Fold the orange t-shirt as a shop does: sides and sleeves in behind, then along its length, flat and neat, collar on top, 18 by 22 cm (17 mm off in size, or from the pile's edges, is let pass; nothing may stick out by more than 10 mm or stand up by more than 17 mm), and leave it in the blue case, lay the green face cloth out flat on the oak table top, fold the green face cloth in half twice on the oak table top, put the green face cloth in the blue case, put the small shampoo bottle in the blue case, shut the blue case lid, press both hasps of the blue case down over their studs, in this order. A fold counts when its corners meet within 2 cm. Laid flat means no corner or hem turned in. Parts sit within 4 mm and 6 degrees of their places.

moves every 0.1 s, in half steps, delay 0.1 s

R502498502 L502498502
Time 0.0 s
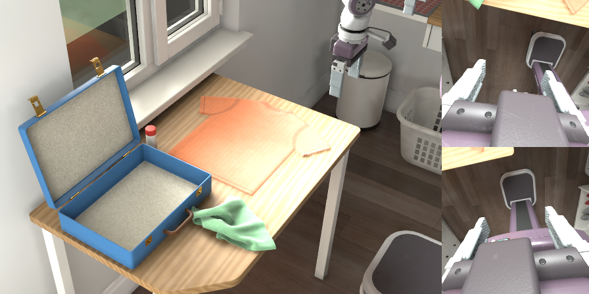C539 R639705657500600500556500583094e700615664 L578718573501600499556500583094e634620583

B501503500
B504510500
B509520500
B514530500
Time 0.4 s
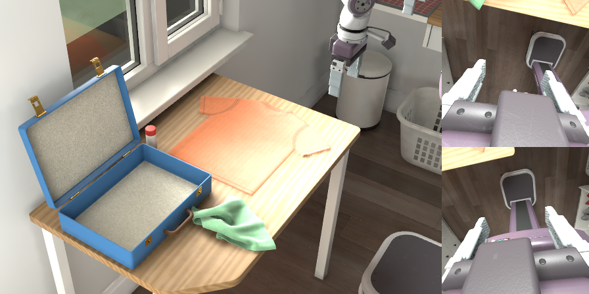C539 R637705656499600500556501583094e696615662 L576717571500600499556501583094e630620580

B517538500
B520546500
B524553500
B526559500
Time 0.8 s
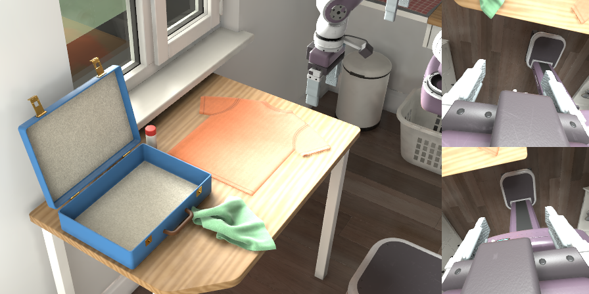C539 R621705646500600500556500583094e684615654 L561717562501600499556500583094e619620573

B527562499
B528564499
R500500498 B528563500
B528561500
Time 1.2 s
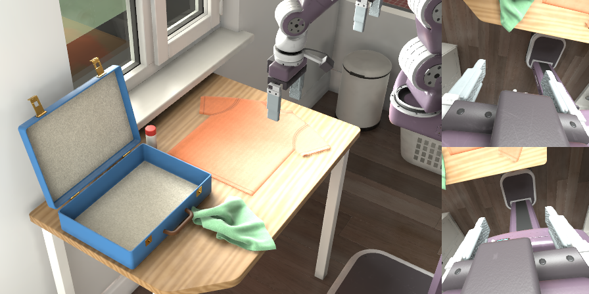C539 R597705631500600500556500583094e660615639 L536718546501600499556500583094e595620558

B527559500
B523553500
B521547500
B517539500
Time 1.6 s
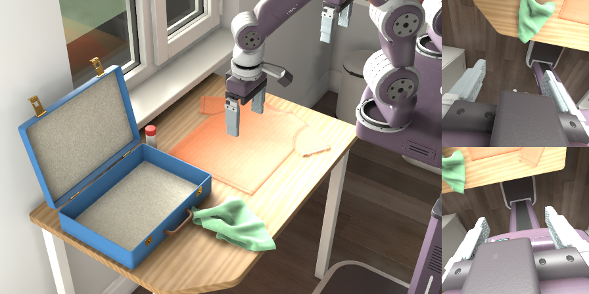C539 R574706617500600500556500583094e638615625 L513718532501600499556500583094e572620544

B513530500
B509520500
B505510500
hold
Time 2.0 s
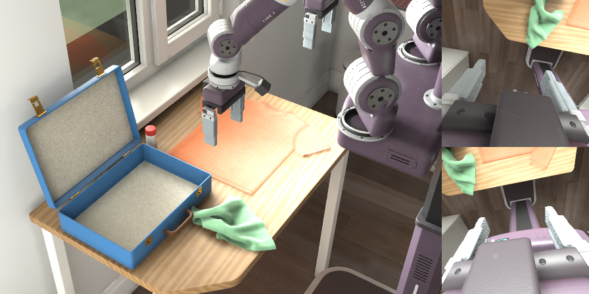C539 R564706610500600500556500583094e626615618 L503718525501600500556500583094e561620536

hold
hold
hold
hold
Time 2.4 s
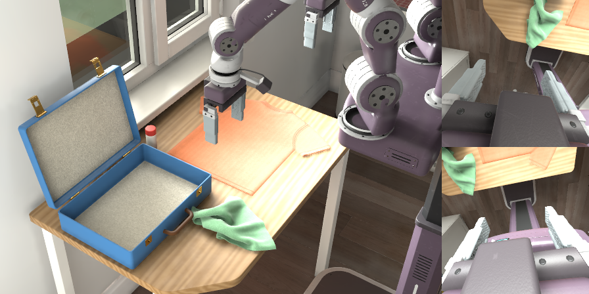C539 R565705611500600500556500583094e625615617 L504717526501600499556500583094e559620536

hold
hold
hold
hold
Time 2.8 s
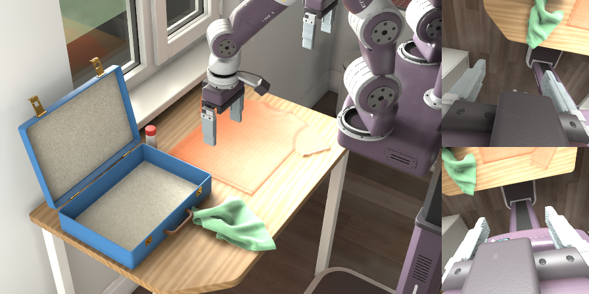C539 R564706610500600500556500583094e625615617 L503718526501600499556500583094e559620536

R502504502 L502502502
R502514500e500516500 L502514500e500516500
R502530500e502532500 L502530500e502532500
R502542502e500544500 L502542502e500544500
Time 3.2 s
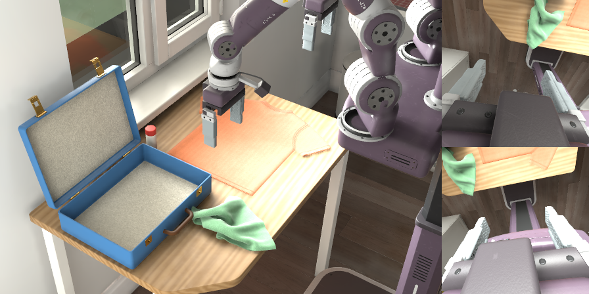C539 R564708610500600500556500583094e624616617 L503720526501600499556500583094e559621536

R502552502e496544499 L502550502e496546499
R502552502e496544499 L502550502e494546499
R502546502e498544500 L502544502e498544500
R502540502e502544500 L502540502e502542500
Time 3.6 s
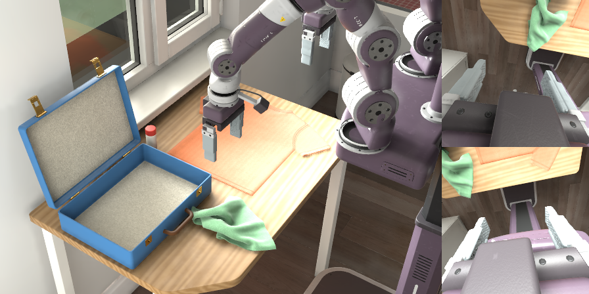C539 R564719610500600500556500583094e624625617 L503731526501600499556500583094e558631536

R504542501e502544500 L502542502e500544500
R504542501e502544500 L502542500e500544500
R502542502e500544500 L502540500e502544500
R502540500e500544500 L502540502e502544500
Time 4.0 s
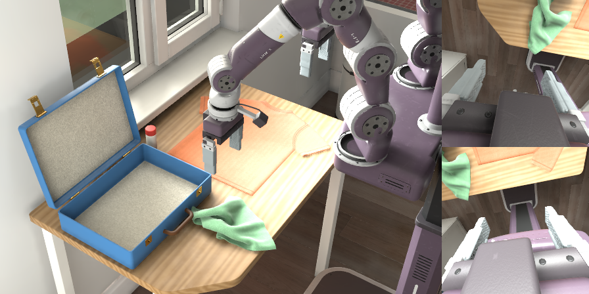C539 R564728610500600500556500583094e624634617 L503740526501600499556500583094e558640536

R502542500e500544500 L502540502e500544500
R502540502e502544500 L502540502e502542500
R502532502e504542501 L504532501e506542501
R502518502e506530501 L502518502e506528501
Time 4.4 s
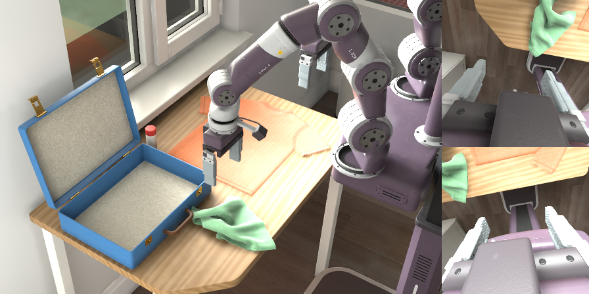C539 R564736610500600500556500583094e624643617 L503749526501600499556500583094e558649536

hold
hold
hold
hold
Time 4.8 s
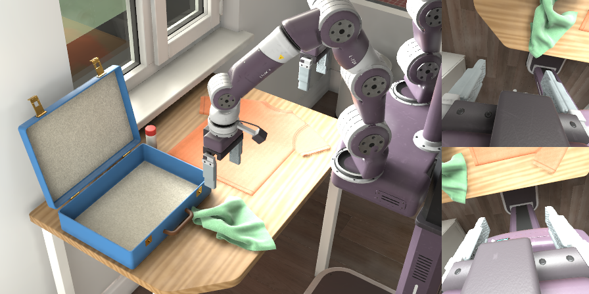C539 R564738610500600500556500583094e625647617 L503750526501600499556500583094e559652536

hold
E493502
E471507
E441513
E419519
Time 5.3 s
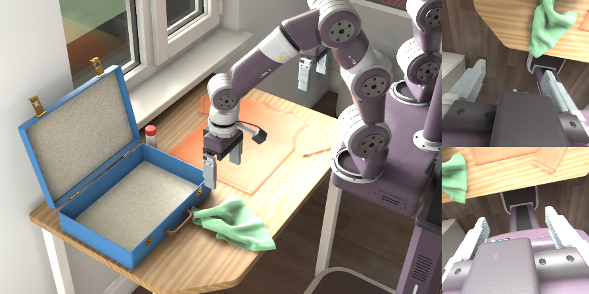C539 R564738610500600500556500583094e625647617 L503750526501600499556500583094e559652536

E416519
E436515
L503498501
hold
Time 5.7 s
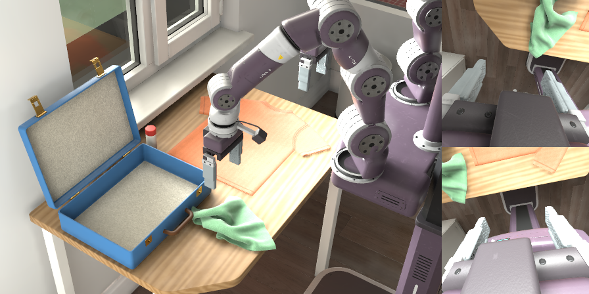C539 R564738610500600500556500583094e625647617 L503750526501600499556500583094e559652536

hold
hold
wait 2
R504502502500498500460 L502500503500502500460
R505506504500496500460 L504502507500504500460
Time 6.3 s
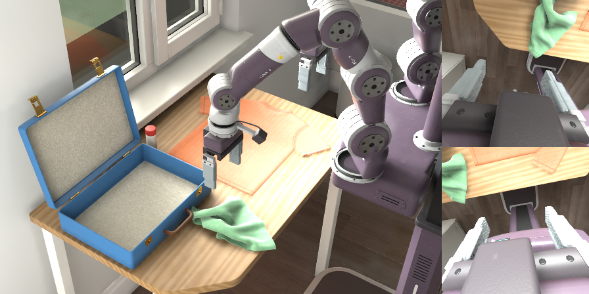C539 R564738610500600500556500583094e625647617 L503750526501600499556500583094e559652536

R507510507500492500460 L506508513500508500460
R508514512500488500482 L508510519500512500472
R510520515500482500500 L511516527500516500500
R513526516500478500500 L512520533500520500500
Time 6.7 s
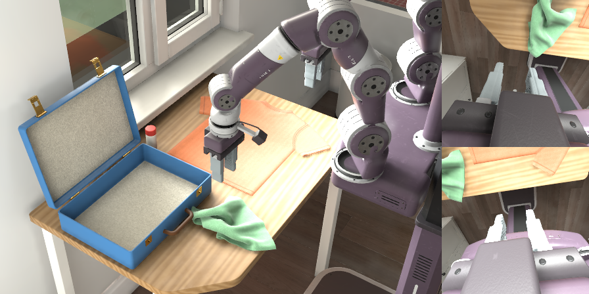C539 R565740611500600500551500586036e624647617 L504752528501600499560500580036e559653536

R515532519500476500500 L516526538500526500500
R517538525500472500500 L516530542501530502500
R518542527499466503500 L518532548501534502500
R519544528499464503500 L518534553501534502500
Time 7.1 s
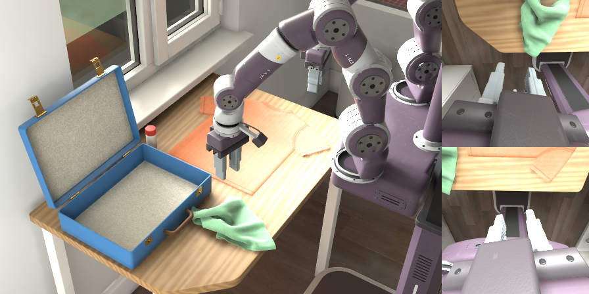C539 R567747615500600500535500594036e623648618 L507758536501600499574500568036e558653539

R519546528500464500500 L518534553500534500500
R519546528502464499500 L518536553500536500500
R519546528501466502500 L518536553501536502500
R521546527501466502500 L520536552503536501500
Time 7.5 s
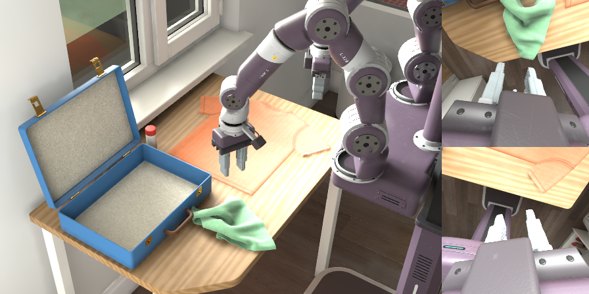C539 R571757621500600500509500600036e619649619 L510765546501600499588500547036e556655543

R521546527500464500500 L520534552503536501500
R519544528500464500500 L518536553500536500500
R519544528500464500500 L518536553500536500500
R518544527501464502500 L518536553503536501500
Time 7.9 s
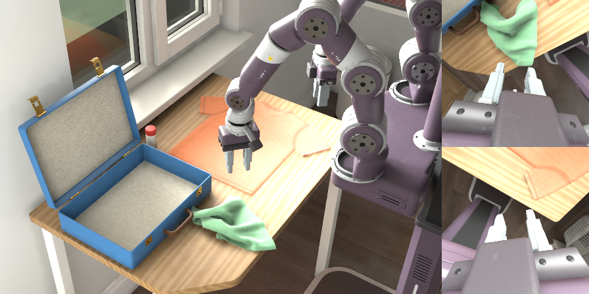C539 R575767627500600499483501599036e613652622 L514773557500600499598500522036e552658549

R518546527501464502500 L518536553503536501500
R521546527503464501500 L520536552503534501500
R521546527503466501500 L518536553500534500500
R521544527500466500500 L518534553501536502500
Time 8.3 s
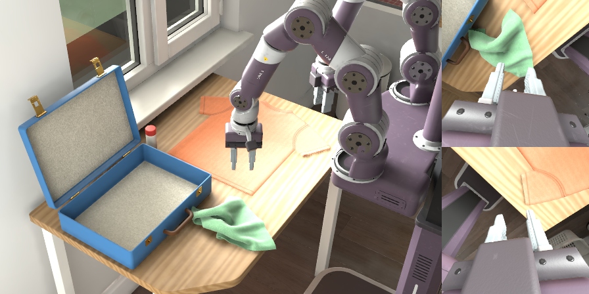C539 R578777633500600500458500591036e606656626 L517781568500600499600500497036e548662556

R519544528500464500500 L518536553503536501500
R518544527501464502500 L517534551503534501500
R517544525501466502500 L516534549502534499500
R517540522501468502500 L518532545502532499500
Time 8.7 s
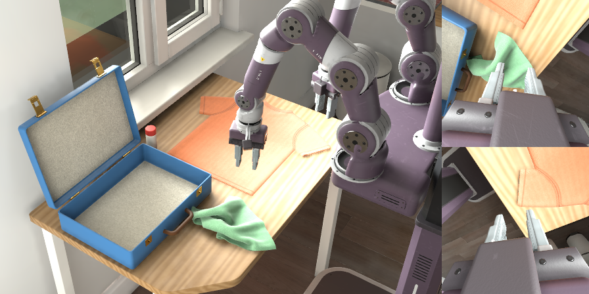C539 R582787639500600499436501577036e599662633 L521789579500600499596500471036e546668565

R516534521500472500500 L515528540503528501500
R514528517500476500500 L512522536501524502500
R510522515501482502500 L511516527501518502500
R509518511501486502500 L509514521502514499500
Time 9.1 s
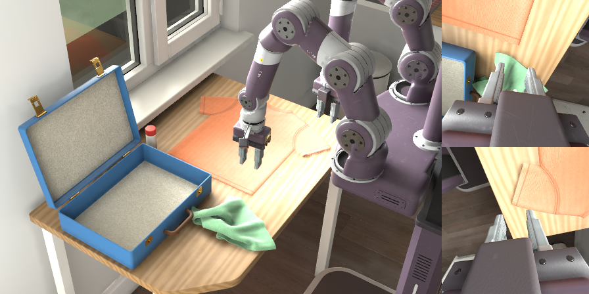C539 R585795643501600500422501562036e594668639 L524795588500600499588500452036e545673572

R506512506500490500500 L504510514502510499500
R504506502500494500500 L503504508500506500500
Re525508491 L502500503
hold
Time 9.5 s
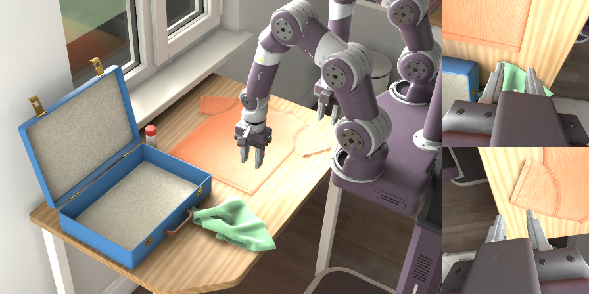C539 R586798645500600500417500556036e592671642 L525798591500600499583499445036e544675575

R502498499
Re521506488
Re519506489
Re518504491 Le498500501
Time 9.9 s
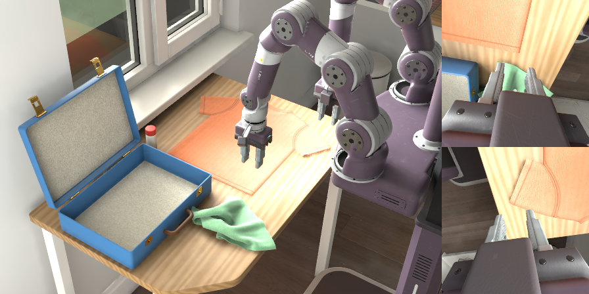C539 R586798645500600500417500555036e593671641 L525798592500600499583500445036e544675575

hold
hold
R501512502500500500496 L502512499501500502496
R504528502e472526519 L501528502
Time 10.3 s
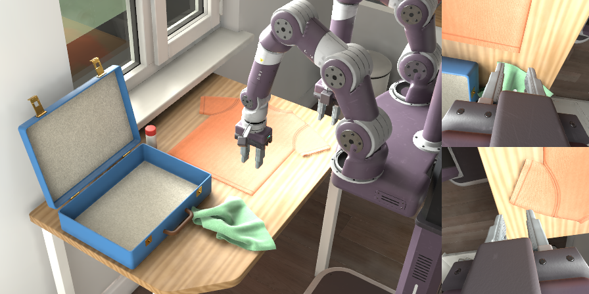C539 R586798645500600500417500555036e596671640 L525798592500600500583500445036e544675575

R505546504e458542528 L501546502500500500500
R505558504e455556530 L499558503
R506564506 L499564503
R508560504 L502560503
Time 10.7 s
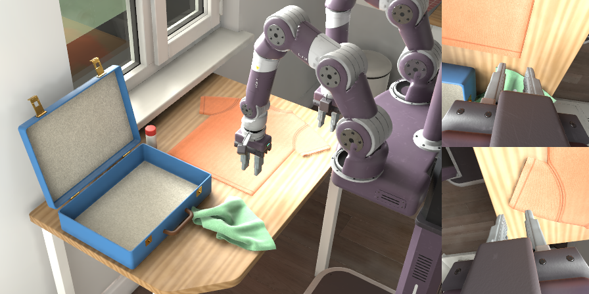C539 R586807646500600500417501555032e588680645 L525807592500600500583500445032e540682579

R508548502 L504548502
R506534501 L503534501
R503518501 L502518499
hold
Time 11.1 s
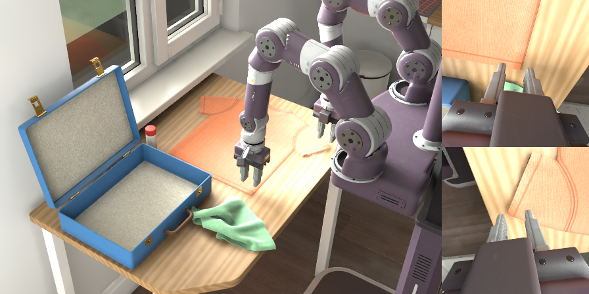C539 R588818647500600500417501555032e583691649 L525818593500600500583500445032e536692583

hold
L502498499
hold
hold
R502498499
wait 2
R502500499 L502500499
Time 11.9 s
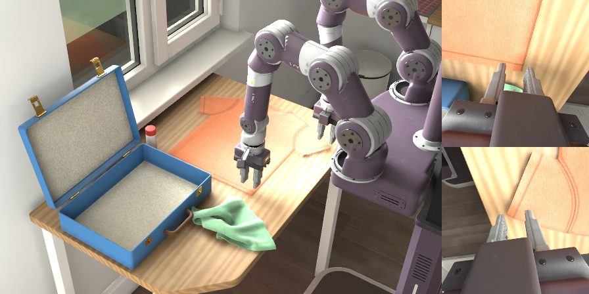C539 R588818647500600500417500555032e583691649 L525818593500600500583500445032e536692583

R502504499 L502504499
R500512500 L499510498
R500516500 L499516498
R498516501 L500518500
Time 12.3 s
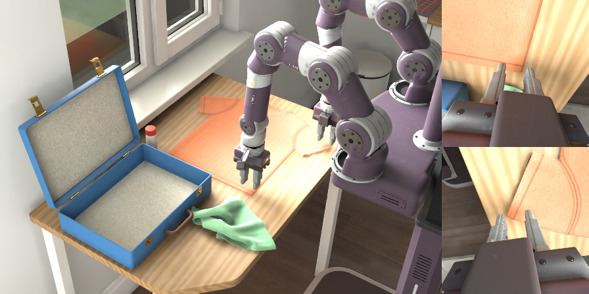C539 R588820647500600500417500555032e582693650 L525820593500600500583500445032e536693584

R500516500 L500516500
R500518500 L500516500
R498516501 L500516500
R500512500 L498512501
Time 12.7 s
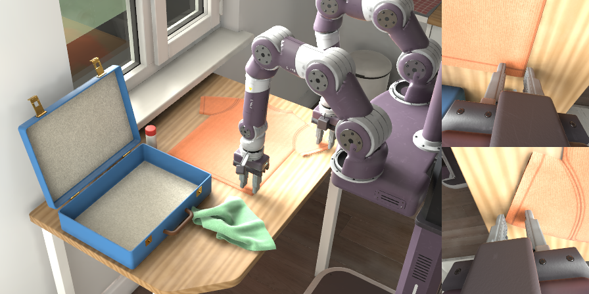C539 R587825647500600500417500555032e581698651 L524825593500600500583500445032e534698585

R500508500 L500508500
hold
hold
hold
R500500500 L502500499
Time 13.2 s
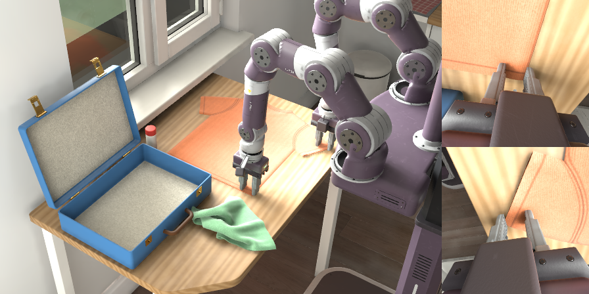C539 R587826647500600500417500555032e580699651 L524826593500600500583500445032e534699585

R500502500 L502502499
R502502499
hold
hold
R502502499500500500495 L500500500500500500495
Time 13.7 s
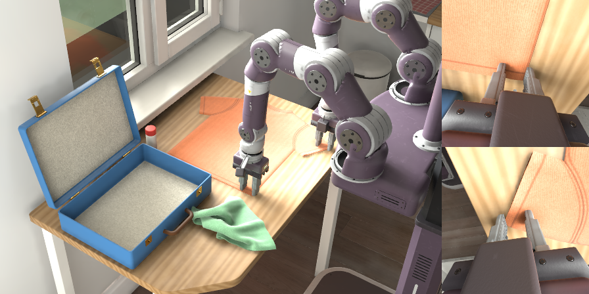C539 R587826647500600500417500555032e580699651 L524826593500600500583500445032e534700585

hold
R502500499500500500495
L502498499500500500495
R502502499500500500495
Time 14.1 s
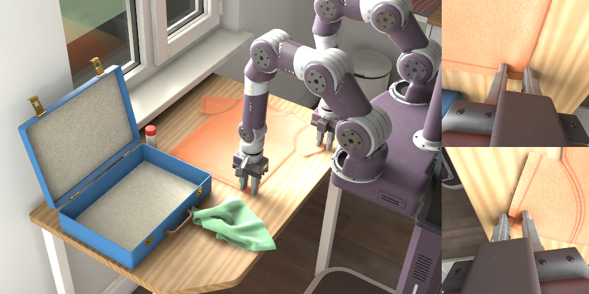C539 R587826647500600500417500555023e580699651 L524826593500600500583500445027e534700585

L502500499500500500495
R502500499500500500495 L502500499
L502500499500500500495
R502502499500500500496
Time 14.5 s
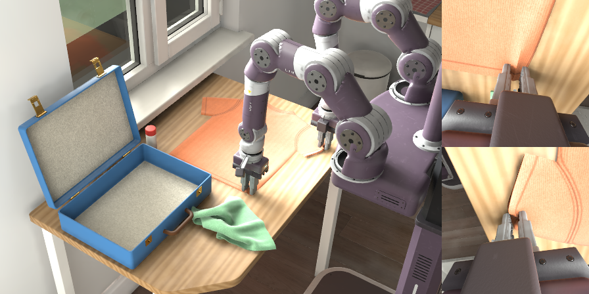C539 R587826647500600500417500555014e580699651 L524826593500600500583500445012e534700585

L502500499500500500496
R502500499500500500497
L502500499500500500497
R503502498500500500497
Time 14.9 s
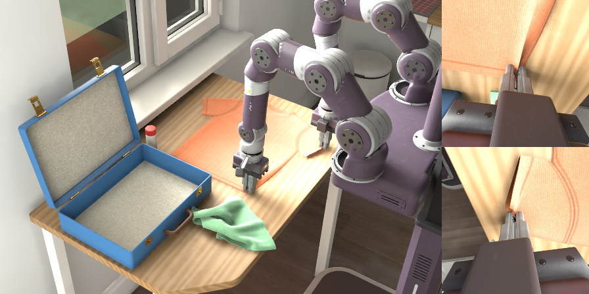C539 R587826647500600500417500555004e580699651 L524826593500600500583500445008e534700585

hold
hold
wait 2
R503502498499500498504
hold
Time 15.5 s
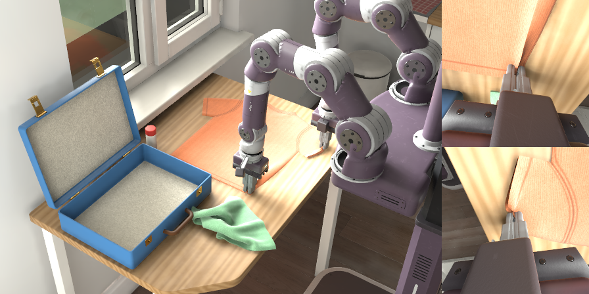C539 R587826647500600500417499555002e580699651 L524826593500600500583500445005e534700585

hold
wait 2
R503496498 L502494499
R503490498 L502490499
R505492497 L505490497
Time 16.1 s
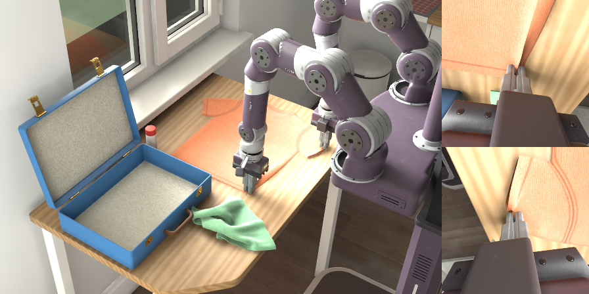C539 R587826647500600500417500555002e580699651 L524826593500600500583500445005e534699585

R508494494 L508494494
R515496490 L515496490
R520496487 L520498487
R525496483 L525498483
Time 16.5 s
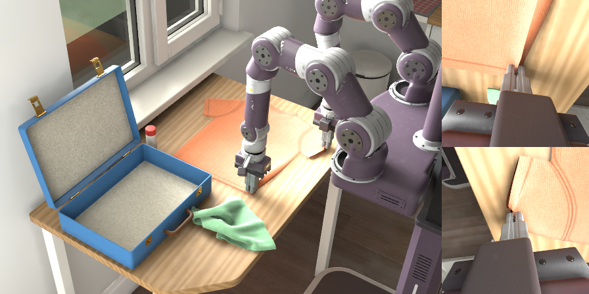C539 R589825646500600500417500555002e581698650 L526824592500600500583500445005e535698585

R525496483 L526496481
R527496482 L524496482
R527496482 L525498483
R525496483 L525498483
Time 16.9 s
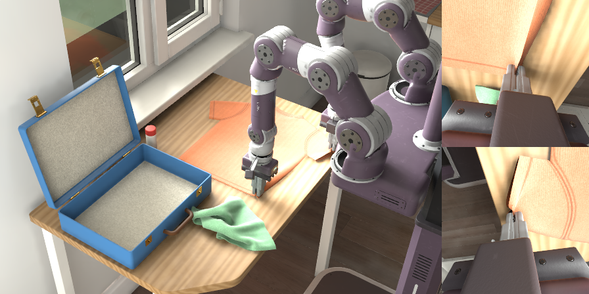C539 R594824642500600500417500556002e581698650 L531824588500600500583500445005e536697584

R522496486 L523496484
R517496489 L518498488
R513498491 L512498492
hold
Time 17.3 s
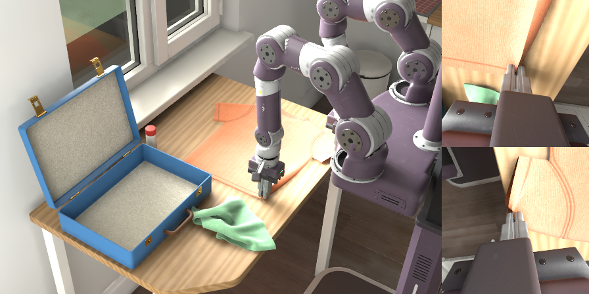C539 R598823640500600500417500555002e582699649 L535824585500600500583500445005e537696584

hold
hold
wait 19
R502494499
R502490499 L502496499
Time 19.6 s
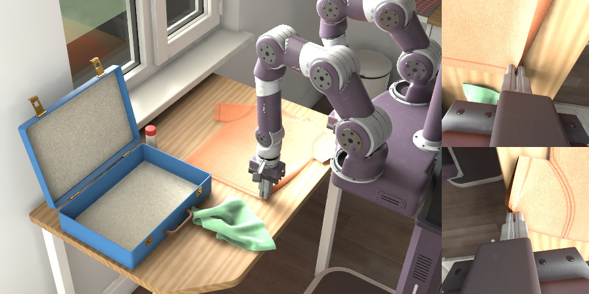C539 R598823640500600500417500555002e582699649 L536824585500600500583500445005e537696584

R500482500 L502494499
R498476501 L502492499
R495466503 L500490500499500498500
R492460506 L498488501
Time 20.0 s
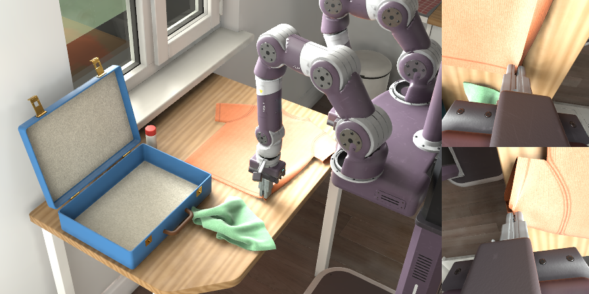C539 R598818640500600500417500555002e584693648 L536822585501600500583499445005e538695584

R488456508499500498500 L495486503498500497500
R482456512498500497500 L495486503497500495500
R477458516498500497500 L493486504497500495500
R472462516497500495500 L492486503497500495500
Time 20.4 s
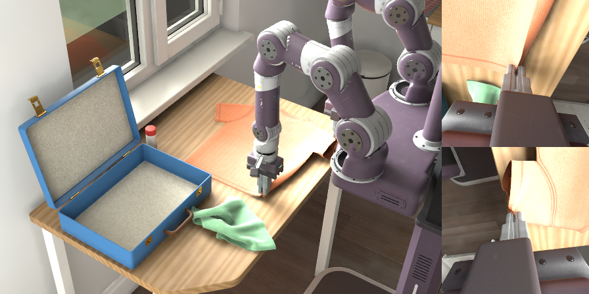C539 R595810642501600499417502556002e587685646 L534820586503600498583496445005e538693584

R467464519 L489486502494500494500
R465466523498500497500 L492490506496500491500
R467472522498500497500 L495492511499500491500
R471480522499500496500 L497492509500500493500
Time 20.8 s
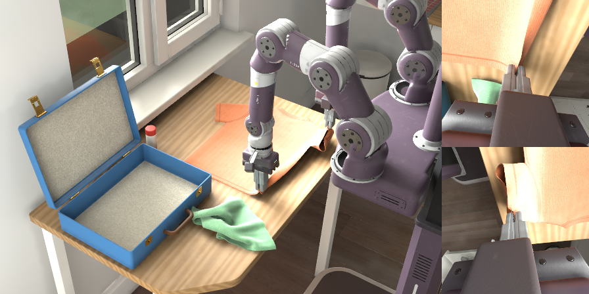C539 R588803647504600498417505555002e590677645 L533818587508600494583490445005e537692584

R472484519498500497500 L492492506497500495500
R466484521496500498500 L491494504496500493500
R457484526495500496500 L489494505494500492500
R453488531497500495500 L488494508493500490500
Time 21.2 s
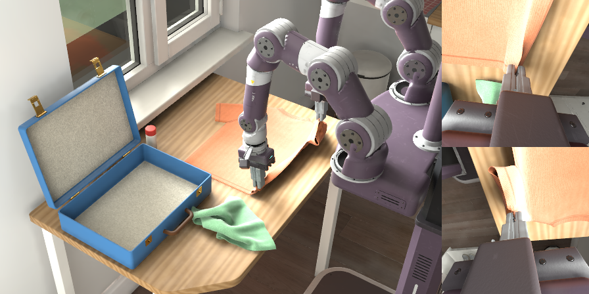C539 R581800651507600495417508555002e590674646 L531817589513599492582485445005e536691583

R452492532497500495500 L487494509493500490500
R451496531498500497500 L487496509494502492500
R451500531498500497500 L487498509494500492500
R453506531497500495500 L488500508494500492500
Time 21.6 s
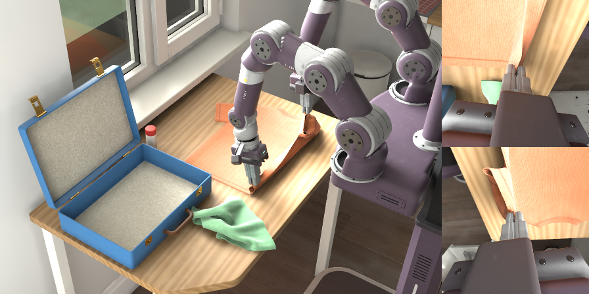C539 R570799658511599493418513555002e587676649 L527816591519597487581477446005e534693584

R453512531 L488500508494500492500
R455516530498500497500 L488500508494500492500
R458520528498500497500 L490502507494500492500
R462524526498500497500 L490504507494500492500
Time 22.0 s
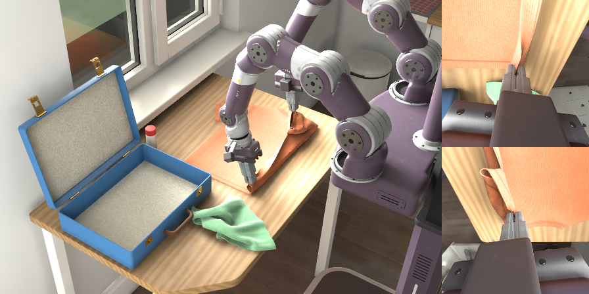C539 R560802665514598490418517555002e582683652 L525816593525595483579470447005e532696585

R463528524498500497500 L492506506494500492500
R467532522 L492506506496500493500
R470534520499500498500 L492508506497500495500
R475538517499500498500 L493508504497500495500
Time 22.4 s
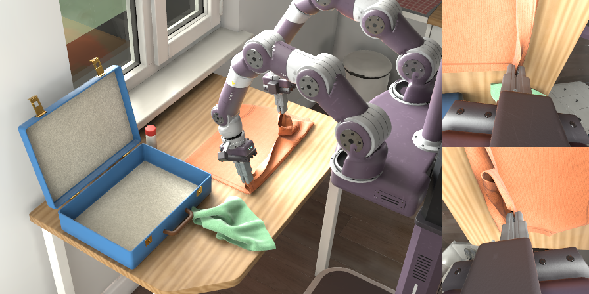C539 R553808670517598489419521554002e577693655 L522818594530593480578463448005e529701586

R480540513499500498500 L497510502497500495500
R485540510 L497510502498500497500
R488538508500500500500 L497510502499500498500
R493534504 L500508500
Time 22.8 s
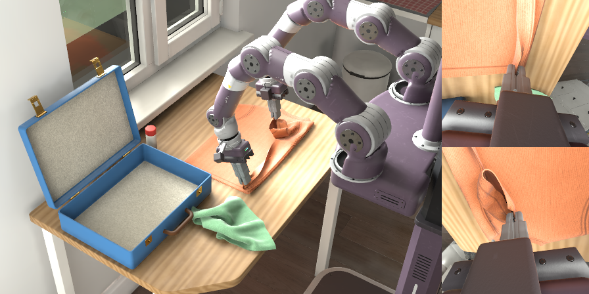C539 R548817673519597488419522554002e574703658 L521820595533592478576460449005e528705587

R498528501 L500506500
R500518500e488514508 Le485502510
R500510500 L502502499
Re498506501 Le483496514
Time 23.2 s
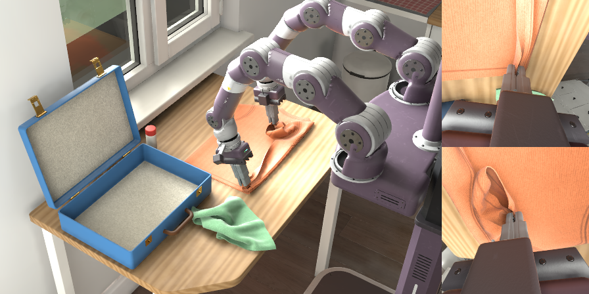C539 R547822674519597488419522554002e571709659 L521822595533592477576460449005e528707588

hold
hold
hold
hold
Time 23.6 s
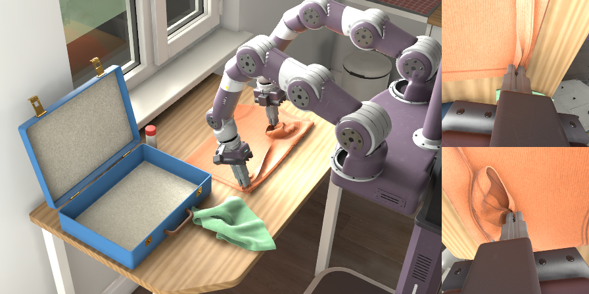C539 R547823674518598488419522554002e572710659 L521822595533591477576460449005e526706589

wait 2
L502498499
R502498499500500500514 L502498499499500498511
R498496501 L498496501
R497496502 L495496503
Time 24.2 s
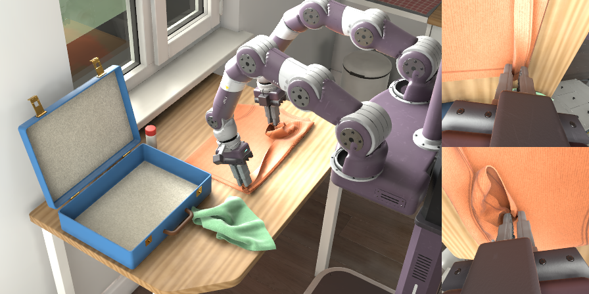C539 R547822674518598488419522554016e572710659 L521822595534591477576459450016e525707589

R495496503 L493496504
R493496504 L493496504
R487496506 L490496507
R484498508501500502500 L485498510
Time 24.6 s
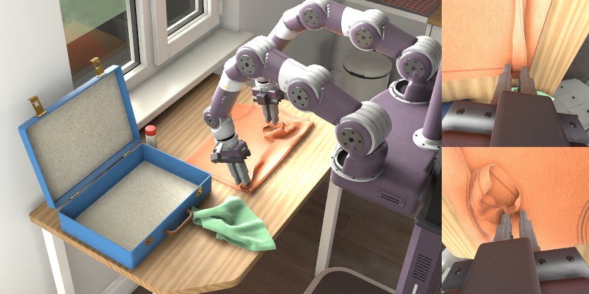C539 R546822675519597488419522554016e571710659 L519821596534591477576459450016e525707589

R482498512504500507500 L480498513
R478498514507500510500 L478498514
R477496516508500512500 L477496516
R473490518509500513500 L475492517503500505500
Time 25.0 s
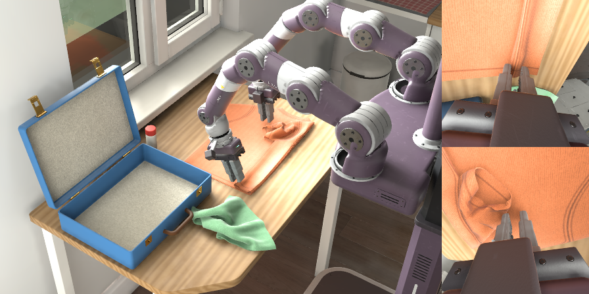C539 R541822678514599491418517555016e571711660 L515821599534591477576459450016e525709589

R473482518509500513500 L473482518510500515500
R475470517509500513500 L473470518516500523500
R477458516510500515500 L477456516518500527500
R480446513509500513500 L479444512519500528500
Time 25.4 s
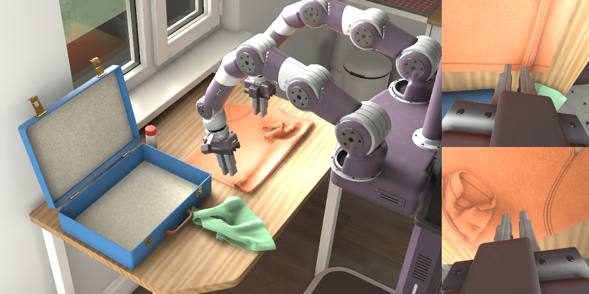C539 R535818681505600497417506555016e572708659 L509817603524596484580472447016e525705589

R485436510 L484434508519500528500
R490434507 L488434508517500525500
R493442504 L492446506513500520500
R497460502 L497466502510500515500
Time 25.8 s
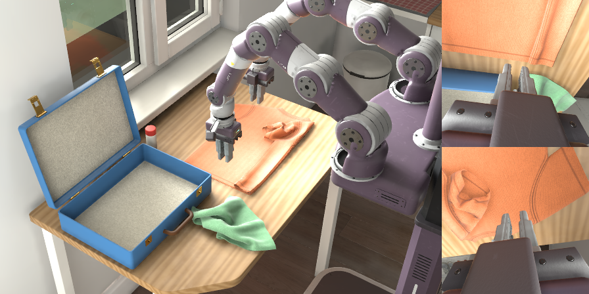C539 R532805684500600500417500555016e574699658 L506804605505600497583494445016e531688585

R498480501 L498484501
hold
hold
hold
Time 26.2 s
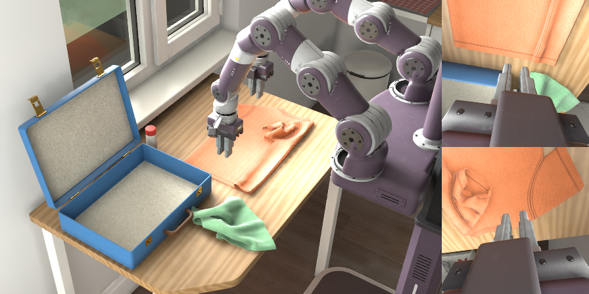C539 R532801684500600500417500555016e575696657 L505801606500600500583500445016e533683583

R511504491500500500520
R523510480
R537518468
R550526460
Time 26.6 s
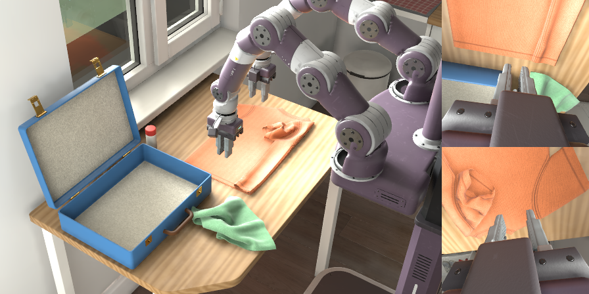C539 R534803682500600500417500555036e575695657 L505801606500600500583500445016e533683583

R557530455
R555530453
R555530453
R555530456500500500500
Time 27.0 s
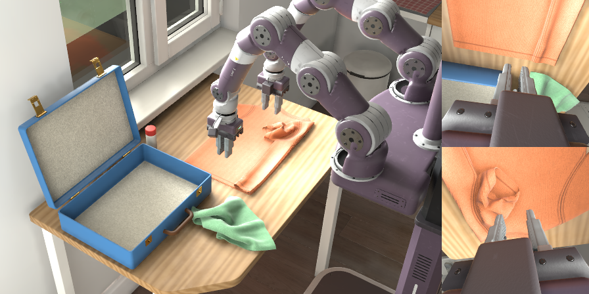C539 R545810672500600500417500555036e576692655 L505801606500600500583500445016e533683583

R544522466
R529514476
R516506487
hold
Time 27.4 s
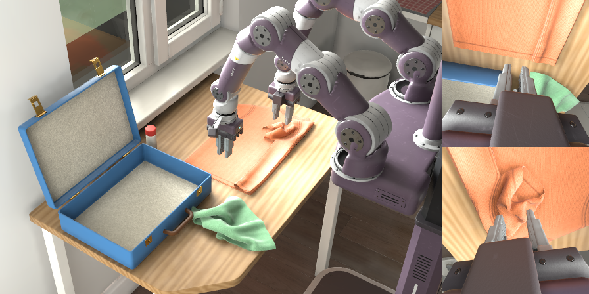C539 R553814666500600500417500555036e576692653 L505801606500600500583500445016e533683583

hold
hold
R501506497
R501512497
R499518496
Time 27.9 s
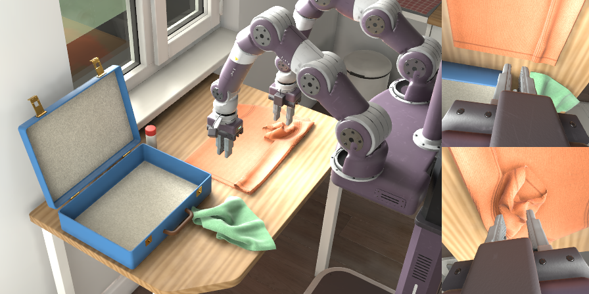C539 R554815666500600500417500555036e576692653 L505801606500600500583500445016e533683583

R499522496
R501522494
R501516497
R501508497
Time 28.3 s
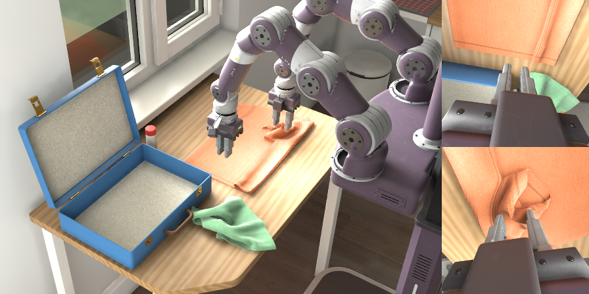C539 R553820665500600500417500555036e574696654 L505801606500600500583500445016e533683583

hold
hold
hold
R502498499500500500496
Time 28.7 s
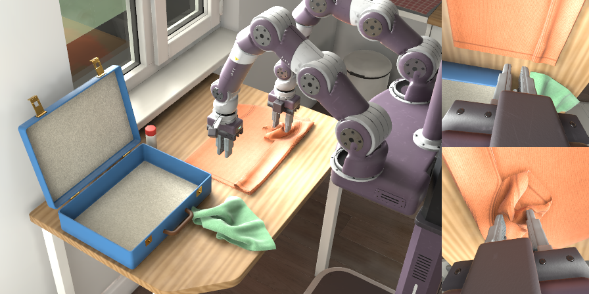C539 R553821665500600500417500555036e574697654 L505801606500600500583500445016e533683583

hold
R502498499500500500496
hold
R502498499500500500496
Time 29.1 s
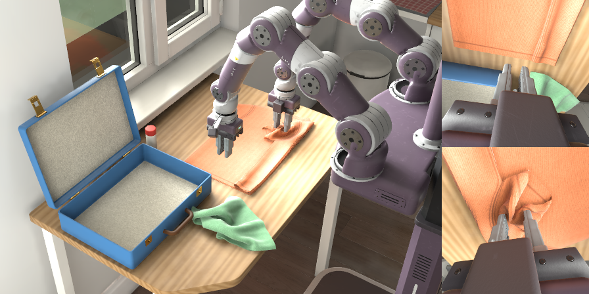C539 R553821665500600500417500555028e574697654 L505801606500600500583500445016e533683583

hold
R502498499501500502496
hold
R502498499500500500496
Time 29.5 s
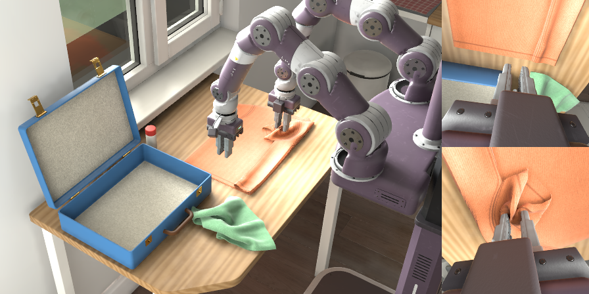C539 R553821665500600500417500555020e574697653 L505801606500600500583500445016e533683583

hold
R502498499500500500496
hold
R502498499500500500497
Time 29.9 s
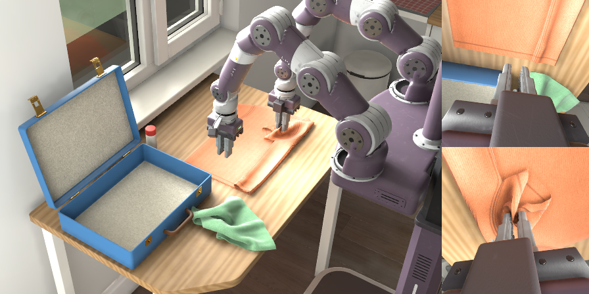C539 R553821665500600500417500555012e574697654 L505801606500600500583500445016e533683583

hold
R502498499500500500497
hold
hold
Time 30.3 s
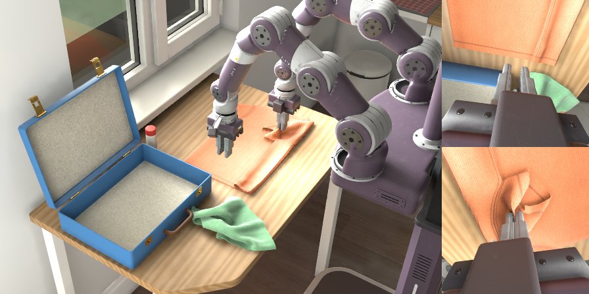C539 R553821665500600500417500555003e574697654 L505801606500600500583500445016e533683583

hold
R498496501500500500497
R495494503
R493490507
R488490511500500500506
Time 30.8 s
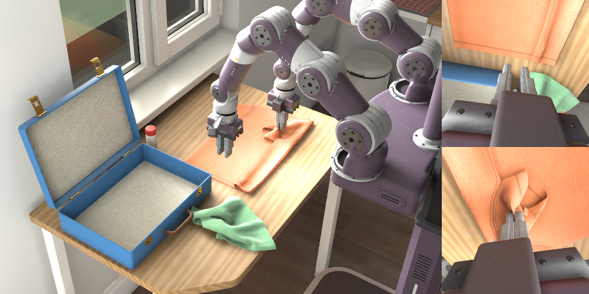C539 R552820665500600500417500555003e574697654 L505801606500600500583500445016e533683583

R483490514
R481492518
R480496521
R482502519
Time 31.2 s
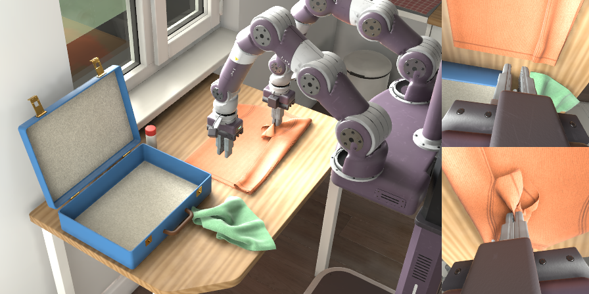C539 R549818669500600500417501555003e574697654 L505801606500600500583500445016e533683583

R482504517
R484504516
R487506513
R489504509
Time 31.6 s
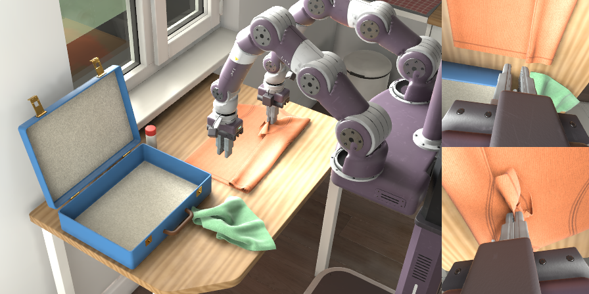C539 R545820672501600500417501555003e573700656 L505801606500600500583500445016e533683583

R494502506
R498500501501500502500
R502498499
hold
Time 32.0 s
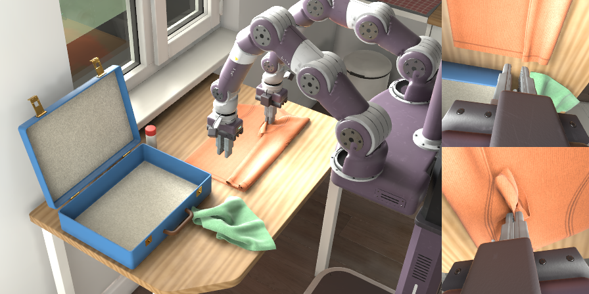C539 R544821674500600500417500555003e573702657 L505801606500600500583500445016e533683583

hold
R503494498 L507500503502500499500
R506490494 L514500507503500498500
R509488492 L526504517507500496500
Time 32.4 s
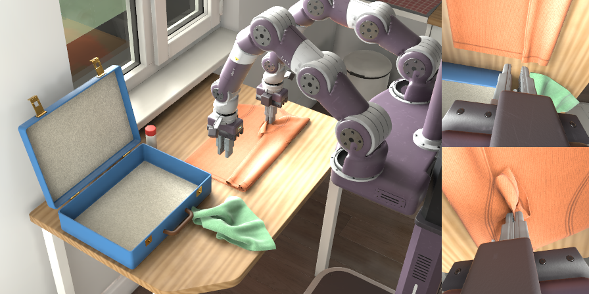C539 R544820673500600500417500555003e573701656 L506802606501600501583500445016e533684583

R512488489 L536506524510500493500
R515488490 L547508534513500491500
R516488487 L554510541515500490500
R517490486 L559510545517500489500
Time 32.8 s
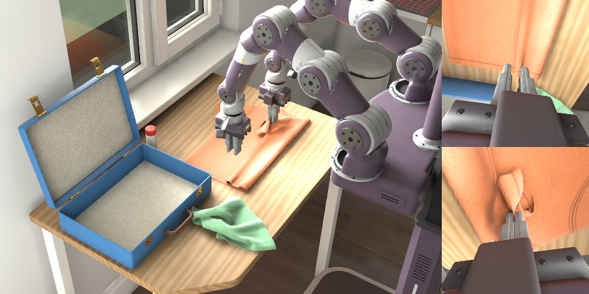C539 R546818671500600500417500555003e574698655 L513803612506600508583500445016e535684585

R517492486 L559510545519500489500
R517496486 L559510545519500489500
R516498487 L559510545518500488500
R517502486 L559510545518500488500
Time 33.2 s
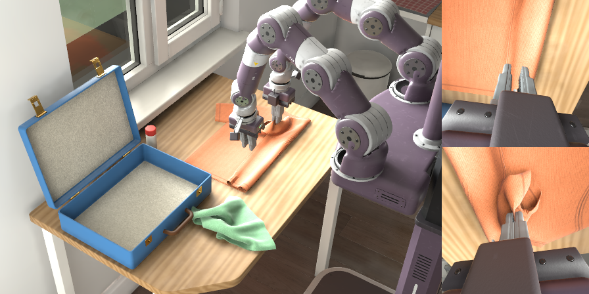C539 R549817669500600500417500555003e575695654 L526806622513597519583500445016e538686589

R514502488 L559508545518500488500
R511504488 L559508545519500489500
R509504489 L556508544519500489500
R509504492 L552506538517502489500
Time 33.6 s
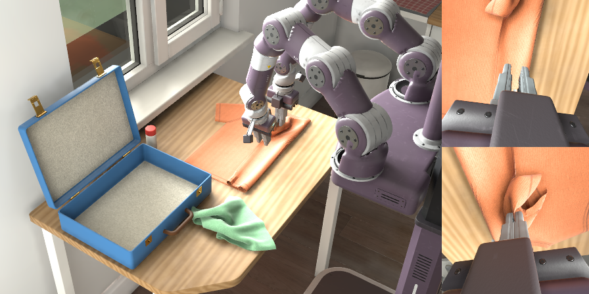C539 R552818666500600500417500555003e575695654 L538809631521593531584500445016e541689593

R507502496e502502499 L543504532513500491500e508514519
R503502498 L529502522511500495500
L519502514508500497500
hold
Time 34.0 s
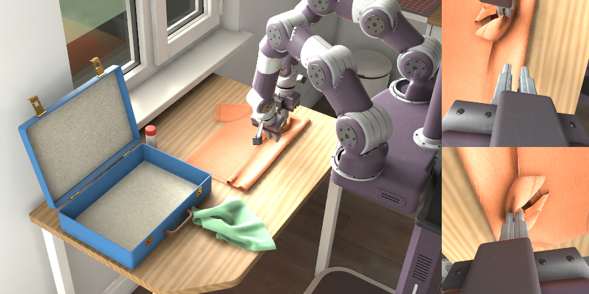C539 R553819666500600500417500555003e575695653 L545810637525589538583500445016e544692597

L504498499
hold
hold
R498492501
R495486503
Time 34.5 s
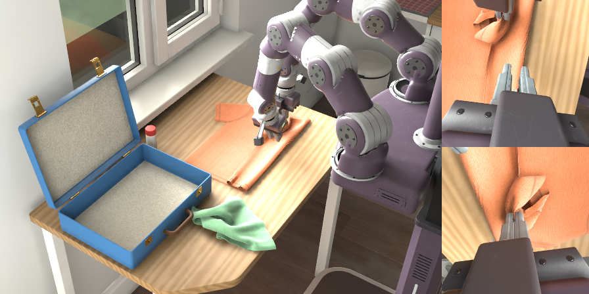C539 R553819666500600500417500555003e575696653 L546810637526588539583500445016e544693597

R491484508
R488484511
R486490512
R484496513
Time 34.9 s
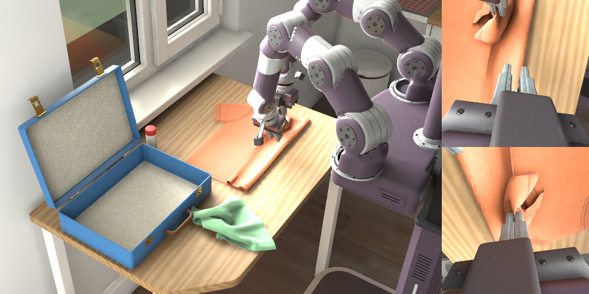C539 R551816668500600500417500555003e575694654 L546810637526588539583500445016e544693597

R486502512
R488508511
R490510507
R492508506
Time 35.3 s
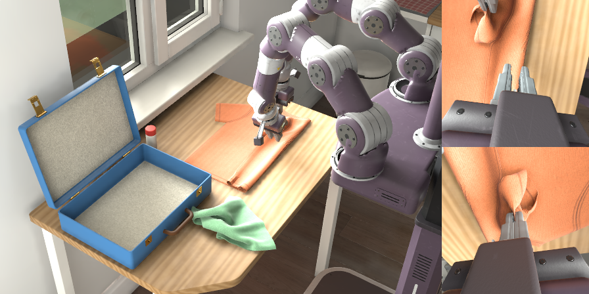C539 R548817670500600500417500555003e575696655 L546810638526588539583500445016e544693597

R495504503
hold
hold
hold
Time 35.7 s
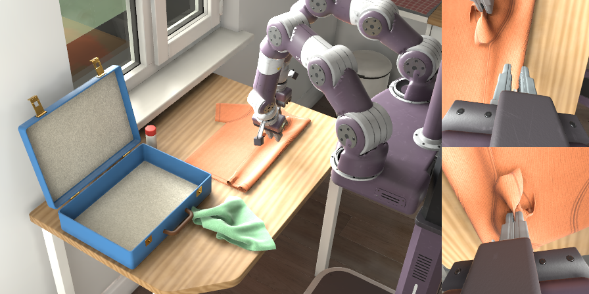C539 R546818671500600500417500555003e574698655 L546810638526588539583500445016e544693597

R501498497500500500527
hold
hold
hold
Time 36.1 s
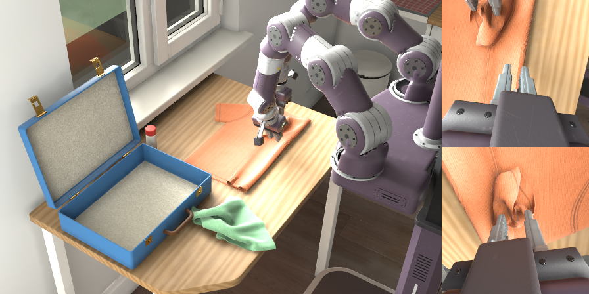C539 R546818671500600500417500555030e574698655 L546810638526588539583500445016e544693597

hold
R502496499
R498490501
R493482504
R488472508
R485460510
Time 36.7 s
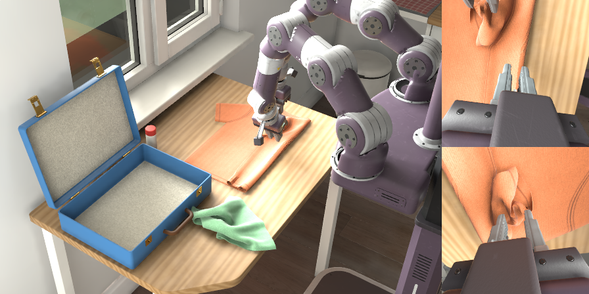C539 R545815672500600500417500555030e575696655 L546810638526588539583500445016e544693597

R484456513
R484458513
R488470508
R497486502
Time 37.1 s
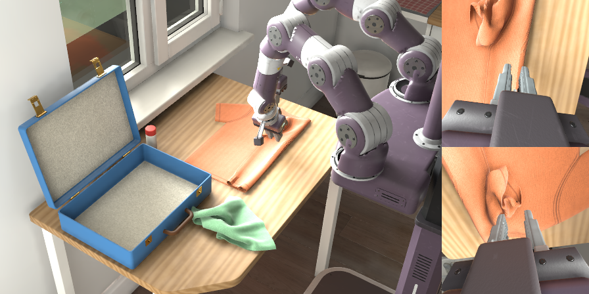C539 R542807675500600500417500555030e576692655 L546810637526588539583500445016e544693597

hold
hold
hold
R499510498500500500490
R496524498
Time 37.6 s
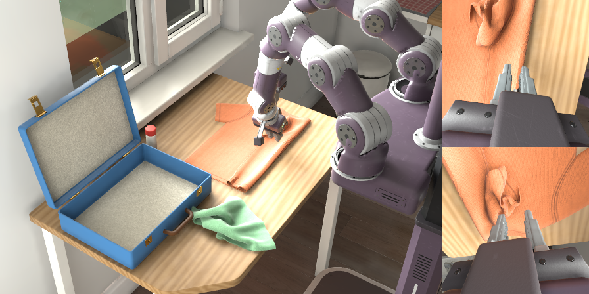C539 R542807675500600500417500555030e576692655 L546810638526588539583500445016e544693597

R494538499
R493544500
R493542500
R496532498
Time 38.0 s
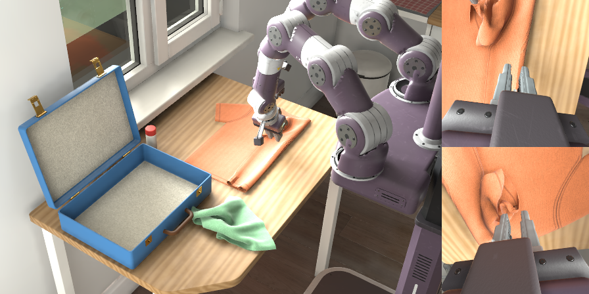C539 R540814675500600500417500555020e574698656 L546810638526588539583500445016e544693597

R499516498
hold
hold
hold
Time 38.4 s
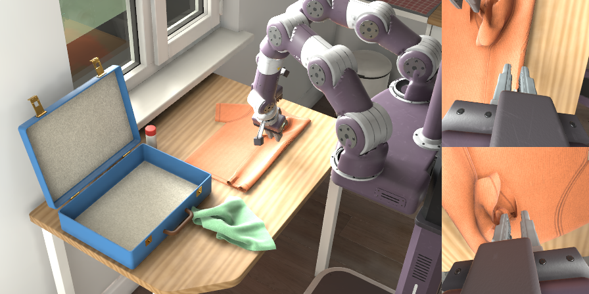C539 R540818675500600500417500555020e573702656 L546810637526588539583500445016e544693597

R502506499
R503512498
R503518498
R503520498
R503520498
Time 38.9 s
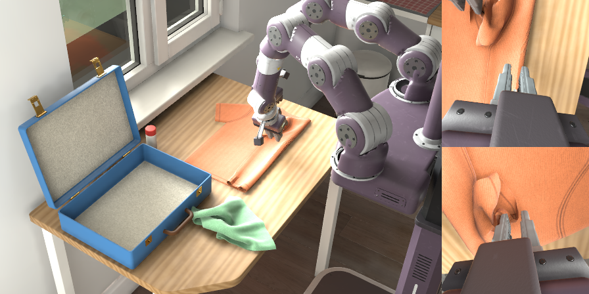C539 R540821675500600500417500555020e572704656 L546810638526588539583500445016e544693597

R502514499
R502506499
hold
hold
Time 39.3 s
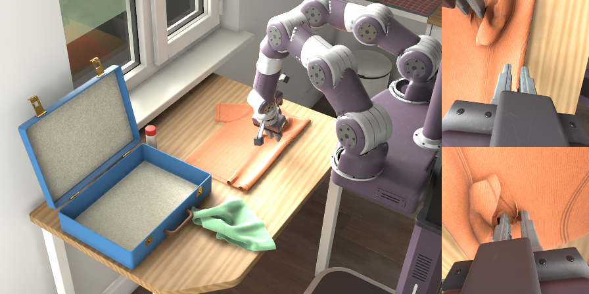C539 R540824675500600500417500555020e572707657 L546810638526588539583500445016e544693597

hold
R501498497500500500495
hold
R502500499500500500495
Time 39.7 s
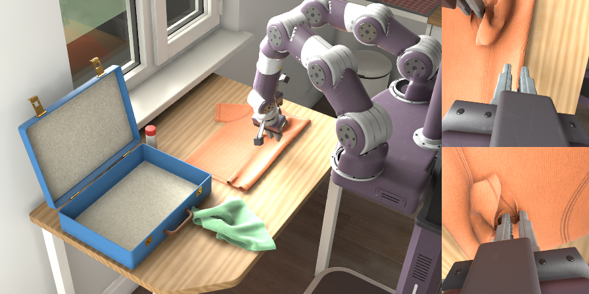C539 R540824675500600500417500555015e572707657 L546810638526588539583500445016e544693597

hold
R502498499500500500497
hold
R501498497500500500497
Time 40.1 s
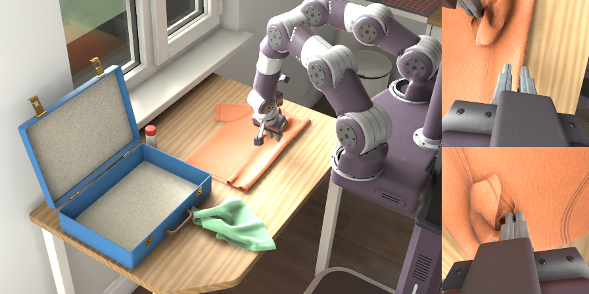C539 R540825675500600500417500555004e572707657 L546810638526588539583500445016e544693597

hold
hold
hold
R501492502
R499488503500500500504
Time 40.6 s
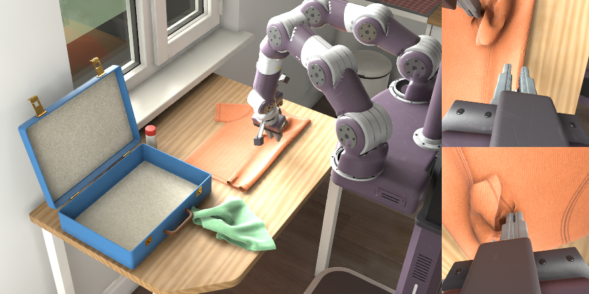C539 R540825675500600500417500555002e572707657 L546810638526588539583500445016e544693597

R501482504
R500476507
R499472510
R499472510
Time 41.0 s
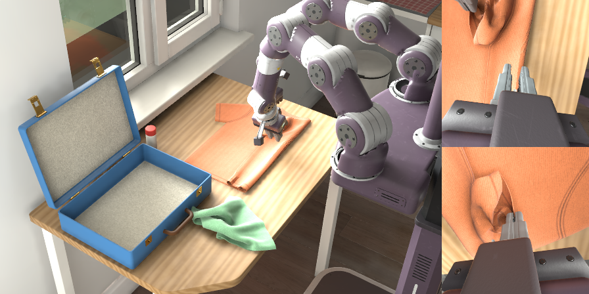C539 R540821677500600500417500555002e573705657 L546810638526588539583500445016e544693597

R503472508
R503472505
R507474503
R509476499
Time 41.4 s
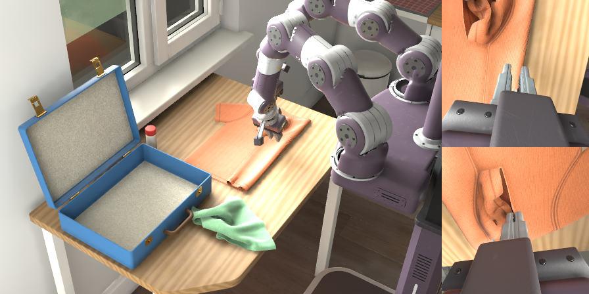C539 R540815678500600500417500555002e575700658 L546810638526588539583500445016e544693597

R511478498
R511482495
hold
hold
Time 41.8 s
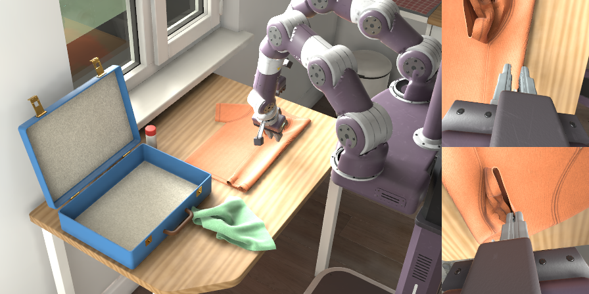C539 R542811678500600500417500555002e576696657 L546810638526588539583500445016e544693597

hold
R502496499 L497498495498500501500
R503492498 L493496490
R507486496 L485494481495500503500
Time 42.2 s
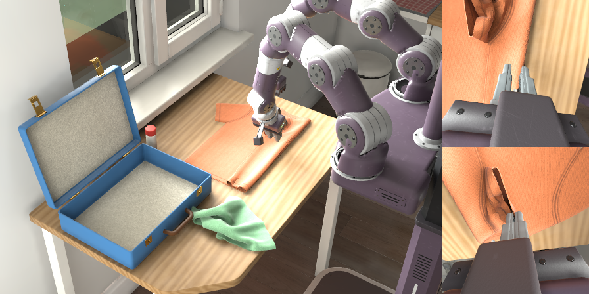C539 R542811678500600499417500555002e576696657 L545810637525589538583500445016e544692597

R509482492 L478492474492500506500
R512476489 L468490463488500508500
R514470488 L462490458487500509500
R519464485 L459488453485500510500
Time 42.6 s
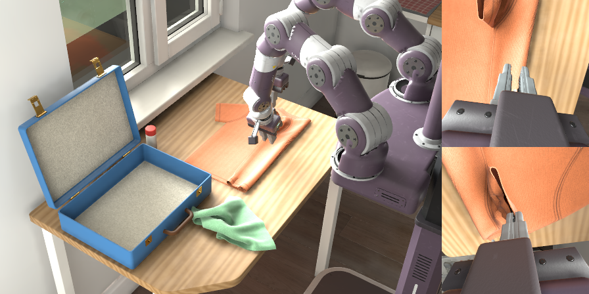C539 R544807677500600500417500555002e577692656 L540808631522592533583500445016e542690595

R525462483 L458488451485500510500
R528462481 L458488451485500510500
R532464479 L458488451482500509500
R532466476 L458488451482500509500
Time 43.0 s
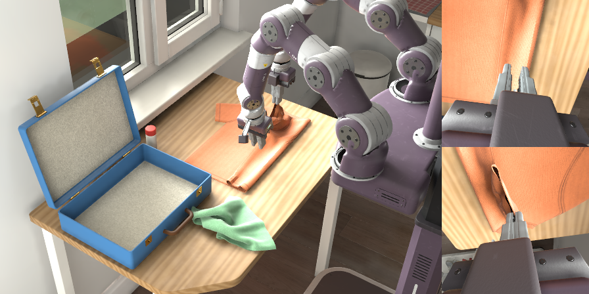C539 R549800673500600500417500555002e581684654 L530806622515596523583500445016e539686590

R534468475 L457488450483500511500
R537472476 L455486451483500511500
R538474474 L457486450483500511500
R540478473 L458486451485500510500
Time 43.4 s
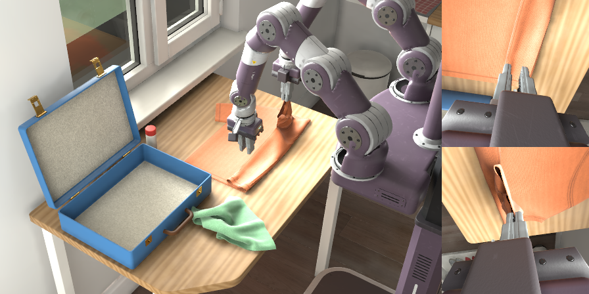C539 R556794668500600500417500555002e586676650 L521803612508599512583500445016e537682586

R540480471 L459488453485500510500
R540484471 L464488461487500509500
R542486472 L472490468488500508500
R537490476 L483492478492500506500
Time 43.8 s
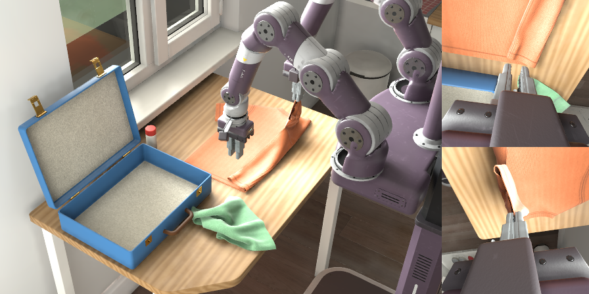C539 R565790662500600500417500555002e592669646 L512800603502600503583500444016e535680582

R532494479 L488496486495500503500
R525498483 L496498493497500502500
R520498487
R515498490 L502498499
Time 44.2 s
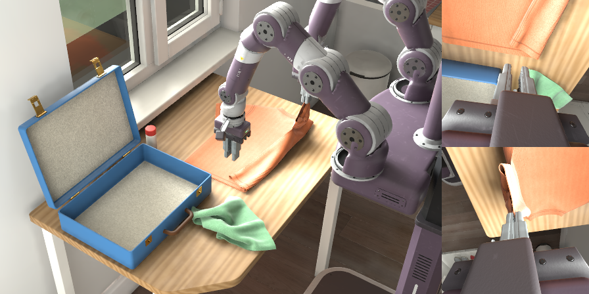C539 R570789659500600500417500555002e594667645 L510800601500600500583500444016e534680582

R510498493
R505498497
hold
hold
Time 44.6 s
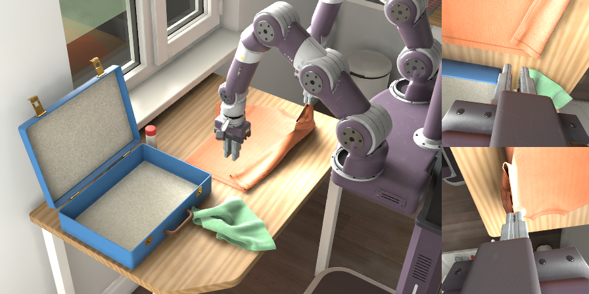C539 R572789658500600499417501555002e594667644 L510800601500600500583500444016e535680582

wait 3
L506510501500506500512
L508526504500514500500
L511544509500524500500
R502500499 L515556512500532500500
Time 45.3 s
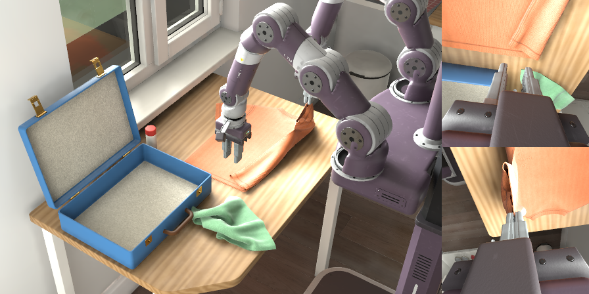C539 R572789658500600499417501555002e594667644 L511803602500600500580500441028e534682583

L517560515501536502500
L516558513501534502500
L514548510501528502500
L512536507501520502500
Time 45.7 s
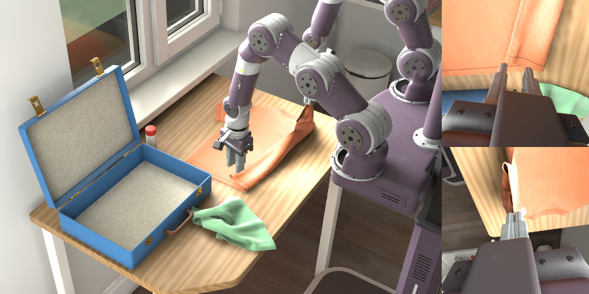C539 R572789658500600499417501555002e594667644 L514815605500600499564499423028e532692589

L505522504
L503516501
L502516499500500500500
L502518499
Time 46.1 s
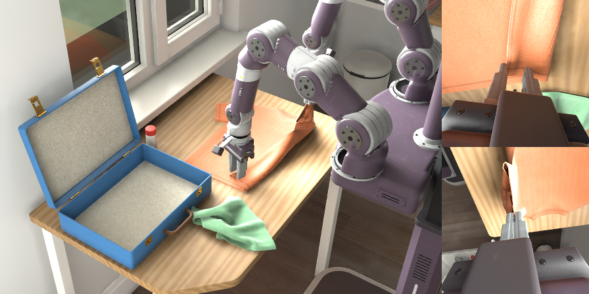C539 R572789658500600499417501555002e594667644 L515821606500600500557500418028e531697591

L502516499
L501514497
hold
hold
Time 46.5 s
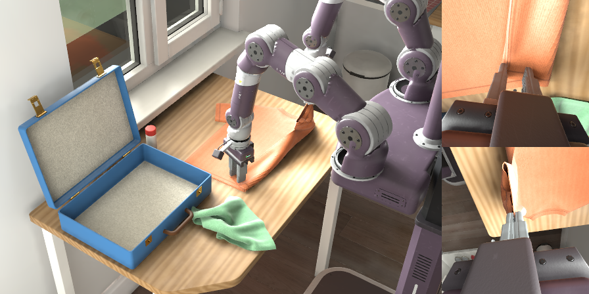C539 R572789658500600499417501555002e594667644 L515825606500600499557500418028e531700592

hold
hold
L503498498500500500495
L504500495
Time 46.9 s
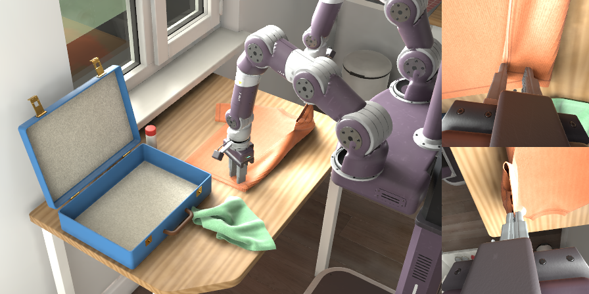C539 R572789658500600499417501555002e594667644 L515825606500600500557500418027e531701592

L504500495500500500495
L504498495
L506498494500500500495
L504500492
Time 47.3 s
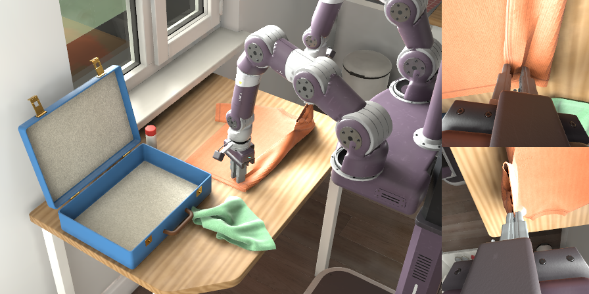C539 R572789658500600499417501555002e594667645 L516825605500600500557500418013e531700592

L504500492500500500496
L506498494
L504498495500500500497
L502500496
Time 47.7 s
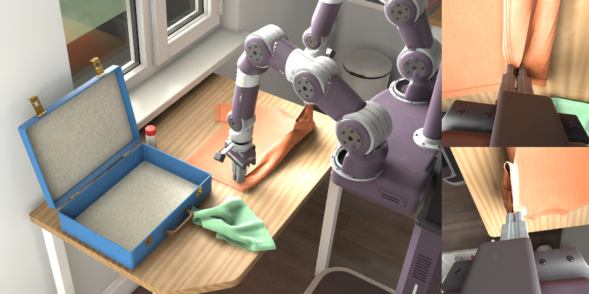C539 R572789658500600499417501555002e594667645 L517825604500600500557500418003e530700592

L502500496500500500497
hold
hold
L502498499500500500504
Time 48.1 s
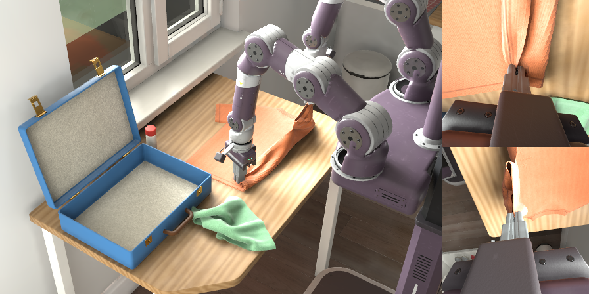C539 R572789658500600499417501555002e594667645 L517825603500600500557500418002e530700591

hold
hold
L500500500
hold
hold
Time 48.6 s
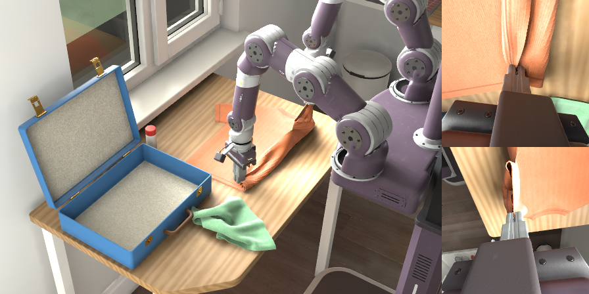C539 R572789658500600499417501555002e594667644 L517825603500600499557499418002e530700591

hold
L502494499
L502488499
L502484496
L504484492
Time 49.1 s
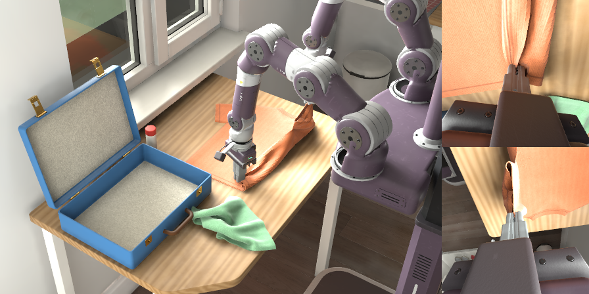C539 R572789658500600499417501555002e594667645 L517824603500600500557500418002e531699591

L507484488
L505486489
hold
L503498498
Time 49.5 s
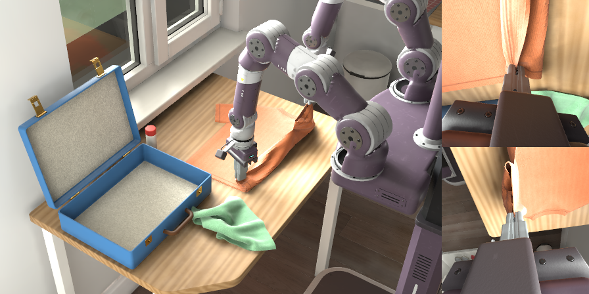C539 R572789658500600499417501555002e594667644 L517821602500600500557500418002e531696590

hold
L502498499
hold
hold
hold
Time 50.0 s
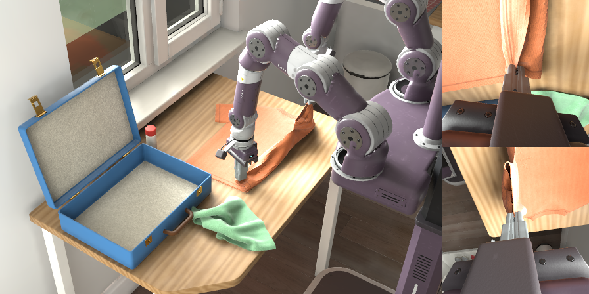C539 R572789658500600499417501555002e594667645 L518821602500600499557499418002e531696590

R501498497 L506498494501496502500
R499498496 L509496489501490502500
R498498494 L515492483500482500500
R499500491 L522488478500476500500
R498500489 L524488474500474500500
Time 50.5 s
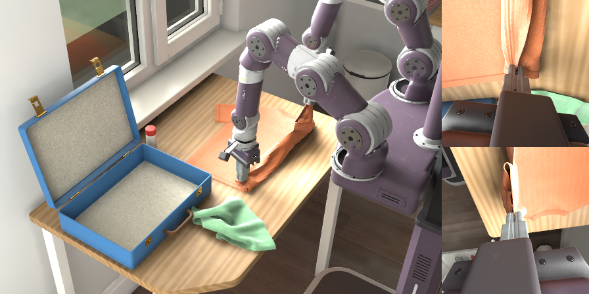C539 R571789657500600499417501555002e594667644 L519821600500600500562500422002e531695589

R496500491 L526490473500472500500
R496498491 L524490472499472498500
R496500491 L522490476500474500500
R497500492 L518492481500480500500
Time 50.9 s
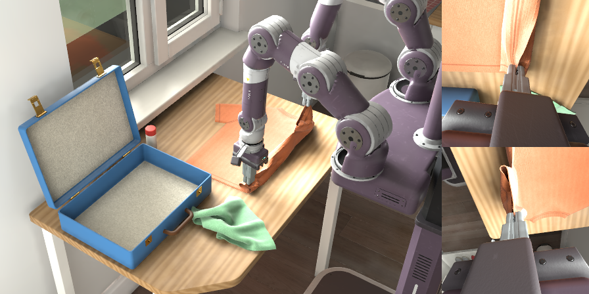C539 R570789655500600499417501555002e593667643 L524818595500600500576500436002e532691588

L513494487500486500500
R497498499 L507496493499492498500
R493498504
R487500509 L498498501
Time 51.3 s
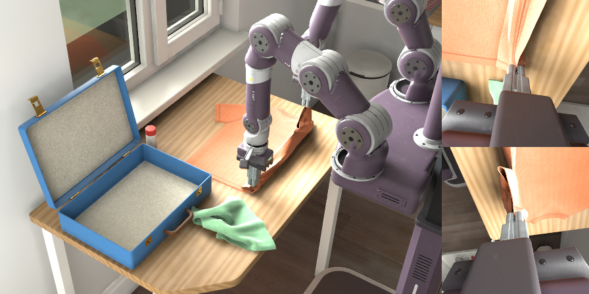C539 R570789654500600499417501555002e593667643 L527817592500600500583500444002e533690587

R480500513 L497500502
R471504517501500502500 L494500502
R464506522 L494500502
R459512525 L495500503
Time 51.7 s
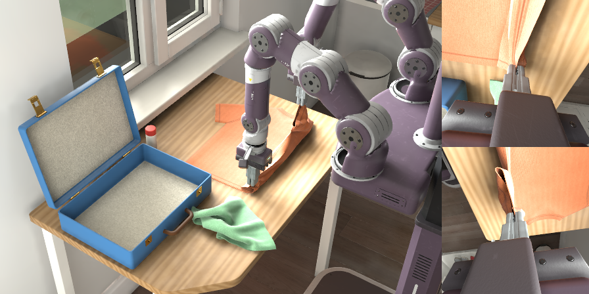C539 R565790657500600499417501555002e591669644 L526817592500600500583500445002e532690587

R455518530 L493502504
R455526530 L492502506
R456532527 L492504506
R457538526 L493504504
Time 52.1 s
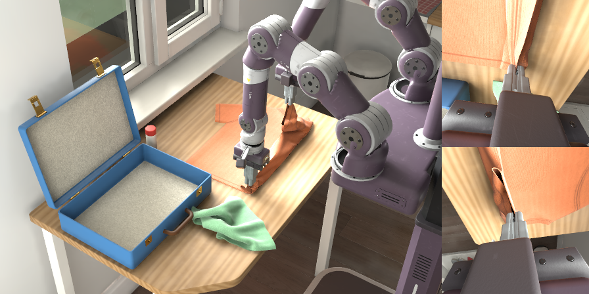C539 R556794663500600499417501555002e585675647 L524818593500600500583499445002e532691587

R461542524 L495506503
R466546521 L495506503
R469550518 L497508502
R473554518 L497508502
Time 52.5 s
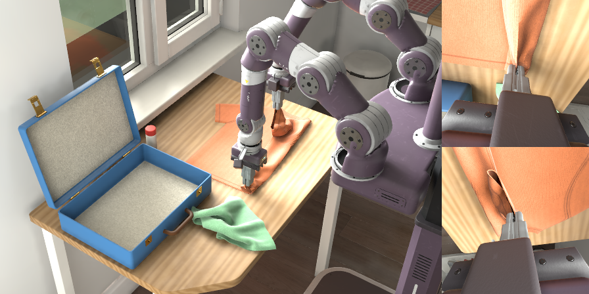C539 R547803669500600499417501555002e579686651 L523820594500600500583499445002e531693587

R478554514 L497508502
R484552508 L498506501
R487548506 L500506500
R493540504 L500504500
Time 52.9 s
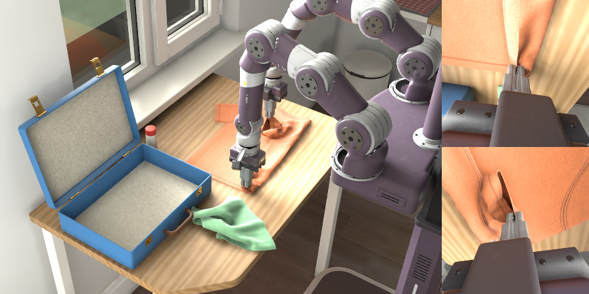C539 R542815672500600499417501555002e574697654 L522822595500600500583499445002e530695588

R497532502 L500504500
R498520501
R500512500 L502500499
hold
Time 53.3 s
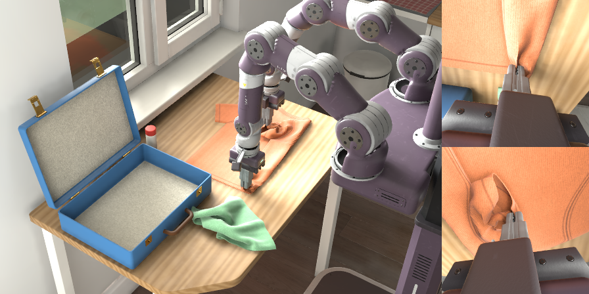C539 R541822673500600500417500555002e572704655 L522823595500600500583499445002e530696588

hold
hold
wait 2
R502498499500500500512
hold
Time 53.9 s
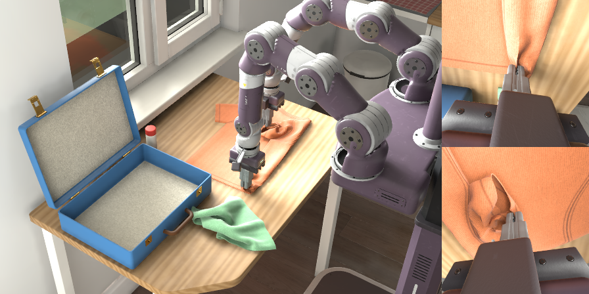C539 R541823673500600500417500555002e572705655 L522823595500600500583499445002e530696588

hold
hold
R500498500
R498496501
R497494502
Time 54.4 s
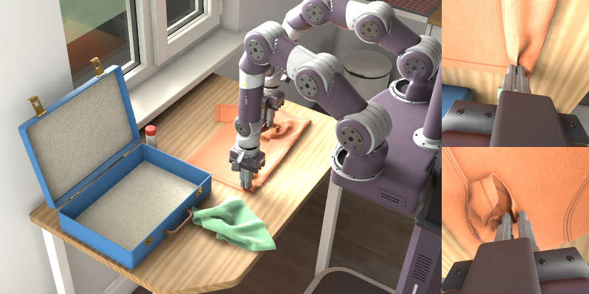C539 R541823673500600500417500555014e572705655 L522823595500600500583499445002e530696588

R495490503
R496484505
R499474506
R502466503
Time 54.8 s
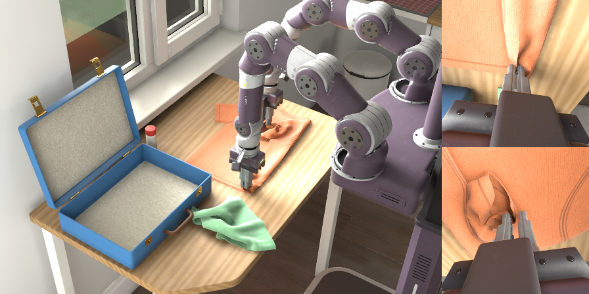C539 R540820674500600500417500555014e573703656 L522823595500600500583499445002e530696588

R509462499
R517462493
R522468490
R526476488
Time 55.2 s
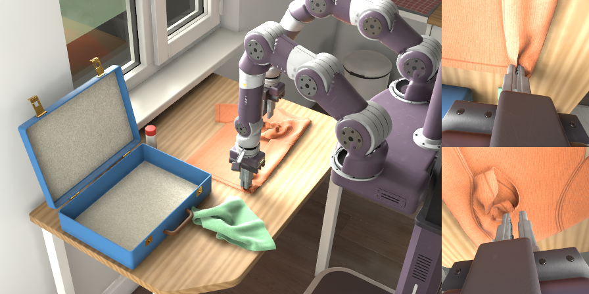C539 R542813674499600500417500555014e575695655 L522823595500600500583499445002e530696588

R524482486
R518488488
R511494491
R505498497
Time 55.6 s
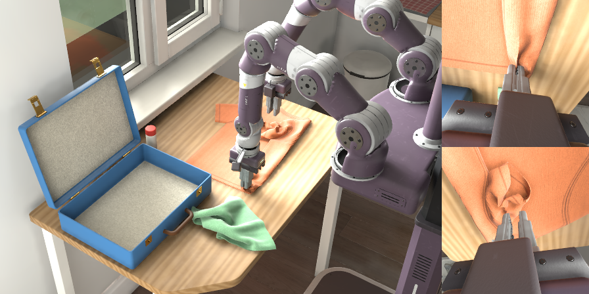C539 R546810671499600500417500555014e577692654 L522823595500600500583499445002e530696588

hold
hold
R504512488500500500510
R503528476
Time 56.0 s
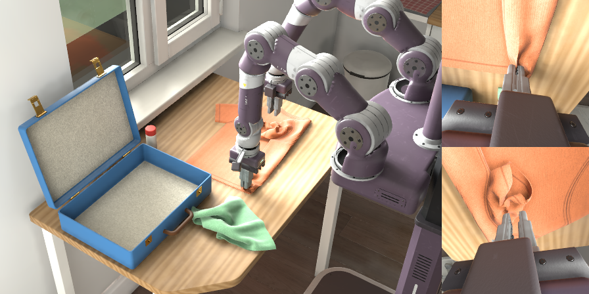C539 R546810671500600500417500555014e577692654 L522823595500600500583499445002e530696588

R504534471
R504532473
R505526482
R503518493
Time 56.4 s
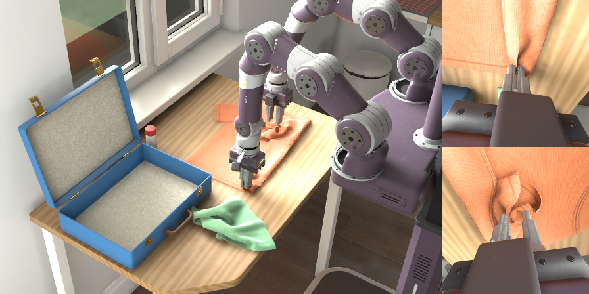C539 R547817666500600500417500555024e574696652 L522823595500600500583499445002e530696588

R500518500
R500520500
R502520499
R502514499
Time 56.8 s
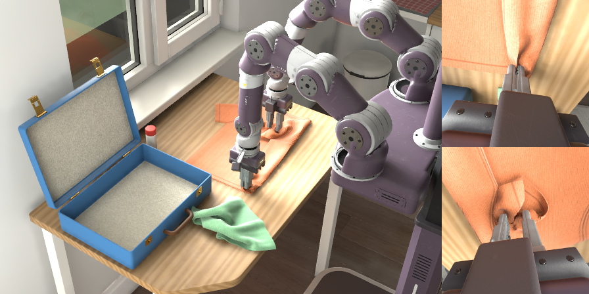C539 R547821665500600500417500555024e573700652 L522823595500600500583500445002e530696588

R502508499
hold
hold
hold
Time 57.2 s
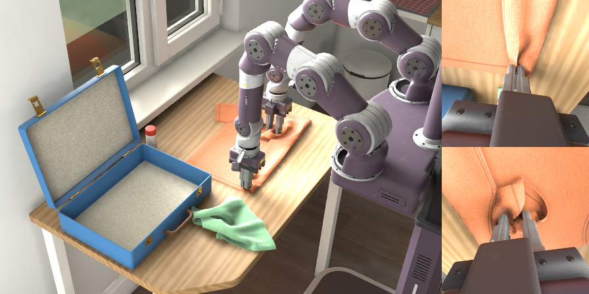C539 R547824665500600500417500555024e572702652 L522823595500600500583499445002e530696588

R502498499500500500495
hold
hold
R502498499500500500495
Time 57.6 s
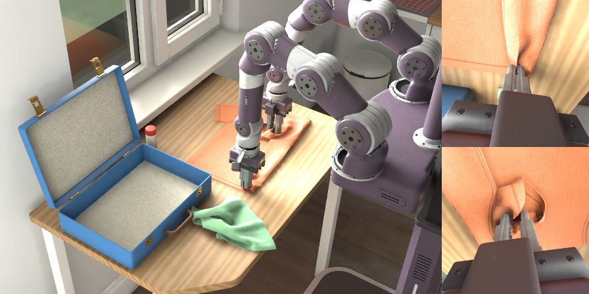C539 R547823665500600500417500555019e572702652 L522823595500600500583499445002e530696588

hold
R500498500500500500496
hold
R502498499500500500497
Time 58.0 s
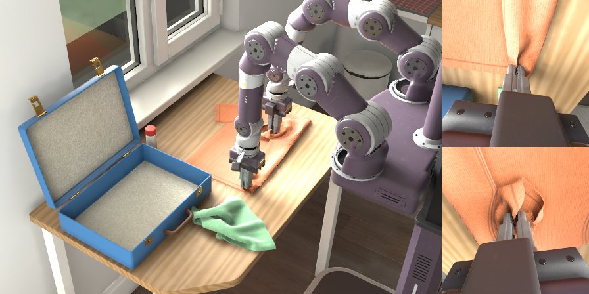C539 R547823665500600500417500555010e572702652 L522823595500600500583499445002e530696588

hold
R502498499500500500497
hold
hold
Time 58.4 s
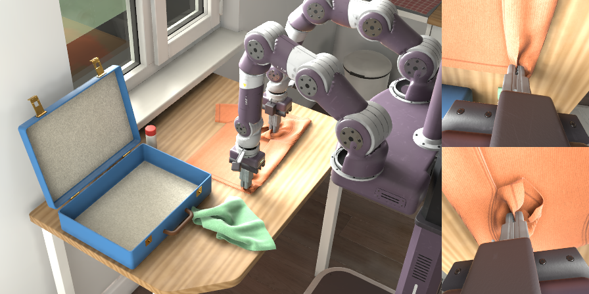C539 R547823665500600500417500555003e572702652 L522823595500600500583499445002e530696588

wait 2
R503492501500500500504
R502486503
R501478504
R500472507
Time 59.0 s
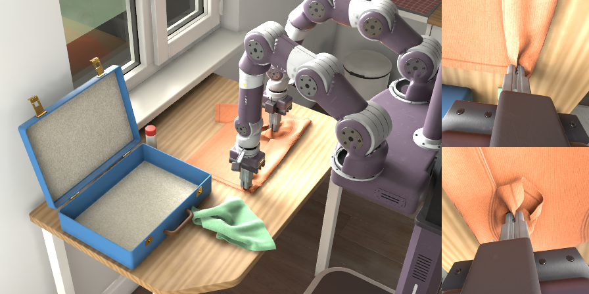C539 R547822666500600499417501555003e573701652 L522823595500600500583499445002e530696588

R499466510
R501464512
R504462509
R505460511
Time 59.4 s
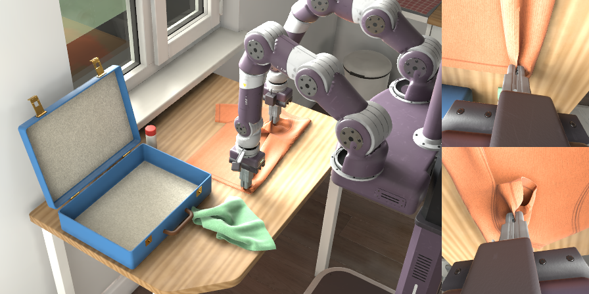C539 R547815668500600500417500555003e575696653 L522823595500600500583499445002e530696588

R507462507
R511466505
R512470504
R514474500
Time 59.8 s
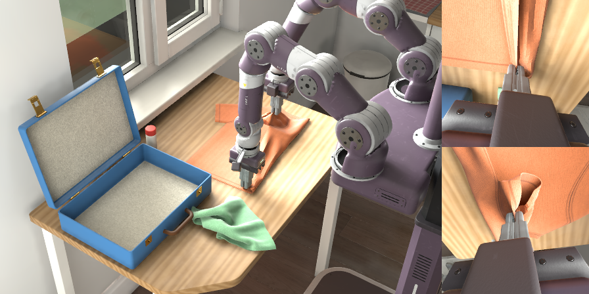C539 R548807670500600500417500555003e578690653 L522823595500600500583499445002e530696588

R511484498
hold
hold
hold
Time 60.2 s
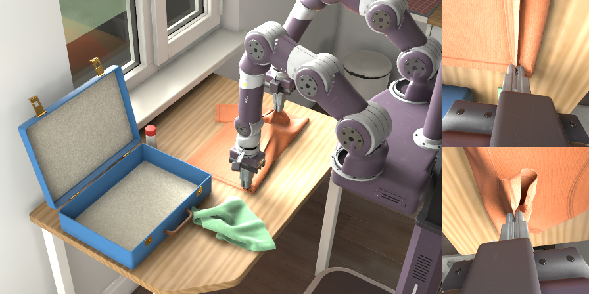C539 R550805670500600499417501555003e580687652 L522823595500600500583500445002e530696588

hold
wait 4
R508490494
R517482489
R527478482
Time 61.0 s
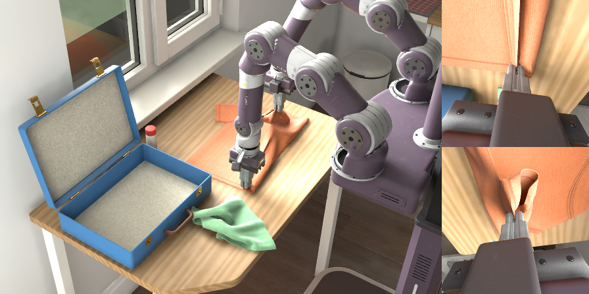C539 R550805669500600499417501555003e580686652 L522823595500600500583499445002e530696588

R533478478
R540478473
R546480472
R549486469
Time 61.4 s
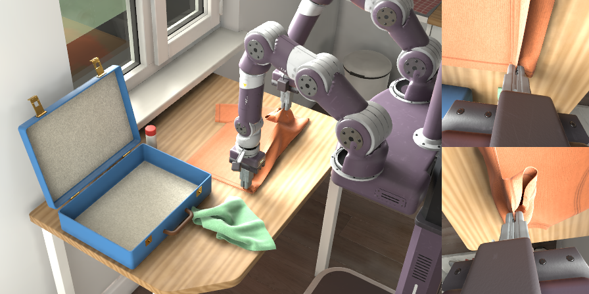C539 R556800665500600500417500555003e583680650 L522823595500600500583499445002e530696588

R548490468
R548496468
R545500470
R538504474500500500500e498494497 Le502502499
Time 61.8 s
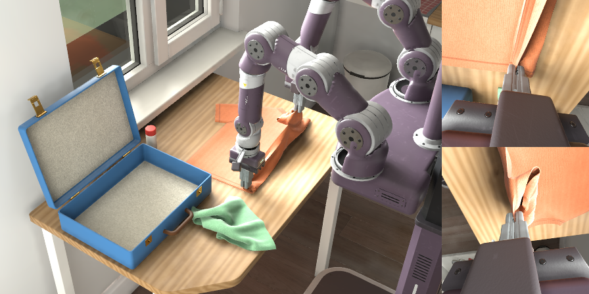C539 R566798659500600500417500555003e587675647 L522823595501600500583499445002e530696588

R528506481
R517504489
R505502497
R490502507
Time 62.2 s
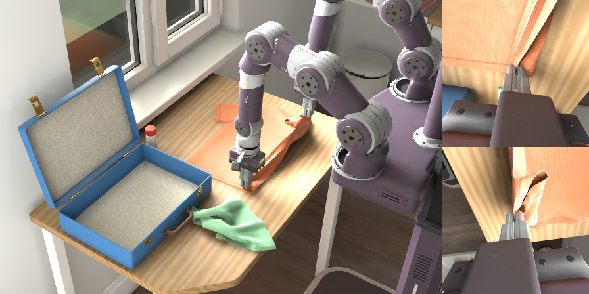C539 R572800655500600500417500555003e587674646 L522823595500600500583499445002e530696588

R479504512
R471508517
R467512522
R465518523
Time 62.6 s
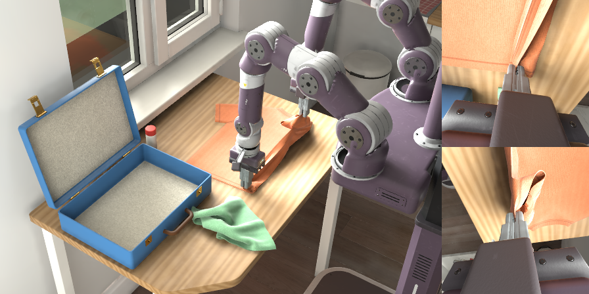C539 R568801657500600499417501555003e586676647 L522823595500600500583500445002e530696588

R464522522
R467526519
R470530520
R472532519
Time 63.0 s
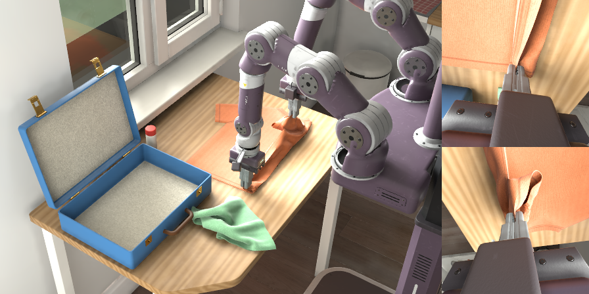C539 R560806662500600499417501555003e582682650 L522823595500600500583500445002e530696588

R474532515
R477532513
R481532511
R485530510
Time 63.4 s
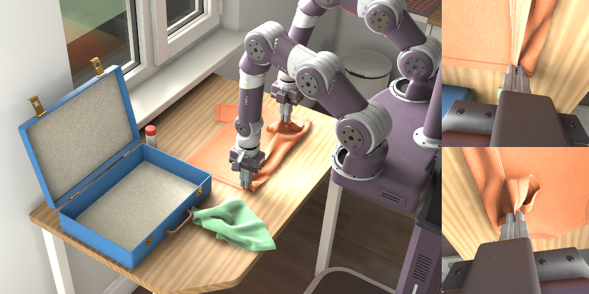C539 R555813665500600499417501555003e578690653 L522823595500600500583500445002e530696588

R488526508
R492518506
R495512503
hold
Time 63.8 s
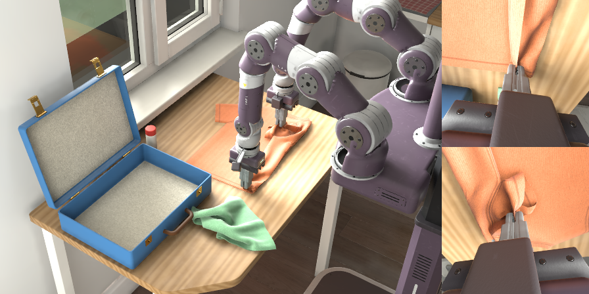C539 R552819667500600499417500555003e575697654 L522823595500600500583499445002e530696588

R502500499
hold
hold
R500500500500500500513 L500500500501500502512
R500502500 L498500501
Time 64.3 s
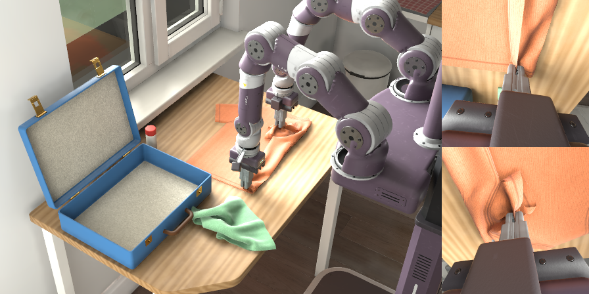C539 R552820667500600500417500555003e575697654 L522823595500600500583499445002e530696588

R498504501 L497500502500500500500
R497506502 L493500504
R494506506 L490498507
R493504507 L487498509
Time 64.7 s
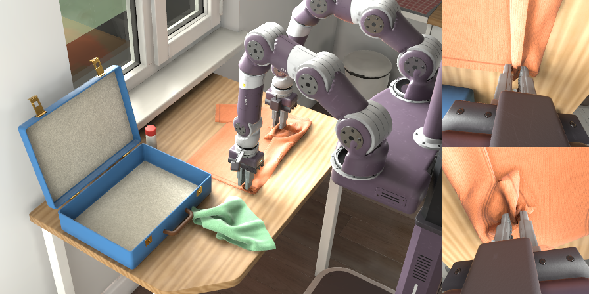C539 R551821668500600499417500555016e575699655 L521823596500600500583500445014e530696588

R489502512 L482498512
R484502516 L478498514
R480500521 L475496517
R477498523 L475492517
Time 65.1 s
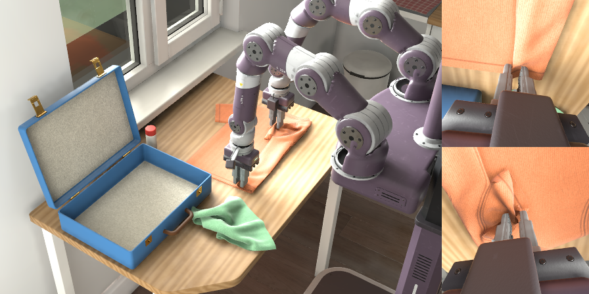C539 R548822670500600499417501555016e574701656 L517823598500600500583500445014e529697588

R477494523 L475484517
R478490522 L478472517
R482478519 L483460518
R483462518 L489448519
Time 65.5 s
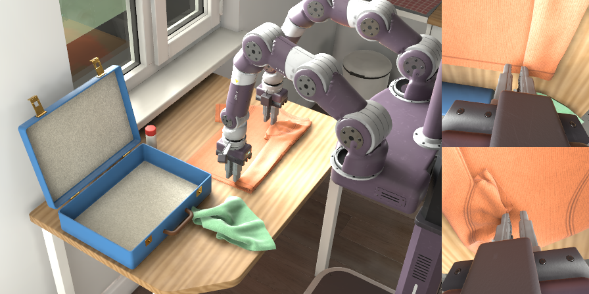C539 R543821676500600499417501555016e574703658 L511819603500600500583500445014e530694587

R489448512 L499438520
R492440506 L509432521
R497444502 L513440520
R500456500 L514452517
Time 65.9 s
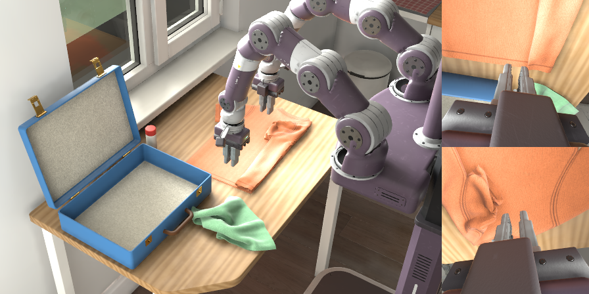C539 R540812678500600500417500555016e575697657 L510808606500600500583500445014e533687587

R502476499 L509474511
L503490505
hold
hold
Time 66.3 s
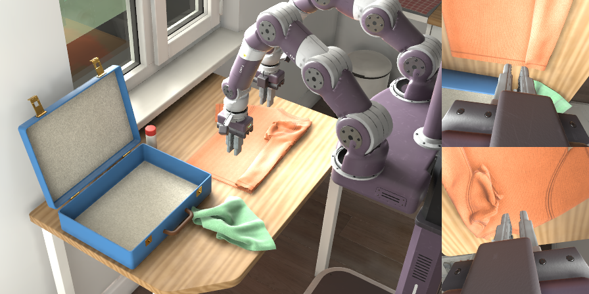C539 R540806678500600500417500555016e577693656 L512802609500600500583500445014e537682587

R508500497500496500510 L502502496500500500512
R515504497500490500500 L504508492
R526510495500482500500 L507516488
R534514494500474500500 L507522486
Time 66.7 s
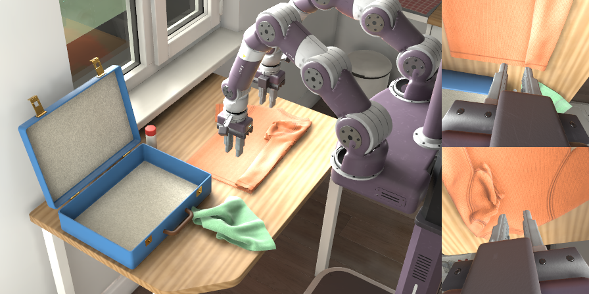C539 R542807678500600500414500551026e577693657 L512803608500600500583500445026e536684587

R543518493501468502500 L509526484
R548520492500464500500 L508528483
R548520492500464500500 L509530482
R549520494500464500500 L509532482
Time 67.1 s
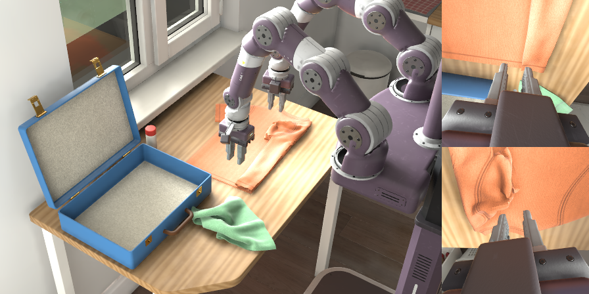C539 R550811677500600500406500533026e579692658 L514808606500600500583500445026e535686587

R548522492500464500500 L509532482
R548520492500464500500 L509532482
R546518493500466500500 L509528482
R540516495500470500500 L507524486
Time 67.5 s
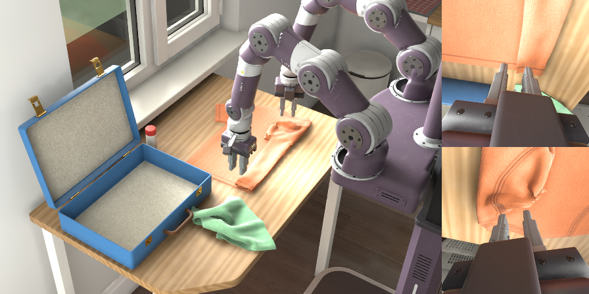C539 R559815676500600500400500507026e581693660 L515815602500600500583500445026e532691588

R530514494500478500500 L507518488
R519508497500486500500 L504512492
R511510498 L501510494
R505516497 L501512497
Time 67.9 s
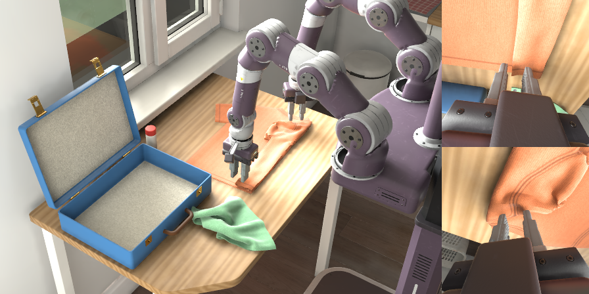C539 R566818675500600499401500489026e583694662 L517820600500600500583500445026e531694588

R502522499 L502516499
R500524500 L502520499
R500522500 L502518499
R501518497 L502514499
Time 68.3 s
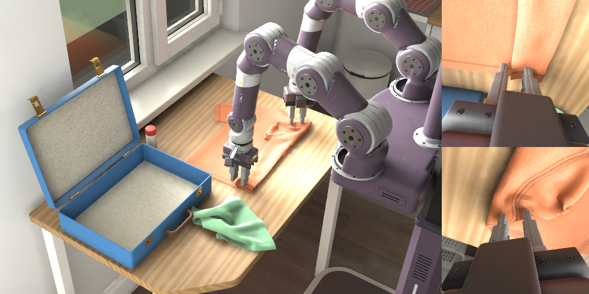C539 R566823675500600499401500489026e582698663 L517823600500600500583500445026e530698589

R501510497 L502508499
R502502499
hold
hold
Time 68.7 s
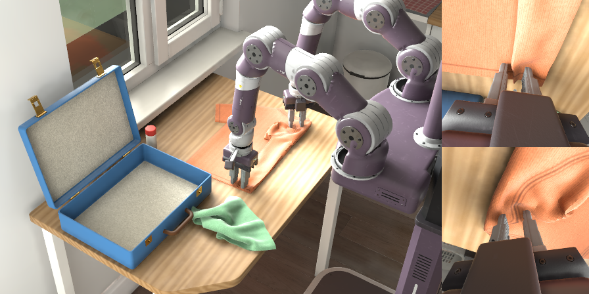C539 R566825675500600499401500489026e581700663 L517825600500600500583500445026e529700589

hold
R502500499502500499493 L503498498500500500493
L505498497
R502500499500500500493 L505500497500500500493
L507500496
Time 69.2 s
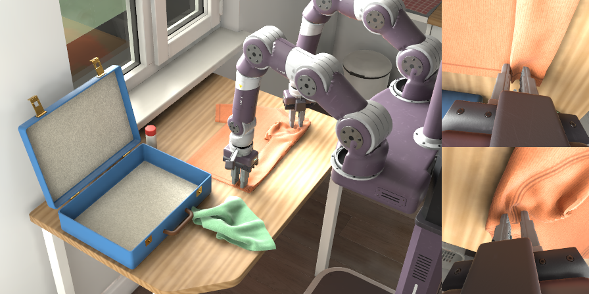C539 R566826675500600500401500489013e581701663 L517825599500600500583500445012e530700589

R502500499500500500495 L507498496500500500496
L506498494
R502500499500500500497 L506500494500500500497
L507500496
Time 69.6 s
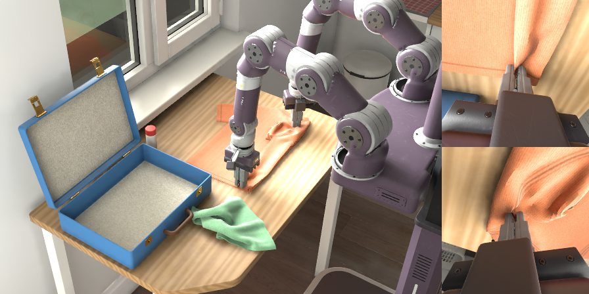C539 R566826675500600500401500489006e581701663 L518825599500600500583500445007e530699589

hold
hold
L502500499500500500497
hold
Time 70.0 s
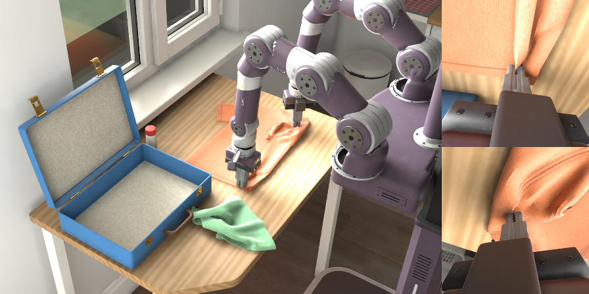C539 R566826675500600500401500489002e581701663 L519825598500600500583500445003e530699589

hold
L502500499500500500504
hold
hold
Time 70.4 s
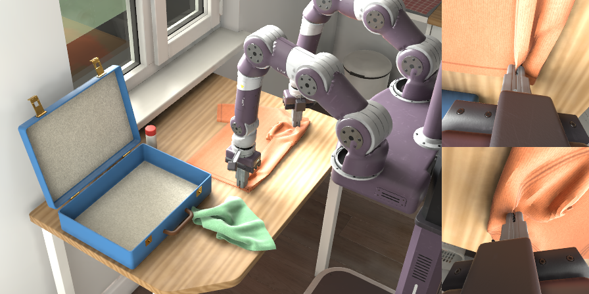C539 R566826675500600500401500489002e581701663 L519825598500600500583500445003e530699589

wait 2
R502494499 L501496497
R502488499 L501490497
R502484499500502500500 L502484499
R502482499500508500500 L500480500
R503480501500512500500 L500480500
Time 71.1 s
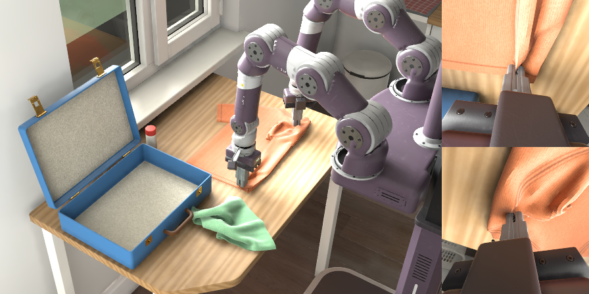C539 R566824675500600500401500490002e581699663 L519824598500600500583500445003e530698589

R502480503501514502500 L502480499
R503482505500514500500 L502482499
R504486502500512500500 L502486499
R503490501500508500500 L502492499
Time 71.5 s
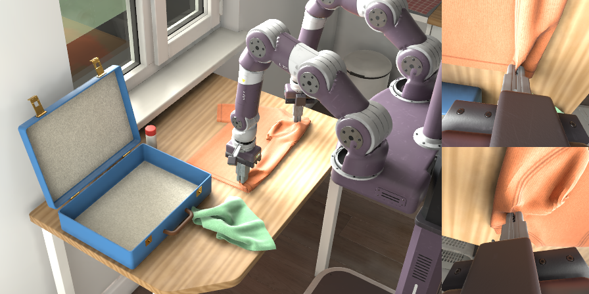C539 R567820676500600500400500499002e583696663 L519820598500600500583500445003e531694588

hold
hold
hold
R502492499500504500500 L501490497
R503486501500508500500 L501480497
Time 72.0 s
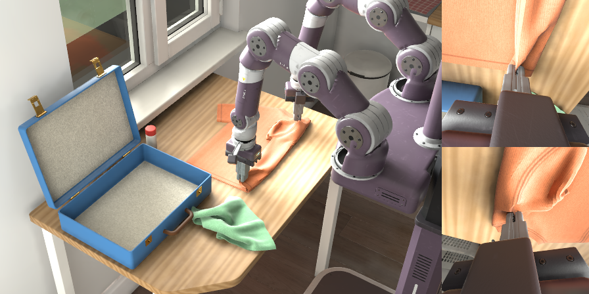C539 R567819676500600500400500503002e583695663 L519819598500600500583500445003e532693588

R504478502500510500500 L502472499
R504474502500510500500 L502468499
R505470504500510500500 L500462500
R505468504502510499500 L499460498
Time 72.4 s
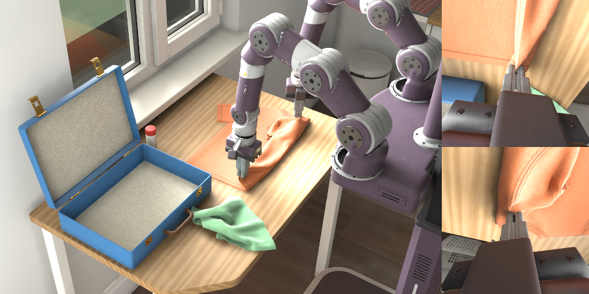C539 R567815676500600500400500509002e585691662 L519814598500600500583500445003e533689586

R503466505502510499500 L497456499
R502464503500508500500 L497456499
R501466504500508500500 L498456501
R499468506500510500500 L495460503
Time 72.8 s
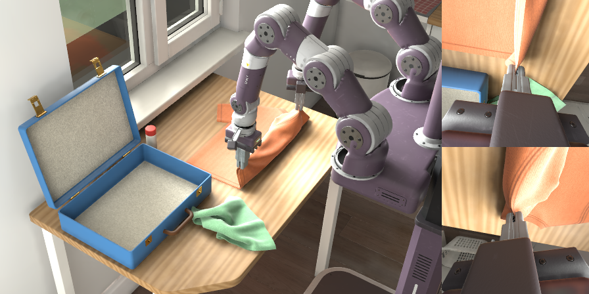C539 R568808678500600500401500516002e587686661 L518805598500600500583500445003e536681583

R494470509500510500500 L491462504
R489470509500510500500 L486464507
R484472513500510500500 L481466511
R479472516500510500500 L480468513
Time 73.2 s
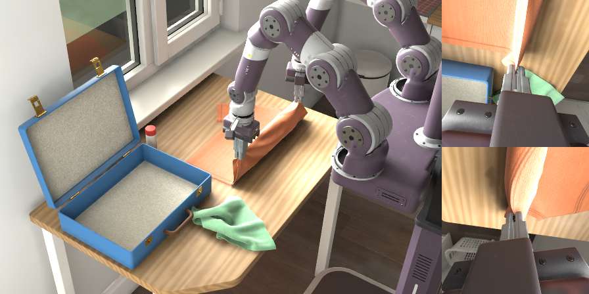C539 R566802679500600500403500523002e589681660 L516797600500600500583500445003e538676581

R478472514 L480470513
R480474513 L480474513
R480476513 L480478513
R482480512 L482480512
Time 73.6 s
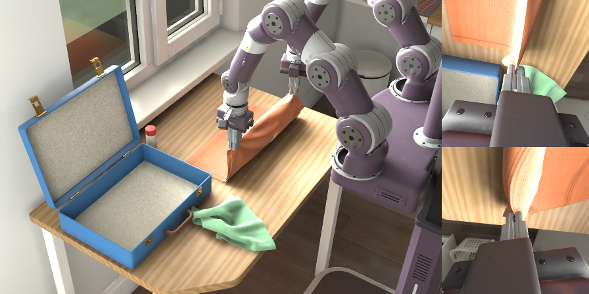C539 R562797683500600500404500527002e590679659 L511791603500600499583500445003e539674580

R484482508 L483482511
R487486506 L487486509
R492490506 L491490504
R495494503 L496494501
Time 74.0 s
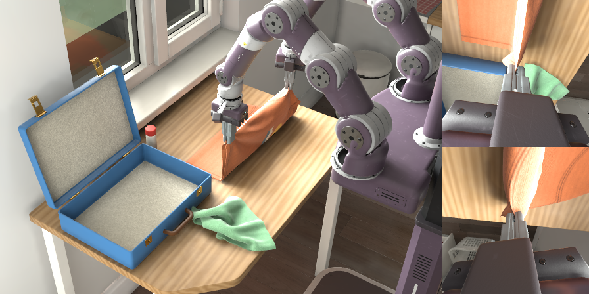C539 R558793685500600500404500527002e590679659 L507788605500600499583500445003e539673579

hold
hold
hold
hold
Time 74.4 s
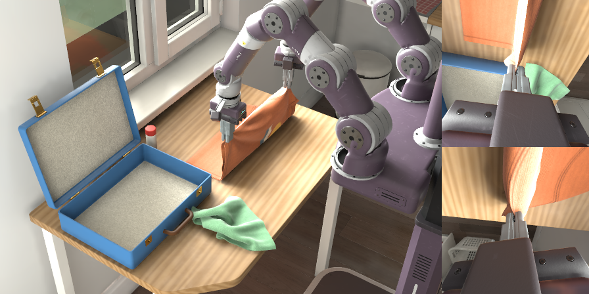C539 R557793686500600500404500527002e589679659 L507787606500600499583500445003e539673579

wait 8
R502498499500478500500
R502498499500452500500
R502498499500432500500
R502498499500422500500
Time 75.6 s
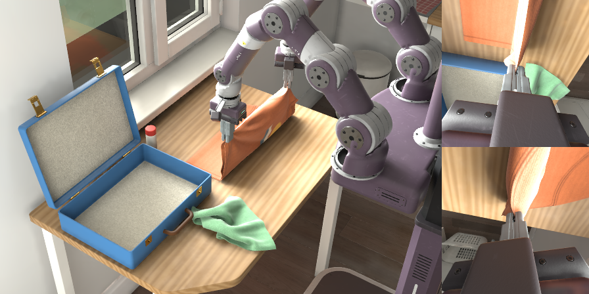C539 R557793686500600500401500511002e589679659 L507787606500600499583500445003e539673579

R501498497500426500500
R501498497500440500500
R502498499500466500500
hold
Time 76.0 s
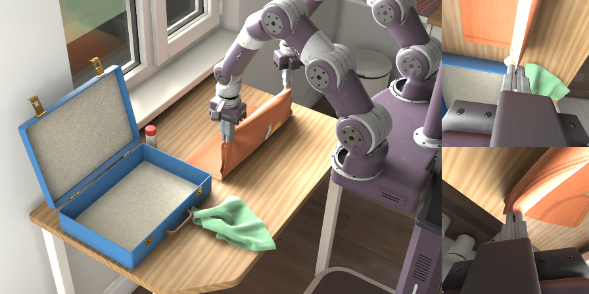C539 R557793686500600500408500461002e589679659 L507787606500600499583500445003e539673579

R503498498500498500500
hold
hold
hold
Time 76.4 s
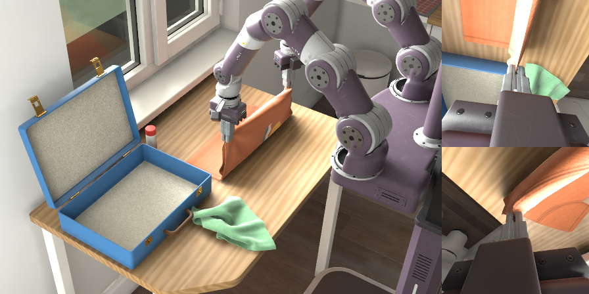C539 R558793686500600500410500456002e589679659 L507787606500600499583500445003e539673579

hold
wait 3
R500500500 L500498500
R497500502500512500500 L497500502
R494500506500526500500 L493500504
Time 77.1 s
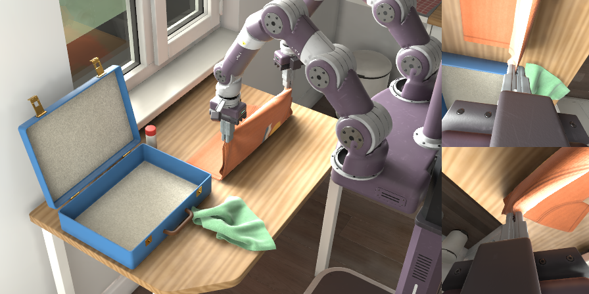C539 R557793686500600500410500456002e589679659 L507787606500600499583500445003e539673579

R486502512500534500500 L485504510
R477506516501536502500 L478508514
R472512516501538502500 L472512516
R472514516501538502500 L472514516
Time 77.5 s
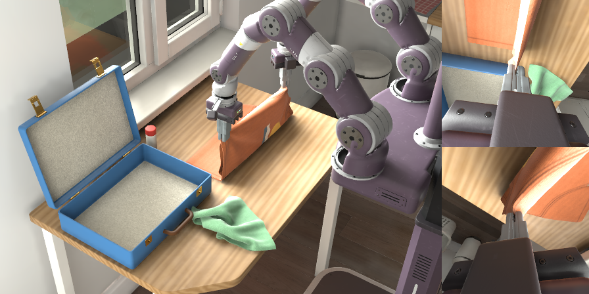C539 R554794688500600500403500477002e588682660 L504789608500600499583499445003e537676581

R478514514500536500500 L478514514503500501500
R487514509500534500500 L487514509
R498514501501530502500 L497516499
R508514494503524501500 L509518492
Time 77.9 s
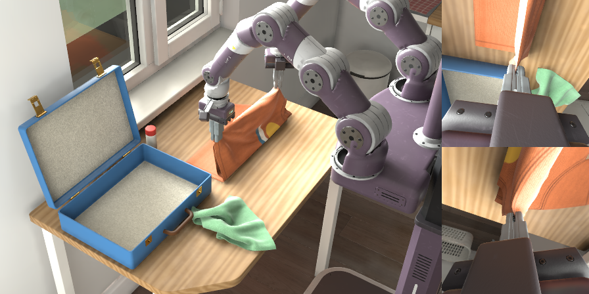C539 R550797691500600499400500503002e585687662 L499792611500600500583500445003e534681582

R520516487502514499500 L520516487
R527518479 L528518481
R535520477 L533522478
R537520476 L536524474
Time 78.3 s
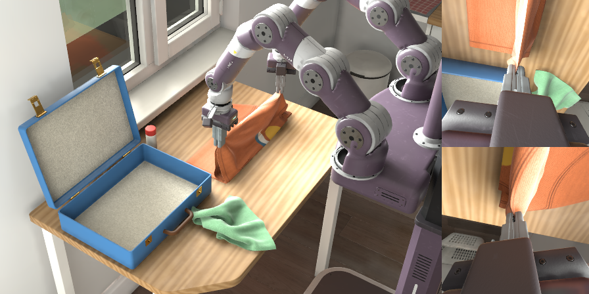C539 R553801689500600500401500515002e585687662 L502796609500600500583500445003e534682583

R538522474 L537526473
R538524474 L537528473
R537526476 L538530474
R538528474 L538532474
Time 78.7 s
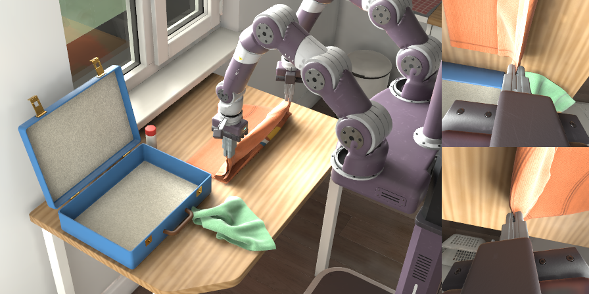C539 R560806684500600500401500515002e586687662 L509802604500600501583500445003e534682583

R537528476 L535532477498500501500
R533526478 L533530478
R530524480 L530530480
R528524481 L526530481
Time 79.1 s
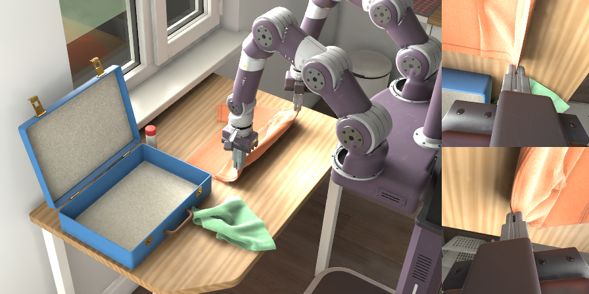C539 R568813679500600500401500515002e587690663 L517810599500600500583500445003e534686585

R523524484 L521530484
R518522488 L514528488
R511520491 L507526496
R506520494 L502528499
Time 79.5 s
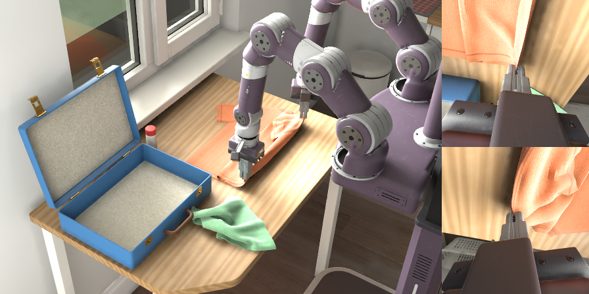C539 R572818676500600500401500515002e586693664 L521815596500600500583500445003e533689586

R500518500 L495526503
R497514502 L491522504
R495510503 L491516504
R497506502 L495510503
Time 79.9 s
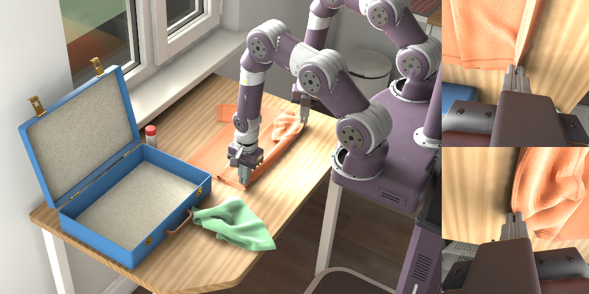C539 R572822676500600500401500515002e585696665 L520821597500600500583500445003e531695588

L498504501
hold
hold
hold
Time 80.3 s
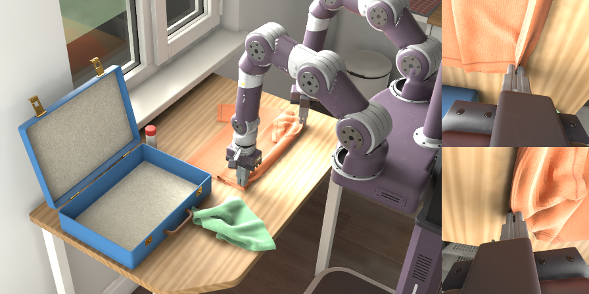C539 R572823677500600500401500515002e585697665 L519823597500600500583500445003e531697588

R502498496 L503498498
R504498495 L507498496
R510498493 L513498491
R517498489 L520498487
R522498486 L526496481
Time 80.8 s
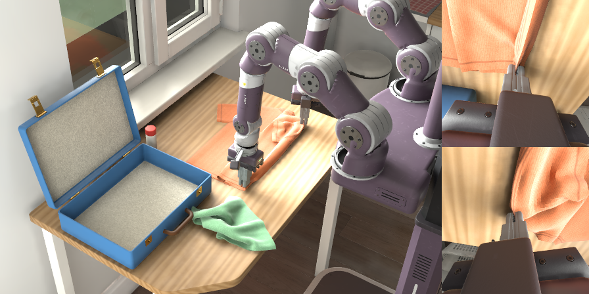C539 R573823676500600500401500515002e585697665 L521823596500600500583500445003e531696588

R523496484 L529496478
R525496483 L531498477
R525498483 L532498479
R525498483 L532496479
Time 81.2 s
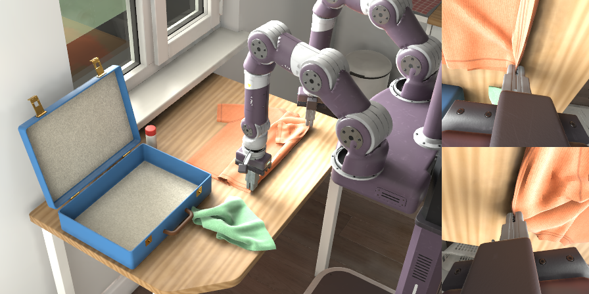C539 R578823672500600500401500515002e586696665 L527822592500600500583500445003e532695588

R526496485 L532496479
R528498484 L532498479
R525498483e504498502 L532498479e504500499
R524498482 L531496477
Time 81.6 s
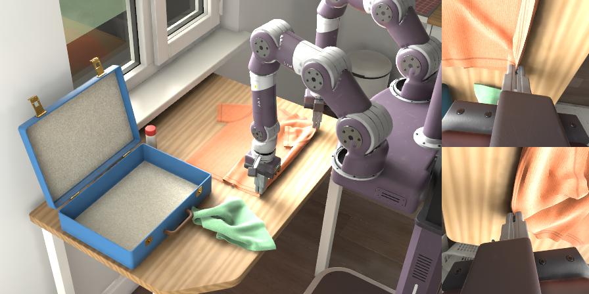C539 R583822669500600500401500515002e588695665 L533822588500600500583500445003e534694588

R523496484 L529496478
R522496486 L527498479
R518496488 L523498484
R513498491 L517498489
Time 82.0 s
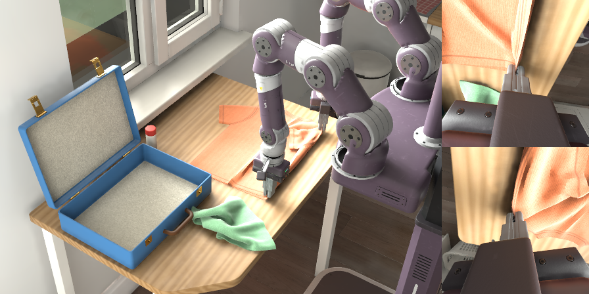C539 R587822666500600500401500515002e589694665 L539821584500600500583500445003e535694588

R508500494 L510498493
L505498497
hold
R501498497
hold
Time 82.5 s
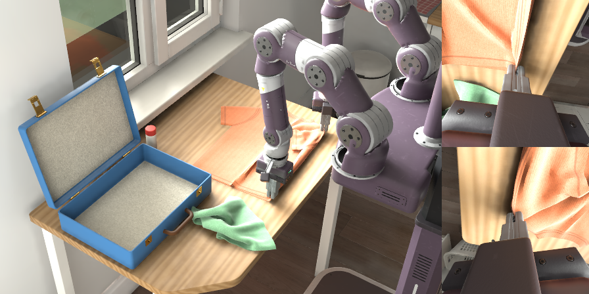C539 R589822666500600500401500515002e589695665 L541821583500600500583500445003e536694588

R502498499500500500522
hold
R502500499
hold
hold
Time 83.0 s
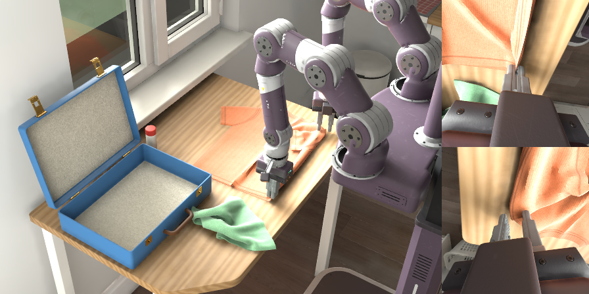C539 R589822666500600500401500515024e589695665 L541821583500600500583500445003e536694588

hold
R502498499
R503492501
R504484502
R504470502
R500460500500502500500
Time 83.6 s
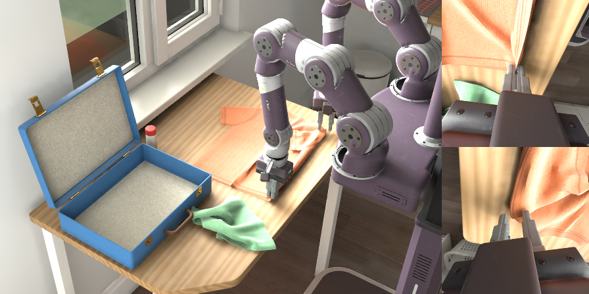C539 R589820666500600500401500515024e591692665 L541821583500600500583500445003e536694588

R488454496500510500500
R471454493500520500500
R455462489500528500500
R441472487500532500500
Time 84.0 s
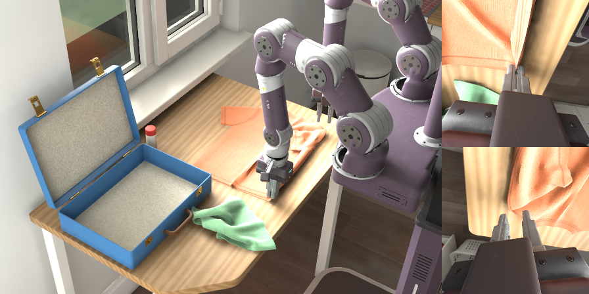C539 R587812666500600500402500522024e591685661 L541821583500600500583500445003e536694588

R434484484500532500500
R431494486500532500500
R433504487500530500500
R442508488500524500500
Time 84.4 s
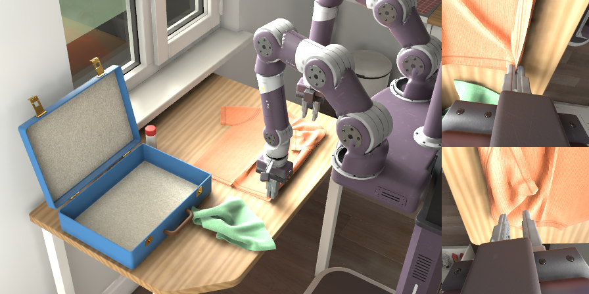C539 R573809663500600500410500544024e585682655 L541821583500600500583500445003e536694588

R458510492500516500500
R475508495
R489504498499504503500
hold
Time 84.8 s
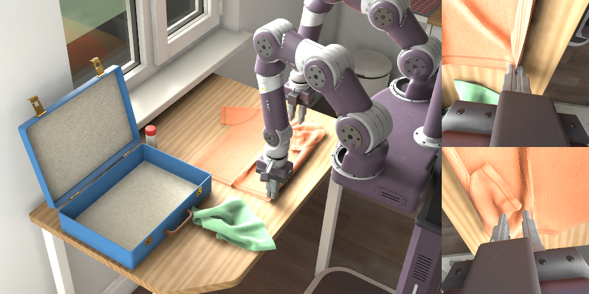C539 R564811661501600500416501555024e580686652 L541821583500600500583500445003e536694588

hold
hold
R502504499
R502512499
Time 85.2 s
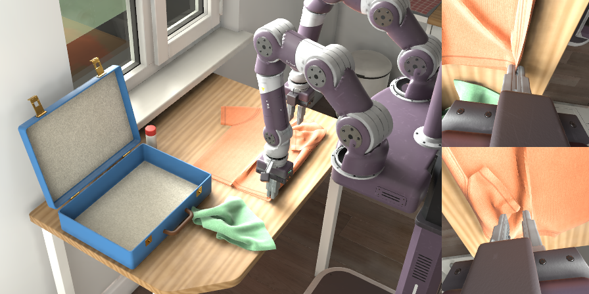C539 R563811661500600500417500556024e580686652 L541821583500600500583500445003e536694588

R501520497
R499526498
R500530500
R502532499
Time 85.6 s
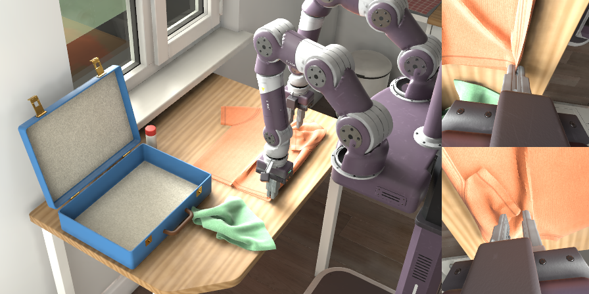C539 R563815661500600500417500556024e578690653 L541821583500600500583500445003e536694588

R502532499
R501530497
R499522498
R502514499
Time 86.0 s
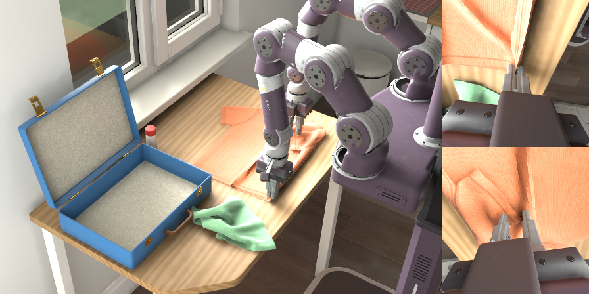C539 R563822661500600500417500556024e576696654 L541821583500600500583500445003e536694588

R500506500
hold
R502498499
hold
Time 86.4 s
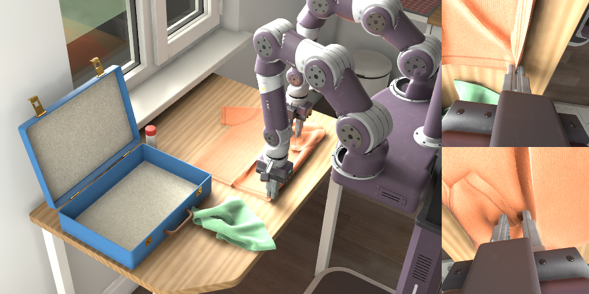C539 R563824661500600500417500556024e575698654 L541821583500600500583500445003e536694588

hold
R502498499500500500493
hold
R502498499500500500493
hold
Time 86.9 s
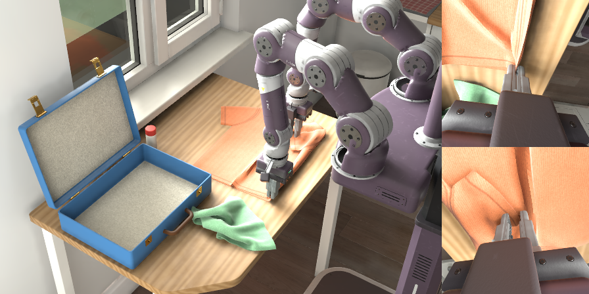C539 R563824661500600500417500556017e575698654 L541821583500600500583500445003e536694588

R502498499500500500497
hold
R502498499500500500497
hold
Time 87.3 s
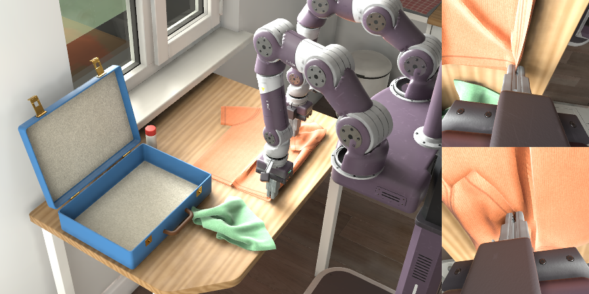C539 R563824661500600500417500556002e576698654 L541821583500600500583500445003e536694588

hold
hold
R500494500
R499488503500500500504
R498482504
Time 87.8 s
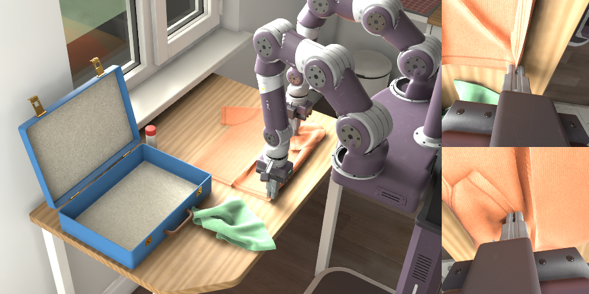C539 R563823661500600500417500556002e576698654 L541821583500600500583500445003e536694588

R496478505
R493474507
R491474508
R489474509
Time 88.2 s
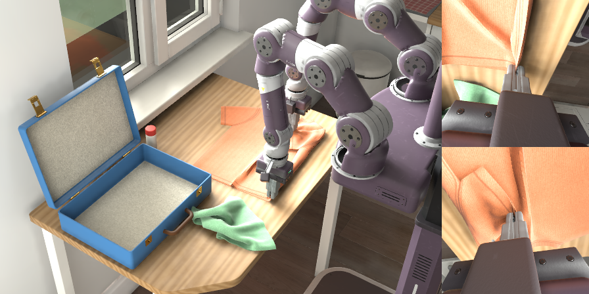C539 R561819663500600500417500556002e577694654 L541821583500600500583500445003e536694588

R489476509
R490480507
R492486506
R495492503
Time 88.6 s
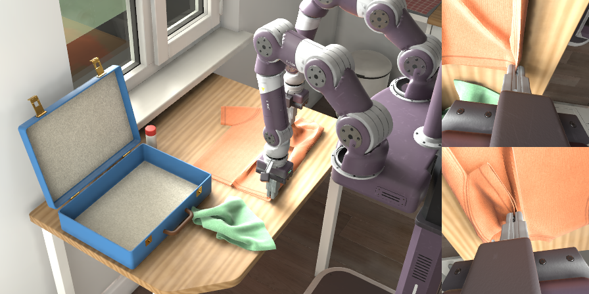C539 R559815665500600499417500556002e578691654 L541821583500600500583500445003e536694588

R498496501
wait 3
R500498500 L501496497
R498498501 L501494497
R495500503 L498492501
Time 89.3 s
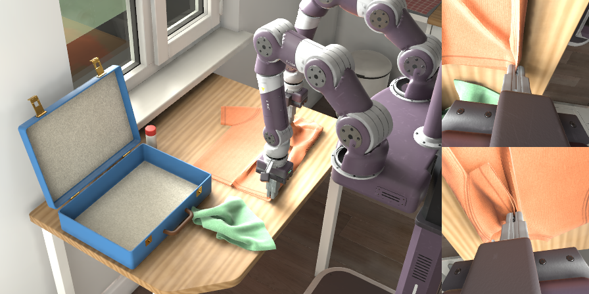C539 R558814665500600500417500556002e578690654 L541821583500600500583500445003e536694588

R492500506 L495490503
R490502507 L492488506
R488504508 L488490508
R487506509 L485492510
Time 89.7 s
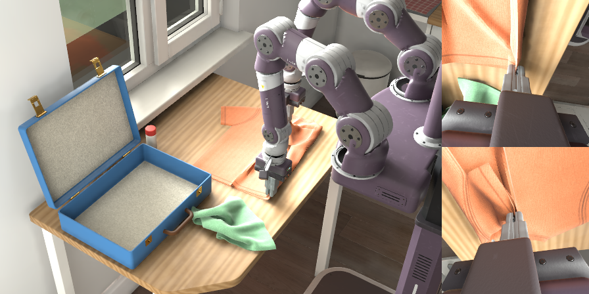C539 R557815667500600499417500556002e578691654 L539819584500600500583500445003e536692587

R488506511 L481494511
R488508511 L479498512
R485510510 L480500513
R485512510 L480502513
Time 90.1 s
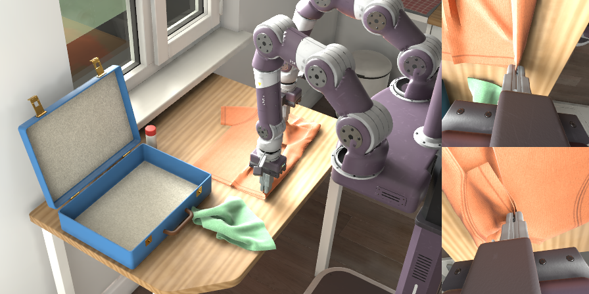C539 R554816669500600499417501556002e577694655 L535818586500600500583500445003e535691587

R485514510 L482506512
R487514509 L483508511
R490514507 L487508509
R492514506 L490510507
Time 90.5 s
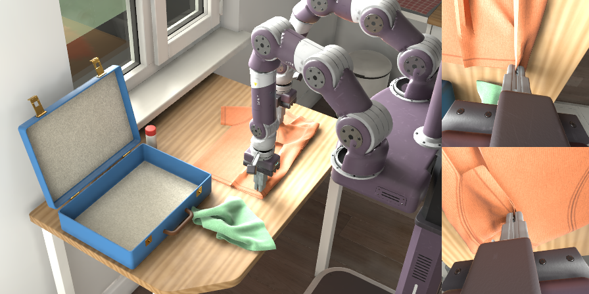C539 R550820671500600499417501556002e575698656 L531820589500600500583500445003e534692587

R493512504 L493510504
R495508503 L497508502
R497506502 L500506500
hold
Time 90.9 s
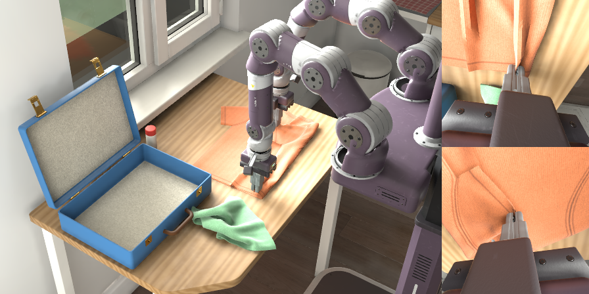C539 R549823672500600499417501556002e574702657 L529822590500600500583500445003e533695587

hold
hold
R500500500500500500512 L500498500500500500511
L497500502
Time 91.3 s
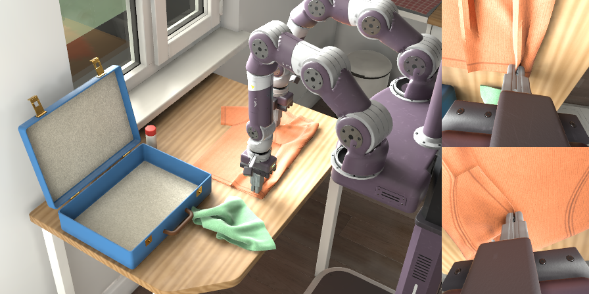C539 R548823672500600500417500556002e574702657 L529823590500600500583500445003e533695588

R498500501 L495502503
R497500502 L495502503
R494500506 L493500504
R492500510 L490500507
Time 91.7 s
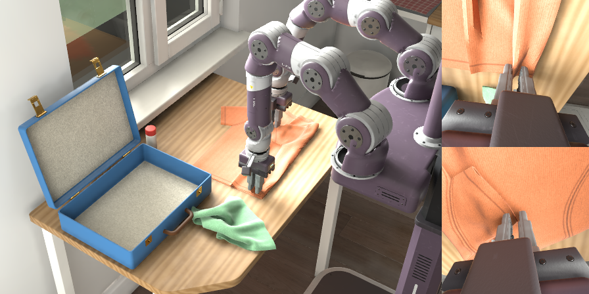C539 R547823673500600499417500556014e574703657 L528823591500600500583500445014e533696588

R489500512 L487500509
R487500513 L482498509
R486498514 L480496513
R482494517 L478496514
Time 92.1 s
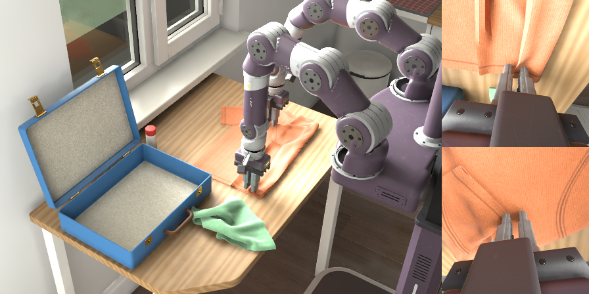C539 R545824676500600499417501556014e574705658 L525823593500600500583500445014e532696588

R479488516 L478490514
R478480514 L477482516
R475464517 L475468517
R475452517 L475454517
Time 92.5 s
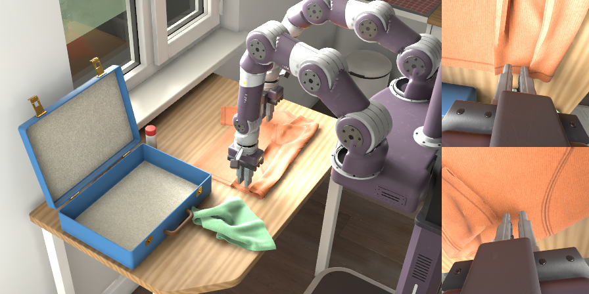C539 R540821679500600499417501556014e573706659 L520821597500600500583500445014e531695587

R475440517 L472440519
R480436513 L470436520
R485442510 L468442521
R487454506 L472454519
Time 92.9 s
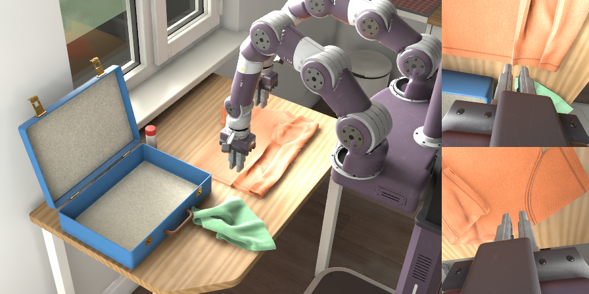C539 R535809683500600500417500556014e574700659 L513809601500600500583500445014e533687585

R494474502 L483472511
hold
R502498499 L500498500
hold
B501500500
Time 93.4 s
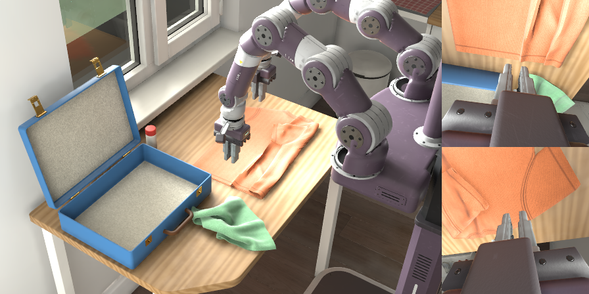C539 R534804684500600500417500556014e575697658 L510804603500600500583500445014e534684584

B509500500
B522500500
B536500499
B542500499
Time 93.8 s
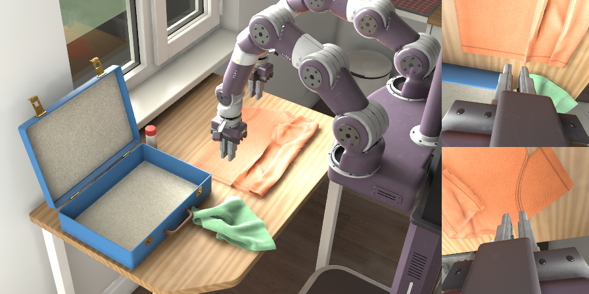C539 R530804686500600500417500556014e572697660 L506804606499600500583501445014e531684586

B540500499
B530500499
B515500499
hold
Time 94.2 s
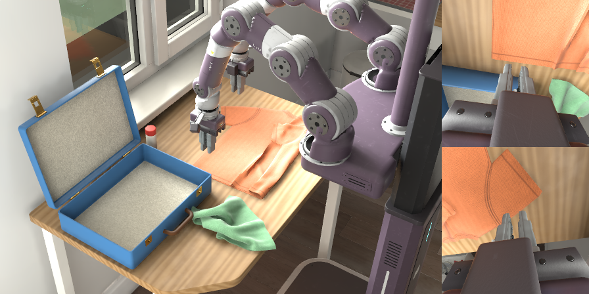C539 R516805696501600499417501556014e559697669 L492805616500600499583499444014e518684595

hold
hold
hold
hold
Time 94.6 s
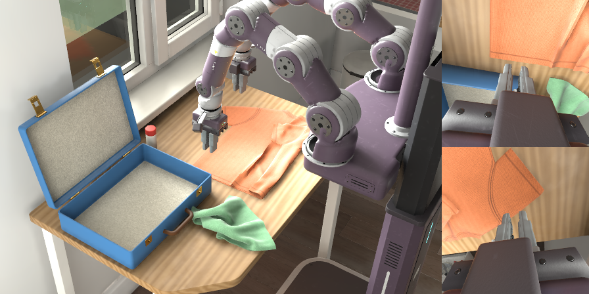C539 R517804695500600500417500556014e558697670 L493804615500600500583500444014e517684595

hold
hold
hold
hold
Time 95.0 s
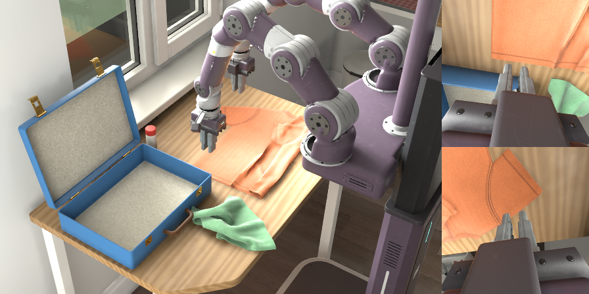C539 R517804696500600500417500556014e558697670 L493804615500600500583500444014e517684595

hold
R500500500500504500512 L501502502500500500510
R500502500500508500500 L503506505
R497504499500512500500 L502514511
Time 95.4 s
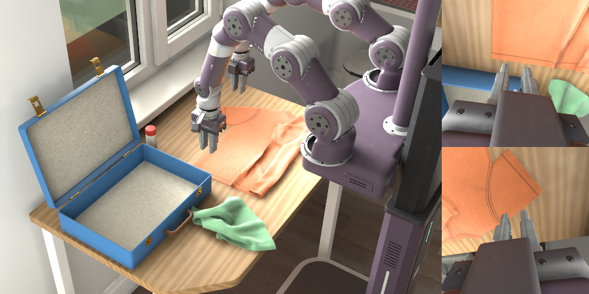C539 R517805696500600499419500558026e558697670 L493805615500600500583500444024e517684596

R494508502500520500500 L504520517
R491512504500528500500 L503526519
R489516505500532500500 L503528522
R489518505501536502500 L503528522
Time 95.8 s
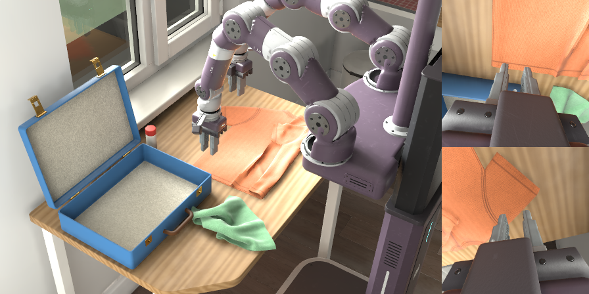C539 R515807696500600499429501570026e557700670 L493810619500600499583500444024e517688599

R488518503501538502500 L506528523
R488516503502538499500 L506528523
R489518502502536499500 L505528521
R489518505500536500500 L503526519
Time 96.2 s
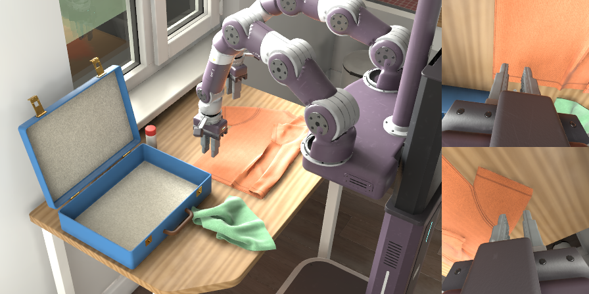C539 R512811697501600500450500587026e556705671 L494816624500600499583500444024e516694603

R489518505501538502500 L502522518
R489518505501538502500 L502516513
R488518503500536500500 L503510508
R488516503500536500500 L504508502
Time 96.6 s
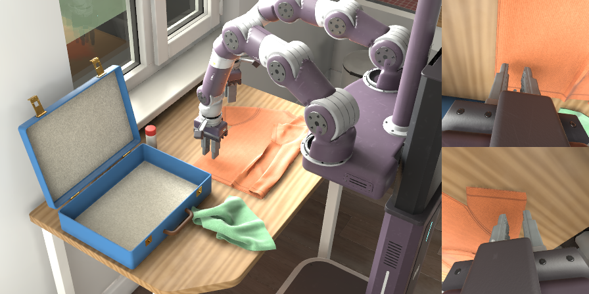C539 R510816699500600500475500597026e555711671 L494821627500600499583500444024e516700606

R488516503501534502500 L503512501
R491512504501530502500 L502516499
R494510502500524500500 L502518499
R496506501500516500500 L502516499
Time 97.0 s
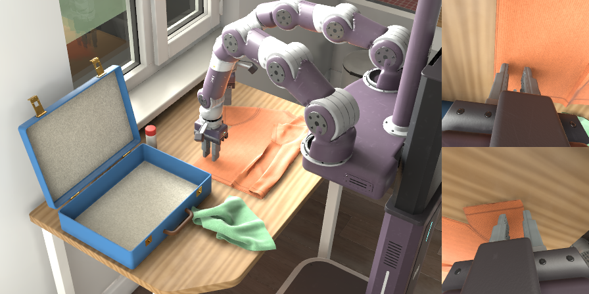C539 R507819700500600500499500600026e554717671 L495824628500600499583500444024e516702606

R497504499500510500500 L500512500
R500500500 L500506500
hold
hold
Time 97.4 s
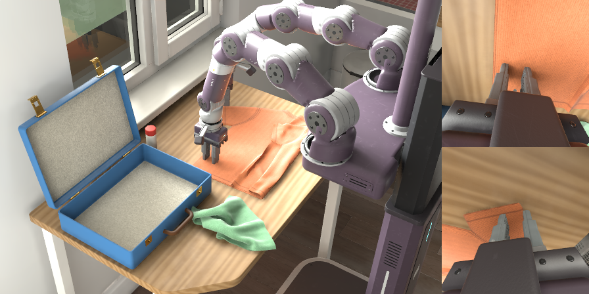C539 R507820700500600500505500600026e553720671 L495826628500600500583500444024e516705607

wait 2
L501498497500500500495
hold
L502498499500500500495
L502498499500500500495
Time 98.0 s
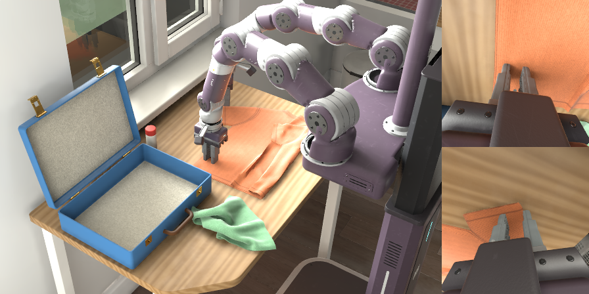C539 R507820700500600500505500600026e553720671 L494826628500600500583500444019e516705607

L502498499500500500495
L502498499500500500496
L502500499502500499496
hold
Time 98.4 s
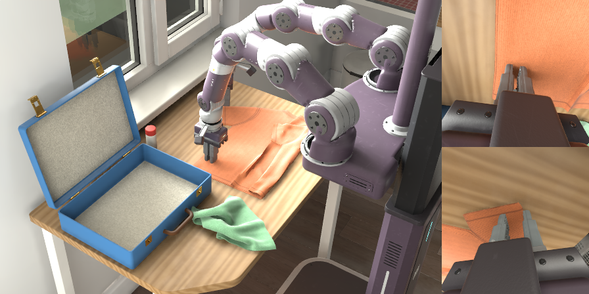C539 R507820700500600500505500600026e553720671 L495826628500600499583500444010e516705607

L501498497500500500497
hold
hold
hold
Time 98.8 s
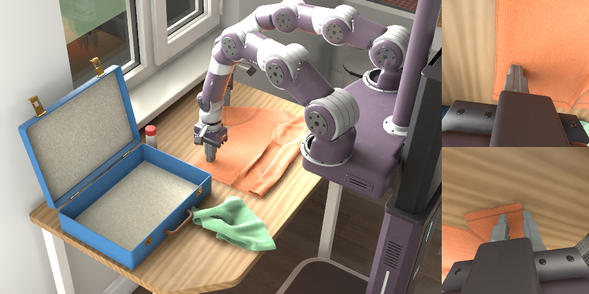C539 R507820700500600500505500600026e553720671 L494826628500600500583500444000e516705607

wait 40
L502498499501500502526
L502496499
hold
hold
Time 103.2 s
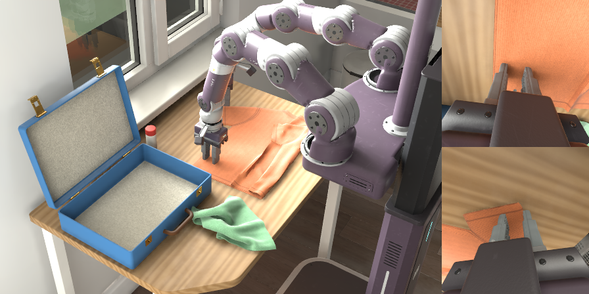C539 R507820700500600500505500600026e553720671 L495826628500600500583500444026e516705607

L502500499
L502502499
L502504499
hold
L502502499
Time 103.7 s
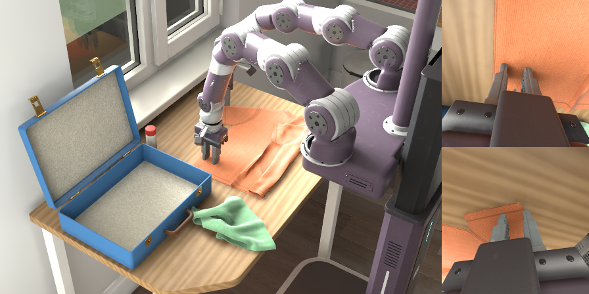C539 R507820700500600500505500600026e553720671 L495826628500600500583500444026e516705607

hold
hold
L502502499500500500495
hold
L502502499500500500495
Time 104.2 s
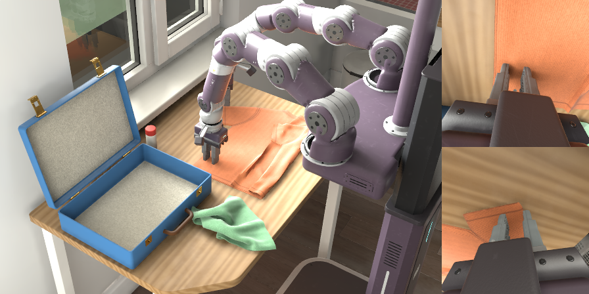C539 R507820700500600500505500600026e553720671 L495827628500600500583500444021e516705607

hold
L501502497500500500495
hold
L502502499500500500496
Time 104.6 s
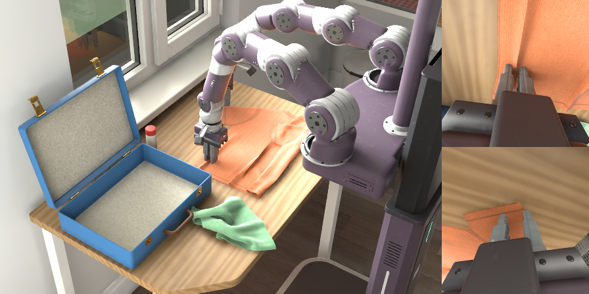C539 R507820700500600500505500600026e553720671 L494826628500600500583500444013e516705607

hold
L502502499500500500497
hold
L502502496
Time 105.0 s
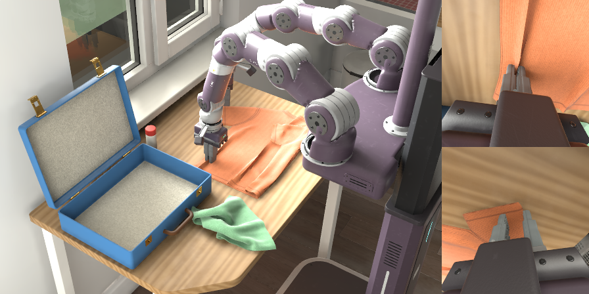C539 R507820700500600500505500600026e553720671 L494826628500600500583500444005e516705607

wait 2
L503498498
L502494499
L497492499
L494490502
L492492506
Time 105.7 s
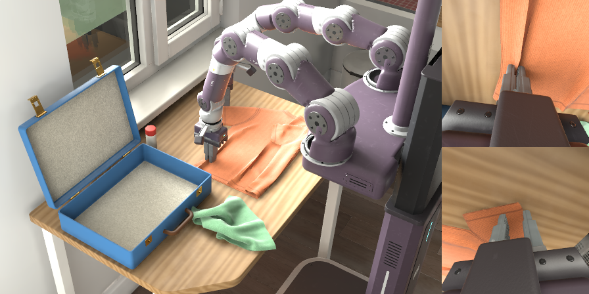C539 R507820700500600500505500600026e553720671 L494826628500600500583500444005e516704606

L490496507
L492498506
L492498506
L493498504
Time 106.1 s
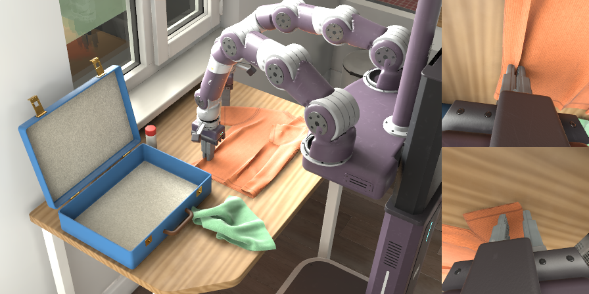C539 R507820700500600500505500600026e553720671 L492825629500600500583500444005e515705607

L495498503
L497498502
hold
hold
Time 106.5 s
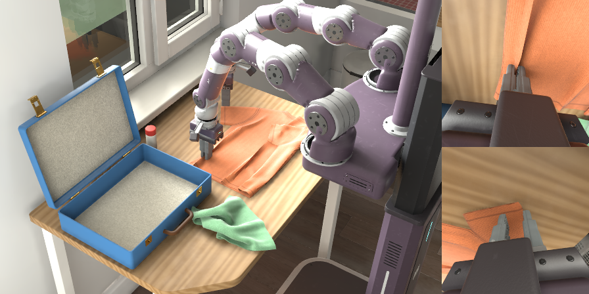C539 R507820700500600500505500600026e553720671 L491825630500600500583500444005e515706607

L501498497
hold
hold
L502498499
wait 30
L502498499500500500519
L500502500
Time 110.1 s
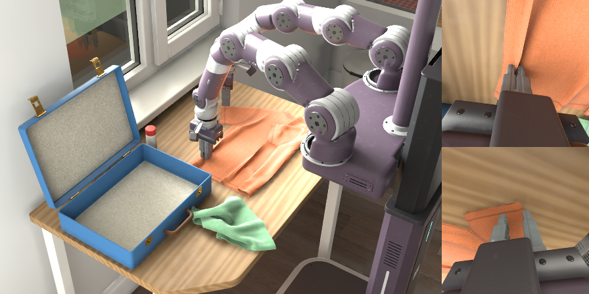C539 R507820700500600500505500600026e553720671 L491825630500600500583500444006e515706607

L500506500
L500506500
L498504501
L497500502
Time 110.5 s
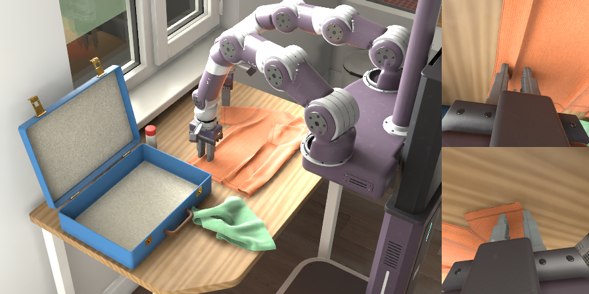C539 R507820700500600500505500600026e553720671 L491826631500600500583500444024e515707607

L494498502
L494498502
L495496503
L497488502
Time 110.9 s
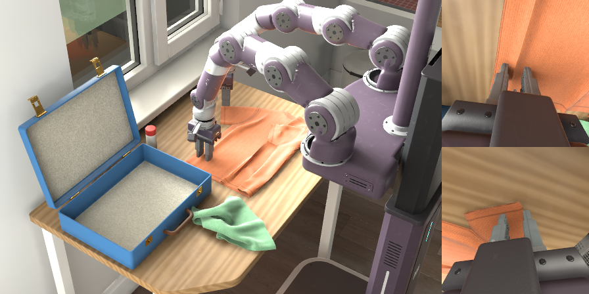C539 R507820700500600500505500600026e553720671 L489826631500600500583500444024e514708607

L500480500
L502484499
L502492499
hold
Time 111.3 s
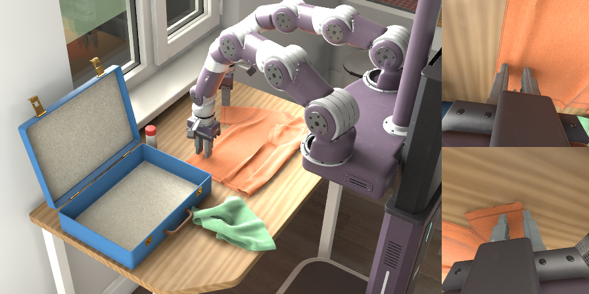C539 R507820700500600500505500600026e553720671 L489824632500600500583500444024e515706606

hold
L512484492500500500476
L526468485
L548466475
L569476466
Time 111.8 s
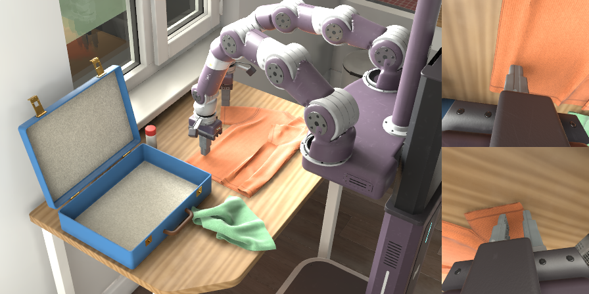C539 R506820700500600500505500600026e553720671 L491821630500600500583500444000e516702606

L581486460
L585492458
L586500456
L586506456
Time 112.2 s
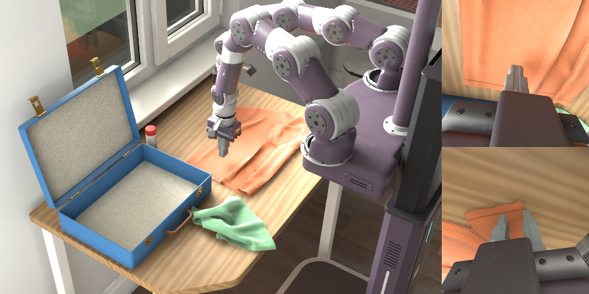C539 R507820700500600500505500600026e553720671 L507817623499600500583501444000e522693606

L572514464
L556522472
L535528481
L518530488
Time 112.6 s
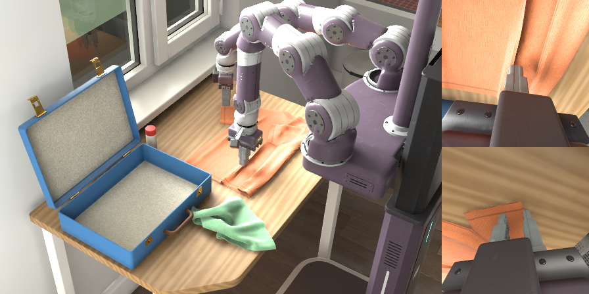C539 R507820700500600500505500600026e553720671 L522820616500600500583500444000e527693608

L506524494
L502516499
L497506502
L491502504
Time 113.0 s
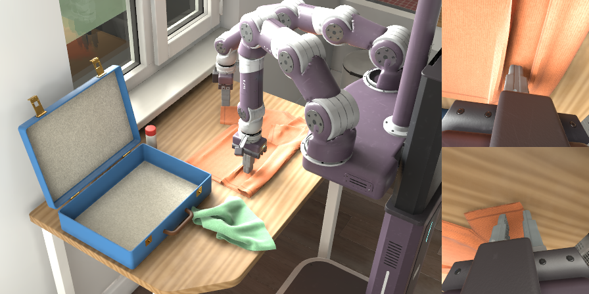C539 R507820700500600500505500600026e553720671 L524825614500600500583500444000e527698610

L484500508
L479498512
L475496512
L471498515
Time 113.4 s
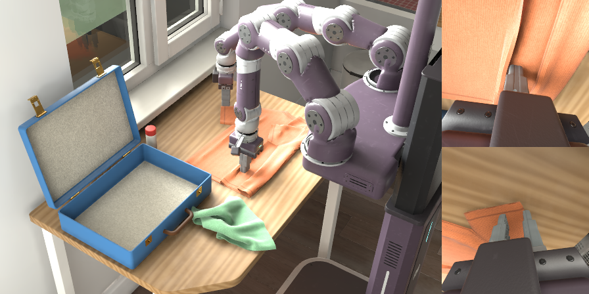C539 R507820700500600500505500600026e553720671 L520826617500600500583500444000e525699609

L470498516
L469498518
L466498518
L466498518
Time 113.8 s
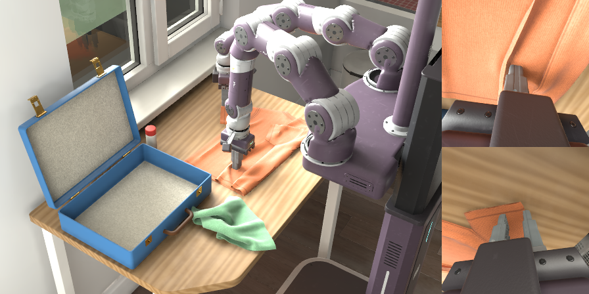C539 R507820700500600500505500600026e553720671 L514826620500600500583500444000e523699609

L466498518
L466498518
L466498518
L466498518
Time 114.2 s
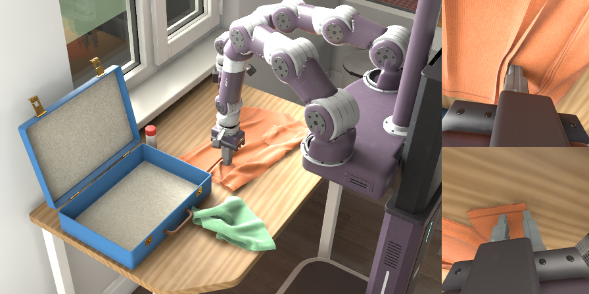C539 R507820700500600500505500600026e553720671 L506826624500600500583500444000e520702608

L465498519
L466498518
L467498520
L467498520
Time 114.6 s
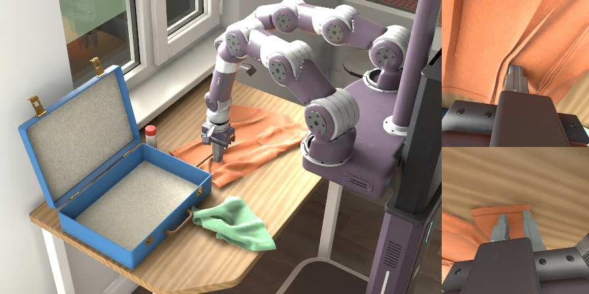C539 R507820700500600500505500600026e553720671 L499826628500600500583500444000e518704608

L466498518
L465496519
L466498518
L468498517
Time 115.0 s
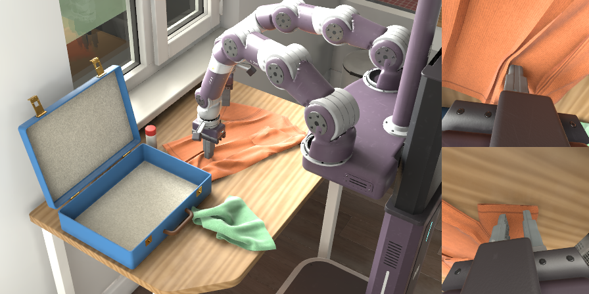C539 R507820700500600500505500600026e553720671 L492826632500600499583499444000e516707608

L471498515
L472496516
L476494511
L479488502
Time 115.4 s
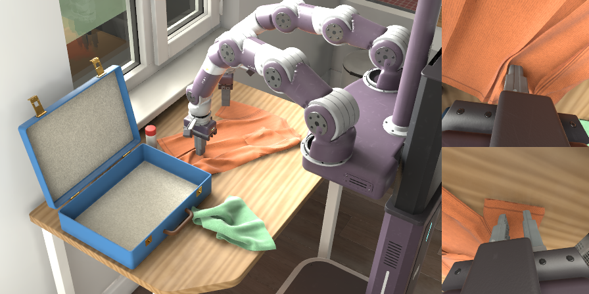C539 R507820700500600500505500600026e553720671 L485825636500600499583500444000e514711607

L482476488
L485466474
L487464458
L487466448
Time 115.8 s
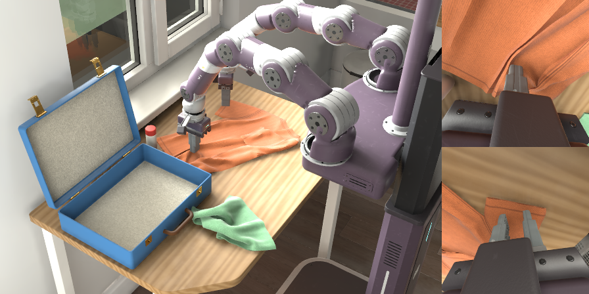C539 R507820700500600500505500600026e553720671 L481821634500600500583500444000e513708605

L489474452
L490484461
L494492477
hold
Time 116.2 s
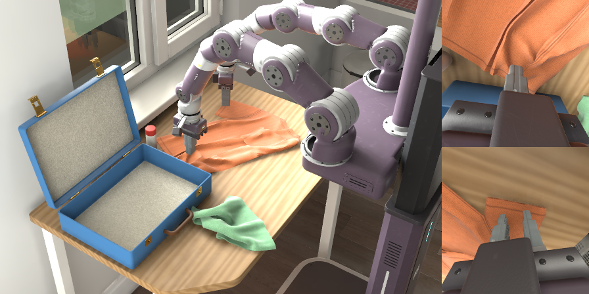C539 R507820700500600500505500600026e553720671 L478816625500600500583500444000e510701600

R502498499
hold
L503498498500502500500
L519500492500512500500
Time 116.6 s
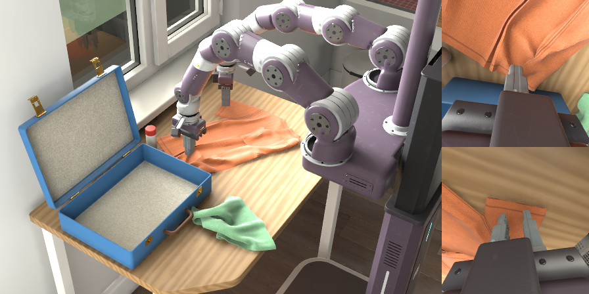C539 R507820700500600500505500600026e553720671 L478816624500600500583500444000e510701599

L536502485500526500500
L552506480500532500500
L558510475500534500500
L558516475500532500500
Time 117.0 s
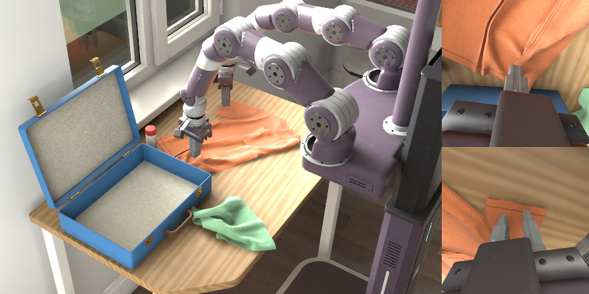C539 R507820700500600500505500600026e553720671 L484817622500600500574500432000e512698599

L550522478500528500500
L535528484500520500500
L521530488500514500500
L510526493
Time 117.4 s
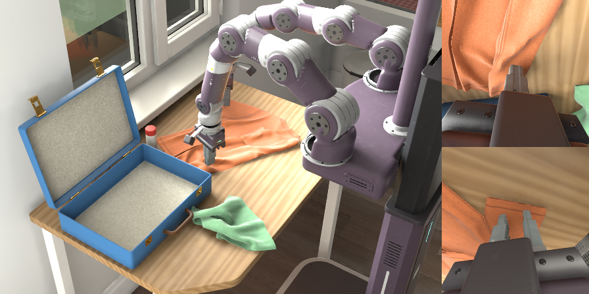C539 R507820700500600500505500600026e553720671 L494821617500600500559500419000e514698600

L505518497
L505510497
L508502497500498500500
L513498494500496500500
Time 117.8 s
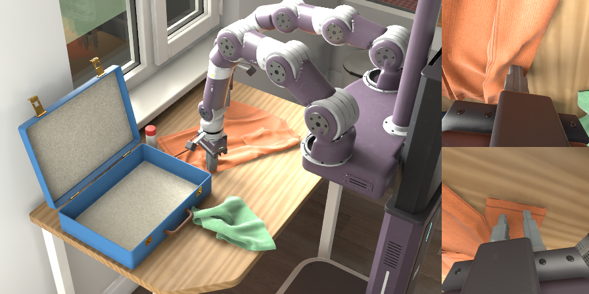C539 R507820700500600500505500600026e553720671 L496826617500600500556500417000e513702601

L519498492500494500500
L525498490500492500500
L531498489500492500500
L537498487500490500500
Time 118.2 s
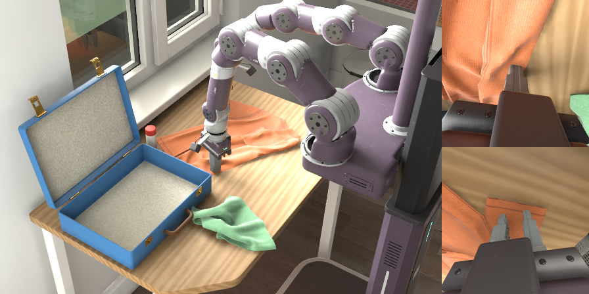C539 R507820700500600500505500600026e553720671 L500826615500600500560500420000e515701602

L540498488500488500500
L542500487500488500500
L541498489500488500500
L541500489500488500500
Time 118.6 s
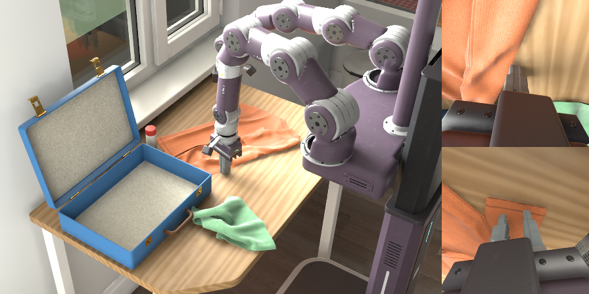C539 R507820700500600500505500600026e553720671 L507826613500600500566500425000e518699603

L540500492500488500500
L542500491500490500500
L542498491499490498500
L542498494500488500500
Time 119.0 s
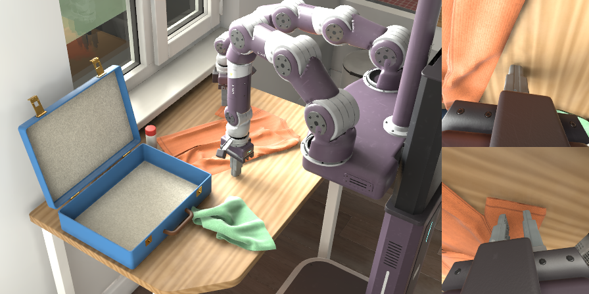C539 R507820700500600500505500600026e553720671 L517826611500600500572500431000e522699606

L543498495500488500500
L542498498500488500500
L542498498500488500500
L538500499500490500500
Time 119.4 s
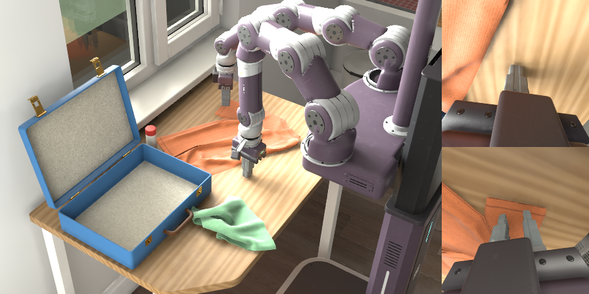C539 R507820700500600500505500600026e553720671 L525826610499600500578500438000e528698609

L535500498499492498500
L531498499501492497500
L524498500502494499500
L516498499500496500500
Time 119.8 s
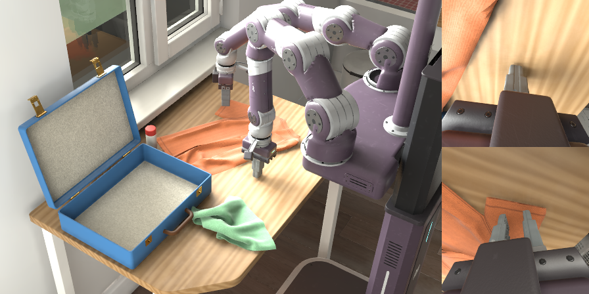C539 R507820700500600500505500600026e553720671 L532826610500600500582500443000e532698611

L511500498500498500500
hold
L502498499
hold
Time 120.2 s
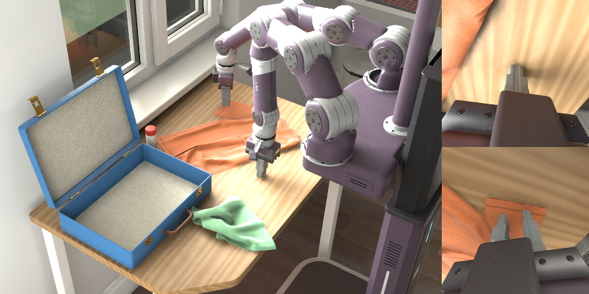C539 R507820700500600500505500600026e553720671 L534826610500600500583500444000e534698612

hold
L493488500
L484474501
L465466505500506500500
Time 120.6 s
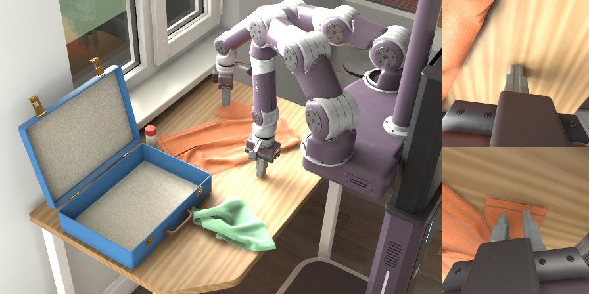C539 R507820700500600500505500600026e553720671 L533825611500600500583500444000e533697611

L448466509500516500500
L425472514500524500500
L412480516500526500500
L403490517500528500500
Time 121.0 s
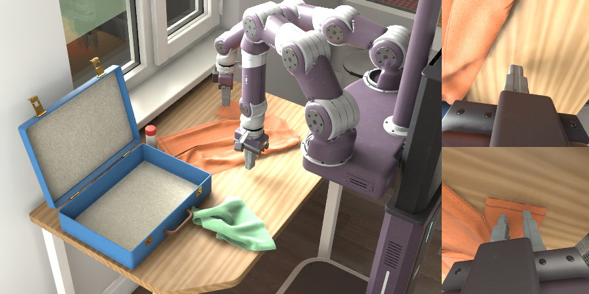C539 R507820700500600500505500600026e553720671 L523819613500600500577500436000e528691606

L403496517500528500500
L411504514501526502500
L426510511501524502500
L448520509499516503500
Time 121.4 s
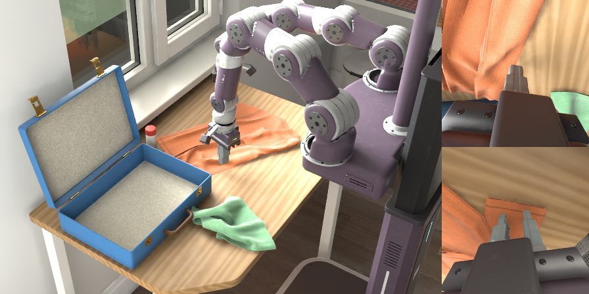C539 R506820700500600500505500600026e553720671 L503818616501600500563500422000e518693601

L468528507499508503500
L485530503
L494526502
L500518500
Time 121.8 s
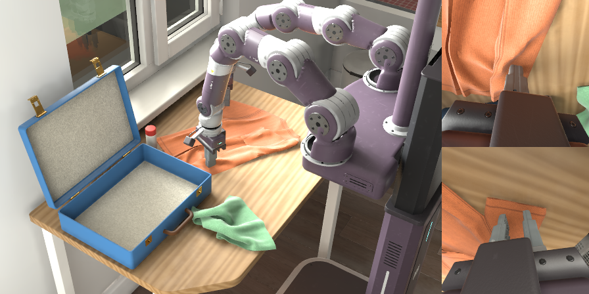C539 R507820700500600500505500600026e553720671 L494824618500600500556500417000e513702601

L502512499
hold
L502502499
hold
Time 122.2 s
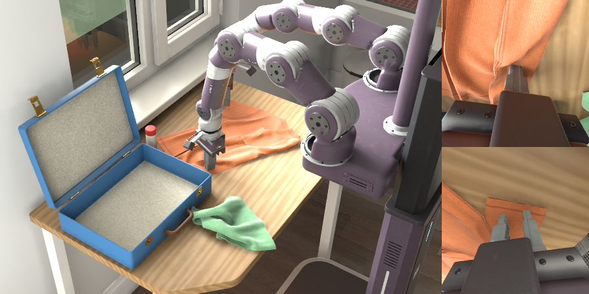C539 R507820700500600500505500600026e553720671 L494826618500600500557500418000e513703601

hold
L508502497
L511502495500496500500
L518502491500494500500
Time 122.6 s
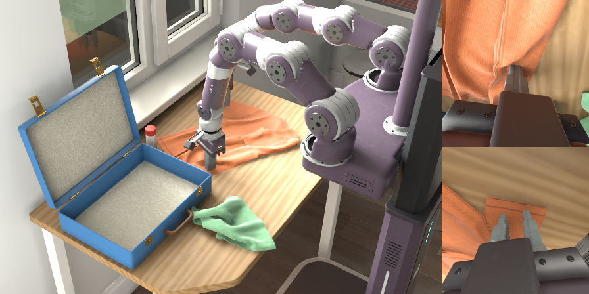C539 R507820700500600500505500600026e553720671 L495826618499600500557500418000e513703601

L524502489499494498500
L527502489499492498500
L525502490499492498500
L522502490499494498500
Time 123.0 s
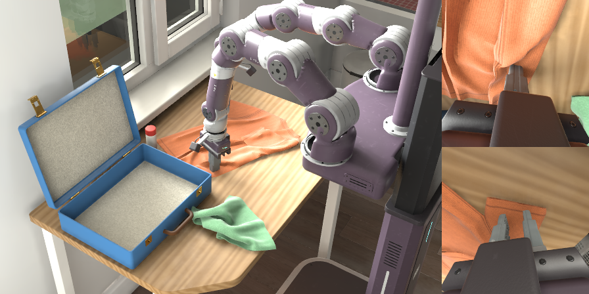C539 R507820700500600500505500600026e553720671 L498826616499600500561500421000e515702602

L516502492500496500500
L511502495
hold
hold
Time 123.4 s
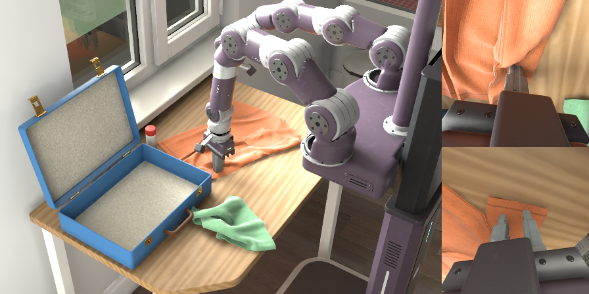C539 R507820700500600500505500600026e553720671 L501826615499600500563501422000e516701602

Le489504505
hold
hold
hold
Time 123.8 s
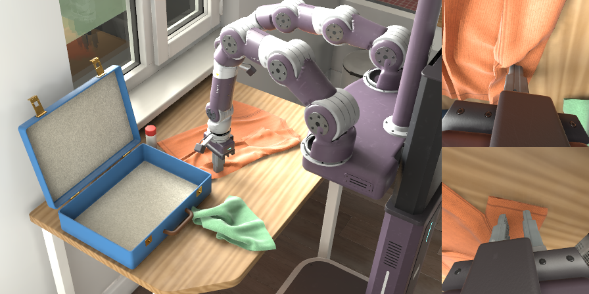C539 R507820700500600500505500600026e553720671 L501826615499600500563501422000e515701603

L507502496499498498500
L510502493499496498500
L517502493500494500500
L522502493500494500500
L529502490499492498500
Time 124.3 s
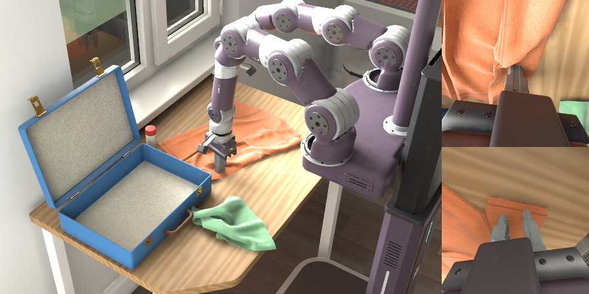C539 R507820700500600500505500600026e553720671 L502826615499600500565501424000e516701603

L535502488499488498500
L542502487499486498500
L544502487500486500500
L543502488500486500500
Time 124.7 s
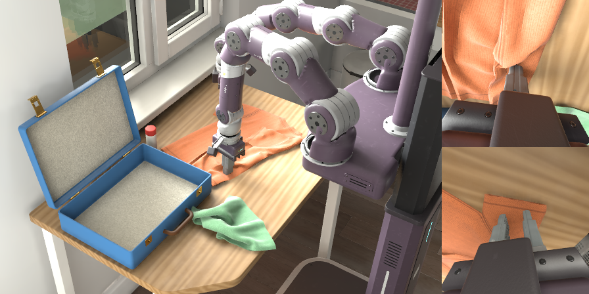C539 R507820700500600500505500600026e553720671 L509826613500600500572500430000e518700604

L544502490499486498500
L544502490499486498500
L543502493499486498500
L543504493499486498500
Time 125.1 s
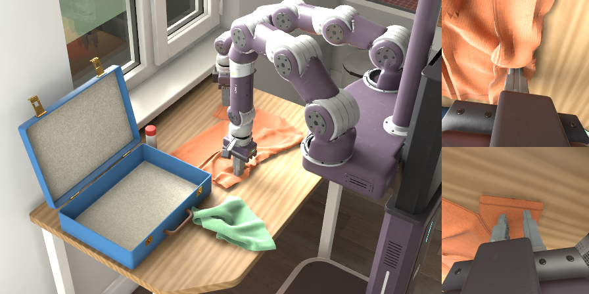C539 R507820700500600500505500600026e553720671 L517826612500600500578501438000e522699606

L544504494500486500500
L546502493500486500500
L544502494499486498500
L541504497499486498500
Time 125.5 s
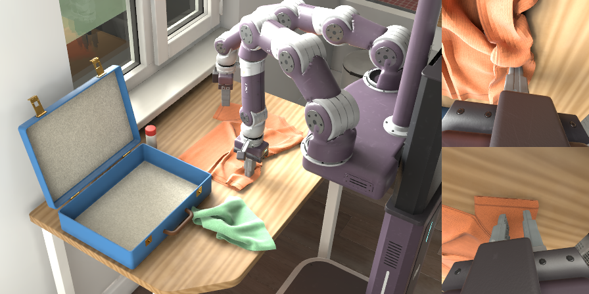C539 R507820700500600500505500600026e553720671 L526826611499600500584501446000e527698609

L539504498499488498500
L535502498499490498500
L528504498501492497500
L521504498501494497500
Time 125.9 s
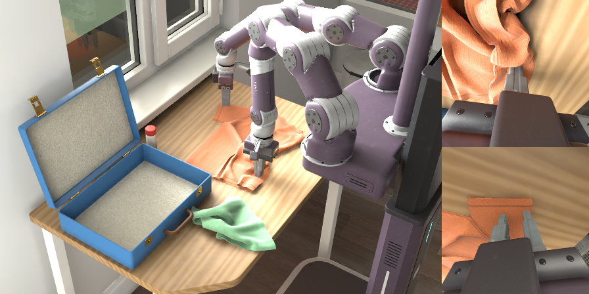C539 R507820700500600500505500600026e553720671 L533826611499600500588501453000e533698612

L513502498
L508504497499498498500
L505504497
L504502495500500500500
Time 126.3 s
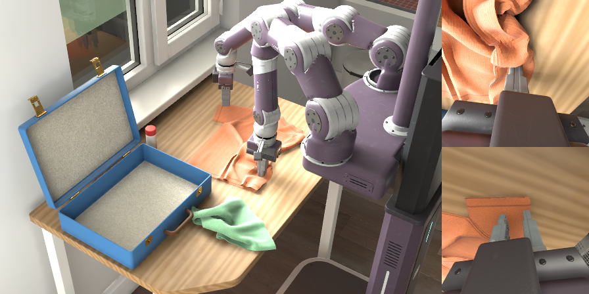C539 R507820700500600500505500600026e553720671 L535826611500600500589500455000e534698613

hold
hold
R511488491500500500474
R523478480
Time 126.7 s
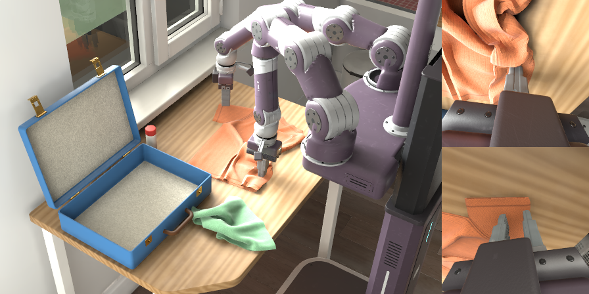C539 R507820700500600500505500600026e553720671 L535826611499600500589501455000e535698613

R541472465501504502500
R560474453500506500500
R575480440500508500500
R585486433499510498500
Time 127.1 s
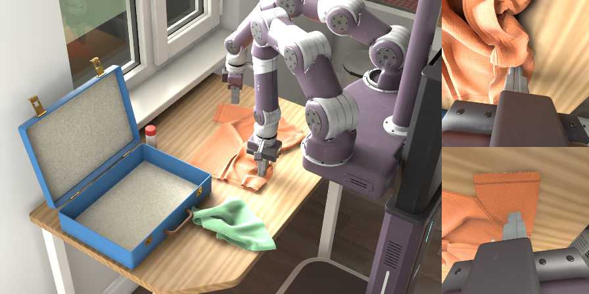C539 R516815692499600500508500600000e555706670 L535826611499600500589501455000e534698613

R591492427501510497500
R591496427501510497500
R592498426499510498500
R592500429499510498500
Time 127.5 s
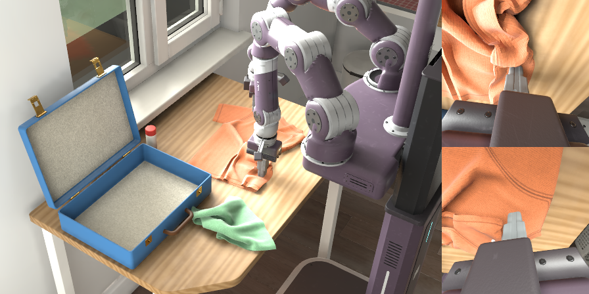C539 R535814678500600501515499599000e559693664 L535826611499600500589501455000e534698613

R590502430499510498500
R587504429499508498500
R582510433499506498500
R574516441499506498500
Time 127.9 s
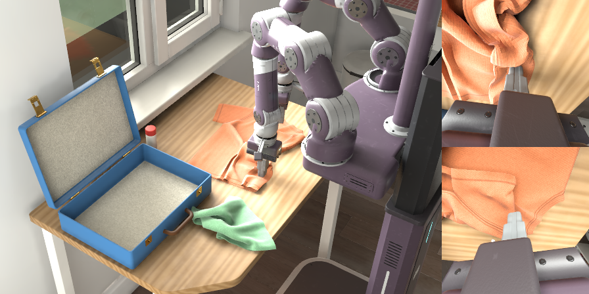C539 R553815663500600500521500598000e562688659 L535826611499600500589501455000e534698613

R558526457 L503504498
R538532470
R521536481
R509534492
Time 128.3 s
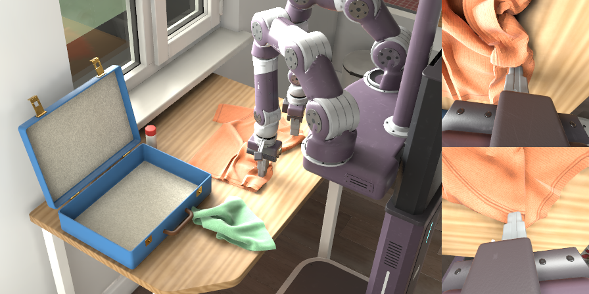C539 R564822654500600500524500597000e560694656 L535826611499600500589501455000e534698613

R503526498
R502518499
R502510499
hold
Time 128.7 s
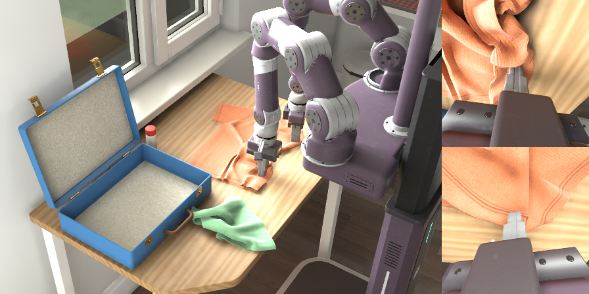C539 R564826654500600500524500597000e558699657 L535826611499600500589501455000e535698613

hold
hold
R504502502500498500500
R505502504500496500500 L502504496
R508502509500494500500 L503504493
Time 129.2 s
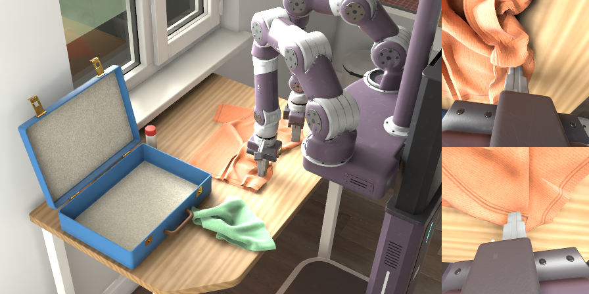C539 R564826655500600500523500597000e558699657 L535826611499600500589501455000e535698613

R512502514500492500500 L503504493499502498500
R518502519500488500500 L503504493
R520502523500486500500 L502504492499502498500
R520502523502484499500 L503504491500504500500
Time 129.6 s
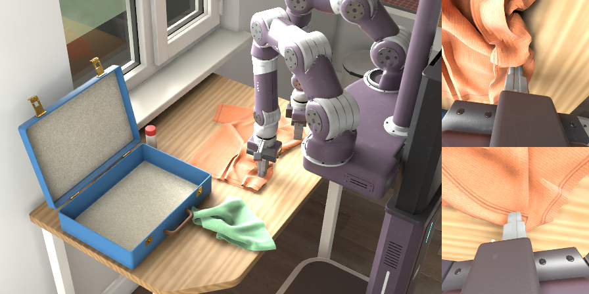C539 R567826658500600499516501599000e560699660 L535826611500600500589500454000e534698613

R520502523502484499500 L503504491
R520502523500484500500 L501504490499502498500
R521502524500484500500 L501504490499502498500
R521502524502484499500 L502504492497504499500
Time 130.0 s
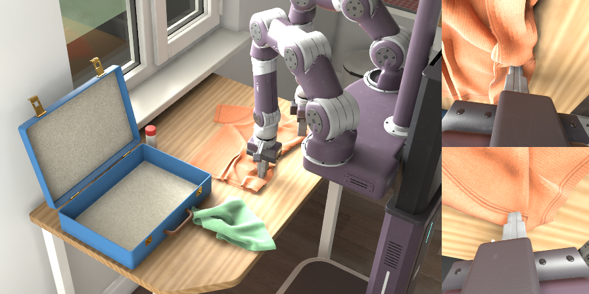C539 R570826663500600499505501600000e564699666 L535826610500600501588500452000e533698612

R521502524502484499500 L502504492
R520502523502484499500 L502504492500502500500
R520502523500484500500 L502504489500502500500
R518502519500486500500
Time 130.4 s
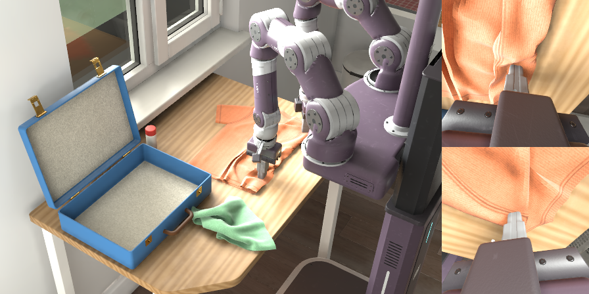C539 R575826668500600499492501600000e569699674 L534826609500600501587501450000e533699612

R516502516502490499500 L502504492499502498500
R511502512502492499500
R507502507
L503504493
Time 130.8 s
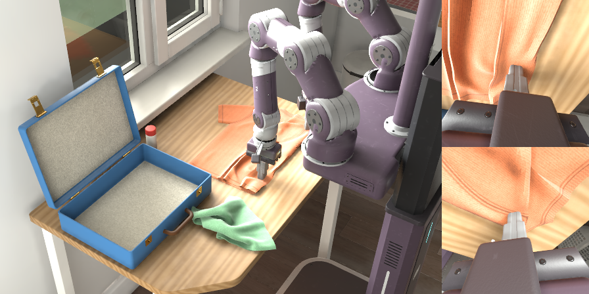C539 R577826671500600500486500599000e571699676 L534826608500600501586500449000e533699612

hold
hold
hold
R505502497 L504504492
R509502496 L508504490
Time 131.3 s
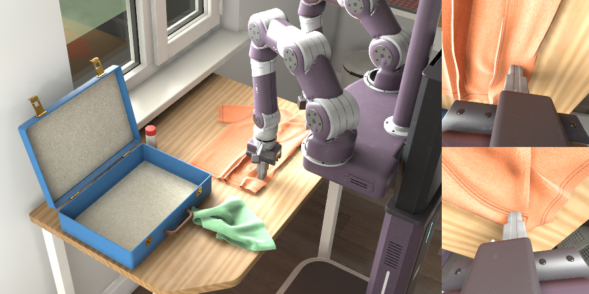C539 R577826671500600500486500599000e572699677 L534826608500600501586500449000e533699612

R511502495 L511504488
R512502492 L513504487
R512502492 L512504489
R510502493 L511504491
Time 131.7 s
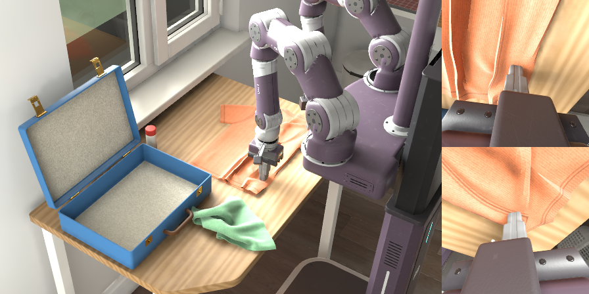C539 R579826671500600500486500599000e572699677 L536826607500600501586500449000e533699612

hold
R505500497 L503502493
R505492497 L503492493
R502480496 L504480495
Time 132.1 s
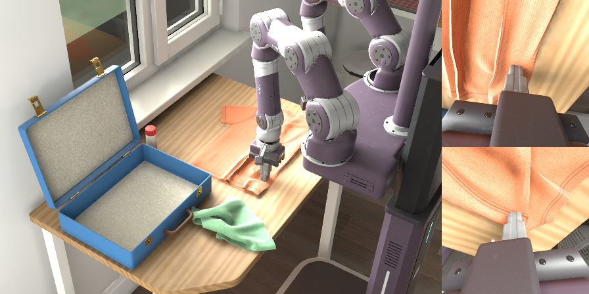C539 R580825670500600500486500599000e572699677 L537826606500600500586500449000e534699612

R497464499 L498462497500502500500
R486456504500504500500 L489454498500504500500
R452466518500506500500 L469462501500504500500
R419484533500506500500 L451476506
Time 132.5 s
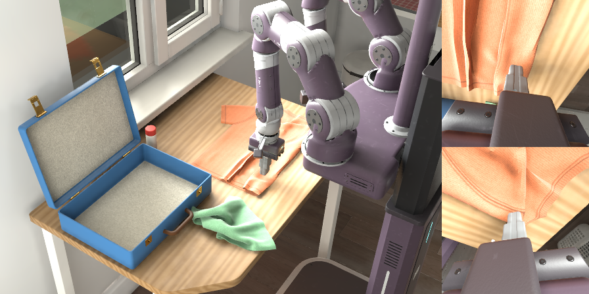C539 R577818671500600500488500599000e574692675 L535818606500600500585500448000e534692609

R401492540500508500500 L442484510
R404494540500508500500 L442484510498502501500
R408492538500506500500 L446482510
R411492536500506500500 L450482507
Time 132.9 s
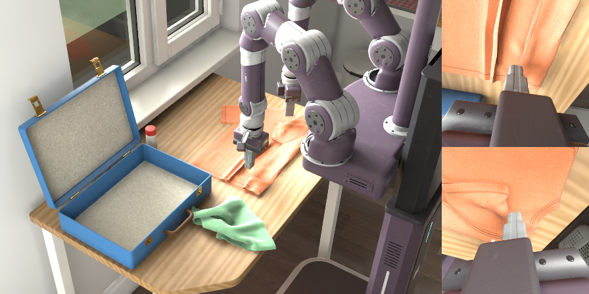C539 R558817680501600500493500600000e569690671 L523815608500600500585500447000e528688604

R412492535501506502500 L450484507500502500500
R415494535501506502500 L450486507
R419494533501506502500 L452486508
R422494531501506502500 L453486510
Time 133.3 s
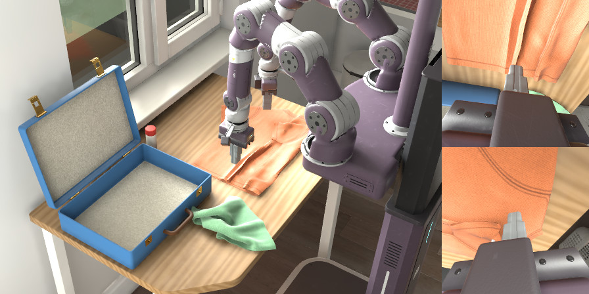C539 R539816687501600500497500600000e564694670 L512811610500600500584500446000e523686600

R428494529501506502500 L457486507
R432494529499506503500 L458486506
R436494526499506503500 L463488506500502500500
R439494524501504502500 L466490506
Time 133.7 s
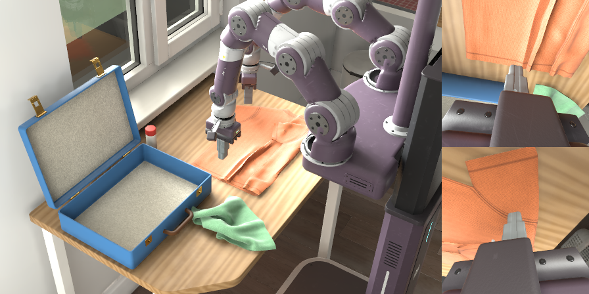C539 R524815694500600500502500600000e559700671 L503809612500600500584500446000e520685597

R445496522501504502500 L467490505
R451496521501504502500 L470490506
R458496516 L476490504
R467496512500502500500 L482492502
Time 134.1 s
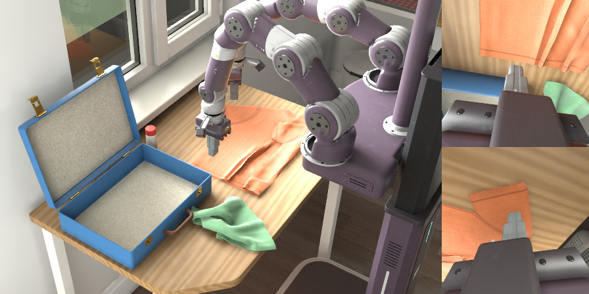C539 R512814699500600500505500600000e556708671 L496807613501600500583499445000e518685596

R483498507
hold
R502498499501500502500
R503498498
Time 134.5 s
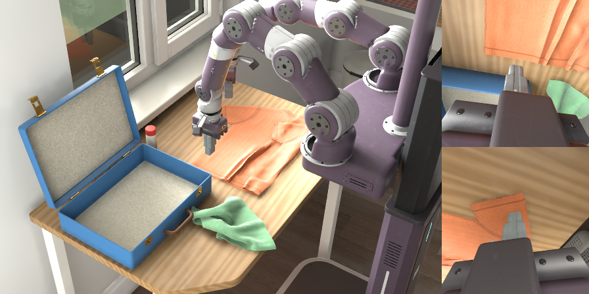C539 R509814700501600500505500600000e555713671 L494806614500600500583500445000e517685595

hold
R503498498 L500500500
R509498489 L499500503
R518498476500502500500 L501502504
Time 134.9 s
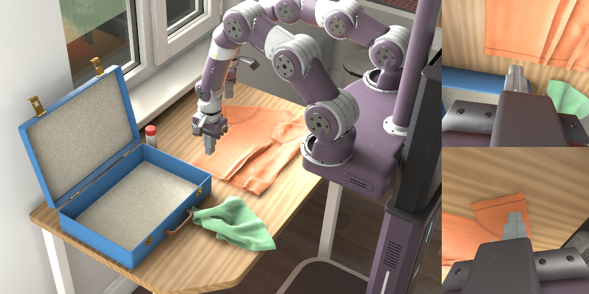C539 R509814700500600500505500600000e555712671 L494807614500600500583500445000e517685595

R528498462 L501508512
R534498453500502500500 L500512517
R536498447500504500500 L500514522
R540498442 L498516526501502502500
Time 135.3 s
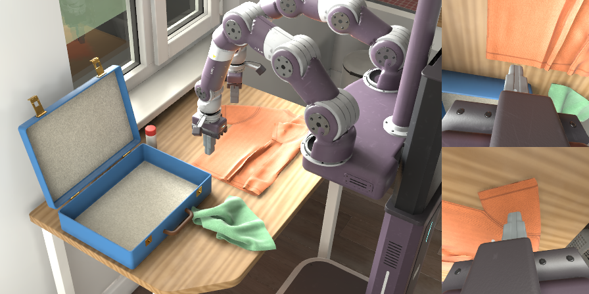C539 R515814692500600500507500600000e555706669 L494809617500600500584499445000e517687597

R542498438500504500500 L498518526
R546498433499504498500 L498518526
R550498430499504498500 L499518527
R552498427499504498500 L499518527
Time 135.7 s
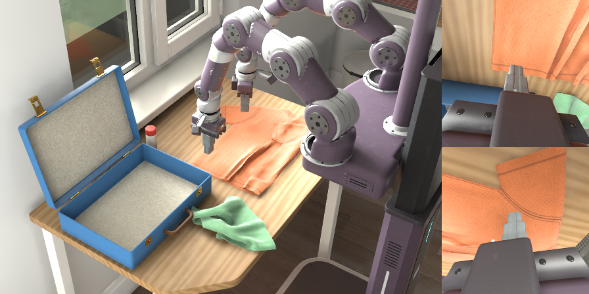C539 R524814678500600500510500600000e556698663 L493813622500600500583500444000e517692600

R554498423500504500500 L497518528
R556498419500504500500 L498518526
R560498417499504498500 L498516523
R560500414499506498500e494480456 L499512520e502514506
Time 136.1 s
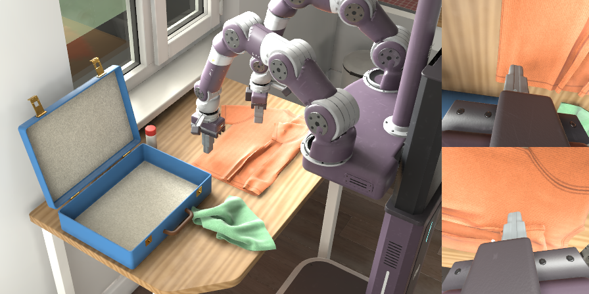C539 R535814662500600501513499599000e557691654 L492817628500600500583500444000e517698604

R561500411 L500508514e502518506
R558498408499506498500 L501506509
R538500399499508498500e505496425 L502504503e499508503
R512500393500508500500 L500502500
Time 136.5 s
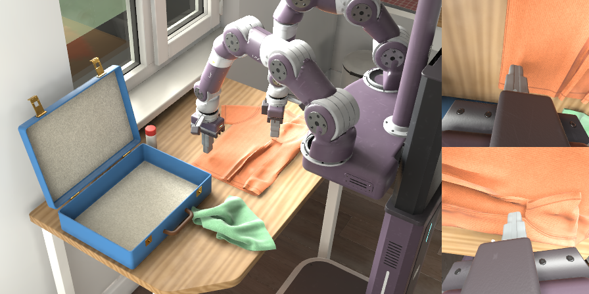C539 R547814643500600500517500598000e557687643 L492819631500600500583500444000e517701606

R491502393500508500500 L501508497
R474502397500508500500 L500512500
R463506402500506500500 L500514500
R459510410 L502514499
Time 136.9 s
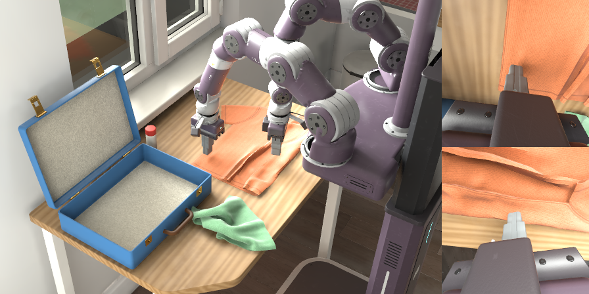C539 R543815619500600500523500597000e556689621 L492822631500600500583500444000e517704606

R461520425 L502514499
R467528440 L503514501
R477536462 L503514501
R487538480 L503514501
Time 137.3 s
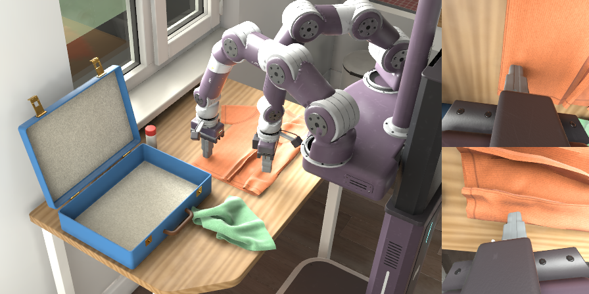C539 R537820607500600501524499597000e554694612 L492825631500600500583500444000e516706606

R494534492 L501510502
R501524497
R502512499 L502500499
hold
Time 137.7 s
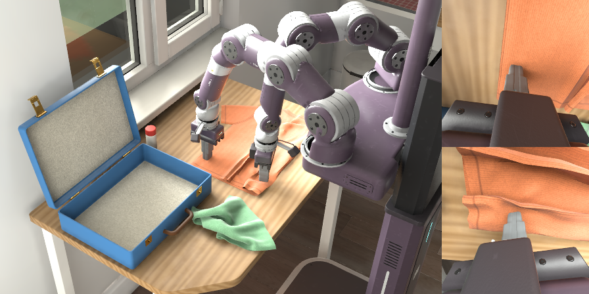C539 R535826606500600500524500597000e552700610 L492826631500600500583500444000e516708607

hold
hold
L500500500
L498500504
L494500506
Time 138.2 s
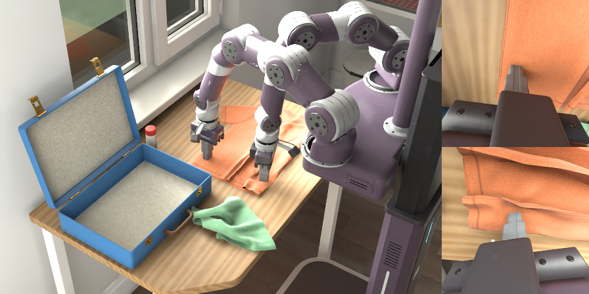C539 R535826606500600500524500597000e552701610 L492827631500600500583500444000e516708607

L492500506
L490500507
L490500507
L488500508
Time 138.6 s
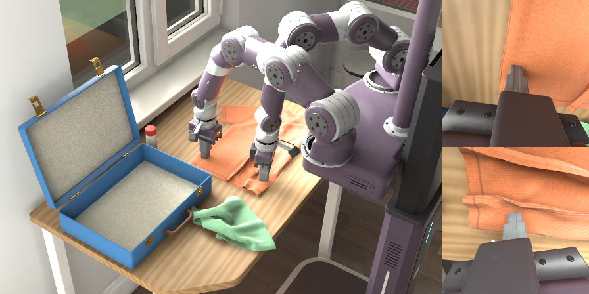C539 R535826606499600500524500597000e552701610 L490827632500600500583500444000e515709607

L488500508
L491500508
L493500507
hold
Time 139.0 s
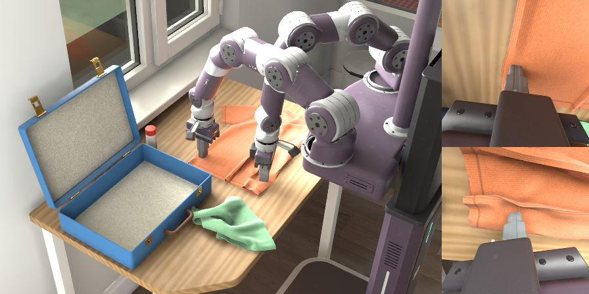C539 R535826606499600500524500597000e552701610 L488827634500600500583500444000e515710607

L497500502
hold
hold
L497500502
L493500504
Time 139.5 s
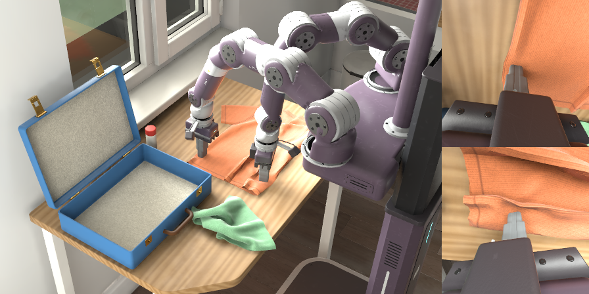C539 R535826606499600500524500597000e552701610 L487827634500600500583500444000e515711607

L492500506
L492500506
hold
hold
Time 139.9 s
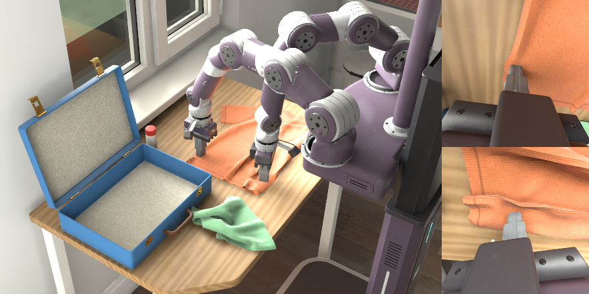C539 R535826606499600500524500597000e552701610 L486827635500600500583500444000e514712607

hold
R503492501 L499492503
R503480501 L498482501
R506464506 L500472500
R510452515 L501468497
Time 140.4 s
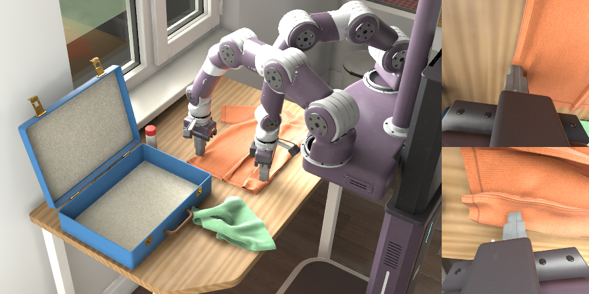C539 R535824606500600500524500597000e553699610 L486825635500600500583500444000e514710607

R520454540 L502476499
R526464567 L502488496
R523476591502498499500 L499494496
R515486605502496499500 L499494491
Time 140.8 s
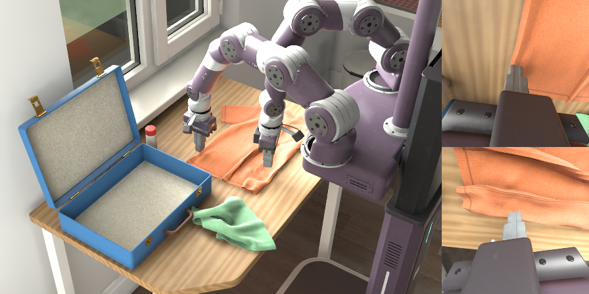C539 R539815613499600500524500597000e556690617 L486821634500600500583500444000e515706606

R503494611500496500500 L499492488
R489498613500496500500 L500490486
R475498613502494499500 L497490485
R468498613502490499500 L497490485
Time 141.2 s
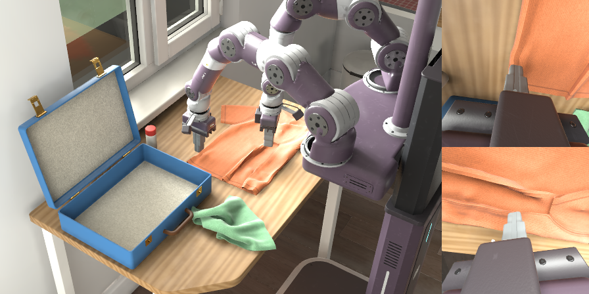C539 R539813636500600499521501598000e556688635 L485819632500600500583500444000e514704605

R459500612502490499500 L498490482
R453500609503490501500 L498490482
R450500608503490501500 L498490482
R449502607503490501500 L499490484
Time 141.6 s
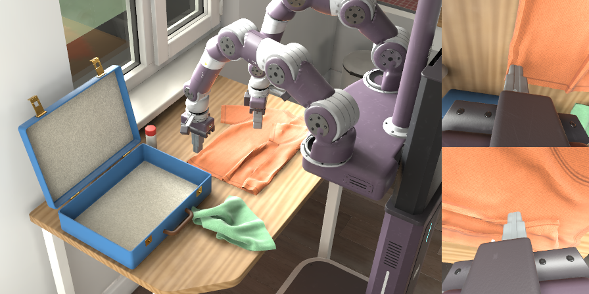C539 R531814659500600499514501599000e556691651 L484818629500600500583500444000e514702603

R447504603503492501500 L497490485
R444504603501494502500 L496490483
R443506598501494502500 L498490482
R448508591503494501500 L499490484
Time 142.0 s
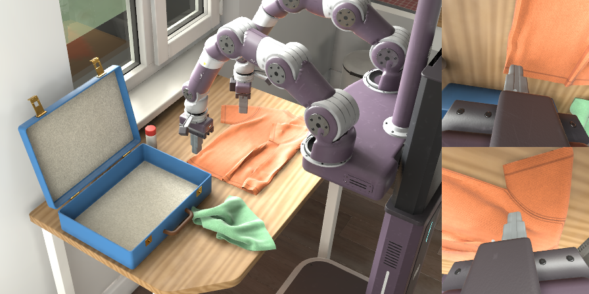C539 R519814681500600499508501600000e555700663 L483816626500600500583500444000e513700601

R456512578 L498490487
R463516563 L499492488
R473516542 L500494493
R484514523 L501496494
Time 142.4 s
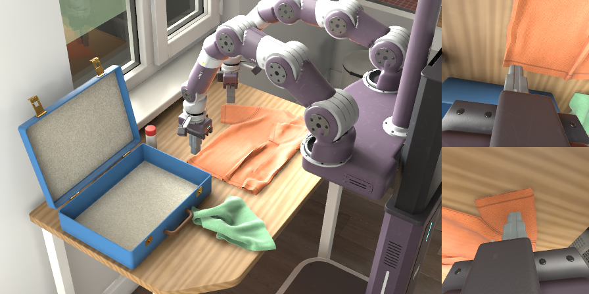C539 R509817698501600499506501600000e554716671 L483814623500600500583500444000e512697599

R495508511
R498502504 L501498497
R500498500
hold
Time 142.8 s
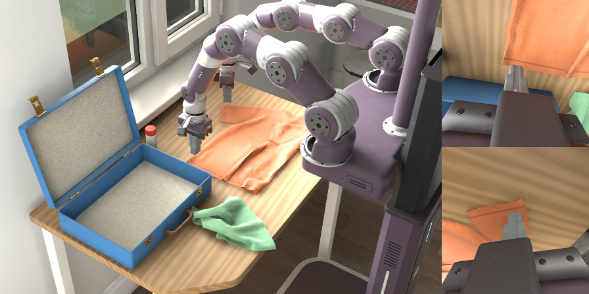C539 R508819701501600500506500600000e554718672 L483814623500600500583500444000e512697599

R502498499500500500526 L502498499500500500524
hold
hold
hold
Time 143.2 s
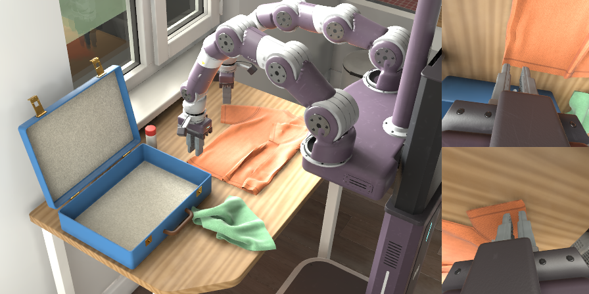C539 R507819701501600500506500600026e554719672 L483814623500600500583500444024e512697599

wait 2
R502502499 L500508500
R501508502501500502497 L497516502
R501516502 L496528505
R502522503 L494536506
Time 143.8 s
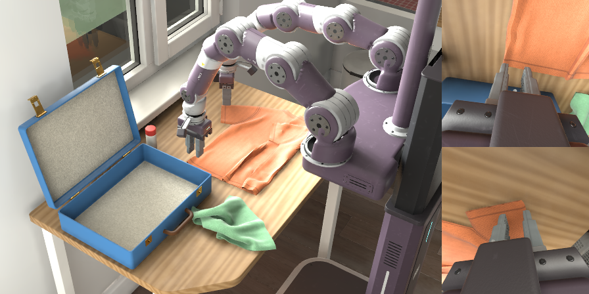C539 R507820701500600500506500600025e554719672 L482816623500600500583500444024e512699599

R501524504 L493540507
R501522504 L493536507
R501518502 L496528505
R500512500 L498520504
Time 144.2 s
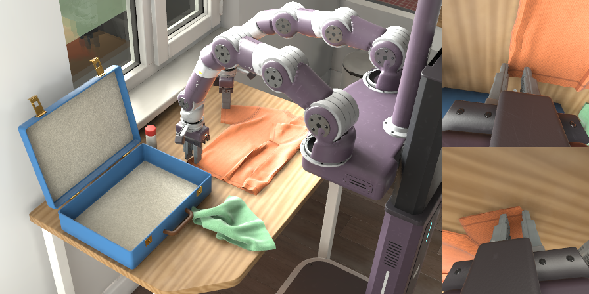C539 R507825702500600500506500600023e554725672 L481824624500600499583500444024e510707601

R502504499 L498510501
L500504500
hold
hold
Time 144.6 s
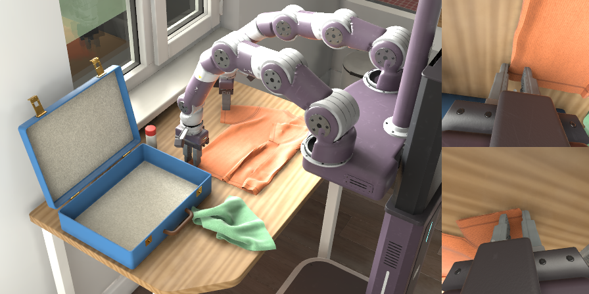C539 R507826702500600500506500600023e554727672 L480827625500600500583500444024e510710601

R502502496499500498493 L503500498500500500493
R501502494 L505500497
R503502493500500500494 L505502497500500500493
R502502492 L507502496
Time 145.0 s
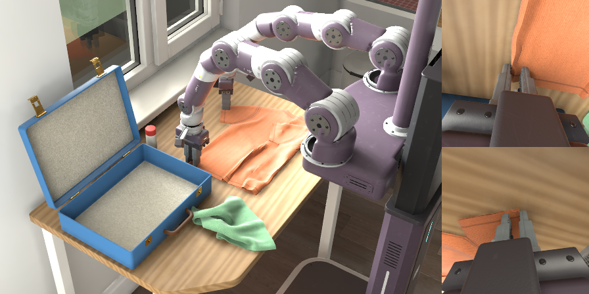C539 R507826702500600500506500600010e554727672 L481827625500600499583500444010e510710601

R503502491500500500497 L508502494500500500497
R503502491 L508502494
R503502491500500500497 L508502494500500500497
R503502491 L508502494
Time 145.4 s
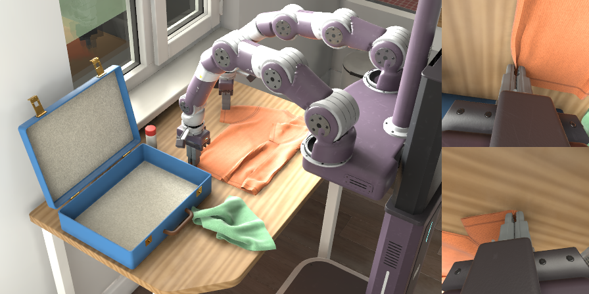C539 R507826700500600500506500600002e554726672 L481827624500600500583500444004e510709601

hold
hold
L505502497
R502502496500500500504 L505502497500500500504
hold
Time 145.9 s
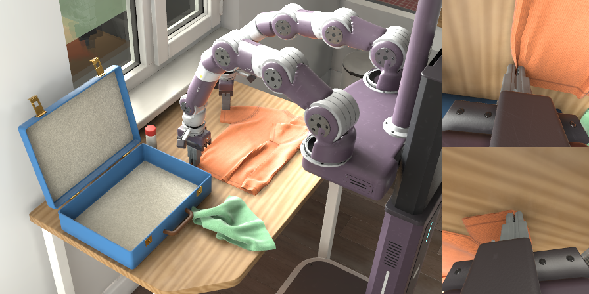C539 R507826700500600500506500600002e554725671 L482827624500600500583500444004e510709601

hold
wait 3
R503502501499500498520
R502500503
R503500508
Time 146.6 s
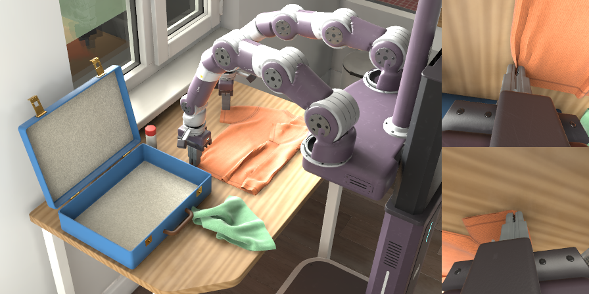C539 R507826700500600500506500600017e554726671 L482827624499600500583500444004e510709601

R504500509
R503498508
R503498505
R502492503
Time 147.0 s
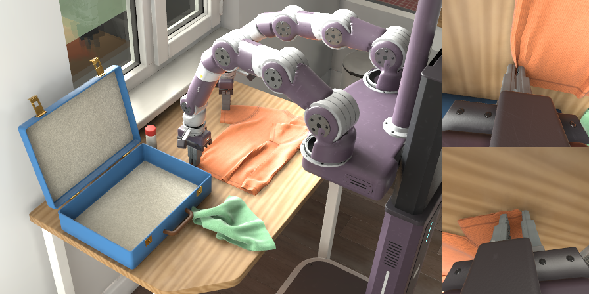C539 R507826702500600499506501600023e554727672 L482827624499600500583500444004e510709601

R502488503
R502488506494500502500
R503494508487500502500
R502502506488500501500
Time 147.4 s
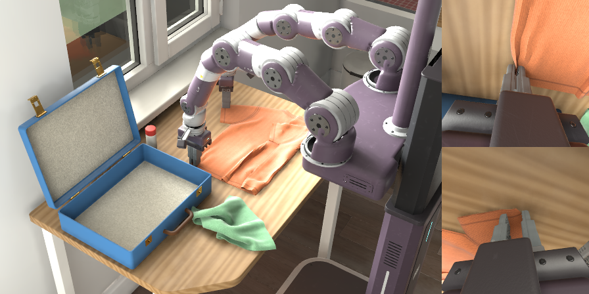C539 R507825703500600497506503600023e555726673 L482827624499600500583500444004e510709601

R501510502
R502512499
R503508498
hold
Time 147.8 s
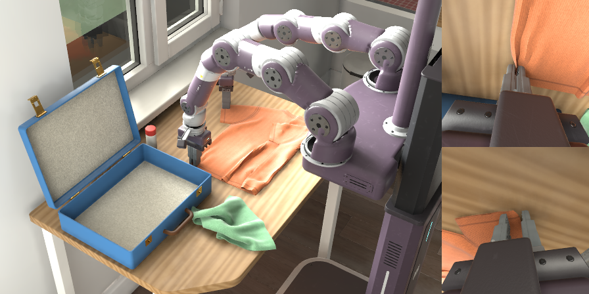C539 R507827704500600493506507600022e556732675 L482827624499600500583500444004e510709601

hold
R502504496500500500493
R503504493
R503502491500500500494
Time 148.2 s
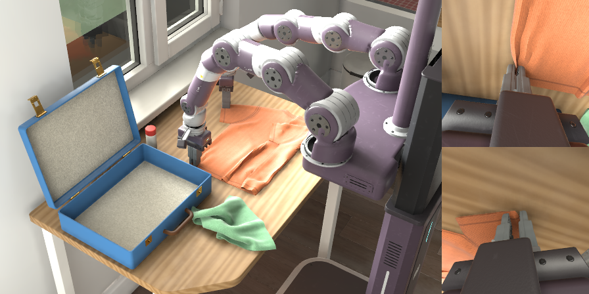C539 R507827704499600493506507600016e556732675 L482827624499600500583500444004e510709601

R503504491
R503504491499500498497
R503504491
R502504492500498500497
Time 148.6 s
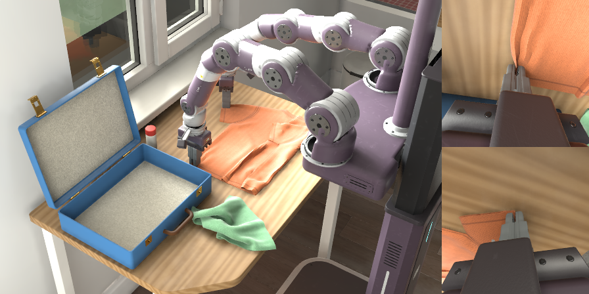C539 R507827703499600492506508600003e556731675 L482827624499600500583500444004e510709601

R503504491
hold
R503504493
hold
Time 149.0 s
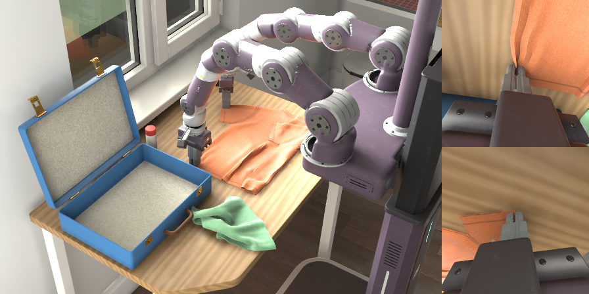C539 R507826702499600493505507600002e555730674 L482827624499600500583500444004e510709601

R504504495499500498504
hold
hold
hold
R505498497502500499500 L502498496
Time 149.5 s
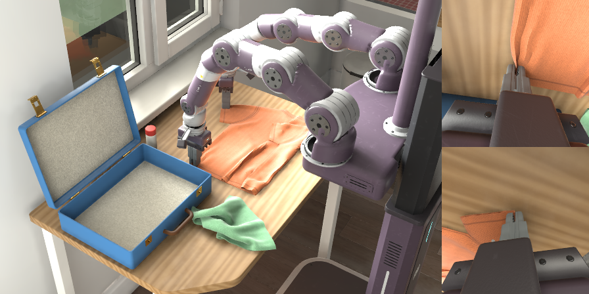C539 R507826702499600492505508600002e555730674 L482827624499600500583500444004e510709601

R505490497504500499500 L502494496
R504482495506500498500 L503492498
R504472495506498501500 L503490498
R507466496506488501500 L505488497
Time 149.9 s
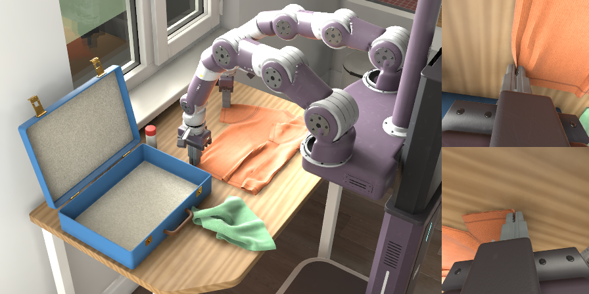C539 R507824701500600495505505600002e555727673 L482826624500600500583500444004e510708601

R508460494504476499500 L505486497501500502500
R513458491504470499500 L505484497502500503500
R517456489504470499500 L507484496502500503500
R522456485504470499500 L508484494502500503500
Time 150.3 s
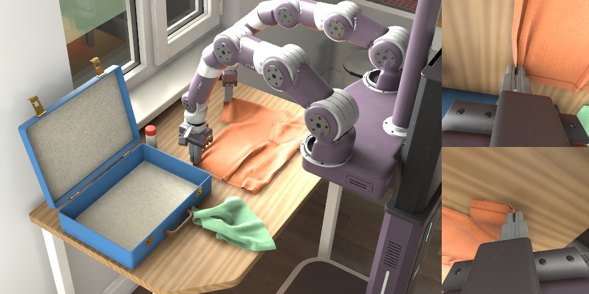C539 R509817700499600499488501599002e555716672 L483823623498600501583502444004e511705600

R523458484502468499500 L509484492502500503500
R527460482499468498500 L509486492503500505500
R531462482499470498500 L512486492503500505500
R533464480500470500500 L512486492503500505500
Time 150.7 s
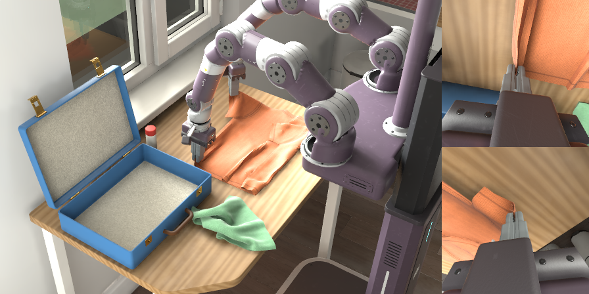C539 R514808697500600500466500594002e557704670 L484820622495600503583506445004e512701600

R535466477500468500500 L513486491503500505500
R537468475499468498500 L513488491504500507500
R540472473499470498500 L512488489504500507500
R540474473499470498500 L515490487504500507500
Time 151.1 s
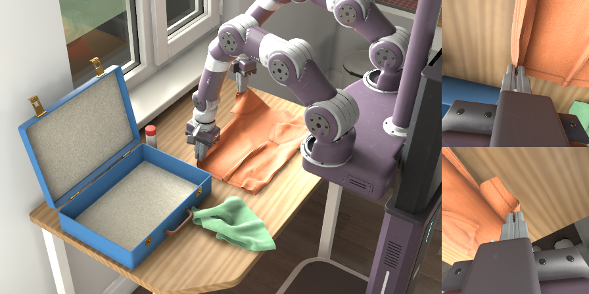C539 R521801692500600500446500584002e560693668 L487818620491599506583511445004e514697599

R541476472499470498500 L515490487504500507500
R544480473499468498500 L515492490504500509500
R546484472500468500500 L517492489504500509500
R546486469500470500500 L517492489504500507500
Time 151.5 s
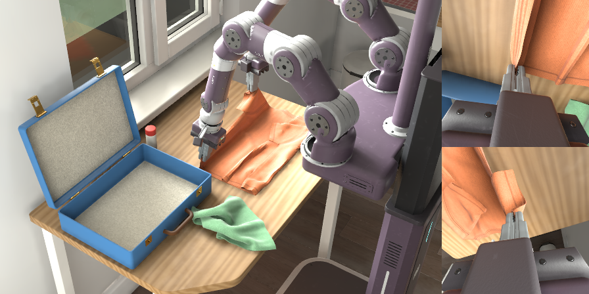C539 R529797687500600500428500570002e565684665 L490816618486599509582517445004e517694597

R546490469500470500500 L518494488504500507500
R546494469499470498500 L518496488506500508500
R546498472499470498500 L518496488506500508500
R546500469500468500500 L517498486504500507500
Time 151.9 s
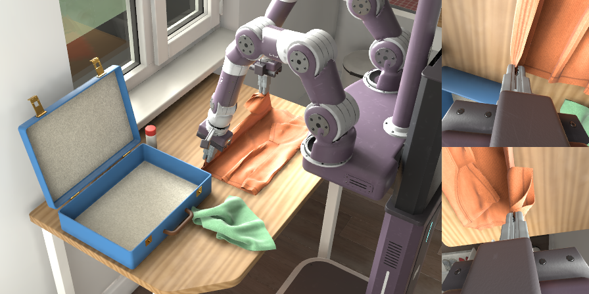C539 R539796680500600500415500552002e569678662 L493815616480597513581524446004e525695591

R545504470500468500500 L517500486504500507500
R543508471499470498500 L518502488504500507500
R544512473499470498500 L517502489506500508500
R543514474500470500500 L515502490504500507500
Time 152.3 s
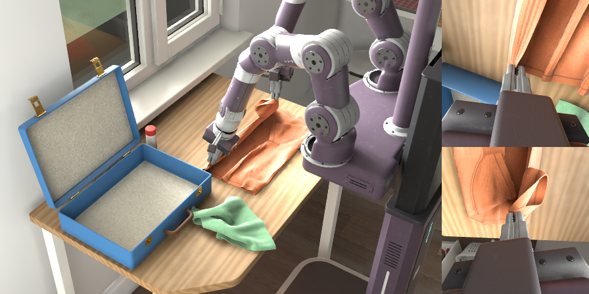C539 R549797674500600500404500529003e572675660 L497815614475595517579530447004e536698582

R538516474500470500500 L512502492503500505500e520508484
R523510484500480500500 L507500496502500503500e507502496
Le500500500
R502498499 Le498498504
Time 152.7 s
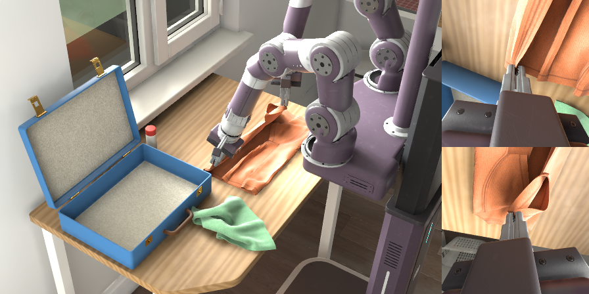C539 R554800670500600500401500515002e572676659 L498816613473594519578533448004e538700580

Le495498503
Re500500500 Le493496507
hold
R503500498500498500500 L502500496e498500501
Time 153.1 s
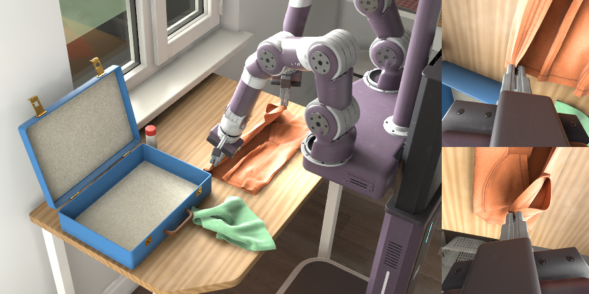C539 R554800670500600500401500515002e572676659 L498816613473594518578533447004e538699581

R515510490500488500500 L504502492501500504500e505504497
R528520481500476500500e491510504 L512504489503500508500e517510489
R533524478500470500500 L513506491506500508500e514508493
R532528479500468500500 L513506494506500506500e498502504
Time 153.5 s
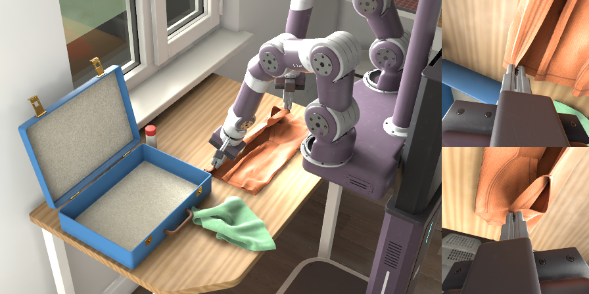C539 R558803668500600500400500504002e572677660 L500817611470593519577536448004e539700580

R527532482500468500500 L511508495505500504500e492500513
R523534484500470500500 L509510496505500504500e494504509
R520536487500470500500e493518504 L509510496503500505500e498508504
R518534488501470502500e482534510 L508510494503500505500e501510502
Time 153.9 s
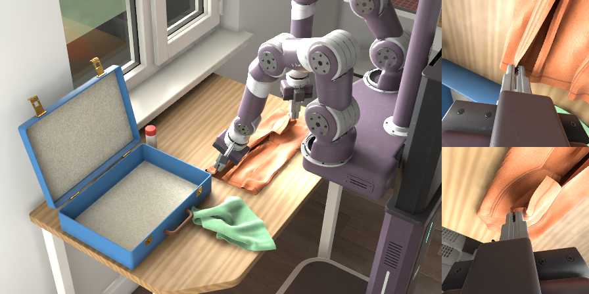C539 R563810664501600499402501481002e569682661 L502819610467592522576540449004e538700581

R516536492501468502500e477536513 L505508497e499508503
R511536495500470500500e479538512 L503510498501500502500e494510506
R507532496500482500500 L503510498501500502500e494508509
R503524498 L503506498e491504508
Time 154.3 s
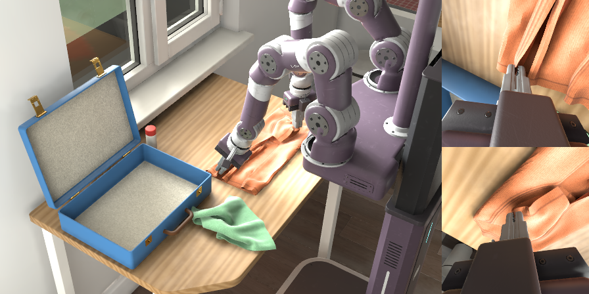C539 R565818663501600500408500460002e565689663 L503821610465591523575542449004e538702582

R503516498 L502504499e494502506
R503508498 Le497502502
R502502499
hold
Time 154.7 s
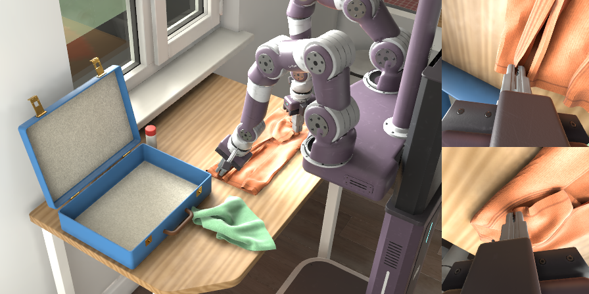C539 R566821663500600500408500460002e564693664 L503822610465591523575542450004e537703583

hold
R502500499500500500512 L503500498500500500510
R504500499 L505500497
R507502500 L507498496
R508500502 L507496496
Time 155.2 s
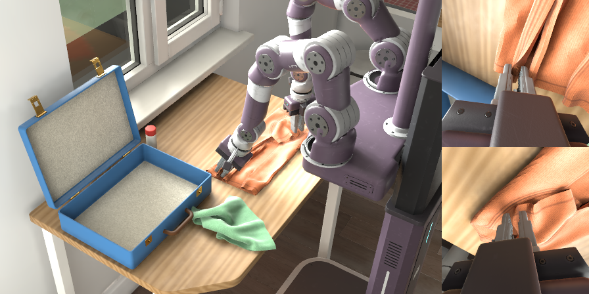C539 R566821663500600500408500460014e564694664 L503822609465591523576542450014e537703583

R511500502 L510494493
R514500503 L512494489
R518500502 L515494490
R520498501 L517492489
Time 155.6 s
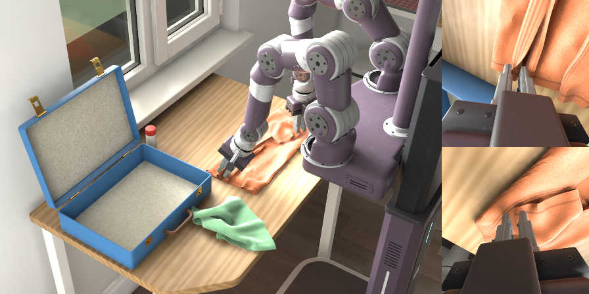C539 R568822664500600500408500460014e565694666 L505821608465591523575542450014e538702582

R520494501 L518488488
R518488502 L518482488
R516478502 L517474489
R510466501 L513466491499500498500
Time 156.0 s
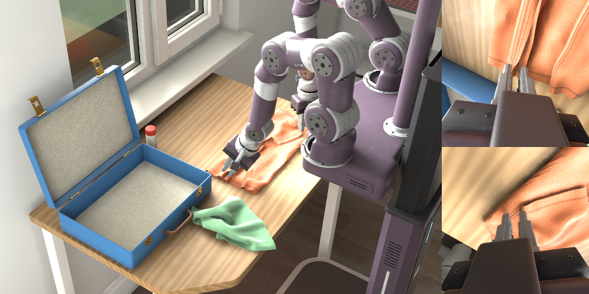C539 R572820664500600500408500460014e567693667 L509819606465591523575542450014e540699581

R500454500 L507456493493500490500
R492446498 L506450494488500482500
R483448497 L503452498484500477500
R482456498 L502458499484500477500
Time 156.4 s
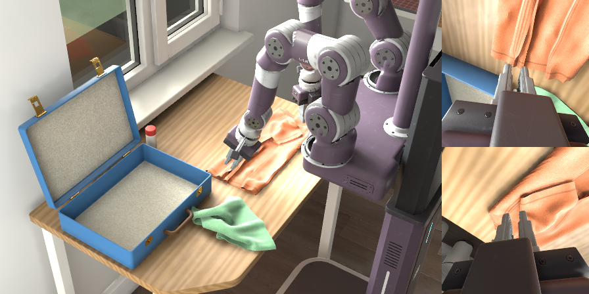C539 R572810664500600500408500460014e570684665 L510809604473594518578533448014e542690579

R487474499 L500474500490500485500
L501492502496500493500
hold
R502498499
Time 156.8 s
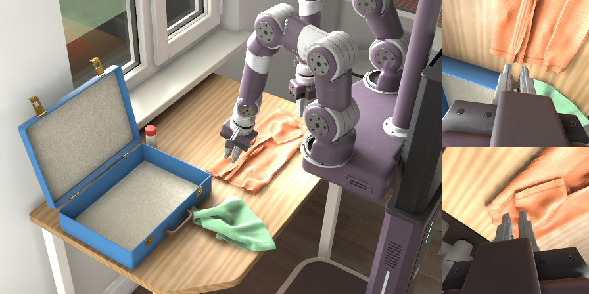C539 R569806664500600500408500460014e572679662 L510805605481597512581522446014e536682584

hold
L499498498500498500500
L494498502501494502500
L488496503502488503500
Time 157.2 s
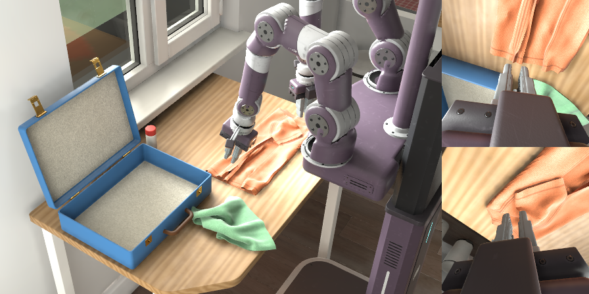C539 R569806664500600500408500460014e572679662 L510805605481597512582522447014e535682584

L480492506504482502500
L471490507504476502500e489496505
L466490506503472505500e490500507
L461490507503466505500e489502509
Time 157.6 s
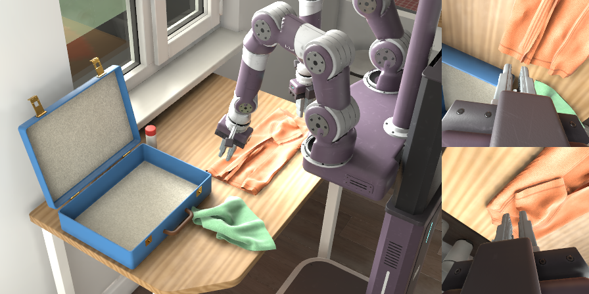C539 R569806664500600500408500460014e572679662 L505804606477597512588525460014e534681585

L460490505503460505500
L458490502503456505500
L460490498504452502500e483502511
Re503500498 L463492496503450501500e482502510
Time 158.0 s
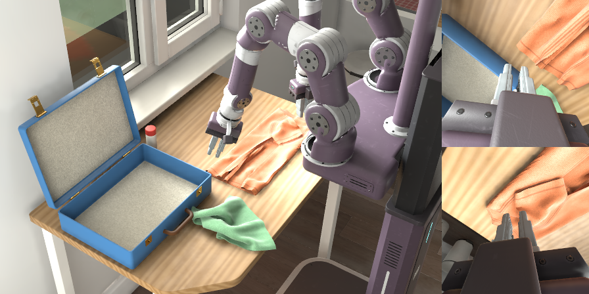C539 R569806664500600500408500460014e572679662 L495802607471596505595529492014e529681588

Re503500498 L469494494502448499500e480502513
L477496494502446496500
L486500497503446493500e480506513
Re503500498 L493504500503446491500e482506512
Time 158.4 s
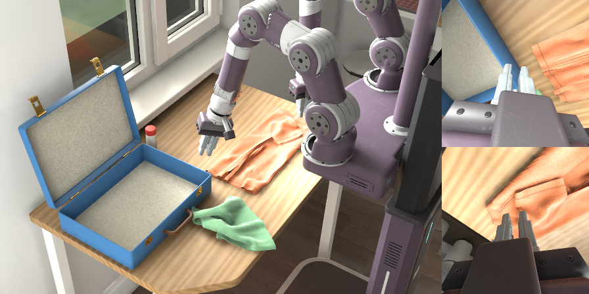C539 R569806664500600500408500460014e572679662 L489801607474596496592526529014e525681591

L501504504505448489500
L506504508507452486500
L512506514509456484500
L512506518509458484500
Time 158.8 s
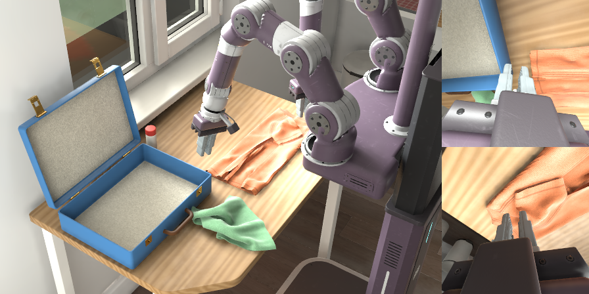C539 R569806664500600500408500460014e573679662 L490802608484598492580518557014e522682594

L513504523510462486500
L514504524511468488500
L511502524511474488500
L509500520511480491500
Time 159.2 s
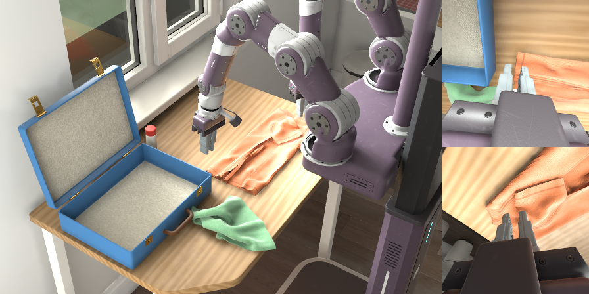C539 R569806664500600500408500460014e573679662 L492804613495600496564507577014e519683595

L507500517507484493500
L505500511504490495500
L503500505503496498500
hold
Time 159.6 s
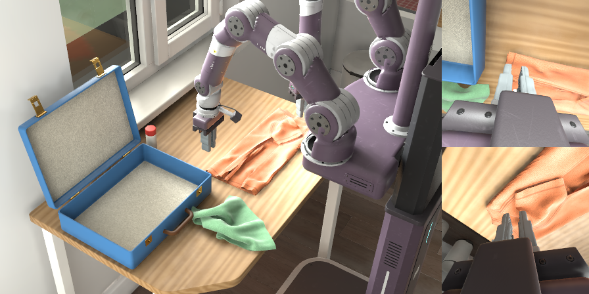C539 R569806664500600500408500460014e573679662 L493804616500600499556501583014e518684596

L502498499
hold
hold
B502497501
B506490503
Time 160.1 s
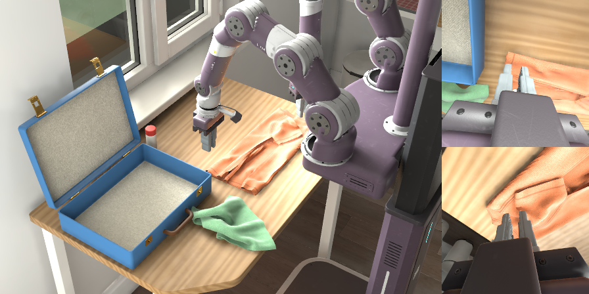C539 R569806664500600500408500460014e573679662 L493804616500600500556500583014e518684595

B510484504
B510485504
hold
R502498496
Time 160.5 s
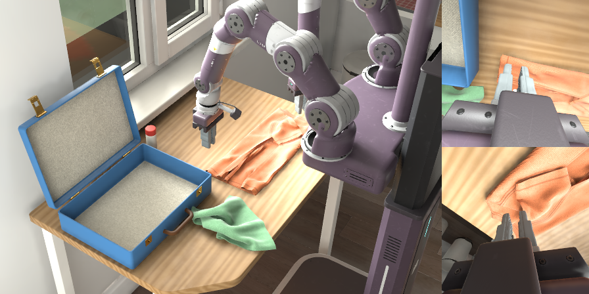C539 R568806670500600500409500459014e572679667 L493804621500600500555500584014e518684601

hold
hold
hold
hold
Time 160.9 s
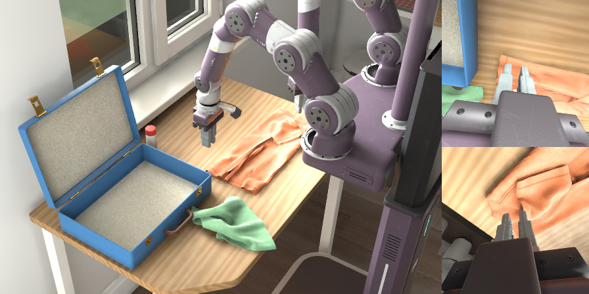C539 R569806669500600500409500459014e572679668 L493804621500600500555500584014e518684601

hold
hold
hold
R499496496500504500512 L501498497500500500513
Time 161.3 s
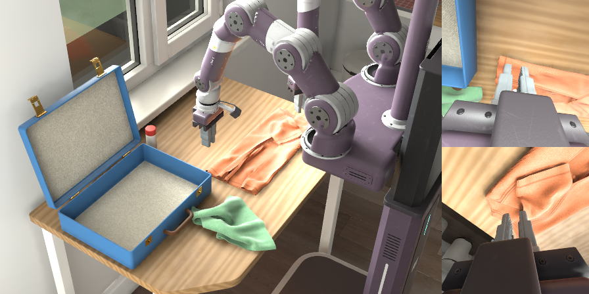C539 R568806670500600500409500459014e572679668 L493804622500600500555500584014e518684601

R497496492500508500500
R493496486500512500500 L502500499
R490496478500520500500
R485496469500528500500 L502500496
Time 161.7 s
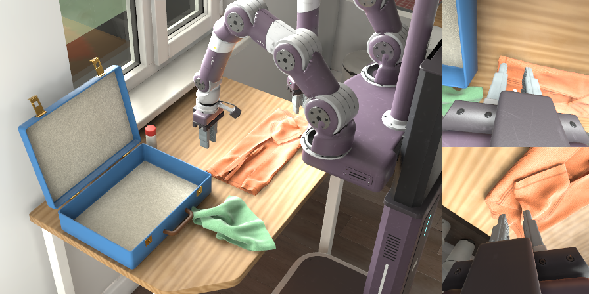C539 R568806669500600500407500464026e571678666 L493804622500600500555500584027e518684601

R483496463500534500500
R482496462500536500500 L502500496
R482496462500538500500e479498468 L502500496e502502499
R481496460500538500500e475498469 L501502494e498504497
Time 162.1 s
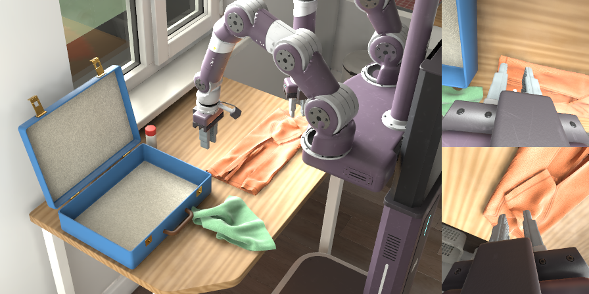C539 R563805661501600500401501489026e567678657 L493805621500600500555500584027e518685601

R479496461501538502500 L503502493e497502499
R479498461501538502500 L503502493
R479498461498538501500 L503502493
R479496461498536501500
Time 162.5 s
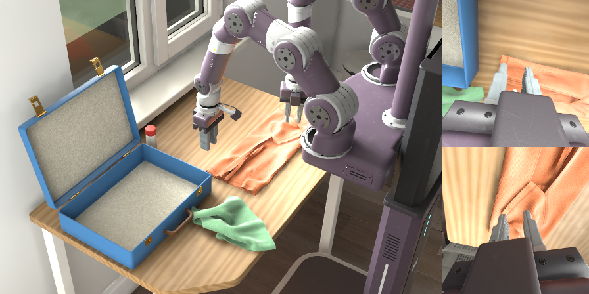C539 R560805653500600501401500514026e564678651 L493805620500600500555500584027e517685601

R478496459498538501500 L502500496
R476496460500538500500 L503502493
R476496460500538500500 L503502493
R476498460500538500500 L501502494
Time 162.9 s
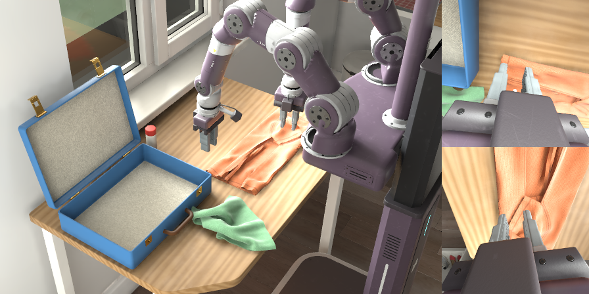C539 R555805645500600500409500541026e563678644 L493806619500600500555500584027e517685600

R478498459498538501500 L504502495
R479498461498536501500 L504502495
R479498461498536501500 L504502495
R479500461500538500500 L503502493
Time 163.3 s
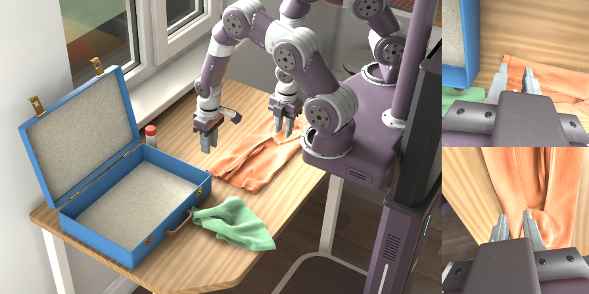C539 R551805637500600500423500564026e559678636 L493807618500600500555500584027e517685600

R478500459500538500500e491502468 L503502493
R478500459500538500500 L503502493
R479498461500540500500 L504502495
R479498461501540502500 L502500496
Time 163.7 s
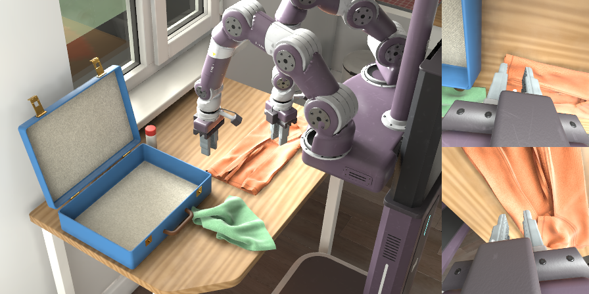C539 R546806627500600500446500584026e556679628 L494808617500600500555500584027e517686599

R476500460501538502500 L502502496
R478500459500538500500 L502502496
R481502460500540500500 L504502495
R482504462500540500500 L504502495
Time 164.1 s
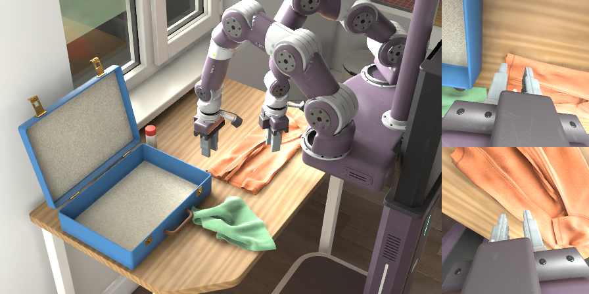C539 R541806619500600500472500596026e556681621 L494808616500600500555500584027e516686599

R481502460501538502500 L504502495
R481502460498538501500 L501502494
R481504460498538501500 L501502494
R481504460498538501500 L502502496
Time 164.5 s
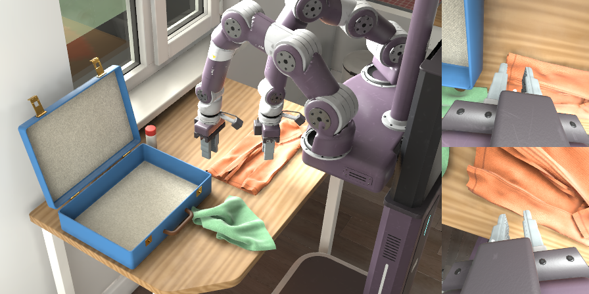C539 R537807612500600500496500600026e556682617 L494809615500600500555500584027e516687599

R482504462500538500500 L505502497500502500500
R482504462500538500500 L505500497
R482504462500538500500 L502500496
R482504462499536503500
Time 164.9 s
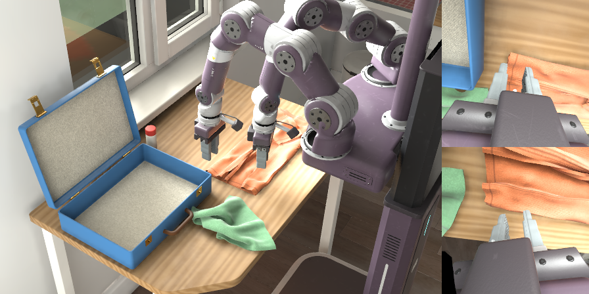C539 R532808603501600500525499597026e556685612 L494810614500600500556500583027e515687598

R483504463499534503500 L503500498
R485504469498530501500 L503500498
R488502474500524500500
R493502483500516500500
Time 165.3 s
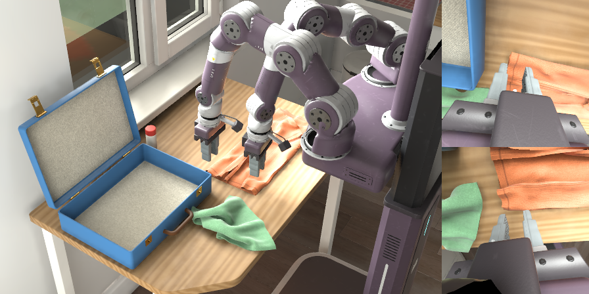C539 R529809596500600500548500588026e555688607 L494810613500600500556500583027e515687598

R498504489500510500500
R498508494502504499500 L504504499503500498500
R499510496507502496500 L505510497507500496500
R499514496510500493500 L507516496512500492500
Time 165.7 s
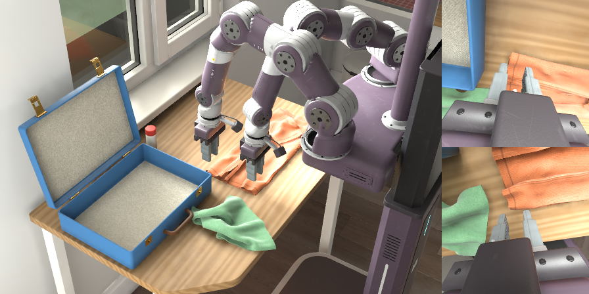C539 R527811593501600501555498583026e555691605 L494811613501600501556499583027e515688598

R501518494512500492500 L505516497513500491500
R501516494513500494500 L505514497513500494500
R502510499511500495500 L503510498511500495500
R503506501
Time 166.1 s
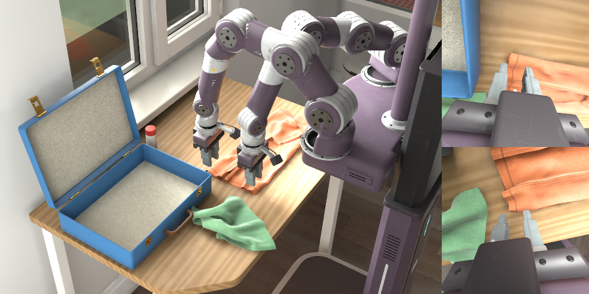C539 R527814592506599509555489583026e554696602 L495814612506599509555489583027e512691594

L503500501
hold
hold
hold
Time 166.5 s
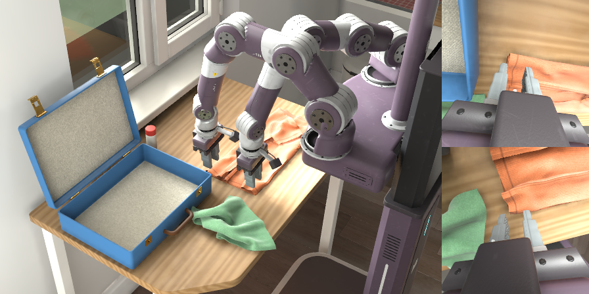C539 R527815592508599512555486582026e554698601 L495815612508599512555486582027e512692593

L502498499
hold
Re500498500 Le508506495
Re499500498 Le517510489
Re499500498 Le520512487
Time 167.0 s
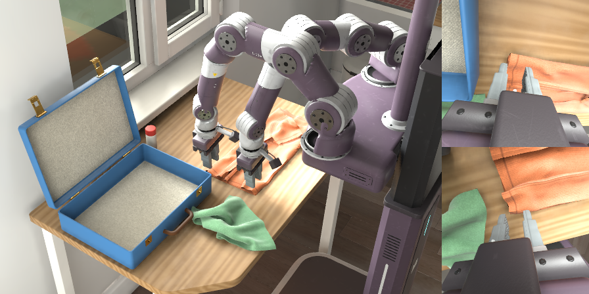C539 R527815592508599512555486582026e554698601 L495815612508599512555486582027e512693593

Re498500501 Le520512487
R503500501 L503500501
R502502499 L503502501
R503508501 L503508501
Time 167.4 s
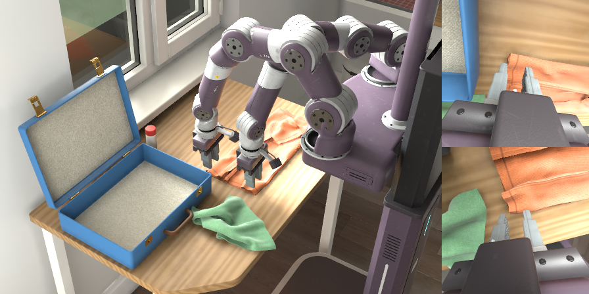C539 R527815592508599512555486582026e554698601 L495815612508599512555486582027e516695590

R503516501 L503514501
R503520501 L503520498
R504520499 L503520498
R504520499e499512498 L503522498e501524497
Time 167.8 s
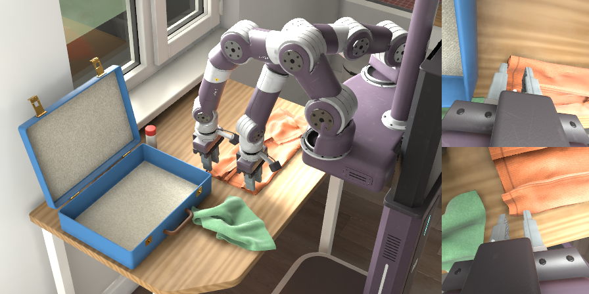C539 R527819592508599512555486582026e553701601 L495818612508599512555486582027e515697591

R503522501e496522498 L502520499e502524496
R503522501e499514498 L502520499e501524497
R503520501e498510501 L503520501e502524499
R503516501 L503516501
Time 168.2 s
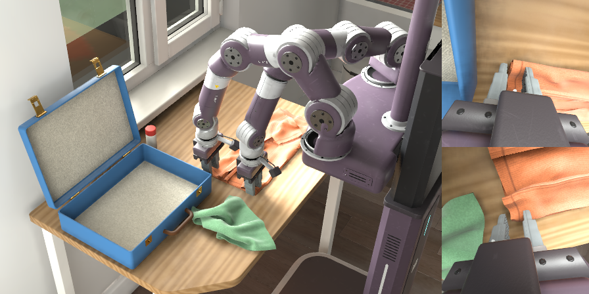C539 R527823592508599512555486582026e552705600 L496823611508599512555486582027e515702590

R503512501 L504512499
R503506501 L502506499
hold
L503500501
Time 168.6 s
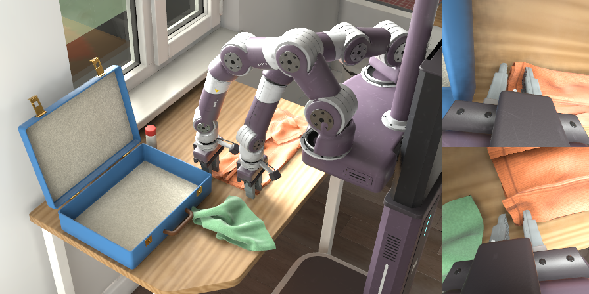C539 R527826591507599512555486582027e552707600 L496826611508599512555486582027e515705590

hold
hold
R504502502500500500492 L503500501500500500492
L504502502
R505502504 L505502504500500500492
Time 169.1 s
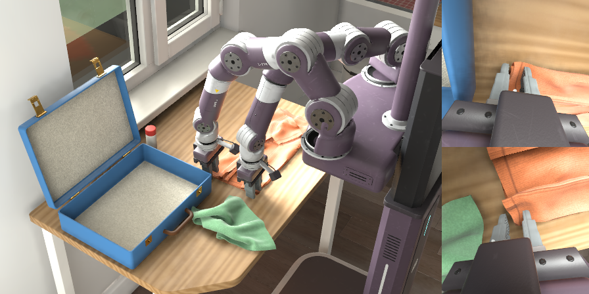C539 R527826592508599512555486582018e551707600 L496826611508599512555486582019e515705591

R506502506500500500492 L506500506500500500492
R507502507 L506500506500500500494
R507502507500500500496 L506502506500500500495
R507502507 L507502507
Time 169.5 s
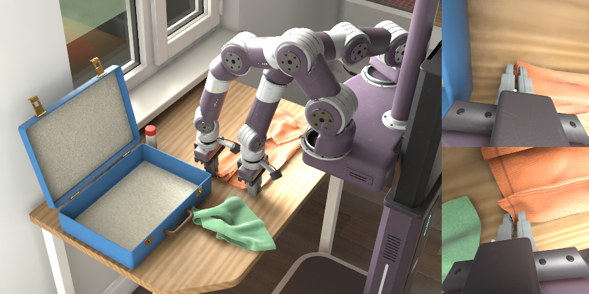C539 R528826592508599512555486582006e551707600 L496826612508599512555486582006e516705591

R505502508500500500497 L507502507500500500497
L506502506
R506504506
L506502501
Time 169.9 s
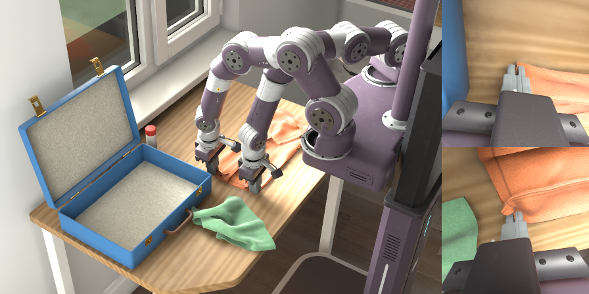C539 R528826593507599512555486582002e551706600 L497826613508599512555486582004e516705592

R505502504500500500497 L506502501500500500497
hold
hold
hold
R503496501496500501500 L504496499
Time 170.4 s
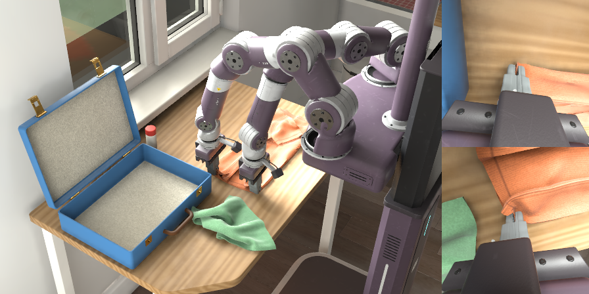C539 R529826594507599512555486582002e551706601 L497826614508599512555486582003e516705592

R504488502492500503500 L504486499
R504476502492500505500 L504474502
R505462504492500505500 L505462504
R507448507493500504500 L508448509
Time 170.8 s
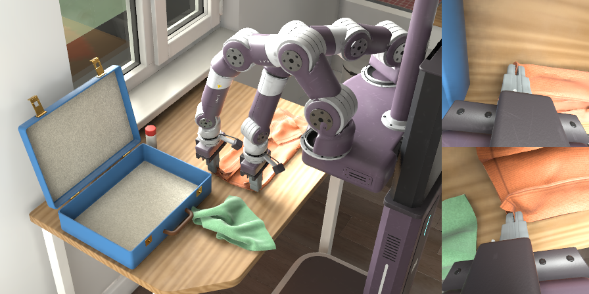C539 R529823594504600507555492583002e552703602 L497823614508599512555486582003e517703592

R512440514493500504500 L513440513
R516434521492500505500 L516434521
R520432527493500504500 L520432527
R525434534497502502500 L525432534
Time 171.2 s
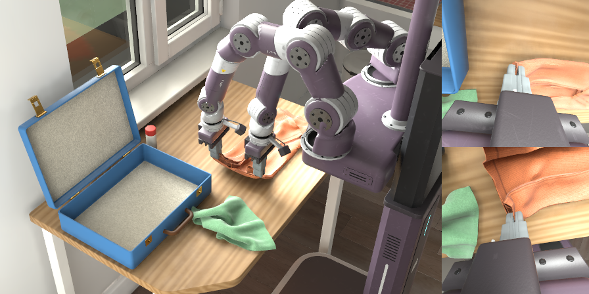C539 R531810597500600501555499583002e555690606 L499810617507599512555486582003e521692592

R530438538 L529434541
R531440544 L532440546496500501500
R536444551 L537444550494500502500
R539450556 L539448556493500504500e544472524
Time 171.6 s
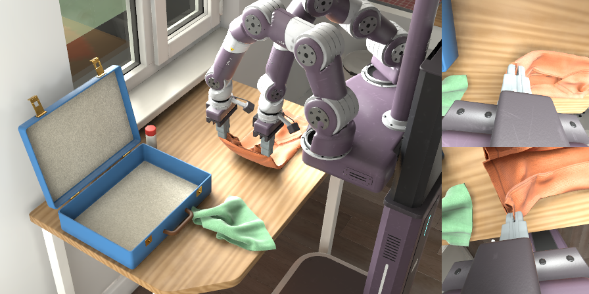C539 R537797606499600500556500583002e561676613 L505797626506599510555488583003e528682594

R541454559 L541452559493500504500e545480521
R543460562 L546458563491500504500
R546466566 L548464566491500504500
R546474566 L546474566493500504500
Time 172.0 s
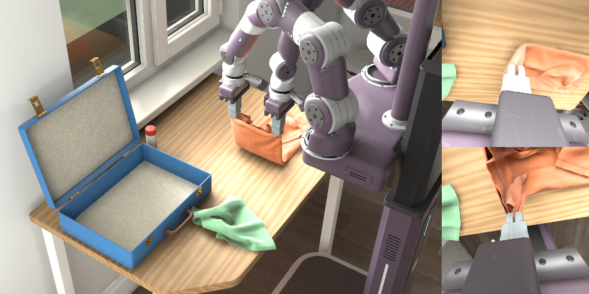C539 R545788618499600500556500583002e567665622 L514788638502600504555495583003e538677599

R545480564 L543480562495500503500
R538486554 L540486553497500502500
R530490542e521490532 L531490544
R521494529 L520494527
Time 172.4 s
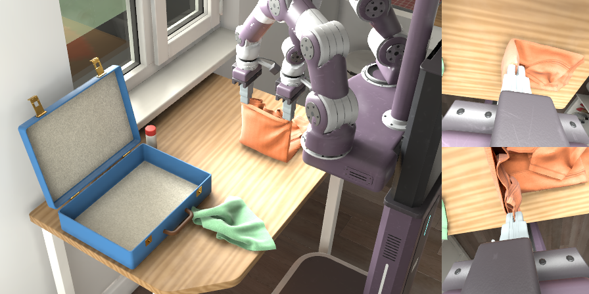C539 R553784631500600500556500583002e573660631 L522784650500600500555500583003e544677606

R514498517 L513496516
R504498507500500500500
R501500502 L503500501
hold
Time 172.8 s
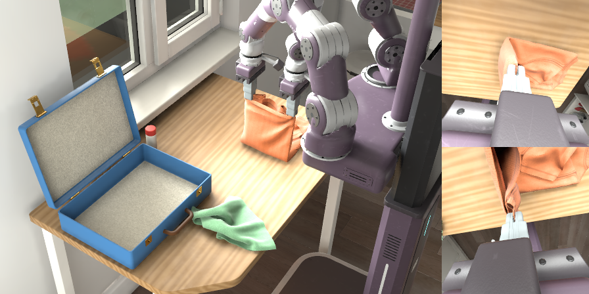C539 R556784634500600500556500583002e575659634 L524784654500600500555500583003e546678608

hold
L502498499
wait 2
R503498501 L504498502
R505498504 L506498506
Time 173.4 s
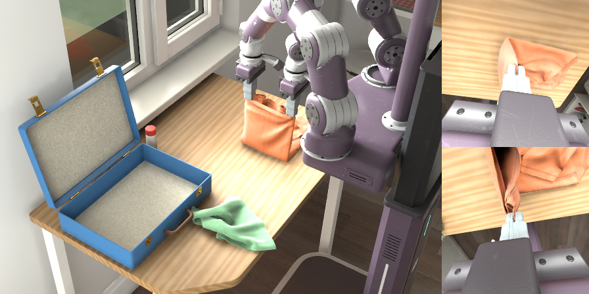C539 R556784634500600500556500583002e575659635 L524784654500600501555499583003e546678608

R510500512 L512500514
R517504522 L517504522
R524508532 L526508533
R531512540 L532512541
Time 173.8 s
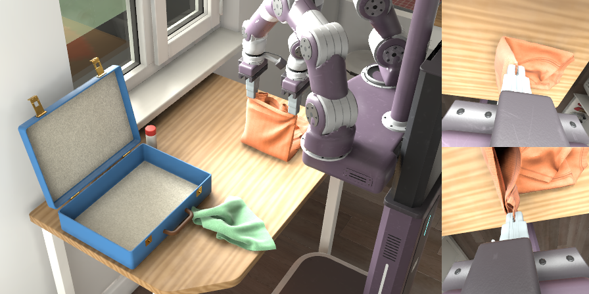C539 R558784638500600500555500583002e575659637 L527784658500600500555500583003e547679610

R536518548 L536518548500500500500
R540524553 L538522554
R538526554 L541528555
R535526553 L540530553
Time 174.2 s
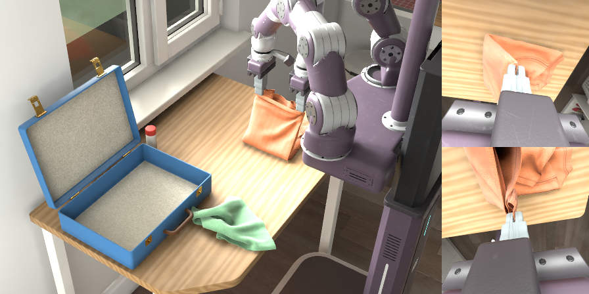C539 R566789648500600500556501583002e573662645 L534789668500600500555500583003e550685617

R534530552 L538534551
R536534548 L537534550
R534538545 L534536547
R530538542 L532538541
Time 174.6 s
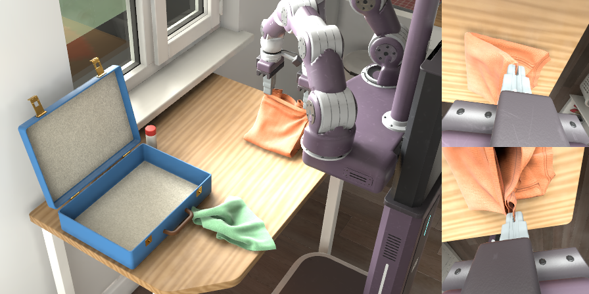C539 R573796659500600500556501583002e571668658 L542796679500600500555501583003e554695624

R528540539 L530540538
R528540535 L526540536
R524540530 L524540530
R522540526 L522540526
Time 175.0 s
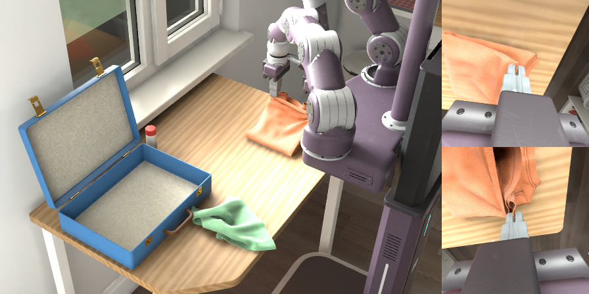C539 R579805667500600500556500583002e570677672 L548805688500600500555501583003e557707630

R517540522 L517540522
R514540517 L515542519e507548517
R510538512 L510538512
R507534507 L507534507
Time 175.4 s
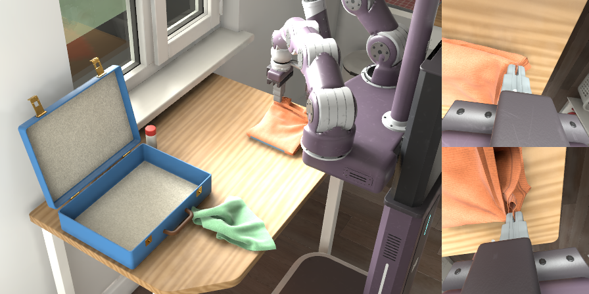C539 R582814672500600500556500583002e571687681 L551814693500600500555500583003e559718634

R505526504 L505526504
R504522499 L503522501
R503514498 L502514499e499512506
R499508498 L501510497
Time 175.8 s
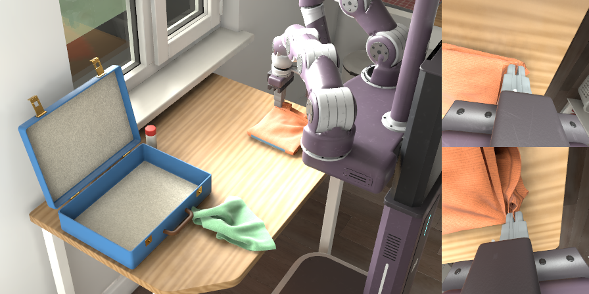C539 R583820673500600500556500583002e570695685 L552820694500600500555500583003e560725635

hold
R501500497
Re597480410
Re660486350
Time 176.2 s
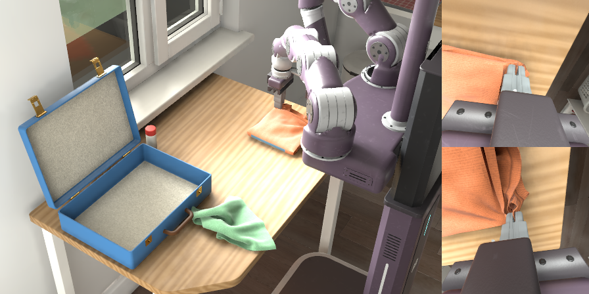C539 R583821673500600500556500583002e570696685 L552821694500600500555500583003e560725636

Re642488366
Re597496407 L502492496500500500500
Re568504436
Re564506441
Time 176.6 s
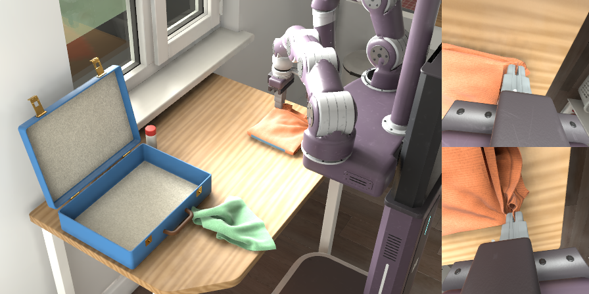C539 R583821673500600501556500583002e582693674 L552820693500600500555500583003e560725636

Re564506441
Re563506439 L501498497
hold
R501498494
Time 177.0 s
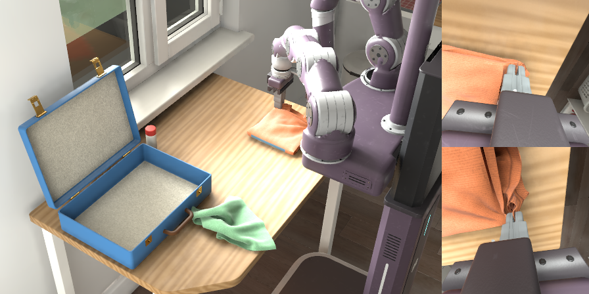C539 R583821673500600501556500583002e582693674 L552821694500600500555500583003e560725636

R501498494
hold
hold
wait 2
R501498497500500500512 L502498499500500500511
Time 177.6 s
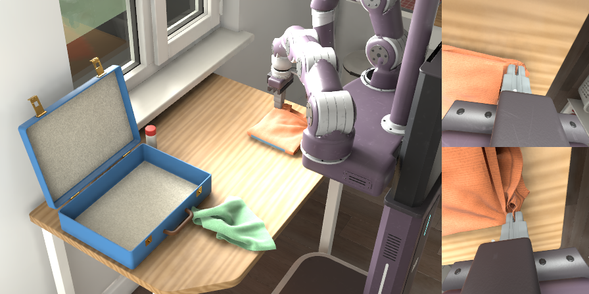C539 R583821673500600501556500583002e582693674 L552821694500600500555500583003e560725636

L500498500
hold
R499498498
hold
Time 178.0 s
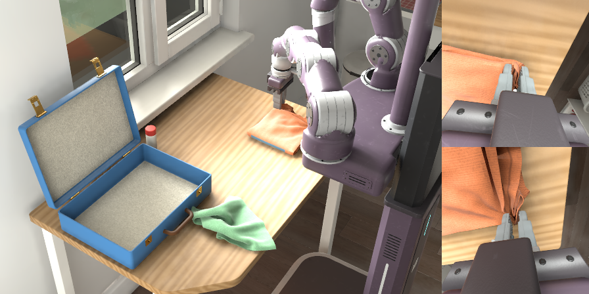C539 R583820673500600500556500583014e582693674 L552821694500600500555500583014e559726636

Re554504448
Re558504445
Re559504444
R499498496
Re564506441
Re566506440
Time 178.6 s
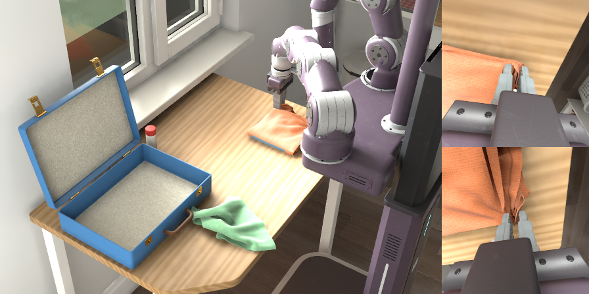C539 R583820673500600500556500583014e581693674 L552821694500600500555500583014e559726636

R499498498
Re569506438
Re571506437
R499500498
R499500498499500503500
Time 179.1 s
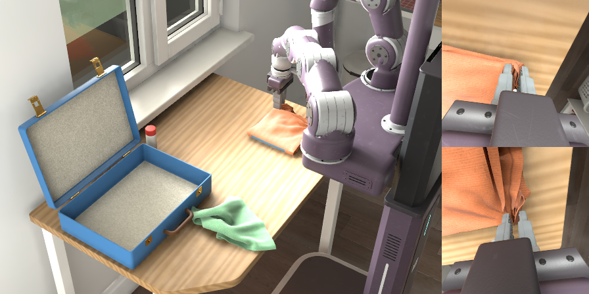C539 R583820673500600500556500583014e581693673 L552821694500600500555500583014e559726636

R499498498e568506439
Re571506434
R503498501 L503498501503500498500
R505500504 L504500502507500496500
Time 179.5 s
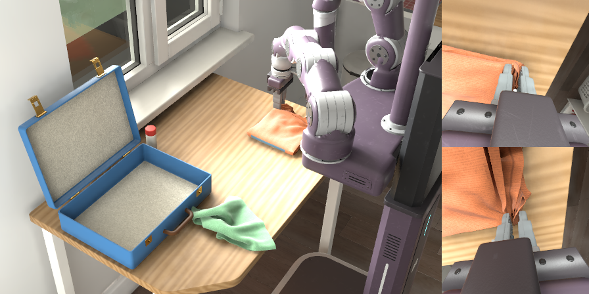C539 R582821673499600500556501583014e584693672 L552821694500600500555500583014e559726636

R505502508 L504500507510500493500
R505500508 L508500509512500492500
R509498511502500499500 L509498511513500491500
R510498512 L509498511512500492500
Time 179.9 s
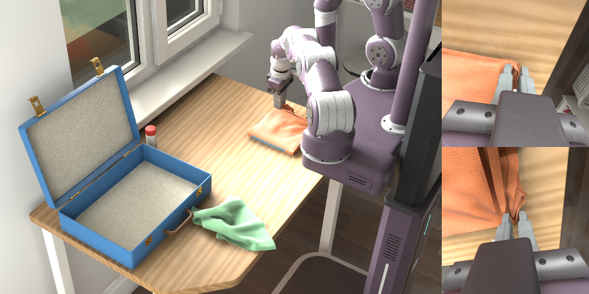C539 R584821675499600500556501583014e585693674 L553821696505600507555491583014e558724635

R510494512 L508492512511500495500
R508486509 L508486509508500495500
R505472504 L506472506507500496500
R501460497 L502458499502500499500
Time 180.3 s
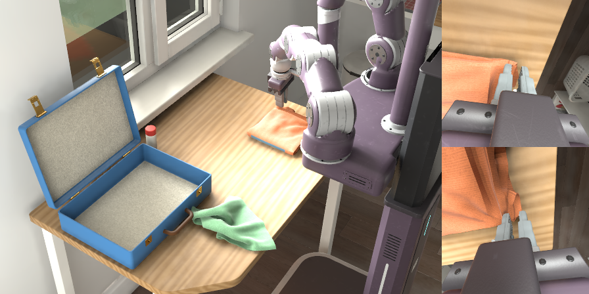C539 R585820677499600500556500583014e588692675 L555820698509599514555484582014e558722635

R494446487e526454459 L494446487497500502500
R487440477e515446454 L486438476493500504500e499470496
R476442460 L478440459488500508500
R467450445 L468448447485500510500
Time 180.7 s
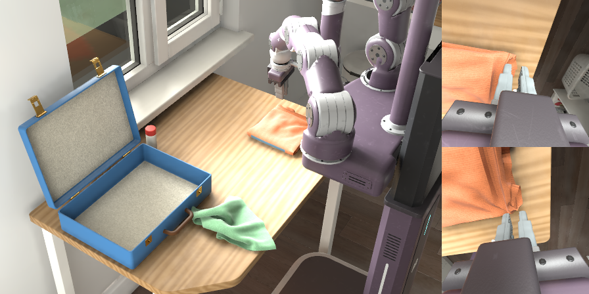C539 R584810676499600501556500583014e591683668 L554810697508599512555485582014e558714633

R457462430 L458462432483500511500
R451472422 L448472421485500510500
R446482418 L446480418490500507500
R446488418 L447488420
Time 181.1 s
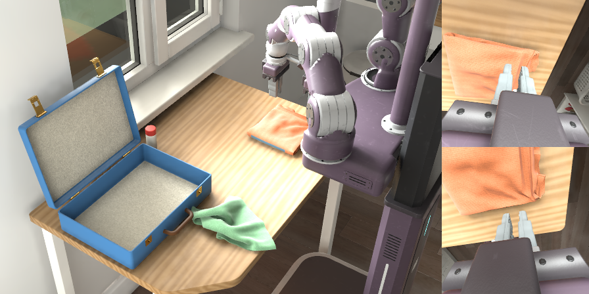C539 R576802663499600501556500583014e586675657 L545802684501600503556497583014e556703627

R453492428 L454494427
R465494444 L464496442
R480496465 L481498467
Re478498493 L494500487e492486510
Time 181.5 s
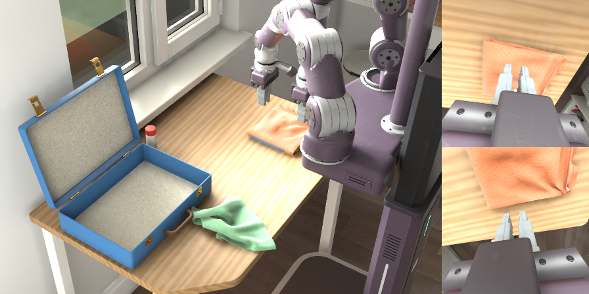C539 R567800648499600500556500583014e578674646 L536800670500600501556499583014e551694621

Re478498503
Re477498505
R501500497
Re479498504
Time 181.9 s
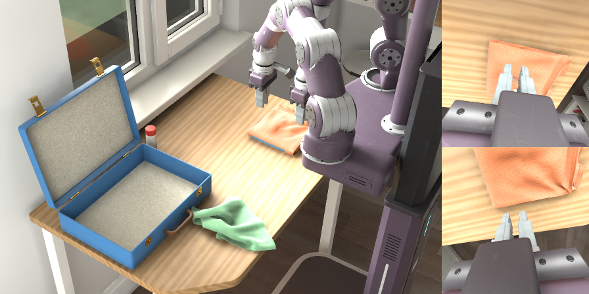C539 R566800647499600500556500583014e579674644 L535800669500600501556499583014e549693622

Re479496504
Re483498504
Re488498503
Re489498502
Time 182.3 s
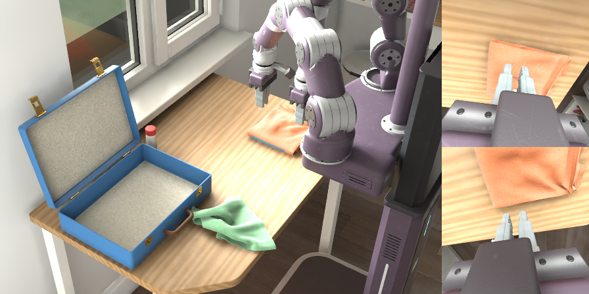C539 R565800647499600500556500583014e577674644 L535800668500600501556499583014e550693622

Re489498502
R502498499e484498505 Le500502500
R504500502e489498509
R505500504
hold
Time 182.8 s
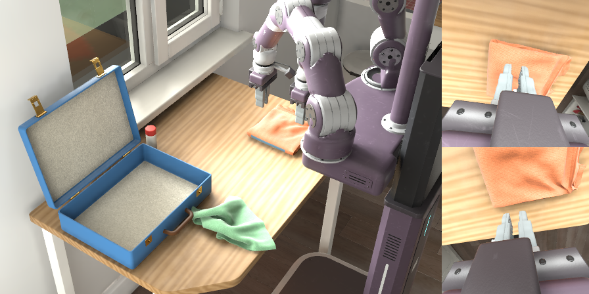C539 R566800647499600500556500583014e575673645 L535800669500600501556499583014e550693622

hold
hold
R499498498
R498498497500500500527 L501498497500500500527
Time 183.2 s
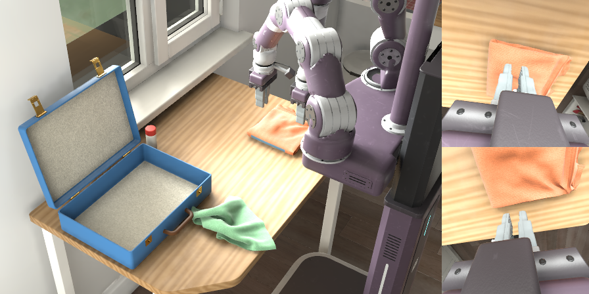C539 R566800648499600500556500583014e576674645 L535800668500600501556499583014e550693621

R494500494501500502500 L499500496
R492504491 L497504495502500499500
R492510488503500501500 L495510492503500498500
R492514488505500497500 L494514487505500497500
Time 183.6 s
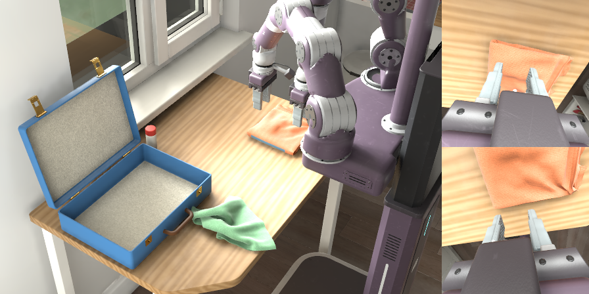C539 R565801647498600500556501583041e576674645 L535801668500600501556499583041e549693621

R491516487509500496500 L492516484507498496500
R491516487509500496500 L491518482508500497500
R492518484507502496500 L489518483507500496500
R489520483507502496500 L487520484507500496500
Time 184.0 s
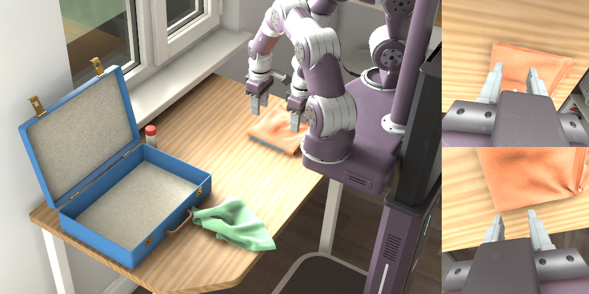C539 R563804644501600505556496583041e580679640 L533804665503600505555494583041e547694620

R487520484507500496500 L489520483507500496500
R489518483507500496500 L492520484507500496500
R491518482507500496500 L492518484507500496500
R491518482508500497500 L492518484507500496500
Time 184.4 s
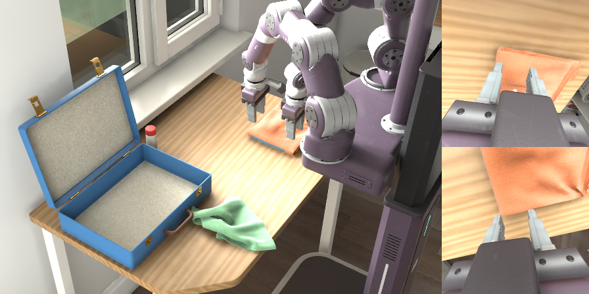C539 R560809641506599510556488582041e577686635 L530810662507599510555488583041e542696618

R489518483506500498500 L489518483508500497500
R490518485505500497500 L490518485508500497500
R492514488505500497500 L491514487506500498500
R493510490503500498500 L493510490503500498500
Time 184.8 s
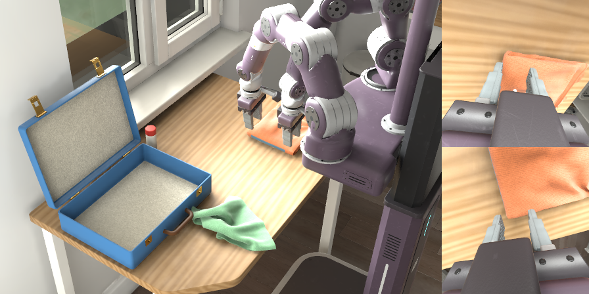C539 R558813638508599515556484581041e575690632 L528813659509598515555483582041e540698617

R496506493 L497506492503500498500
L499504496
R501500497
hold
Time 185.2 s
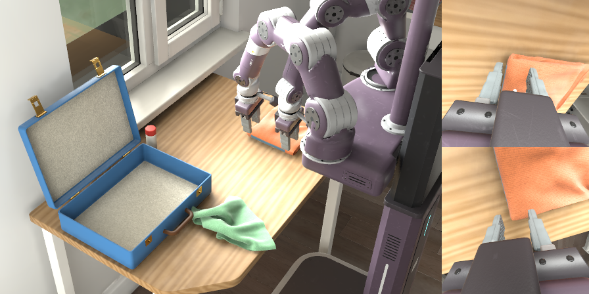C539 R557815637509598516556482581041e574692630 L527815658511598517555480581041e539699615

hold
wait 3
R498498497
R496498498
hold
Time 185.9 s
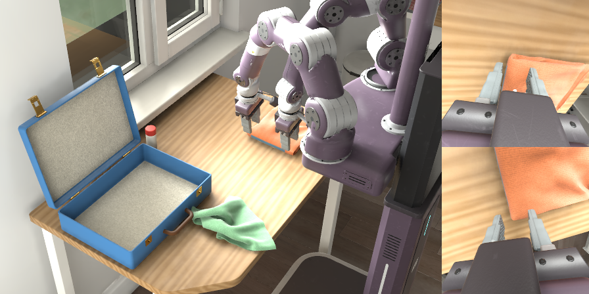C539 R557815637509598516555482581041e574692630 L527815658511598517555480581041e539699615

hold
R502500499
R502502499 L502500499
R502504499 L502502499
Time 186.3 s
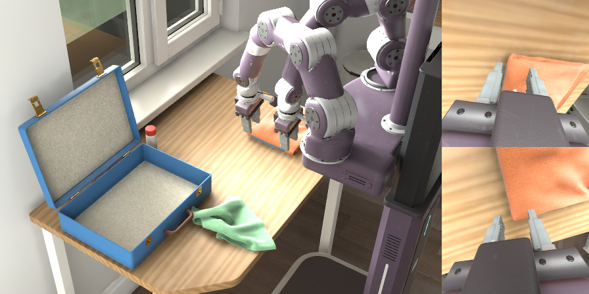C539 R557815637509598516555482581041e573692630 L527815658511598517555480581041e539699615

R502508499 L502508499
R502512499 L502512499
R502514499 L502514499
R502516499 L502514499
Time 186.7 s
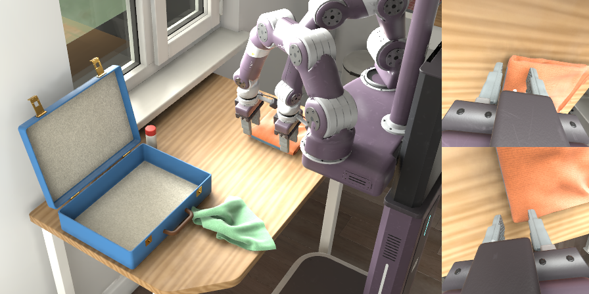C539 R557817637509598516555482581041e573694630 L527817658511598517555480581041e538701616

R501516497 L502516499
R502516499 L502518499
R501516497 L502516499
R502516499 L502516499
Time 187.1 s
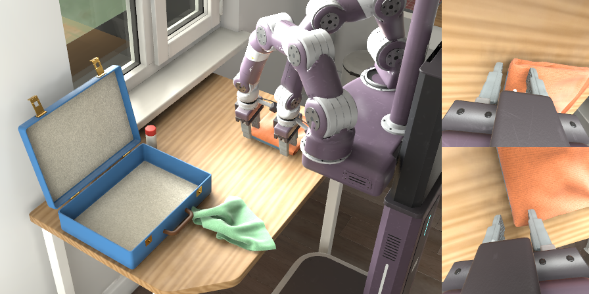C539 R556821636509598516556482581041e571697630 L528821658511598517555480581041e538704617

R502516499 L502516499
R500514500 L502514499
R502510499 L501508497
R502504499 L501504497
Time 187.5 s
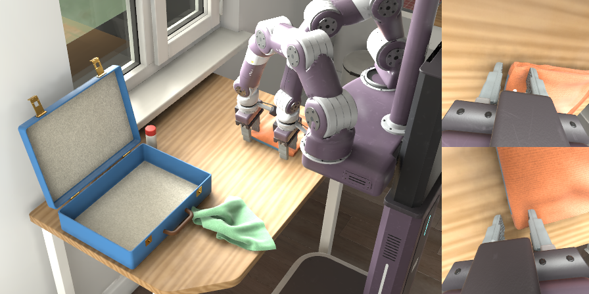C539 R556824636509598516555482581041e570700629 L528825658511598517555480581041e538707617

R502502499 L502502499
hold
hold
hold
R502492499501498497500
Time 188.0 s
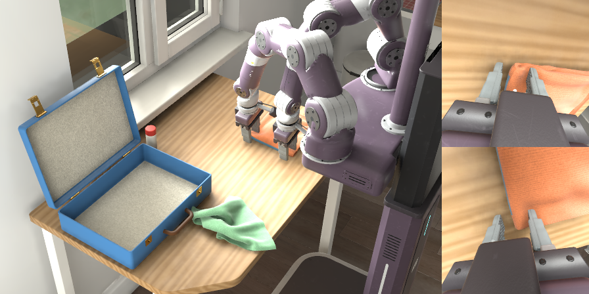C539 R556825636509598516555482581041e570701629 L528825657511598517555480581041e538708618

R504486499501498494500
R510488501
R512496504
R511504505
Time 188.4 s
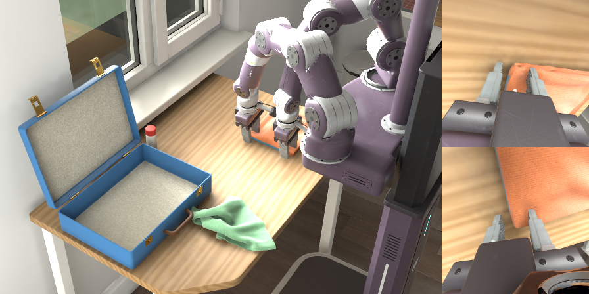C539 R558823637511598516554480582041e570700630 L528825657511598517555480581041e538708618

R504510502
R502512499 L500502500
R502510499 L500504500
R502506499
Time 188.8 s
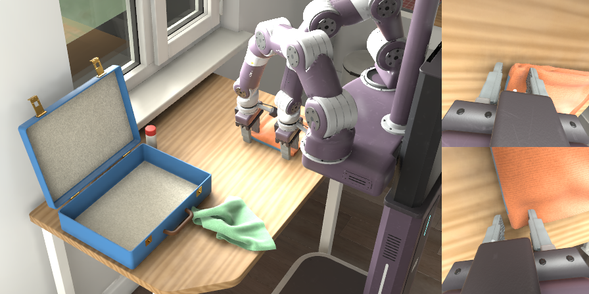C539 R558825637511598516554480582041e570701630 L528825658511598517555480581041e538708618

hold
hold
R503502501502500499492 L502500499500500500492
R504502502 L503500501
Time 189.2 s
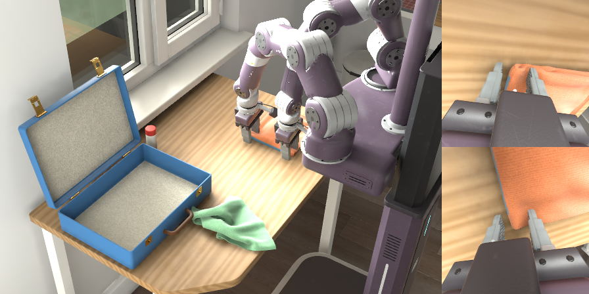C539 R558825637511598516554480582040e570702630 L528826658511598517555480581041e537708618

R505502504500500500492 L504500502500500500492
R507500507 L506498506
R507498507500500500492 L506498506500500500492
R507498507 L506500506
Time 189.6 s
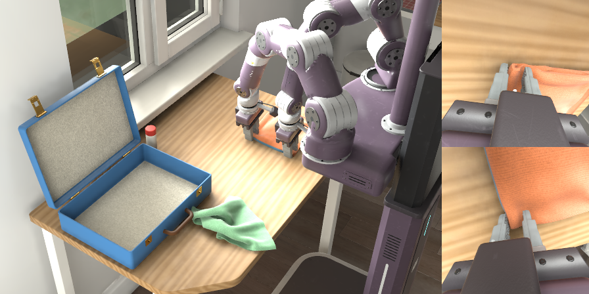C539 R559825638511598517554480582018e570701630 L528825659511598517555480581018e538708618

R507500507500500500492 L506500506500500500492
R507500507 L507498507
R506500506500500500496 L507500507498500501495
R506500506 L506500506
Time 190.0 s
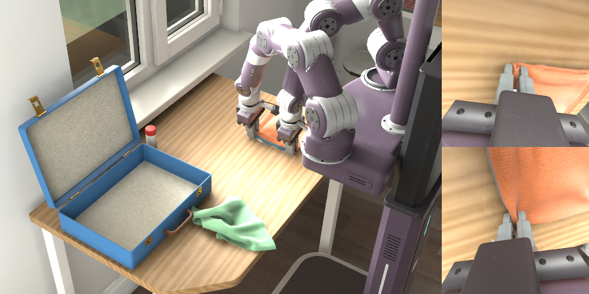C539 R560825640511598517554480582008e571701631 L529825660511598517555480581009e539708619

R505500504500500500497 L506502501500500500497
R504500502 L503502501
hold
hold
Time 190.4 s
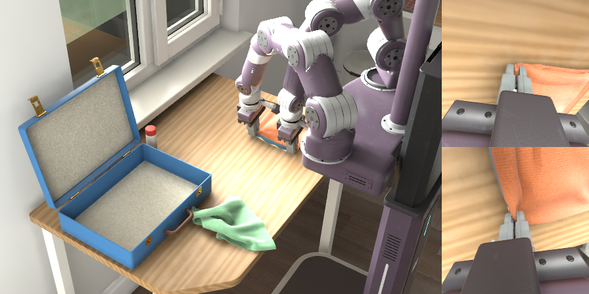C539 R560825640511598517554480582007e571701632 L530825661511598517555480581007e539708619

R503500501502500499497 L502504499500498500497
hold
L502504496
hold
hold
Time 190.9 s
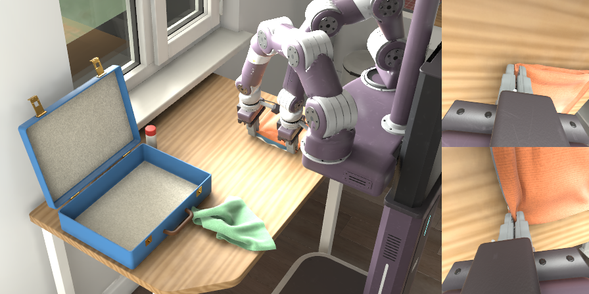C539 R560825640511598518554479582006e571701632 L530825661511598517554479582007e539708619

R502498499 L503500498
R502494499498500501500 L503496498498500501500
R503488501 L502488499
R504480499497500502500 L503480501497500502500
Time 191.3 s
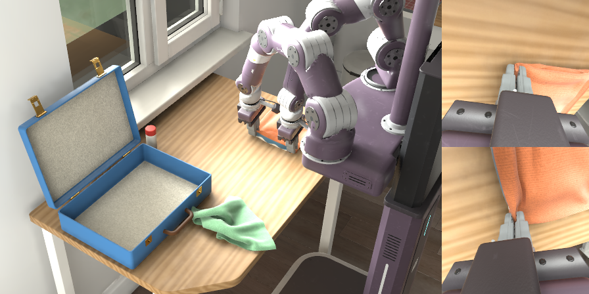C539 R560824640511598517554480582006e572700632 L530824661511598517554480582007e539708619

R504470499 L503470501
R504464502496500501500 L504464502498500504500
R505456504494500502500 L505456504495500503500
R506450506495500503500 L506450506493500504500
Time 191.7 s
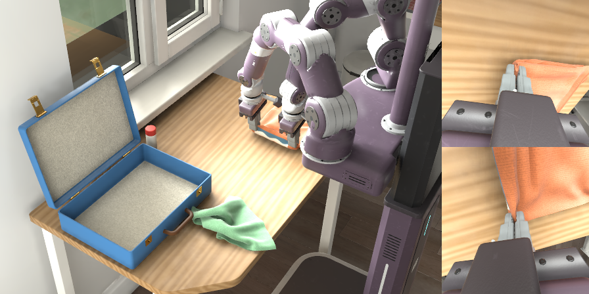C539 R561818641509599514554483582006e574695633 L530818661509598515554483582007e540703619

R508446509495500503500 L507446507493500504500
R509444511493500504500 L509442511493500504500
R510444512493500504500 L509442513492500505500
R510444512492500503500 L512442514492500505500
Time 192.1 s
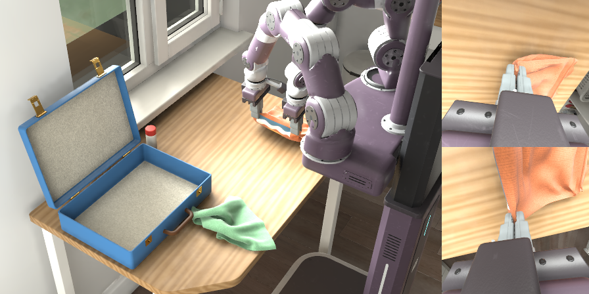C539 R562806643505599510555489583006e579684636 L532806663506599510555488583007e544694619

R510444512492502503500 L510442512491500504500
R509442511492500503500 L509442511492500503500
R508442509493500504500 L508442512493500504500
R508442509493500504500 L508442509492500505500
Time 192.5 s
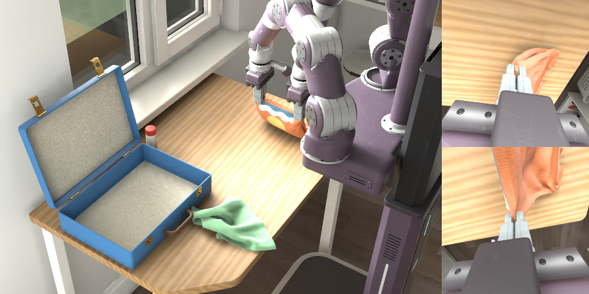C539 R564794646502600504555495583006e585672640 L533795666503600504555495583007e548688618

R506442506493500504500e533454510 L507440507493500504500e509490499
R503440505 L504440502
R501438502497498499500 L500438500498498501500
R500438500499496498500 L498438494498496501500
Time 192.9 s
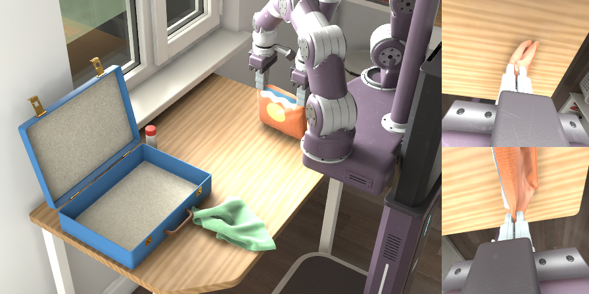C539 R565782648500600501555500583006e593662642 L534782668500600501555499584007e551683616

R500442500501492497500 L497442492500494500500
R498450501502490499500 L493448490500490500500
R498460501500484500500 L488460486499484498500
R498468504500480500500 L487468480499480498500
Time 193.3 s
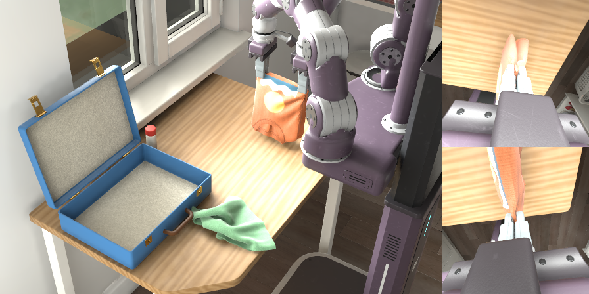C539 R565771648500600501550499587006e603657640 L533771667499600501550500587007e552676611

R499474506499474498500 L484474475500474500500
R497476507499470498500 L482476469500470500500
R496478505500466500500 L481478464499466498500
R493480504501464502500 L482480462500464500500
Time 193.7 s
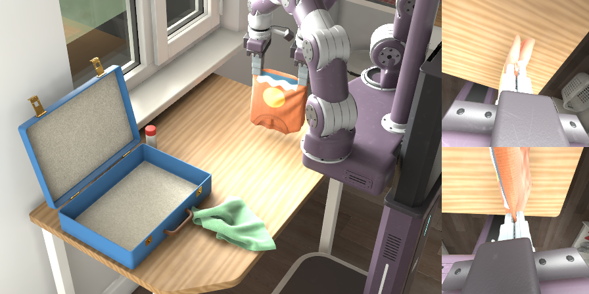C539 R564765650500600500532500595006e607655640 L529766662500600501532499595007e551672607

R492484505500464500500 L485484462498464501500
R492484505500466500500 L486484464498466501500
R492486505500468500500 L487484466499468498500
R490486507502468499500 L487486466499468498500
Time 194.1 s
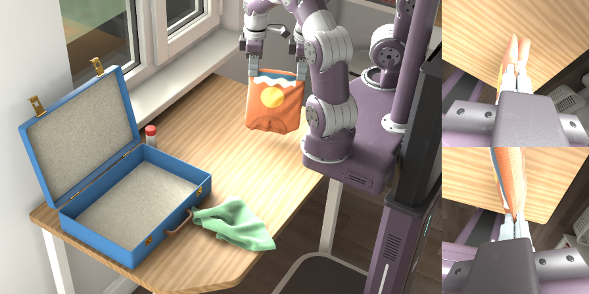C539 R562762651500600500507500600006e608654640 L526762654500600501507499600007e550668601

R487488506502468499500 L489488464500468500500
R486488504500468500500 L490488463498468501500
R485490503500468500500 L492488462498468501500
R485490503501468502500 L493490464500468500500
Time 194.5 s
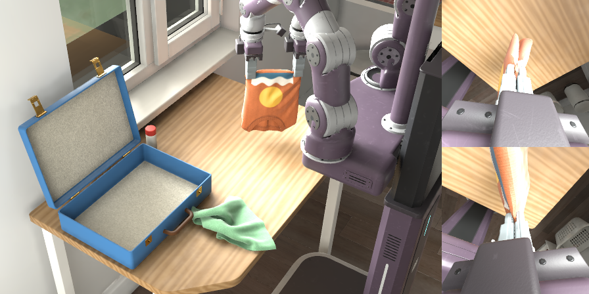C539 R559760653500600500484500599006e607654640 L523760647500600500484500599007e550665596

R483490504501468502500 L494490466500468500500
R482490505500468500500 L494490466499468498500
R481492503500468500500 L496490464499468498500
R479494502500468500500 L496492464500468500500
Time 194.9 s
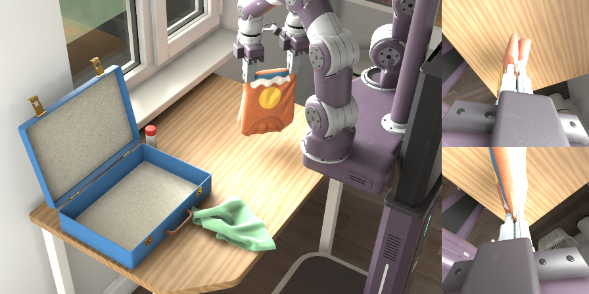C539 R556758654501600500461500592006e605654641 L522758640500600501462500592007e551662590

R479492502501468502500 L499494465498468501500
R478492503501468502500 L500494467498468501500
R477494501500468500500 L501494468500468500500
R476494499500468500500 L501494468499468498500
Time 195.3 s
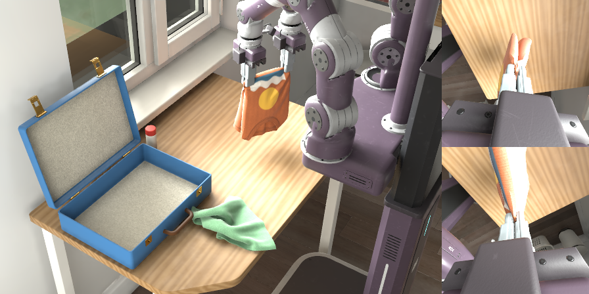C539 R551757655500600501441500581006e602654641 L521757633500600500441499581006e552660585

R476494499500470500500 L500494471499468498500
R477494498500472500500 L501494473500470500500
R480496499500474500500 L503496476500474500500
R482496498499478503500 L504496481500478500500
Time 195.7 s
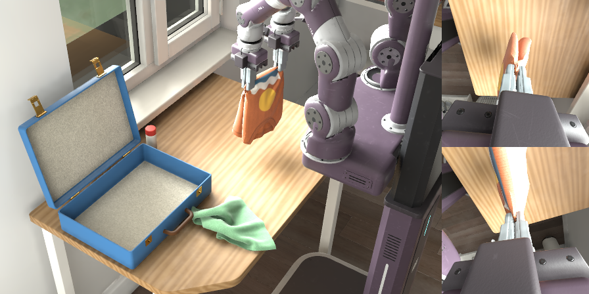C539 R545756654501600501425500566005e598655642 L521756627500600501425500566006e553658581

R486498497499482503500 L503496483498482501500
R489498498500486500500 L503498486498486501500
R493498497500490500500 L503498491500492500500
R496498498500494500500 L504498495500494500500
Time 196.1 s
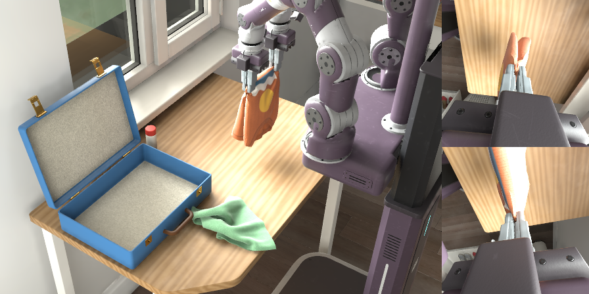C539 R542756654500600500418500557005e596656642 L521756624500600500418499557006e554657579

hold
L502498499
hold
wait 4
B500502500
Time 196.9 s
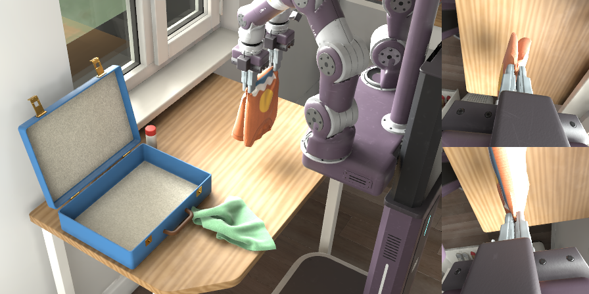C539 R542756654500600500417500555005e595656642 L521756624500600500417500555006e554657578

B500508500
B500517500
B501526500
B501535500
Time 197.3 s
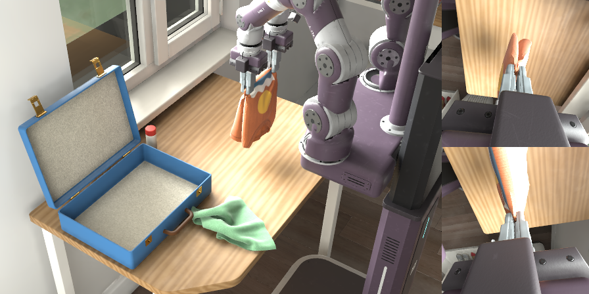C539 R540756651500600500417500555005e594656639 L519756621499600500417500555006e553657576

B501543500
B501550500
B501555500
B502561501
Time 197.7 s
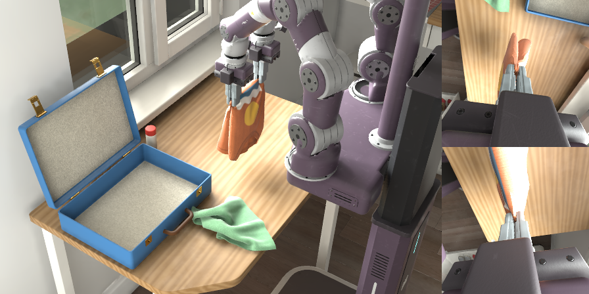C539 R529756635500600500417500555005e584656625 L508756605500600500417500555006e543657561

B502566501
B502569500
B501571500
B502573500
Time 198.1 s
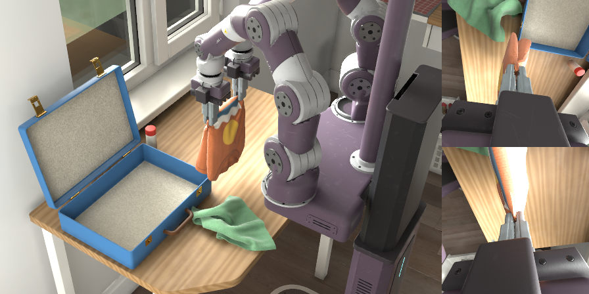C539 R513756612500600500417500555005e568656603 L492756582500600500417500555006e527657539

B502574501
B502572501
B501571500
B501567500
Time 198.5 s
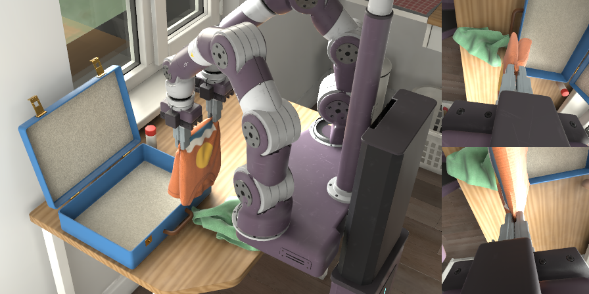C539 R495756587500600501417500555005e551656578 L475756556500600500417500555006e510657514

B501563500
B502558500
B501552500
B501545501
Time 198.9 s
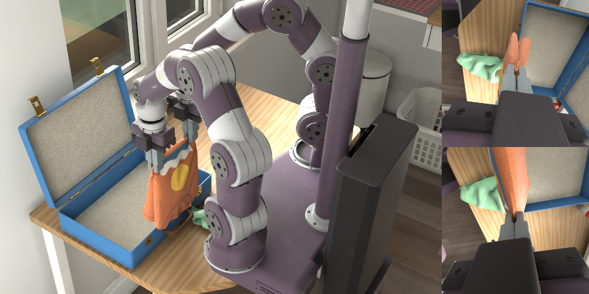C539 R480756565500600501417500555005e536656556 L460756535500600500417499555006e495657492

B501538501
B501530500
B500521500
B500512500
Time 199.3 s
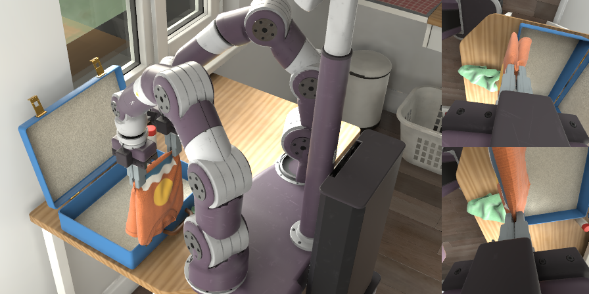C539 R472756553500600501416500555005e526656542 L452756522500600500417500555006e486657478

hold
hold
hold
hold
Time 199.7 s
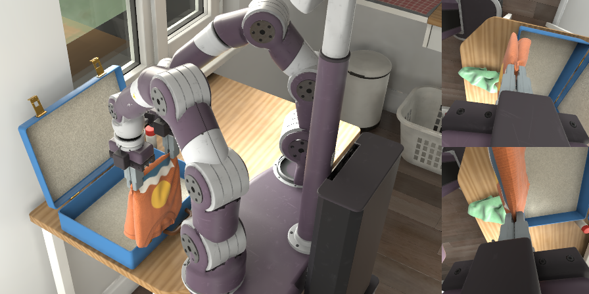C539 R471756552500600500417500555005e525656540 L451756521500600500417500555006e484657476

hold
hold
hold
hold
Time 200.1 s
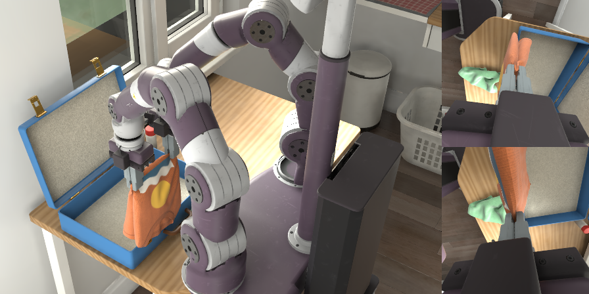C539 R471756552500600501416500555005e525656540 L451756521500600500416500555006e484657476

hold
hold
hold
R505498497 L505500497
R510498493 L508500495
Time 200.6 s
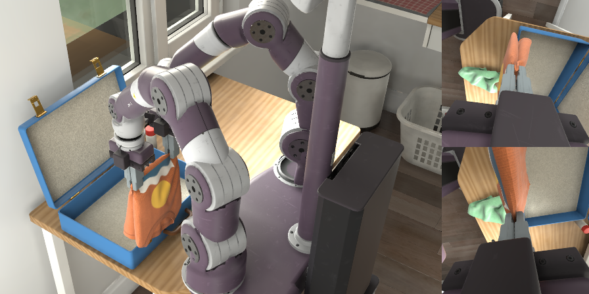C539 R471756552500600500417500555005e525656540 L451756521500600500416500555006e484657476

R517500489 L515500490
R522504486e508500497 L522502486e507488493
R527506483500500500500 L526506481
R528510481 L527512480
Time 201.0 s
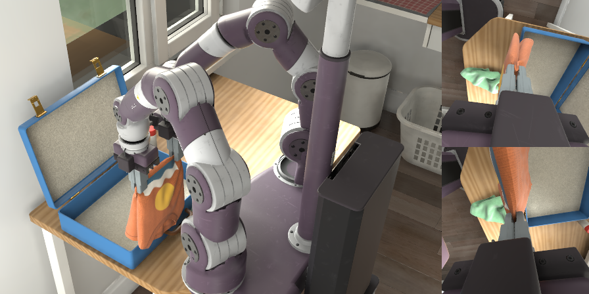C539 R474757549500600501416500555005e527655539 L454757519499600500416499555006e485656475

R527516483 L527516483
R522520486 L522520486
R515528490 L515528490
R510534493 L510534493
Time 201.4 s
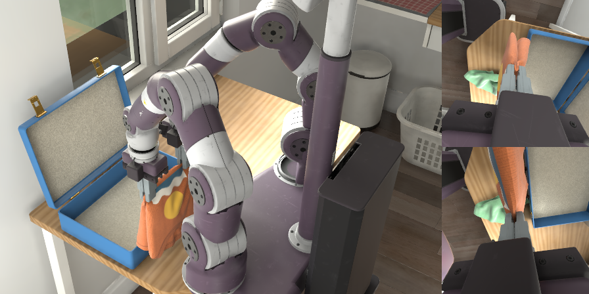C539 R479760546500600501417500555005e529655538 L459761516499600500417499555006e487655473

R502536499e489508502 L502534499e483504525
R493530504 L493532504
R482526512 L482526512
R473522517 L473522517
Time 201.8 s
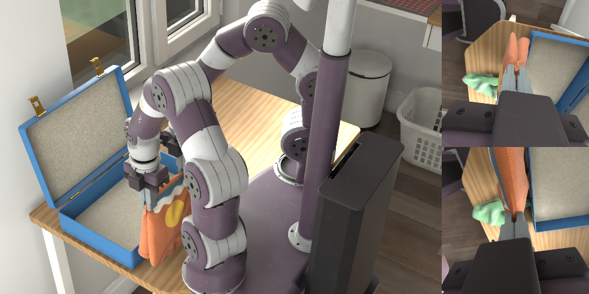C539 R479768546501600500417500555005e525658538 L459768516500600500417500555006e484657478

R470516520 L468514521
R468510521 L468510521
R469508522 L468508521
R471508521 L470508520
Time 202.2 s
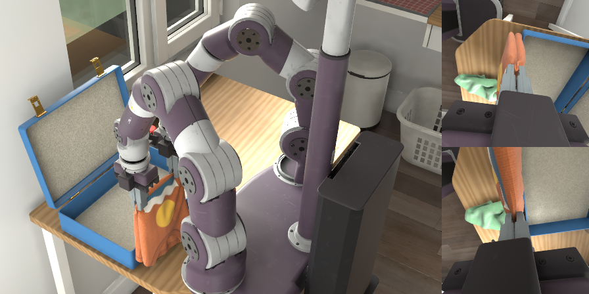C539 R472771551501600500417500555005e518661541 L452771521500600500417500555006e479660483

R472510519 L472510519
R473514517 L473514517
R473516517 L473516517
R475518516 L475518516
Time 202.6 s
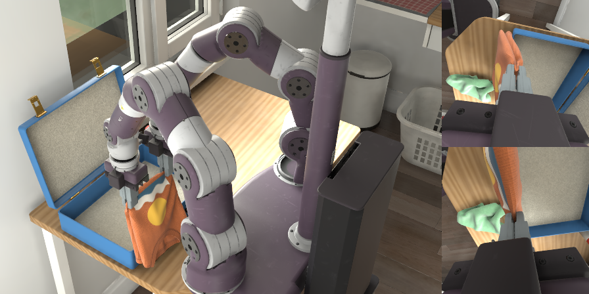C539 R466774555501600500417501555005e512664544 L445774525500600500417500555006e474664488

R477520515 L478520517
R480522513 L479522516
R483520511 L482518512
R487516509 L487514506
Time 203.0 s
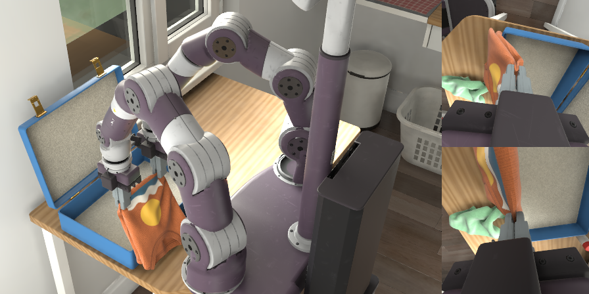C539 R461779559501600500417500555005e506669546 L440779528500600500417500555006e470668492

R493510504 L493510504
R497504502 L497506502
L498500501501500502500
hold
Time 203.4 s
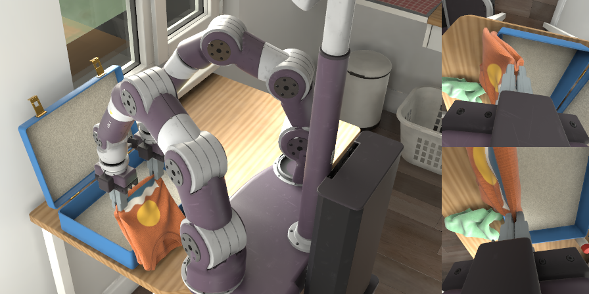C539 R459781560500600500417500555005e504671547 L439781529500600500417500555006e468670494

hold
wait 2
R502500499
R500500500 L501500502
R499502503 L499502503
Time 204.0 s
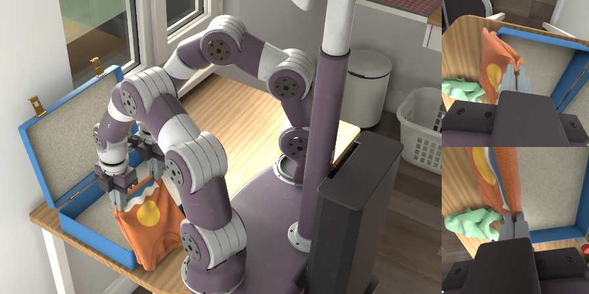C539 R459781560500600500417500555005e504671547 L439781529499600500417499555006e468670494

R497504507 L497504507
R494506509 L495506508
R492508513 L493510512
R491512515 L491512515
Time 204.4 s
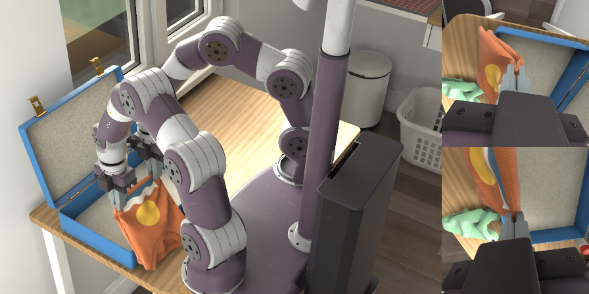C539 R458783561500600500417500555005e502672548 L438783531499600500417499555006e467672495

R488516518 L488516518
R484518520 L484518520
R484520520 L483520518
R483520518 L483520518
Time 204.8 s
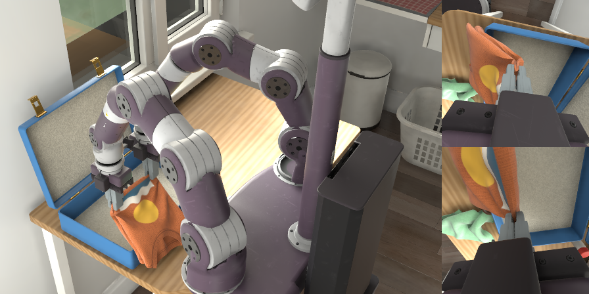C539 R454787566501600500417501555005e498677551 L434787536500600500417500555006e463677500

R483522518 L481520519
R482522516501500502500 L480522518
R482524516 L482524516
R482524516 L482524516501500502500
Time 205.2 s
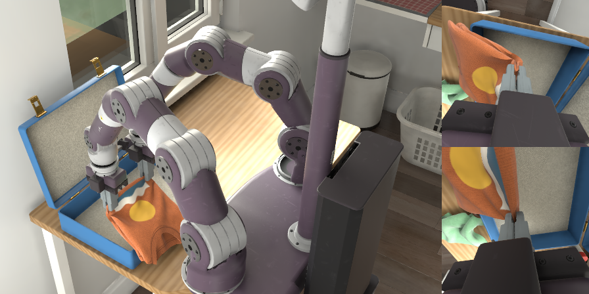C539 R451791569500600500417500555005e495681553 L430791539500600500417500555006e461681502

R482524516502500503500 L482524516502500503500
R481524515 L481524515
R480524513 L480524513
R480524513 L480524513502500503500
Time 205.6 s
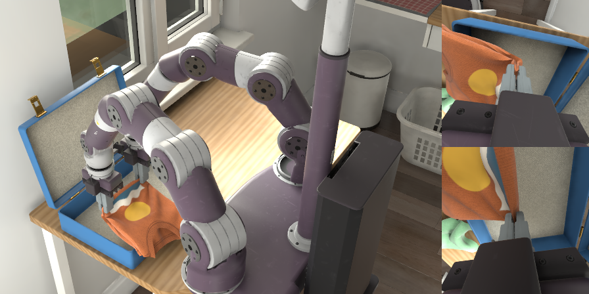C539 R446798573499600501417499555006e491688556 L425798543499600501417498555006e457689506

R480524513502500503500 L480526513
R481526515503500505500 L480526513502498503500
R483526514503498505500 L480524513503498505500
R480524513503498505500 L482524512503500505500
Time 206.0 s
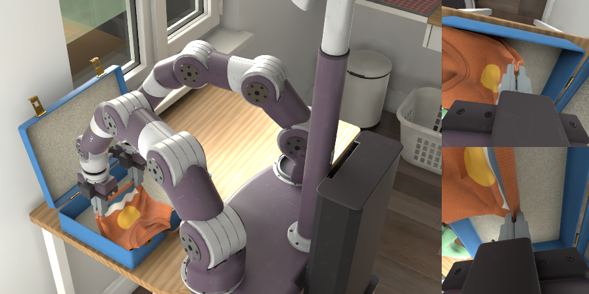C539 R442803576498600502417497556005e488693558 L421803545497600501417497555006e455694508

R482524512503500505500 L482524512505500504500
R482526512503500505500 L480524513505500504500
R480526513503500505500 L480524513503500505500
R480524513503500505500 L480524513504500507500
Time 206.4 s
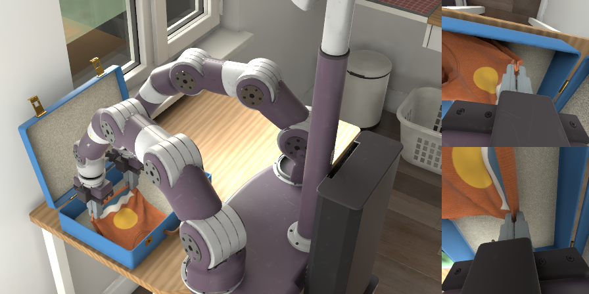C539 R438809579495600504417493555005e486699559 L417808548494600504417493555006e453699509

R480522513504500507500 L480522513504498507500
R478522514 L478522514504498507500
R478522514503498505500 L478522514503500505500
R480520513503500505500 L478520514503500505500
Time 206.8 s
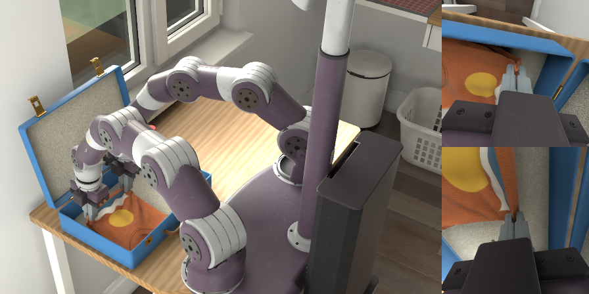C539 R433814582491599506417489555005e483707561 L412814552490599506417488555006e450707511

R482516512504500507500 L482516512503500505500
R483514511 L483512511503500505500
R487510509503500505500 L487510509503500505500
R490508507 L490508507
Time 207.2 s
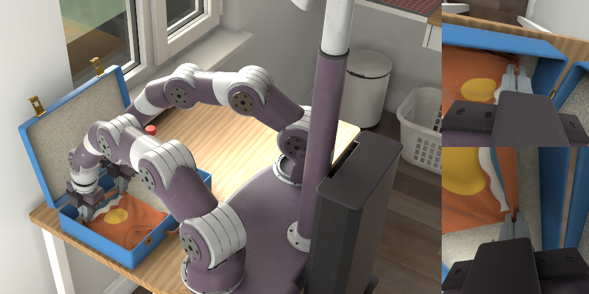C539 R429818585489599508417486555005e482711561 L408817554488599508418486555006e449711512

R493504504 L493504504
L497502502502500503500
R500500500
hold
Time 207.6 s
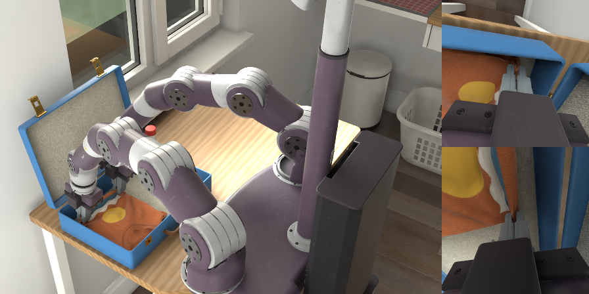C539 R428819586488599509418485555005e481713562 L407819555486599509418484555006e449714512

R502498499
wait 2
R501498497 L501498497
R499500496 L499500496
R498500494 L498500494
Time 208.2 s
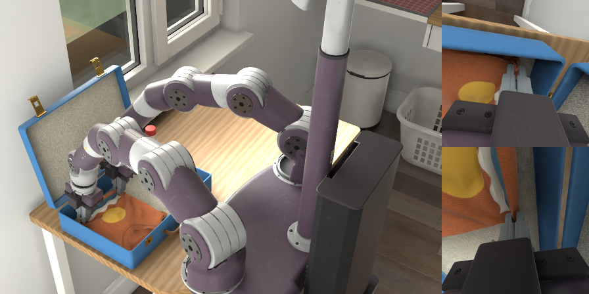C539 R428819586488599509418485555005e481713562 L407819555486599509418483555006e449714512

R497500492 L497500492
R496500493 L496500491
R497502492 L496502491
R496502491 L495502492
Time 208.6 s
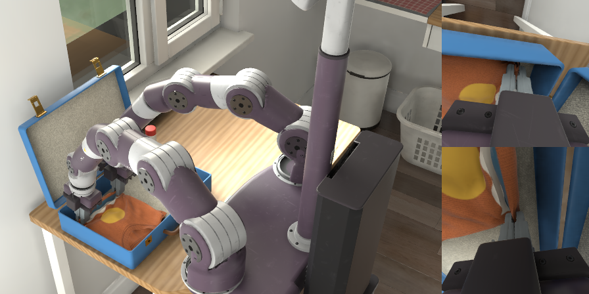C539 R427819584488599509418485555005e481714561 L406819554486599509418483555006e448714512

R496500491 L496502493
R496500493 L497500492
L498500494
R501500497
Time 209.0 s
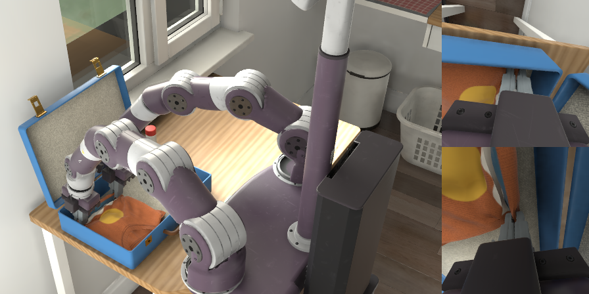C539 R426820583488599509418485555005e480714560 L405820552486599509418483555006e448714511

hold
hold
hold
R500498500501500502513 L500498500500500500512
R498498501 L498498501
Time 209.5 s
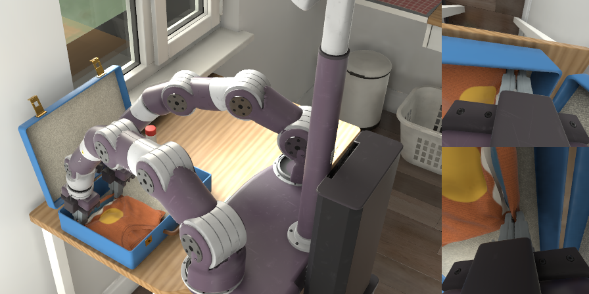C539 R426820583487599509418485555009e480715560 L405820552486599509418483555006e447714511

R497498502 L496498501
R497496502 L496498501501500502500
R498496501501500502497 L498498501
R498496501502500503509 L498496501501500502500
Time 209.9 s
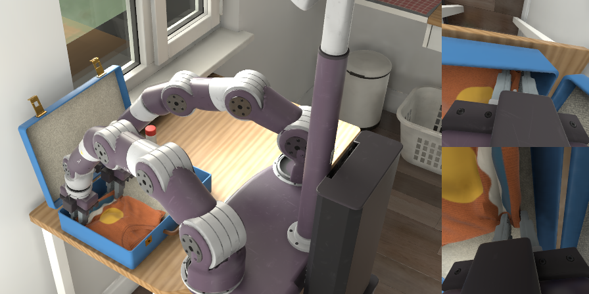C539 R425820583487599509418484555018e480715560 L404820553486599509418483555018e447715511

R498494501502500503500 L498492501502500503500
R498490501502500503500 L498490501503500505500
R498486501503500505500 L498488501503500505500
R497486502 L497486502502500503500
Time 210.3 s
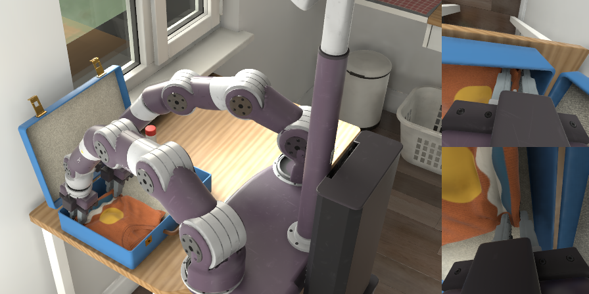C539 R424819584484598511418481554017e480714560 L403819553483598511418480554018e447714511

R495486503502500503500 L495484503502500503500
R495484503503500505500 L495484503503500505500
R497482502 L497482502503500505500
R498480501504500502500 L498478501502500503500
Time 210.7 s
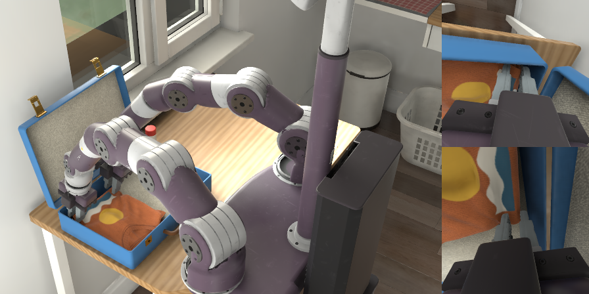C539 R423816585481597513419477554017e481712560 L402816554481597513419477554018e448711510

R500474500 L500474500
R503470498501500502500 L503470498
R508462495500500500500 L510464493
R513454491498500497500 L515456490498500497500
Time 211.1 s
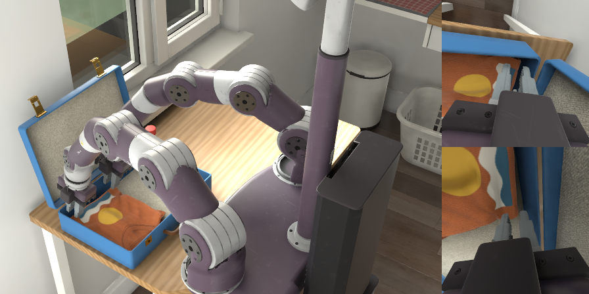C539 R423810585480597514419476554017e482706559 L402810554480597514419475554018e449705509

R520448487496500493500 L520448487497500495500
R523448485495500492500 L523446485495500492500
R526450481495500492500 L527450483495500492500
R527456480495500492500 L528456481495500492500
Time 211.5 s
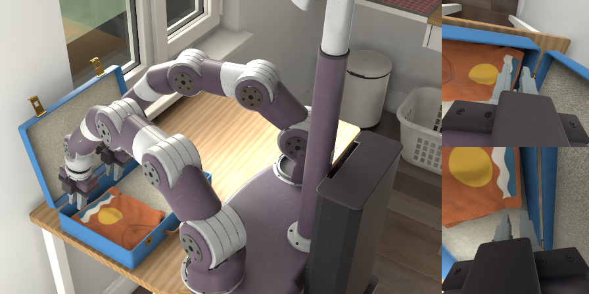C539 R427799582485598511418481554017e485696557 L407799551484598511418481554018e452696507

R527464483496500493500 L527464483495500492500
R522474486497500495500 L520472487
R513484491 L512484492498500497500
hold
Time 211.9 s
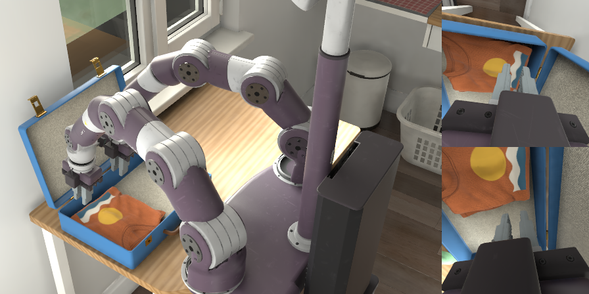C539 R431794579488599509418485555017e488691556 L411793549487599509418485555018e454690505

R502498499499500498500
hold
hold
hold
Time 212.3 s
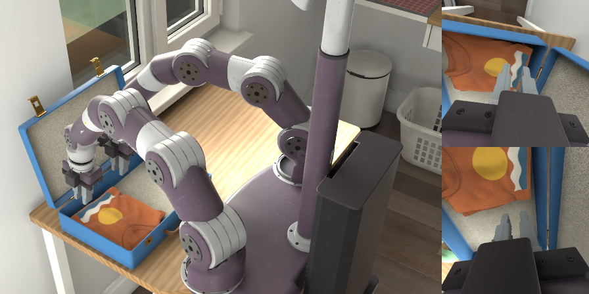C539 R431794579489599508418486555017e488691556 L411794549488599508418485555018e454690505

hold
L502498496
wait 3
R507500500500500500538
R514502500499500498500
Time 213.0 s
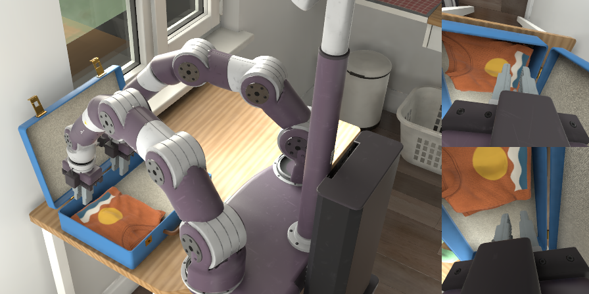C539 R431794579489599508418486555017e488691556 L411794548488599508418485555018e454690505

R527506501498500497500
R535510503497500495500
R544514505497500495500
R550518503497500495500
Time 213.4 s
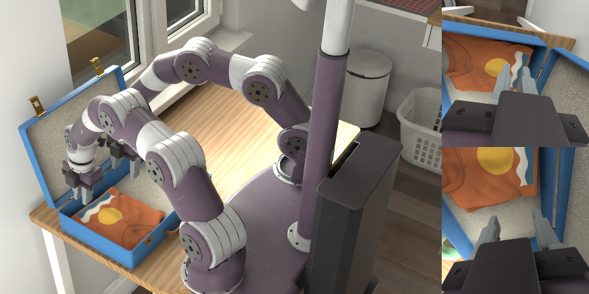C539 R436795579491599507417489555055e489690557 L411794548488599508418485555018e454690505

R550524501496500493500
R545524499496500493500
R543528496497500495500 L502498499
R541530493497500495500
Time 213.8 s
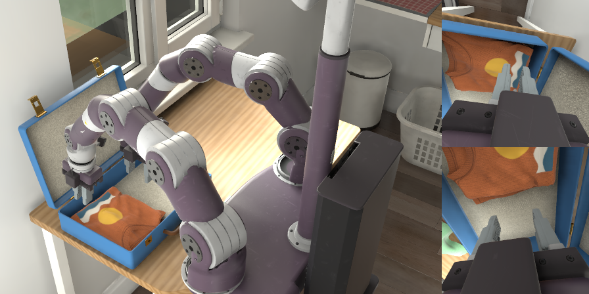C539 R446800580495600504417494555055e491690560 L411794548488599508418485555018e454690505

R541534490496500493500
R541538490497500495500
R534542490498500497500
R523544492498500497500
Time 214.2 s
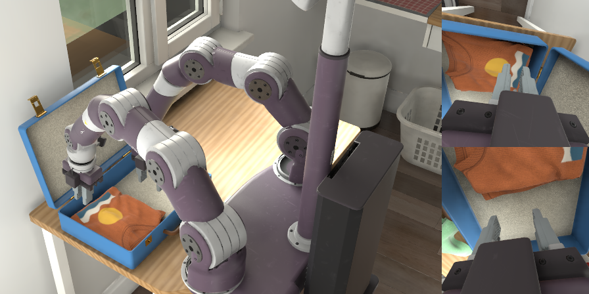C539 R455809578499600501417499555055e491694561 L411794548488599508418485555018e454690505

R514546496 L502498499
R508546497
R505544497
R503538498
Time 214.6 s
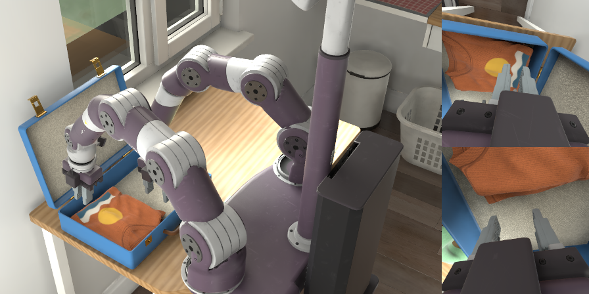C539 R457818578501600500417501555055e489700563 L411794548488599508418485555018e454690505

R502528499
R500516500
hold
R502500499
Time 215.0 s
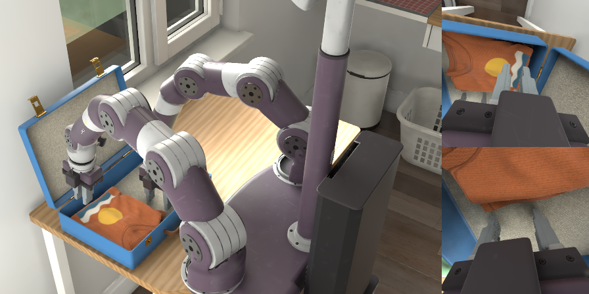C539 R458824577501600500417500555055e488705563 L411794548488599508418485555018e454690505

hold
hold
R499500496500502500500
R497500492500504500500
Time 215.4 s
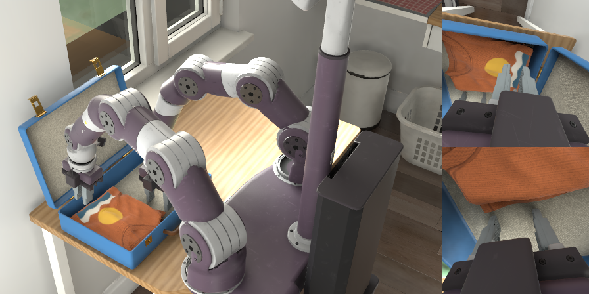C539 R458825577500600500417500555055e488705563 L411794548488599508418485555018e454690505

R496500491500506500500
R496500493500506500500
R496500493
R497498492
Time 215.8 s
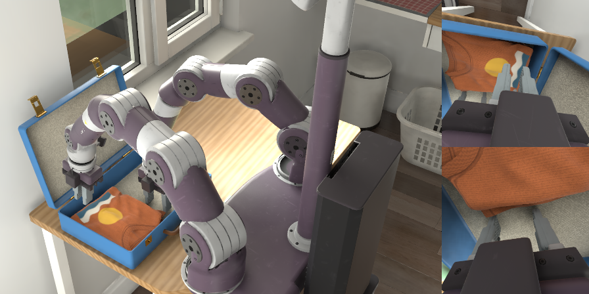C539 R457825576501600500419500558055e487706562 L411794548488599508418485555018e454690505

R497498492
R497498492
R497498492
R497498492
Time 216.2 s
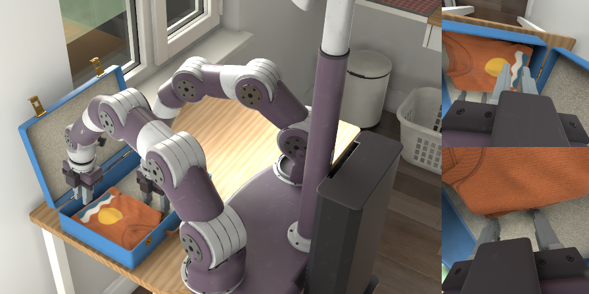C539 R456825575501600500419500559055e486706561 L411794548488599508418485555018e454690505

R496498491
R496500491
R497500492
R497498492
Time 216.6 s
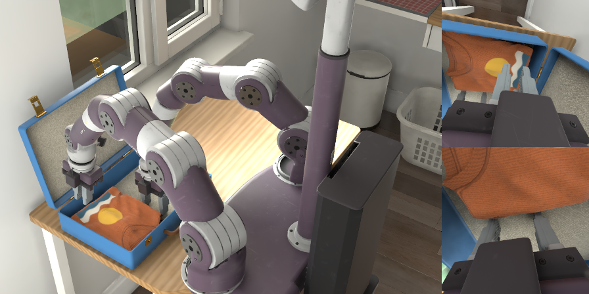C539 R455825573501600500419500559055e486706560 L411794548488599508418485555018e454690505

R496498493
R496498493
R497498492
R497498492
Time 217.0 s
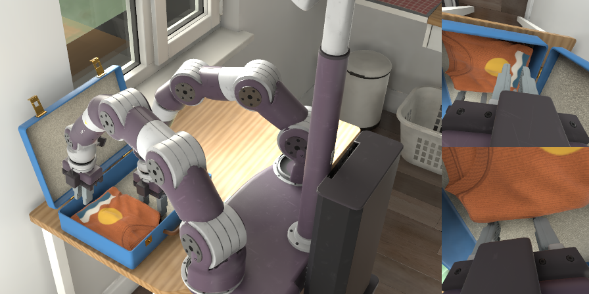C539 R454825572501600500419500559055e485706559 L411794548488599508418485555018e454690505

hold
R501498497
hold
hold
R506498506
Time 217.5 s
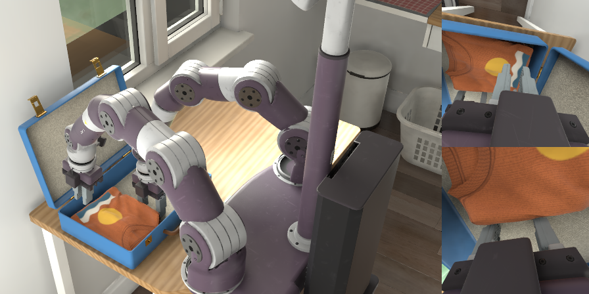C539 R453825571501600500419500559055e485706559 L411794548488599508418485555018e454690505

R510496512
R515496519
R517496522
R517498522
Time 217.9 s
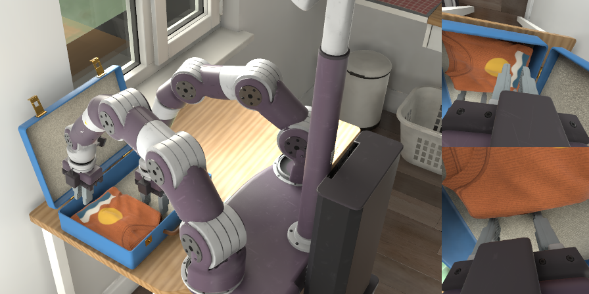C539 R455825574500600500419500559055e486706561 L411794548488599508418485555018e454690505

R514498517
R508498509
hold
hold
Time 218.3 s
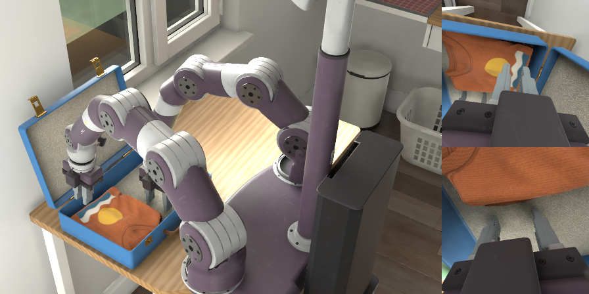C539 R458825577500600500419500559055e487705563 L411794548488599508418485555018e454690505

R501498494503500501460
R499498491501500502460
R497500488500500500475
R497500488
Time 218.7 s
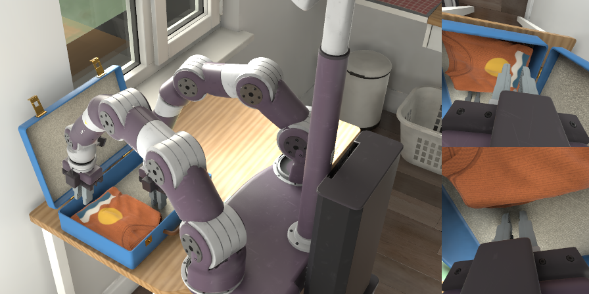C539 R457825576500600501419500559015e487705562 L411794548488599508418485555018e454690505

R498500487
R500500488
R498498489
R496498491
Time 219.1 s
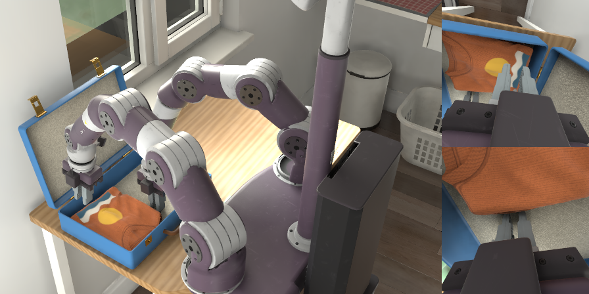C539 R457825574500600501419500559013e487706561 L411794548488599508418485555018e454690505

R495498492
R496498491
R496498491
R497498492
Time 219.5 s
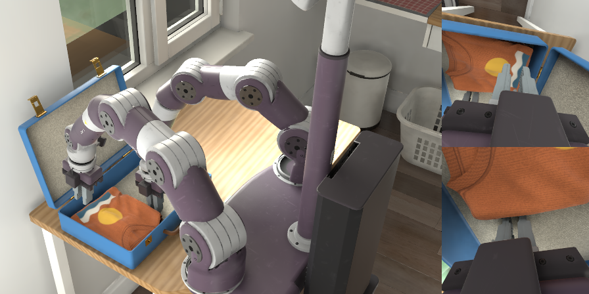C539 R455825572500600501419500559013e486706560 L411794548488599508418485555018e454690505

R497498492
R496500491
R496500491
R497498492
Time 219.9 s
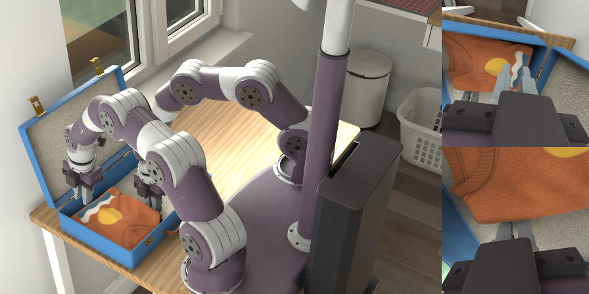C539 R454825570500600501419500559013e485706559 L411794548488599508418485555018e454690505

hold
hold
R505498504
R508496509
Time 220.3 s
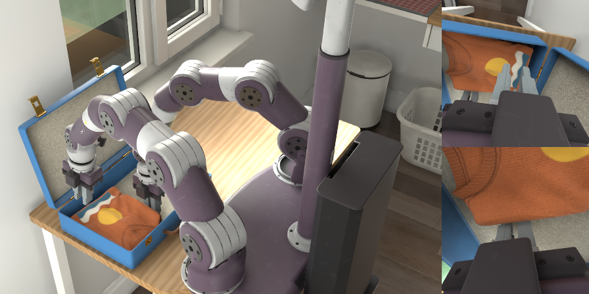C539 R454825570500600501419500559013e485706558 L411794548488599508418485555018e454690505

R510494512
R511494514
R510496512
R509494513
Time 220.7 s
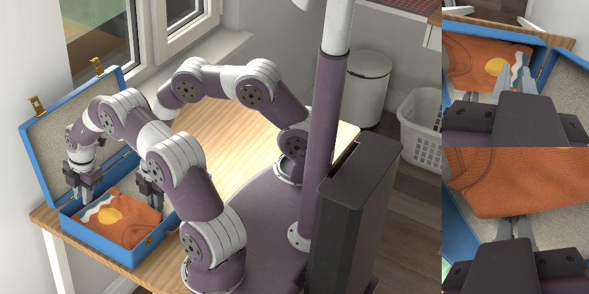C539 R456824573500600500419500559013e486705560 L411794548488599508418485555018e454690505

R506484513
R502472513
R499458517
R498448523
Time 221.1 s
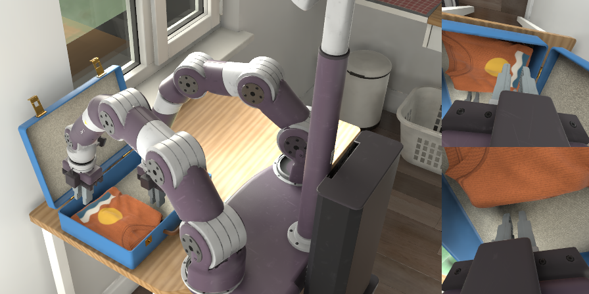C539 R457821576500600501419500559013e488703561 L411794548488599508418485555018e454690505

R499442524
R496442524
R498452518
R499466513
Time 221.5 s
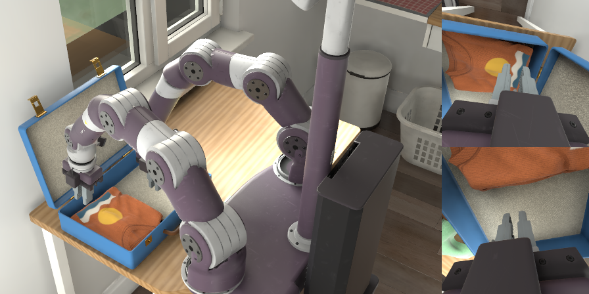C539 R456808581500600501419500559013e492693563 L411794548488599508418485555018e454690505

R500482507
hold
hold
hold
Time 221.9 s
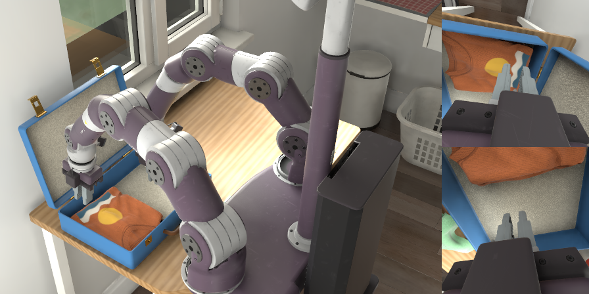C539 R456806582500600501419500559013e492692563 L411794548488599508418485555018e454690505

R489498498501496502496 L500502500500500500491
R476498499502492503500 L497510502
R458498501503492505500 L490522507
R445500500503496505500 L485530510499500498500
R437500503504500507500 L484534513
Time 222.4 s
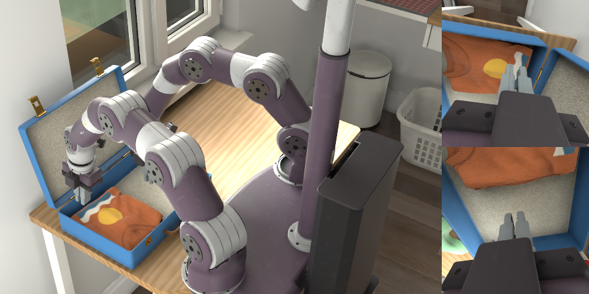C539 R450806583498600502417498555008e490694563 L410796549488599508418486555009e452693506

R436500504504500507500 L484536513499500498500
R437502503504500507500 L484536513
R440508503503500505500 L484538513500500500500
R441518505503500505500 L484536513500500500500
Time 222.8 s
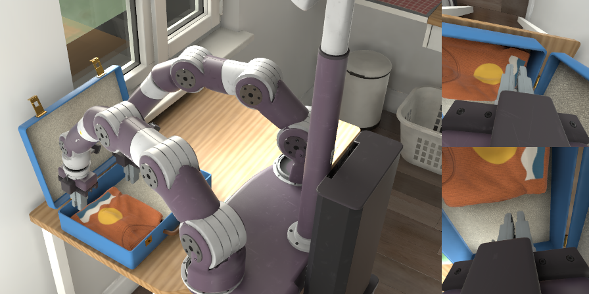C539 R435807584495600505417493555008e484702561 L406805552490599506417488555009e448705510

R445524507503500505500 L485534510
R458522506 L488524508500500500500
R472516504 L495516503
R487512502 L499510503
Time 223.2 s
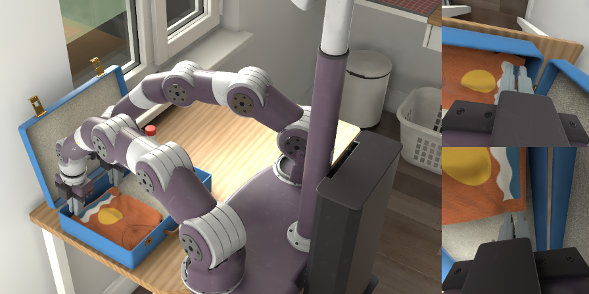C539 R425812585493600506417491555008e480712561 L402812555491599506417489555009e447712511

R497512499 L503510501
R500516500 L502514499
R500520500 L502520499
R502524499 L502524499
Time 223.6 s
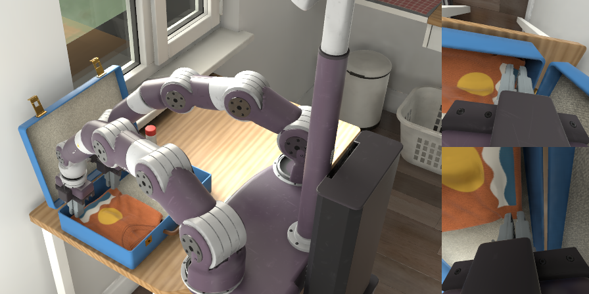C539 R424814585492600506417490555008e479714562 L402814555490599506417489555009e446714511

R502524499 L502524499
R503526498 L501526497
R502524499 L502524499
R502518499 L502518499
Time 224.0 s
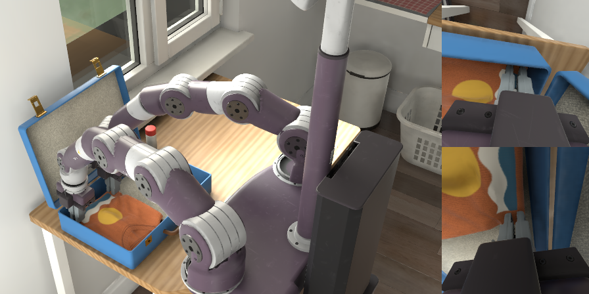C539 R423820585492599506417490555008e479719562 L402820555490599506417489555009e446719512

R502510499 L502510499500500500497
L502504499
hold
R503500501 L502498499500500500508
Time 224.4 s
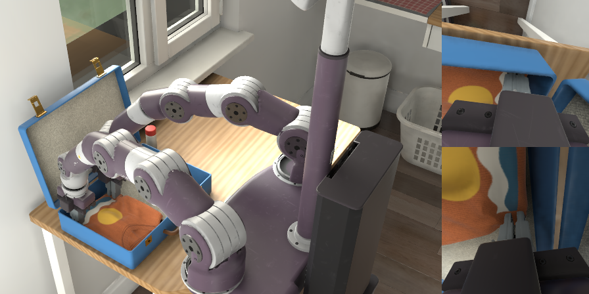C539 R424823585492599506417490555007e479721562 L402823555491599506417489555001e446722512

hold
L502498499500500500497
hold
L502498499500500500508
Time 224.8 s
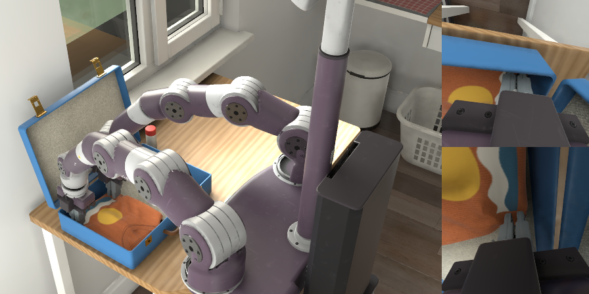C539 R424823585492599506417490555008e479722562 L402823555491599506417489555001e446722512

hold
hold
R502490499501500502533 L502490499500500500532
R502476499 L503476498
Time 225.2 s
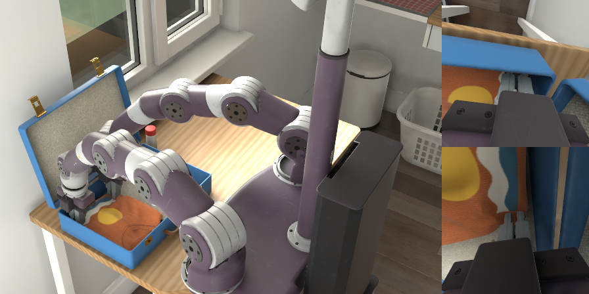C539 R424823585492599506417490555007e479722562 L402823555491599506417489555008e446722512

R503458498 L505458497
R507444496 L505444497
R507436493 L509436492
R513436491499500498500 L514436489
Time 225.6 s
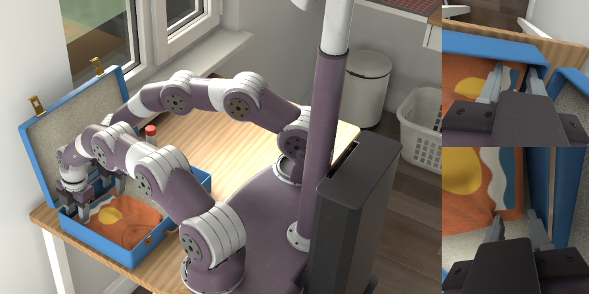C539 R424816585491599507417489555040e480714562 L403815555491599506417489555040e446715511

R523438487498500497500 L522438483499500498500
R530440483 L529442479
R535446480498500497500 L534446475498500497500
R538450478498500497500 L536452472
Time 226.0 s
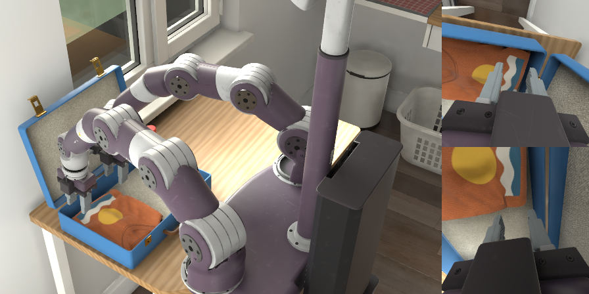C539 R428803583492599506417490555040e483701560 L406803552491599506417489555040e449701509

R543458474497500495500 L541458468497500495500
R544464472497500495500 L541466468497500495500
R537476476497500495500 L536476474497500495500
R525484484 L524484482
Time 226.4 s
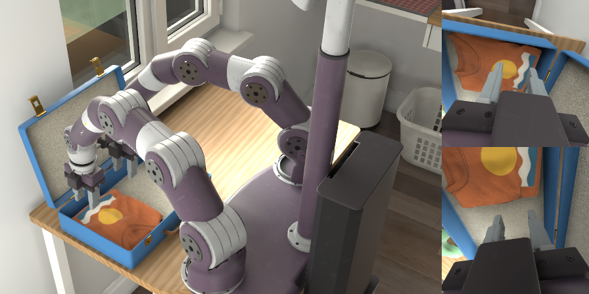C539 R436794578494600505417493555040e488690557 L414794546493600504417492555040e454690505

R514494493 L512494490
L505498497
L502498499499500498500
L502498499
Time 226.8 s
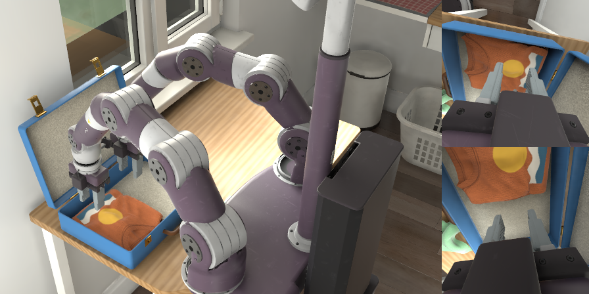C539 R439792576495600504417494555040e490687556 L418792543495600504417493555040e455687504

hold
R503498498500500500488 L502498499500500500497
R510498501 L501500504
R517498504 L500504512
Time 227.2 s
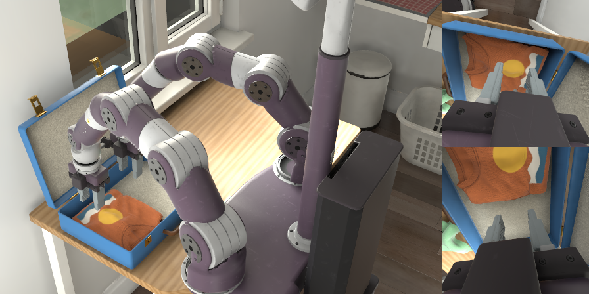C539 R439792576496600504417494555032e490687556 L418792544495600503417494555039e455687504

R529500508499500498500 L500512522
R540502510 L499518532
R547506510499500498500 L499524539500500500500
R548506507498500497500 L497528540499500498500
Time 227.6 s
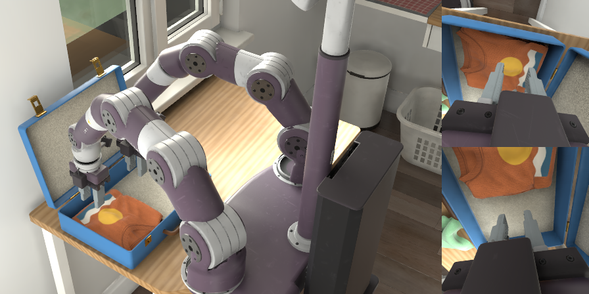C539 R445793577496600503417495555028e492685557 L417795548495600503417495555037e454691507

R544508502 L497532535
R540510500 L497534533
R538512497501500497500 L500534529500500500500
R538514492499500496500 L502536525
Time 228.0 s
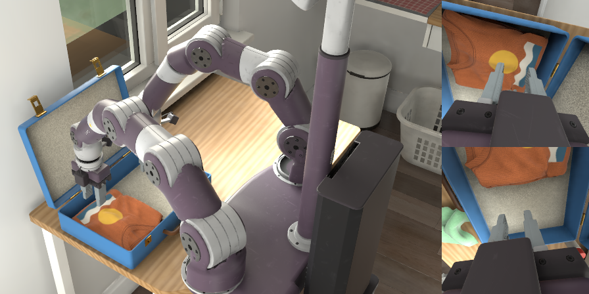C539 R455795579498600502417497555028e496683559 L416803557497600502417496555037e453704513

R536518489498500497500 L501540523502500499500
R530522488 L501546521501500497500
R522520490499500498500 L500546514
R515514493 L500548507
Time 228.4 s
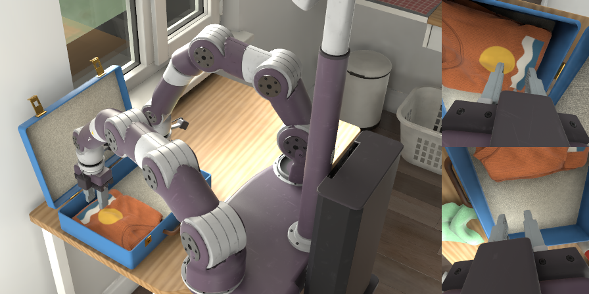C539 R461800577499600501417499555028e497684559 L416812562498600501417498555037e452715517

R508506495 L499544503
L502540499
L502528499
L502516499
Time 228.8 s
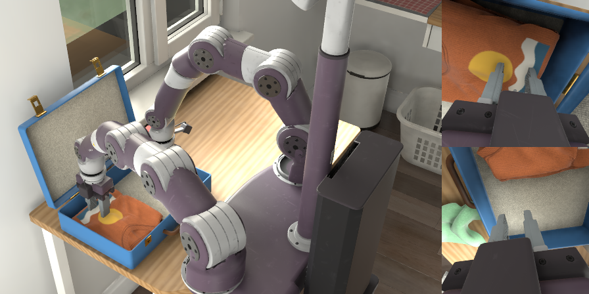C539 R463801576500600501417499555028e497684559 L416820562498600501417498555037e452721517

L502506499
hold
L501500497
hold
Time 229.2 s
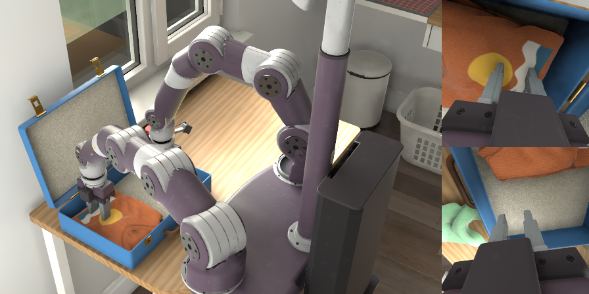C539 R463801576500600501417499555028e497684559 L416823562498600501417498555038e452723517

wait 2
L502488499
L502476499
R499498496 L501456497
R496500491 L501440494
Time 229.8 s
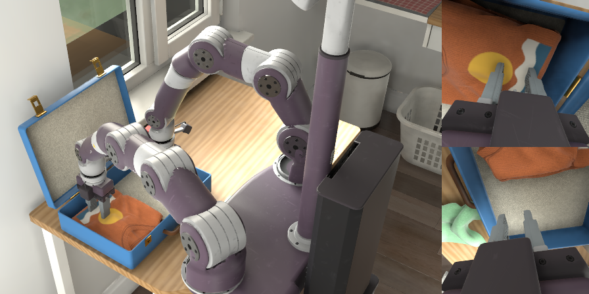C539 R463801576500600501417500555028e497684559 L416820562498600501417498555037e452721517

R489502483 L500432486
R485506477 L499432477
R480508473 L495434460499500498500
R480512473500500500500 L493438445498500497500
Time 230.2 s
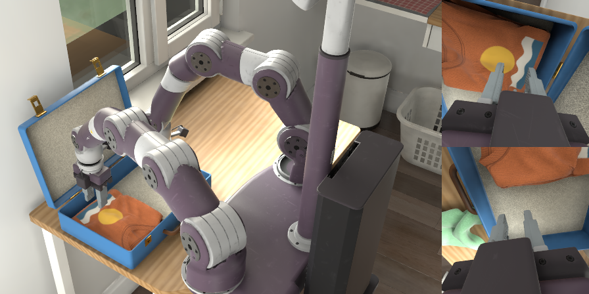C539 R460802573500600501417500555028e495685558 L416806559498600502417497555037e452709515

R481514472 L496446438
R483516473 L500452438
R485520477 L509456437497500499500
R487520480 L519462438
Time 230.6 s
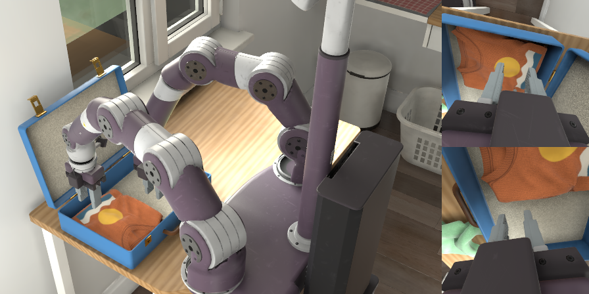C539 R456806567500600501417500555028e492689555 L415795547499600502417498555037e452695508

R489524483 L529468438
R489528483 L533474440
R490532485 L529482453
R495534489 L520490468
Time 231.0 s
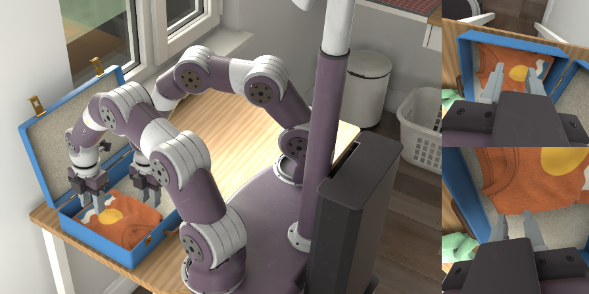C539 R453812563500600501417500555028e488693553 L420789535499600501417498555037e455683500

R498534494 L512494485
R499532498 L506498494
R500530500
R503528501
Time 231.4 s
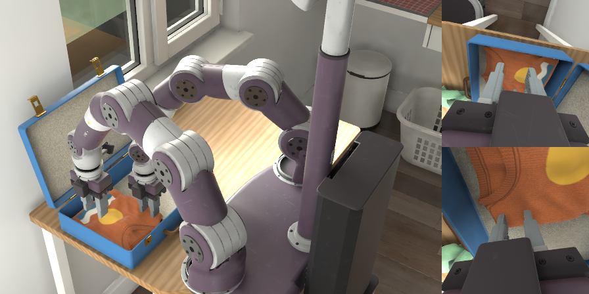C539 R452820563500600501417500555028e485701553 L422789532499600501417499555037e457680498

R502518499
R502510499
hold
hold
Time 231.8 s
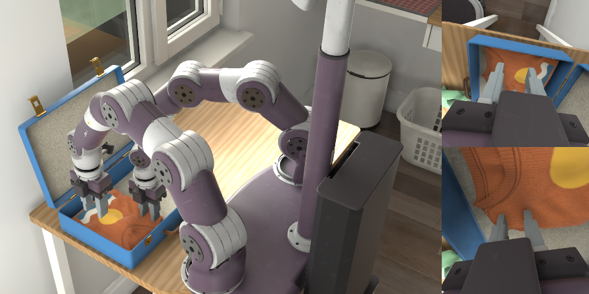C539 R452823563500600501417500555028e484703553 L422789532499600500417499555037e457680498

hold
R502492499500500500497
R503482501500502500500
R503464501
R503448501500504500500
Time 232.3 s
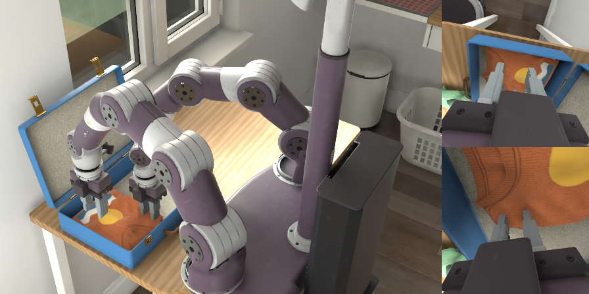C539 R453820563500600501417500556025e485702553 L422789532499600500417499555037e457680498

R504444502500508500500
R505448504500514500500
R505454508500520500500
R509458513499524498500
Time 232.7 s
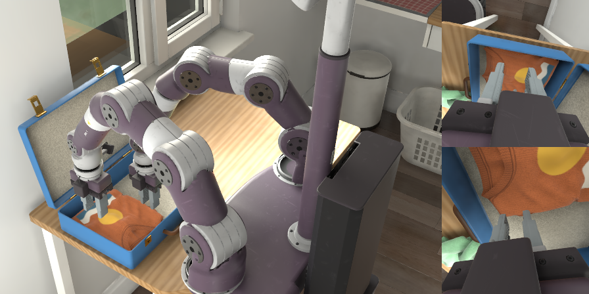C539 R453809563500600501421499562025e488693552 L422789532499600500417499555037e457680498

R509464518499530498500
R509468518500534500500
R510472520502536499500
R511474521502538499500
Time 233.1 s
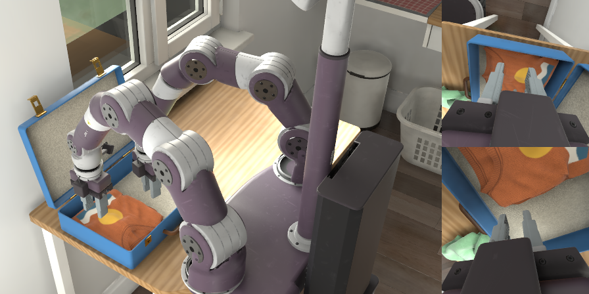C539 R455802567500600500437500578025e492688554 L422789532499600500417499555037e457680498

R511478521500540500500
R511482521500540500500
R509484521500538500500
R510488520500536500500
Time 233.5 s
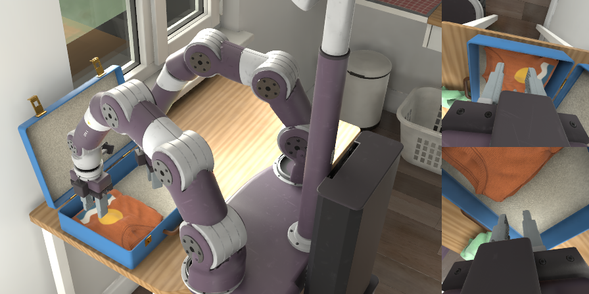C539 R457798572500600500462500592025e494684556 L422789532499600500417499555037e457680498

R509490518500536500500
R511492517502534499500
R511492517502534499500
R510492515500534500500
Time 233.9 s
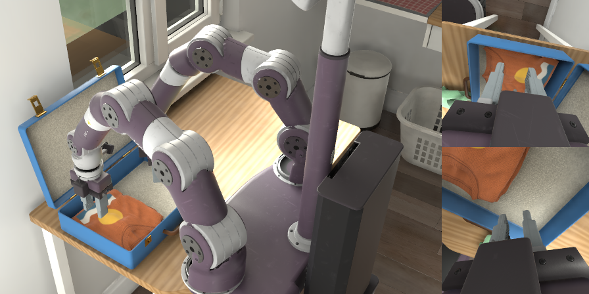C539 R458797576500600501487499599025e496683558 L422789532499600500417499555037e457680498

R508492516500534500500
R509492518500534500500
R511492517500534500500
R510494515500534500500
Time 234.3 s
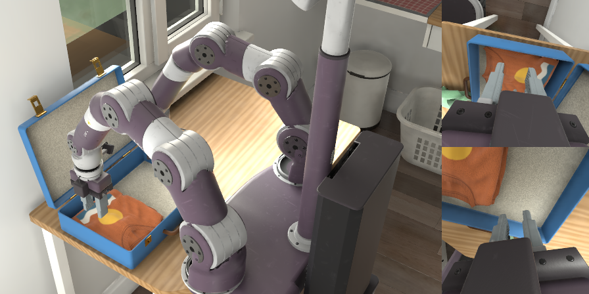C539 R460795580500600500512500599025e498682560 L422789532499600500417499555037e457680498

R510494515501536502500
R508494516503536501500
R510494515502534499500
R510496515500534500500
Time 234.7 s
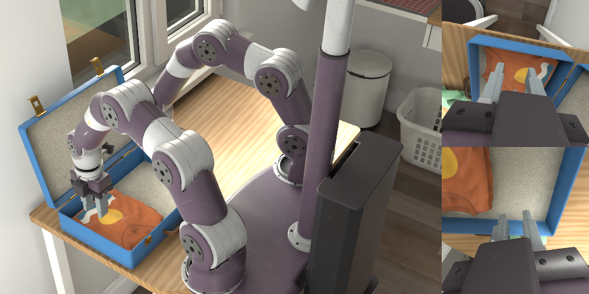C539 R462794583500600501537499593025e499681562 L422789532499600500417499555037e457680498

R508496516500534500500
R508496516500534500500
R510496515500534500500
R510496512500532500500
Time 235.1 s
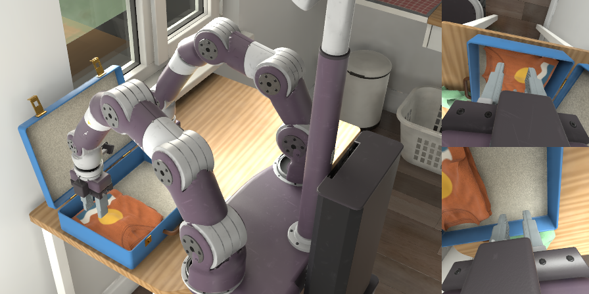C539 R463794587500600500559500581025e500681564 L422789532499600500417499555037e457680498

R508496512500528500500
R505498508500522500500
R503498505502514499500
R504498502502508499500
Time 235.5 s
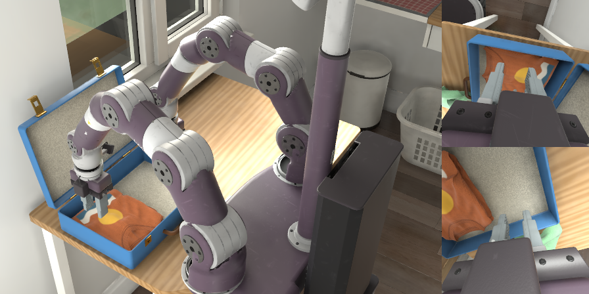C539 R465794589500600500573500568025e501681566 L422789532499600500417499555037e457680498

R503498501501504502500
hold
R502498499500500500500
hold
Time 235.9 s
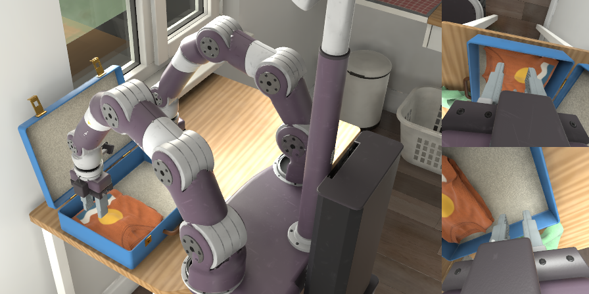C539 R465793590500600501575500566025e501681566 L422789532499600500417499555037e457680498

hold
R488506493500496500483
R475516488498490501500
R461530485498486504500
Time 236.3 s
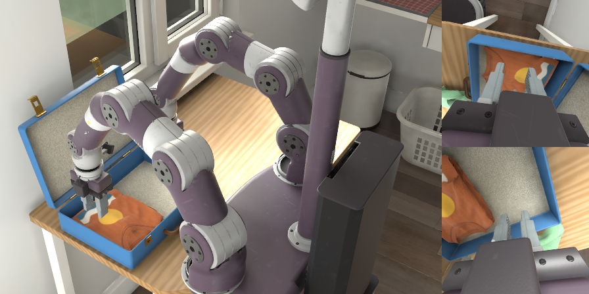C539 R463795589501600500574499568007e501682566 L422789532499600500417499555037e457680498

R453540483498484504500
R453546483498484504500
R456550483498486504500
R458556487498488504500
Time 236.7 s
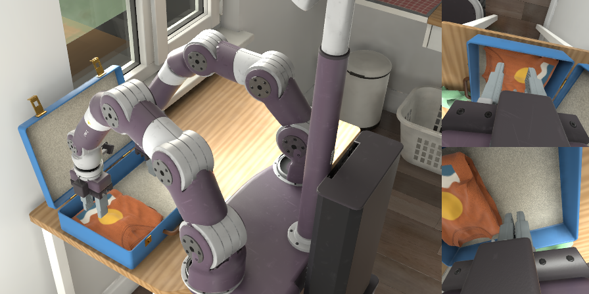C539 R454803586499600498566502575007e494690566 L422789532499600500417499555037e457680498

R463560491498488504500
R467566490
R473568491499494503500
R482558490
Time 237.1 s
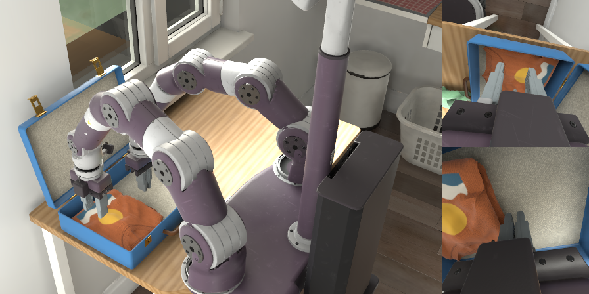C539 R446817584498600497561504580007e487703566 L422789532499600500417499555037e457680498

R490544492
R495524492
R497508492
R495498492
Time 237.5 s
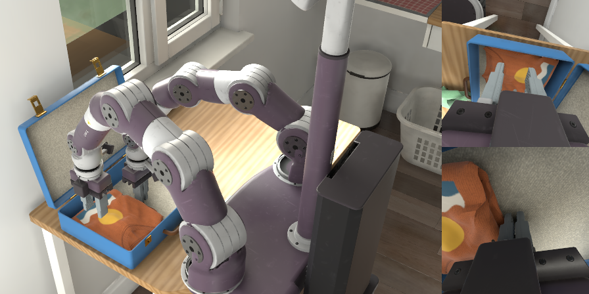C539 R444825582498600496559504580007e484712566 L422789532499600500417499555037e457680498

R495498489
R495498489
R497498488
R496498491
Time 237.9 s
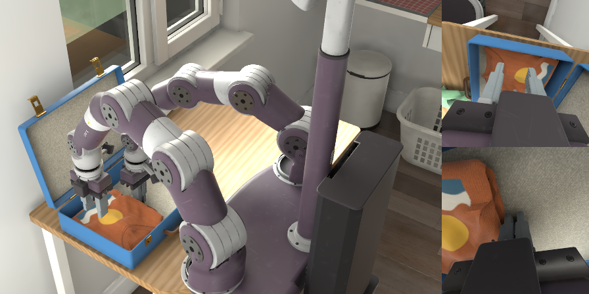C539 R443825580497600497559504580007e483712565 L422789532499600500417499555037e457680498

R499498491
R502498492
R506498491
R511498491
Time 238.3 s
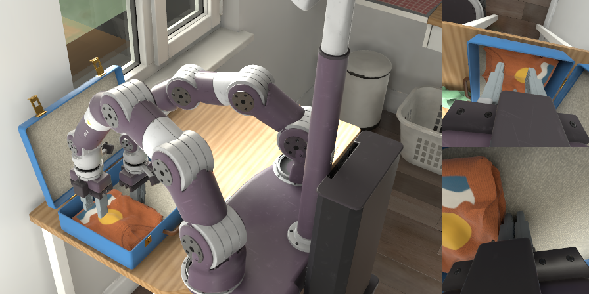C539 R442825579497600497559504580007e483712564 L422789532499600500417499555037e457680498

R516498487
R521500484
R521498484
R521498484
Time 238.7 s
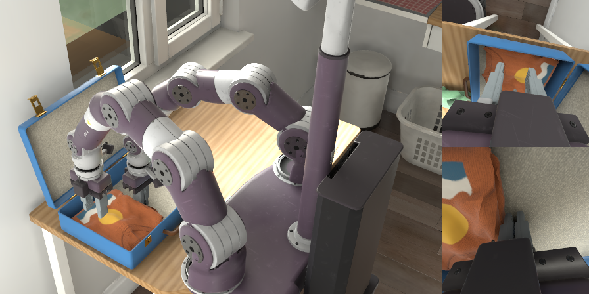C539 R445825576497600497559504580007e484710563 L422789532499600500417499555037e457680498

R521498484
R521498484
R521498484
R521498484
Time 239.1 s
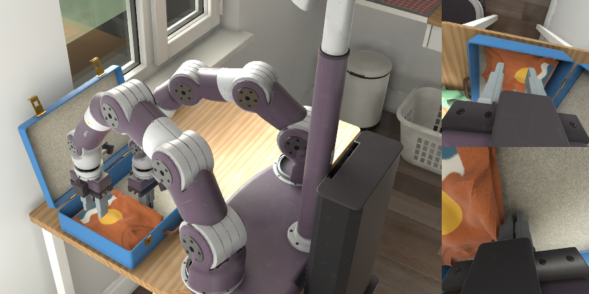C539 R449825573497600497559504580007e485708561 L422789532499600500417499555037e457680498

R521498484
R522500486
R522500486
R521498484
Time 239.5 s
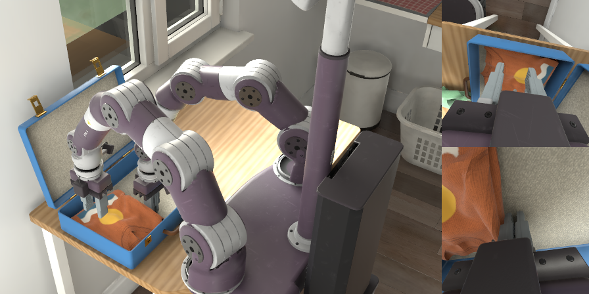C539 R453825570497600497559504580007e486706560 L422789532499600500417499555037e457680498

R521498484
R520498487
R520500487
R515498490
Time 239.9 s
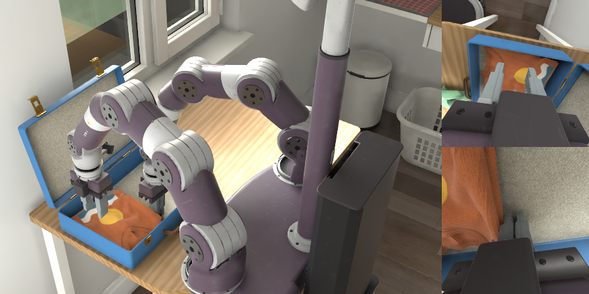C539 R457825567497600497559504580007e486704559 L422789532499600500417499555037e457680498

R511498495
R513496508
R517494522
R518482536500502500500
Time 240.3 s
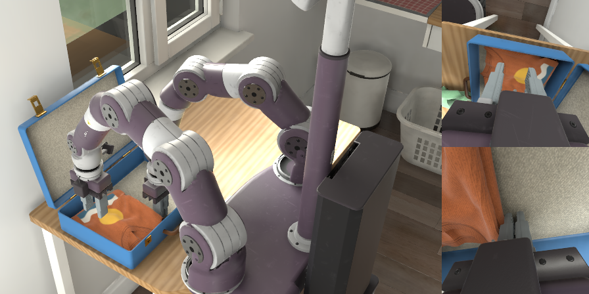C539 R460825568497600497559504580007e487703559 L422789532499600500417499555037e457680498

R519470540500504500500
R513454539502508499500e525466517
R510440534503510498500e526460507 L502498499
R508432531504512495500
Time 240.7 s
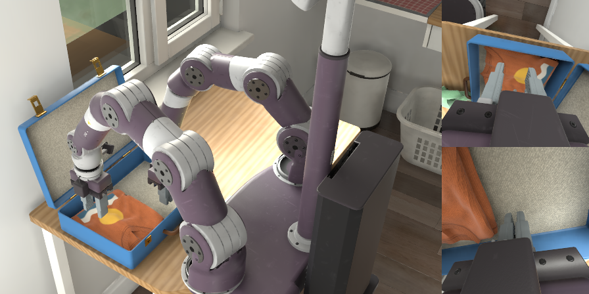C539 R463818576497600497562504578007e492699563 L422789532499600500417499555037e457680498

R505432530504514495500
R505436533503516498500
R505440533503516498500
R507444533502516496500
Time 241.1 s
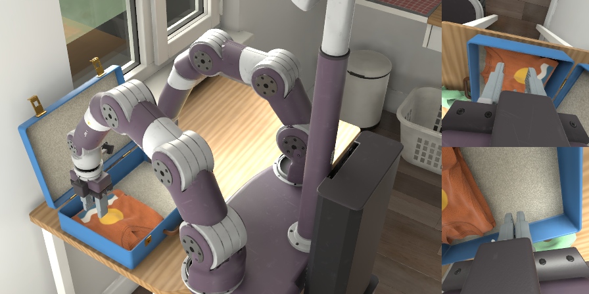C539 R464804583498600500570501571007e497689564 L422789532499600500417499555037e457680498

R506448532501516497500
R505458526502514499500
R502470518502510499500
R501484509
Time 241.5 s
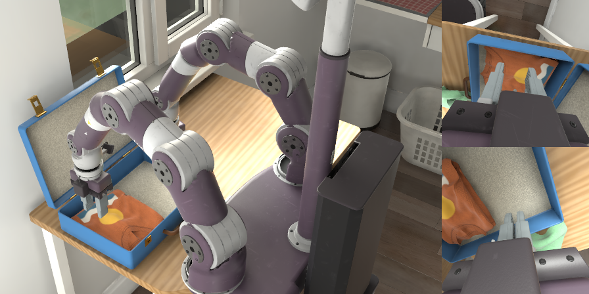C539 R465795589500600501577500563007e501682565 L422789532499600500417499555037e457680498

hold
hold
L504498499500504500489
L507498500500508500500
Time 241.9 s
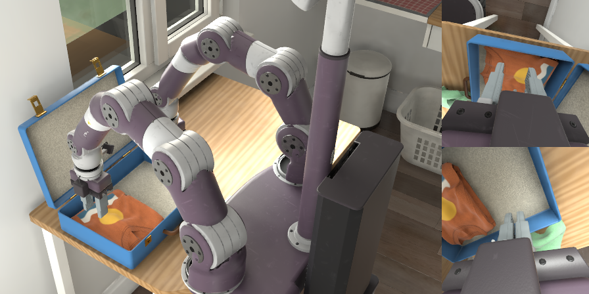C539 R465794590500600501578499562007e502681565 L422789532499600500417499556037e457680498

L513498498500514500500
L519498500500522500500
L524498501500530500500
L530500502500536500500
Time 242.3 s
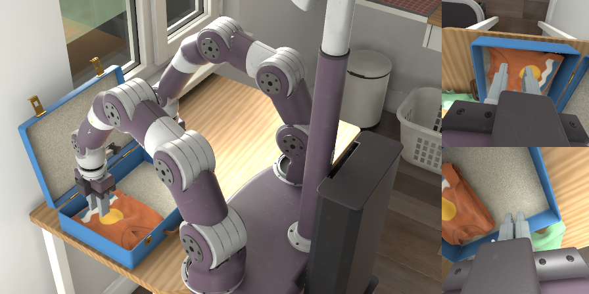C539 R465794590500600501578499562007e502682565 L425788533499600500425499566026e458680498

L533498503500538500500
L533498503500538500500
L533500500500538500500
L533500500500540500500
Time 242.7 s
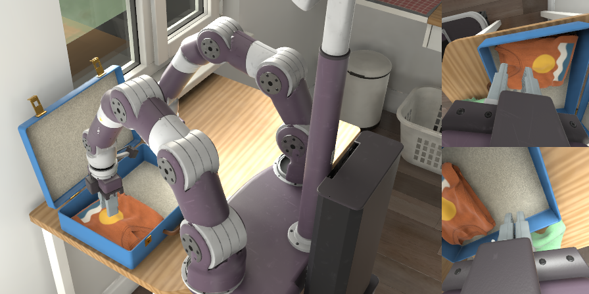C539 R465794590500600501578499562007e502682565 L432789534499600500445499584026e461678499

L532498501500540500500
L533498503500540500500
L534498501500540500500
L534498501500538500500
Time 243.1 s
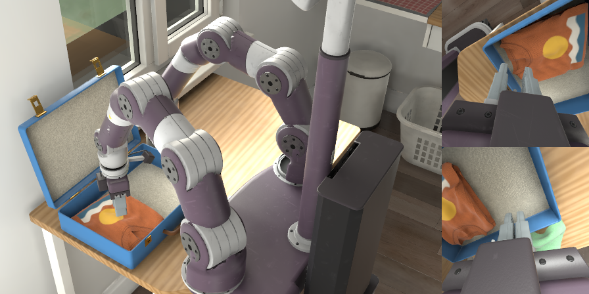C539 R465794590500600501578499562007e502682565 L438789534499600501472499596026e465677499

L532498501500538500500
L532498501500538500500
L533500503500540500500
L533500503500540500500
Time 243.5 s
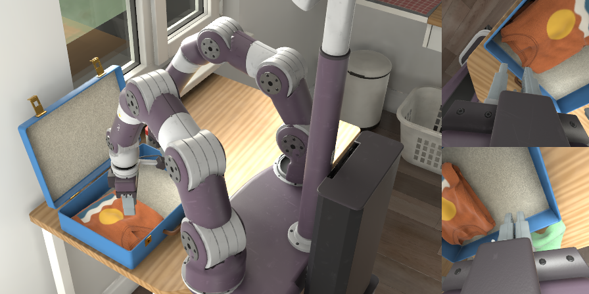C539 R465794590500600501578499562007e502682565 L446789535499600501504499600026e470675500

L532498501500538500500
L533498500499538498500
L534500501499540498500
L533500503500540500500
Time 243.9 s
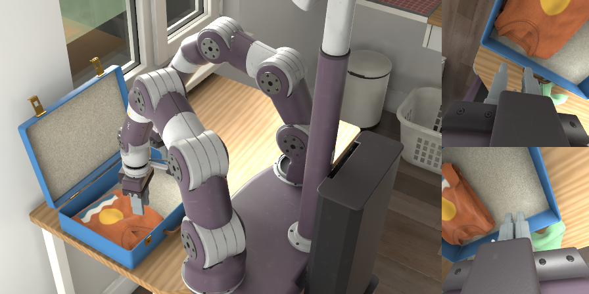C539 R465794590500600501578499562007e502682565 L452789535500600500529500596026e472674500

L532498501500538500500
L532498501500538500500
L532498501500540500500
L533498503500540500500
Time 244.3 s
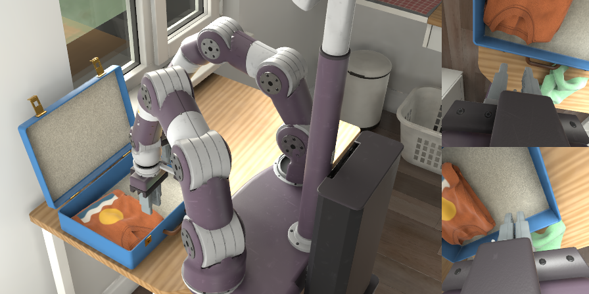C539 R465794590500600501578499562007e502682565 L458789536499600500555500583026e476673501

L532498501500538500500
L532500501500536500500
L527500501500532500500
L522500500500526500500
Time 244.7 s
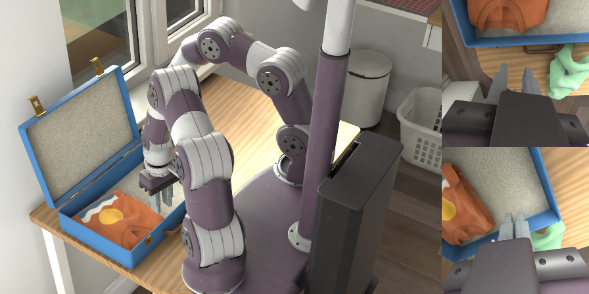C539 R465794590500600501578499562007e502682565 L464789537499600500576500565026e479673501

L516498499500518500500
L511498498500512500500
hold
hold
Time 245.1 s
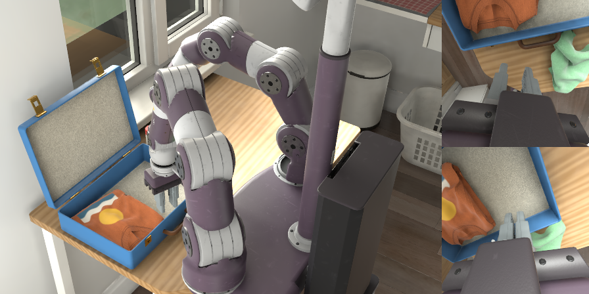C539 R465794590500600501578499562007e502682565 L467789537499600500583501555026e481672502

hold
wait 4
B497498500
B488493500
B476486500
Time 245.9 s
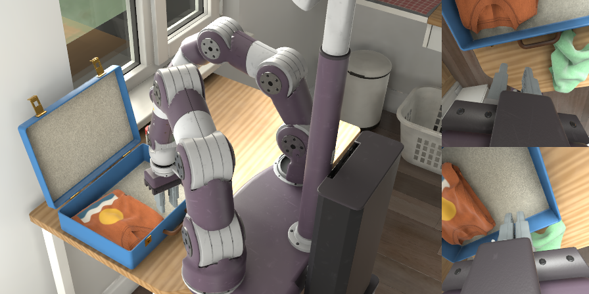C539 R465794590500600501578499562007e502682565 L467789537499600500583501555026e482672502

B465479501
B455473501
B449470500
B446469500
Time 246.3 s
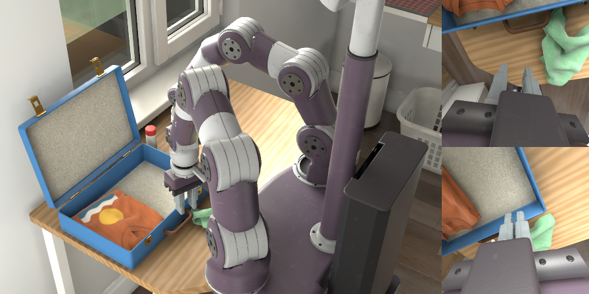C539 R481793588500600501578499563007e518681564 L483789536499600500583500556026e498672501

B448469501
B452472501
B461477500
B471483500
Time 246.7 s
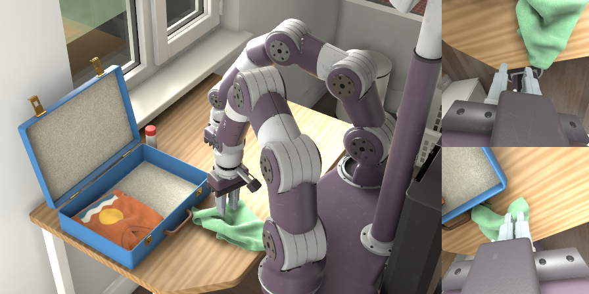C539 R506793588500600501578500563007e542682563 L508789535499600500583501556026e522672500

B484491500
hold
L492502498
hold
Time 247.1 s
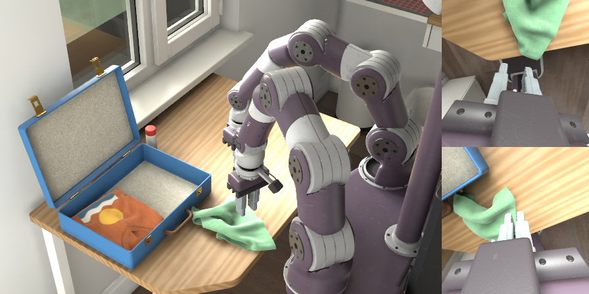C539 R516793587500600501578500563007e552682563 L518789534499600500583501556026e531672499

hold
hold
hold
hold
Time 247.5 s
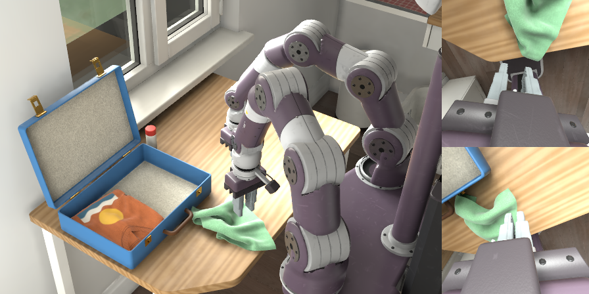C539 R515794587500600501578499563007e552682563 L517789534499600500583501556026e531672499

hold
R499502498500498500521
R500506496500494500500
R500514493498488501500
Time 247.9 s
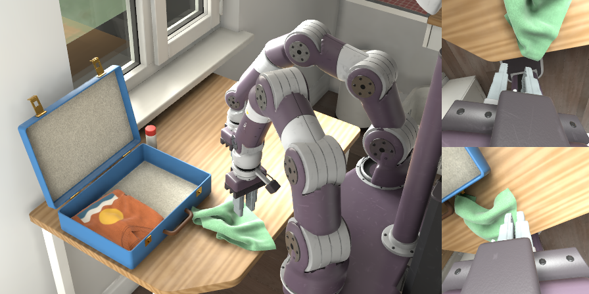C539 R515794587500600501578499563009e551682563 L517789534499600500583501556026e531672499

R497522492498482504500
R497534492498480504500
R496542493498478504500
R496548493498478504500
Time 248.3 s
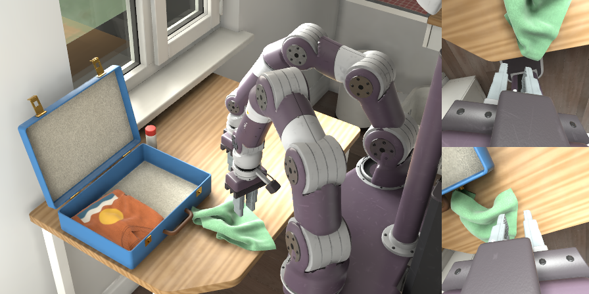C539 R514799586499600499570501571028e550685564 L517789534499600500583501556026e531672499

R496550493497482502500
R497554495497488502500
R500556496499492503500
R499558498499496503500
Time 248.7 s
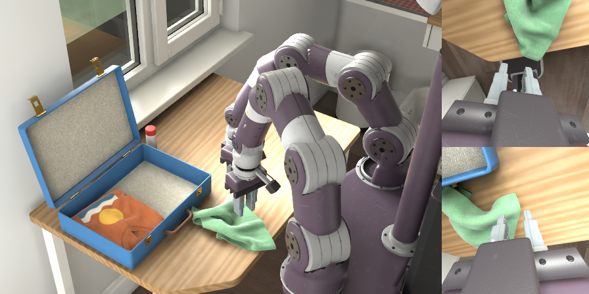C539 R513810585498600496560504580028e546694567 L517789534499600500583501556026e531672499

R497556499
R500550500
R501540497501498502500
R501528497
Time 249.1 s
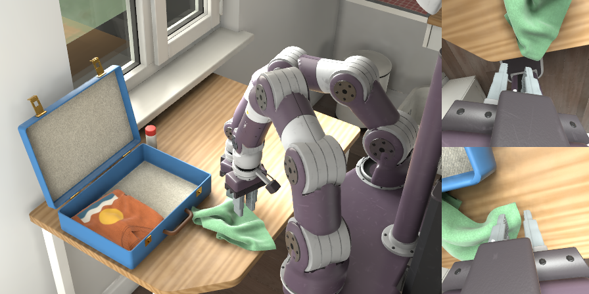C539 R513822585497600496558505581028e543704569 L517789534499600500583501556026e531672499

R499516498
R500506500
hold
hold
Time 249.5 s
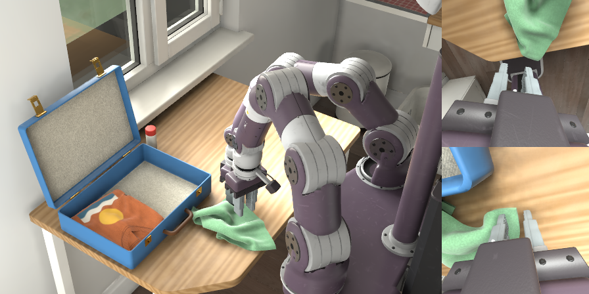C539 R512826585497600496557505582028e542707569 L517789534499600500583501556026e531672499

R501502497500502500493
R500502496
R498502494500500500493
R497502492
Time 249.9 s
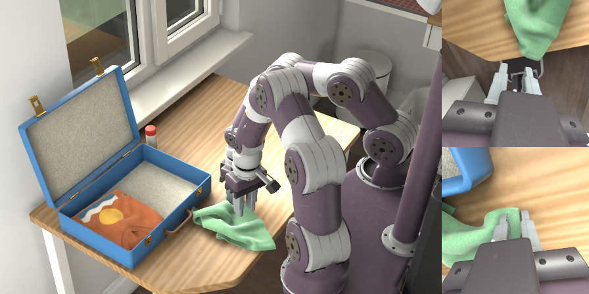C539 R512826585496600496558505581021e542707569 L517789534499600500583501556026e531672499

R500502493500500500495
R500502493
R500502493501500497497
R499502491
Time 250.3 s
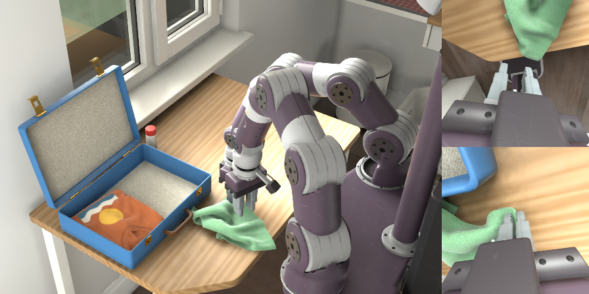C539 R512826584496600496558506582008e542707569 L517789534499600500583501556026e531672499

R500504493500500500497
R500504493
hold
R501504494499500498504
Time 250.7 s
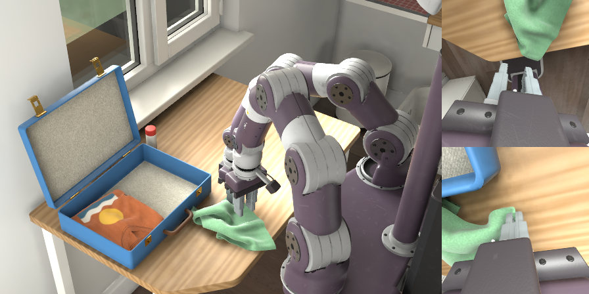C539 R511826583496600496558505582003e541707568 L517789534499600500583501556026e531672499

hold
hold
hold
R502498499500502500500 L504502502500502500500
R501494502502504499500 L506506506
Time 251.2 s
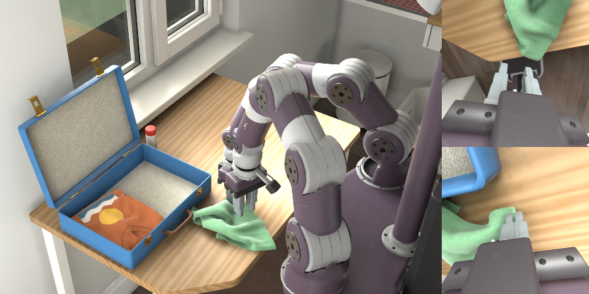C539 R511826583497600496558505581003e541707568 L517789534499600500583501556026e531672499

R502486506503506498500 L510512512500504500500
R503480512503508498500 L514516517500508500500
R504482517503508498500 L516518521500510500500
R503486519503510498500 L516520521500508500500
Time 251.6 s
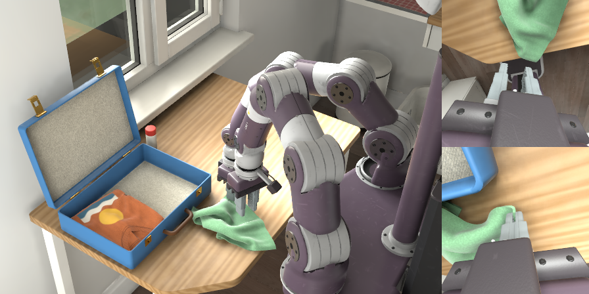C539 R511823585498600498562503579003e542705568 L519792538499600500585501552026e532676503

R501490521503512498500 L514520522503508501500
R500492522502512499500 L514520522503508501500
R501494523502512499500 L516520521500508500500
R501494523502512499500 L516520521500508500500
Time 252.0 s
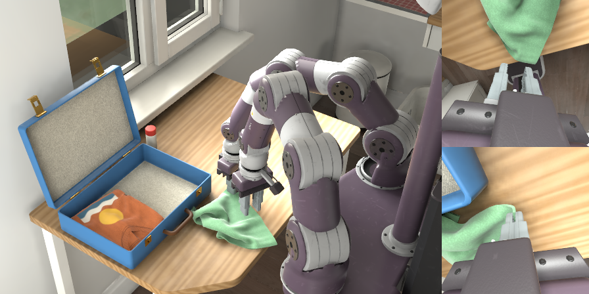C539 R511822589499600499567501574003e542704570 L522796542499600500588501548026e533679506

R502494525502514499500 L516520521500508500500
R500494526502514499500 L516520521502510499500
R500494526502514499500 L516520521502510499500
R500494529502514499500 L516520521502508499500
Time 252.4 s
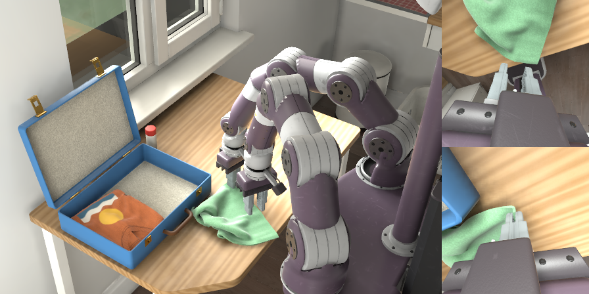C539 R511821595499600500574500568003e543705572 L525801547499600500591501542026e535684511

R499496532502514499500 L516520521500508500500
R500498529502514499500 L515518519501508502500
R500498522502512499500 L511514514
R501496513502508499500 L507508507502504499500
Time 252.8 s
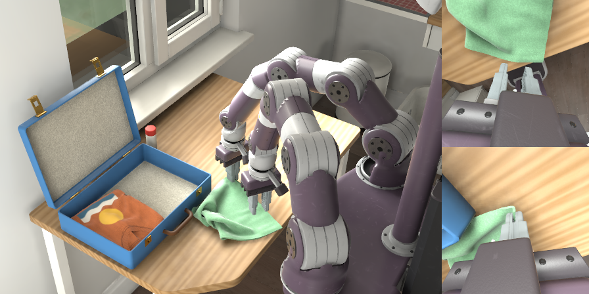C539 R511821602500600501581499559003e544707576 L528806552499600500593501536026e537689515

L504504502
R500498500
hold
hold
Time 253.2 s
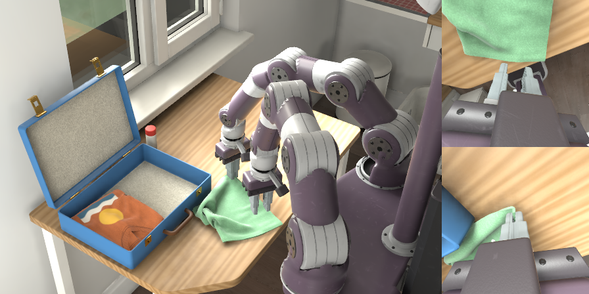C539 R511821604501600501582499557003e544707576 L529807553499600500594501535026e537690516

hold
L506498501501498502500
L513500506499494503500
L523504514498490504500
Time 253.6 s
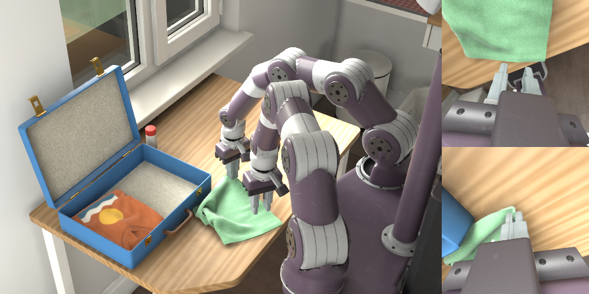C539 R511821604501600501582499557003e544708576 L529807554499600500593501536026e538690516

L529510519498486504500
L534518523499482506500
L537526524499482506500
L532532520498484504500
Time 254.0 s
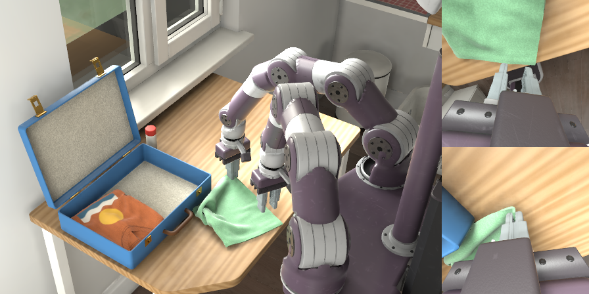C539 R511821604501600501582499557003e544708576 L535809558496600498590505544026e542694519

L527536516499486503500
L519540511499488503500
L513544506499490503500
L508546502
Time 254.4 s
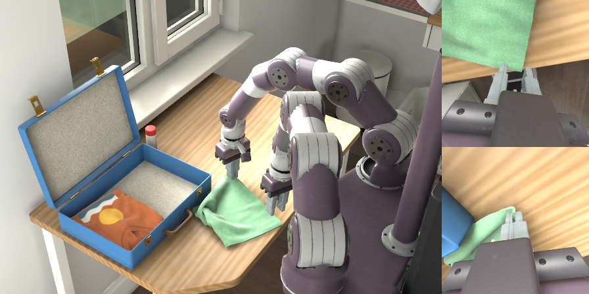C539 R511821604501600501582499557003e544708576 L540817562493600496584508553026e546702523

L504540500
L502528499
L499516498
L499506498
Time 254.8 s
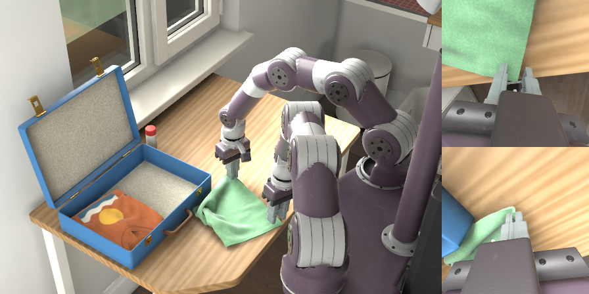C539 R511821604501600501582499557003e544708576 L541825562493600495583509555026e547710526

hold
hold
L501500497500500500493
L498502497
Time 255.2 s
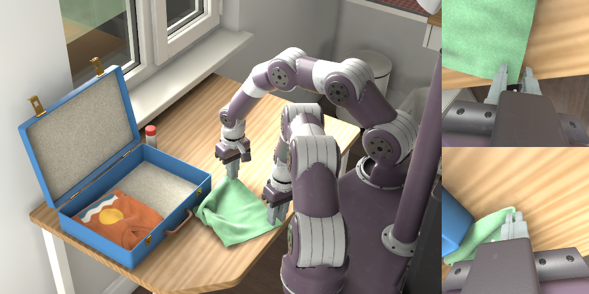C539 R511821604501600501582499557003e544708576 L541826562493600495583509555027e547711526

L497502495500500500493
L496500493
L496502493500500500496
L496502493
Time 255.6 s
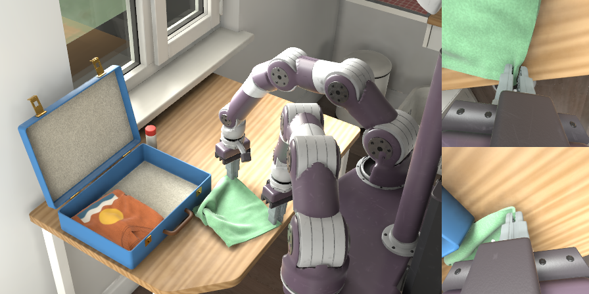C539 R511821604501600501582499557003e544708576 L541826562493600495583509555012e547711526

L497502495500500500497
L496502493
L496502493
L496502493
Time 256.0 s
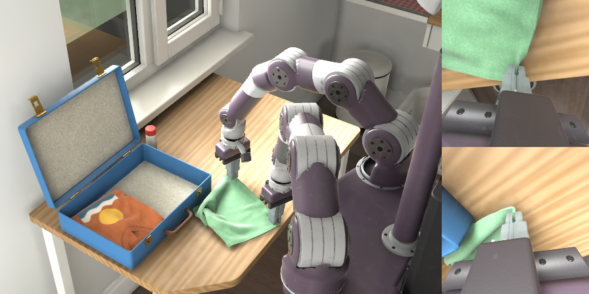C539 R511821604501600501582499557003e544708576 L540826561493600495583509555004e546711526

L497502495500498500497
L500502496500498500504
L500502496
hold
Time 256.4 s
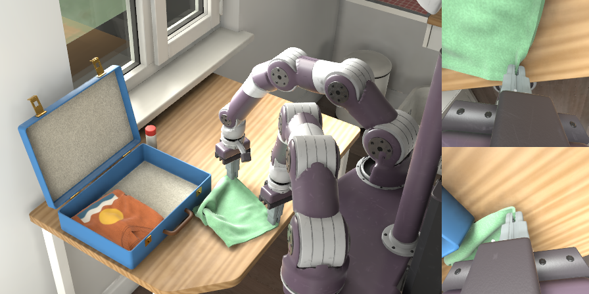C539 R511821604501600501582499557003e544708576 L539826561493600495583509556004e546711526

hold
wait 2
R499492498498502504500 L498494494504500495500
R498486497497502507500 L498486494506500491500
R498478494498502504500 L495468492505502492500
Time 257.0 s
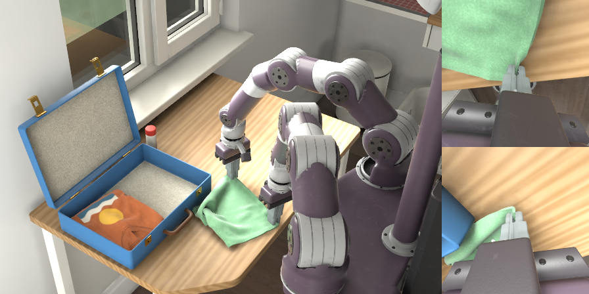C539 R511820604500600501582500557003e544707577 L539826561494600496583507556004e545710525

R497470492499504498500 L493452493504502495500
R496460491502506496500 L491438489502504496500
R495452489502506496500 L487432484502506496500
R495446489501506497500 L484432482501508497500
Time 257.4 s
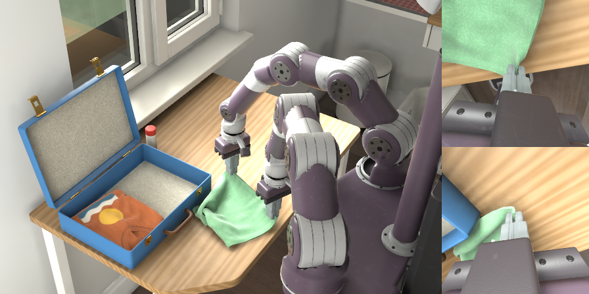C539 R510815603499600500584501555003e545702575 L538817560498600500584502554004e543701522

R496444491500510500500 L481436481500510500500
R499444491500514500500 L478442481498512501500
R501446490500516500500 L474444479498516501500
R502446492499520498500 L470446476500520500500
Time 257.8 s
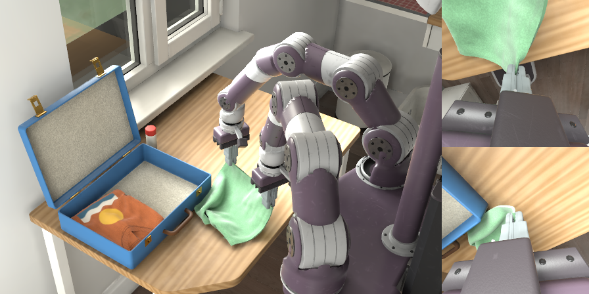C539 R509803601500600501587500549003e547694572 L534804556499600501587501548004e540689516

R503446491499524498500 L467446474500524500500
R506448491500526500500 L464448473498526501500
R508450490502528499500 L460450476498528501500
R512454490500528500500 L461452477498530501500
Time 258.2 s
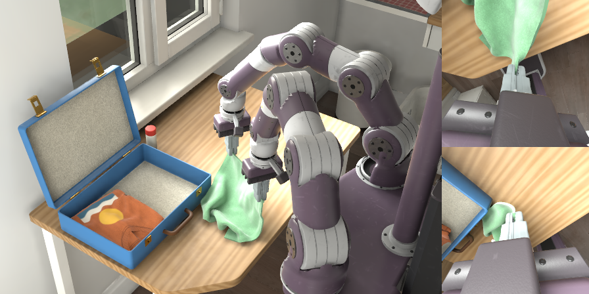C539 R510793600500600501594500534003e550686569 L527793551499600501594501534004e537680509

R511454488500528500500 L461454477498530501500
R511456488500528500500 L460456478498528501500
R510458486499528498500 L461458480500528500500
R509460485499528498500 L460458483500528500500
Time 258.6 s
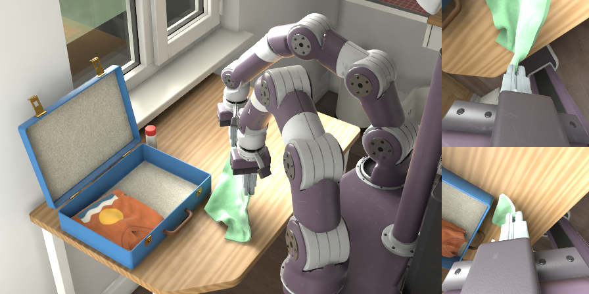C539 R512783598500600501599500514003e554679566 L519784547499600500599501513004e533673503

R511460484500528500500 L460460483498528501500
R512462482500528500500 L461462484498528501500
R513464480500530500500 L461464484500528500500
R513466480500530500500 L461464487500530500500
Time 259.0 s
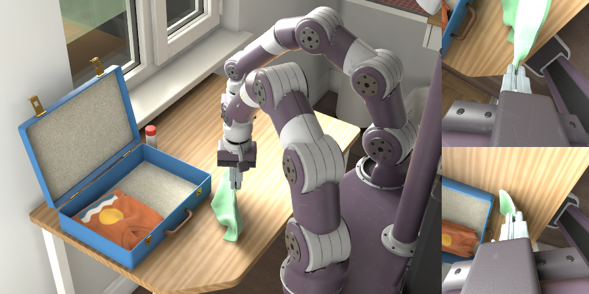C539 R514775595500600501600500493003e558673563 L510776544499600500600501493004e530669498

R512466478500530500500 L462466489498530501500
R514466477499530498500 L461466492499530503500
R513468475499530498500 L461468492501530502500
R513470475500530500500 L462470493500532500500
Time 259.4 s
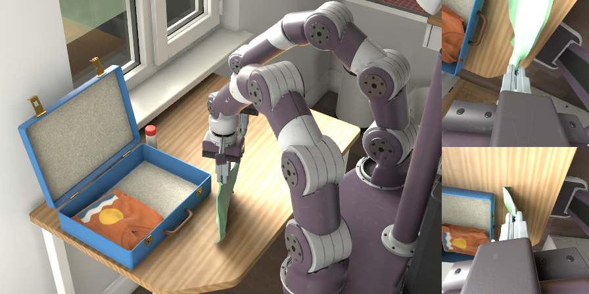C539 R517768590500600501595500469003e563667558 L501768542499600500595501469004e527666493

R511472474500530500500 L463472495500530500500
R513476475500526500500 L467476497498526501500
R510482479500522500500 L475482497499522503500
R506488484500516500500 L483488499501516502500
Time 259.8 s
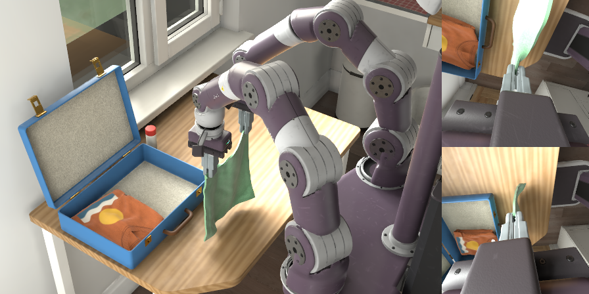C539 R519762585500600501587501450003e566663554 L493762541500600500586500450004e524665492

R505492490499510498500 L490492499500510500500
L496496498500504500500
hold
hold
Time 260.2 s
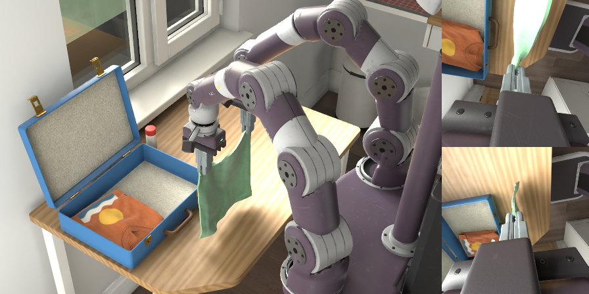C539 R520761584501600501584500445003e567662553 L491761541499600500583500445004e523665492

hold
hold
L502498499
hold
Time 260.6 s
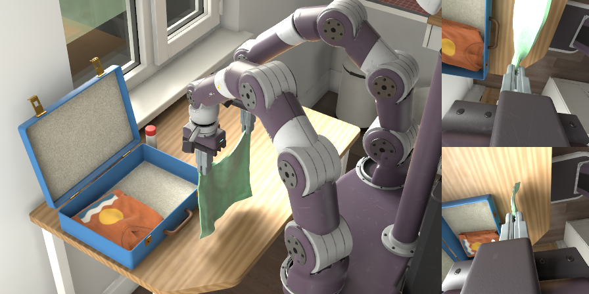C539 R520761584501600501584500445003e567662553 L491761541499600500583501445004e524665492

L503498498
L503498498
hold
hold
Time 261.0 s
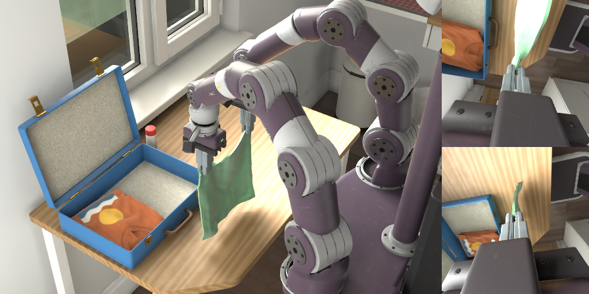C539 R520761584501600501584500445003e567662553 L491761541499600500583501445004e524665492

hold
hold
hold
hold
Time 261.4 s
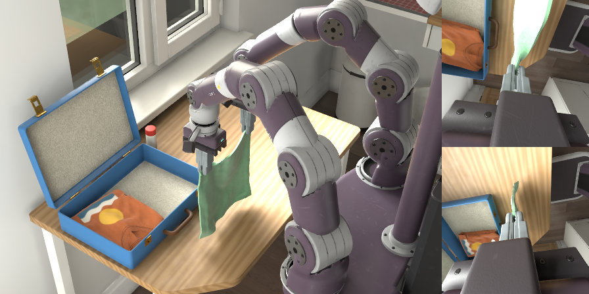C539 R520761584501600501584500445003e567662553 L491761541499600500583501445004e524665492

hold
hold
hold
hold
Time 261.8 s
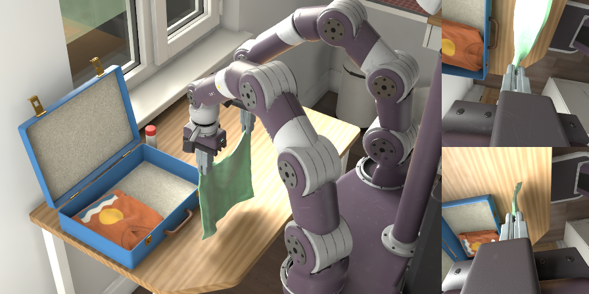C539 R520761584501600501584500445003e567662553 L491761541499600500583501445004e524665492

hold
hold
hold
hold
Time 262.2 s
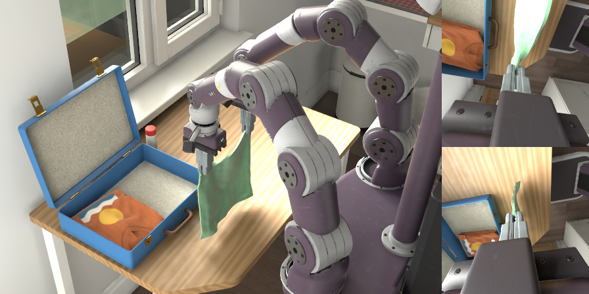C539 R520761584501600501584500445003e567662553 L491761541499600500583501445004e524665492

hold
hold
hold
hold
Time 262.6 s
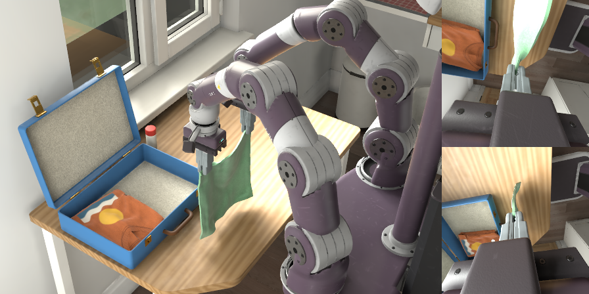C539 R520761584501600501584500445003e567662553 L491761541499600500583501445004e524665492

hold
hold
hold
hold
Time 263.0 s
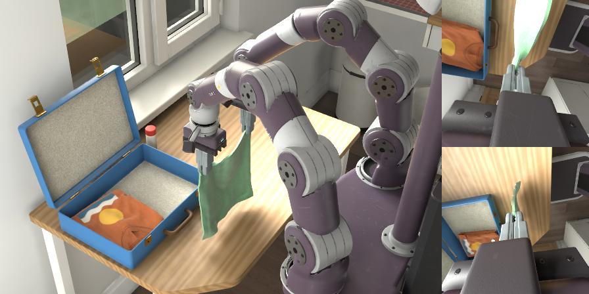C539 R520761584501600501584500445003e567662553 L491761541499600500583501445004e524665492

hold
hold
hold
hold
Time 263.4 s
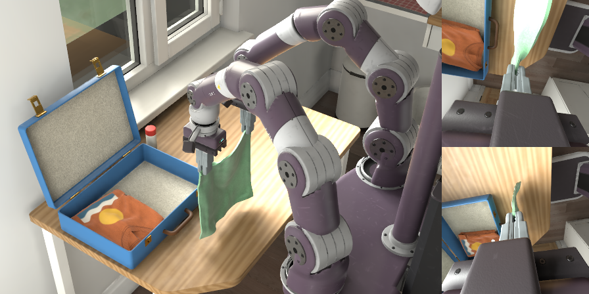C539 R520761584501600501584500445003e567662553 L491761541499600500583501445004e524665492

hold
hold
hold
hold
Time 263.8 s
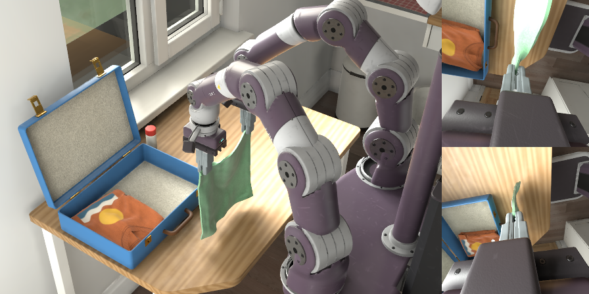C539 R520761584501600501584500445003e567662553 L491761541499600500583501445004e524665492

hold
B500499500
B500494500
B501484499
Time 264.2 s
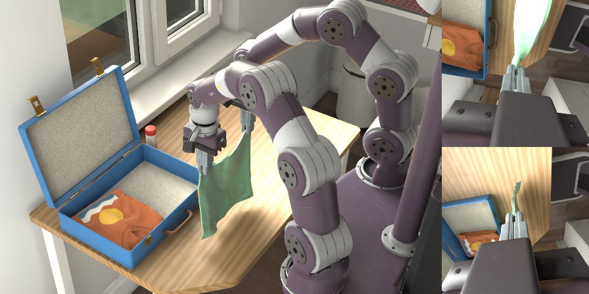C539 R520761584501600501584500445003e567662553 L491761541499600500583501445004e524665492

B503472499
B504462499
B505452499
B505445498
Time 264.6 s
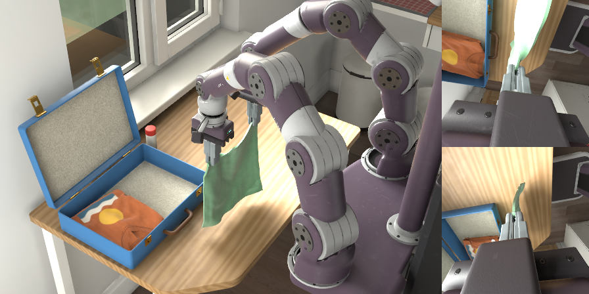C539 R526761595501600501583500445003e572662563 L497761553499600500583501445004e529665502

B506439498
B506434498
B506431498
B506430498
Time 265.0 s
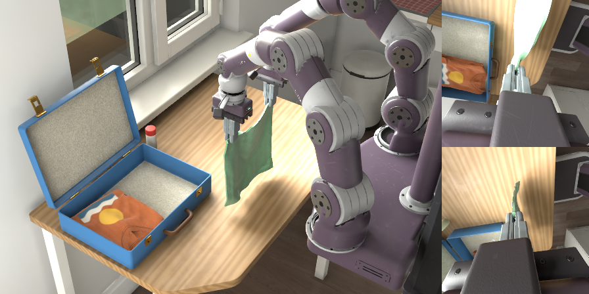C539 R539761619501600501583500444003e584662585 L510761576499600500583501444004e540665524

B507431498
B507435498
B506441499
B505447499
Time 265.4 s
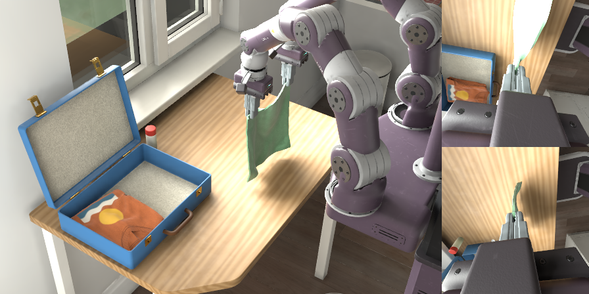C539 R553761645500600500583500444003e598662610 L524761603499600500583501444004e554665550

B504455499
B503464499
B502475499
B501486499
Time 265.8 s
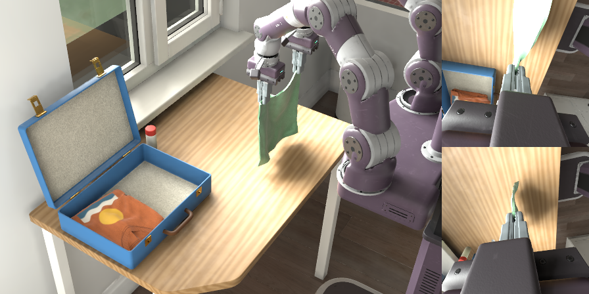C539 R562761660501600501583500444003e607662627 L533761618499600500583501444004e563665567

hold
hold
hold
hold
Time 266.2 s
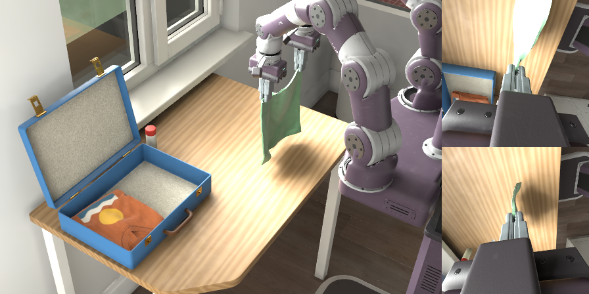C539 R562761661501600501583500444003e609662630 L533761619499600500582501443004e565665570

hold
hold
R501498497
hold
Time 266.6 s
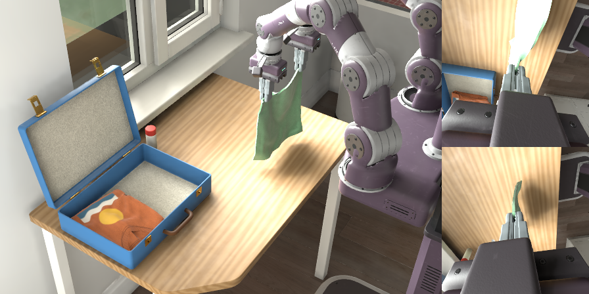C539 R563761662501600501583500444003e609662630 L534761620499600500582501443004e565665570

hold
hold
hold
R503496491 L503498491
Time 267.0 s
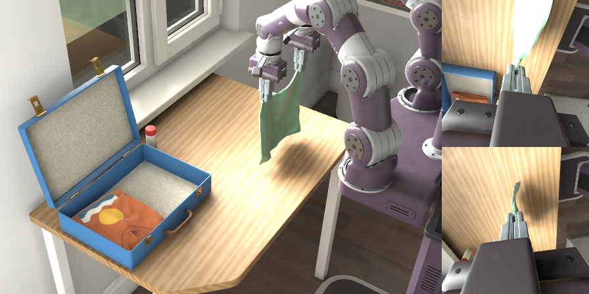C539 R562761662501600501583500444003e609662630 L533761620499600500582501443004e565665570

R507496481 L504496478
R510494464 L509494460
R515492447500498500500 L515492444500498500500
R522492432 L522492429
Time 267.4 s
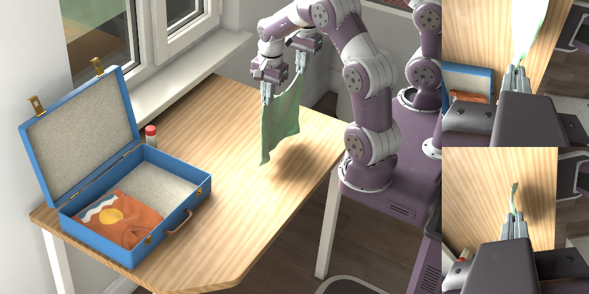C539 R564761657500600501583500444003e610661628 L535761614499600500582501443004e566663567

R527494426 L528494423
R533496427 L532496423
R536498428499498498500e529480468 L536498425497498499500
R540502430 L539502428
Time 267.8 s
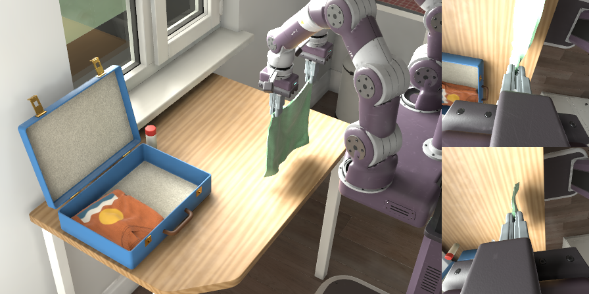C539 R569760642500600502583501445003e617657621 L541760599499600501583501444004e571658557

R545506434 L541506432
R545508441 L541508439
R539508450 L539508450
R530508465 L530508465
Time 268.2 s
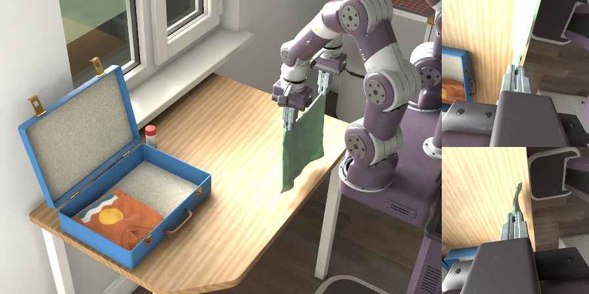C539 R578761629501600502584500445003e624654615 L549761586499600500583501445004e577654547

R518506481 L518506481
R504504492 L504504492500500500500
R496506501 L496504501
R490510507 L488510508
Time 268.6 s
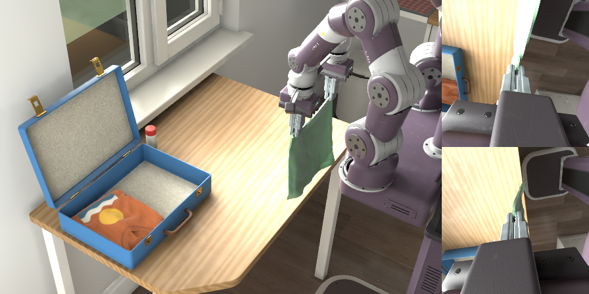C539 R581763625501600501584500445003e626654613 L552763582499600500584501445004e579653544

R483514511 L483514511
R477520516 L478520515
R473526518 L472526519
R467532522 L467532522
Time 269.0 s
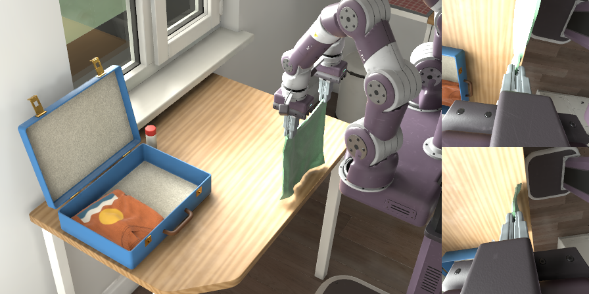C539 R577766628501600501584499445003e621656615 L548766584500600500584500445004e576655548

R462536526 L463534525
R460538527 L459536525
R462538526 L460538527
R462538526 L460538527
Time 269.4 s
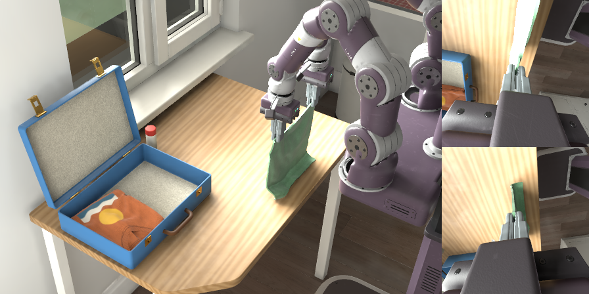C539 R568775634502600501584499445003e608663620 L539775591500600500584500445004e566662559

R462538526 L462538526
R462538526 L461540524
R463540525 L463540525
R465542523 L463542525
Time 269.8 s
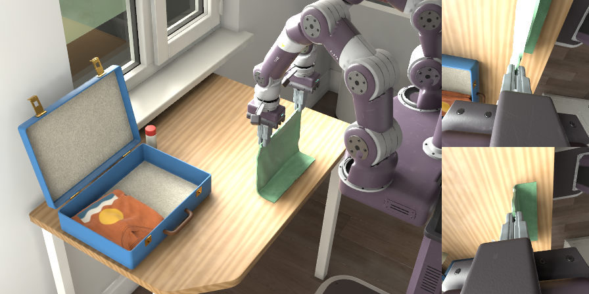C539 R561783639502600501584499445003e600668624 L531783595500600500583500445004e560667564

R465544523 L465542523
R465544523 L464542522
R467544522 L465542523
R467544522 L467544522
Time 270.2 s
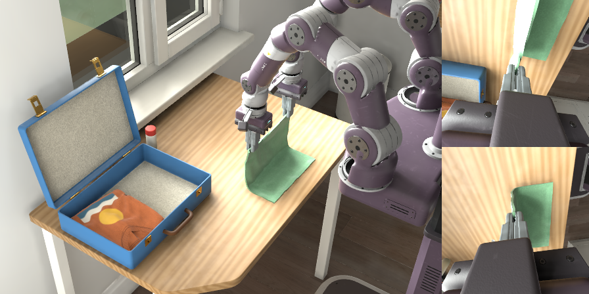C539 R553793644502600501584499445003e592677628 L524792600500600500583500445004e552676571

R467544522 L467546522
R466544521 L465544523
R466544521 L467544522
R465544523 L467544522
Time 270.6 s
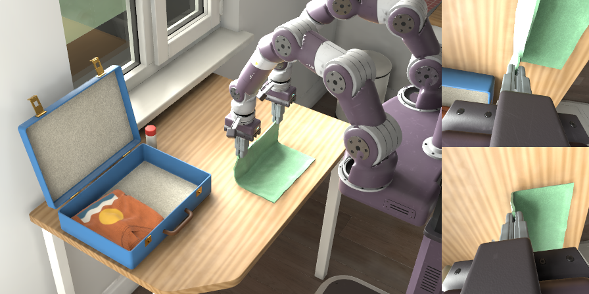C539 R545804649502600501584499445003e583690633 L516803606500600500584500445004e545689577

R465546523 L465544523
R467546522 L467544522
R467546522 L467546522
R467542522 L466544521
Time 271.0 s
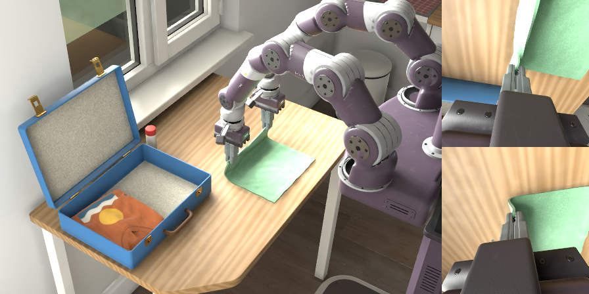C539 R538814654502600501584499445003e578702636 L508813611500600499584500445004e539701580

R467540522 L465540523
R467532522 L467532522
R468526521 L468524521
R472518516 L473518518
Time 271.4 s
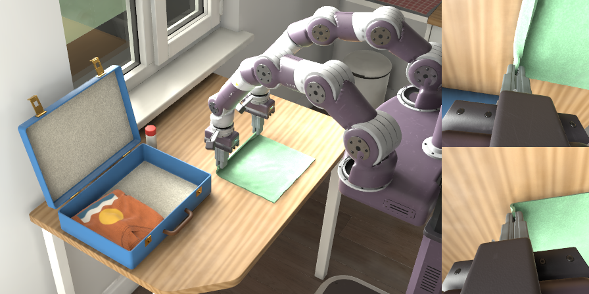C539 R532821659502600501584499445003e575711638 L502820615500600500584500445004e536710582

R479512512 L480512513
R487506509 L487508509
R492504506 L492504506
L497500502
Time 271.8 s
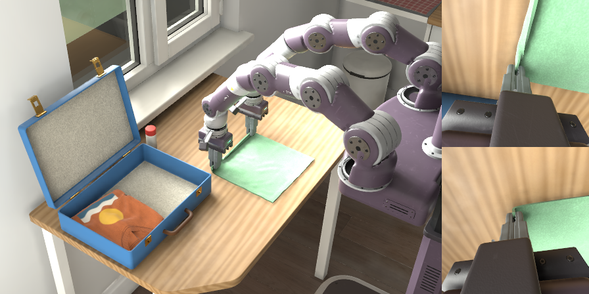C539 R527824661501600501584500445003e573718640 L498823617500600500584500445004e535716583

hold
hold
hold
R500498500500500500513 L500498500500500500512
R500500500 L500500500
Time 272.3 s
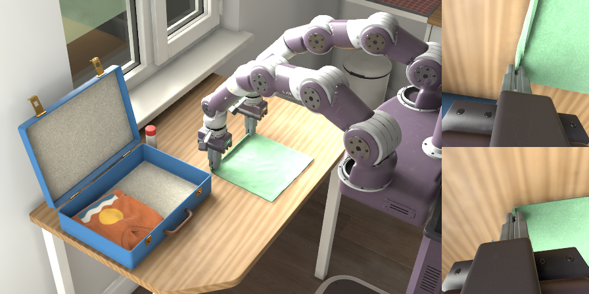C539 R527824661501600501584500445003e573719640 L497823618499600500584501445004e534717583

R499500503 L498500501
R497500502 L497500502
R495500503501500502500 L495500503501500502500
R493500504502500503500 L495500503502500503500
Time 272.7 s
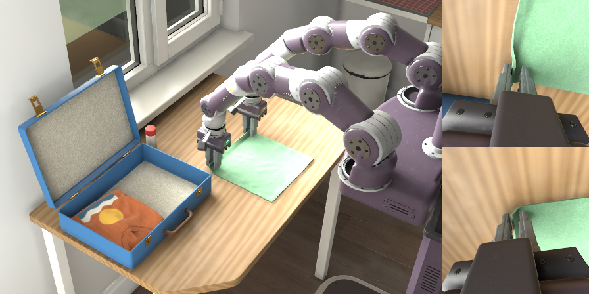C539 R526824662501600501584500445016e573719640 L497824618499600500584500445016e534718583

R492498506503500505500 L492498506503500505500
R488496508503500505500 L490496507503500505500
R487496509502500506500 L487498509503500505500
R487498509502500506500 L485498510
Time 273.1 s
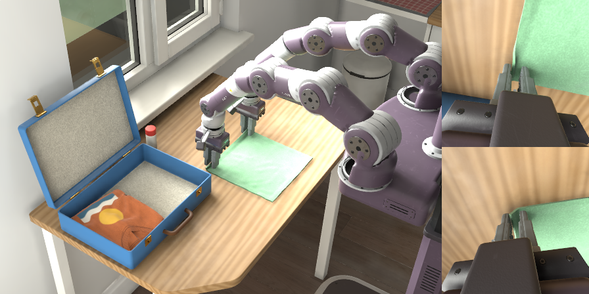C539 R524824664498600503584503445016e573720640 L494824620496600502584504445016e534719583

R487498509503500505500 L485496510502500503500
R487496509 L486494507503500505500
R487492509502500503500 L486492507503500505500
R488486508503500505500 L488486508503500505500
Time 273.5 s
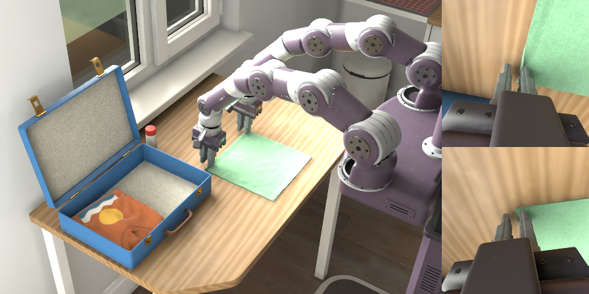C539 R521824666495600504584506445016e572722641 L491824622494600504583507445016e534720584

R492476506 L493476504
R496464501 L498464501
R502450496 L503452498
R508444494 L507442496
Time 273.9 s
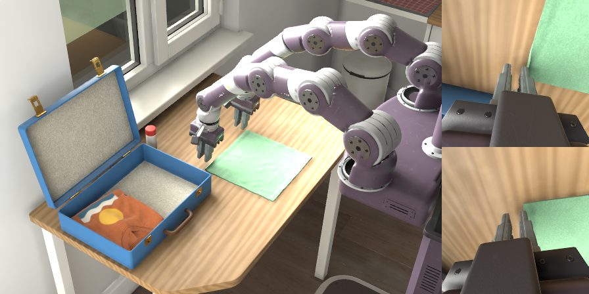C539 R519820667493600506583509445016e573719641 L489819623492600505583509445016e534717583

R512444492499500498500 L512444492499500498500
R513452491498500497500 L513450491498500497500
R510470493 L510470493
R503488498
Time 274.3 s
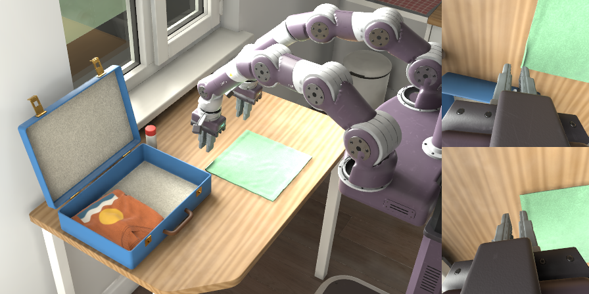C539 R521808666494600505583508445016e574708640 L491807622493600505583508445016e535706582

hold
hold
L503502498
L507506496
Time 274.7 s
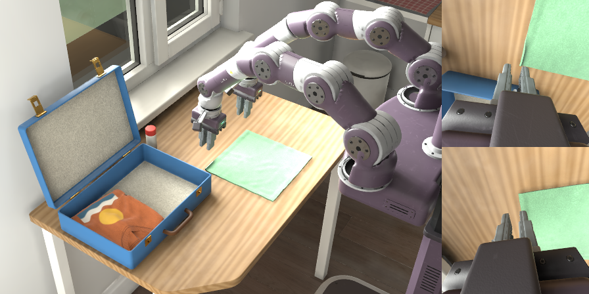C539 R521808666495600505583507445016e574708640 L491807622493600504583508445016e535706582

L507516493
L506524491
L505530489
L504532492
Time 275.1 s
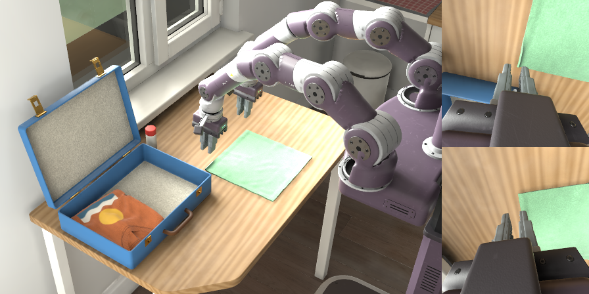C539 R521808666495600505583507445016e574708640 L492811621493600504583508445016e535708582

L504532495
L504532495
L501532497
L498534501
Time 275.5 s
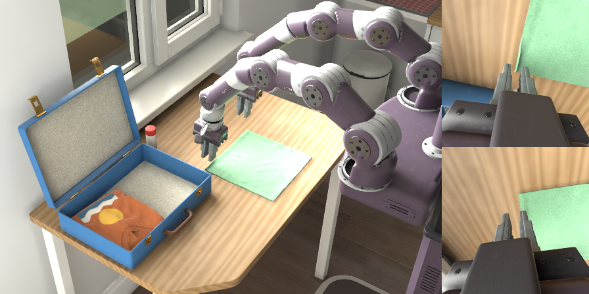C539 R521808666495600505583507445016e574708640 L493818620494600504583508445016e534713582

L493530504
L490522507
L492514506
L493508504
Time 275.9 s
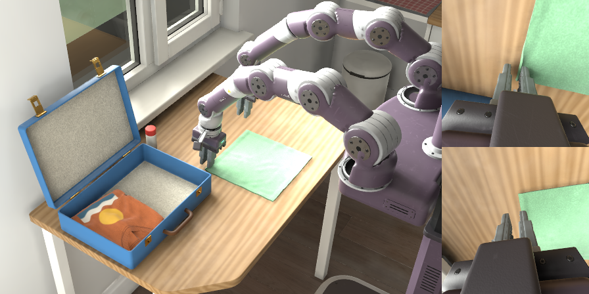C539 R521808666495600505583507445016e574708640 L491824620494600504583507445016e533720583

hold
hold
hold
L502496499
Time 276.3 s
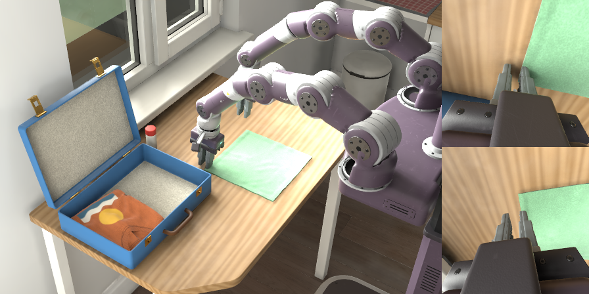C539 R521808666495600505583507445016e574708640 L490826621493600504583508445016e533722583

L502482499499500498500
L504464499498500497500
L509452499497500495500
L514448496494500492500
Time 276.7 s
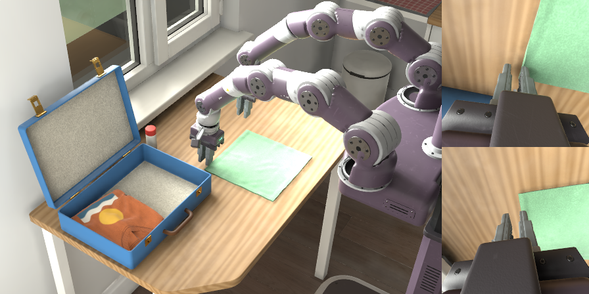C539 R521808666495600505583507445016e574708640 L490821621495600503583506445016e533720583

L516452494493500490500
L514462493492500488500
L511478495
hold
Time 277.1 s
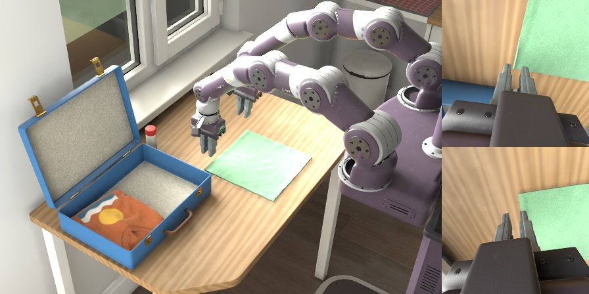C539 R521808666495600505583507445016e574708640 L493813620501600499584498445016e533714583

L503496498
hold
R503498498500500500510 L502498499500500500510
R503500498499500498500 L502502499
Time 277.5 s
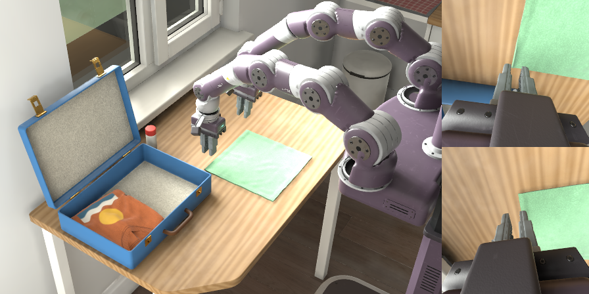C539 R521808666495600505583507445017e574708640 L493812620502600498584497445021e533713583

R502502496498500497500 L502504499499502498500
R503508493496500493500 L503508498
R505514489494500492500 L503514498499500498500
R507522488493500490500 L505522497498500497500
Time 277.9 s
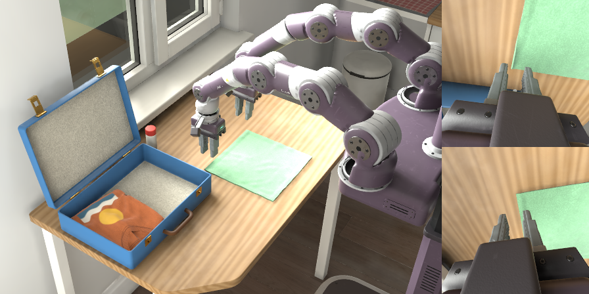C539 R521809665498600502584503445026e574710640 L493814620503600498583496445026e533715583

R507528488493500490500 L502524496498500497500
R506532491493500490500 L502526496
R507534493496500493500 L503524498
R504536495498500497500e491536504 L503524498
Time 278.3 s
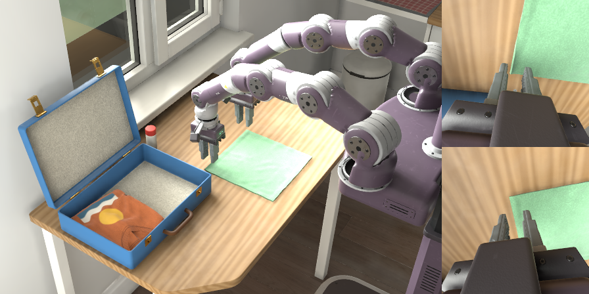C539 R522816663506600498583494445026e572718640 L493819620505600496583494445026e532720584

R505536497e492536503 L503526498500500500500e498516501
R505536497 L502522499
R502532499 L503520498
R502524499 L502512499
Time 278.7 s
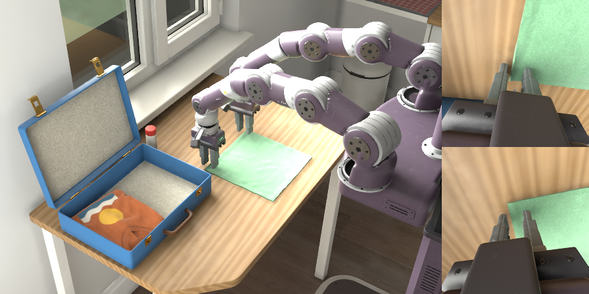C539 R522824662507600497583493445026e570725641 L494825620505600496583494445026e532724584

R502512499 L502508499
R502504499 Le504516495
hold
hold
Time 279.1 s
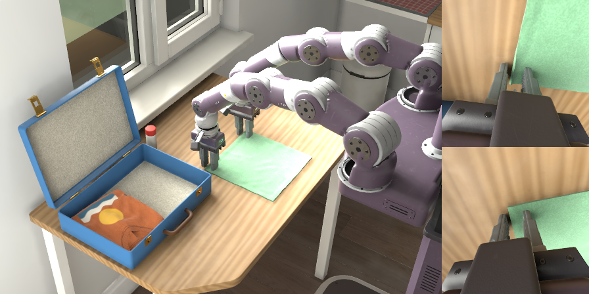C539 R522826662507600497583493445026e570728641 L494826620505600496583494445026e532727584

hold
R503500498500500500496 L503500498500500500496
R507500496 L507500496
R507500496500500500496 L507498496500500500496
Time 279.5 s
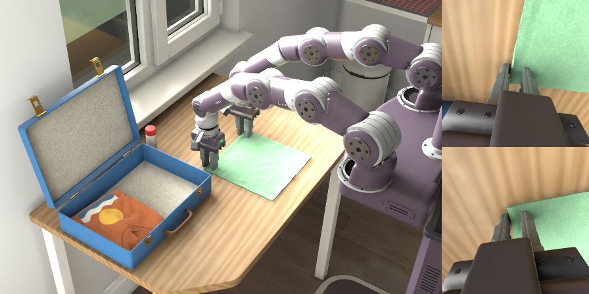C539 R522826662507600497583493445022e570728641 L494826620505600496583494445022e532727584

R509500496 L507498496
R509500496500500500496 L507498496500500500496
R507500496 L507498496
R507500496500500500496 L507500496500500500496
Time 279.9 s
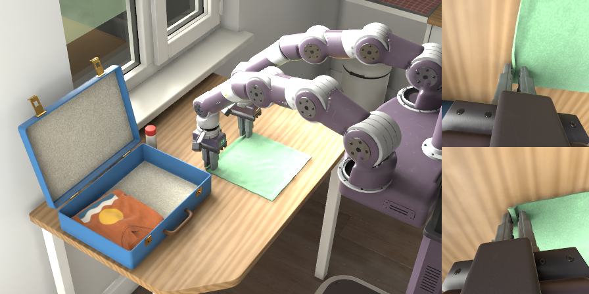C539 R524826662506600497583493445014e571727641 L495826619505600496583494445014e532725584

R507500496 L507500496
R507502496500500500497 L507498496500500500497
R507500496 L507498496
R507500496500500500497 L505500497500500500497
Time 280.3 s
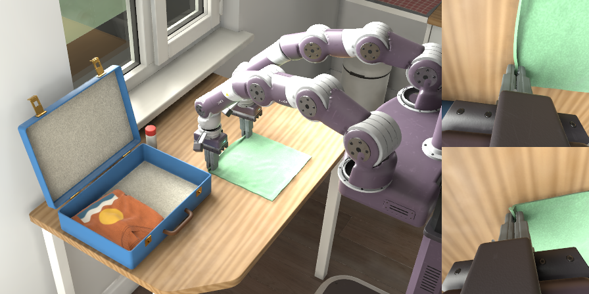C539 R524826661506600497583493445005e571726640 L496826618505600496583494445006e533725584

hold
hold
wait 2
R502498499500500500506 L501498497500500500506
R502492499 L501492497
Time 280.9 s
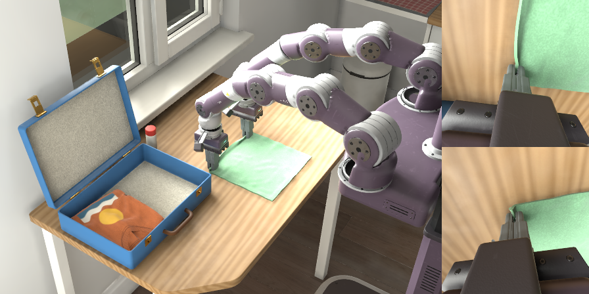C539 R525826661506600497583493445004e571725640 L496826618505600496583494445003e533724584

R503484498 L502484496
R507474496 L505474497
R510464493501500502500 L510466493501500502500
R515460490 L515460490
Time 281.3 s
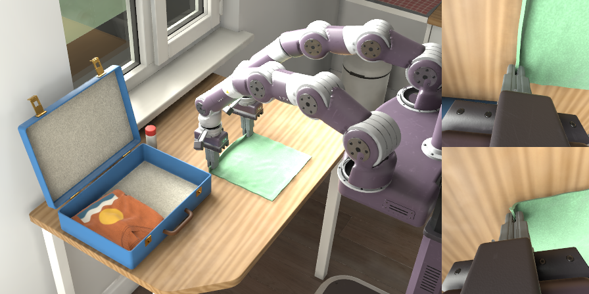C539 R525824660506600497583493445004e571722640 L496824618505600496583494445003e533721584

R520458487501500502500 L520458487501500502500
R525460483502500503500 L523458484501500502500
R529460483 L528460481502500503500
R533464480502500503500 L533464478502500503500
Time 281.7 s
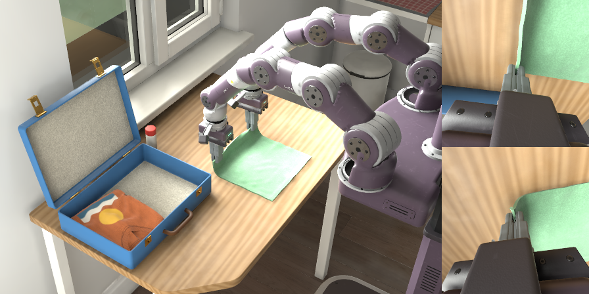C539 R529816658504600498584496445004e573710639 L500815616503600498583496445003e535709582

R537468475 L538468474
R540470473501500502500 L540472473499500503500
R543474474503500501500 L543476471
R546480472503500501500 L545480470501500502500
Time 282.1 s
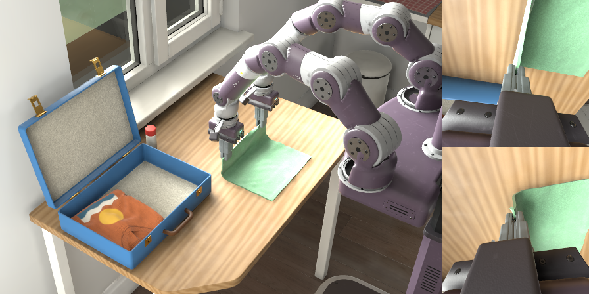C539 R536809653502600500584498445004e577698636 L507809611501600499583499445003e540698580

R546486469501500502500 L546484469501500502500
R548488468 L546488469
R549494469 L546494469
R548498470 L546500469
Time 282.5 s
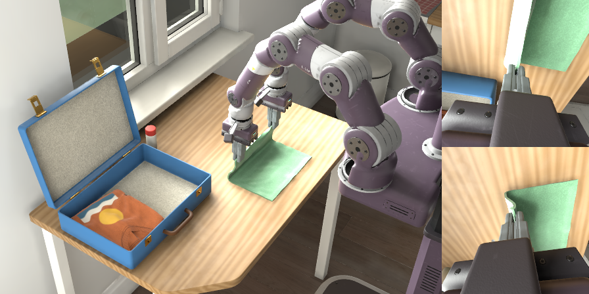C539 R545806647500600501584500445004e582690632 L516805604499600500583501445003e545690577

R548504470 L546504469
R546508472 L545508470
R544514473 L543514471500498500500
R541518472 L541518472
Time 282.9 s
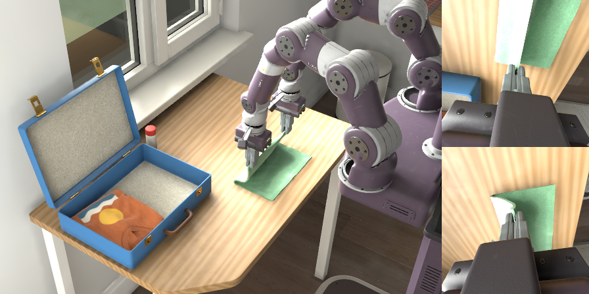C539 R555807641500600501584500445004e585687630 L526806598499600500583501444003e548686575

R538522474 L538522474
R534526479 L533526478
R531530482 L529530478
R528532484 L524532482
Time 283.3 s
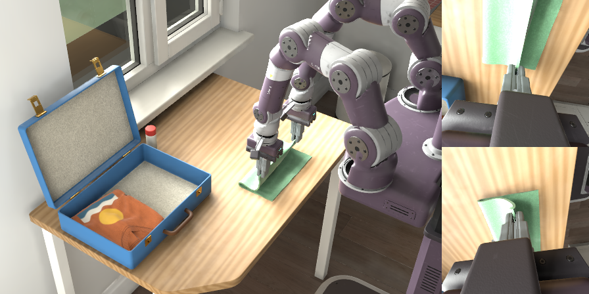C539 R563811636501600501584500445004e585688628 L534811593499600500584501445003e550688576

R523534487 L522534485
R518536490 L517536489
R510532493 L510532493
R507524496 L506526494
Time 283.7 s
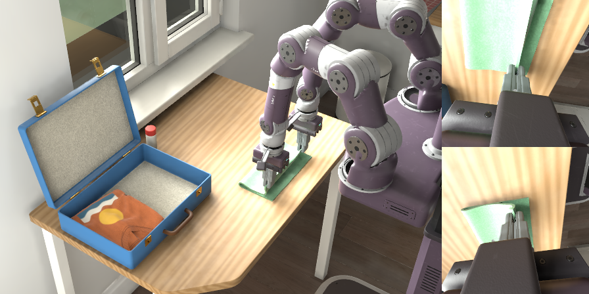C539 R567819633501600500584499445004e583694628 L538819590500600500584500445003e550693578

R506516498 L502516496
R502510499 L502510499
L500504500
hold
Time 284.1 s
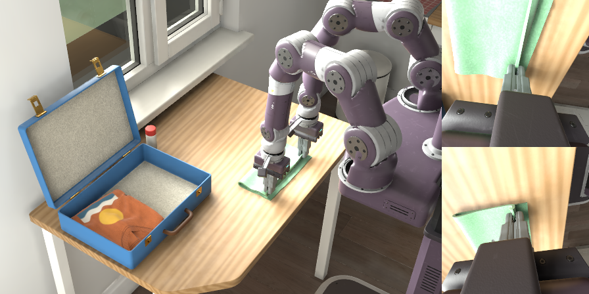C539 R568823633501600500584500445004e582697628 L539823590500600500584501445003e549697579

hold
hold
L502498499
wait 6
R503500501500500500512 L502500499500500500513
R504502499
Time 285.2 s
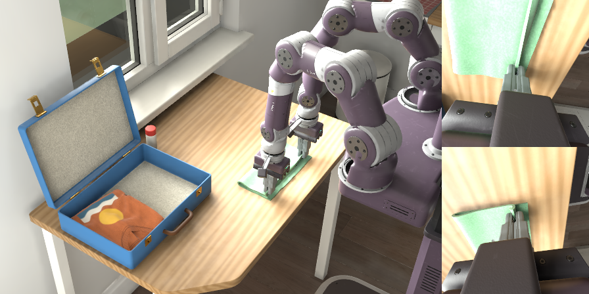C539 R568823632501600500584500445004e582697628 L539823590499600500584501445003e549697579

R505500497 L502500499
R507500496 L505500497
R508498494 L507500496
R510498493 L510498493
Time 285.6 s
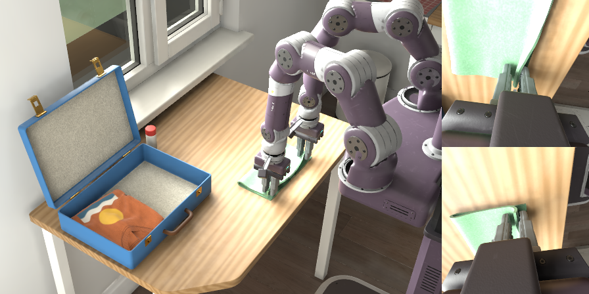C539 R569824632501600500584500445016e582698628 L539824589500600500584501445016e549697579

R512498492 L512498492
R513500491 L515498490
R515500490 L515498490
R518498490 L517498489
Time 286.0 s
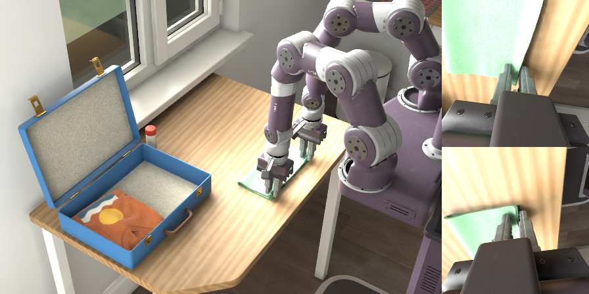C539 R571824631501600500584500445016e582697627 L542824588500600500584501445016e549697579

R519498489 L517500489
R518498488 L518498488
R515494490 L515494490
R513490491 L513490491
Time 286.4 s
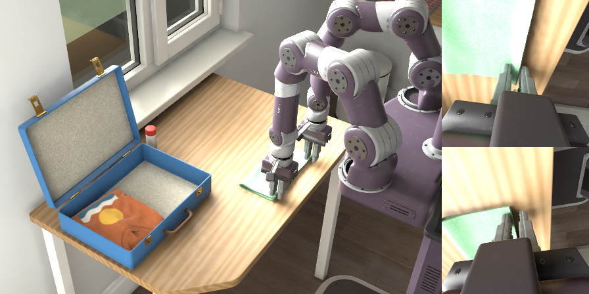C539 R575824628501600500584500445016e584697626 L545823586500600501584501445016e551697578

R510480493502500499500 L510482493
R503470498 L505470497
R495458503 L495458503
R484450508 L483448511
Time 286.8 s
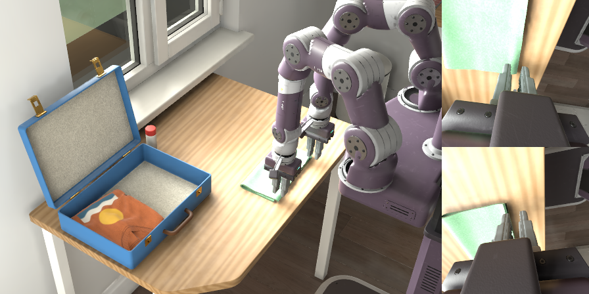C539 R576819628501600501584500445016e587693624 L546819585500600500584501445016e553693577

R471444517 L473444518
R464446522 L467444522
R464454522 L467454522
R470464520 L470466520
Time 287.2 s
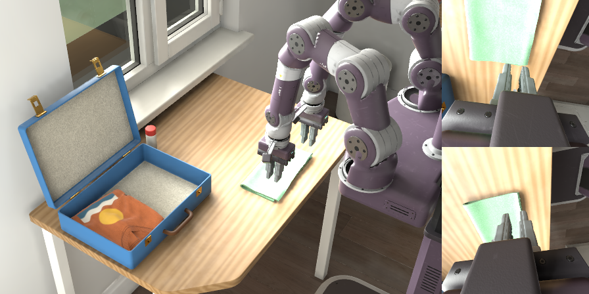C539 R569808631501600501584500445016e590685624 L540808589499600500584501445016e554684573

R483480511 L482480512
R495492503
hold
L502498499
R502500499500500500511 L503498498
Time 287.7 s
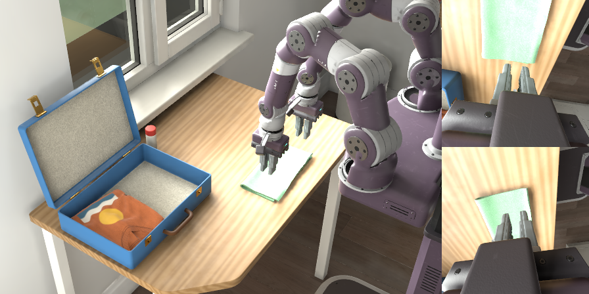C539 R566804634501600501584500445016e591682625 L537804591499600500584501445016e554681572

R502500499500498500500 L510502493
R501500502500492500500 L518506488
R499500503501484502500 L533514480
R501500504499478503500 L544522473
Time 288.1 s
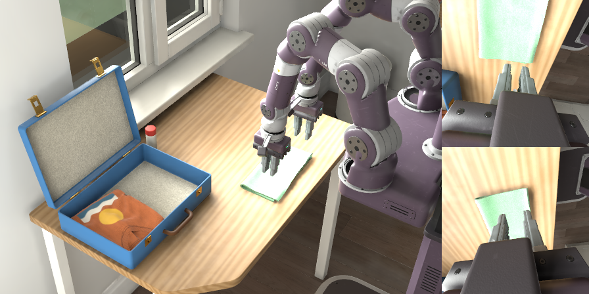C539 R566804634501600501585500447027e590682625 L538805590499600500584501445016e554681572

R501500504498472501500 L546530469
R499500506500466500500 L545536470
R497500507500464500500 L540542473
R498500508500464500500 L535548477
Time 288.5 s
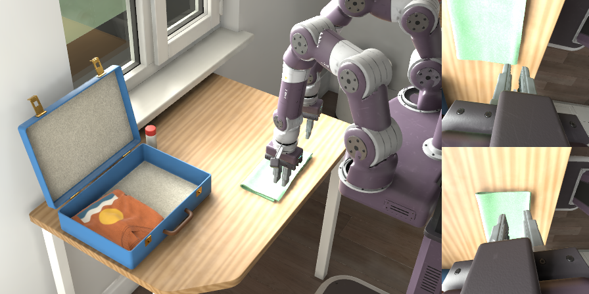C539 R566805635500600501594500465027e590682626 L547811584499600500584501445016e556685574

R498500508501464502500 L525554483
R498500508501464502500 L515554490
R497500507500464500500 L507542496
R497498507500464500500 L502526499
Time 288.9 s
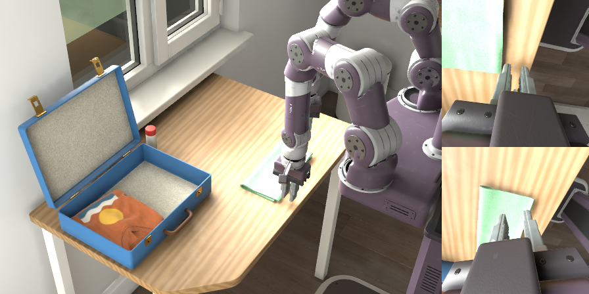C539 R565805637499600501600501491027e590683627 L553822581500600500584500445016e555695578

R499500506498464501500 L500512500
R499500506498464501500 L496502501
R500500507500466500500 L492498506
R498500508500466500500 L490498507
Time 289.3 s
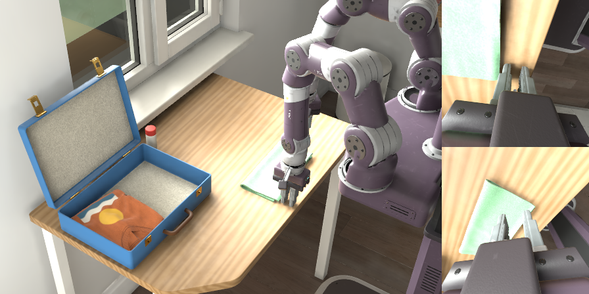C539 R564805638499600500598501518027e590683629 L552826581500600500584500445016e554699579

R497500507500464500500 L490498507
R499500506499464503500 L490498507
R499500506499464503500 L490498507
R500500507500464500500 L490498507
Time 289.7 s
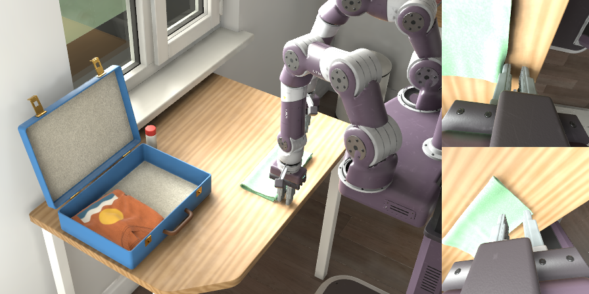C539 R564806640499600500590501543027e590684630 L550826582500600500584500445016e553699579

R498500508500464500500 L490498507
R497500507500464500500 L490500507
R499500506500464500500 L492500506
R499500506498466501500 L495496503
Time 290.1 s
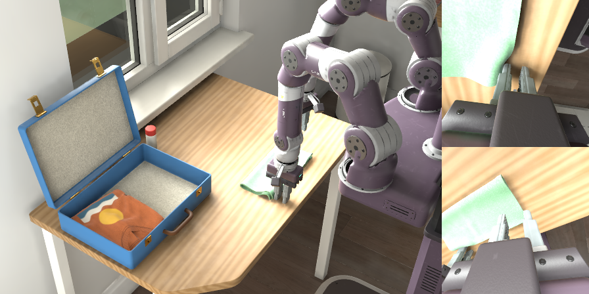C539 R563806642499600499574502567027e590685631 L547826584500600500584500445016e552699579

R499498506498470501500 L502488496
R499498506500474500500 L509476492
R499498503500480500500 L507458488
R501498502500488500500e498502504 L499442488e521450464
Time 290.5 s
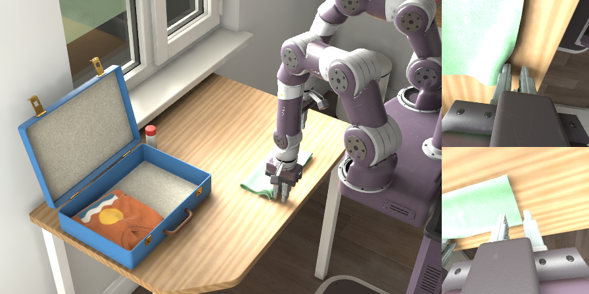C539 R563806643499600498559502580027e590685632 L548824584500600500584501445016e552697578

Re500500500 L491438487e513446465
L481442486498500501500
L472446487
L463450488
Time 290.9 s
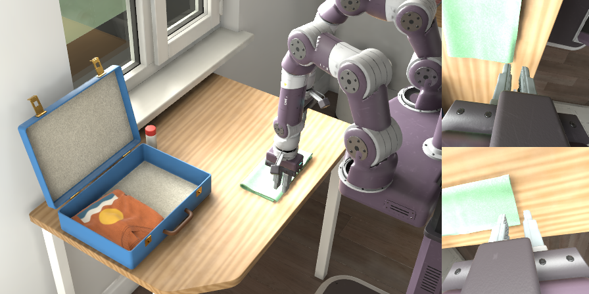C539 R563806644499600498555502584027e590685633 L546812581499600501584501445016e555685572

L453452488
L447454490
L450464490
L458474492
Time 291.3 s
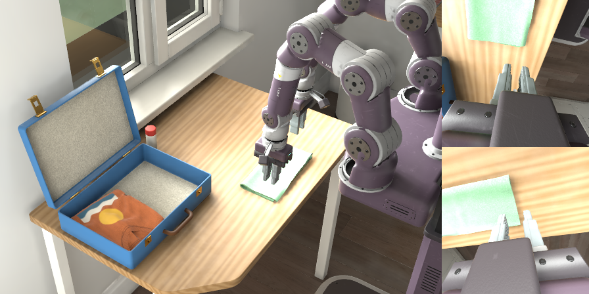C539 R563806644499600498555502583027e590685633 L537802579499600500584501445016e553678565

R502500499 L478486496
hold
hold
hold
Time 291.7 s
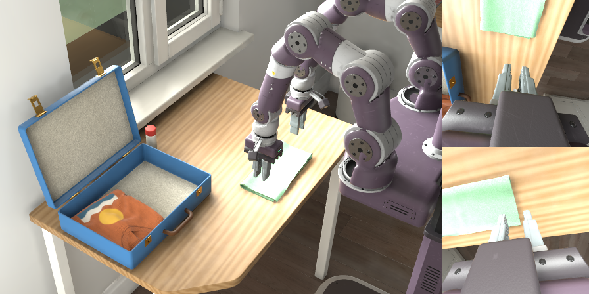C539 R563806644499600498555502583027e590685633 L531799578499600500584501445016e551676562

Le473492518
hold
hold
R503502498 L495498489
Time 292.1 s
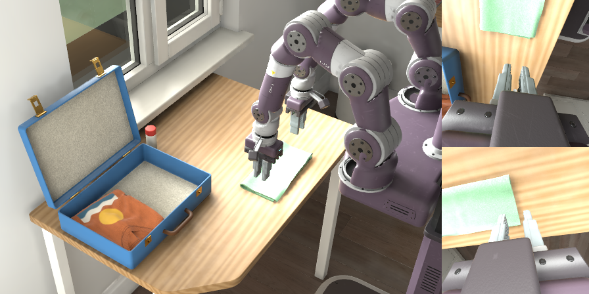C539 R563806644499600498555502583027e590685633 L531799578499600500584501445016e551676563

R506504494498498501500 L487496477
R509512489497498502500 L478492464
R510520486495498503500 L472490454
R512526485493500504500 L468490449
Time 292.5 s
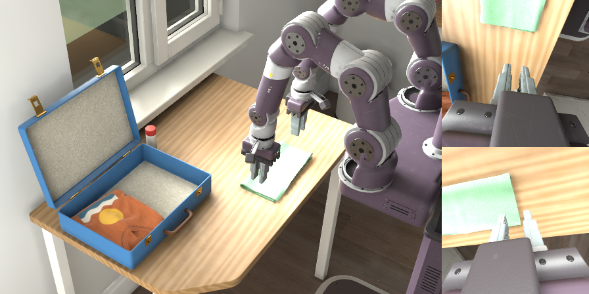C539 R563808643498600497554504584027e590686633 L528798574499600500584501445016e549675560

R513532484493500504500 L468490449
R512534485496498505500 L468490449
R511536488 L468490449
R508536490498500501500 L467490447
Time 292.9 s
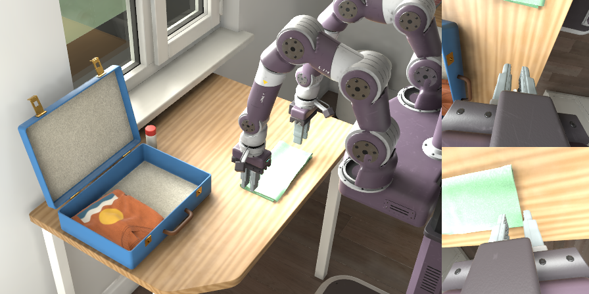C539 R566815640496600493554508584027e590691634 L521796564499600500584501445016e545674552

R504538492498500501500 L468492449
R502536496 L468492449
R503530498 L469490451
R502520499 L475490459
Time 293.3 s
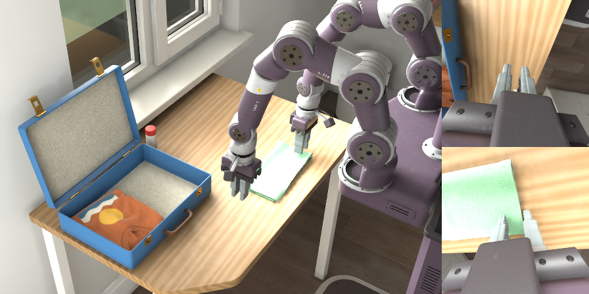C539 R567823638495600492553509584027e588699634 L514795553499600501584501445016e542673545

R500512500 L483494471
L492496484
R503502501
hold
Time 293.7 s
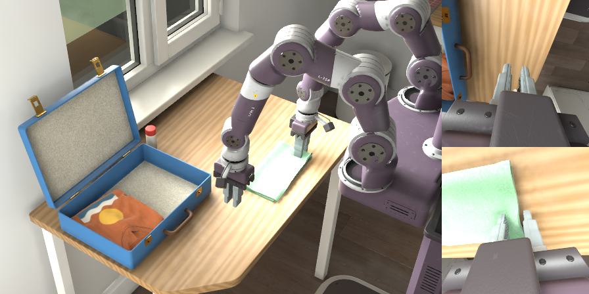C539 R567826638495600492553509584027e588702634 L510794547499600500584501445016e541673541

hold
hold
hold
hold
L502498503
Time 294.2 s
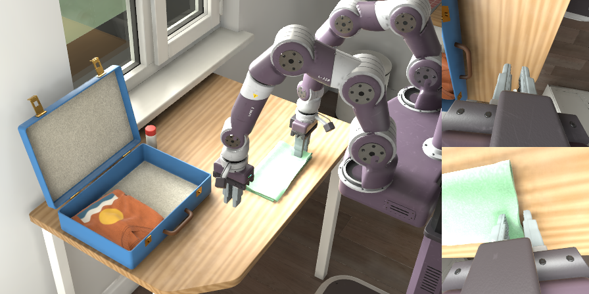C539 R567826638495600492553510584027e588702634 L510794547499600500584501445016e541673541

hold
hold
hold
R501502497500500500495
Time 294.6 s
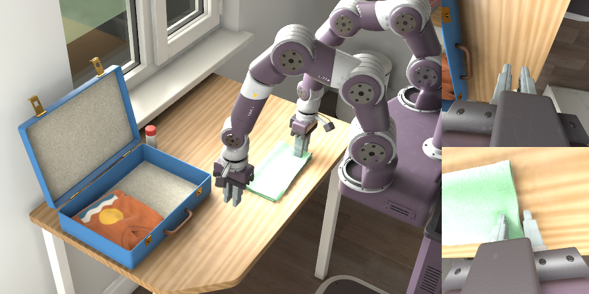C539 R567826638495600492553510584027e588702634 L510794547499600500584501445016e541673541

R499502496
R499502496502500499495
R499502496
R499504496500500500495
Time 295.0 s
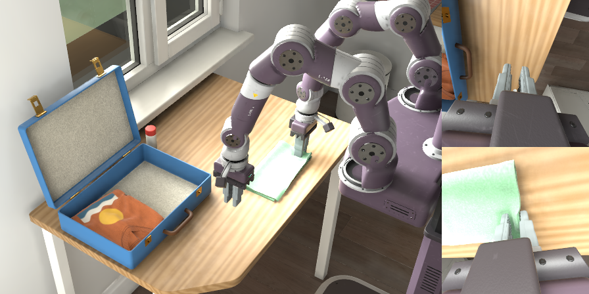C539 R566826637495600492553509584018e588702634 L510794547499600500584501445016e541673541

R499504496
R499504496500500500496
R498504494
R498504494500500500497
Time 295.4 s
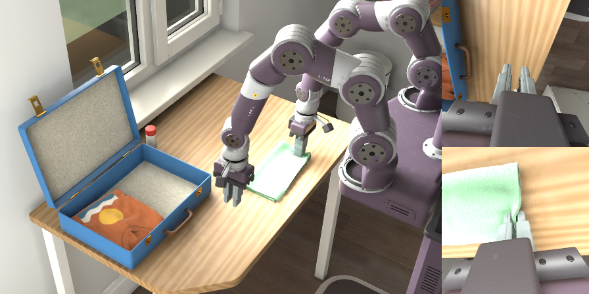C539 R566826636495600492553509584009e587702633 L510794547499600500584501445016e541673541

hold
R502504496
R502504496
R502504496500500500497
hold
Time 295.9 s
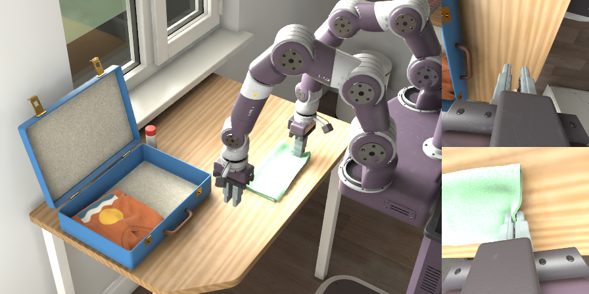C539 R565826636495600492553509584006e587702632 L510794547499600500584501445016e541673541

hold
R502500499
R502496499
R502488496500500500504
R501478494
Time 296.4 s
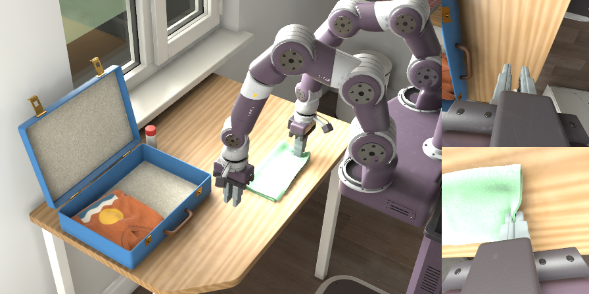C539 R565825636495600492553509584005e587701632 L510794547499600500584501445016e541673541

R496468491502500499500
R494462487
R491462482502500499500
R487462477503500498500
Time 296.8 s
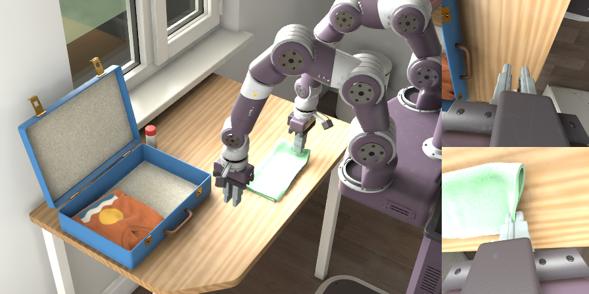C539 R564818633495600493553508584005e587694629 L510794547499600500584501445016e541673541

R487464473502500496500
R483466468502500496500
R480470463503500498500
R479474461503500498500
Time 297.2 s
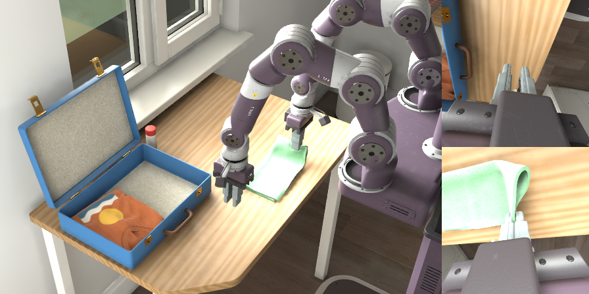C539 R561812628497600495553506584005e585688625 L510794547499600500584501445016e541673541

R477476458503500498500
R474480457503500498500
R473484456503500498500
R473488453503500498500
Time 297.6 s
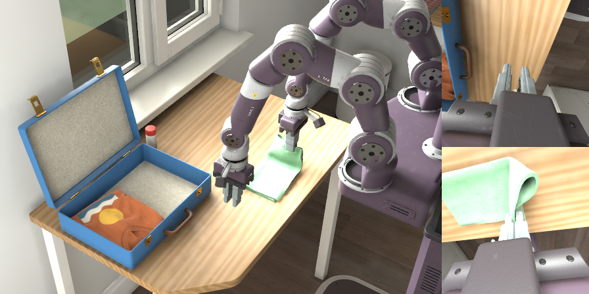C539 R554807619499600498553502585005e582685615 L510794547499600500584501445016e541673541

R472492451503500498500
R473498453
R474502455
R474506457500500500500
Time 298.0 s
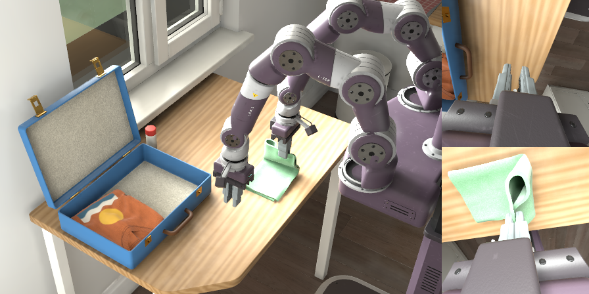C539 R549806610501600501554499584005e580686609 L510794547499600500584501445016e541673541

R475512459
R476516461
R480520463
R482522466
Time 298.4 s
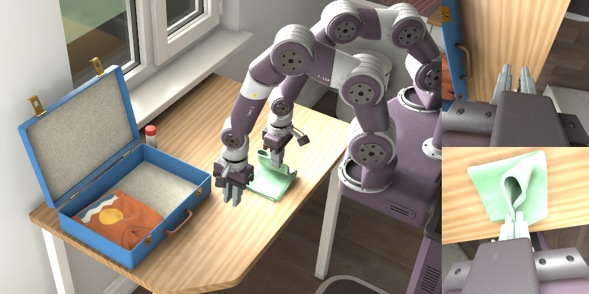C539 R543808601501600501554499584005e577690603 L510794547499600500584501445016e541673541

R484526470
R486528476
R489532481
R493532486
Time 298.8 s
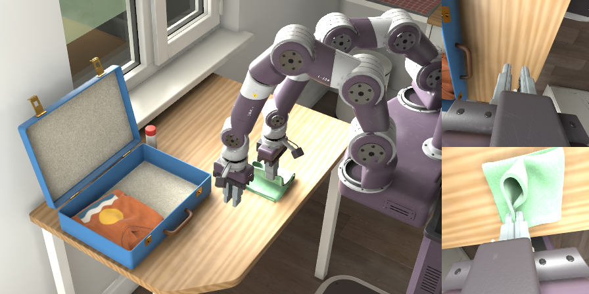C539 R539815594501600501554499584005e573698598 L510794547499600500584501445016e541673541

R497530492
R499524496
R501516497
R502508499
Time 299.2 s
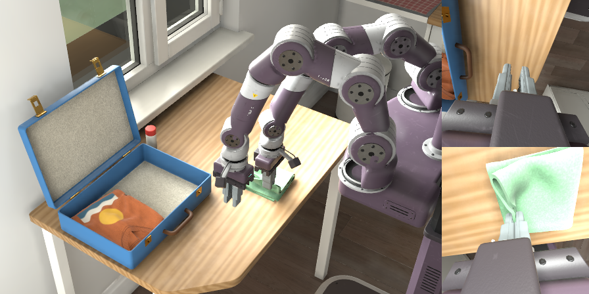C539 R538821592501600501554499584005e572703597 L510794547499600500584501445016e541673541

R503504501
hold
hold
hold
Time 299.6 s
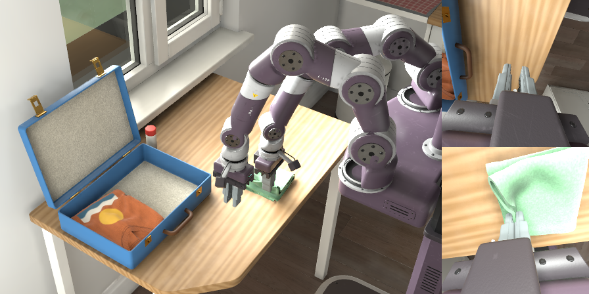C539 R538822592501600500554499584005e572704597 L510794547499600500584501445016e541673541

hold
hold
R504498502
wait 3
R503498501500500500513
R500498500
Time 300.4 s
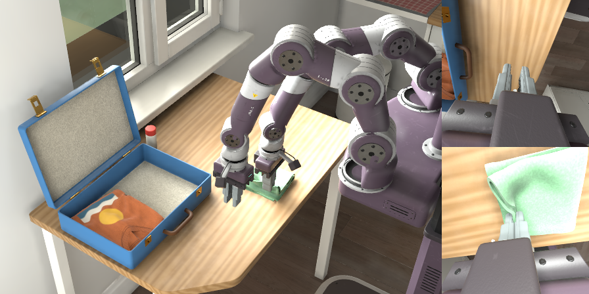C539 R538822592501600500554499584013e572704597 L510794547499600500584501445016e541673541

R498496497
R497496495
R496496493
R496498493
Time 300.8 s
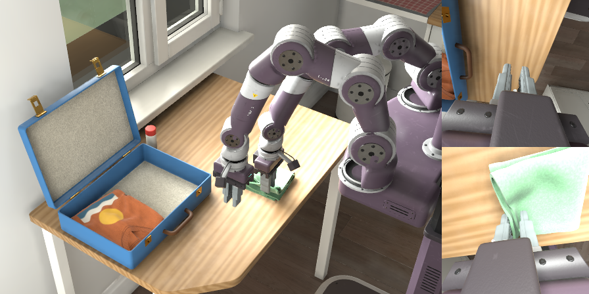C539 R537822591501600500554499584018e572704597 L510794547499600500584501445016e541673541

R494498492
R494496492
R494494492
R494494492
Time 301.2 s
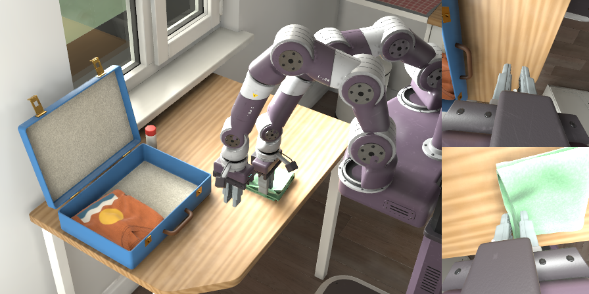C539 R535821589501600501554499584018e571704596 L510794547499600500584501445016e541673541

R494492492
R496488493
R497484495
R498478497
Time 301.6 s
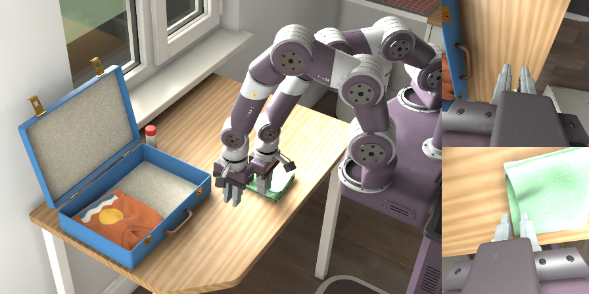C539 R534820588501600501554499584018e571704595 L510794547499600500584501445016e541673541

R500466500
R504456507
R511448517
R518444527
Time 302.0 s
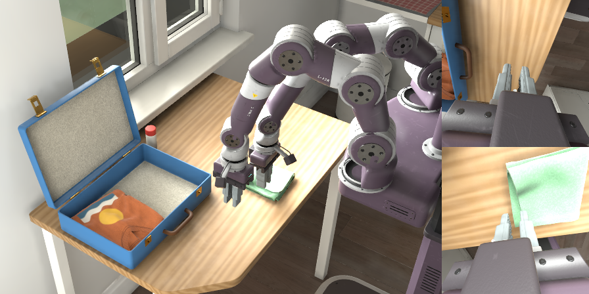C539 R534812589501600500554499584018e573699596 L510794547499600500584501445016e541673541

R523450538
R530458548
R532472551502500499500
R532484548
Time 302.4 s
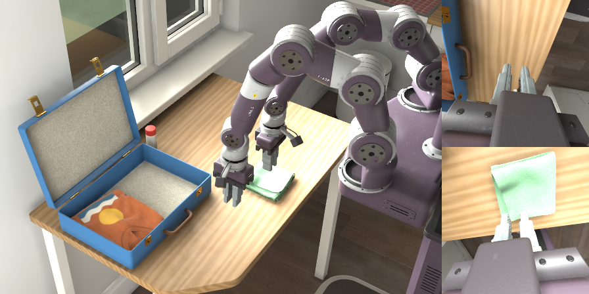C539 R539802598500600500553500585018e579687602 L510794547499600500584501445016e541673541

R521492532
hold
hold
hold
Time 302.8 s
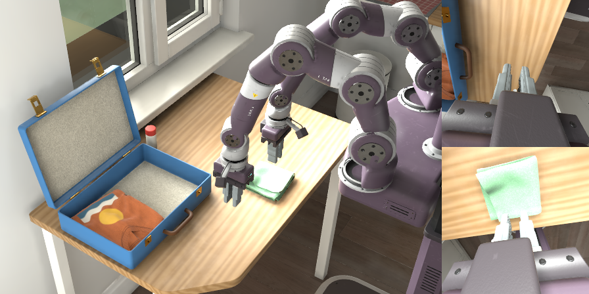C539 R542801602501600501553499584018e580685604 L510794547499600500584501445016e541673541

R502502496502500499523
R501506490
R497512478503500498500
R493518468505500497500
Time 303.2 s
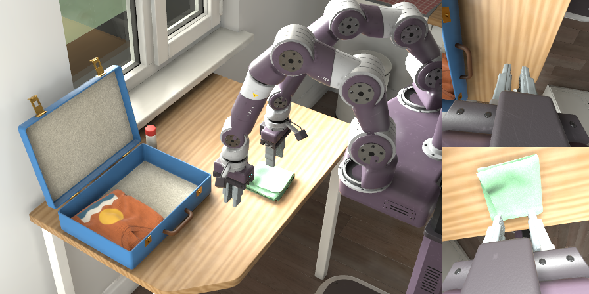C539 R541802600502600502553498584041e579686603 L510794547499600500584501445016e541673541

R492528462508500497500
R492534462508500497500
R493540468505500497500
R494542473503500498500
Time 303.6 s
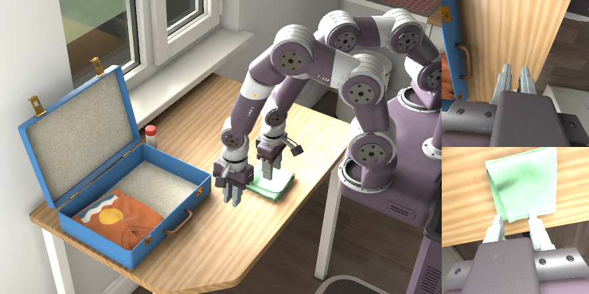C539 R539809593505600507553491584041e576693597 L510794547499600500584501445016e541673541

R497546478
R498546482
R499544488
R501540494
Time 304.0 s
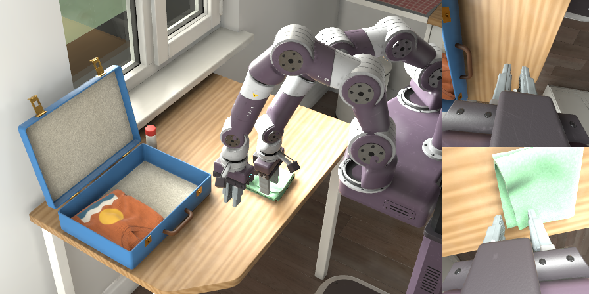C539 R538820588506599508553490584041e572704592 L510794547499600500584501445016e541673541

R502528499
R503516501
R503506501
hold
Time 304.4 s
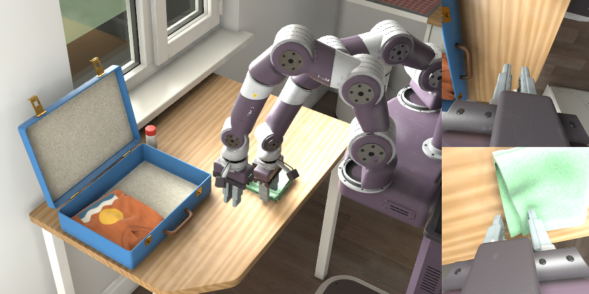C539 R538824588506600508553490584041e571708592 L510794547499600500584501445016e541673541

hold
R503500505500500500495
R504498507
R506498506500500500495
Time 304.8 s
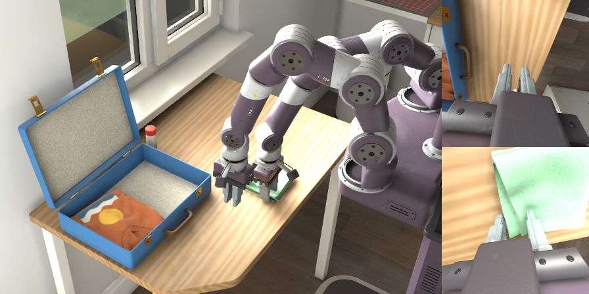C539 R538824588506599508553490584036e571708592 L510794547499600500584501445016e541673541

R507500507
R507500507500500500495
R507500507
R506500506498500501495
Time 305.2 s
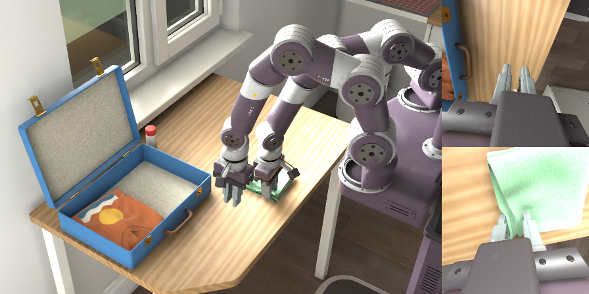C539 R539824589506599508553490584026e571707592 L510794547499600500584501445016e541673541

R507500507
R507500507500500500495
R507500507
R506500506500500500495
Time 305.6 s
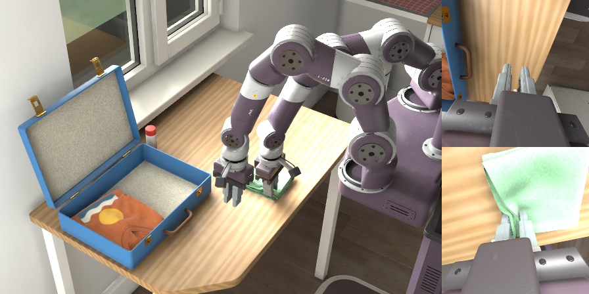C539 R539824590505600508553490584016e571707593 L510794547499600500584501445016e541673541

R507500507
R506500506500500500497
hold
R506502501500500500497
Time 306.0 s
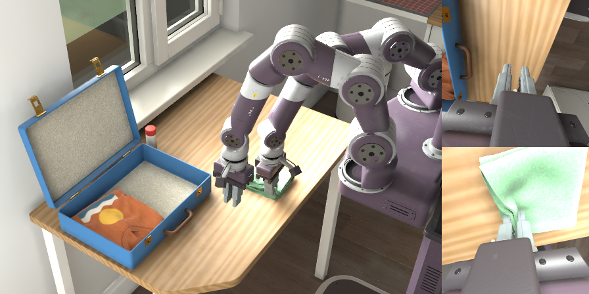C539 R540824591505600508553490584010e571706594 L510794547499600500584501445016e541673541

hold
hold
R503500501500500500507
R502498499
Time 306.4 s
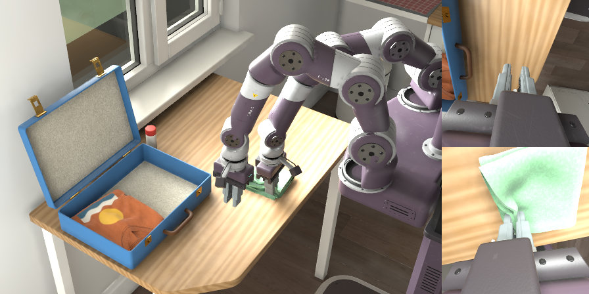C539 R540824591505600508554490584010e572706594 L510794547499600500584501445016e541673541

R502496499
R502494499500500500497
R501494497
hold
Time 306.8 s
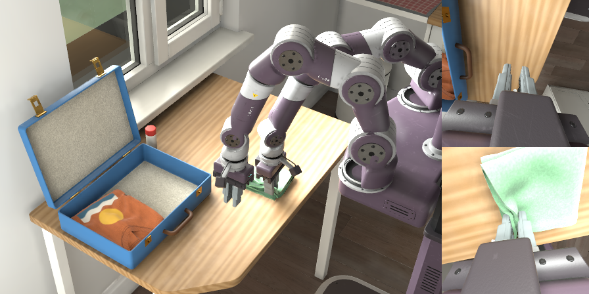C539 R540823591506600508554490584013e572706594 L510794547499600500584501445016e541673541

R502496499
hold
hold
R503500501500500500503
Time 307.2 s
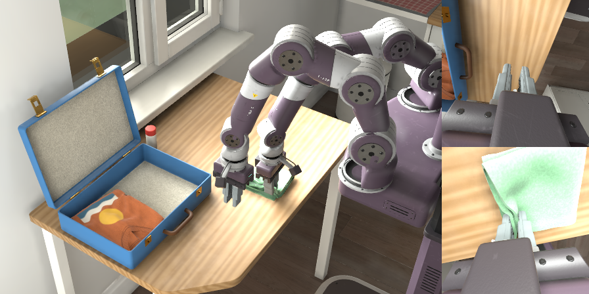C539 R540823591506600508554490584013e572705594 L510794547499600500584501445016e541673541

R503500501500500500519
R501498497495500503500
R499498496490500507500
R498498494485500510500
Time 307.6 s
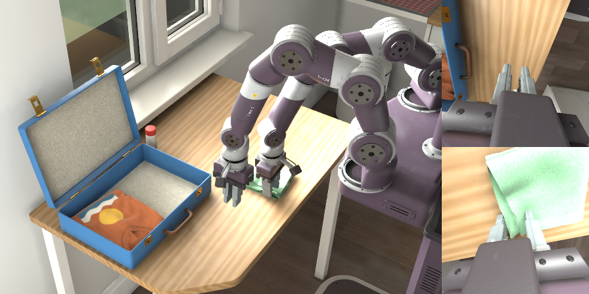C539 R540823590504600506554493584032e572705594 L510794547499600500584501445016e541673541

R498496494485500510500
R498496494485500510500
R498498494487500509500
hold
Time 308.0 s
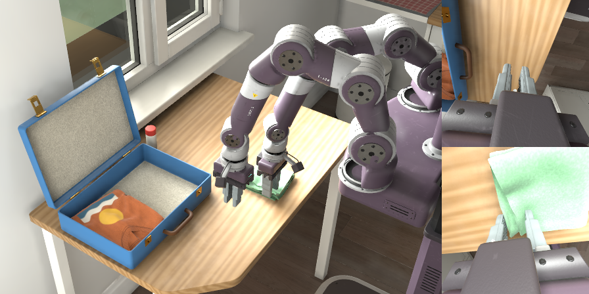C539 R539822589497600496554505584032e573703596 L510794547499600500584501445016e541673541

hold
hold
R501498502498500501495
R503496505
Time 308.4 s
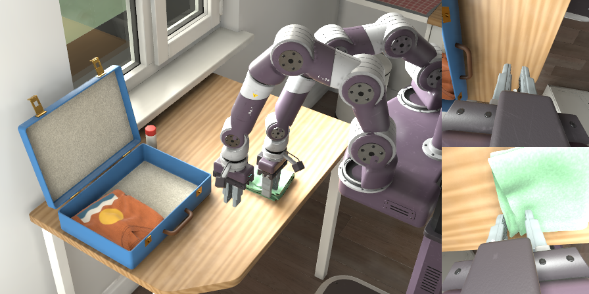C539 R539822589496600494554507584032e573703597 L510794547499600500584501445016e541673541

R505498504500500500495
R506498506
R505498504500500500495
R506498506
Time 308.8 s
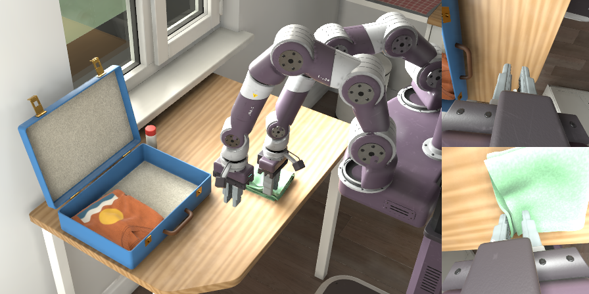C539 R539822590496600494553507584018e573703598 L510794547499600500584501445016e541673541

R506500506500500500495
R506500506
R505500504500500500496
R505498504
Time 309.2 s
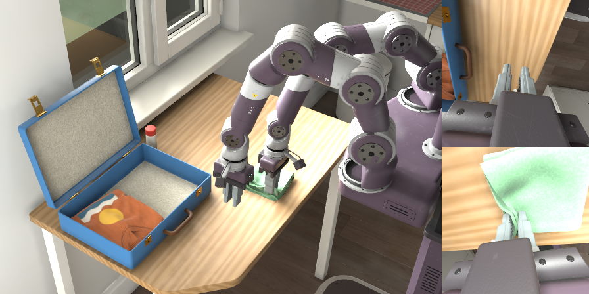C539 R540822591496600494553508584009e573702599 L510794547499600500584501445016e541673541

R505498504500500500497
hold
hold
hold
R500500500500500500497
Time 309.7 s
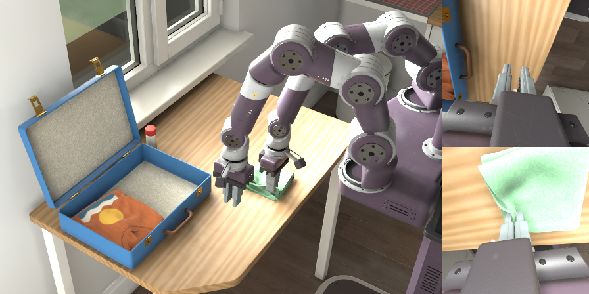C539 R540822591496600494554508584005e573702599 L510794547499600500584501445016e541673541

hold
hold
R503498501500500500504
hold
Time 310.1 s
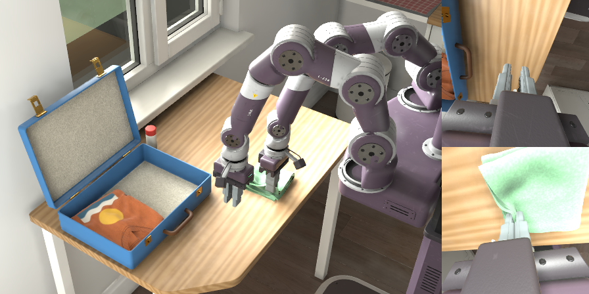C539 R540822591496600494554507584005e573702599 L510794547499600500584501445016e541673541

R503496501500500500504 L503498501500498500500
R503492501 L501498502500494500500
R504482502 L501498502500486500500
R505474504 L502498503500478500500
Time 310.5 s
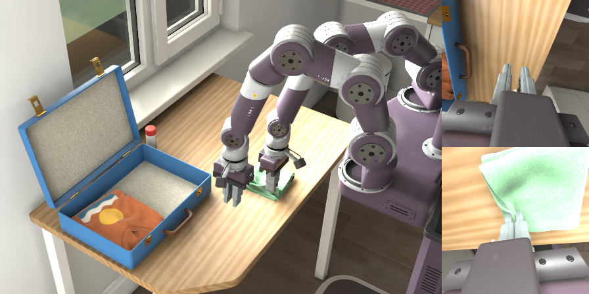C539 R540821591497600494553507584005e573702599 L510794547499600500585500447016e541673541

R508468509502500499500 L503498505500472500500
R510464515 L504498507500468500500
R515462522503500498500 L506500508501464502500
R518464527505500497500 L507500510501464502500
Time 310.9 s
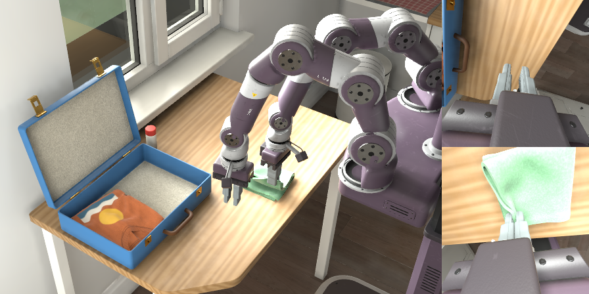C539 R541815593497600494554506584005e575696600 L510794548500600500593500464016e541673542

R523468530505500497500 L508500512500466500500
R523472535505500497500 L509500513500466500500
R527476540505500497500 L507500514500466500500
R529480543505500497500 L510500515502466499500
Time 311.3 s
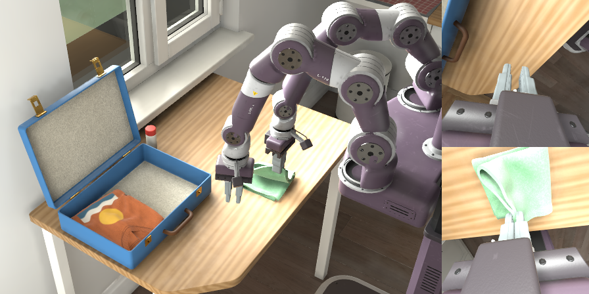C539 R545809599498600497554503584005e578689603 L511794550499600500599501489016e541673543

R530486545505500497500 L510500515502466499500
R531490546 L510500515500466500500
R534494547 L511502517500466500500
R533498550503500501500 L512502518500466500500
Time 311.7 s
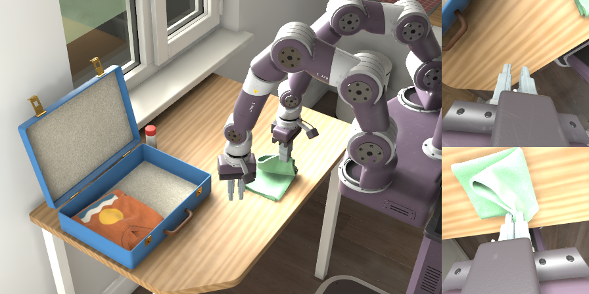C539 R552805609500600500554500584005e582684610 L513795554499600500598501517016e542674546

R533504550 L513502520501468502500
R532510548502500499500 L515504522501468502500
R530514545 L517506525502468499500
R529518543 L518506527502468499500
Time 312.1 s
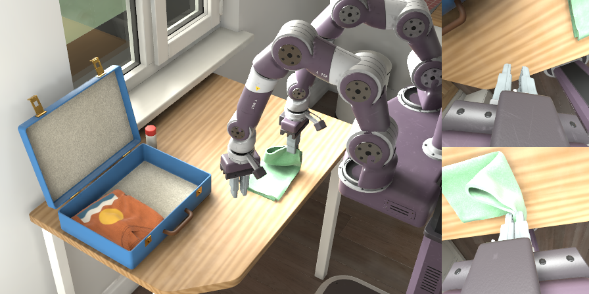C539 R557806618500600500553500585005e583684615 L515796558499600500593501538016e542674548

R528522541 L520506530500468500500
R526524538 L521508532500468500500
R524528532 L522508533502468499500
R519532528 L523508535503468501500
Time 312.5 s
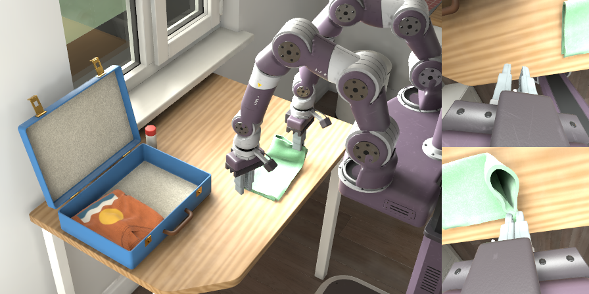C539 R563811627501600500553499585005e583687622 L519797564499600499581501558016e543675553

R516534523 L525508537501468502500
R514536517 L525510537500470500500
R511532512 L522508533502474499500
R506526508 L521508527502478499500
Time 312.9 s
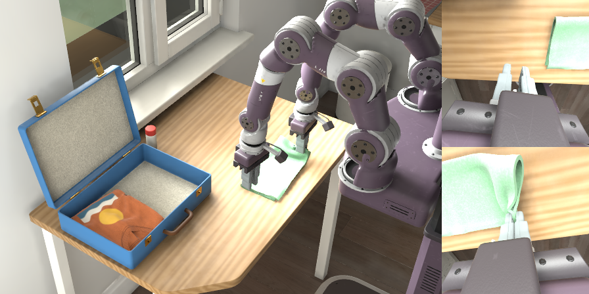C539 R566819632501600500553499585005e581693627 L523800571499600499566501575016e545677558

R504518502 L515504519502484499500
R502510499 L509502511502490499500
R502504499
L503500501
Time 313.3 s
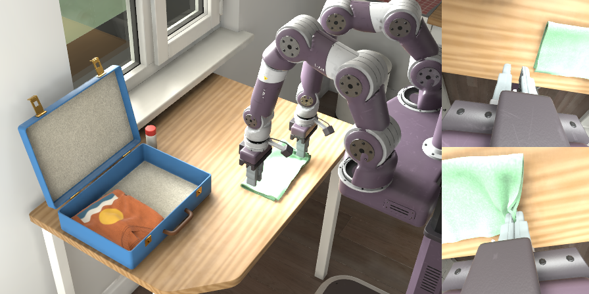C539 R567823633501600501553499585005e580697628 L526801576499600500556501583016e546678562

hold
hold
hold
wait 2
R500498500
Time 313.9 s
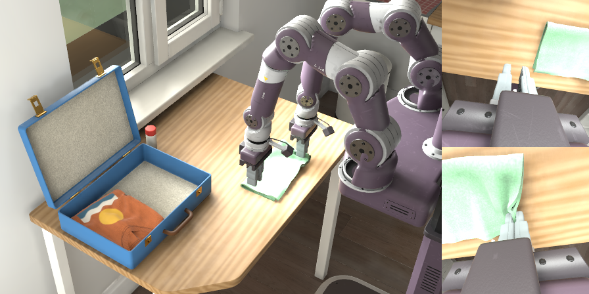C539 R567823633501600501553499585005e580697628 L526801576500600500555500583016e546678562

hold
R502498499
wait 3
R503498501
R505498504
R504498507
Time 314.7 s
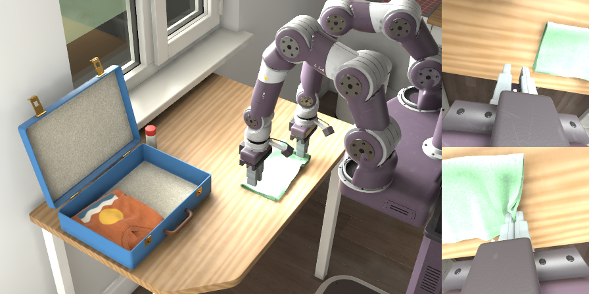C539 R567823633501600501553499585005e580697628 L526801576500600500555500583016e546678562

R504498507
R505498504
R504498502
hold
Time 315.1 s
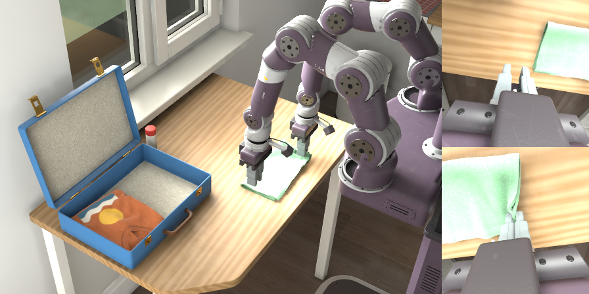C539 R567823634501600501553499585005e581697629 L526801576500600500555500583016e546678562

hold
R503500501500500500513
hold
hold
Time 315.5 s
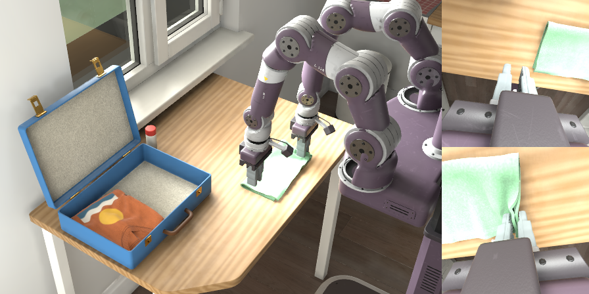C539 R568823634501600501553499585018e581697629 L526801576500600500555500583016e546678562

R501498502
hold
R503498505
R504498507
R504498509
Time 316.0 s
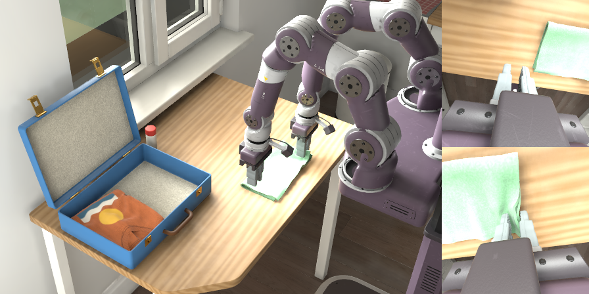C539 R568823635501600501553499585018e581697630 L526801576500600500555500583016e546678562

R504498509
R505498511
R505498511
R503496512
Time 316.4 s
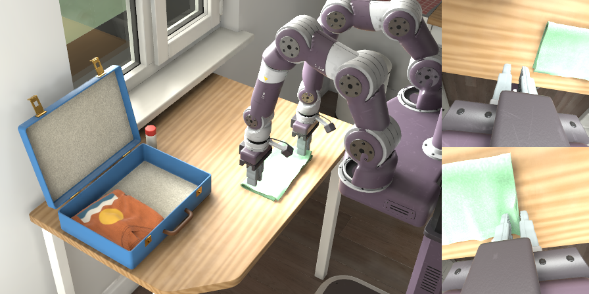C539 R569823637501600501553499585018e582697632 L526801576500600500555500583016e546678562

R506494513
R506492513
R505490511
R502484511
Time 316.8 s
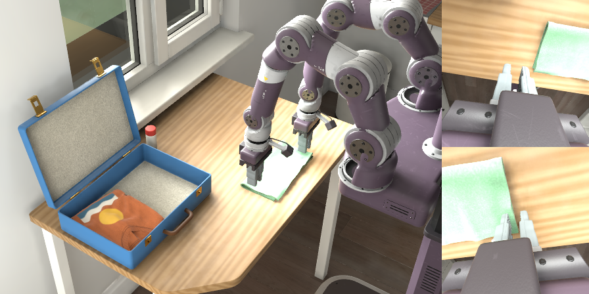C539 R569822640501600501553499585018e583696634 L526801576500600500555500583016e546678562

R504476509
R505464511
R506450513
R510440515
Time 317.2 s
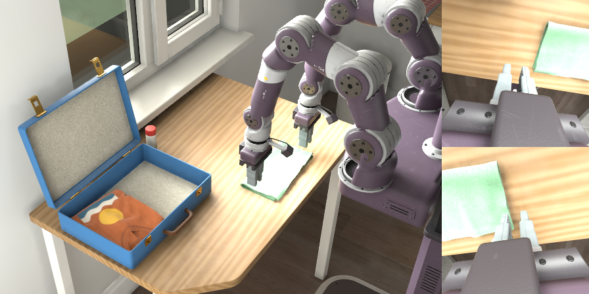C539 R570818642500600501553499585018e585692635 L526801576500600500555500583016e546678562

R510432518
R512430521
R513432523
R513444523
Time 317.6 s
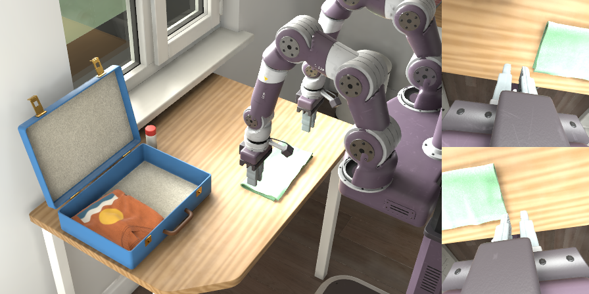C539 R572804646500600501553499585018e592680635 L526801576500600500555500583016e546678562

R512456521
R507474514 L500498500
hold
hold
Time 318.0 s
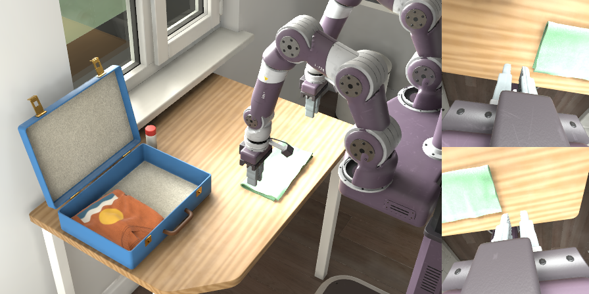C539 R574795650500600501553499585018e598674635 L526801576500600500555500583016e546678562

hold
L505500504500500500516
L508504509
R502498499 L513510515503500498500
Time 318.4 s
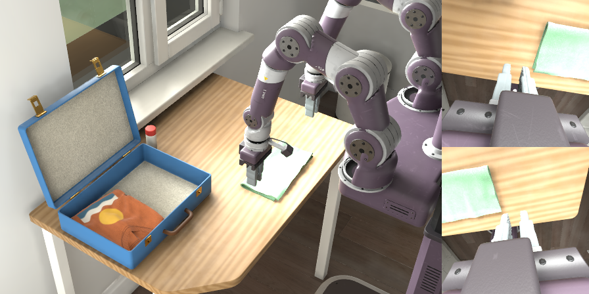C539 R574795650501600501553499585018e598674635 L526801576500600500555500583031e546678562

L517516522506500498500
L521522527506500498500
L523528530507500496500
L524534532507500496500
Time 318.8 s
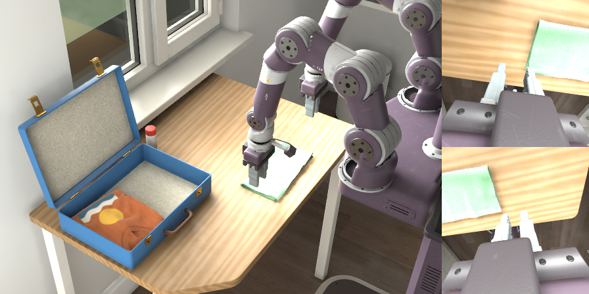C539 R574795650501600501553499585018e598674635 L529805581501600503555497583032e547681565

L522538529505500497500
L518538524505500497500
L516540520505500497500
L513544515504500499500
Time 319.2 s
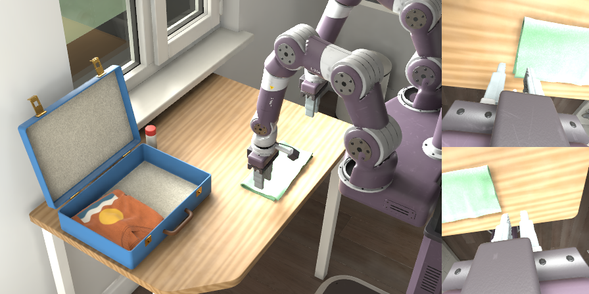C539 R574795650501600501553499585018e598674635 L533813587504600506555493583032e547689570

L509546511
L504540507503500501500
L502532503
L502522499
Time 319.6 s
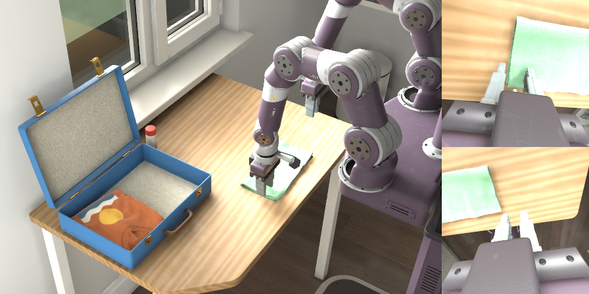C539 R574795650501600501553499585018e598673635 L535823589504600507555492583032e547698572

L502514499
hold
hold
hold
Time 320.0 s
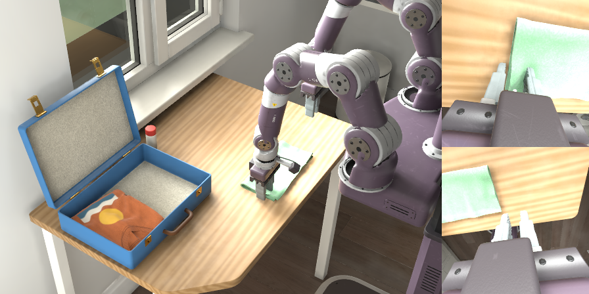C539 R574795650501600501553499585018e598674635 L535826589504600508555491583032e547701571

L503502501500500500495
L504502502
L504502502500500500495
L504502502500500500495
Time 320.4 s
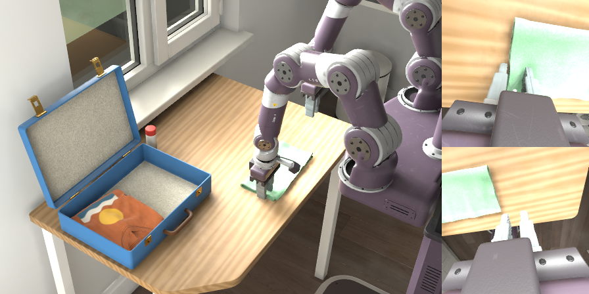C539 R574795650501600501553499585018e598674635 L536826590504600508555491583027e547701572

L504502502500500500495
L504502502500500500495
L505502504498500501495
L505502504498500501495
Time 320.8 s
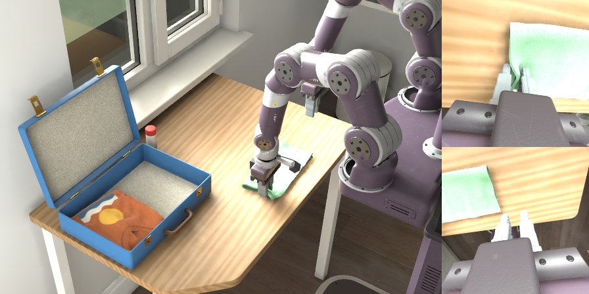C539 R574795650501600501553499585018e598674635 L536826591505600509555490583016e548701572

L505504504500500500495
L504504502500500500496
L504502502
L505504504500500500497
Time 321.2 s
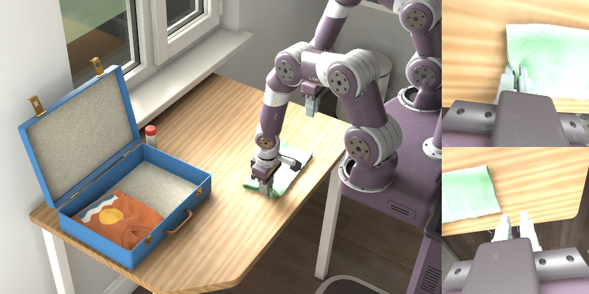C539 R574795650501600501553499585018e598674635 L537826592504600508555491583010e548701573

hold
L504504499
hold
L503504498499500498497
L503504498499500498504
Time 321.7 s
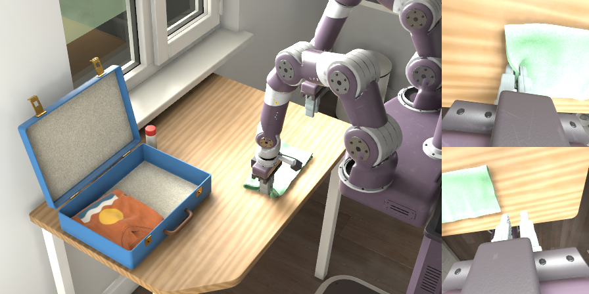C539 R574795650501600501553499585018e598674635 L537826592504600508555491583008e548701573

hold
hold
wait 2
R499498506 L504502499
R497496514 L504496499
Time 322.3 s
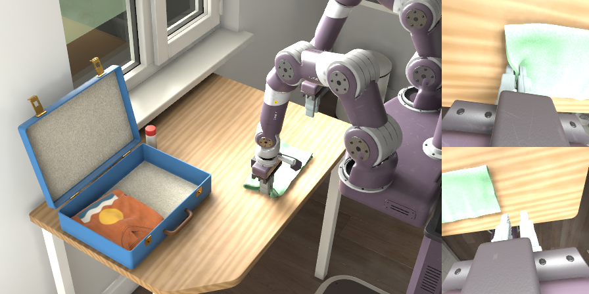C539 R574795650501600501553499585018e598674635 L537826592505600508555491583008e548701573

R495494528 L503488501
R492492539 L504480502500500500504
R491492544 L507470507498500501500
R492492546 L509464511
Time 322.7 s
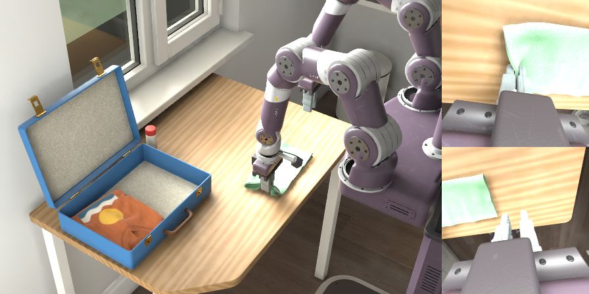C539 R572794657501600500553499585018e598674638 L538823593504600508555491583007e549699574

R492492546500502500500 L513462515498500501500
R490492546 L516462520498500501500
R490492546 L520464525497500502500
R490492546 L520466530497500502500
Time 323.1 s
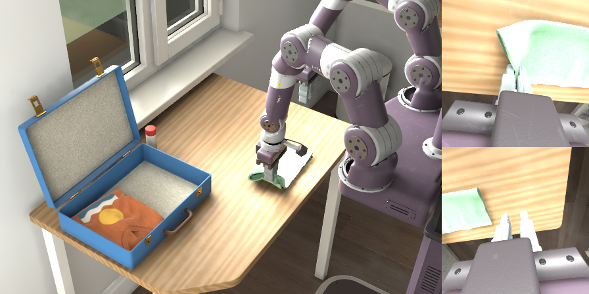C539 R570793667501600500554500584018e599676643 L540815597503600506555493583007e551691577

R491492544 L523470535496500501500
R491492544 L526474538496500501500
R490492546 L527478540497500502500
R490492546 L528480541497500502500
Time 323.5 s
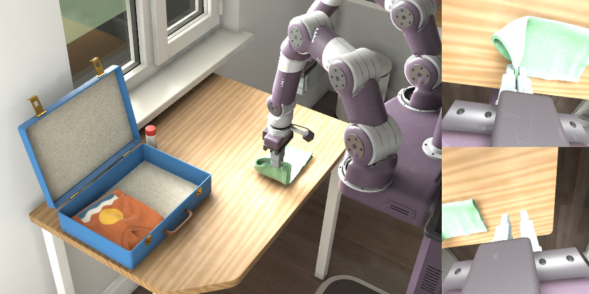C539 R568791677501600500554500584018e599678648 L545809604501600503555497584007e555685583

R491492544503502501500 L530482545
R491492540 L530488545498500501500
R492492532 L530492545498500501500
R495494521 L528496546498500501500
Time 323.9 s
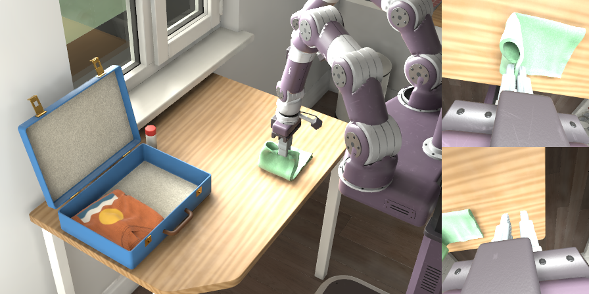C539 R566790686501600501555499584018e598680652 L551806614500600501555499584007e562684587

R498498508 L530500545
L529506543
L527510540500502500500
L523514538
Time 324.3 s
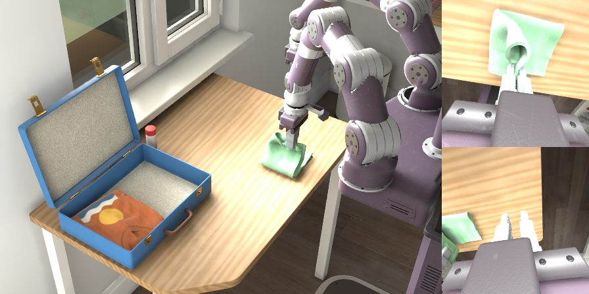C539 R565790689501600501555499584018e598681653 L557807624499600500555501584007e568687592

L523518535
L521522532
L518524527
L516528523
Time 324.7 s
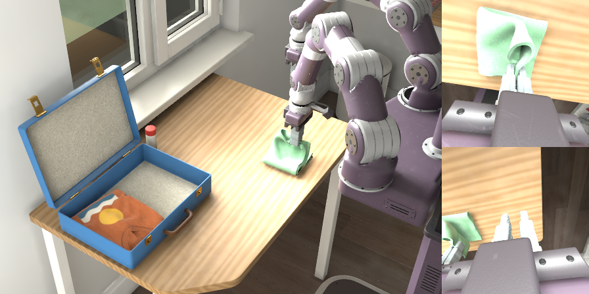C539 R565790688501600501555499584018e598681653 L561811631499600499555501583007e571692597

L512530518
L509532513
L506528508
L504522502
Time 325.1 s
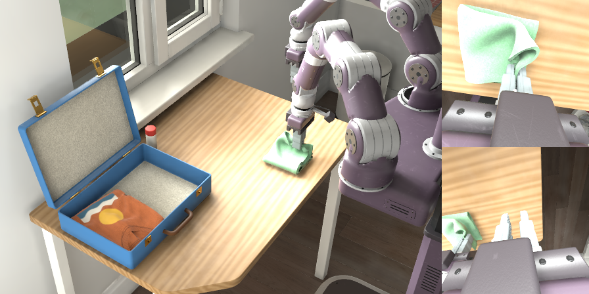C539 R565790688501600501555499584018e598681653 L563818635499600499555501583007e572699601

L502516499
L502508499
L501504497
hold
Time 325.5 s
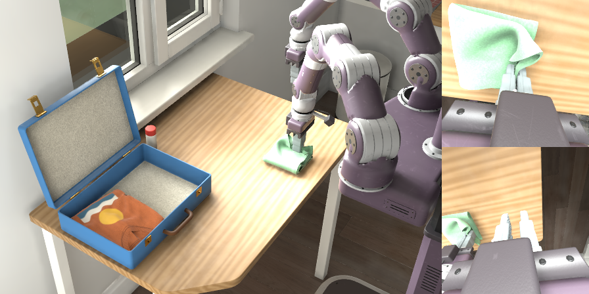C539 R565790688501600501555499584018e598681653 L564821636499600500555500583007e573703602

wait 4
R499496496 L499498496
hold
L499500496
hold
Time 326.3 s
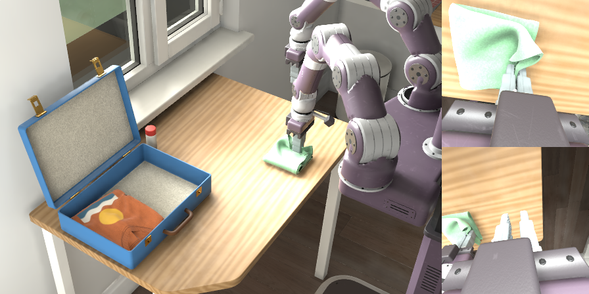C539 R565790688501600501555499584018e598681653 L563821636499600500555500583007e572703602

hold
L501498494
L502498492
L501498490
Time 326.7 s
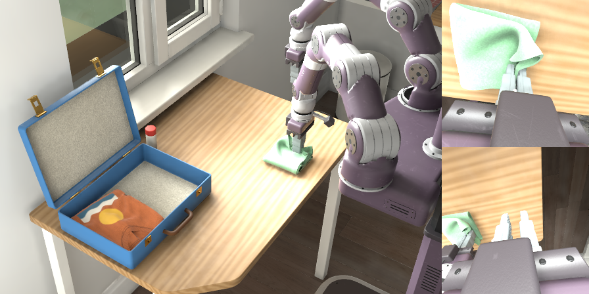C539 R565790688501600501555499584018e598681653 L564821635499600500555500583007e572703602

L499498491
hold
hold
hold
L501498497500500500513
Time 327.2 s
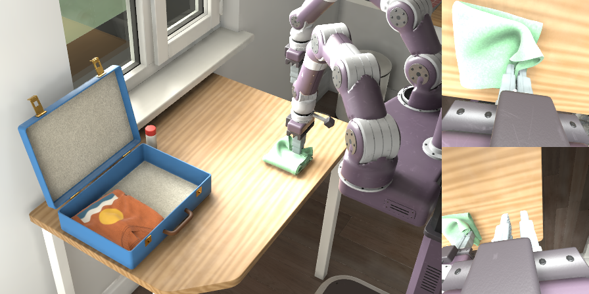C539 R565790688501600501555499584018e598681653 L563821634499600500555500583007e572702601

L502498499
L502498503
L502498506
L503496508
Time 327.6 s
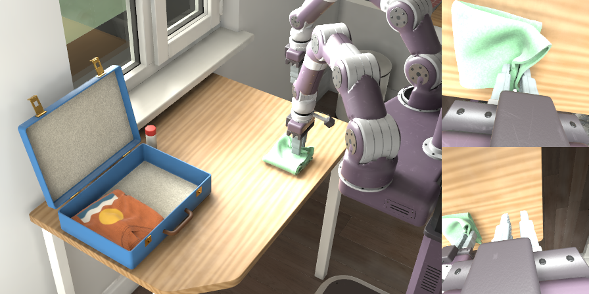C539 R565790688501600501555499584018e598681653 L564821635499600500555501583020e572703602

L503496508
L504496509
L504494509
L504492509
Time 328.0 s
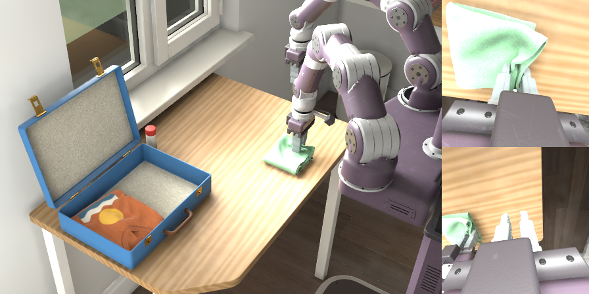C539 R565790688501600501555499584018e598681653 L564821637499600500555501583020e573703602

L502492511
L504490509
L503488508
L501480504
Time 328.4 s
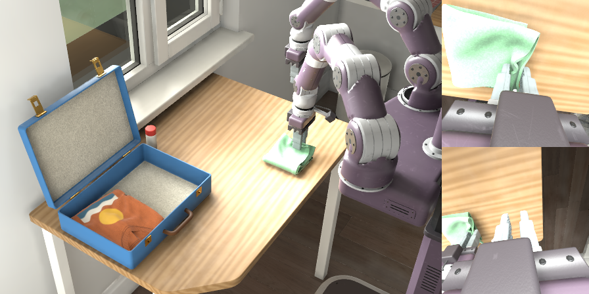C539 R565790688501600501555499584018e598681653 L565820639499600500555501583020e574703602

L498474501
L495464496
R501498497 L489456488
L479446473
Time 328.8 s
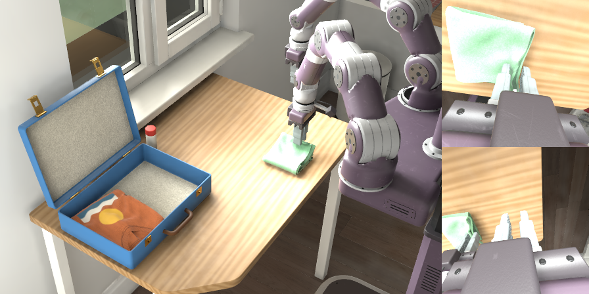C539 R565790688501600501555499584018e598681653 L564813640499600500555500583020e573697600

L469446458
L459454443
L453464433
L450476430
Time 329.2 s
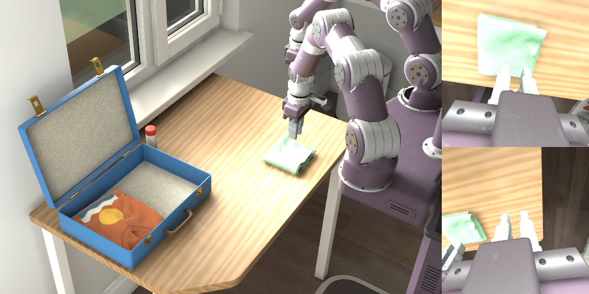C539 R565790688501600501555499584018e598681653 L558804632499600501555500583020e570688595

L455486434
L471494457
L489498481
hold
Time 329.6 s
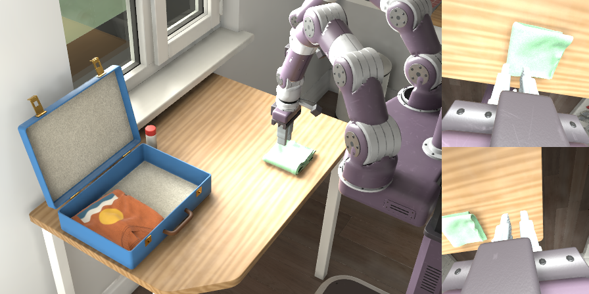C539 R565790688501600501555499584018e598681653 L550801621500600501555500583020e564683588

hold
L504506499500500500488
L508516502
L515530504
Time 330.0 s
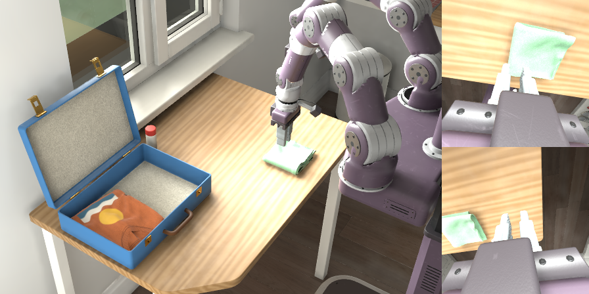C539 R565790688501600501555499584018e598681653 L550802620500600500555500583005e564684589

L520542508
L519550507
L514552507
L509552503
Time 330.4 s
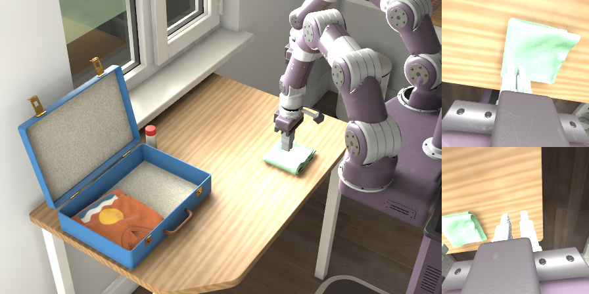C539 R565790688501600501555499584018e598681653 L553810622500600500555501583005e565690593

L507548500501500502500
L503538498
L501524497
L499510496
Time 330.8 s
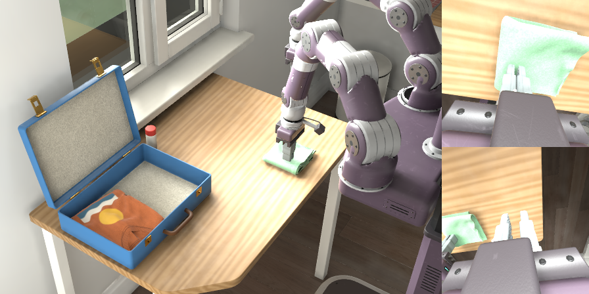C539 R565790688501600501555499584018e598681653 L555820623499600499555501583005e565698597

L498502494
L496498491
L496498491
L496498491
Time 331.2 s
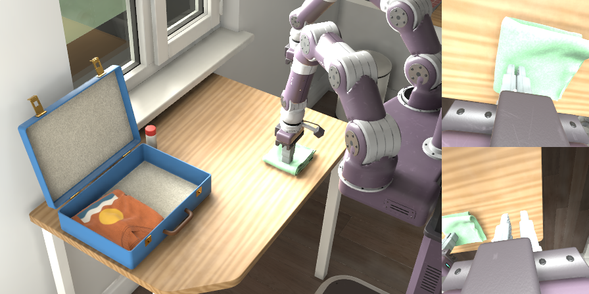C539 R565790688501600501555499584018e598681653 L554822622499600500555501583005e564699597

L496498491
L496498491
L496498491
L496498491
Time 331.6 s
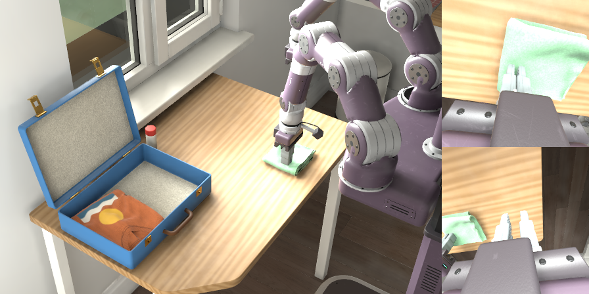C539 R565790688501600501555499584018e598681653 L553822620499600500555501583005e564699596

L496498491
hold
hold
hold
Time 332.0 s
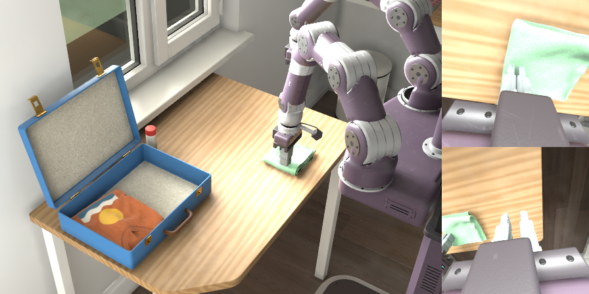C539 R565790688501600501555499584018e598681653 L552821619499600500555501583005e563699596

L504494499
L506490501
L508488504
L509492511
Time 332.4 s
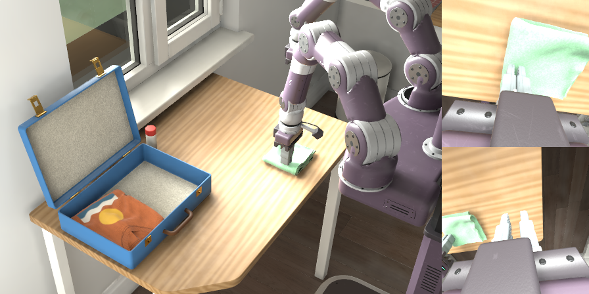C539 R565790688501600501555499584018e598681653 L553820620499600500555501583005e564698596

L509498511
L508506509
L505512504
L500512500
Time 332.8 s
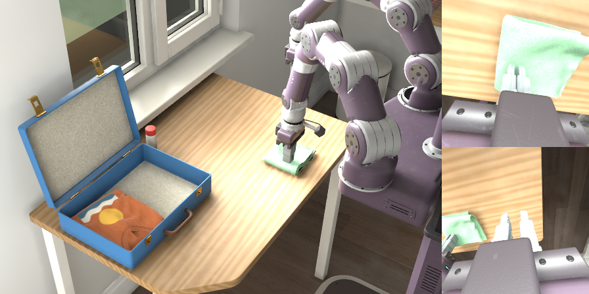C539 R565790688501600501555499584018e598681653 L555821622499600500555501583005e565698596

L498506497
L498502494
L497500492
L496500491
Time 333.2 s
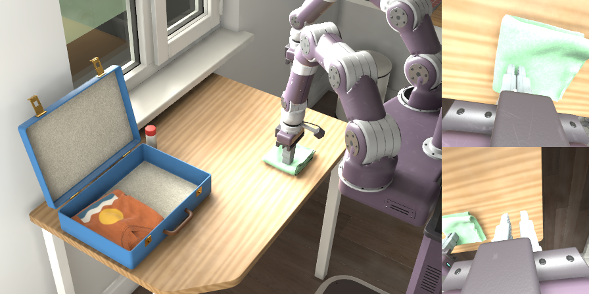C539 R565790688501600501555499584018e598681653 L554822622499600500555501583005e565700597

L496498491
L496498491
L496498491
L496500491
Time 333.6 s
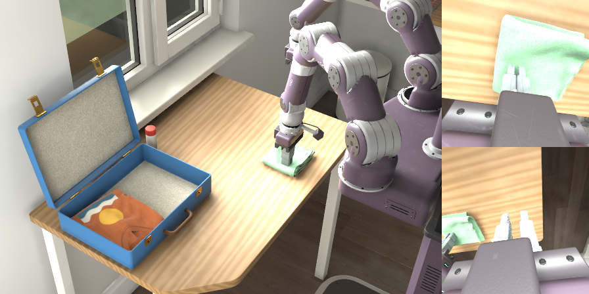C539 R565790688501600501555499584018e598681653 L553822620499600500555501583005e564700596

L496498491
L496498491
L496498491
hold
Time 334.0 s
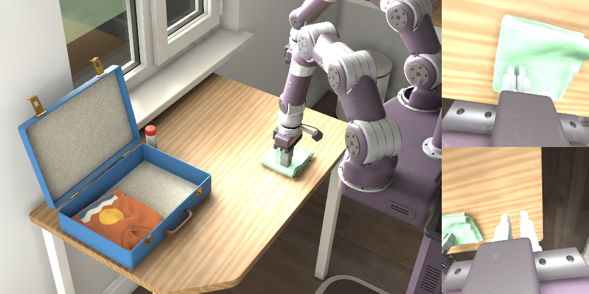C539 R565790688501600501555499584018e598681653 L553822619499600500555501583005e563699596

hold
L499500498
hold
hold
L501492497500500500526
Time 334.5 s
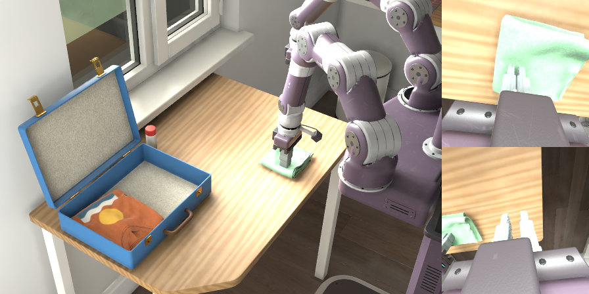C539 R565790688501600501555499584018e598681653 L552823618499600500555501583005e563699596

L501486497
L503480498498500501500
L506476501497500502500
L514474510495500503500
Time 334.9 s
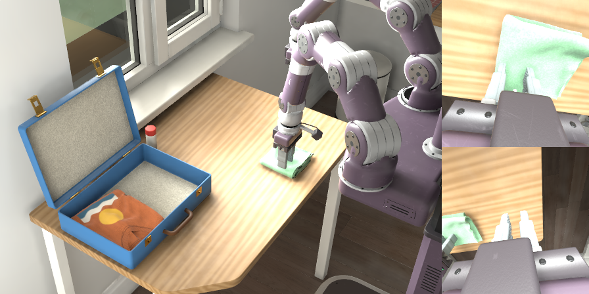C539 R565790688501600501555499584018e598681653 L553820618499600499555502583031e564696595

L521476520
L528480532495500503500
L533484538495500503500
L536492539495500503500
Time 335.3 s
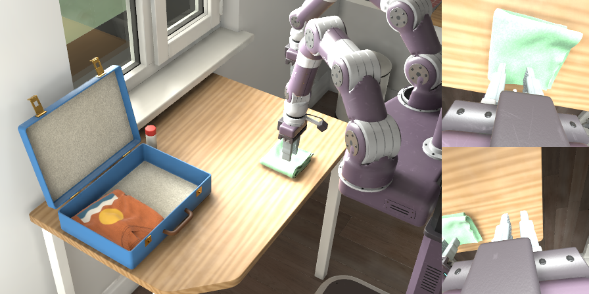C539 R565790688501600501555499584018e598681653 L556816623496600496555505583031e568695596

L535498537495500503500
L533504538495500503500
L532512536497500502500
L526518528497500502500
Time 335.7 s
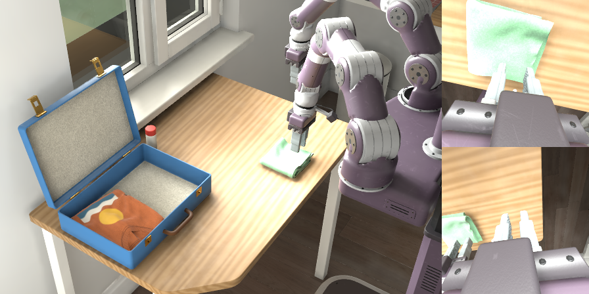C539 R565790688501600501555499584018e598681653 L563815631493599492555510583031e575698600

L518522517497500502500
L511526509497500502500
L504530502
L502524499
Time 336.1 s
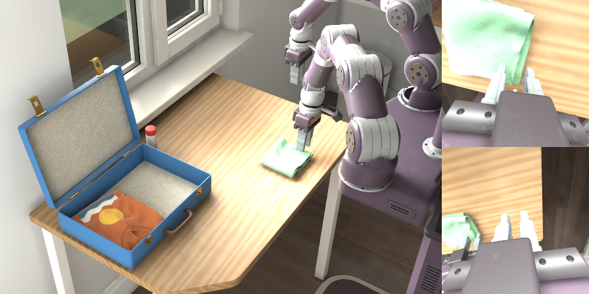C539 R565790688501600501555499584018e598681653 L567820636492599489555514583031e578705604

L502514499
hold
L501502497
L501500497500500500500
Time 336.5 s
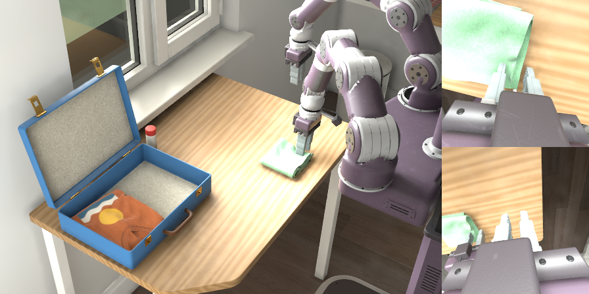C539 R565790688501600501555499584018e598681653 L567824637492599488555514583031e579709605

hold
hold
L499498496500500500495
L498498494
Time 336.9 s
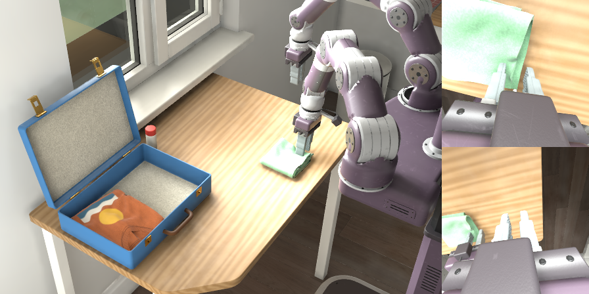C539 R565790688501600501555499584018e598681653 L567824636491599488555515583031e579709605

L497498492500500500495
L497498492500500500495
L497498492500500500495
L498498494500500500495
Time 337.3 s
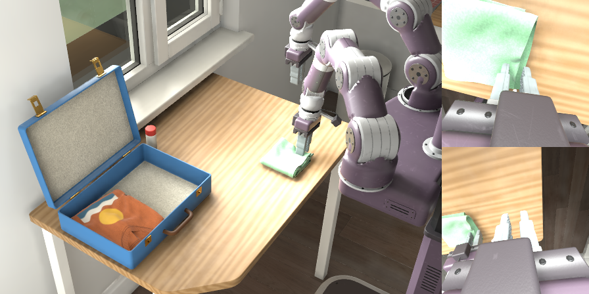C539 R565790688501600501555499584018e598681653 L567824635491599488555515582019e578708605

L498496494502500499495
L497496495502500499495
L496498493500500500495
L497498492500500500497
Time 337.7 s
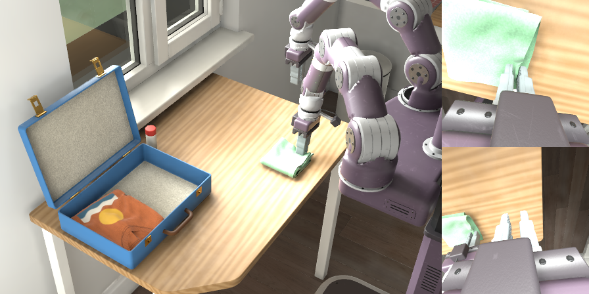C539 R565790688501600501555499584018e598681653 L566823635492599488555514583008e578707604

L497498492500500500497
L498498494
L499498496500500500497
hold
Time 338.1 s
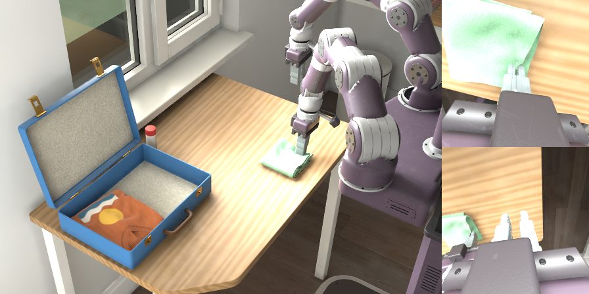C539 R565790688501600501555499584018e598681653 L566823634492599488555514583003e577707604

hold
L501498497501500502504
hold
hold
hold
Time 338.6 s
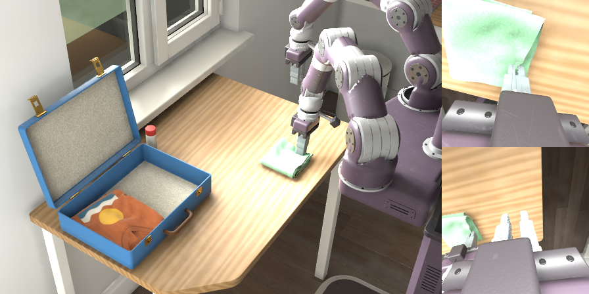C539 R565790688501600501555499584018e598681653 L566823634491599489555514583003e577707604

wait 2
L503498501498500501530
L505496504497500502500
L506496506495500503500
L509496506493500504500
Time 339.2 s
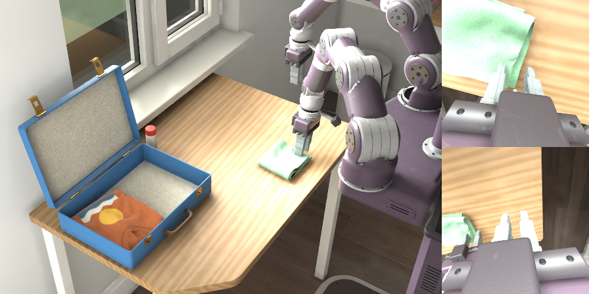C539 R565790688501600501555499584018e598681653 L566823635490599487554516582033e578707604

L509498506492500506500
L508502504492500506500
L506508501
L503512498
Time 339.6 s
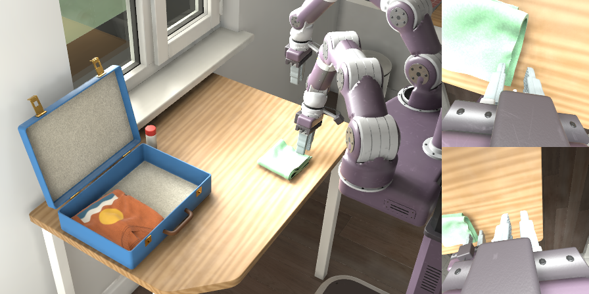C539 R565790688501600501555499584018e598681653 L568823636487597481554523581033e581710606

hold
L501502497
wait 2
L501492497
L501486497
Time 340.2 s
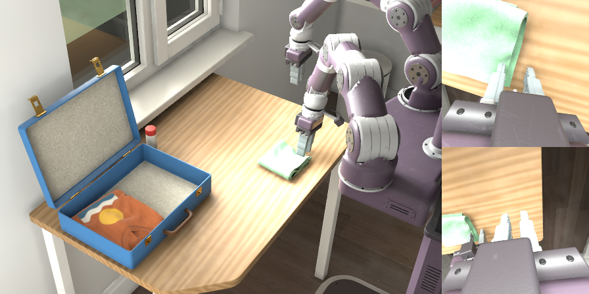C539 R565790688501600501555499584018e598681653 L568825636486597481554523581033e581712606

L498486494
L496490491
L494496487
L494502487
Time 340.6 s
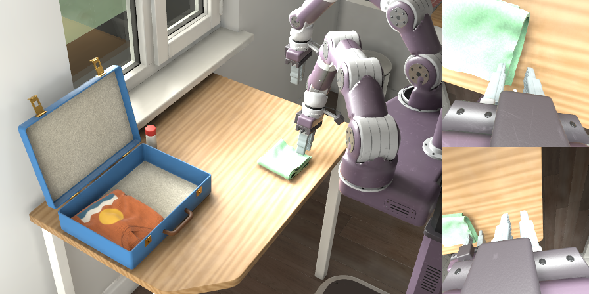C539 R565790688501600501555499584018e598681653 L568822635487597481554523581033e581710606

L496508491
L499512496
L501508497
hold
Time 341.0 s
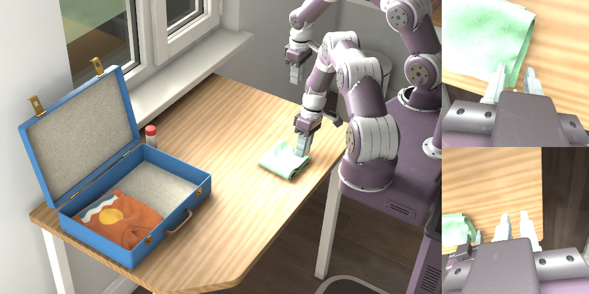C539 R565790688501600501555499584018e598681653 L567824634487597481554523581033e580710606

L501500497
hold
L501500497500500500495
L499500496
L497498495500500500495
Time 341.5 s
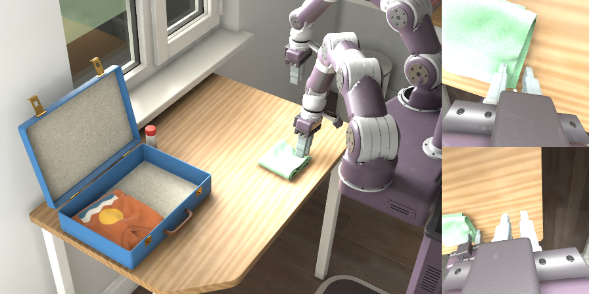C539 R565790688501600501555499584018e598681653 L567825634486597481554523581028e580711606

L497498495
L498500494502500499495
L497500492
L497500492500500500495
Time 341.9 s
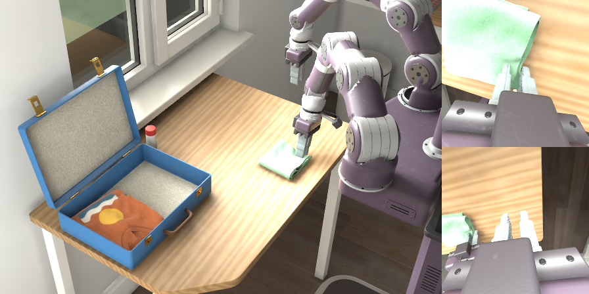C539 R565790688501600501555499584018e598681653 L566825633487597482554523581018e580711605

L497500492
L498500494500500500496
L497500492
L497500492500500500497
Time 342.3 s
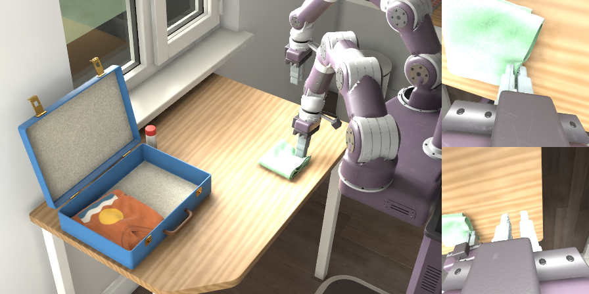C539 R565790688501600501555499584018e598681653 L565824632487597481554523581008e579710605

L497498492
L497498492
hold
L499500496500500500497
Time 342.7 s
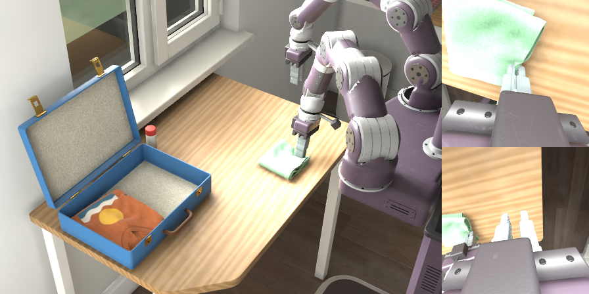C539 R565790688501600501555499584018e598681653 L565824631487597481554523581004e579709605

hold
L501498497
L501498497500500500504
hold
hold
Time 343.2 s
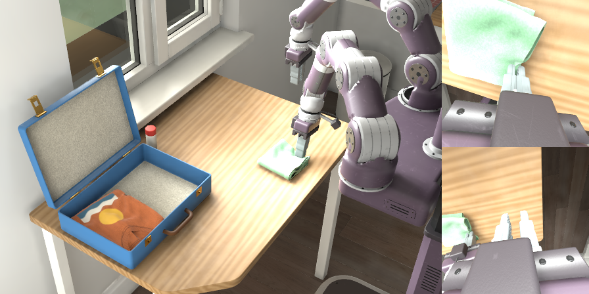C539 R565790688501600501555499584018e598681653 L565824631487597481554523581004e578709605

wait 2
L501494497
L503488498
L503486498
L504488499
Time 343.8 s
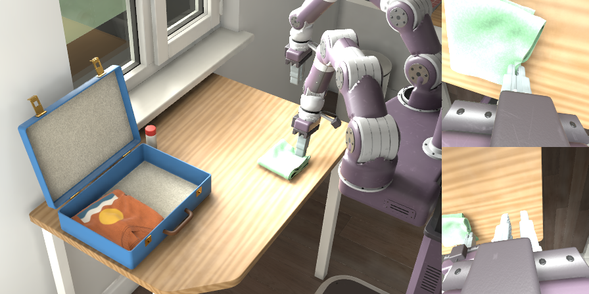C539 R565790688501600501555499584018e598681653 L565823631487597481554523581004e579708605

L503490501
hold
hold
hold
L503498498500500500529
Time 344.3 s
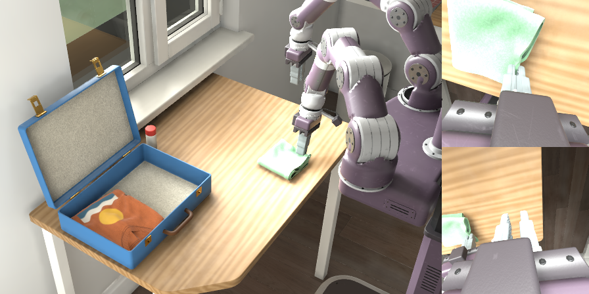C539 R565790688501600501555499584018e598681653 L565821632487597481554523581004e579707604

L507498500
L513498501
L517498500
L519500497
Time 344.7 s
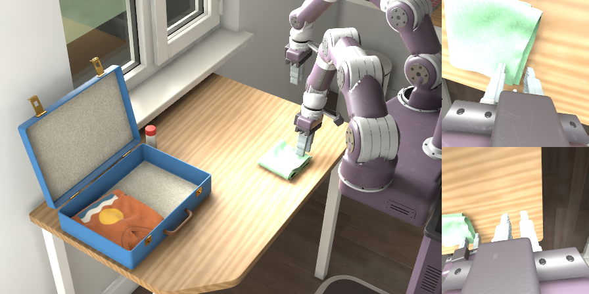C539 R565790688501600501555499584018e598681653 L567821632487597481554523581033e580707605

L517502493
L513508494
L507512496
L503516498
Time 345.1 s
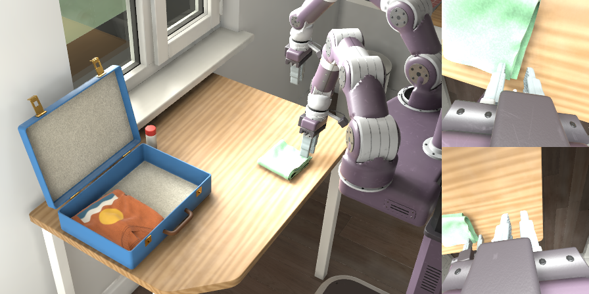C539 R565790688501600501555499584018e598681653 L570823631487597481554523581033e582708605

L502514499
L501508497
hold
hold
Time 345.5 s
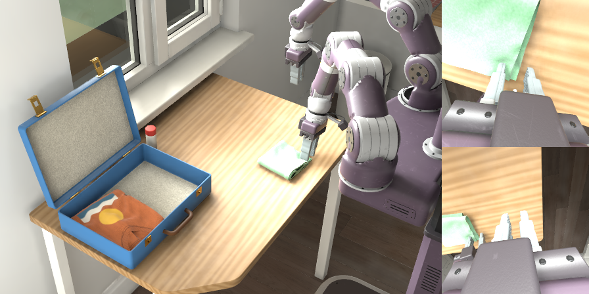C539 R565790688501600501555499584018e598681653 L571825631487597481554523581033e582710605

L499500496500500500495
L497502495
L498502494502500499495
L498500494502500499495
L497500492500500500495
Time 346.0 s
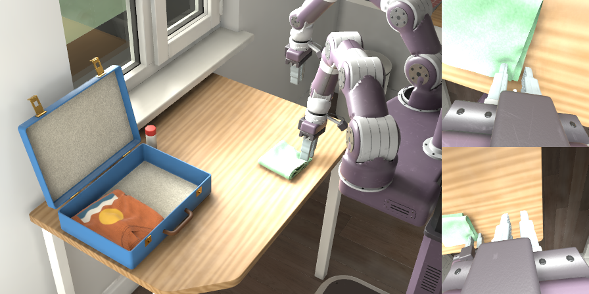C539 R565790688501600501555499584018e598681653 L570825631487597481554523581026e582710605

L497502492500500500495
L497500492500500500495
L497500492500500500495
L497502492500500500495
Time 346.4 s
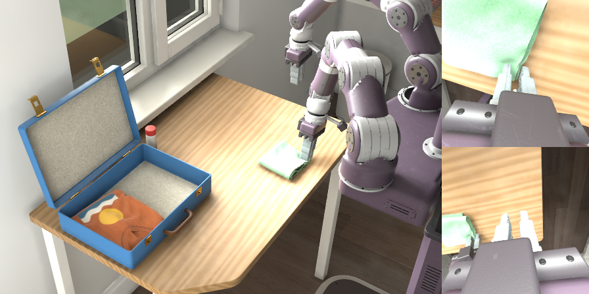C539 R565790688501600501555499584018e598681653 L570825630487597481554523581016e582709605

L498500494502500499496
L497500492502500499497
L497500492500500500497
hold
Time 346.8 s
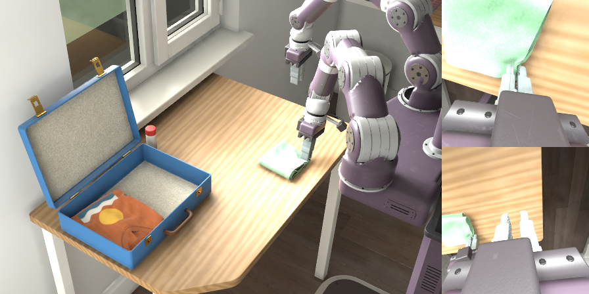C539 R565790688501600501555499584018e598681653 L569825629487597481554523581007e581709605

L499500496500500500497
hold
hold
hold
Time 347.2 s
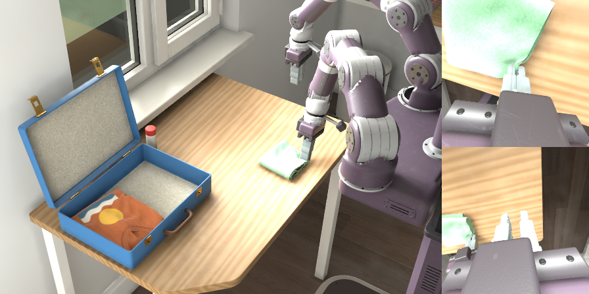C539 R565790688501600501555499584018e598681653 L569825629487597481553523581004e581708605

L499494496502500499500
L498490494505500497504
L496486491507500496500
L496482491509500496500
L495482489509500496500
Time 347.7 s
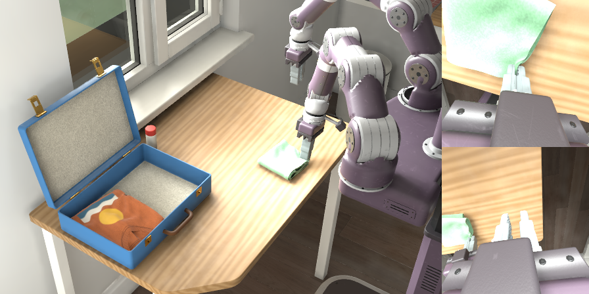C539 R565790688501600501555499584018e598681653 L568823628489598484554520582004e580706603

L496482486508500494500
L495484489507500496500
L496488491505500497500
L497494492503500498500
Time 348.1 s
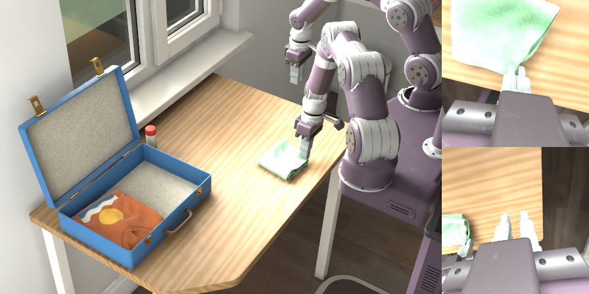C539 R565790688501600501555499584018e598681653 L567820626492599490555513583004e578700601

hold
hold
hold
L498494497502500499500
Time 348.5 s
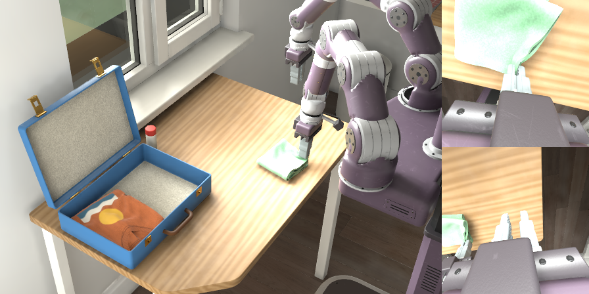C539 R565790688501600501555499584018e598681653 L567819626493599491555511583004e577699600

L496488493502502499500
L490478485503504498500
L485470478505504497500
L479466473507504496500
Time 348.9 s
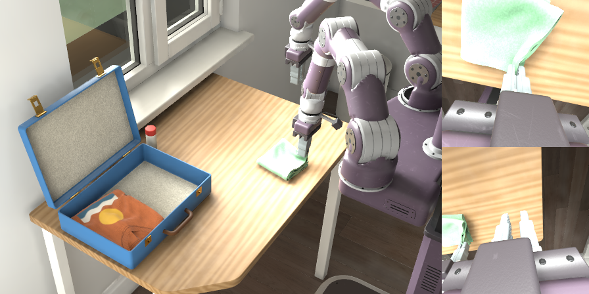C539 R565790688501600501555499584018e598681653 L565816624494600493556509582004e576696599

L477468470505504497500
L475470466505504497500
L473472463505504497500
L472476461504504495500
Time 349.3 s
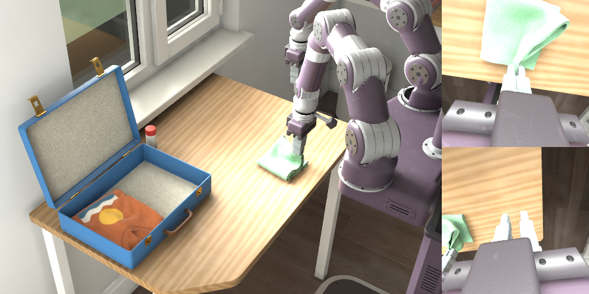C539 R565790688501600501555499584018e598681653 L560810618497600498559504581004e571689593

L470480460503504498500
L469486458502502499500
L469492458
L468498456
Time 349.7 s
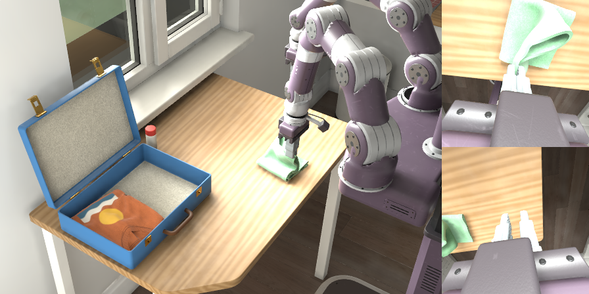C539 R565790688501600501555499584018e598681653 L554806610499600500561501580004e566683587

L467504457
L467506455
L467508457
L469510458
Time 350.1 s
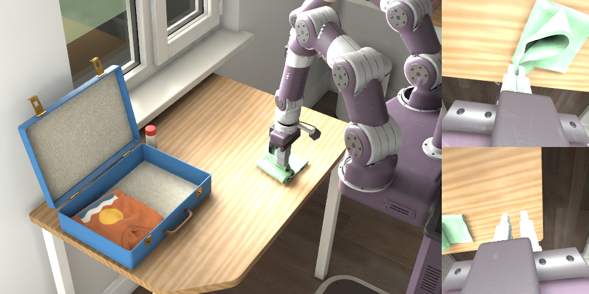C539 R565790688501600501555499584018e598681653 L546807600499600500560500580004e558683582

L472514461
L473520463
L472526466
L475530471
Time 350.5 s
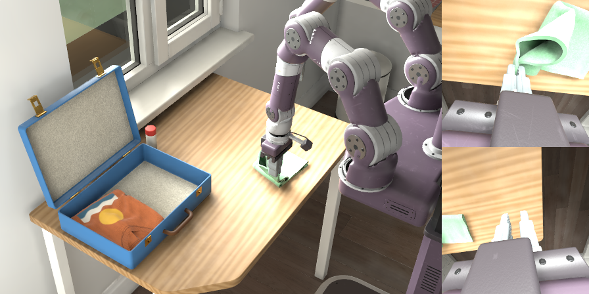C539 R565790688501600501555499584018e598681653 L541811593500600500560501580004e553685580

L480530475
L487524480
L494514487
L501500497
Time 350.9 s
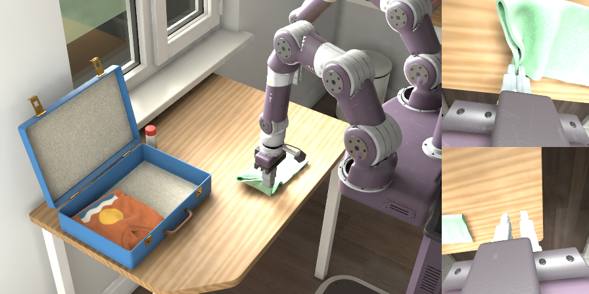C539 R565790688501600501555499584018e598681653 L537817589499600500560501580004e547690579

L506490506
L513480513
L519474521
L524472525
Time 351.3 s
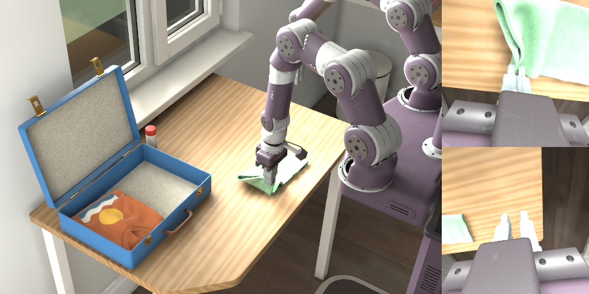C539 R565790688501600501555499584018e598681653 L539814591499600500560501580004e549689579

L526474528
L527480530
L528484532
L531488535502502499500
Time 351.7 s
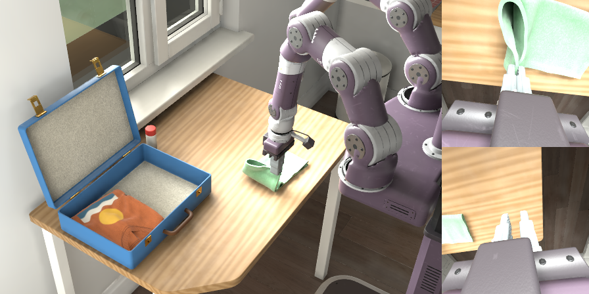C539 R565790688501600501555499584018e598681653 L545809598499600499560501580004e556685582

L531490535
L531492535
L531494535
L532498534
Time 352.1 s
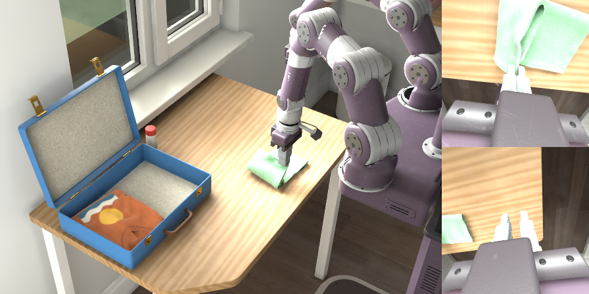C539 R565790688501600501555499584018e598681653 L550808605499600500561501579004e561684585

L531502535
L530510533
L528518532
L526524531
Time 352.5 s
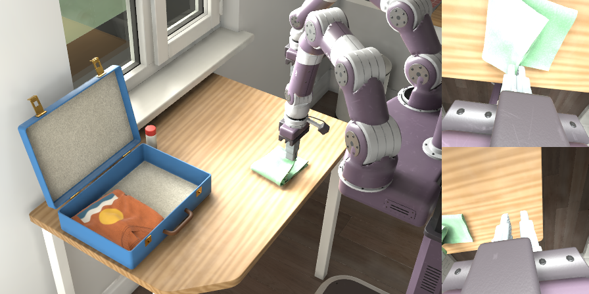C539 R565790688501600501555499584018e598681653 L556810612499600499561501579004e566686589

L523524528502500499500
L521526524
L518528519
L513522513
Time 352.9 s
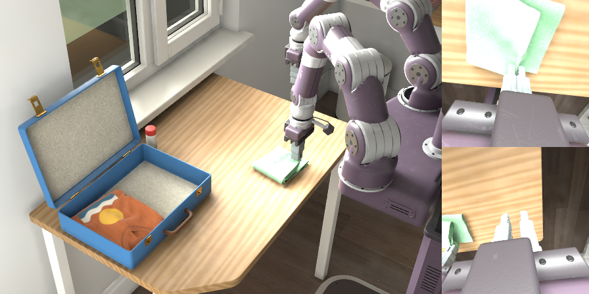C539 R565790688501600501555499584018e598681653 L561815618499600499561501579004e569692594

L507514507
L504506502
hold
hold
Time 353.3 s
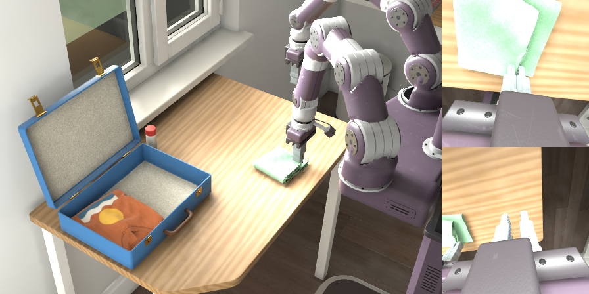C539 R565790688501600501555499584018e598681653 L562818620499600500561501579004e570695596

hold
L503500501
L506502501500502500500
L508506504
L508506504502502499500
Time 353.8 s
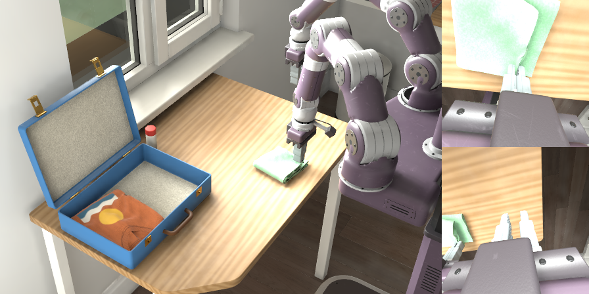C539 R565790688501600501555499584018e598681653 L563819621499600500561501579004e571696596

L509506506502502499500
L509506506
L508506504
L507506503
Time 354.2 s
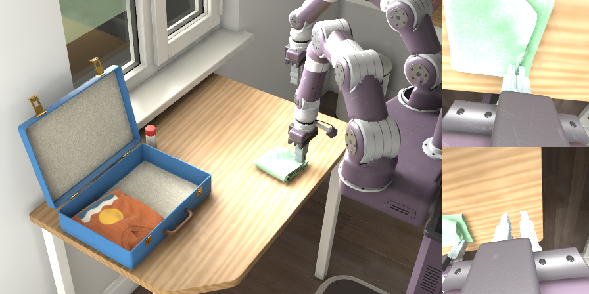C539 R565790688501600501555499584018e598681653 L564821622499600500562500578004e572698597

hold
hold
hold
L501498497500500500518
hold
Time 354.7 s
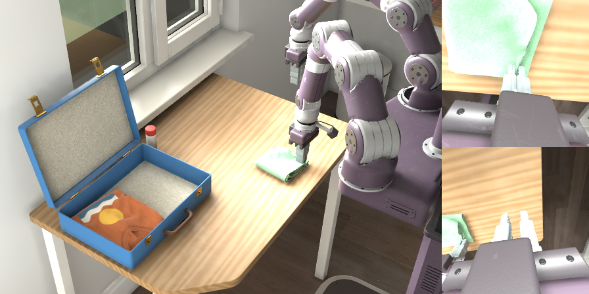C539 R565790688501600501555499584018e598681653 L565821623500600500562500578004e572699598

L502498499
hold
hold
L502496499
L502494499
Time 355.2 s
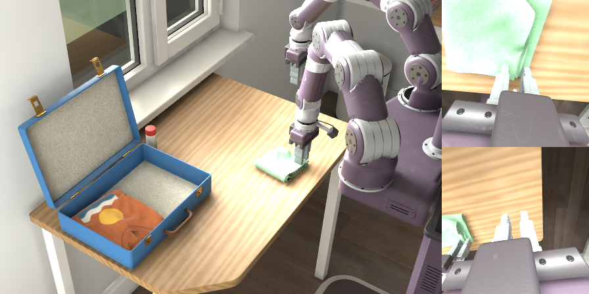C539 R565790688501600501555499584018e598681653 L565821623500600500562500578022e572699598

L502490499
L502488499
L502482499
L502476499
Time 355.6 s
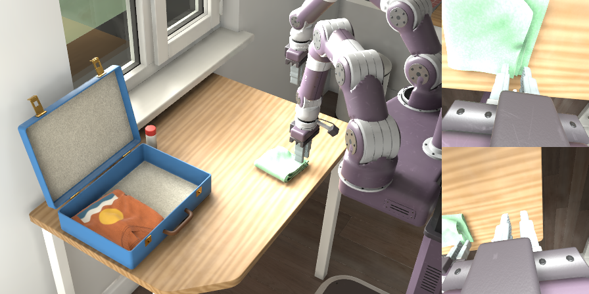C539 R565790688501600501555499584018e598681653 L565819623499600500562500578022e573697598

L497466499
L491460497
L478452488
L466450482
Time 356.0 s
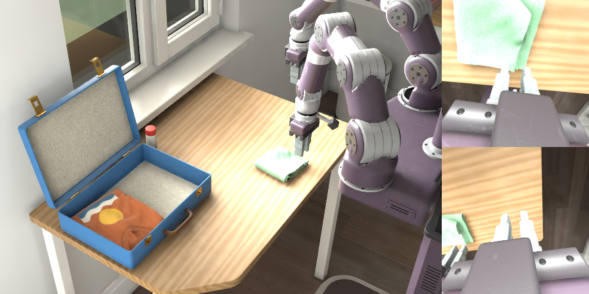C539 R565790688501600501555499584018e598681653 L564812623499600500562500578022e573692595

L454454475
L447464471
L446476469
L453484469
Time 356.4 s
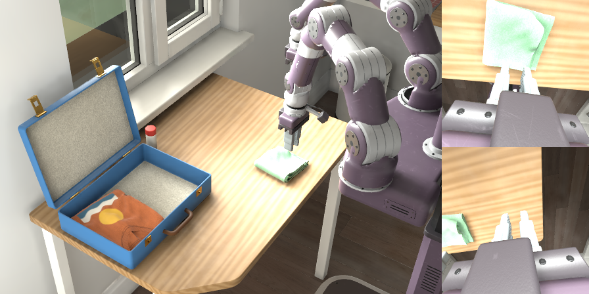C539 R565790688501600501555499584018e598681653 L554804618500600500562500578022e567684589

L471492478
hold
hold
hold
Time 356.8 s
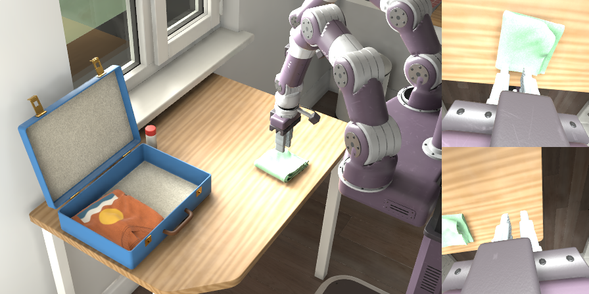C539 R565790688501600501555499584018e598681653 L549802615500600500562500578022e563682586

hold
L502500503501500502507
L507504510499500503500
L515510519497500502500
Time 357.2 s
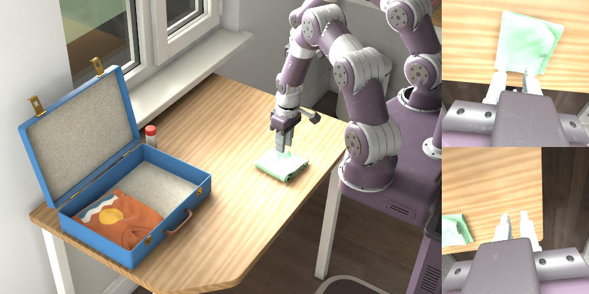C539 R565790688501600501555499584018e598681653 L549803616499600500562501578029e563682586

L522516529497500502500
L524524532495500503500
L523530535496500505500
L522534533494500506500
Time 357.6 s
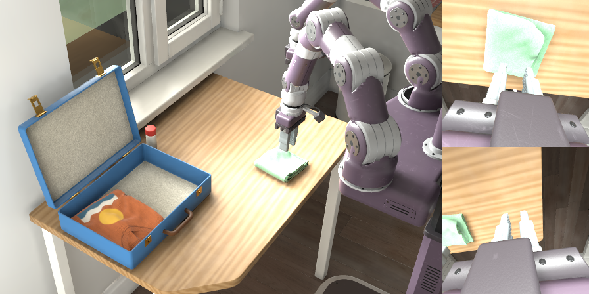C539 R565790688501600501555499584018e598681653 L553807622497600496562505578029e567687591

L521536527494500506500
L516540520492500506500
L513546515493500507500
L507544510496500505500
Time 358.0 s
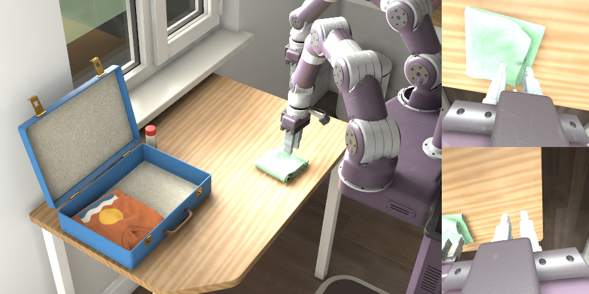C539 R565790688501600501555499584018e598681653 L557815628492599490561512578029e571697598

L502538503
L500526500
L501518497
hold
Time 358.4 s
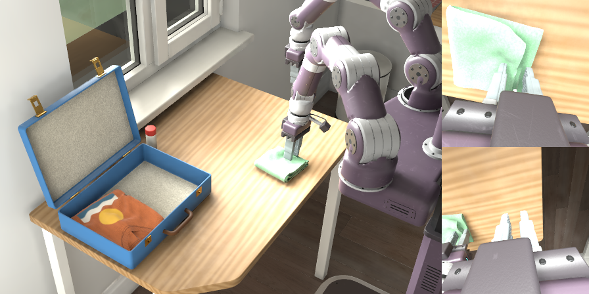C539 R565790688501600501555499584018e598681653 L558823629491599489561514578029e572706602

hold
hold
L499500496500500500495
L498498494
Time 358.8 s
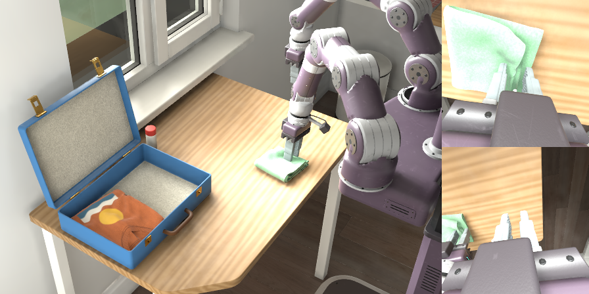C539 R565790688501600501555499584018e598681653 L558824629491599489561514578029e572706602

L498498494500500500495
L498498494500500500495
L498500494500500500495
L497498495500500500495
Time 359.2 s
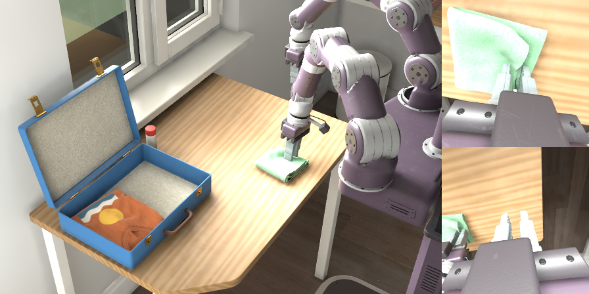C539 R565790688501600501555499584018e598681653 L557823628491599489561514578017e572705601

L497498495500500500495
L498498494500500500495
L497500492
L497500492500500500497
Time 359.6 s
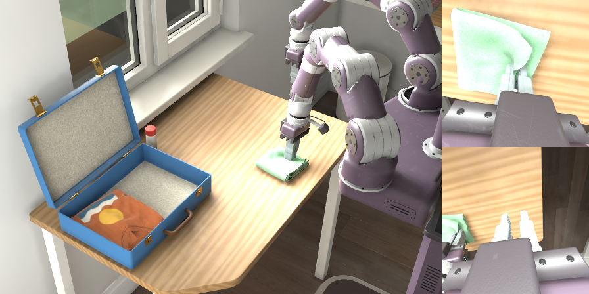C539 R565790688501600501555499584018e598681653 L557823627491599489561515578009e571705601

hold
L498498494
hold
L498500497500500500497
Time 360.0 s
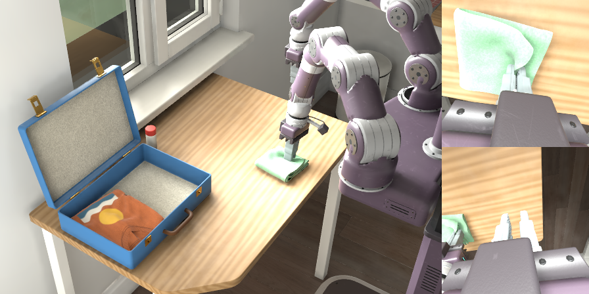C539 R565790688501600501555499584018e598681653 L556823627491599489561515578006e571705601

hold
hold
L501498497501500502504
hold
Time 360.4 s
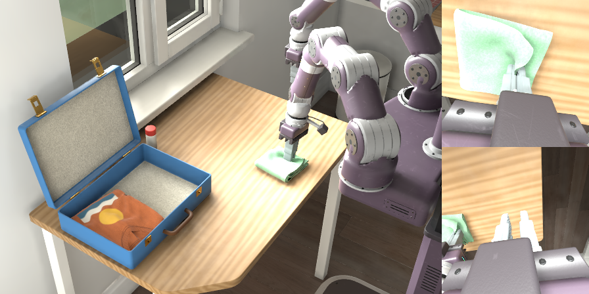C539 R565790688501600501555499584018e598681653 L556823627491599489561515578005e570705601

L501500497500500500504
hold
hold
hold
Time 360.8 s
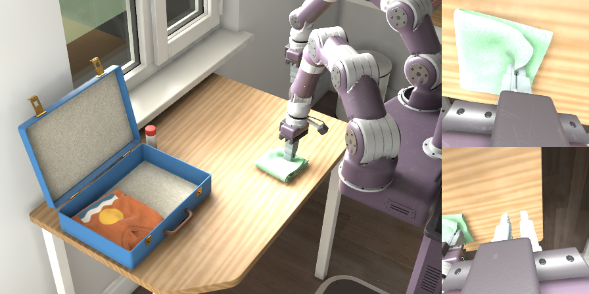C539 R565790688501600501555499584018e598681653 L556823627491599489561515578005e570705601

L501490497502500499500
L499480496503500498500
L497474495505500497500
L496472493505500497500
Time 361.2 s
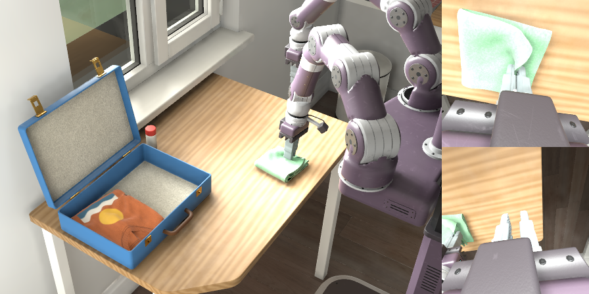C539 R565790688501600501555499584018e598681653 L556821626492599490561513578005e570703600

L494470492505500497500
L493470490505500497500
L492472488505500497500
L493480490504500495500
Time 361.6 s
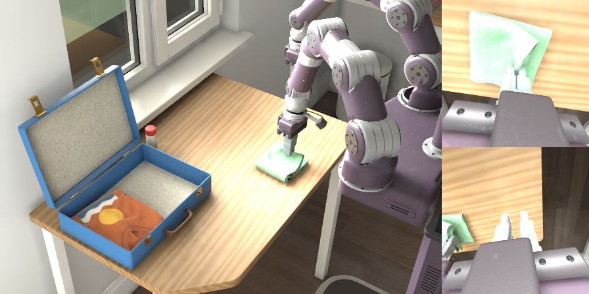C539 R565790688501600501555499584018e598681653 L554815625494600494562508578005e569697597

L499492496504500495500
L506502506
L511510509503500498500
L513514513505500497500
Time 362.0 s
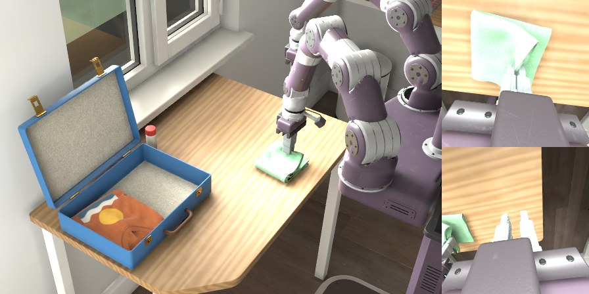C539 R565790688501600501555499584018e598681653 L555814625497600496562505578005e567695596

L512518511
L509518511503500498500
L509518511503500498500
L511518509503500498500
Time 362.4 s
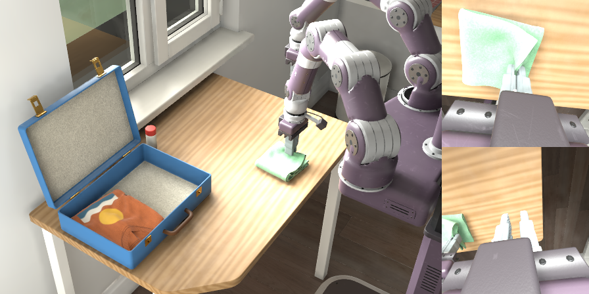C539 R565790688501600501555499584018e598681653 L557818628498600498562502578005e568698598

L510516508
L508514504
L504506502503500501500
hold
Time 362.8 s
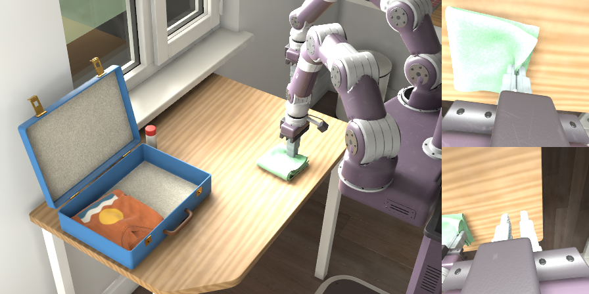C539 R565790688501600501555499584018e598681653 L559822630499600499562501578005e569702599

L501498497502500499500
hold
hold
L502498499500500500517
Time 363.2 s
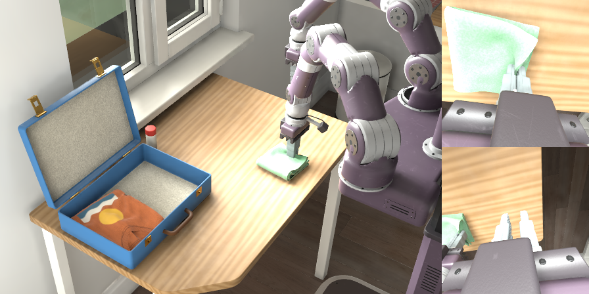C539 R565790688501600501555499584018e598681653 L559822630499600500562501578005e569702599

hold
hold
hold
L501496497
hold
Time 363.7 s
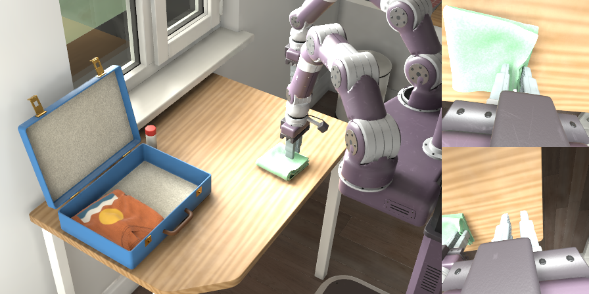C539 R565790688501600501555499584018e598681653 L559822630499600500562501578022e569702599

L501494497
L502490499
L502486499
L502480499
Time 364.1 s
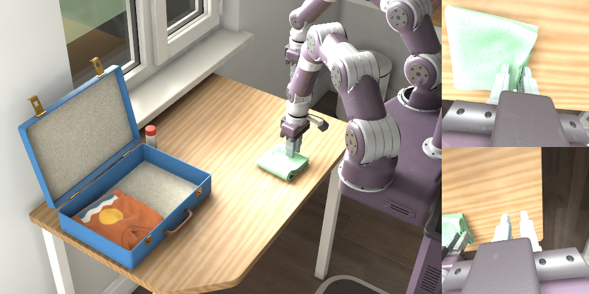C539 R565790688501600501555499584018e598681653 L559820630499600500562501578022e569701599

L501474497
L497466495
L491460489
L477454477
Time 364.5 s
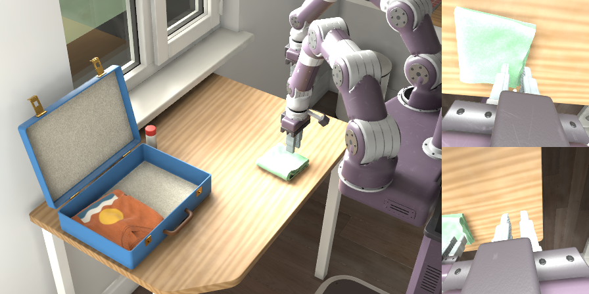C539 R565790688501600501555499584018e598681653 L558815630499600500562501578022e569697597

Re500502500 L461454464e474454476
L449462450
L442472443
L441482441
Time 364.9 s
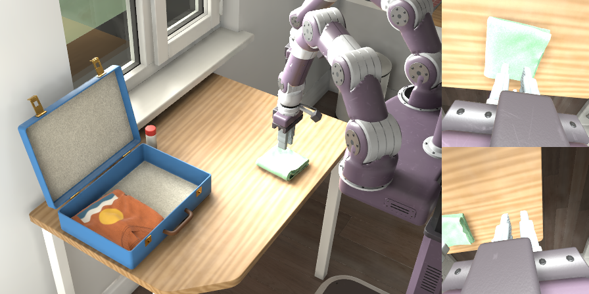C539 R565790688501600501555499584018e598681653 L550806622499600500562500578022e565688592

L448490448
L469496468
L488498486
hold
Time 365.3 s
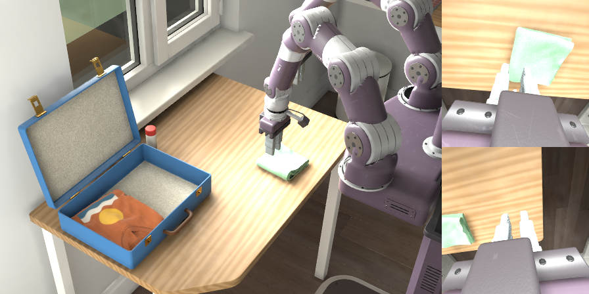C539 R565790688501600501555499584018e598681653 L541804614500600500562500578022e558684586

hold
L501502497502500499522
L501508497503500498500
L501516497507500496500
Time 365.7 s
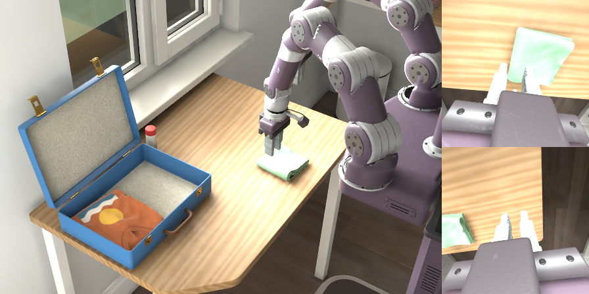C539 R565790688501600501555499584018e598681653 L541805614500600501562500578042e557684586

L502522499510500493500
L501528497513500491500
L499534498513500491500
L499538498512500492500
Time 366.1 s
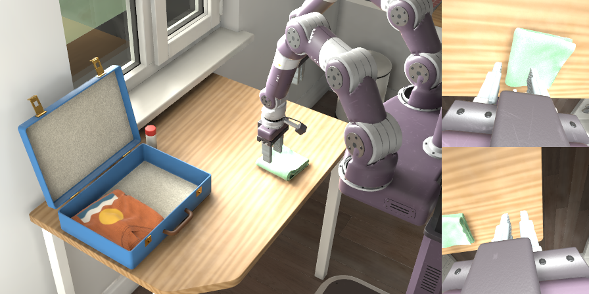C539 R565790688501600501555499584018e598681653 L541810613505600507562491578044e554688586

L502538499512500492500
L503538498510500493500
L504538499
L503534501503500498500
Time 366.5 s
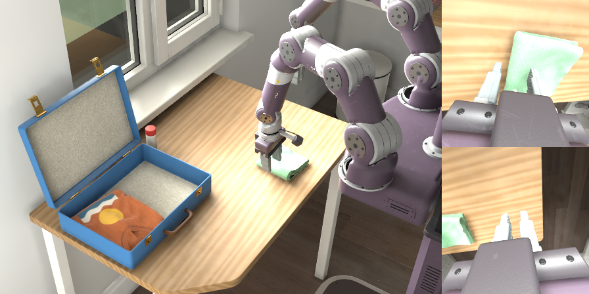C539 R565790688501600501555499584018e598681653 L542819613511598514561482577044e551696584

L502528499
L501520497
L501512497501500502500
hold
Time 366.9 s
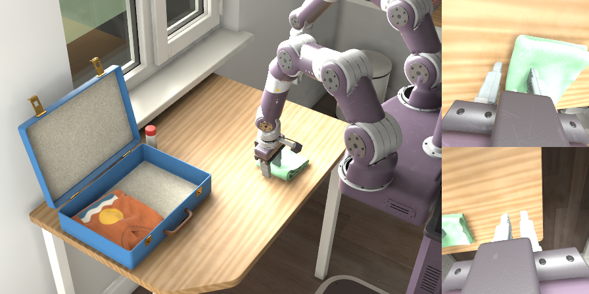C539 R565790688501600501555499584018e598681653 L542825614512598515561481577044e550702585

hold
hold
L503502501500500500495
L504502502
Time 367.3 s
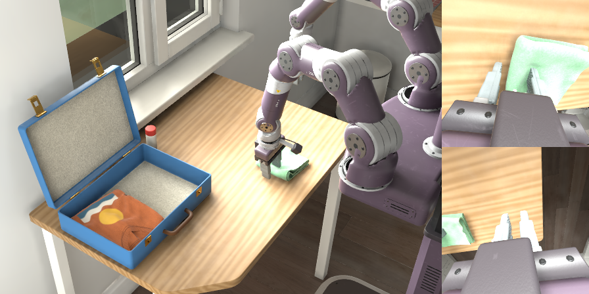C539 R565790688501600501555499584018e598681653 L542825614511598515561481577044e550703584

L504502502500500500495
L504502502500500500495
L504500502500500500495
L504500502500500500495
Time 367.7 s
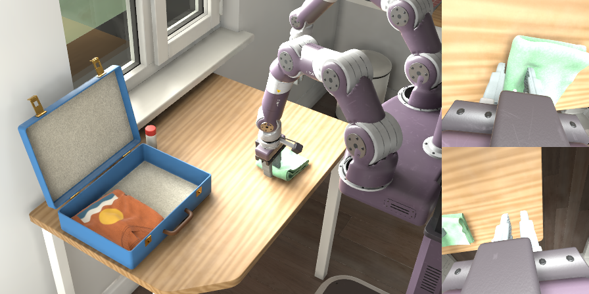C539 R565790688501600501555499584018e598681653 L542825614511598515561481577032e551703585

L505502504500500500495
L505502504498500501495
L505500504498500501495
L506500501500500500495
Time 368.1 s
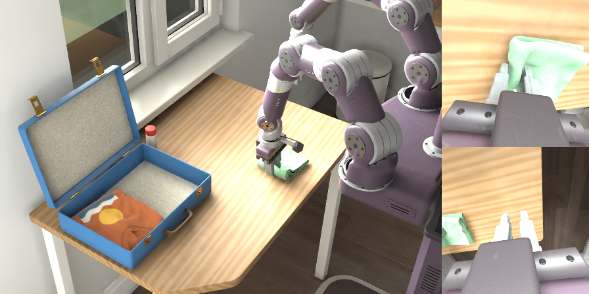C539 R565790688501600501555499584018e598681653 L543825615511598515561481577023e551703586

L506500501501500502495
L504500502501500502495
L503500501500500500500
L502502499499500498495
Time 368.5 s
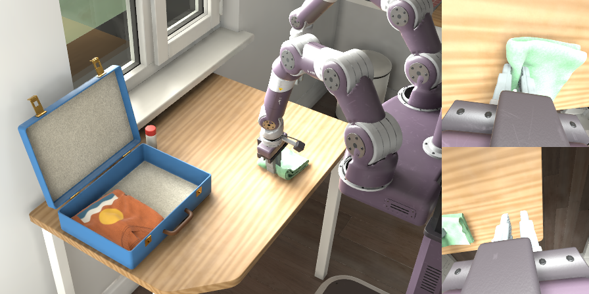C539 R565790688501600501555499584018e598681653 L544825616511598515561481577016e552703586

L503502498
L501500497500500500495
L501500497
hold
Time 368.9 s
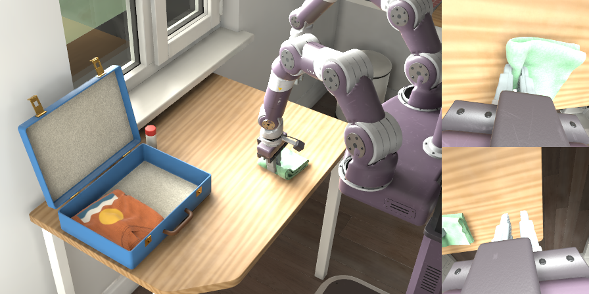C539 R565790688501600501555499584018e598681653 L544824616512598515561481577013e552703586

hold
R498498497501504502540 L503496498498500501496
R494498494501508502540 L504490499497500502500
R489498491502508503534 L506478501494500506504
R484498487504506507500 L507466503493500507500
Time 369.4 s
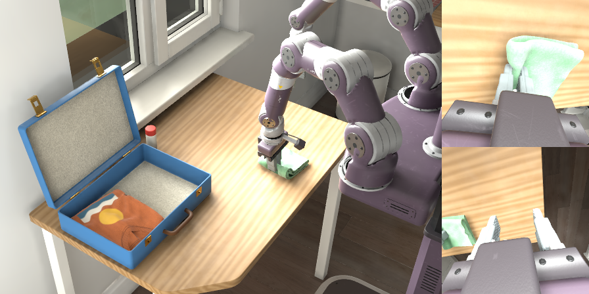C539 R564790688500600501558499582060e598681653 L544823617510598514561483577012e552702587

R478498481506506508500 L508454504490500507500
R474498479507504510500 L507446503488502508500
R473498477508502512500 L507438503488506508500
R473498477511502512500 L505436504489512509500
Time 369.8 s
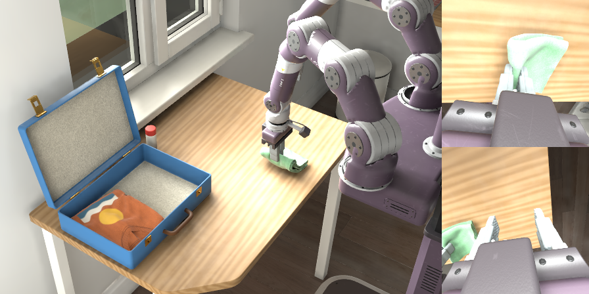C539 R559790684494600506561499580060e597680650 L545813618505600507563491577012e556693590

R471498478511500512500 L504436502489518509500
R474500479509498513500 L503440501491522508500
R475500481509498513500 L503448501493524504500
R476500482509498513500 L500456500497526502500
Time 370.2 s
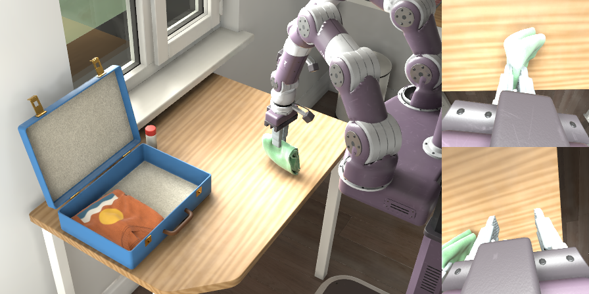C539 R553790680485598513561499579060e596679646 L546801619499600501573500569012e561682588

R476500482509496513500 L498462497498528501500
R476498482510494515500 L498466494498532501500
R480498485512494514500 L498468494497534499500
R480498485512494514500 L496468493500536500500
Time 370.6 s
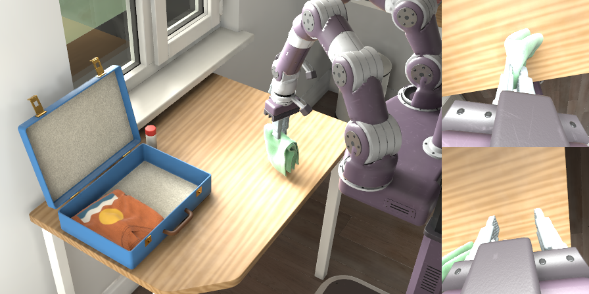C539 R548790677475595519558499581060e595679643 L546793619499600500586501551011e563677585

R479500487510494515500 L494472492500536500500
R482500488510494515500e517520479 L496474491500538500504e498492494
R483500490510496515500e530532470 L496476493500540500500e498492497
R487500487510496515500 L496478491500540500500
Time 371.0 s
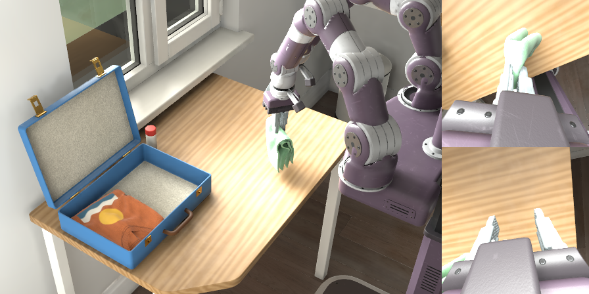C539 R544791675465590525555499584060e597680639 L544787618499600500596501527011e563673582

R487500487510496518500 L496478491498538501500
R487502487509496518500 L496480493498536501500
R489504491509496513500 L497484495500532500500
R491502489508496512500 L498488497500526500500
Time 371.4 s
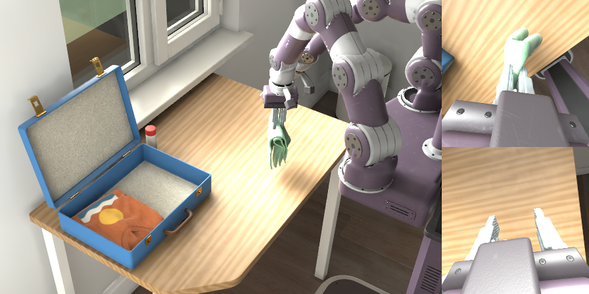C539 R540791673454583530553499585060e605689632 L543783616499600500600501500011e564670580

R492502488505496511500e515522487 L498490497500524500500
R493502493506498513500e504510495 L498488497500526500500
R492504496510498515500e498508497 L498486494500532500500
R493506493511498517500e496510498 L497486492500536500500
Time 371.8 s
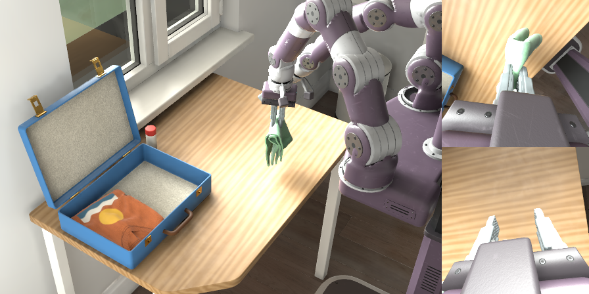C539 R538792672446578533551500586060e609694629 L543781616499600500598501481011e564668579

R492502491512498518500e491508501 L497486492500540500500e499494496
R490502492511498519500e486508504 L497488492500538500500e501496490
R491504494511498519500e484512506 L496490493501536502500e501498490
R494504494510498518500e487514506 L497490495500534500500e500496493
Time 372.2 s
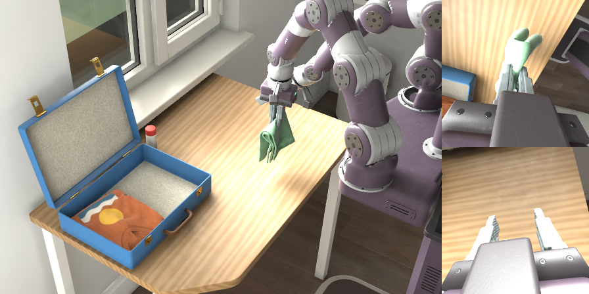C539 R536793671436567538550499587060e608696629 L542779615500600500589500455011e564667577

R495502496510498515500e487512506 L498492497498530501500e499498498
R496500498507498510500 L501496497498520501500e499500498
R499500498504500507500 L501498497500512500500
Re495504503 L501498497500508500500
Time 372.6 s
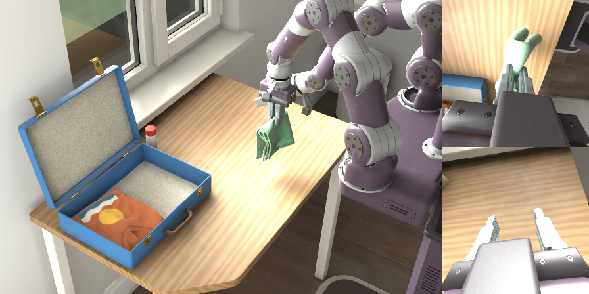C539 R535794670430559540549499587060e605699630 L541778614499600500580500440011e564666576

hold
hold
hold
hold
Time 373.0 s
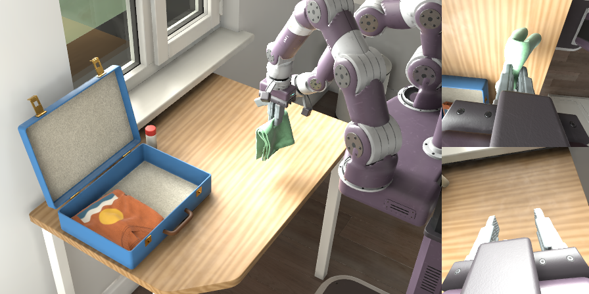C539 R535794670429558541549499587060e605699630 L541778614499600500578500438011e564666576

R502498496 B501502500
B504509500
B510519500
R495498496500500500500 B515530501
B520540501
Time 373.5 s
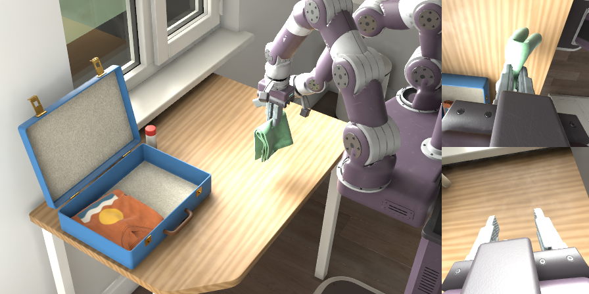C539 R533794669429558541549499587060e601699628 L539777613499600499578501438011e560666574

B524548501
B528555501
B529558501
B530560501
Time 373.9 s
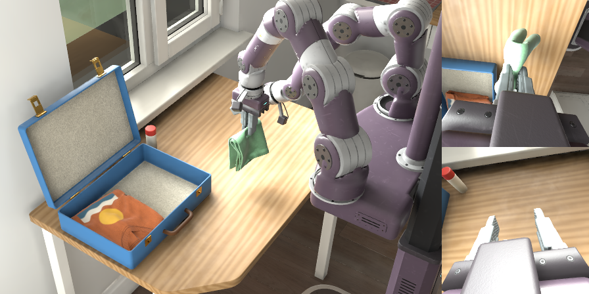C539 R513794657429558541549499587060e582699617 L519778601499600500579500438011e541666563

B530560501
B529557501
B526552501
B522545501
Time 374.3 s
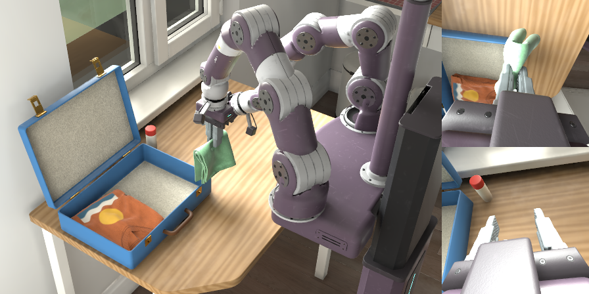C539 R488794643429558540549499587060e558699604 L494778587499600500579500438011e517666550

B518537501
B513527500
B508516500
hold
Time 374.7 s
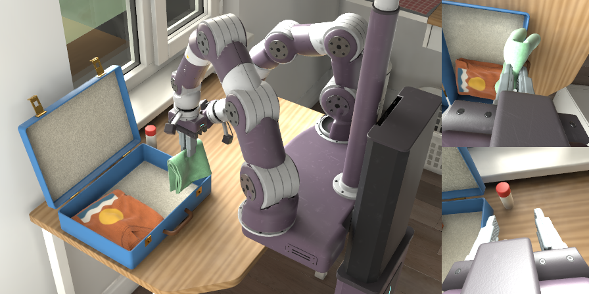C539 R472794634429558540549499587060e542699595 L478778578500600500579500439011e502666540

hold
hold
hold
hold
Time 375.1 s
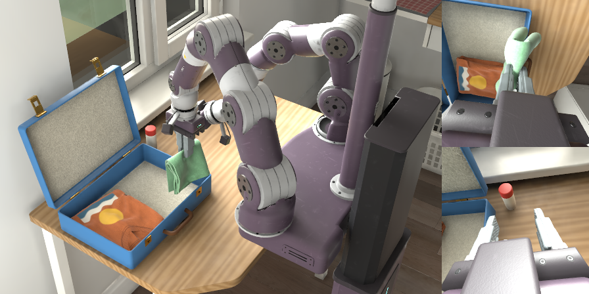C539 R471794634429558540549499587060e541699594 L478777578499600499579500439011e500666540

hold
hold
hold
hold
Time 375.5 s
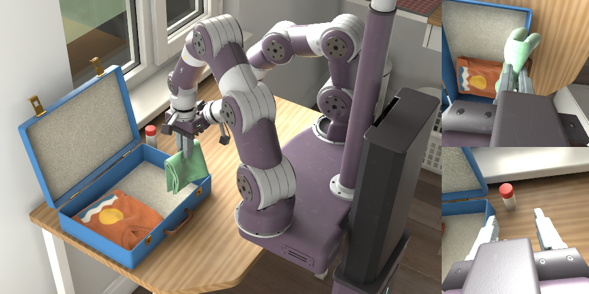C539 R471794634429558540549499587060e541699594 L477778577499600500579500439011e500666540

hold
hold
hold
hold
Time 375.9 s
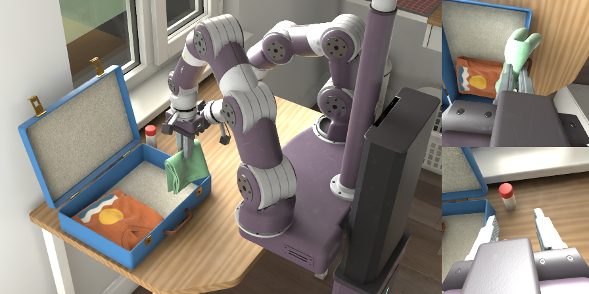C539 R471794634429558540549499587060e541699594 L477778578499600500579500439011e500666540

hold
hold
hold
hold
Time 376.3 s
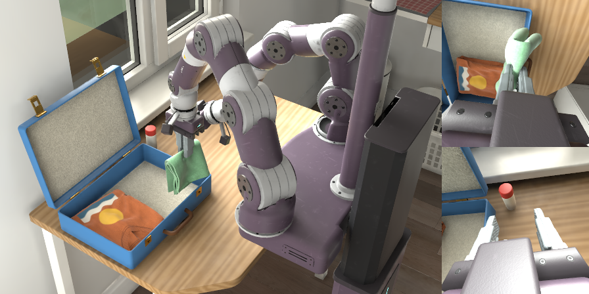C539 R471794634429558540549499587060e541699594 L477778578499600500579500439011e500666540

L502500499
L500504500500500500500
L498510501
L497516502500498500500
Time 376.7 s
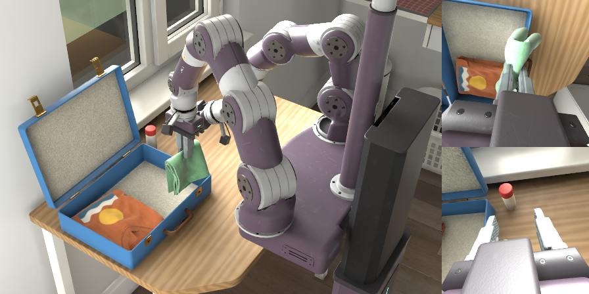C539 R471794634429558540549499587060e541699594 L477778578499600499579500439011e500666540

L496522505500496500500
L494528506501496502500
L493532507501496502500
L491534508
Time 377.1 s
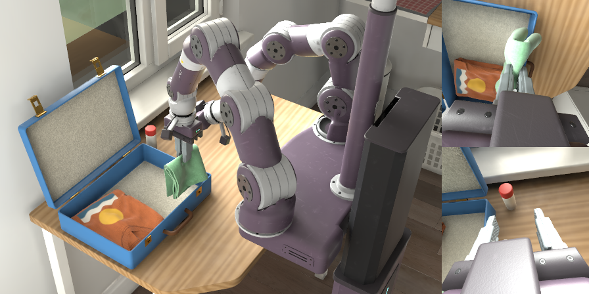C539 R471794634429558540549499587060e541699594 L476784579499600499581500441011e498670543

L489534509502496499500
L488534508
L490534507500498500500
L490534507501498502500
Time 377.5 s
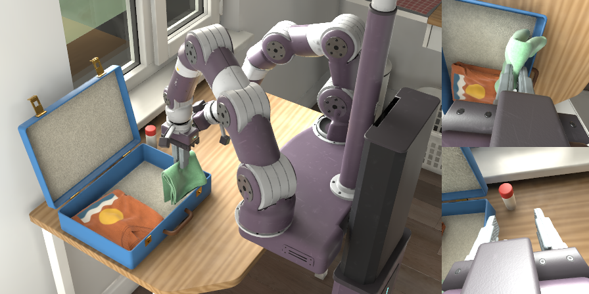C539 R471794634429558540549499587060e541699594 L474792581500600499582500443011e495676547

L488536508501496502500
L487534509
L484528508
L481522510
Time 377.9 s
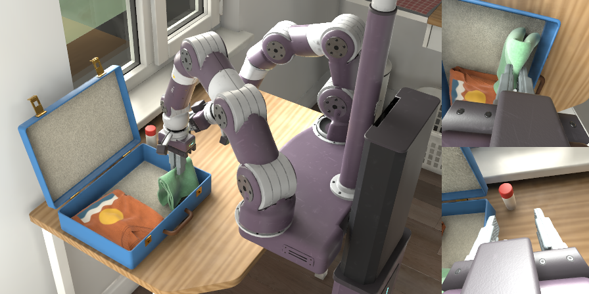C539 R471794634429558540549499587060e541699594 L471799583499600499583500445011e492682551

L477518515
L472514519501500502500
L470512520
L469512518502500503500
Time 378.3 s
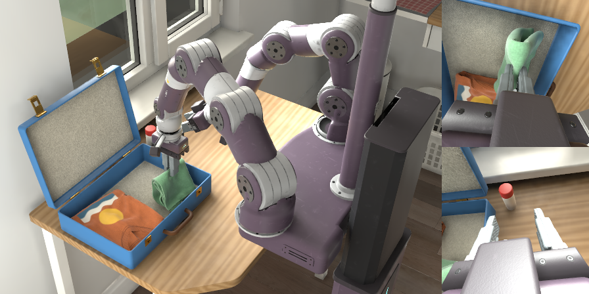C539 R471794634429558540549499587060e541699594 L465803587499600500583501445011e489688553

L469514518
L470516520504500502500
L472516519504500502500
L472518516503500505500
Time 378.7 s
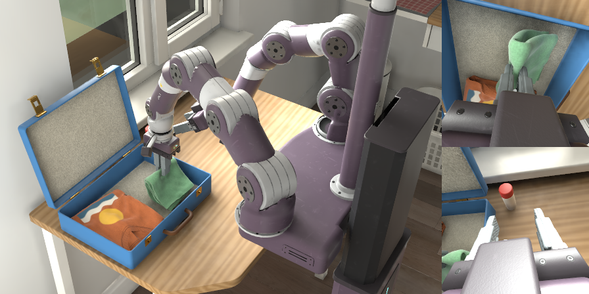C539 R471794634429558540549499587060e541699594 L459807591498600501583502445011e486694554

L472518516
L473518518503500505500
L473518518503500505500
L475520517503500505500
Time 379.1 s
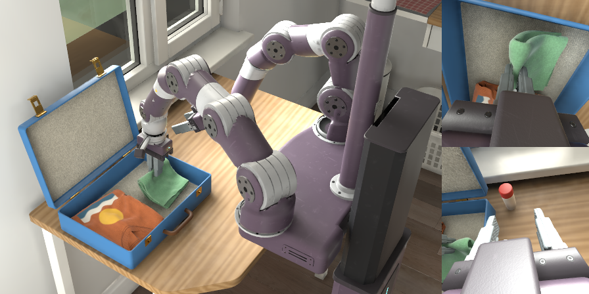C539 R471794634429558540549499587060e541699594 L453811595496600502583505445011e483700556

L474520515503500505500
L474520515504500507500
L475520517506500506500
L475520517506500506500
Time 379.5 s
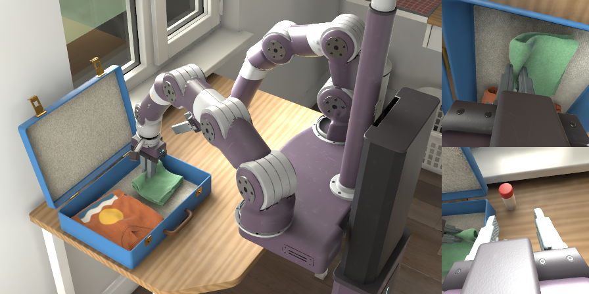C539 R471794634429558540549499587060e541699594 L447816599492600504583509445011e481709557

L474516515504500507500
L476514514504500507500
L480510513503500505500
L483508511503500505500
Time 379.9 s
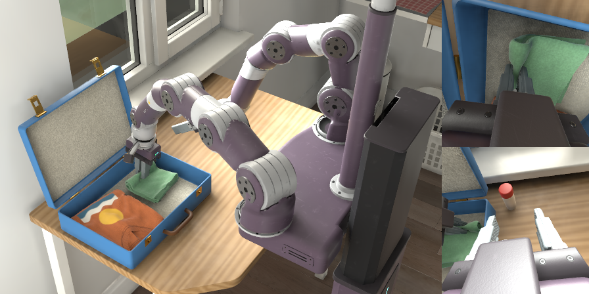C539 R471794634429558540549499587060e541699594 L442820602490599506583512445011e479714558

L490504507
L492502503
hold
L500498500
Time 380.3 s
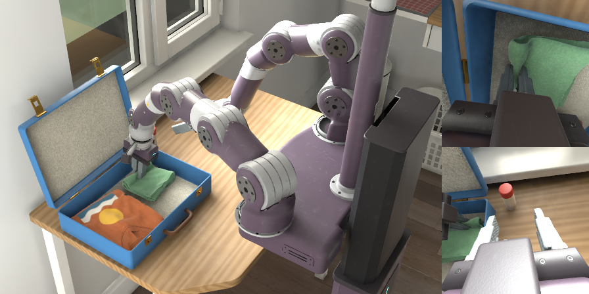C539 R471794634429558540549499587060e541699594 L440821603488599507582514445011e479717558

hold
L502498499501500502500
hold
hold
hold
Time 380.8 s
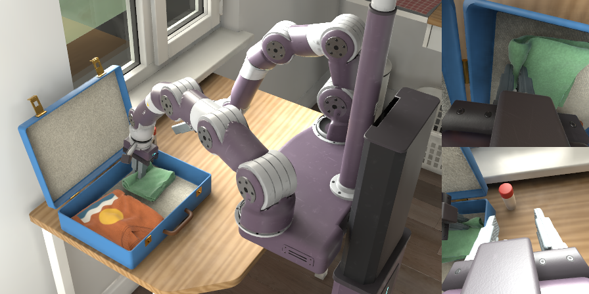C539 R471794634429558540549499587060e541699594 L440821604488599507582514445011e479717558

L499498498500500500524
hold
L498496501
L498494501
L498492501501500502500
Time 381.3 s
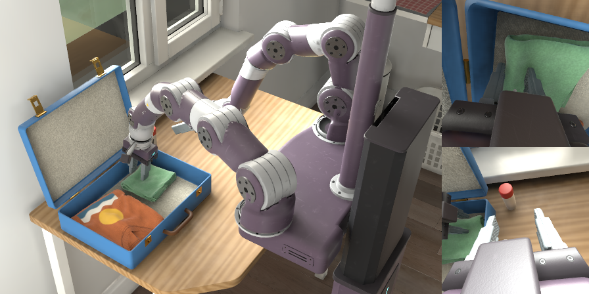C539 R471794634429558540549499587060e541699594 L440821604488599507582514445035e479718558

L497488499501500502497
L500484500501500502496
L500480500501500502503
L500476500
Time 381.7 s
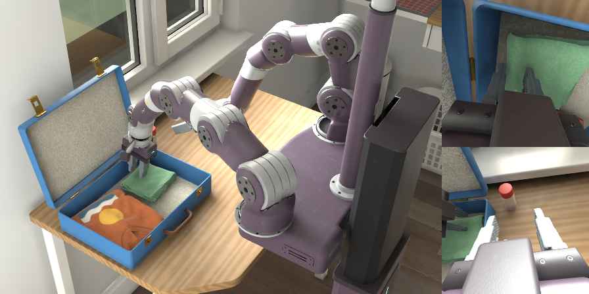C539 R471794634429558540549499587060e541699594 L439819604487599508582515445031e479716558

L501470497
L503464493
L503458491
L505460482
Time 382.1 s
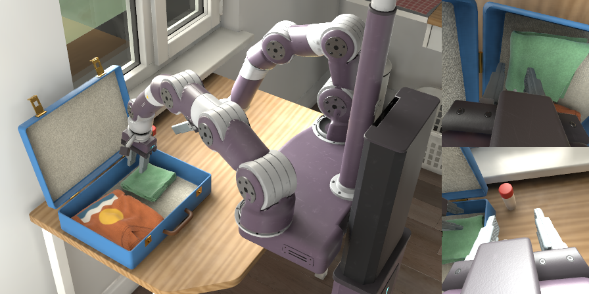C539 R471794634429558540549499587060e541699594 L439813604486599508582516445035e479711557

L505460471499500498500
L503454457498500497500
L501446447497498495500
L501448440
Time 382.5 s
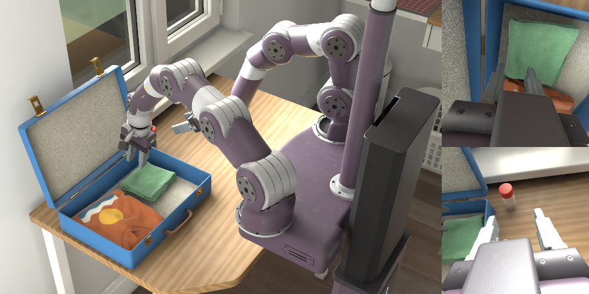C539 R471794634429558540549499587060e541699594 L440804599487599508582515445035e480700554

L499452436498500497500
L495458431497500495500
L493462428
L492466426496500498500
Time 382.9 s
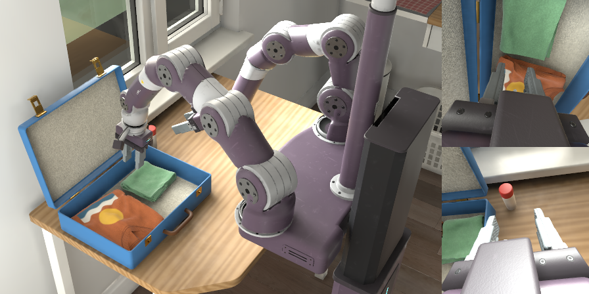C539 R471794634429558540549499587060e541699594 L439794586490599507583512445035e479688546

L489470426496500498500
L490476435
L492484448498500497500
L496492469
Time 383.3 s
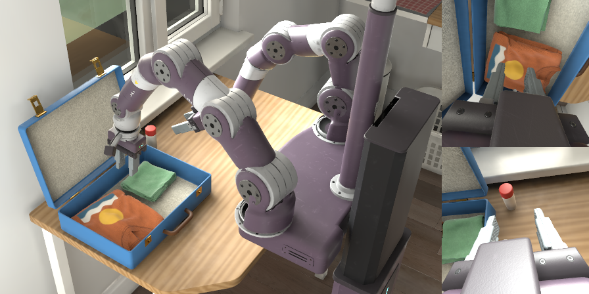C539 R471794633429558540549499587060e541699594 L437788572491599505583511445035e478680537

hold
hold
hold
hold
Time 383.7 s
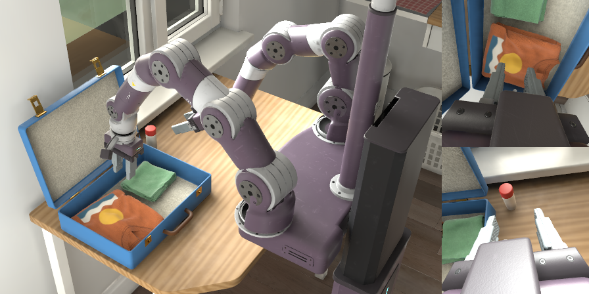C539 R471794634429558540549499587060e541699594 L436788568492600505583509445035e477678535

hold
L502498499
L503498501
hold
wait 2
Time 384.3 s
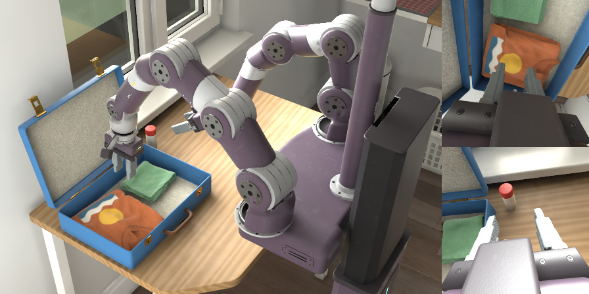C539 R471794634429558540549499587060e541699594 L436787568492600505583509445035e478678535

R502500499500500500492 L503496493500498500477
R499500498500498500500 L506496484500494500500
R496502501501498502500e487502509 L512494471499488498500e502496496
R494504502501496502500e483504514 L515492461498484497500e503484483
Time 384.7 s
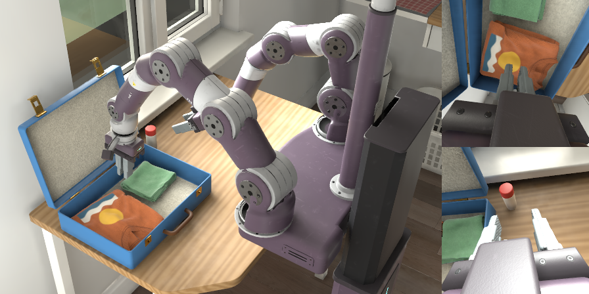C539 R471794634429558540548499588052e541699594 L437787566492600504585509448012e478678535

R491508501501494502500e483508514 L519490449498480497500e505478478
R488510501501494502500e484512513 L522488442497474495500e506476472
R488512501501494502500e484514513 L525488440498472494500e507476471
R489510502501494502500e486514512 L525488440498470494500e507478471
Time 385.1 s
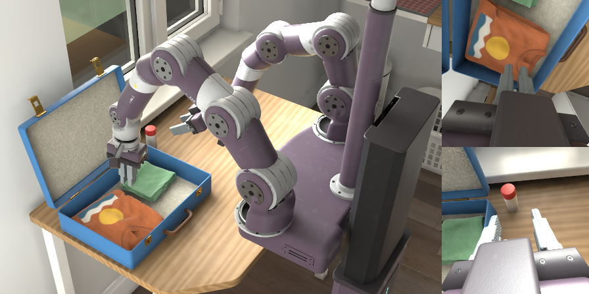C539 R468796634427557537545499589052e537700597 L441785555495600502592506462012e479673530

R489508502502494503500e488514510 L526490442497470495500e506480472
R489512502 L526490445497470495500e507480474
R488510503501496502500 L528492448499470496500e507482474
R488510503501494502500 L527492451501468497500e508484476
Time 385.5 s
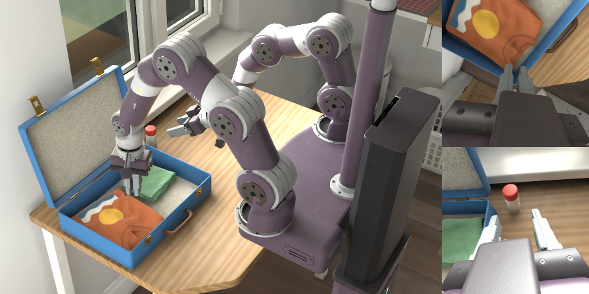C539 R465799635425555535542499591052e535704599 L446783544498600500598502483012e481668524

R488512503501494502500 L528494455499468498500e509484477
R486512504501496502500 L528494460499468498500e511486481
R486510504501496502500 L530496461499468498500e511488481
R488510503499496503500 L530496461499466498500e511488481
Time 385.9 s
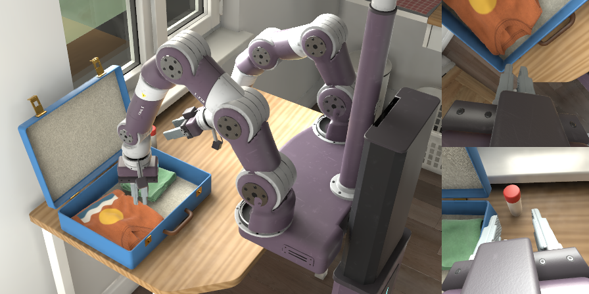C539 R462802636422554533538498593052e533708601 L453782534499600500600501509012e484664517

R488512503 L528496462500466500500e510488482
R486512504501498502500 L529496464500466500500e511488483
R485512503501496502500 L527496465500466500500e511490483
R487510502501496502500 L527496465499464498500e509490485
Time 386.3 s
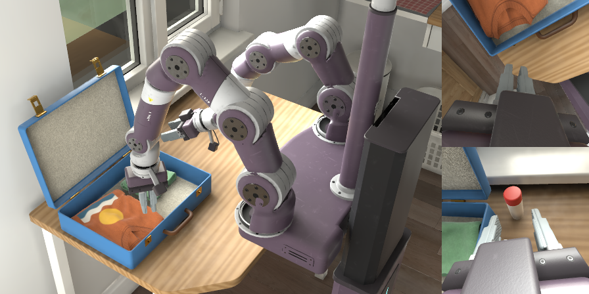C539 R459805637421553531536499593052e531711602 L458782527499600500595501531012e486662514

R486510504501498502500 L528498467499464498500
R486512504501498502500 L528498470500464500500
R486512504 L529498471500464500500
R486512504 L527496472500462500500
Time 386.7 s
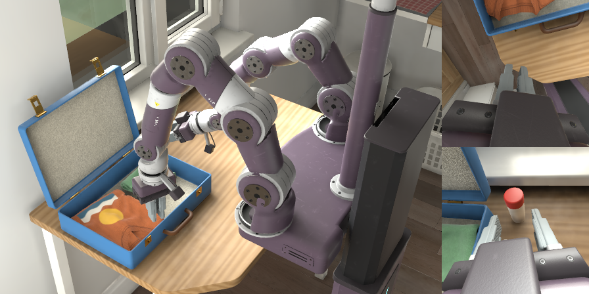C539 R456807638420552530534498594052e530715603 L463782521499600500584501555012e488659511

R486512504501498502500 L527498472499462498500
R486512507 L525498476500462500500
R487512506 L523498480500466500500
R489508505 L521498484500472500500
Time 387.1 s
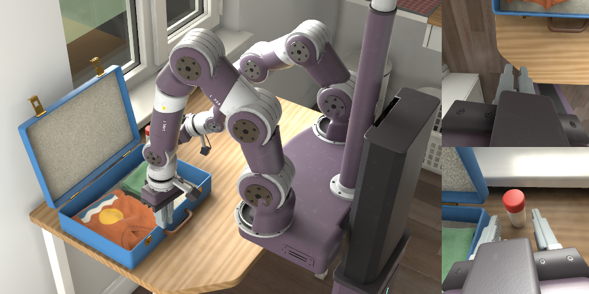C539 R452811639419551529533498594052e528720604 L468781516499600500565501576012e490658508

R494506502 L517500489499480498500
R497500502501500502500 L510498493500488500500
R500500500
L502498499500498500500
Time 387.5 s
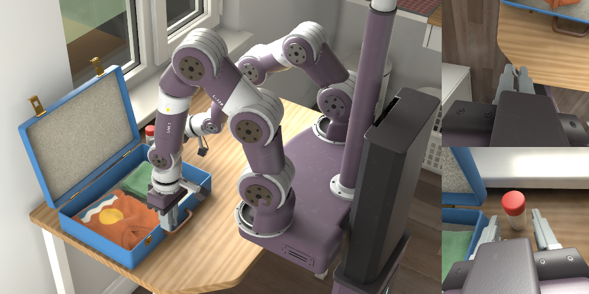C539 R450812640419551529533498594052e527722605 L471781514499600500555500583012e492657507

hold
hold
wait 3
R503498501
hold
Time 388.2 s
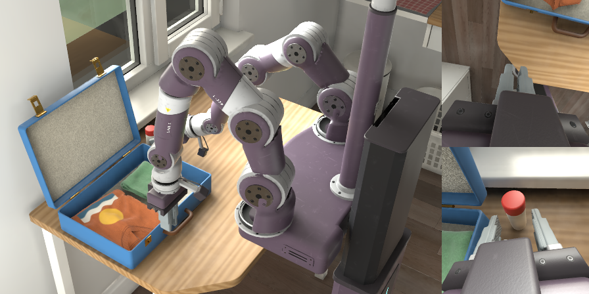C539 R451812640419551529533498594052e527722605 L471781514499600500555500584012e492657507

hold
hold
R491504504
R479512509
R473516510
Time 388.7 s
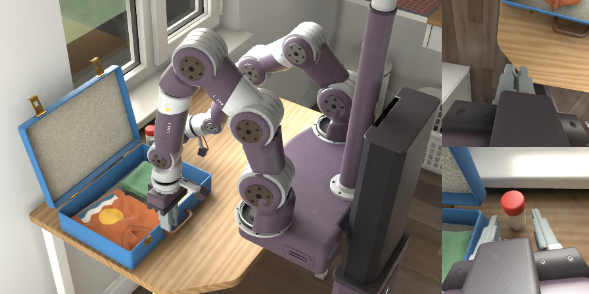C539 R450812640419551530533498594052e526723605 L471781514499600500555500584012e492657507

R475516509
R486508507
hold
hold
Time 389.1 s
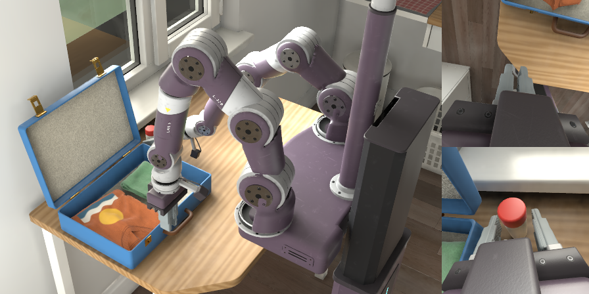C539 R445816642419551529533498594052e524728606 L471781514499600500555500584012e492657507

hold
R502498499500500500493
hold
R502498499500500500493
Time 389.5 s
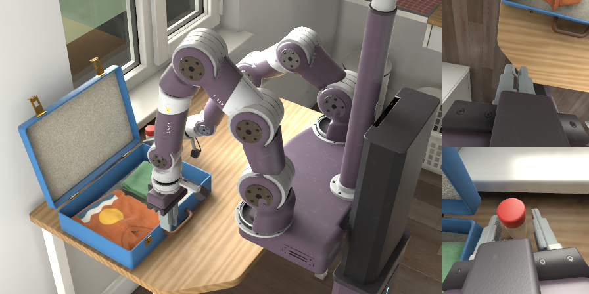C539 R445816642419551529533498594047e524728606 L471781514499600500555500584012e492657507

hold
R502498499500500500493
hold
R502498499500500500493
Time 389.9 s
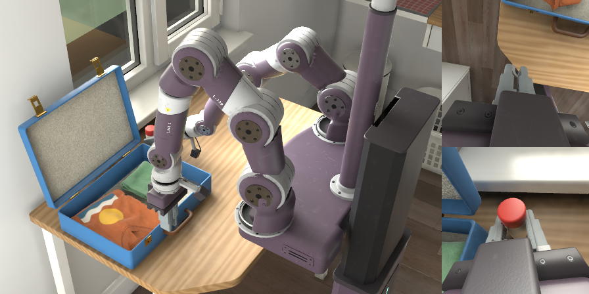C539 R445816642419551529533498594034e524728606 L471781514499600500555500584012e492657507

hold
R502498499500500500493
R502498499500500500504
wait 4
R502496499
R502492499
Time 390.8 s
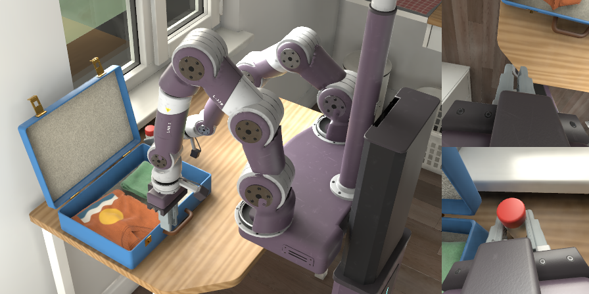C539 R445816642419551529533498594033e524728606 L471781514499600500555500584012e492657507

R503482498499498498500
R502474496
R502464496499498496500
R504458495499498496500
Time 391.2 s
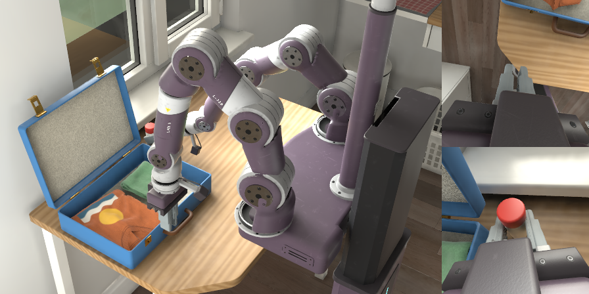C539 R445812642420552528532498595033e524725606 L471781514499600500555500584012e492657507

R505454497498500494500
R509458496497502492500
R517468496496502491500
R521480496493504490500
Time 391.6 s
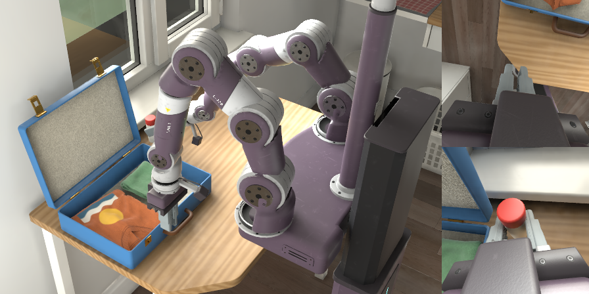C539 R446804641423557528533498595033e525715605 L471781514499600500555500584012e492657507

R521486496491508489500
R521486496490512488500
R522482497488518489500
R519478497485522491500
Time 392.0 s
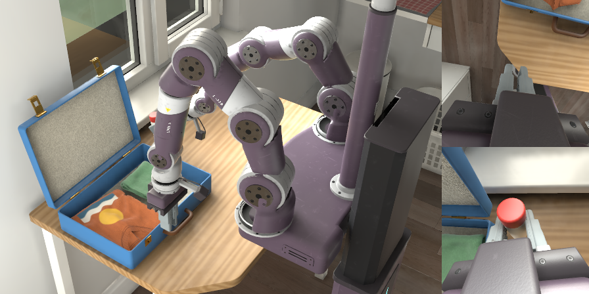C539 R451801640429565529539501592033e527708603 L471781514499600500555500584012e492657507

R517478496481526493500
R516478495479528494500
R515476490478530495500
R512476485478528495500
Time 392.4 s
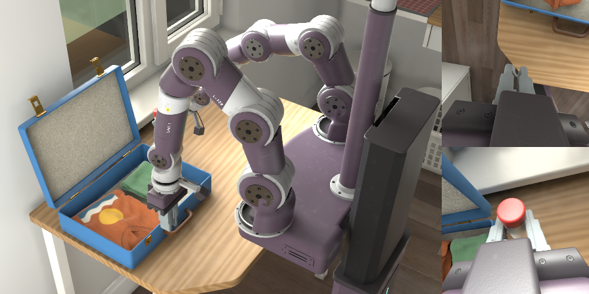C539 R454797640438572532556511582033e528701601 L471781514499600500555500584012e492657507

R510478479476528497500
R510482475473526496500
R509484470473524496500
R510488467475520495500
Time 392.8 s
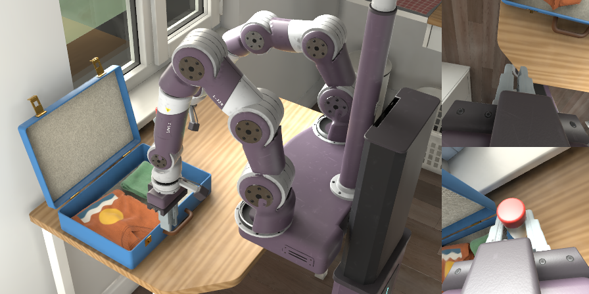C539 R456793635447579530571523566033e527694598 L471781514499600500555500584012e492657507

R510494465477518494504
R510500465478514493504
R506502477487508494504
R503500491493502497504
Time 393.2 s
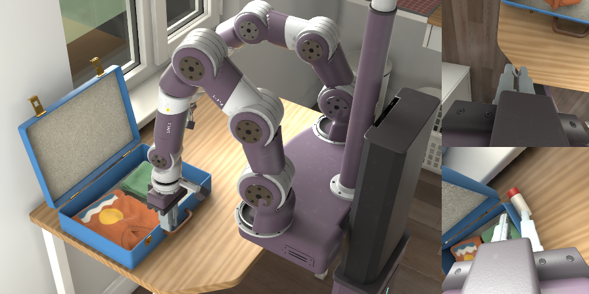C539 R458792628454586523580529553019e523687598 L471781514499600500555500584012e492657507

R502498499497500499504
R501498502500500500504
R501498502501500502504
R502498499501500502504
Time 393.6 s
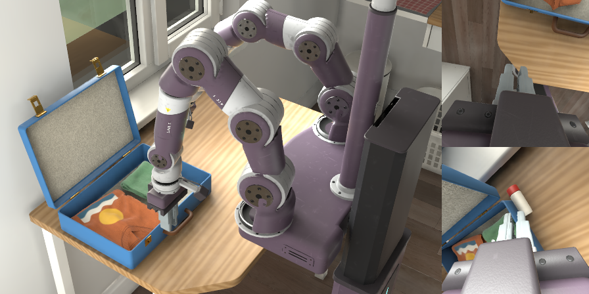C539 R458792628455586522580529552007e522686598 L471781514499600500555500584012e492657507

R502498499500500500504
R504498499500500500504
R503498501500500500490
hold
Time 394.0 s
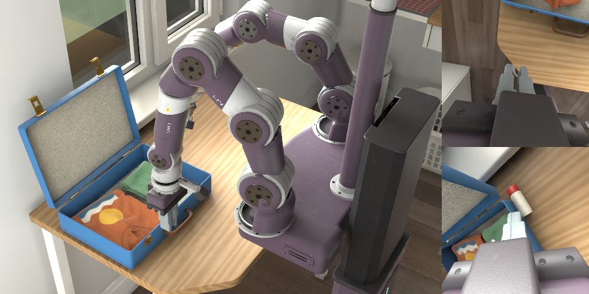C539 R458792628454586522580529552000e522686598 L471781514499600500555500584012e492657507

hold
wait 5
R503502501497502499540
R504506499493506500540
R504512499484512498540
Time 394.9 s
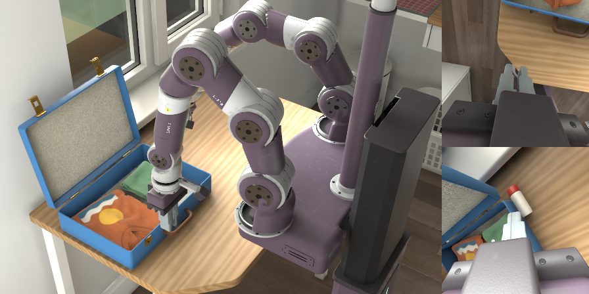C539 R458792628455586522580529552009e522686598 L471781514499600500555500584012e492657507

R504516499480518499540
R506520501476522497540
R506518501473524496515
R506518501472524497500
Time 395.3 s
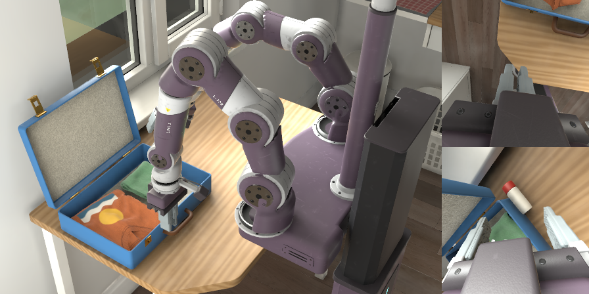C539 R459796628459590514587535535094e520689602 L471781514499600500555500584012e492657507

R506518501472524497500
R507516500473524496500
R507516500474524493500
R509516499474524493500
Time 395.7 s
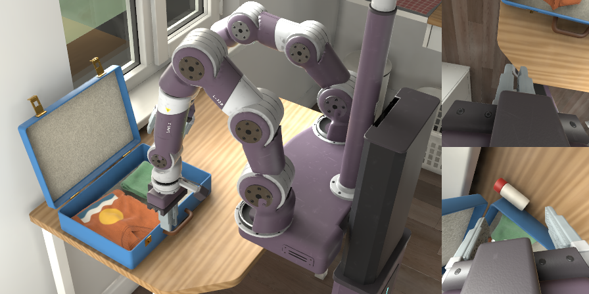C539 R459800628463593504592537514094e519692606 L471781514499600500555500584012e492657507

R510514501474524493500
R510512501474524493500
R510512501476524492500
R512512499476524492500
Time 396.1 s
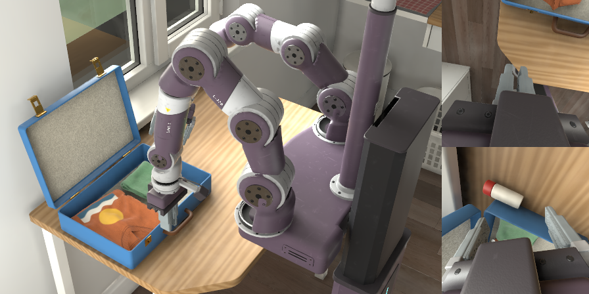C539 R461804629467594492594532491094e518695610 L471781514499600500555500584012e492657507

R512508499476524492500
R513506498476524489500
R515508497476524489500
R513508498476524489500
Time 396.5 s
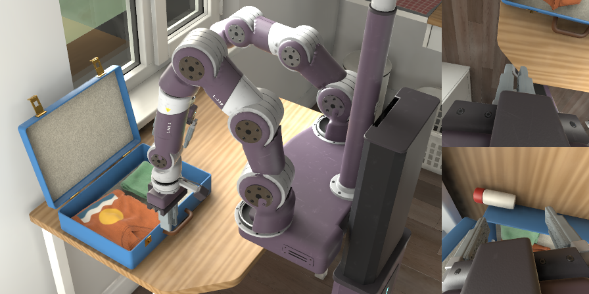C539 R463806628471594481592522469094e518699614 L471781514499600500555500584012e492657507

R514506500476522489500
R514504500478522488500
R514502500481520489500
R511500498487514492500
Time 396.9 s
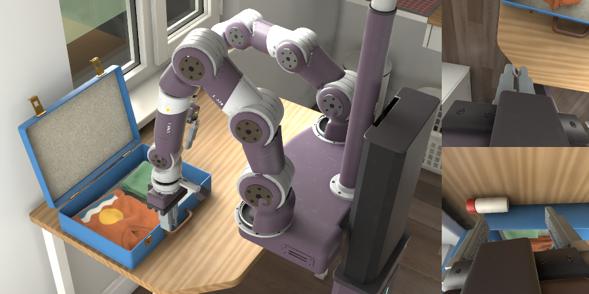C539 R466808628475592470587508451094e518703618 L471781514499600500555500584012e492657507

R508500497492508496500
R504500499496502498500
hold
R502498499
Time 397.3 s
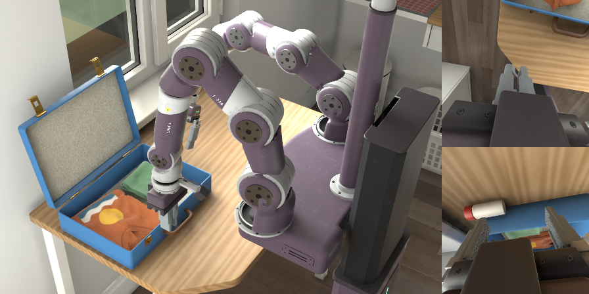C539 R467808628477591465583500445094e519705620 L471781514499600500555500584012e492657507

hold
B501500500
B509500500
B523500499
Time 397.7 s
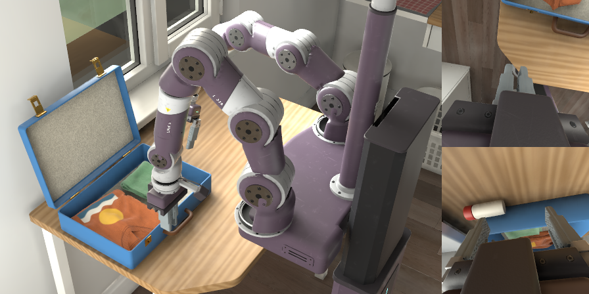C539 R467808628477591465583500445094e519705620 L471781514499600500555500584012e492657507

B536500499
B540500499
B534500500
B521500500
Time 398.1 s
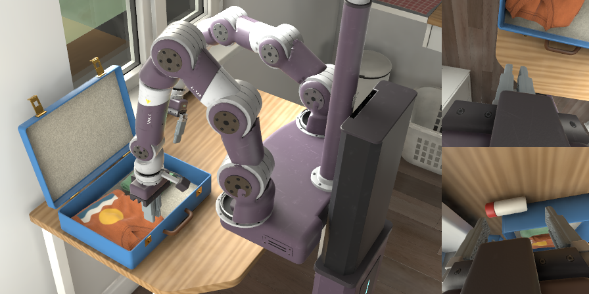C539 R453809638477591465583499445094e506705629 L456782524500600500555500584012e478657516

hold
hold
hold
hold
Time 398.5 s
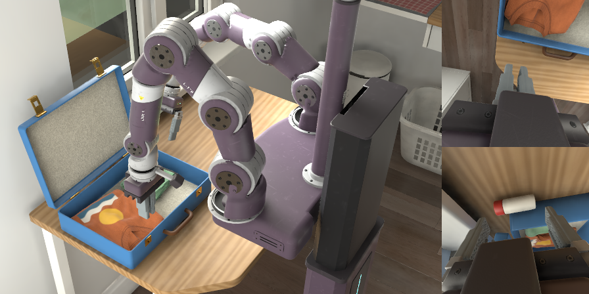C539 R454807638476591465583501445094e504704629 L457781523499600500555500584012e478657516

hold
hold
hold
hold
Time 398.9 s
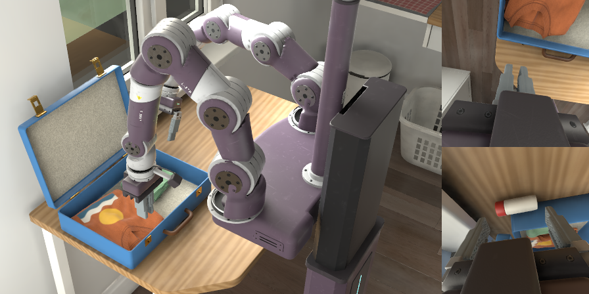C539 R452808639477591465583500445094e504705629 L456781524499600500555500583012e477657517

hold
hold
R497510495
R492522488
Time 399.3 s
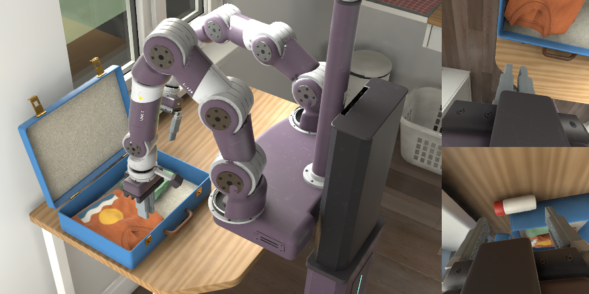C539 R453808638477591465583500445094e504705629 L456781524499600500555500584012e477657517

R491530482
R491532482
R490532485
R491528487500500500500
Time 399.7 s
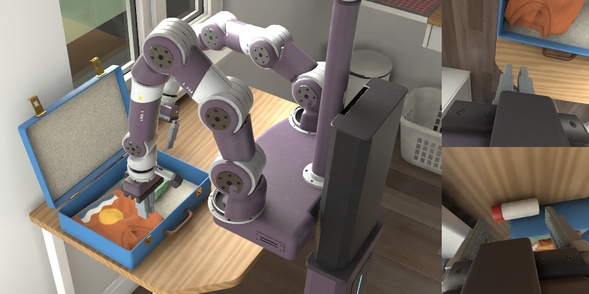C539 R450815635477591465583500445094e502710628 L456781524499600500555500584012e477657516

R494516492
R499504496
hold
hold
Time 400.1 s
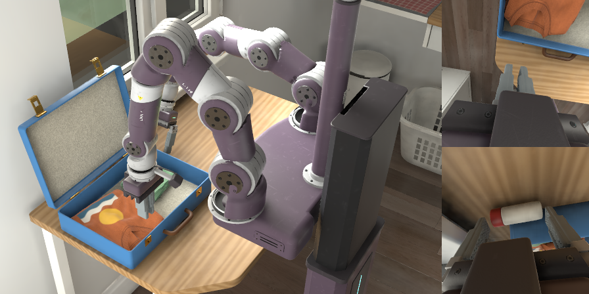C539 R449818634477591465583500445094e501714628 L456781524499600500555500584012e477657517

R499504496
R497512492
R496520491
R496520491
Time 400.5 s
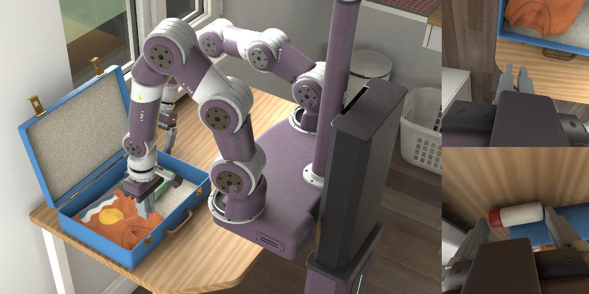C539 R449821632477591465583499445094e500716627 L456781524499600500555500584012e477657517

R496518491
R497516492
R499510496
hold
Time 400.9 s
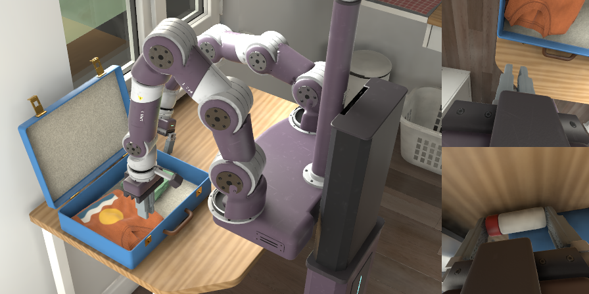C539 R448824631477591465583499445094e499719626 L456781524499600500555500584012e477657516

R502498499
hold
R502498499500500500482
hold
hold
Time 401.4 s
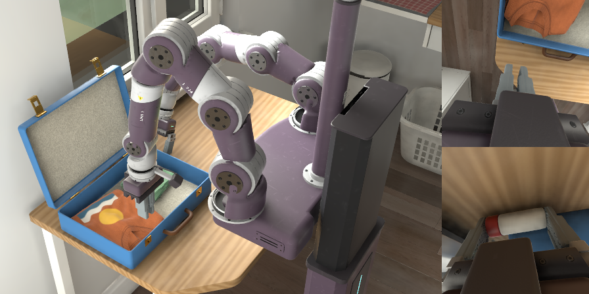C539 R448824631477591465583500445089e499719626 L456781524499600500555500584012e477657517

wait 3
R504490502
R506480506
R508464509
R514448510
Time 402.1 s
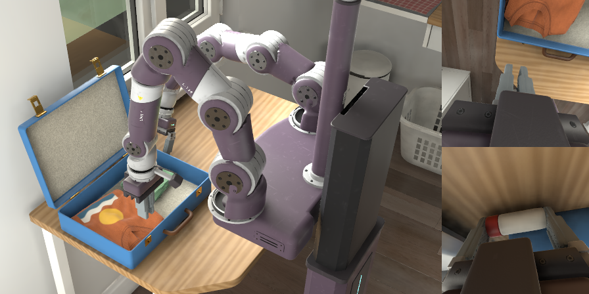C539 R448823632477591465583500445089e499718627 L456781524499600500555500584012e477657517

R520430501502494499500
R524418489503488498500
R530428480505482497500
R532448476506476494500
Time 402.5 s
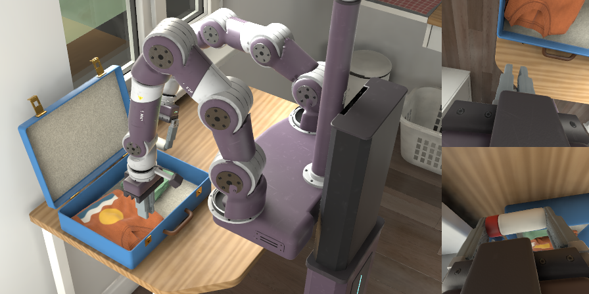C539 R451810632478591466585501448089e502704626 L456781524499600500555500584012e477657517

R529466471506472494500
R524476467508470494500
R519484461509466496500
R516486456509464496500
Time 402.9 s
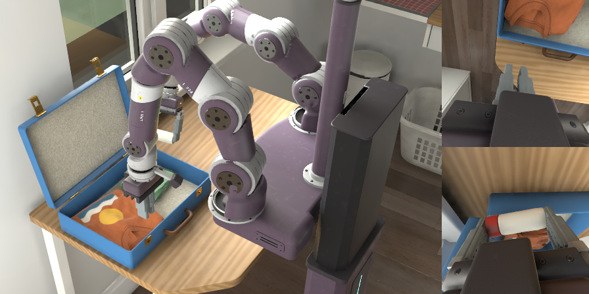C539 R457802627487594467593500465089e503695621 L456781524499600500555500584012e477657517

R514488452509464496500
R514490452511462498500
R514492452512462499500
R513492451512462499500
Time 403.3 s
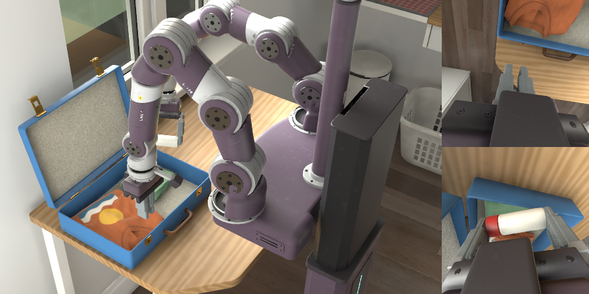C539 R460799616498596473600500494089e501689611 L456781524499600500555500584012e477657517

R514494452510464501500
R516498456508464502500
R519502456508464502500
R518504455508464502500
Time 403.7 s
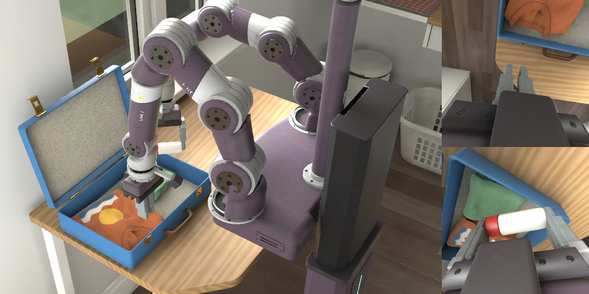C539 R463799606504598481598500521089e500686603 L456781524499600500555500584012e477657517

R516506456508466502500
R518512455507466503500
R519514456507466503500
R518516459508464504500
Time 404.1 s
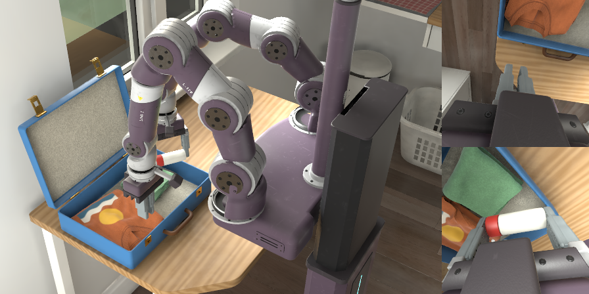C539 R465801598506599488591500542089e499685597 L456781524499600500555500584012e477657517

R518518462506466506500
R516522463506466506500
R517524467506466506500
R517530472507466507500
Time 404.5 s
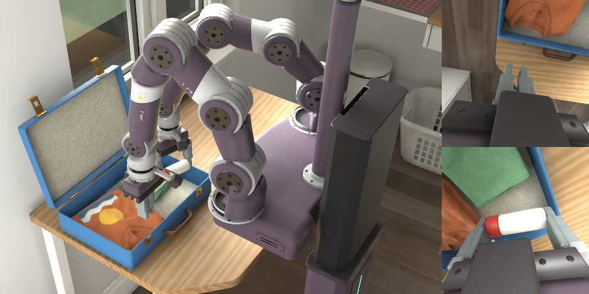C539 R469805589505600494577500564089e499686589 L456781524499600500555500584012e477657517

R515540476506468508500
R513550479504470507500
R508552487502480503500
R506548494501490502500
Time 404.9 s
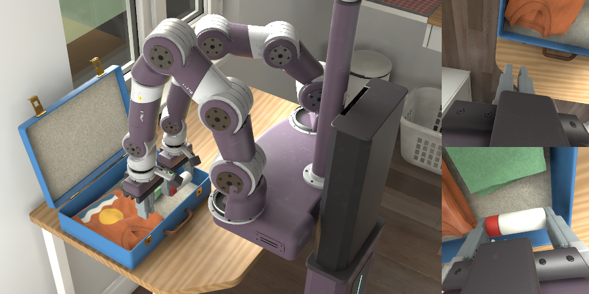C539 R472815584501600500558500582089e496694583 L456781524499600500555500584012e477657517

R503536498499496503500
R503524501
R503510501
R503502501500500500500
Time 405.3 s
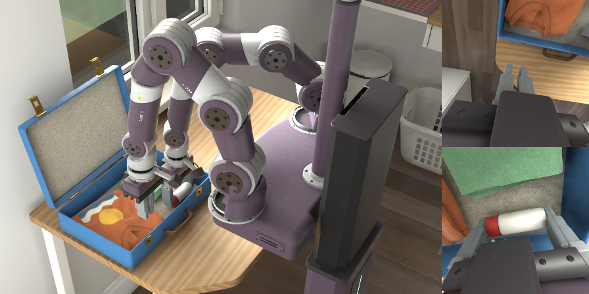C539 R472822583500600500555500583089e494698583 L456781524499600500555500583012e477657517

hold
hold
R500500500
R500504500
hold
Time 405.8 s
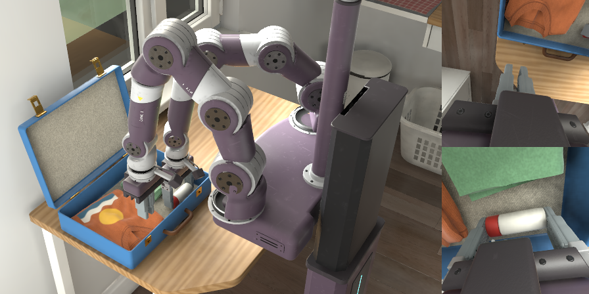C539 R472823583501600500556500583089e494699583 L456781524499600500555500584012e477657517

R503504501
hold
hold
R503502501500500500510
R503500501
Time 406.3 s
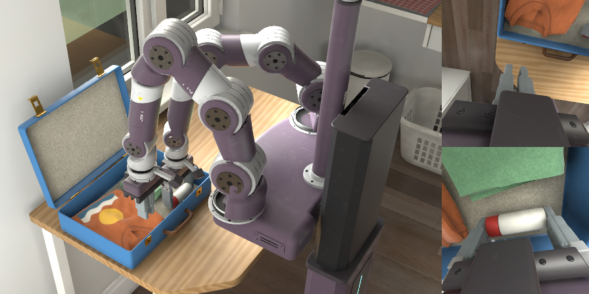C539 R472823583501600500555500583089e494699583 L456781524499600500555500584012e477657517

hold
hold
R503496501
R503494501
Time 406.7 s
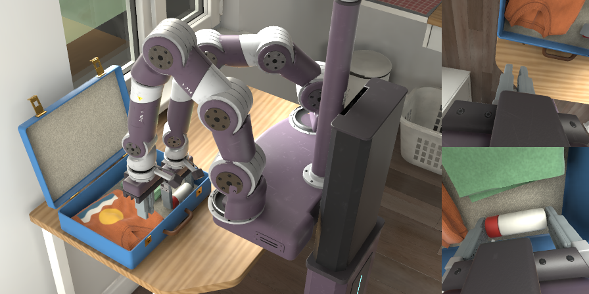C539 R472823583501600500555500583094e494699583 L456781524499600500555500583012e477657517

R503486501
R502474499
R502456499
R503440501
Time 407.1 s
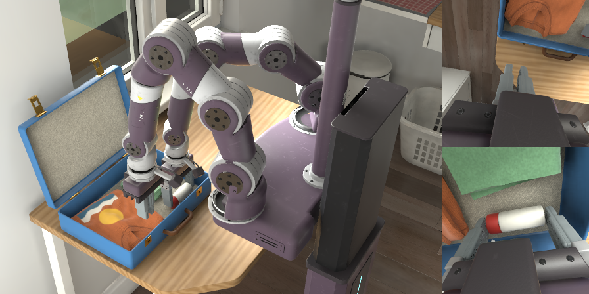C539 R472820583500600500555500583094e494697583 L456781524499600500555500584012e477657517

R501432502
R503434501
R503456501
hold
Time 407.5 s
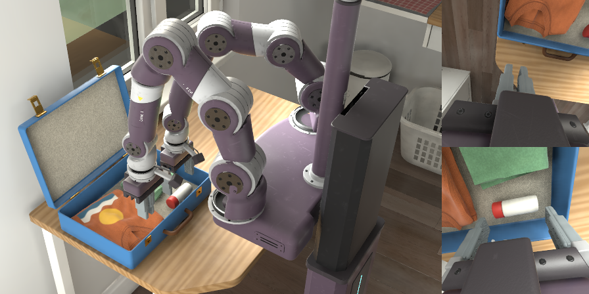C539 R472807583500600500555500583094e500686583 L456781524499600500555500584012e477657517

hold
hold
hold
hold
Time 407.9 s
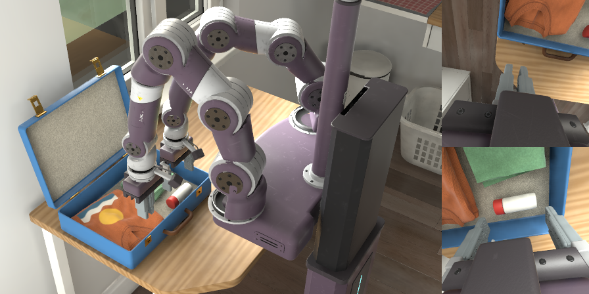C539 R472805583501600500555500583094e500684583 L456781524499600500555500584012e477657517

B496500500
B483500500
B467500500
B457500500
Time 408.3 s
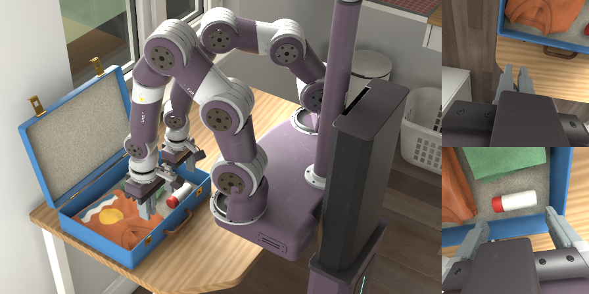C539 R474806582501600500555500583094e503684582 L458782522500600500555500583012e479657515

B457500500
B467500500
B483500500
hold
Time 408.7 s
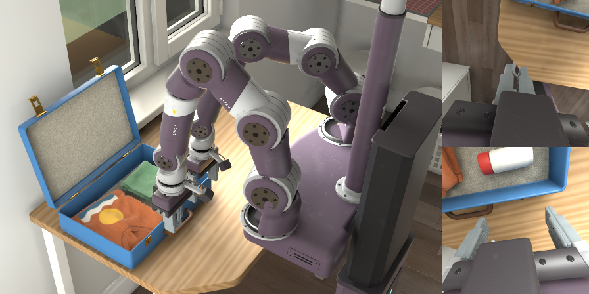C539 R490805571500600500555500583094e516684572 L474781511499600501555500584012e493657506

hold
hold
hold
hold
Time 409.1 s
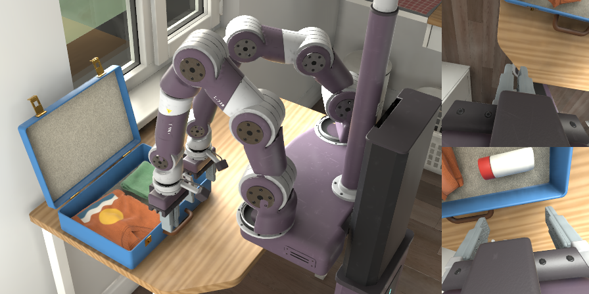C539 R488806573501600500555500583094e517684572 L472782513500600500555500583012e493657506

hold
hold
hold
hold
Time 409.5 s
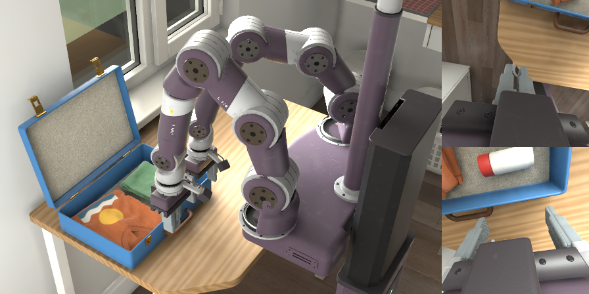C539 R488805572501600500555500583094e517684572 L473781512499600500555500584012e494657505

hold
R499496506501500502468
R490496514501502504500
R477494527501504509500
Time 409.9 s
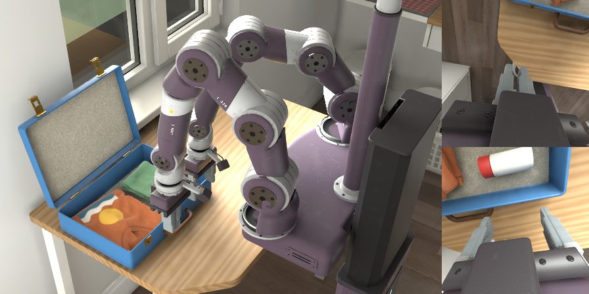C539 R488805573500600500555500583065e517684572 L473781512499600500555500584012e494657505

R467492541503504515500
R458488557505506518500
R450484569506508523500
R443480581508508526500
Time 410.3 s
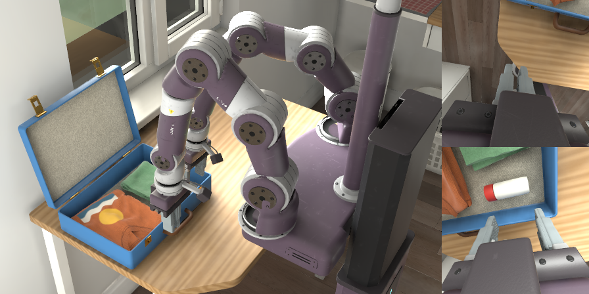C539 R480804582489599502559504581062e517684577 L473781512499600500555500583012e494657505

R443476588509508528500
R445472591509506528500
R448470592509506528500
R452468590509506528500
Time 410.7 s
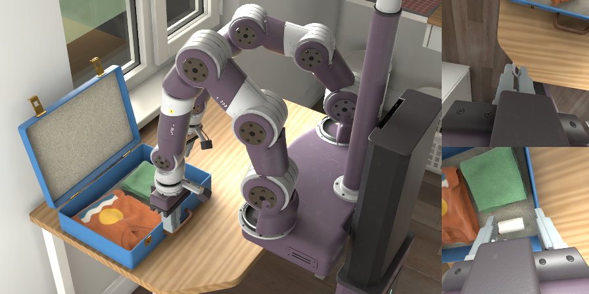C539 R468799600471595508561512578062e519684586 L473781512499600500555500584012e494657505

R454466590510504527500e497492545 Le502500499
R460466589510504527500
R465464588509502525500
R467462584509502525500
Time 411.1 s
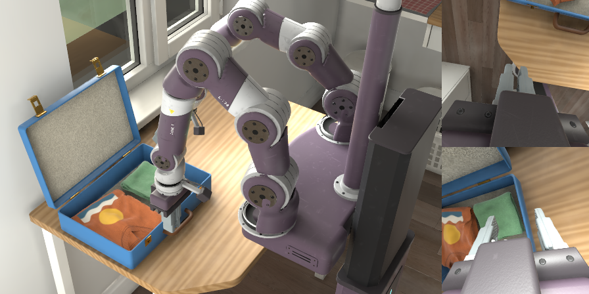C539 R459793618454588516561518577062e519682595 L473781512499600500555500584012e494657505

R468458581510502527500
R470458575512500526500
R473456571511498524500
R475458564511498524500
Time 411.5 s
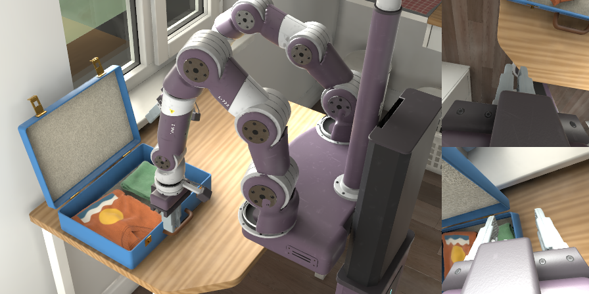C539 R452785634440577522557523579062e521683602 L473781513499600500555500584012e494657505

R475456560513496523500
R478456553512494521500
R479454548510494522500
R480456542510492522500
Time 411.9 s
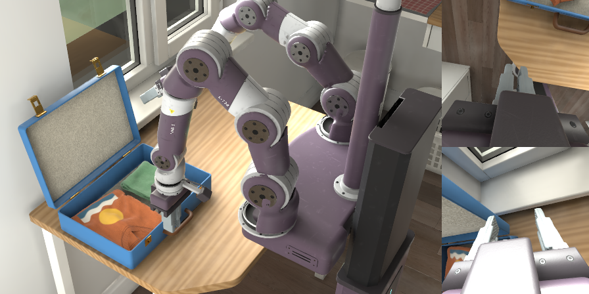C539 R446775648427563525550525583062e525683609 L473781513499600500555500584012e494657505

R479456538512492521500
R481456532511490519500
R483460525509490518500
R486466522508488519500
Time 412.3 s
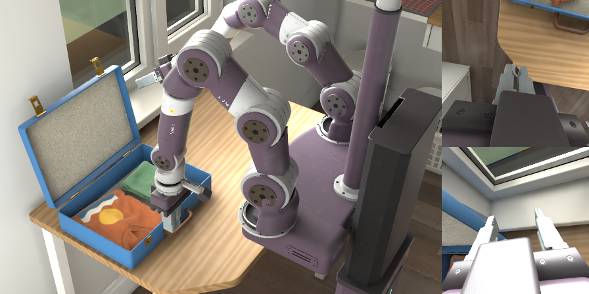C539 R442767654418552524541525587062e526684612 L473781513499600500555500584012e494657505

R486470519507488517500
R489474517508488516500
R491478511507486514500
R490482507506484516500
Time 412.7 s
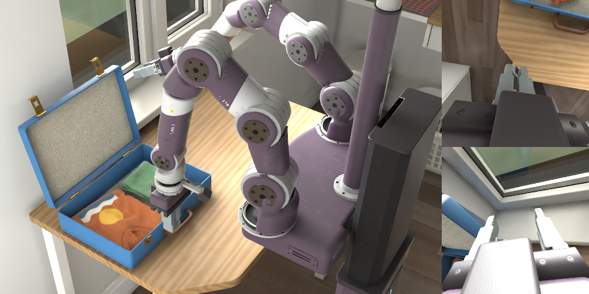C539 R439762658411541519530525592062e527686616 L473781513499600500555500584012e494657505

R492486503504484514500
R494486499504484514500
R494488494506484513500
R492488488506482513500
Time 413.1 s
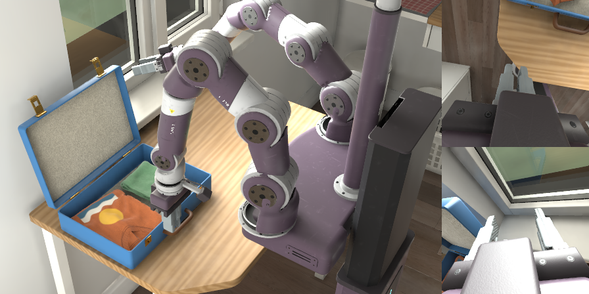C539 R437759659406532509517524596062e528690620 L473781513499600500555500584012e494657505

R493490483503480512500
R494490480503480512500
R493490476503478512500
R495488470502478511500
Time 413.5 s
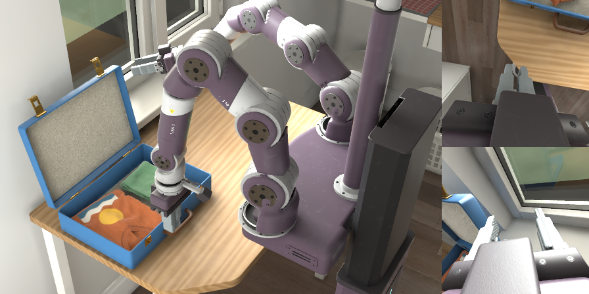C539 R435757655403523496501521598062e528694623 L473781513499600500555500584012e494657505

R495490467502476511500
R496490464504476509500
R498492465504476509500
R501492466502476511500
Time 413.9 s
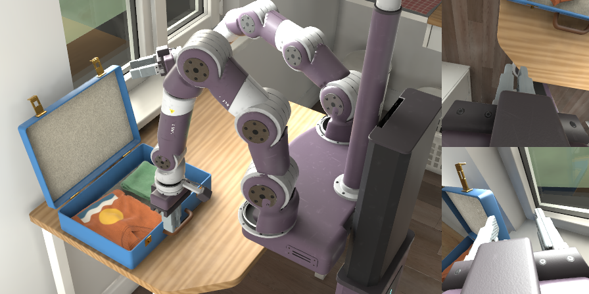C539 R434755648403517480484519597062e527698624 L473781513499600500555500584012e494657505

R503496469501478509500
R504496473502482506500
R504498478501486504500
R504496485499490503500
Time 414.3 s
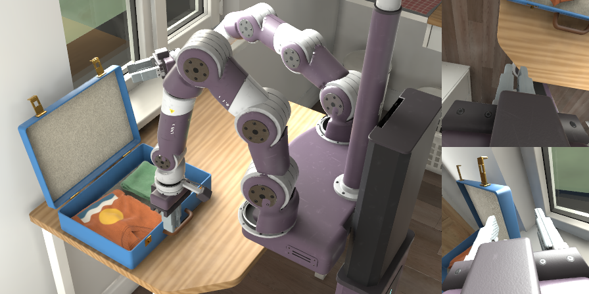C539 R434755643406512467469516594062e526702625 L473781513499600500555500584012e494657505

R504498488501494502500
hold
hold
hold
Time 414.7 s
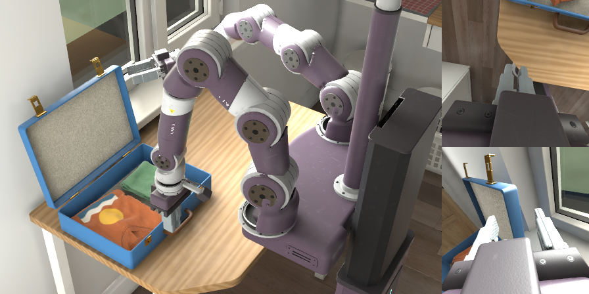C539 R435755641408511463465516592062e526703626 L473781513499600500555500584012e494657505

R489498495
R476500489
R465502483
R458504480
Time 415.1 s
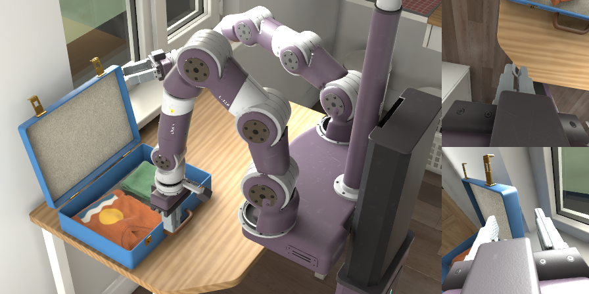C539 R431755640408511463465516592062e525704625 L473781513499600500555501584012e494657505

R459502482
R470502487
R484498491
hold
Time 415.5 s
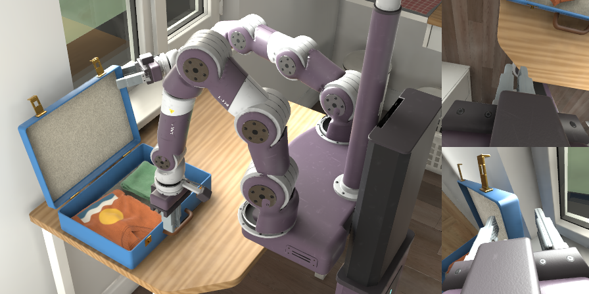C539 R423756636408512463465516592062e521709622 L473781513499600500555500583012e494657505

hold
hold
R502498499500500500477
hold
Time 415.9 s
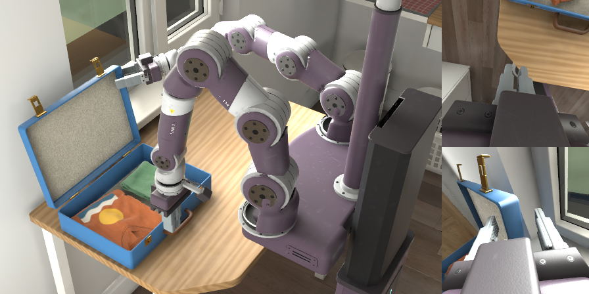C539 R423756636408511463465516592057e520709622 L473781513499600500555500584012e494657505

R503498498501500502500
R505496497
R510494493503498505500
R513492491504498507500
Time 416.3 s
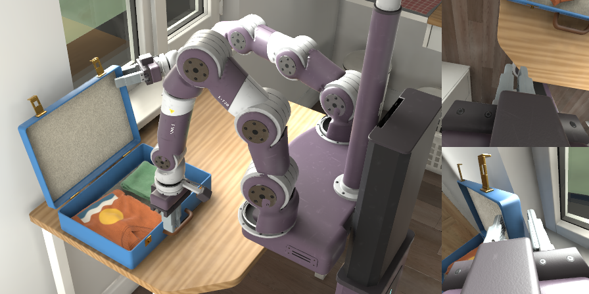C539 R423756636408511463465515593039e520709622 L473781513499600500555500584012e494657505

R518494488504498509500
R523492485505498511500
R528492481509494513500
R532490476510492515500
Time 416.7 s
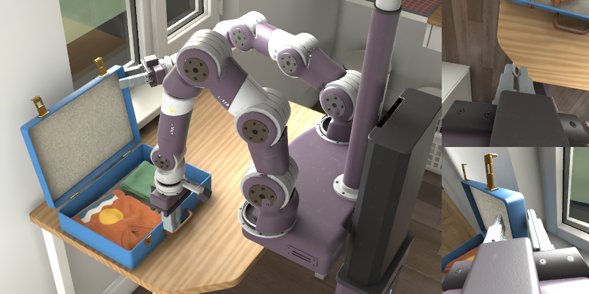C539 R427755633407506463463509593039e521707622 L473781513499600500555500584012e494657505

R537492473512488518500
R541492471513484520500
R542496470513482520500
R544498468515480519500
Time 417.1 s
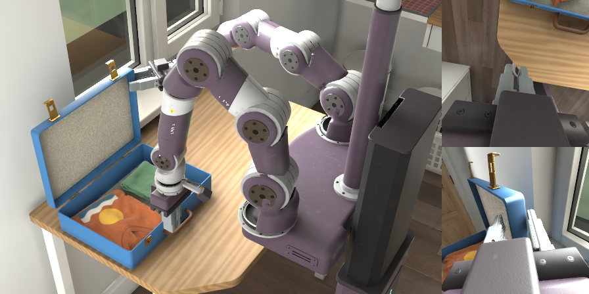C539 R435753628411497455455495589039e523705623 L473781513499600500555500584012e494657505

R547502469517480518500
R547502469517478518500
R545504470517476518500
R543508471518476517500
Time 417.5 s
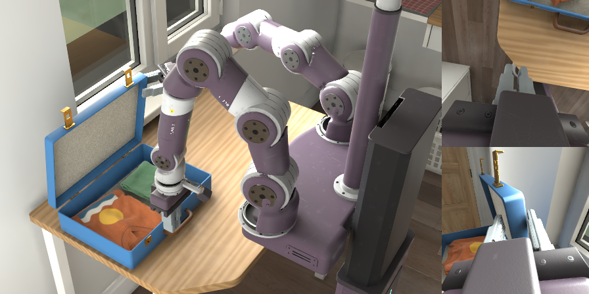C539 R444754622419492442444479580039e525707624 L473781513499600500555500584012e494657505

R544510473518478517500
R544512473520478516500
R543514471520478516500
R542518472520480516500
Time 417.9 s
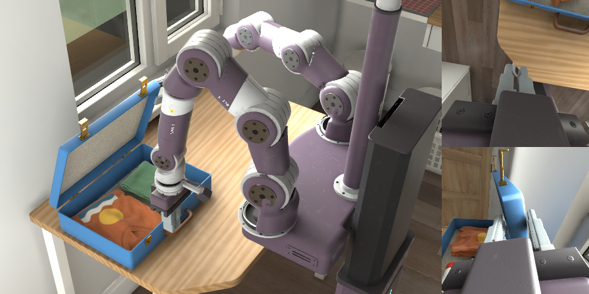C539 R453756617430492429437461567039e526709626 L473781513499600500555500584012e494657505

R541520475522482514500
R541520478522484514500
R539522479521486517500
R538526477521488517500
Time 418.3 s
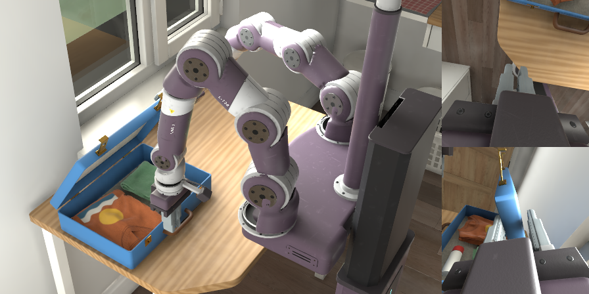C539 R461761612439496421435445553039e527709627 L473781513499600500555500584012e494657505

R535526477520490516500
R533528478518492517500
R532528479517496518500
R532530479515498519500
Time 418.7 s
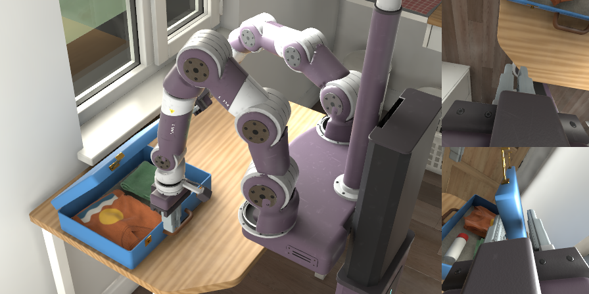C539 R468767607444500417440431540039e528710627 L473781513499600500555500584012e494657505

R530530480513500520500
R528534481513500520500
R527534482513498520500
R527534482512498518500
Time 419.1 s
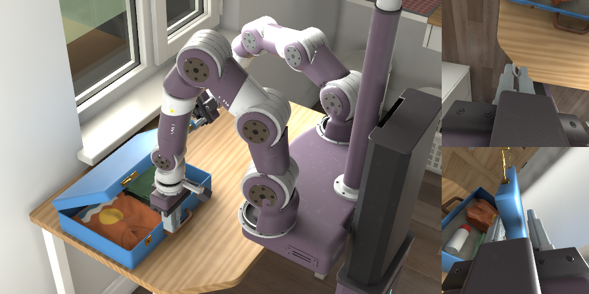C539 R474774603444500417451419533039e529713627 L473781513499600500555500584012e494657505

R526536485512500518500
R524538486513500520500e498524508 Le500500500
R522540486513500520500
R520538487513500520500
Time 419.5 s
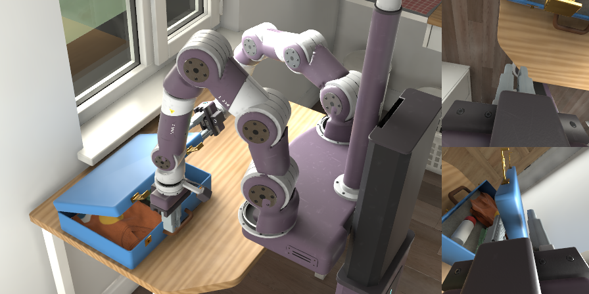C539 R480783600444500417465409524039e530720629 L473781513499600500555500584012e494657505

R517536489512500518500
R515532490511498517500
R512528492509500513500
R510524493508500512500
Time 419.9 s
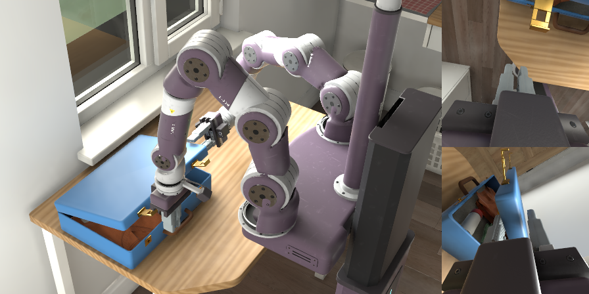C539 R482790598445500417476404517039e530725629 L473781513499600500555500584012e494657505

R508520494507500507500
R507514496506500506500
R505508497503500505500
R503504498
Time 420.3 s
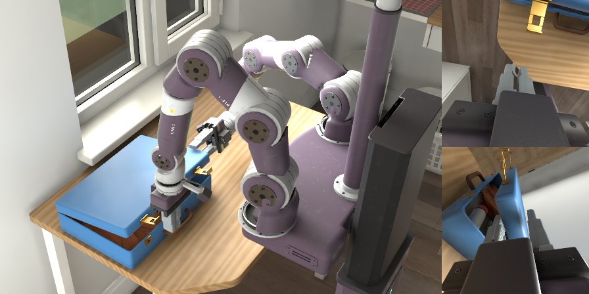C539 R484794597444500417481402512039e531728629 L473781513499600500555500584012e494657505

R502500499501500502500
hold
R502498499
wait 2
R502500499501500502500
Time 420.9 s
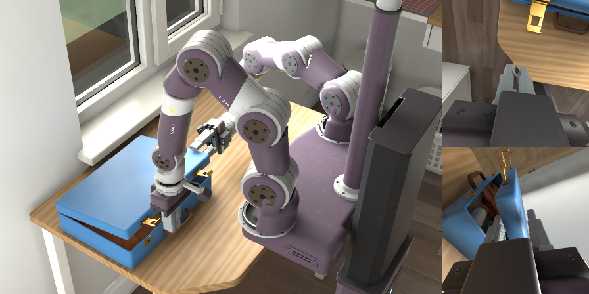C539 R484795597444500417482402511039e531729629 L473781513499600500555500584012e494657505

R503504498503500505500
R505510497504500507500
R506512498507500510500
R506514498507500510500
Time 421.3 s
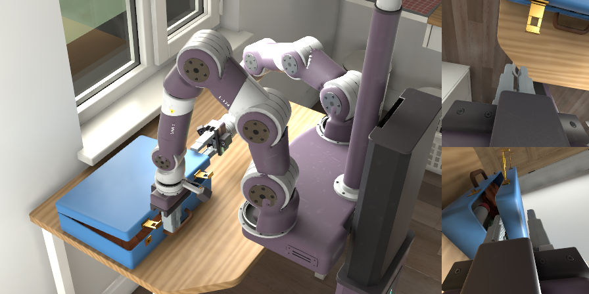C539 R484796597444500417486401509039e531731629 L473781513499600500555500584012e494657505

R506514498507500510500
R506510498506500508500
R506506498504500507500
R506502501
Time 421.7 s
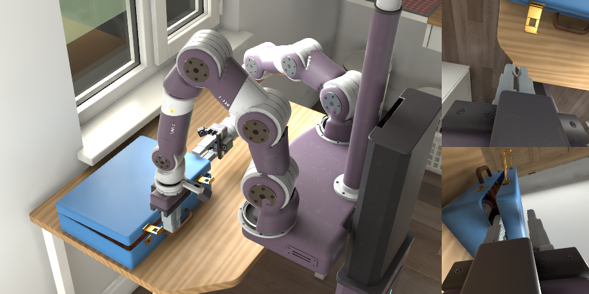C539 R485799597444500417493400504039e532734629 L473781513499600500555500584012e494657505

R508500504
R507498507
R508496509
R507496510
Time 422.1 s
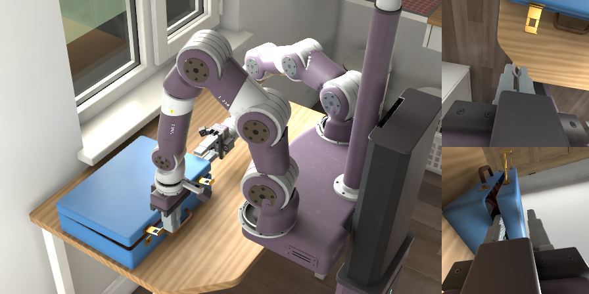C539 R486800598444500417494400504039e533734630 L473781513499600500555500584012e494657505

R507496510
R508498509
R508498509
R508498509
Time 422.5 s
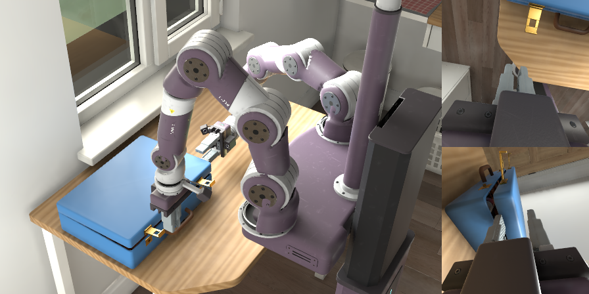C539 R487800600444500417494400504039e534734631 L473781513499600500555500584012e494657505

R511498512
R513498516
R513498516
R508500509
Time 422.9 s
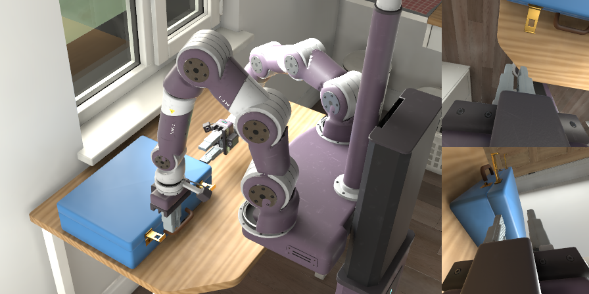C539 R489799603444500417494400504039e536735632 L473781513499600500555500584012e494657505

hold
R502498499
hold
hold
L500498500 B499500500
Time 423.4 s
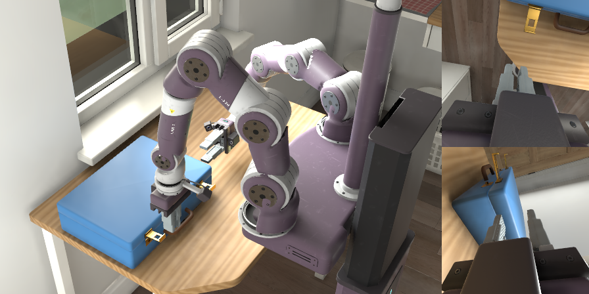C539 R490799604444500417494400504039e537735633 L473781513499600500555500584012e494657505

L497498502 B497500500
L493498504 B495500500
L490498507 B492500500
L487498509 B490500500
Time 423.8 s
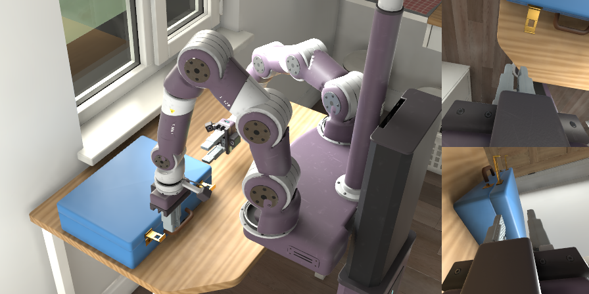C539 R492800603444500417494400504039e538735632 L473781513499600500555501584012e495658505

L483498511 B489500500
L480500513 B488500499
L477500515 B486500499
L474498515 B485500500
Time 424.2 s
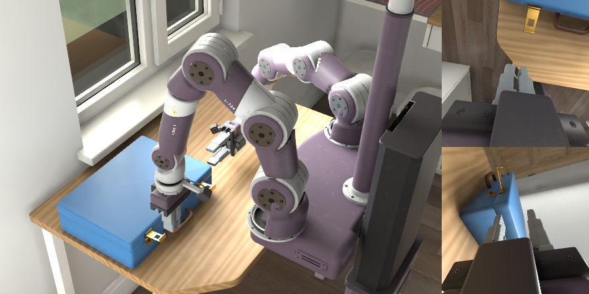C539 R495799601444500417494400504039e542735630 L473781513499600500555501583012e497658504

L476498514 B484500500
L475498517 B483500499
L475498517 B484500499
L475498517 B484500500
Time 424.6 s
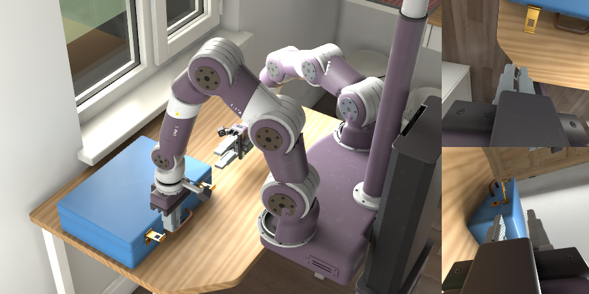C539 R501799597444500417494400504039e547735626 L473781513499600500555501583012e500660502

L475500517 B484500500
L477498516 B485500500
L478498514 B486500500
L480498513 B487500499
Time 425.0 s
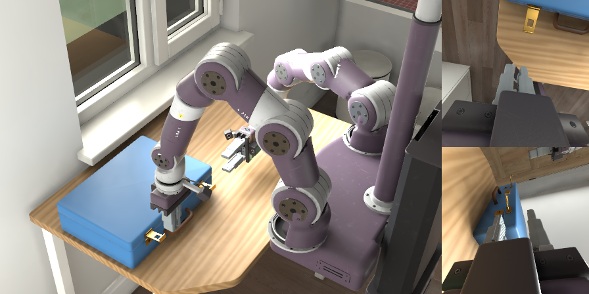C539 R507799593444500417494400504039e553735623 L473781513499600500555501583012e503661501

L483498511 B489500499
L487498509 B491500500
L490500507 B492500500
L492498506 B494500500
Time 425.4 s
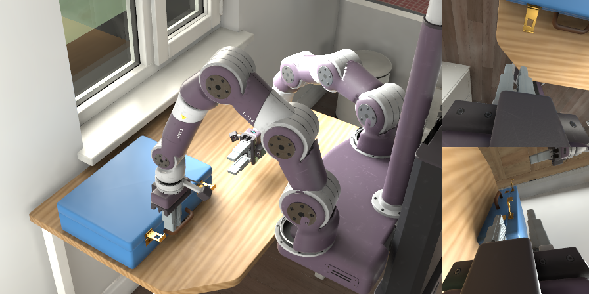C539 R510799591444500417494400504039e557735620 L473781513499600500555501583012e505663499

L497498502
hold
hold
hold
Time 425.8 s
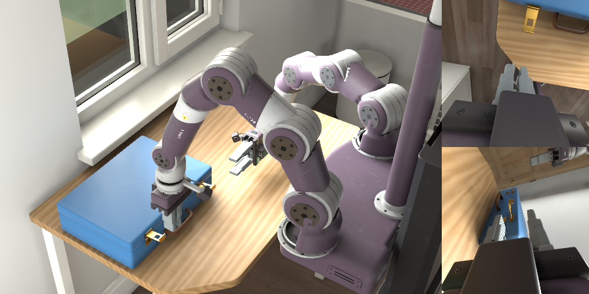C539 R511800590444500417494400504039e558735619 L473781513499600500555501583012e506663499

hold
hold
R501498497502502499461 L502498499500500500489
R501498497502504496500 L500500500
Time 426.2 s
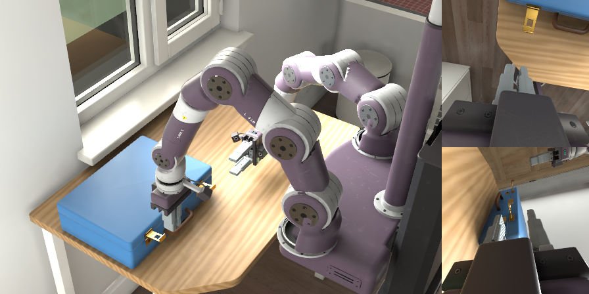C539 R511799590444500417494400504039e558735619 L473781513499600500555501583012e506663499

R499496496503510493500 L499502498501500502500
R498494494503514491500 L499502498
R499494491503518486500 L499504498502500503500
R497494492502522482500 L500506500501500504500
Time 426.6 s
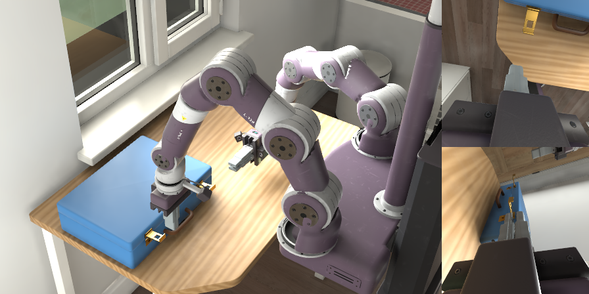C539 R511799589438505422488401503000e558731619 L472782513498600500555501583000e505663499

R496492491501526480500 L499506498501500504500
R498492489501526480500 L497506499501500504500
R497492488500528478500 L497508499503500505500
R497494488497528478500 L496508501503500505500
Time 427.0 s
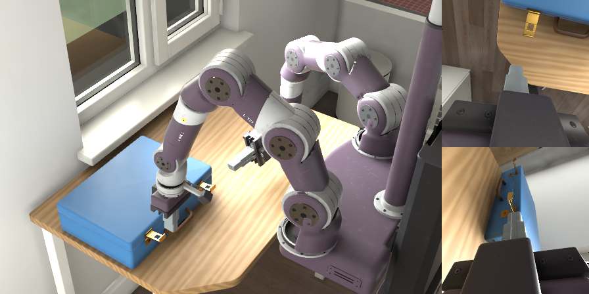C539 R510798588426516435475403505000e559722618 L472784513495600501555502583000e505664499

R497494488496530479500 L496508501502500506500
R498492489494530480500 L496508501503500508500
R498492489493530478500 L497510502504500507500
R497494488491528479500 L496510501504500507500
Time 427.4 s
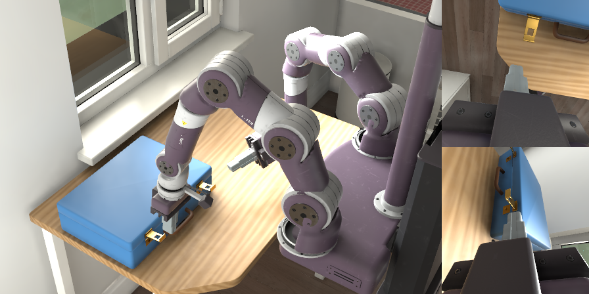C539 R509797586416526452462409516000e558713615 L471786514491600503555502583000e504665500

R497494488489530481500 L494510502503500508500
R497496488488530482500 L495510503503500508500
R497496488487530480500 L497510502503500508500
R495494489485530481500 L497512502506500508500
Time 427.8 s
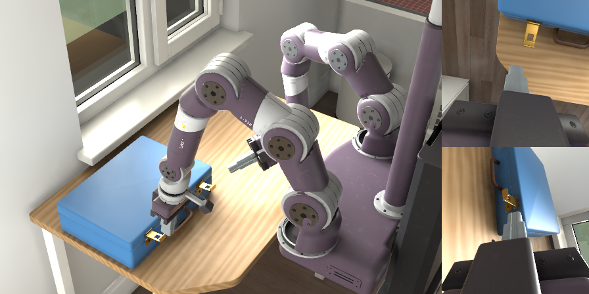C539 R508796583412536468454417532000e555707609 L469788515486599505555503583000e503667500

R497494488486530483500 L497510502506500508500
R497496488484532484500 L497510502506500508500
R495496489484532484500 L498510504506500508500
R496498491483530485500 L498510504506500508500
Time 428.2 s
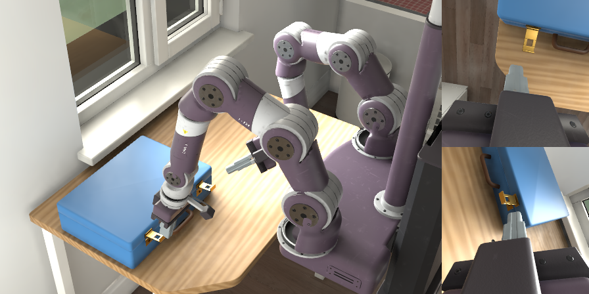C539 R506795581412545484454428552000e549702600 L468791515480598509555504583000e502669501

R498498489483530485500 L498510504506502508500
R498498489480532485500 L498508504506502508500
R495496489481532486500 L501508504506500508500
R495496489481532486500 L501506504506500508500
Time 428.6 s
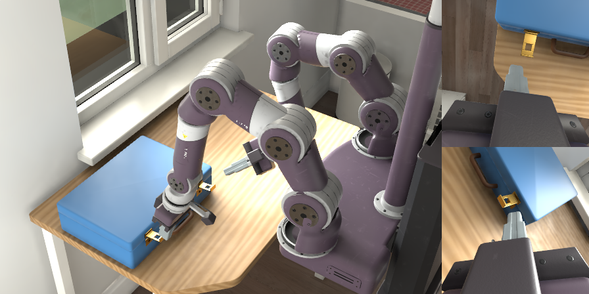C539 R506795579415553496460442571000e544698589 L467793517475596513555503583000e500671501

R497498488481532486500 L501506504506500508500
R498500489481532486500 L501506504504500507500
R496500491479532487500 L501506504504500507500
R496500491479532487500 L502506506506500508500
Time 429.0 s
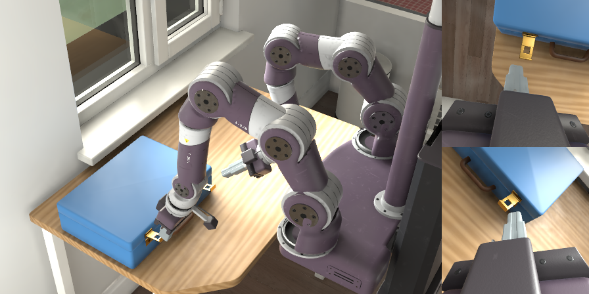C539 R504795577421561507473456586000e540692578 L467795518470594516555503583000e499672502

R497500488481532489500 L502504506507500507500
R497500488481532489500 L503504505506500506500
R498500489481534489500 L502504503504502507500
R498500489482534488500 L503502505504502507500
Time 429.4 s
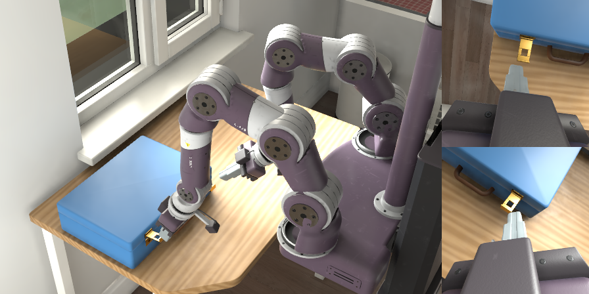C539 R503796575429569515492471595000e539687568 L467796519466592520555502583000e499674502

R498500489482534488500 L503502505506500506500
R496502491481534489500 L503502505506500506500
R496502491482534491500 L502502503503500505500
R498502489483534492500 L502500503503500505500
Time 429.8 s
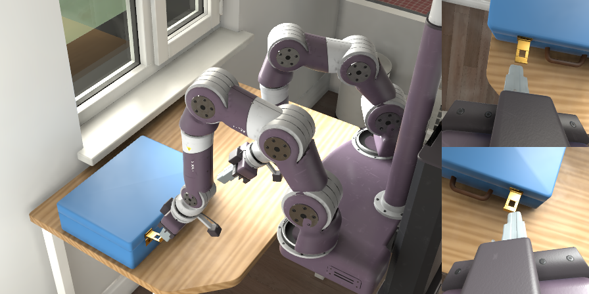C539 R502797573440577521514484598000e540683561 L468797520462590524555501583000e498676503

R498502489483534492500 L502500503505500504500
R497502488483532492500 L502500503505500504500
R498502489486532493500 L502500503
R497500492488532493500 L502498503502500503500
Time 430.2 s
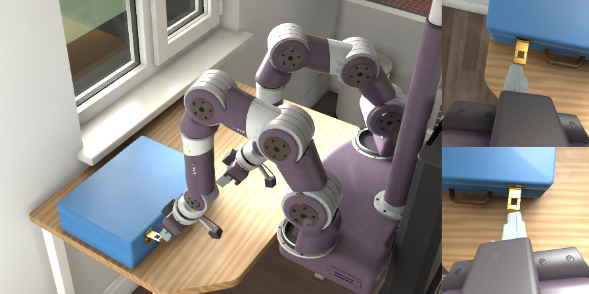C539 R501797571450583525537495593000e540681557 L468798520460588526555501583000e497678503

R497502492489526495500 L504498502502500503500
R498502494491520497500 L504498502
R499500496494514499500 L504498502501500502500
R501498497497508499500
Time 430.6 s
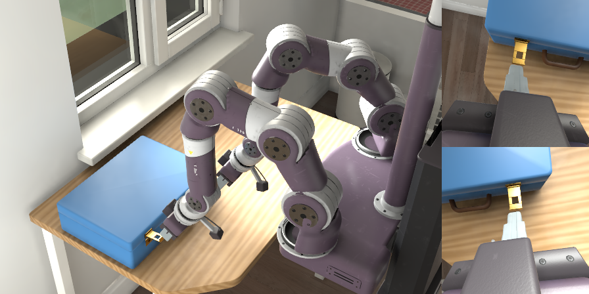C539 R500798570458586527553500585000e539680554 L468798521459587527555500583000e497678503

R502498499499504498500 L504500499
hold
hold
hold
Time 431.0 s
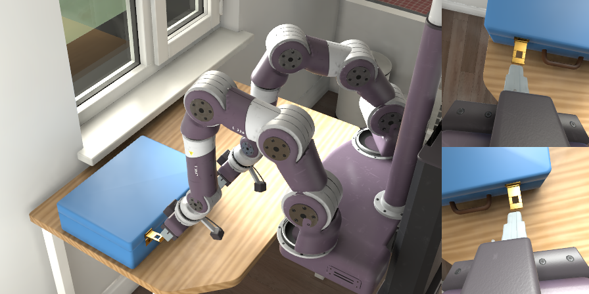C539 R500798569459587528556500583000e539680554 L468798521458587527555500583000e497678503

hold
hold
R504500502
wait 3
R497502507 L498504508
R489508512 L494510516
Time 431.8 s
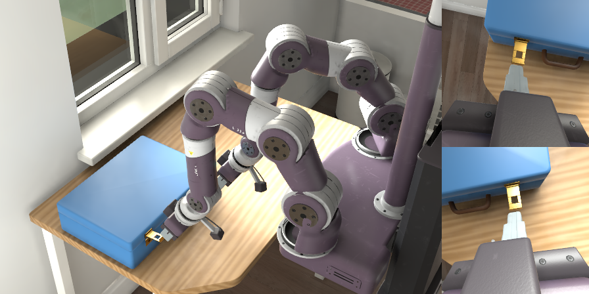C539 R500798570459587528556500583000e539680554 L468798521458587527555500583000e497678503

R489512512 L491514516
R491516508 L494516509
R498518504 L499516503
R503518501501500502500 L503518501
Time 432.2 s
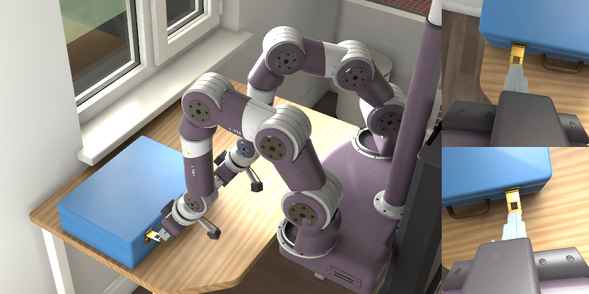C539 R498801572459587528556500583000e537683556 L466801524458587527555500583000e496682505

R504518499503500505500 L503520501503502505500
R504522499506500508500 L503522501507502510500
R500524500508500512500 L500522500508500512500
R498524501508500512500 L500524500508500512500
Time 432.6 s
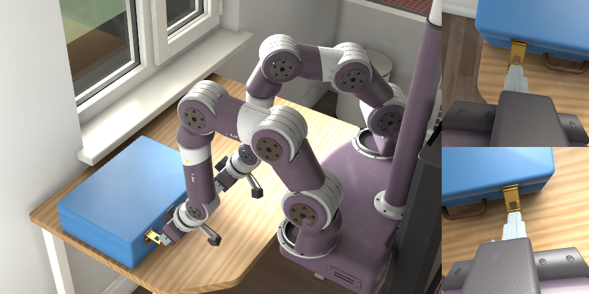C539 R498806572456584530556499583000e534690554 L466806524455584530556500583000e493689506

R498524504508500512500 L498524501508500512500
R496522505506500513500 L495522503508500512500
R494522506506500513500 L493520504508500512500
R493520507508500512500 L493520507508500512500
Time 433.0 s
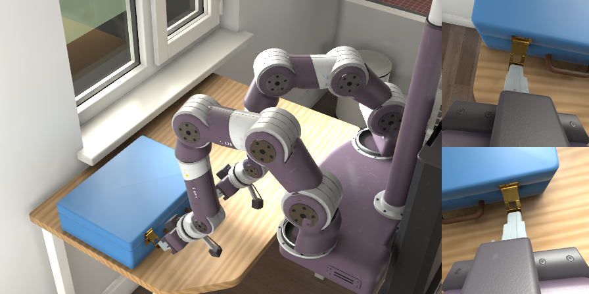C539 R497811572450579534556500583000e532696553 L465811524449579534556500583000e490696507

R491518508508500512500 L491518508508500512500
R491516508508500512500 L491516508507500510500
R491512508507500510500 L491510508504500509500
R493508507504500507500 L493508507503500508500
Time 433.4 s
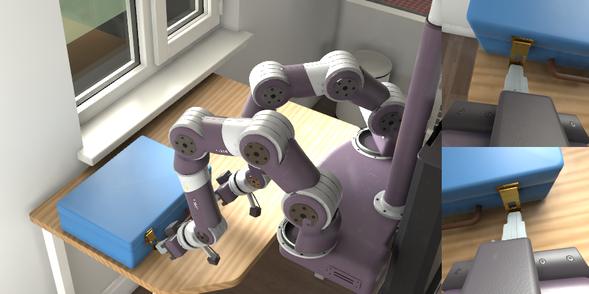C539 R495815574443573538556500583000e530703552 L463815526443573539556500583000e488704507

R493504504503500505500 L494504506503500505500
R498504504502500503500 L497502502502500503500
L498500501502500503500
R501498502
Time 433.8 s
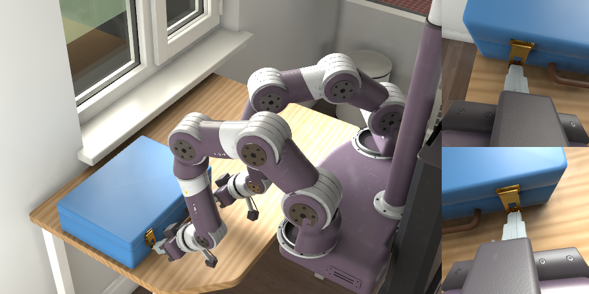C539 R493817575441570540556500583000e530707551 L461817527440569540556500583000e488708508

hold
hold
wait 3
L504498502
hold
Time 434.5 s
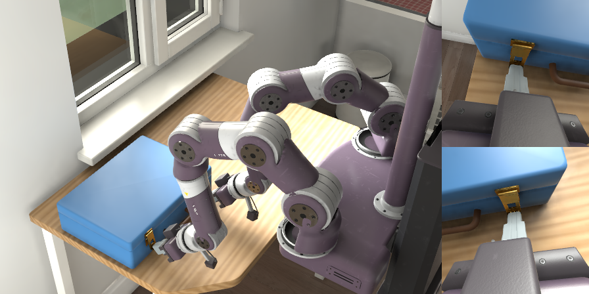C539 R493817575441570540556500583000e530707552 L461817527440569540556500583000e488708508

hold
hold
L497500502501500502500
L493502504503500505500
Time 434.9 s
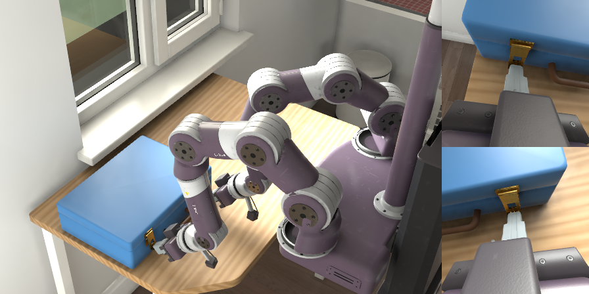C539 R493817575441570540556500583000e530707552 L461817527440569540556500583000e488708508

L493502507504500507500
L493502507503500505500
L493500507503500505500
L495500503
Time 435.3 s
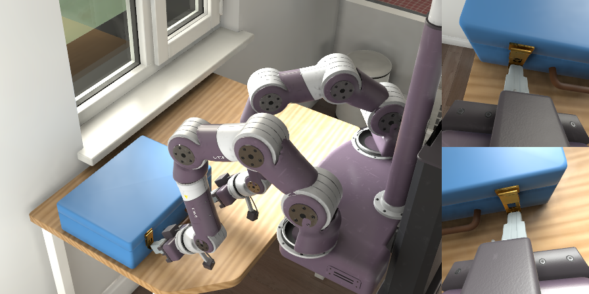C539 R493817575441570540556500583000e530707552 L459818529438566542556500583000e488711508

L493500504
hold
R500500500 L496502505
L499502503
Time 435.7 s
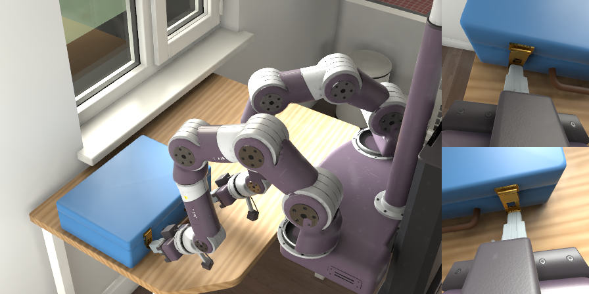C539 R493817575441570540556500583000e530707552 L458818529437564543556500583000e487712508

hold
hold
R498500504502500503500 L503498501500500500540
R494502506503500505500 L508494497500500500540
R494504506503500505500 L514486493500500500540
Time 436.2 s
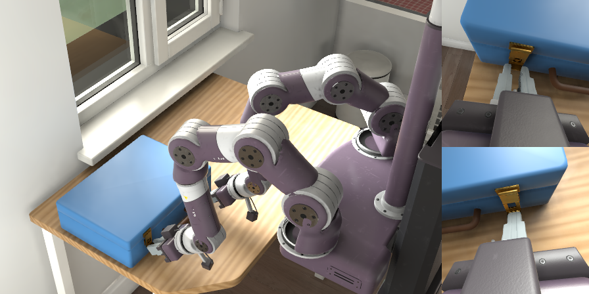C539 R492817575440568541556500583000e530708551 L459818529437564543556500583031e487712508

R496502505503500505500 L520480487500500500520
R496500505503500505500 L523476484
R495500503 L526474485
R498500504502500503500 L528474484
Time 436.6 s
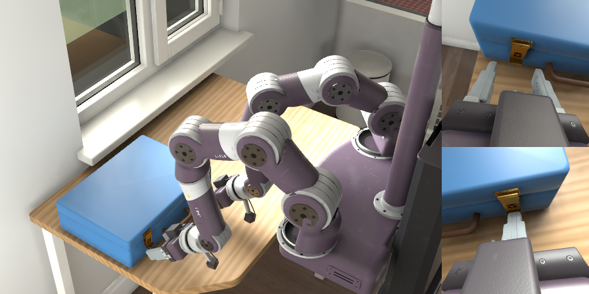C539 R491818577438566542556499583000e529710552 L462814526437565543556500583060e488709507

R499500503 L528474484
R498500504 L524476486
L521480488
L516484492
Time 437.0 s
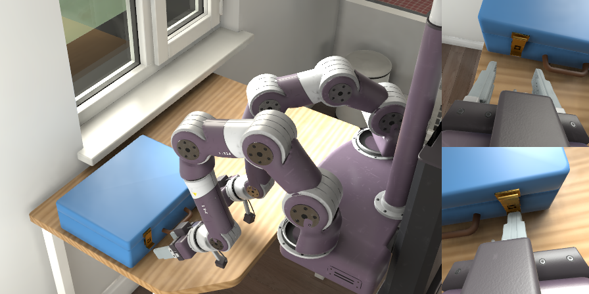C539 R490818577437564543556499583000e529711552 L468809523437565543556499583060e490704505

R498502501 L511488495
hold
L502498499
hold
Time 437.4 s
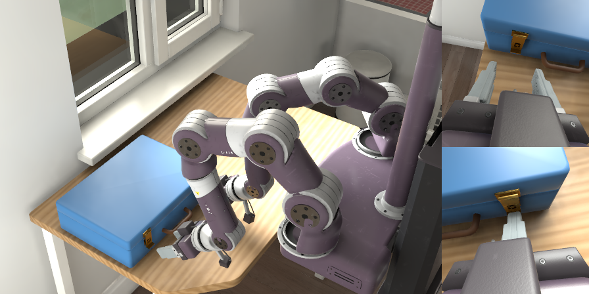C539 R490818577437564543556499583000e529711552 L470807522437564543556499583060e490703504

hold
R509494496500498500540
R519484489500498500540
R530470484498500501540
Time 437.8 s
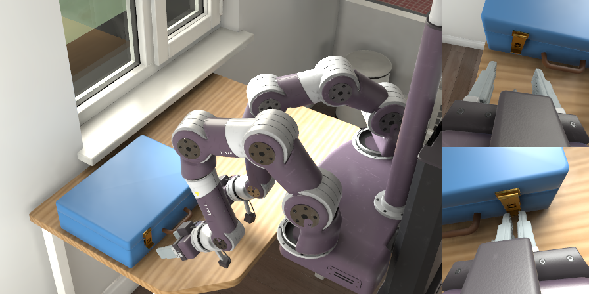C539 R491817576437564543555499583028e529711551 L469807522437565543556499583060e490703504

R539462483498500501520
R546460493499498498500
R549460505499494496500
R550464517498490497500
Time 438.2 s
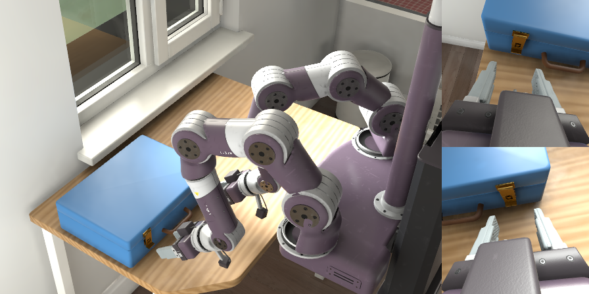C539 R499809574436565541554500584060e532704549 L469807522437564543556499583060e490703504

R551470526498490497500
R547474531498490497500
R545476535498490494500
R546480539498488494500
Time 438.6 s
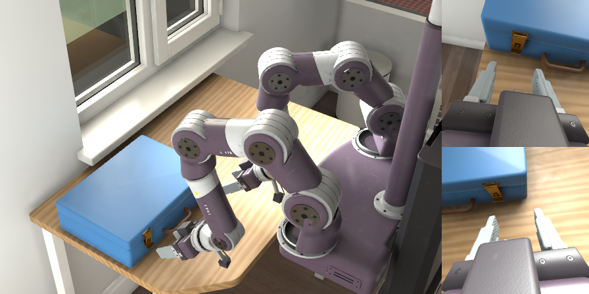C539 R509803579435568535548500588060e535697557 L469807522437564543556499583060e490703504

R542484541497488495500
R533490535498492497500e511490570 Le502500499
R525494527499494498500
R514496514
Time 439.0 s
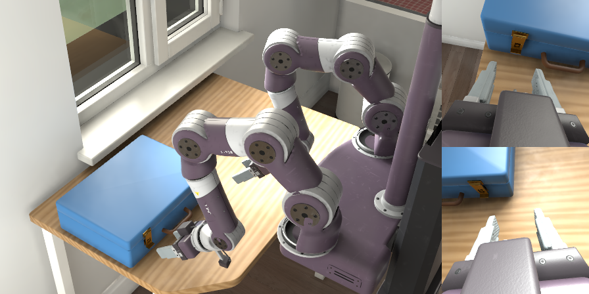C539 R517800587436571529541500591060e539692572 L469807522437564543556499583060e490703504

hold
hold
hold
hold
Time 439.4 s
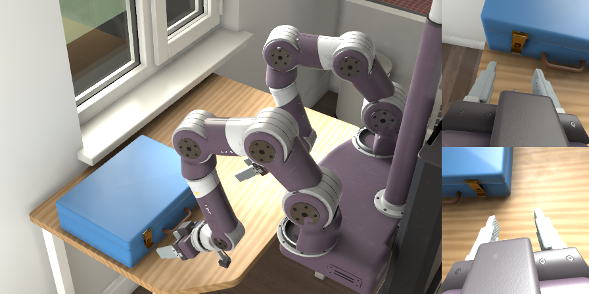C539 R518800588435571528540500592060e540692576 L469807522437564543556499583060e490703504

R500500500
hold
R500498500
hold
hold
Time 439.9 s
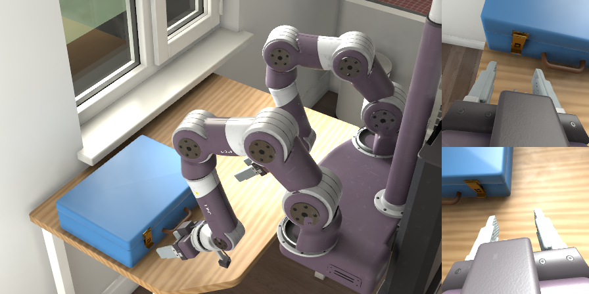C539 R517800588435571529540500591060e540692576 L469807522437565543556499583060e490703504

hold
hold
hold
hold
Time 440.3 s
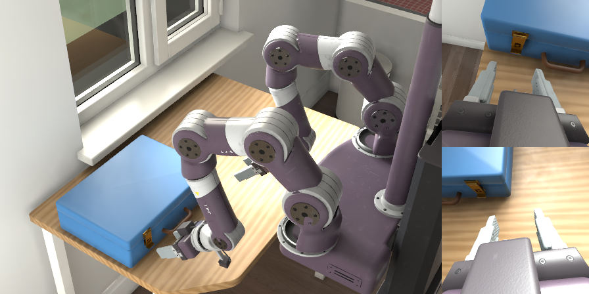C539 R517800588435571529540500591060e540692576 L469807522437565543556499583060e490703504

hold
hold
hold
hold
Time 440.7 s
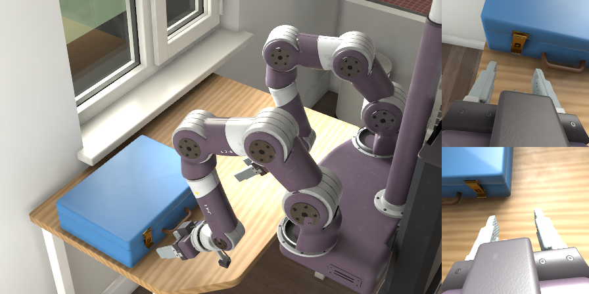C539 R517800588435571529540500591060e540692576 L469807522437565543556499583060e490703504

done
